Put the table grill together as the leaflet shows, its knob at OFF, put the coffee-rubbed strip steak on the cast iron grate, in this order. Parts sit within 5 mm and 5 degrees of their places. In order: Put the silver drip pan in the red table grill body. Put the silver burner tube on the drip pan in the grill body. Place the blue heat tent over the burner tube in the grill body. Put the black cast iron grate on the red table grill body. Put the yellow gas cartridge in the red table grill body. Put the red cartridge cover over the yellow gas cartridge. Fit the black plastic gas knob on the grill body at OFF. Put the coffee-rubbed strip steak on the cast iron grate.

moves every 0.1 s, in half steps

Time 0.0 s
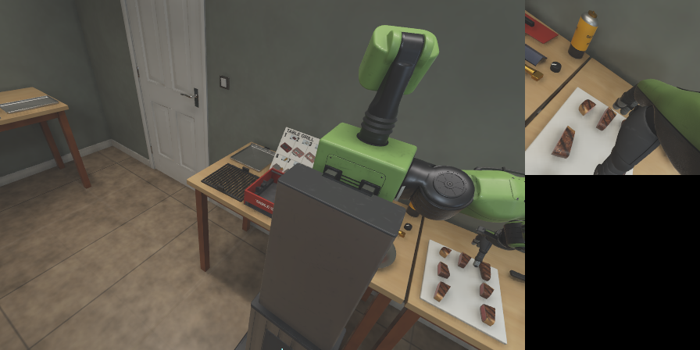C535 R712677398498600499557502582096t515488623i521606624m504606625r487607622e687567338

hold
R500494500
R500482500e500482500
R500464500e499466498
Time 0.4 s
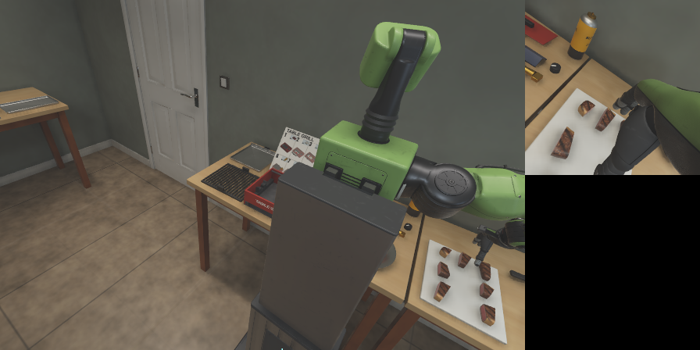C535 R712675398497600499557502582096t515488623i521606624m504606625r487607622e687566338

R498448501e498458494
R498440501e497454488
R498440499e497456490
R499446496e499454496
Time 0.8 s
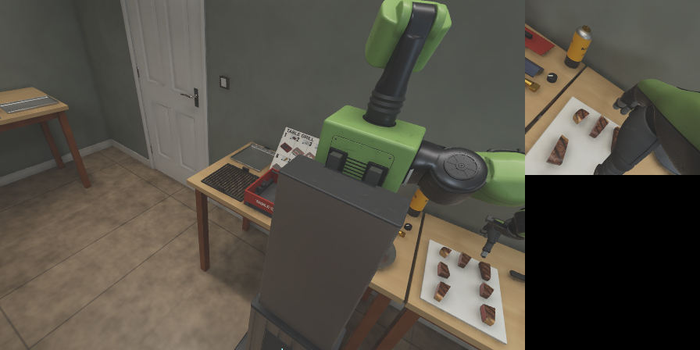C535 R712664399498600501557500582096t515488623i521606624m504606625r487607622e687556336

R499454496e501454504
R499468496e503458512
hold
hold
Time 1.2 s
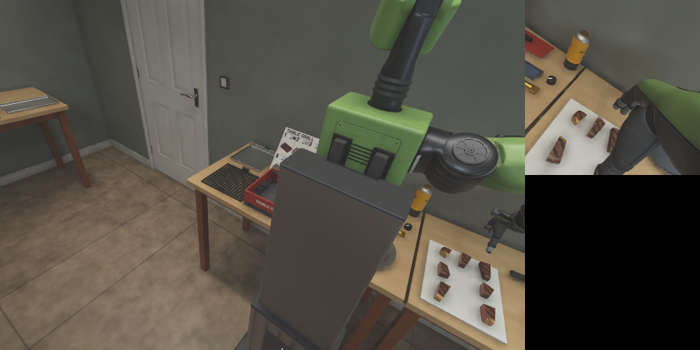C535 R712658398497600499557502582096t515488623i521606624m504606625r487607622e687548337

hold
R501500502
hold
B500500501
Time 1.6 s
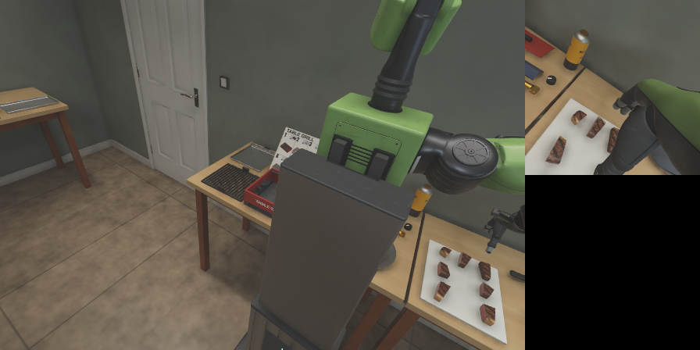C535 R712659398497600499557502582096t515488623i521606624m504606625r487607622e687548338

B497500508
B493500520
R498498501 B488500533
B484499545
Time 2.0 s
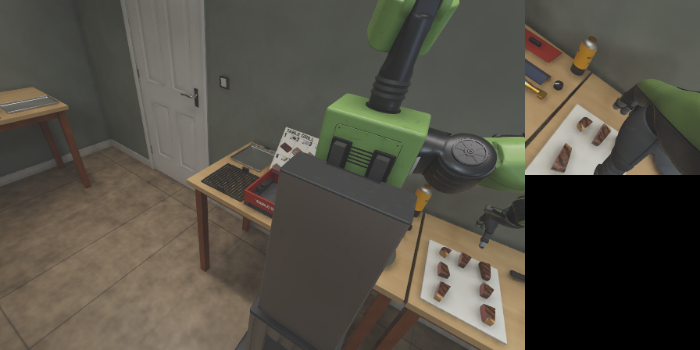C535 R708659405497600499552502585096t515488623i521606624m504606625r487607622e687548342

B480499556
R497498503 B477499565
R499498502 B474498572
B472498578
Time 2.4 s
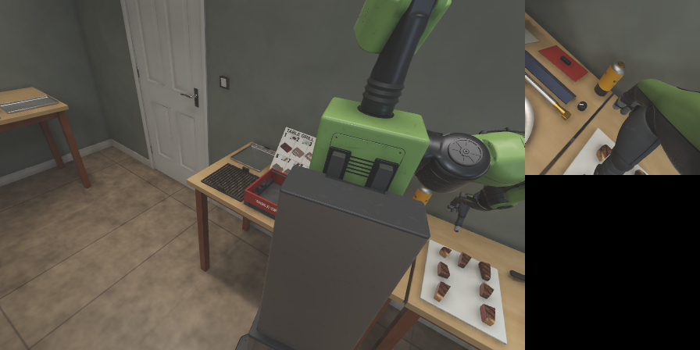C535 R693658424498600499535502594096t515488623i521606624m504606625r487607622e685548357

B471498580
B471498581
B471498581
R498500501 B472498578
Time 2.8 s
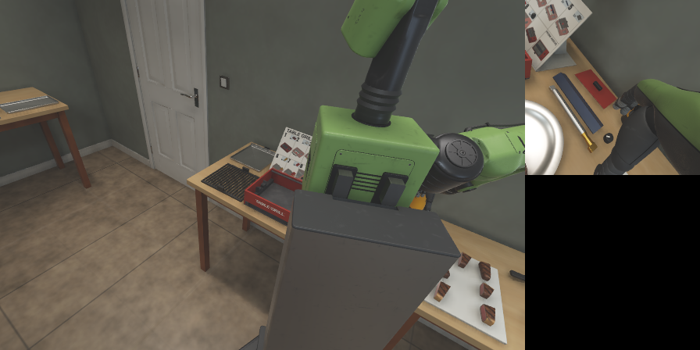C535 R671658442498600498512502599096t515488623i521606624m504606625r487607622e679548376

B474498572
R500500500 B477498565
B480499555
B484499544
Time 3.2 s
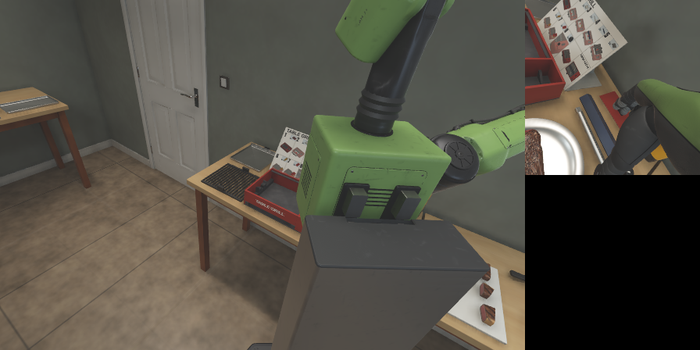C535 R651658453499600498494502600096t515488623i521606624m504606625r487607622e670548389

R502500499 B488499532
B493499521
R502502499
hold
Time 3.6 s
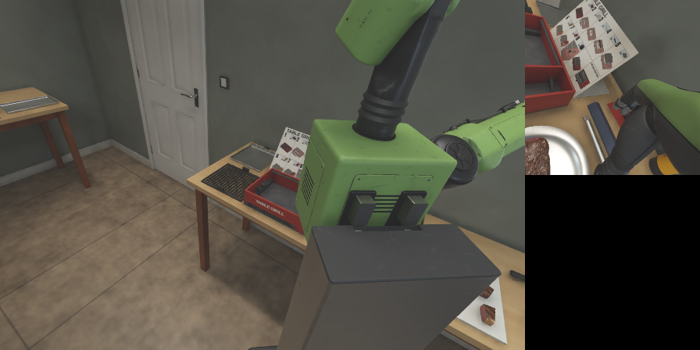C535 R645658455499600498489502599096t515488623i521606624m504606625r487607622e667548393

hold
hold
R500498500
hold
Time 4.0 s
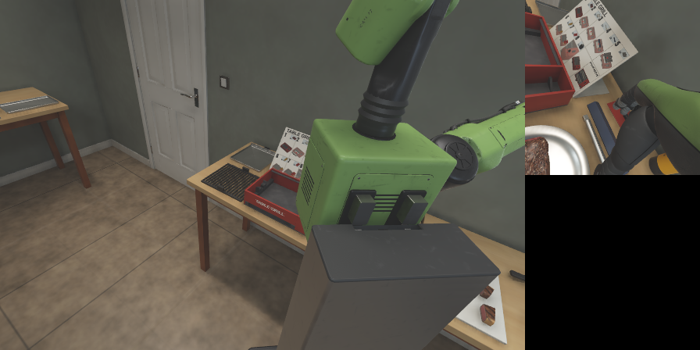C535 R646658455499600498489502599096t515488623i521606624m504606625r487607622e667548393

hold
hold
B500500501
B501500509
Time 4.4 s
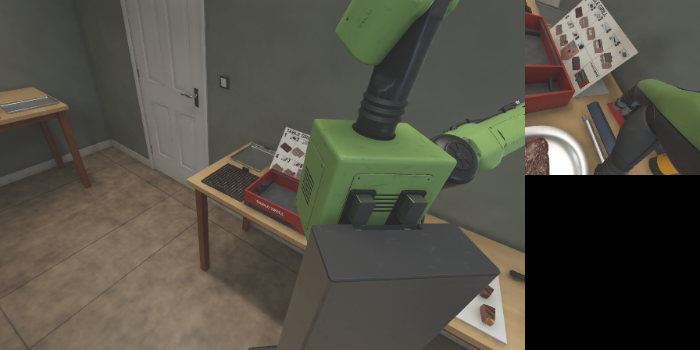C535 R645658455499600498489502599096t515488623i521606624m504606625r487607622e667548393

B504500524
B507500542
R495500506 B509500557
B510501568
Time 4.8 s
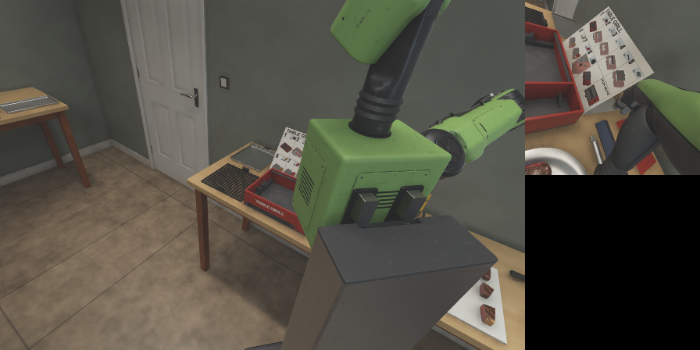C535 R629658468499600498477502597096t515488623i521606624m504606625r487607622e660548407

R495500504 B511501574
B512501576
R497498497 B512501574
B511501568
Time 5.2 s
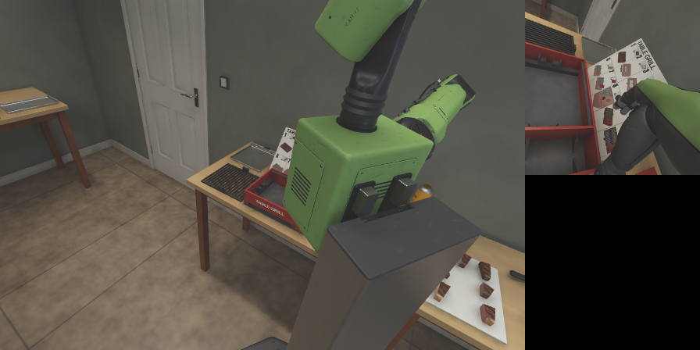C535 R598658486499600497458502590096t515488623i521606624m504606625r487607622e641548432

B509501557
R502500499 B507500543
B505500527
hold
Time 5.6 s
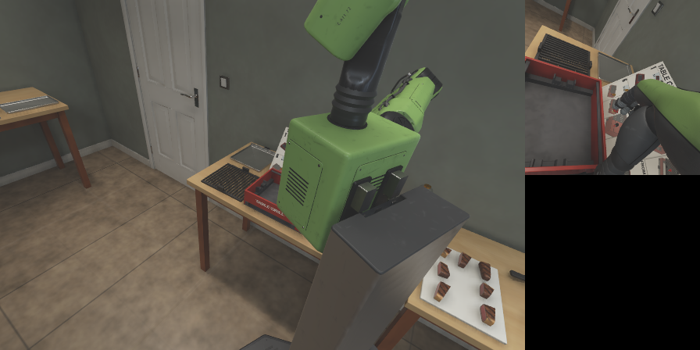C535 R580658493500600497448502585096t515488623i521606624m504606625r487607622e626548446

R505500496
hold
hold
hold
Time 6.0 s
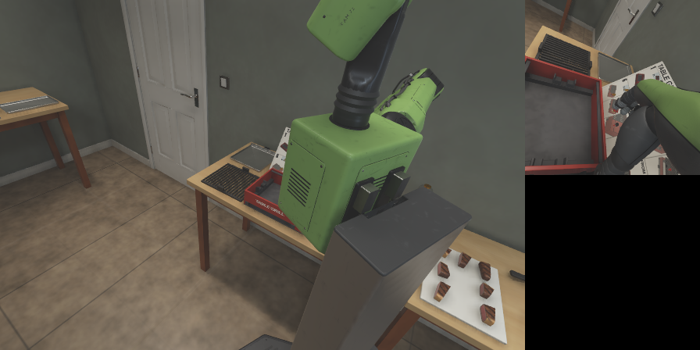C535 R581658493500600497448502585096t515488623i521606624m504606625r487607622e626548446

hold
hold
hold
hold
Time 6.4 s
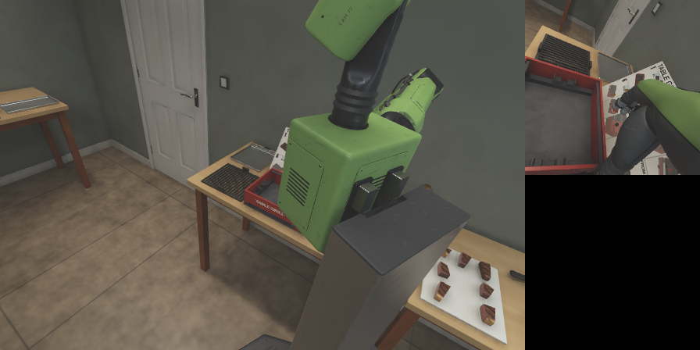C535 R581658493500600497448502585096t515488623i521606624m504606625r487607622e627548446

B504500500
B515500500
B528500501
B541500502
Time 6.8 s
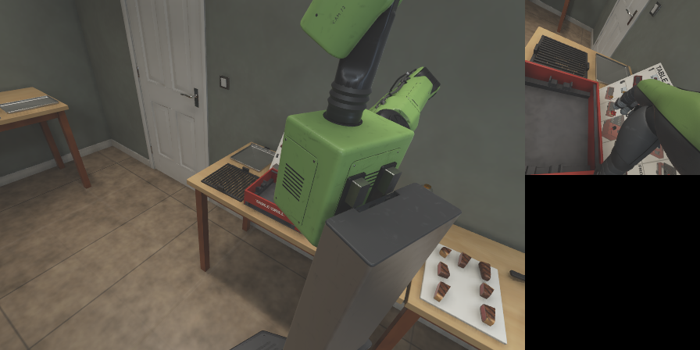C535 R579658498499600498448501586096t515488623i521606624m504606625r487607622e624548451

B552500503
B560500503
B565501503
B566501502
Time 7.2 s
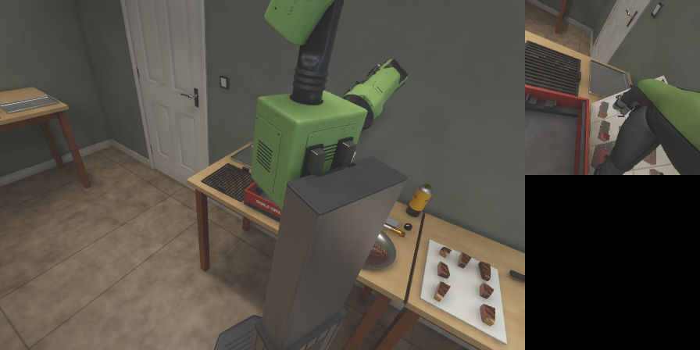C535 R564658521500600497448502585096t515488623i521606624m504606625r487607622e612548471

B565500500
B560500498
B553500500
B542500501
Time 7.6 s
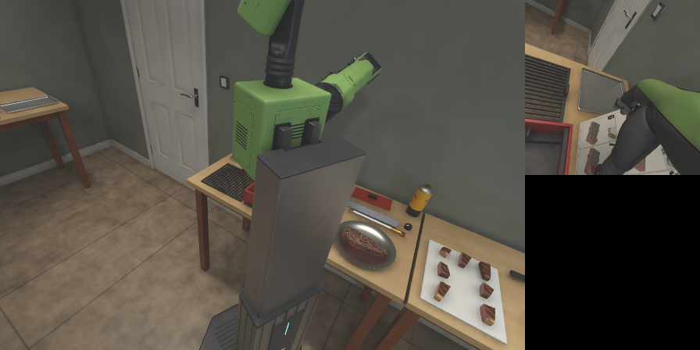C535 R552659542500600497448502585096t515488623i521606624m504606625r487607622e599548492

B530500500
B516500500
hold
hold
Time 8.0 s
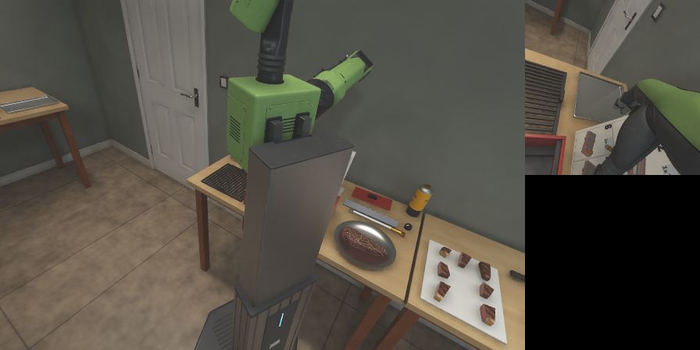C535 R548659546500600497447502585096t515488623i521606624m504606625r487607622e594548500

hold
hold
hold
hold
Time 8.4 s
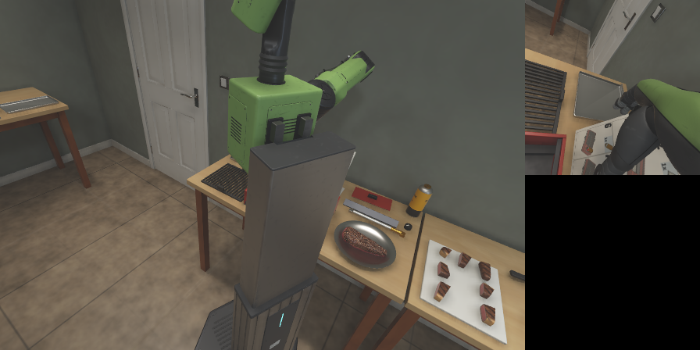C535 R549659546500600497448502585096t515488623i521606624m504606625r487607622e594548500

hold
hold
B501500502
B507500513
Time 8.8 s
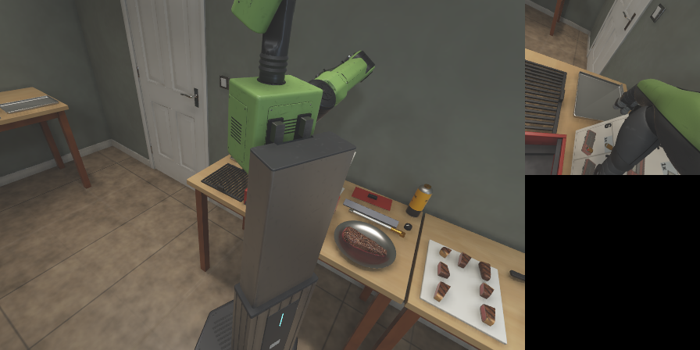C535 R548658546500600498447502585096t515488623i521606624m504606625r487607622e594548500

B516500531
B524501547
R490502507 B526501552
B522501544
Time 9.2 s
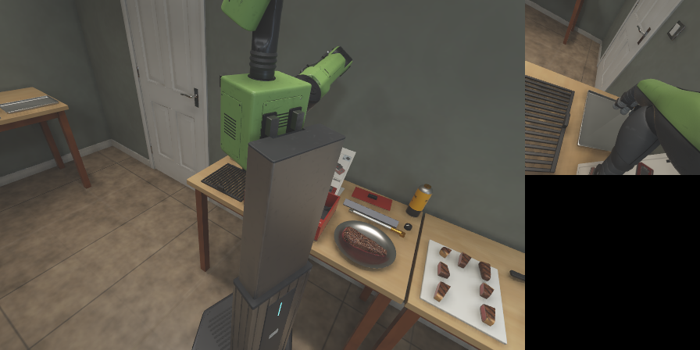C535 R524659557500600497437502578096t515488623i521606624m504606625r487607622e578548514

B513500525
R508496491 B509500508
B516500498
R509498495 B531500497
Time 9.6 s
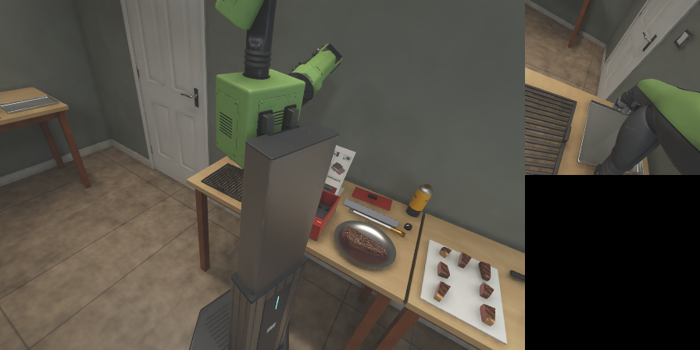C535 R517657560500600498435501576096t515488623i521606624m504606625r487607622e569548522

B545500499
B556500500
B562500500
B563500500
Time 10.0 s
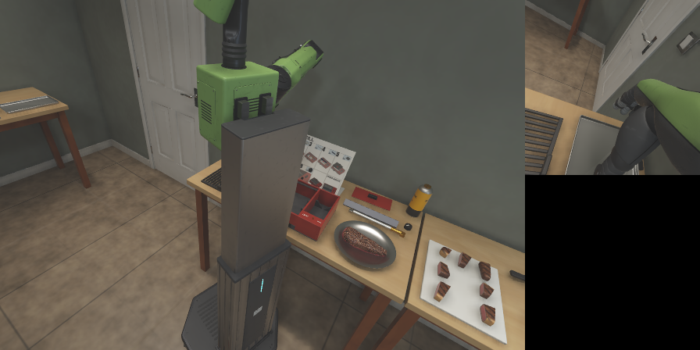C535 R501659580500600497435502576096t515488623i521606624m504606625r487607622e556548538

B560500500
B553500500
B542500500
B529500500
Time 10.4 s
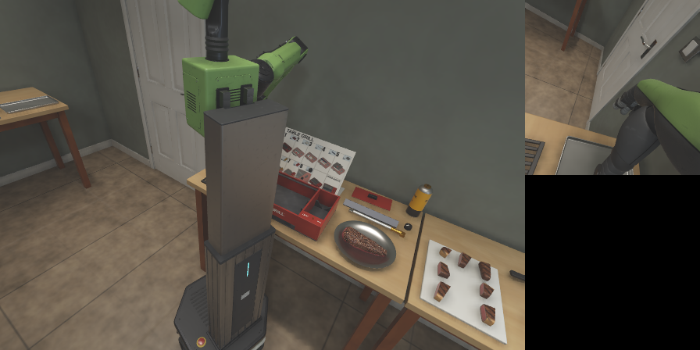C535 R488659595500600497435502576096t515488623i521606624m504606625r487607622e542548555

B514500500
hold
hold
hold
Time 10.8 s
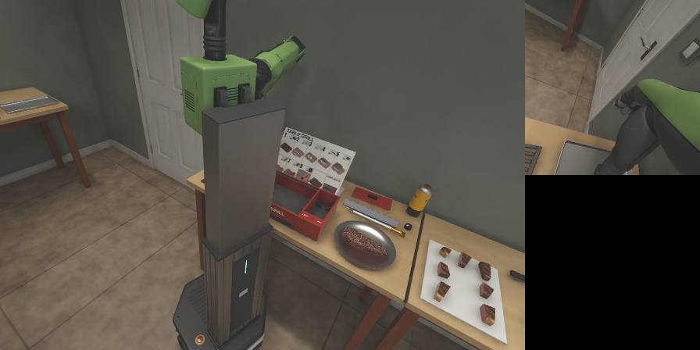C535 R488658596500600497435502576096t515488623i521606624m504606625r487607622e539548557

hold
hold
hold
hold
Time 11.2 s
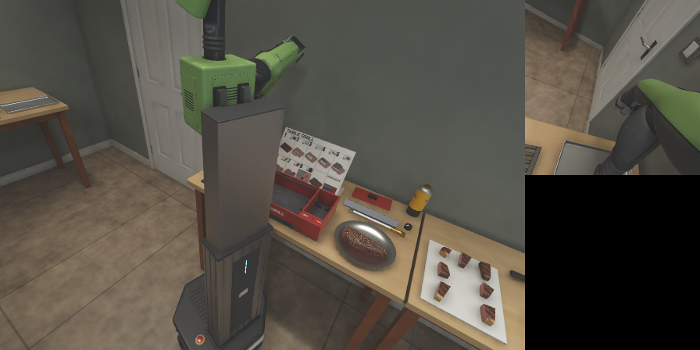C535 R487659597500600497435502576096t515488623i521606624m504606625r487607622e540548557

hold
hold
hold
R504496505502504506500t500507501i500493501m500492500r500493500
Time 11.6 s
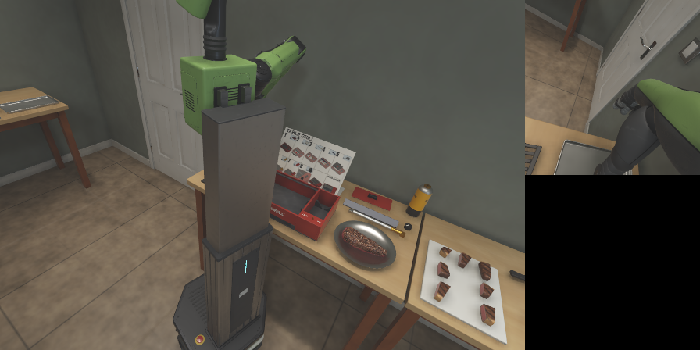C535 R488658596500600497436502576096t515488623i521605624m504606625r487606622e540548557

R510492505506508513500t500511501i500488501m500488500r500488500
R517488508508512521500t500512501i500487501m500488500r500488500
R519488509511514524500t500512500i500489500m500488500r500488500
R516490512512516526500t500512500i500489500m500488500r500488500
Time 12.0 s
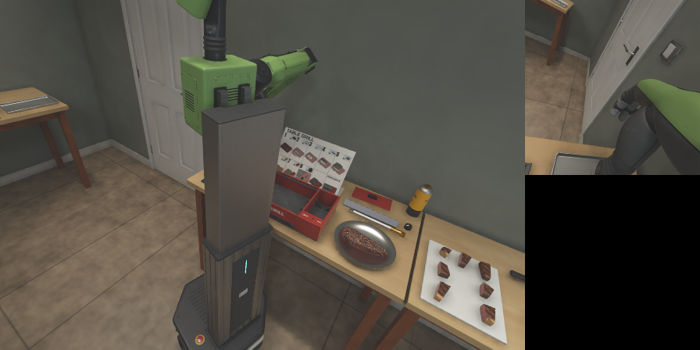C535 R490656599485599504443488582070t515504624i521589626m504590625r488590622e553557550

R510494512514516525500t500512500i500489500m500488500r500488500
R505500515513518523500t500505500i500499500m500499500r500494500
R501504516513518523500t501518498i500491499m500496499r500495500
R497508520513520523500t500503500i500496500m500496500
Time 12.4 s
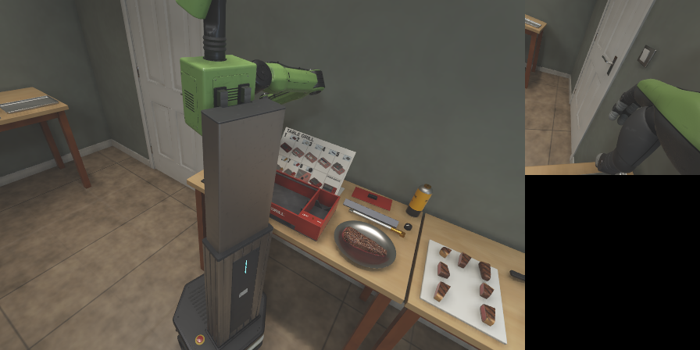C535 R489656603470594515457472586047t516519624i521579625m504582625r488580622e564575538

R492510523515522523500t500504500m500497500
R488516529514524521500t499495500m500498500
R481520535512524519500t500497500m500499500
R473526541509526518500
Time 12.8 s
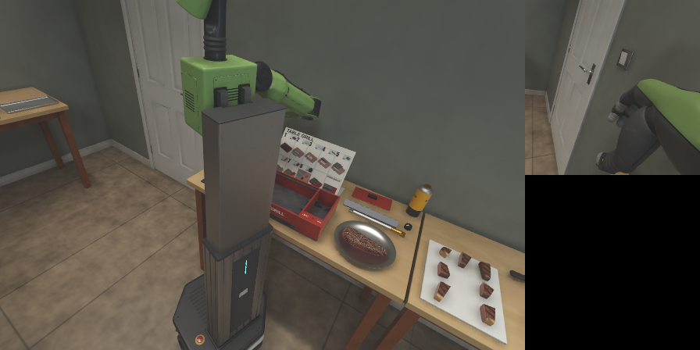C535 R486659610461587529477460589048t515516624i521578626m504579625r488579622e563600526

R462532549507528517500
R452538558503530512500
R445542568498528509500
R438542574493526504500
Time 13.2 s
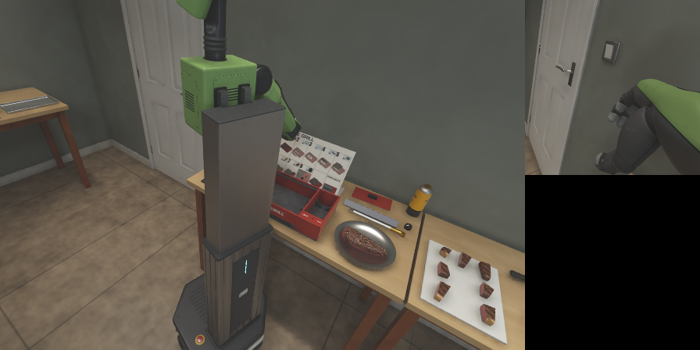C535 R476667622460584537499459591048t515515624i521578626m504579625r488579622e544625522

R437540575488524501500
R438536572482522497500
R441534569478518496500
R443530563476514495500
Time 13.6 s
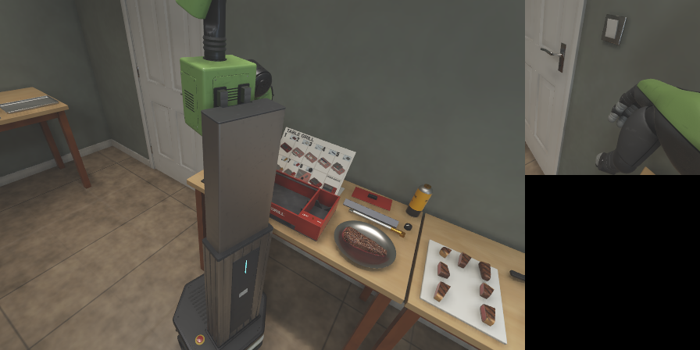C535 R462676635466589531511471595048t515515624i521578626m504579625r488579622e515632530

R447524555473512493500
R455518545472510491500
R458512535473506493500
R462506526476504495500
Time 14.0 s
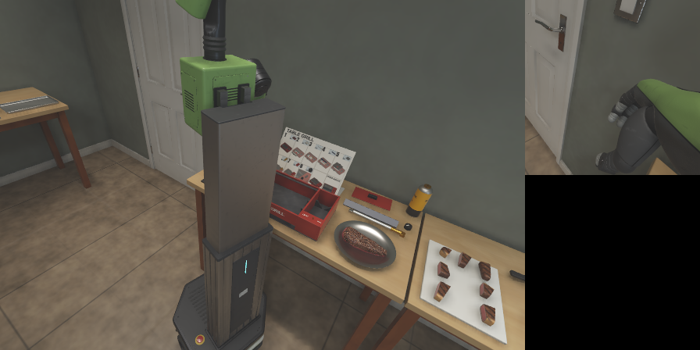C535 R452680642472595515516489598048t515515624i521578626m504579625r488579622e493623543

R464498519476502495500
R469496509476502495500
R471492500476500497500
R480492495482500497500
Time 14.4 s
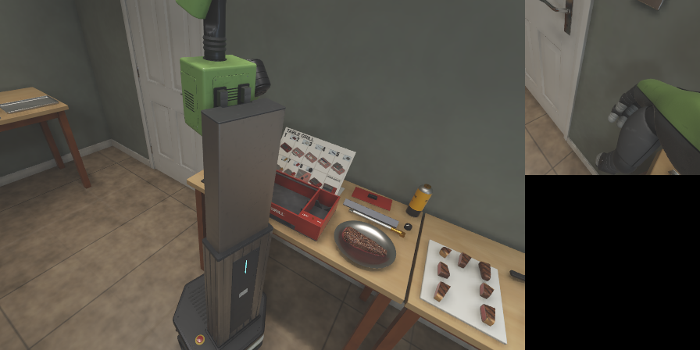C535 R446679643476597499516505599048t515515624i521578626m504579625r488579622e480608552

R486492494487498498500
R494496493
R498496499498500501500
hold
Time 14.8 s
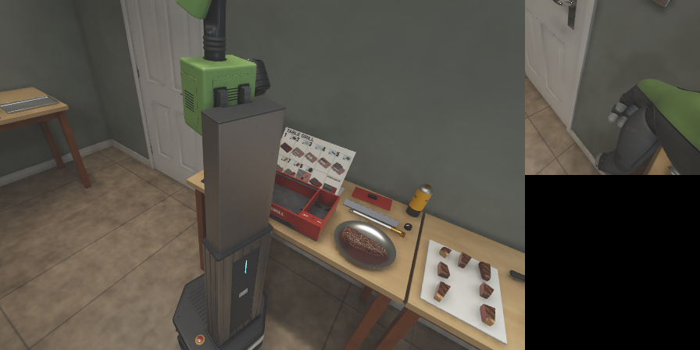C535 R444678642476597495516509598048t515515624i521578626m504579625r488579622e477602555

hold
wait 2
Ri500502500
Rt500493501i501508501m500504501r500494498
Rt500484501i502518501m501513501r501477488
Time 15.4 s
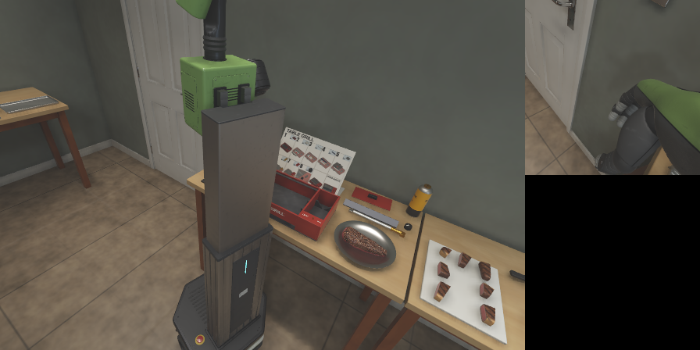C535 R445678642476597495516509598056t515511625i521584626m504581626r488575620e477602555

Rt500477500i502520500m502522501r502462464
Rt500480498i502518498m502522500r502469456
Rm501515499r502487461
Rr501500482
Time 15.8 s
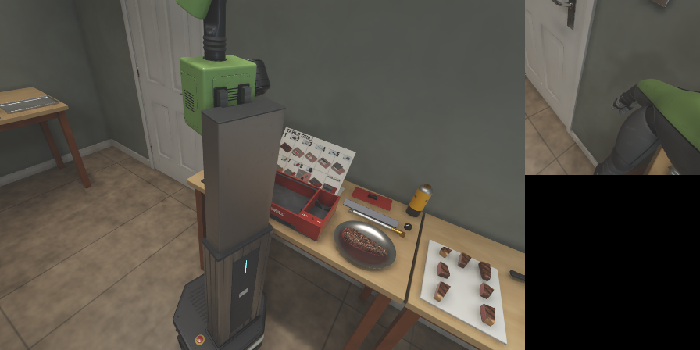C535 R445678642476597495516509598096t515489623i524603625m506606626r490540571e477602555

Rm500502499r500499493
Rr500500497
R506500500502502499500t500507501i500492500m500492500r500500497
R520500503504504499500t500511501i500489500m500488500
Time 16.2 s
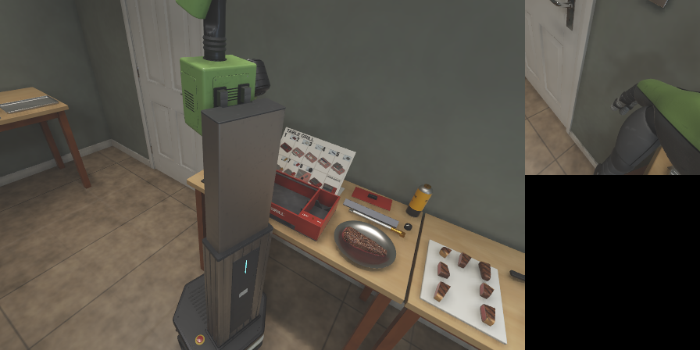C535 R445678642476597496517508598093t515493624i524598626m506602625r490540566e477603555

R537500506506506498500t500513501i500489500m500488500
R548496509508508498500t500512500i500489500m500488500
R554492507510508497500t500512500i500488500m500488500
R554488501512508497500t500512500i500489500m500488500
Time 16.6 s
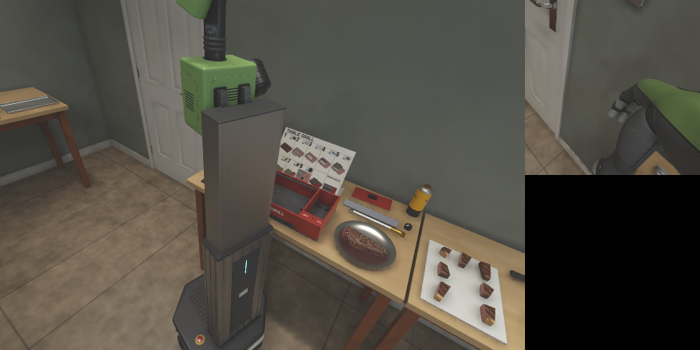C535 R455677644478597503522502598061t515508625i524583626m506586625r490540566e485612552

R547486497512506497500t500505500i500499500m500498500
R533488492508504498500t501518498i499493499m500492498r500500498
R519490494504502499500t500503500i500498500m500496500r499500500
Rt501512498i500491499m500491499r500500499
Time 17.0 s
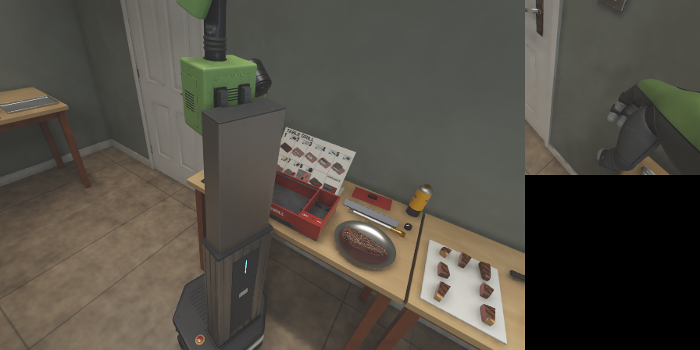C535 R462675644479597509525497597043t516520624i523577625m506578625r490540565e493618547

Rt499494501i501501501m500500501r500500501
R500502500500500500500i500502500
hold
B500500496
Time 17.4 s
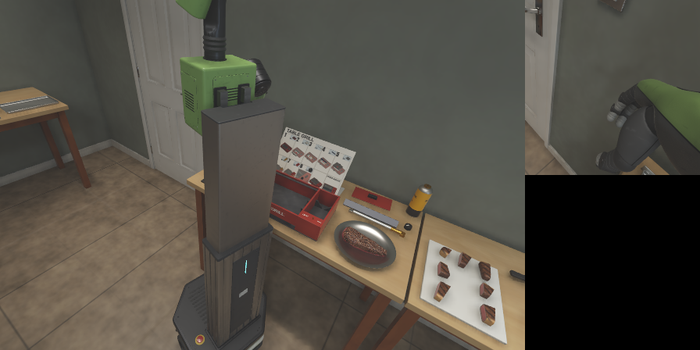C535 R462675644479597509525497597048t515515625i523578625m506578625r490540566e494619547

B500500483
B500500465
R504500499 B500500448
B500500436
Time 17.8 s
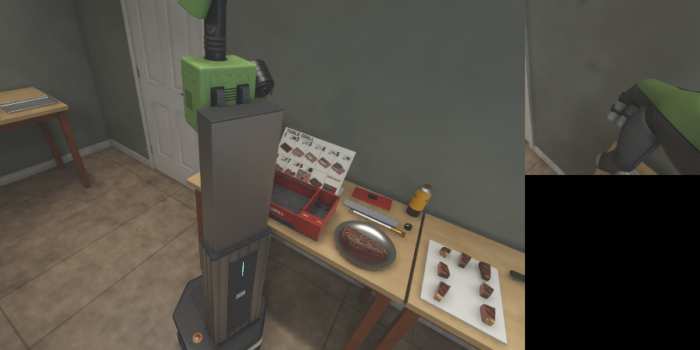C535 R484675644481598511535497594048t515515625i523578625m506578625r490540566e503619546

R504500499 B500500431
R502500499 B500500432
B500500439
B500500452
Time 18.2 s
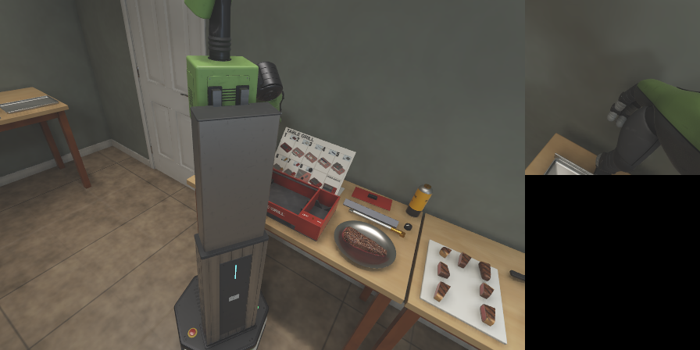C535 R521675640483597514552497585048t515515625i523578625m506578625r490540566e522619539

R496498501 B500500469
B500500487
R494500502
hold
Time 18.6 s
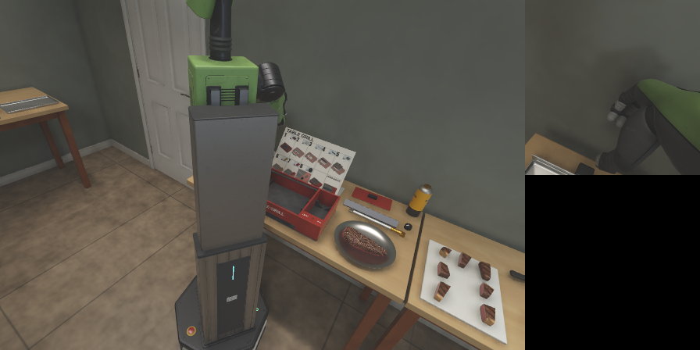C535 R528675638483597515555497583048t515515625i523578625m506578625r490540566e527618537

hold
hold
hold
R500500500
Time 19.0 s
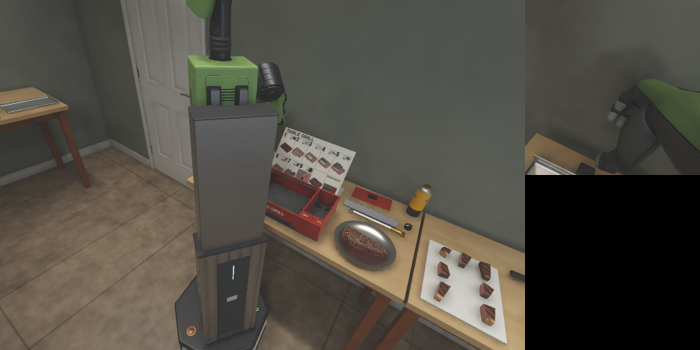C535 R528675638483597515555497584048t515515625i523578625m506578625r490540566e527618537

R498508501e500508500
R498522501e500522500
R498538501e500538500
R500550500e500546500
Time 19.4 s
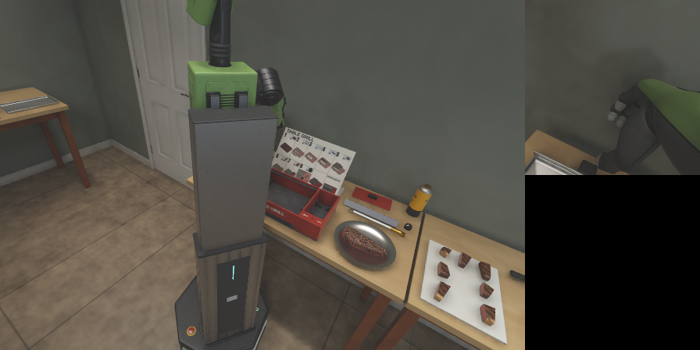C535 R528681638483597515555497584048t515515625i523578625m506578625r490540566e527623537

R500558500e498546501
R500552500e498544501
R498546501e498544501
R498546501e500546500
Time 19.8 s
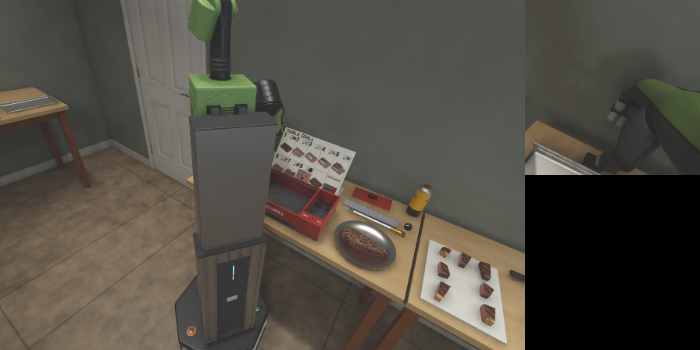C535 R528692638483597515555497584048t515515625i523578625m506578625r490540566e526632537

R500548500e500546500
R500546500e500546500
R500544500e500546500
R500544500e500546500
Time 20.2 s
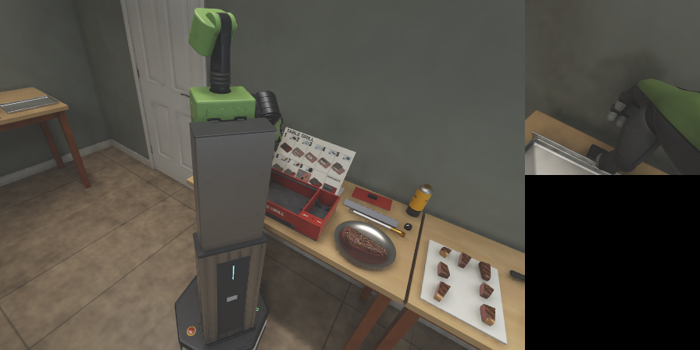C535 R528701638483597515555497584048t515515625i523578625m506578625r490540566e526642537

R499540498e502546499
R499528498e503544497
R500514500
hold
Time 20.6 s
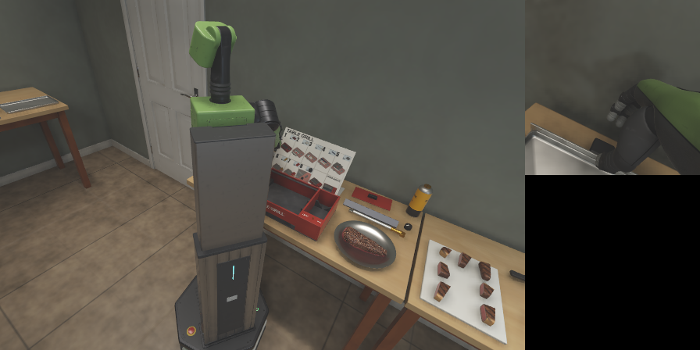C535 R528706638483597515555497584048t515515625i523578625m506578625r490540566e527650537

hold
hold
hold
hold
R500510500e500512500
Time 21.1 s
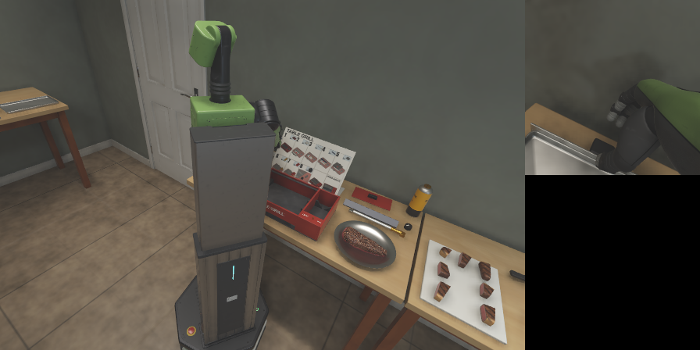C535 R528706638483597515555497584048t515515625i523578625m506578625r490540566e527649537

R498524501e500528500
R498542501e500542500
R500550500e500546500
R500552500e500546500
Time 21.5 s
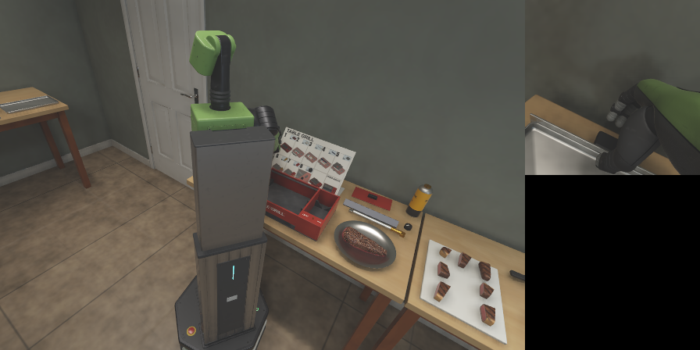C535 R528714638483597515555497584048t515515625i523578625m506578625r490540566e527657537

R500542500e500546500
R498526501
hold
hold
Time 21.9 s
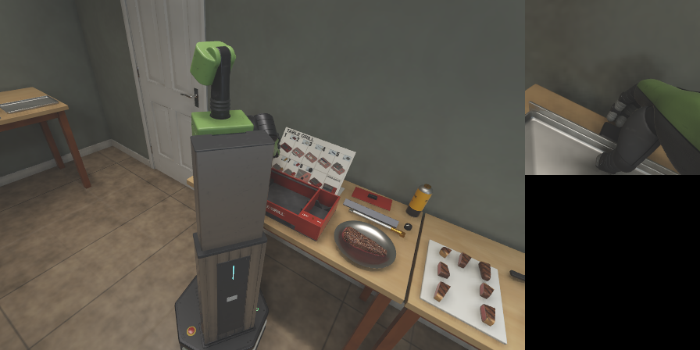C535 R528720638483597515555497584049t515515625i523578625m506578625r490540566e526662537

hold
Rt501500499
hold
Rt500506500i500495500m500495500
Rt500505500
Ri500495500m500495500
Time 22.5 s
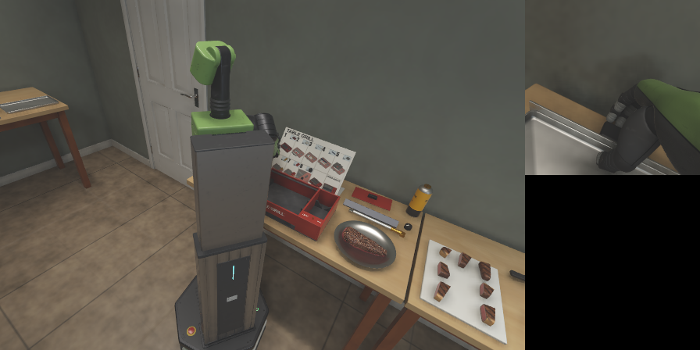C535 R528720638483597515555497584041t515519624i523575625m506575625r490540566e526662537

Rt500504500i500495500m500495500
Rt500504500i500496500m500495500
Ri500496500m500495500
Rt500504500i500501500m501500500
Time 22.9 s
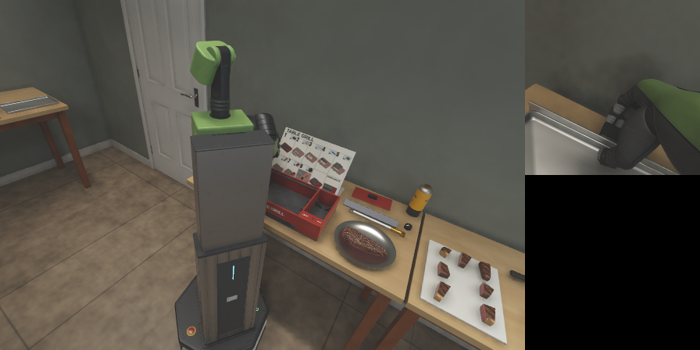C535 R528720638483597515555497584032t515523624i523570625m506570626r490540566e526662537

Rt500504500i500501500m500501500
Rt500501500
Rt501513497i499492499m500491498r500500499
Rt502528490i499484496m500483494r500500497
Rt504540482i498478493m499478491
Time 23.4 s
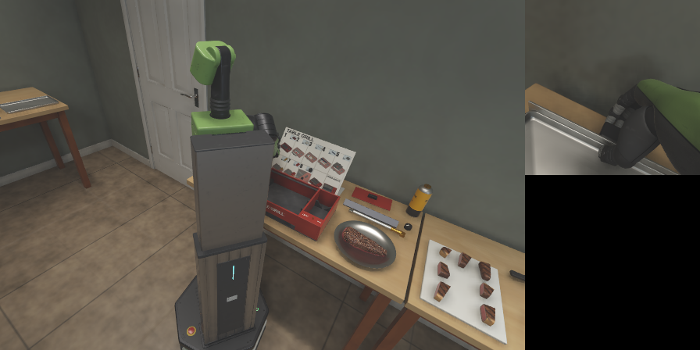C535 R528720638483597515555497584028t516526624i523569625m507568625r490540565e526662537

Ri498480493r500500497
R500494500t504540482i497479493m499478491r500500497
R500482500e502490499
R500468500m499478490r500500497e502474499
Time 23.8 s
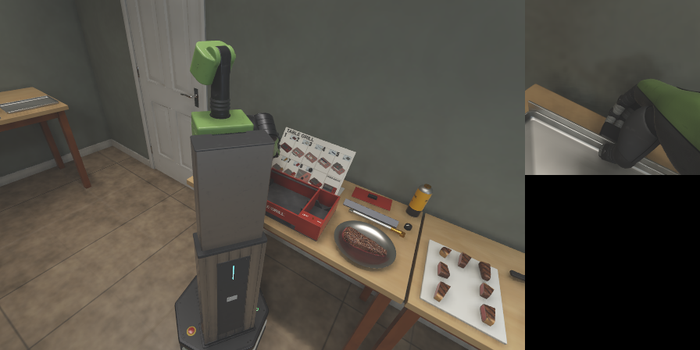C535 R528719638483597515555497584027t516526624i523568625m508568626r490540561e527662537

R500460500e500462500
R499466498t505541480r500501497e500466500
R498480499
hold
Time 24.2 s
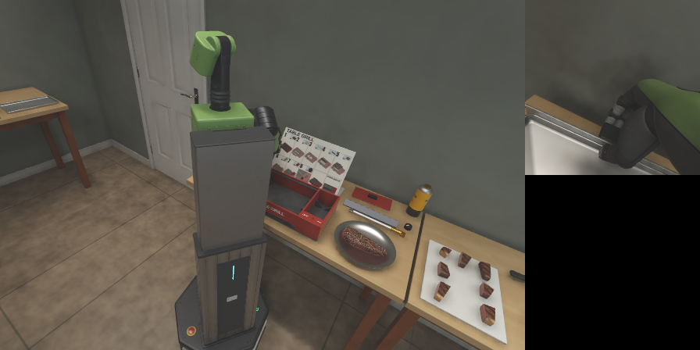C535 R528712638483597515555496584027t515525624i523567625m508567625r490541558e527656536

Rt506542480i498481494m497480491r500501499
hold
hold
Rr500501499
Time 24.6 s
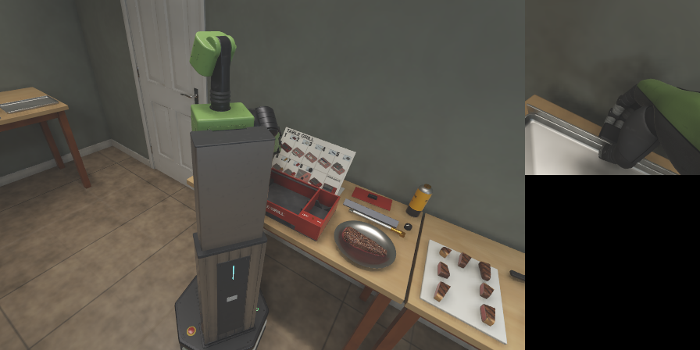C535 R528712638483597515555496584027t515525624i524567625m507567625r490542557e527657536

hold
hold
R496500501497500503500
hold
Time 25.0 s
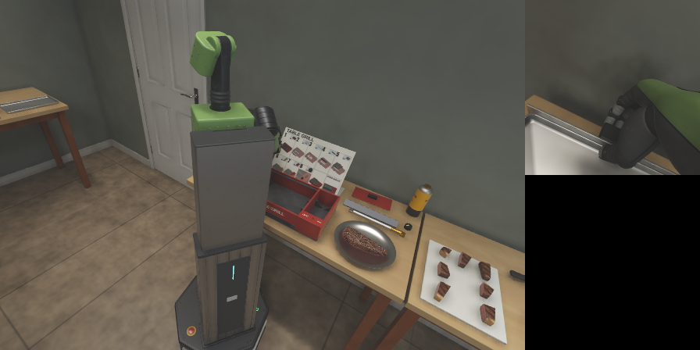C535 R528712638483597515555497583027t515525624i524567625m507567625r490543556e527656536

hold
hold
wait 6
Rt507543480m499480492
hold
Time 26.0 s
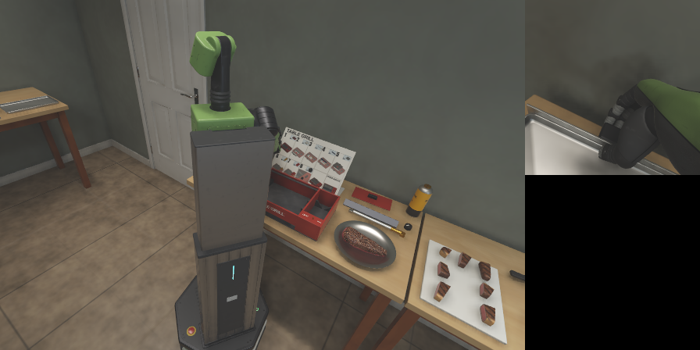C535 R528712638483597515555497583027t515525624i524567625m507567625r490543556e527656537

hold
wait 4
R496498501
R496492501e498490501
R496482501e498478501
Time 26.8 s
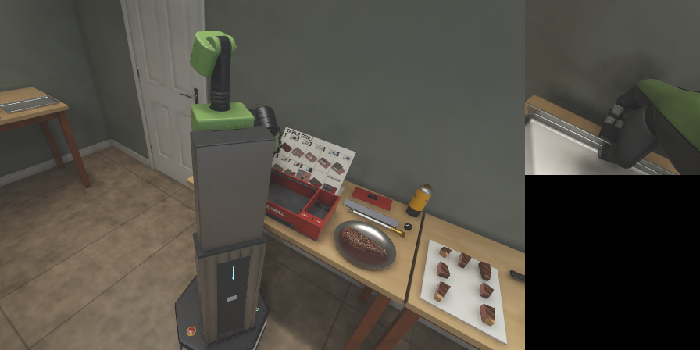C535 R528712638483597515555497583027t515525624i524567625m507567625r490543556e527656537

R496468501e498466501
R496456499e498460501
R496444499e500456500
R498444501e500454500
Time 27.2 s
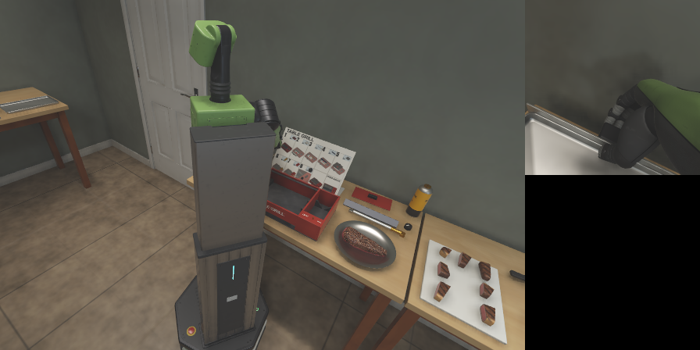C535 R528703638483597515555497583027t516525625i524567625m507567625r490543556e527648536

R498452501e499454502
R496454501e497454503
R496454501e497454503
R496454501t507543479e497454503
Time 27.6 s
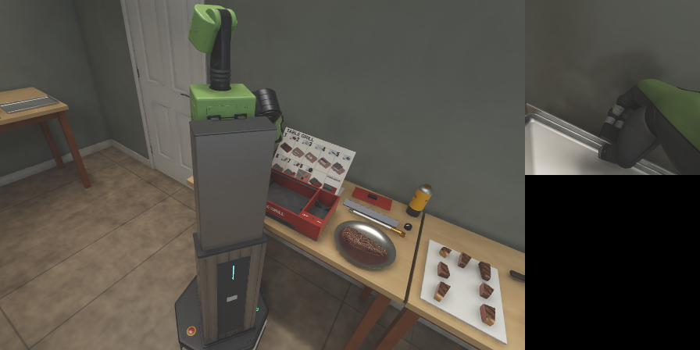C535 R528694638484597515555496583027t516525624i524567625m507567625r490543556e527639536

R496456501e497454503
R496454501e499454502
R496454501e499454502
R496454501e498454501
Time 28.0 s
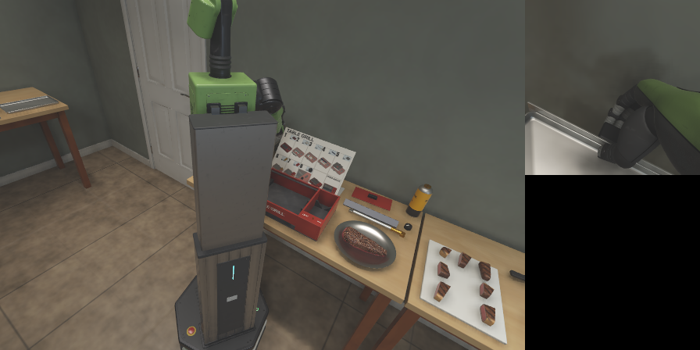C535 R528684638483597515555496583027t516525624i524567625m507567625r490543556e527630536

R498456501e498454501
R496458501e496454501
R496464501e497454503
R496476501e495466504
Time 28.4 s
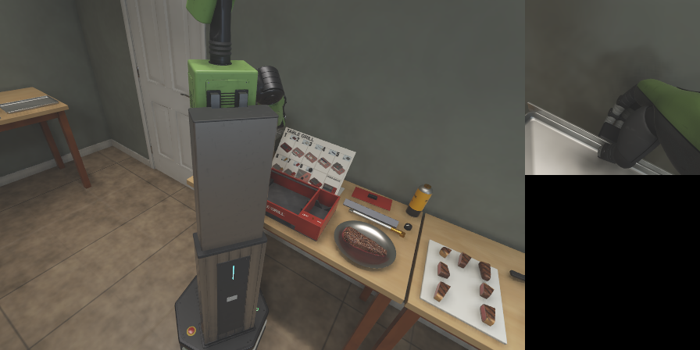C535 R528676638483597515555497583027t516525624i524567625m507567625r490543556e527620537

hold
hold
hold
hold
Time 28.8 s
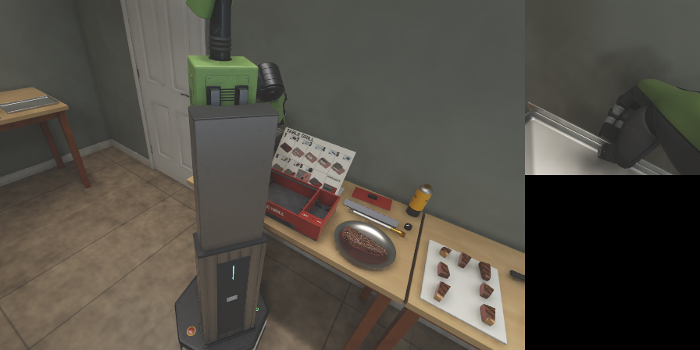C535 R528675638483597515555497583027t516525624i524567625m507567625r490543556e527619537

R496498499
B500500501
B498500509
B495500523
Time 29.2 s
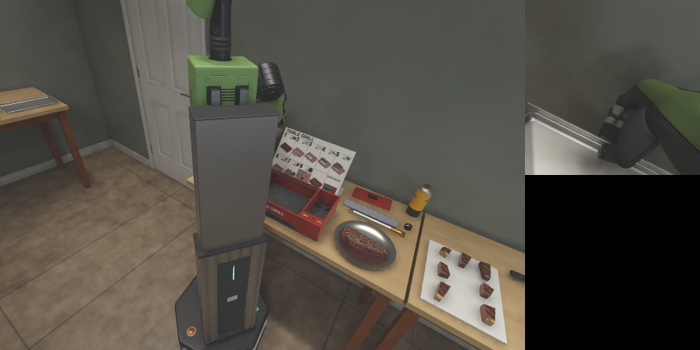C535 R526675638483597514554497584027t516525624i524567625m507567625r490543556e526619537

R494498502 B491500539
R492496500 B489499552
R491496498 B487499563
B485499571
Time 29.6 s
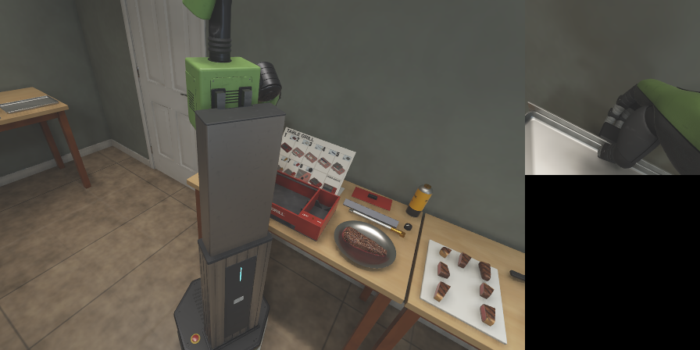C535 R496675639481597512540497592027t516525624i524567625m507567625r490543556e514618539

R494498500 B483499575
B483499578
B483499577
B484499573
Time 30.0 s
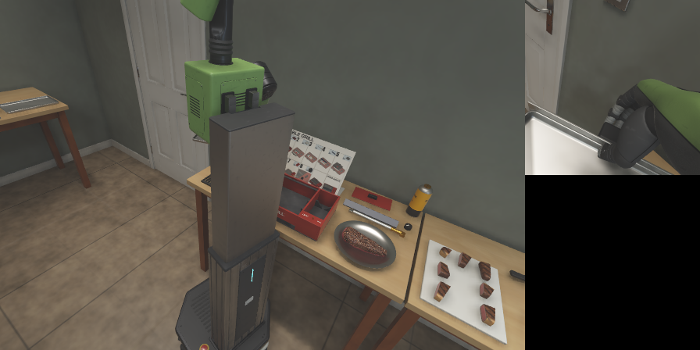C535 R456675632479597507519497598027t517525624i524567625m507567625r490543556e496618538

R496500499 B486499565
B488499556
R498500501m498481492 B491499543
R498500501 B493500529
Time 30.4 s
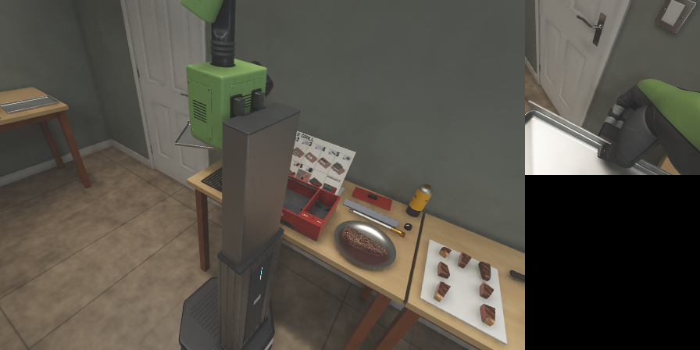C535 R430675622478597504504497600026t517525624i524567625m506567625r490543556e482619535

R498500501 B497500513
R500500500
hold
Rm499482493
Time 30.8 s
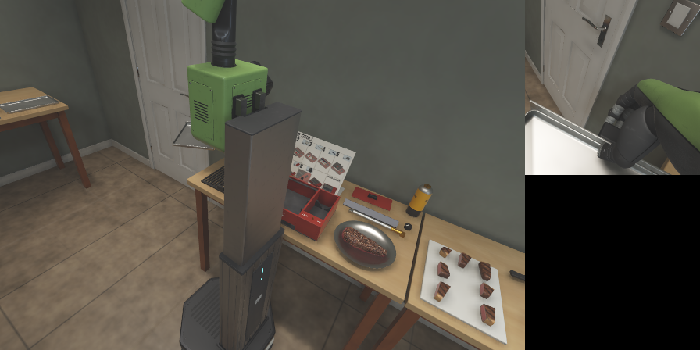C535 R429675622478598504503497600026t517525624i524567625m506566625r490543556e481619534

hold
hold
R510500497496506501500
R522506496492512502500
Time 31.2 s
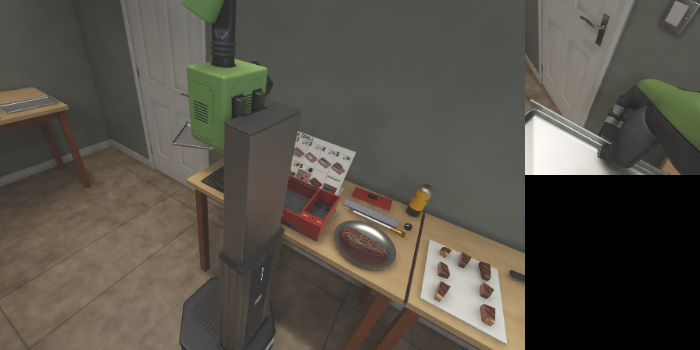C535 R430675621478597504506498600026t517525624i524567625m505566625r490543556e481619534

R534512494490518503500
R540512493490520503500
R548512492490524503500
R548510492490526503500t504543479
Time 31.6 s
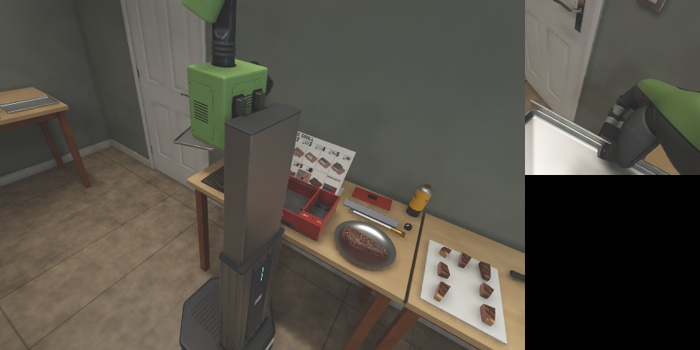C535 R439678620477597502522503598026t517525624i524567625m505566625r490543556e486621534

R552510493492526502500
R553508495494524502500
R557510494494526502500
R558510491496526501500
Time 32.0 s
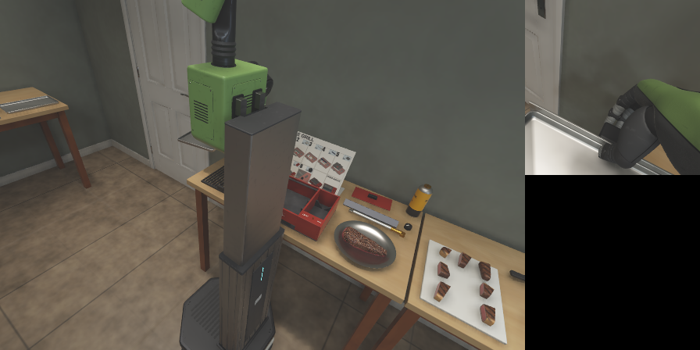C535 R451680619477597504540506592026t516526624i524567625m505567625r490543556e493623533

R556510492496526501500
R554510492496526501500
R552508491496526501500
R549508490498526501500
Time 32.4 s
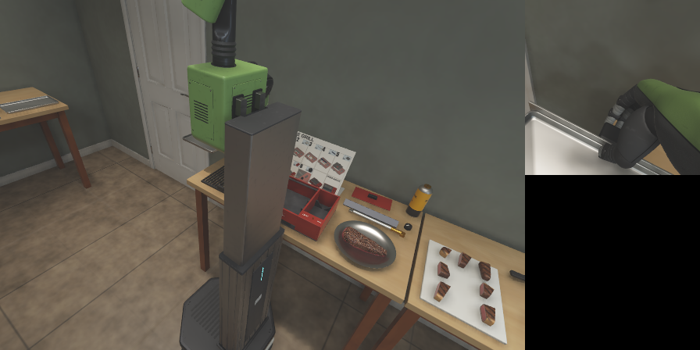C535 R463681618478597507556507583026t515526624i524567625m505567625r490543556e500624532

R547506488498526501500
R544508487496526501500
R542508488496526501500
R538510489499526502500
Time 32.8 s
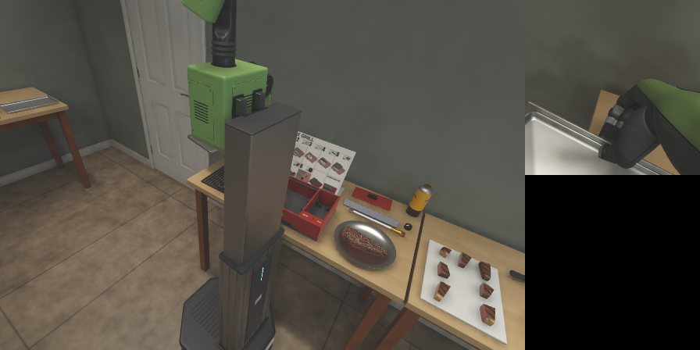C535 R473683616479597511570507571026t516526624i524567625m505567625r490543556e506624532

R534512488499526502500
R533512486497526503500
R531512487496526501500
R529512485497526503500
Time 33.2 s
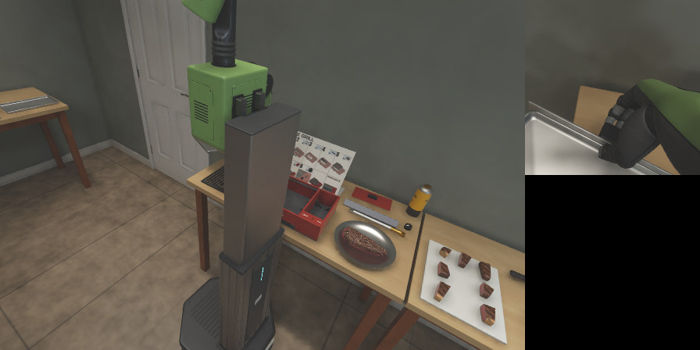C535 R480685614481597514582508556026t516526624i524567625m505567625r490543556e509625531

R525512486499528502500
R523510487499526502500
R521510487497526503500
R521512486497526503500
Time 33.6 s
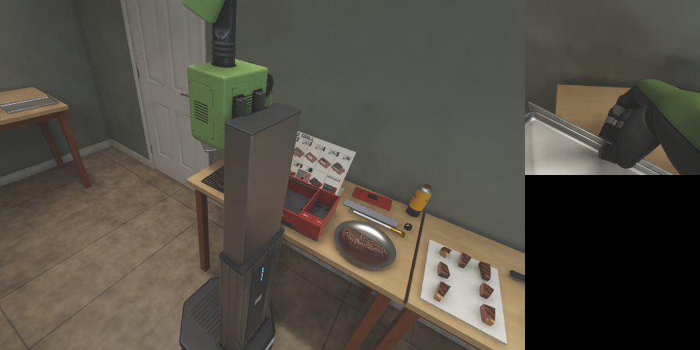C535 R486688611484597517592508539026t515526624i524567625m505567625r490543556e510625531

R517514487499526502500e492500500
R517514487499526502500
R515518487498526501500
R512510490499526502500
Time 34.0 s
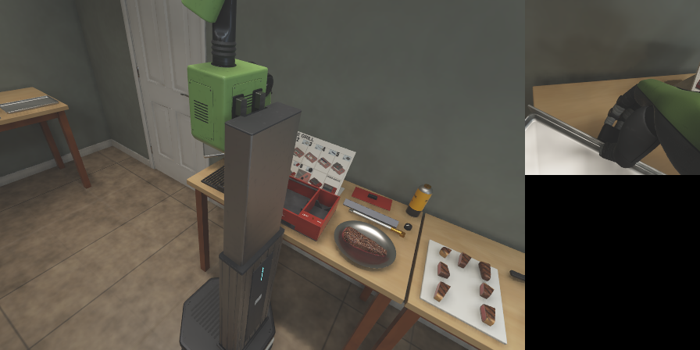C535 R491691609487597519597509521024t516528624i524567625m505567625r490543556e508625531

R511514486499526502500t505540480i497481493
R508514485499528502500
R506512486499528502500
R504512484499526502500
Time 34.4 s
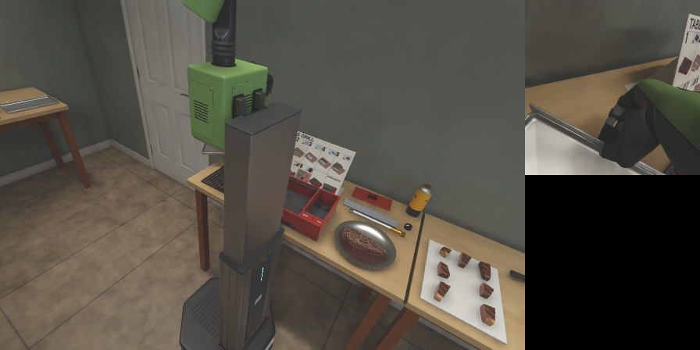C535 R494693606491597521600509502024t516528624i523567625m505567625r490543556e506624531

R502514485499526502500
R502514485501526502500
R500514485501526502500
R497514484501526502500
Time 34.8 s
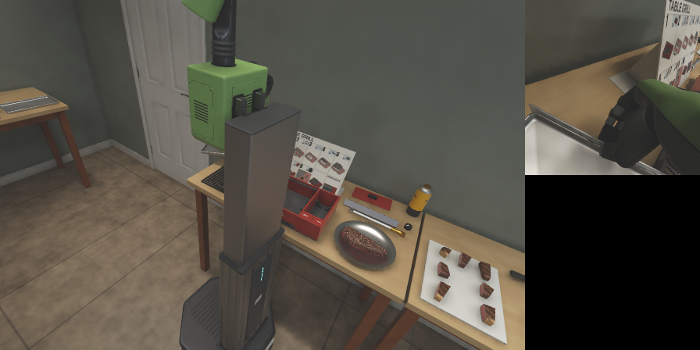C535 R495696603496597522598508483024t515528624i522567625m505567625r490543556e502624532

R495514483499526502500
R495516483501526502500e471494508
R493514483500526500500
R490518480500526500500
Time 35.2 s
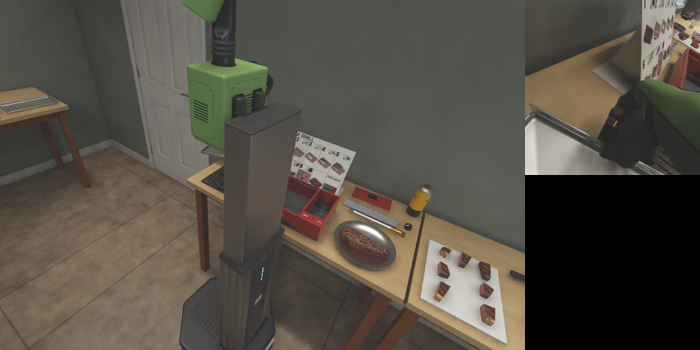C535 R495699599501597522594507465024t515528624i522567625m505567625r490543556e497623533

R487512483501526502500
R487516479500526500500
R487512479502528499500t504540480
R487512477502526499500
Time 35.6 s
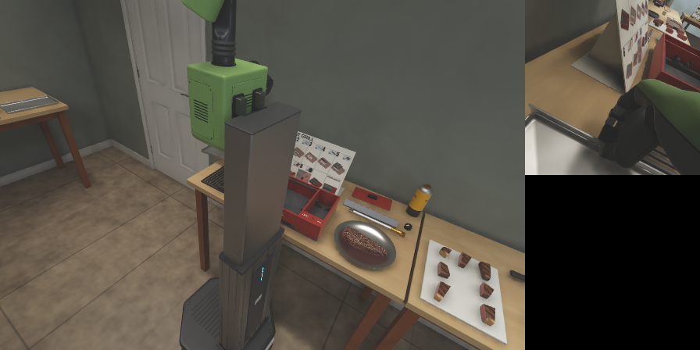C535 R493702594507597522585506448024t515528624i522567625m505567625r490543556e490620535

R489510483500520500500
R492506488500514500500
R494502495
hold
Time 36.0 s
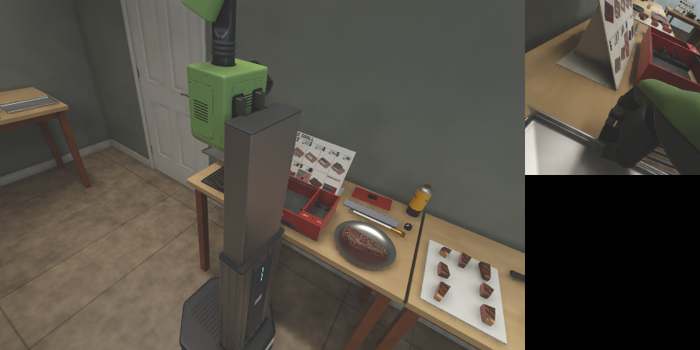C535 R492704592509597521581505441024t514528624i522566625m505567625r490543556e486618536

hold
hold
R499500502502500501500
R497500503
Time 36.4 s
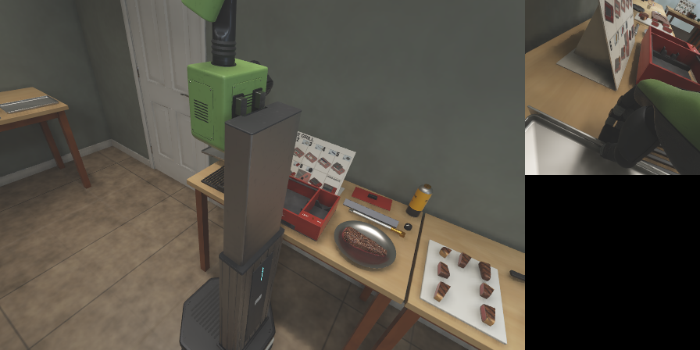C535 R492704592509597522581505441024t514528624i522566625m505567625r490543556e486618536

hold
hold
R495498504
R493498504503502503500
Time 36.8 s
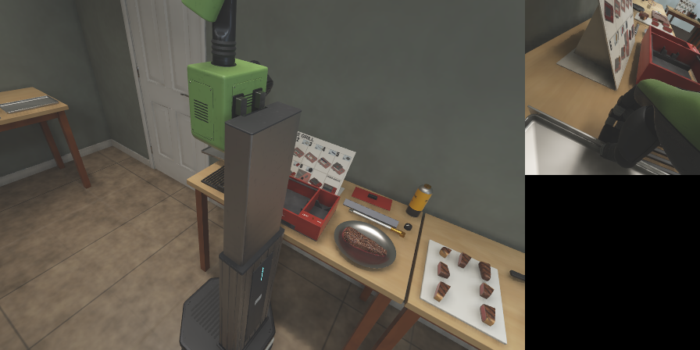C535 R492703592509597522581506441024t514528624i522566625m505567625r490543556e486618536

R492498507
R492500507504500505500
R490500507e493496506
R488498508504500505500
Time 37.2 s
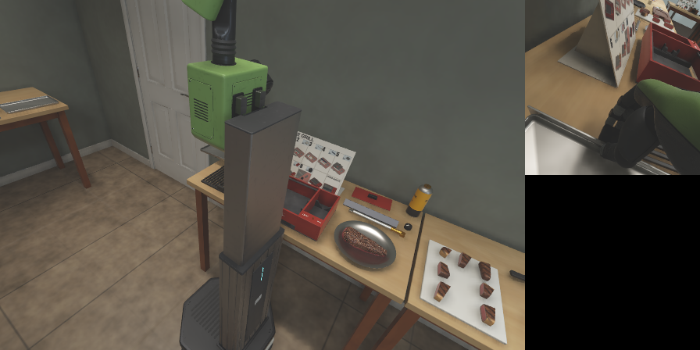C535 R490703593508597523580508441024t514528624i522566625m505567625r490543556e485616537

R486498510504500505500e492498507
R485494513504500505500
R484498511504500505500
R483496511504500507500
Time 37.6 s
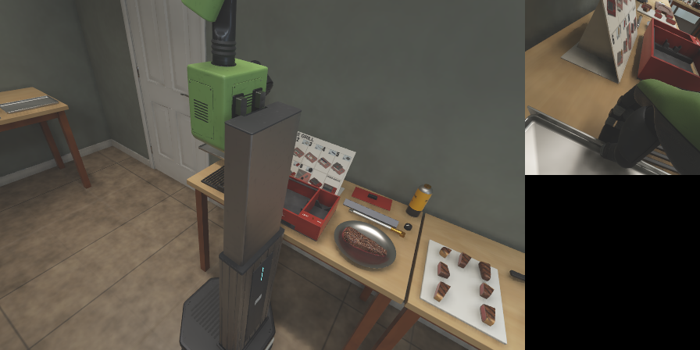C535 R487703595505597525580511441024t514528624i522566625m505567625r490543556e483615538

R482498509504500507500
R482496509504500507500
R484496509504500507500
R484496509e492494507
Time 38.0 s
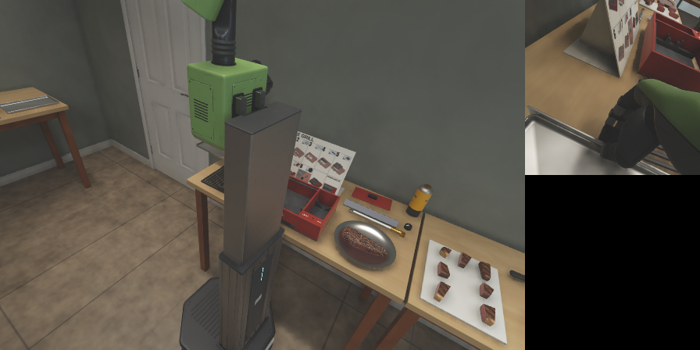C535 R484702596501596527579515441024t514528624i522566625m505567625r490543556e481612539

R488498508504500505500
R490498507e493500504
R490494509504500505500
R493500504e495500504
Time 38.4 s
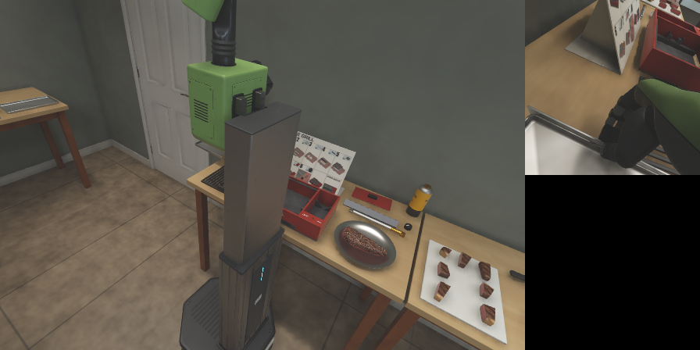C535 R481702598499596528579518441024t514528624i522566625m505567625r490543556e480611540

R493498504e497500503
hold
R497498503
Rt506539481m500480492
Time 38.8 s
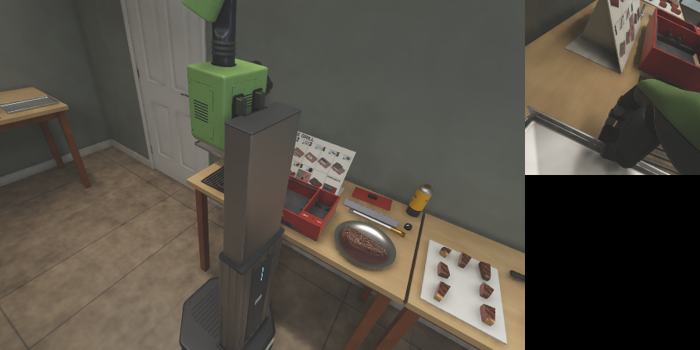C535 R481701598499596528579518441024t514528624i522566625m505567625r490543556e479612540

hold
hold
hold
hold
R497500503503500503500
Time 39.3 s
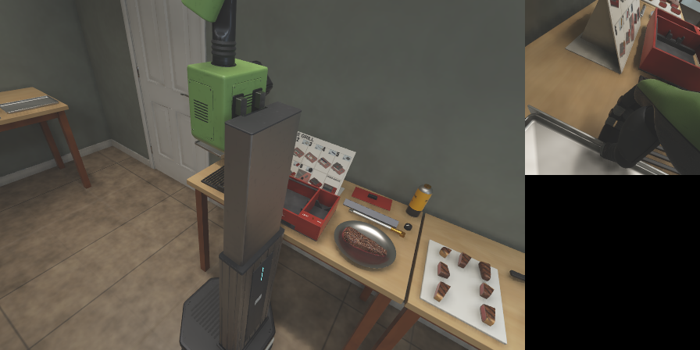C535 R481701598499596528579518441024t514528624i522566625m505567626r490543556e479611540

Re498500501
R496498501e498504501
Re500508500
Re500508500
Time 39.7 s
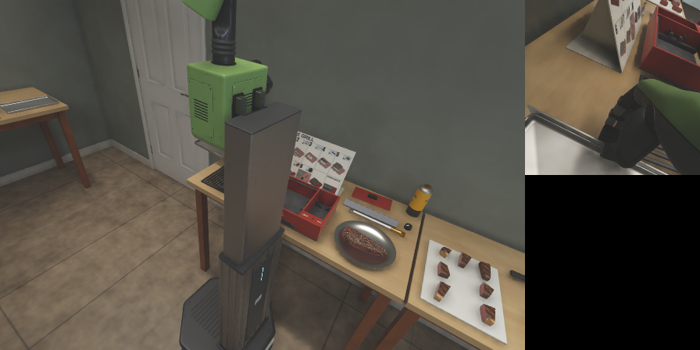C535 R481701598499596529579519441024t514528624i522566625m505567626r490543556e479610540

Re501508502
Re501508502
R499498498
B502500504
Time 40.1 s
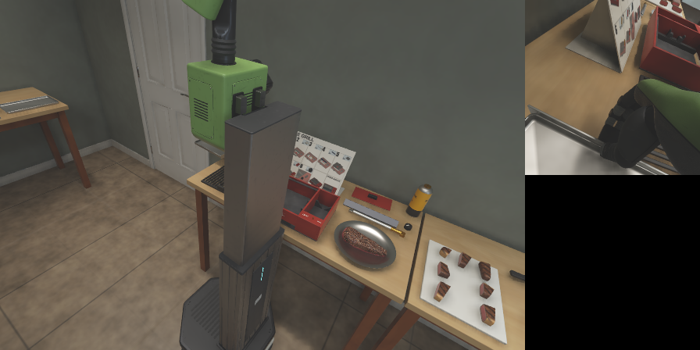C535 R481701598499596528579519441024t514528624i522566625m505567626r490543556e479610540

B506500511
R497500503 B511500520
R493500504 B515500529
B519501537
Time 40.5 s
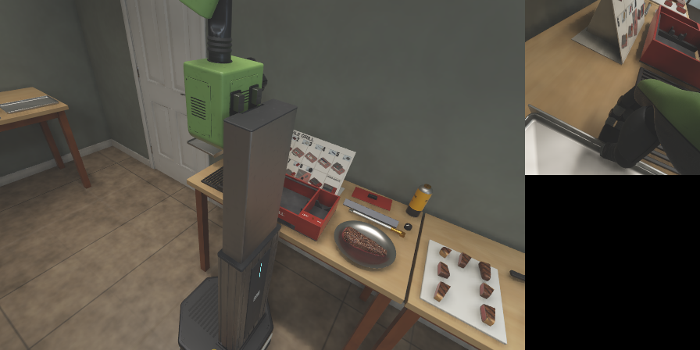C535 R467701600496596528582519446024t515528624i522566625m505567625r490543556e470609542

R492500502 B523501545
B527501551
B531502558
B534502565
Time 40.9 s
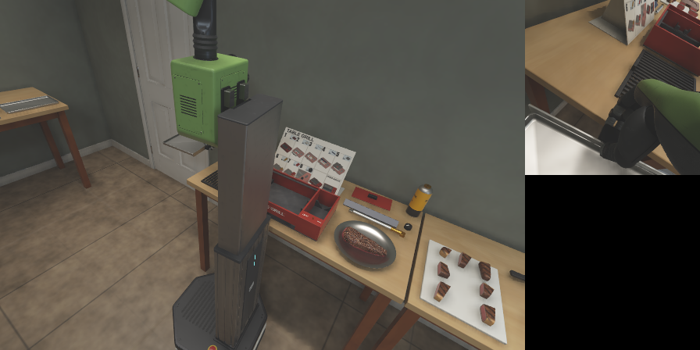C535 R430701600492596527590519460024t515528624i522566625m505567625r490543556e445609544

B537502570
R494500502 B539503574
B542503580
B544503582
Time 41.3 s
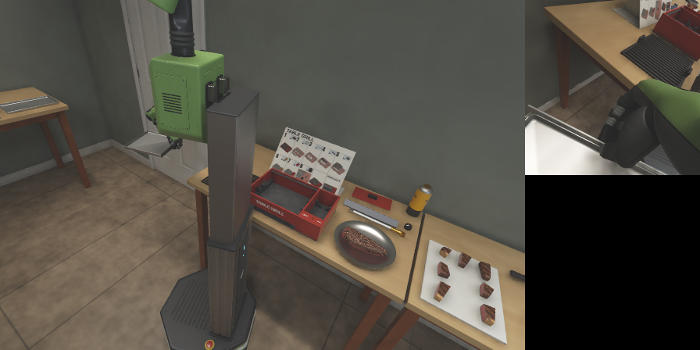C535 R380701592486596525596519480024t515528624i522566625m505567625r490543556e408609540

B545503583
R496500499 B545504587
B546504589
B546504587
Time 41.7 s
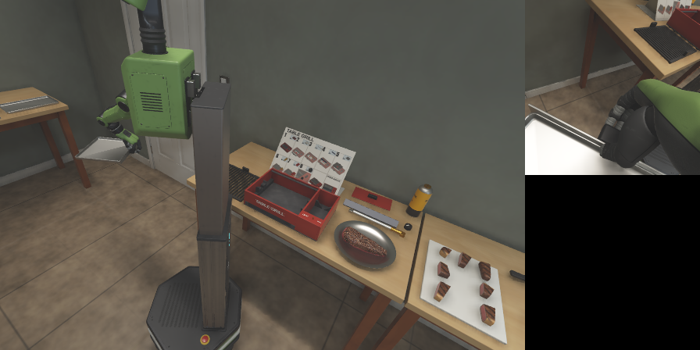C535 R327701570481596521598519505024t515528624i522566625m505567625r490543556e367609526

R498498499 B546504585
R498498499501498502500 B544504584
B543504581
R500500500501500502500 B541503577
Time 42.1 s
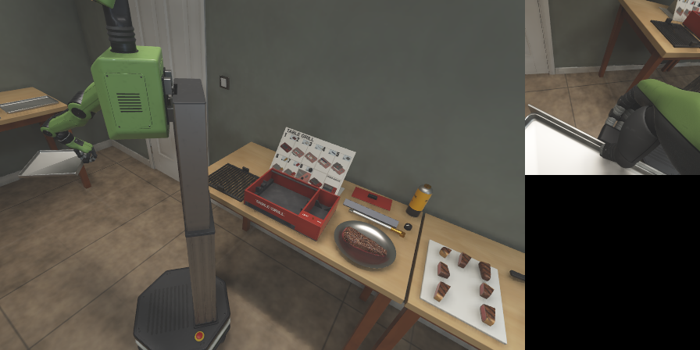C535 R282701536476596515594519529024t515528624i522566625m505567625r490543556e332610503

B540503573
B537503569
B534503564
B530502556
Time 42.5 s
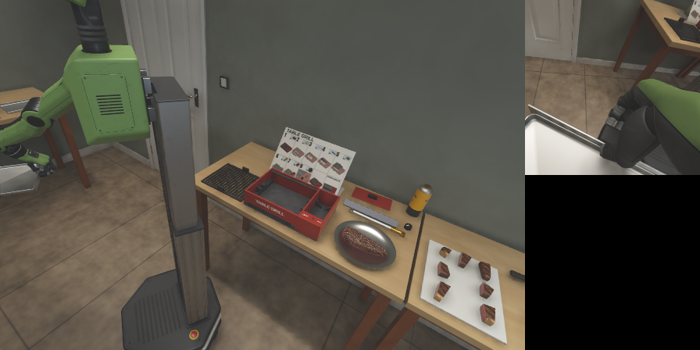C535 R252701501474596511586519547024t515528624i522566625m505567625r490543556e306610478

R501498502 B526502549
B523502542
B519501536
B515501527
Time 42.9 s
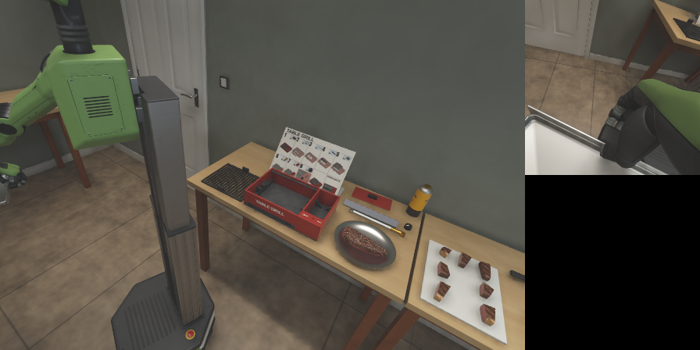C535 R238701478473596508581518556024t515528624i522566625m505567625r490543556e293610460

R499500502 B510501520
B506501513
R499498504 B503501505
B507501502
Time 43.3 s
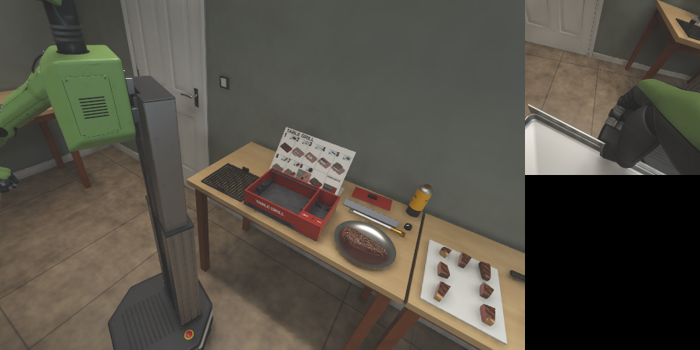C535 R235701473472596507579519558024t515528624i522566625m505567625r490543556e290610454

B515501502
B525501500
B534501497
B543500495
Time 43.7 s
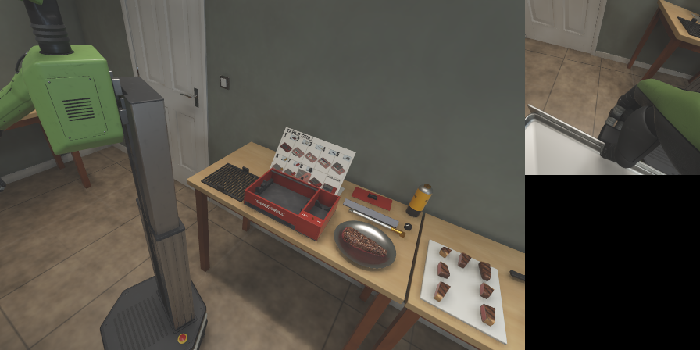C535 R225701464472596506578519560024t515528624i522566625m505567625r490543556e282610447

Rt504539481m500480491 B550500494
B556500494
R498500499 B562500495
B567499496
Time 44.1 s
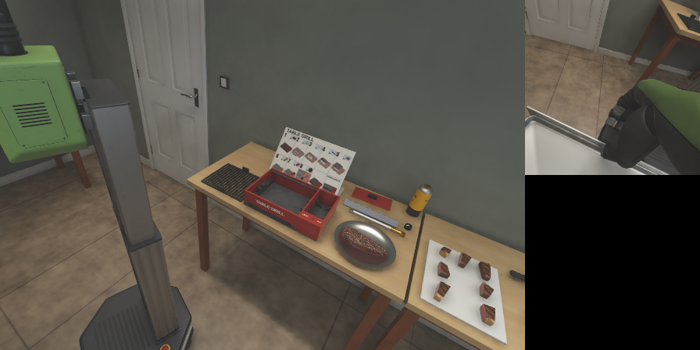C535 R206701450472596506578519559024t514528624i522566625m505567625r490543556e264610434

B570499496
B573499497
B574499498
B574499499
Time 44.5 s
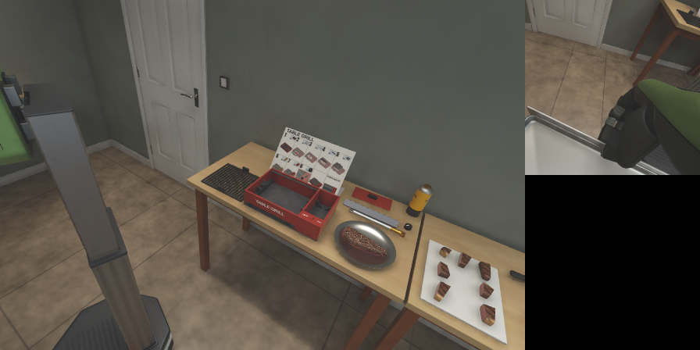C535 R182701433472596507578519559024t514528624i522566625m505567625r490543556e240610417

B573499500
B571499500
B567499501
B562499502
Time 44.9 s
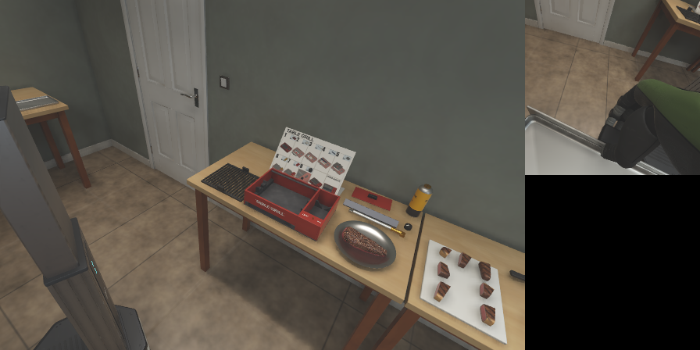C535 R158701416472596507579518559024t514528624i522566625m505567625r490543556e216610400

B556499502
B550499502
B543499502
B535500503
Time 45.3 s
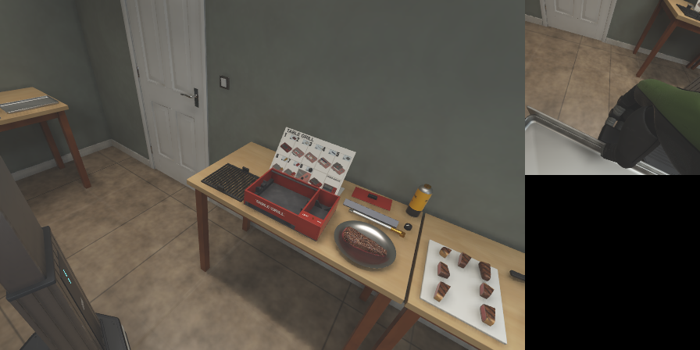C535 R142701405472596507579518559024t514528624i522566625m505567625r490543556e199610388

B526500503
B517500502
hold
B501499498
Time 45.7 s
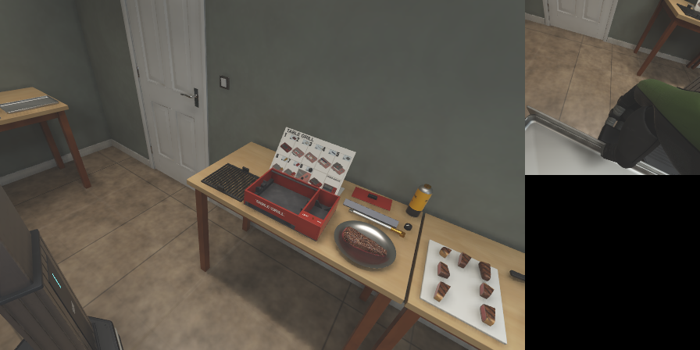C535 R137701400472596507578518560024t514528624i522566625m505567625r490543556e193610382

B499499494
B500499489
B500499485
B500499481
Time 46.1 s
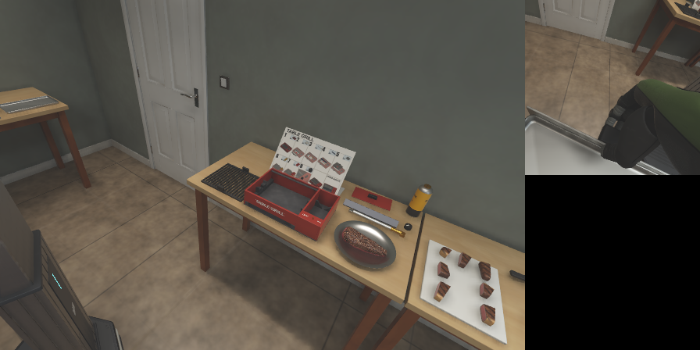C535 R139701405472596507580519557024t514528624i522566625m505567625r490543556e194610385

B500499477
R501498502 B500499472
B500499468
B500499464
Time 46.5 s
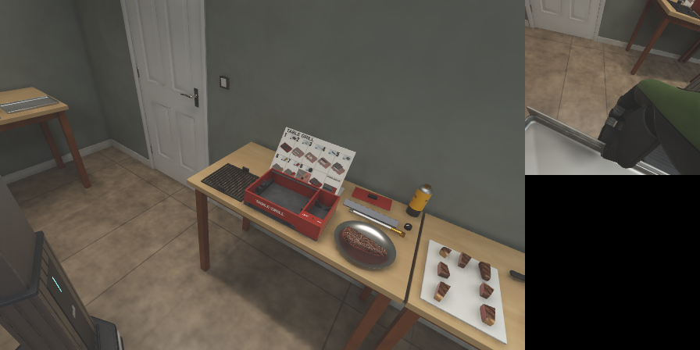C535 R144701419473596510584518550024t514528624i522566625m505567625r490543556e196610393

B500499461
Rt506539482 B500499457
R498500501499502502500 B500499452
B500499448
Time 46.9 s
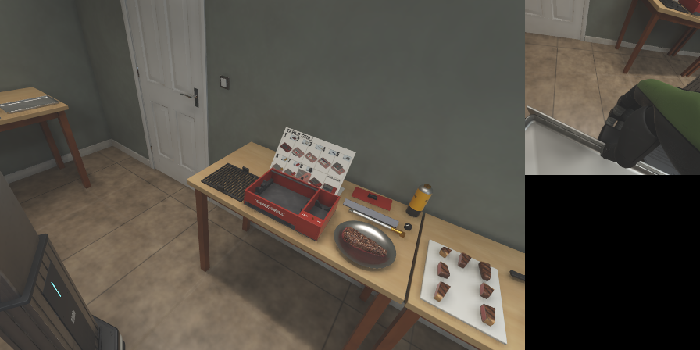C535 R152701439475596513590519538024t514528624i522566625m505567625r490543556e200610406

B500499445
B499499442
B499499438
B500499435
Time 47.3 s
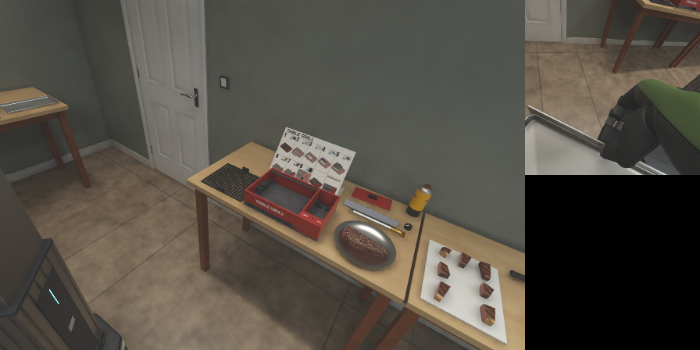C535 R168701463477596517596519522024t514528624i522566625m505567625r490543556e209609422

B500499431
R499500502 B499499429
B499499427
B500499424
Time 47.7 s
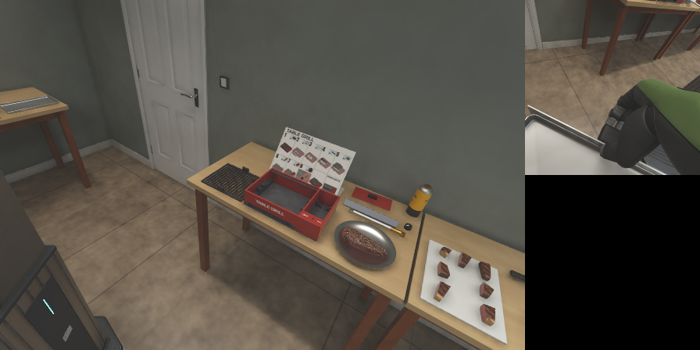C535 R192701488481596522598519502024t514528624i522566625m505566625r490543556e223609439

B500499421
B499499419
B499499417
B499499415
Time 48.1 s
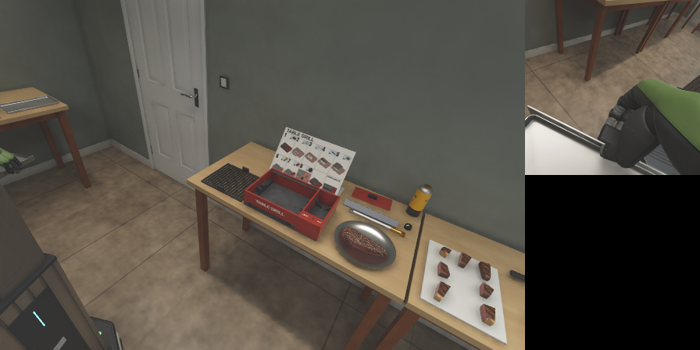C535 R224701511487596525596519479023t514528624i522566625m505566625r490543556e243609455

B499499413
B499499412
B499499410
B499499409
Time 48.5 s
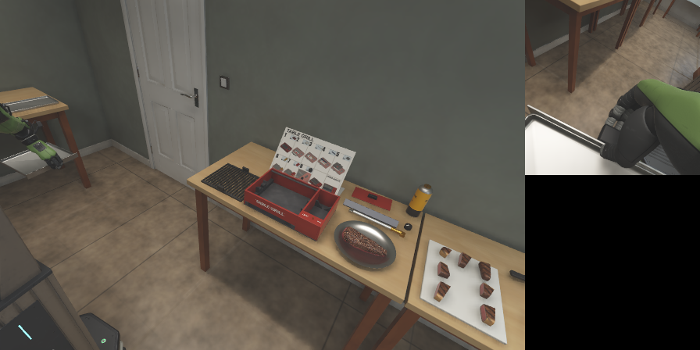C535 R265701525494596528588519456023t514528624i522566625m505566625r490543556e269609467

B499499408
B499499408
B499499407
B499499407
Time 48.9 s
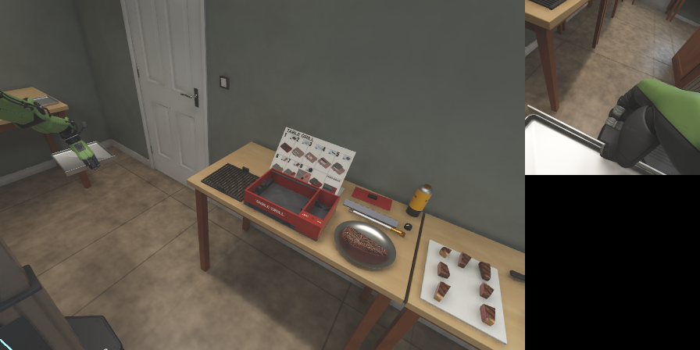C535 R309701529501596529573519434023t514528624i522566625m505566625r490543556e298609472

B499499407
B499498407
B499498407
B498498408
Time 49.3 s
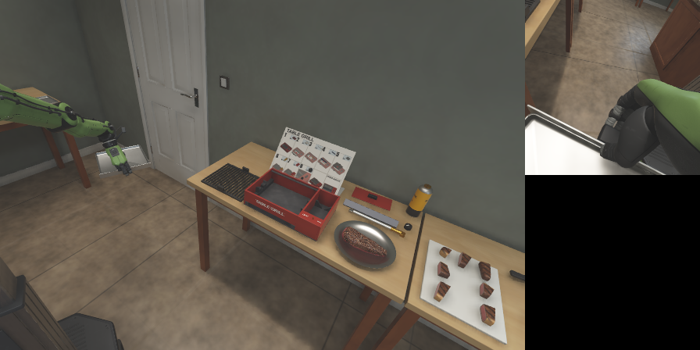C535 R353701521509596527553519417023t514528624i522566625m505566625r490543556e327609469

B498498410
B499498410
B500498410
B499498412
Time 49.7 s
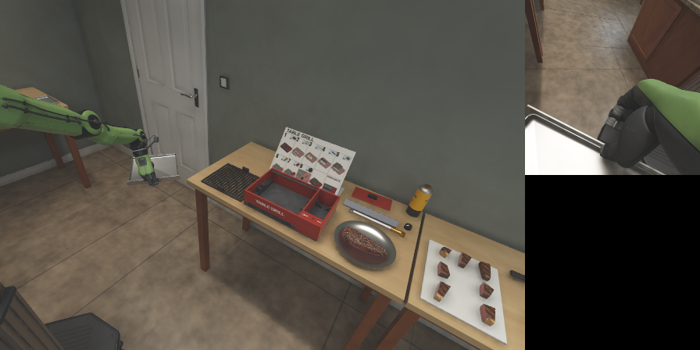C535 R392701502515596524530519407023t514528624i522566624m505566625r490543556e354609459

B499498415
B499498416
B499498418
B499498421
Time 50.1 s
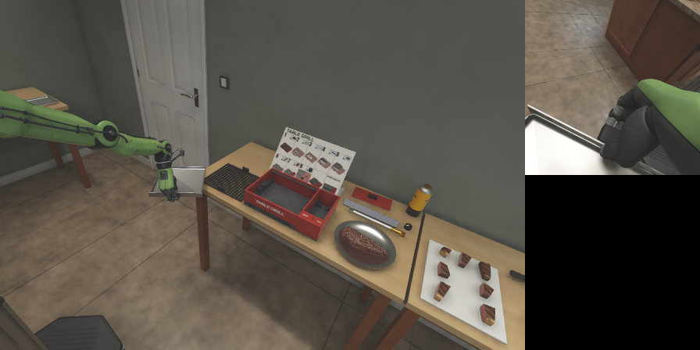C535 R423701477521596520507519402023t514528624i522566624m505566625r490543556e376609443

B499498423
B499498426
B499498429
B499498431
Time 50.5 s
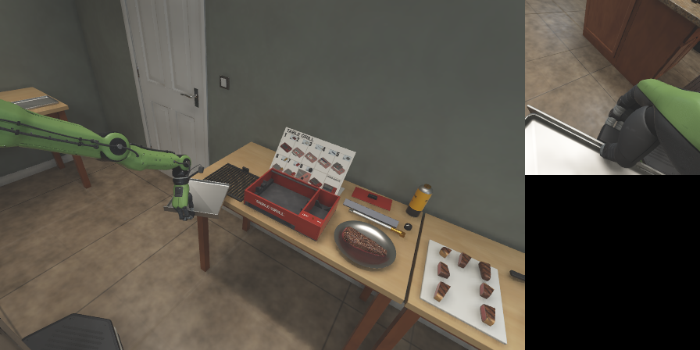C535 R445701449524596515486519403023t514528624i522566624m505566625r490543556e392609425

B498497435
B498497438
B498497441
B498497444
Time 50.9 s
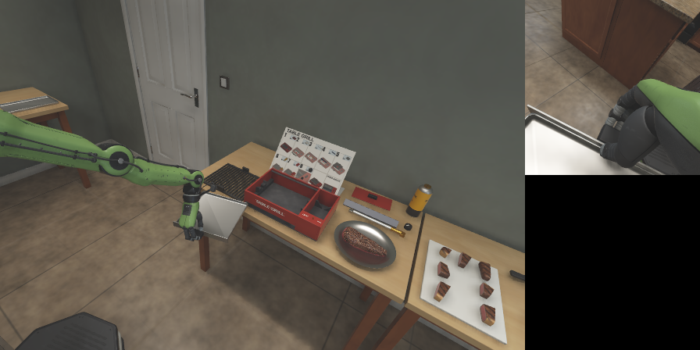C535 R458701422527596511470519407023t514528624i522566624m505566625r490543556e402609408

B498497448
R499498504 B498497451
B498497455
B498497459
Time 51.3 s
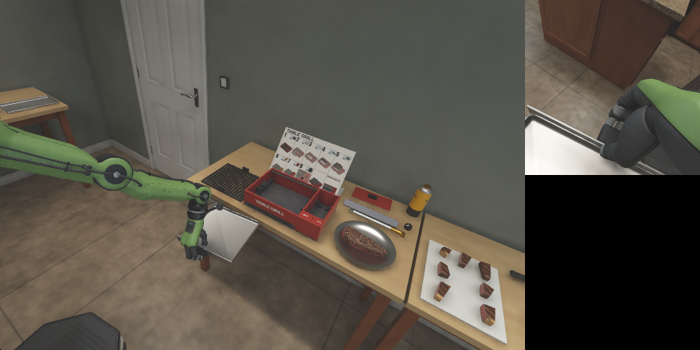C535 R465701401528596507457519412023t514528624i522566624m505566625r490543556e408609394

B498497463
B498497467
B499497471
B499497475
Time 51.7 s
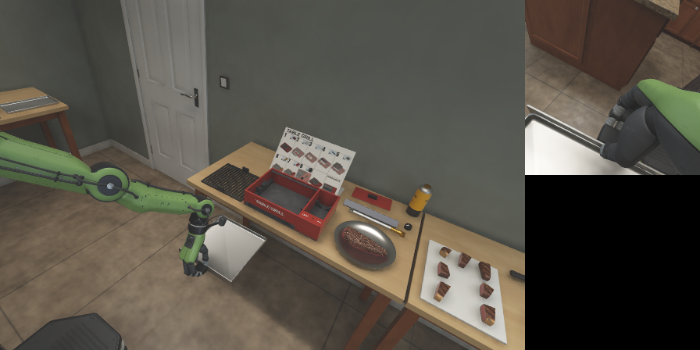C535 R468701385528596504449519416023t514528624i522566624m505566625r490543556e410609383

R501500504 B499497481
B499497486
B500497489
B500497493
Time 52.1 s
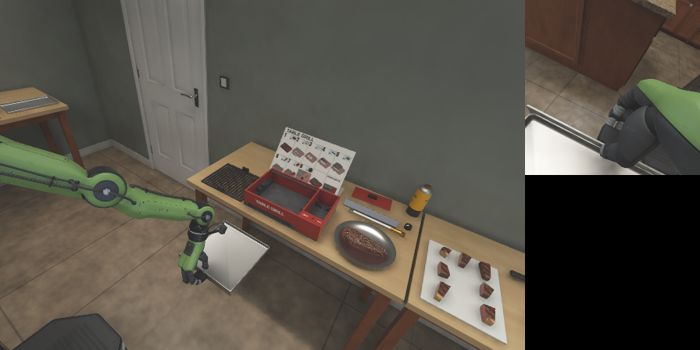C535 R469701378528596503446519418023t514528624i522566624m505566625r490543556e411609378

R503500503
hold
Rt506539481i499483494
hold
hold
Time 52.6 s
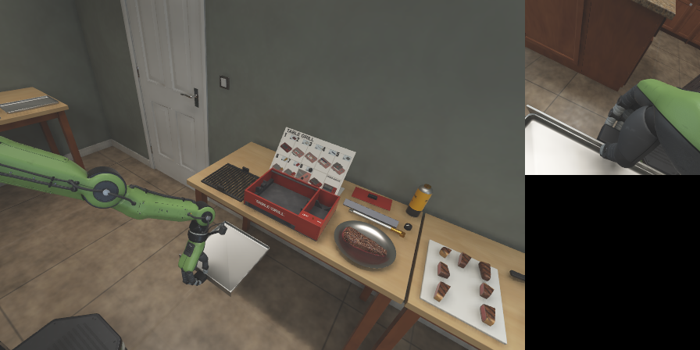C535 R469701378529596503446519418023t515528624i523565624m505566625r490543556e411609377

R500498500 B500500500
B506500500
R500498500 B518500501
B534500505
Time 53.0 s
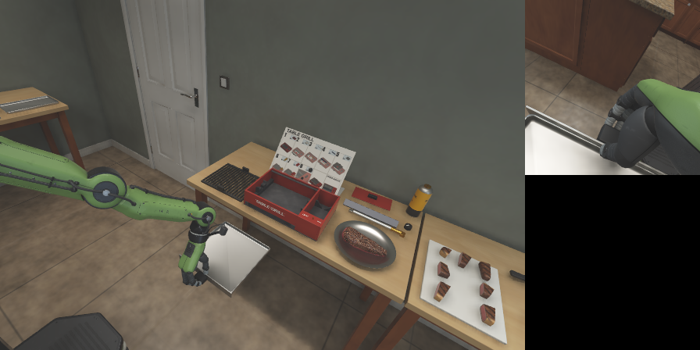C535 R470701377529596503445519419023t515528624i523565624m505566625r490543556e413609378

B548501513
B556502515
B558502513
R501500504 B553502510
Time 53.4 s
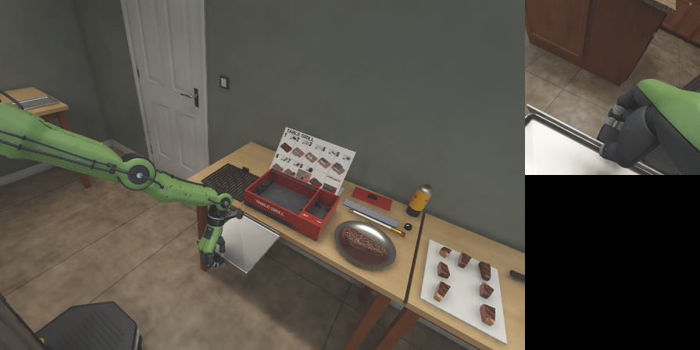C535 R483701400528596503446519418023t515528624i523565624m505566625r490543556e425609398

B543502508
B528502506
B512502502
hold
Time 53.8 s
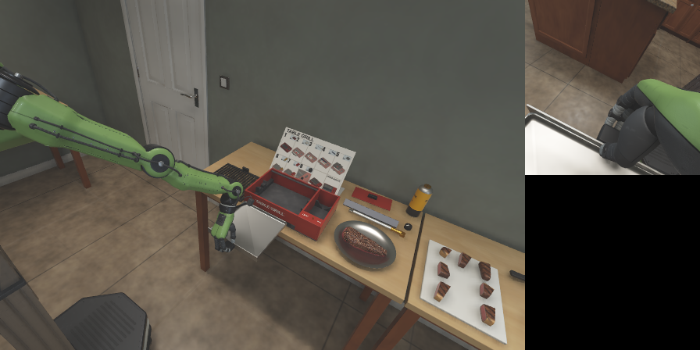C535 R489701413528596503448518417023t515528624i523565624m505566625r490543556e431609410

hold
hold
hold
hold
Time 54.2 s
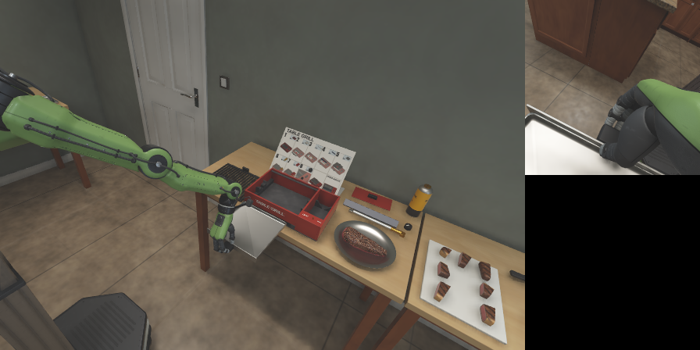C535 R489701412528596504447519417023t515528624i523565624m505566625r490543556e431609410

hold
hold
R498496499 B500500500
R500494500
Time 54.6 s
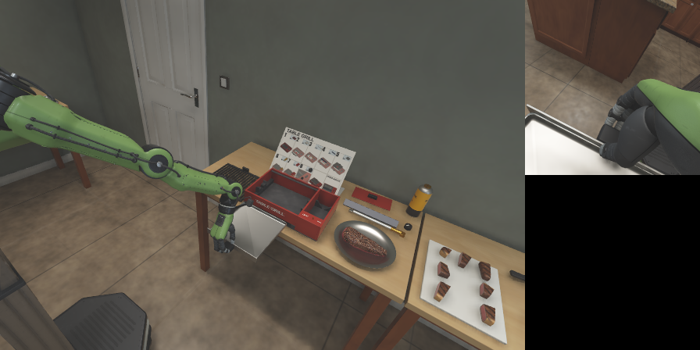C535 R489701412528596504447519417023t515528624i523565624m505566625r490543556e431609410

R503494503
R506494505
R504492505
R504490507
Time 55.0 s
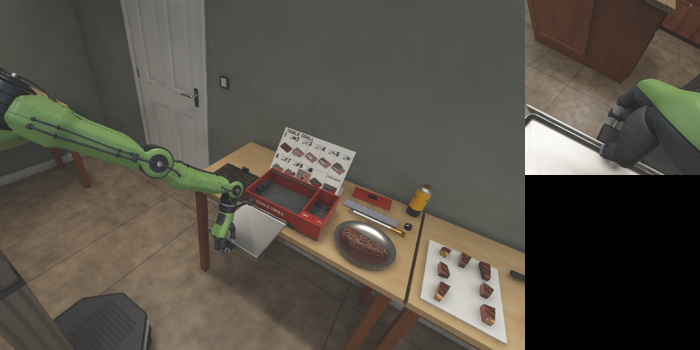C535 R489700412528596503447518417023t515528624i523565624m505566625r490543556e431608410

R507488508504498499500
R507486510
R510484512
R508484512504500499500
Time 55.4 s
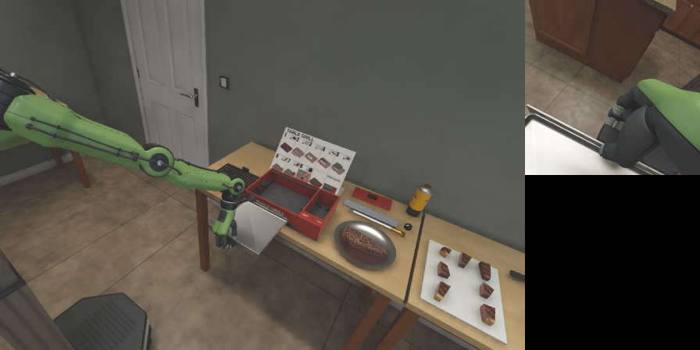C535 R490697414528596504448519417023t515528624i523565624m505566625r490543556e432608410

R510484514
R510484512
R509484510503498497500
R507488508
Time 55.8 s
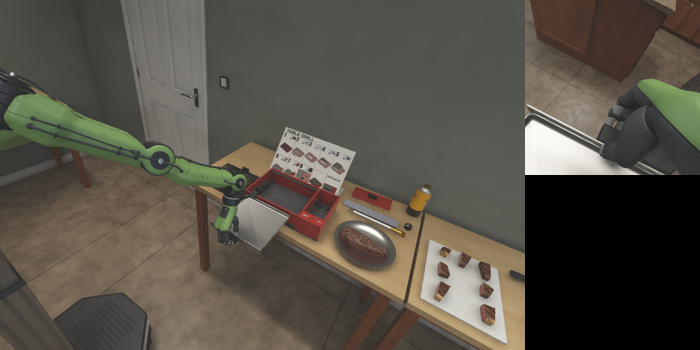C535 R492694416528596505448520417023t515528624i523565624m505566625r490543556e433606410

R506492505
R503494503504500499500
hold
R501498504
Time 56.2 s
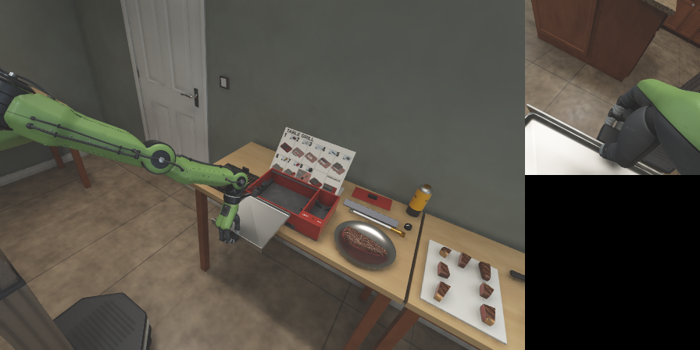C535 R493693417527596506448520417023t515528624i523565624m505566625r490543556e433605411

hold
hold
R501502502
R501514502e500518500
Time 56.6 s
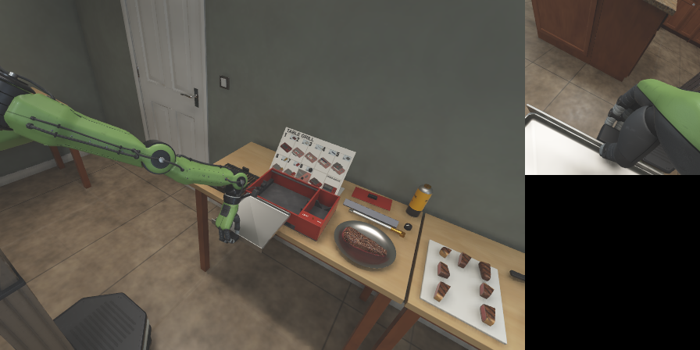C535 R493693417528596506448520417023t515528624i523565624m505566625r490543556e433605411

R501532502e500532500
R501548502e501540502
R504552501e503542503
R505550503e502544501
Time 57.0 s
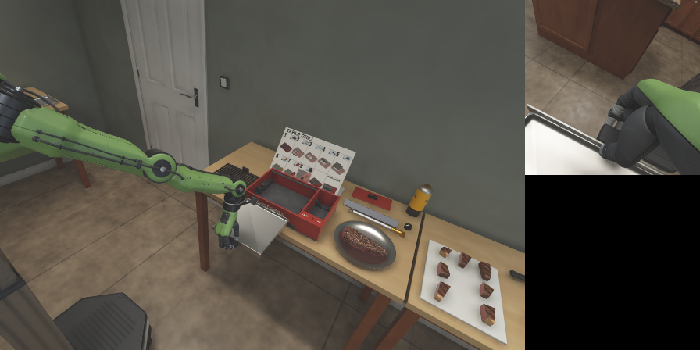C535 R492703417528596507448521417023t515528624i523565624m505566625r490543556e433613411

R502548501e500544500
R502546501e501544502
R502546501e500544500
R503536503e502544499
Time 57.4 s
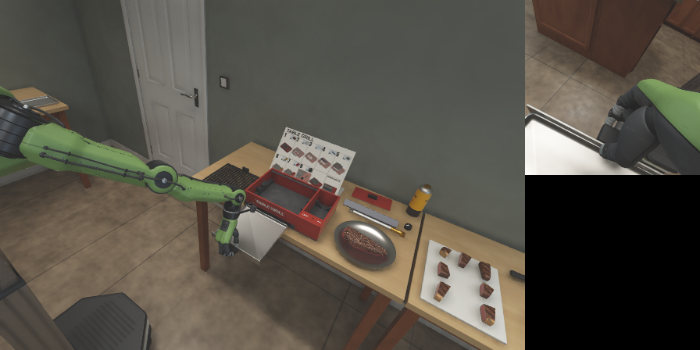C535 R492713417528596506448521417023t515528624i523565624m505566625r490543556e433623411

R503520503e502532499
R502506501
hold
hold
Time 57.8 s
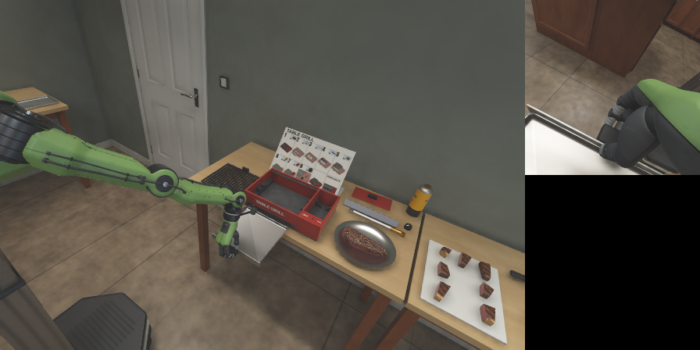C535 R493714417528596506448520417023t515528624i523565624m505566625r490543556e433627411

hold
hold
B505500500
B518500500
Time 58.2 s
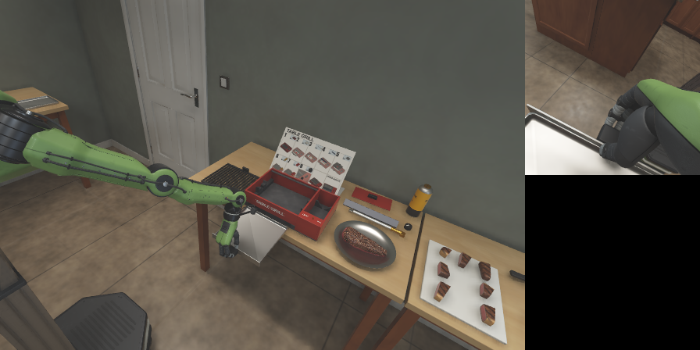C535 R493714418528596506448521417023t515528624i523565624m505566625r490543556e433627411

B531500499
B537500498
B529500498
R513494517t505533483i497477492m500475489 B515500499
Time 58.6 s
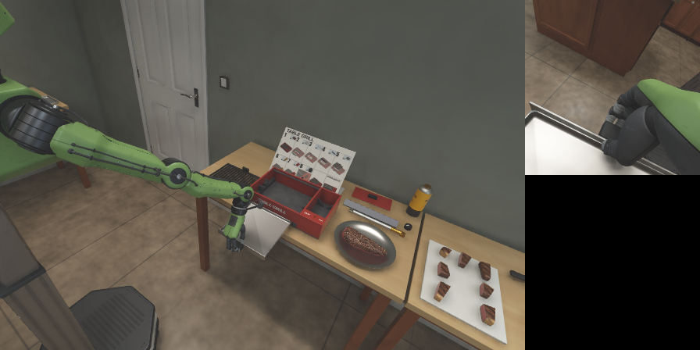C535 R499715427526596504447518417023t515534623i524571625m505572626r490543556e440627421

hold
hold
hold
Rt505535482i498478494m499477491
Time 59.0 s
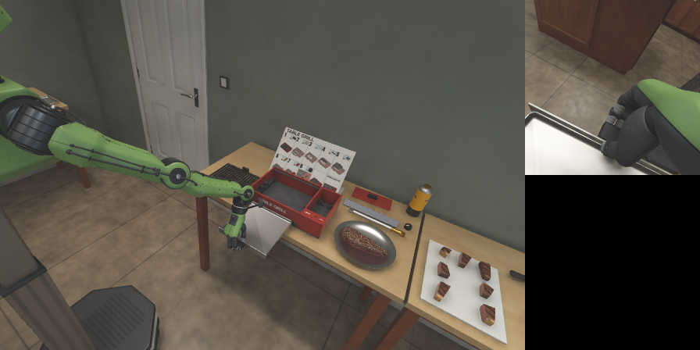C535 R499714427527596505447519417023t515532623i523569625m506570625r490543556e441627422

hold
hold
hold
R499498502502500499500 B499500500
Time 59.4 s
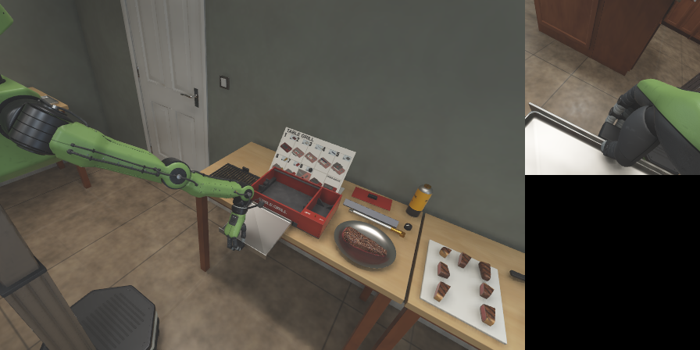C535 R499714427527596505448519417023t515532623i523570625m505570626r490543556e441627422

R501500502e500500500 B494500500
Re500504500 B488500499
Re499512498 B487500499
Re501512498
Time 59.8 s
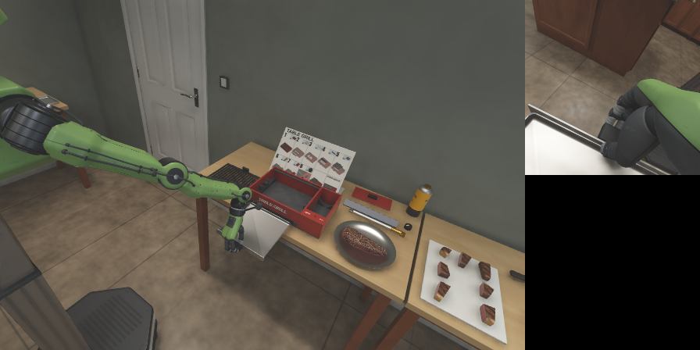C535 R497714423527596505447519417023t515530623i523568625m505568626r490543556e439626419

Rt505538481i499481494m500480492e501510498
R506504507e499512498
Re499512498
Re499512498
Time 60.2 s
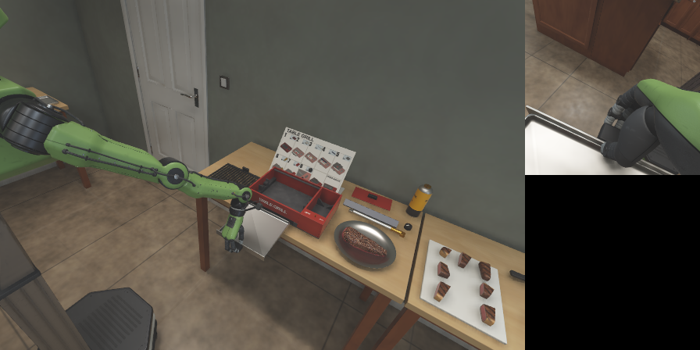C535 R497715424527596505447519417023t515530623i524568625m505569626r490543556e438625419

Re499512496
Re499512498
Re499512498
Re499512498
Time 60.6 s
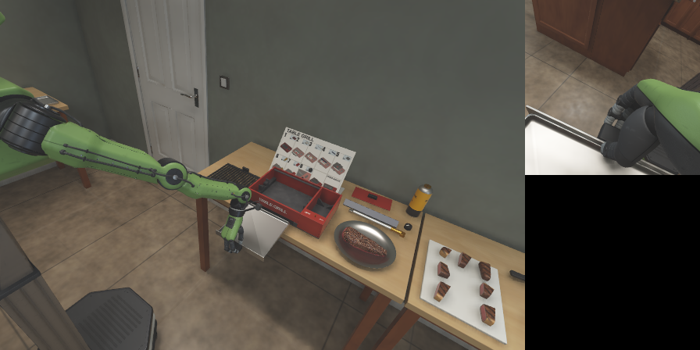C535 R497715423527596505447519417023t515530623i524568625m505569626r490543556e438625419

Re499512498
R498498499
hold
R500498500
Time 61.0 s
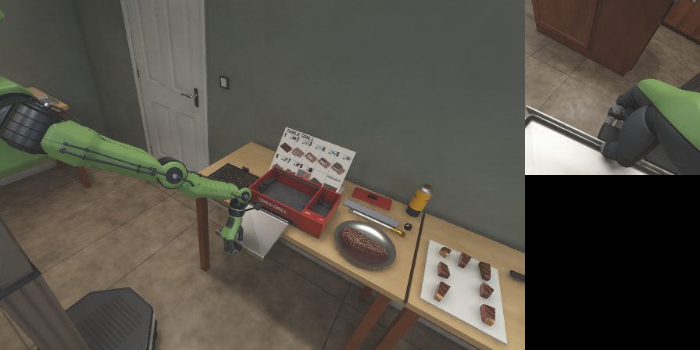C535 R496714423527596505447519417023t515530623i524568625m505569626r490543556e438625419

R503498503
R506496505
R506492505
R506488505
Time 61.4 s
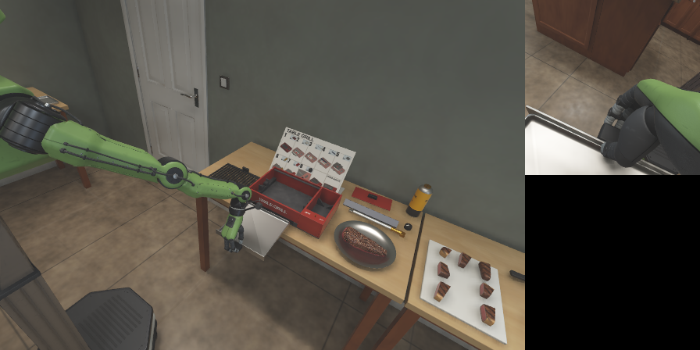C535 R497713424527596505447519417023t515530623i524568625m505569626r490543556e438625419

R504486505502502499500t506538480
R504488507e502504499
R504488507
R504488505e502504499
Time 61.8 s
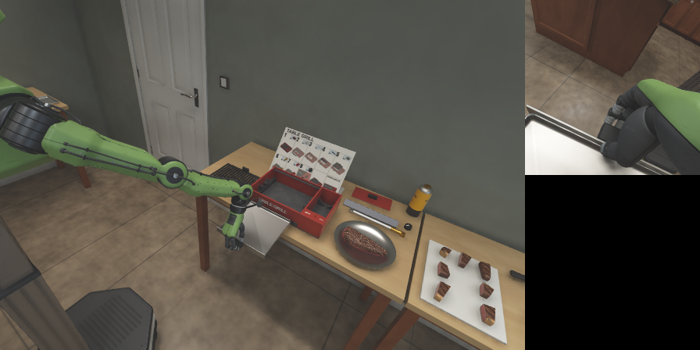C535 R498711425526596505446519418023t515530623i524568625m505569626r490543556e439624419

R506488505502502499500e502504499
hold
hold
hold
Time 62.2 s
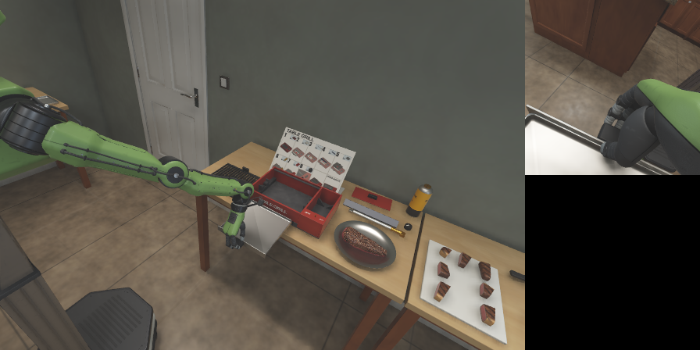C535 R498710425526596504446518418023t515530623i524568625m505569626r490543556e439624419

R501498502
hold
hold
R501506502e497514497
R501520502e497528497
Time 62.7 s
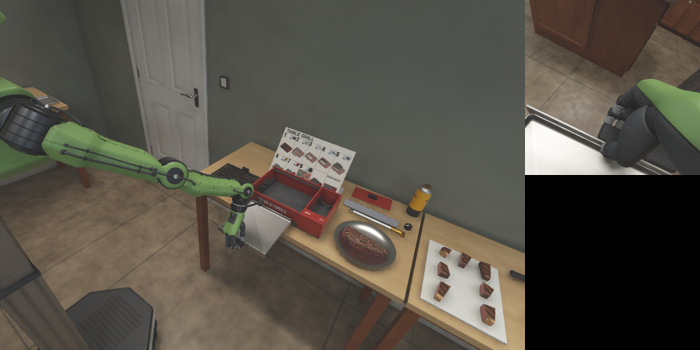C535 R498711425526596504446518418023t515530623i524568625m505569626r490543556e439625419

R501528502e500532500
R502520501e502522501
hold
Re502502501
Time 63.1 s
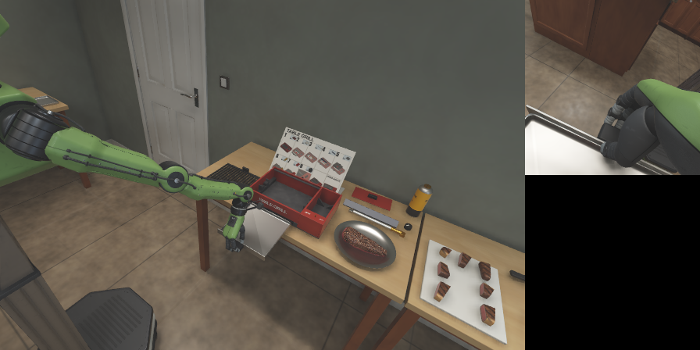C535 R498714425526596505446519418023t515530623i524568625m505569626r490543556e439629419

Rt507539480i497481493m500480492e499506498
Re499516496
Re499516496
Re499516496
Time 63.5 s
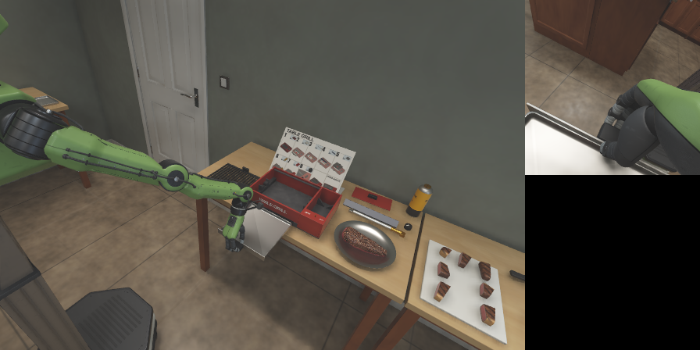C535 R498714425526596505446519418023t516530623i524568625m506568626r490543556e439627419

Re499516496
R498498501
hold
R500500500501498498500
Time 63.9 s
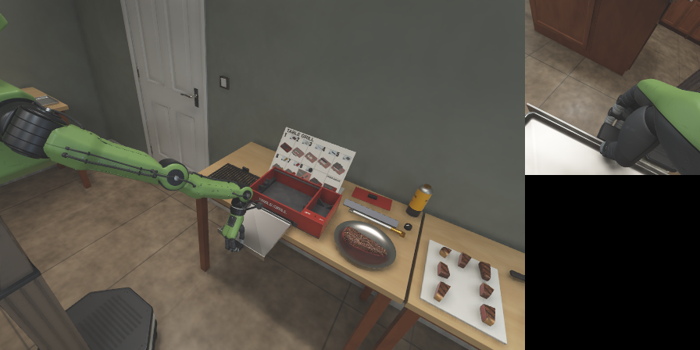C535 R497714425526596505446519418023t516530623i524568625m506568626r490543556e439627419

hold
R504500501
R503500503502498499500
hold
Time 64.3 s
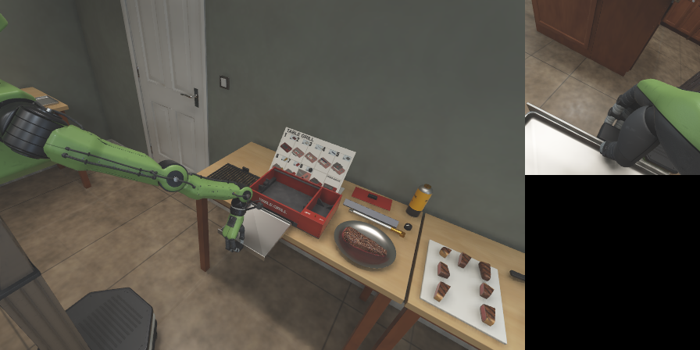C535 R498714425526596505447519417023t516530623i524568625m506568626r490543556e439628419

R501500504502498499500
hold
R502500501
hold
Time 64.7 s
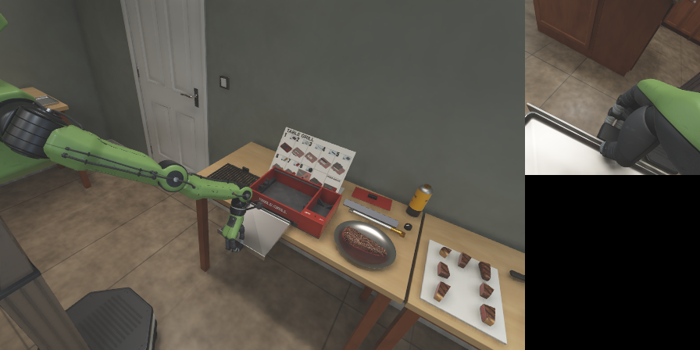C535 R498715425526596506448519417023t516530623i524568625m506568626r490543556e439628419

hold
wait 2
B502500500
B508500500
B514500500
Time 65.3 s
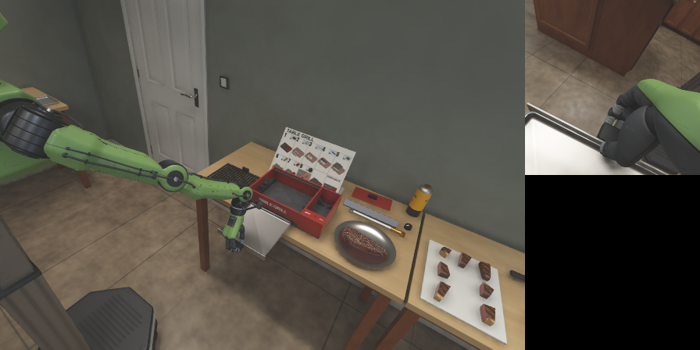C535 R498714425526596506448519417023t516530623i524568625m506568626r490543556e439628420

B512500500
hold
hold
hold
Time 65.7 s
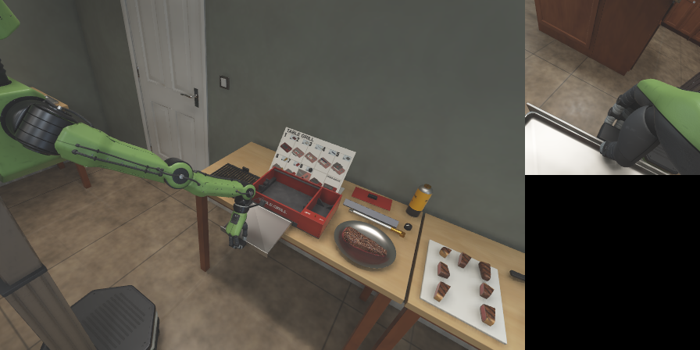C535 R500715429526596505448519417023t516530623i524568625m506568626r490543556e441628423

Rt506539479i497481494m499481493
hold
hold
hold
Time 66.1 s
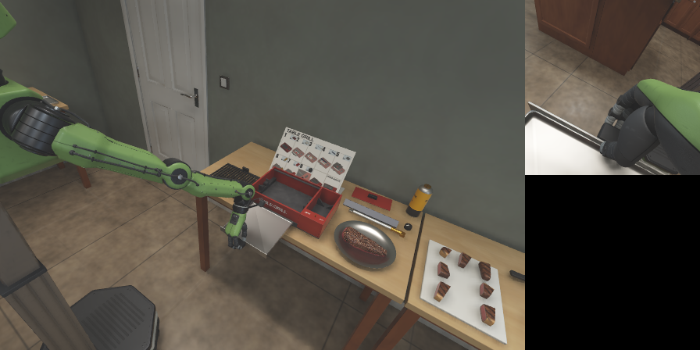C535 R500715429526596505448519417023t516530623i524568625m505568626r490543556e441628422

hold
R498496499
B505500500
B518500500
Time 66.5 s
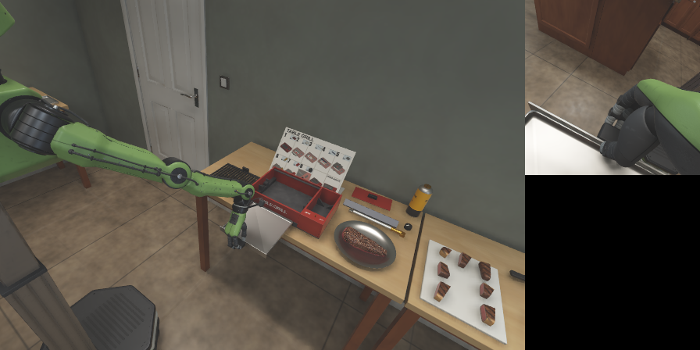C535 R500714428526596506448519417023t516530623i524568625m505568626r490543556e441627423

B530500500
B534500500
B525500500
hold
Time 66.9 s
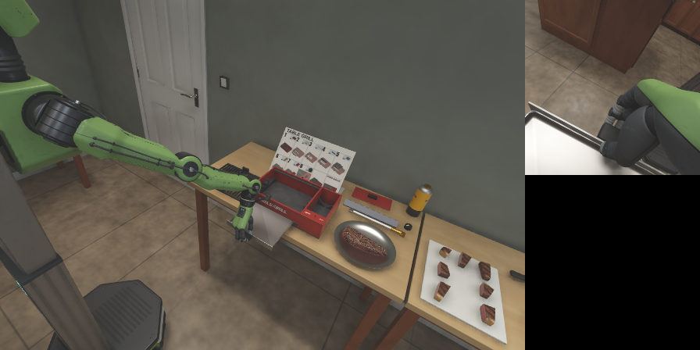C535 R507715440526596505448518417023t516530623i524568625m505568626r490543556e447627433

hold
hold
hold
hold
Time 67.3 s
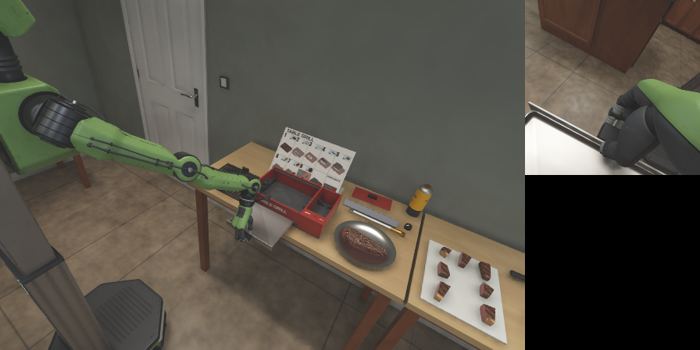C535 R506714438526596506448519417023t516530623i524568625m505568626r490543556e448627433

hold
hold
hold
R497496497t505539478 B501500500
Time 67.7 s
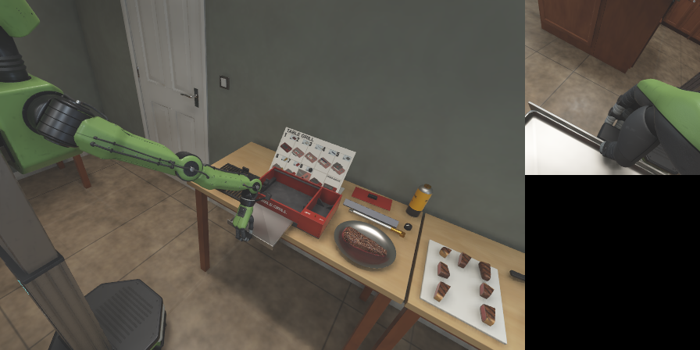C535 R506714439526596506448519417023t516530623i524568625m505568626r490543556e448627433

Re500500500 B508500500
Re500504500 B522500500
Re500508500 B538500500
R507502510e502506501 B550500501
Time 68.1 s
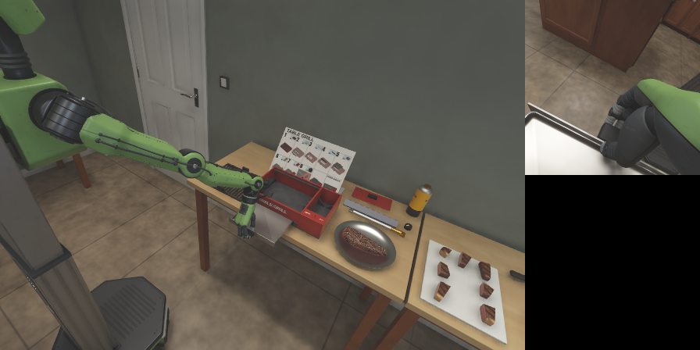C535 R510714444526596506448519417023t515530623i524568625m505569626r490543556e452626440

Re502504501 B554500501
Re502504501 B551500501
Re502506499 B542500500
Re502506499 B528500500
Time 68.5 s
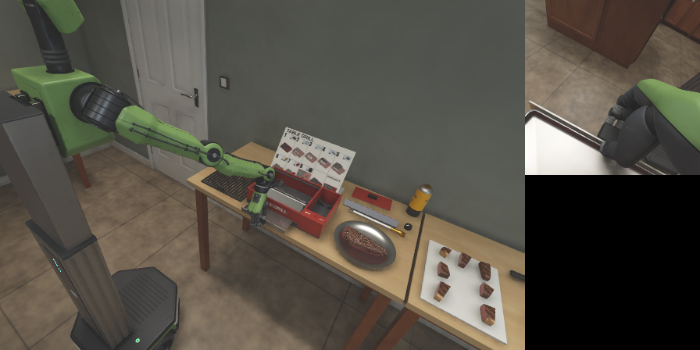C535 R522715464526596505448519417023t516531623i524568625m505569626r490543556e463626457

Re502506499
Re502506499
Re502506499
Re502506499
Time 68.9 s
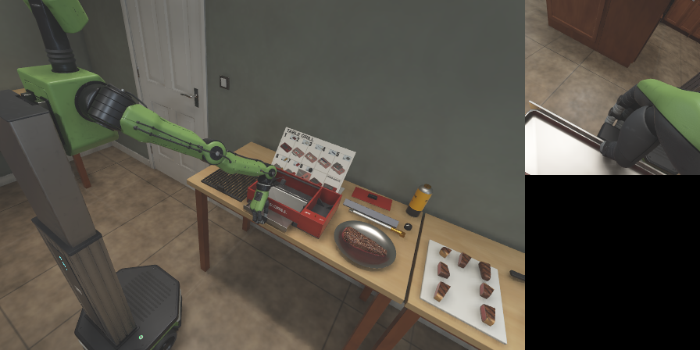C535 R523714465526596505448519417023t516531623i524568625m505569626r490543556e465626460

Re502506499
Re502506499
Re500506500
Re500506500
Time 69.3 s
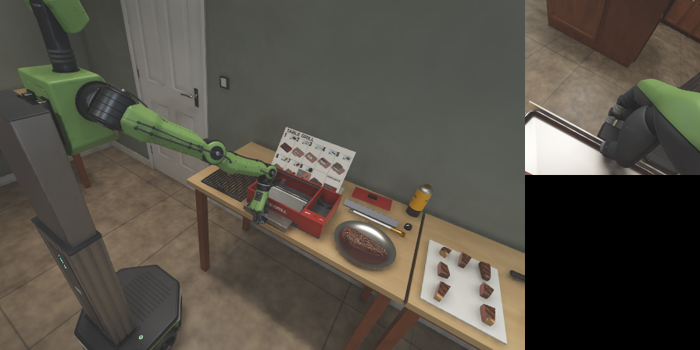C535 R523714465526596505448519417023t516531623i524568625m505569626r490543556e465626460

Re500506500
Rt504539479m500481493e500506500
R500498500
Re500500500
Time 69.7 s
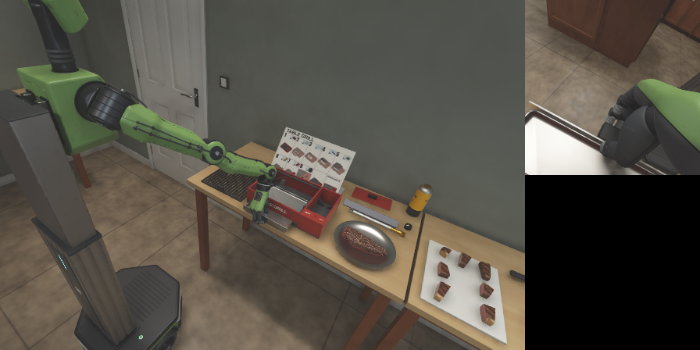C535 R523714465526596505448519417023t516531623i524568625m506569626r490543556e465626460

R496496501t503532485i499489497m500489496
Rt514484501i500500501m500499500
R501498502t514468501i500499500
Rt515470500m500499500
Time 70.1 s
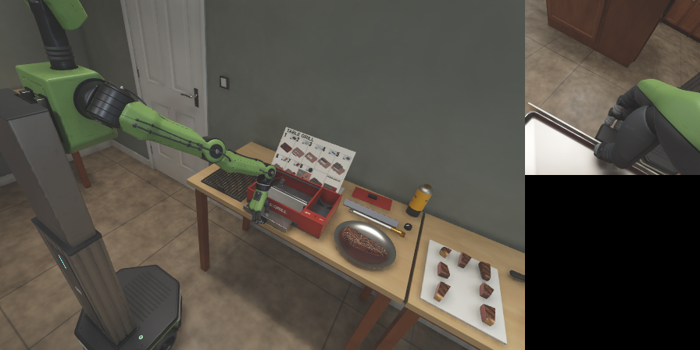C535 R522714465526596506448519417036t526518625i524568626m506568626r490543556e464624460

R502502501500500500500t515479497
Rt514496497
Rt513503498
Rt511506498
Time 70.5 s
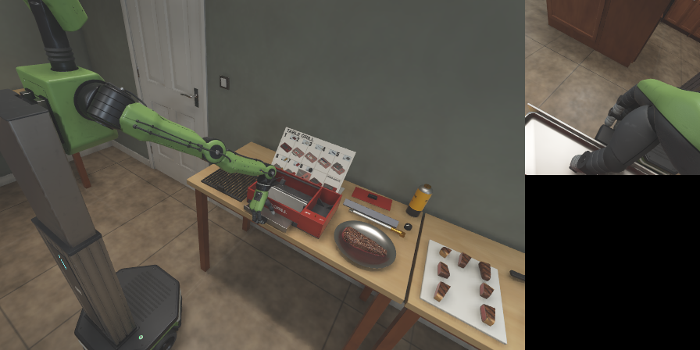C535 R523714465526596506448519417053t543500622i524568625m506568626r490543556e465625460

Rt512505497
Rt512504496
Rt512503496
Rt512502495
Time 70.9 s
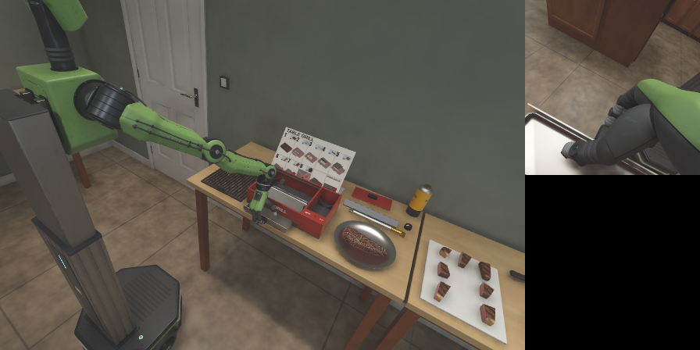C535 R523714465526596506448519417047t558506617i524568625m506568626r490543556e465625460

Rt512502495
Rt505502498
Rt509507495
Rt510508493
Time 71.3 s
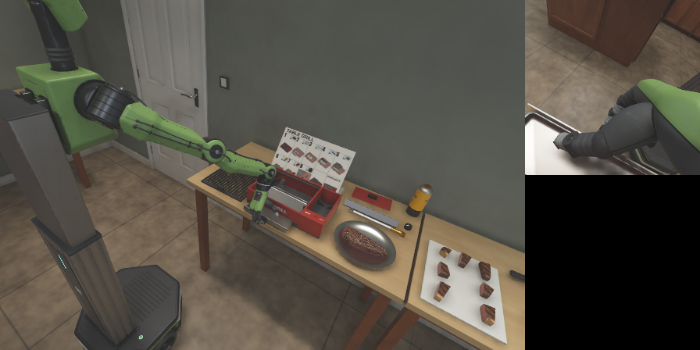C535 R523714465526596506448519417044t570509613i524568625m506568626r490543556e465625460

Rt511506493
Rt510504493
Rt510503493
Rt509504492
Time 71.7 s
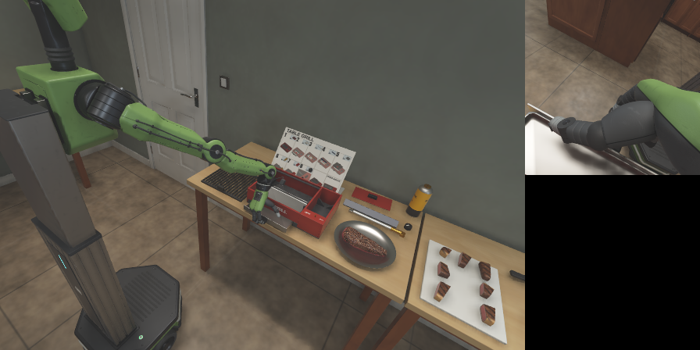C535 R523714465526596506448519417037t584517603i524568625m506568626r490543556e465625460

Rt509504492
Rt508504491
Rt508503491
Rt508504491
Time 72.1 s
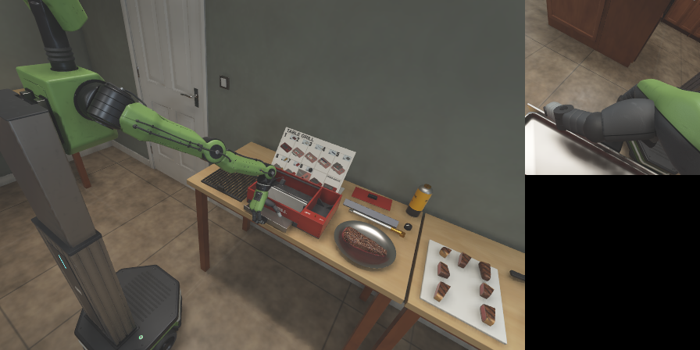C535 R523714465526596506448519417032t595522592i524568625m506568626r490543556e465625460

Rt507504491
Rt507504491
Rt503502496
Rt505504491
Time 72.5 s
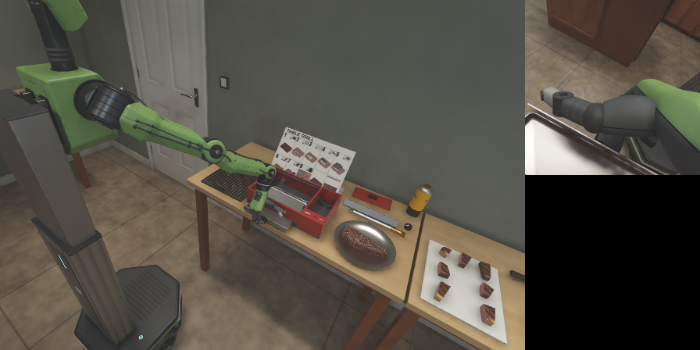C535 R523714465526596506448519417027t604526581i524568625m506568626r490543556e465625460

Rt505505490
Rt505505489
Rt505505490
Rt505505489
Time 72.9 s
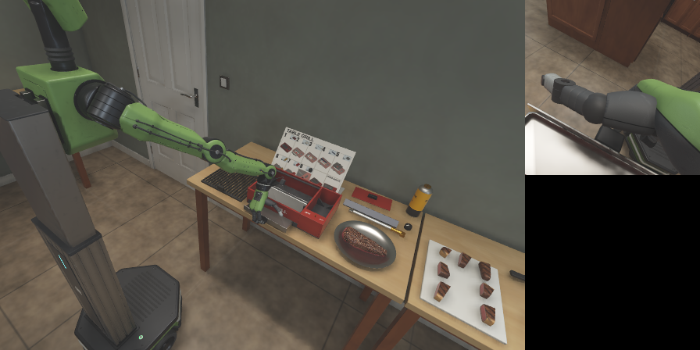C535 R523714465526596506448519417021t610532569i524568625m506568626r490543556e465625460

Rt505507486
Rt503507485
hold
hold
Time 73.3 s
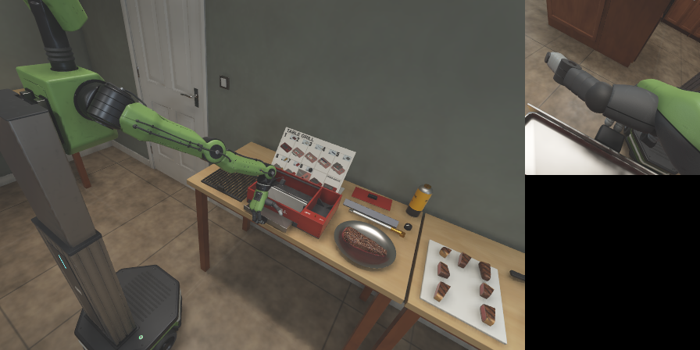C535 R523714465526596506448519417013t615540552i524568625m506568626r490543556e465625460

hold
hold
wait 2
B501500500
B502500500
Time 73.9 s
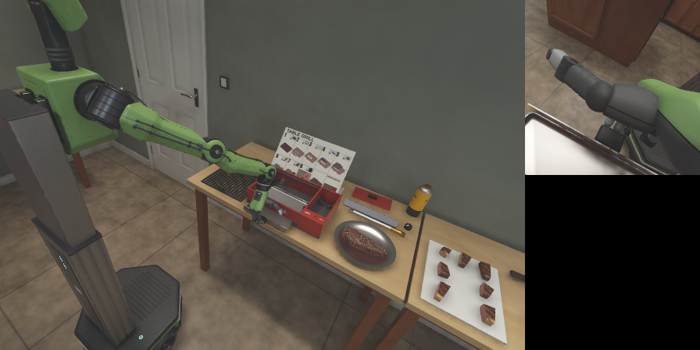C535 R523714465526596506448519417013t615541550i524568625m506568626r490543556e465625460

B502500500
B503500500
B503500500
B504500500
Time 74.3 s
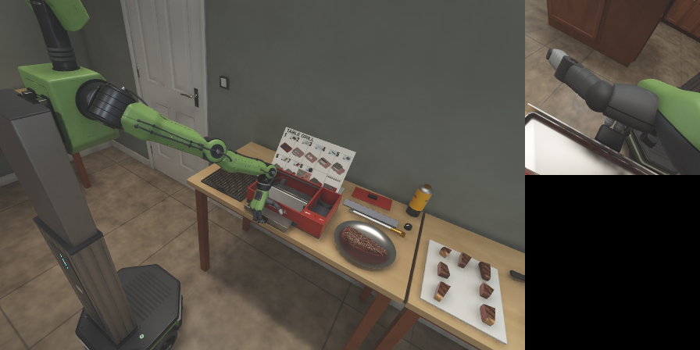C535 R523714466526596506448519417013t615541550i524568625m506568626r490543556e465625461

B504500500
B504500500
B504500500
B505500500
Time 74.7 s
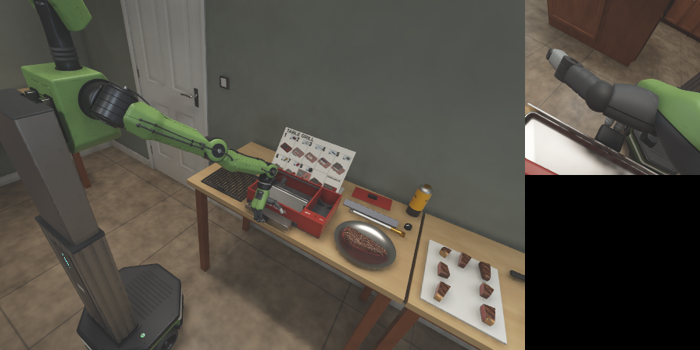C535 R524714468526596506448519417013t615541550i524568625m506568626r490543556e466625462

B505500500
B505500500
B505500500
B506500500
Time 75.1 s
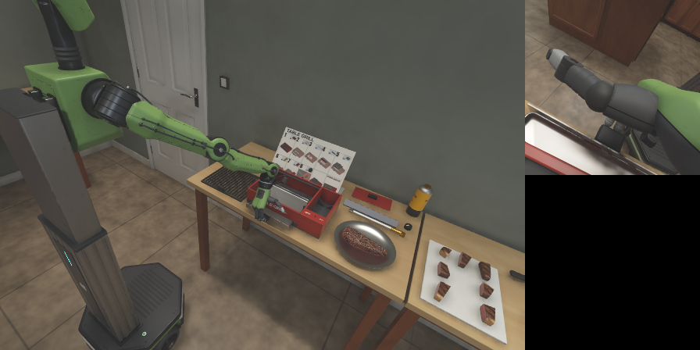C535 R525714469526596506448519417013t615541550i524568625m506568626r490543556e467625464

B506500500
B506500500
B506500500
B506500500
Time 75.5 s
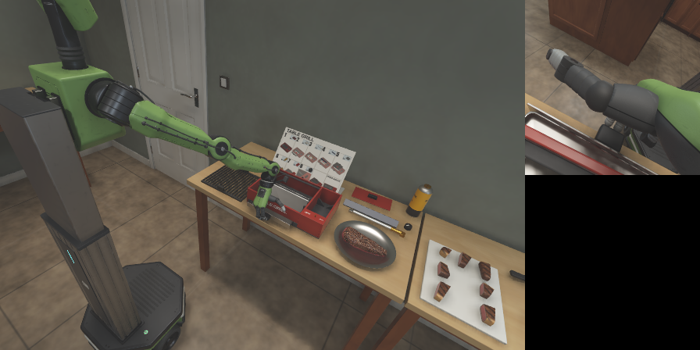C535 R527714471526596506448519417013t615541550i524568625m506568626r490543556e469625466

B505500500
B505500500
B505500500
B505500500
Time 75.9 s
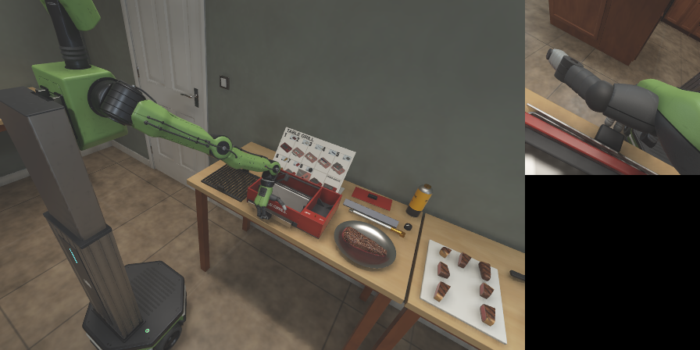C535 R528714473526596506448519417013t615541550i524568625m506569626r490543556e470625468

B505500500
B504500500
B504500500
B503500500
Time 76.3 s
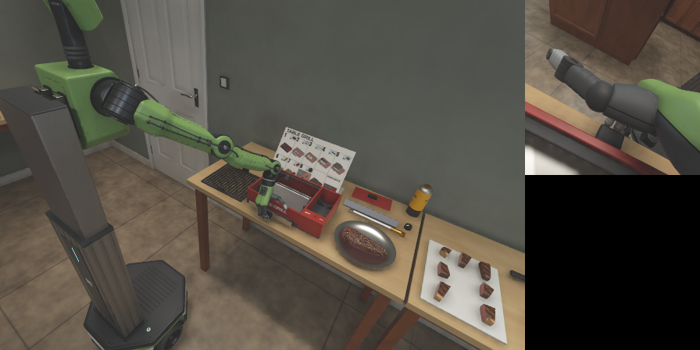C535 R529714475526596506448519417013t615541550i524568625m506569626r490543556e471625469

B503500500
B503500500
hold
B502500500
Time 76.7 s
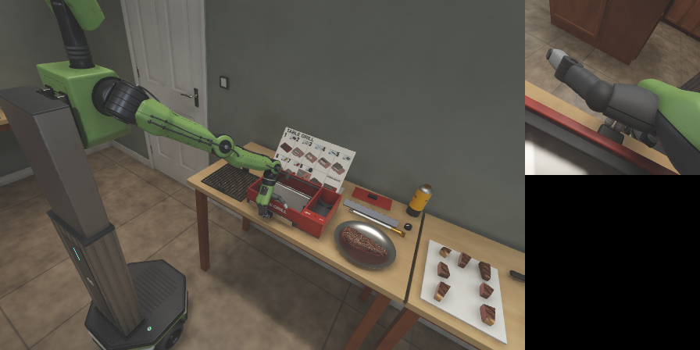C535 R529714476526596506448519417013t615541550i524568625m506569626r490543556e471625470

hold
hold
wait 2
B502500500
B506500500
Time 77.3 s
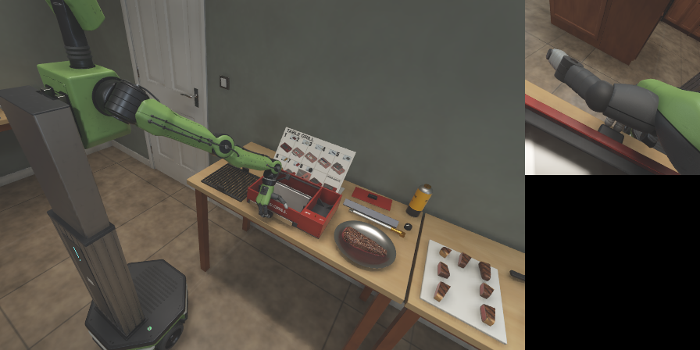C535 R530714476526596506448519417013t615541550i524568625m506569626r490543556e472625471

B509500500
hold
hold
hold
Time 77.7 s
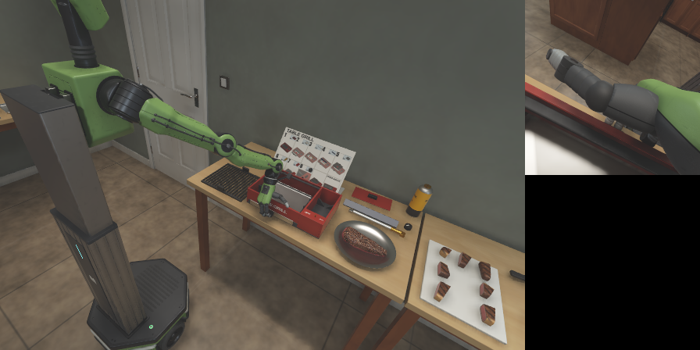C535 R531714478526596505448519417015t615541550i524570626m506571627r490543556e473625473

hold
hold
Ri500499500
hold
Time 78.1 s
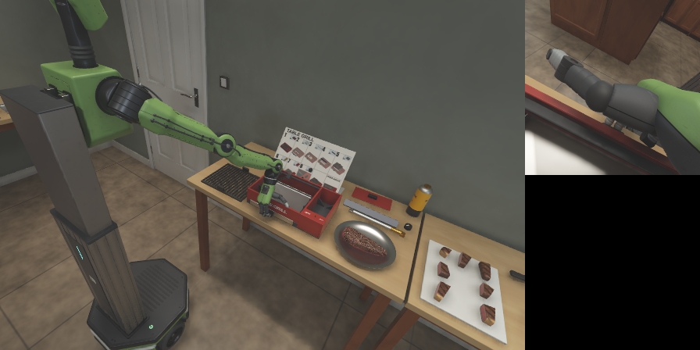C535 R531714478526596506448519417014t615541550i524570626m506570627r490543556e473625473

hold
hold
hold
R501500502 B496500500
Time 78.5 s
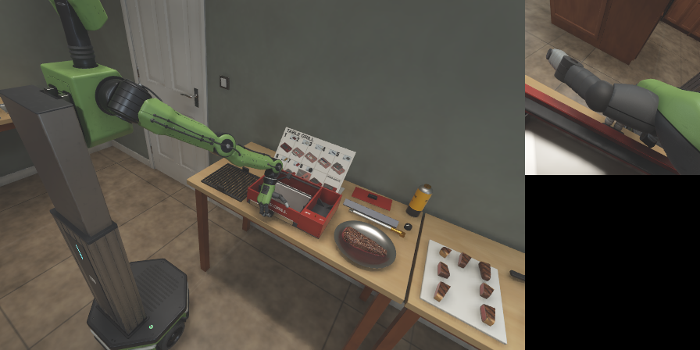C535 R531714478526596506448519417014t615541550i524570626m506570627r490543556e473625473

B483500500
B467500500
B455500500
B452500499
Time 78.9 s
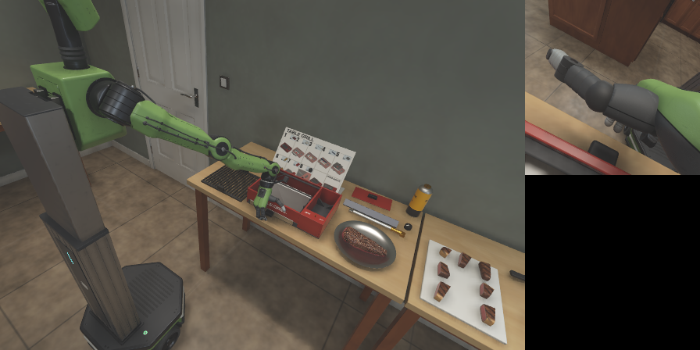C535 R525714469526596506448519417013t615541550i524569626m506568626r490543556e467625463

B458500499
B472500500
hold
hold
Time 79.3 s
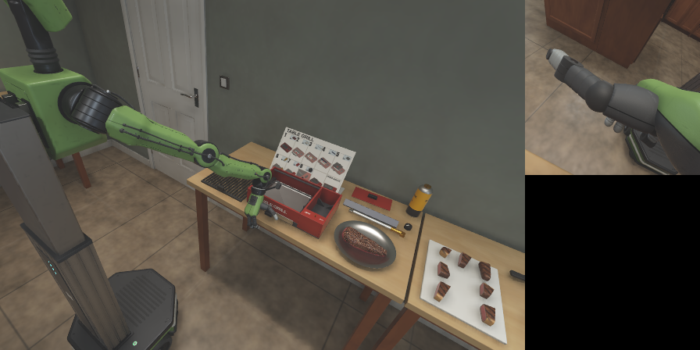C535 R518713457527596506448520417013t615541550i524569626m506568626r490543556e460625453

hold
hold
hold
hold
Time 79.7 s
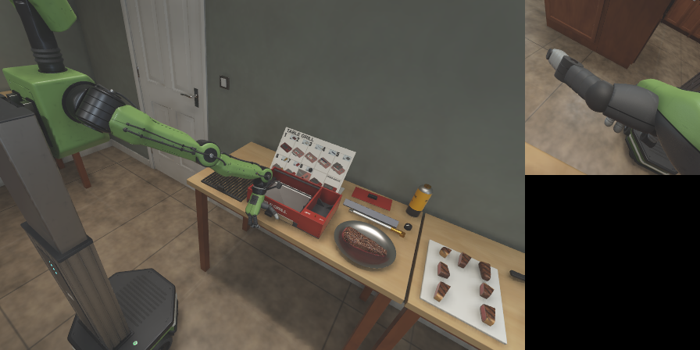C535 R518714458526596506448519417013t615541550i524569626m506568626r490543556e460625453

hold
hold
hold
hold
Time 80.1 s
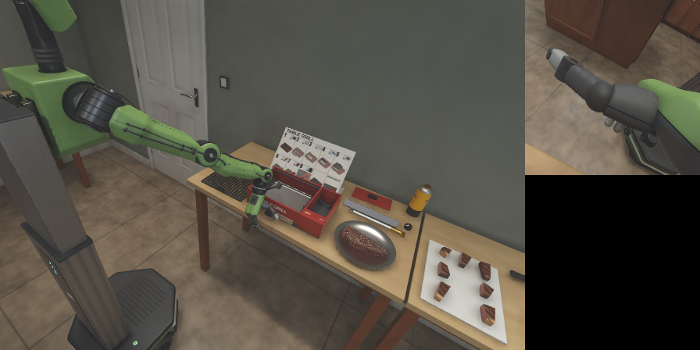C535 R518714458526596506448519417013t615541550i524569626m506568626r490543556e460625453

hold
R500492500e500492500
R500478500e500478500
R500460500e500462500
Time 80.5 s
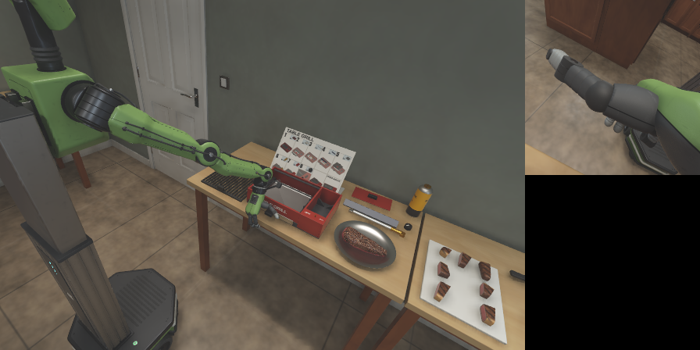C535 R518712458526596506448519417013t615541550i524569626m506568626r490543556e460623453

R498448499e500454500
R498442499e499452498
R498444501e499454498
R498450501e500454500
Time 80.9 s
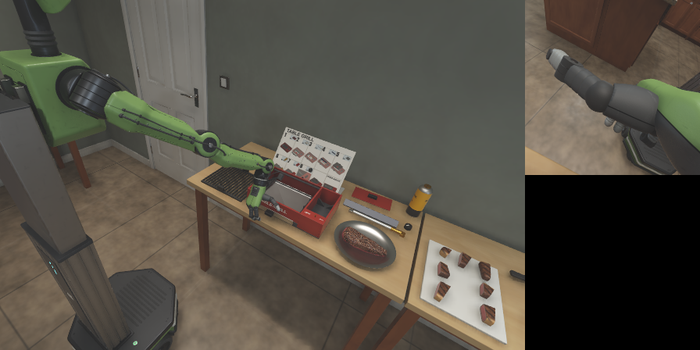C535 R518701458526596505448519417013t615541550i524569626m506568626r490543556e460613453

R498464501e501452502
R498482499
hold
hold
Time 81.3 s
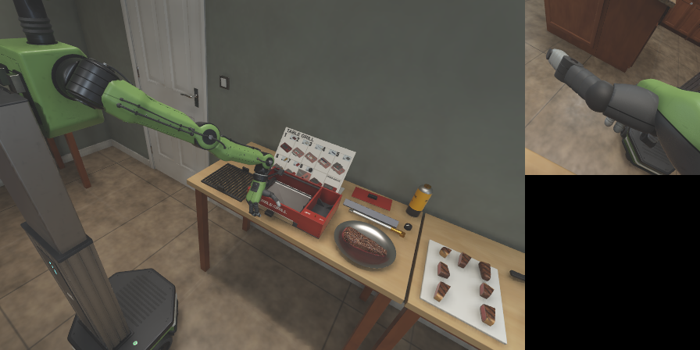C535 R518696458526596506448519417013t615541550i524569626m506568626r490543556e460607453

hold
hold
R506496498501492502500t498494511i500504500m501504499r500497510
R511494495501484502500t485481537
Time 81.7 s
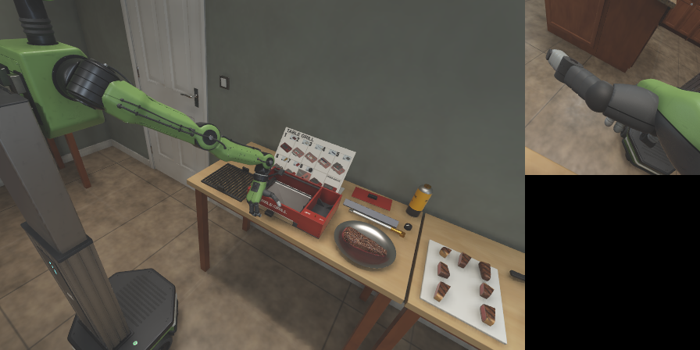C535 R519696458526596506449519416015t615540553i524569626m506569626r490542558e460607453

R518494491501476504500t462475555
R522492489504470505500t436478556m500501500
R523490487502468506500t417490537
R523490487501466504500t437497517
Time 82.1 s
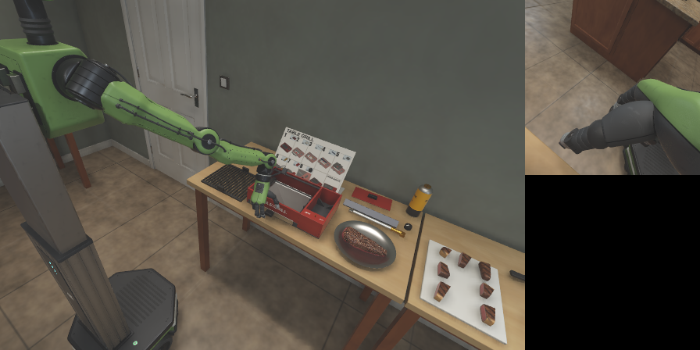C535 R522694456520597512466519408047t549511621i524572626m507572625r490540566e460610448

R521490487501466504500t466502504
R522488489501466504500t490505500
R521488487501466504500t498507500
R521488487499466502500t499507500
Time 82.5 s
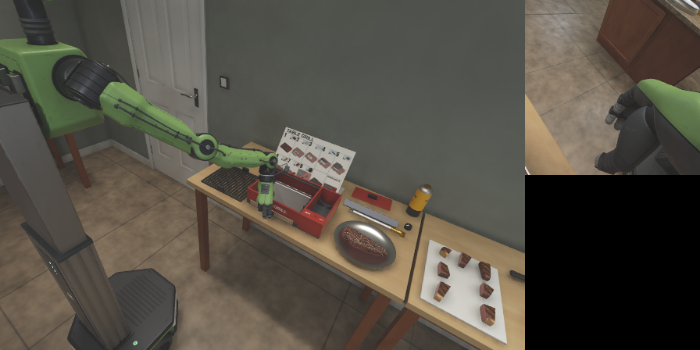C535 R526692454514598516489518402042t515515625i524572626m507572625r490540566e460613443

R519488488499468502500t500502500i500499500
R518488491499468502500t500506499i500497499m500497499
R518486491498466501500t500503500i500500499m499500500
R517486489496466501500i500501500m500501500
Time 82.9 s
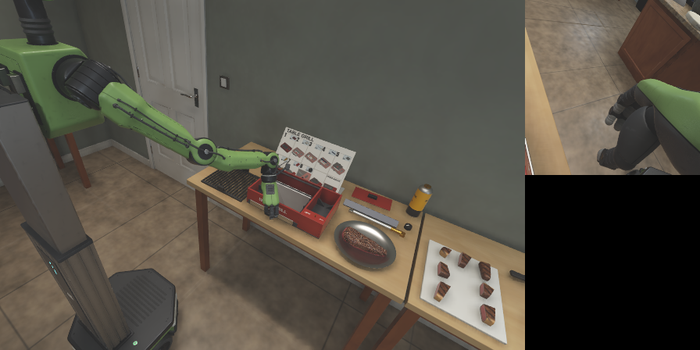C535 R530690452508598517512516402034t515521624i524571625m506571625r490540566e459615438

R516486489496466501500
R516486491496466501500
R514488492496466499500
R514488492494468500500
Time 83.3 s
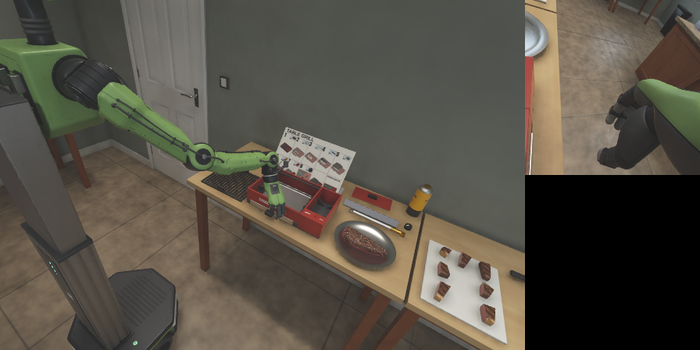C535 R533687450503599515535513407036t515521625i524572625m506572625r490540566e458617432

R512488492494468500500
R514484492494468500500
R512486492492468500500
R513484494492466500500
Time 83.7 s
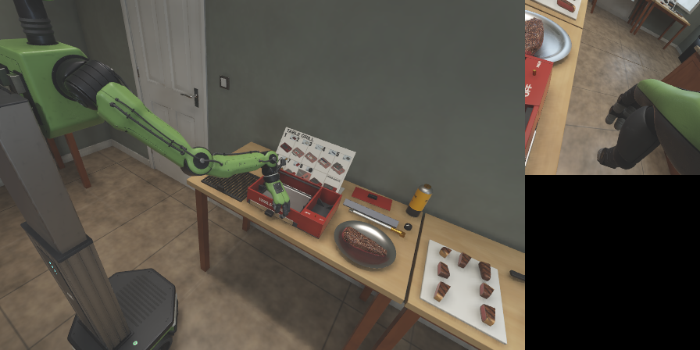C535 R535684447500599510556508417036t515521625i524572625m506572625r490540566e458618427

R511486495491466498500
R510484493491470498500
R508488493491476498500
R505490496494482500500
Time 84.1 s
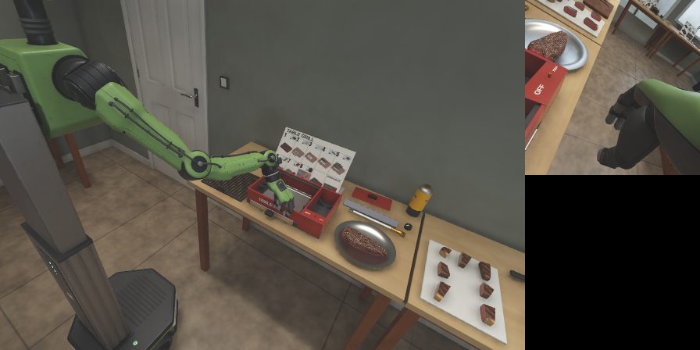C535 R537681445500600504572503431036t515521625i524572625m506572625r490540566e457619422

R502496499
hold
hold
R500500500
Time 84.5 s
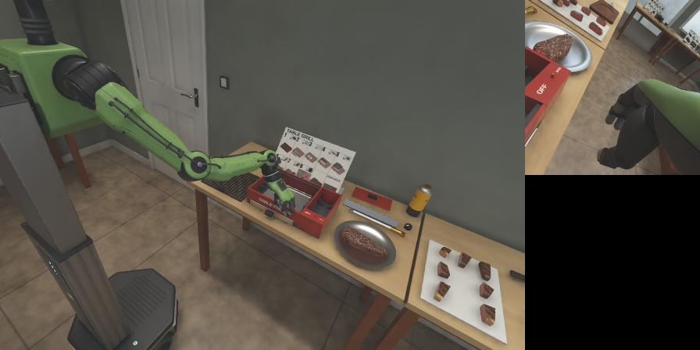C535 R537681445499600502575502434036t515521625i524572625m506572625r490540566e457619422

hold
R499500498
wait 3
B500500501
B500500506
B500500512
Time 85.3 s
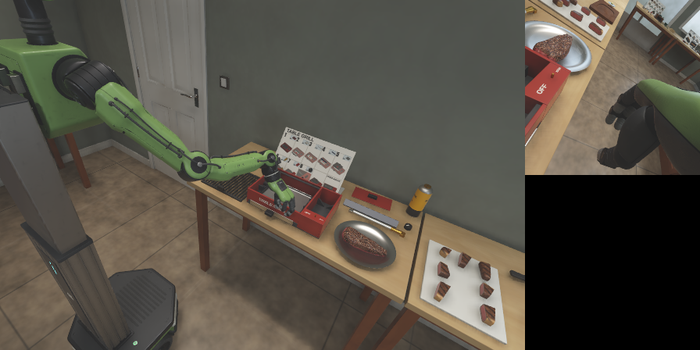C535 R537681446499600502575502434036t515521625i524572625m506572625r490540566e457619422

B500500520
B500500526
R499498502500498500500 B500500533
B500500539
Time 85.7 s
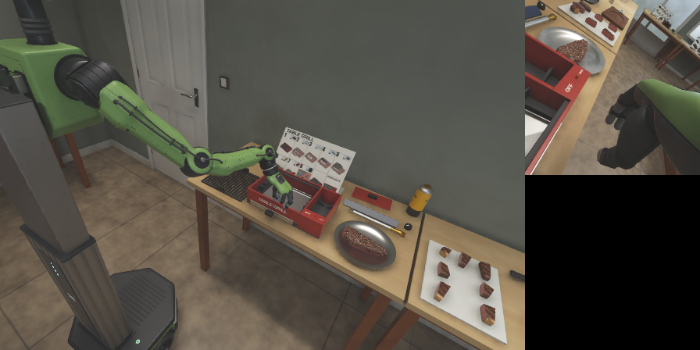C535 R536681459499600502580502440036t515521625i524572625m506572625r490540566e458619429

R499500502 B500500545
B500500551
B500500556
B500500561
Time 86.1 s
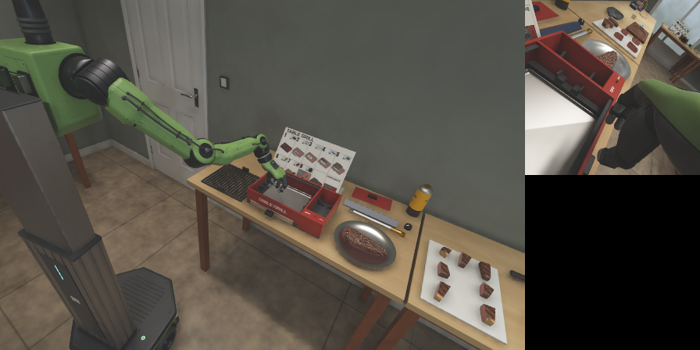C535 R530681485499600502588502452036t515521625i524572625m506572625r490540566e457619445

R498498501 B500500566
R498498501 B500500571
B500500575
B500500578
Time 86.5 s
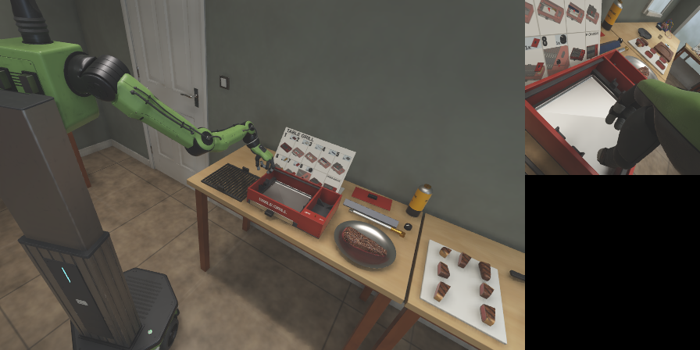C535 R516681520498600502595502470036t515521625i524572625m506572625r490540566e453619466

R498500501 B500500581
B500500584
B500500586
R498498501 B500500588
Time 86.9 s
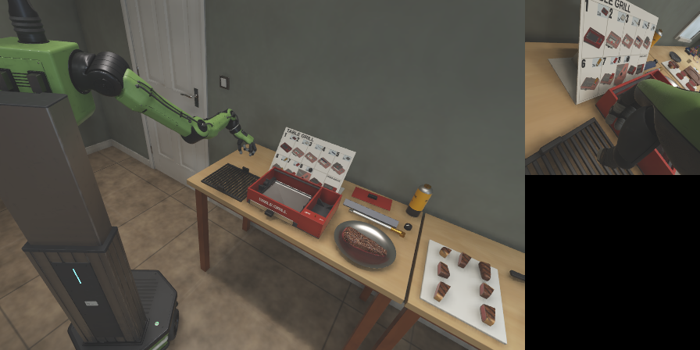C535 R491681557498600501600502493036t515521625i524572625m506572625r490540566e442619490

B500500590
B500500591
B500500590
B500500590
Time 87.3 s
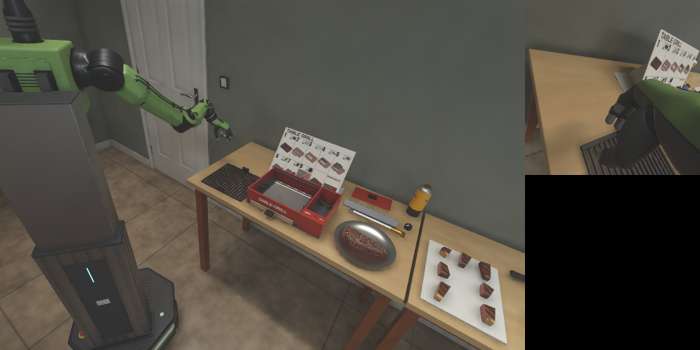C535 R454681590498600501598502519036t515521625i524572625m506572625r490540566e424619511

B500500590
B500500589
B500500586
B500500584
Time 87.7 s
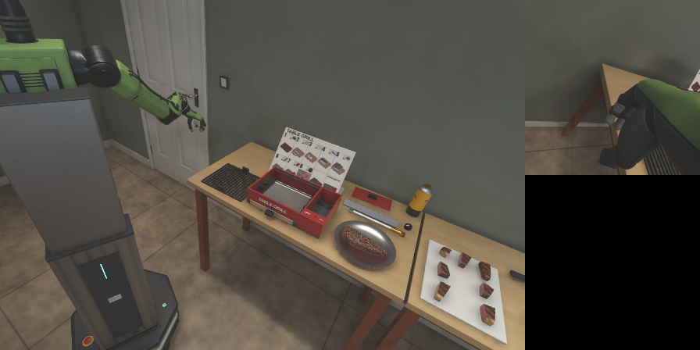C535 R412681611498600500590502543036t515521625i524572625m506572625r490540566e402619528

B500500581
B500500578
R500500500 B500500574
B500500570
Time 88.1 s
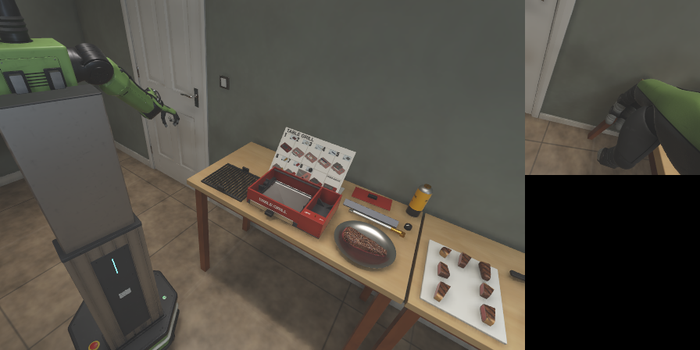C535 R370681621498600500578502562036t515521625i524572625m506572625r490540566e380619537

B500500565
B500500560
B500500555
R502500499 B500500550
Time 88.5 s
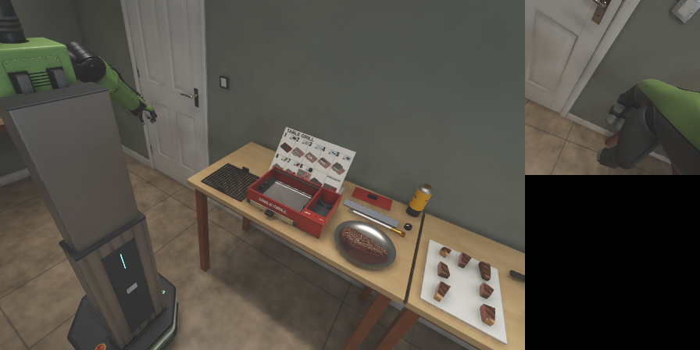C535 R337681622498600499566502575036t515521625i524572625m506572625r490540566e361619541

B500500544
B500500537
B500500531
B500500525
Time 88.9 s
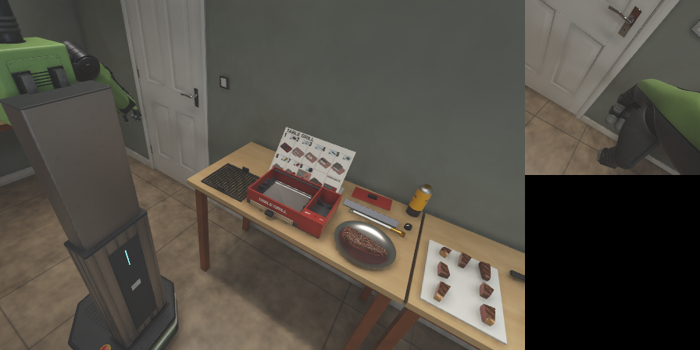C535 R316681619498600499557502582036t515521625i524572625m506572625r490540566e349619542

R502500499 B500500518
R502500501 B500500511
hold
B497500501
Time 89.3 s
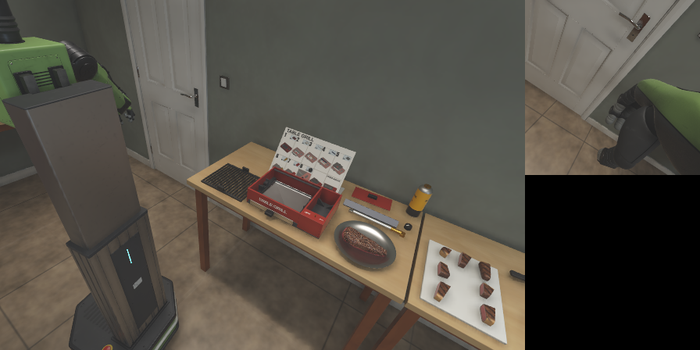C535 R309681618498600499554502584036t515521625i524572625m506572625r490540566e345619542

B493500500
B487500500
R503498497 B481500500
B474500500
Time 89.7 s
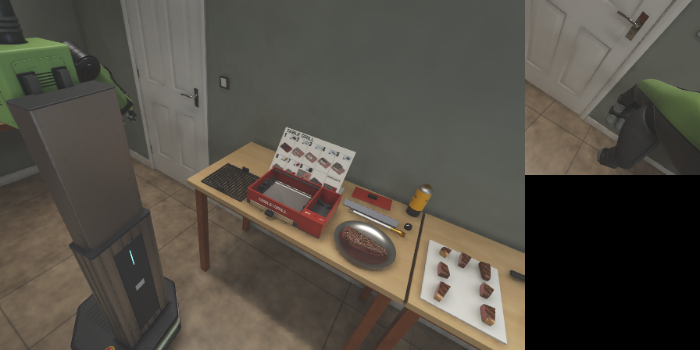C535 R313681616498600499554502584036t515521625i524572625m506572625r490540566e349619540

B469500500
B464500500
B459500500
B454500500
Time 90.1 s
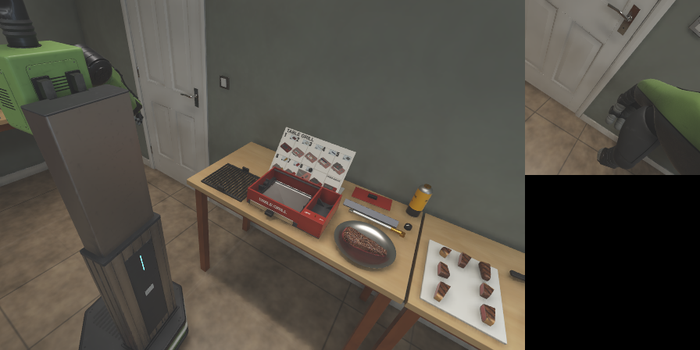C535 R327681610498600499554502584036t515521625i524572625m506572625r490540566e362619534

B449500500
B444500501
B441500501
B437500501
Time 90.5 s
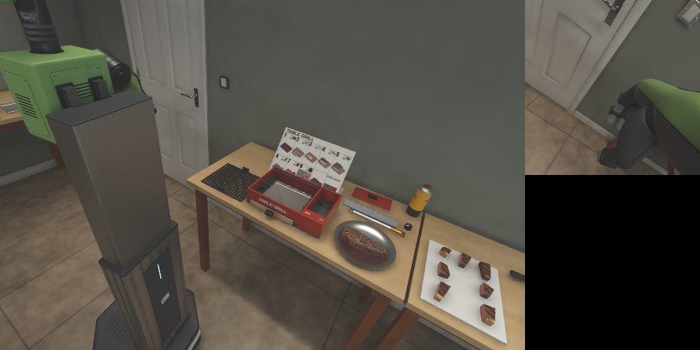C535 R347681601498600499554502584036t515521625i524572625m506572625r490540566e382619525

B434500500
B431500501
B428500501
B425500501
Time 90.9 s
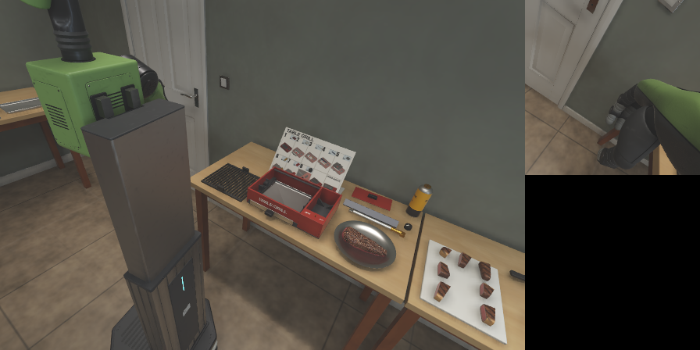C535 R372681589498600499554502584036t515521625i524572625m506572625r490540566e408619513

B424500500
B423500500
B422500501
B421500501
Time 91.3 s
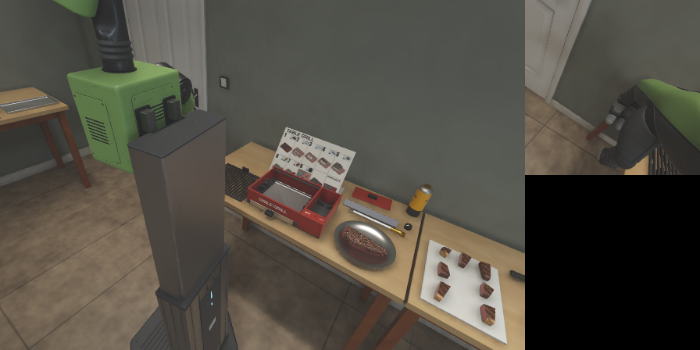C535 R401681576498600499554502584036t515521625i524572625m506572625r490540566e437619500

B421500501
B422500501
B423500501
B424500501
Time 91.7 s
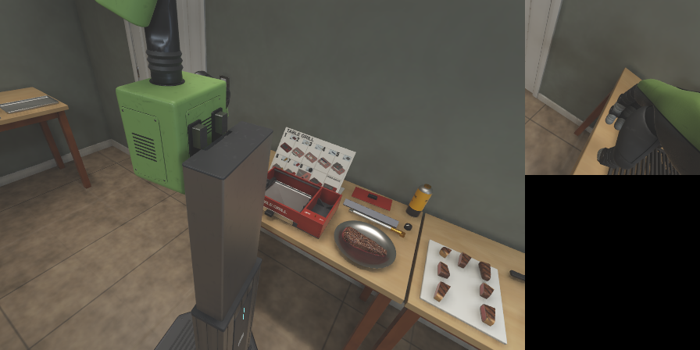C535 R430681562498600499554502584036t515521625i524572625m506572625r490540566e466619487

B425500501
B427500501
B430500500
B433500500
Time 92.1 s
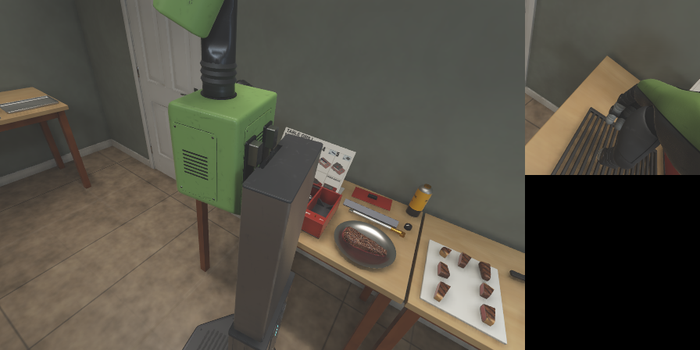C535 R457681550498600499553502585036t515521625i524572625m506572625r490540566e493619475

B437500500
B440500501
B444500501
B448500501
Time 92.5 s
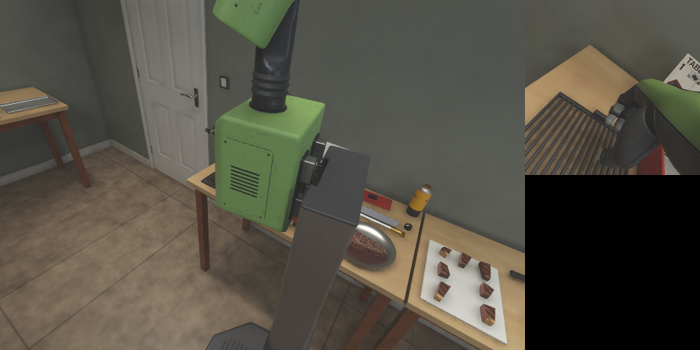C535 R480681540498600499553502585036t515521625i524572625m506572625r490540566e516619464

B453500500
B458500500
B463500500
B468500501
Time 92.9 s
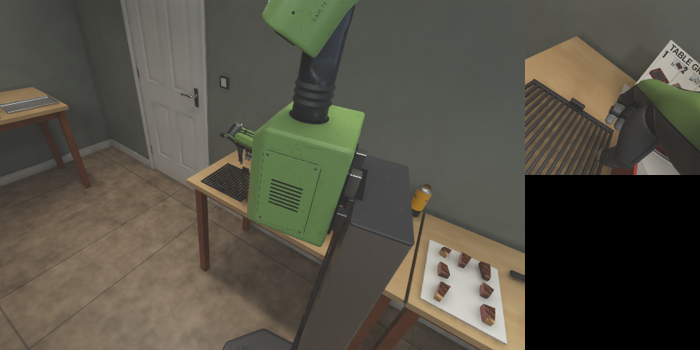C535 R496681533498600499553502585036t515521625i524572625m506572625r490540566e532619457

B473500500
B479500500
B485500500
B491500500
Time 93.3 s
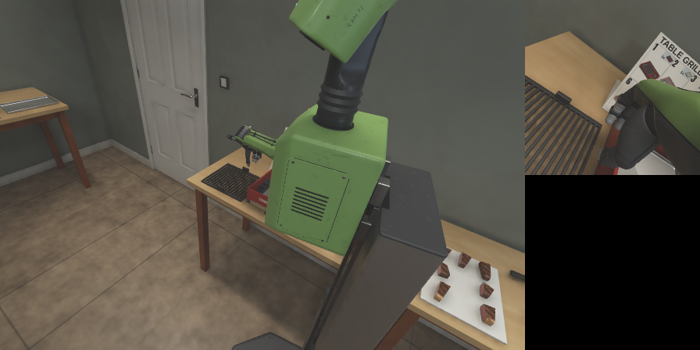C535 R505681529498600499553502585036t515521625i524572625m506572625r490540566e541619453

hold
hold
hold
B496500499
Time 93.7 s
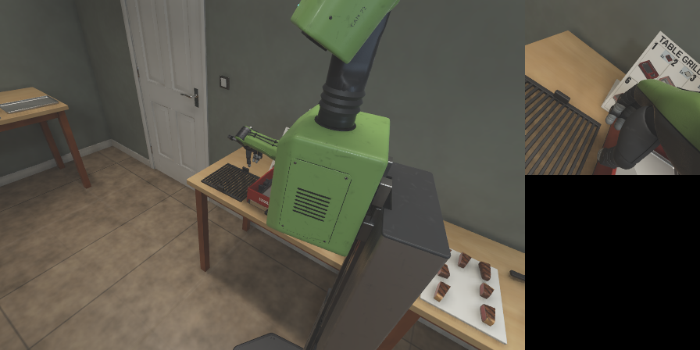C535 R505681529498600499553502585036t515521625i524572625m506572625r490540566e541619453

B485500497
B470500493
B456500489
B446501487
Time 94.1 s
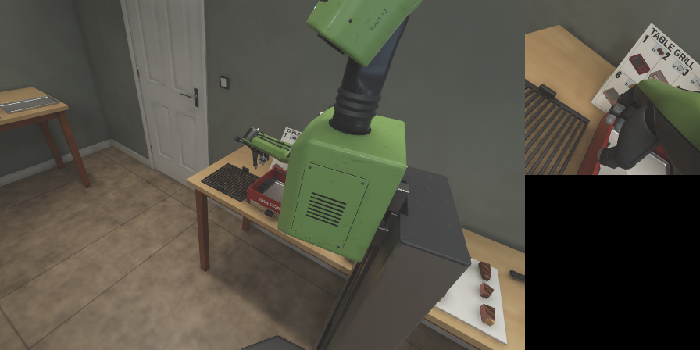C535 R517682525498600499555502584036t515521625i524572625m506572625r490540566e553619449

B439501485
B436501485
B438501486
B444501487
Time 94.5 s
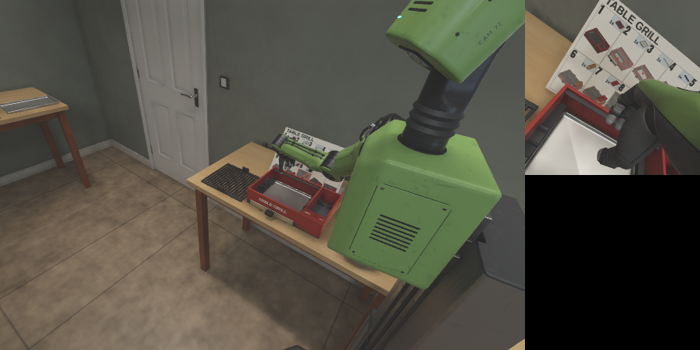C535 R549681515498600499558502581036t515521625i524572625m506572625r490540566e581619438

B454500490
B466500493
B481500495
hold
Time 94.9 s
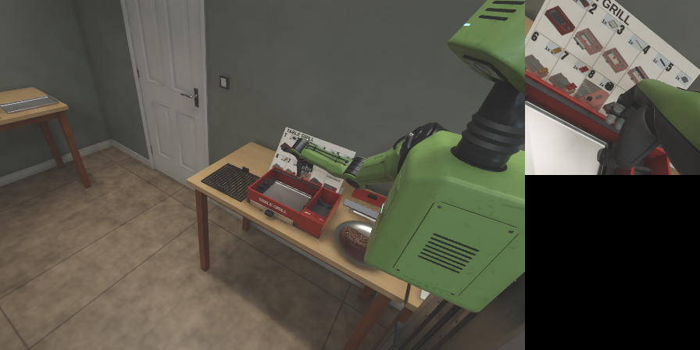C535 R567681508497600500560502580036t515521625i524572625m506572625r490540566e596619431

hold
hold
hold
hold
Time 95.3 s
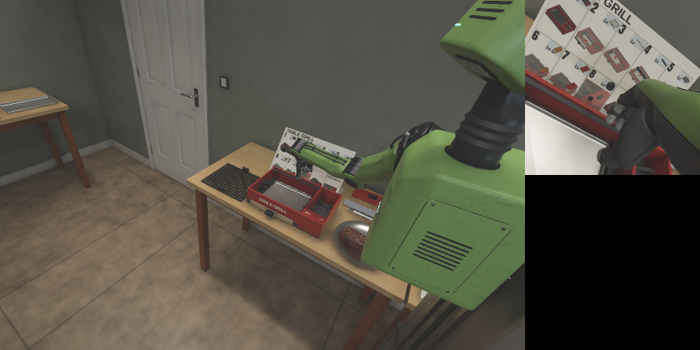C535 R566681509498600499560502580036t515521625i524572625m506572625r490540566e596619431

hold
hold
hold
R488504495500494500500t500502500
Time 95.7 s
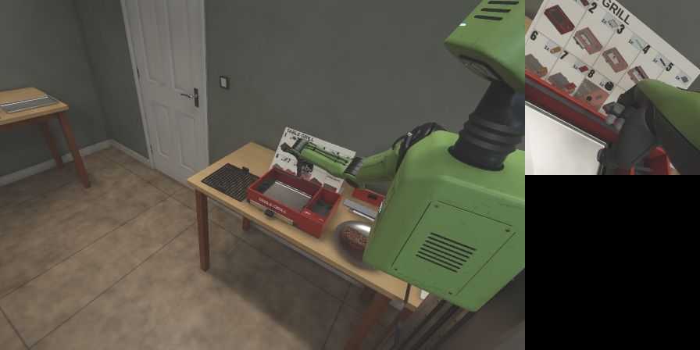C535 R567681509498600499560502580036t515521625i524572625m506572625r490540566e596619431

R477504486498486501500t500506499i500498500m500498500
R466508477498478499500t500501500
R456510471498472499500
R450512471498470501500
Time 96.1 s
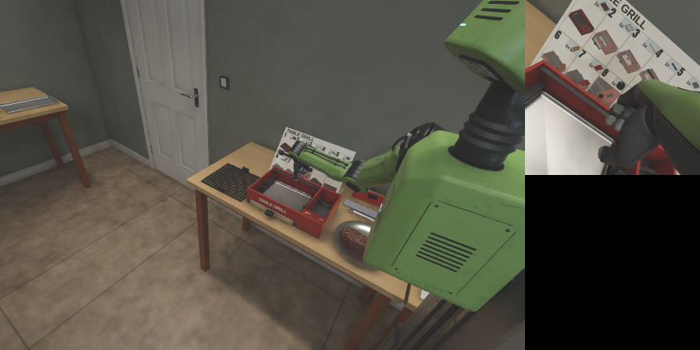C535 R561683505498600498548503588032t515524625i524571625m506571625r490540566e597622428

R448512473498470501500
R450512473498470501500
R451512468498470501500
R453510468498470501500
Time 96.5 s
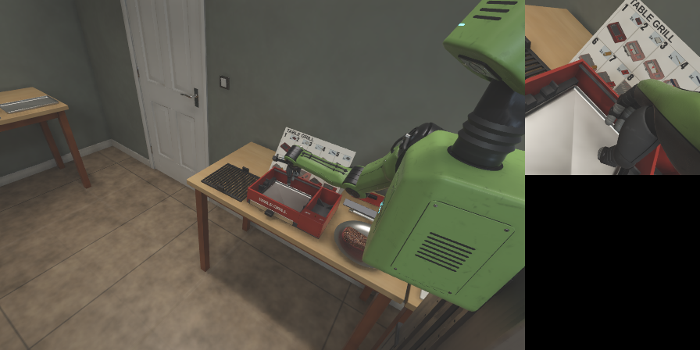C535 R551685499499600496528504596032t515523625i524570625m506571625r490540566e596625424

R454510465500470500500
R452506466500468500500
R451508462501470502500
R451508460501470502500
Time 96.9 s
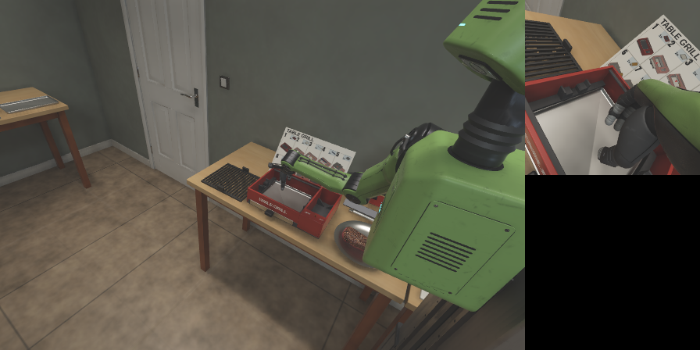C535 R542686492500600496507504600032t515523625i524570625m506571625r490540566e596629420

R452510458501470502500
R452510458502470501500
R457512459503470503500
R465510466502476501500
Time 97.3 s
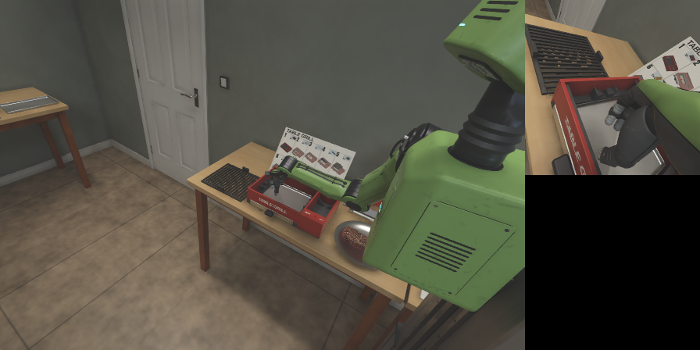C535 R533688483499600497485503599032t515523625i524570625m506571625r490540566e596632415

R474506476501484502500
R486504487501492502500
hold
hold
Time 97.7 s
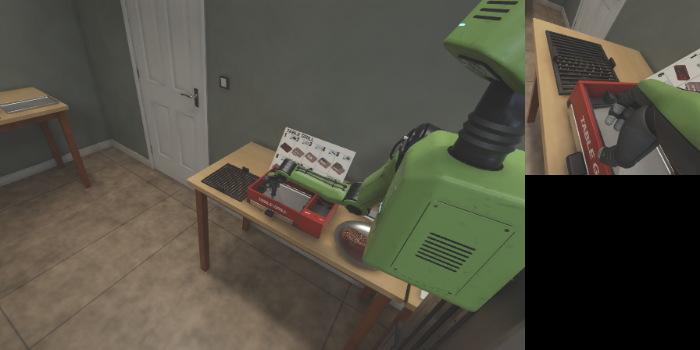C535 R530689480499600498477502597032t515523625i524570625m506570625r490540566e595634413

hold
B500500496
B500500485
B500500468
B500500451
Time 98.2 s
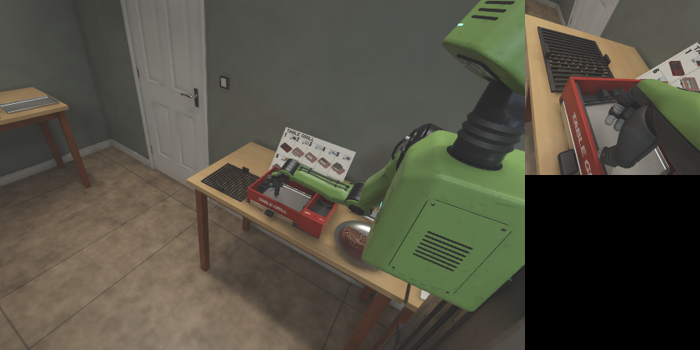C535 R536689483499600498482502598032t515523625i524570625m506570625r490540566e599634413

R504500501 B500500438
B500500430
R502500499 B500500427
B500500428
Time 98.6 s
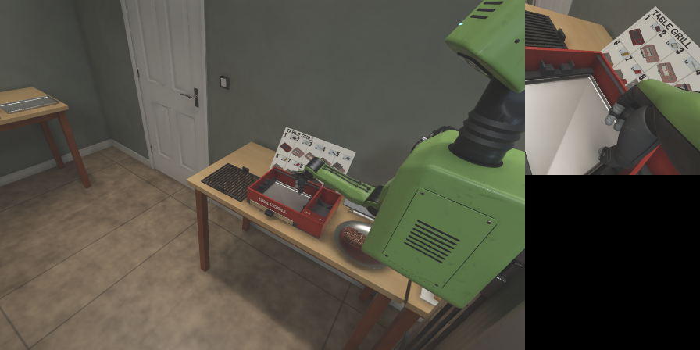C535 R568689491498600498501502600032t515523625i524570625m506571625r490540566e616634410

B500500434
B500500445
B500500460
B500500477
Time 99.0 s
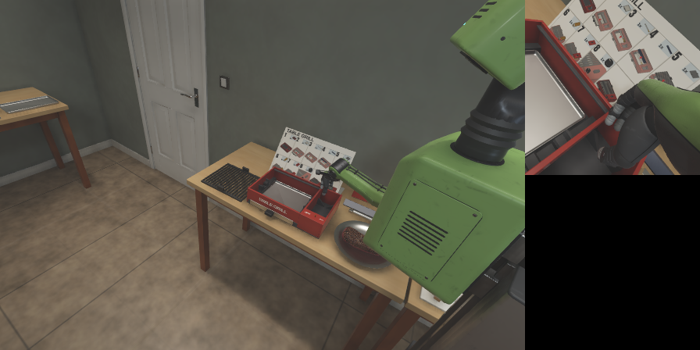C535 R595689492498600499517502599032t515523625i524570625m506571625r490540566e630634405

hold
R496498499
hold
R498500501
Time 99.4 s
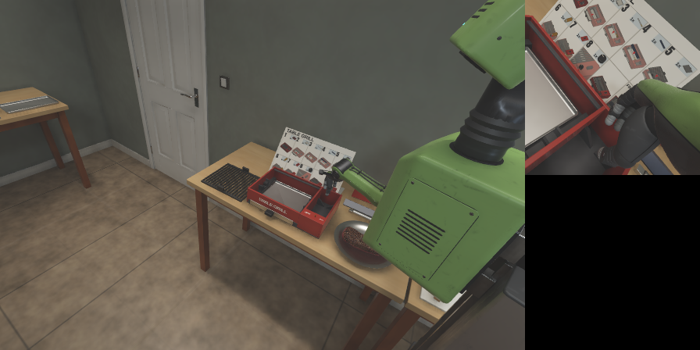C535 R597689492498600499518502598032t515523625i524570625m506570625r490540566e631634405

hold
hold
hold
B500500497
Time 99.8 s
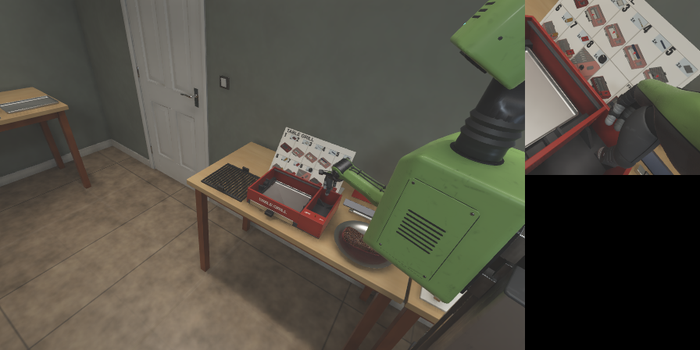C535 R597689492498600499518502598032t515523625i524570625m506570625r490540566e631634405

B500500486
B500500469
R504500499 B500500452
B500500440
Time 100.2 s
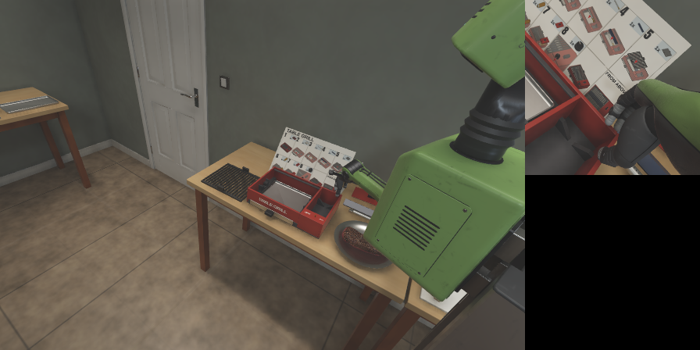C535 R614690491498600499528502596032t515523625i524570625m506571625r490540566e637634402

R504500499 B500500432
B500500428
B500500428
B500500434
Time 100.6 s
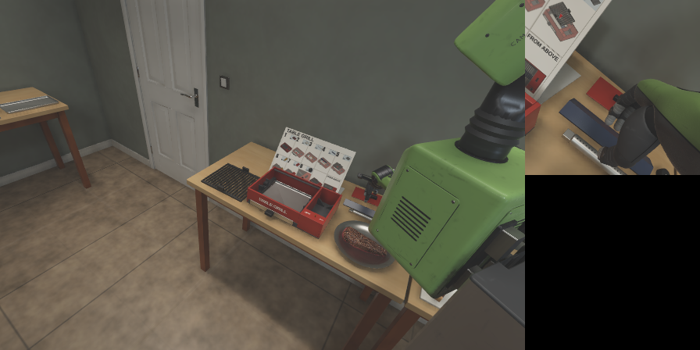C535 R648690483498600499546502589032t515523625i524570625m506571625r490540566e653634391

B500500445
B500500459
B500500475
hold
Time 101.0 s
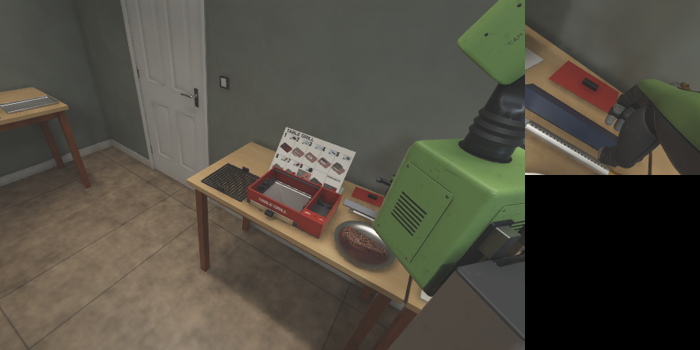C535 R665690476497600500555502583032t515523625i524570625m506570625r490540566e661634383

R496498501
hold
hold
R500500500
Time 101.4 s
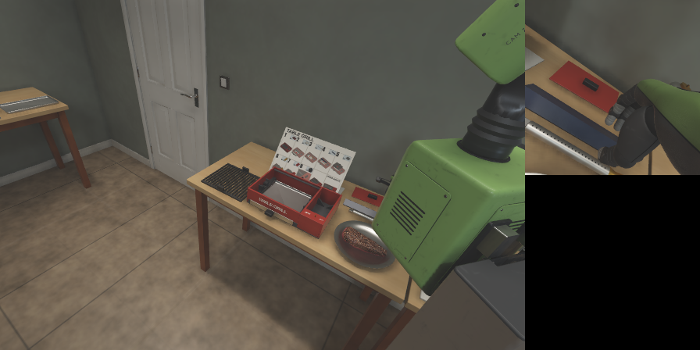C535 R664689476497600500555502583032t515523625i524570625m506570625r490540566e661634383

hold
hold
R500502500
R500510500e500512500
R500524500e500526500
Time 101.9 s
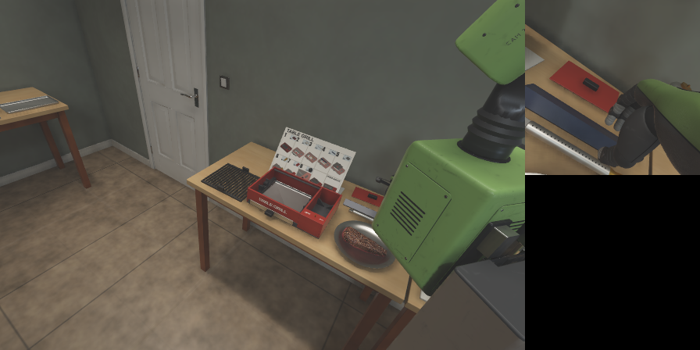C535 R664690477497600500555502583032t515523625i524570625m506570625r490540566e661634383

R500540500e500540500
R500552500e498546501
R498558501e496548501
R498554501e498548501
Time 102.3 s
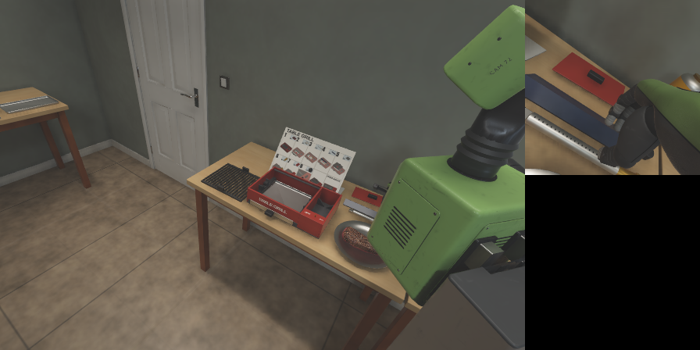C535 R664700477497600499555502583032t515523625i524570625m506571625r490540566e660643383

R498550501e500546500
R499544498e500546500
R499544498e500546500
R500546500e500546500
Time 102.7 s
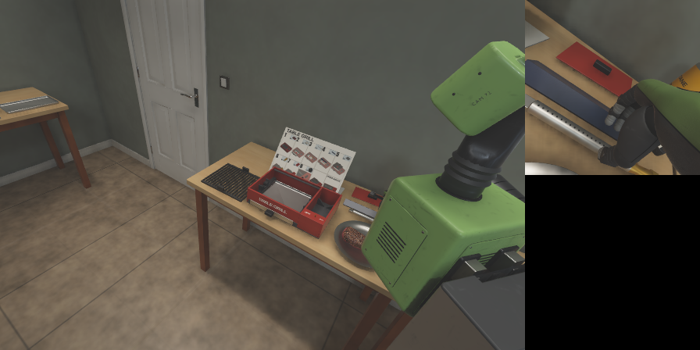C535 R664710476497600499555502583032t515523625i524570625m506571625r490540566e660653383

R500548500e500546500
R498544501e500546500
R498534501e502546499
R500520500
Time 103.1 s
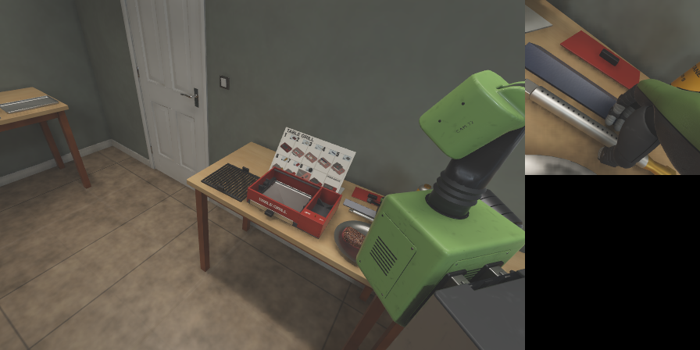C535 R664719477497600500555502583032t515523625i524570625m506570625r490540566e661663383

R500508500
hold
hold
hold
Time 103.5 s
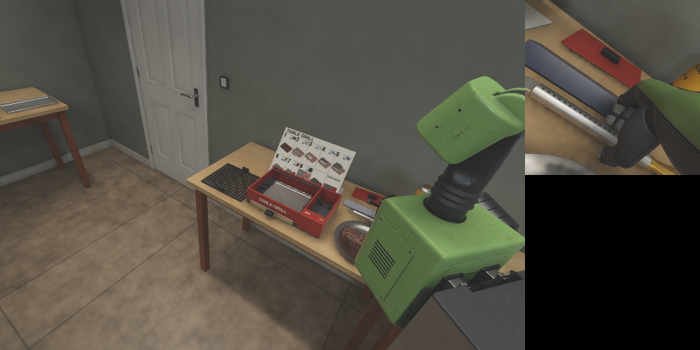C535 R664720477497600500555502583032t515523625i524570625m506570625r490540566e661664383

Rt500504500i500497500m500497500
Rt500506500i500495500m500495500
Ri500495500
Rt500506500i500495500m500495500
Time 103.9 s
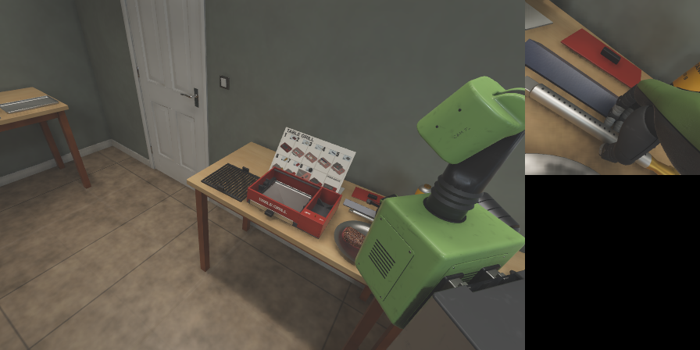C535 R664720477497600500555502583022t515529625i524566625m506566625r490540566e661664383

Rt500505500i500495500m500495500
Rt500505500i500499500m500495500
Rt500509497i499496498m500497498
Rt501520493i498491497m499492496r500500497
Rt503529488i498486495m499487494
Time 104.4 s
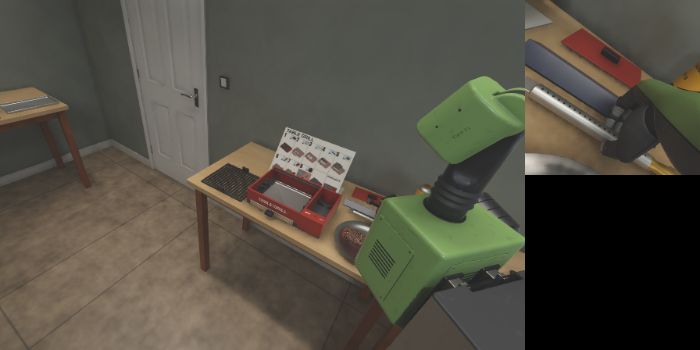C535 R664720477497600500555502583017t515532624i523564625m506564625r490540564e661664383

Rt503527489r500500497
Rt503527489i498485495m499486494r500500497
hold
Rr500500497
hold
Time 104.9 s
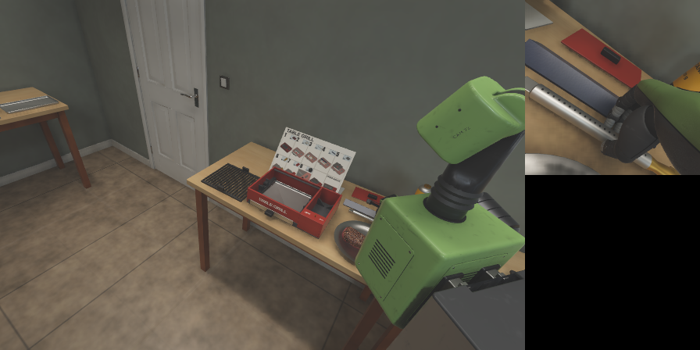C535 R664720477497600500555502583016t515533624i523563625m506563625r490540560e661664383

R499492498r500501497
R499480498e502484499
R500464500e500466500
R501450502r500501499e501454502
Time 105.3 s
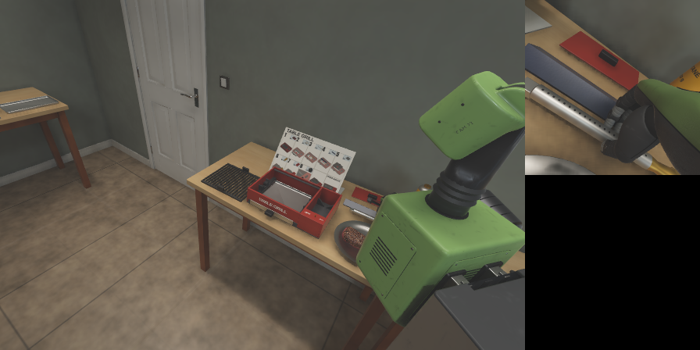C535 R664716476497600499555502583016t515532624i523563625m505563625r490541557e661661383

R500440500e502452501
R500442500e502452499
R500448500r500501499e502452499
R499452498e500454500
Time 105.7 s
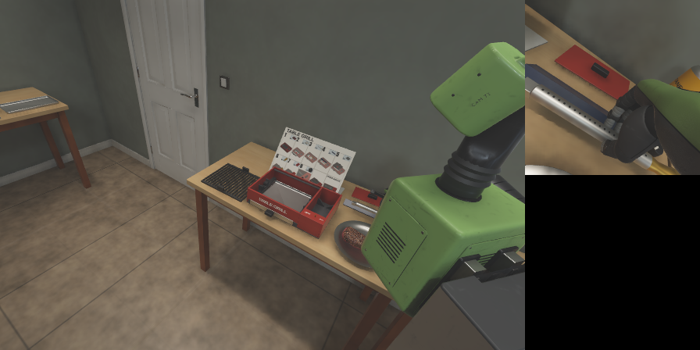C535 R664705477498600500555501583016t515532624i523563625m505563625r490542556e661651383

R500452500e500454500
R500450500e500454500
R500452500e500454500
R499454498e500454500
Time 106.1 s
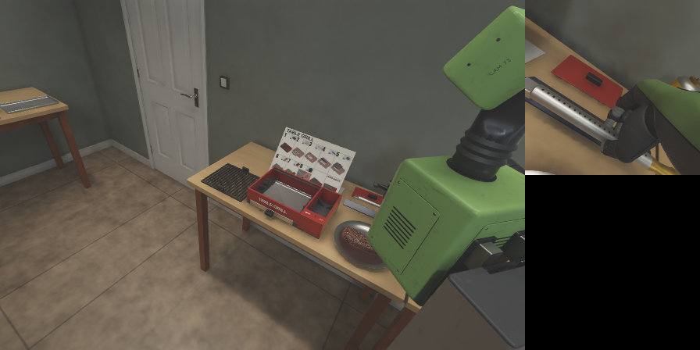C535 R664695477498600500555501583016t515532624i523563625m505563625r490543556e661641383

R499462498e498454501
R500472500e498464501
hold
hold
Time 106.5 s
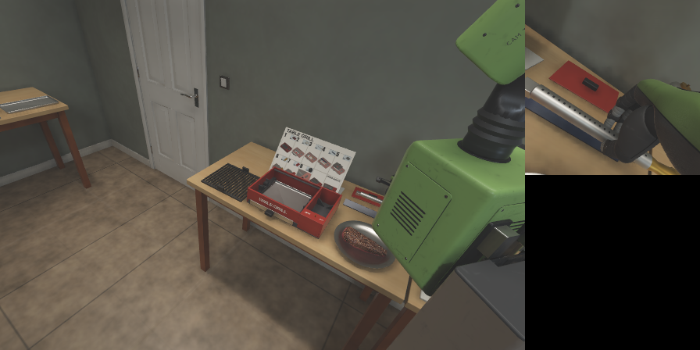C535 R664690476497600500555502583016t515532624i523563625m505563625r490543556e661634383

hold
hold
hold
B500500503
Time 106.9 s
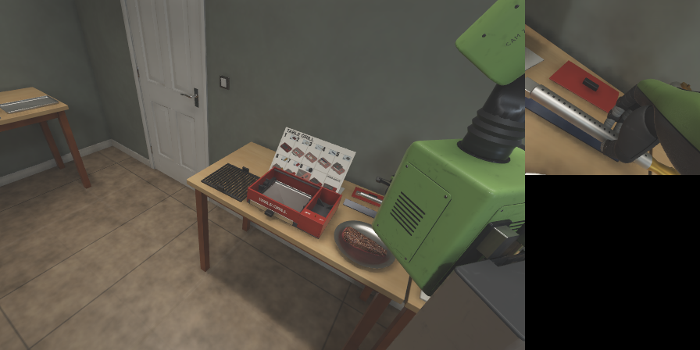C535 R664690477497600500555502583016t515532624i523563625m505563625r490543556e661634383

B500500510
B500500522
R496498501 B500500534
B500500544
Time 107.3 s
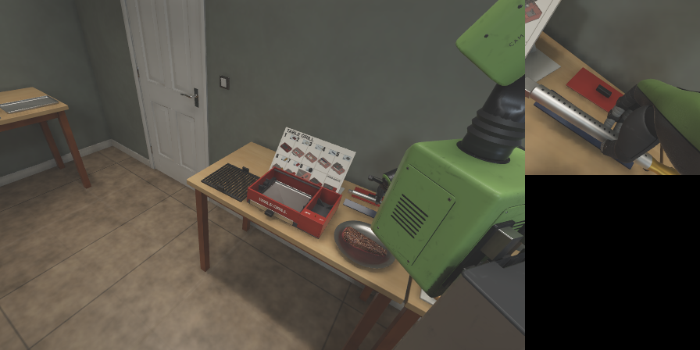C535 R653690481497600499549502587016t515533624i523563625m505563625r490543556e657634386

B500500553
B500500561
R498498499 B500500569
B500500575
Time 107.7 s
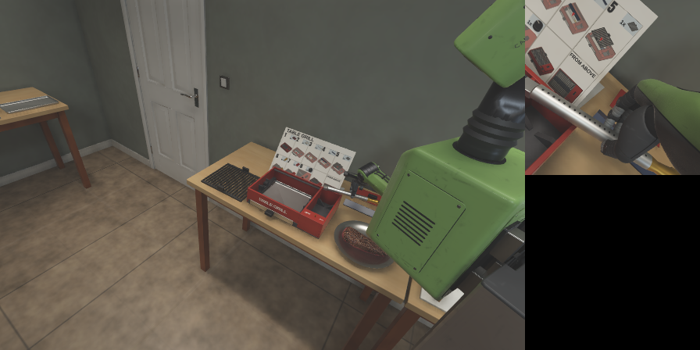C535 R623690489497600499533502594016t515533624i523563625m505563625r490543556e645634396

R496498499 B500500580
B500500583
B500500584
B500500584
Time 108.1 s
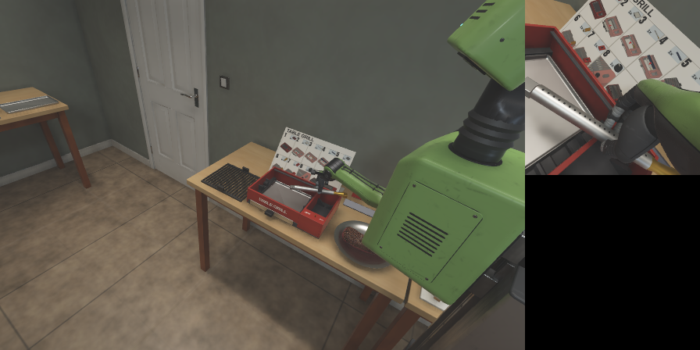C535 R583690492498600498510502600016t515533624i523563625m505563625r490543556e626634407

B500500582
B500500579
B500500575
B500500569
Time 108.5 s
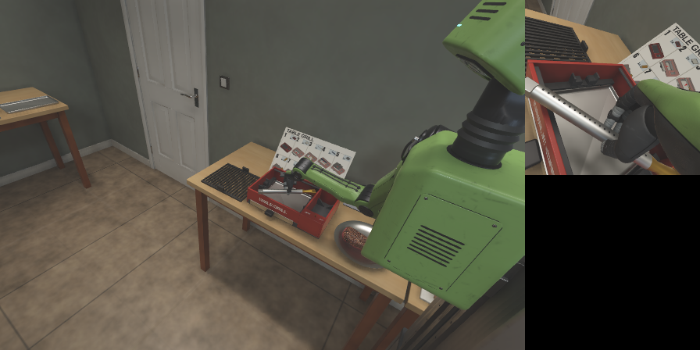C535 R545690485498600498487502599016t515533624i523563625m505563625r490543556e606634412

B500500561
B500500552
R502500499 B500500542
B500500532
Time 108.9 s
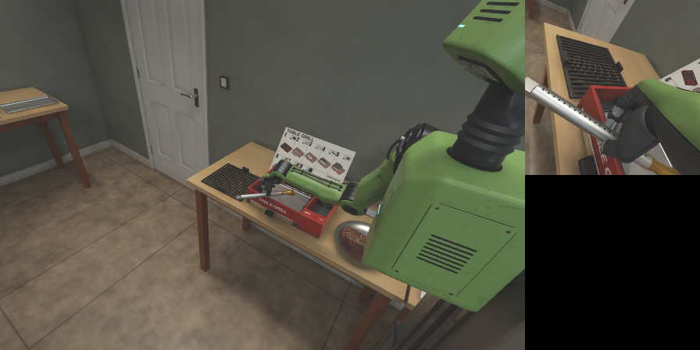C535 R523690477499600497473502596015t515533624i523563625m505563625r490543556e592634413

B500500521
R502498499 B500500510
R502498501t502527489
hold
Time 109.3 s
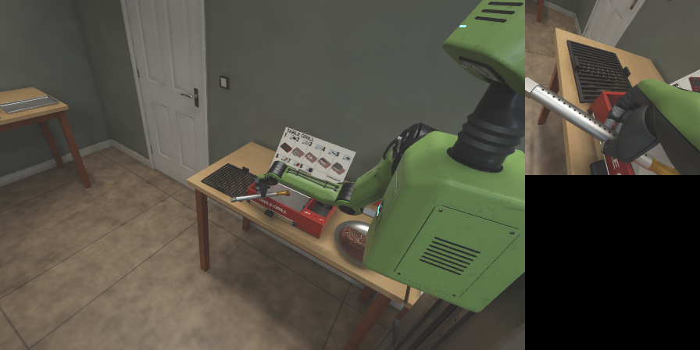C535 R519690475499600498471502596015t515533624i523563625m505563625r490543556e589634413

hold
hold
hold
R507496508500506500500
R516492518500512500500
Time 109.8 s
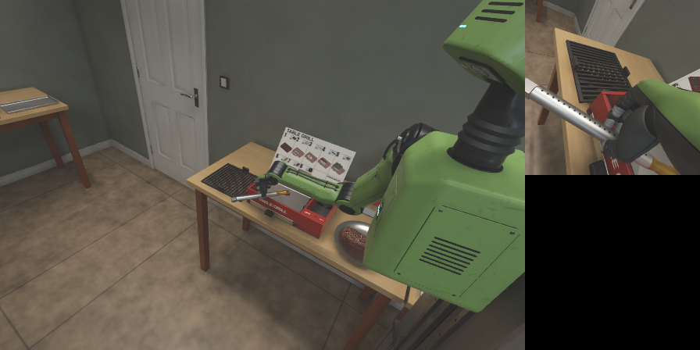C535 R519690476499600498472502596015t515533624i523563625m505563625r490543556e589634414

R525488530501520502500
R533488534499524502500
R535488535500526500500
R535486535500526500500
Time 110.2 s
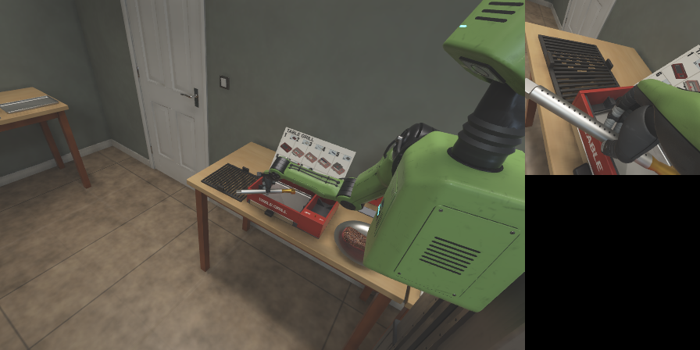C535 R525688483497600498487502599015t515533624i523563625m505563625r490543556e590631417

R535486534500526500500
R537486533500526500500
R539488532500526500500
R539488534500528500500
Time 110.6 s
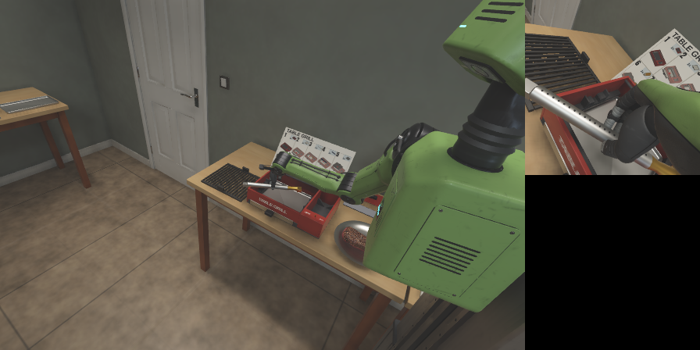C535 R532685490497600498506502600015t514533624i523563625m505563625r490543556e591628421

R539486532500526500500
R536486531502526499500
R536486529502526499500
R535488527500526500500
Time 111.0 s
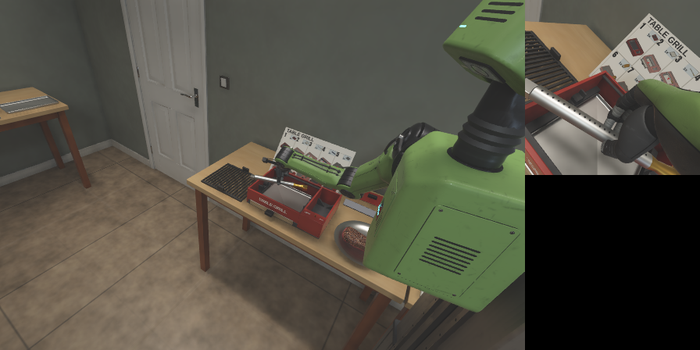C535 R539683497496600499525502597015t514533624i523563625m505563625r490543556e591625425

R536488525499526498500
R537486527499526498500
R536486525502526499500
R534484523502526499500
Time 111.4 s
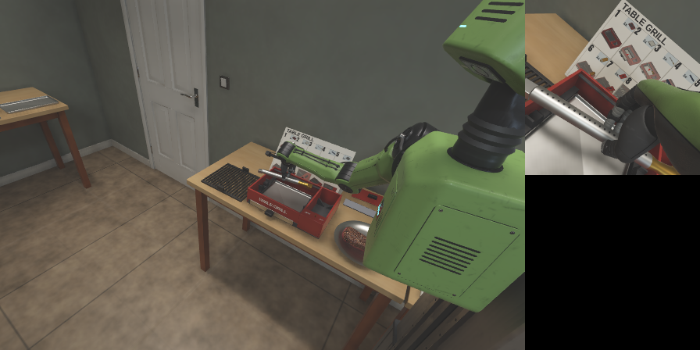C535 R546681502496600500543502590015t514533624i523563625m505563625r490543556e590622428

R528486519502520499500
R520490513502514499500
R510496505500508500500
R502496501
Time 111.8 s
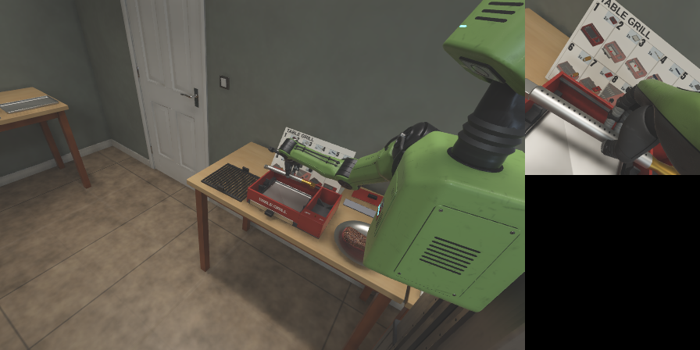C535 R550679505496600501553502585015t514533624i523563625m505563625r490543556e589620430

hold
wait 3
R499498498
hold
hold
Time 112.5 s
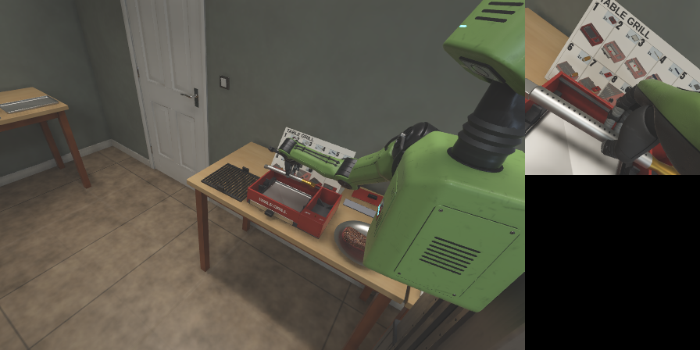C535 R550679505496600500553502585015t514533624i523563625m505563625r490543556e589620430

hold
R499502498
R499516498e500518500
R499534498e500534500
R498548501e498544501
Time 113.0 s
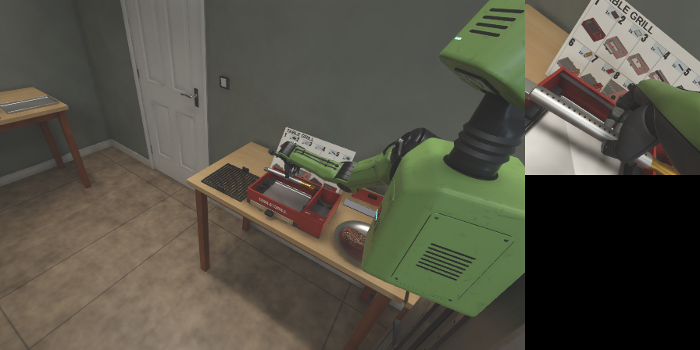C535 R551684505496600500553502585015t514533624i523563625m505563625r490543556e589623430

R499552502e498546499
R498550501e498548501
R499540498e500546500
R499524498e502536501
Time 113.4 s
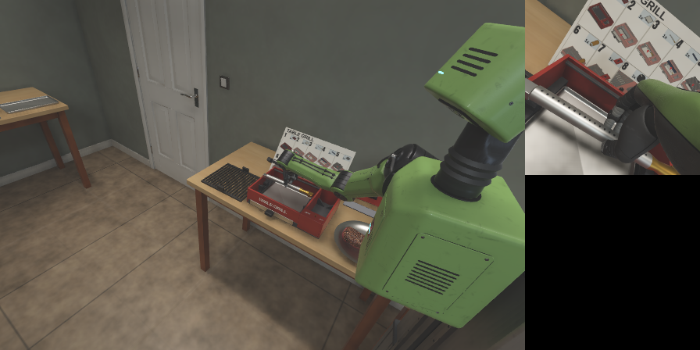C535 R550694505496600500553502585015t514533624i523563625m505563625r490543556e589633430

hold
hold
hold
hold
hold
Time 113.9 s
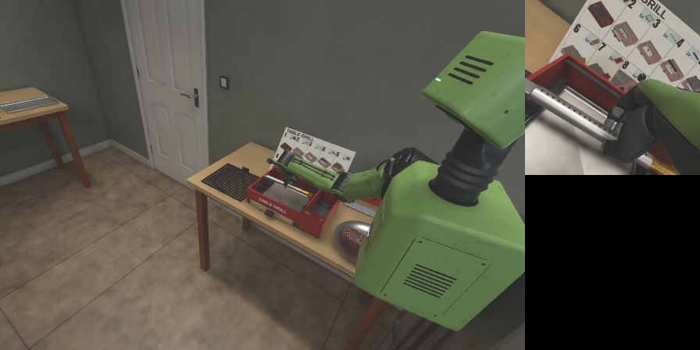C535 R550694505496600500553502585015t514533624i523563625m505563625r490543556e589635430

R498496499
R498494499
R498490499
R499488498502502499500
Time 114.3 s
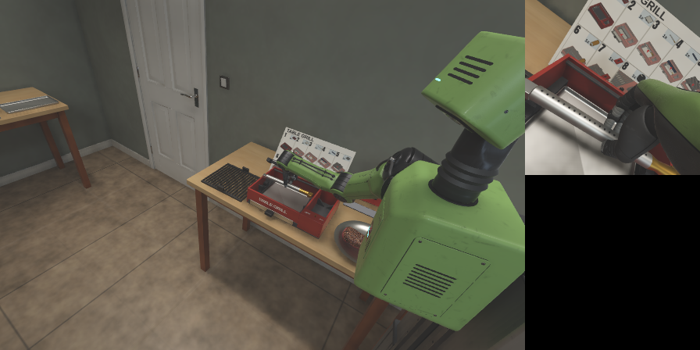C535 R550693505496600501553501585015t514533624i523563625m505563625r490543556e589635430

R499486498
R499488496502502501500
R499490498
R499492498
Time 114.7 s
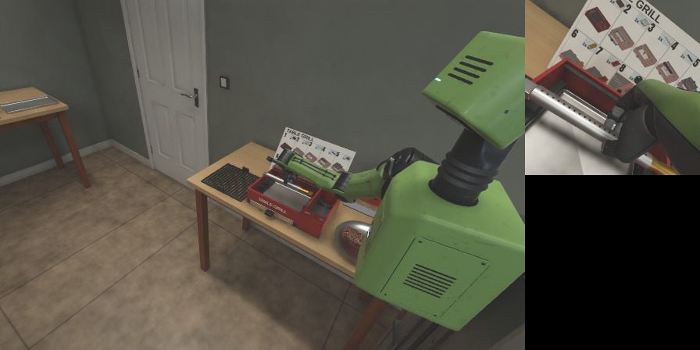C535 R550691505496600502554500584015t514533624i523563625m505563625r490543556e590635430

hold
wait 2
R500502500500500500500
R500516500e498518501
R499534498e500536500
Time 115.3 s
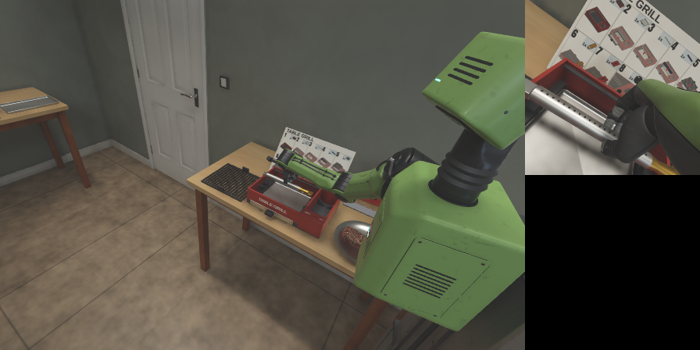C535 R550692505496600502554500584015t514533624i523563625m505563625r490543556e590636430

R499548498e500546500
R498552501e498546499
R500550500e498546501
R500538500e501544502
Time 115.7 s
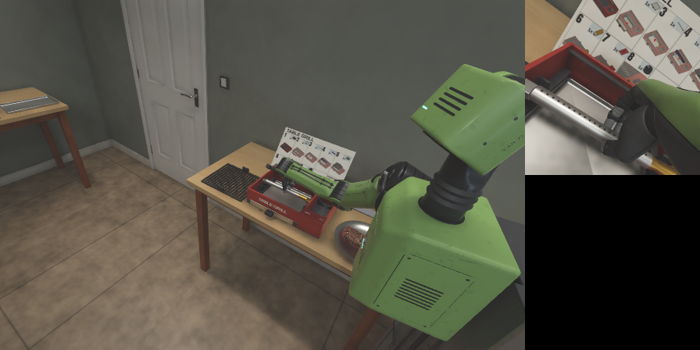C535 R550703505496600502554501584015t514533624i523563625m505563625r490543556e590646430

R499520498e501532502
hold
hold
R500498500
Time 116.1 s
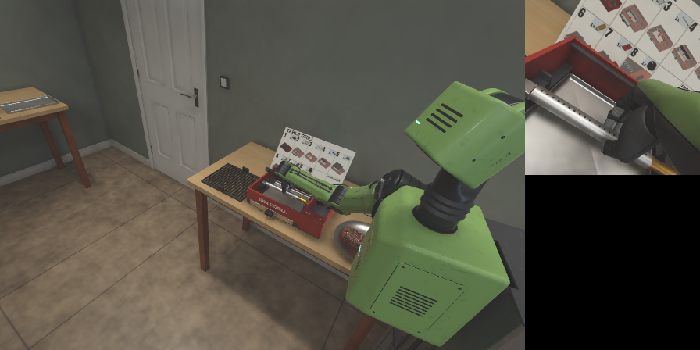C535 R550705505496600502554500584015t514533624i523563625m505563625r490543556e590650430

R500504500e498506501
R500516500e498518501
R499526498e500528500
R500526500e500528500
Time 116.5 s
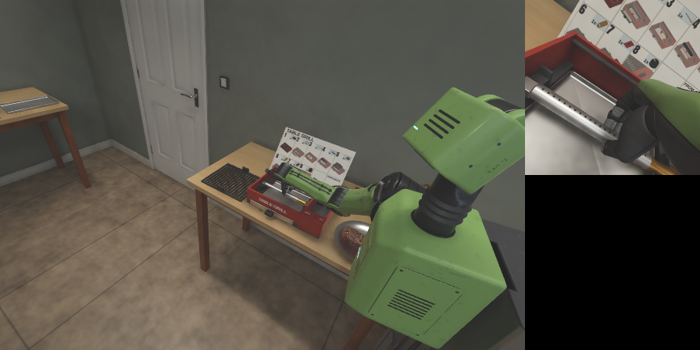C535 R550708505496600502554500584015t514533624i523563625m505563625r490543556e590653430

hold
hold
R499502498
hold
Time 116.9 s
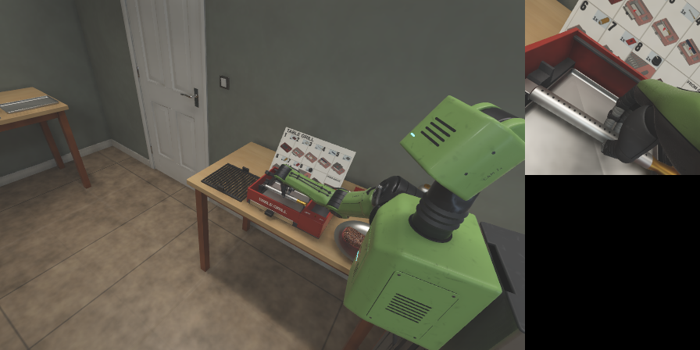C535 R550710505496600502554500584015t514533624i523563625m505563625r490543556e590654430

hold
Rt502514495i499493498m500493497
Rt500499500i500499500m500499500
Rt500498500i500501500m500501500
Rt500497500i500503500m500502500
Rt500497500i500504500m500504500
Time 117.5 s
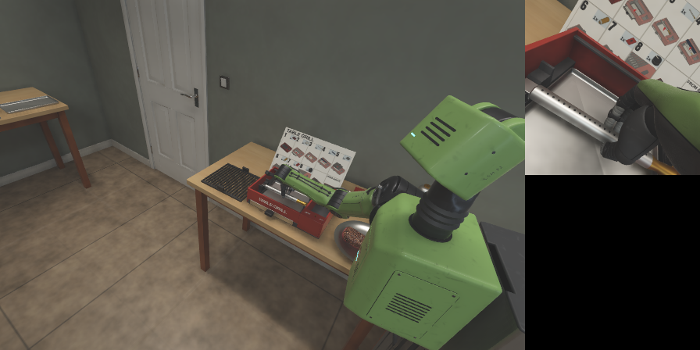C535 R550710505496600502554500584021t514530624i523566625m505566625r490543556e590654430

Rt500491500i500508500m500508500r500499502
R500500500t500491500i500508500m500510500r500499505
Ri500504500m501505500r500497506
Rt501497500r500498506
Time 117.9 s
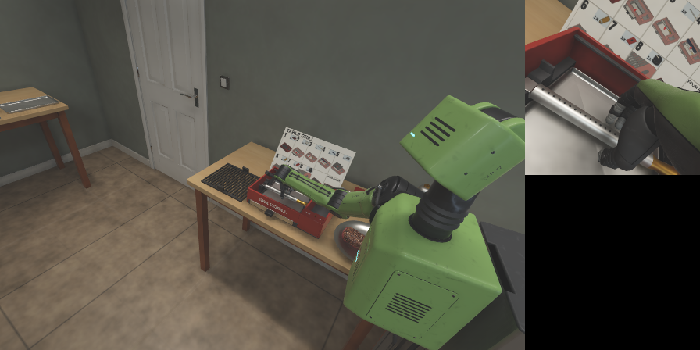C535 R550710505496600502554500584038t514521624i523573625m506574625r490540561e590655430

Rr500499505
Rm500499500
hold
hold
R500496500r500500501
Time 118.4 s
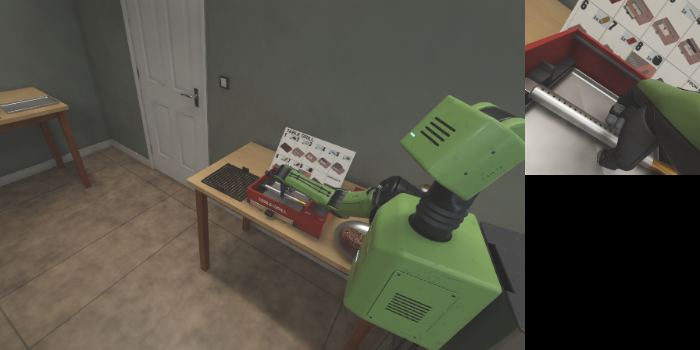C535 R550710505496600502554500584038t515520624i523573625m506573625r490540565e590655430

R500488500e500488500
R500474500e500474500
R499460498e500460500
R499448498e501454502
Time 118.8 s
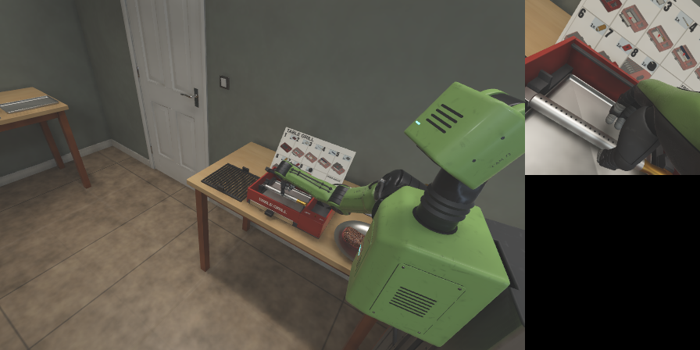C535 R550704505496600502554500584038t515520624i523573625m506573625r490540566e590650430

R501442498e501452502
R502444499e501452502
R502450499e500452500
R500452500e498452501
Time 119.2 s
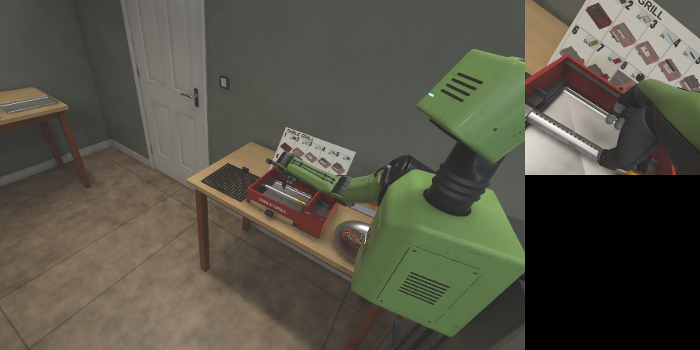C535 R550693505497600502554500584038t515520624i523573625m506573625r490540566e591640431

R500450500e498452501
R500450500e498452501
R500454500e500454500
R502452499e500454500
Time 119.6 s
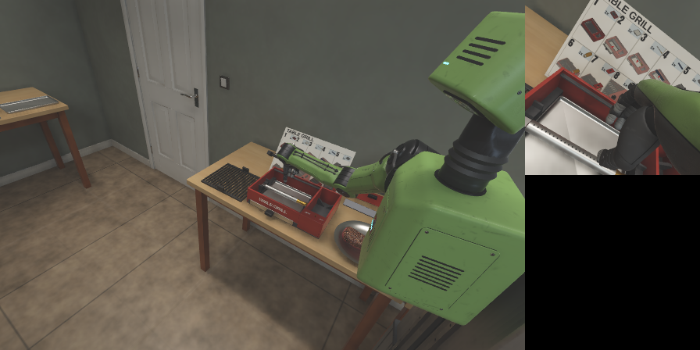C535 R550683505496600502554500584038t515520624i523573625m506573625r490540566e591630431

R499452498e500454500
R499458498e499454498
R499470498e498460499
R502484499
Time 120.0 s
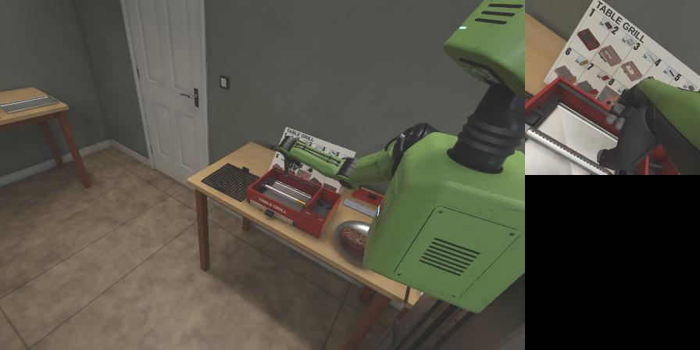C535 R550675505496600502554500584038t515520624i523573625m506573625r490540566e590620430

hold
hold
hold
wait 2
Rt500499501i500503501m500498499
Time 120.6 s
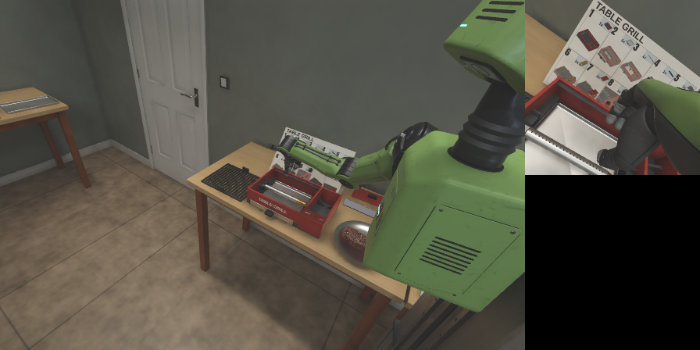C535 R550675505496600502554500584038t515520624i523573625m506573625r490540566e591620430

Rt499491501i498512502m499487492
Rt500479501i496523501m499473473
Rt500473498i495525498m500474462
Rt501477497i494519496m501487465
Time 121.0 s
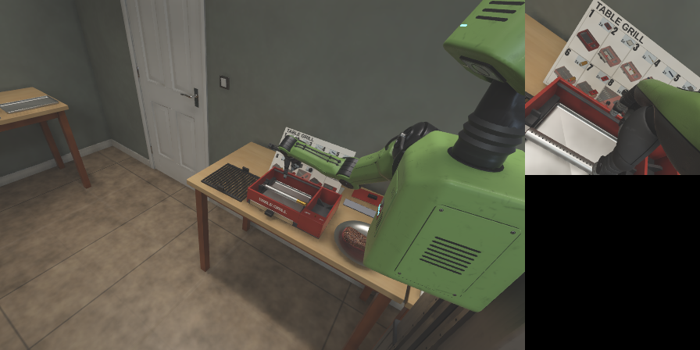C535 R550675505496600502554500584056t515501626i520596627m505547598r490540566e591620430

Rm501499479
Rm500499489
Rt500499500m500499494
Rm500499497
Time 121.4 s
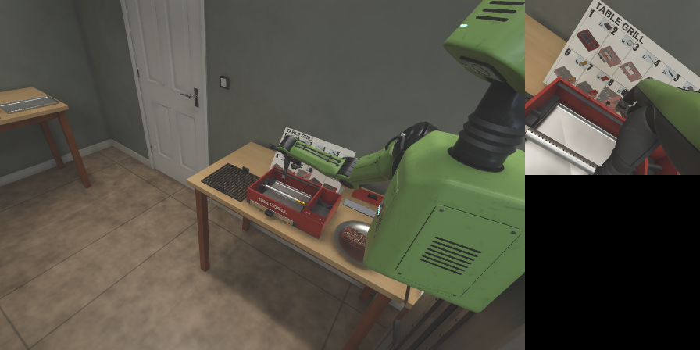C535 R550675505496600502554500584072t515488623i516605624m506544575r490540566e591620430

B500500499
B500500493
B500500482
R500500500 B500500469
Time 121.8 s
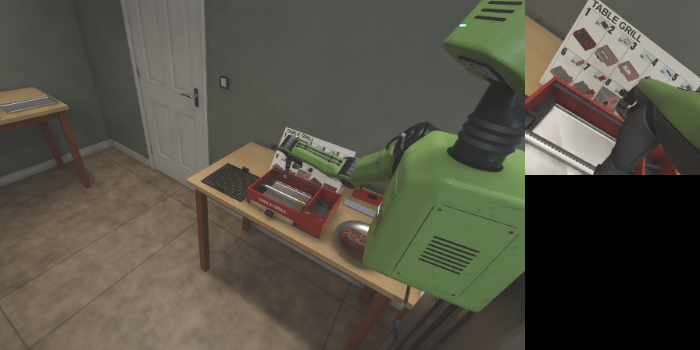C535 R553675506496600502556500583072t515488623i516605624m506544574r490540566e593620430

R502500501 B500500457
R504500501 B500500447
R504500499500502500500 B500500438
R502500499 B500500430
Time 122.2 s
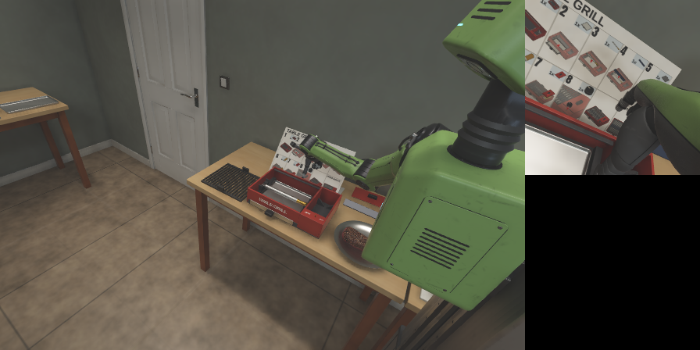C535 R581675509497600503567500574072t515488623i516605624m506544574r490540566e608620429

B500500424
B500500420
B500500418
B500500417
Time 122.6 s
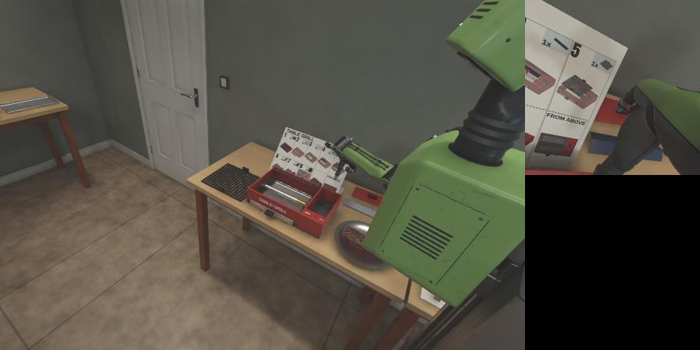C535 R623675507497600503582500557072t515488623i516605624m506544574r490540566e632619423

B500500417
B500500421
B500500426
B500500433
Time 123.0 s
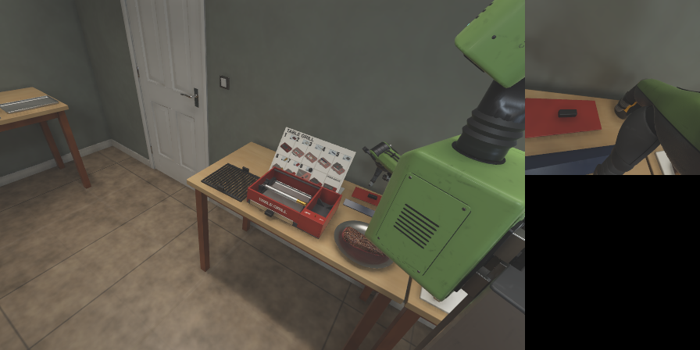C535 R664675496498600504593500537072t515488623i516605624m506544574r490540566e653619412

B500500440
B500500450
B500500460
R498498499 B500500472
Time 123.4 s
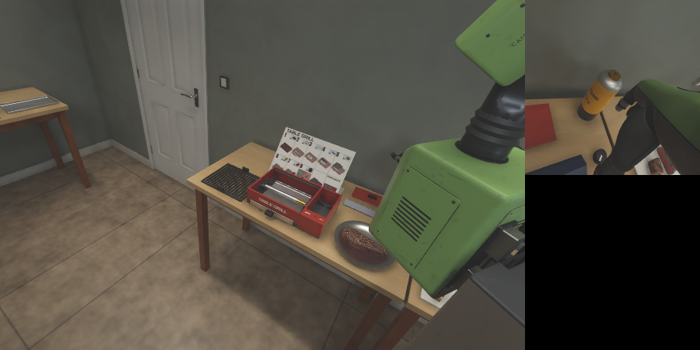C535 R689675483499600504597500522072t515488623i516605624m506544574r490540566e666619402

B500500484
R496498501500498500500
hold
hold
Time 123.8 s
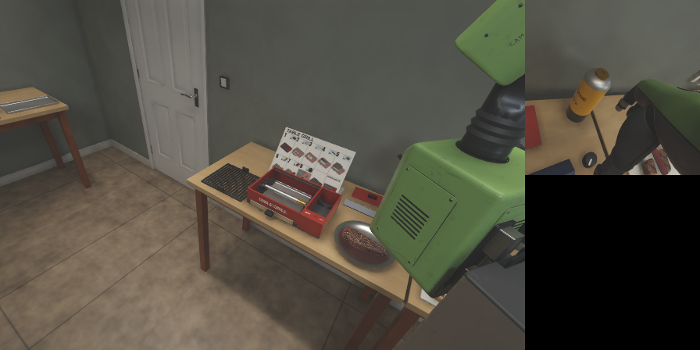C535 R693675480499600504598500520072t515488623i516605624m506544574r490540566e669620399

hold
hold
hold
hold
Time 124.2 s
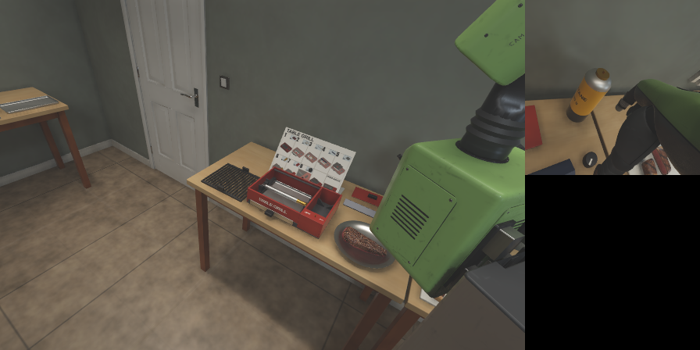C535 R693675480499600504598500520072t515488623i516605624m506544574r490540566e669620399

hold
hold
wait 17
R486508502498494501500t500507502i500486502
R473516506497486503500t500511501i500482497
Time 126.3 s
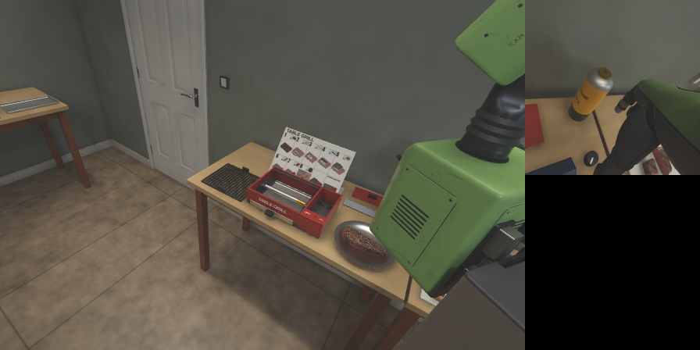C535 R692676481498600503597501523064t515492624i516597625m506544574r490540566e668620399

R462524513495478504500t500511501i500485495
R460526520495472504500t500510498i500491490
R459526524497470503500t499509494i499496492
R460524526499468502500t500511487i500496493
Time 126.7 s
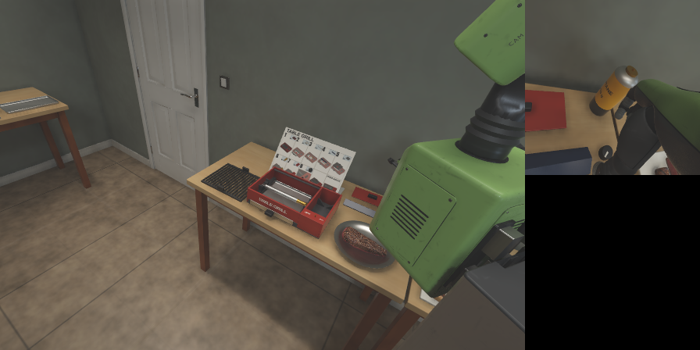C535 R684681484495600500591504542042t515507621i515583614m506544574r490540566e664622400

R460524526499468502500t501510496i500497500
R462524526501468502500t501515500i502487496m500500497r500501498
R460524526501470502500t500500498i500500499m500499500r500501500
R461524524502470499500t500501497i499500500m500499500
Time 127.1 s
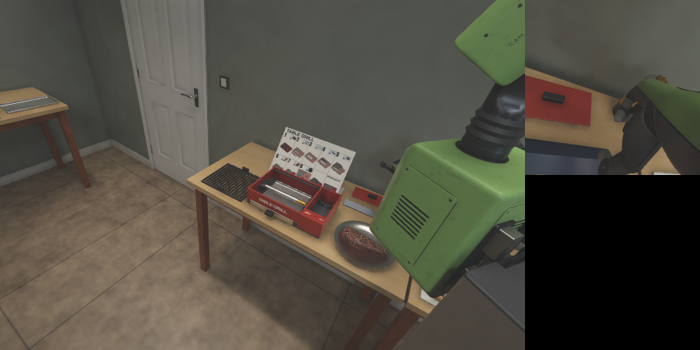C535 R676686489495600498579506561028t516516616i516576612m506543573r490541565e660623401

R459524524502468499500t500507495i500495500m500500498r500500498
R459524523501468498500t499498498i500501499m500501501r500499500
R457524523501468498500t500502500i501497498m500500499r500500499
R458524521503470497500t499492498i499508500m500500502r500500502
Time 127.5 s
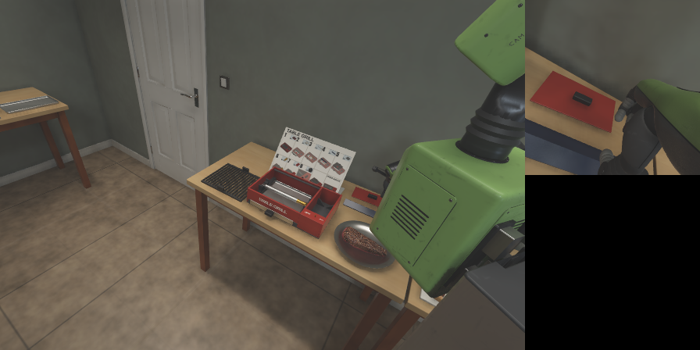C535 R668691494496600498563504577027t515518614i516575611m506543573r490540565e655625403

R467520516503476497500
R478514511504484499500
R490506507502492499500
hold
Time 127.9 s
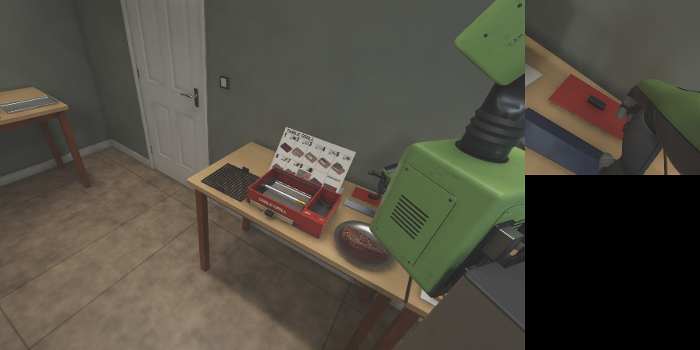C535 R664694496498600499555502584035t515512611i515581612m506543574r490540566e652625404

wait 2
R498498501t500495507i500505508
Rt500496506
R496496501t500497505i500503505
R496494499
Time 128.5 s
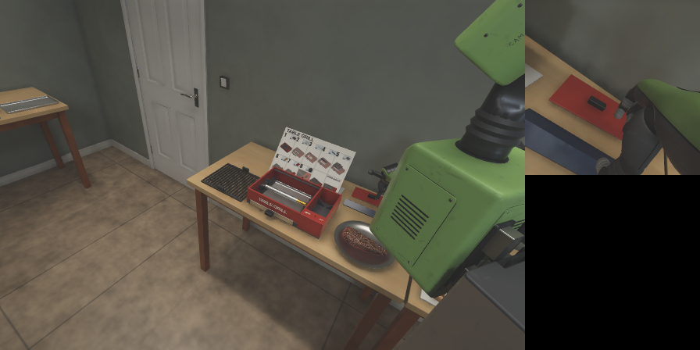C535 R664693496497600499555502583042t515508617i515586620m506543574r490540566e652625404

R496494499t500499501
R498496501
hold
hold
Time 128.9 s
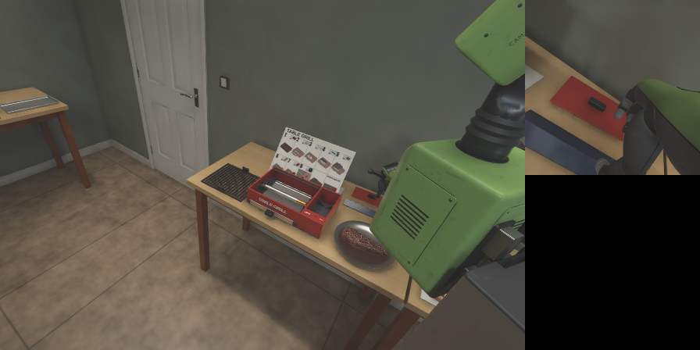C535 R663692496497600499555502583043t515507618i515586619m506543574r490540566e652625404

hold
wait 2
R498508499e499510498
R498522501e499524498
R500538500e499538498
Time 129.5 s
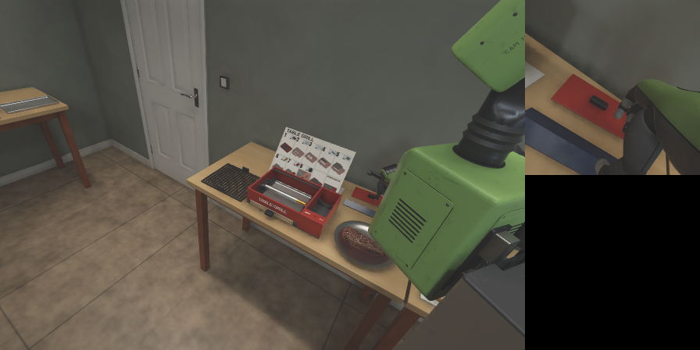C535 R663695496497600499555502583043t515507618i515586619m506543574r490540566e652627404

R501550502e498544501
R500560500e496546501
R498556501e496548501
R498550501e500548500
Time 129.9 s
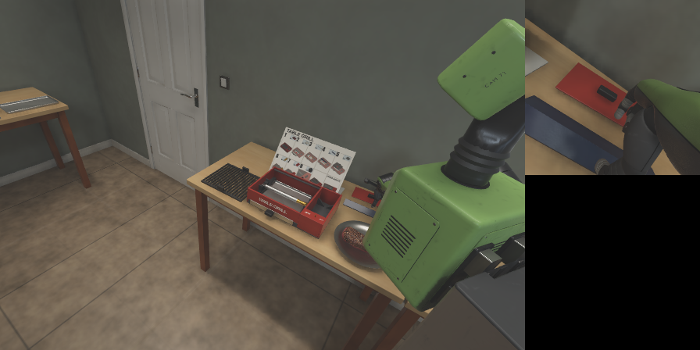C535 R663707496497600499555503584043t515507618i515586619m506543574r490540566e651637404

R498544501e501548498
R499546498e501548498
R500548500e501548498
R500546500e502546499
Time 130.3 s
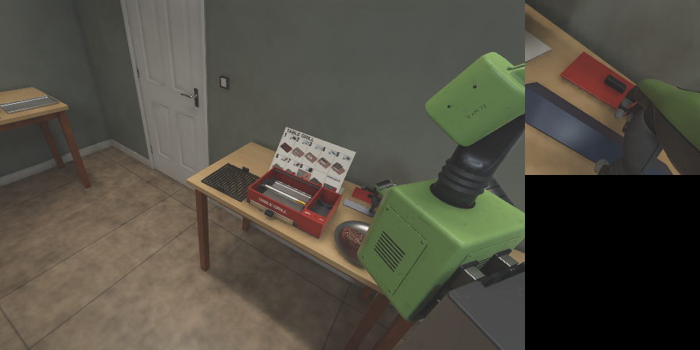C535 R663717496497600499555502584043t515507618i515586619m506543574r490540566e651647404

R500536500e503548497
R500520500
hold
hold
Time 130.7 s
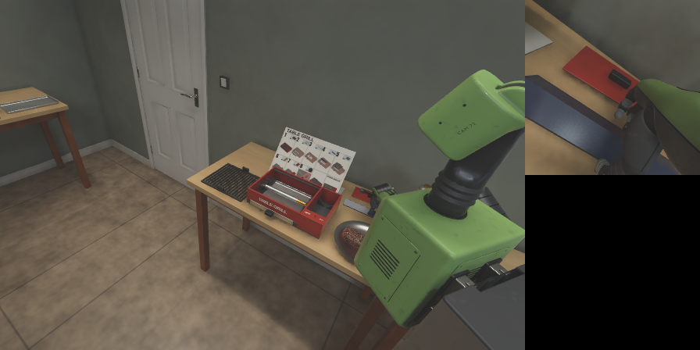C535 R663720496497600499555502583043t515507618i515586619m506543574r490540566e652653404

hold
hold
hold
R500504500e501508498
R499514498e501518498
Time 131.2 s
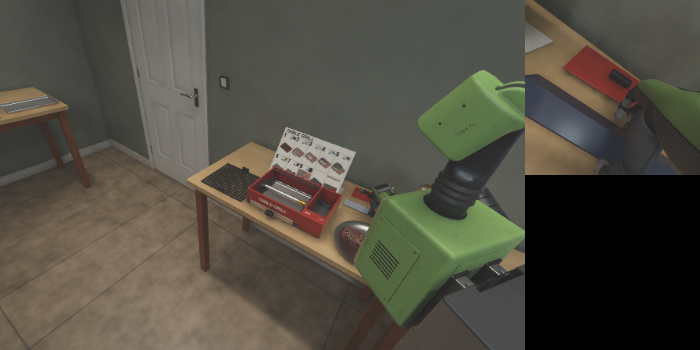C535 R663721496497600499555502583043t515507618i515586619m506543574r490540566e652653404

R499522498e501524498
R498518501
hold
hold
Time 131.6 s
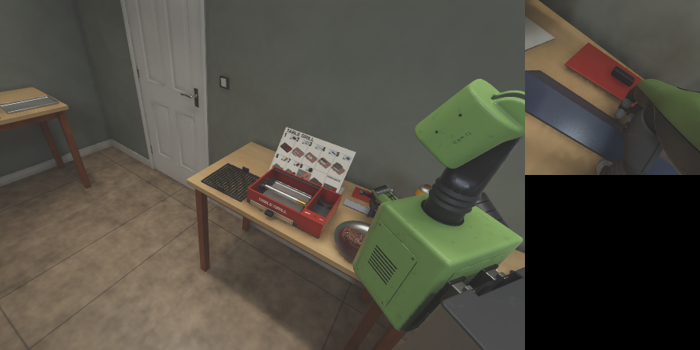C535 R663723496497600499555502583043t513507618i514586619m506543574r490540566e651656404

R502510499t502501500i501500500
hold
Rt503501500
Rt502504495i500495493
Rt502506493
Rt501505492i500495492
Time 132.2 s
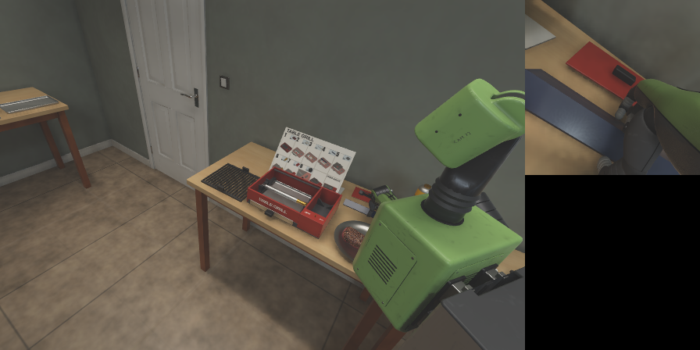C535 R662724496497600499555503584037t515511614i515582614m506543574r490540566e651656404

Rt501505493i500500499
Rt501504495i500502502
Rt501504497
R502500499t501505499
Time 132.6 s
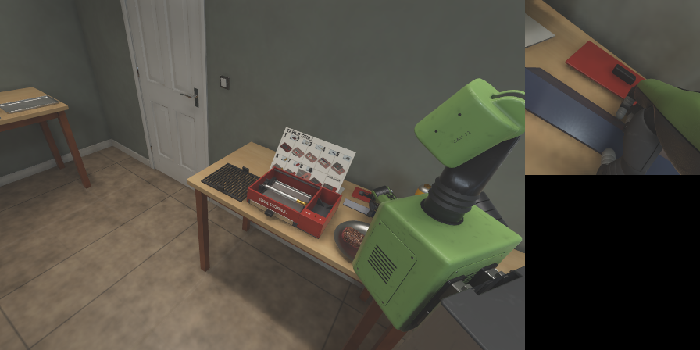C535 R663724496497600499555502584032t516517607i515583613m506543574r490540566e651656404

Rt501505500
Rt500504500
Rt500503499i501494499m500500499r500500499
R501502502m500500498r500500498
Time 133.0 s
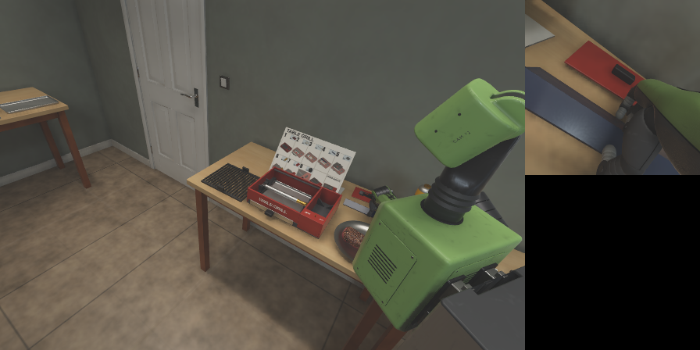C535 R663724496497600499555502583027t516521606i515582613m506543574r490540566e652656404

Rm500500497r500500497
Rt500502500
Rm500500498r500500498
Rt500502500i500498499
Rt500501500i500499500m500500501r500500501
Rt500499500i500500501m500500501r500500501
Rt499498501i500502504
Rt499496502i500503506
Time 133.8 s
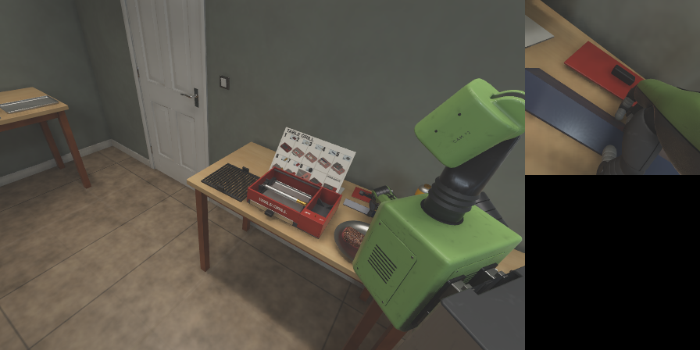C535 R663724496497600499555502583028t516519606i515581615m506543571r490541564e652656404

Rt499496504i500504507
Rt499492510i500505507m500500501r500500501
Rt500493508i500509506m500500502r500500502
Rt500495505i500510504m500500502
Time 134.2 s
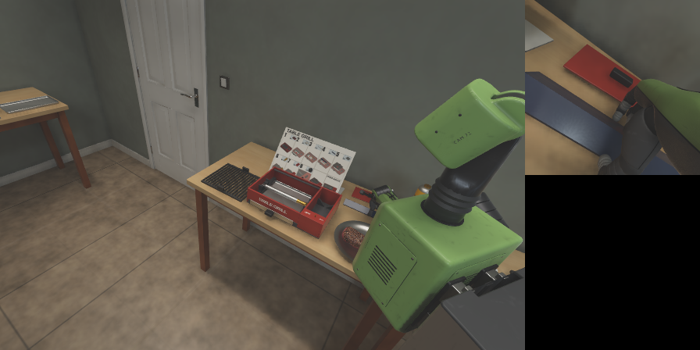C535 R663722496498600501555501584037t515511616i515582623m506543573r490540565e652656404

Rt500497502i500511502
Ri500511501m500500501
Ri500511500
Ri500511499
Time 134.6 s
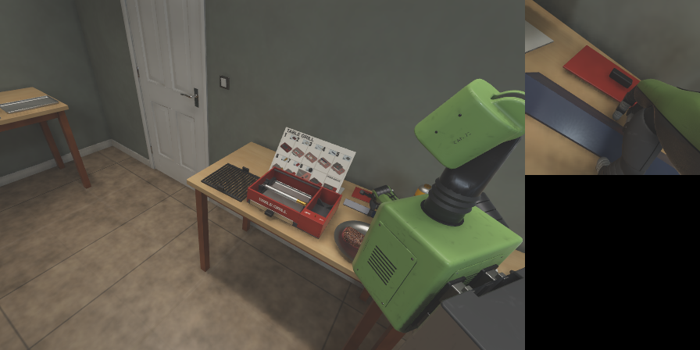C535 R663722496498600501555500584042t515509617i515587624m506543574r490541565e652656403

hold
R500510500
R500498500i500505499e495486504
R499488502i499502499e495474506
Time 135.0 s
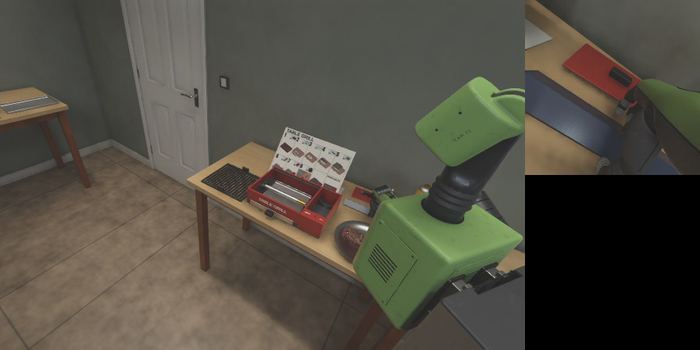C535 R664722496498600500555502583046t515509617i515596623m506543574r490541565e652656403

R497482503i499497499e495474506
Ri500491496
Ri500491496
Rt499500500i500495496
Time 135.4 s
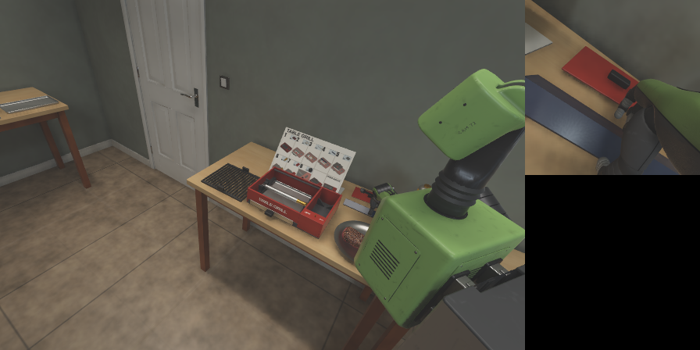C535 R663720496498600499555502583041t515509617i515586619m506543574r490541565e652653404

hold
Rt500499500
Rt501499500i500501501m500500501
Rt501496503i502505504m500501510
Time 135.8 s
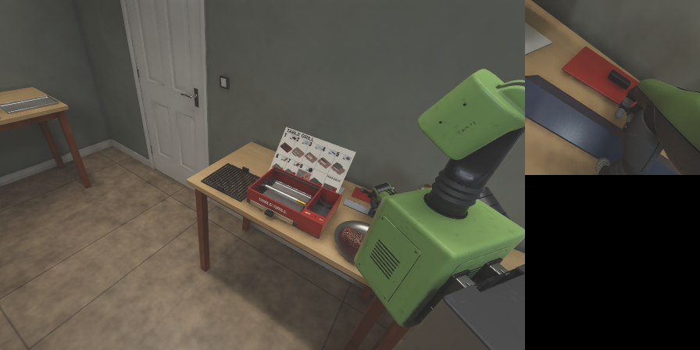C535 R663720496497600499555502583042t515508617i515587618m506543575r490541565e652653404

Rt501489506i504512507m499511532
Rt497484506i505513506m499540547
Rt501485503i506510503m500553538
Rt502492500i505504501m501543518
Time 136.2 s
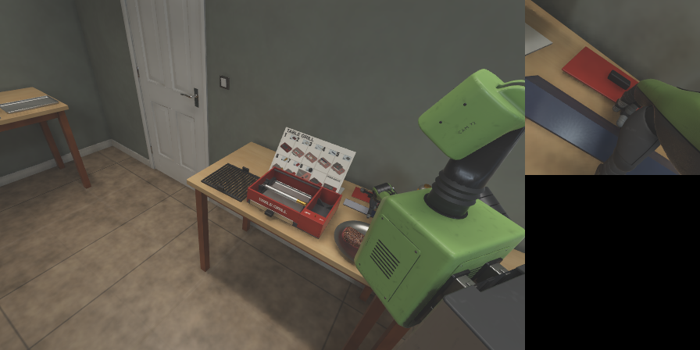C535 R663720496497600499555502583090t515490624i521603625m505587626r490541565e652653404

Rt501496499i504504499m501527502
Rm501513499
hold
Rt500502501i500496501m500498500
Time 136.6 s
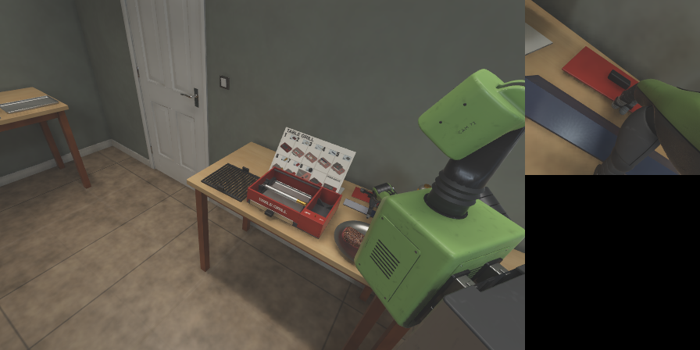C535 R663720496497600499555502583096t515488623i524605624m506605625r490541565e652653404

Rt500510501i500486501m500489500
Rt500512501i500485501m500489500
Rt500513501i500489500m500489500
R500500500i500496500m500495500
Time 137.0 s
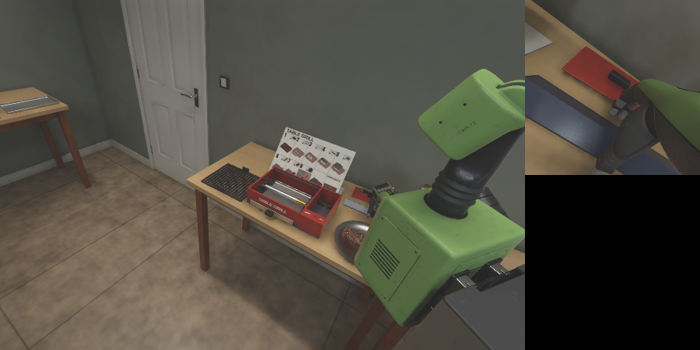C535 R663720496497600499555502583073t515502627i524589626m506592626r490541565e652653404

Ri500498500m500495500
Rt500502498m500497500
Rt499500500i500496500m500495500
Rt500499500i500499500m500499500
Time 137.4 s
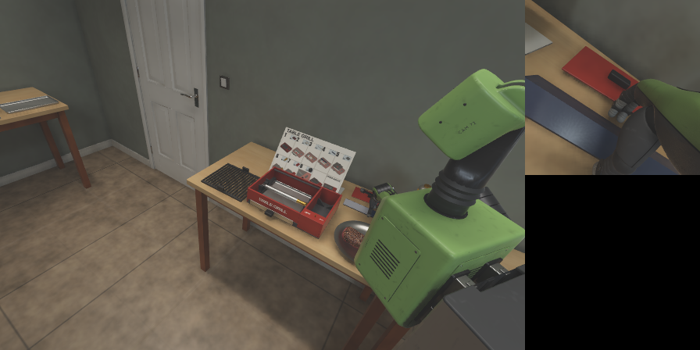C535 R663720496497600499555502583067t515504625i524586626m506587626r490541565e652653404

Rt500506500i500498500m500497500
Rt501516499i499495500m500494499r500500498
Rt500501500i500502500m500501500r500500501
hold
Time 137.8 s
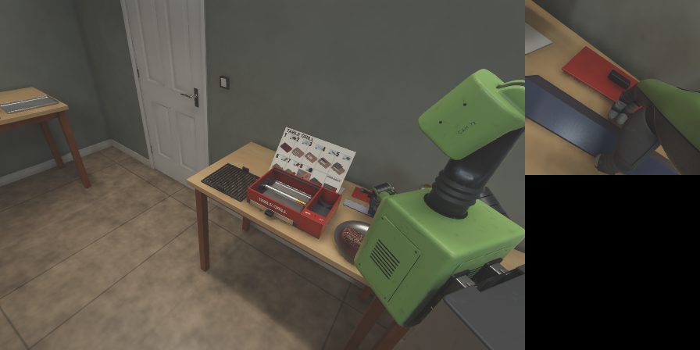C535 R663720496497600499555502583059t515512625i524585626m506585625r490540565e652653404

hold
hold
hold
R500504500
R500512500e499510498
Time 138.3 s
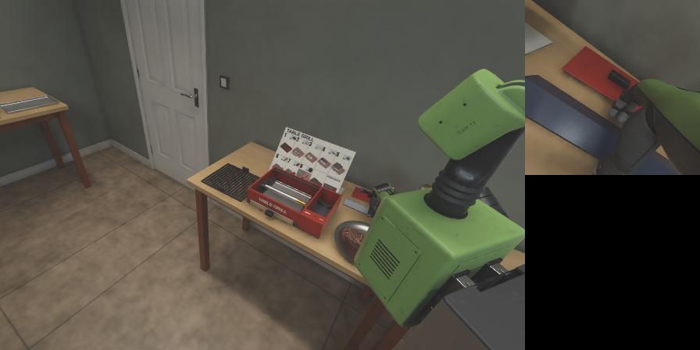C535 R663720496497600499555502583066t515507625i524588626m506588626r490541566e652653404

R500514500
hold
R499506498m500499500
Rt500504500i500498500m500497500r500500498
Rt500509500i499495500m500495500r500500497
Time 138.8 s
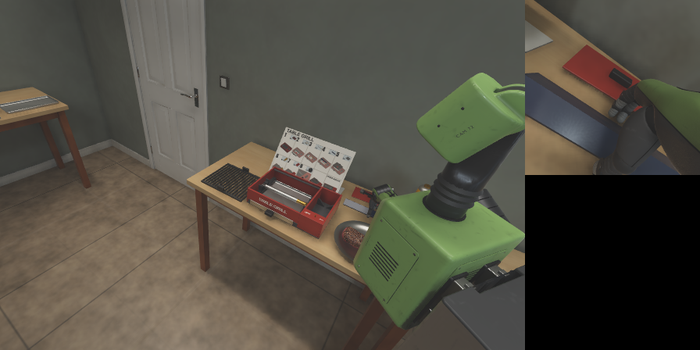C535 R663721496497600500555502584066t515506625i524588626m506587625r490541566e652654404

Rt501511500m500494500r500500497
Rt501515499i500493500m500492499r500500497
Rt502524496i500489499m500488498r500500497
Rt501516497i500492499m500492498r500500497
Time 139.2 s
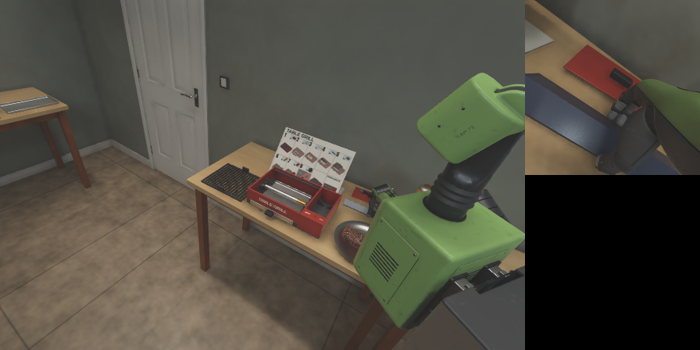C535 R663721496497600499555502583051t515515624i523581626m506580625r490541562e651654404

Rt501511498i500493499m500492499r500500497
Rt501502500i500498500m500497501r500501498
Rr500501500
Rm500498500r500500502
R501508498
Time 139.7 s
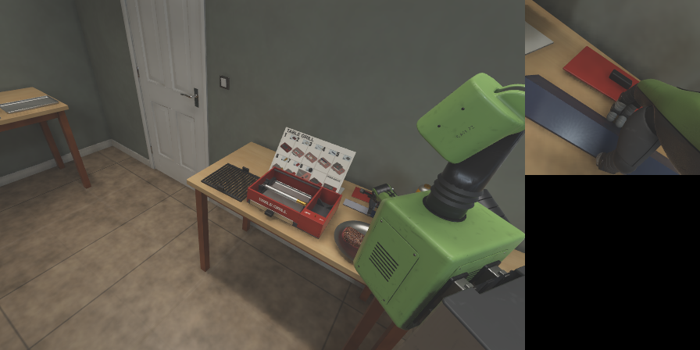C535 R663721496497600500555502584047t515516624i524578625m506578625r490541560e652654404

R501502498
R501494498e501492496
R501490498t500506500i500496500m500496500r500500501e501486498
Rm500495500
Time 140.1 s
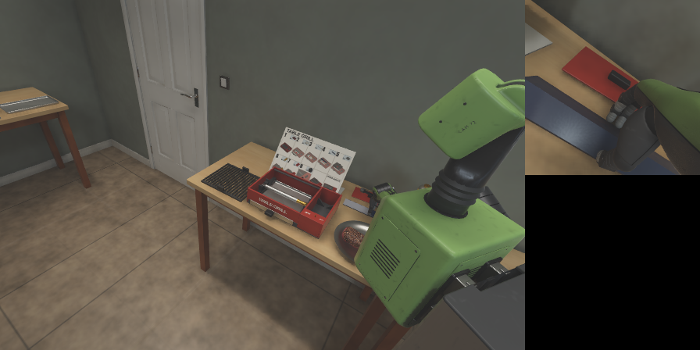C535 R663719496497600499555502583040t515520624i523576625m506575625r490541562e652652404

R499498498t500506500i500496500m500495500
Rt500507499i500495499m500495499
Rt500504499i500497499m500496499
Ri500499500
Rt500501500m500498500
Rt500495501i500505501m500503501r500500501
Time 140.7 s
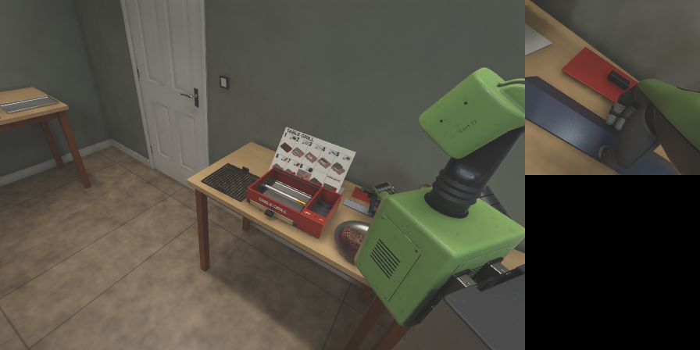C535 R663719496497600499555502583032t515525623i524572625m506572624r490541562e652652404

Rt500487501i500511501m500510501r500499503
Rt500484500i500513500m500513500r500499504
Rt500488500m500510500
hold
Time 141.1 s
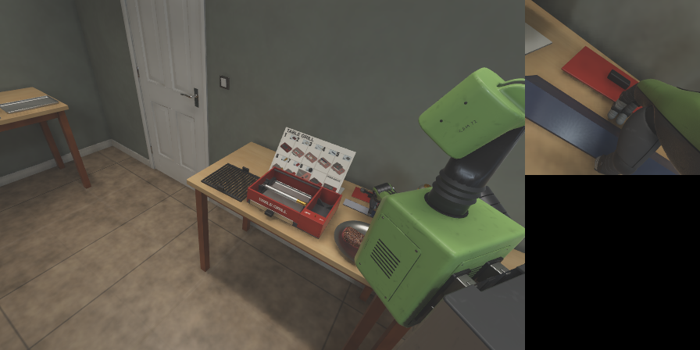C535 R663720496497600499555502583060t515510624i524584625m506584625r490540566e652652404

hold
hold
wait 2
R500502500
R500510500e500512500
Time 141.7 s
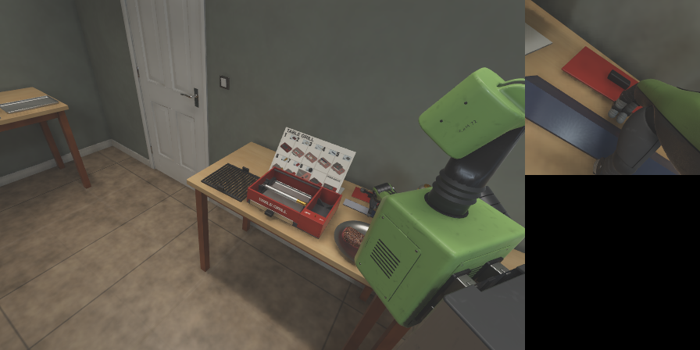C535 R663720496497600499555502583063t515508624i524586625m506586625r490540566e652652404

R500520500e501522498
R500522500
Re499512498
hold
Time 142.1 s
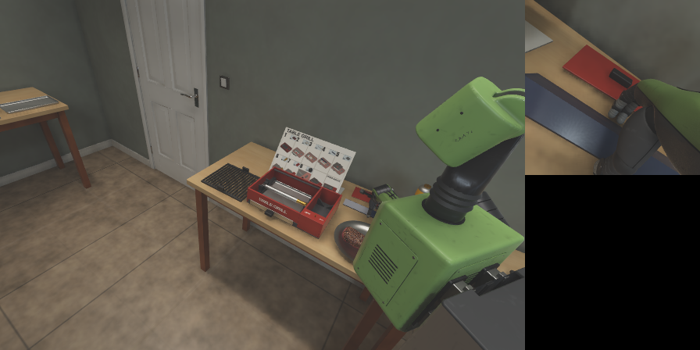C535 R663721496498600500555502583063t515507624i523586625m506585625r490540566e652655404

Rt500501500
Rm501502501
hold
Rt501506500i500495500m501497501
Ri500497500m500498500
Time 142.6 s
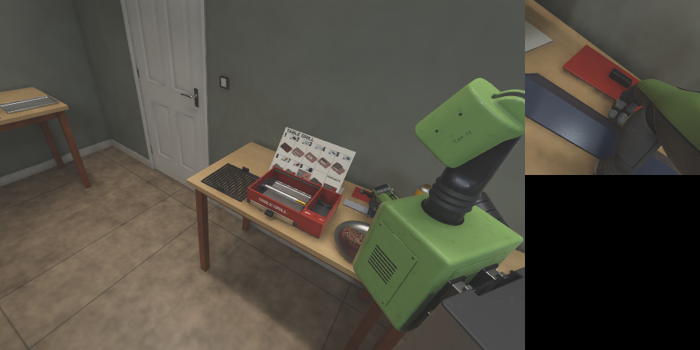C535 R663721496498600500555501583061t515508624i523583625m506585625r490540566e652656404

Rt501512500i500495500m500495500r500500498
Rt501517499i500494500m500492499r500500497
Ri500494500r500500497
Ri500494500m500495500r500500497
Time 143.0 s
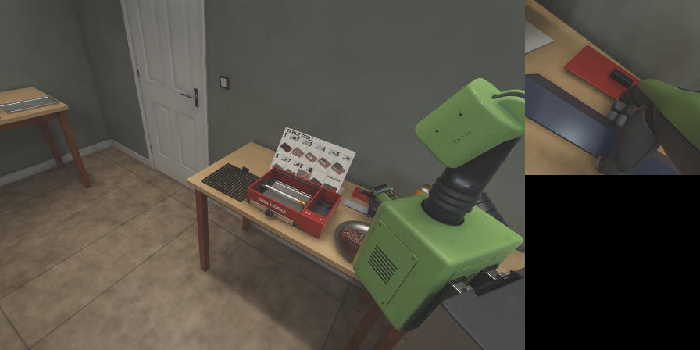C535 R663721496497600500555502583052t514513624i523580625m506580624r490540563e652655404

R503514497t501507500i500496500m500497500r500500497
Ri500497500m500498500r500500497
Rt501505500i500498500m500499500r500501498
Rt502506500i500497500m500498500
Rt502508500m500497500r500501500
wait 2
R503512497
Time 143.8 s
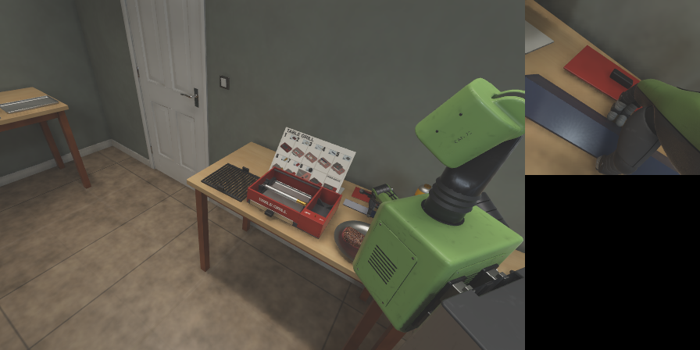C535 R663721497497600500555502583052t514513624i523580625m506580625r490541560e652655404

R503504497e501494496
R503494497r500500501e501484496
R503486497e501478496
R501488498t500507499i500495499m500496499
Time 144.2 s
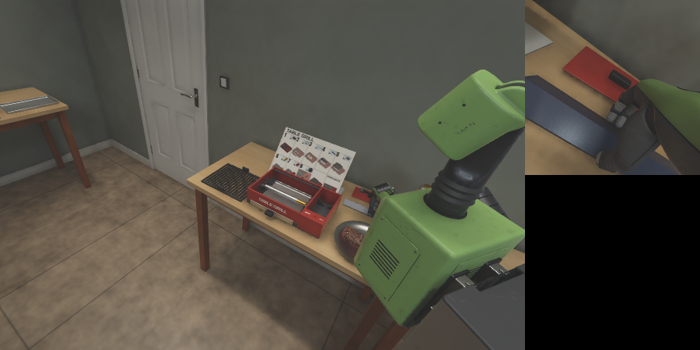C535 R663720496497600499555502583043t515519624i523577625m506577625r490541561e652653404

Rt500498500i500501500m500501500r500499505
Rr500499505
Rm500502501
hold
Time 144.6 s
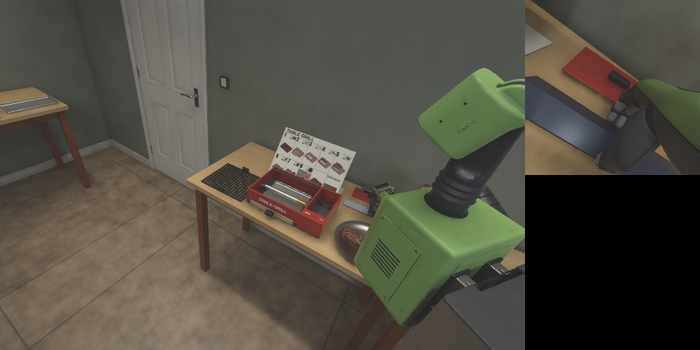C535 R663719496497600499555502583047t515516624i523578625m506578625r490540565e652652404

Rr500500501
R500492500e500490500
R500482500e500480500
R500474500e499474498
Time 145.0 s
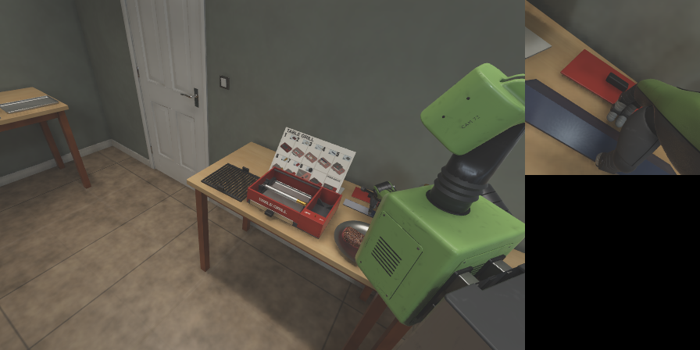C535 R663717496497600499555502583048t515516624i523578625m506578625r490540566e652651404

R499480498
hold
hold
hold
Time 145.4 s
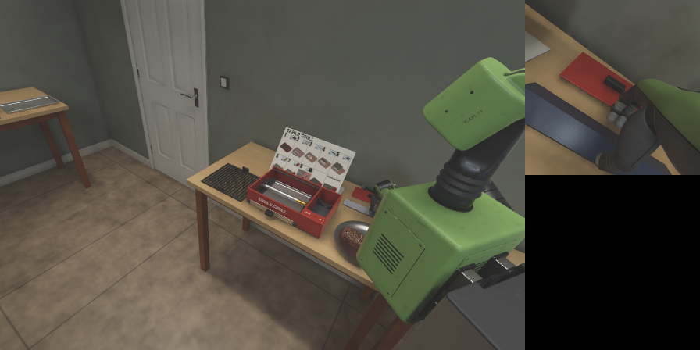C535 R663715496498600499555502583048t515516624i523578625m506578625r490540566e652649404

hold
R500500500
Rt500499500i500501500
Rt500493501i499508501m499489495
Rt500486501i496514501m499474480
Rt500478499i495522499m500469461
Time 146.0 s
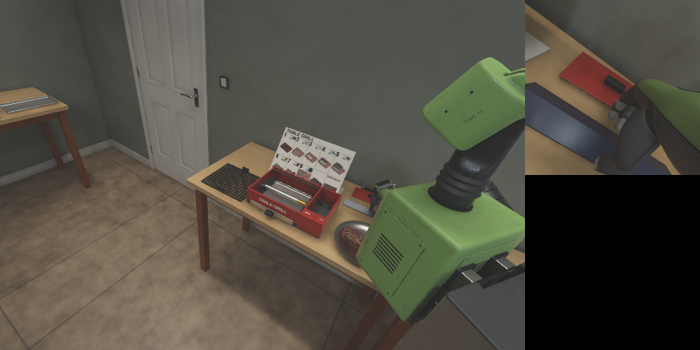C535 R663715496498600499555502583052t515509625i522587626m505565618r490540566e652649404

Ri495518498m501479458
Rt500488499i495511498m501492472
Rt500493499i497504499m501499489
Rt500496499m500500496
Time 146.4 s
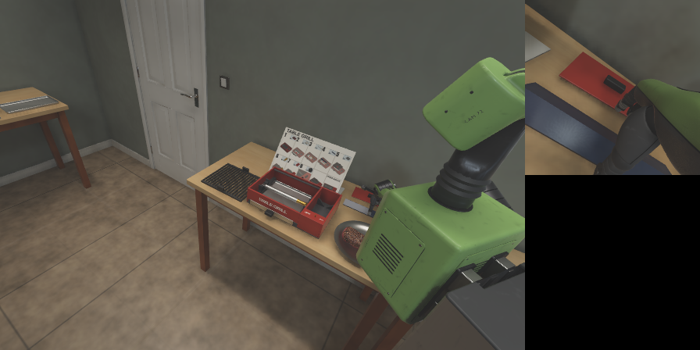C535 R663715496498600499555502583070t515489624i516604624m506544576r490540566e652649404

hold
Rt500510501i499492501
Rt500512501i499484499
Rt500512501i500484497
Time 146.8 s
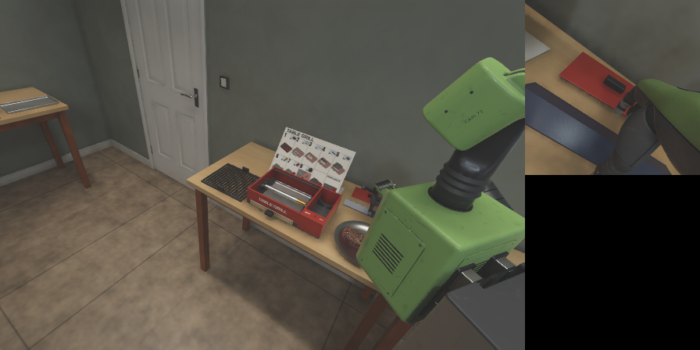C535 R663715496498600499555502583058t515497624i515596625m506544574r490540566e652649404

Rt500509497i500489493
Rt500508494i500495493
Rt500505494
Rt500503494
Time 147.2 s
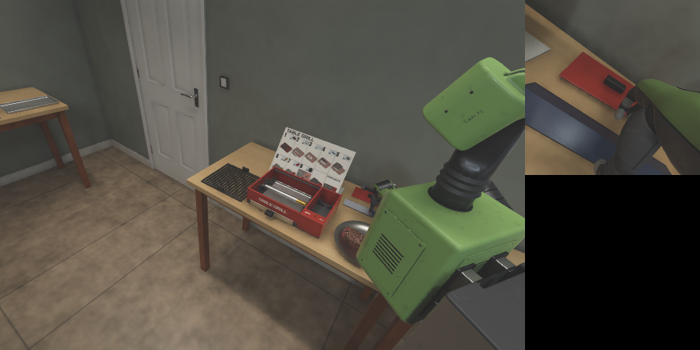C535 R663715496498600499555502583041t515508619i515584617m506544574r490540566e652649404

Rt500502499i500499500
Rt498501498i500501500
Rt500500498i500501500
Ri500501500
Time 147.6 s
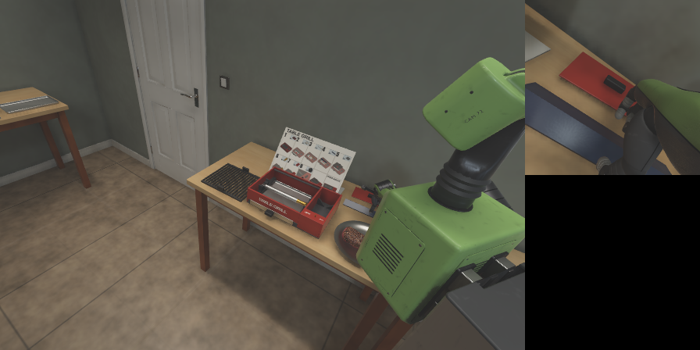C535 R663715496498600499555502583040t515509616i515585616m506544574r490540566e652649404

hold
hold
R500504500
R500518500e500514500
R498534501e500532500
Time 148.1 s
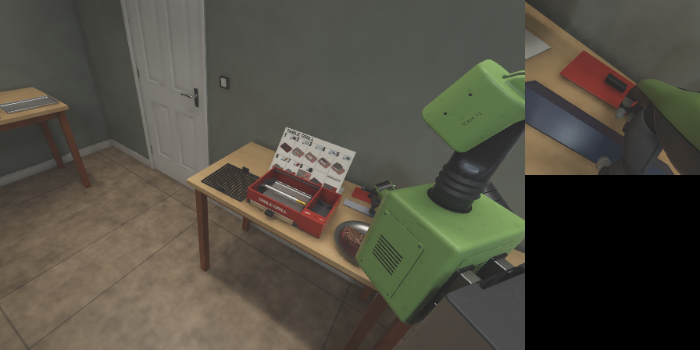C535 R663718496497600499555502583040t515509615i515585616m506544574r490540566e652649404

R499546498e499546498
R500544500e501544498
R500532500e502534499
hold
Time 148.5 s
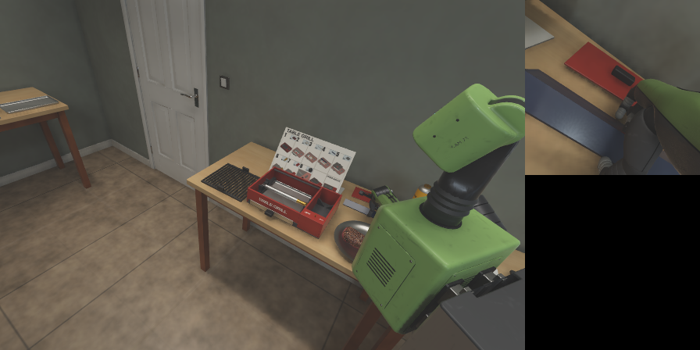C535 R663723496498600500555501583040t514510615i514585616m506544574r490540566e652658404

Rt501500501
Ri501498500
Rt502500501
hold
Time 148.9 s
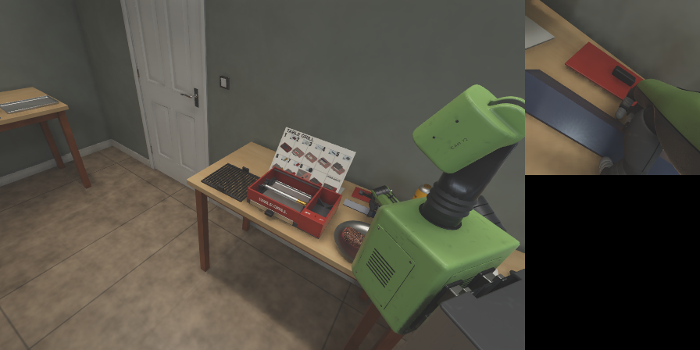C535 R663723496498600499555502583040t513510615i515585616m506544574r490540566e652658404

Rt503504496i501494493
Rt503505493
Rt503505493i501496493
Rt500501499i499500500
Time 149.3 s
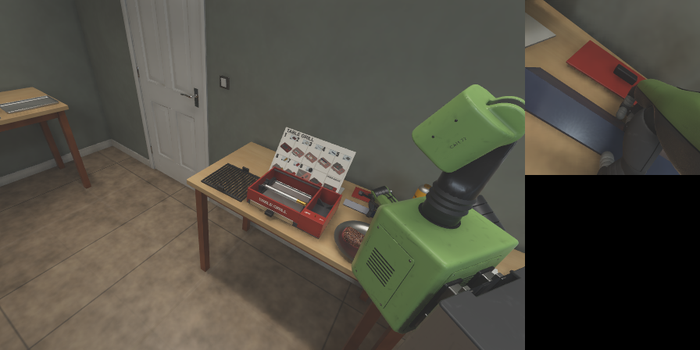C535 R663725497497600499555502583034t516513609i516579608m506544572r490540566e651658404

Rt500502502i500498501m500500501r500500499
Rt499505502i500496501m500499498r500500497
Rt500504502m500500497
R505510496r500500497
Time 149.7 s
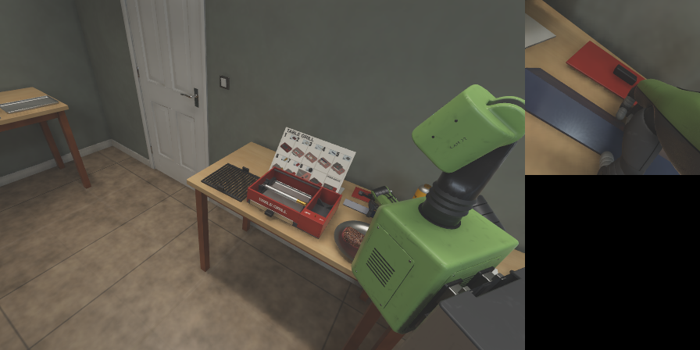C535 R663724496497600499555502583033t516514610i515579610m506544570r490540563e651658404

R505510496m500500498r500500497
Rr500501498
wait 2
R503508497
R505502496e503496495
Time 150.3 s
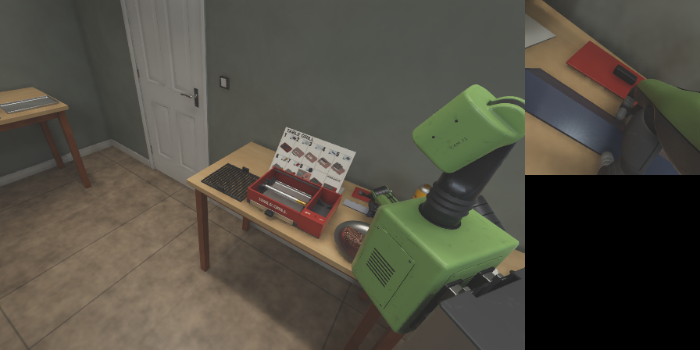C535 R663724497497600499555502583033t515514611i515579610m506544569r490541561e651658404

R505492496e502486493
R505488496e505482494
R503490497t500504499
Rt500505498i501496498
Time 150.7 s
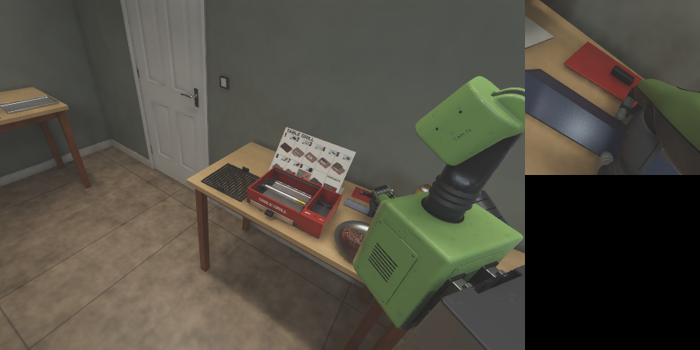C535 R663723496497600499555502583032t516514612i515578610m506544568r490541561e652655404

Rt500506498i501495498m500500499r500500499
Ri501494498
Rt500507498i501493498m500500498r500501498
R500496500t500508498r500501498
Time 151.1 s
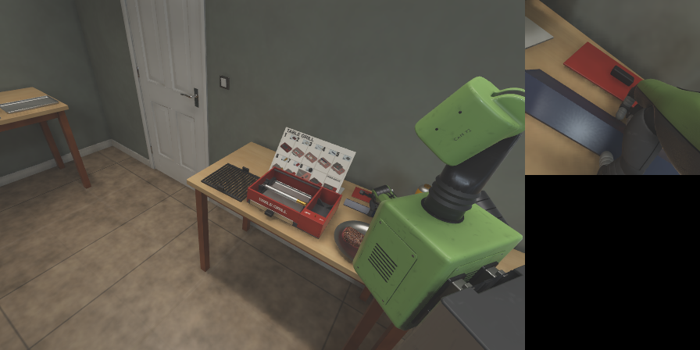C535 R663723496497600499555502583032t516514611i516579610m506544567r490542559e652655404

R500488500t500509498i501492498m500501498r500501498e500490500
R498478501e500480500
R498474501t500511498i501490498m500501498r500500498e500476500
R498484499
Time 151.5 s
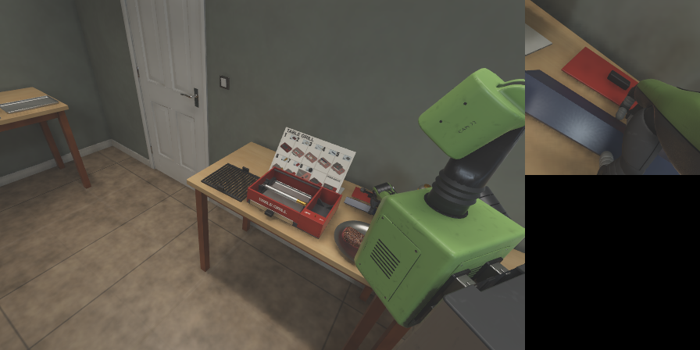C535 R663719496498600499555502583033t516514611i516579610m506545565r490542557e652652404

R499494498
hold
Ri501490497m500500498r500501499
hold
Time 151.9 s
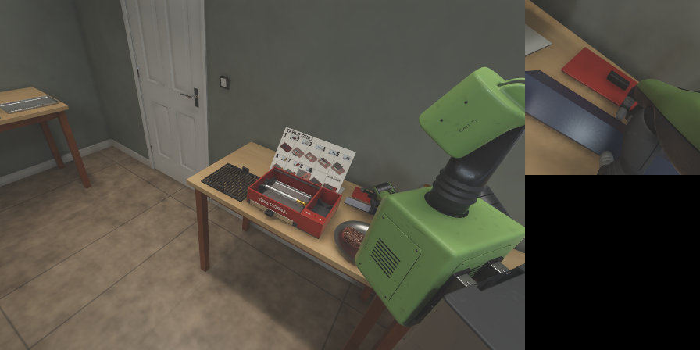C535 R663719496498600499555502583033t516514611i515579610m506545563r490543556e652652404

hold
R500492500e500490500
R500480500e500478500
R498464501e500464500
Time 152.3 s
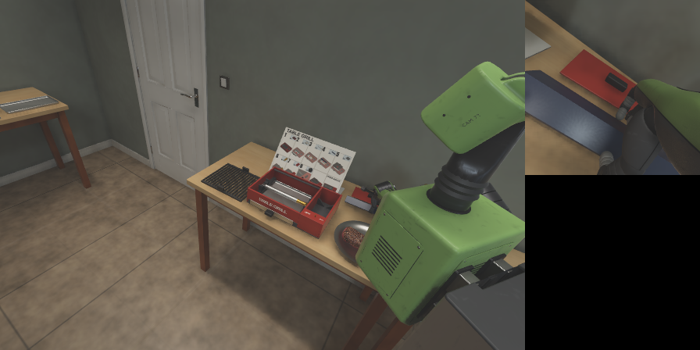C535 R663716496498600499555502583033t516514611i515579610m506545562r490543556e652650404

R498450499e501458498
R499442498e503454497
R501442498e503454497
R502448499e502454499
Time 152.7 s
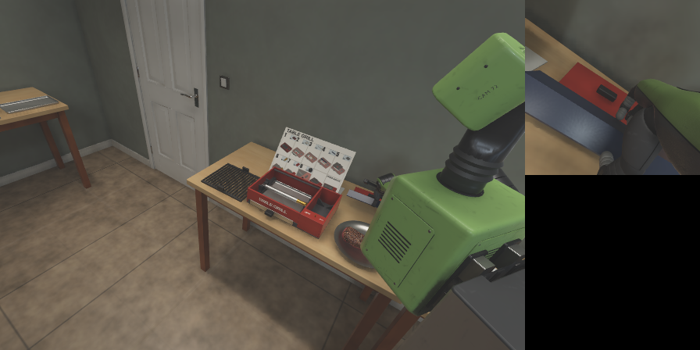C535 R663705496498600499555502583033t516514611i515579610m506545562r490543556e652641403

R500454500e500454500
R500454500e500454500
R498452501e500454500
R500454500e500456500
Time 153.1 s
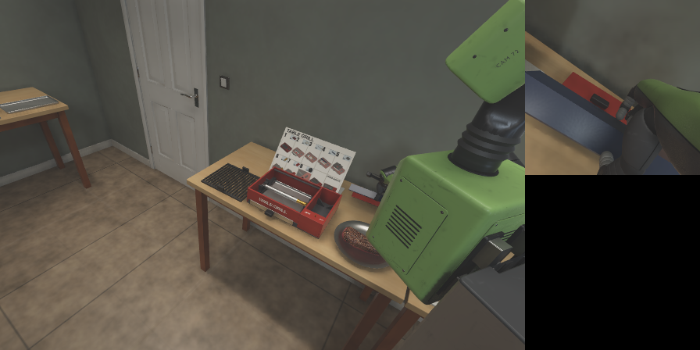C535 R663696496498600499555502583033t516514611i515579610m506545562r490543556e652631403

R499462498e498456501
R499474498e496462501
hold
hold
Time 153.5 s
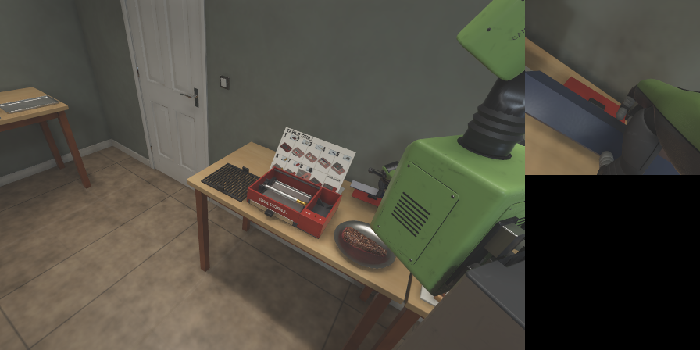C535 R663691496497600499555502583033t516514611i515579610m506545562r490543556e652624404

hold
hold
hold
R498496501
R498494499
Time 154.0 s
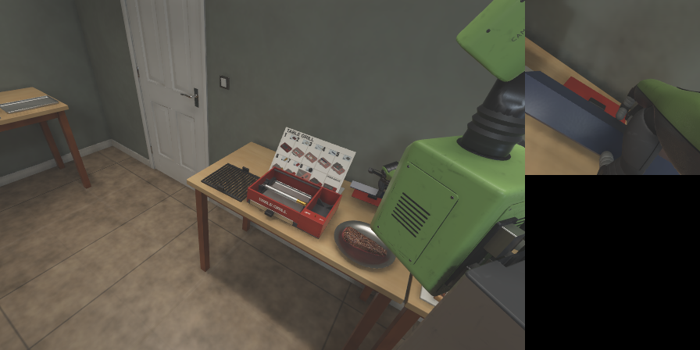C535 R663691496497600499555502583033t516514611i515579610m506545562r490543556e652624404

R493492496
R490488493
R486480489
R481472487
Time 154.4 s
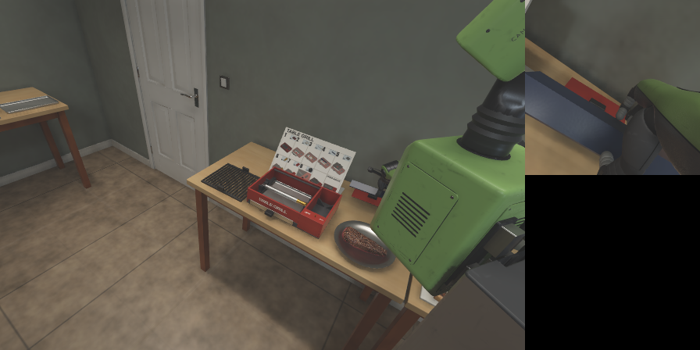C535 R662689495498600499555502583033t516514611i515579610m506545562r490543556e653625402

R477466486502500499500
R474462483
R472454481
R469450480
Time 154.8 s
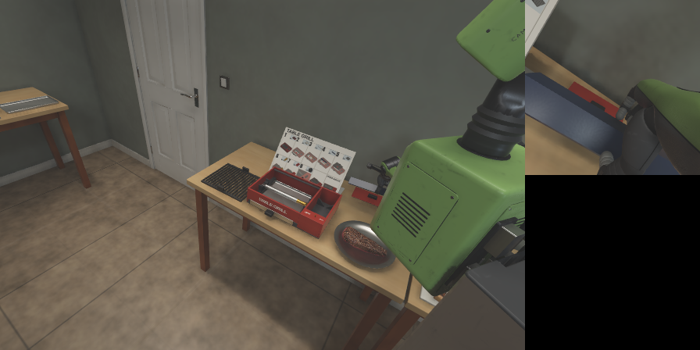C535 R657681491498600500555501583033t516514611i515579610m506545562r490543556e655628397

R470452482
R474456483
R480464487500500500500
R485474490
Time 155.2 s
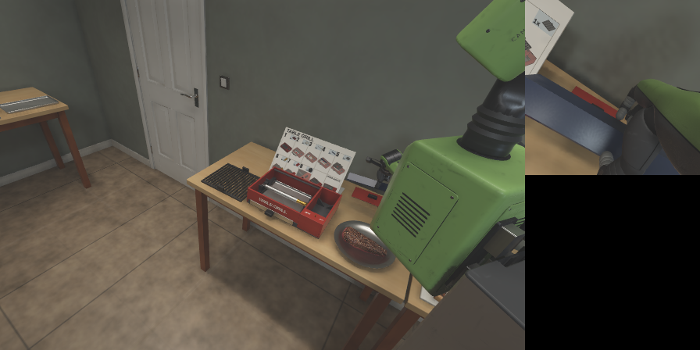C535 R652672488498600501555501583033t516514611i515579610m506545562r490543556e656629395

R490484495
R493492498
hold
R498498501
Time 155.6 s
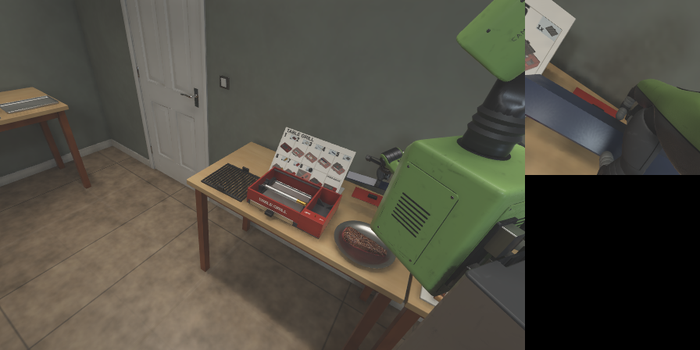C535 R650670487498600500555501583033t516514611i515579610m506545562r490543556e656629395

hold
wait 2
R499500498501502502500
R499500498503504503500
R499502498504508505500
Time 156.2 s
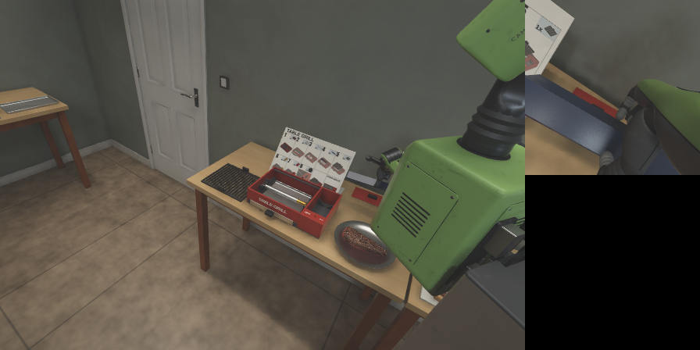C535 R650671487497600501556501583033t516514611i515579610m506545562r490543556e656629395

R499504498504512507500
R499506498507514510500
R499506498507516510500
R500506500507516510500
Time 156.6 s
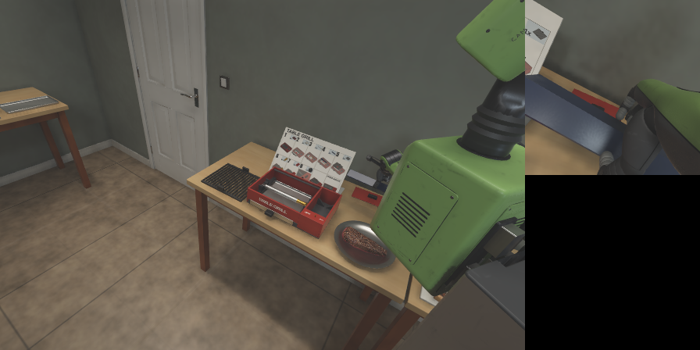C535 R650672487491599506564501577033t516514611i515579610m506545562r490543556e657629393

R500506500505514509500
R499504498504510507500
R500502500503506503500
R500500500502504501500
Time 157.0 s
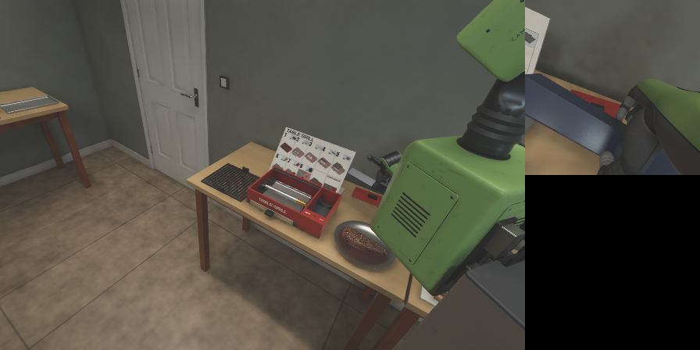C535 R650673487487599510570502572033t516514611i515579610m506545562r490543556e657630393

hold
hold
R500498500500500500500
hold
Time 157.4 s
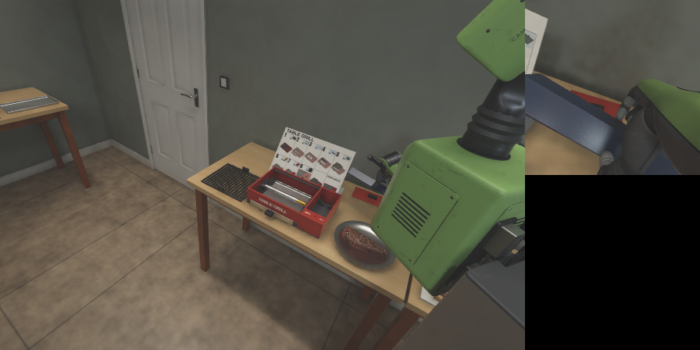C535 R650673488486599510570502571033t516514611i515579610m506545562r490543556e657630393

hold
B500500506
B500500516
B500500530
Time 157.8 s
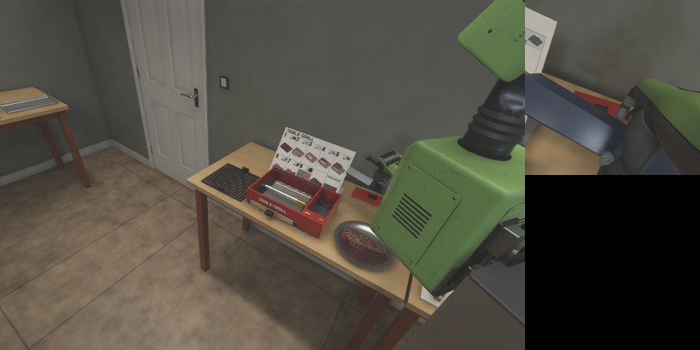C535 R646673489486598510568502573033t516514611i515579610m506545562r490543556e655629394

R496498499 B500500542
R494498500 B500500553
B500500562
B500500570
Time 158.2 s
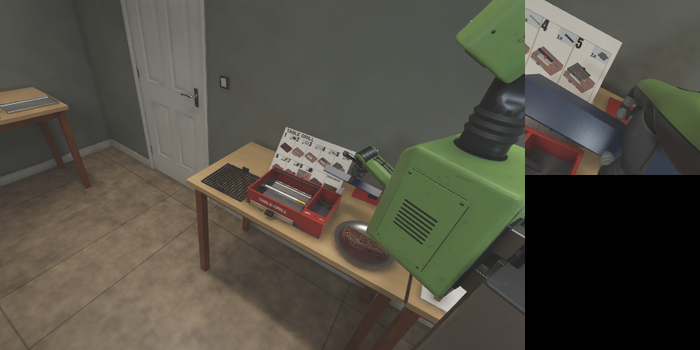C535 R618673495484598508556502583033t516514611i515579610m506545562r490543556e644630402

R498498501 B500500576
B500500580
B500500582
B500500582
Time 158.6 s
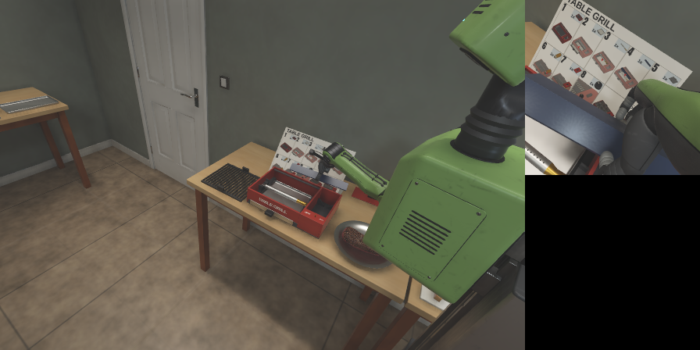C535 R578673497483598504536503593033t516514611i515579610m506545562r490543556e625630412

B500500580
B500500576
B500500570
B500500562
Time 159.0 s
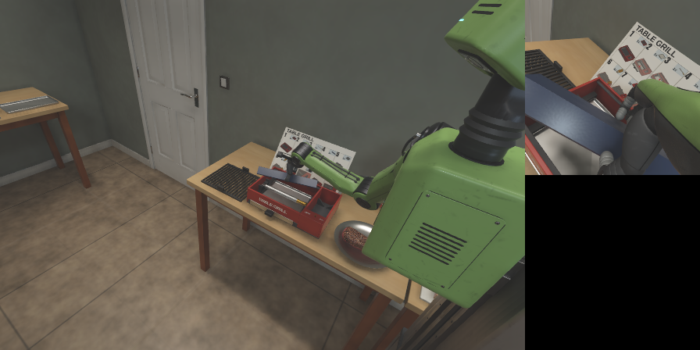C535 R541673490483599500515503599033t516514611i515579610m506545562r490543556e605630417

Rt500511496i501491498 B500500553
R501500498 B500500543
B500500532
R502498499 B500500519
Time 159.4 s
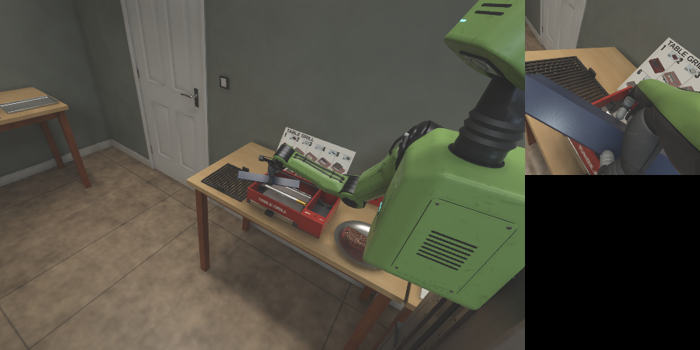C535 R522673482483599498504502600033t516515610i515579611m506545562r490543556e592630417

R502498501
hold
hold
hold
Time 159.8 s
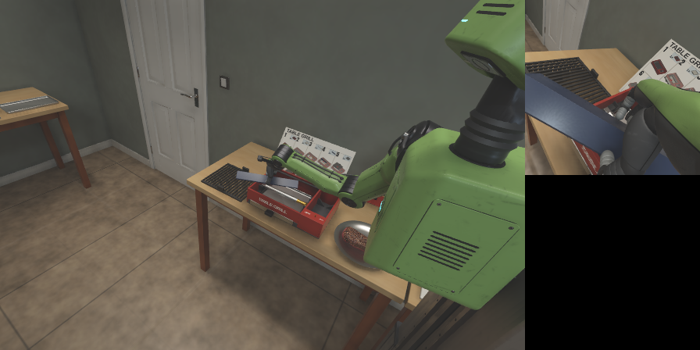C535 R522673482483599498503502600033t516515610i515579611m506545562r490543556e591630418

R499498498
hold
hold
hold
R502498501
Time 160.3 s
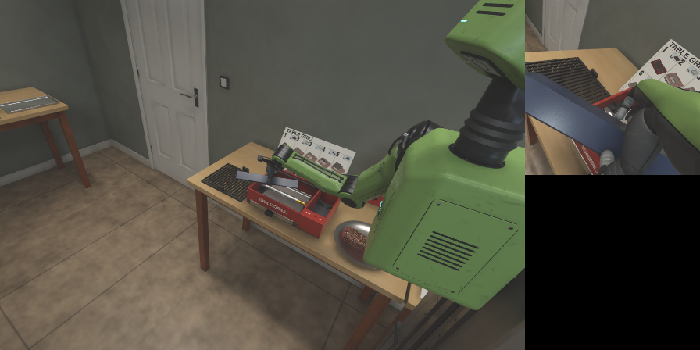C535 R522673482483599498503502600033t516515610i515579611m506545562r490543556e591630418

R506498505500502500500
R510498505500506500500
R515496510500510500500
R522496517499512498500
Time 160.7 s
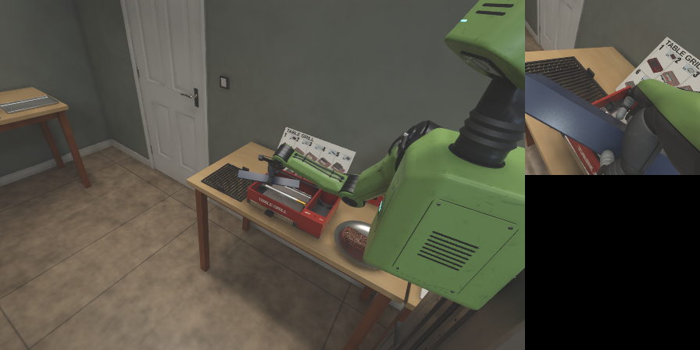C535 R524673484483599499507502600033t516515610i515579611m506545562r490543556e592629418

R528496523499514498500
R533496526499518498500
R538496530499520498500
R543496533499522496500
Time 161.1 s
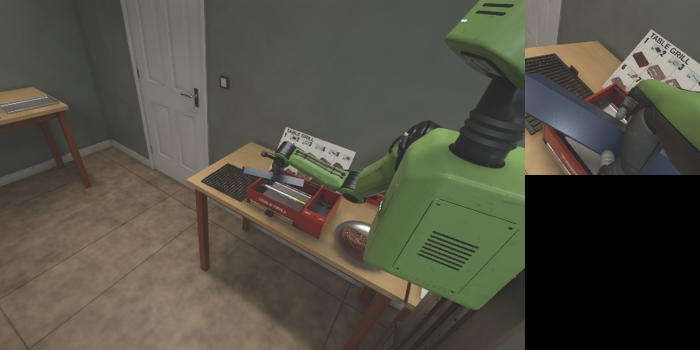C535 R530673489484599501519502598033t516515610i515579611m506545562r490543556e593627421

R546498535499524496500t500510499i501489497
R546498536499526498500
R546498536499526498500
R544496535499524498500
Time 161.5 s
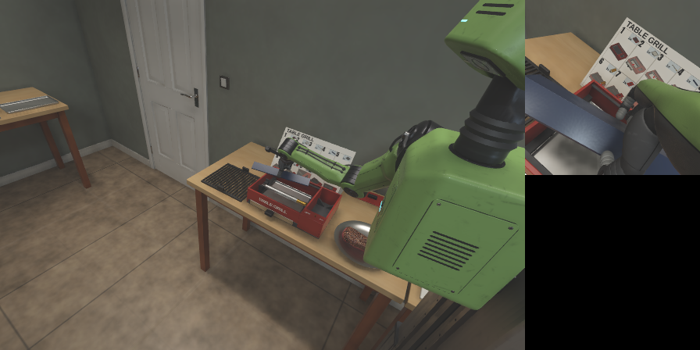C535 R539673497486599502536503593033t515515611i515579611m506545562r490543556e594624425

R541496532499520498500
R537494527501518498500
R531494522499516498500
R526496517499512498500
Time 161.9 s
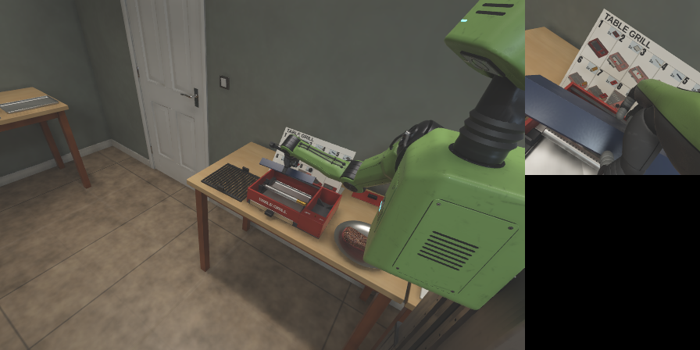C535 R547672503488599504549502587033t515515611i515579611m506545562r490543556e594621428

R519494513499508498500
R513494509499506498500
R507496504500504500500
hold
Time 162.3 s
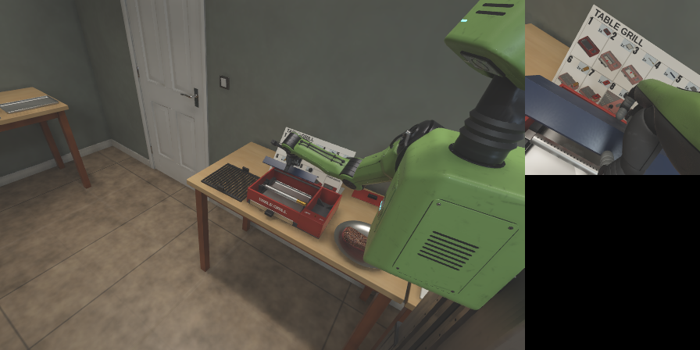C535 R549672506489599504553502585033t515515611i515579611m506545562r490543556e593619429

hold
hold
hold
hold
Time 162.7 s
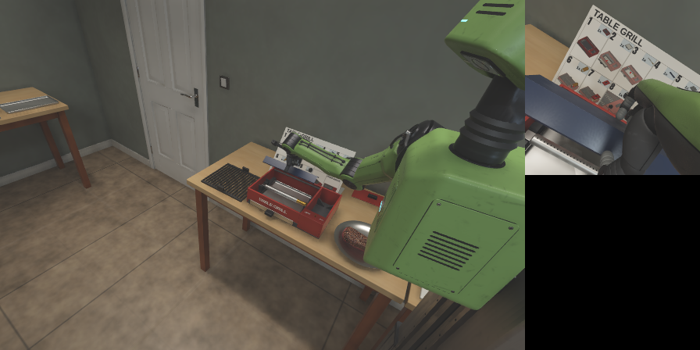C535 R549672506489599504553502585033t515514611i515579611m506545562r490543556e594619429

R499496498
hold
R499498498
hold
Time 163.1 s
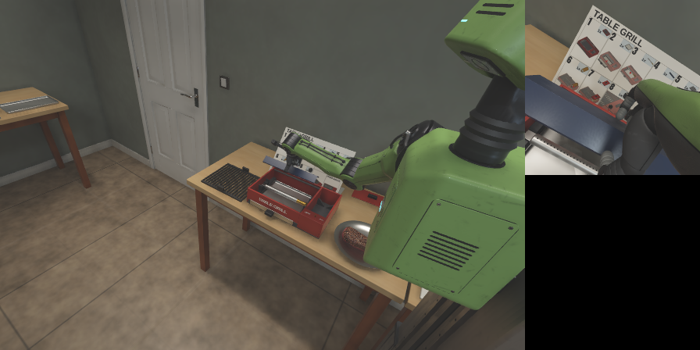C535 R549671505489599504553502585033t515514611i515579611m506545562r490543556e594619429

hold
R499502498
R499514498e500514500
R499530498e500530500
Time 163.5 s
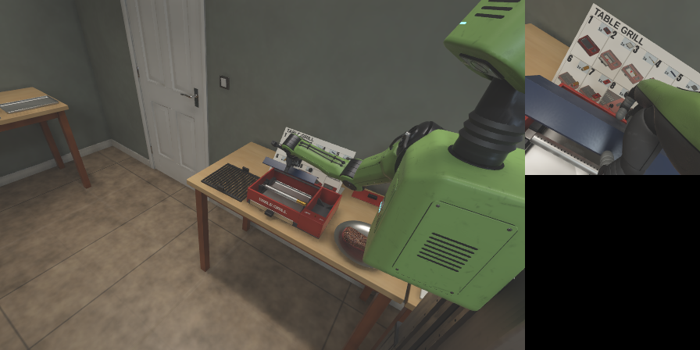C535 R549674505489599504553502585033t515514611i515579611m506545562r490543556e594620429

R500544500e498542501
R498550501e498546499
R498550501e498546501
R499546498e500546500
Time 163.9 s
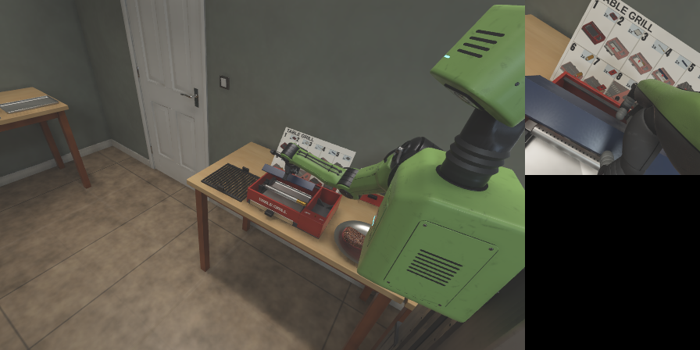C535 R549684505489599504553503585033t515514611i515579611m506545562r490543556e593630429

R499542498e500544500
R499542498e500544500
R500542500e498544501
R498538501e499544502
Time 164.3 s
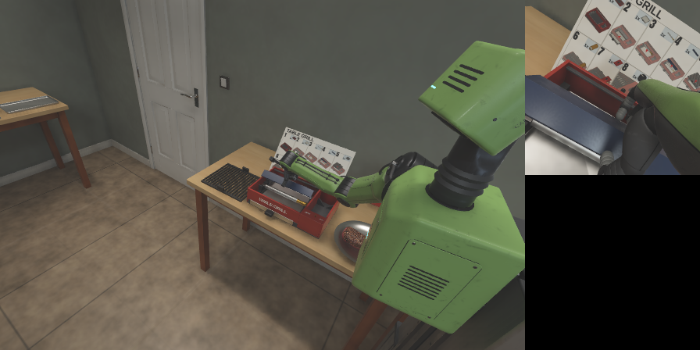C535 R549693505489599504553502585033t515514611i515579611m506545562r490543556e593639429

R498528501e501540502
hold
hold
hold
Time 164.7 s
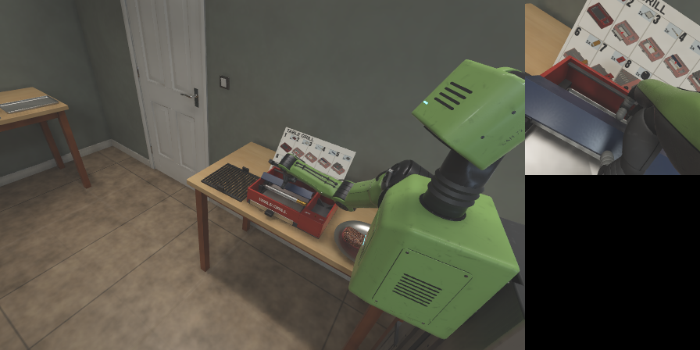C535 R549696506489599504553502585033t515514611i515579611m506545562r490543556e593644429

hold
hold
R500502500
R501510498e500512500
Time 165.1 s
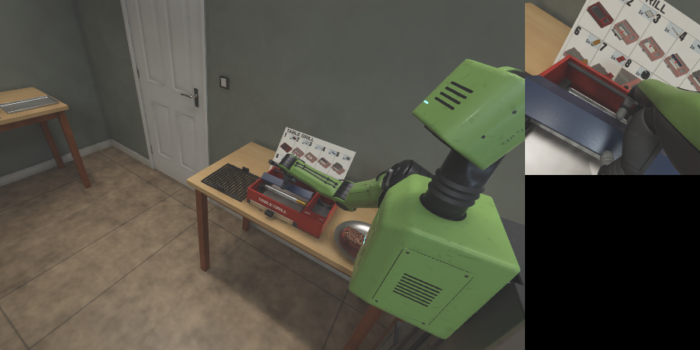C535 R549696506489599504553502585033t515514611i515579611m506545562r490543556e593644429

R499526498e500528500
R499542498e500542500
R498550501e498546501
R500552500t501508496i502491495e499546498
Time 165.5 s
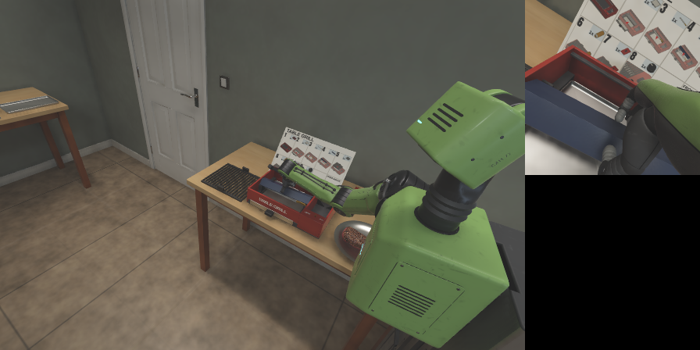C535 R549705505489599504553503585020t515523608i517571609m506545562r490543556e593651429

R504552501e504546499
R502528501t501507496i501493497e504534501
Rt502504499i500499500m500500501r500500501
Rt502500502i499503502m500499503r500499502
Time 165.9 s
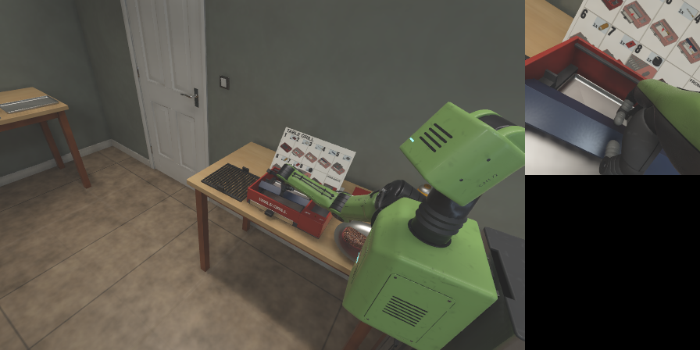C535 R548708504489599505553502585014t515526603i518565605m506545563r490543556e593658429

R508514506m500499504r500499503
Rt502499502m500499504r500499503
Rt501498502i500500499r500499503
Rt500499501i500499499m500500501r500500501
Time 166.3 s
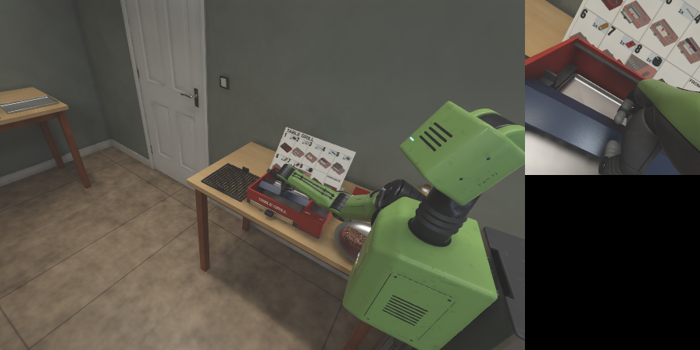C535 R548708505489599505553502585016t516525603i517567606m506544567r490542560e593657429

Rt500501500m500500498r500501498
Rt500499501i500502501
Rt500497501i500504501
Rt499496501i499505500
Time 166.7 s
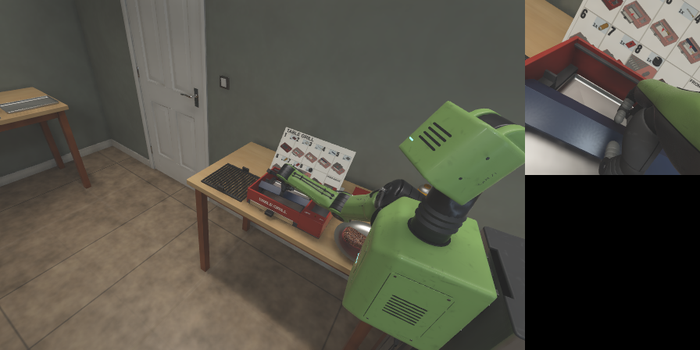C535 R548708505489599505553502585018t515524603i517570607m506544565r490543558e593657429

Rt499493502i499506500m500500502r500499502
Rt501492503i499505501m500500505r500498505
Rt501491503m500500506r500498506
Rt502493502m500500506r500499505
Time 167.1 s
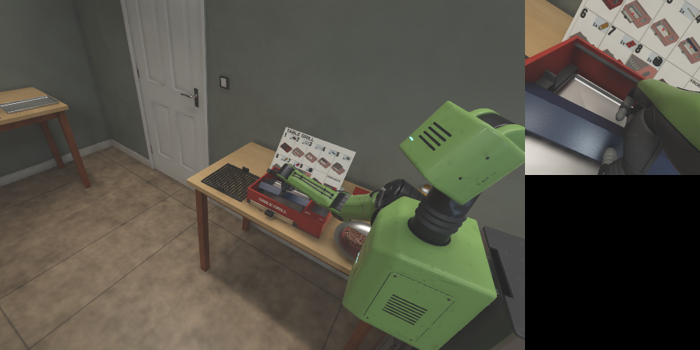C535 R548708505489599505553502585029t515516607i516575608m506544571r490540563e593657430

Rt502495501i500501500r500500503
Rr500500502
Rt502499500m500500501
hold
R509506502t502501500
R509492502t501502499e506486498
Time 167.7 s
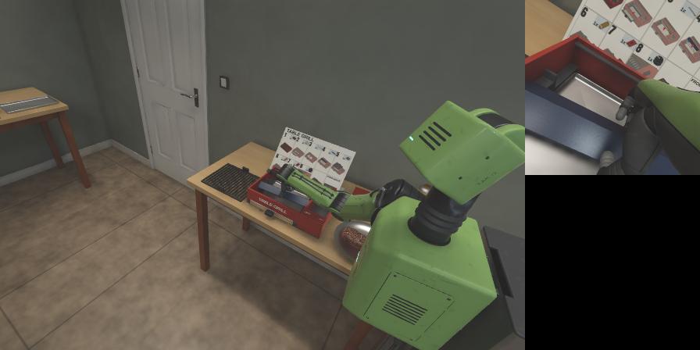C535 R548709505489599504553502585032t516513608i516576607m506543574r490540566e593657429

R507474502e506466498
R507458502t500503499e504454499
R504460499t499502499e504460499
R501472498
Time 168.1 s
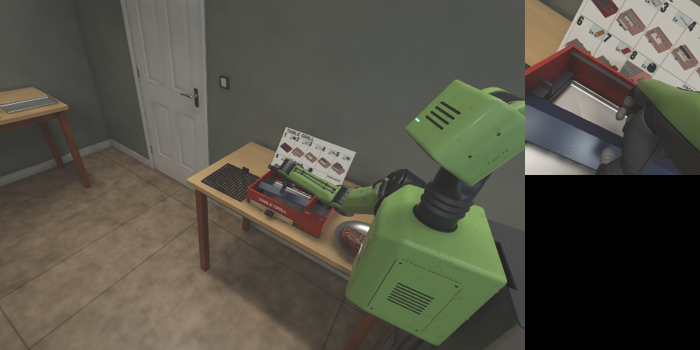C535 R549702505489599504553502585028t517516607i516576607m506543574r490540566e593650429

hold
hold
hold
hold
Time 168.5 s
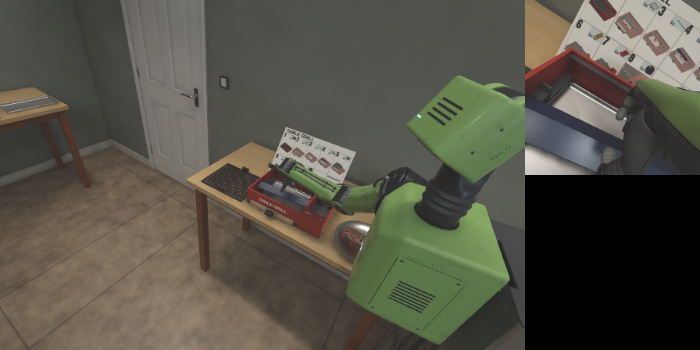C535 R549701506489599504553502585028t516517606i516576607m506543574r490540566e594649429

hold
Rt500500501i500501502m500500501
Rt501496508i500507510m499501512
Rt502487515i502518516m499514535
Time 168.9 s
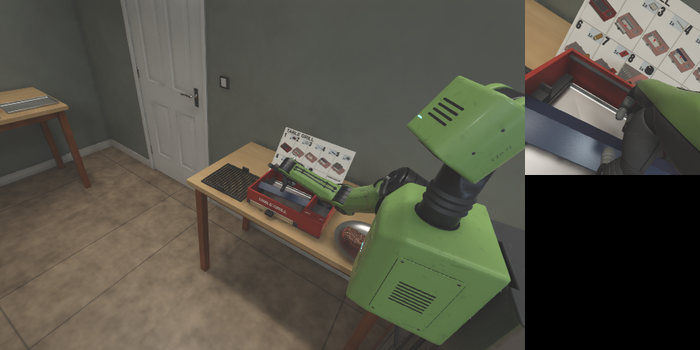C535 R549701505489599504553502585030t517516609i516579612m506543577r490540566e594649429

Rt498477515i504524513m499537546
Rt499477508i506519506m501557536
Ri504507501m501543515
Rt499494500i504503500m501528502
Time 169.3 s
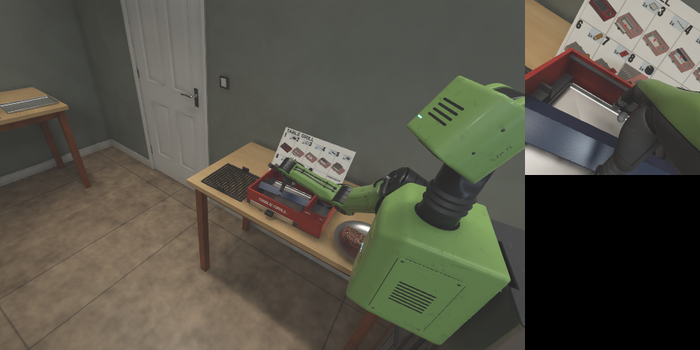C535 R549701505489599504553502585094t516491624i522604625m506595626r490540566e594649429

Rt499497499
hold
Rt500504501i500497501m500499500
R499498498t500512502i500487501m500489500
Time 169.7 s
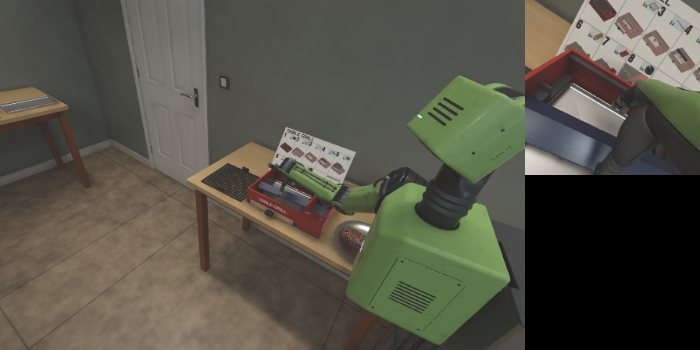C535 R549701505489599504553502585096t515488623i524605624m506606625r490540566e594649429

R499498496t500515502i500486501m500489500
R498494494498498499500i500489500m500489500
R498492494497496497500t500506500i500497500m500495500
R496488495497496497500i500497500m500495500
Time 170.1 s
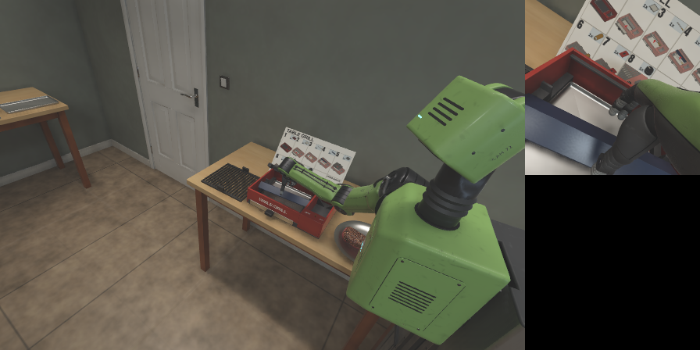C535 R549700504491599503552502585072t515505626i524590626m506592626r490540566e593649429

R496488493497496497500t500501498m500496500
R496490495499496496500t500498500i500496500m500496500
R496494495499496498500t500498500i500500499m500499500
Rt500504500i500499500m500498500
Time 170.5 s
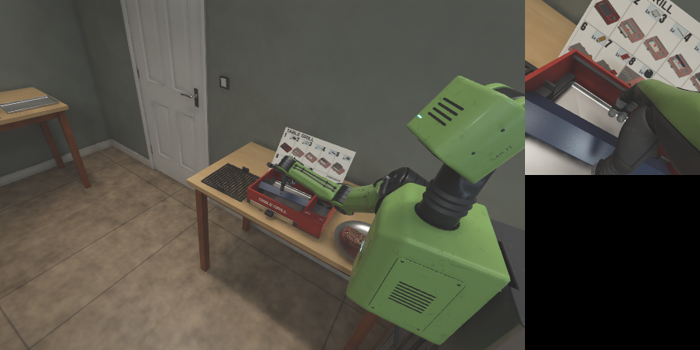C535 R549698503493600502550502587070t515503625i524587625m506588626r490540566e593649430

Rt500512499i500497500m500496499r500500498
Rt500499500i500501501m501500500r500500499
Rt500497500i500502500m500502500r500500501
hold
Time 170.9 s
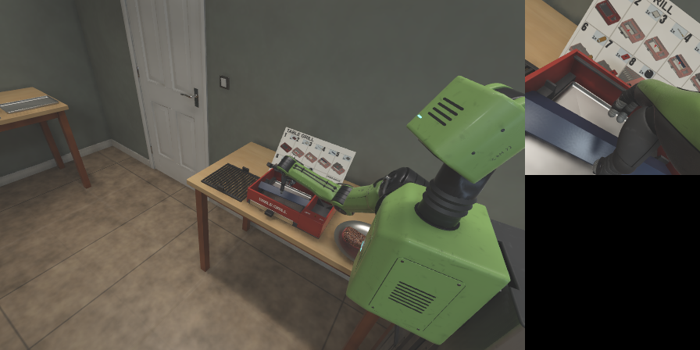C535 R548698503493600502550502587067t515506625i524588626m506587625r490540565e593649429

R500506500m500501500
R500520500e498518501
R499536498e498536501
R499546498e498546501
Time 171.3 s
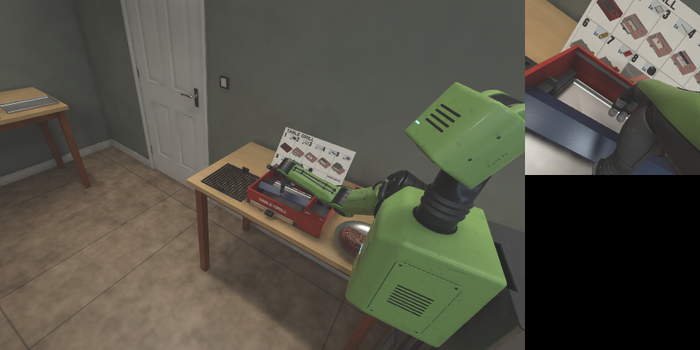C535 R548702503493600502550502587068t515505625i524589625m506588625r490540566e593653429

R498540501e498542501
R498526501
hold
hold
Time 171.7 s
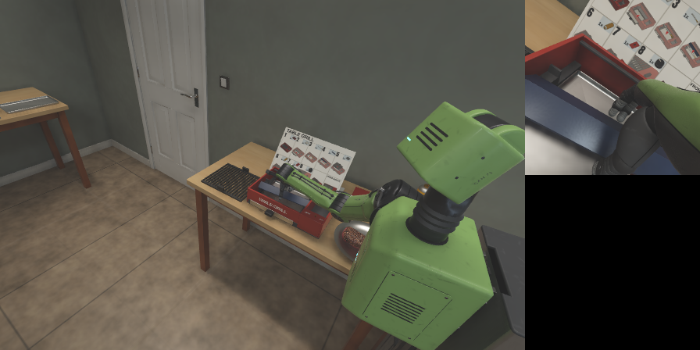C535 R548708503492600502549502587068t515505625i524589625m506588625r490540566e593658429

hold
hold
hold
R500502500e501506502
R500506500
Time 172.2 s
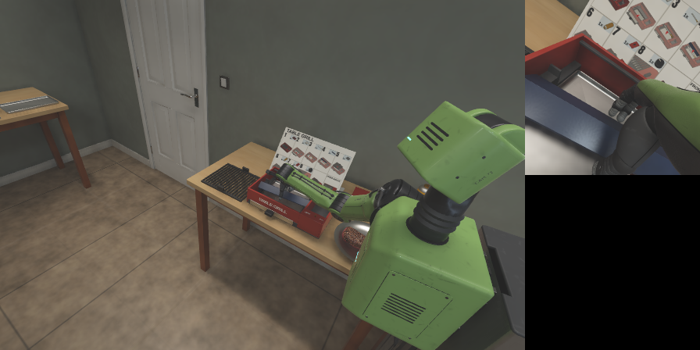C535 R548708503492600502549502587068t515505625i524589625m506588625r490540566e593658429

R500506500
R500504500e498504501
hold
hold
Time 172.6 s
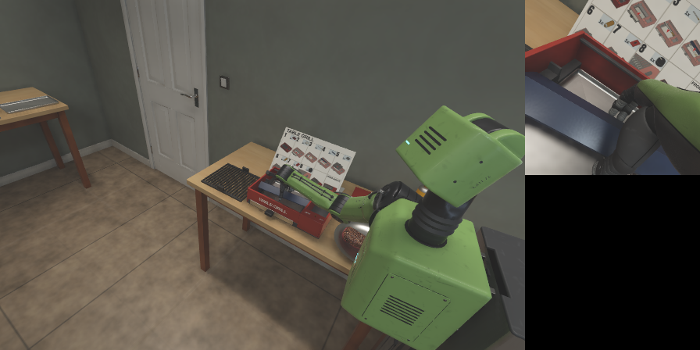C535 R548709503493600502550502587068t515505625i524589625m506588625r490540566e593660429

hold
hold
Rt500503500i500496500m500496500
Rt500511500i500489500m500489500
Rt500504500i500498500m500498500r500500499
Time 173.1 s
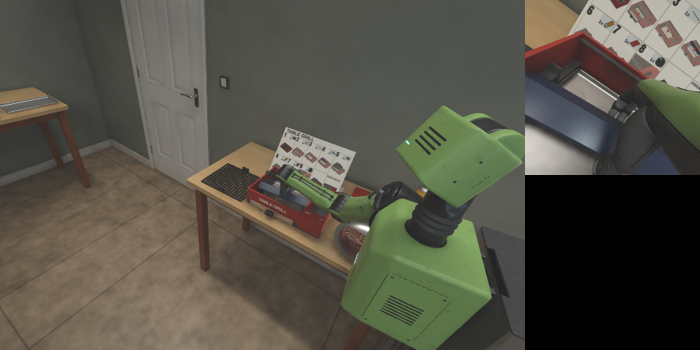C535 R548709503493600502550502587060t515509625i524584625m506584625r490540566e593660429

Ri500498500m500498500r500499500
Rt500502500i500498500m500497500
Rt500511499i500492500m500492499r500500498
Rt501519498i499490499m500490498r500500497
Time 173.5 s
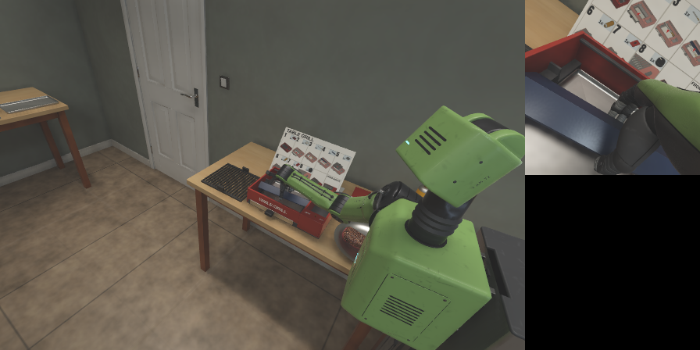C535 R548709503493600502550502587054t515512625i524581626m506581626r490540566e593660429

Rt501519497i499490499m500490498r500500497
Rt501521497i499489499m500489498r500500497
Ri499488499m500492499r500500497
Rt501510498i500490499m500496499r500500497
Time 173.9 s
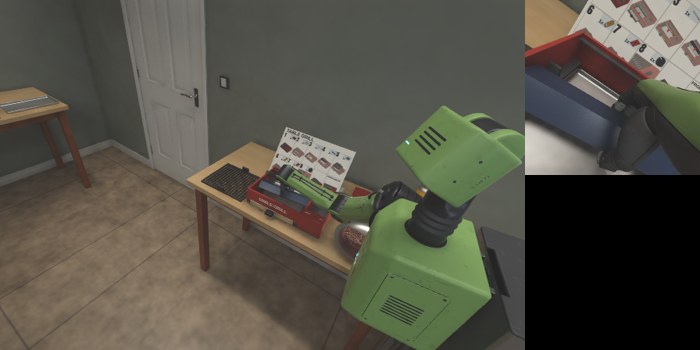C535 R548709503493600502550502587041t515519624i523578625m507572624r490540561e593660429

Rt501507499i500493499m500499500r500501497
Rt501505500i500495500m500501501r500501497
Rt501503500i500496500m500502501
R498490499t501502500i500497500r500501500e498492501
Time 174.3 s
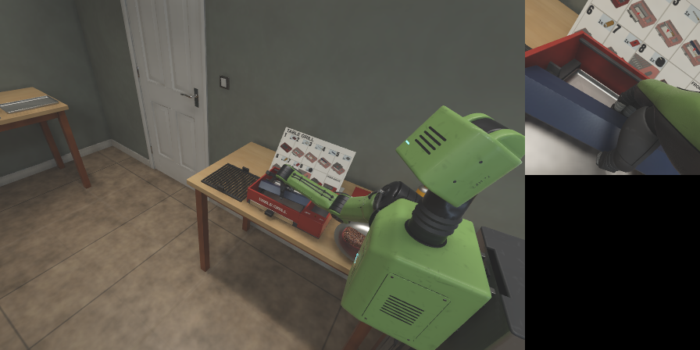C535 R548709503493600502550502587043t515517625i524577625m507573625r490541558e593660429

R498480499t500502500r500501502e498482501
R499476498t500502500r500500503e498476501
R499484498t501502500i500498500m500501500r500499503
R500494500r500499503
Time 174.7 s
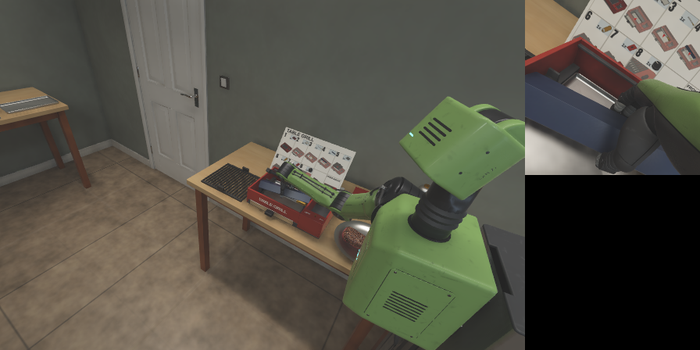C535 R548705503492600502550502587045t515515625i524576625m507574625r490541561e593656429

hold
Rt501502499r500500502
hold
Rr500500502
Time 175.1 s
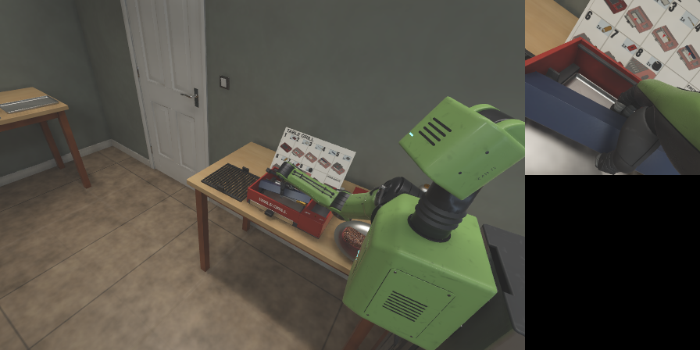C535 R548705503493600502550502587046t515515624i524576625m507574625r490541563e593656429

R500504500t500502500
R500514500e498514501
R499520498e498520501
hold
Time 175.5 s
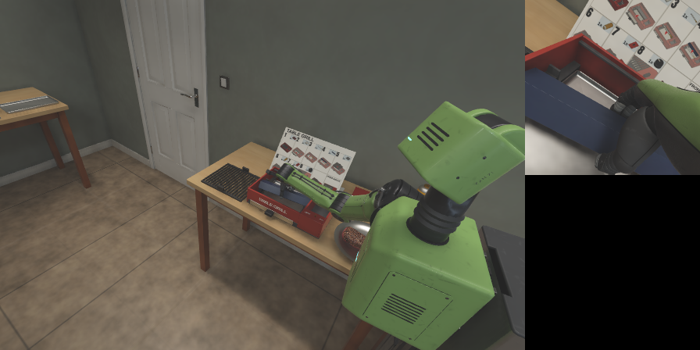C535 R548708503493600502550502587046t515514624i524576625m507574625r490541565e593659429

hold
R500500500
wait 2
Rt500502500
Rt500501500i500499500
Rt500499500i500501500
Rt500498500i500502500m500502500
Rt500497500i500504500m500504500
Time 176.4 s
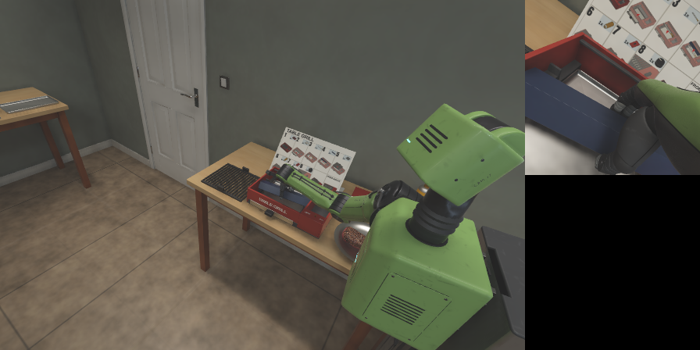C535 R548708503492600502550502587048t515513624i524577625m507575625r490541565e593659429

Rt500496500i500505500m500505500
Rt500490500i500511500m500512500
Rt500487500i500515500m500516500r500500501
Rt500491500
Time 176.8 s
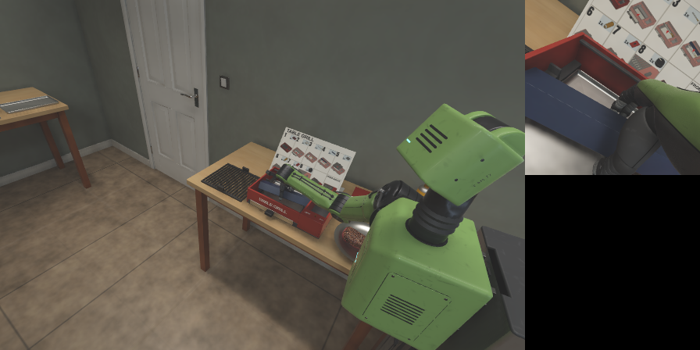C535 R548708503492600502549502587070t515503625i524589626m507588625r490541565e593659429

hold
Rr500500501
hold
hold
B503500500
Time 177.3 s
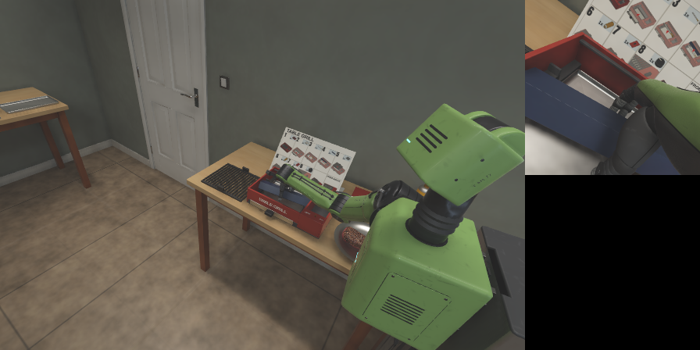C535 R548708503492600502549502587080t515499624i524595625m507594625r490540566e593659429

B514500500
B530500500
B543500500
B546500500
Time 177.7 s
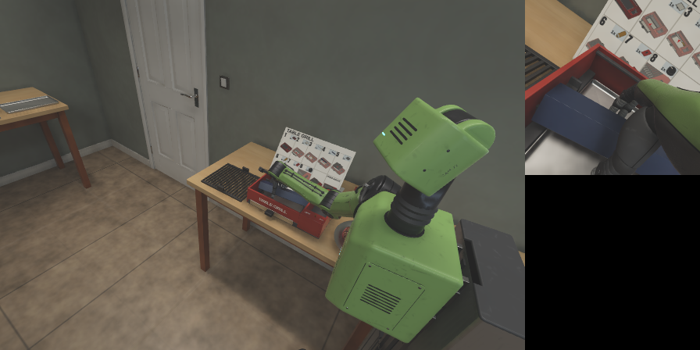C535 R537708509492600502549502587080t515499624i524595625m507594625r490540566e584659434

B540500500
B526500500
R509494495500500500500
hold
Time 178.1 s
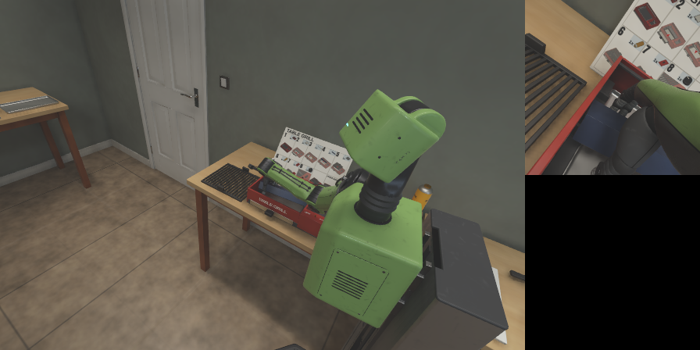C535 R529709513493600502549502587080t515499624i524595625m507594625r490540566e574659440

hold
hold
hold
hold
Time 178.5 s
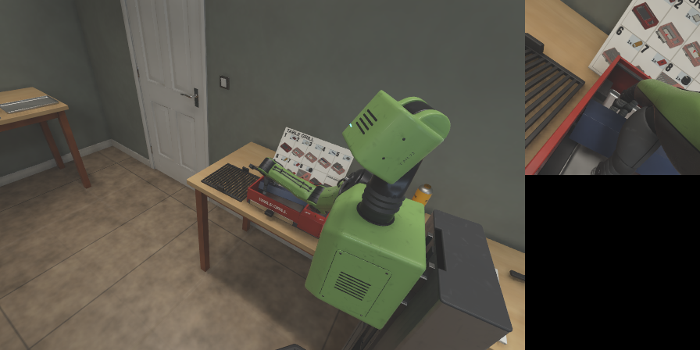C535 R529708513493600502549502587080t515499624i524595625m507594625r490540566e574659439

hold
R501498498
hold
hold
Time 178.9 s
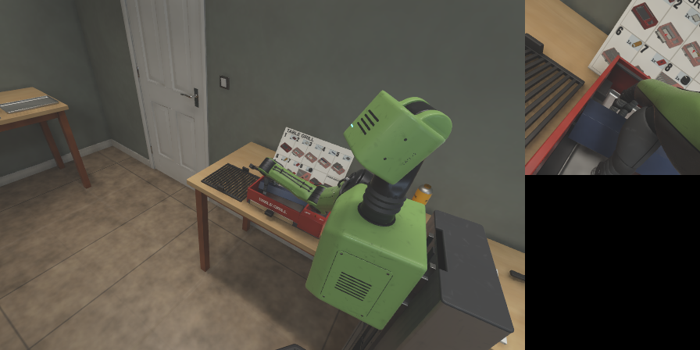C535 R529708513493600502549502587080t515499624i524595625m507594625r490540566e574659439

R500500500t500503500i500497500m500496500
R504500499i499499500m500498500
R506502500502500499500t500510501i499495501m500495500r500500498
R504502501502498501500t500503500i500498500m500498500r500499500
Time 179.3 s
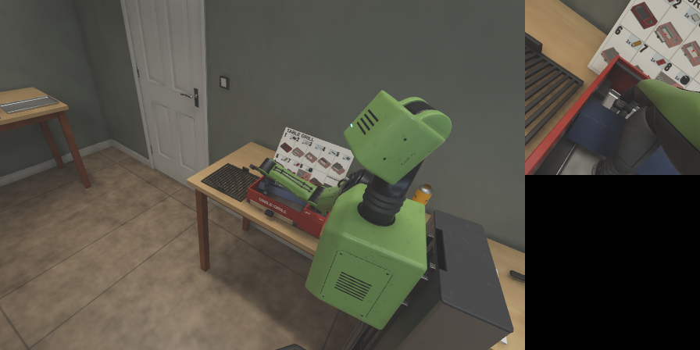C535 R530709513493600502549501587070t515505625i523591626m507590625r490540565e575659439

R502502501502498501500t500509500i500495500m500495500r500500498
R502502501t500499499i500502499m499500500r500500501
Rt500496500i500501500m500502501
R502500499500500500500i500501500m500503500
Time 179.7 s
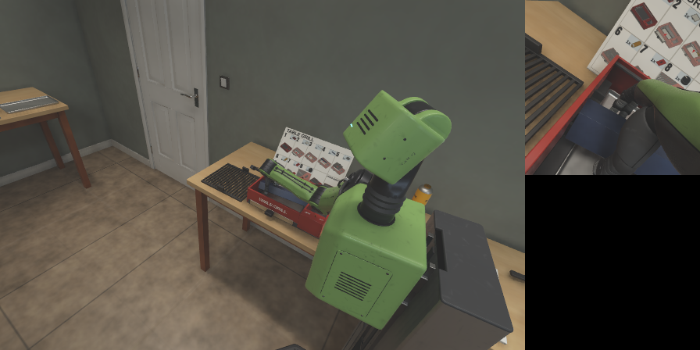C535 R530709514493600503549501587071t515505625i524591625m506590626r490540566e575659439

Rt500497500
hold
Rt500503500i500497500m500496500
Rt500511500i500489500m500488500
Rt500511500i500489500m500488500
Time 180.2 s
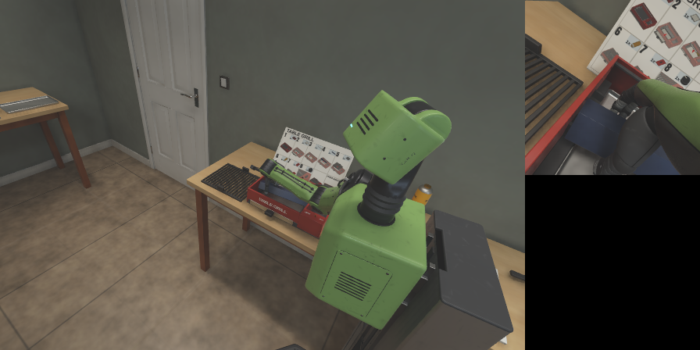C535 R530709514493600503549501587058t515510625i524583626m506583625r490540566e576659439

Rt500510500i500491500m500495500
Rt500497500m500496500
R500500500t500502500i500500499m500499500r500500499
Rt501507499i500498499m500497499r500500497
Rt501513499i500496500m500496499
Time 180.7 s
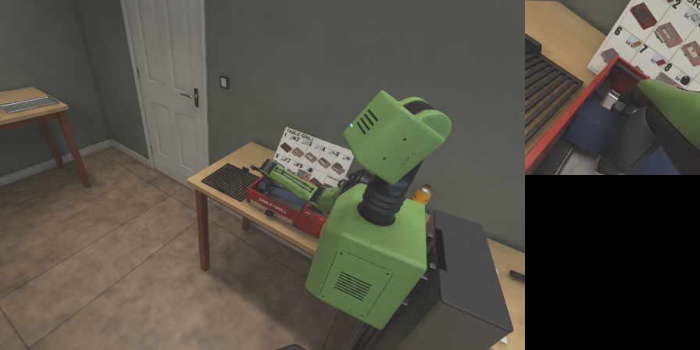C535 R530709514493600503549501587051t515512625i524579625m506578625r490540565e576659439

Ri500496500m500496499r500500497
Rt501512499i499492500m500492499r500500497
Rt500509499i499491499m500491499
Rt500508499m500492499r500500497
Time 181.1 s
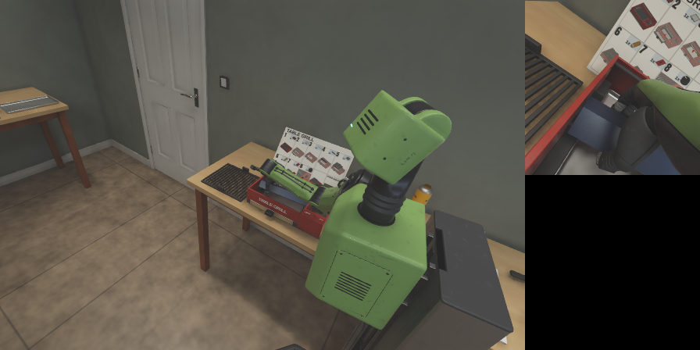C535 R531709514493600504549500587044t515517624i523577625m507575625r490540561e576659439

Rt500506499i500495499m500496499
Rt500504500i500496500r500501497
Rt500503500i500497500m500498500
Ri500496500m500497500r500501500
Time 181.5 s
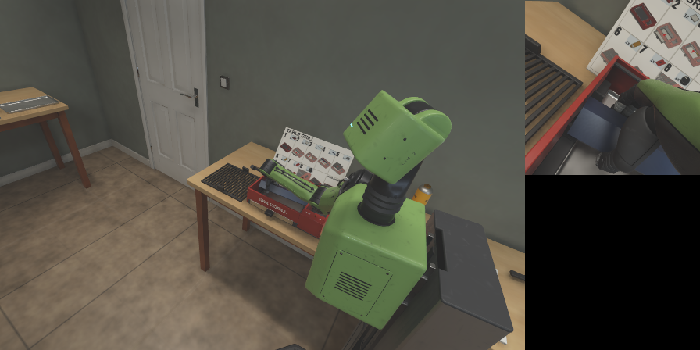C535 R531709514493600504549500587045t515516625i524576625m506575625r490542558e576659439

Rt500508499i499494499m499495499
R498500499t500512498i499492499m499493498r500501500
R498498499r500501498
R497494497502498499500
R497490497
R499486496t501510499
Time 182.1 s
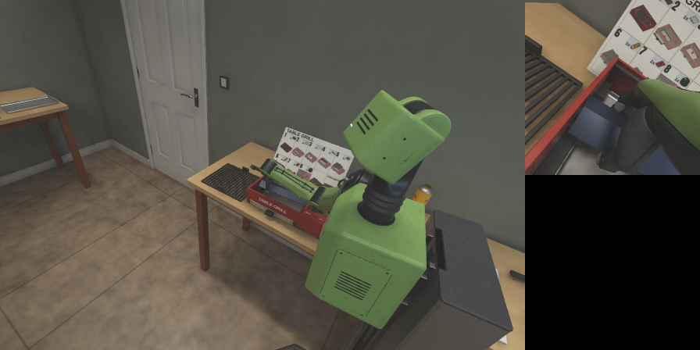C535 R531708514493600504548500588042t515518624i523576625m506574625r490543556e576659439

R499486496502500499500i500492499r500501499
R499488498
R501492502m500499500
R501494504500502500500t500510499i499495500m501501501
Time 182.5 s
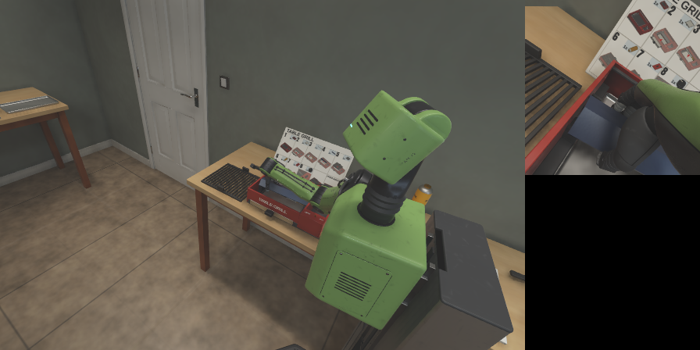C535 R530706513493600505548499588041t515517624i524575625m506570624r490543556e577659439

R504496505501504502500t501508499m501502501
R504496507501506502500t501506499i499496500
R504496507501506502500t501504499i500496499m500502500r500499501
R504498507500506500500t501503500m500501500
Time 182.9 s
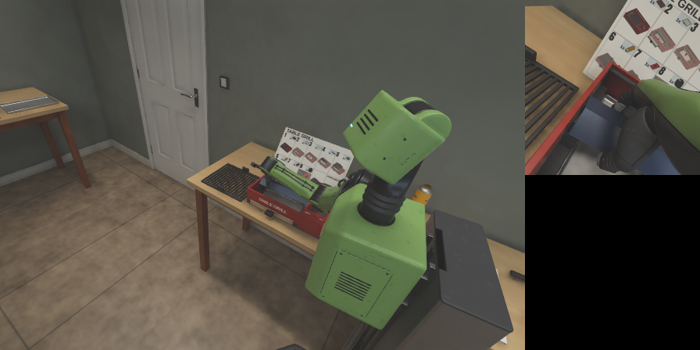C535 R531706515492600505551499586043t514517624i524576625m507572625r490543556e576658440

R504498505500504500500t501505500m500499500r500499502
R504500505500504500500t502509499i499494499m500497499r500500501
R503500503t502512498m500496499
R502500501500502500500t502513498i499492499m500496499r500501499
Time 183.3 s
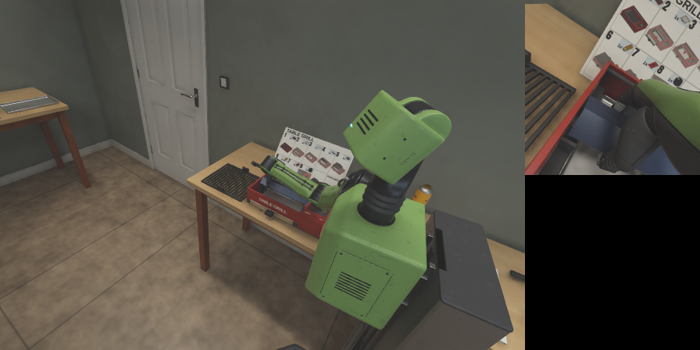C535 R532706516492600505554500584040t514517624i524575625m507571624r490543557e575657441

Rt502511499
Rt502509499i499493500m500498500
Rt502508499i499495500m499500500
Rt502507499
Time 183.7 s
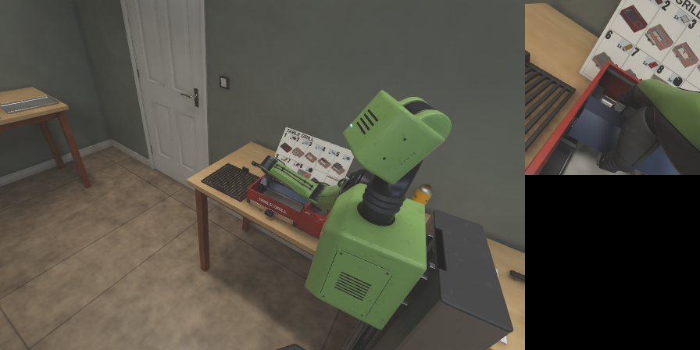C535 R532706516492600505554500584041t514517624i524575625m506570624r490543556e575657441

Rr500499501
Rt502513498i499492499m500497500r500499502
Rt503518497i499489498m500495499r500499501
R500496500500502500500r500500499
R502496499501504502500t503519497i499489499m500495499
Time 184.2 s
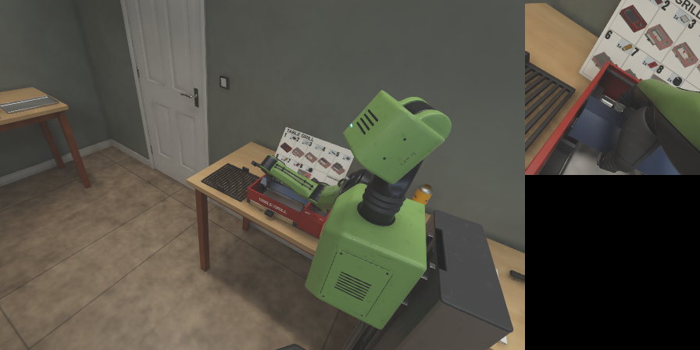C535 R532705516492600505555500584038t514517624i524573625m506568624r490542557e575657441

R502494499503506503500i499490499m500496499
R502492499503506503500t502517497i499490499m500496499r500501499
R502490499503508503500t501512498i499493499m500500501
R501490498503508503500t502509499i499495500m500502501
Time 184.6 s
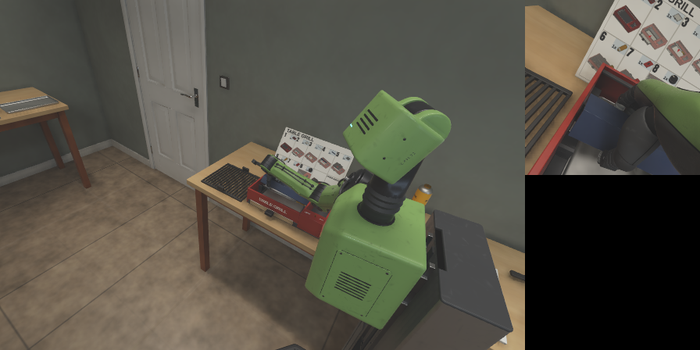C535 R532704516490599507558500581035t514519624i524572625m506565624r490543556e576657441

R503492497504510505500t502507499i499496500m500503501
R504492499504510505500t502505499r500499501
R504492499504510505500t502504499i500497499m500502500r500498503
R502492499503508503500t502504500r500498504
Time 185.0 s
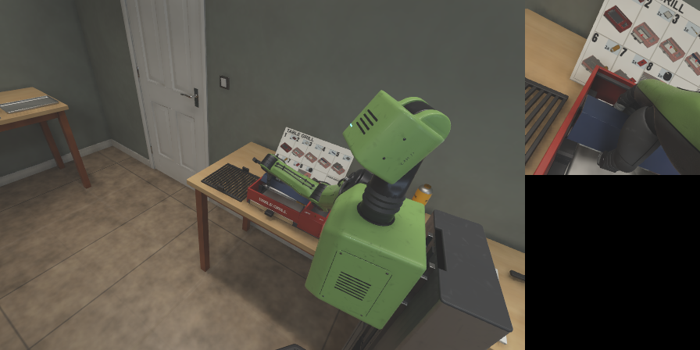C535 R532703517488599510563500577038t514518624i524572625m506568625r490542558e576657441

R501494498503506503500t502504500i500498500r500499504
R499494498t502505500i499497500
Rt502507499i499496500
R499498498501502502500t502506499
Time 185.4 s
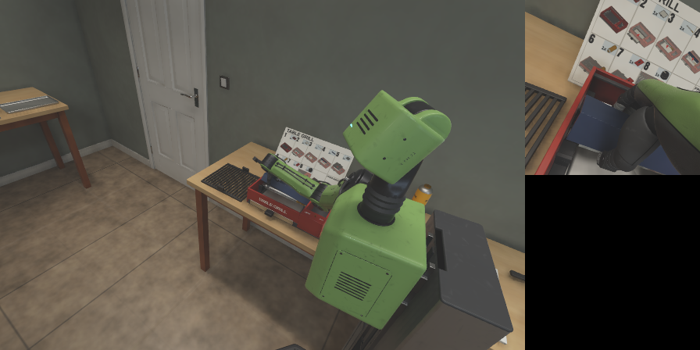C535 R532702516487599511565500576038t515518625i524573625m506569625r490541561e576657441

Rt502505499
Ri499497499
Ri499496499
Rt502507499m500499500
Rt503511499i499494500m500497500r500500498
Rt503512498i499494499m500497499r500501497
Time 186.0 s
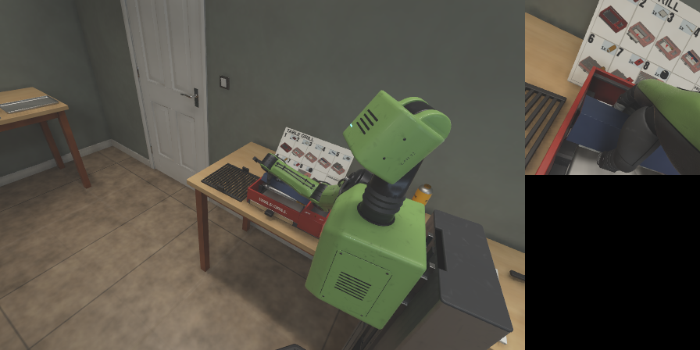C535 R532702516487598511565500576037t515518624i524572625m506568625r490541560e576657441

R500500500500500500500
R500502500500498500500t502509499i499496499m500501500r500501497
R498504501500496500500t502507499i500498500m500502501r500500499
R498508501499494498500t502506500m500502501r500499500
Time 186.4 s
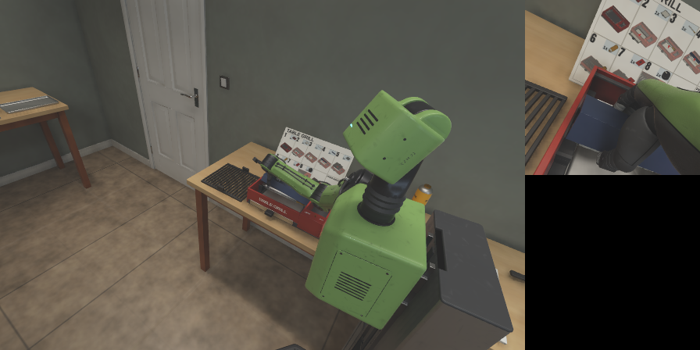C535 R532702517488599511563500577037t515518624i524572625m506568625r490543558e576657441

R499510502499494498500i500498500r500499502
R499512502497492497500t501505500
R498514501497490497500t500504499m500501500r500500502
R498514501497490497500t499504499i500498500r500499502
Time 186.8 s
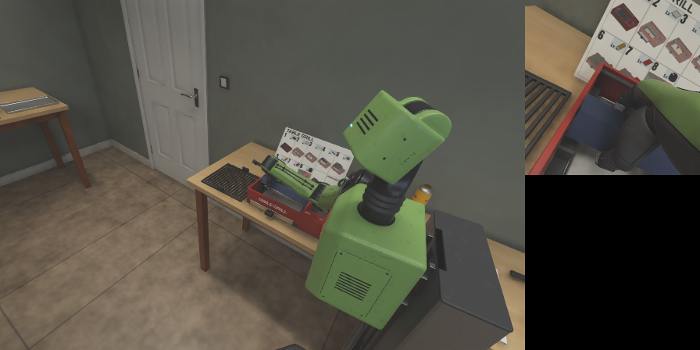C535 R532705517489599508559500581039t516517625i524572625m506569625r490542560e576657441

R500514500499488496500t499504499r500499503
R500512500499488496500t499507499i500497500m500499500
R500512500497490497500t499511498i499494499m500497499r500501499
R498508501497494497500t499512498r500500497
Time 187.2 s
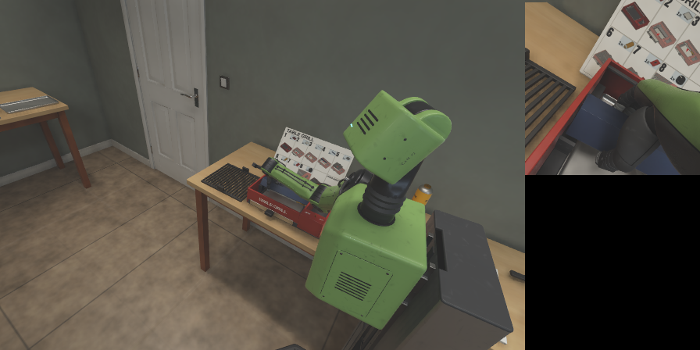C535 R533708517492600505553500585037t516518624i523572625m506568624r490541561e576658440

R498504501499494498500r500500497
R498502501t499510499r500501497
R498500501500498500500r500501497
Rt498509499i500496500
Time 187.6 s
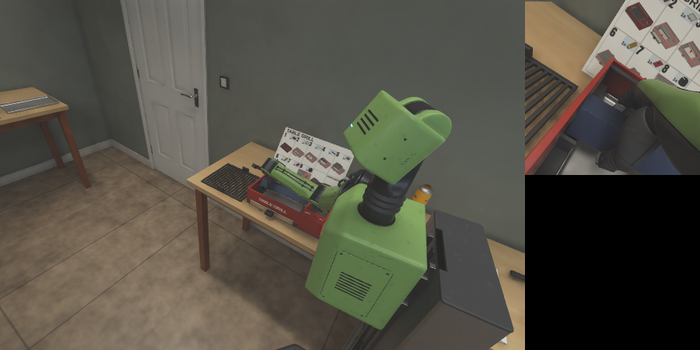C535 R533709517493600505551500586037t516517625i523572625m506567624r490542558e576658440

Rt498508499m500501501
Rt498507499i501497500
Rt498506499m500502500r500500501
R500500500t499504500i500498500m500501500
Rt500502500i499499500m500499500
Rt500499500i499501500m500499500r500500499
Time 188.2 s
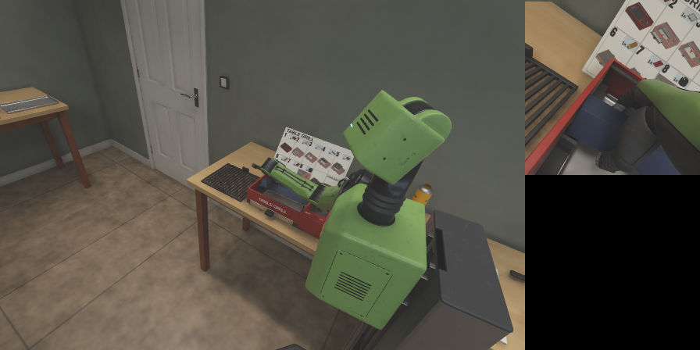C535 R532709517493600505551500586039t515516625i523573626m506568625r490542558e575658440

Rt500498500i500502500m500502500r500500499
Rt500497500i500503500m500504500
Rt500497500i500504500m500505500
Rt500490499i500512499m500515500r500499504
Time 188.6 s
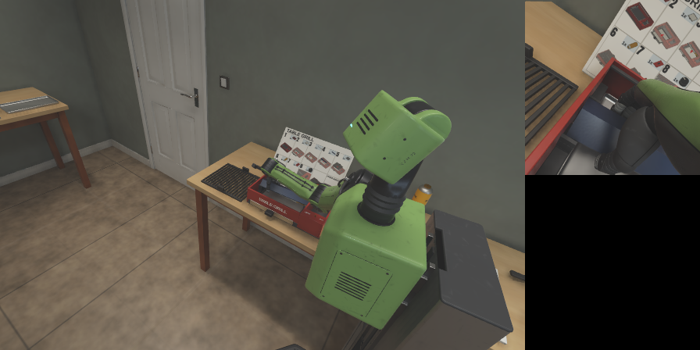C535 R532709517493600505551500586047t515513625i523577626m506571625r490542557e575658440

Rt500483500i500522499m500523501r500499505
Rt500487499i500521498m500522500r500498506
Rt500494500i500509500m500512500r500499505
Ri500499501m500503500
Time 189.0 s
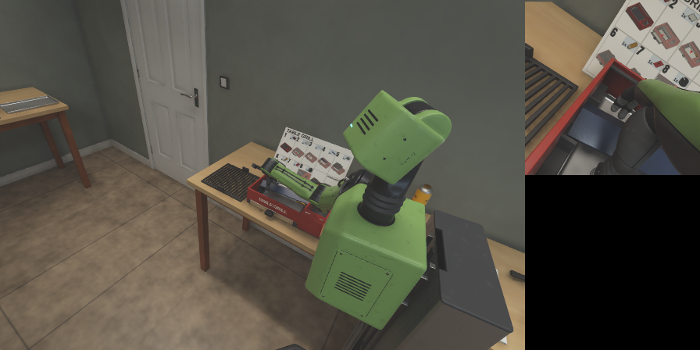C535 R532709517493600505551500586084t515498624i523599624m506596625r490540564e575658440

Rr500500502
hold
hold
B496500500
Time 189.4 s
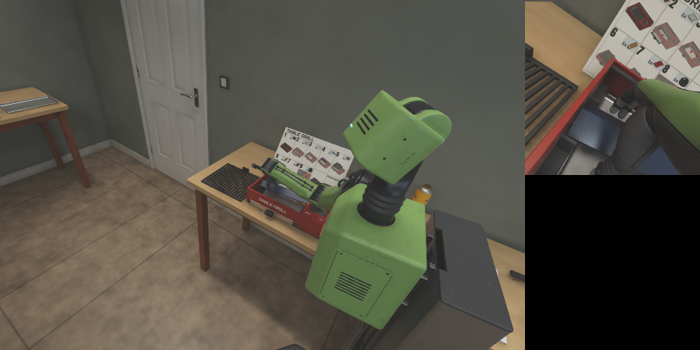C535 R532709517493600505551500586083t515498625i523596626m506595625r490540566e575658440

B485500500
B469500501
B454500501
B445500501
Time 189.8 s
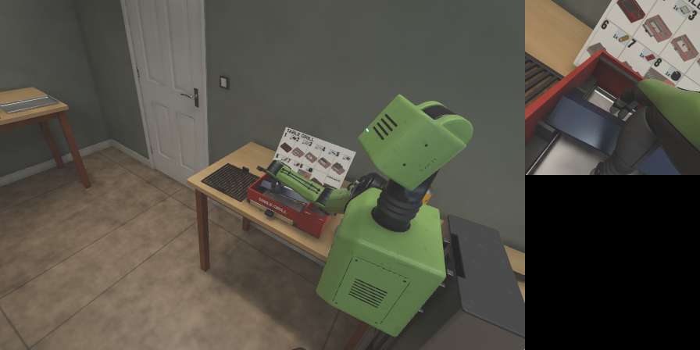C535 R541709512493600504551500586083t515498625i523596626m506595625r490540566e585658435

B442500501
B444500501
B452500501
B465500501
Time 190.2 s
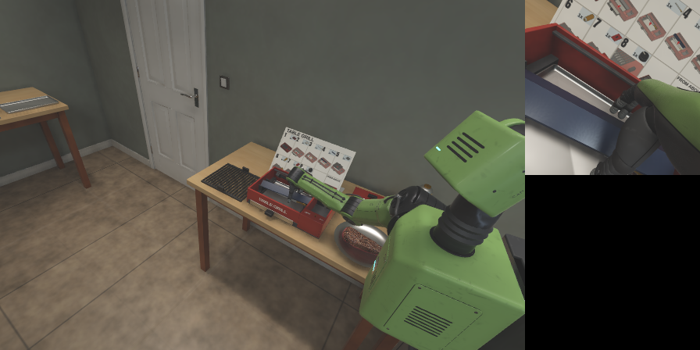C535 R562708501492600505551500586083t515498625i523596626m506595625r490540566e605658425

B482500501
hold
hold
hold
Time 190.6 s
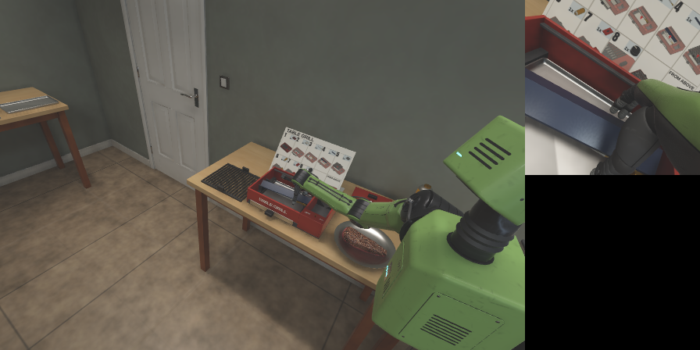C535 R565709499493600505550500586083t515498625i523596626m506595625r490540566e609658423

hold
hold
hold
hold
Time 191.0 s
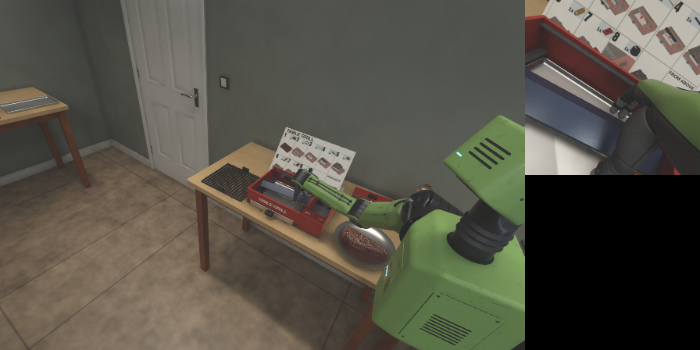C535 R565709499492600505550500586083t515498625i523596626m506595625r490540566e609658423

Rt500501500m500499500
R500498500t500504500i501497500m500495500
R502494501499500498500
R502492501t500504500i500497500m500495500
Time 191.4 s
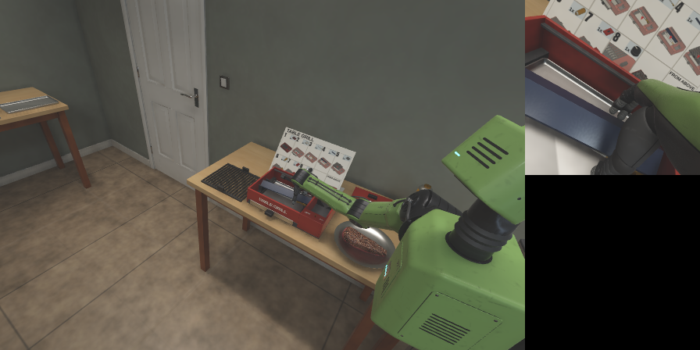C535 R565708499493600504550500586076t515501625i524593626m506591625r490540566e608658423

R501494502t500504500i500497500
R501498502499500498500
Ri500497500
Ri500501500m500499500
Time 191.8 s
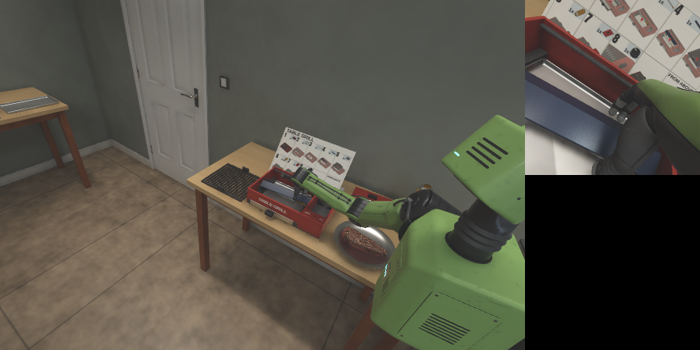C535 R566708500494600504550500586069t515505625i524590626m506589625r490540566e608657423

Rt500507500i500499500m500496499r500500499
Rt500501500i500501500m500499500r500500501
Rt500506500i500497500m500497500r500500499
Rt500503500i500495500m500495501r500500501
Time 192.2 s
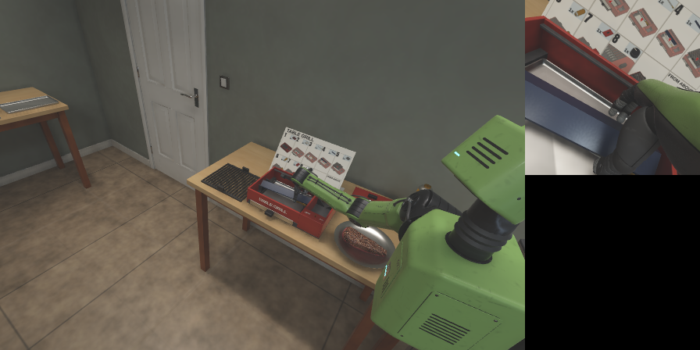C535 R566708500494600504550500586063t515510625i524589626m506586625r490540565e608657423

Ri500490500m500495500
Rt500503500i500490500m500495500
Ri500497500m500500499
Rt499500500m500499500
Rt500507499i499498499m500496499r500500498
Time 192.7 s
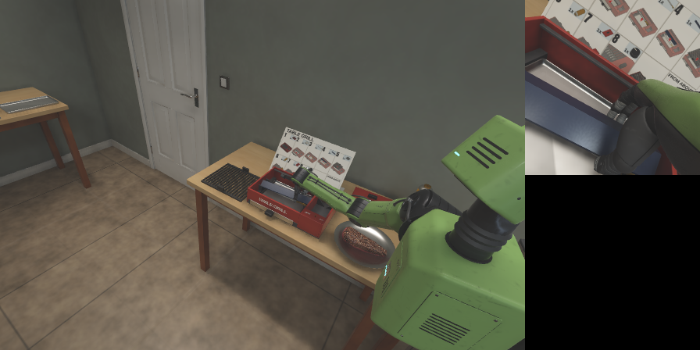C535 R566708500494600504550500586056t515511625i524582626m506583625r490540566e608657423

Rt501514498i499494499m500492499r500500497
Rt501517498i499492499m500491498r500500497
Ri500492499r500500497
Rt501517498i500490499m500489498r500500497
R500498500r500500497
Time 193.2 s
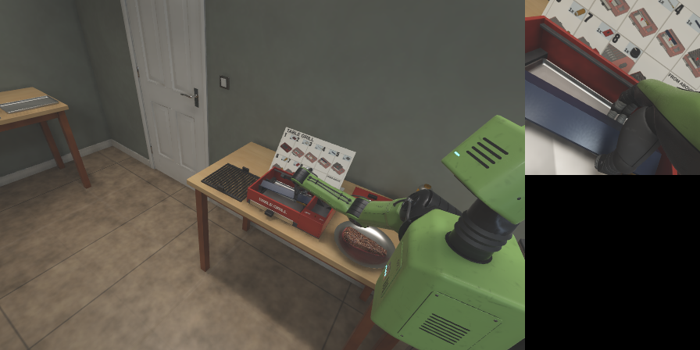C535 R566708500494600504550500586053t515513624i524581625m506582625r490540562e608657423

R500496500r500500497
R498494501499500498500
R498490501499498498500t501518497r500501497
R498490501499498498500
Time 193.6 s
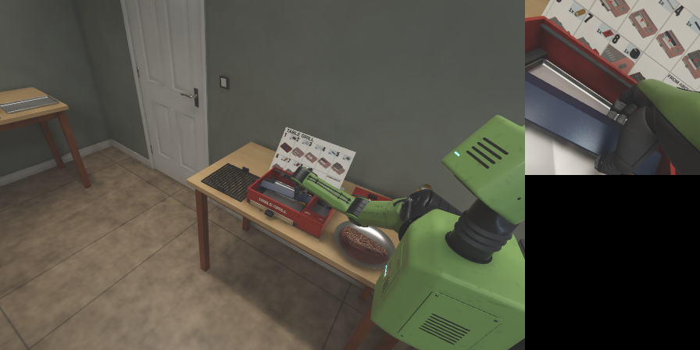C535 R566707500495600503550500587053t515513624i524580625m506581625r490540558e608657424

R500490500499500498500
R499492498r500501499
R498494494498502499500
R498496492
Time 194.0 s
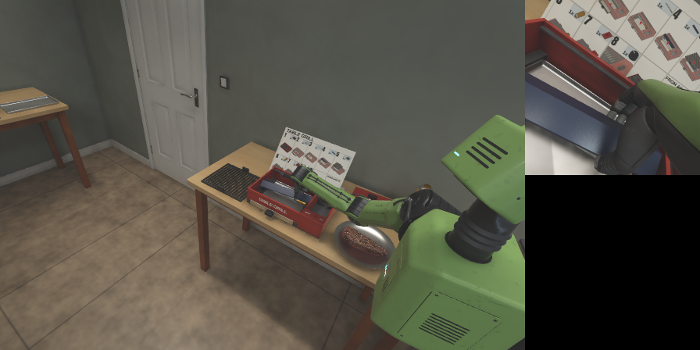C535 R566706499496600502550500586053t516513624i524580625m507581625r490542557e608657424

R495496491498502501500r500501499
R495498489501504502500
R495498489
R493500490501502502500
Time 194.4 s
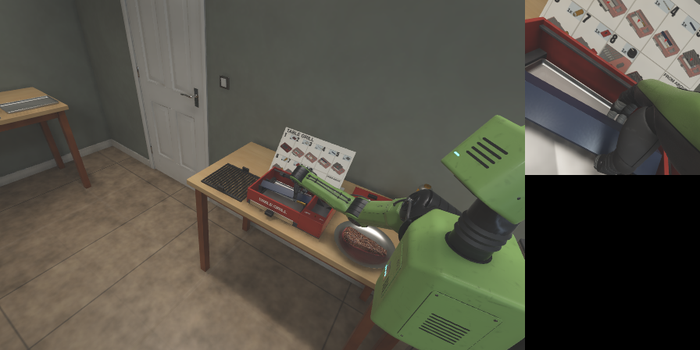C535 R565705497495600502552501585053t516513624i524580625m507581625r490543556e608657423

R493500492499502502500
R494500493501502502500
hold
hold
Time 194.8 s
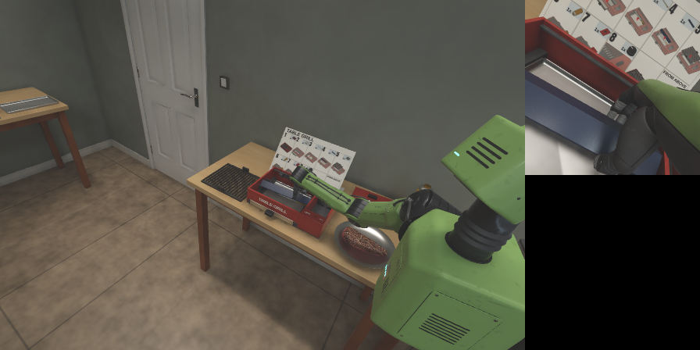C535 R564705496494600502553501585053t517513624i524580625m506581625r490543556e608658423

R498500499
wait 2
R498498499500500500500
hold
R498500501t498518497m500491498
R498504501
R498506501501500502500
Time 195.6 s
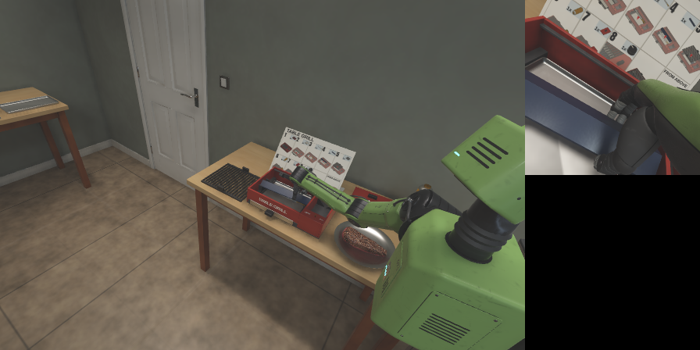C535 R564706496493600502554502584053t516513624i524580625m506581625r490543556e607658423

R500508500
R499508498501498502500
R499510498501498502500
R499510498
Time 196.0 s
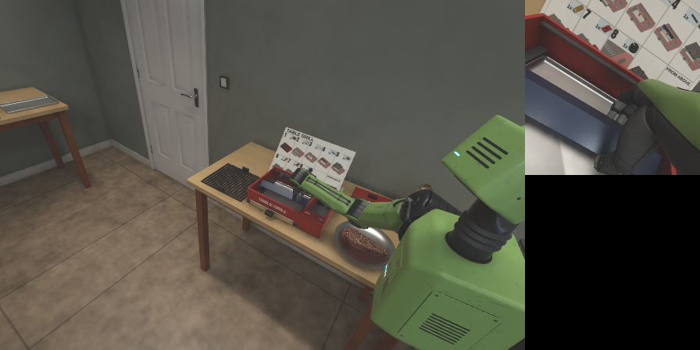C535 R564708496492600503554502584053t516513624i524580625m506581625r490543556e608658422

R499508498501500502500
R498506501
R498504501501498502500
R498504501
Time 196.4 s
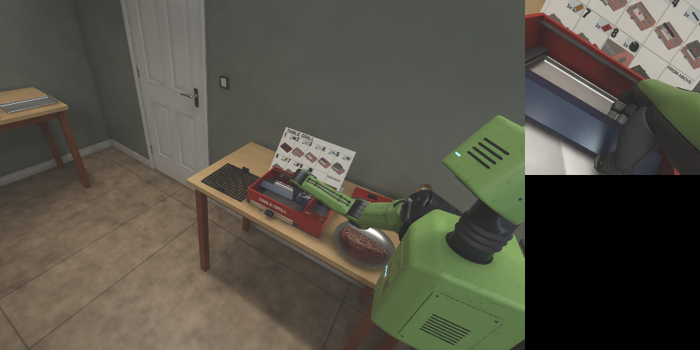C535 R564708496491600504553501584053t516512624i524580625m506580625r490543556e608658422

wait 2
R498504501500500500500t499509500i500496500m500496500
Rt500501500i500500501m500500501
Rt500499500i500502500m500502500
Rt500498500i500503500m500503500
Rt500497500i500504500m500503500
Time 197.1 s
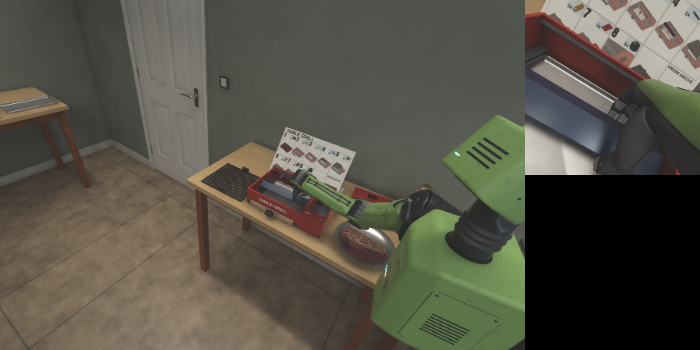C535 R564709496491600504553502585057t516510624i524583625m506583625r490543556e608659422

Rt500492500i500507500m500507500r500499502
Rt499493500i500506500r500499505
Rt499496500m500505500r500499505
Rr500499506
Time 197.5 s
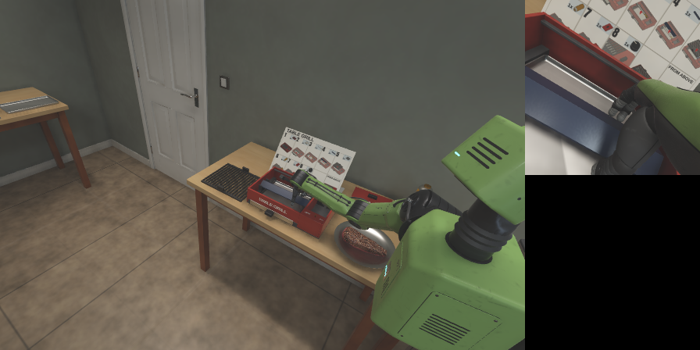C535 R564709497491600504553502585071t516503624i524589626m507589625r490542560e608659422

Rr500499505
Rr500499504
hold
Rr500500501
Rr500500501
hold
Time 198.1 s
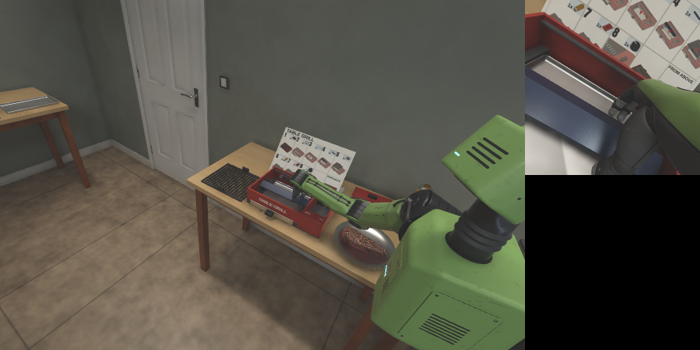C535 R564709497491600504553502585072t515503624i524590626m507590625r490540566e608659422

R499488498t500509500i500493500m500492500
R499464498499502496500t500512500i500489500m500488500
R498434499499504496500t500512500i500489500m500488500
R494410500499504496500t500501500i499500500m500499500
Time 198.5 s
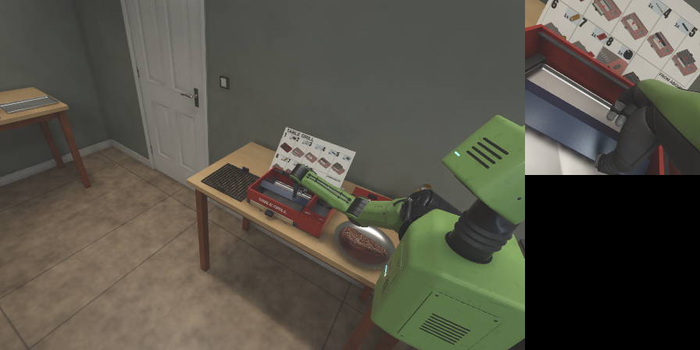C535 R563700496493600504555501583049t515515624i524579626m507578625r490540566e608657424

R478412496499496496500t500511499i499495499m500495499r500500499
R457436488496484499500t500501500i500496500m500496500r500500501
R438464474494472500500t500503500r500500501
R430476466494468500500t500509499i500495500m500495499r500500499
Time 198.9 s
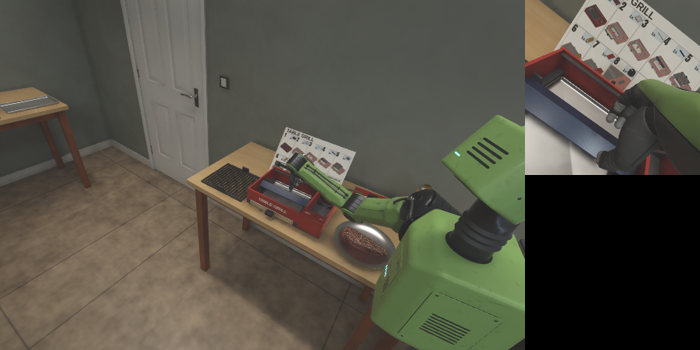C535 R554688493494600500544502590042t515518624i524575626m506575625r490540567e603654425

R429480463494466500500t502525495i499489498m499489497r500500497
R429480463494464500500t500499500i500499500m500501500r500500499
R428486461494464500500i500504500m500504501r500500501
R428492461494464500500i501506501
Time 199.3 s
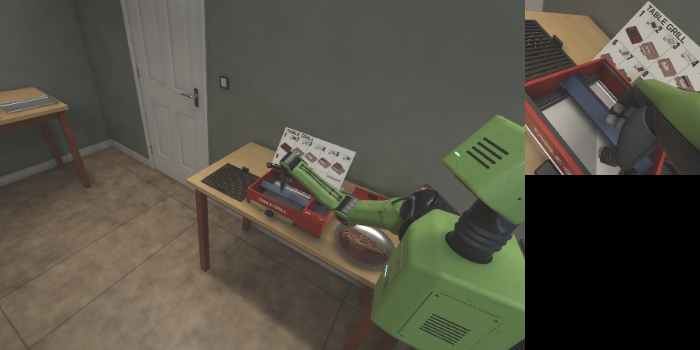C535 R540684484495600494520507598036t515522624i523573625m506573625r490540565e596656423

R429498458494464500500
R431498458496464499500
R433500455496466501500
R432504451496466501500
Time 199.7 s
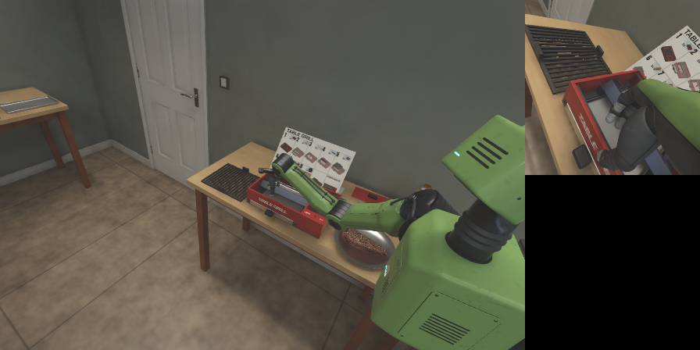C535 R527684475498599490495510599040t515520624i524575625m506574625r490540566e588658418

R428506448496464501500
R428504446496464501500
R430506446496464499500
R432508445498464499500
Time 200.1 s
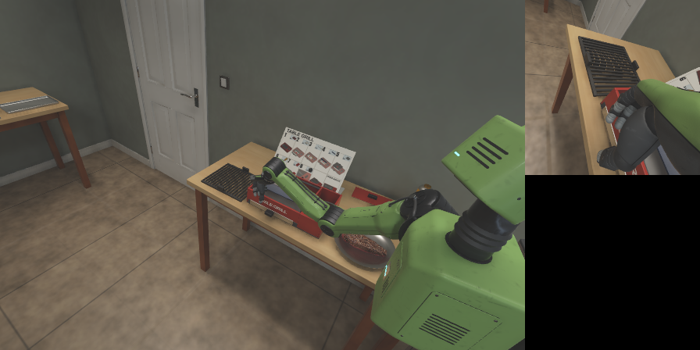C535 R514686464501599487469513594040t515519624i524575626m506574625r490540566e580660412

R434510444498464501500
R433510443499464502500
R433512441498464501500
R433510441501464502500
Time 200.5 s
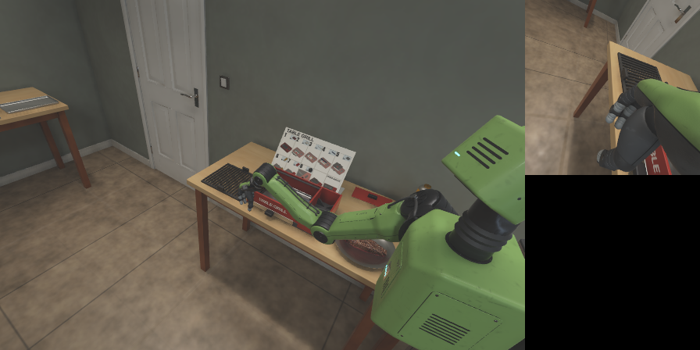C535 R501688452504599487446513583040t515519624i524575626m506574625r490540566e572661405

R434508440501466502500
R436506438501466502500
R436506438502464501500
R437508435503464503500
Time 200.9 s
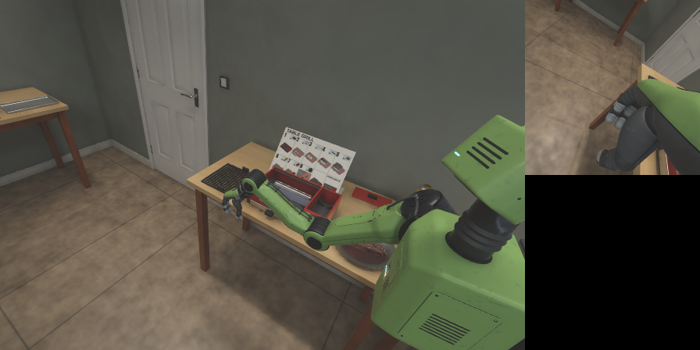C535 R488689440506599490427512567040t515519624i524575626m506574625r490540566e565661398

R437506433503464503500
R435504434503466503500
R442504444505470503500
R458504456505476503500
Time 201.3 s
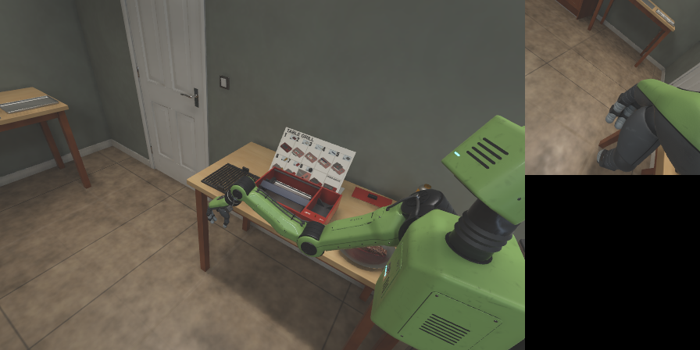C535 R476690429506600494413508549040t515519624i524575626m506574625r490540566e558660390

R475502472503486503500
R490500486501494502500
hold
hold
hold
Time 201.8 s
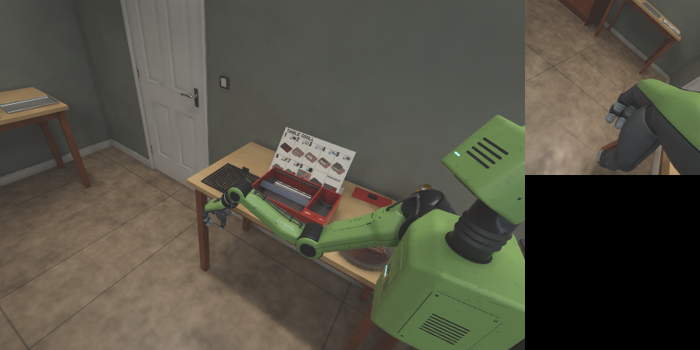C535 R474690426506600495411507545040t515519624i524575626m506574625r490540566e556659388

B501500500
B504500500
B509500501
B515500501
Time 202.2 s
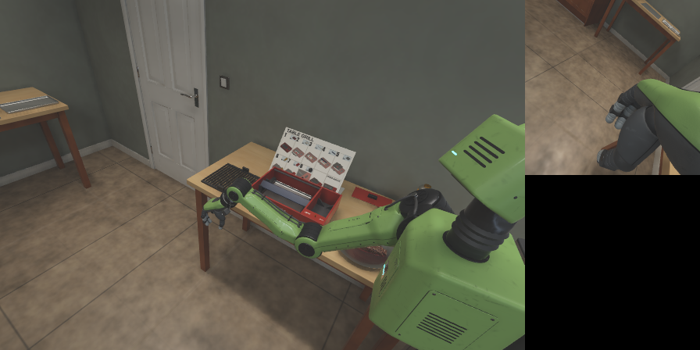C535 R472690427505600495411507545040t515519624i524575626m506574625r490540566e555659389

B521500502
B526500502
B531500503
B535500503
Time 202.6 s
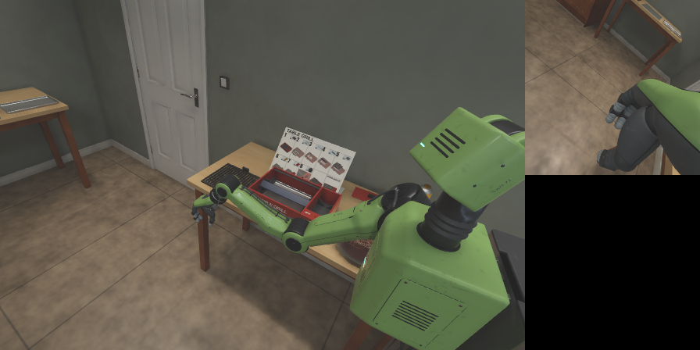C535 R461690431506600495411507544040t515519624i524575626m506574625r490540566e545659393

B540500504
B544500504
B549500504
B553500504
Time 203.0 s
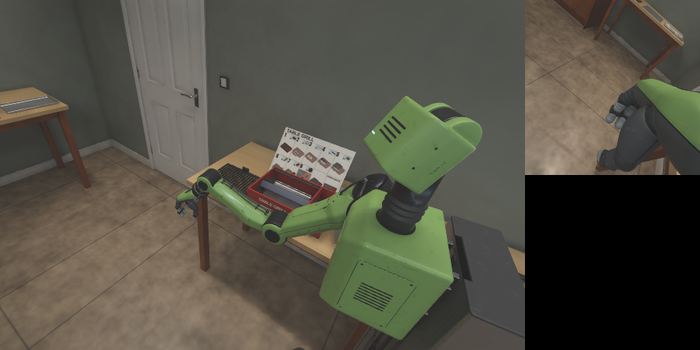C535 R443690438506600495410507543040t515519624i524575626m506574625r490540566e529659400

B557500505
B560500506
B564501506
B567501506
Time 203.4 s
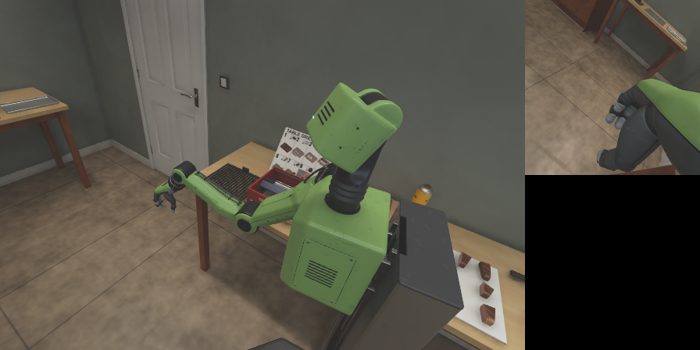C535 R419690446506600495409507542040t515519624i524575626m506574625r490540566e505659410

B570500505
B572500504
B574500506
B575501507
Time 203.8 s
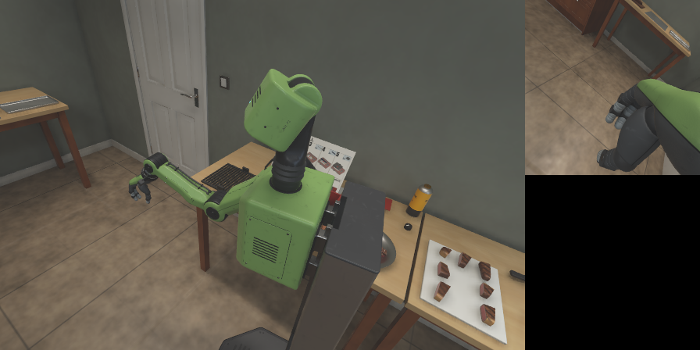C535 R390690457506600495409507541040t515519624i524575626m506574625r490540566e478659422

B577501507
B578501506
B579500505
B579500506
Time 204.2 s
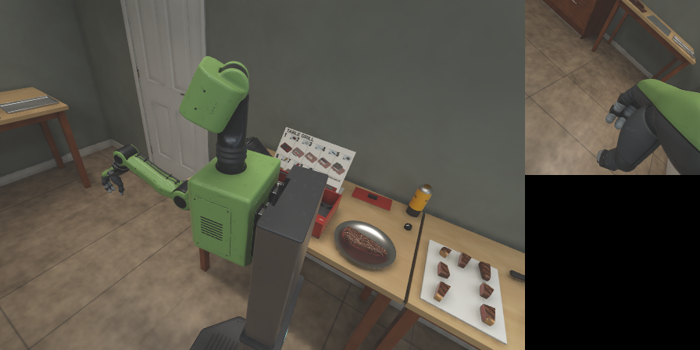C535 R359690468506600495408507539040t515519624i524575626m506574625r490540566e447659434

B579501507
B579501508
B579501506
B577500505
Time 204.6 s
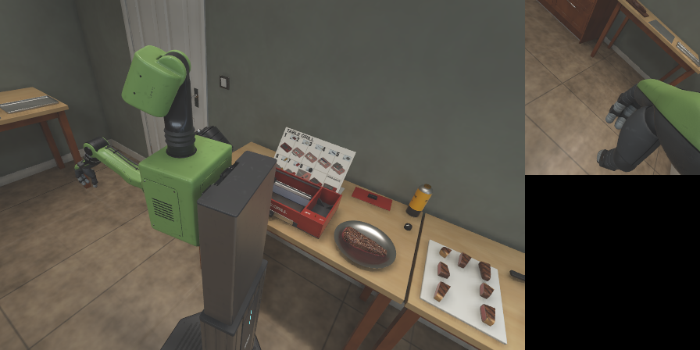C535 R326691477506600496407507537040t515519624i524575626m506574625r490540566e415659445

B575500505
B573500506
B572501507
B570501506
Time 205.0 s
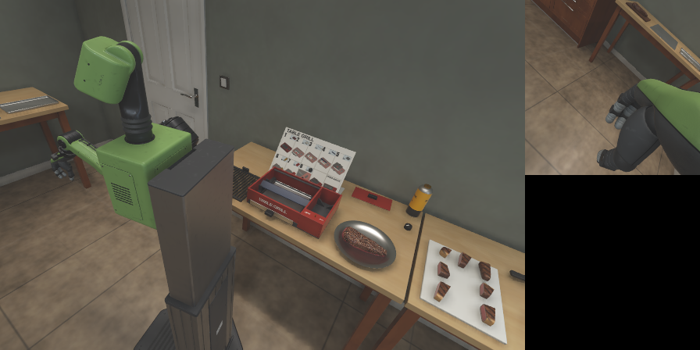C535 R297690486506600496407507535040t515519624i524575626m506574625r490540566e386659456

B566500505
B563500504
B560500505
B556500505
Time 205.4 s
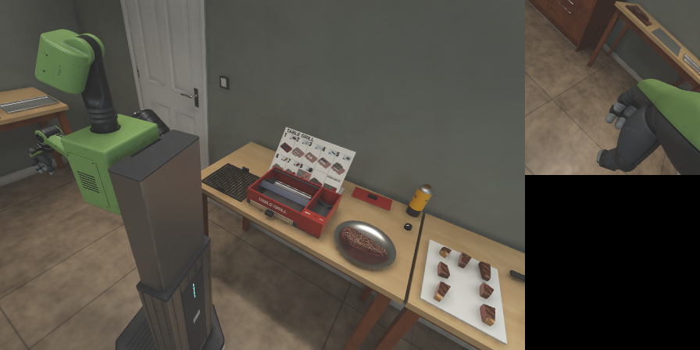C535 R271691493506600496406507534040t515519624i524575626m506574625r490540566e360659464

B552500504
B548500505
B544500504
B539500504
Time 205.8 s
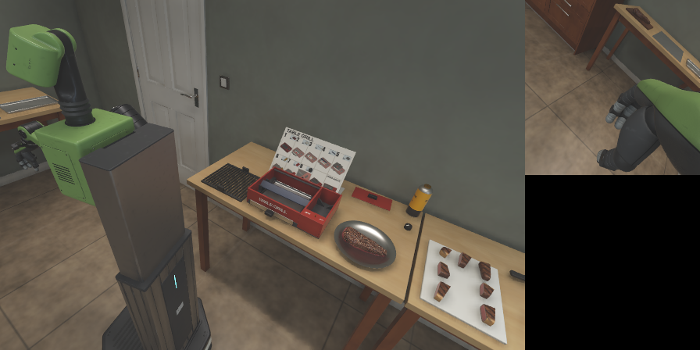C535 R252691498506600496406507533040t515519624i524575626m506574625r490540566e340659470

B535500503
B530500503
B525500502
B519500502
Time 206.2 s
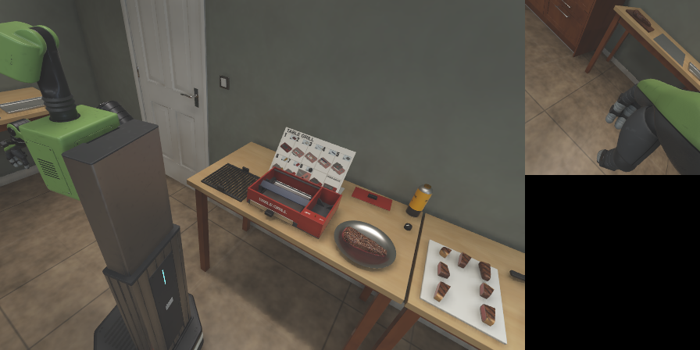C535 R240691501506600496406507532040t515519624i524575626m506574625r490540566e328659474

B514500501
B509500501
hold
B501500497
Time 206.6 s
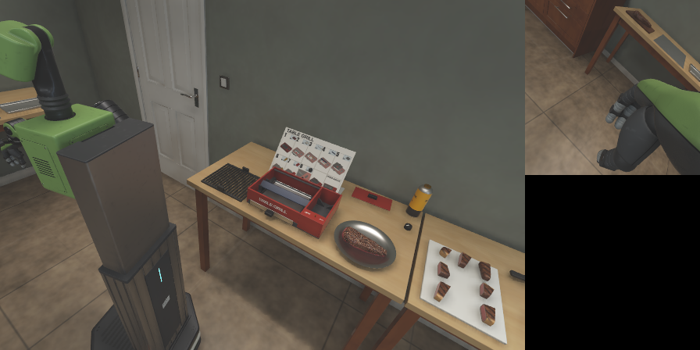C535 R237691502506600496406507532040t515519624i524575626m506574625r490540566e324659475

B500500491
B502500484
B503500478
B504500472
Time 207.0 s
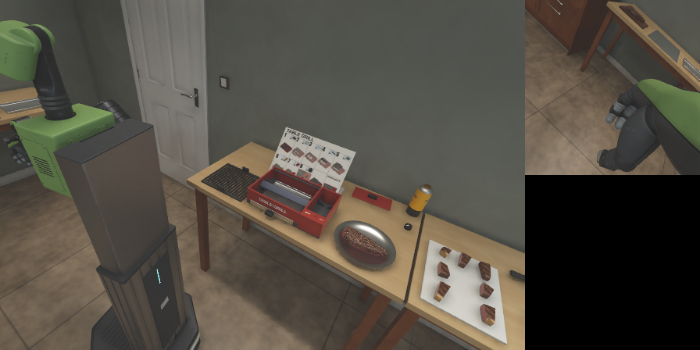C535 R241690509506600496407507537040t515519624i524575626m506574625r490540566e326659478

B504500466
R502500501 B505500460
B506500454
B507500448
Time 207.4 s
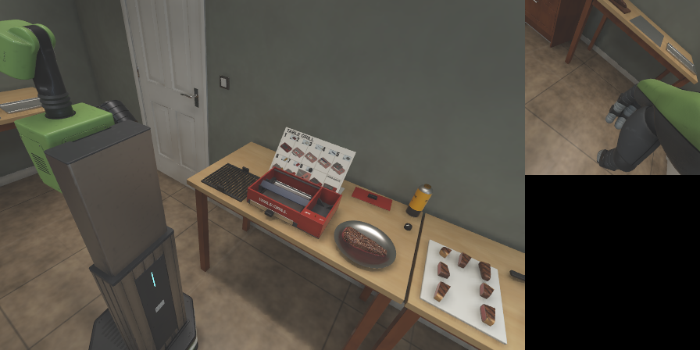C535 R252691526506600495412507547040t515519624i524575626m506574625r490540566e332659485

B507500444
B508500439
R502498499500500500500 B508500434
B509500429
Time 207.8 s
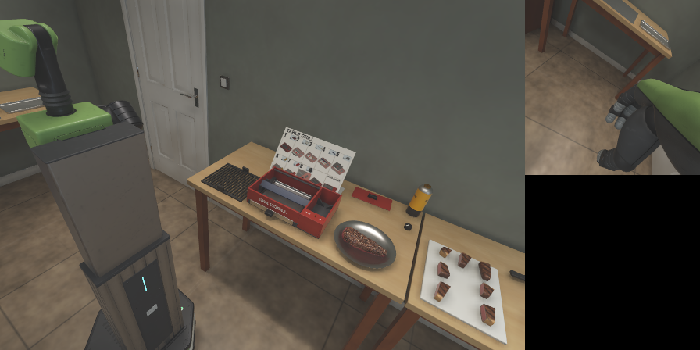C535 R272690549505600494422507562040t515519624i524575626m506574625r490540566e342659494

R501500502 B510499425
R501500502 B510499422
B510499419
B511499417
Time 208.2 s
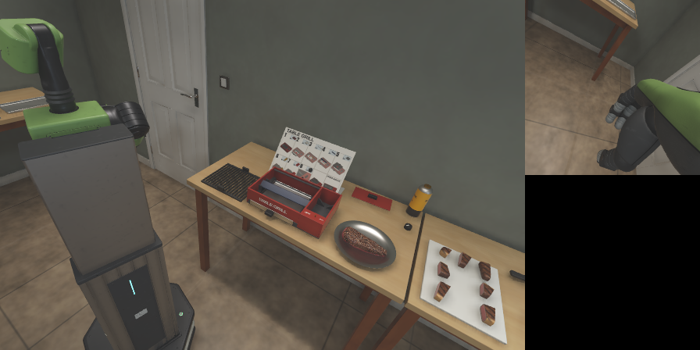C535 R302691573503600493438507578040t515519624i524575626m506574625r490540566e358659503

B512499414
B511499413
B511499410
R502500499 B512499410
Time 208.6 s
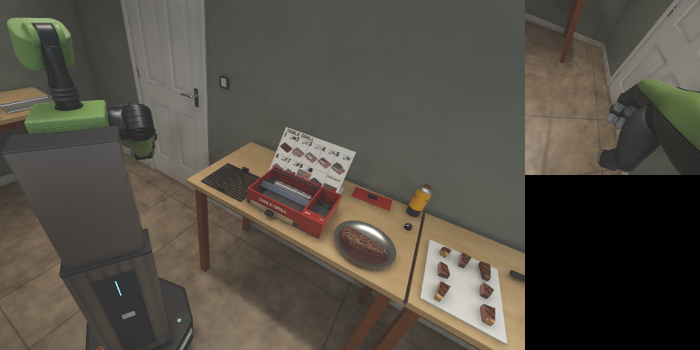C535 R341691590502600493460507591040t515519624i524575626m506574625r490540566e378659509

B512499409
B512499409
B512499409
B512499411
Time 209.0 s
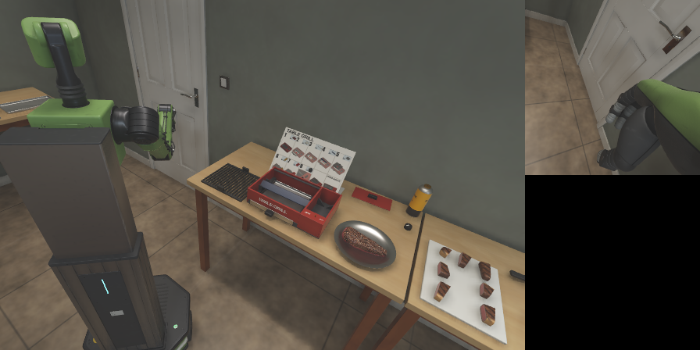C535 R385691598500600492484507598040t515519624i524575626m506574625r490540566e399659509

B511499412
B511499414
B511499416
B511499419
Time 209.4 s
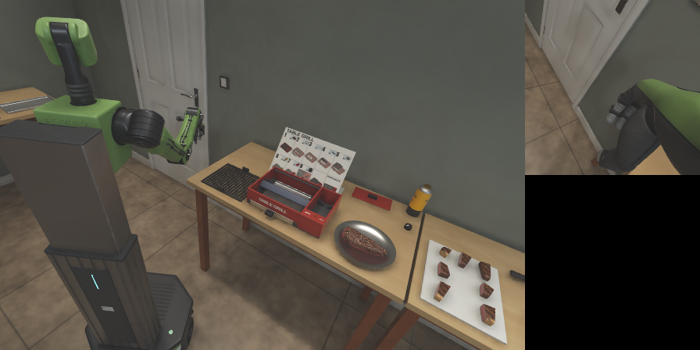C535 R426691594498600493509507599040t515519624i524575626m506574625r490540566e419659504

B510499422
B509499426
B509499429
B509499434
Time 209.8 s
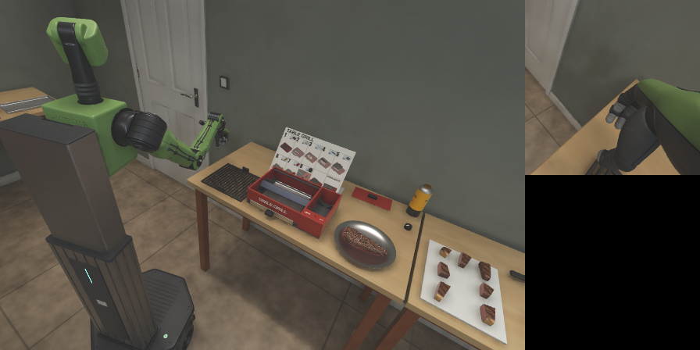C535 R461691582496600493530507595040t515519624i524575626m506574625r490540566e435659496

B508499439
R499500502 B507499444
B507499448
B506499454
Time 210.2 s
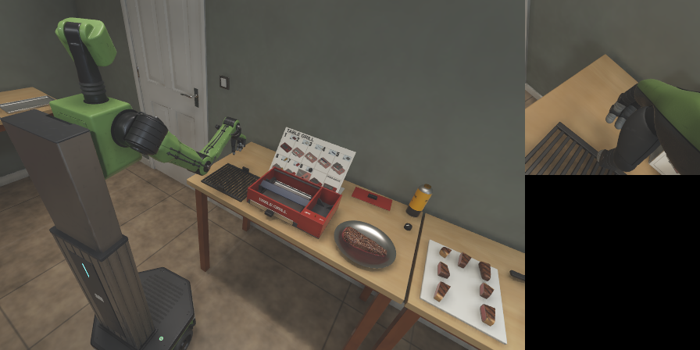C535 R484690570495600494544507589040t515519624i524575626m506574625r490540566e446659488

B505499460
B504499466
B504499471
R498500501 B503499478
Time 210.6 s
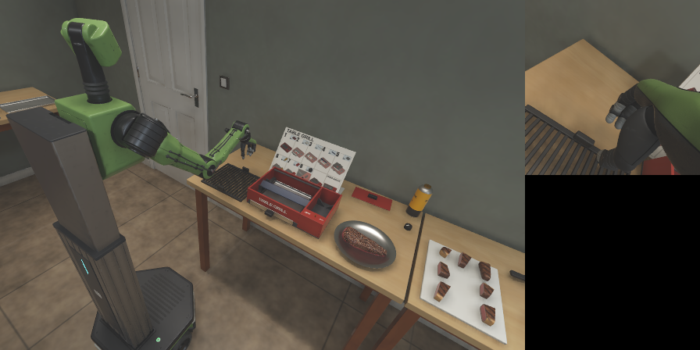C535 R497690560495600495552507585040t515519624i524575626m506574625r490540566e452659482

B502500484
B501500491
R498498501
hold
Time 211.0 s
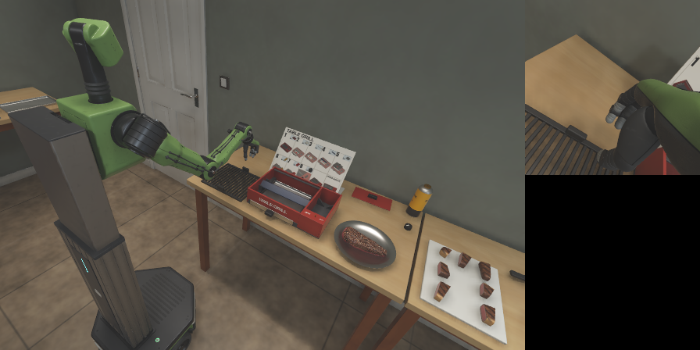C535 R500690558494600495554507584040t515519624i524575626m506574625r490540566e453659480

hold
hold
R500500500 B500500502
B500500510
B500500519
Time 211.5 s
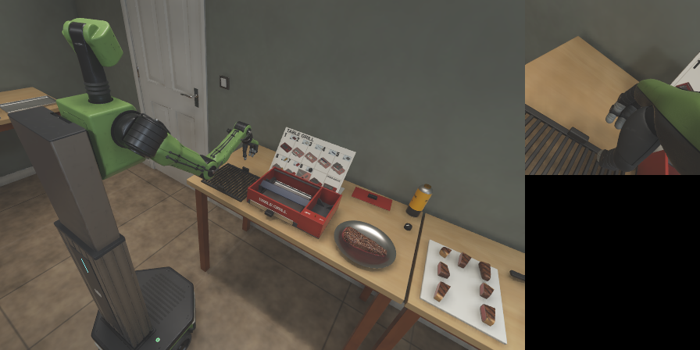C535 R498690560494600495553507585040t515519624i524575626m506574625r490540566e453659481

B500500522
hold
hold
hold
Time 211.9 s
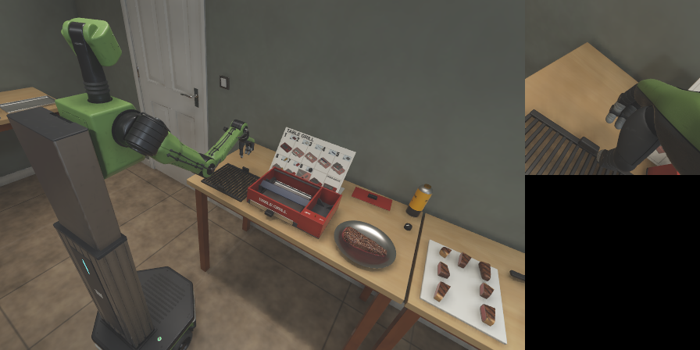C535 R494690564495600495550507586040t515519624i524575626m506574625r490540566e451659484

R502506499t500501500i500499500 B500500500
R504512505t500508499i499496499m500497499r500500499
R505522509t500503500i500497500m500497500r500500501
R505528509500502500500t500509498i499495499m500496499r500500499
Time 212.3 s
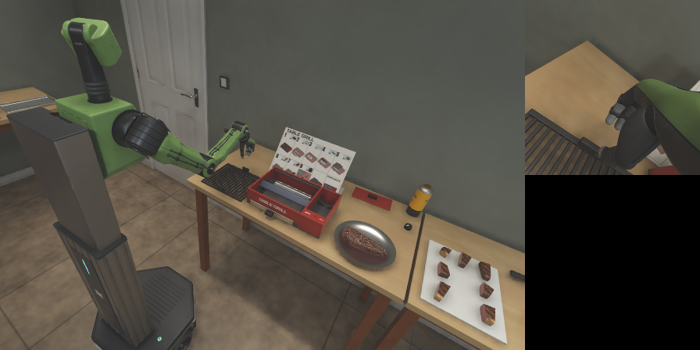C535 R495694565495600495550507586032t515524624i524571625m506571625r490540566e452659484

R507536508t500498501i500500501m500499501r500500501
R509538508t500507499i500497500m500498500r500500499
R506538507500502500500t500496501i501501500m500501501r500500501
R506534505
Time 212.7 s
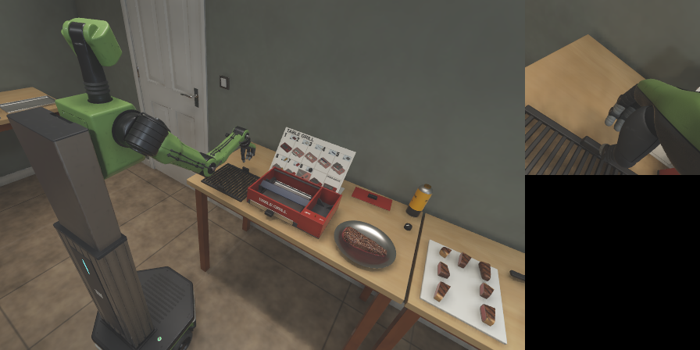C535 R496701567494600495551508586029t515526624i524570625m506570625r490540566e452658485

R503526503502502499500i500502500
R503516503502502499500
R501510502
hold
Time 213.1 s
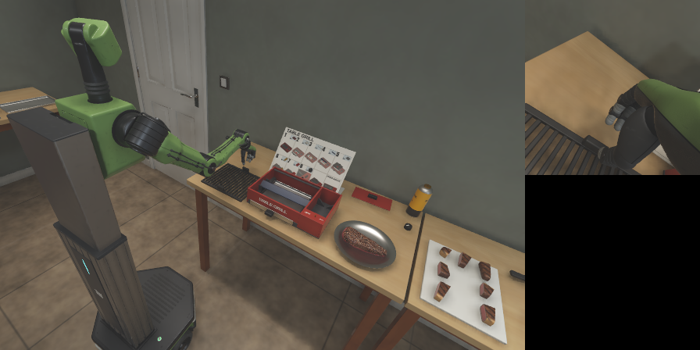C535 R497705567494600495552507585033t515523624i524571625m506571625r490540566e452658485

hold
hold
R499504498
R499518498e500518500
R500536500e500534500
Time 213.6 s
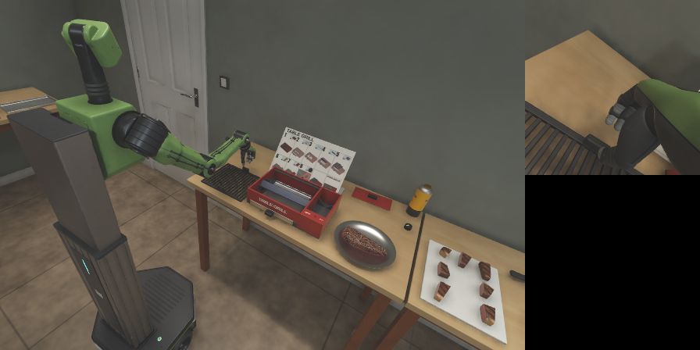C535 R496707567494600496552507585033t515523624i524571625m506571625r490540566e452659485

R500550500e500544500
R501548502e500542500
R500544500e500542500
R500530500e501542502
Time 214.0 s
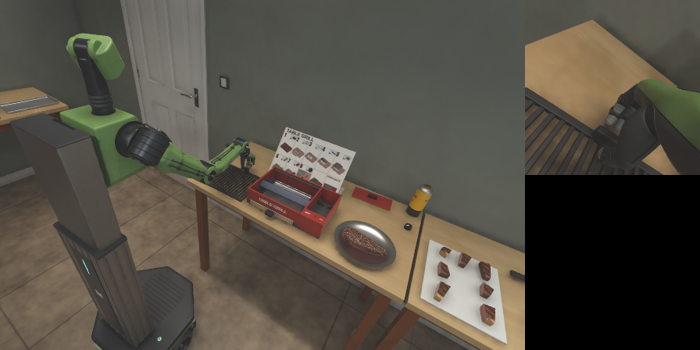C535 R497717567494600495552507585033t515523624i524571625m506571625r490540566e452668485

hold
R500500500
hold
hold
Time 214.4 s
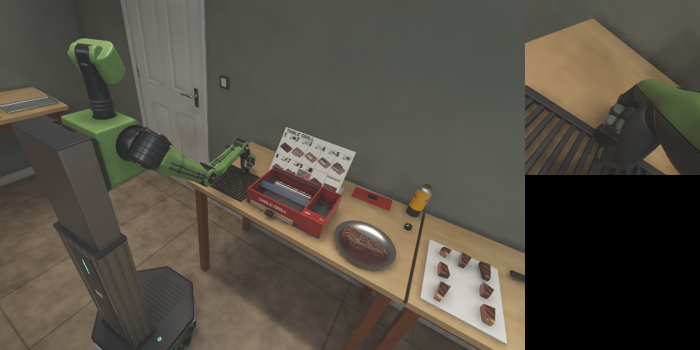C535 R497717567494600496552507585033t515523624i524571625m506571625r490540566e452671485

hold
Rt500505500i500496500m500495500
hold
Ri500496500m500495500
Rt500504500i500496500m500495500
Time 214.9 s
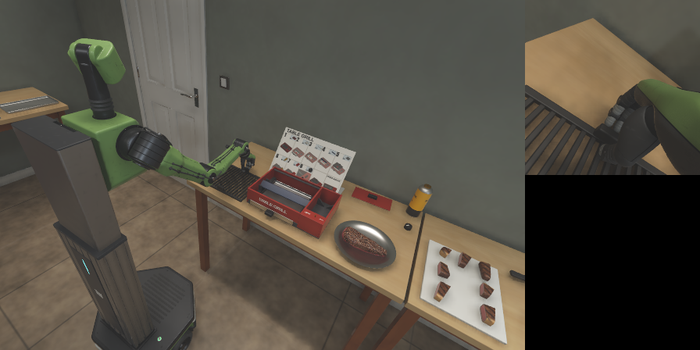C535 R497717567494600495552507585024t515527624i524567625m506566625r490540566e452671485

Ri500496500m500495500
Rt500504500i500496500m500495500
Rt500504500i500496500m500495500
Ri500496500m500495500
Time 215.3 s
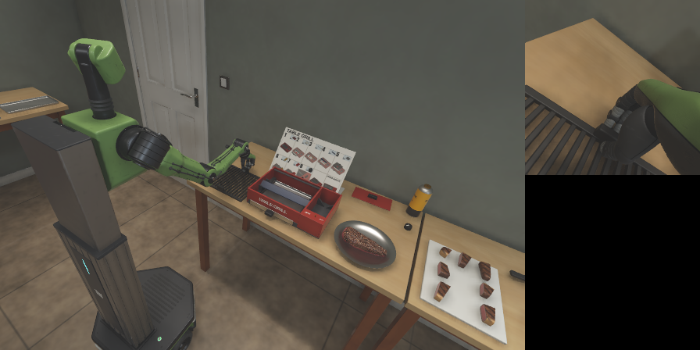C535 R497718567494600495552507585015t515532624i524562625m506560626r490540566e452671485

Rt500504500i500495500m500495500
Rt500504500i500495500m500500499
Rt500504500i500495500
Rt501510497i499495498m500493497r500500499
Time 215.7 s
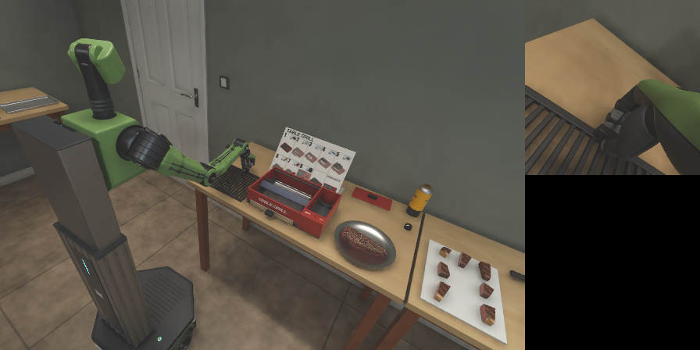C535 R497717567494600496552507585010t515534625i524559626m506559625r490540566e452671485

Rt502525489i497488494m499484493r500500497
Rt505538479i496480490m498478489
Rt505538478r500500497
Rt505538478i496480491m498479489r500500497
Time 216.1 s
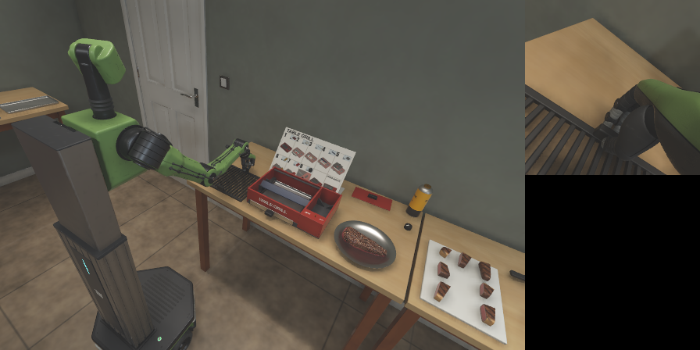C535 R497718567494600496552507585006t516536624i526557625m507557625r490540563e452671485

Rr500500497
Rr500500497
Rt504539478r500501497
hold
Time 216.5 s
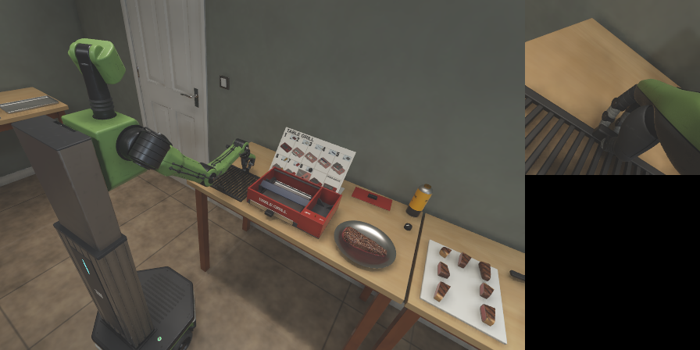C535 R497718567494600496552507585006t517536624i530556625m506556625r490541559e452671485

R496496499502500499500i490481491r500501497
R495490497504500499500
R493482498505498496500
R493472498509498495500t506539478i491480490r500501499
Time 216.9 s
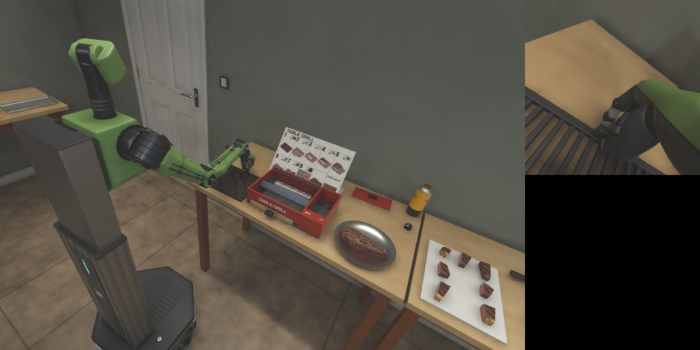C535 R497717567495600497552505585006t516536624i528556625m506556625r490542557e451673483

R493462498512500492500
R494462495514500492500
R494464495512500492500
R494468495510500493500
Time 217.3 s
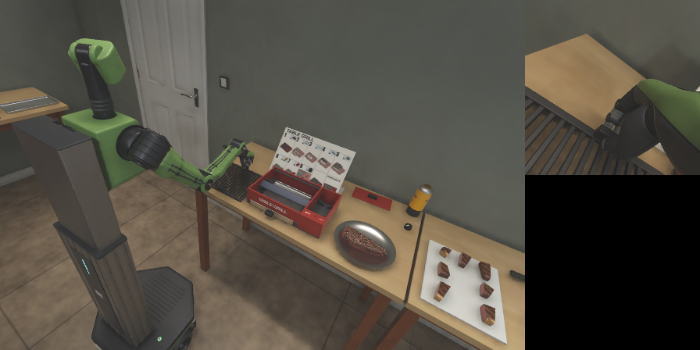C535 R496711566500600506552495585006t515536624i524556625m506556625r490543556e449677479

R496472495509500495500
R499480496505500496500
R499486498
R500486500
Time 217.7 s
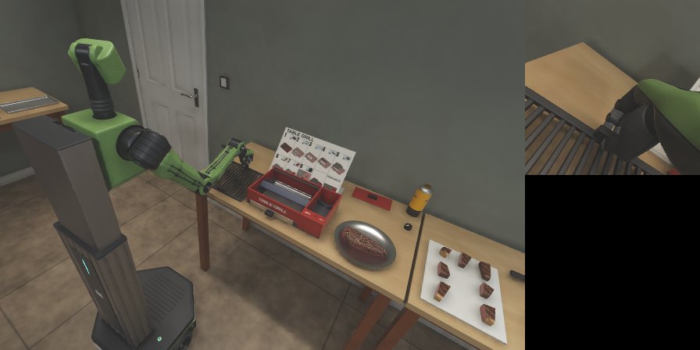C535 R496708566503599510551490585006t515536624i524556625m506556625r490543556e448679478

hold
hold
hold
R499492498
R499490496502500499500
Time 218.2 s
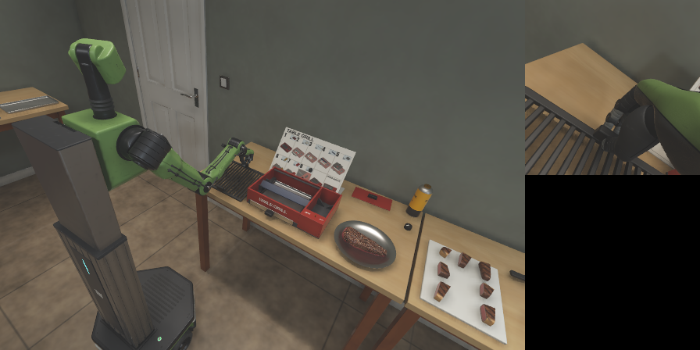C535 R496708566503599510551490585006t515535624i524556625m506556625r490543556e448679478

R497488497
R497486497504500499500
R496482495505500496500
R496476493507500496500
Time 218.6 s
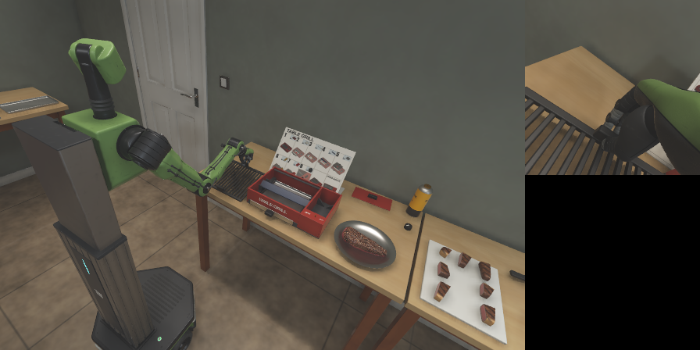C535 R495706566504599513551487585006t515536624i524556625m506556625r490543556e447680477

R495472491509500495500
R495468489510500493500
R494466487512500492500t507540477m499481490r500501500
R491460484516500491500
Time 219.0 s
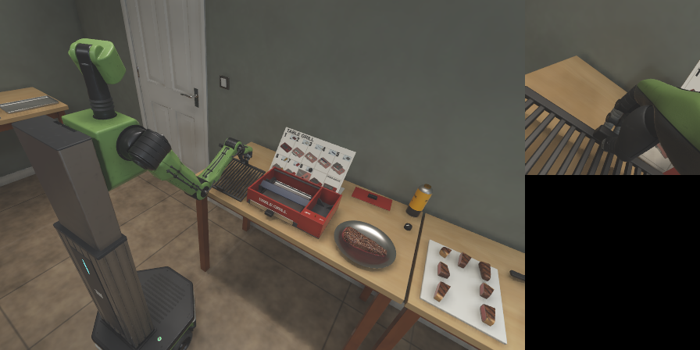C535 R495701564509598520550478584006t515535624i524556625m506556625r490543556e445683473

R488456481517500489500
R484452475519500488500
R483448470521500487500
R479444464525500484500
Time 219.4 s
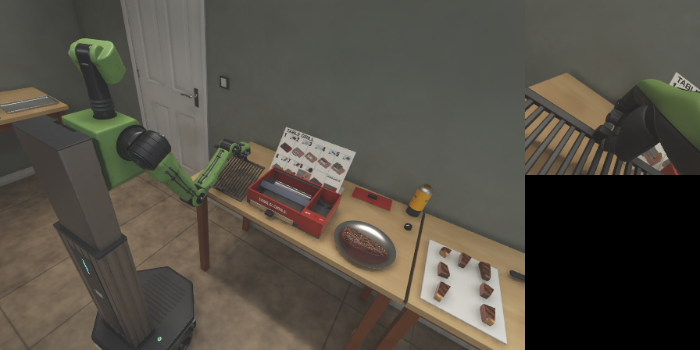C535 R493692561517593534548462579006t516535624i524556625m506556626r490544556e441688467

R476444461526500482500
R472444456528500481500
R472446454528500483500
R469450451528500483500
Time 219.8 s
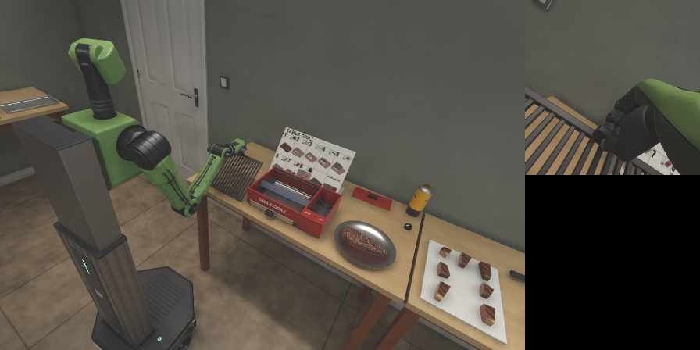C535 R489681553528581551542442570006t516535624i524556625m506556626r490544556e435693456

R466452449530500481500
R466456448530500481500
R466460448528500483500
R468468449527500484500t505541477i496482491m498483490
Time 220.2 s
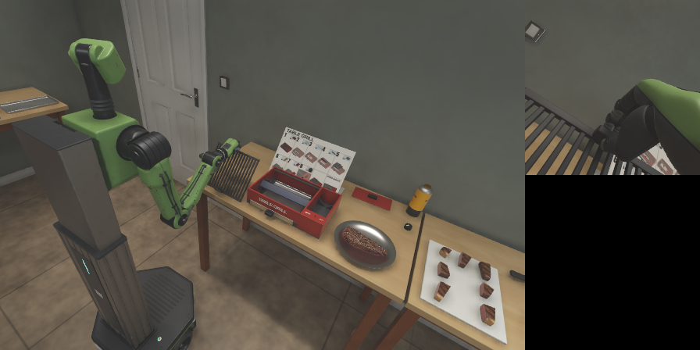C535 R483672544537565566533424556006t516535624i524555624m506555625r490544556e427697442

R469474451527500484500
R471478452525500484500
R472480454523500485500
R475482457519500488500
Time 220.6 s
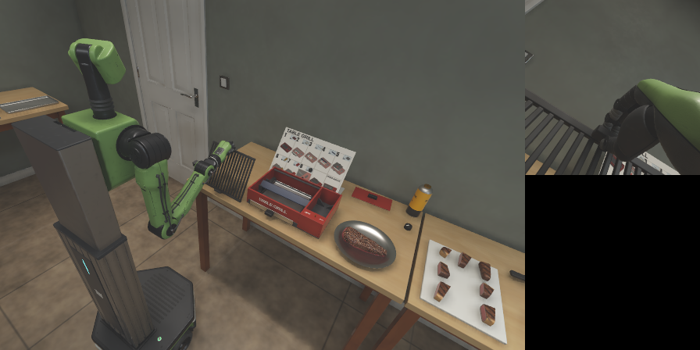C535 R478667535543548576524412542006t517534624i525555624m509555625r490544556e419698430

R476484461519500488500m496484491
R479486464517500489500
R480486468516500491500
R483486472514500492500
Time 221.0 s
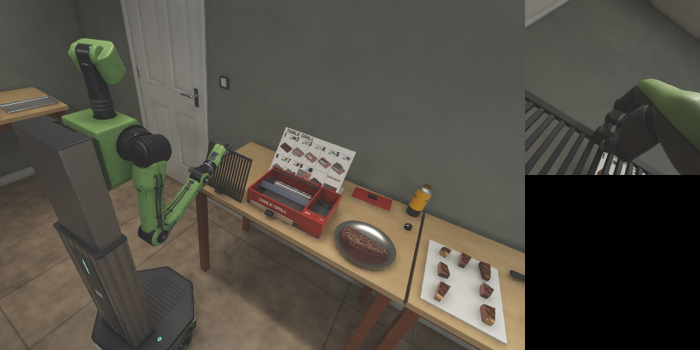C535 R474665529546535581517407531006t516534624i525554624m504554625r490544556e414698421

R484486473514500492500
R485488477512500492500t506543476i495485493
R486488479509500495500
R489482483507500496500
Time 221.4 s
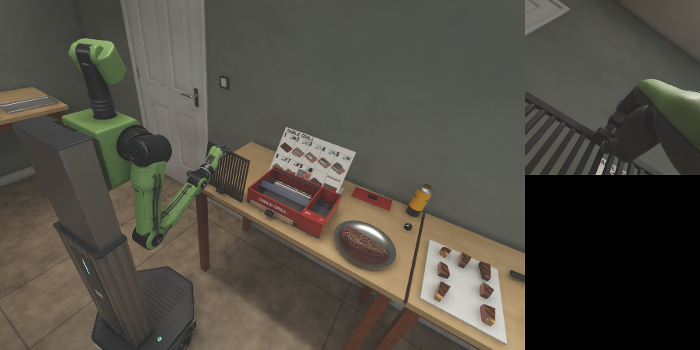C535 R471664524548527584513404524006t515533624i519554623m504553625r490544556e411697416

R490476486507498496500i502487494
R492474488507498496500
R493476490506500498500
R494482493t504544476i497486494
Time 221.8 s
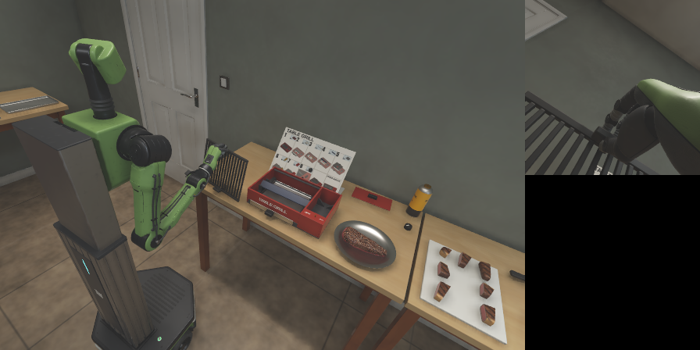C535 R470660522548523585511403520006t517532625i524553624m504552624r490544556e411696414

R494486495504500499500
hold
hold
R497494497
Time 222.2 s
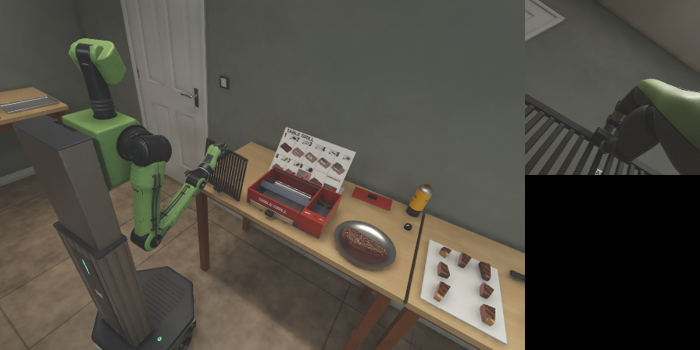C535 R470659522548522585511402519006t516532625i522553624m504552624r490544556e411696414

Rt503544475i498487493m501487492
hold
Ri499487494m500488493
R496492495i499488495m499489494
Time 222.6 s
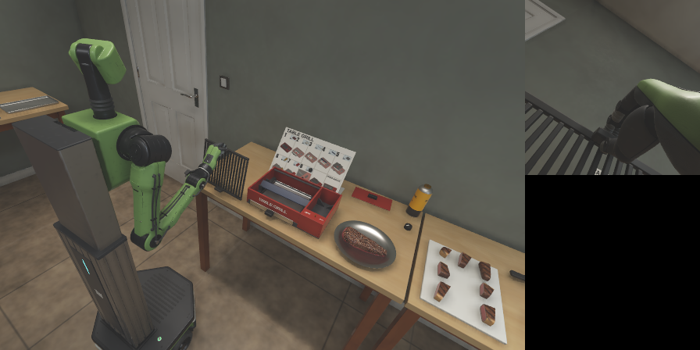C535 R470659522548522585511402519006t515532625i522553623m505553624r490544556e411696414

Rm500488493
Rm502486492
R497492497
Ri498488494m501487493
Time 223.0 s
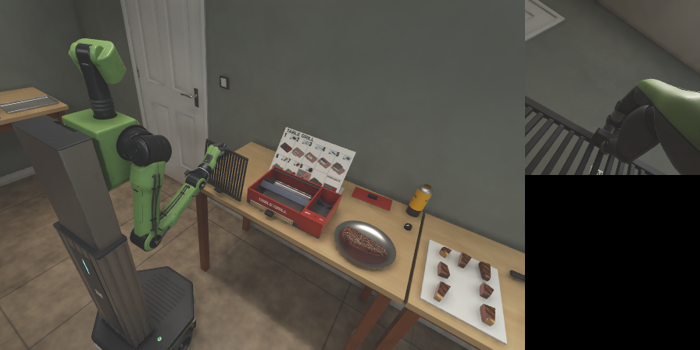C535 R470659522548522585511402519006t515532625i522553624m507552624r490544556e411696414

Rm498490495
R497488497
R497476497e500482500
R497456497e500464500
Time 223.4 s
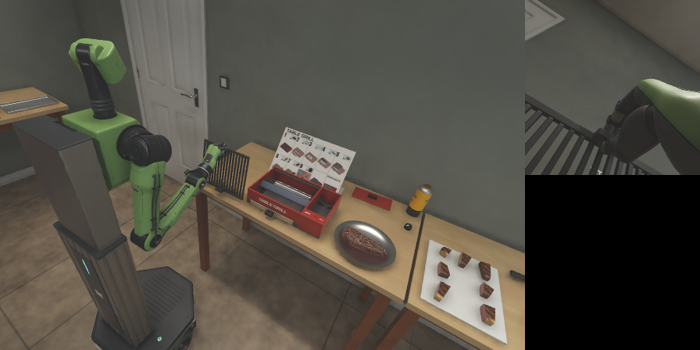C535 R470658522548522585511402519006t514532625i522553624m506553625r490544556e411695414

R497442497i499489495m499489494e501454502
R497438497e503456503
R497442497e503456503
R497450497e500456500
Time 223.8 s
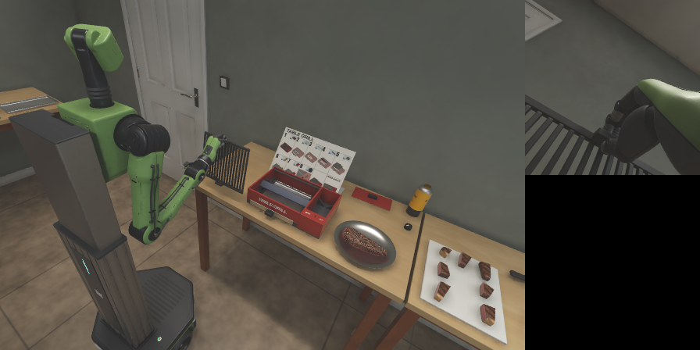C535 R470647522548522585511402519006t514532624i523553624m507553625r490544556e411686415

R497464497e499456496
R497480497499500498500
hold
hold
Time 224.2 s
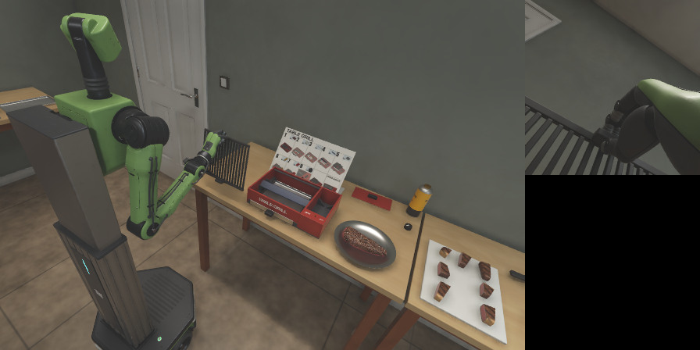C535 R470644522548522585510402519006t514532624i523553624m507553625r490544556e411680414

hold
hold
B500500501
Rt505545474 B500500506
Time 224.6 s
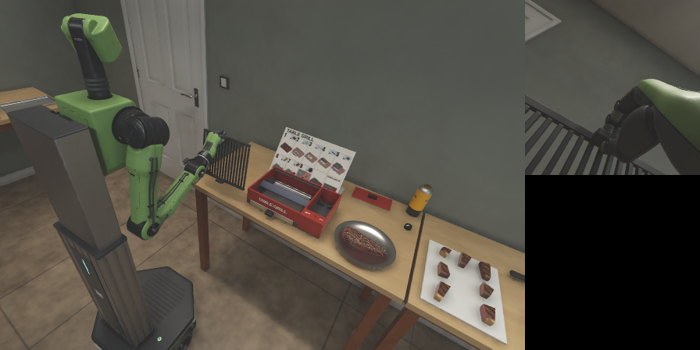C535 R470643522548522585510402519006t514532624i523553624m507553625r490544556e411680414

B499500515
B498500526
B497500535
B497500544
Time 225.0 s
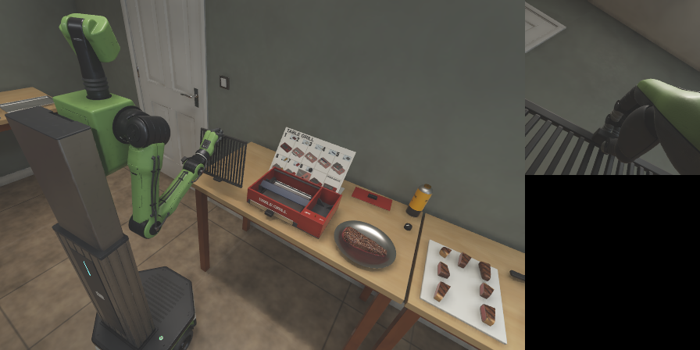C535 R464643527542522588509402520006t514532624i523553624m507553625r490544556e412680416

B496500552
R498494499 B495500560
B495500567
B495500573
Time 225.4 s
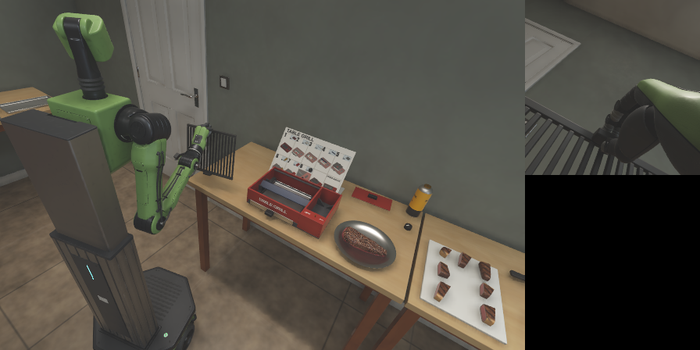C535 R447643539527522594506402521006t514532624i523553624m507553625r490544556e414680420

B494500577
Rt507545474i497490495 B494500581
B494500584
B494499586
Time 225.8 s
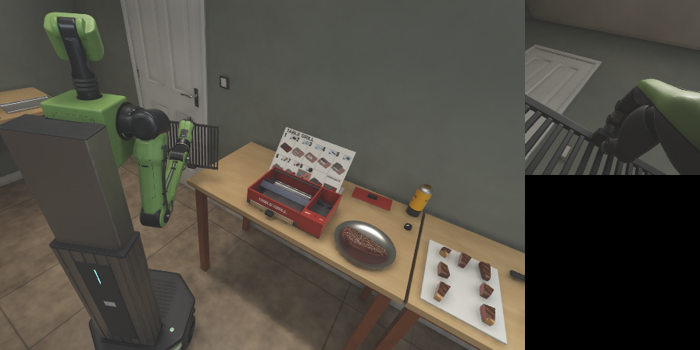C535 R421643551505522597501402522006t514533624i522553624m507553625r490544556e416680428

B493499587
B493499587
B494499584
B494500581
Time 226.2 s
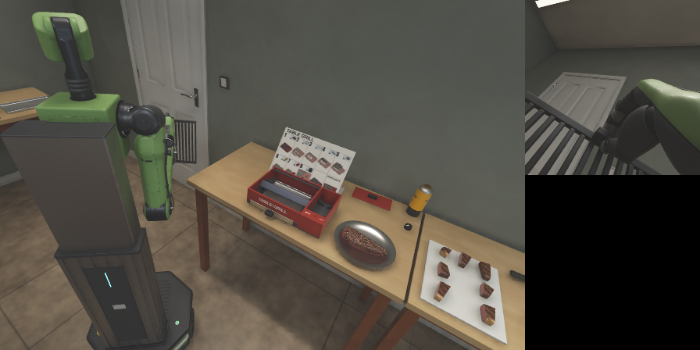C535 R391643556481522596495402521006t515533624i522554624m507553625r490544556e416680436

B494500577
B494500573
B495500566
B496500559
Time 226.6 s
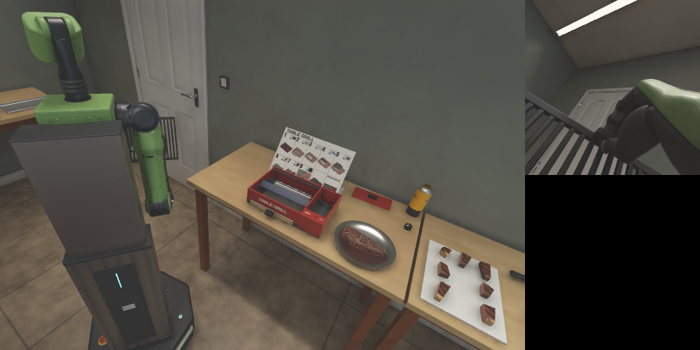C535 R365643555462522590491402520006t515533624i522554624m507553625r490544556e415680442

B496500551
B497500543
B498500534
B498500525
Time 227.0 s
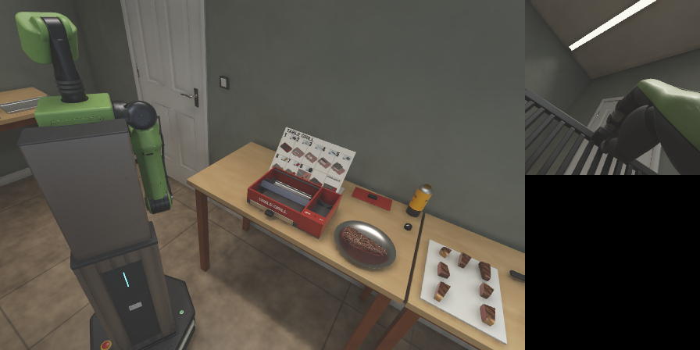C535 R349643551450522584488402518006t515533624i522554624m507553625r490544556e413680446

B499500514
B498500505
B492500500
B480500500
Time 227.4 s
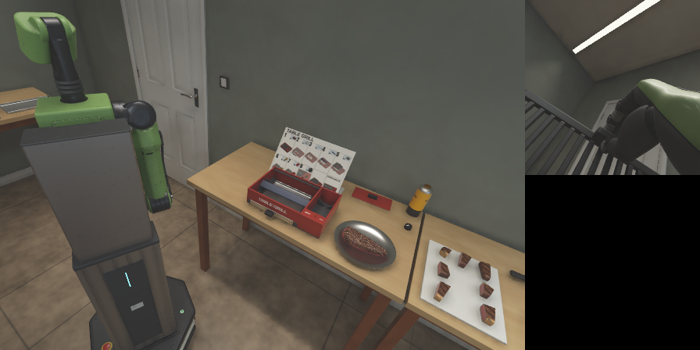C535 R347644550448522583488402518006t515533624i522554624m507553625r490544556e413680446

Rt505545473i499490496 B468500500
R506488486 B456500501
B447500501
B439500502
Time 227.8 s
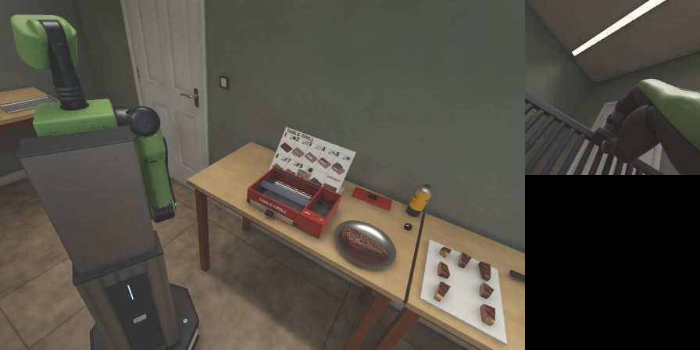C535 R355643536448522583488402518006t515533624i522554624m507553625r490544556e422680432

B434500502
B432500502
B432500501
B434500501
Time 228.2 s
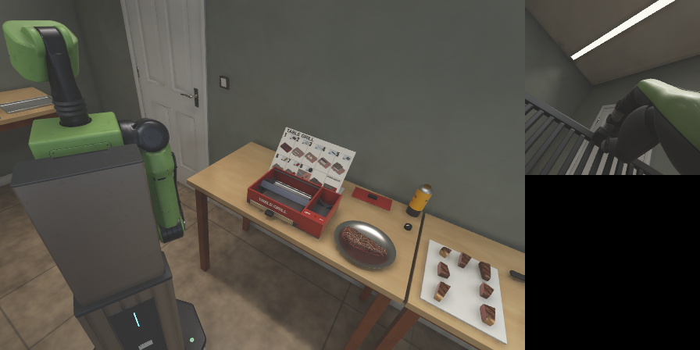C535 R369643511448522583488402518006t515533624i522554624m507554625r490544556e436680408

B439500501
B447500501
B457500501
B468500500
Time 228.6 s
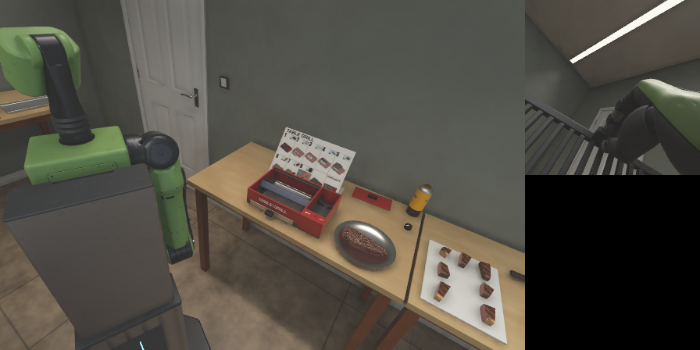C535 R381643492448521583488402518006t515534624i522555624m507554625r490544556e448680389

B481500500
B493500499
B499500494
B501500485
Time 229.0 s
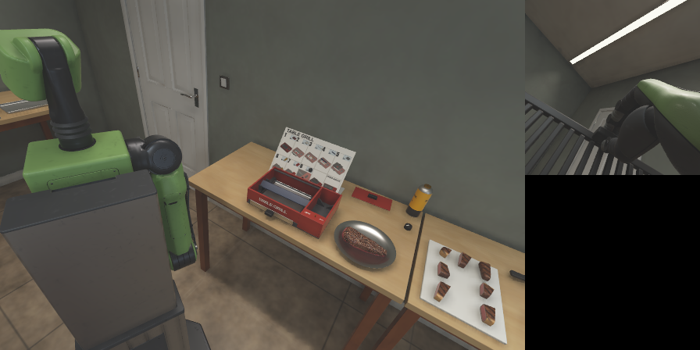C535 R383643488448522583488402518006t515534624i522555624m507554625r490544556e450680385

B501500475
B501500466
B501500457
B501500449
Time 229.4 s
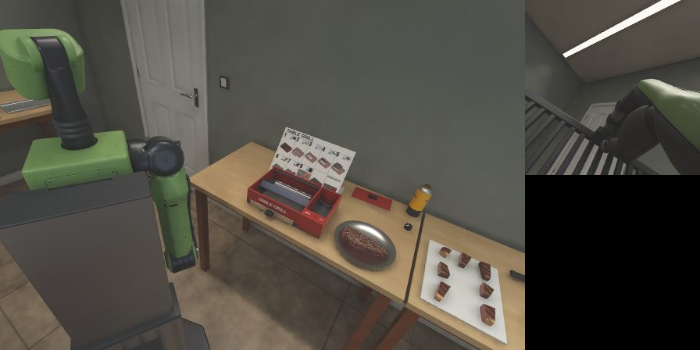C535 R394643490455521587490402519006t515534624i522555624m507554625r490544556e452680382

R501494496 B502500442
B502500436
B502500430
B501500425
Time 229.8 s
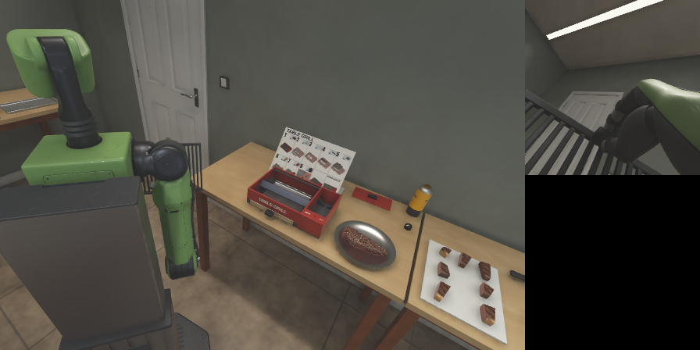C535 R417643492472522593493402520006t515534624i522555624m507554625r490544556e454680375

R500492494500502500500 B502500420
B502500417
B502500414
R499494496 B502500413
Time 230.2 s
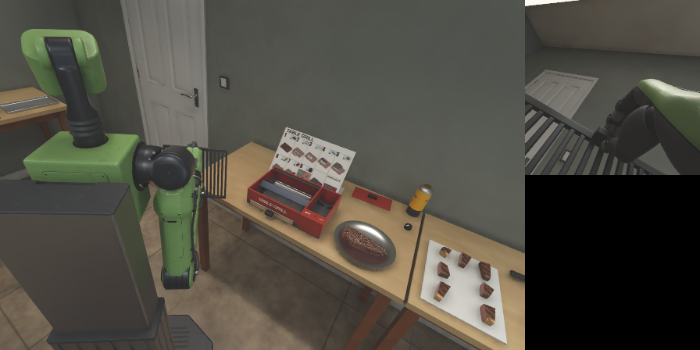C535 R446643488495522597498402522006t515534624i522554624m507554625r490544556e454680365

B502500412
B502500414
B502500416
B502500418
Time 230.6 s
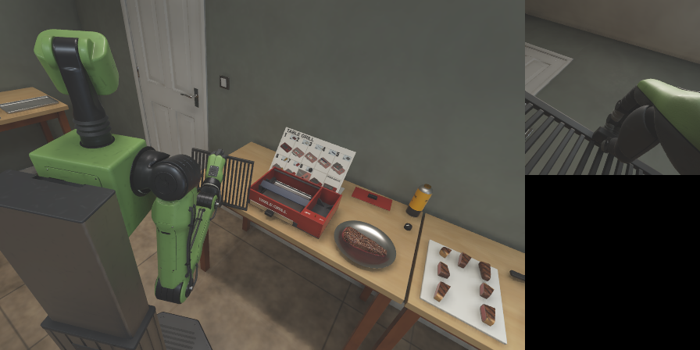C535 R475643477519522596504402521006t515534624i522555624m507554625r490544556e453680356

B502500422
B502500427
Rt506544473i499490496m498487493 B502500433
B501500439
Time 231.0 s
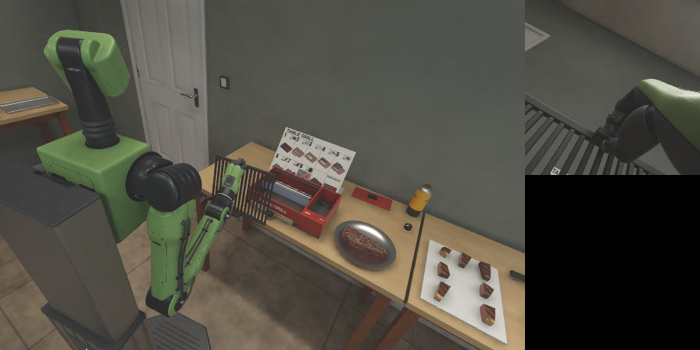C535 R497643462539522590508402520006t515534624i523554624m507554625r490544556e450680348

B501500447
B501500455
B501500463
B501500472
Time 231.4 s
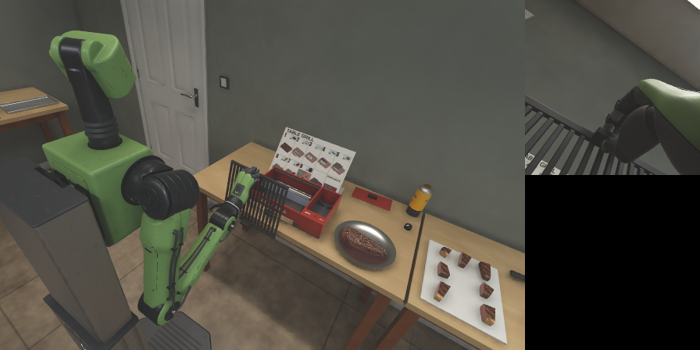C535 R509643449551522583511402519006t515534624i523555624m506554625r490544556e447680344

B501500482
B500500491
hold
hold
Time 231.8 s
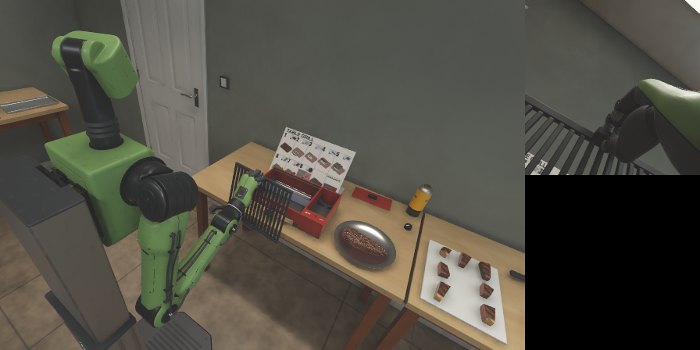C535 R512643446554522582511402519006t515534624i523555624m506554625r490544556e446680342

R498492499
hold
R498494499
R497494497500498500500
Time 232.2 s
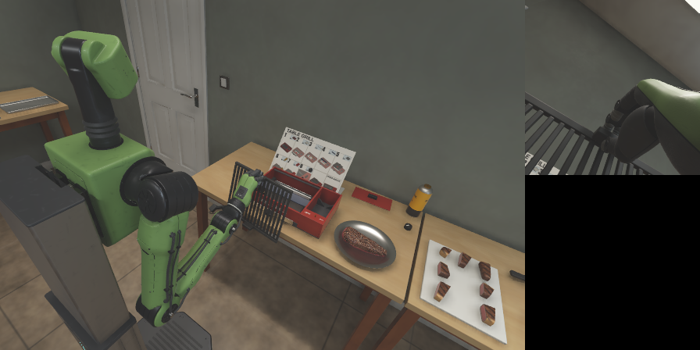C535 R512643447554522582511402519006t515534624i523555624m506554625r490544556e446680343

hold
hold
hold
B506500500
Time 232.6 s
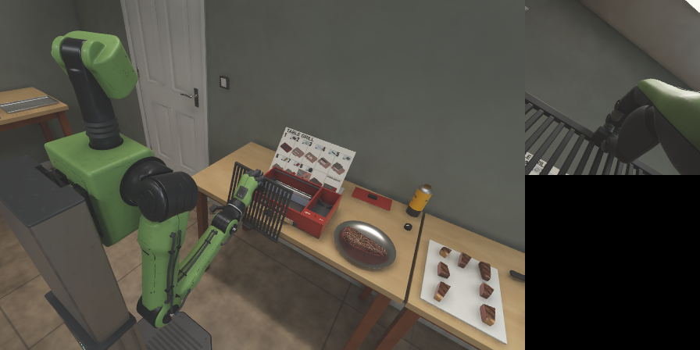C535 R512643446553522582511402519006t515534624i523555624m506554625r490544556e447680342

B518500500
B534500501
B547500501
B556500501
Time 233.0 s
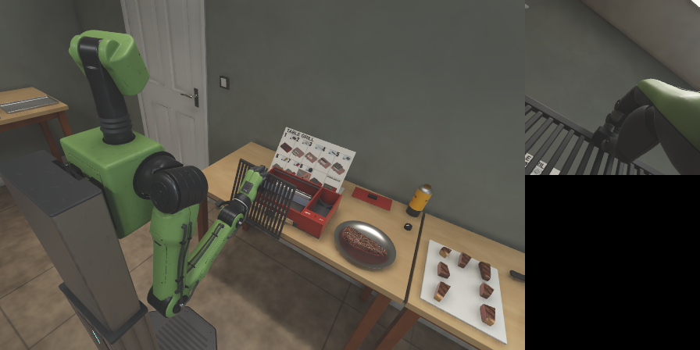C535 R518643456552522582511402519006t515534624i523555625m506555625r490544556e453680352

B559500501
B557500501
B548500501
B534500500
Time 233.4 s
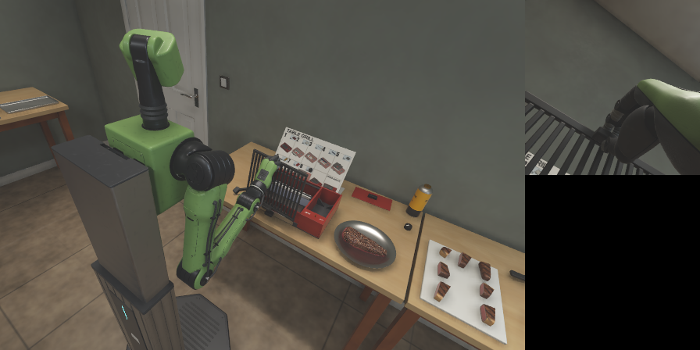C535 R531644477552522582511402519006t515534624i523555624m506554625r490544556e466680372

B517500500
hold
hold
hold
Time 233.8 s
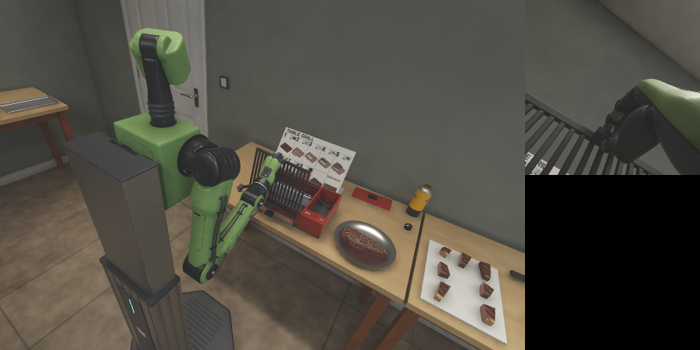C535 R533643479552522582511402519006t515534624i523555624m506554625r490544556e469680375

hold
hold
hold
hold
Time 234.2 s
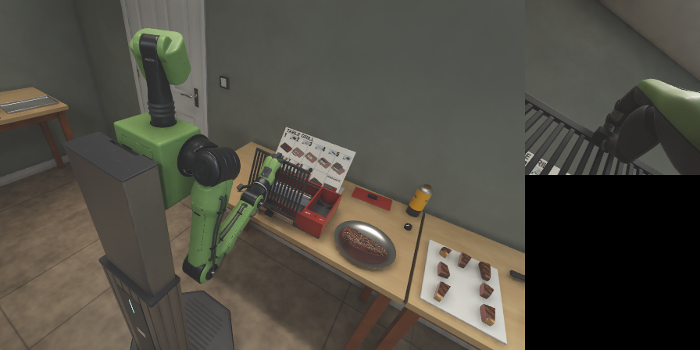C535 R533643480552522582511402519006t515534624i523555625m506554625r490544556e469680375

hold
hold
R498494499
hold
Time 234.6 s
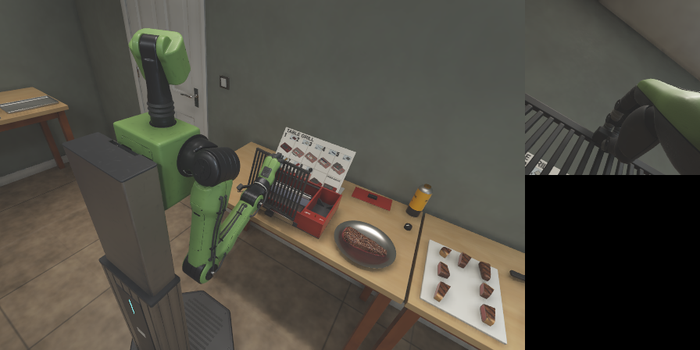C535 R533643480552522582511402519006t515534624i523555625m506554625r490544556e469680375

R498492501
R501492504498500501500
R505494509
R505494511497500503500
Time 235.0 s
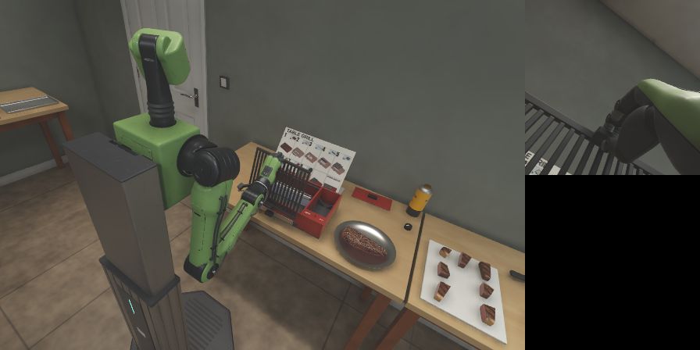C535 R534643481552523582512403520006t515534624i523555625m506554625r490544556e470681376

R508494514495500504500
R509492518493500504500t507544474i498490496m499487494
R513494521491500505500e517506528
R513494523490500507500
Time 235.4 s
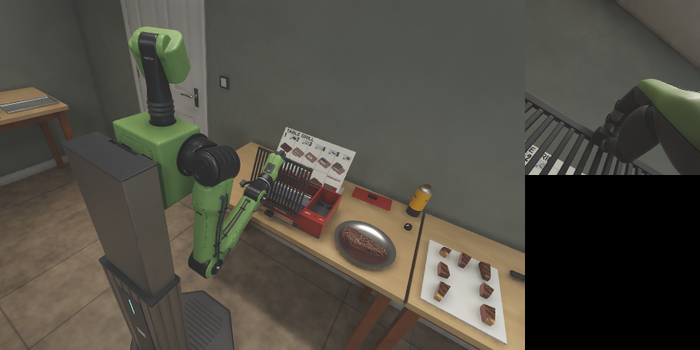C535 R537644485551528581515404524006t515534624i523555625m507555626r490544556e472681381

R513498523488500510500
R514498525486500510500
R516500527483500511500
R517498530481500512500
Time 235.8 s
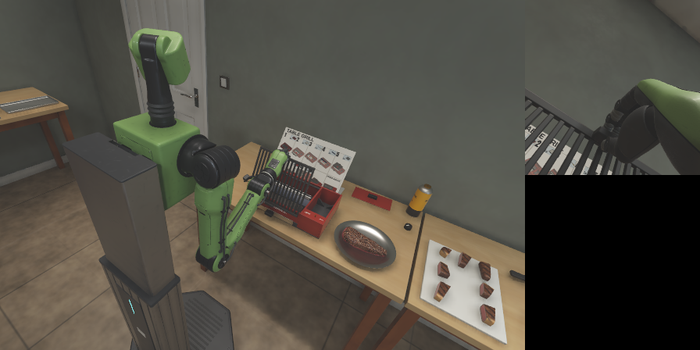C535 R540646490549540577522408534006t515534624i523555625m507555626r490544556e477683388

R521500536479500514500
R522504539477500515500
R523510541477500515500
R523512543475500516500
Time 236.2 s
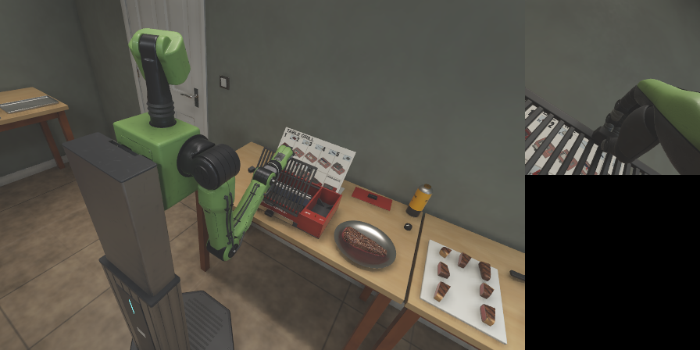C535 R545649498544556570530417547006t515534624i523555625m507555626r490544556e484682400

R528518544474500518500
R529522543472500519500
R531526541472500519500t507545473m498485492
R528528540472500519500
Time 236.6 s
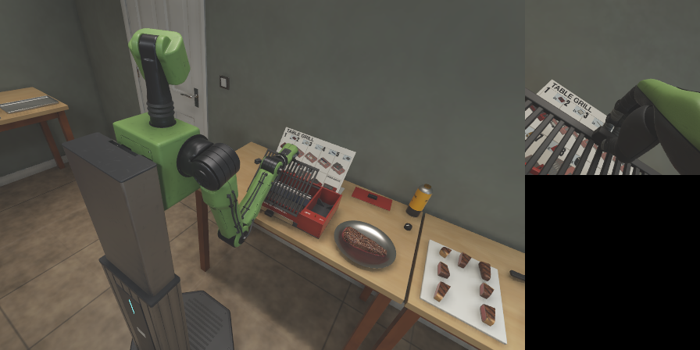C535 R550656507536574557540432562006t515534624i523555625m505555626r490544556e492679413

R528530538474500518500t507544473m500486493
R525532536474500518500m503489495
R522530533476500517500
R519526528477500515500m500486492
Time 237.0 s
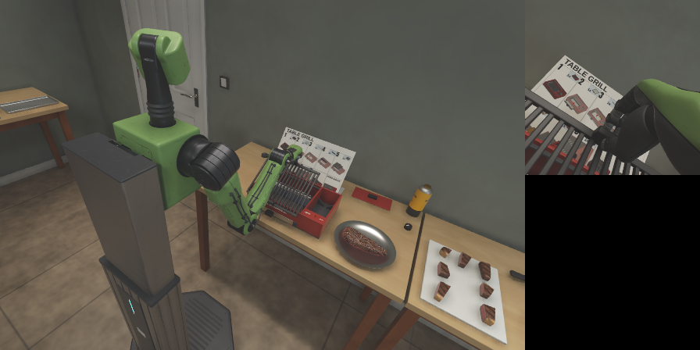C535 R555665514526587542547450573006t516535624i524556625m505556626r490544556e499674423

R517524524481500514500
R514520521483500511500
R511518516484500511500
R508514512486500510500
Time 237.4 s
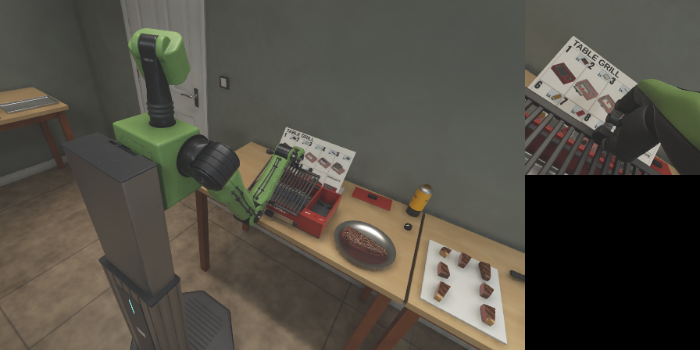C535 R557671517518593531551464578006t516535623i524556625m504556626r490544556e503670429

R507512510490500507500
R505508509493500504500
R504504505495500504500
R503500503
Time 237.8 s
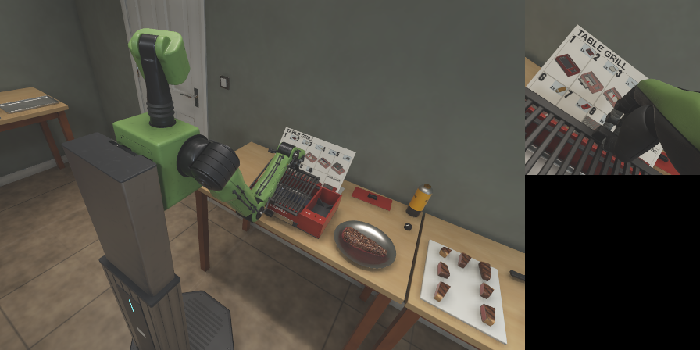C535 R558674519514596525552471580006t516536623i524557625m504556626r490544556e505668432

R502496501499500502500t505542474i497487495m501484492
R501494502498500501500
R500492500
Rm495482490
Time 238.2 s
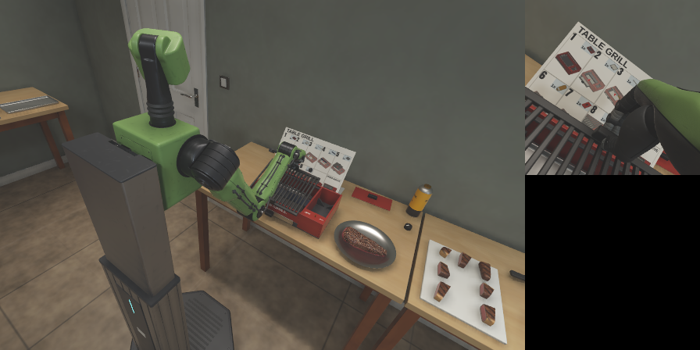C535 R559675519514596524552473581006t516535623i523556625m510556626r490544556e506667433

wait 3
R500494500
R502496499
R502496501499502502500
R504498501497502503500
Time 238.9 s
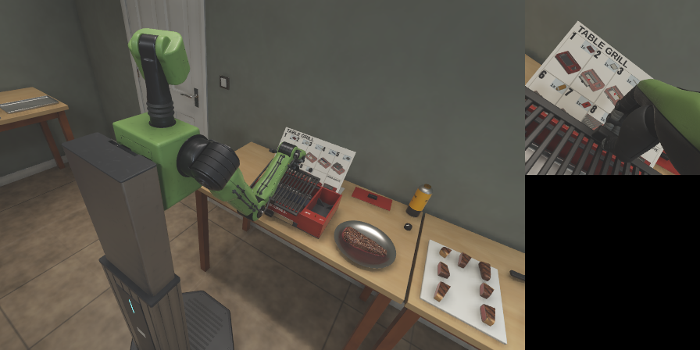C535 R559675519513596523553473581006t516535623i523556625m509556626r490544556e506667433

R506498500496500501500
R509500502494500502500
R509502502493500504500
R512504505493502504500
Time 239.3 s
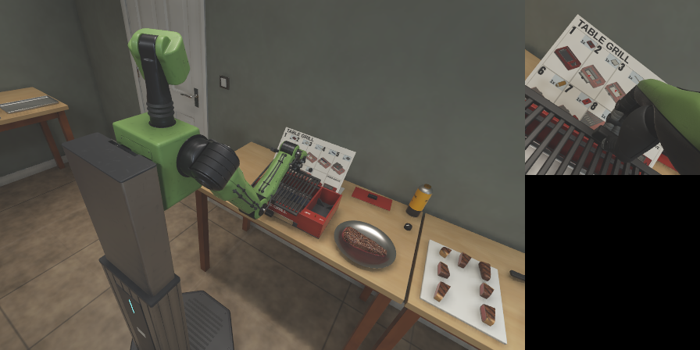C535 R561676520512597520554477581006t516536623i523557625m509556626r490544556e508666434

R514504504492500502500t506542474m496481489
R514504506492500502500
R517504508492500502500
R517502509495502504500m500484492
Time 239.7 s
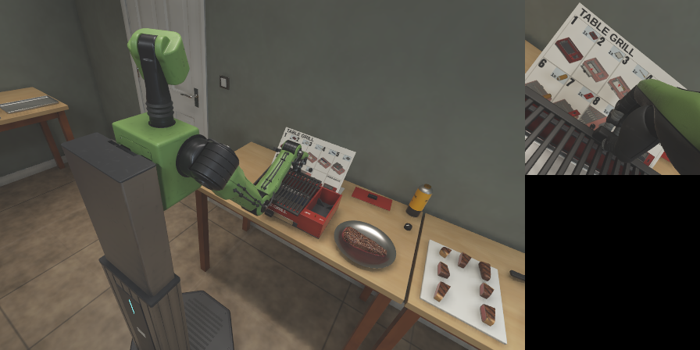C535 R562679521509599514554483582006t515535624i523556625m505556626r490544556e510663437

R516500512495502504500
R517498514494500502500
R512500513496500501500i499489495m495480488
R513494515498500501500t504540478i497482491
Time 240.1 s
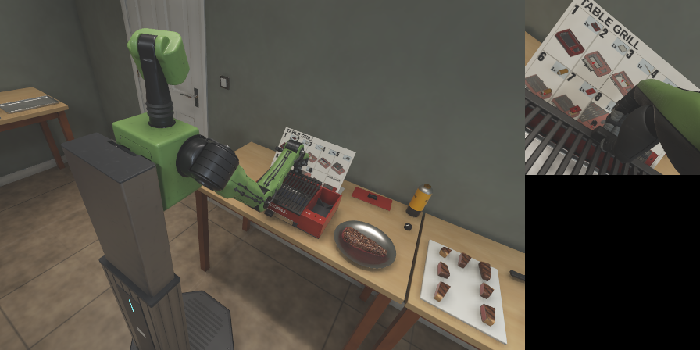C535 R564682522506599510555488583006t517534624i523555625m509555626r490544556e512660439

R513492515
R513490515500500500500
R512492513500500500500i493489494
R512488513
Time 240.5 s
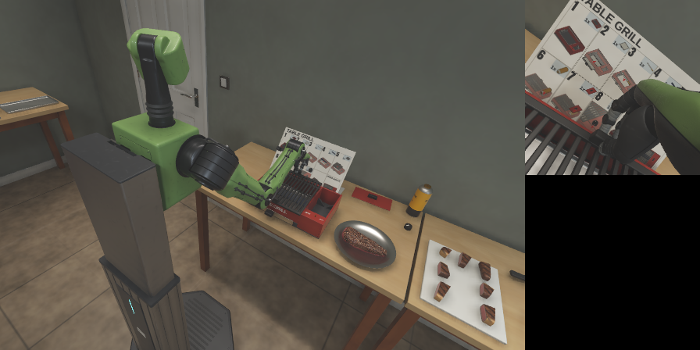C535 R565683523505600508555491583006t517530625i526550623m505550624r490544556e513659441

hold
Rt505546476i497488494m500486490
R512486511
hold
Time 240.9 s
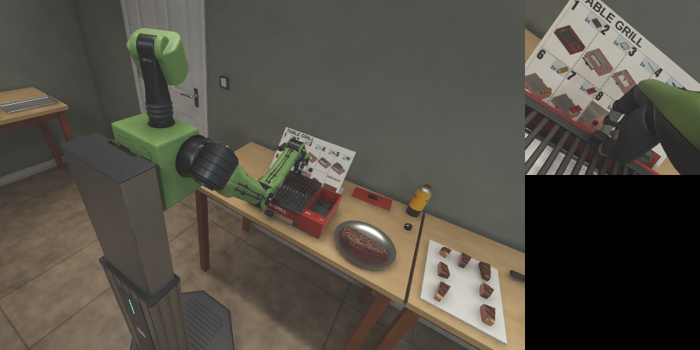C535 R565683524505600508555491583006t517528625i525549622m505549623r490544556e513658441

Ri495491495
hold
hold
R509486510502500499500
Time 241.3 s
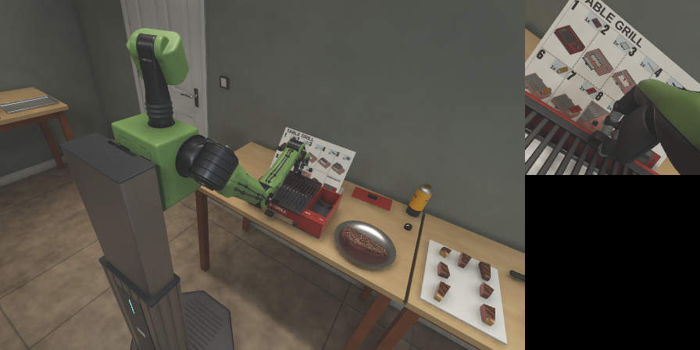C535 R565683524505600508555491583006t517528625i524549622m505549622r490544556e513658441

R509488508
R506490507500500500500
R506494505498500501500
R505498503496500501500
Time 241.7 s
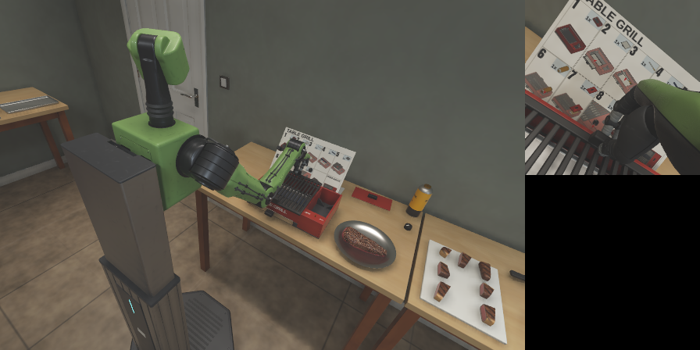C535 R565683524504600506554492584006t517529625i524549622m505549622r490544556e513658441

R504502501496500501500
R505504503497500503500i496489494
R505504503497502503500
R506506505495500504500
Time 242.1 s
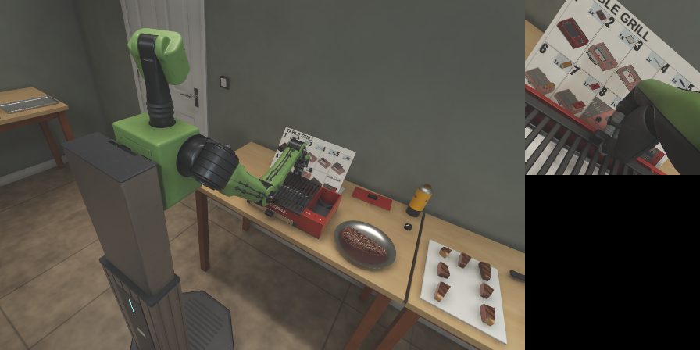C535 R565686524502600503555496584006t517530625i519551622m505551623r490544556e514657442

R506508505493500504500t504545477i500486493
R507510504493500504500
R507510504495502504500
R506508505495500504500i497488494
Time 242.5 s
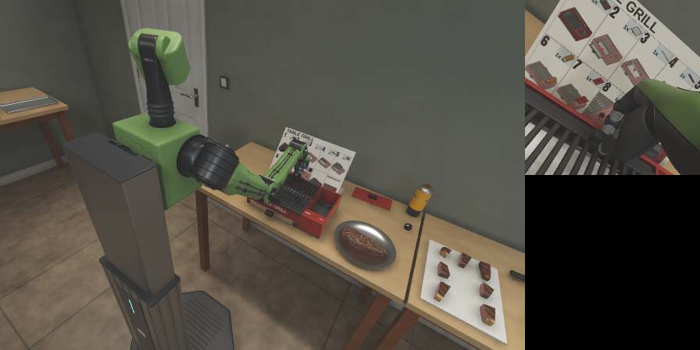C535 R566689524499600498555502584006t517530625i524550623m505550623r490544556e515654444

R505506503495500504500
R505506503495500504500
R505506503496500501500
R503506503496498501500
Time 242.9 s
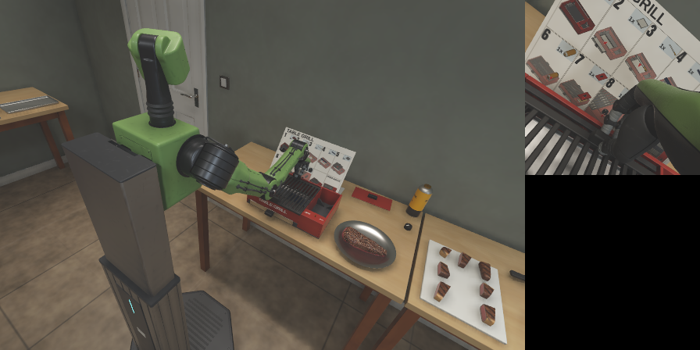C535 R566691524497600494554506584006t517530625i525550623m505550623r490544556e516652446

R503506503
R503508503
R503510503498500501500
hold
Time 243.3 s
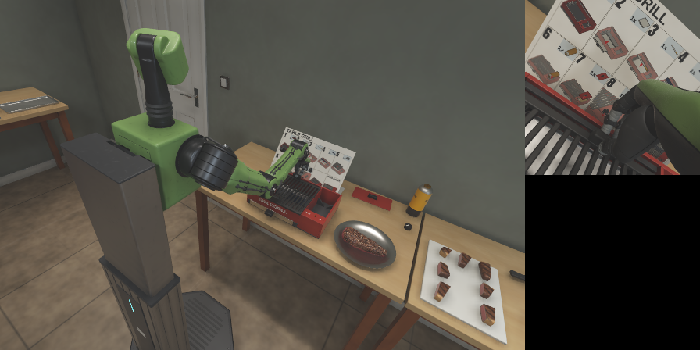C535 R566691525497600494554507584006t517530625i525550623m505550622r490544556e516651447

R505508503
R505508503498500501500
hold
hold
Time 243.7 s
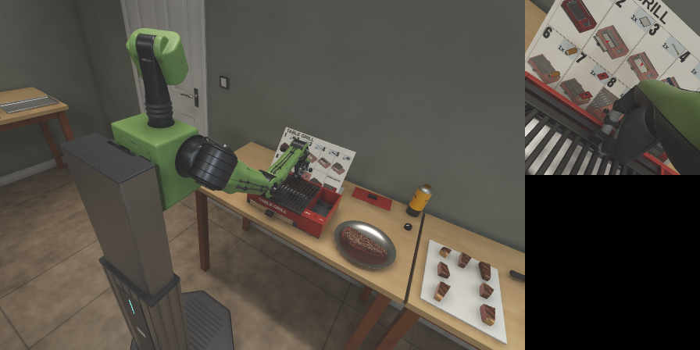C535 R566691525496600493554508584006t517530625i525550622m505550622r490544556e517650447

R505510503
hold
R503512503
R505516503498498501500
R503518503496498501500
R504518501
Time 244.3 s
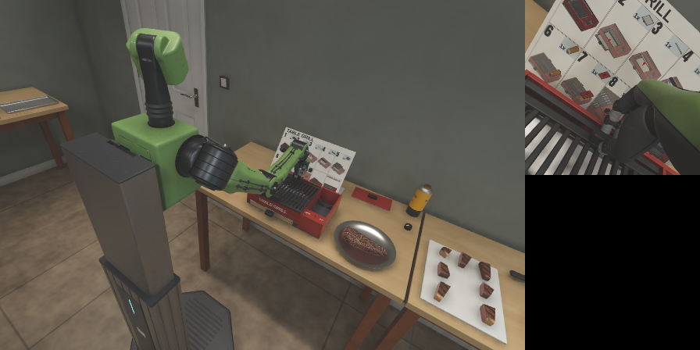C535 R566693525496600492553509584006t518530625i525550623m505550622r490544556e517650447

hold
R504512499
Ri495487493
hold
hold
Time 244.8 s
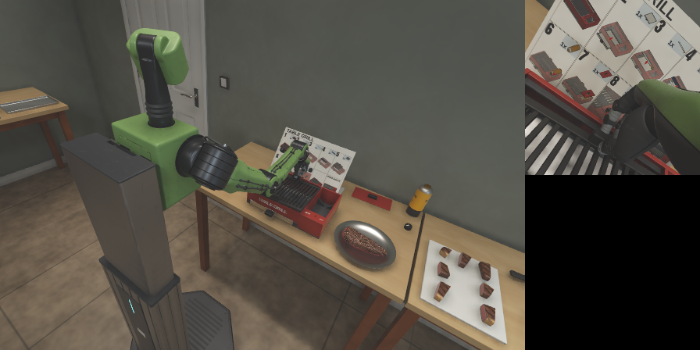C535 R566693525496600491553509584006t518530625i526550623m505550622r490544556e517649448

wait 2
R502510499
hold
R501510504498498501500
R500510506
R498510509500498500500
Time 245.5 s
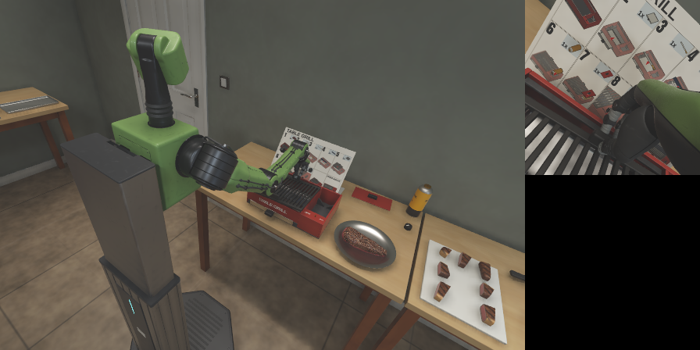C535 R566694525496599491552510585006t518530625i526550623m505550622r490544556e517649448

R496508509i494486492
R499506511500498500500
R501502510
R503496510502500499500
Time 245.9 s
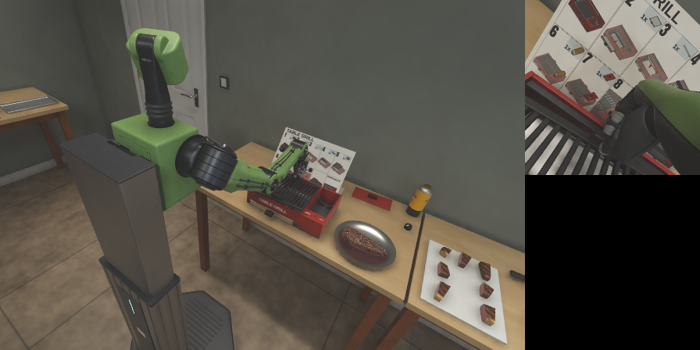C535 R565693527496599490551510585006t517530625i521550622m505550622r490544556e517648449

R504490507506502498500
R506486507
R502488499504502499500
R500484500506502498500t504543478i498484491m499484490
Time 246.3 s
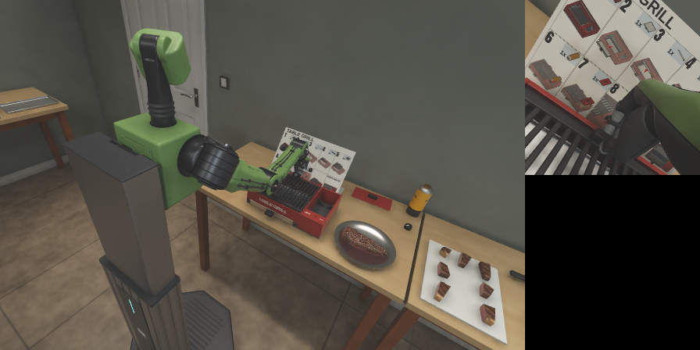C535 R566692528497600494552507585006t517531625i521552623m505552623r490544556e517648449

R498482499
R498484499504502499500
R499486498
R499488498
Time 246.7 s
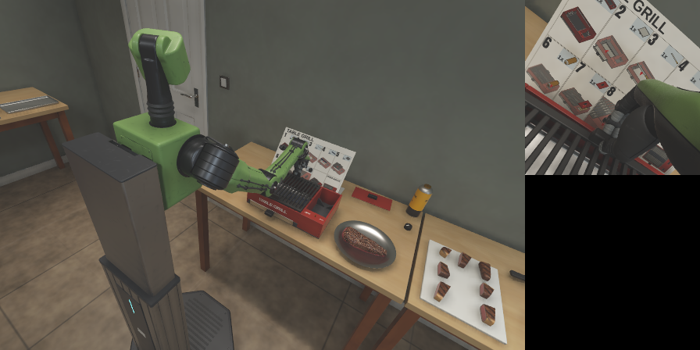C535 R566690528498600496553504585006t517531625i522552623m507551623r490544556e516650448

R499488498
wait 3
R500492500
hold
R502494501502502499500
hold
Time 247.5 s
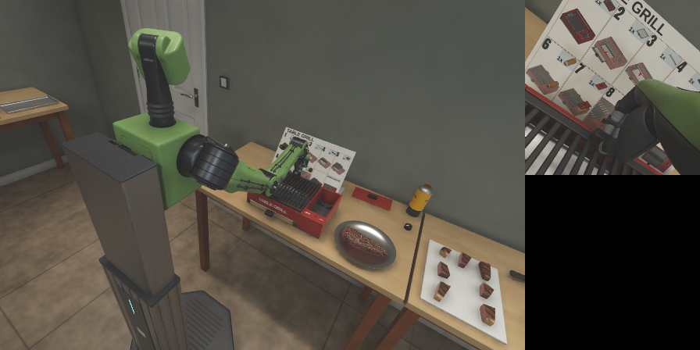C535 R566689529498600497553504585006t517531625i522551623m507551623r490544556e516649448

R501496502
R501494504502502499500
R502494506
R504494505t503543478i497485492m498483489
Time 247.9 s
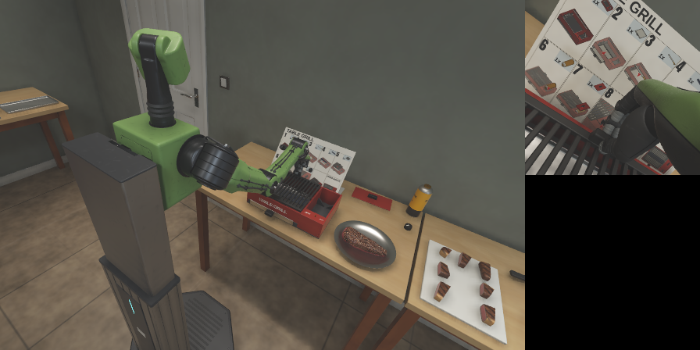C535 R566690529498600498554503584006t517531625i522551623m507551623r490544556e516649448

R503494503
R501494504
Ri495486493
R501492502502502499500
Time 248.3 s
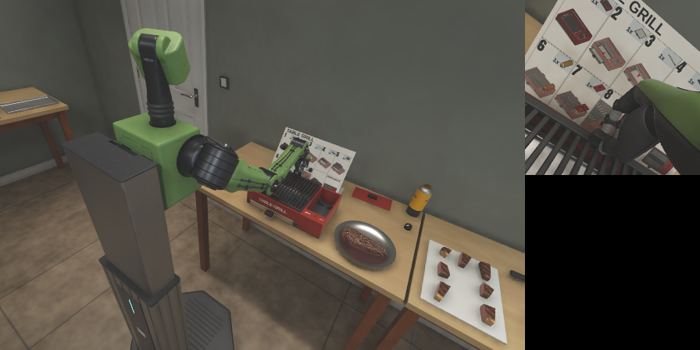C535 R567690530498600498554503584005t517531625i526551623m505551623r490544556e517648449

hold
R500494500500500500500i493488494
hold
Ri493486493
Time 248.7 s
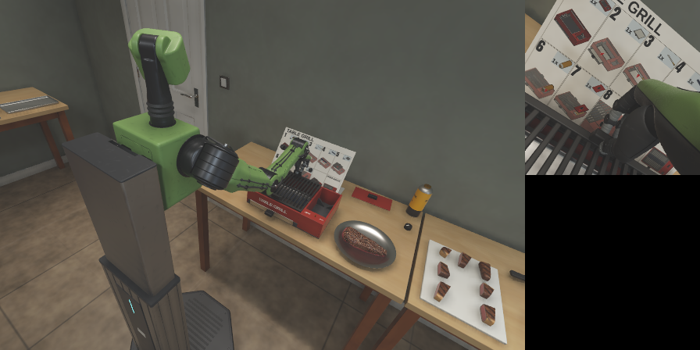C535 R567690530498600499554502584006t516531625i524552623m505551623r490544556e517648449

hold
hold
R498496499
hold
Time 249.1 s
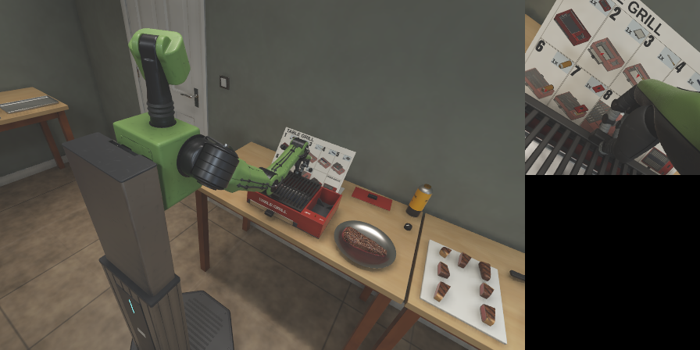C535 R567690530498600499554502584005t517531625i528551623m505551623r490544556e517648449

R495496497
R494496495
R494498493t504543478i492485491
R494498495
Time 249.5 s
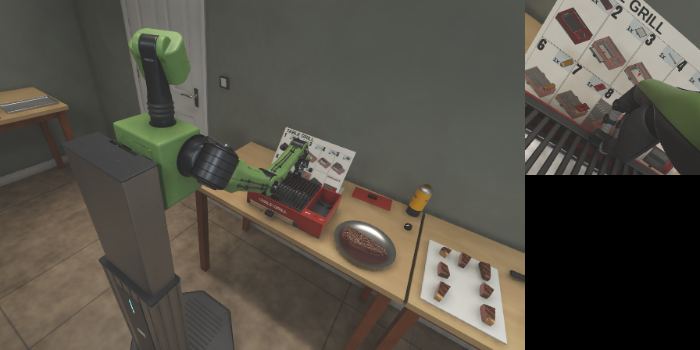C535 R567691530498600499554502584006t516531625i525552623m505552623r490544556e516649448

R497498497498500501500
R498500499497500503500i496483491
R498502499497500503500
R498504499497500503500
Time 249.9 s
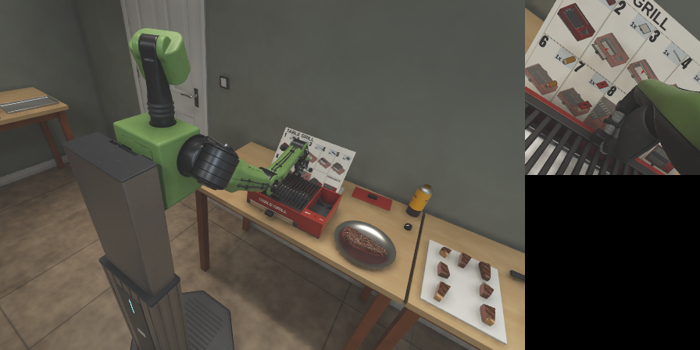C535 R566692530496600497554505584006t516531625i521552623m505552623r490544556e517648449

R499504498
R502502499498500501500
R502502499498500501500t506542479
R502502499
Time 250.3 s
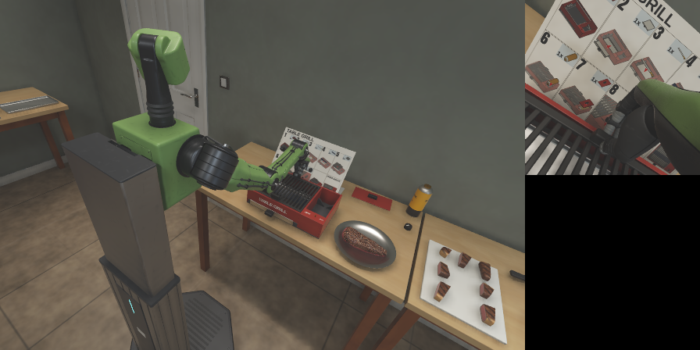C535 R566693530496600495554506584006t516531625i521552623m505552623r490544556e517647450

R502504499499502502500
hold
R502506499
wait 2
R501510498t504532487i499487493m500487492
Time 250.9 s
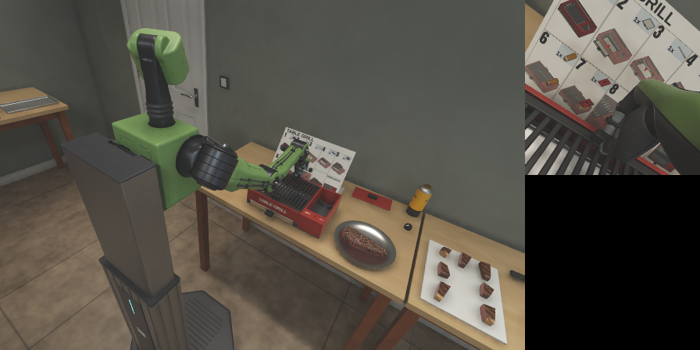C535 R566693530495600495554507584006t516531625i521552623m505552623r490544556e518646450

R501506498500500500500t501512497i500495498m500495498
R499490496502500499500t500499500i500501500m500501500
R494470493503500497500t500498499i500502500m500502500
R489440491507500496500t500497500i500503500m500503500
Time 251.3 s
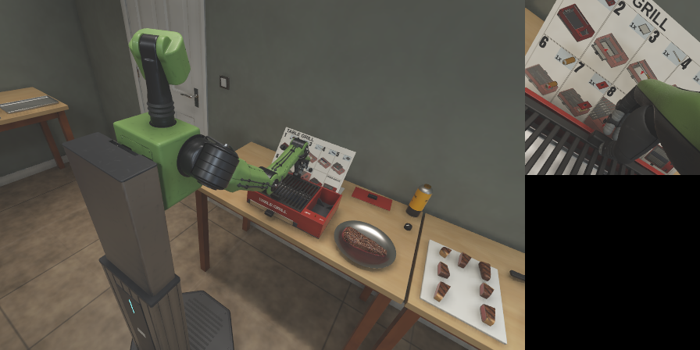C535 R566690530496600497554505584010t516529625i522554623m505554623r490544556e517648449

R485422486510500493500t500496500i499503500m500503500
R482422480512500492500t500491500i500515502m500514502r500498504
R480432475512500492500t499486499i501523502m500522501r500497506
R476436467514500492500t499481499i502528502m501527501r500497507
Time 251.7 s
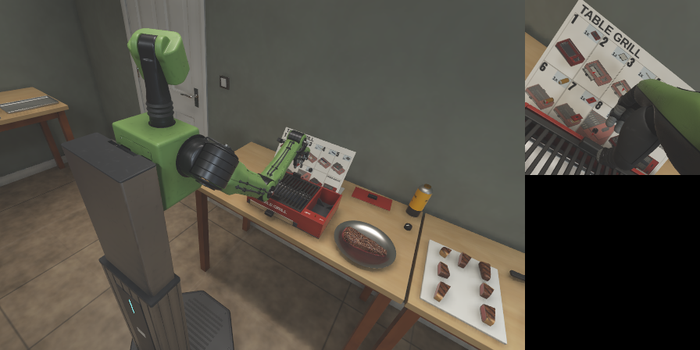C535 R563674526502600506554494584040t515517625i522573625m505572625r490541561e514653445

R472440462514500490500t499477500i501529501m501528501r500499505
R469442459516500489500t500477499i501523500m501526500r500500504
R469446457517500489500i500512500
R465450452519500488500t500493499i500506499
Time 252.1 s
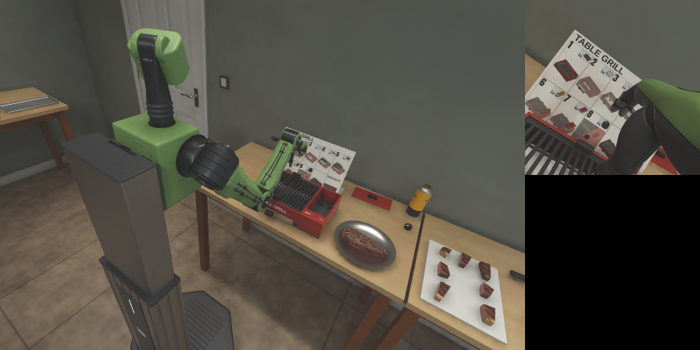C535 R557662517510598519553479582093t515493624i523600626m506601625r490540565e510661439

R463452446519500486500
R459458439517500487500
R460464435517500489500
R465474446514500490500
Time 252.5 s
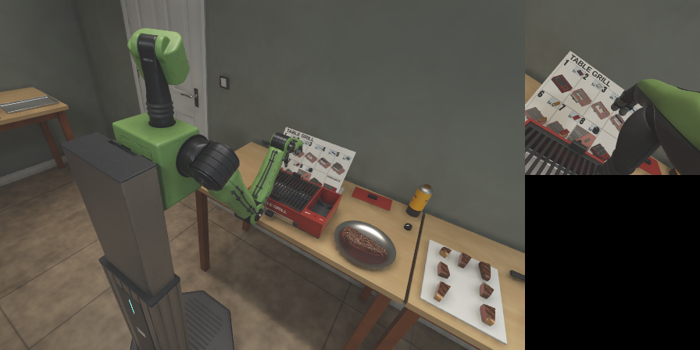C535 R550654505519593532551463578096t515492624i523602625m506602625r490540566e504669430

R474484462510500493500
R486494481
hold
R500500500
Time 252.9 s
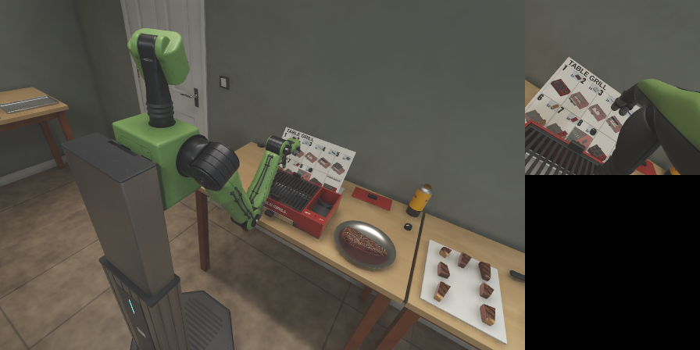C535 R547652502521591535550460577096t515492624i523602625m506602625r490540566e501672426

hold
hold
B500500503
B500500509
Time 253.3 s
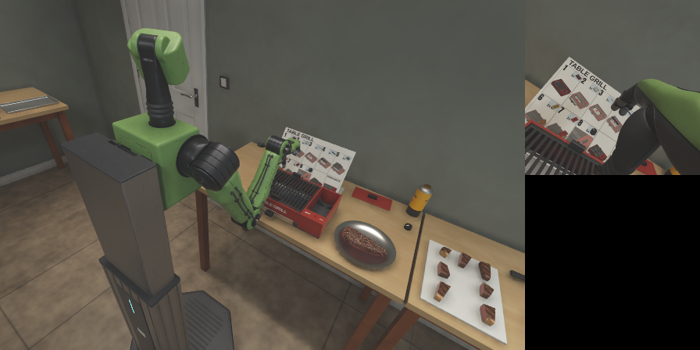C535 R547652502521592534549460577096t515492624i523602625m506602625r490540566e501672426

B500500516
B500500523
R499500502 B500500530
B500500536
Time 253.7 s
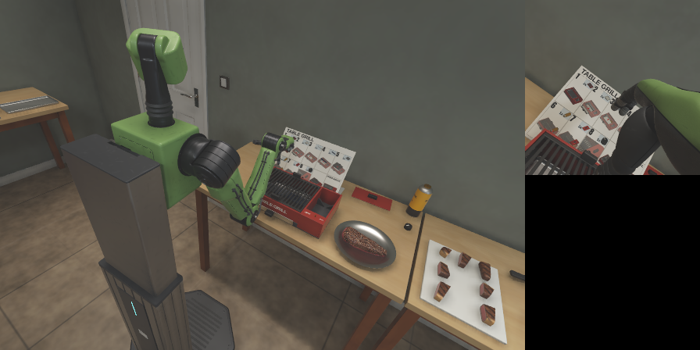C535 R540652510518592536544460580096t515492624i523602625m506602625r490540566e500672430

B500500542
B500500548
R498500501 B500500554
B500500559
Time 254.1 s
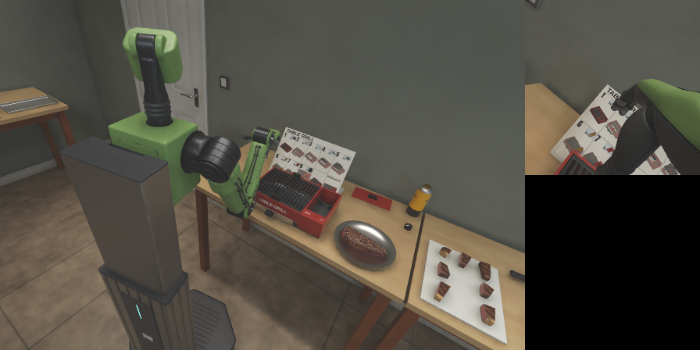C535 R523652524513592538532460586096t515492624i523602625m506602625r490540566e495672439

B500500563
B500500568
R498500501 B500500573
B500500577
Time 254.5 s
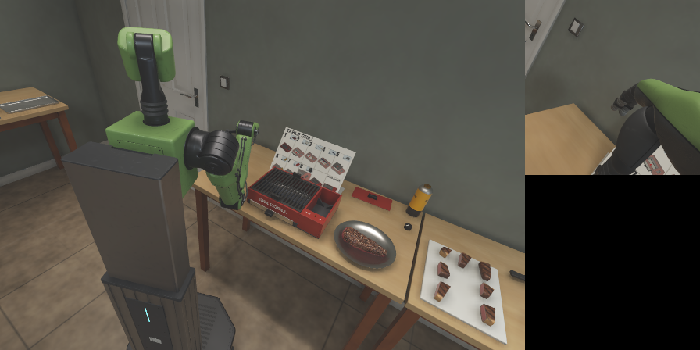C535 R497652539505592540514460590096t515492624i523602625m506602625r490540566e486672450

B500500580
B500500582
B500500585
B500500588
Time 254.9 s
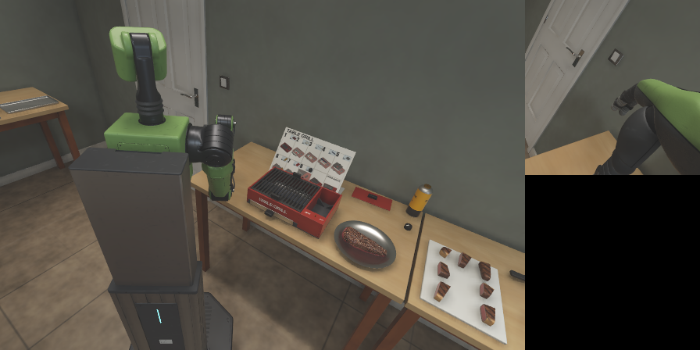C535 R462652550495592540492460591096t515492624i523602625m506602625r490540566e473672461

R498500501 B500500589
B500500590
B500500591
B500500591
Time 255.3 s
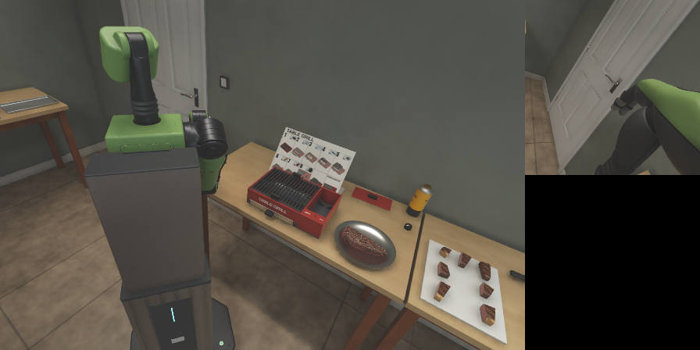C535 R423653553485592537469460586096t515492624i523602625m506602625r490540566e457672469

B500500590
B500500589
B500500587
B500500585
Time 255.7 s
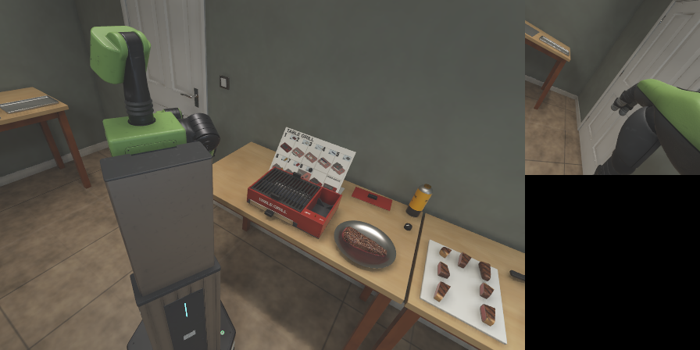C535 R385652545477592533449460576096t515492624i523602625m506602625r490540566e439672472

B500500582
B500500579
B500500576
B500500572
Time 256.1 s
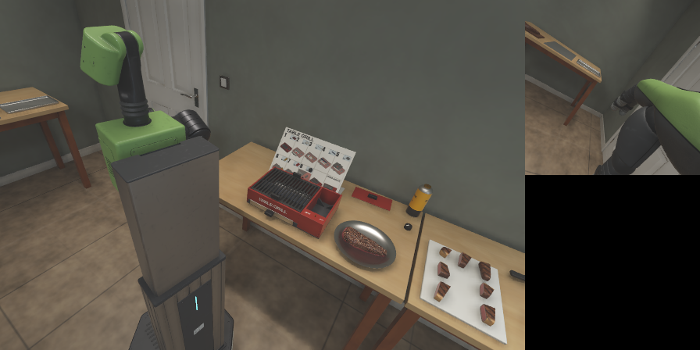C535 R354652530470592527433460562096t515492624i523602625m506602625r490540566e422672472

B500500567
B500500562
R500498500 B500500557
B500500552
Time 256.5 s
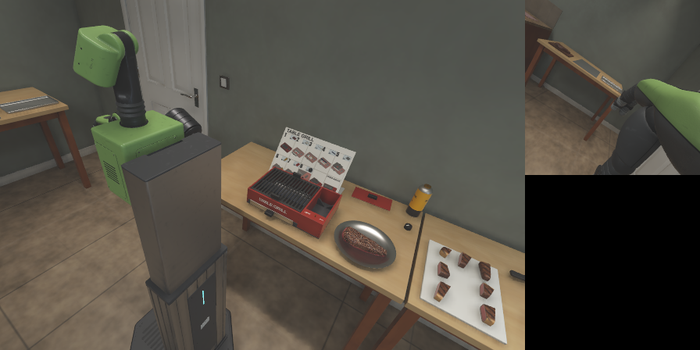C535 R332652514466592521423460550096t515492624i523602625m506602625r490540566e410672469

R502500499 B500500546
B500500540
B500500534
B500500527
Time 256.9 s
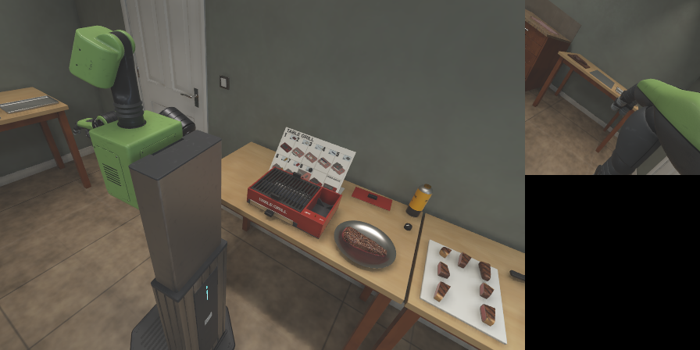C535 R321652502464592517418460541096t515492624i523602625m506602625r490540566e402672465

R500500500 B500500520
B500500514
R501500502 B500500508
B498500503
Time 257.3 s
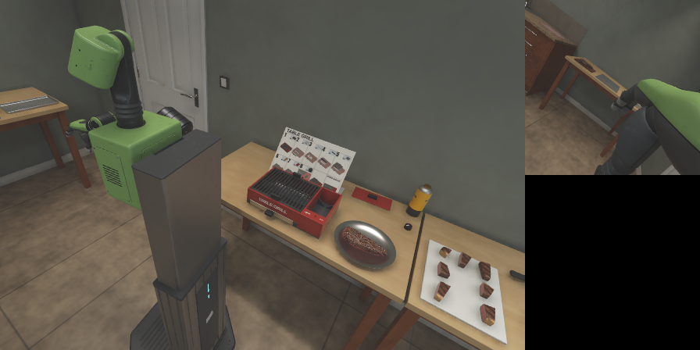C535 R317653499463592516417460538096t515492624i523602625m506602625r490540566e399672464

B492500500
R502498499 B484500500
B475500501
B467500502
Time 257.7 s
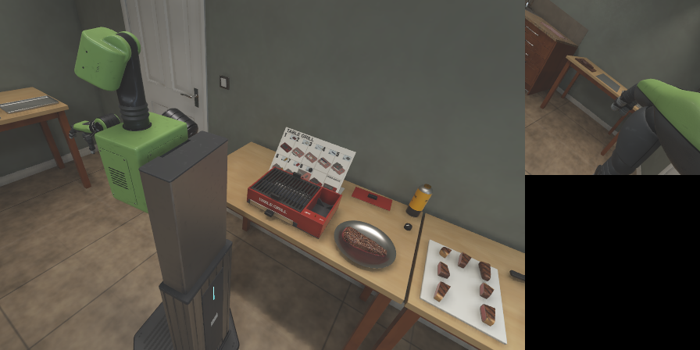C535 R323653495463592516417460538096t515492624i523602625m506602625r490540566e404672461

B459500502
B452500502
B446500503
B441500504
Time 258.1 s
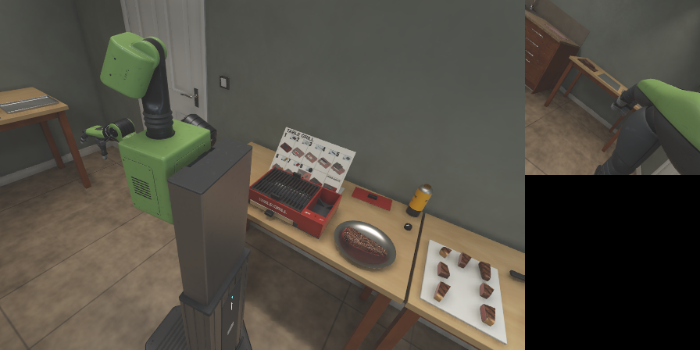C535 R341652486463592516416460538096t515492624i523602625m506602625r490540566e421672453

B436500504
B431500504
B428500505
B426499505
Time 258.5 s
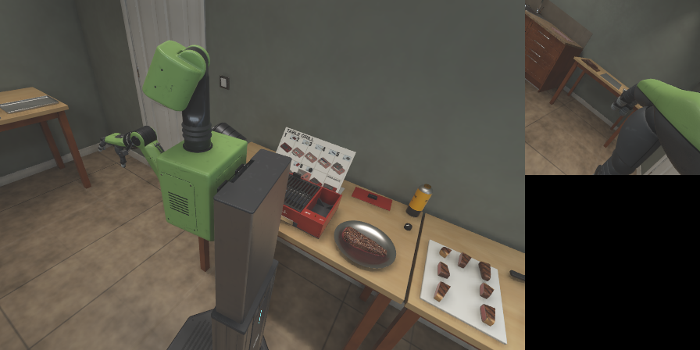C535 R366652473463592515416460537096t515492624i523602625m506602625r490540566e445672441

B425499505
B425500504
B425500503
B427500504
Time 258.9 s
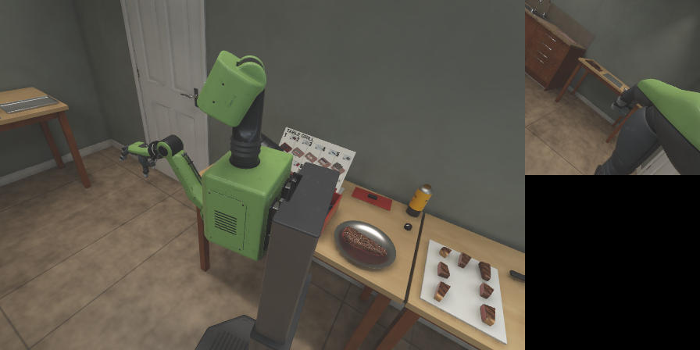C535 R393652459463592515416460535096t515492624i523602625m506602625r490540566e473672428

B429499505
B434500504
B438500503
B443500502
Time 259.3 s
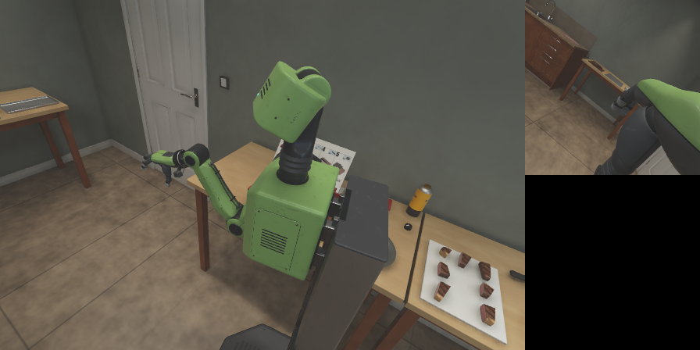C535 R417652447462591514415460535096t515492624i523602625m506602625r490540566e498672417

B449500504
B456500503
B463500502
B470500502
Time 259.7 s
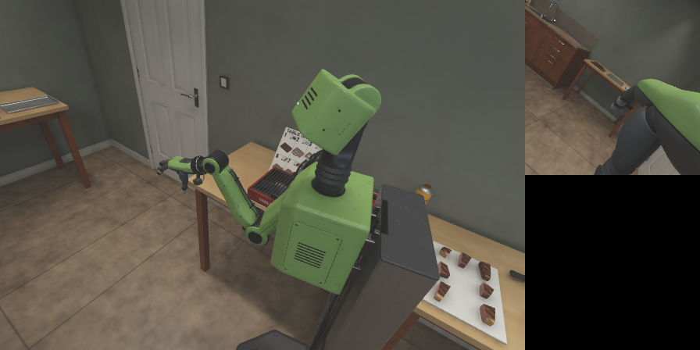C535 R433652439462591514415460534096t515492624i523602625m506602625r490540566e515672410

B479500501
B488500501
B494500500
B491500497
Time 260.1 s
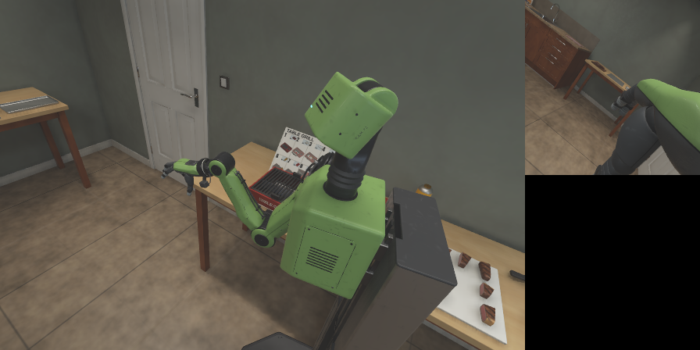C535 R437652437462592514415460534096t515492624i523602625m506602625r490540566e520672407

B481500493
B468500490
B456500487
B446501483
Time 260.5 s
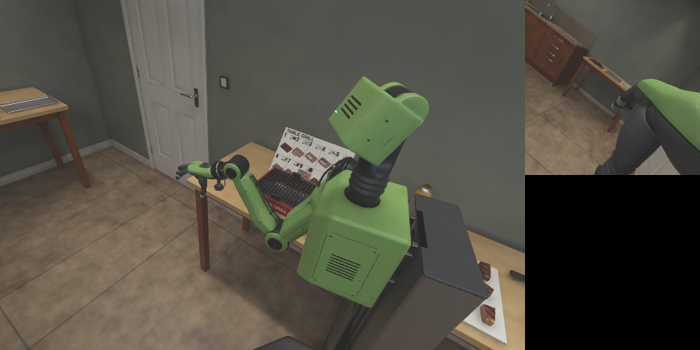C535 R453652435463592515416460536096t515492624i523602625m506602625r490540566e532672403

B438501480
B434501480
B432501480
B432501479
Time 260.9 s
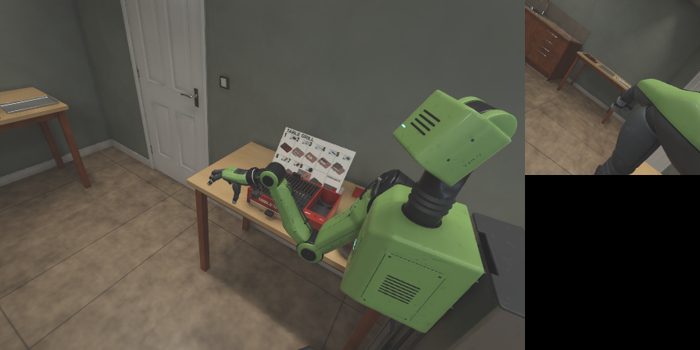C535 R483652430464592517418460541096t515492624i523602625m506602625r490540566e560672394

R500500500 B435501480
B441501482
B450501484
B459501488
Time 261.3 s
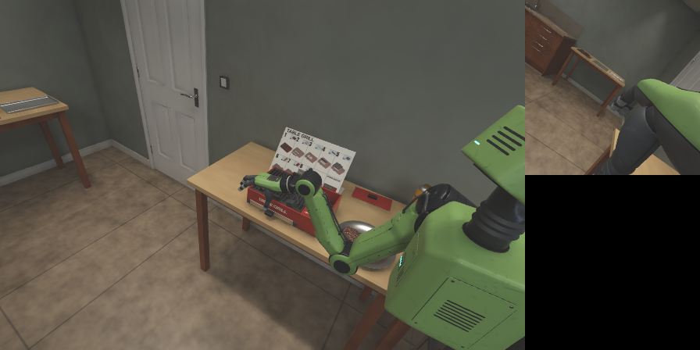C535 R510652425464591519421459545096t515492624i523602625m506602625r490540566e585672384

B471500492
B484500497
hold
hold
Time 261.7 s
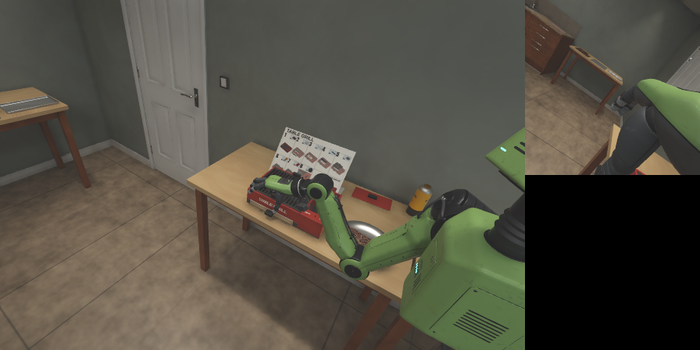C535 R515652423465591519421460546096t515492624i523602625m506602625r490540566e593672380

hold
hold
hold
R501498498
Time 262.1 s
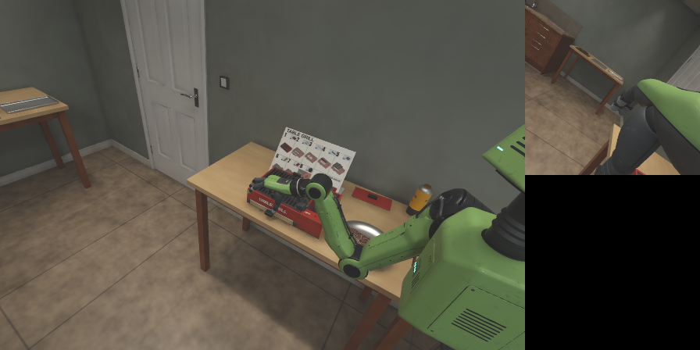C535 R515652423465592519421460546096t515492624i523602625m506602625r490540566e593672381

hold
hold
hold
hold
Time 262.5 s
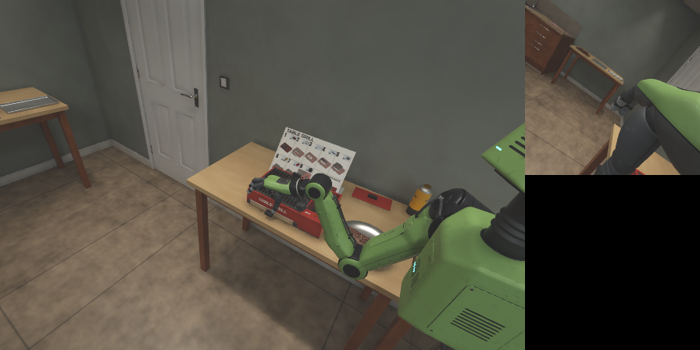C535 R515652423465592519421460546096t515492624i523602625m506602625r490540566e593672381

R511504509505500494500t500498500i500502500m500502500
R521512521511498486500t500497499i500503499m500503500
R534522532515498479500
R542528538519496473500t500499500
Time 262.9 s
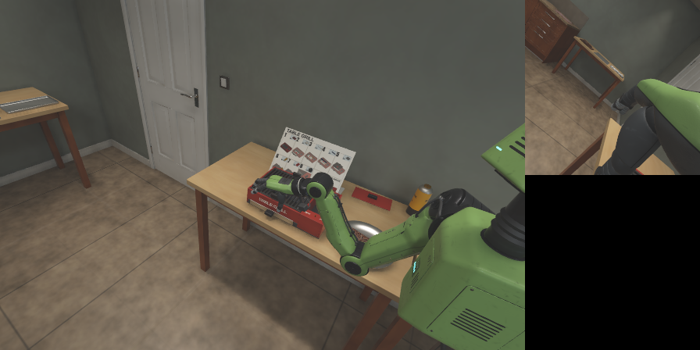C535 R520655428474593526416465542096t515489623i523601626m506605625r490540566e596672384

R550528542520496469500
R550526542520496469500
R550524544518496470500
R552526543518496470500
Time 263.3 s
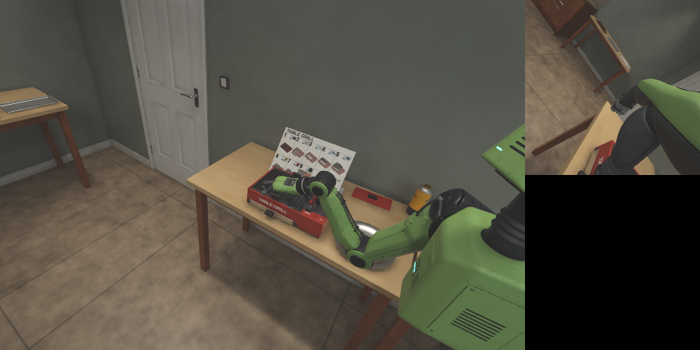C535 R532661438493592539409478535096t515489623i523601626m506605625r490540566e603672391

R556524542518496468500
R556520540518496468500
R554516541516494468500
R554516542516496468500
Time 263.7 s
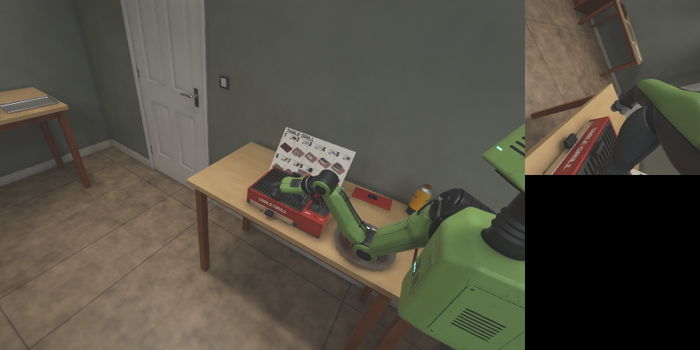C535 R544664447511586550405495530096t515489623i523601626m506605625r490540566e610672398

R558514541515496466500
R560512541515496466500
R562510540513494467500
R561510538513494465500
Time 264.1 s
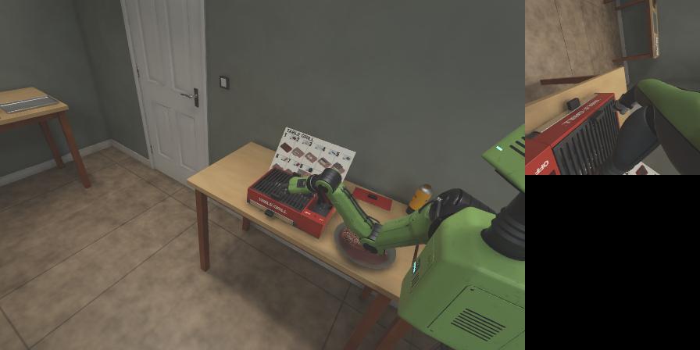C535 R557666456528575559405515527096t515489623i523601626m506605625r490540566e618669404

R559510539511494466500
R559510537511496466500
R559506537511496466500
R561504536509494466500
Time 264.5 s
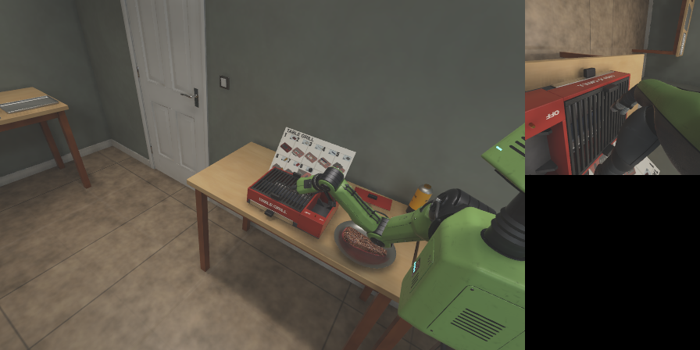C535 R570667464543562566410535525096t515489623i523601626m506605625r490540566e626667410

R561504536509494466500
R560504534508494464500
R561502532506496465500
R561502532506496465500
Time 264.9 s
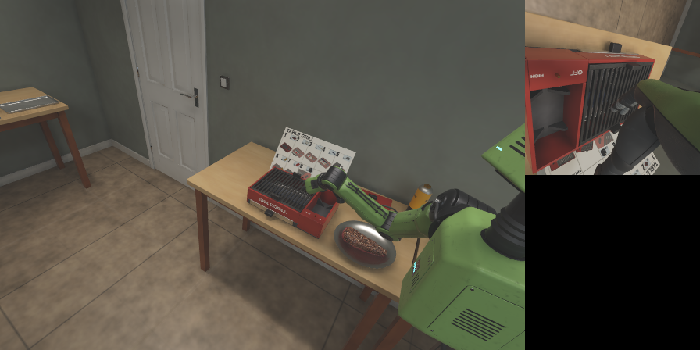C535 R583666472553546571420555524096t515489623i523601626m506605625r490540566e635663414

R561502532504496465500
R562502534504496463500
R561500532504496463500
R561498530502494464500
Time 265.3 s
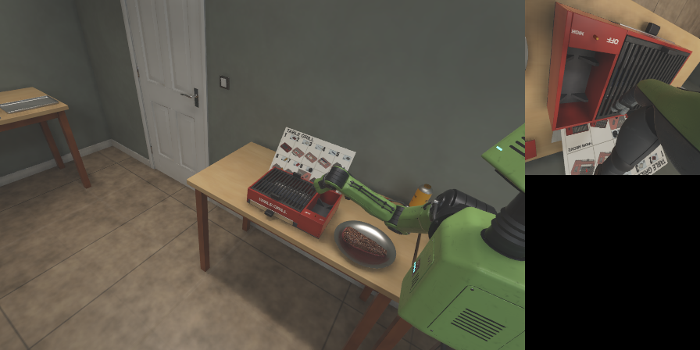C535 R596665479560529574436573524096t515489623i523601626m506605625r490540566e643658418

R560498526502494464500
R560498526500496465500
R560496526500496465500
R558494527498496465500
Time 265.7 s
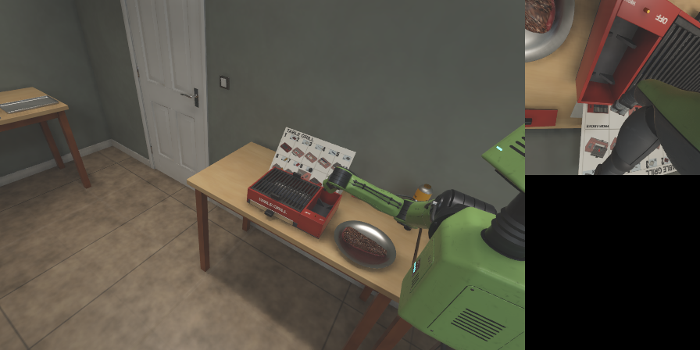C535 R608664485563512577456587522096t515489623i523601626m506605625r490540566e651653421

R557496525498496465500
R557498525496496466500
R557500523496496464500
R556504519494498464500
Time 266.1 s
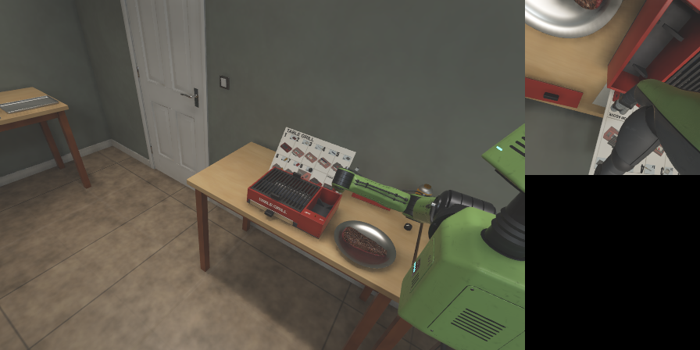C535 R619663490562498578479596519096t515489623i523601626m506605625r490540566e657647423

R556508515492498465500
R556510513490498465500
R557512510490498465500
R557514508489500468500
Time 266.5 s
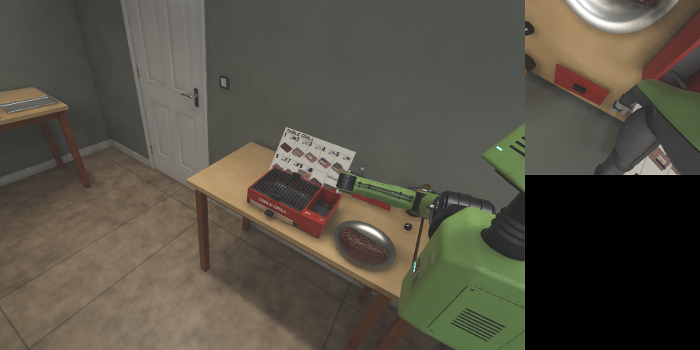C535 R631664493559488580503599513096t515489623i523601626m506605625r490540566e663643423

R556518506486500467500
R557518502486500467500
R558520500484500467500
R560520497484500467500
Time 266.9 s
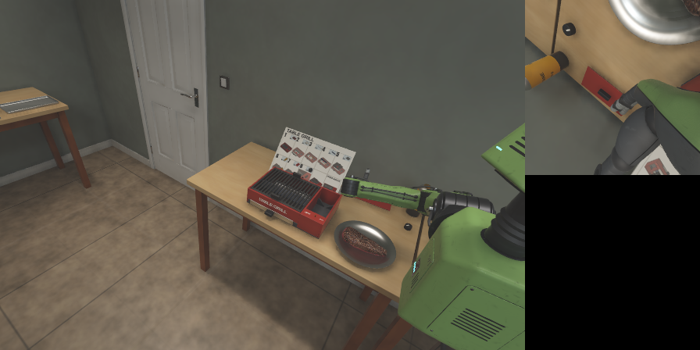C535 R642668494556483581527596502096t515489623i523601626m506605625r490540566e667640423

R558518498485502469500
R557516496485502469500
R557516496483502470500
R560518493482502468500
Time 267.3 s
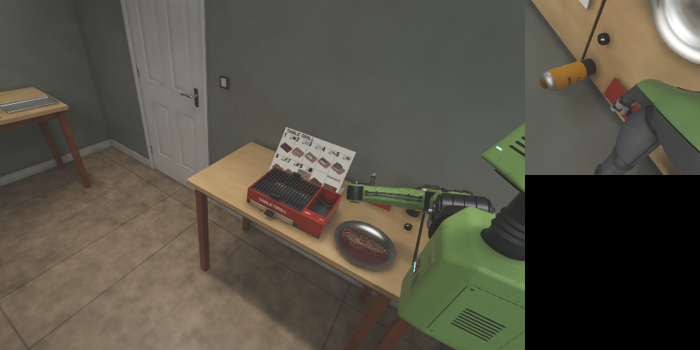C535 R654672494552480583547588491096t515489623i523601626m506605625r490540566e671637421

R563516494482502468500
R565514493483502470500
R563512494481502470500
R563512494481502470500
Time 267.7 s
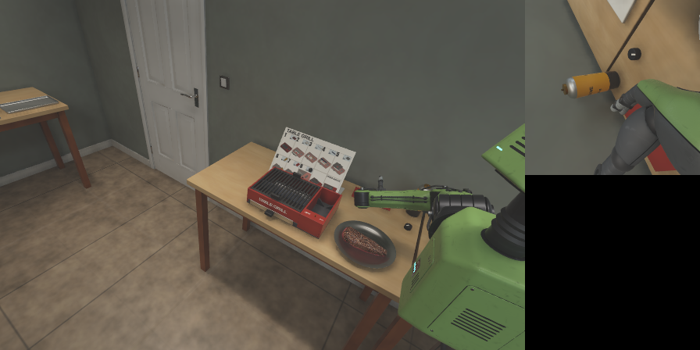C535 R667675493548479585566573480096t515489623i523601626m506605625r490540566e675635420

R562508492481504470500
R564506490481504470500
R563504488481504470500
R563504488479504471500
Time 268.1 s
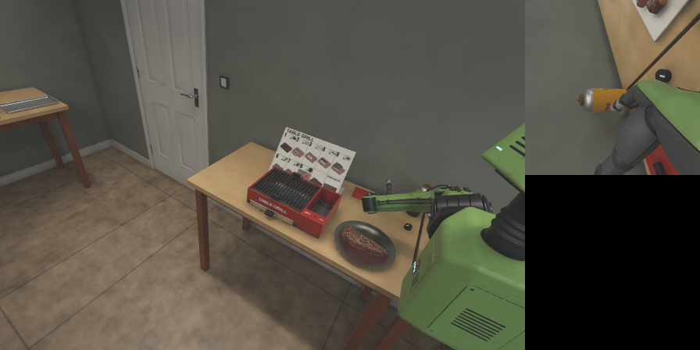C535 R680676491546481587579554470096t515489623i523601626m506605625r490540566e679633419

R564502490479506471500
R564500490479506471500
R563498488479504473500
R562498484479504473500
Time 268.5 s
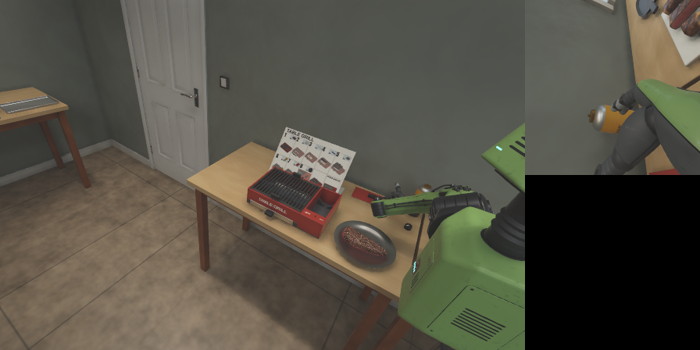C535 R693677489545484588587531461096t515489623i523601626m506605625r490540566e682631417

R564494483479506471500
R564490485479506471500
R564486490479506471500
R560484491479506473500
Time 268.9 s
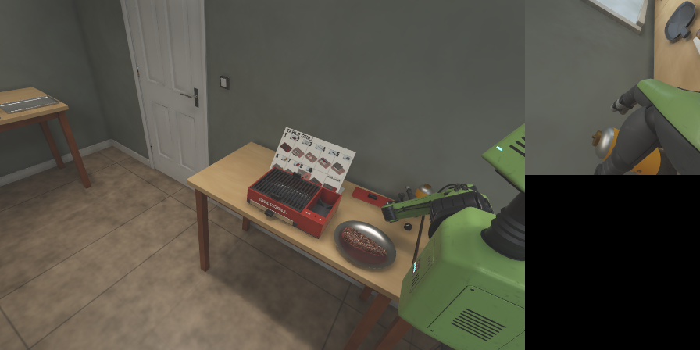C535 R707675487545488588589506455096t515489623i523601626m506605625r490540566e685628416

R548486492483506478500
R533490492489504484500
R517494495
hold
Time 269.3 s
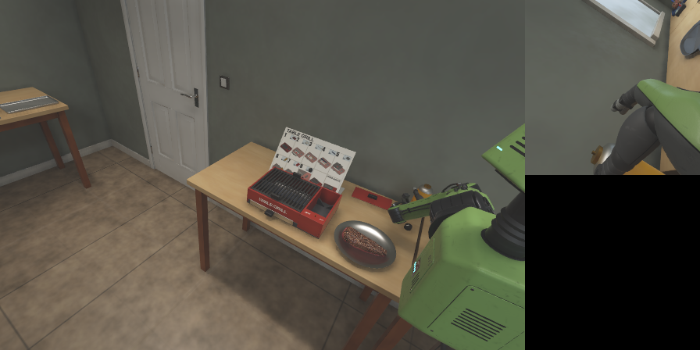C535 R713674486546489588588495453096t515489623i523601626m506605625r490540566e686626415

R500500500500500500500
hold
Rt500503501i501500499m500495500
R501500502t500509501i501499499m500494500
R502500506t500507501i501500499m500494500
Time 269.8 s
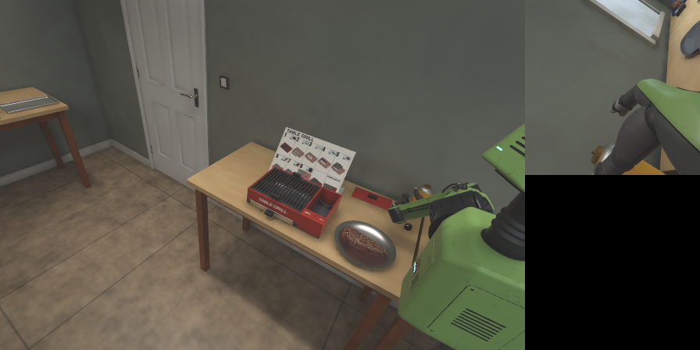C535 R713674486546490588588495453088t515495625i523596627m506600625r490540566e686626415

R506502513499500502500t500505500m500494500
R511504522497500503500t500502499i500503498
R517506530495500506500t500501500i500504498
R521506537496500507500t500504500i500506498m500497500
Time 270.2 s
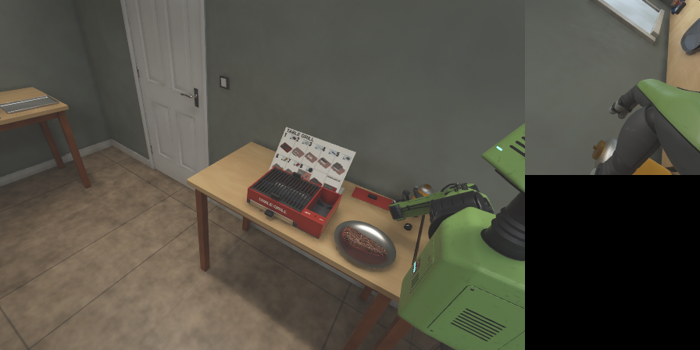C535 R716675491547493588588496453082t515498624i523595627m506595625r490540566e685627416

R524506539496500507500t500513501i500501499m500494500r500500498
R523504537496500507500t500499500i500504498m500501500r500500501
R520502532495500506500t500496500r500500501
R515500523497500505500
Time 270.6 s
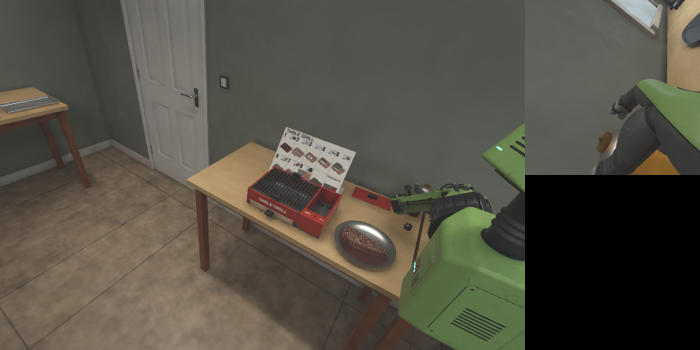C535 R720676499547498588588499453080t515500625i523595627m506595625r490540566e683629417

R508500514i501505498m500501500
R504500507499500502500i501504498
Ri501505498
Rt501509501i500504499m500495500r500500499
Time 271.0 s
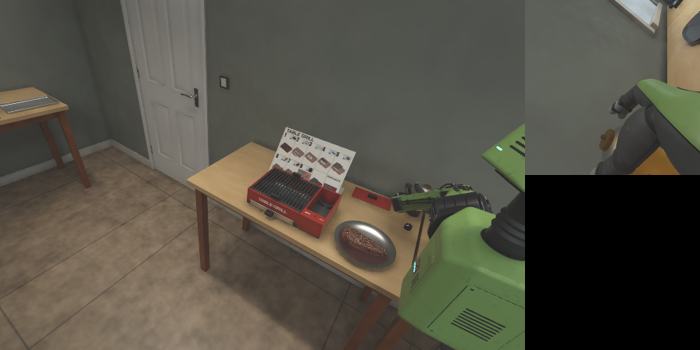C535 R721676500547499588588500453081t515499625i524595627m506595625r490540566e682629418

Rt501521501i500498501m500489500r500500497
Rt501530498i499492501m500485499
Rt500491499i500502498m500505500r500500501
Ri501505498
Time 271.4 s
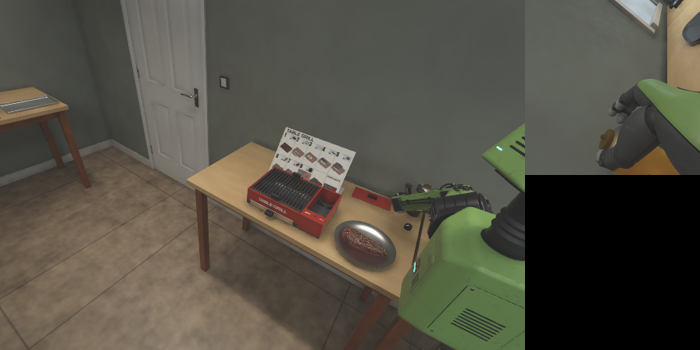C535 R721676500547499588588500453063t515513626i523593627m506589625r490540565e682629418

Ri501505498
R498500501
hold
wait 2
R499504498
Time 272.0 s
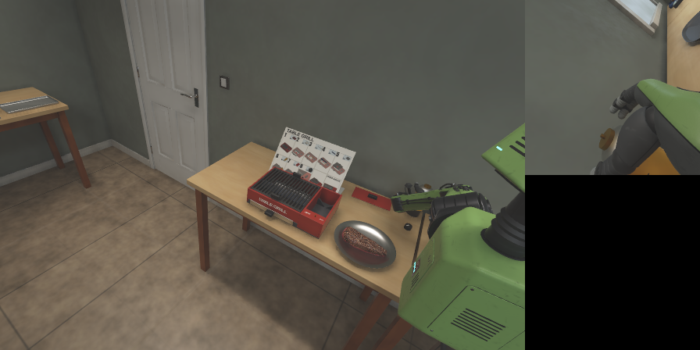C535 R721676500547499588588500453082t515499625i524596626m506595625r490540566e682630418

R499514498e500514500
R500530500e500532500
R500546500e500546500
R499558502e499552498
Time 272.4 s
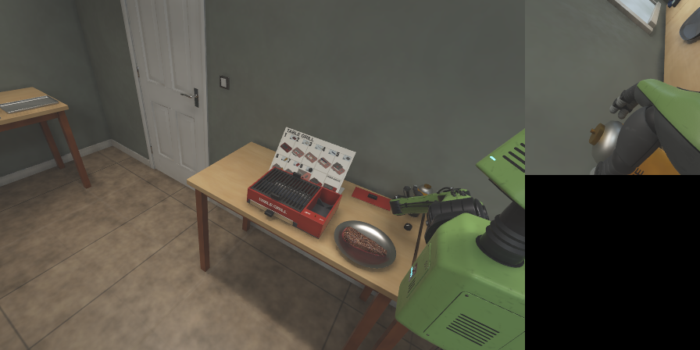C535 R721682500547499588588500453082t515499625i524596626m506595625r490540566e682635417

R498558501e499552498
R500552500e500548500
R500550500e500548500
R501548502e500546500
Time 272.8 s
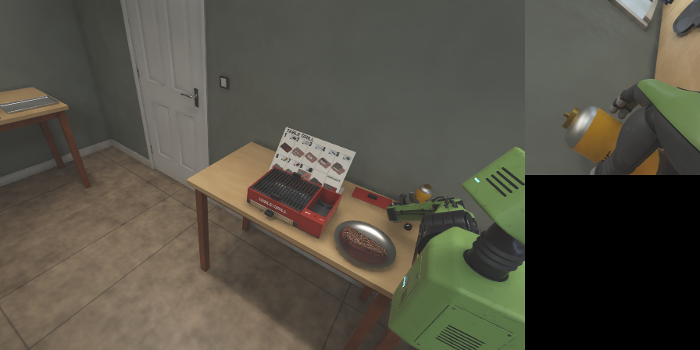C535 R721693500547500588588500453082t515499625i524596626m506595625r490540566e682645417

R499546502e500546500
R499536502e501542502
R500520500
hold
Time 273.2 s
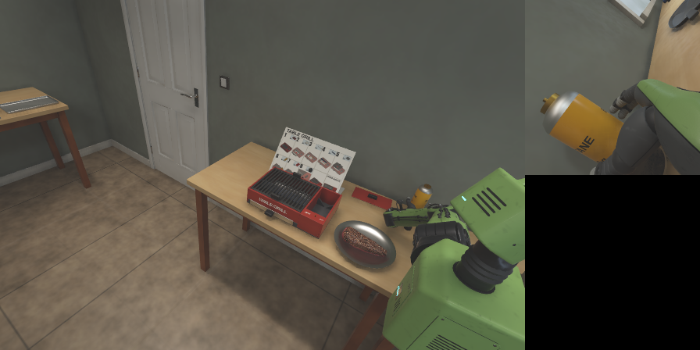C535 R721700500547499588588500453082t515499625i524596626m506595625r490540566e682654418

hold
hold
hold
R501500502t500501500m500498501
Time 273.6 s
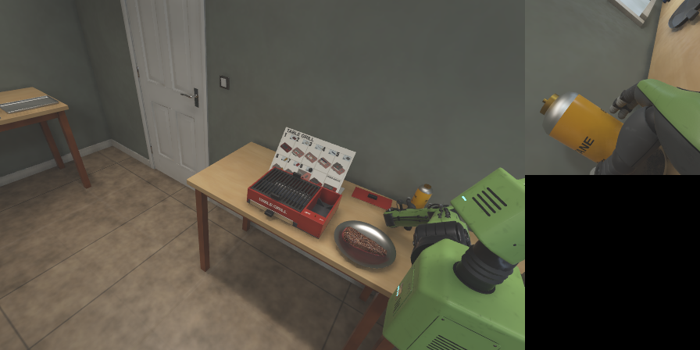C535 R721700500547499588588500453082t515499625i524596626m506595625r490540566e682653417

R503500503t500503500m500498500
R503500503t500512501i500495501m500494500r500500498
R503500503500500500500t500502500i500499500m500499500r500499500
Rt500510500i499495500m500495500r500500499
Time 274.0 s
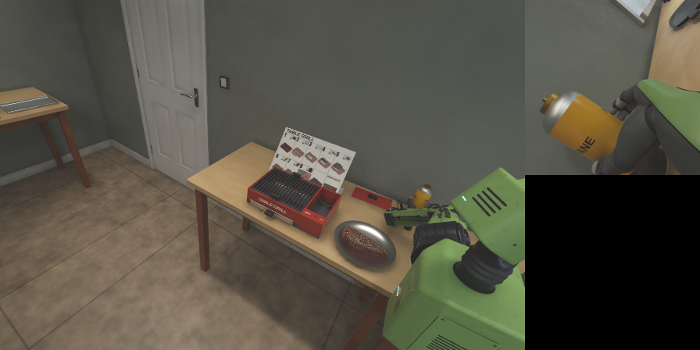C535 R722700501547500588588500453072t515505625i524593626m506591625r490540565e682653418

Rt499494499i500501499m500503500r500500501
hold
hold
Rt500504500i500495500m500495500
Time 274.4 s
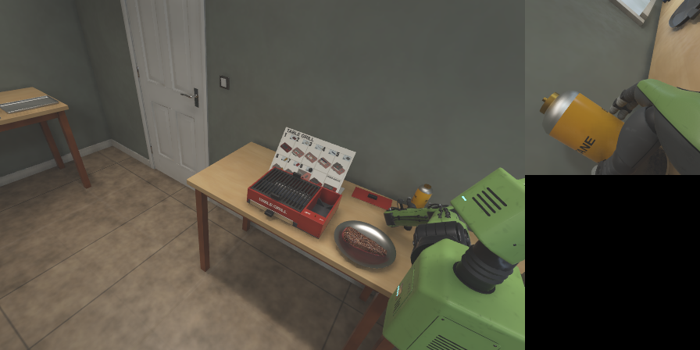C535 R722700501547500588588500453077t515501624i524593625m506593625r490540566e682653418

Rt500505500i500495500m500495500
Ri500495500m500495500
Rt500504500i500495500m500495500
Rt500504500i500495500m500495500
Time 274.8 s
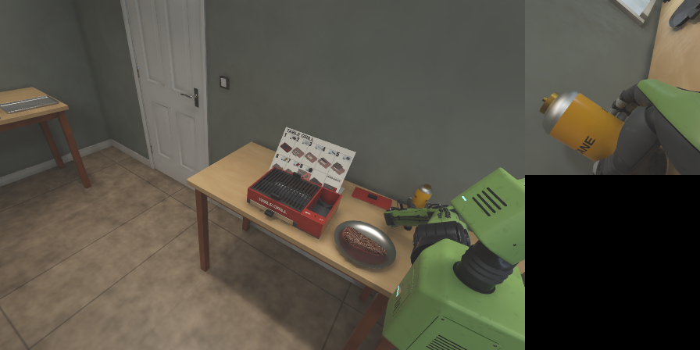C535 R722700501547500588588500453064t515507624i524586625m506586625r490540566e682653418

Rt500504500i500495500m500495500
Rt500504500i500501500m500501500
Ri500498500m500498500
Rt501511499i500494500m500494499r500500498
Rt501519498i499489499m500489498r500500497
Rt501521498i499488500m500488498
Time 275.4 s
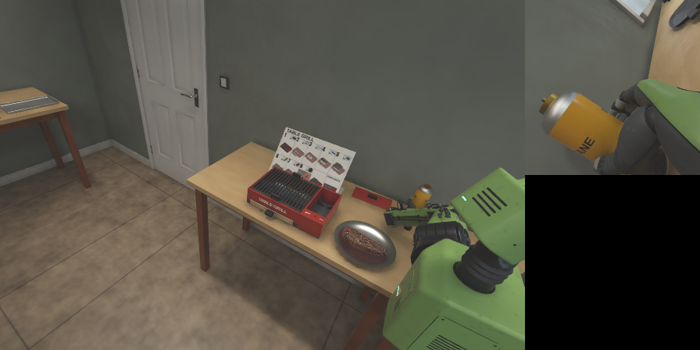C535 R722700501547500588588500453058t515511624i524584625m506584625r490540563e682653418

Rt501522497i499487499m500487498r500500497
Rr500500497
hold
Rt502523497r500501497
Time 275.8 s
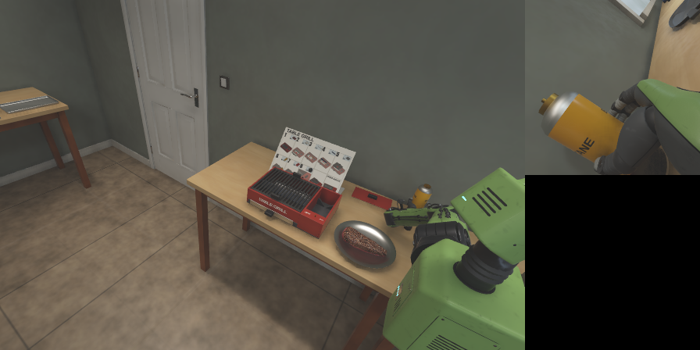C535 R722700501547499588588500453058t515511624i524583625m506583625r490540560e682653418

R498496501
R498488501e500490500
R500474500r500501498e500476500
R499458498e500462500
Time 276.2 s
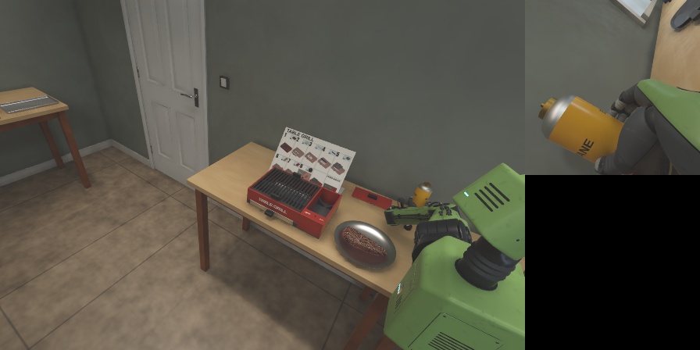C535 R722697501547499588588500453057t514511624i524583625m506583625r490542557e682651418

R499446496e500452500
R499436498i499489499r500501499e501448502
R499438498e501448502
R499444498e501450502
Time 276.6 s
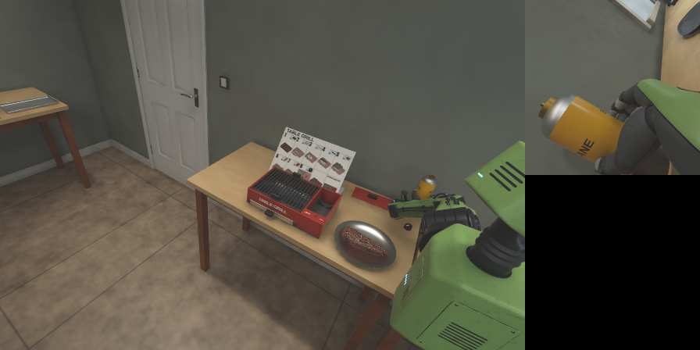C535 R722686501547498588588499453057t514511624i524583625m506583625r490543556e682641418

R499450496e500452500
R499446496e500452500
R499446496e500452500
R499446498e500452500
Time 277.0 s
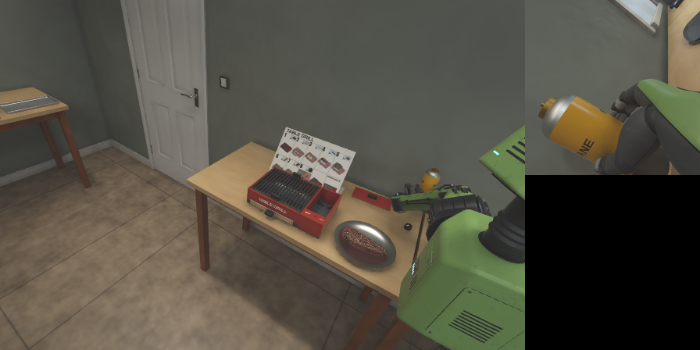C535 R721675501547498588588499453057t514511624i524583625m506583625r490543556e682631418

R501450498e500454500
R499448496e500452500
R499446496t505523497e500452500
R499446496e500452500
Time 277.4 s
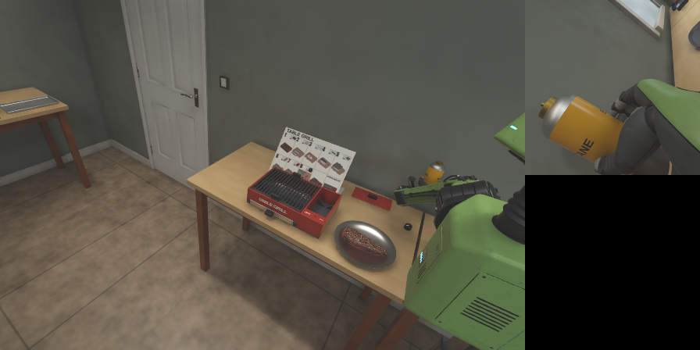C535 R722666501547498588588499453057t514511624i524583625m506583625r490543556e682621418

R499454498e500454500
R499466498e499464498
R499480498
R499494498
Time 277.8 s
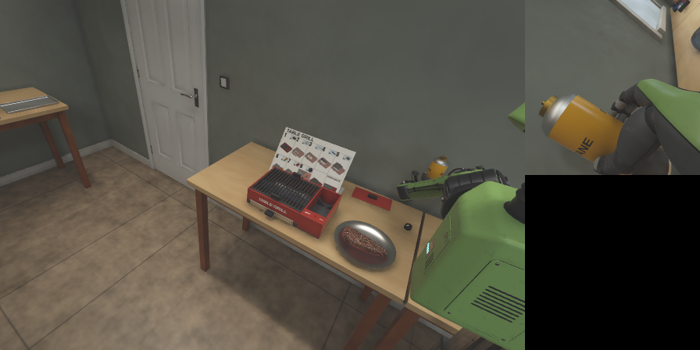C535 R722660501547499588588500453057t515510625i523583625m506583625r490543556e682614418

hold
hold
hold
R498496499
R489498499506498505500t502523497
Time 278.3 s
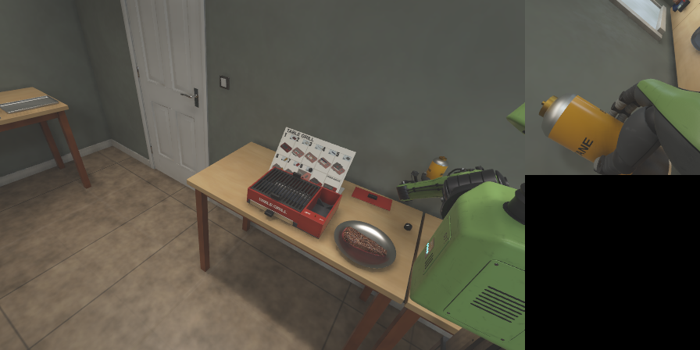C535 R722660501547499588588500453057t515510625i523583625m506583625r490543556e682614418

R480500502514494511500
R470502503521492515500
R463502502525490520500
R459504504525490522500
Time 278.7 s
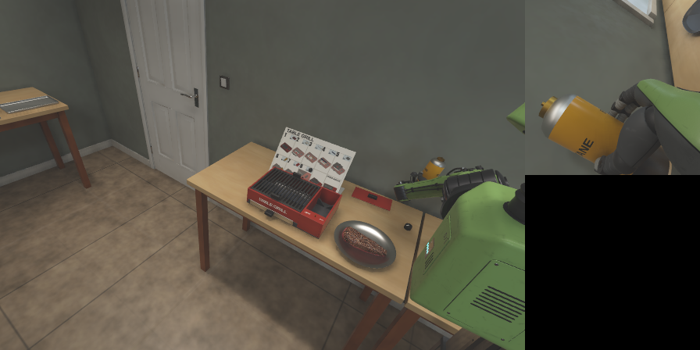C535 R716661502543492590590514458057t514511625i523583625m506583625r490543556e682613418

R459504504526490524500
R457506502526490524500
R459506502524490524500
R459504502524492526500
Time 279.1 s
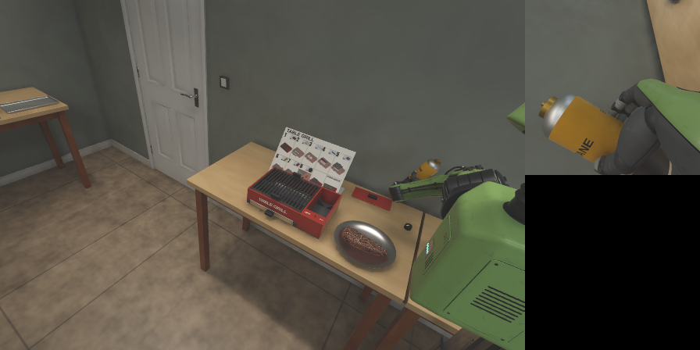C535 R707661502539483591588536469057t514511625i523583625m506583625r490543556e682612419

R457502502524492526500
R454500501524492526500
R454500501522492527500
R456500500522492527500
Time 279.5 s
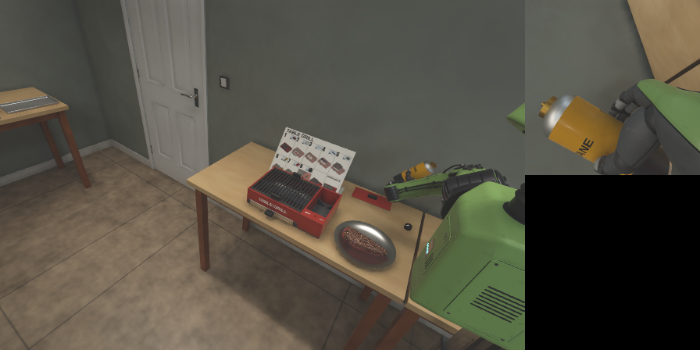C535 R698662503538475589581556482057t514511625i523583625m506583625r490543556e682611420

R458500500522492527500
R458500498521492527500
R458498500521492529500
R456498500521494529500
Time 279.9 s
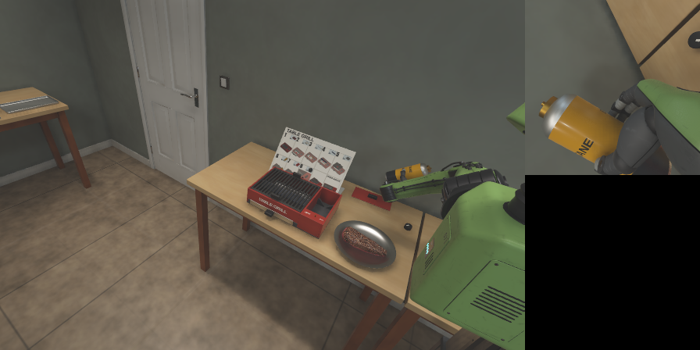C535 R689661502538469587568573496057t515511625i523583625m506583625r490543556e681609421

R456498500519494530500
R454500499517494530500
R456498498517494530500
R456496498517494530500
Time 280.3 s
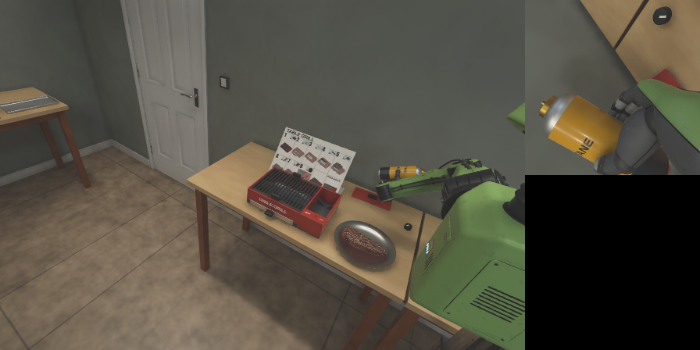C535 R681661502542467584551586509057t515511625i524583625m506583625r490543556e680607422

R456496498517494530500
R456496498516494533500
R456496500516496533500
R456496500516496533500
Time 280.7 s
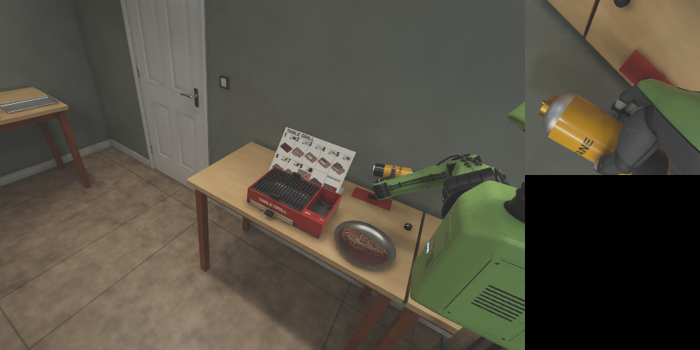C535 R672661502547467582529593521057t515511625i524583625m506583625r490543556e679604424

R456498498515496531500
R456496498513496531500
R454496501514496533500
R454494499512496534500
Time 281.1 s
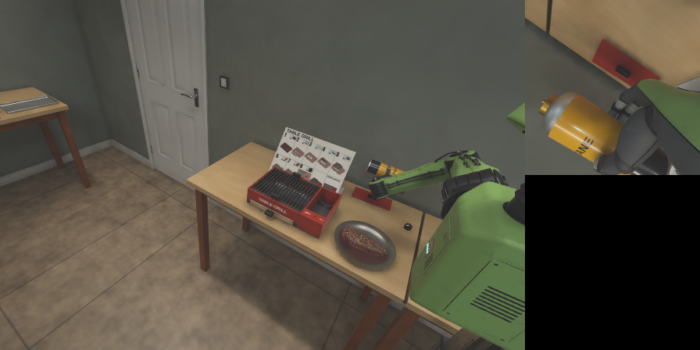C535 R663661501552471580506595531057t516511625i524583625m506583625r490543556e678601426

R454494499510496535500
R454494499510496535500
R454494501510496535500
R454492501508498533500
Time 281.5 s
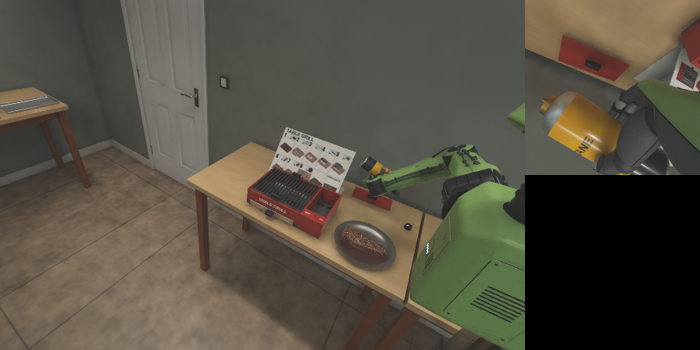C535 R655660501556479580482591537057t516511625i524583625m506583625r490543556e675598429

R453494503506498534500
R454492505506496536500t500522497i500488499m499488498
R454490507506496536500
R453492510504498536500
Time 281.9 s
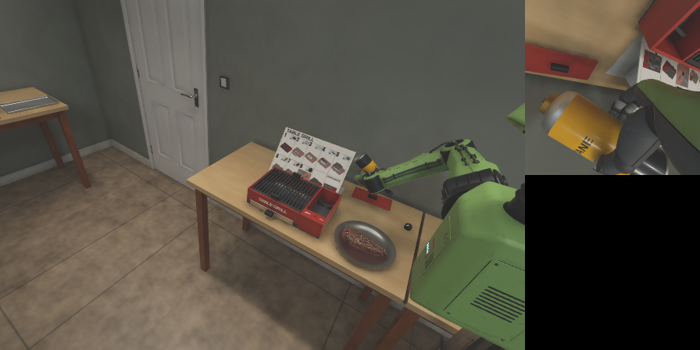C535 R646660502559489580459582541057t516511625i524583625m506583625r490543556e673594431

R455492509504498536500
R457492510504498536500
R455490511502496535500
R453492510500498535500t499522497
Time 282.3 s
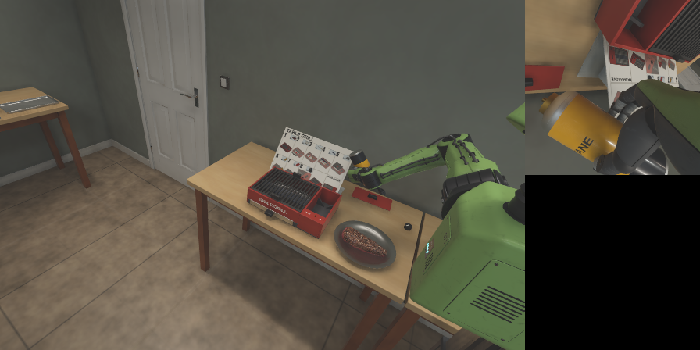C535 R637660504559503581439568542057t516511625i525583625m506583626r490543556e670590434

R452490508500498535500
R455490509498498536500
R455488509498498536500e486480508
R453490510496500537500
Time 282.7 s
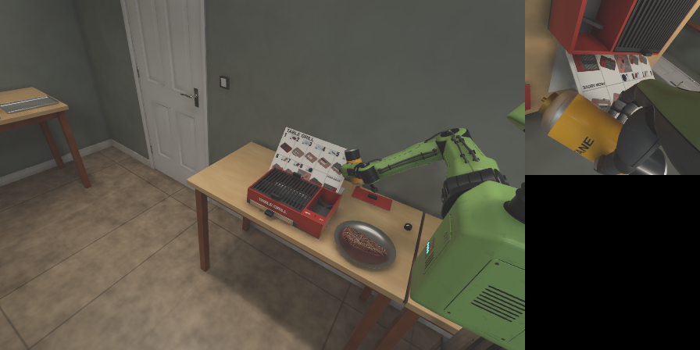C535 R627659506555519581424551540057t516511625i525583625m506583626r490543556e668587435

R453490510496498535500e503508497
R455490509494498535500e477470513
R454490507494500535500
R453492503491500534500e471466515
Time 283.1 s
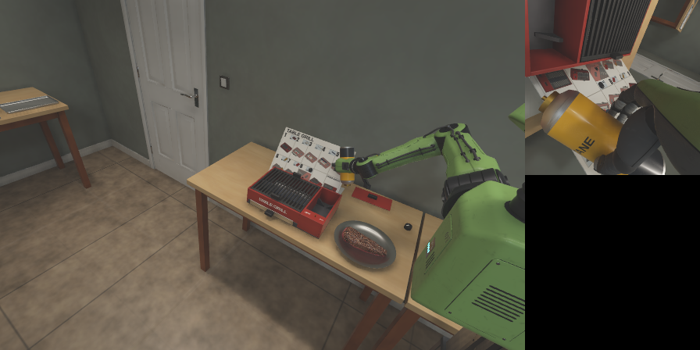C535 R618659508548536580413532538057t516511625i525583625m506583626r490543556e665584437

R457496502489500533500
R461494501487500533500
R464500498485500534500
R466502498482500532500
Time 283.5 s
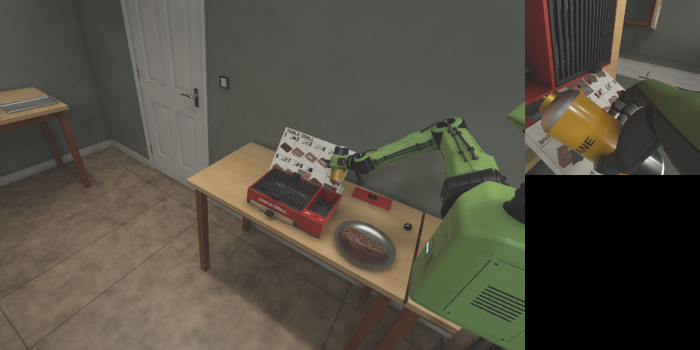C535 R609660508537554575408514536057t516511625i525583625m506582626r490543556e662580438

R468502497482502530500
R469502494481502528500
R469502493479502529500t498522497m500489498
R471502492477502530500
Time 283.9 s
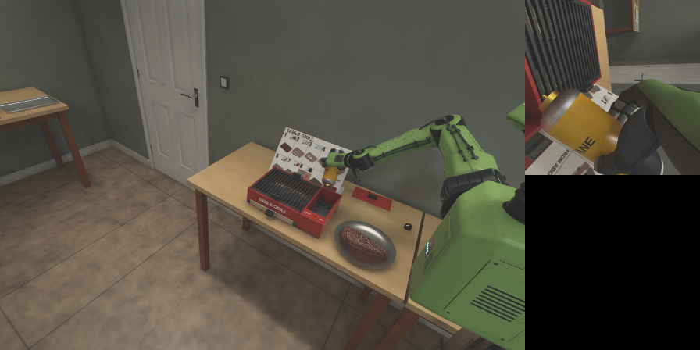C535 R601662507525571566407499536057t515511625i525583625m506582626r490543556e660578439

R471500492477502528500
R472502489476504526500
R475504486474504524500
R478510481471504521500
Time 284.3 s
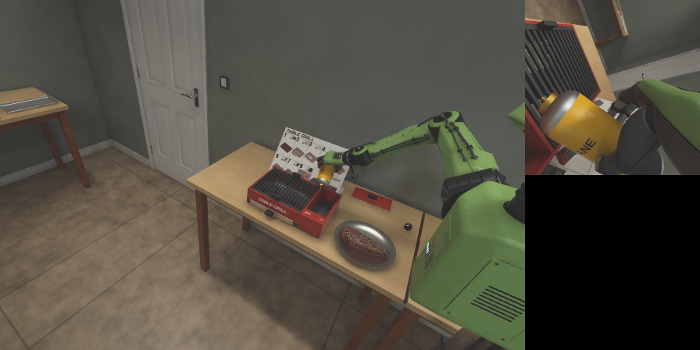C535 R595665504512585551409489540057t514511625i525582625m506583626r490543556e658576439

R483512478470504519500t501522497i498489499
R489516476469504515500
R496522472467506514500
R501526468467506510500
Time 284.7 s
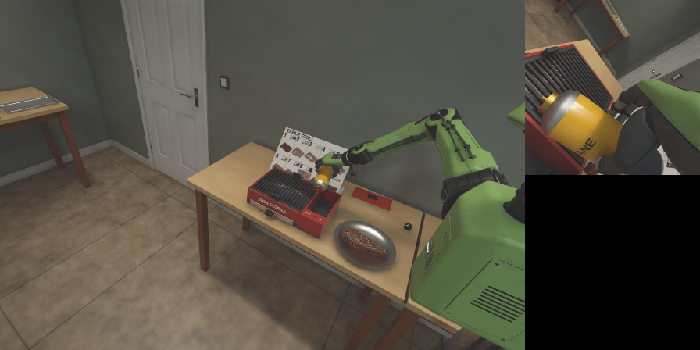C535 R592669498503595531412488546057t514511625i524582625m506582626r490543556e655574440

R506532465467506508500
R512536463466508504500
R516536462465508502500
R516530468473506500500t502522497
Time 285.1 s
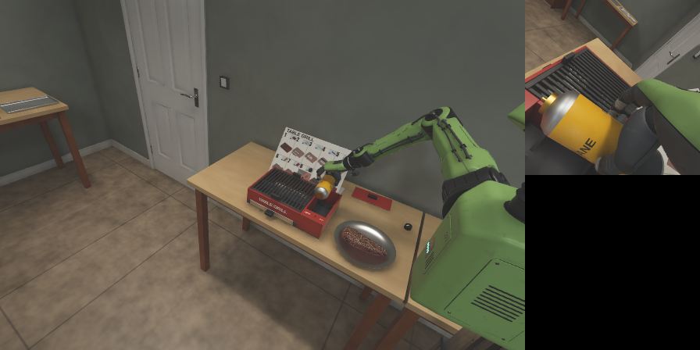C535 R595677489500600506415497552056t514511625i524582625m506582626r490543556e652574441

R512520478481504499500
R507510488
R501502496496502501500
hold
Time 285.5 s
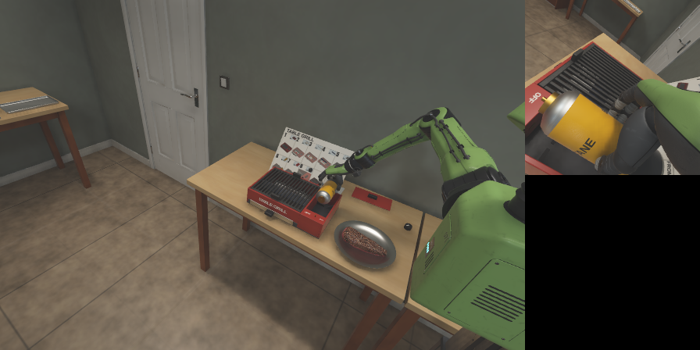C535 R597680485501600497416502554056t514511625i524582625m506582626r490543556e652574441

R498498501500500500500
hold
R499500498501500498500
R499500498503500497500
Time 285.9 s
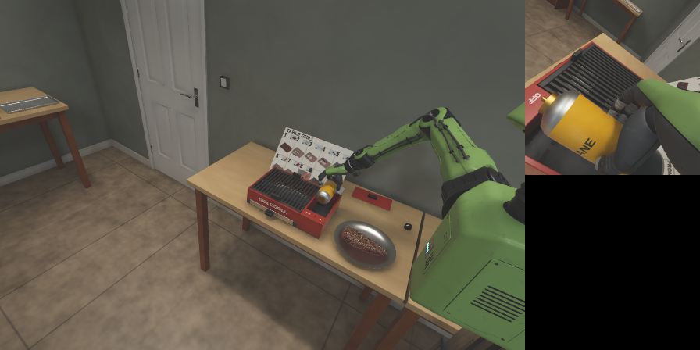C535 R596680485501600497416502554056t514511625i524582625m506582626r490543556e651574441

R497502497505502496500
R497502497507502496500
R496504495507502496500
R497504497507500496500
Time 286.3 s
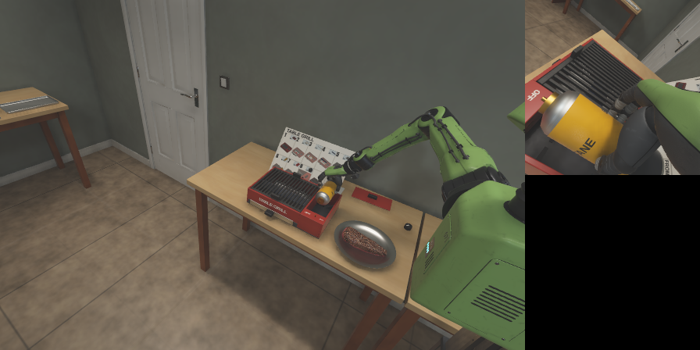C535 R596681485504600502417502555056t514511625i524582625m506582626r490543556e650574442

R499504496507500496500
R499502496t503522497i498489499
R499500498501502498500
hold
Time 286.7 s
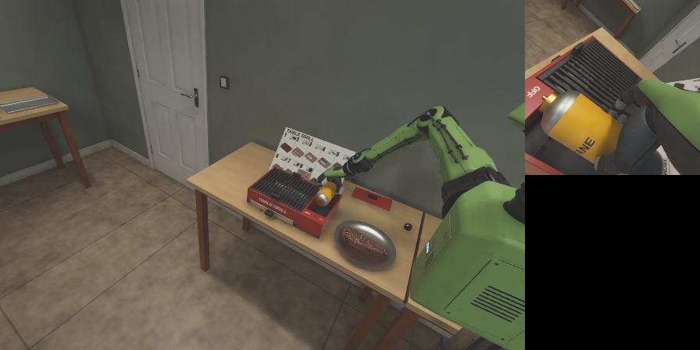C535 R596682485506600505417502556056t516511625i523583625m506582626r490543556e649574442

hold
hold
R499502498
R499514498t500523497m501490498e502518499
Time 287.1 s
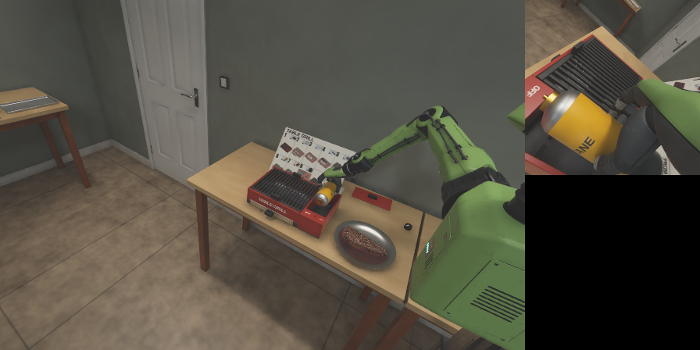C535 R596682485506600505417502556056t516511625i523583625m506582626r490543556e649574442

R499532498e498532501
R498546501e496542501
R498548501e496546501
R498538501e502544499
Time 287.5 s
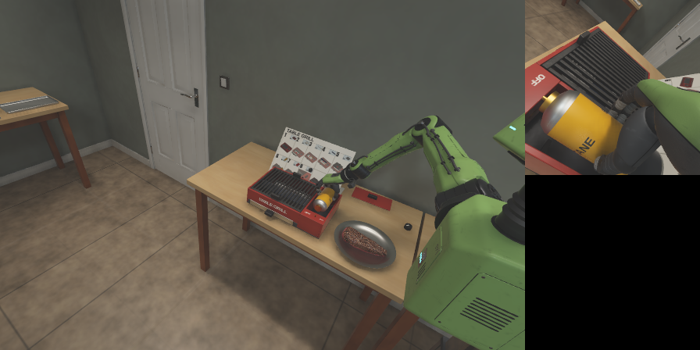C535 R596691485506600505417503556056t515511625i523583625m507582626r490543556e649582442

R498520501
hold
hold
hold
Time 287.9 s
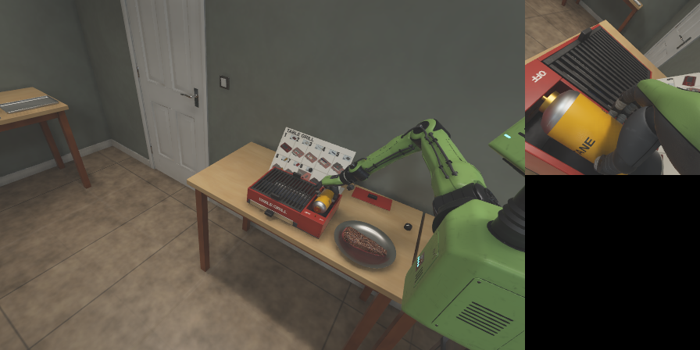C535 R596693485506600505417502556056t515511625i523583625m507582626r490543556e649585442

hold
hold
R499506498e504510499
R499518498e504524499
R498530499e502536499
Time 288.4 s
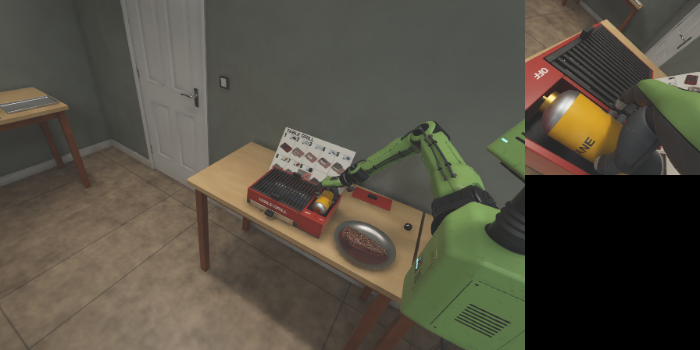C535 R596696485506600505417502556056t515511625i523583625m507582626r490543556e649586442

R498532501e500536500
R498522501t500522496i500489499e500526500
hold
hold
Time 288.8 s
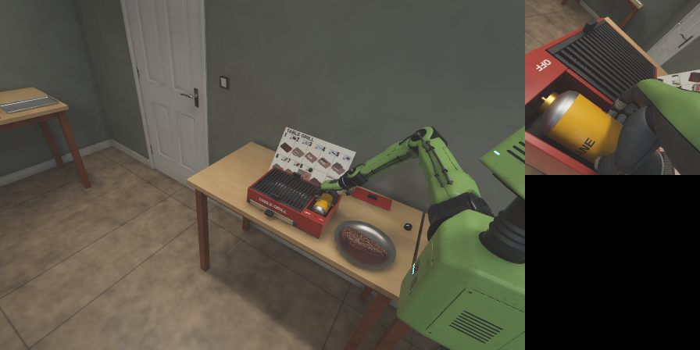C535 R596699485506600505417502556056t515511624i524582625m507582626r490543556e649591442

hold
hold
hold
R500502500t500511499i499495500m500495499
R498502501t500499500i500499500m500499500
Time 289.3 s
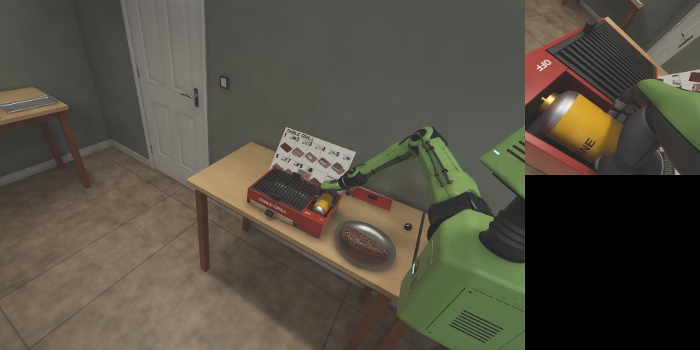C535 R596699485506600505417502556056t514511624i524582625m507582626r490543556e649591442

Rt500498500i500501500m500501500
Rt500497500i500503500m500503500
Ri500503500m500504500
hold
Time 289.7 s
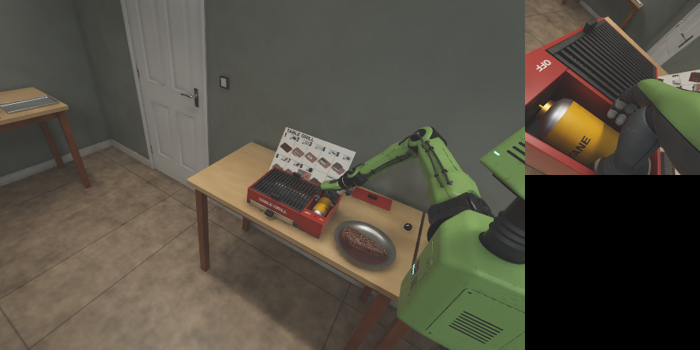C535 R596699485506600505417502556059t514509624i524584626m507582625r490543556e649591442

Rm500504500
Rm500505501
Rt500498500m500506501
hold
Rm500507500
R500496500t500497500
R500484500m500508500e502482499
R500466500t501496500e502466499
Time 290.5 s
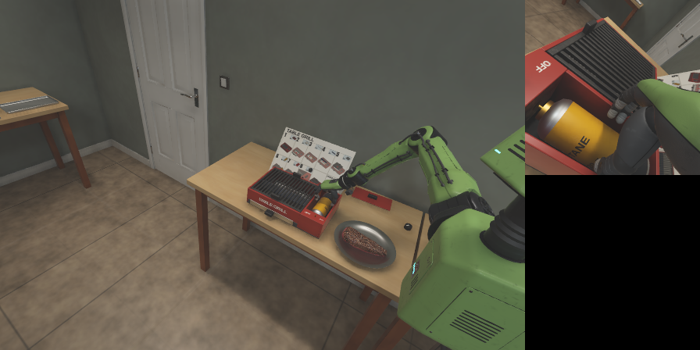C535 R596698485506600505417502556062t514508624i524584626m507587625r490543556e649590442

R500452500m500502501e502456499
R499446498t500501500m500497500r500498504e504452499
R499450498t500503500m500495500r500497506e502454499
R499462498r500498507e500462500
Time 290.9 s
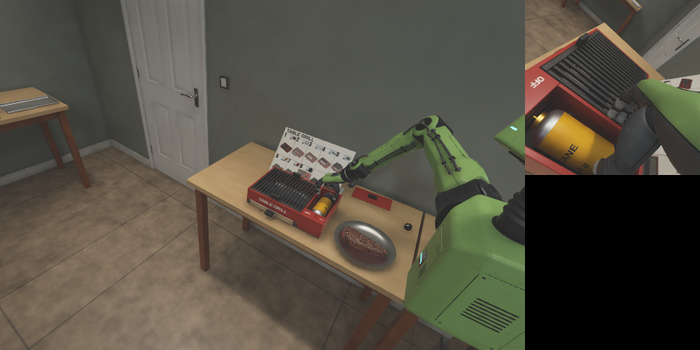C535 R596688485506600505417502556063t515507624i524584626m507587626r490541560e649580442

R500480500r500499505
R500496500r500500504
hold
hold
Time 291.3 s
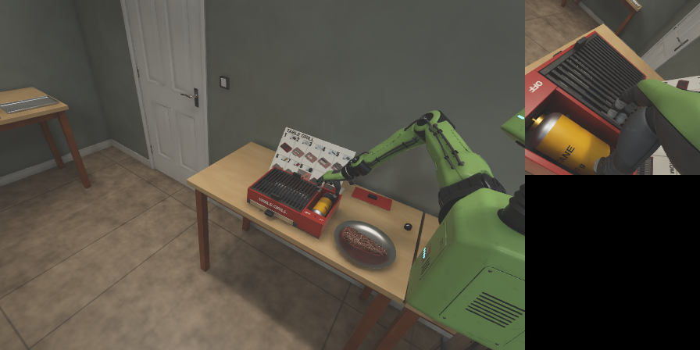C535 R596686485506600505417503556061t515509624i524584626m507585626r490540566e649578442

hold
hold
B500500493
B500500480
R502500499 B500500462
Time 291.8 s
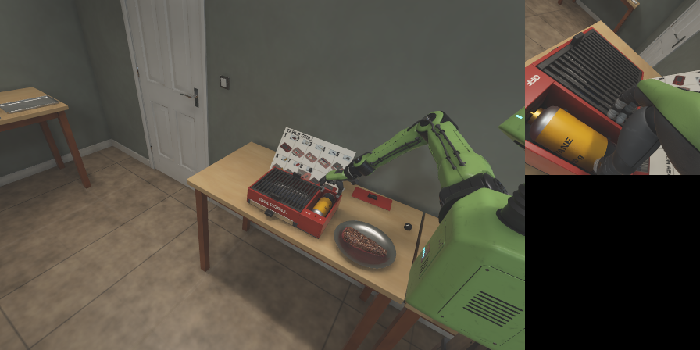C535 R602686486507600504419503559061t515509624i524584626m507585626r490540566e651577441

R504500501 B500500448
R506500500 B500500437
B500500429
B500500425
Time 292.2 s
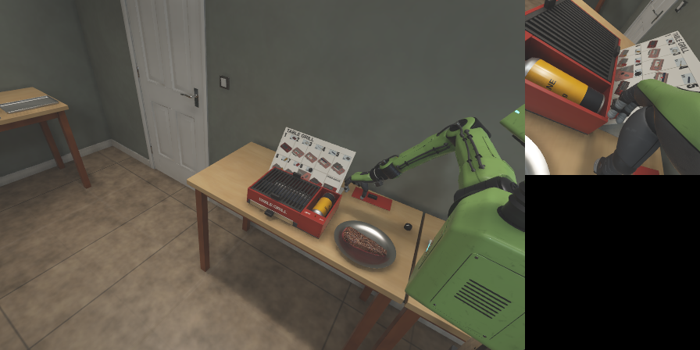C535 R634686486507600503431503573061t515509624i524584626m507585626r490540566e673578434

B500500426
B500500430
B500500438
B500500449
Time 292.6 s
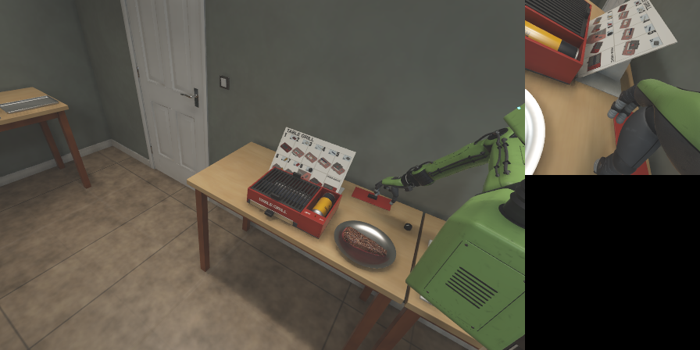C535 R667686481507600502446502584061t515509624i524584626m507585626r490540566e696578422

B500500464
B500500480
R494500502
R494500502
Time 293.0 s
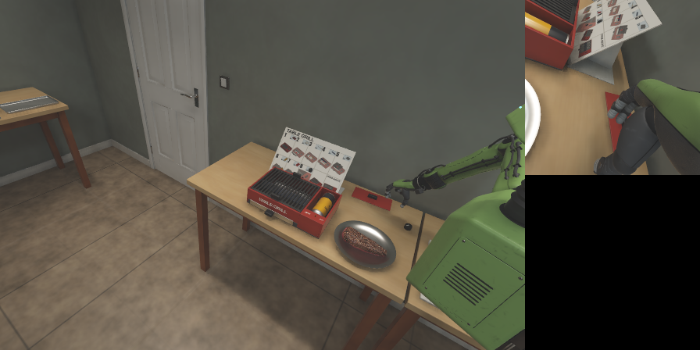C535 R675686478507600502451502587061t515509624i524584626m507585626r490540566e703578416

hold
hold
hold
R509494504506504505500t500504500i500496500m500495499
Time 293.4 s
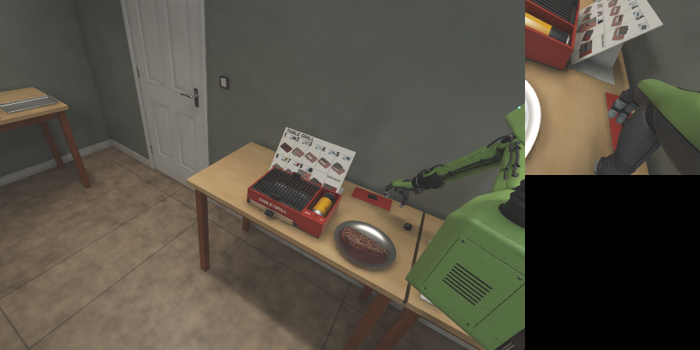C535 R675686478507600502451502587061t515509624i524584626m507585626r490540566e703578417

R517490508512508507500t500506500i500494500m500493499
R526486511520514511500t500506500i499497500m500497499
R530486516522518512500t500502500i500497500m500498500
R528488519525520514500t500504500i500495500m500496500
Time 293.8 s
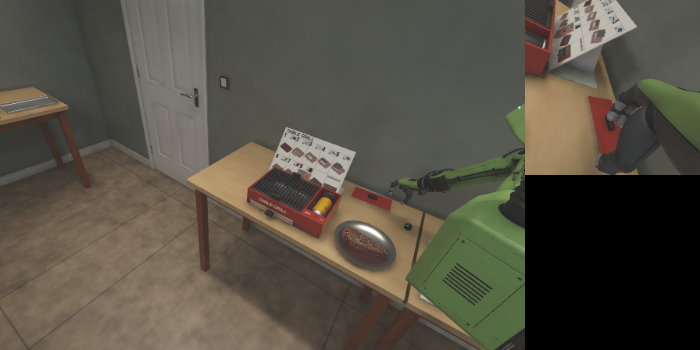C535 R680683482500599515461487591050t515514624i524579626m507579625r490540566e712585408

R523492522525520514500t500504500
R519498523525522514500t500504500m500496500
R517502528524524512500t500506500i500497500
R514506533524528510500t501514498i499492499m499494499r500500497
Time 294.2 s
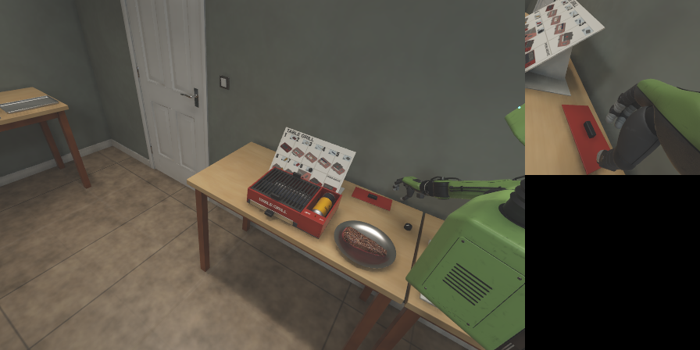C535 R683683489495595532478468592038t515521624i524573626m507574625r490540566e719602396

R509508539521528508500t500503500i500498500m500499500r501500500
R505510544517530508500t500496500i500502500m500501500r500500501
R501512552512532507500m500503501
R497514559510534505500
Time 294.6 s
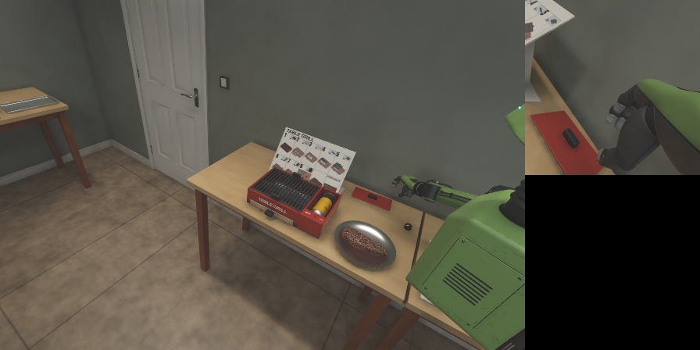C535 R685685498498591542500458591039t515520624i524574625m506574625r490540566e714624390

R491514567504534505500i500501500
R487512570497534505500
R485508571493534504500
R487502569487532504500
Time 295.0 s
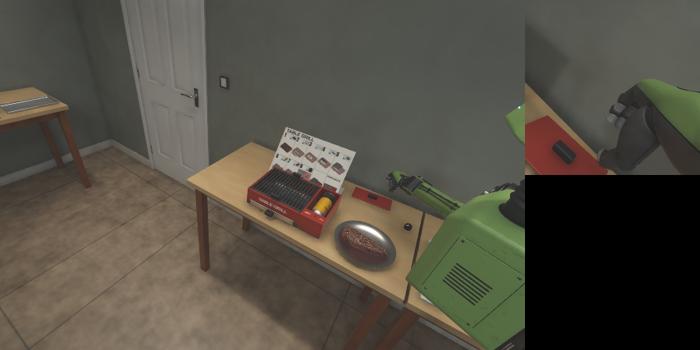C535 R681688512505592539523461589040t515520624i524574625m506575625r490540566e695640398

R486498565480528504500
R485492555476526505500
R484486546475522507500
R485480536473520508500
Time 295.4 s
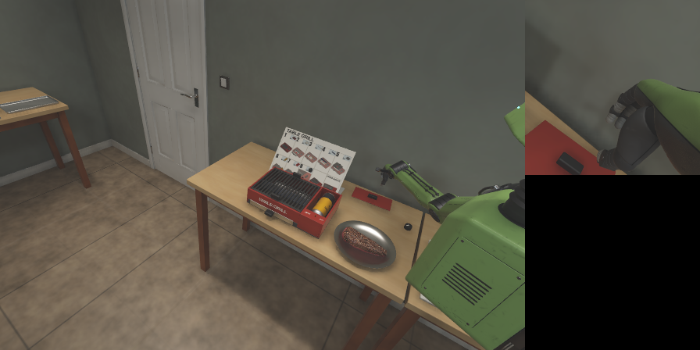C535 R677687522506597522540478589040t515520624i524574625m506575625r490540566e674638414

R485476527472516510500
R490466522472512510500
R496460516476510511500
R505456509482508509500
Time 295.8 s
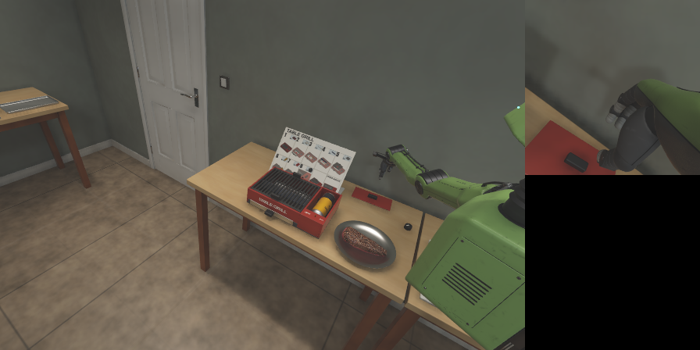C535 R675681525500600503548498587040t515519624i524574625m506575625r490540566e662623428

R511462503487506506500
R510476499e500470513
hold
R500496500
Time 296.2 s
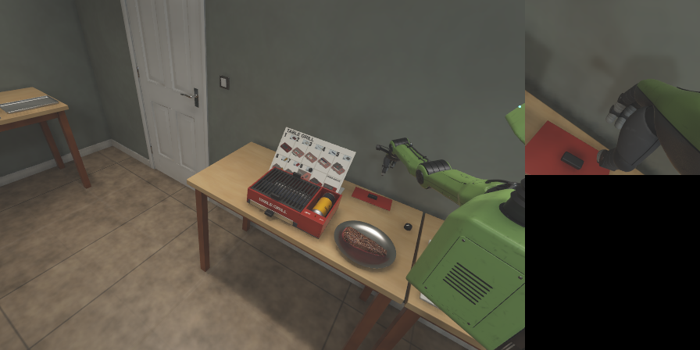C535 R676676525498600499550502587040t515519624i524574625m506575625r490540566e661615431

R498504499500500500500
hold
hold
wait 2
R502500499
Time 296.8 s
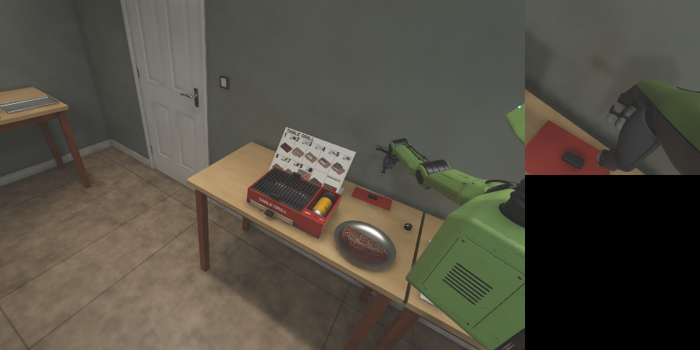C535 R676677525497600499550502587040t515519624i524574625m506575625r490540566e660615431

hold
hold
hold
R500502500
R500512500e500514500
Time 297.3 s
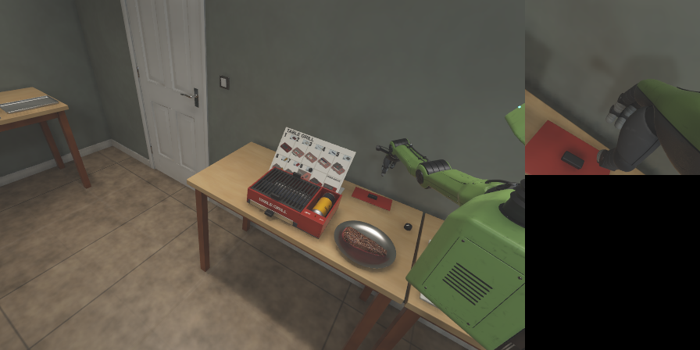C535 R676677525497600499550502587040t515519624i524574625m506575625r490540566e661615431

R500524500e500528500
R500536500e502540499
R501546502e500542500
R500558500e498546501
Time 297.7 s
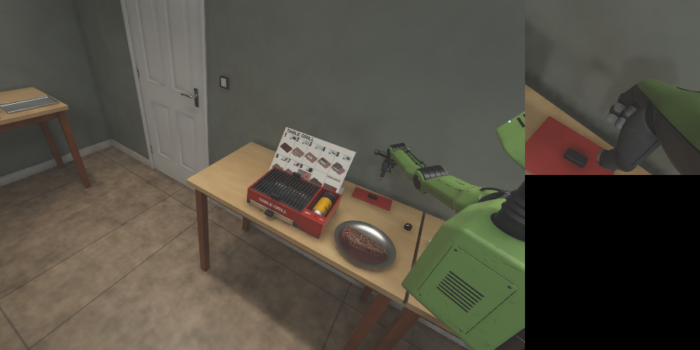C535 R676684525498600499550502587040t515519624i524574625m506575625r490540566e661622431

R498558501e498548501
R498550501e500548500
R500548500e500548500
R500546500e502548499
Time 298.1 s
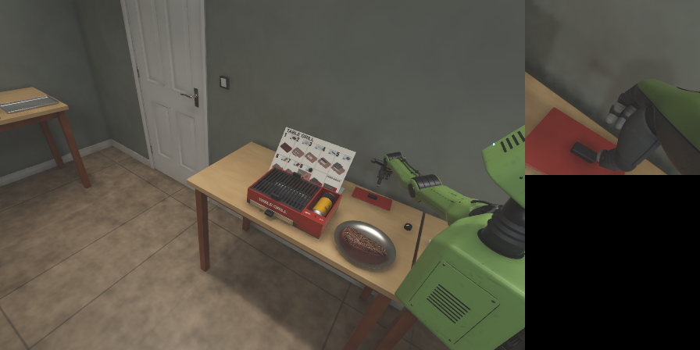C535 R676695525497600499550502587040t515519624i524574625m506575625r490540566e660632431

R500548500e500548500
R501546502e500548500
R500546500e500548500
R500548500e500548500
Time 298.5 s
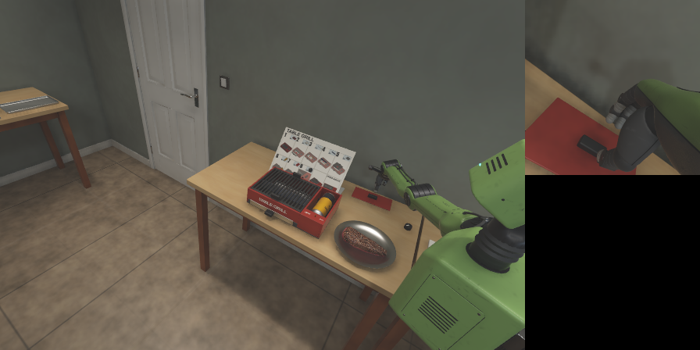C535 R676705525497600499550502587040t515519624i524574625m506575625r490540566e660642431

R500548500e500548500
R500548500e500548500
R499544502e500548500
R498536501e502548499
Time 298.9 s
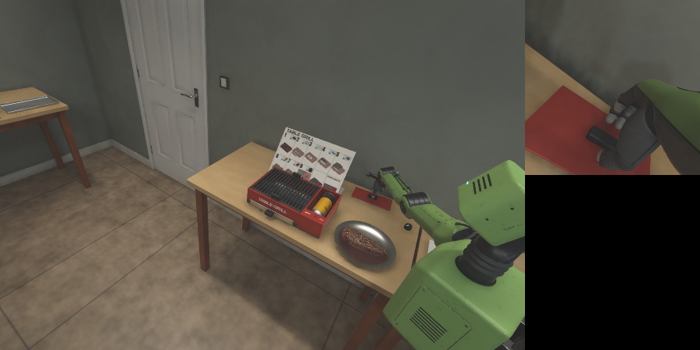C535 R676715525497600499550502587040t515519624i524574625m506575625r490540566e660652431

R500522500e502536499
R500510500
hold
hold
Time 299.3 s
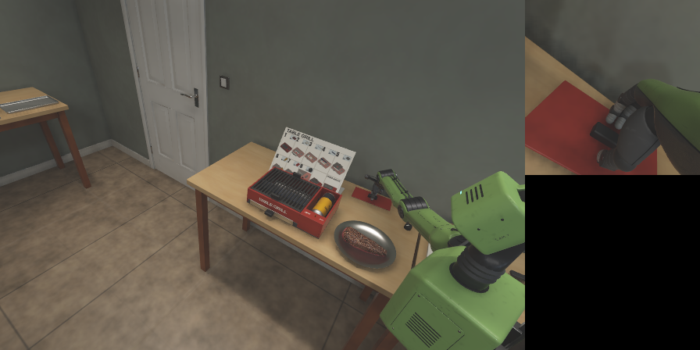C535 R676718525498600499550502587040t515519624i524574625m506575625r490540566e661656431

hold
hold
R500502500t500503500i500497500m500497500
R500502500i500498500m500498500
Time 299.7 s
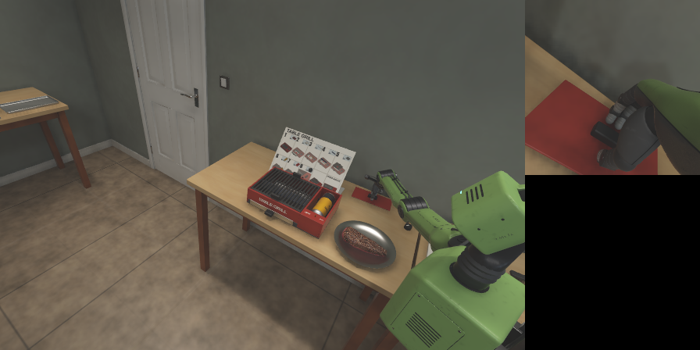C535 R676718525497600499550502587037t515521624i524573625m506573625r490540566e661656431

R501504502t500510499i500495499m500495499r500500498
R499504502502500501500t500501500i500499500m500499500r501500500e498498501
R501504502t500507499i500496500m500496499r500500499
Rt501513497i499492499m500492498r500500497
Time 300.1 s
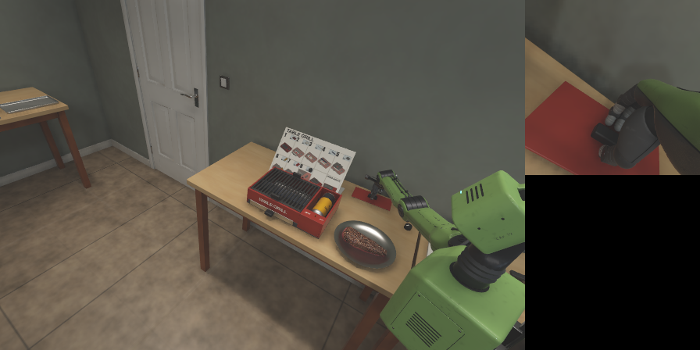C535 R676719525497600500550502587027t515528623i524569625m506569625r490540565e660655431

R499506498t501519495i499489498m500490497
Rt499494501i500502500m500502501r500500502
Rt499488503i501506501
Rt499487503i501506501m500506502
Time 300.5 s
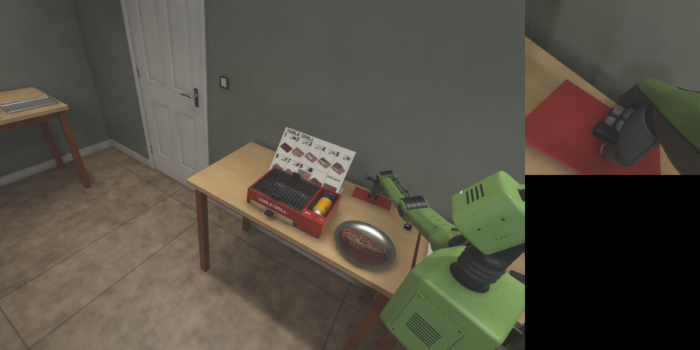C535 R676719525497600500550501587027t515527624i524569625m506569625r490540566e660655431

Rt500500501i500498501m500497501
Rt500505500
Rt500507500i500494500m500495500
Rt500506500i500493500m500494500
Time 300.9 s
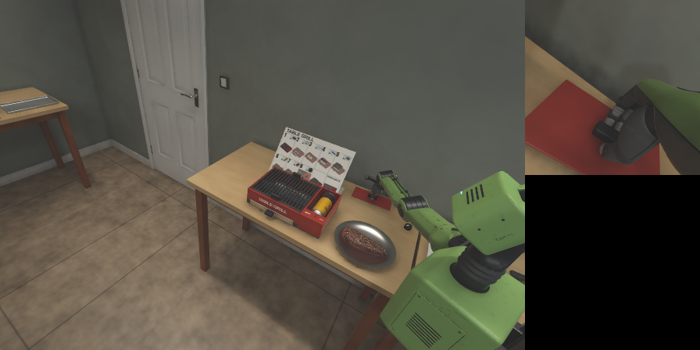C535 R676719525497600500550501587020t515530625i524565626m506565626r490540566e660655431

Rt500505500i500493500m500494500
Rt500506499i500499499m500499499
Rt500502499i500497499m500498499
Rt501512496i499492497m500494497r500500499
Rt502521492i498486496m499488495r500500497
R500500500t503528488i497483494m499485493
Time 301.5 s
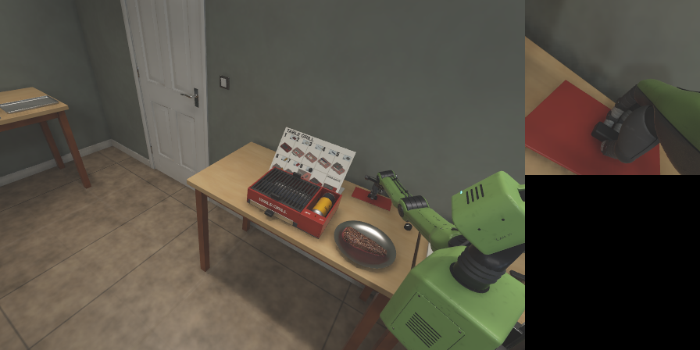C535 R676719525497600500550501587013t515533624i524561626m506561625r490540565e660655431

R498494501m499486494r500500497
R498482501r500500497e500484500
R500466500r500500497e500466500
R499450498r500500497e500454500
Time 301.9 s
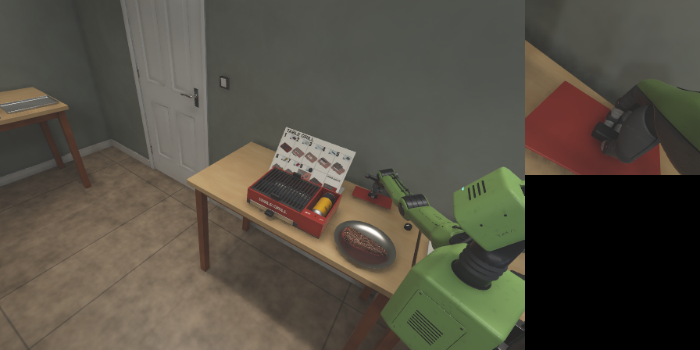C535 R676716525497600500550502587012t515534624i524560626m506561625r490540561e660652431

R499440498e502454499
R500442500r500501497e502452499
R500446500e500452500
R499452498e500452500
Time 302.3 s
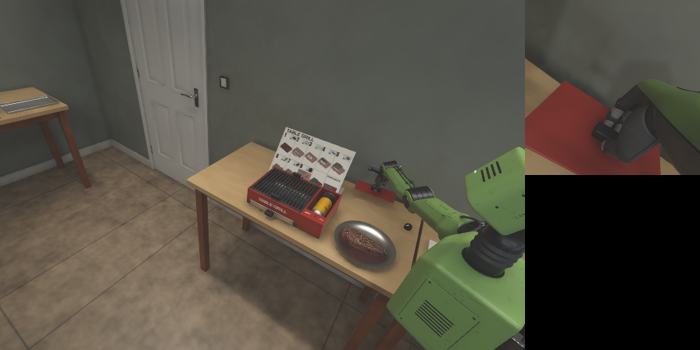C535 R676704525497600500550502587012t515534624i524560626m506561625r490541558e661642431

R499452498r500501499e500452500
R499452498e500452500
R499450498e500452500
R499450498r500501499e500452500
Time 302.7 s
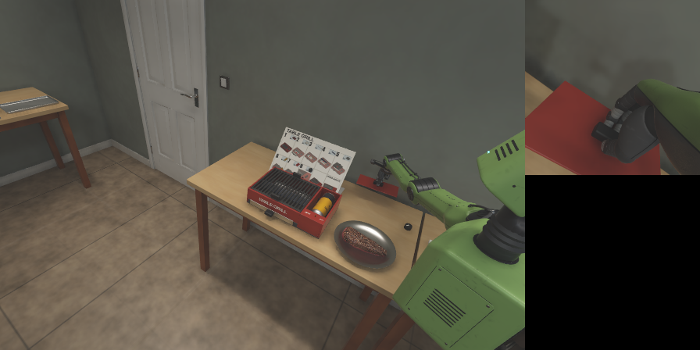C535 R676695525497600500550502587012t515534624i524560626m506561625r490542557e661632431

R499452498e500452500
R499454498e500452500
R499460498e498452501
R500474500
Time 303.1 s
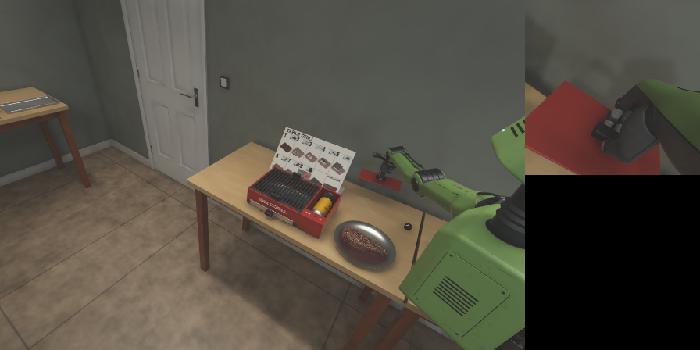C535 R676685525497600500550502587012t515534624i524560626m506561625r490543556e660623431

R500488500
hold
hold
hold
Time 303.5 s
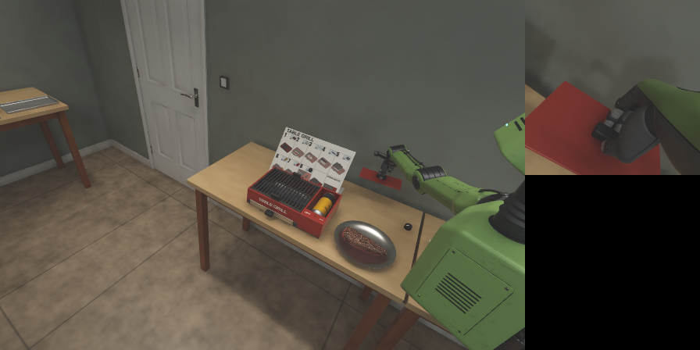C535 R676685525497600500550502587012t515534624i524560626m506561625r490543556e660621431

hold
R491504492499502498500
R485514484499504498500
R477526471499506496500
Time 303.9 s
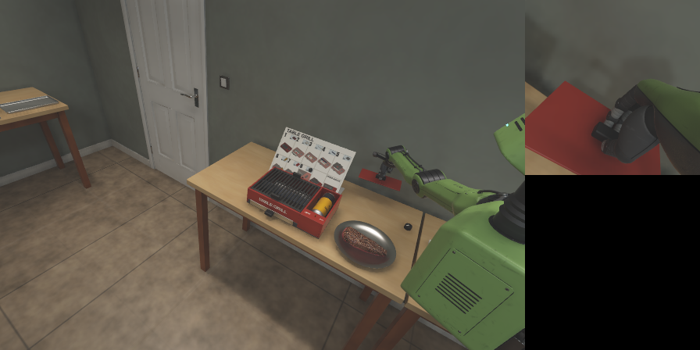C535 R675686524498600500551501586012t515534624i524560626m506561625r490543556e661626430

R476526461499508496500
R472530448499510496500
R472528439499508498500
R472526433501506498500
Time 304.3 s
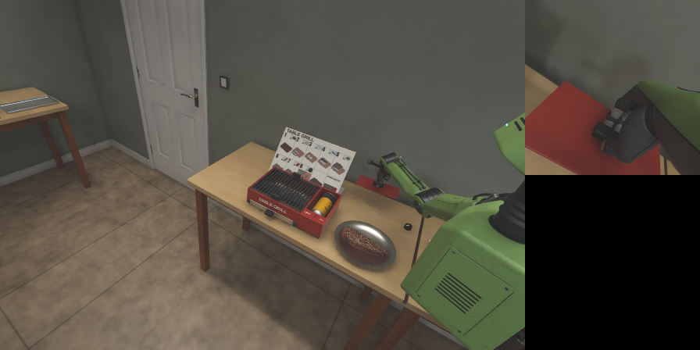C535 R670692514501600499556500583012t515534624i524560626m506561625r490543556e665641420

R473520431503504497500
R474520426503502497500
R473518422506500498500
R478514417508498498500
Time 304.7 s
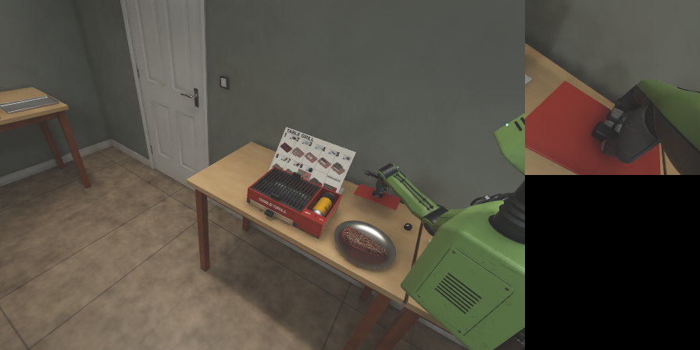C535 R665696499503600503558496581012t515534624i524560626m506561625r490543556e674652407

R483508413508496498500
R489500412512490499500
R491492411514486498500
R495486412516480497500
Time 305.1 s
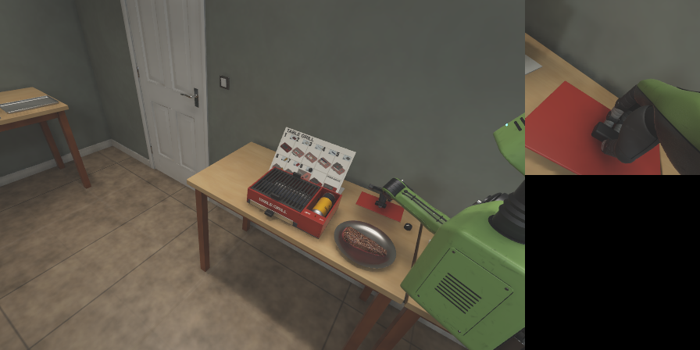C535 R663697481504599512553488584012t515534624i524560626m506561625r490543556e689656392

R500480415516476497500
R497478426515472500500
R493476440513470500500
R486480452508468500500
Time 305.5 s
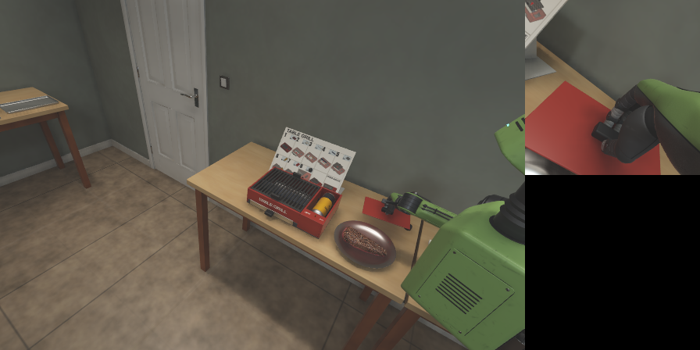C535 R664692466502597523536477590012t515534624i524560626m506561625r490543556e709644382

R483484457504466499500
R482492461499466498500
R485498465497466497500
R485502471495466497500e525420522
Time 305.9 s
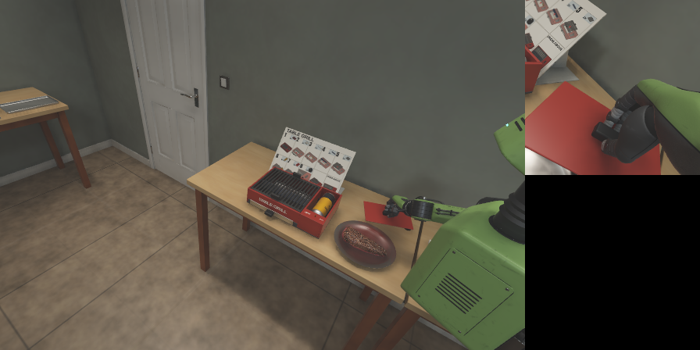C535 R661690458498597525514476596012t515534624i524560626m506561625r490543556e719627385

R483502478493466498500
R480500483493468498500
R480502487491468498500
R482502497489468499500
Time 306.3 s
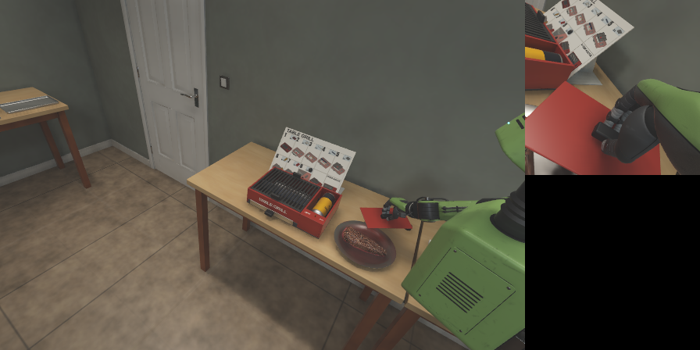C535 R657690454494598519490480598012t515534624i524560626m506561625r490543556e721612391

R487504506489468497500
R488502516488468495500
R491502526488468493500
R493498540488470493500
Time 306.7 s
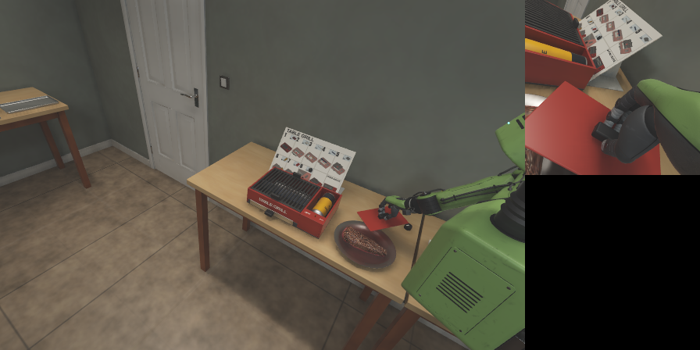C535 R655691457494599510468489594012t515534624i524560626m506561625r490543556e714594405

R496494551488470493500
R496482566490472495500
R500470577491474496500
R501458583493476496500
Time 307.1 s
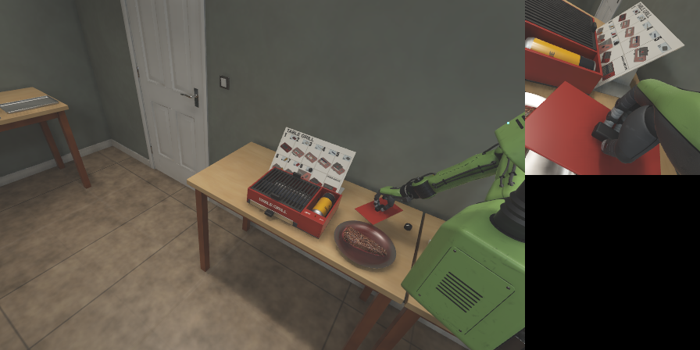C535 R654688469497600501449498586012t515534624i524560626m506561625r490543556e702581417

R505450580495480497500
R506454563498486499500
R506464542498490499500
R504480520
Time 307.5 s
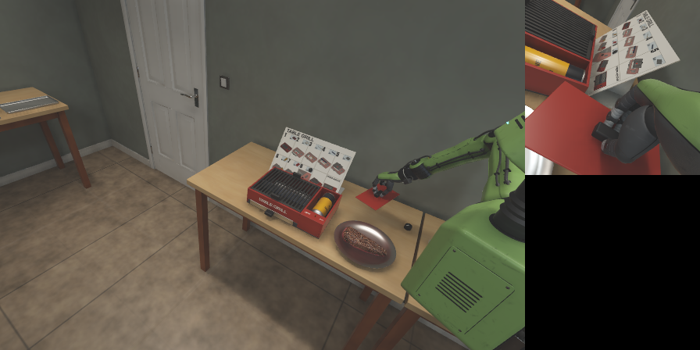C535 R655679482499600497439502579012t515534624i524560626m506561625r490543556e694575421

hold
R500498500
hold
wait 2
B500500504
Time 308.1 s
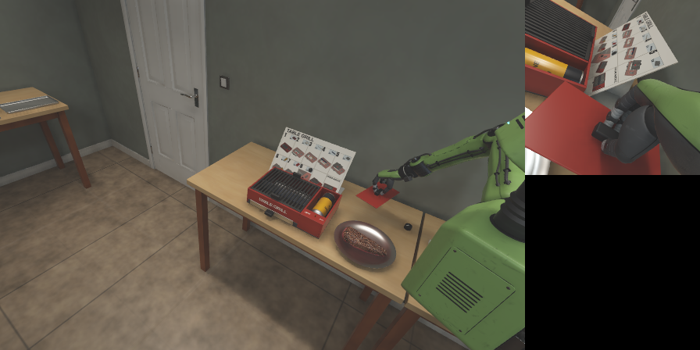C535 R656678483499600497439502579012t515534624i524560626m506561625r490543556e693574422

B500500516
B500500534
R494498502 B500500551
R492498500 B500500563
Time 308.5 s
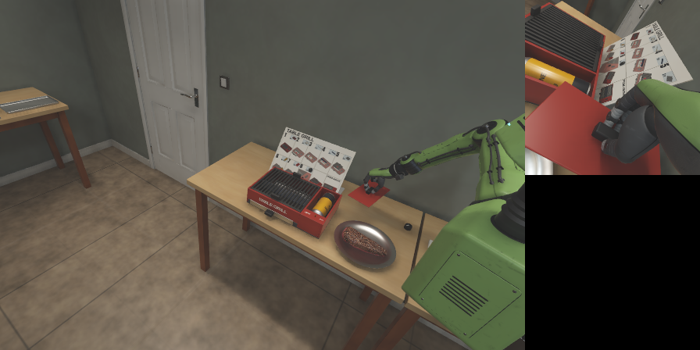C535 R642678485499600497433501574012t515534624i524560626m506561625r490543556e684574427

B500500570
R498498499 B500500570
B500500564
B500500552
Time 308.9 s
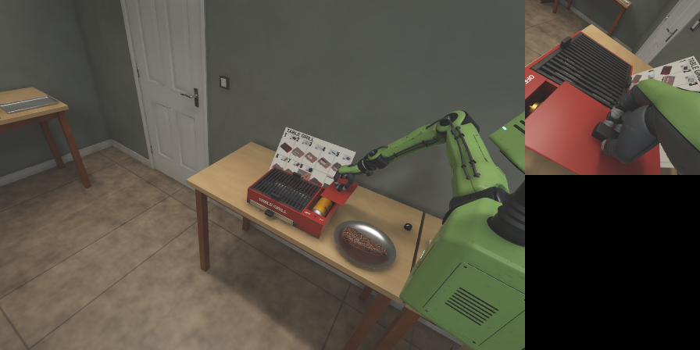C535 R607678486500600497419502559012t515534624i524560626m506561625r490543556e661574437

B500500537
B500500520
R504498501
R506500500
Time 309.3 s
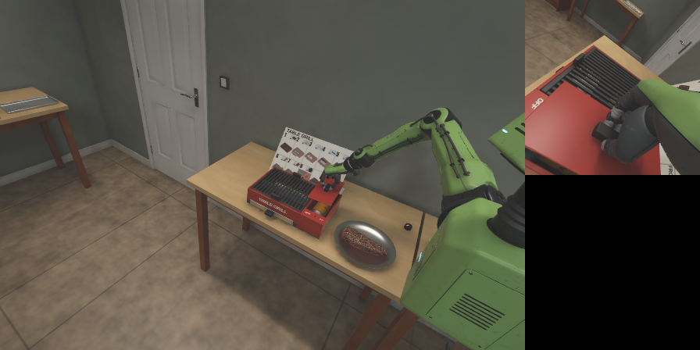C535 R595678484500600497415502553012t515534624i524560626m506561625r490543556e652574440

hold
hold
Rt504526489i497483493
hold
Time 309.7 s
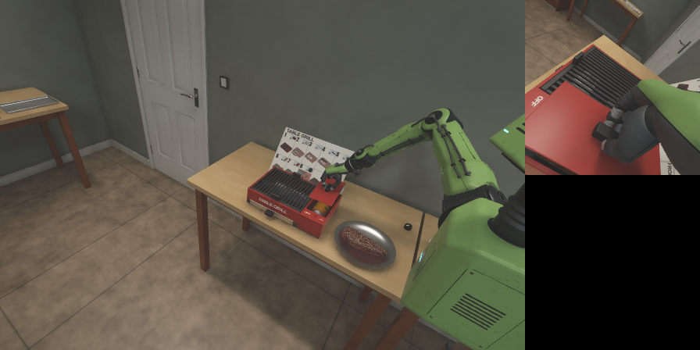C535 R596678484500600497416502553012t515534624i524560625m506561625r490543556e652574440

hold
hold
R499498498501502502500
hold
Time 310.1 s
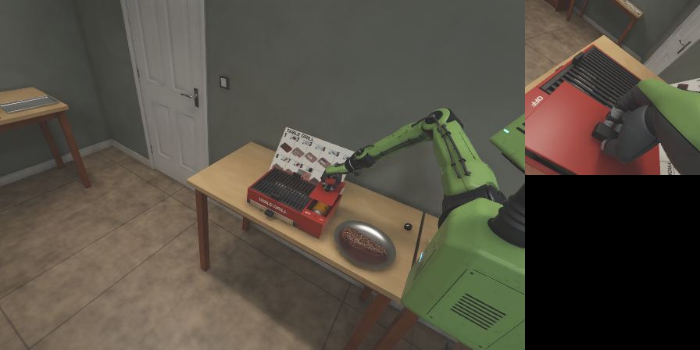C535 R596678484499600497416501554012t515534624i525560625m506560625r490543556e653574440

R499498498502504501500
hold
R499498498501502502500
hold
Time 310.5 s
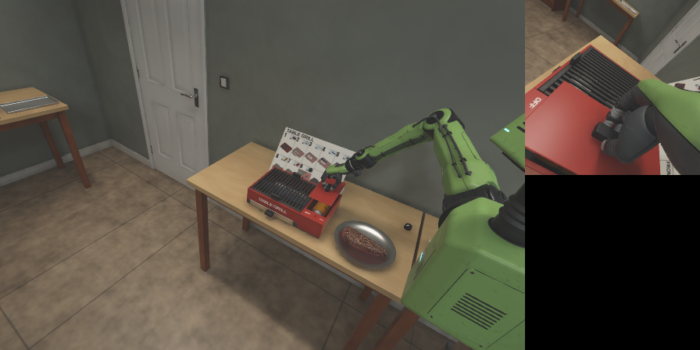C535 R596678484499600498417500556012t515534624i525560625m506560625r490543556e654574440

R500498500501500502500
hold
hold
hold
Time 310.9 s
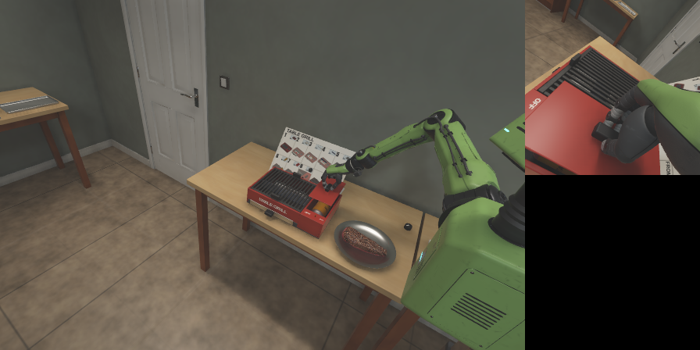C535 R596678484498600498417499556012t515534624i525560625m506560625r490543556e654575439

R498510501e500512500
R498526501e500528500
R500544500e498542501
R498552501e494546502
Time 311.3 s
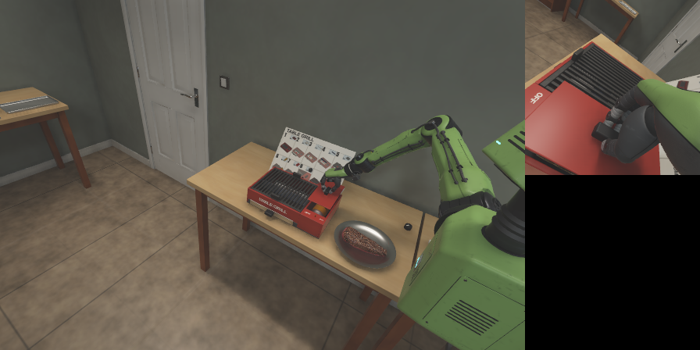C535 R596684484498600498417499556012t515534624i525560625m506560625r490543556e654580439

R498554501e494546502
R498548501e498546501
R498536501e504542499
hold
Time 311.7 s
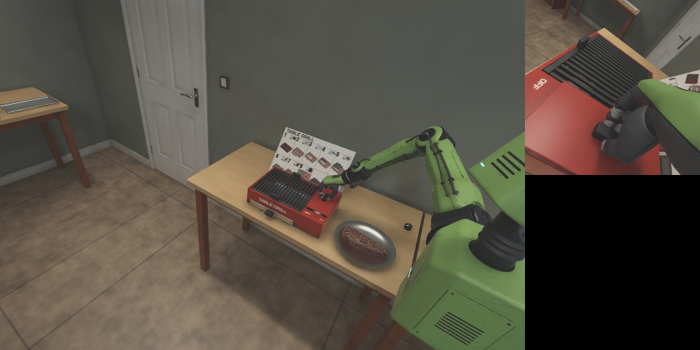C535 R596693484498600498417499556012t515534624i525560625m506560625r490543556e654589439

hold
hold
hold
hold
hold
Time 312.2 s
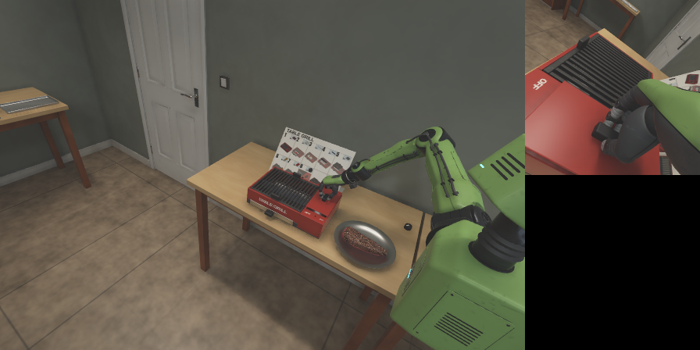C535 R596693484498600498417499555012t515534624i525560625m506560625r490543556e654590439

R500506500e500508500
R499514498e500516500
R499516498
hold
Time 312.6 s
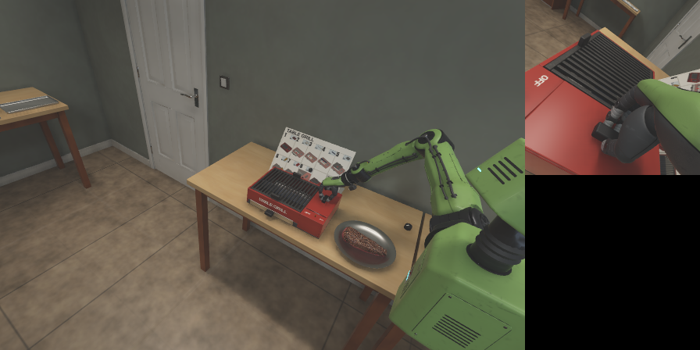C535 R596695484498600498417499556012t515533624i524559625m506560625r490543556e654592439

R500504500
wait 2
Rt503519493i497488496m500491496
Rt501506499i499497499m500497499
Rt500499500i500501500m500501500
Rt500498500i501502500m500502500
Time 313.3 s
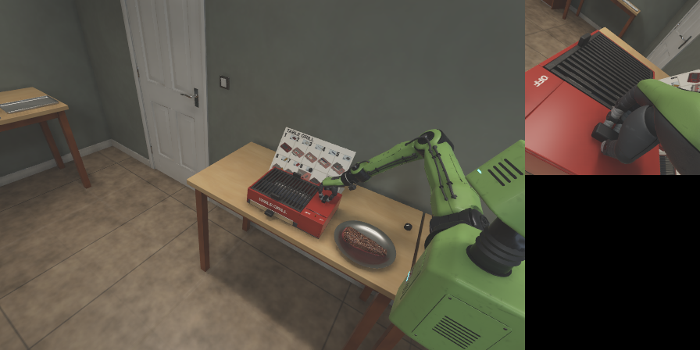C535 R596695484498600498417499556014t515532624i524560626m506561625r490543556e654592439

Rt500497500i500503500m500503500
Rt500496500i500505500m500504500
Rt500486500i500513500m500512500r500498505
Rt500478500i500516500m500515500r500497506
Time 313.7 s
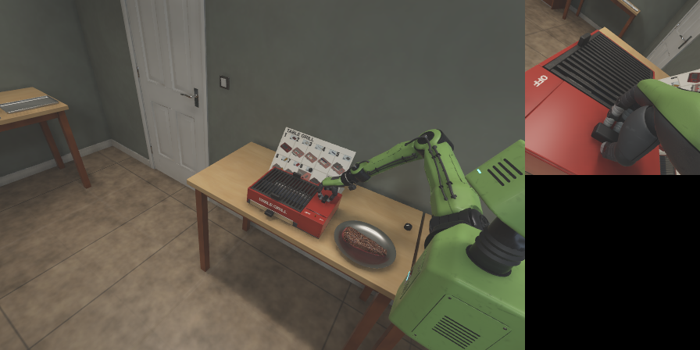C535 R595695484498600498417499556023t515529623i524567626m506567625r490542557e654592439

Rt500477500m500512500r500497507
Rt500481500i499506500r500499505
Rt500488500r500500504
hold
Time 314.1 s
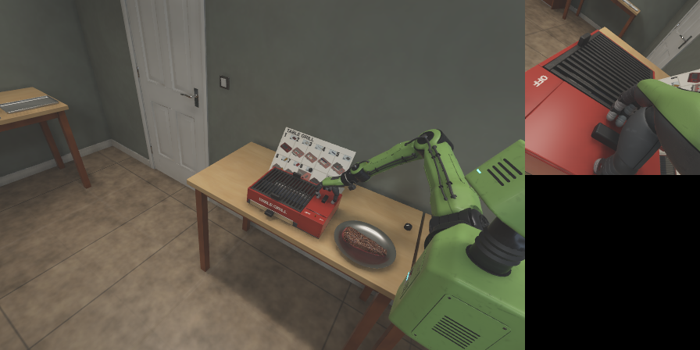C535 R595695484498600498417499556057t515507624i524579626m506579625r490540565e654592439

Rt500497500
Rt500500501
Rt500502501
Rt500503501
Rt500504500
Rt500506500
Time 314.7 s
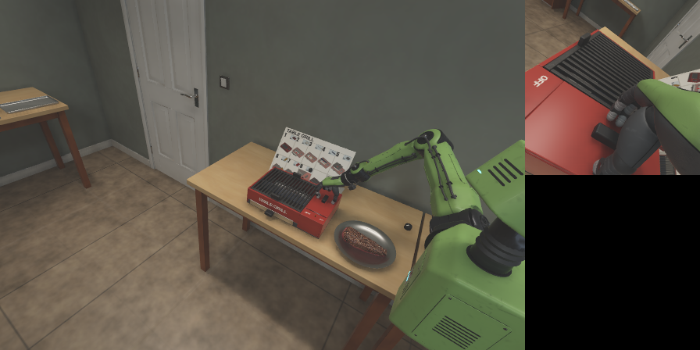C535 R596695484498600498417500556057t515507624i524579626m506579625r490540566e653592440

Rt500507500
Rt500508500
Rt500509500
Rt500510500
Rt500511500
hold
Rt500511499
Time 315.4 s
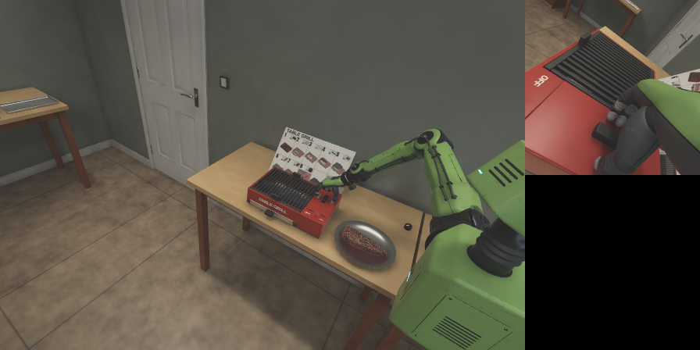C535 R596695484498600498417500556053t515511625i524579626m506579625r490540566e653592440

hold
Rt500509499
hold
hold
hold
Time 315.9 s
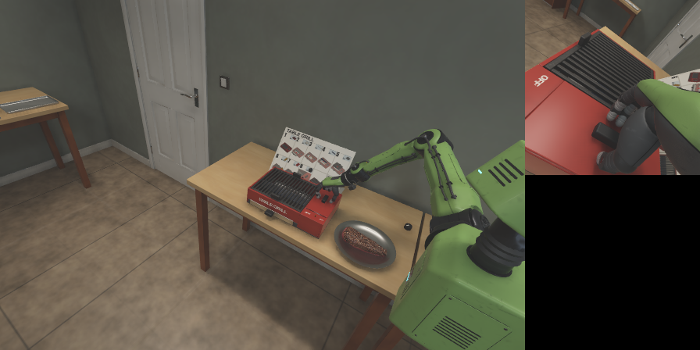C535 R596695484498600498417500556047t515517624i524579626m506579625r490540566e653592440

R500494500t500504500e508494498
R500478500t500503501e506478498
R500458500t500498501e508464498
R501442498t500495501e510454497
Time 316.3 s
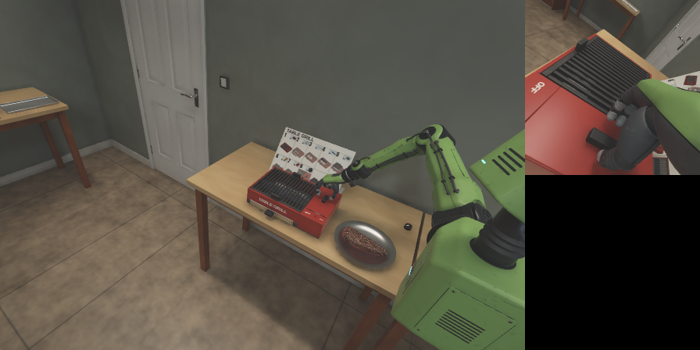C535 R595690485498600498417499555045t515519625i524579626m506579625r490540566e654588439

R503440495t500495500e510454497
R503444497e506454498
R502450499e502454499
R502452499e498454501
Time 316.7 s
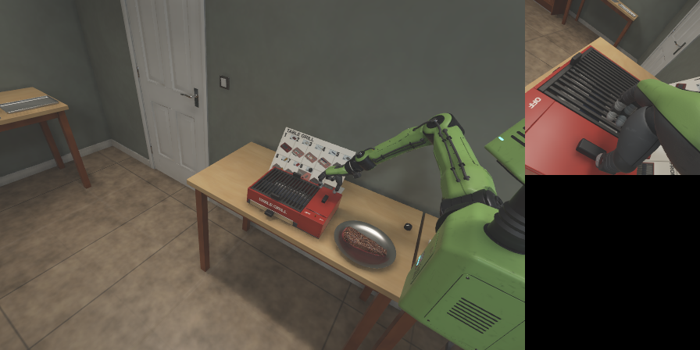C535 R595679485497600498417498555050t515515624i524579626m506579625r490540566e655578439

R501460498e494454502
R501474496
hold
hold
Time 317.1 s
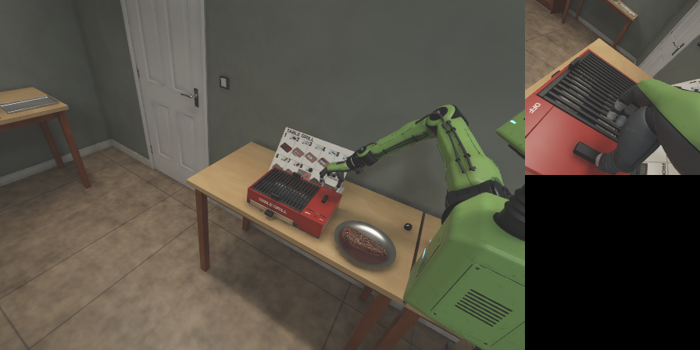C535 R596675484498600498417499556050t515515624i524579626m506579625r490540566e654571439

hold
hold
hold
R520502511498500501500
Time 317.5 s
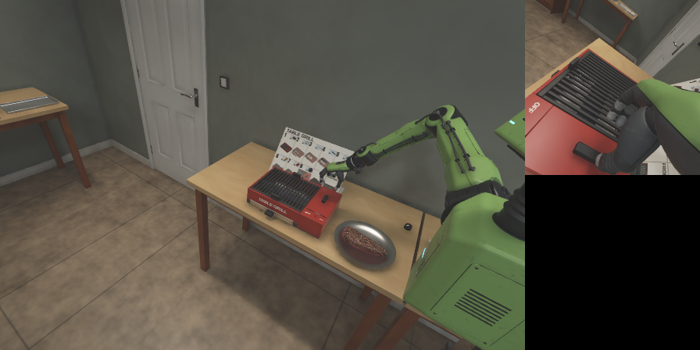C535 R596675484498600498417499555050t515515624i524579626m506579625r490540566e654572439

R544506522497500503500
R572512533495498506500
R590514536493498506500
R599516533493498506500
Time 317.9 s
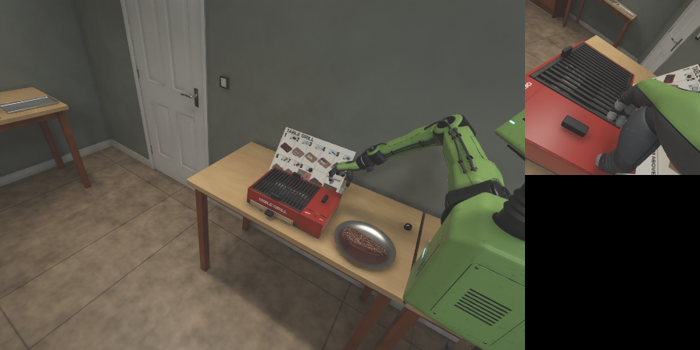C535 R611677491494600494416498555050t515515624i524579626m506579625r490540566e663578438

R601518525495498504500
R601520516497498503500
R599522511
R598528500498500501500
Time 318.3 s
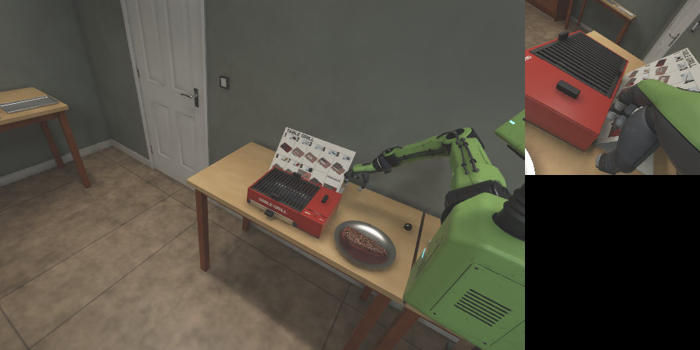C535 R631682494492599492416497554050t515515624i524579626m506579625r490540566e673586434

R597534490498500499500
R595534483498500499500
R592532481498500499500
R594530479499500496500
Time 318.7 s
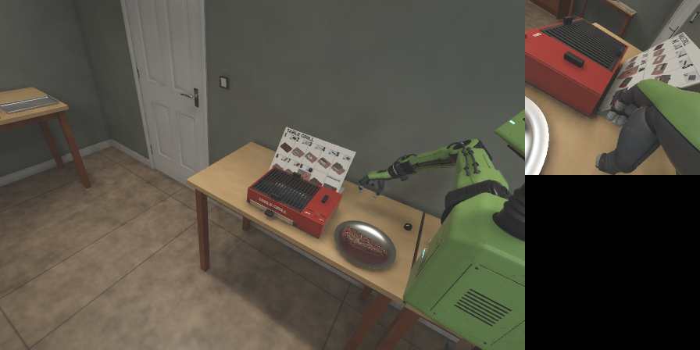C535 R651689491492599490416499554050t515515624i524579626m506579625r490540566e680594430

R595532476
R597530474501502496500
R598530471501504496500
R597526469503504495500
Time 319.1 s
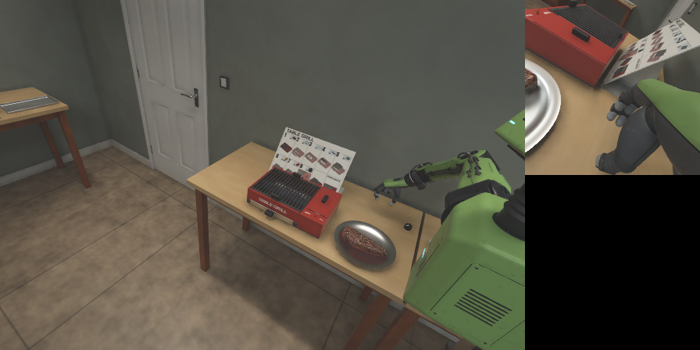C535 R672695486494599491416500555050t515515624i524579626m506579625r490540566e687600424

R597526467505502494500
R594526466505504494500
R591526463507506494500
R588528460507506494500
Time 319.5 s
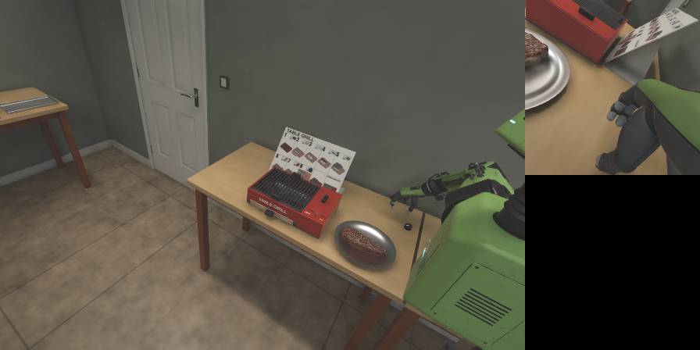C535 R691700480498600495418501557050t515515624i524579626m506579625r490540566e692606417

R585528456504506493500
R566526462503506495500
R544520472
R521510486501502498500
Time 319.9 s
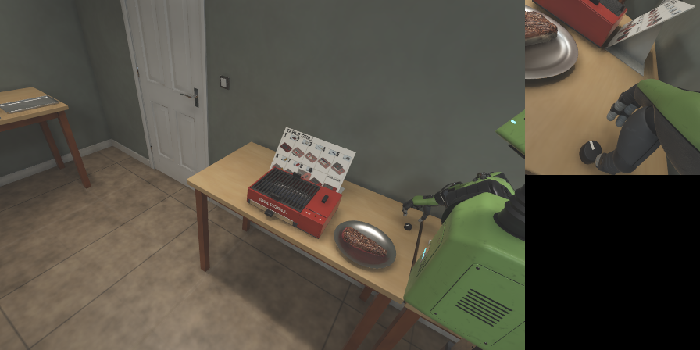C535 R704705473500600497420502560050t515515624i524579626m506579625r490540566e696612411

hold
hold
hold
R500500500
hold
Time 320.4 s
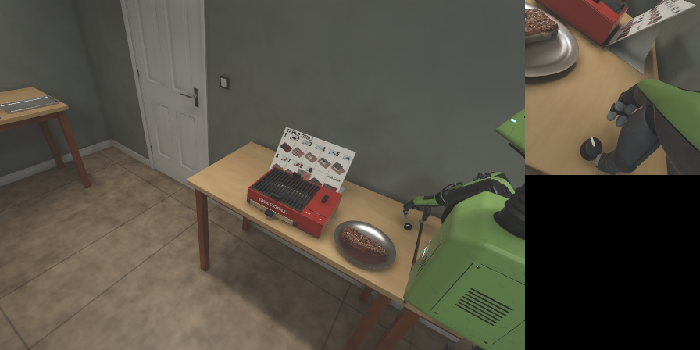C535 R704705473501600498420502560050t515515624i524579626m506579625r490540566e697611411

R498500501
R496500501
R498500501
hold
hold
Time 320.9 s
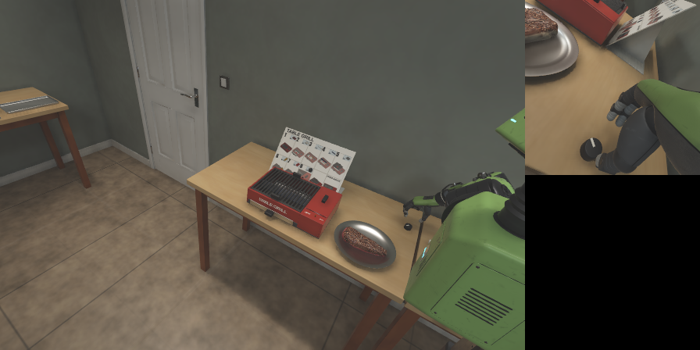C535 R704705473501600498420502560050t515515624i524579626m506579625r490540566e696611411

R500498500
R502496499499500502500
hold
R502496499
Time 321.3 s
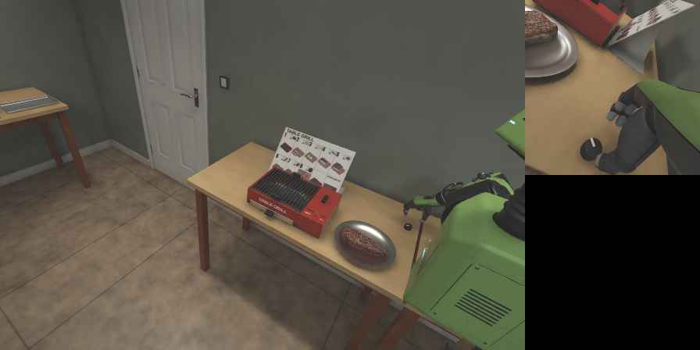C535 R704705473500600497420502560050t515515624i524579626m506579625r490540566e696612411

R502496499500498500500
hold
hold
hold
R498504501
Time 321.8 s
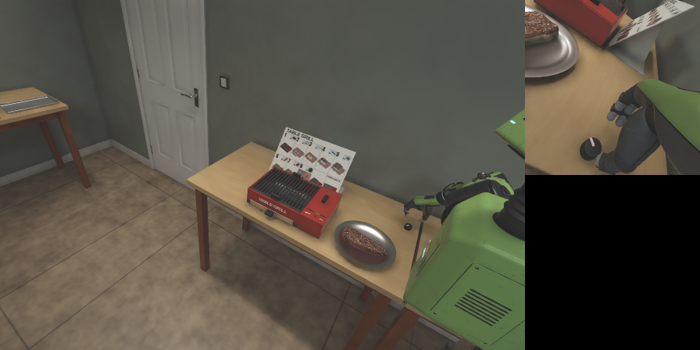C535 R704704473500600497420502560050t515515624i524579626m506579625r490540566e696612411

R498518501e500518500
R500534500e500536500
R502548499e501546498
R502554501e501550498
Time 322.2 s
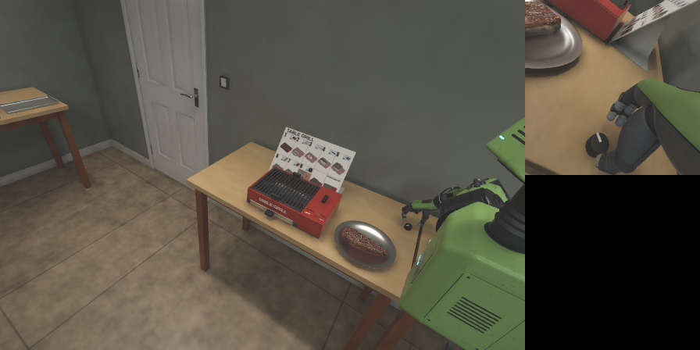C535 R704712472500600497420502560050t515515624i524579626m506579625r490540566e696618411

R500554500e501550498
R500544500e500546500
R501530502e499534502
hold
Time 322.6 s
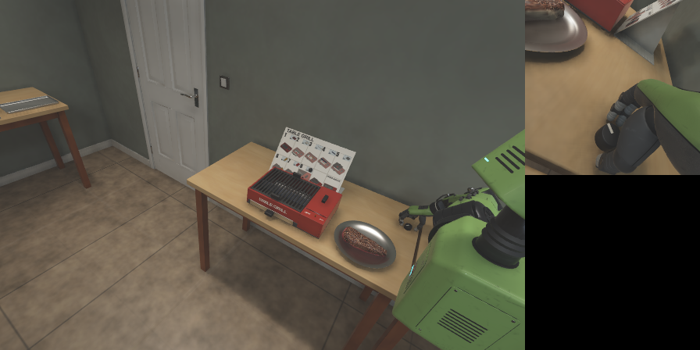C535 R705720473500600497420502560050t515515624i524579626m506579625r490540566e696627411

hold
hold
hold
R499500498
Rt500502500i500499500m500499500
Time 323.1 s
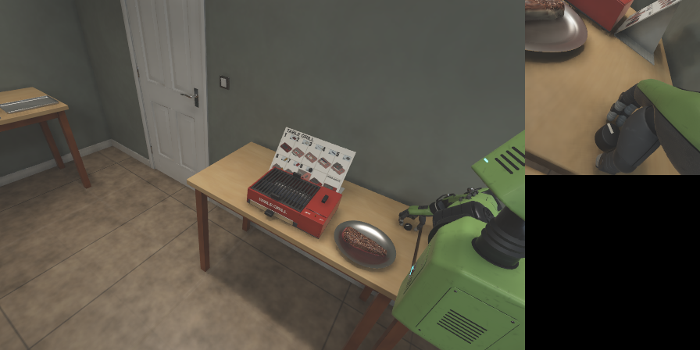C535 R704720473500600497420502560050t515515624i524579626m506579625r490540566e696628411

R499500498500498500500t501510499i500495499m500495499r500500499
R499500496t500501500i500499500m500499500r500500501
Rt501511498i500494499m500494499r500500499
Rt500498500i500499500m500499500r500500501
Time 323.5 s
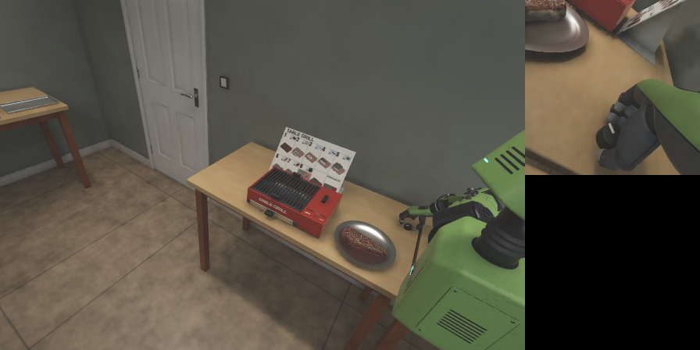C535 R704720472500600497419502559037t516523624i524575625m506574625r490540565e696628411

hold
hold
hold
Rt500502500i500498500m500498500
Rt500504500i500496500m500496500
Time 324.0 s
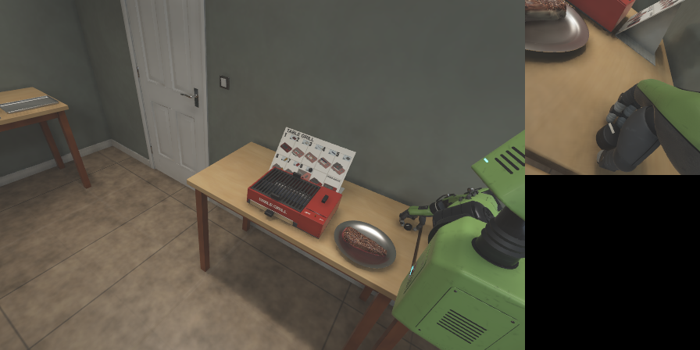C535 R704720472500600497419502559039t515520624i524574625m506574625r490540566e696628411

Ri500496500
Rt500504500i500496500m500496500
Rt500503500i500496500m500496500
Rt500503500i500496500m500496500
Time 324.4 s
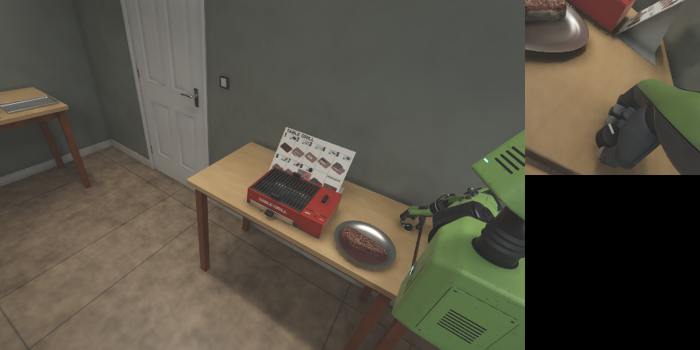C535 R704720472500600497419502559031t515524624i524569625m506569625r490540566e696628411

Rt499500500i500496500m500496500
Ri500501500m501500500
Rt500508498i500498499m500497499r500500499
Rt502519495i499493498m500493497r500500497
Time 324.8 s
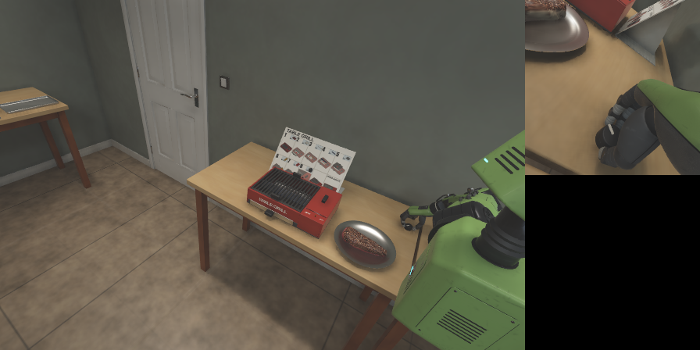C535 R704720472500600497419502559029t515524624i524568625m506568625r490540566e696628411

Rt503526493i499488497m499489496
Rt502523493m499488496r500500497
Rt502523493i498487497r500500497
Rm500487496r500500497
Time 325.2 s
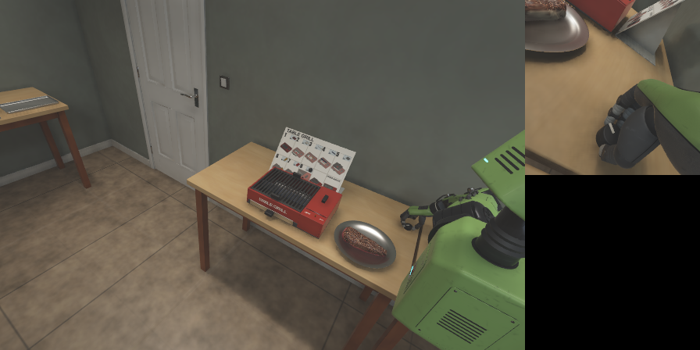C535 R704720472500600497419502559026t515526624i524567625m506567625r490540562e696628411

Rr500500497
hold
Rm500488495r500501497
R500496500
R500488500e500488500
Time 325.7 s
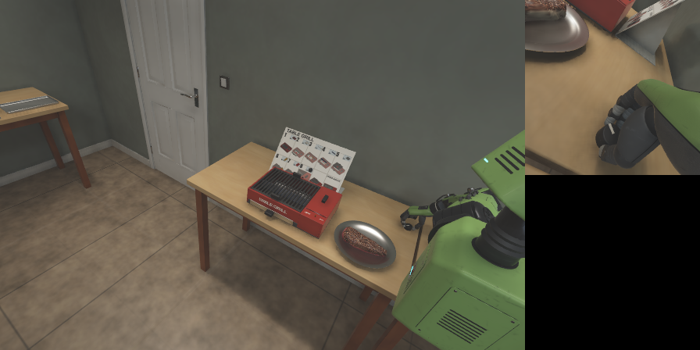C535 R704720472500600497419502559026t515526624i524567625m506567625r490541558e696628411

R498472499r500501499e500472500
R498458499e500458500
R498446499e499452502
R499440498r500501499e499450502
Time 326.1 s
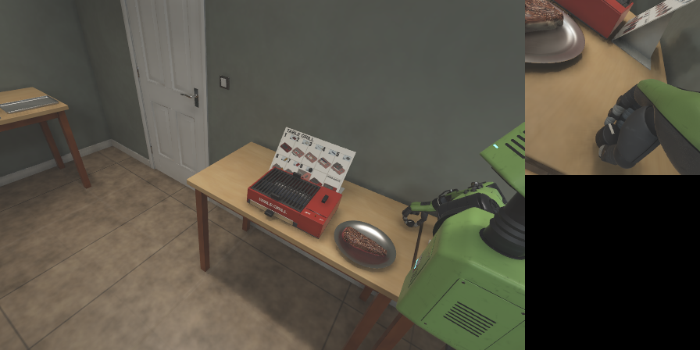C535 R704712472500600497419502559026t515526624i524567625m506567625r490542557e696620411

R499444498e499450502
R499450498e500452500
R497452497e500454500
R497450497e500454500
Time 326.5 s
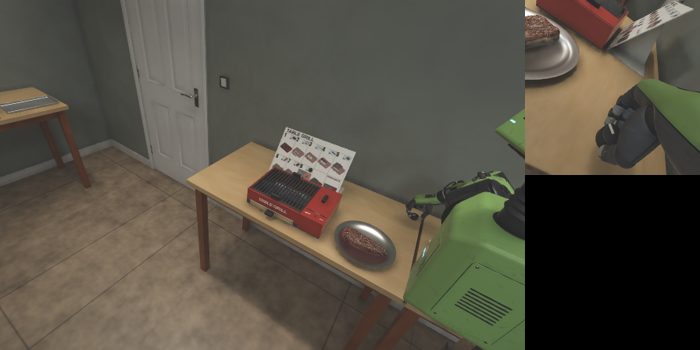C535 R704702473500600496419502559026t515526624i524567625m506567625r490543556e696610412

R497450497e500454500
R499452498e500454500
R499462498e501456498
R499476498
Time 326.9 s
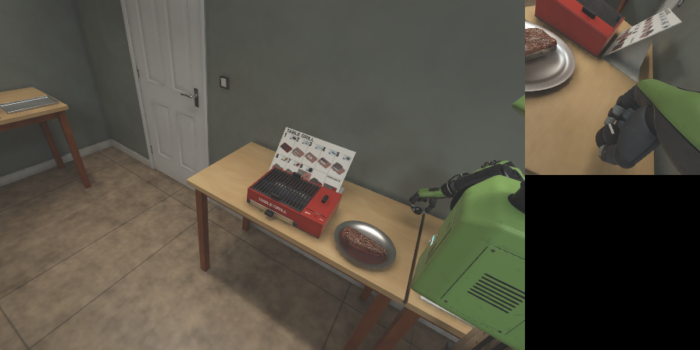C535 R704692472500600497419502559026t515526624i524567625m506567625r490543556e696600411

hold
hold
hold
hold
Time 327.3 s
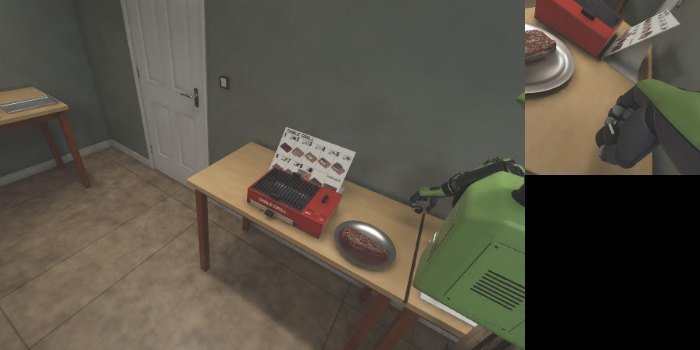C535 R704692472500600497419502559026t515526624i524567625m506567625r490543556e696599411

R498498499
R488502501
R469508507499498498500
R444516514498496494500
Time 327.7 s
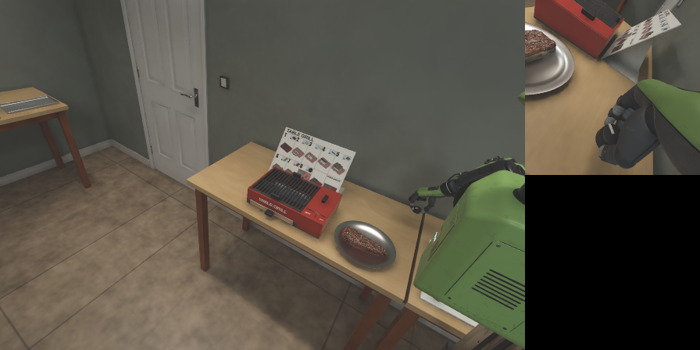C535 R702692473501600497419502559026t515526624i524567625m506567625r490543556e696598412

R418524518498496492500
R401526517500498492500
R394524515502500491500
R397518511505500490500
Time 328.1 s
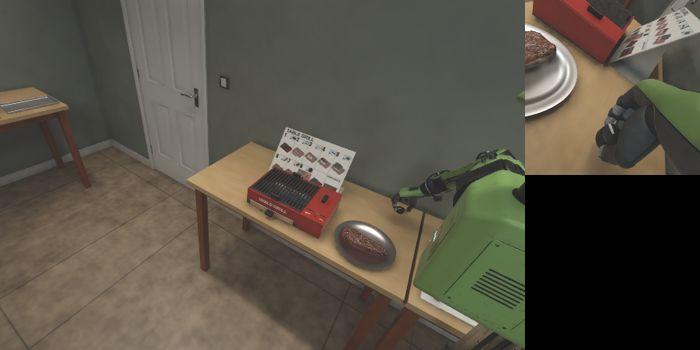C535 R683697476507600497418507557026t515526624i524567625m506567625r490543556e693593416

R404514507507500490500
R407510504510502491500
R410508499512506492500
R413504496515508495500
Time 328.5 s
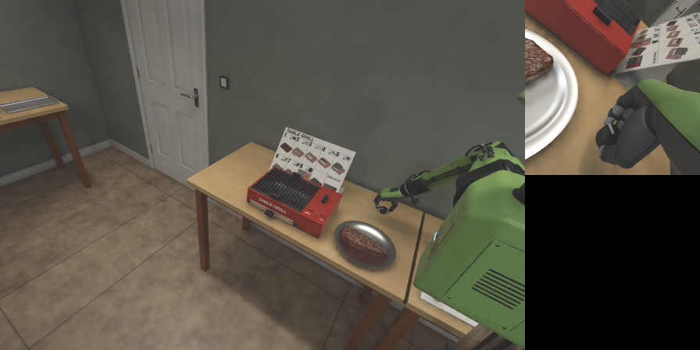C535 R664700477514599503420509560026t515526624i524567625m506567625r490543556e690590420

R417498495517508495500
R421492492518510497500
R424486489516512499500
R427482484517514501500
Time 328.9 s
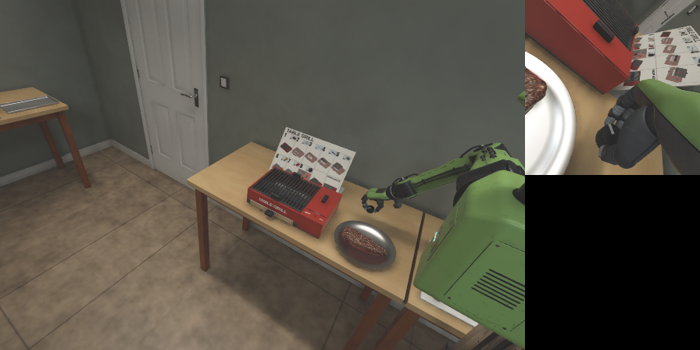C535 R648698476516598514425503566026t515526624i524566625m506567625r490543556e690591420

R428478482517516501500
R427472478516516504500
R426468476516518506500
R426462474515522508500
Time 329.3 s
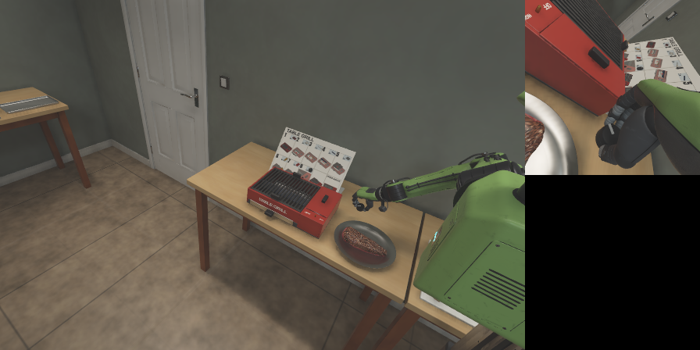C535 R633693472516596523433494574026t515526624i524566625m506567625r490543556e692599416

R423456473511524509500
R419454472510524512500
R411454472505526517500
R409460475501526518500
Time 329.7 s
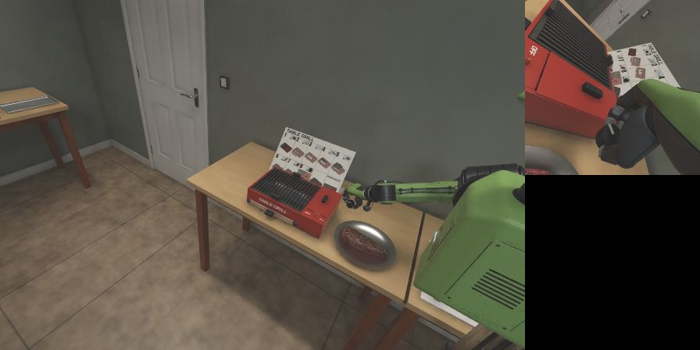C535 R616684466512596526449483584026t515526624i524566625m506567625r490543556e689617408

R413470482495528520500
R417484487489526520500
R414494486484524517500
R410504485479522514500
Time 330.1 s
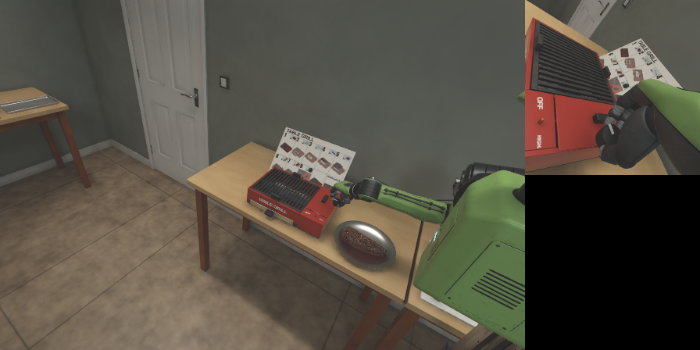C535 R598680461504598518468484593026t515526624i524566625m506567625r490543556e672639400

R406514484474518512500
R414520484475514507500
R433518486478508504500t503524493m499489496
R459512489486504502500
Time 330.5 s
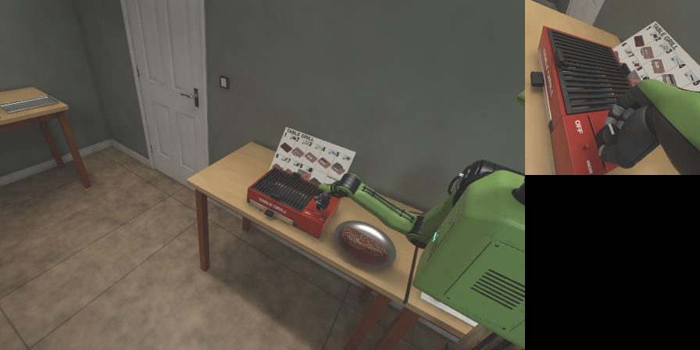C535 R580683456499600500478499598026t515526624i524566625m506567625r490543556e648651396

R482506495494502502500
hold
hold
hold
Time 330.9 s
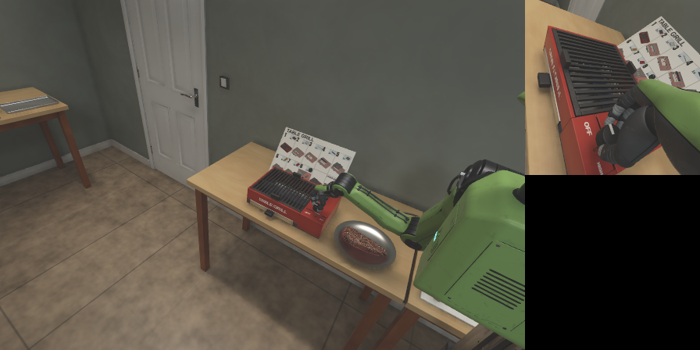C535 R578684456498600498479502598025t516526624i524566625m505567625r490543556e645651395

hold
hold
R499498498500500500500
R499498496
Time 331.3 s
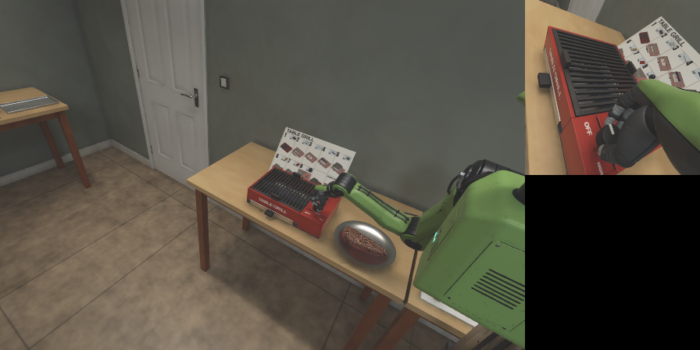C535 R578684455498600498479502598025t516526624i524566625m505567625r490543556e645651395

hold
hold
Rt501524492
hold
R500492500e498492501
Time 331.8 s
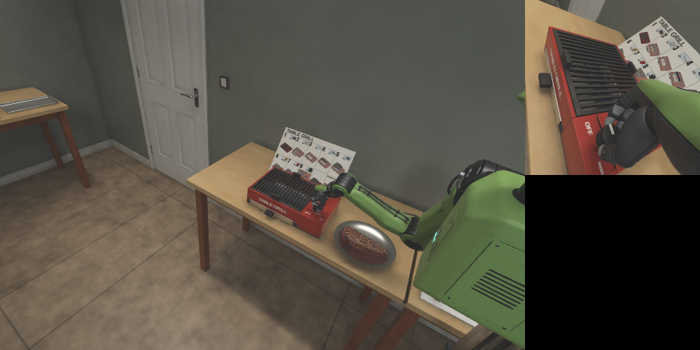C535 R578684455498600498479502598025t516526624i524566625m505567625r490543556e645652395

R500476500e498476501
R500458500e498462501
R500452500e499456502
R500456500e498456501
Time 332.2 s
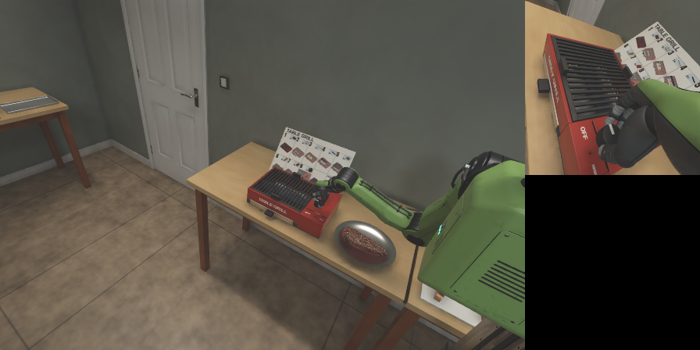C535 R578677455498600498479502598025t516526624i524566625m505567625r490543556e645645395

R500468500e499462498
hold
hold
hold
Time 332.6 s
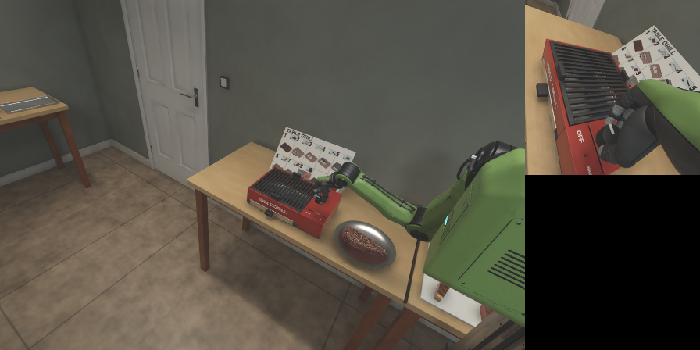C535 R578673455498600498479502598025t516526624i524566625m505567625r490543556e645640395

Rt500523492
hold
hold
R500500500500502500500
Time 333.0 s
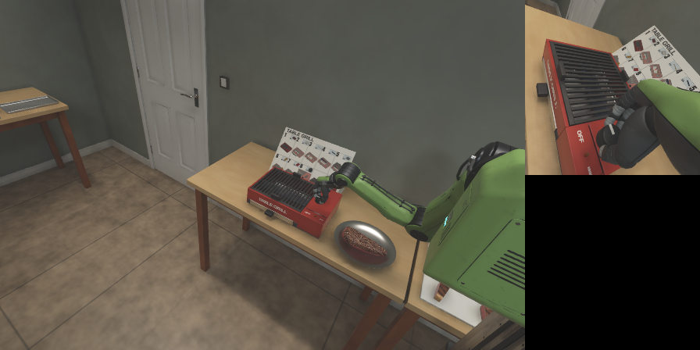C535 R578673455498600498479502598025t515526624i523566625m505567625r490543556e645641395

R498504501498502501500
R499510502496506499500
R499518502494508500500
R501528502491508498500
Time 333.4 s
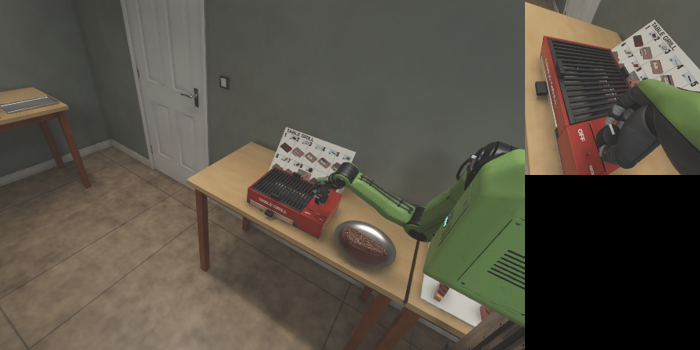C535 R578675455498600495483505598025t515526624i523566625m505567625r490543556e644641395

R504536499491506496500
R506542498495502497500
R505542496498496501500
R503540497501492502500
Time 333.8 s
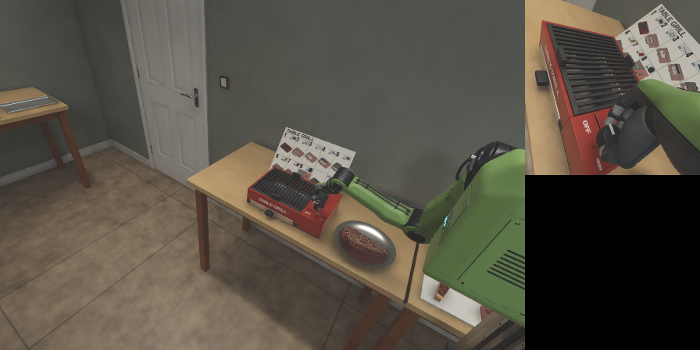C535 R578683455500600491484509598025t515526624i523566625m505567625r490543556e643642394

R502534499501492502500
R502528499500494500500
R500520500
R500512500500498500500
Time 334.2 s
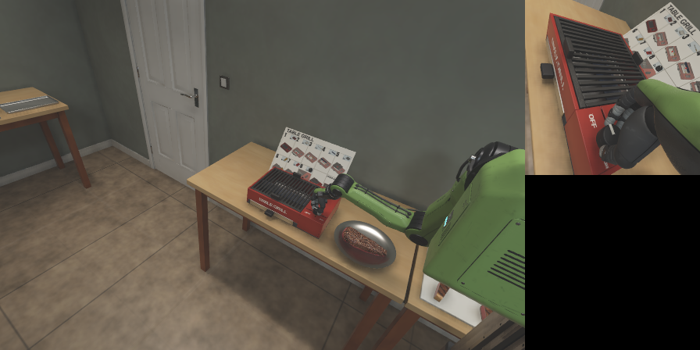C535 R579689455500600491480509598025t515526624i523566625m505567625r490543556e643642392

hold
R502502499
hold
R500500500
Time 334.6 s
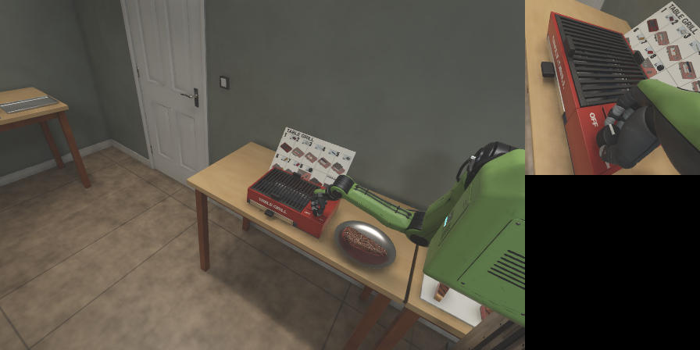C535 R579690455500600491480509597025t515526624i523566625m505567625r490543556e644642392

hold
hold
hold
R500498500
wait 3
R500500500
hold
R500502500t503523493
R498502501500502500500
R498504501498502501500
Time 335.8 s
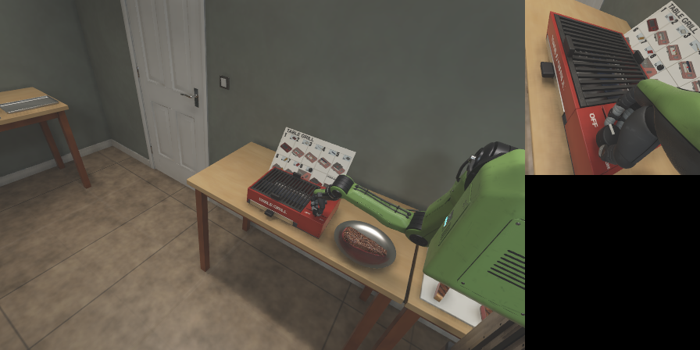C535 R579690455499600491480509598025t515526624i523566625m505567625r490543556e643642392

R498508501
R500510500
R500512500
R502512499
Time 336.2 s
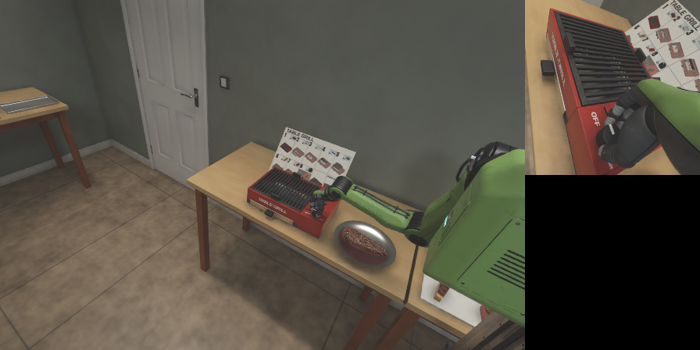C535 R579692455499600490480510598025t516526624i523566625m505567625r490543556e643642392

R502512499
R500510500500500500500
R500510500
R500506500500500500500
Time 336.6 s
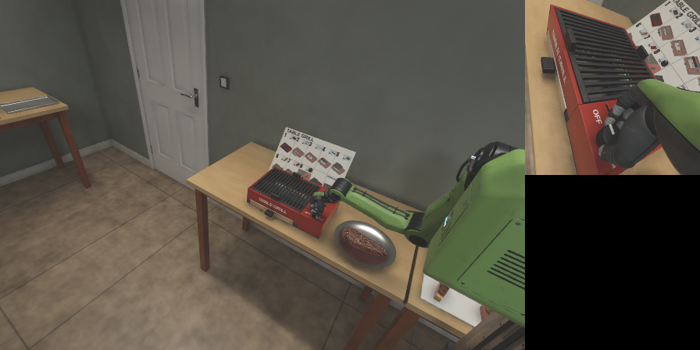C535 R579695455499599490480510598025t516526624i523566625m505566625r490543556e643643391

R499504498
Rt501523492i498488496m501490496
R500502500
hold
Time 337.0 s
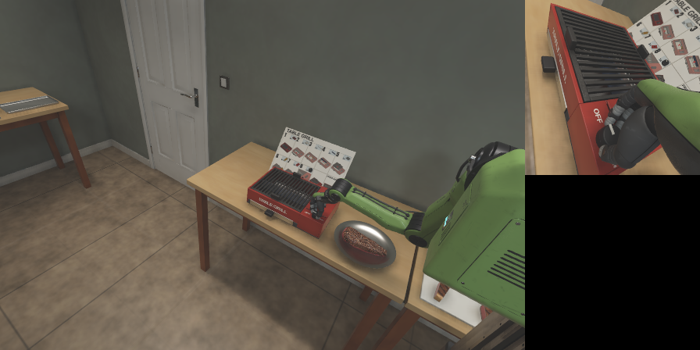C535 R579695455499599490480510597026t515526624i523566625m506567625r490543556e643643391

hold
R500500500500500500500
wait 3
R498502499
R498504499
hold
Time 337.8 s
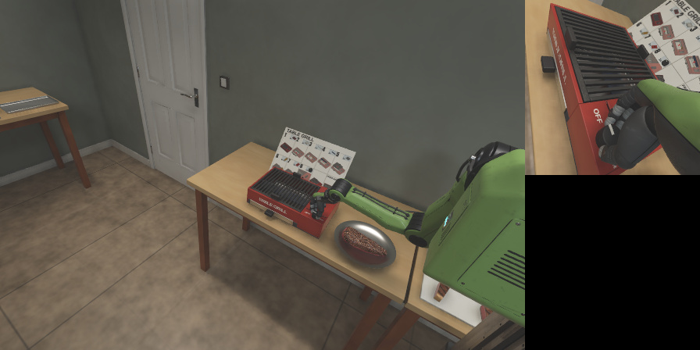C535 R579695455499599490480510597026t515525624i523566625m506566624r490543556e643643391

R498506499
R498508499
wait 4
R498506499
R498504499
R498500499
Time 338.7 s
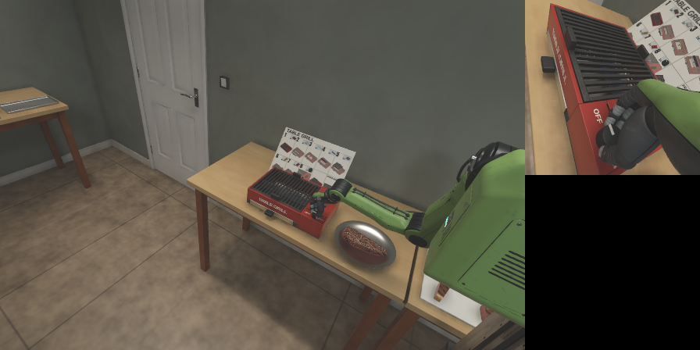C535 R579695455499599490480510598026t515525624i523565625m506566624r490543556e643643391

R499498498
R499496498
R499494498
hold
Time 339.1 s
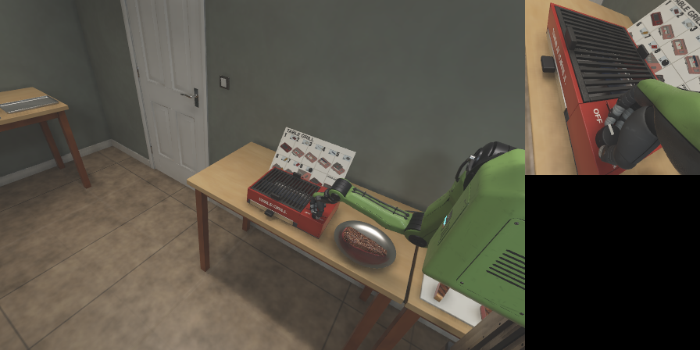C535 R579695455499599490480510598026t515525624i523566625m506566625r490543556e643643391

hold
Rt501513497i499494498m500495498
Rt499500500i500499500m500499500
Rt500498500i500501500m500502500
Rt500498500i500503500m500503500
Rt500497500i500504500m500504500
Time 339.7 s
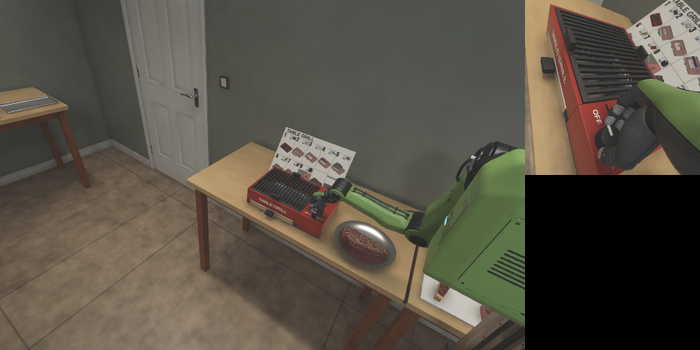C535 R579694455499599490480510598031t515523624i524569625m506569625r490543556e643643391

Rt500493500i500508500m500508500r500499502
Rr500499505
Ri500505500r500498506
Rr500498506
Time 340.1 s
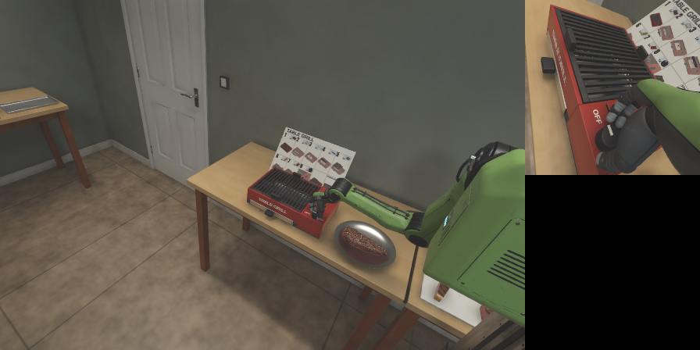C535 R579694455499599490480510598045t515516624i524576625m506577625r490541561e643643391

Rr500499505
Rm500501500
hold
R500496500r500500501
R500490500
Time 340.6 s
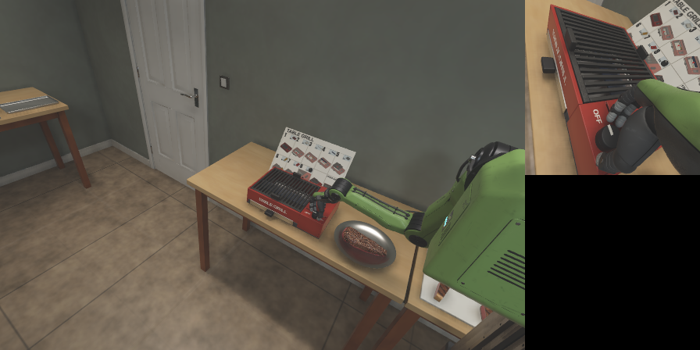C535 R579694455499599490480510598046t515516624i524577625m506577625r490540566e643643391

R498482501500502500500
R498474501
R498468501500504500500
R500466500
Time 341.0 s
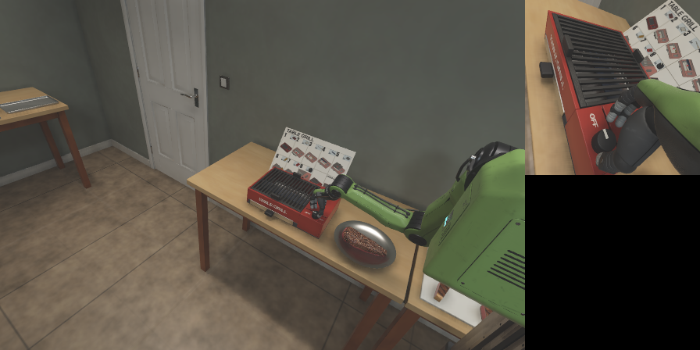C535 R578689455499600490482510598046t515516624i524577625m506578625r490540566e643642392

R500470500500502500500
R500476500500502500500
R500486500
R498494501500500500500
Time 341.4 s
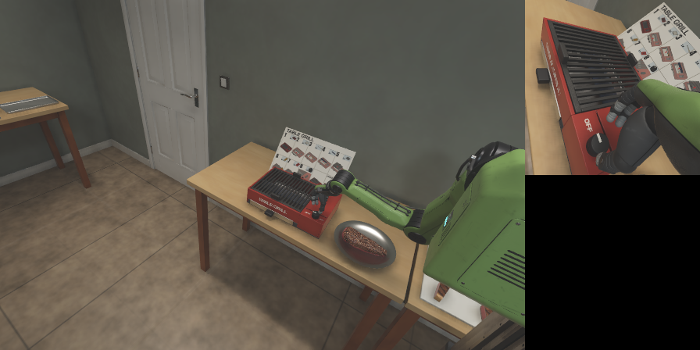C535 R579684455499600491484509598046t515516624i524577625m506578625r490540566e643642394

hold
hold
hold
R511486501502506501500t500492500i500509500m500509500
R524476503502512501500t500483500i500518500m500517500
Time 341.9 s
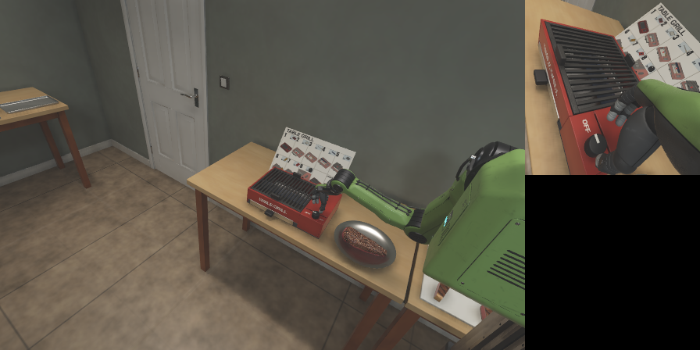C535 R580683456499600492486508599056t515512624i524582625m506583625r490540566e644641394

R546476499502520501500t500478500i500524500m500523500
R564486490502526499500t500479499m500520500
R572496481500530500500
R571502479500530500500i500504499
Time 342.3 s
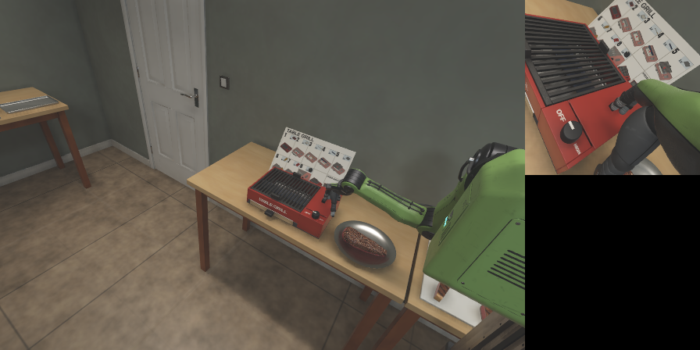C535 R592680454497600493505507600096t515488623i524603625m506606625r490540566e654639395

R568502482499530498500
R566502483501530498500
R565504481501530498500
R569504478501530498500
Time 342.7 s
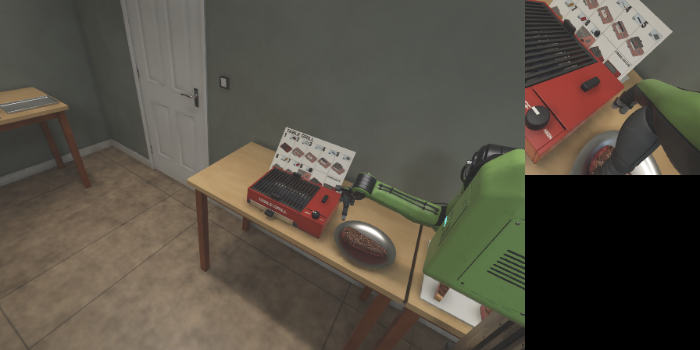C535 R606681450496600495526506596096t515488623i524606624m506606625r490540566e665635394

R568504476503530497500
R565502475503530497500
R565502475503530497500
R564500477505530496500
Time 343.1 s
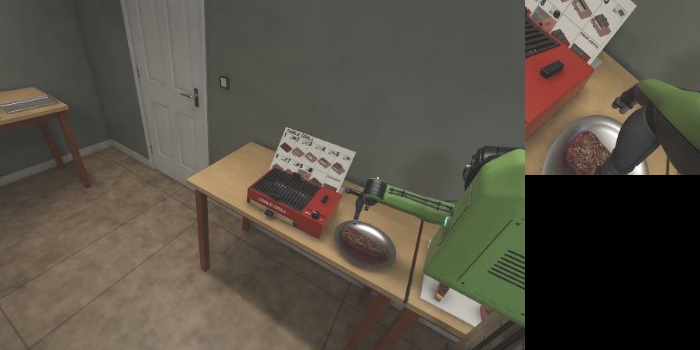C535 R619682445497600498546503589096t515488623i524606624m506606625r490540566e675630393

R564500475505528494500
R562500478505528494500
R551500481505522496500
R536500487505516496500
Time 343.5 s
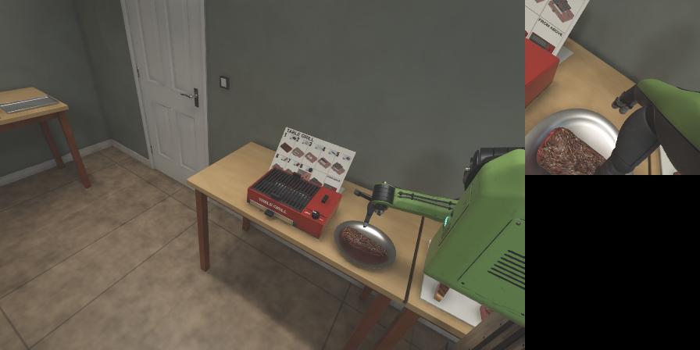C535 R631682441500600503561498579096t515488623i524606624m506606625r490540566e682625392

R521500492
hold
R500500500500500500500
hold
hold
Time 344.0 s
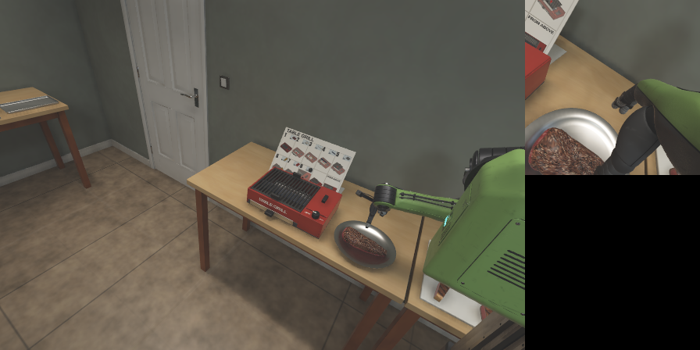C535 R633682441501600504563497578096t515488623i524606624m506606625r490540566e684624392

R499506498
R499518498e498520499
R500534500e498536501
R500546500e498548501
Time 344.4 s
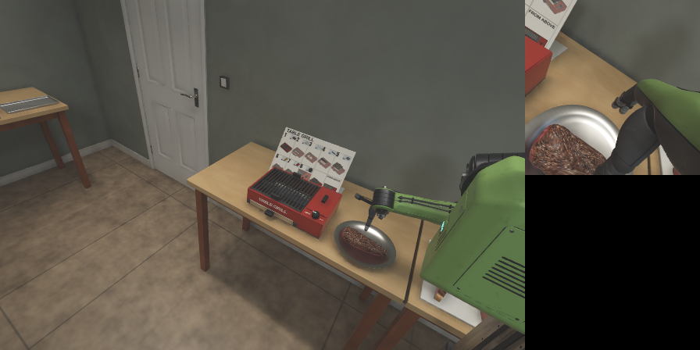C535 R633687441501600503563497578096t515488623i524606624m506606625r490540566e684628392

R498554501e497550497
R498558499e497552497
R499554498e497550497
R499550498e499548498
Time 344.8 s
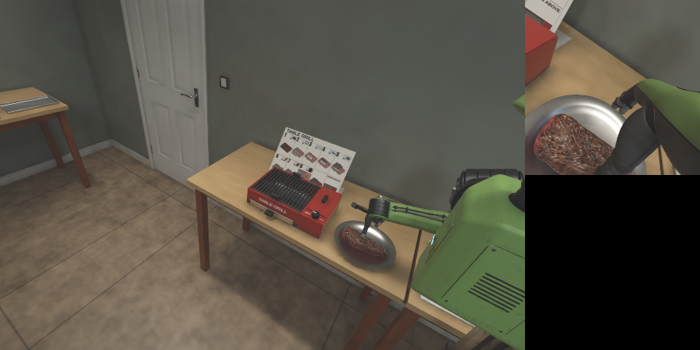C535 R633698441500600503563498578096t515488623i524606624m506606625r490540566e684638392

R500548500e500548500
R498548501e498548501
R498548499e498548501
R499548498e499548498
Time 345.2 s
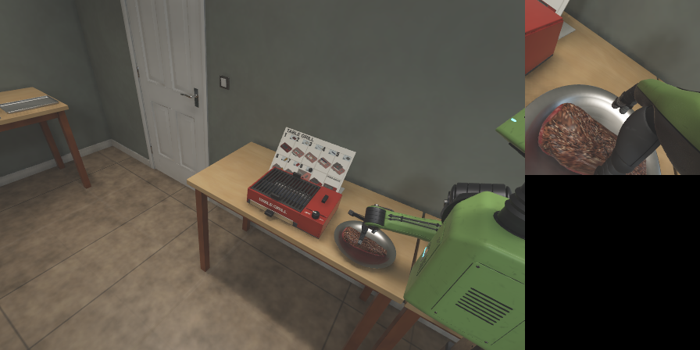C535 R632708441500600503563498578096t515488623i524606624m506606625r490540566e684648392

R499548498e500548500
R499546498e500548500
R498542499e499546502
R498530501e499540504
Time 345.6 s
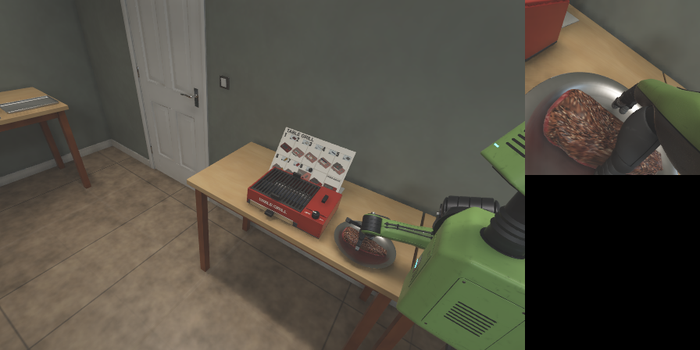C535 R632717441500600503563497578096t515488623i524606624m506606625r490540566e684658392

R498516501
hold
hold
hold
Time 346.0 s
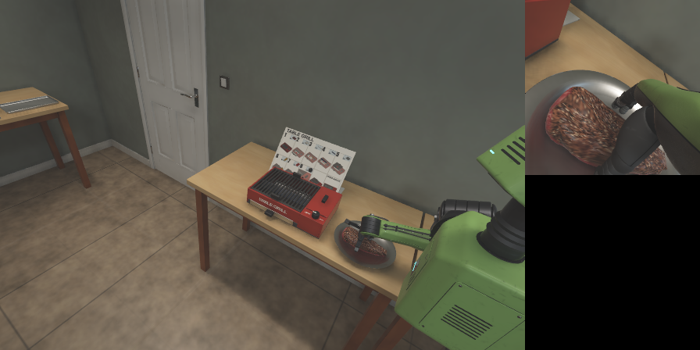C535 R632718441500600503563497578096t515488623i524606624m506606625r490540566e684661392

hold
Rt500510501i500495501m500495500
hold
Rt500508501i500494501m500495500
Rt500506500i500495500m500495500
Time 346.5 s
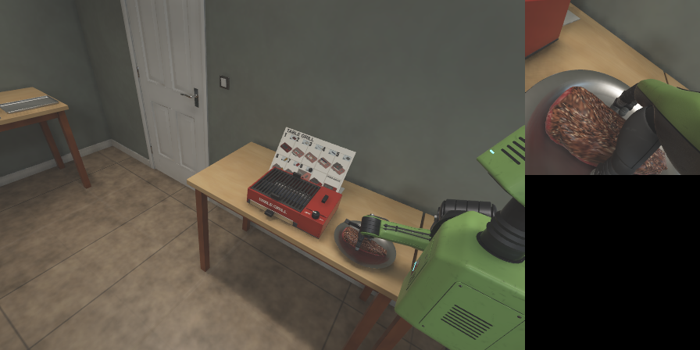C535 R632718441500600503563497578087t515498624i524599626m506601625r490540566e684661392

Rt500507500i500495500m500495500
Ri500496500m500495500
Rt500506500i500496500m500495500
Rt500507500i500496500m500495500
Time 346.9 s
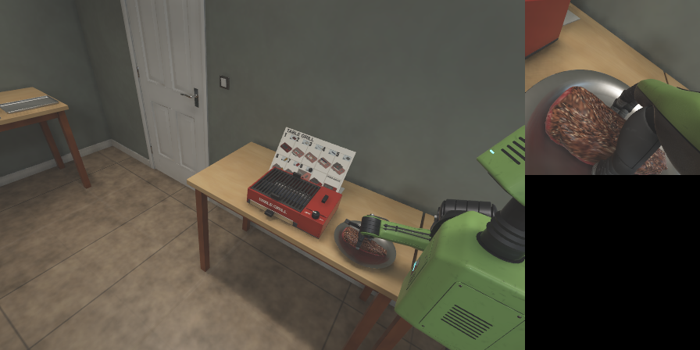C535 R632718441500600503563497578074t515505624i524594625m506594625r490540566e684661392

Ri500496500m500495500
Rt500506500i500495500m500495500
Ri500495500m500495500
Rt500506500i500495500m500495500
R500500500i500494500m500495500
R500498500t500501500m500495500
R500488500i500494500m500495500e500490500
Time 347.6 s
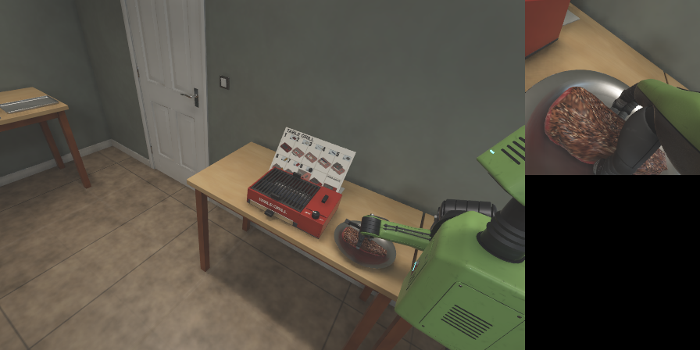C535 R632718441501600503563497578067t515507624i524590625m506588625r490540566e684661392

R499474498i500494500m500495500e500476500
R499466498t500502500i500494500m500495500e500466500
R499470498i500494500m500495499e500470500
R500482500i500494500m500495499
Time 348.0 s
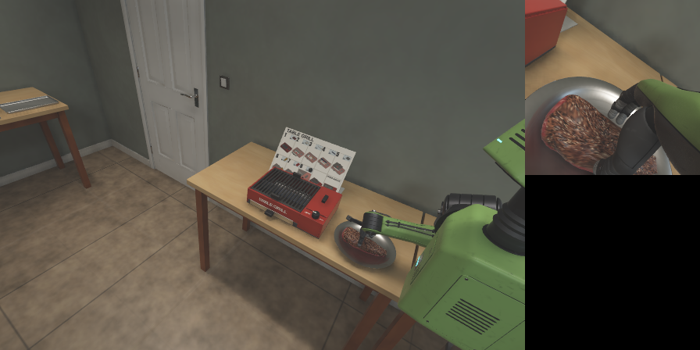C535 R632713441501600504563497578061t515507624i524583625m506583625r490540566e684655392

R500496500i500495500m500495500
Ri500495500
Ri500495500m500496500
Ri500495500m500495500
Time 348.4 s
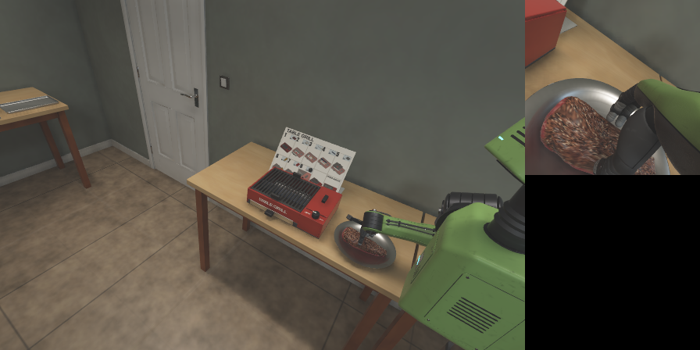C535 R632712441501600504563497578055t515507624i524577625m506577625r490540566e684655392

Ri500495500m500495500
Ri500496500m500496500
Ri500496500m500495500
Ri500496500m500495500
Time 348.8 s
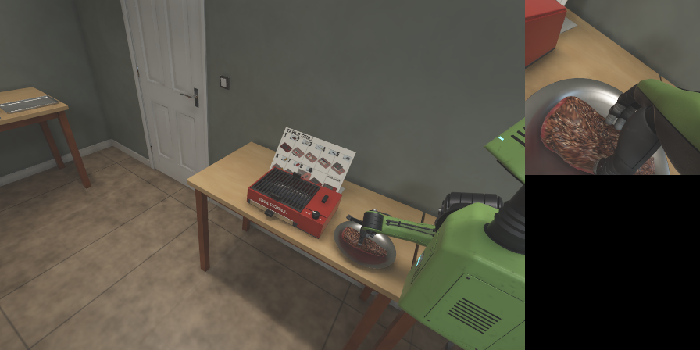C535 R632712441501600504563497578049t515507624i524571625m506571625r490540566e684655392

R500500500i500496500m500496500
Ri500496500m500495500
Ri500496500m500496500
Ri500496500m500495500
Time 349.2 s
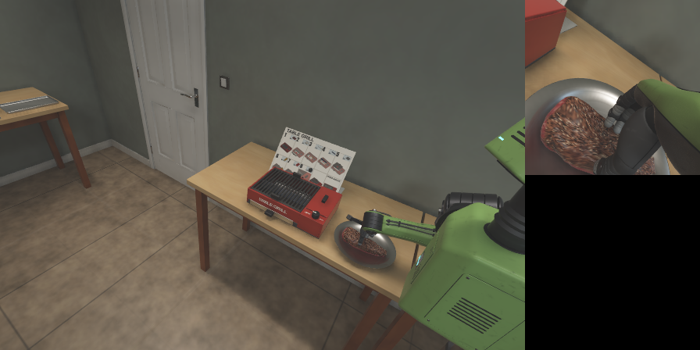C535 R632712441501600504563497578043t515507624i524566625m506565625r490540566e684655392

Ri500496500m500495500
Ri500496500m500495500
Ri500496500m500495500
Ri500496500m500495500
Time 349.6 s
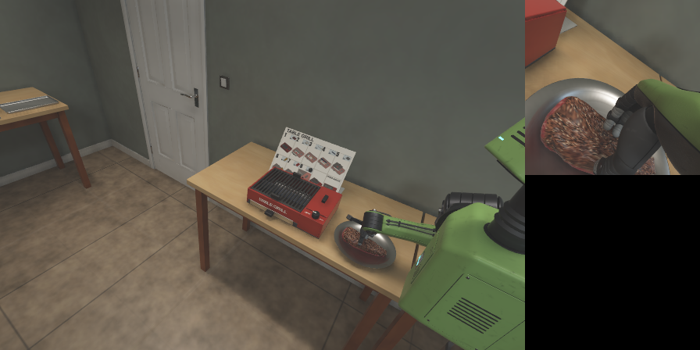C535 R632712441501600504563497578038t515507624i524561625m506559625r490540566e684655392

Ri500495500m500495500
Ri500495500m500495500
Ri500495500m500495500
Ri500495500m500496500
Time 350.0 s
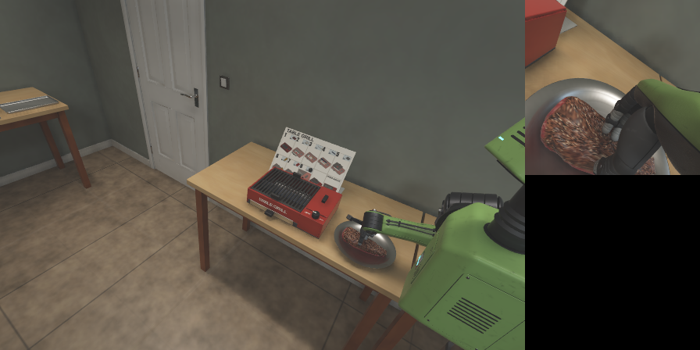C535 R632712441501600504563497578032t515507624i524555625m506553625r490540566e684655392

Rt500507500i500498500m500499500
Rt501516499i499496498m500496498r500500499
Rt501526497i498492496m499491495r500500497
Rt500505500i500500501m500500501r500500501
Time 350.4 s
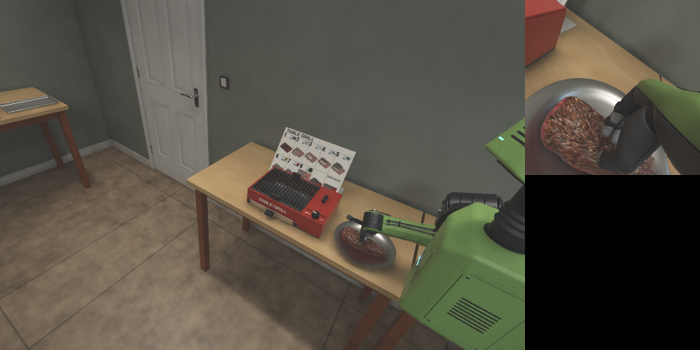C535 R632712441501600504563497578010t516523623i523549623m506547623r490540565e684655392

Rt499504501i501501502m500503502r500500501
Rt499501502
Rt500506501
Rt500508500
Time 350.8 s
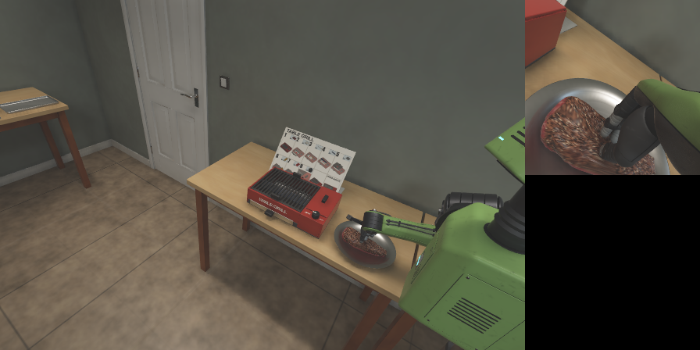C535 R632712441501600504563497578008t515528625i524550625m506550625r490540566e684655392

R500496500t500508500e498494499
R500482500t500507500e498482499
R500466500t500506500e500466500
R500452500t500506500e501456502
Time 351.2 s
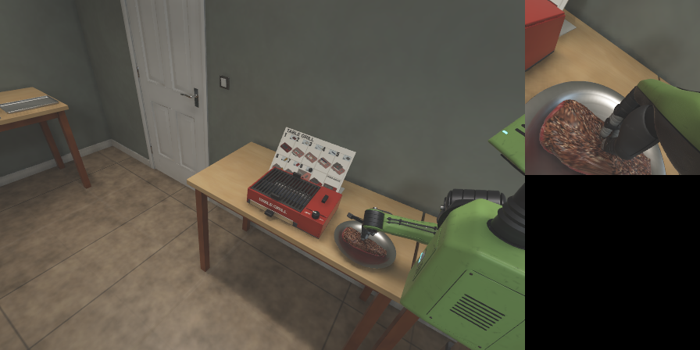C535 R632709441501600503563497578000t515536625i524550625m506550625r490540566e684651392

R500442500t500506500e501450504
R500444500t500503499i499499499m500499499e501450504
R500448500t501513495i498494497m500494497r500500498e501452502
R502454499t502521491i497490496m499490495r500500497e500454500
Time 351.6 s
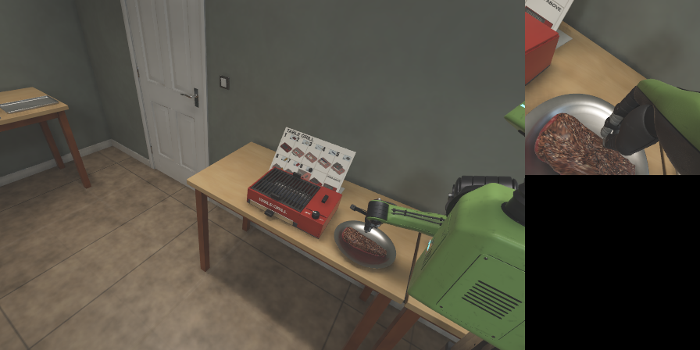C535 R632697441501600504563496578000t515541624i523549625m506550625r490540565e684641393

R502464499t503525489i497489495m499489494r500500497e499456496
R502480499t503523489i497489495r500500497
Rr500500497
Rr500500497
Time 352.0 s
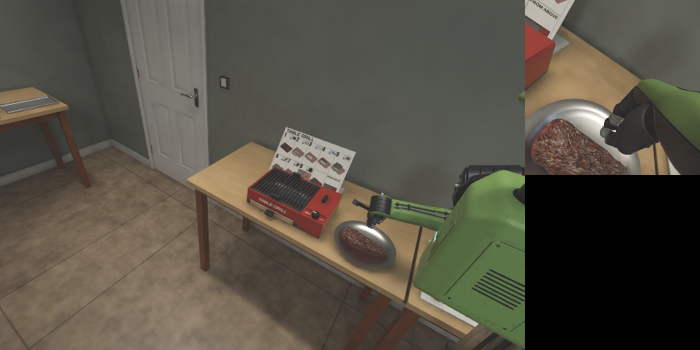C535 R633693441501600504563497578000t515546623i524549625m504547624r490540561e684635392

Rr500500497
Rt503519491r500501497
hold
R500500500t502509497i498498499m501499499r500501500
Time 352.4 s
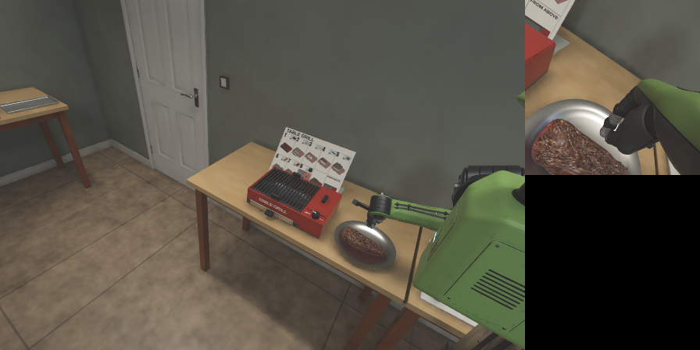C535 R632693441501600504563497578000t515547622i525549625m504546623r490541558e684635392

Rt500480505i501519504m501522505r500499504
R500506500498500501500t500455504i500546502m500548504r500498506
R498510501t499448502i500546500m501550502r500499506
R498516501497502503500t500463497i498531496r500500505
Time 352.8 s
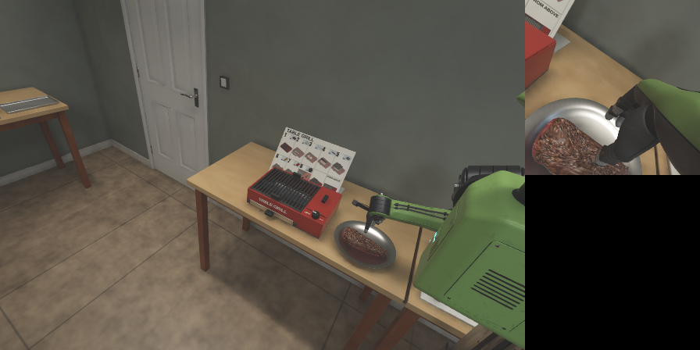C535 R632694441501600503563497578066t515509627i525590628m505588628r490539563e684636392

R498524501497502503500i498512497m502514497r500501503
R499532502495502504500
R497536505495500506500
R497540505495500506500
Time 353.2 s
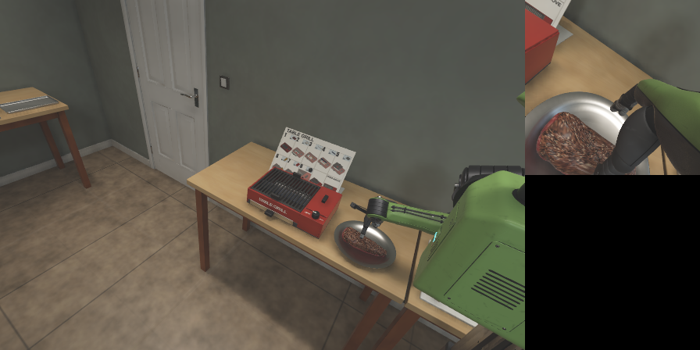C535 R632700441498600500564501577094t515492624i523600626m507602625r490540566e682638390

R497544503493500506500
R496546501493500506500
R496546499493500506500
R498542499
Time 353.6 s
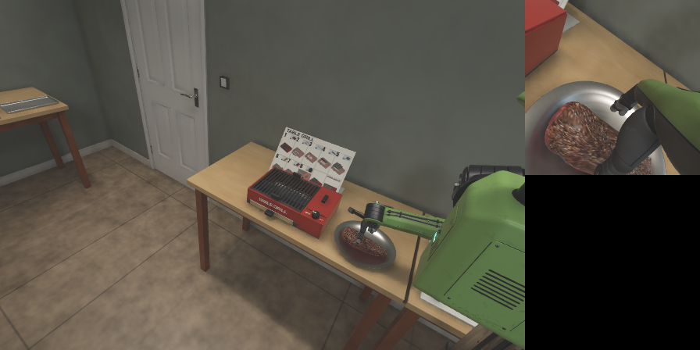C535 R631709441495600496563506577094t515492624i523600626m507602625r490540566e679642387

R500538500495500504500
R500534500495500504500
R500530500
R500522500497500503500
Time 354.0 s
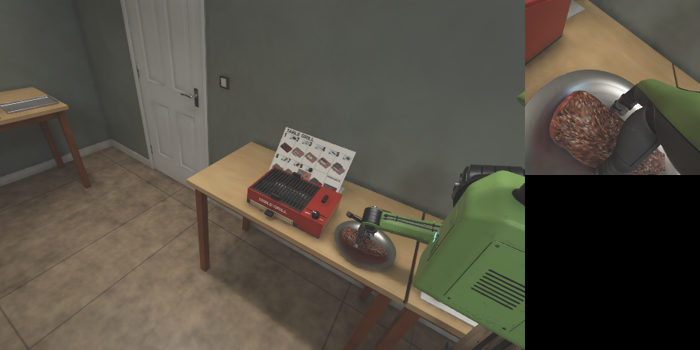C535 R631717441493599493563510577094t515492624i523600626m507602625r490540566e677644385

R500514500
R500508500
R500504500
R500502500i501503499
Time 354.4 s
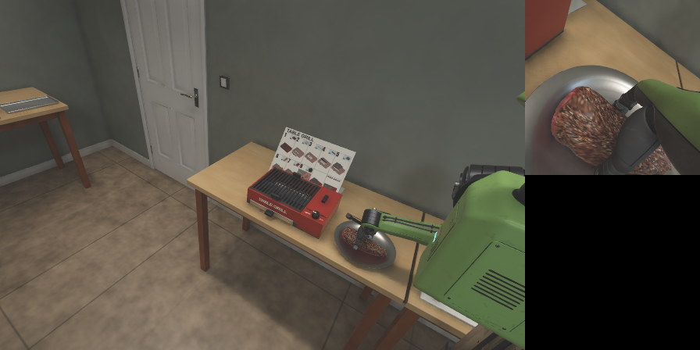C535 R631719441492599492563511577095t515492624i523600626m507602625r490540566e676645385

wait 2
Rt500507500i500499499m500495500
Ri500499499
Rt500506500m500495500
Rt500506500i500501499m500495500
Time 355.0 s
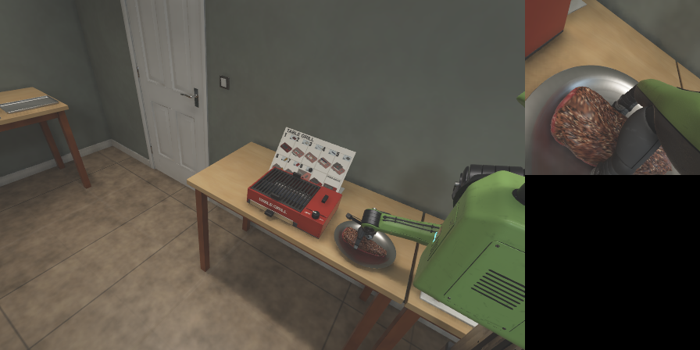C535 R631719441492599492563511577084t516499624i524597627m507597625r490540566e676645385

Rt499507500i500502499m500495500
Rt499507500m500495500
Rt500506500i500507498m500495500
Rt500506500m500495500
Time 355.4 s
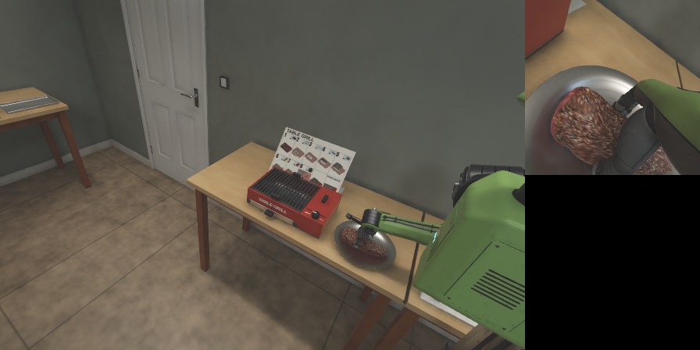C535 R631719441492599492563511577076t515505624i523598627m507592625r490540566e676645385

Rt500506500m500495500
Rt500506500m500495500
Rm500495500
Rt500506501
Rm500495500
Rt500505500
Rt500498500
Rm500499500
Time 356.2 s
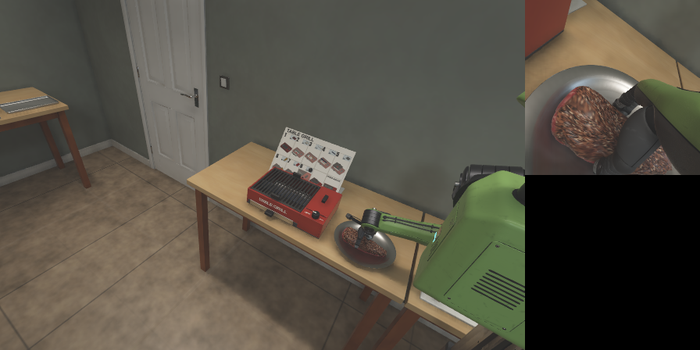C535 R631719441492599492563511577074t515507625i523603625m507590626r490540566e676645385

Rt500511499i500495501m500494499r500500499
Rt502530496i499486503m499485498r500500497
Rt503545489i499479503m499477495
R500498500t504543488i499480501m499477495r500500497
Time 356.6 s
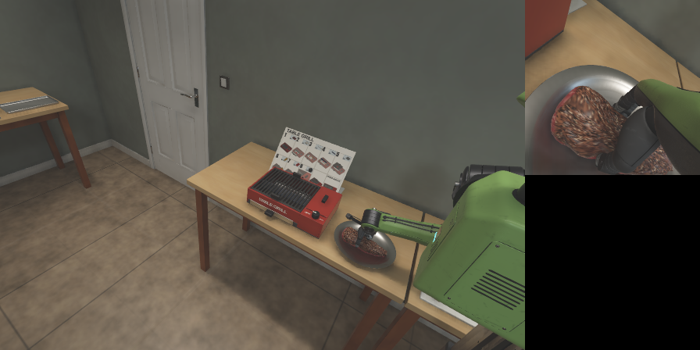C535 R631719441492599492563511577053t515518624i523591628m506583625r490540564e676645385

Rt504538486i500482498m500478494r500500497
R501498502t504536487i500483497m500479495r500500497
Rt504535486i500483496m500479494r500500497
Rt503534486i499483496m499478494r500500497
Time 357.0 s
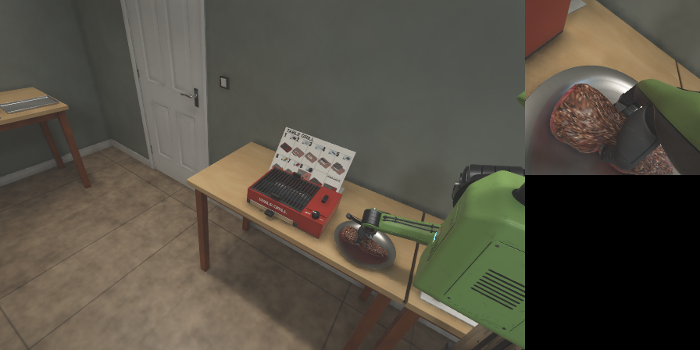C535 R631719441492599492563511577037t516528623i523582627m506577624r490540560e676645385

Rt503536484i499483496m499477493
Rt504538483i499482496m499475492r500501498
Rt504538483i500482497m500475493
Rt504538483i500483497r500501499
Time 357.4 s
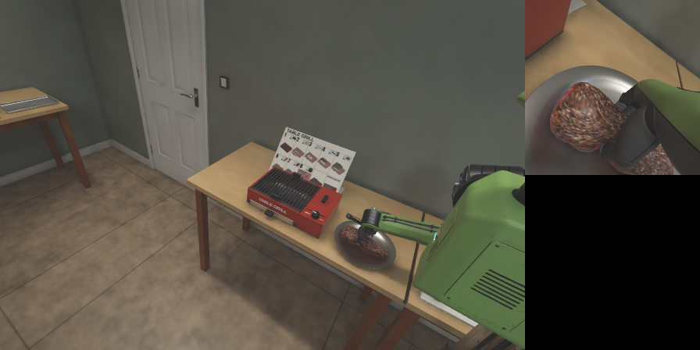C535 R631719441492599492563511577029t516530623i522578625m506572624r490541557e676645385

Rt504538482i500482497m499476492r500501499
Rt504538482i499482496m498475491
Rt504538481i499482496r499501499
Rt504538481i499482496
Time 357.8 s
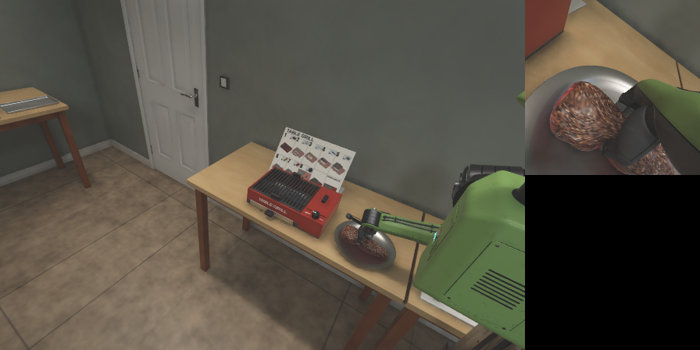C535 R631719441492599492563511577025t517532623i522575625m505569625r490543556e676645385

Rt504538481m500476490
hold
Rt504538481
Ri499483496
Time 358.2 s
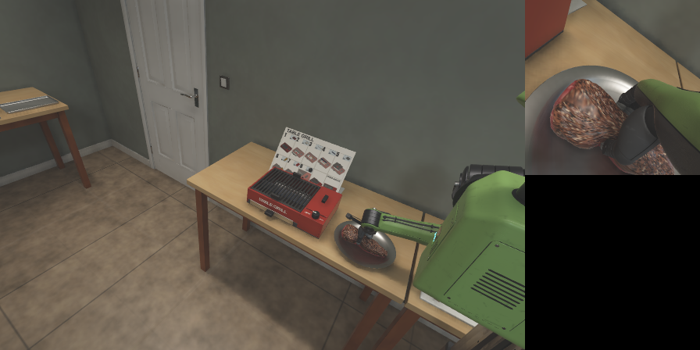C535 R631719441492599492563511577021t517534623i522574624m507567625r489543556e676645385

Rm498478491
Ri499483496m498478491
Rt503536481
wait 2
Rt503535482
Rt501522490i500491499m498489496r501499502
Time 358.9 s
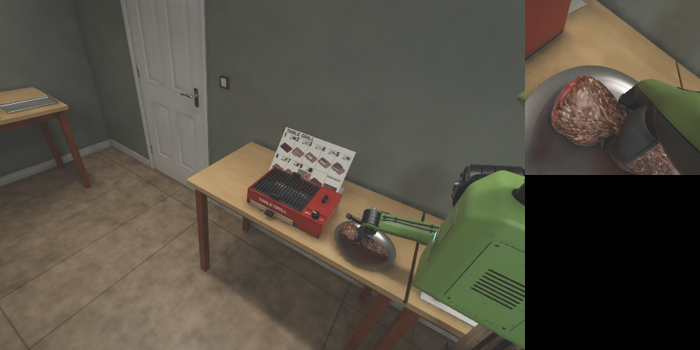C535 R631719441492599492563511577015t517536623i522570624m507563624r489543556e676645385

Rt499498499i501500501m499504500r501499505
Rt498483501i501505501m499512501r500498509
Rt499486501i501504501m499510500r500498509
Rt500493500m499505499r500499507
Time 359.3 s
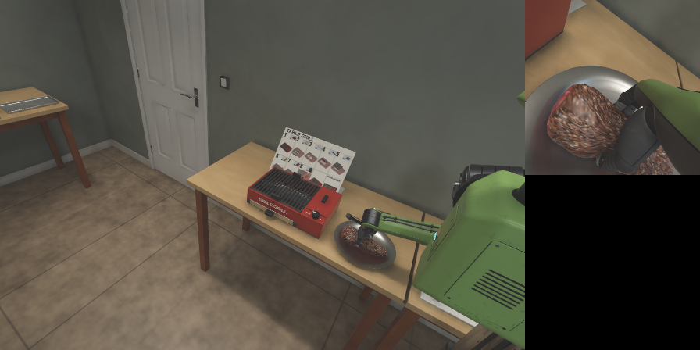C535 R631719441492599492563511577049t515514625i523579626m506578626r490540566e676645385

Rr500500502
Ri501497500
Rt501506499i500498499r500500499
Rt501518498i499493499m500493499r500500497
Rt502531494i498486498m500487497
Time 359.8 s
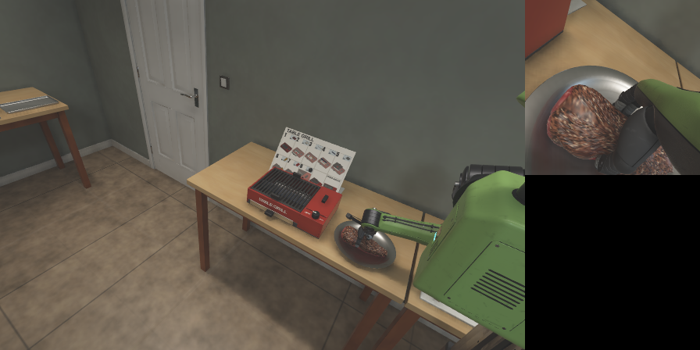C535 R631719441492599492563511577050t515514624i524580625m506579625r490540566e676645385

Rt504542487i498479496m500481494r500500497
Rt503535489i499482496m500484495r500500497
R499496498t502523494i499487498m500489498r500500497
R499492498t501513497i500492499m500494499r500500497
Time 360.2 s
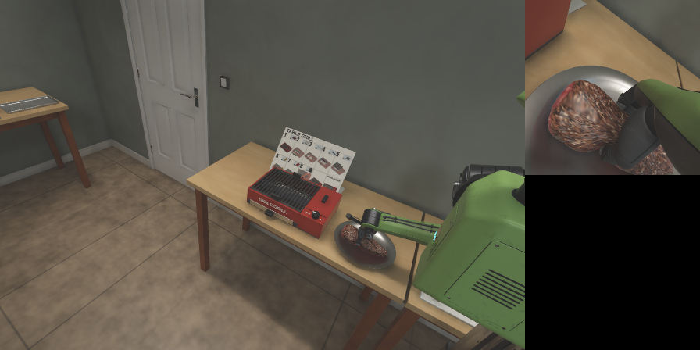C535 R631719441492599492563511577030t516527623i523573624m507571624r490540562e676645385

R499488498502500499500t501510498i500494500m500495500r500500497
R500486500t500509499i500494500m500496500
R500486500t500508499i500495500m499496500r500501497
R500486500t501508498m499496499
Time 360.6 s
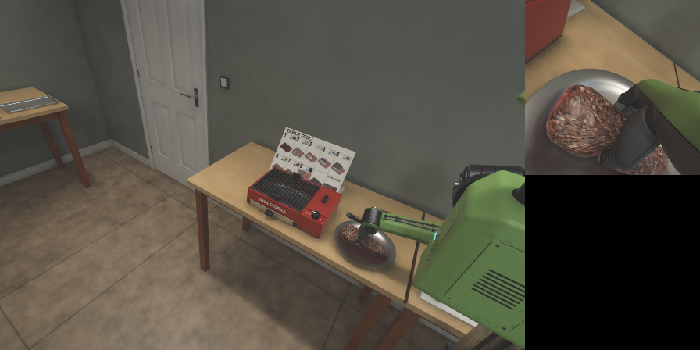C535 R631717442492599493563510577041t515519625i524576626m507574626r490541559e677644385

R499484498502500499500t501509498i499495499m500496499r500501499
R499484498t501509499m500497499r500500502
R500488500t501509499i500496499r500500503
Rt501509499r500500503
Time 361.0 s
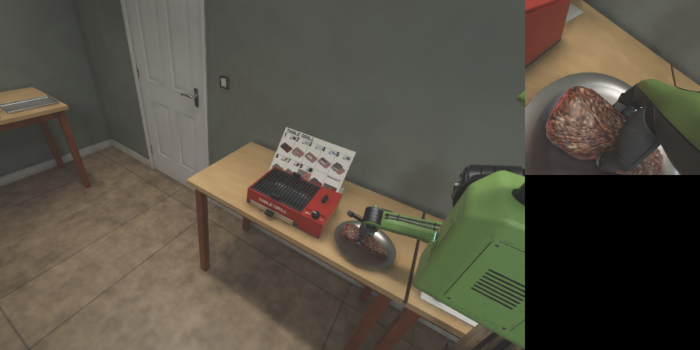C535 R631714442493600495563509577045t515516625i524576625m507575626r490541559e678643386

R500496500t501509499r500500503
Rm500496499r500499503
hold
hold
R498496499t500511499r500500501
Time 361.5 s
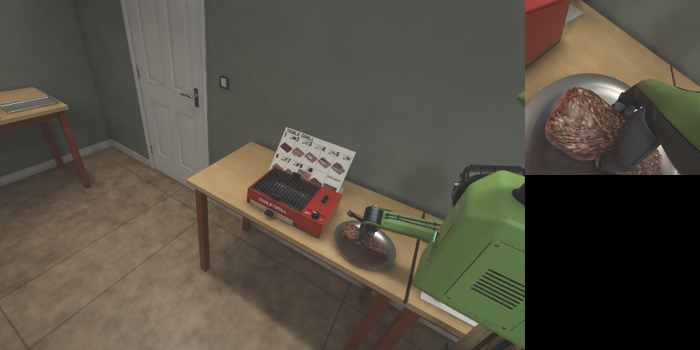C535 R631714442493600495563508577047t515515625i524577625m507576626r490540563e678643386

R498494499t501517497i499492499m499493498
R498492499499500498500t502523496i499489499m499490497r500501498
R499488498t502526495i499487498m499488497r500500497
R499482498r500500497
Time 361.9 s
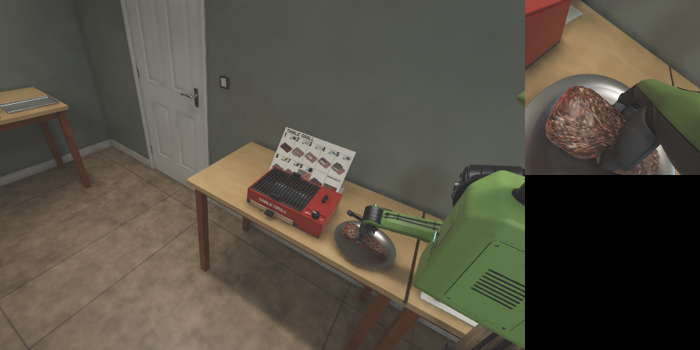C535 R631713442494600495563508577040t515519625i524575625m506574625r490541562e678643386

R499476498502502499500t501518497i499491499m500492498r500500497
R500470500501502498500t501513498i499494500m500495499
R498468501501500498500t501511498i499495499m500496499r500501497
R498466499503500497500t501510498i499495499m500497499
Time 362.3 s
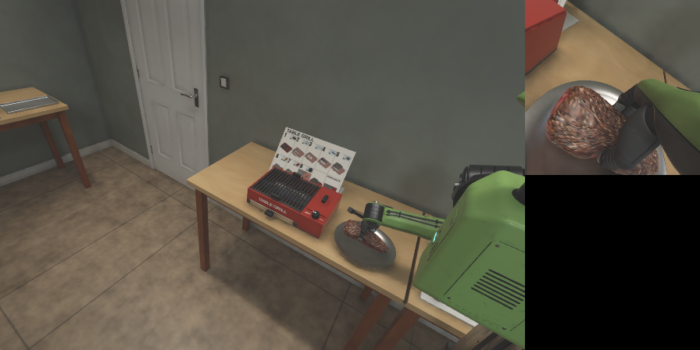C535 R631708442496600497564505577041t514518625i524575626m506574626r490541558e679641388

R499466498503500497500t501509499i500495499r500501500
R499468498t501509499i500495500m500496499r500500502
R499472496501500498500i500495500m500496499r500499503
R499476498501500498500t501510499r500499503
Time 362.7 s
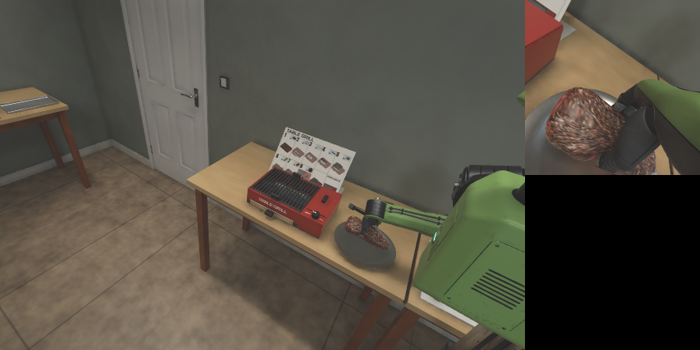C535 R631702442498600499564502577046t515515625i524577626m507575626r490541559e681640389

R500482500i500495499r500499503
R500488500t501510499
R499492498500500500500m500496499r500500502
Rt501514498i499493499m499494499
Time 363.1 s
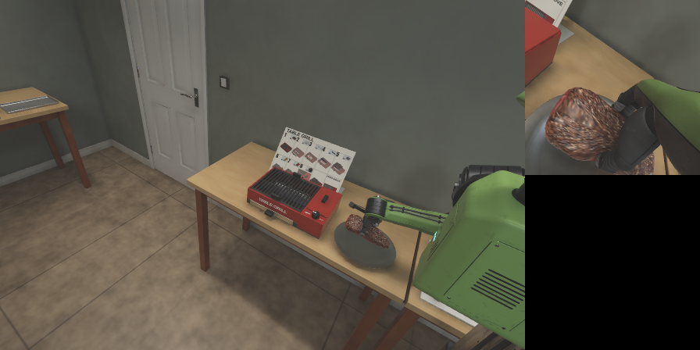C535 R631699442499600500564501577047t515515625i524577626m507576626r490541562e681639390

Rt501518497i499491499m499492498r500501498
Rt501520497i499490499m499491498
Rr500500497
Rt501516497i499493499m500493498r500501497
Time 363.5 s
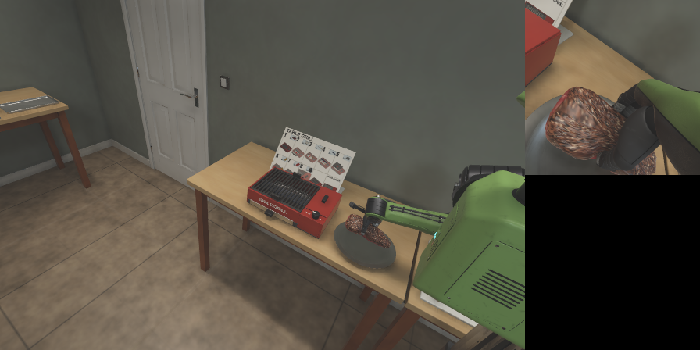C535 R631699442499600500564501577042t515518625i524575626m506574626r490541560e681639390

Rt501513498i499494499m500495498
R498498499t501511498i499495499m500496499r500501498
Rt501510499i500495499r500499500
Rt501510499i500495499m500496499r500499502
Rt501512498i500494499m500495498
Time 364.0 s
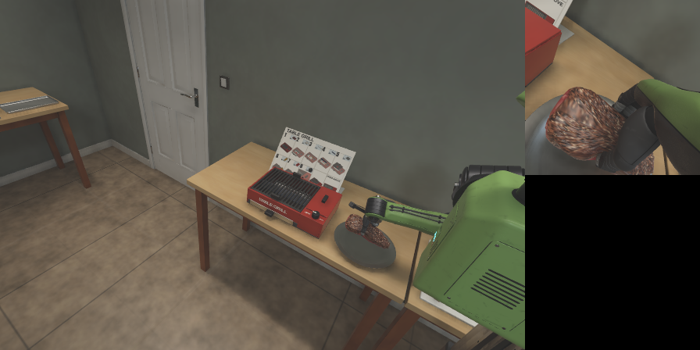C535 R631699442499600500564501577045t515515625i524576626m506575626r490541559e681639390

R499498498t501517497i499492499m500493498r500500501
Rt501519497i499491499m500492498r500501498
Rt501521497i499490499m499491498
Rt501519497r500501497
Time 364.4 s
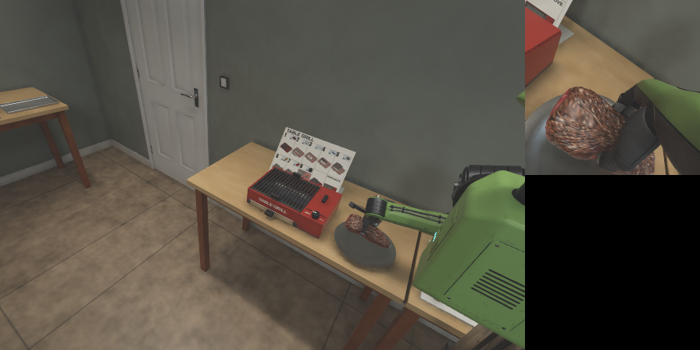C535 R631699442499600500564501577042t515518625i524575626m507574626r490542558e681639390

R499494498t501516497i499492499m499493498
R499488498502498499500t501512498i500494499m500495499
R502480499502496499500t501511498i500495499m500496499
R502474499504496499500t501510498r500499502
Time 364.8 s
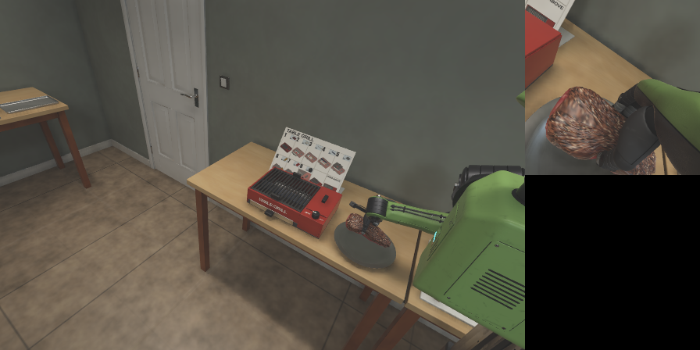C535 R631697442499600501563500578043t515517625i524576626m506575626r490543556e682638391

R500470500504496499500t501510499i500495500m500496499r500499503
R498466501504498499500r500499504
R498468501503500497500t501515498i499493499m500494498
R501470502503500497500t501517497i499492498m500493498r500500499
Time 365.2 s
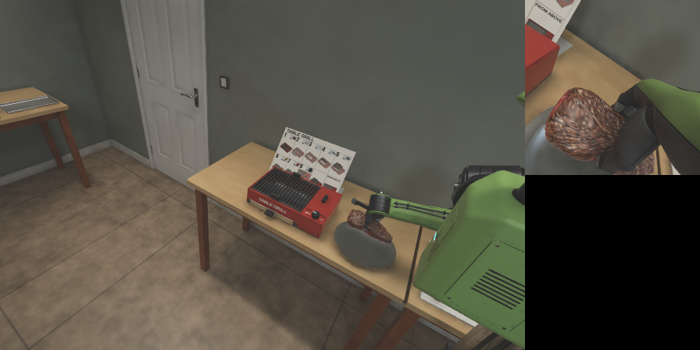C535 R631692442501600504562496579046t515515625i524576626m506575626r490541560e683636393

R500476500t501517498i499492499r500501497
R502484499501500498500t501516498
Rt501516497r500501498
Rt501515498
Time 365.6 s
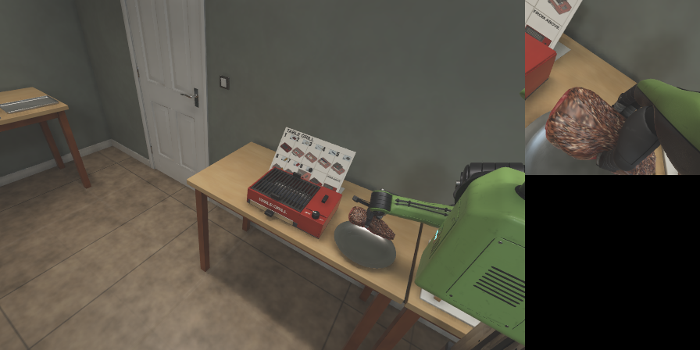C535 R632688442502600505561495579043t515517625i524576626m507575626r490543557e684633394

Rt501512498i500494499m499495499
Rt501511499i500495499r500499501
Rt501510499m500496499r500499503
R499490498t501509499i499496499m500496499r500499504
R499478498t501513498i499494499m500495499e502480501
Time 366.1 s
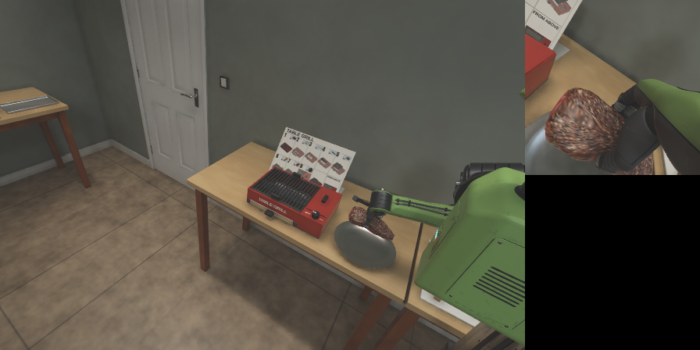C535 R632687443502600505561494579046t515515625i524577626m506575626r490542560e684633394

R499462498500500500500t501517497i499492499m500493498r500500501e501464502
R499450498t501521497i499490499m500491498r500501498e500452500
R499446498t501522496m499490497e501450502
R499450498t501520497m499491498r500501497e500452500
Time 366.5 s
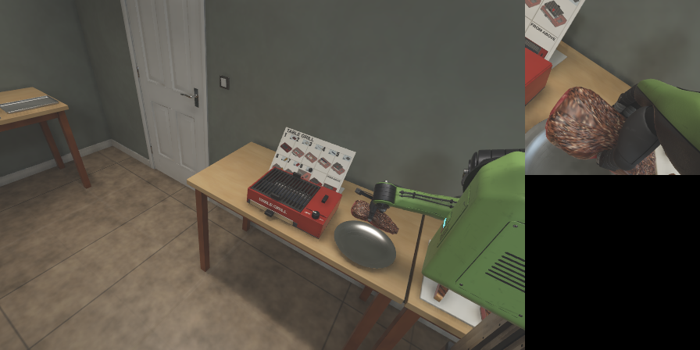C535 R632678442502600505561494579041t515518625i524575626m506574626r490542559e684625394

R500464500t501515497i500493499m500494498e499460498
R500482500t501512498i500494499m500495499r500500498
Rt501510498i500495499m500496499
Rt501510498m500496499r500499501
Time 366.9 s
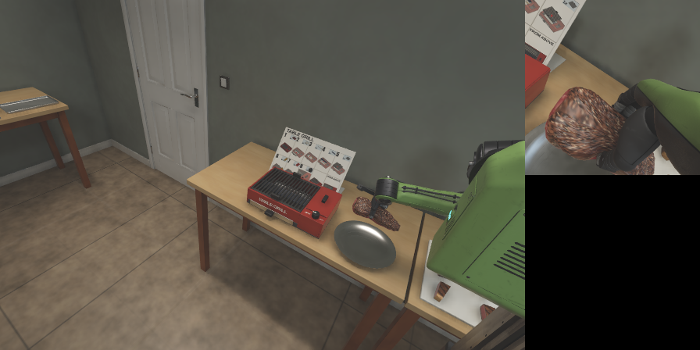C535 R632675443502600505561495579044t515516625i524576626m507575626r490543556e684619394

Rt501510499i499496500m500496499r500499503
Rt501514498i499494499m500495498
Rt501519497i499492499m499493498r500500501
Rt501521497i499490499m499491498r500501498 B505500500
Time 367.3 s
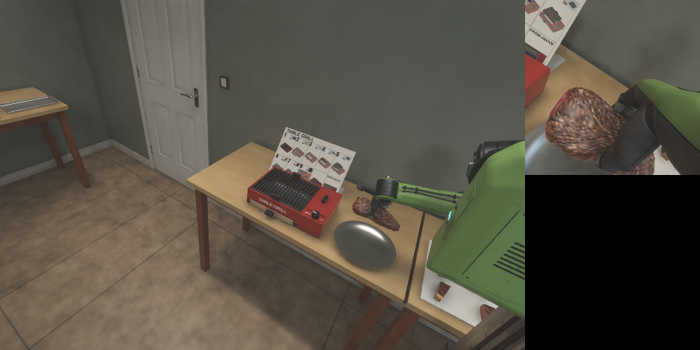C535 R632675443502600505561495579043t515517625i524576626m506575626r490542559e684620394

B513500500
Rt501518497m500493498r500501498 B524500500
Rt501514498i500493499m500494499 B533500500
Rt501511498i500495499m500496499 B543500501
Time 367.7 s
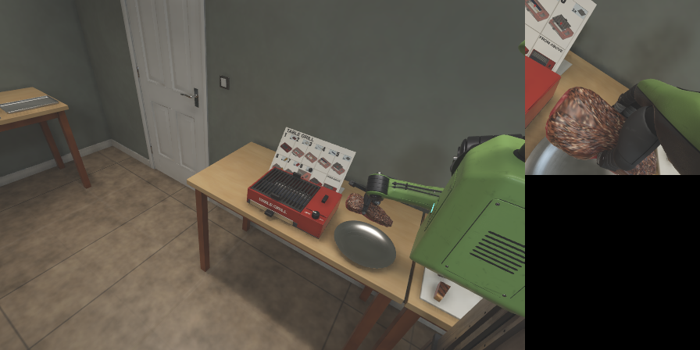C535 R624674449502600505561495579042t514518625i524575626m506574626r490543557e677619399

Rt501510499r500499501 B551500501
Rt501510499i500495499m500496499r500499502 B557500501
Rt501510499i500495499m500496499r500499503 B563500500
Rt501510499r500499503 B568500500
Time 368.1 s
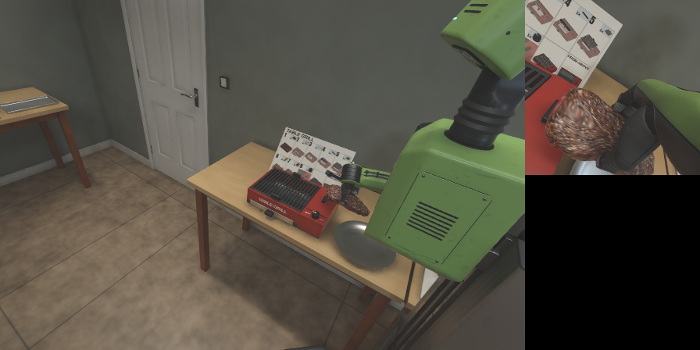C535 R604674463502600505561495579046t514515625i524576626m506575626r490542559e659619413

Rt501510499i500496500m500496499r500499503 B571500500
Rr500499503 B572500501
Rt501513498i499494499m500495498 B572500501
Rt501517498i499491499m499493498r500501499 B572500501
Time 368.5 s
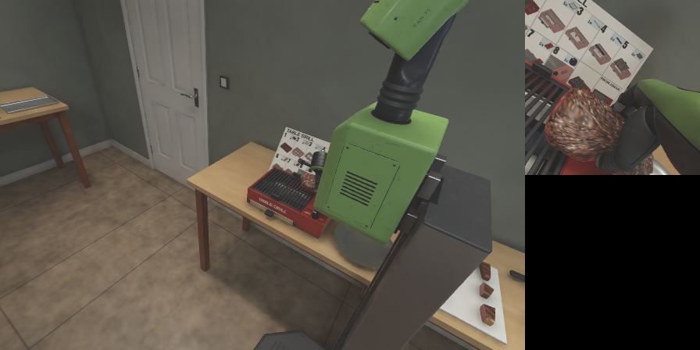C535 R580675482502600505561495579046t514515625i524576626m507576626r490541562e635620431

Rt501518497m499492498r500500497 B569500500
Rt501519497i499491499m500492498r500500497 B565500500
Rt501517497i499492499m500493498r500501497 B559500500
Rt501514498i499494499m500495499r500501498 B553500501
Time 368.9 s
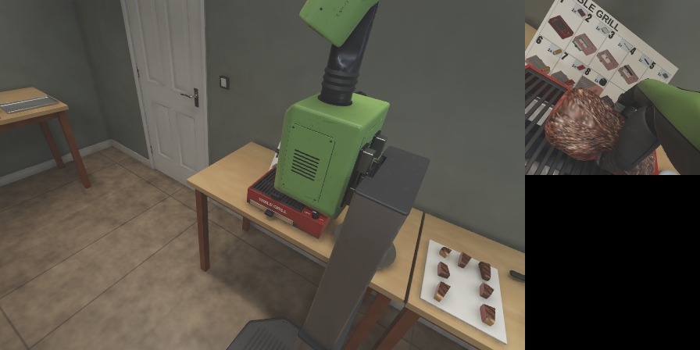C535 R559675498502600505561495579043t514517625i524575626m507574626r490542558e613620447

Rt501512498i500495499 B545500501
Rt501510499m500496499r500500501 B537500500
Rt501510499i500495499r500500502 B527500500
R503496495501500502500t501512499r500499503 B517500500
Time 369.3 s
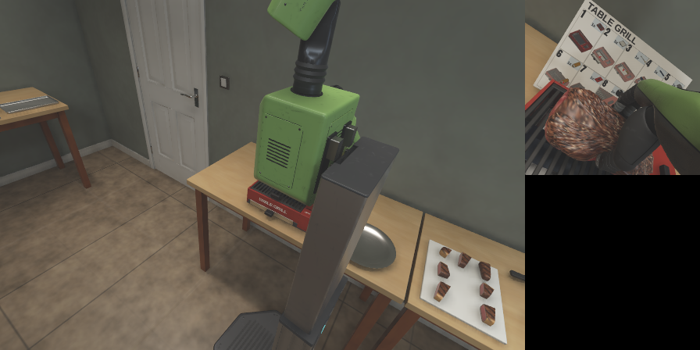C535 R547675506502600505561495579046t515515625i524576626m507575626r490542559e601620457

Rt501515498i499493499m499494498r500500501
Rt501518497i499492499m499492498r500500498
Rt501519497i499491499
Rt501517497i499492499r500501497
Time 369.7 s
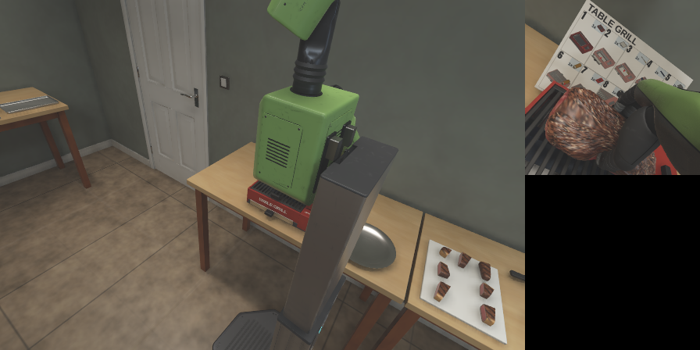C535 R547674506501600506561495579043t514517625i524575626m506574626r490542558e599619458

Rt501515498i499493499m500494499
Rt501512498i500495499m500495499
Rt501511499m500496499r500500501
Rt501510499i500495500r500499503
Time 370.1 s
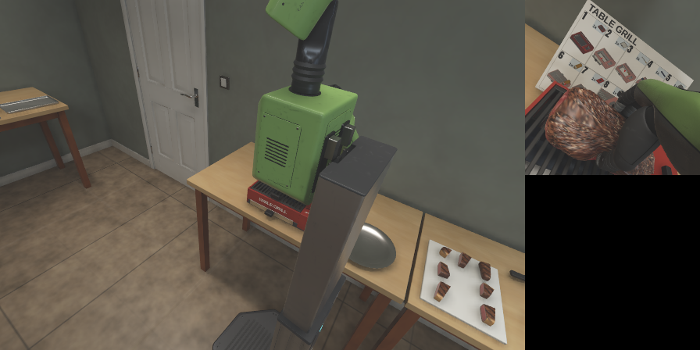C535 R547675506502600505561495579045t515516625i524576625m506575626r490542557e599619458

hold
Rr500499502
Rt501515498i499493499m500494498
R498498501500500500500r500500499
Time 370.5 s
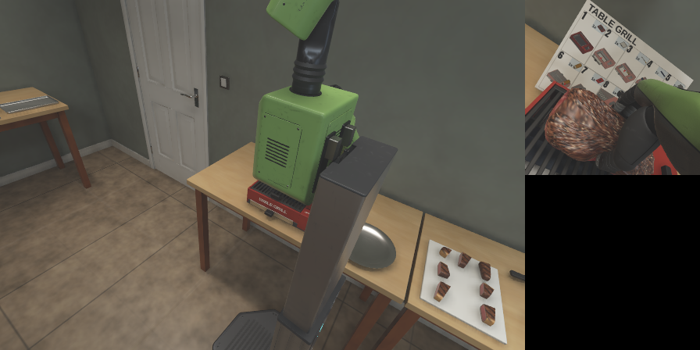C535 R547675506502600506561495579045t515515625i524576626m507575626r490541560e599619458

hold
Rt501514498
hold
R499498498t501515498
R501502498r500501499
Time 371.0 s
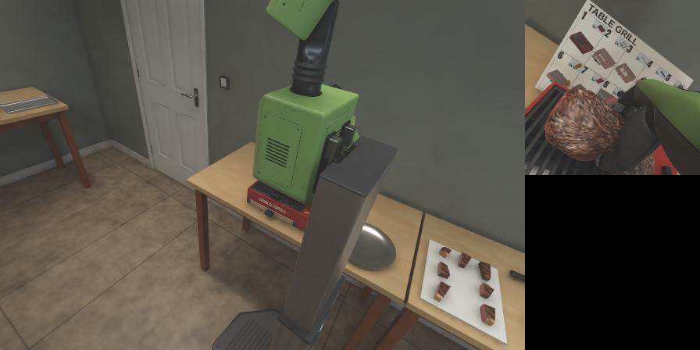C535 R547675506501600506561495579045t515516625i524576626m507575626r490542559e599619458

R503508497498500501500
R503514497498498501500
R503520497496498501500
R503524497
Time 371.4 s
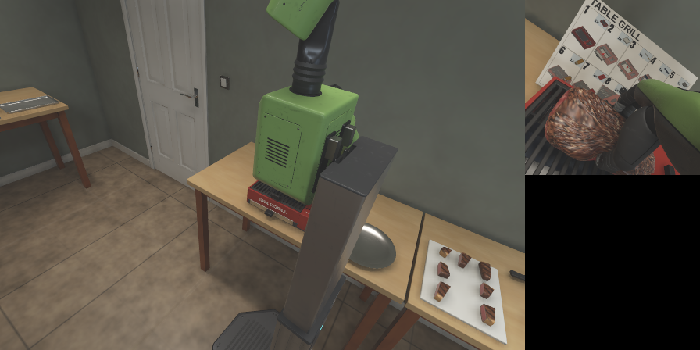C535 R548678506501600504560496580045t515516625i524576626m507575626r490542558e600620457

R503528497497500503500t501514498
R505532496497500503500
R505534496497500503500
R502534499495500504500
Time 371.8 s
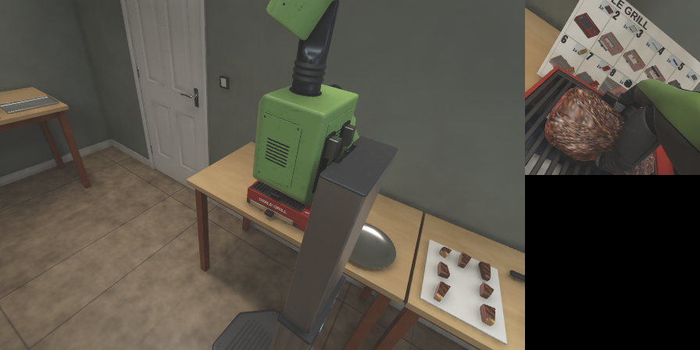C535 R549685506499600501560500580045t515516625i524576626m507575626r490542558e600621454

R496532501495500504500
R492528502497500503500
R493524504497500503500
R495522504497500503500
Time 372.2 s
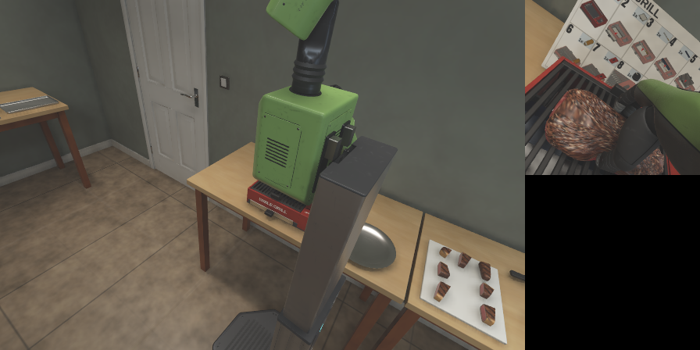C535 R548692506497600498560504580045t515516625i524576626m507575626r490542558e598624452

R495518504
R496512501499500502500
R498508501
Rt501514498
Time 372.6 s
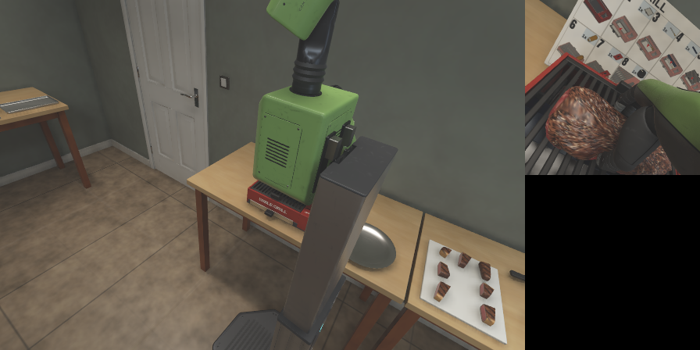C535 R547694507496600497560505580044t514516625i524576626m507575625r490542558e596625452

hold
R500500500
Rt502514498
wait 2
R500500500t501513498
Rt501502501i500503501m500504501r500499502
Rt501484501i500518501m500520501r500499505
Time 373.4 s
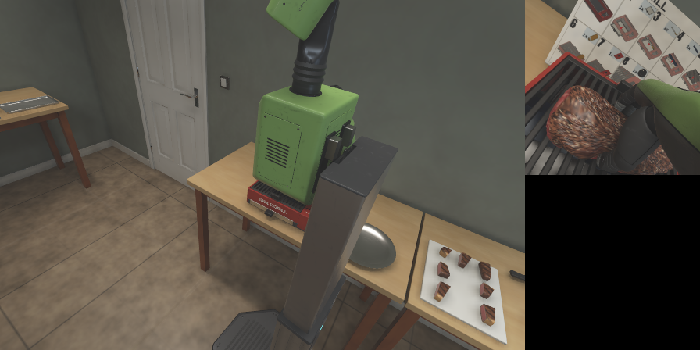C535 R547694506495600497560505580051t514514625i524580627m507579626r490542559e596626451

Rt501474499i500523500m500527500r500499506
Rt501476497i499518498m499524498r500499505
Rt501487497i500512497m500512498r500499504
Ri500504499m500503499
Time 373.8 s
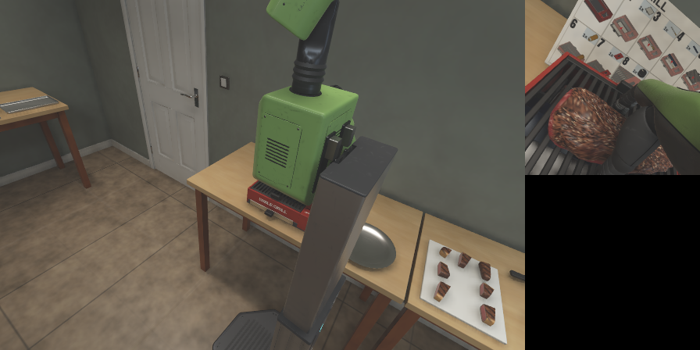C535 R547694507495600497560505580096t515490623i523601626m506605625r490540566e596626452

hold
hold
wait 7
R500498500
R500494500
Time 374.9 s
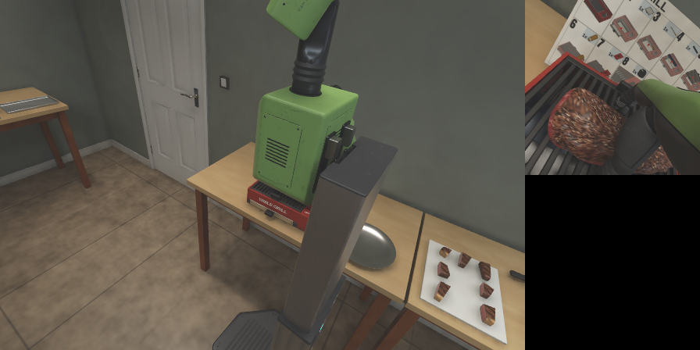C535 R547694507496600497560505580096t515489623i524604625m506605625r490540566e596625452

R502488499502500499500
R501480498501500498500
R501472496503498497500
R499464496503500497500
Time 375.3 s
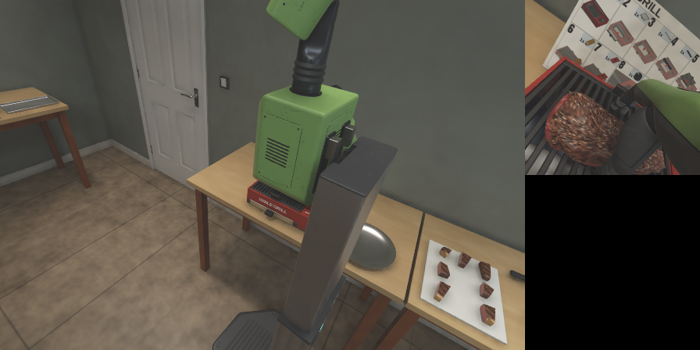C535 R548691506497600498560503580096t515489623i524604625m506605625r490540566e597624453

R499458496505500496500
R494450495505500496500
R491444492505498496500
R483436491506494498500
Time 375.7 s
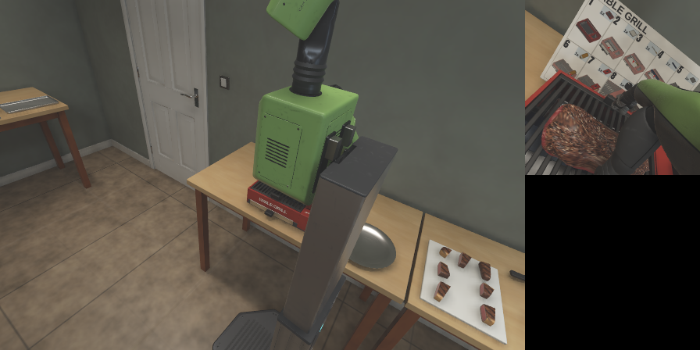C535 R547681506499600502560499580096t515489623i524604625m506605625r490540566e599621455

R476432490506490500500
R467440487506486505500
R460452485505484509500
R454458486502480508500
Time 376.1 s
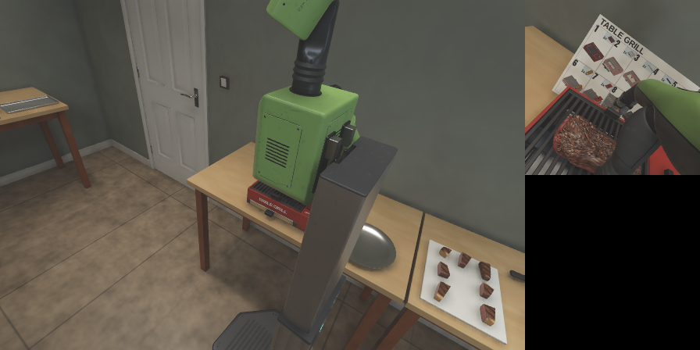C535 R541668503496600507552497585096t515489623i524604625m506605625r490540566e600619458

R454462491502478506500
R459468495501478504500
R466474499501482502500
R477482499500486500500
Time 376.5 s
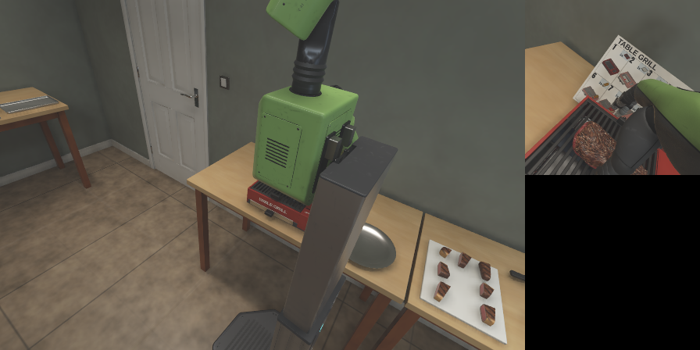C535 R532661502492599507539497592096t515489623i524604625m506605625r490540566e598620460

R485488498500490500500
R492494500
R496498501500498500500
R498500501
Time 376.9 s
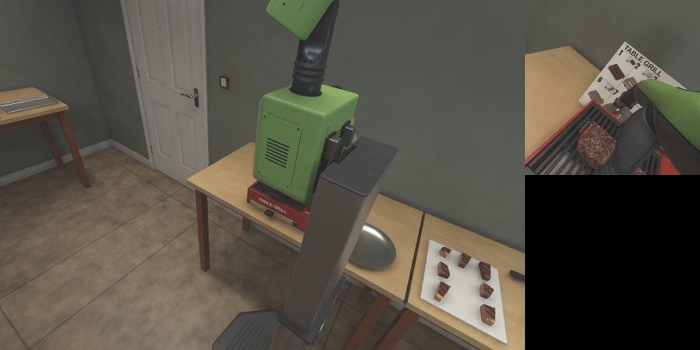C535 R530660502492599506535497594096t515489623i524604625m506605625r490540566e597620460

hold
hold
hold
hold
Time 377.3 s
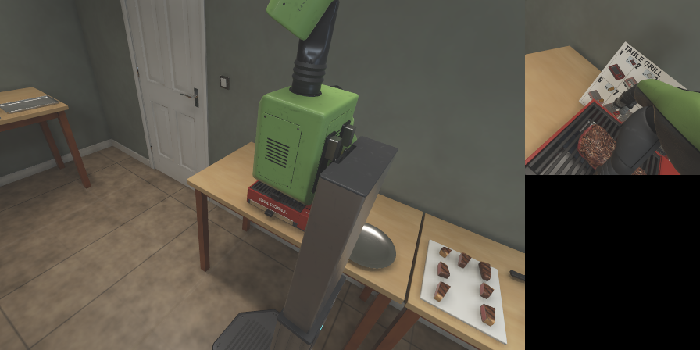C535 R530660502492600506535497594096t515489623i524604625m506605625r490540566e596621460

hold
hold
hold
hold
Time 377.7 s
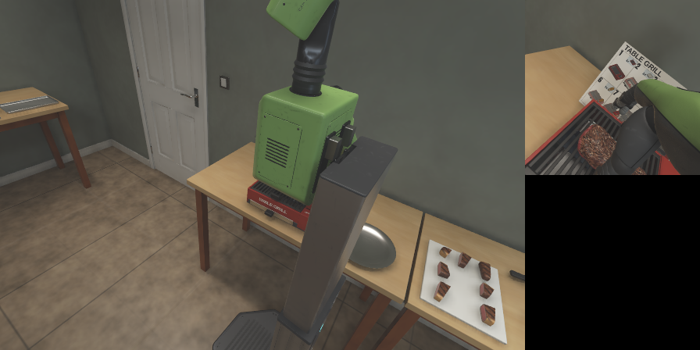C535 R530660502492599506535497594096t515489623i524604625m506605625r490540566e596621460

done
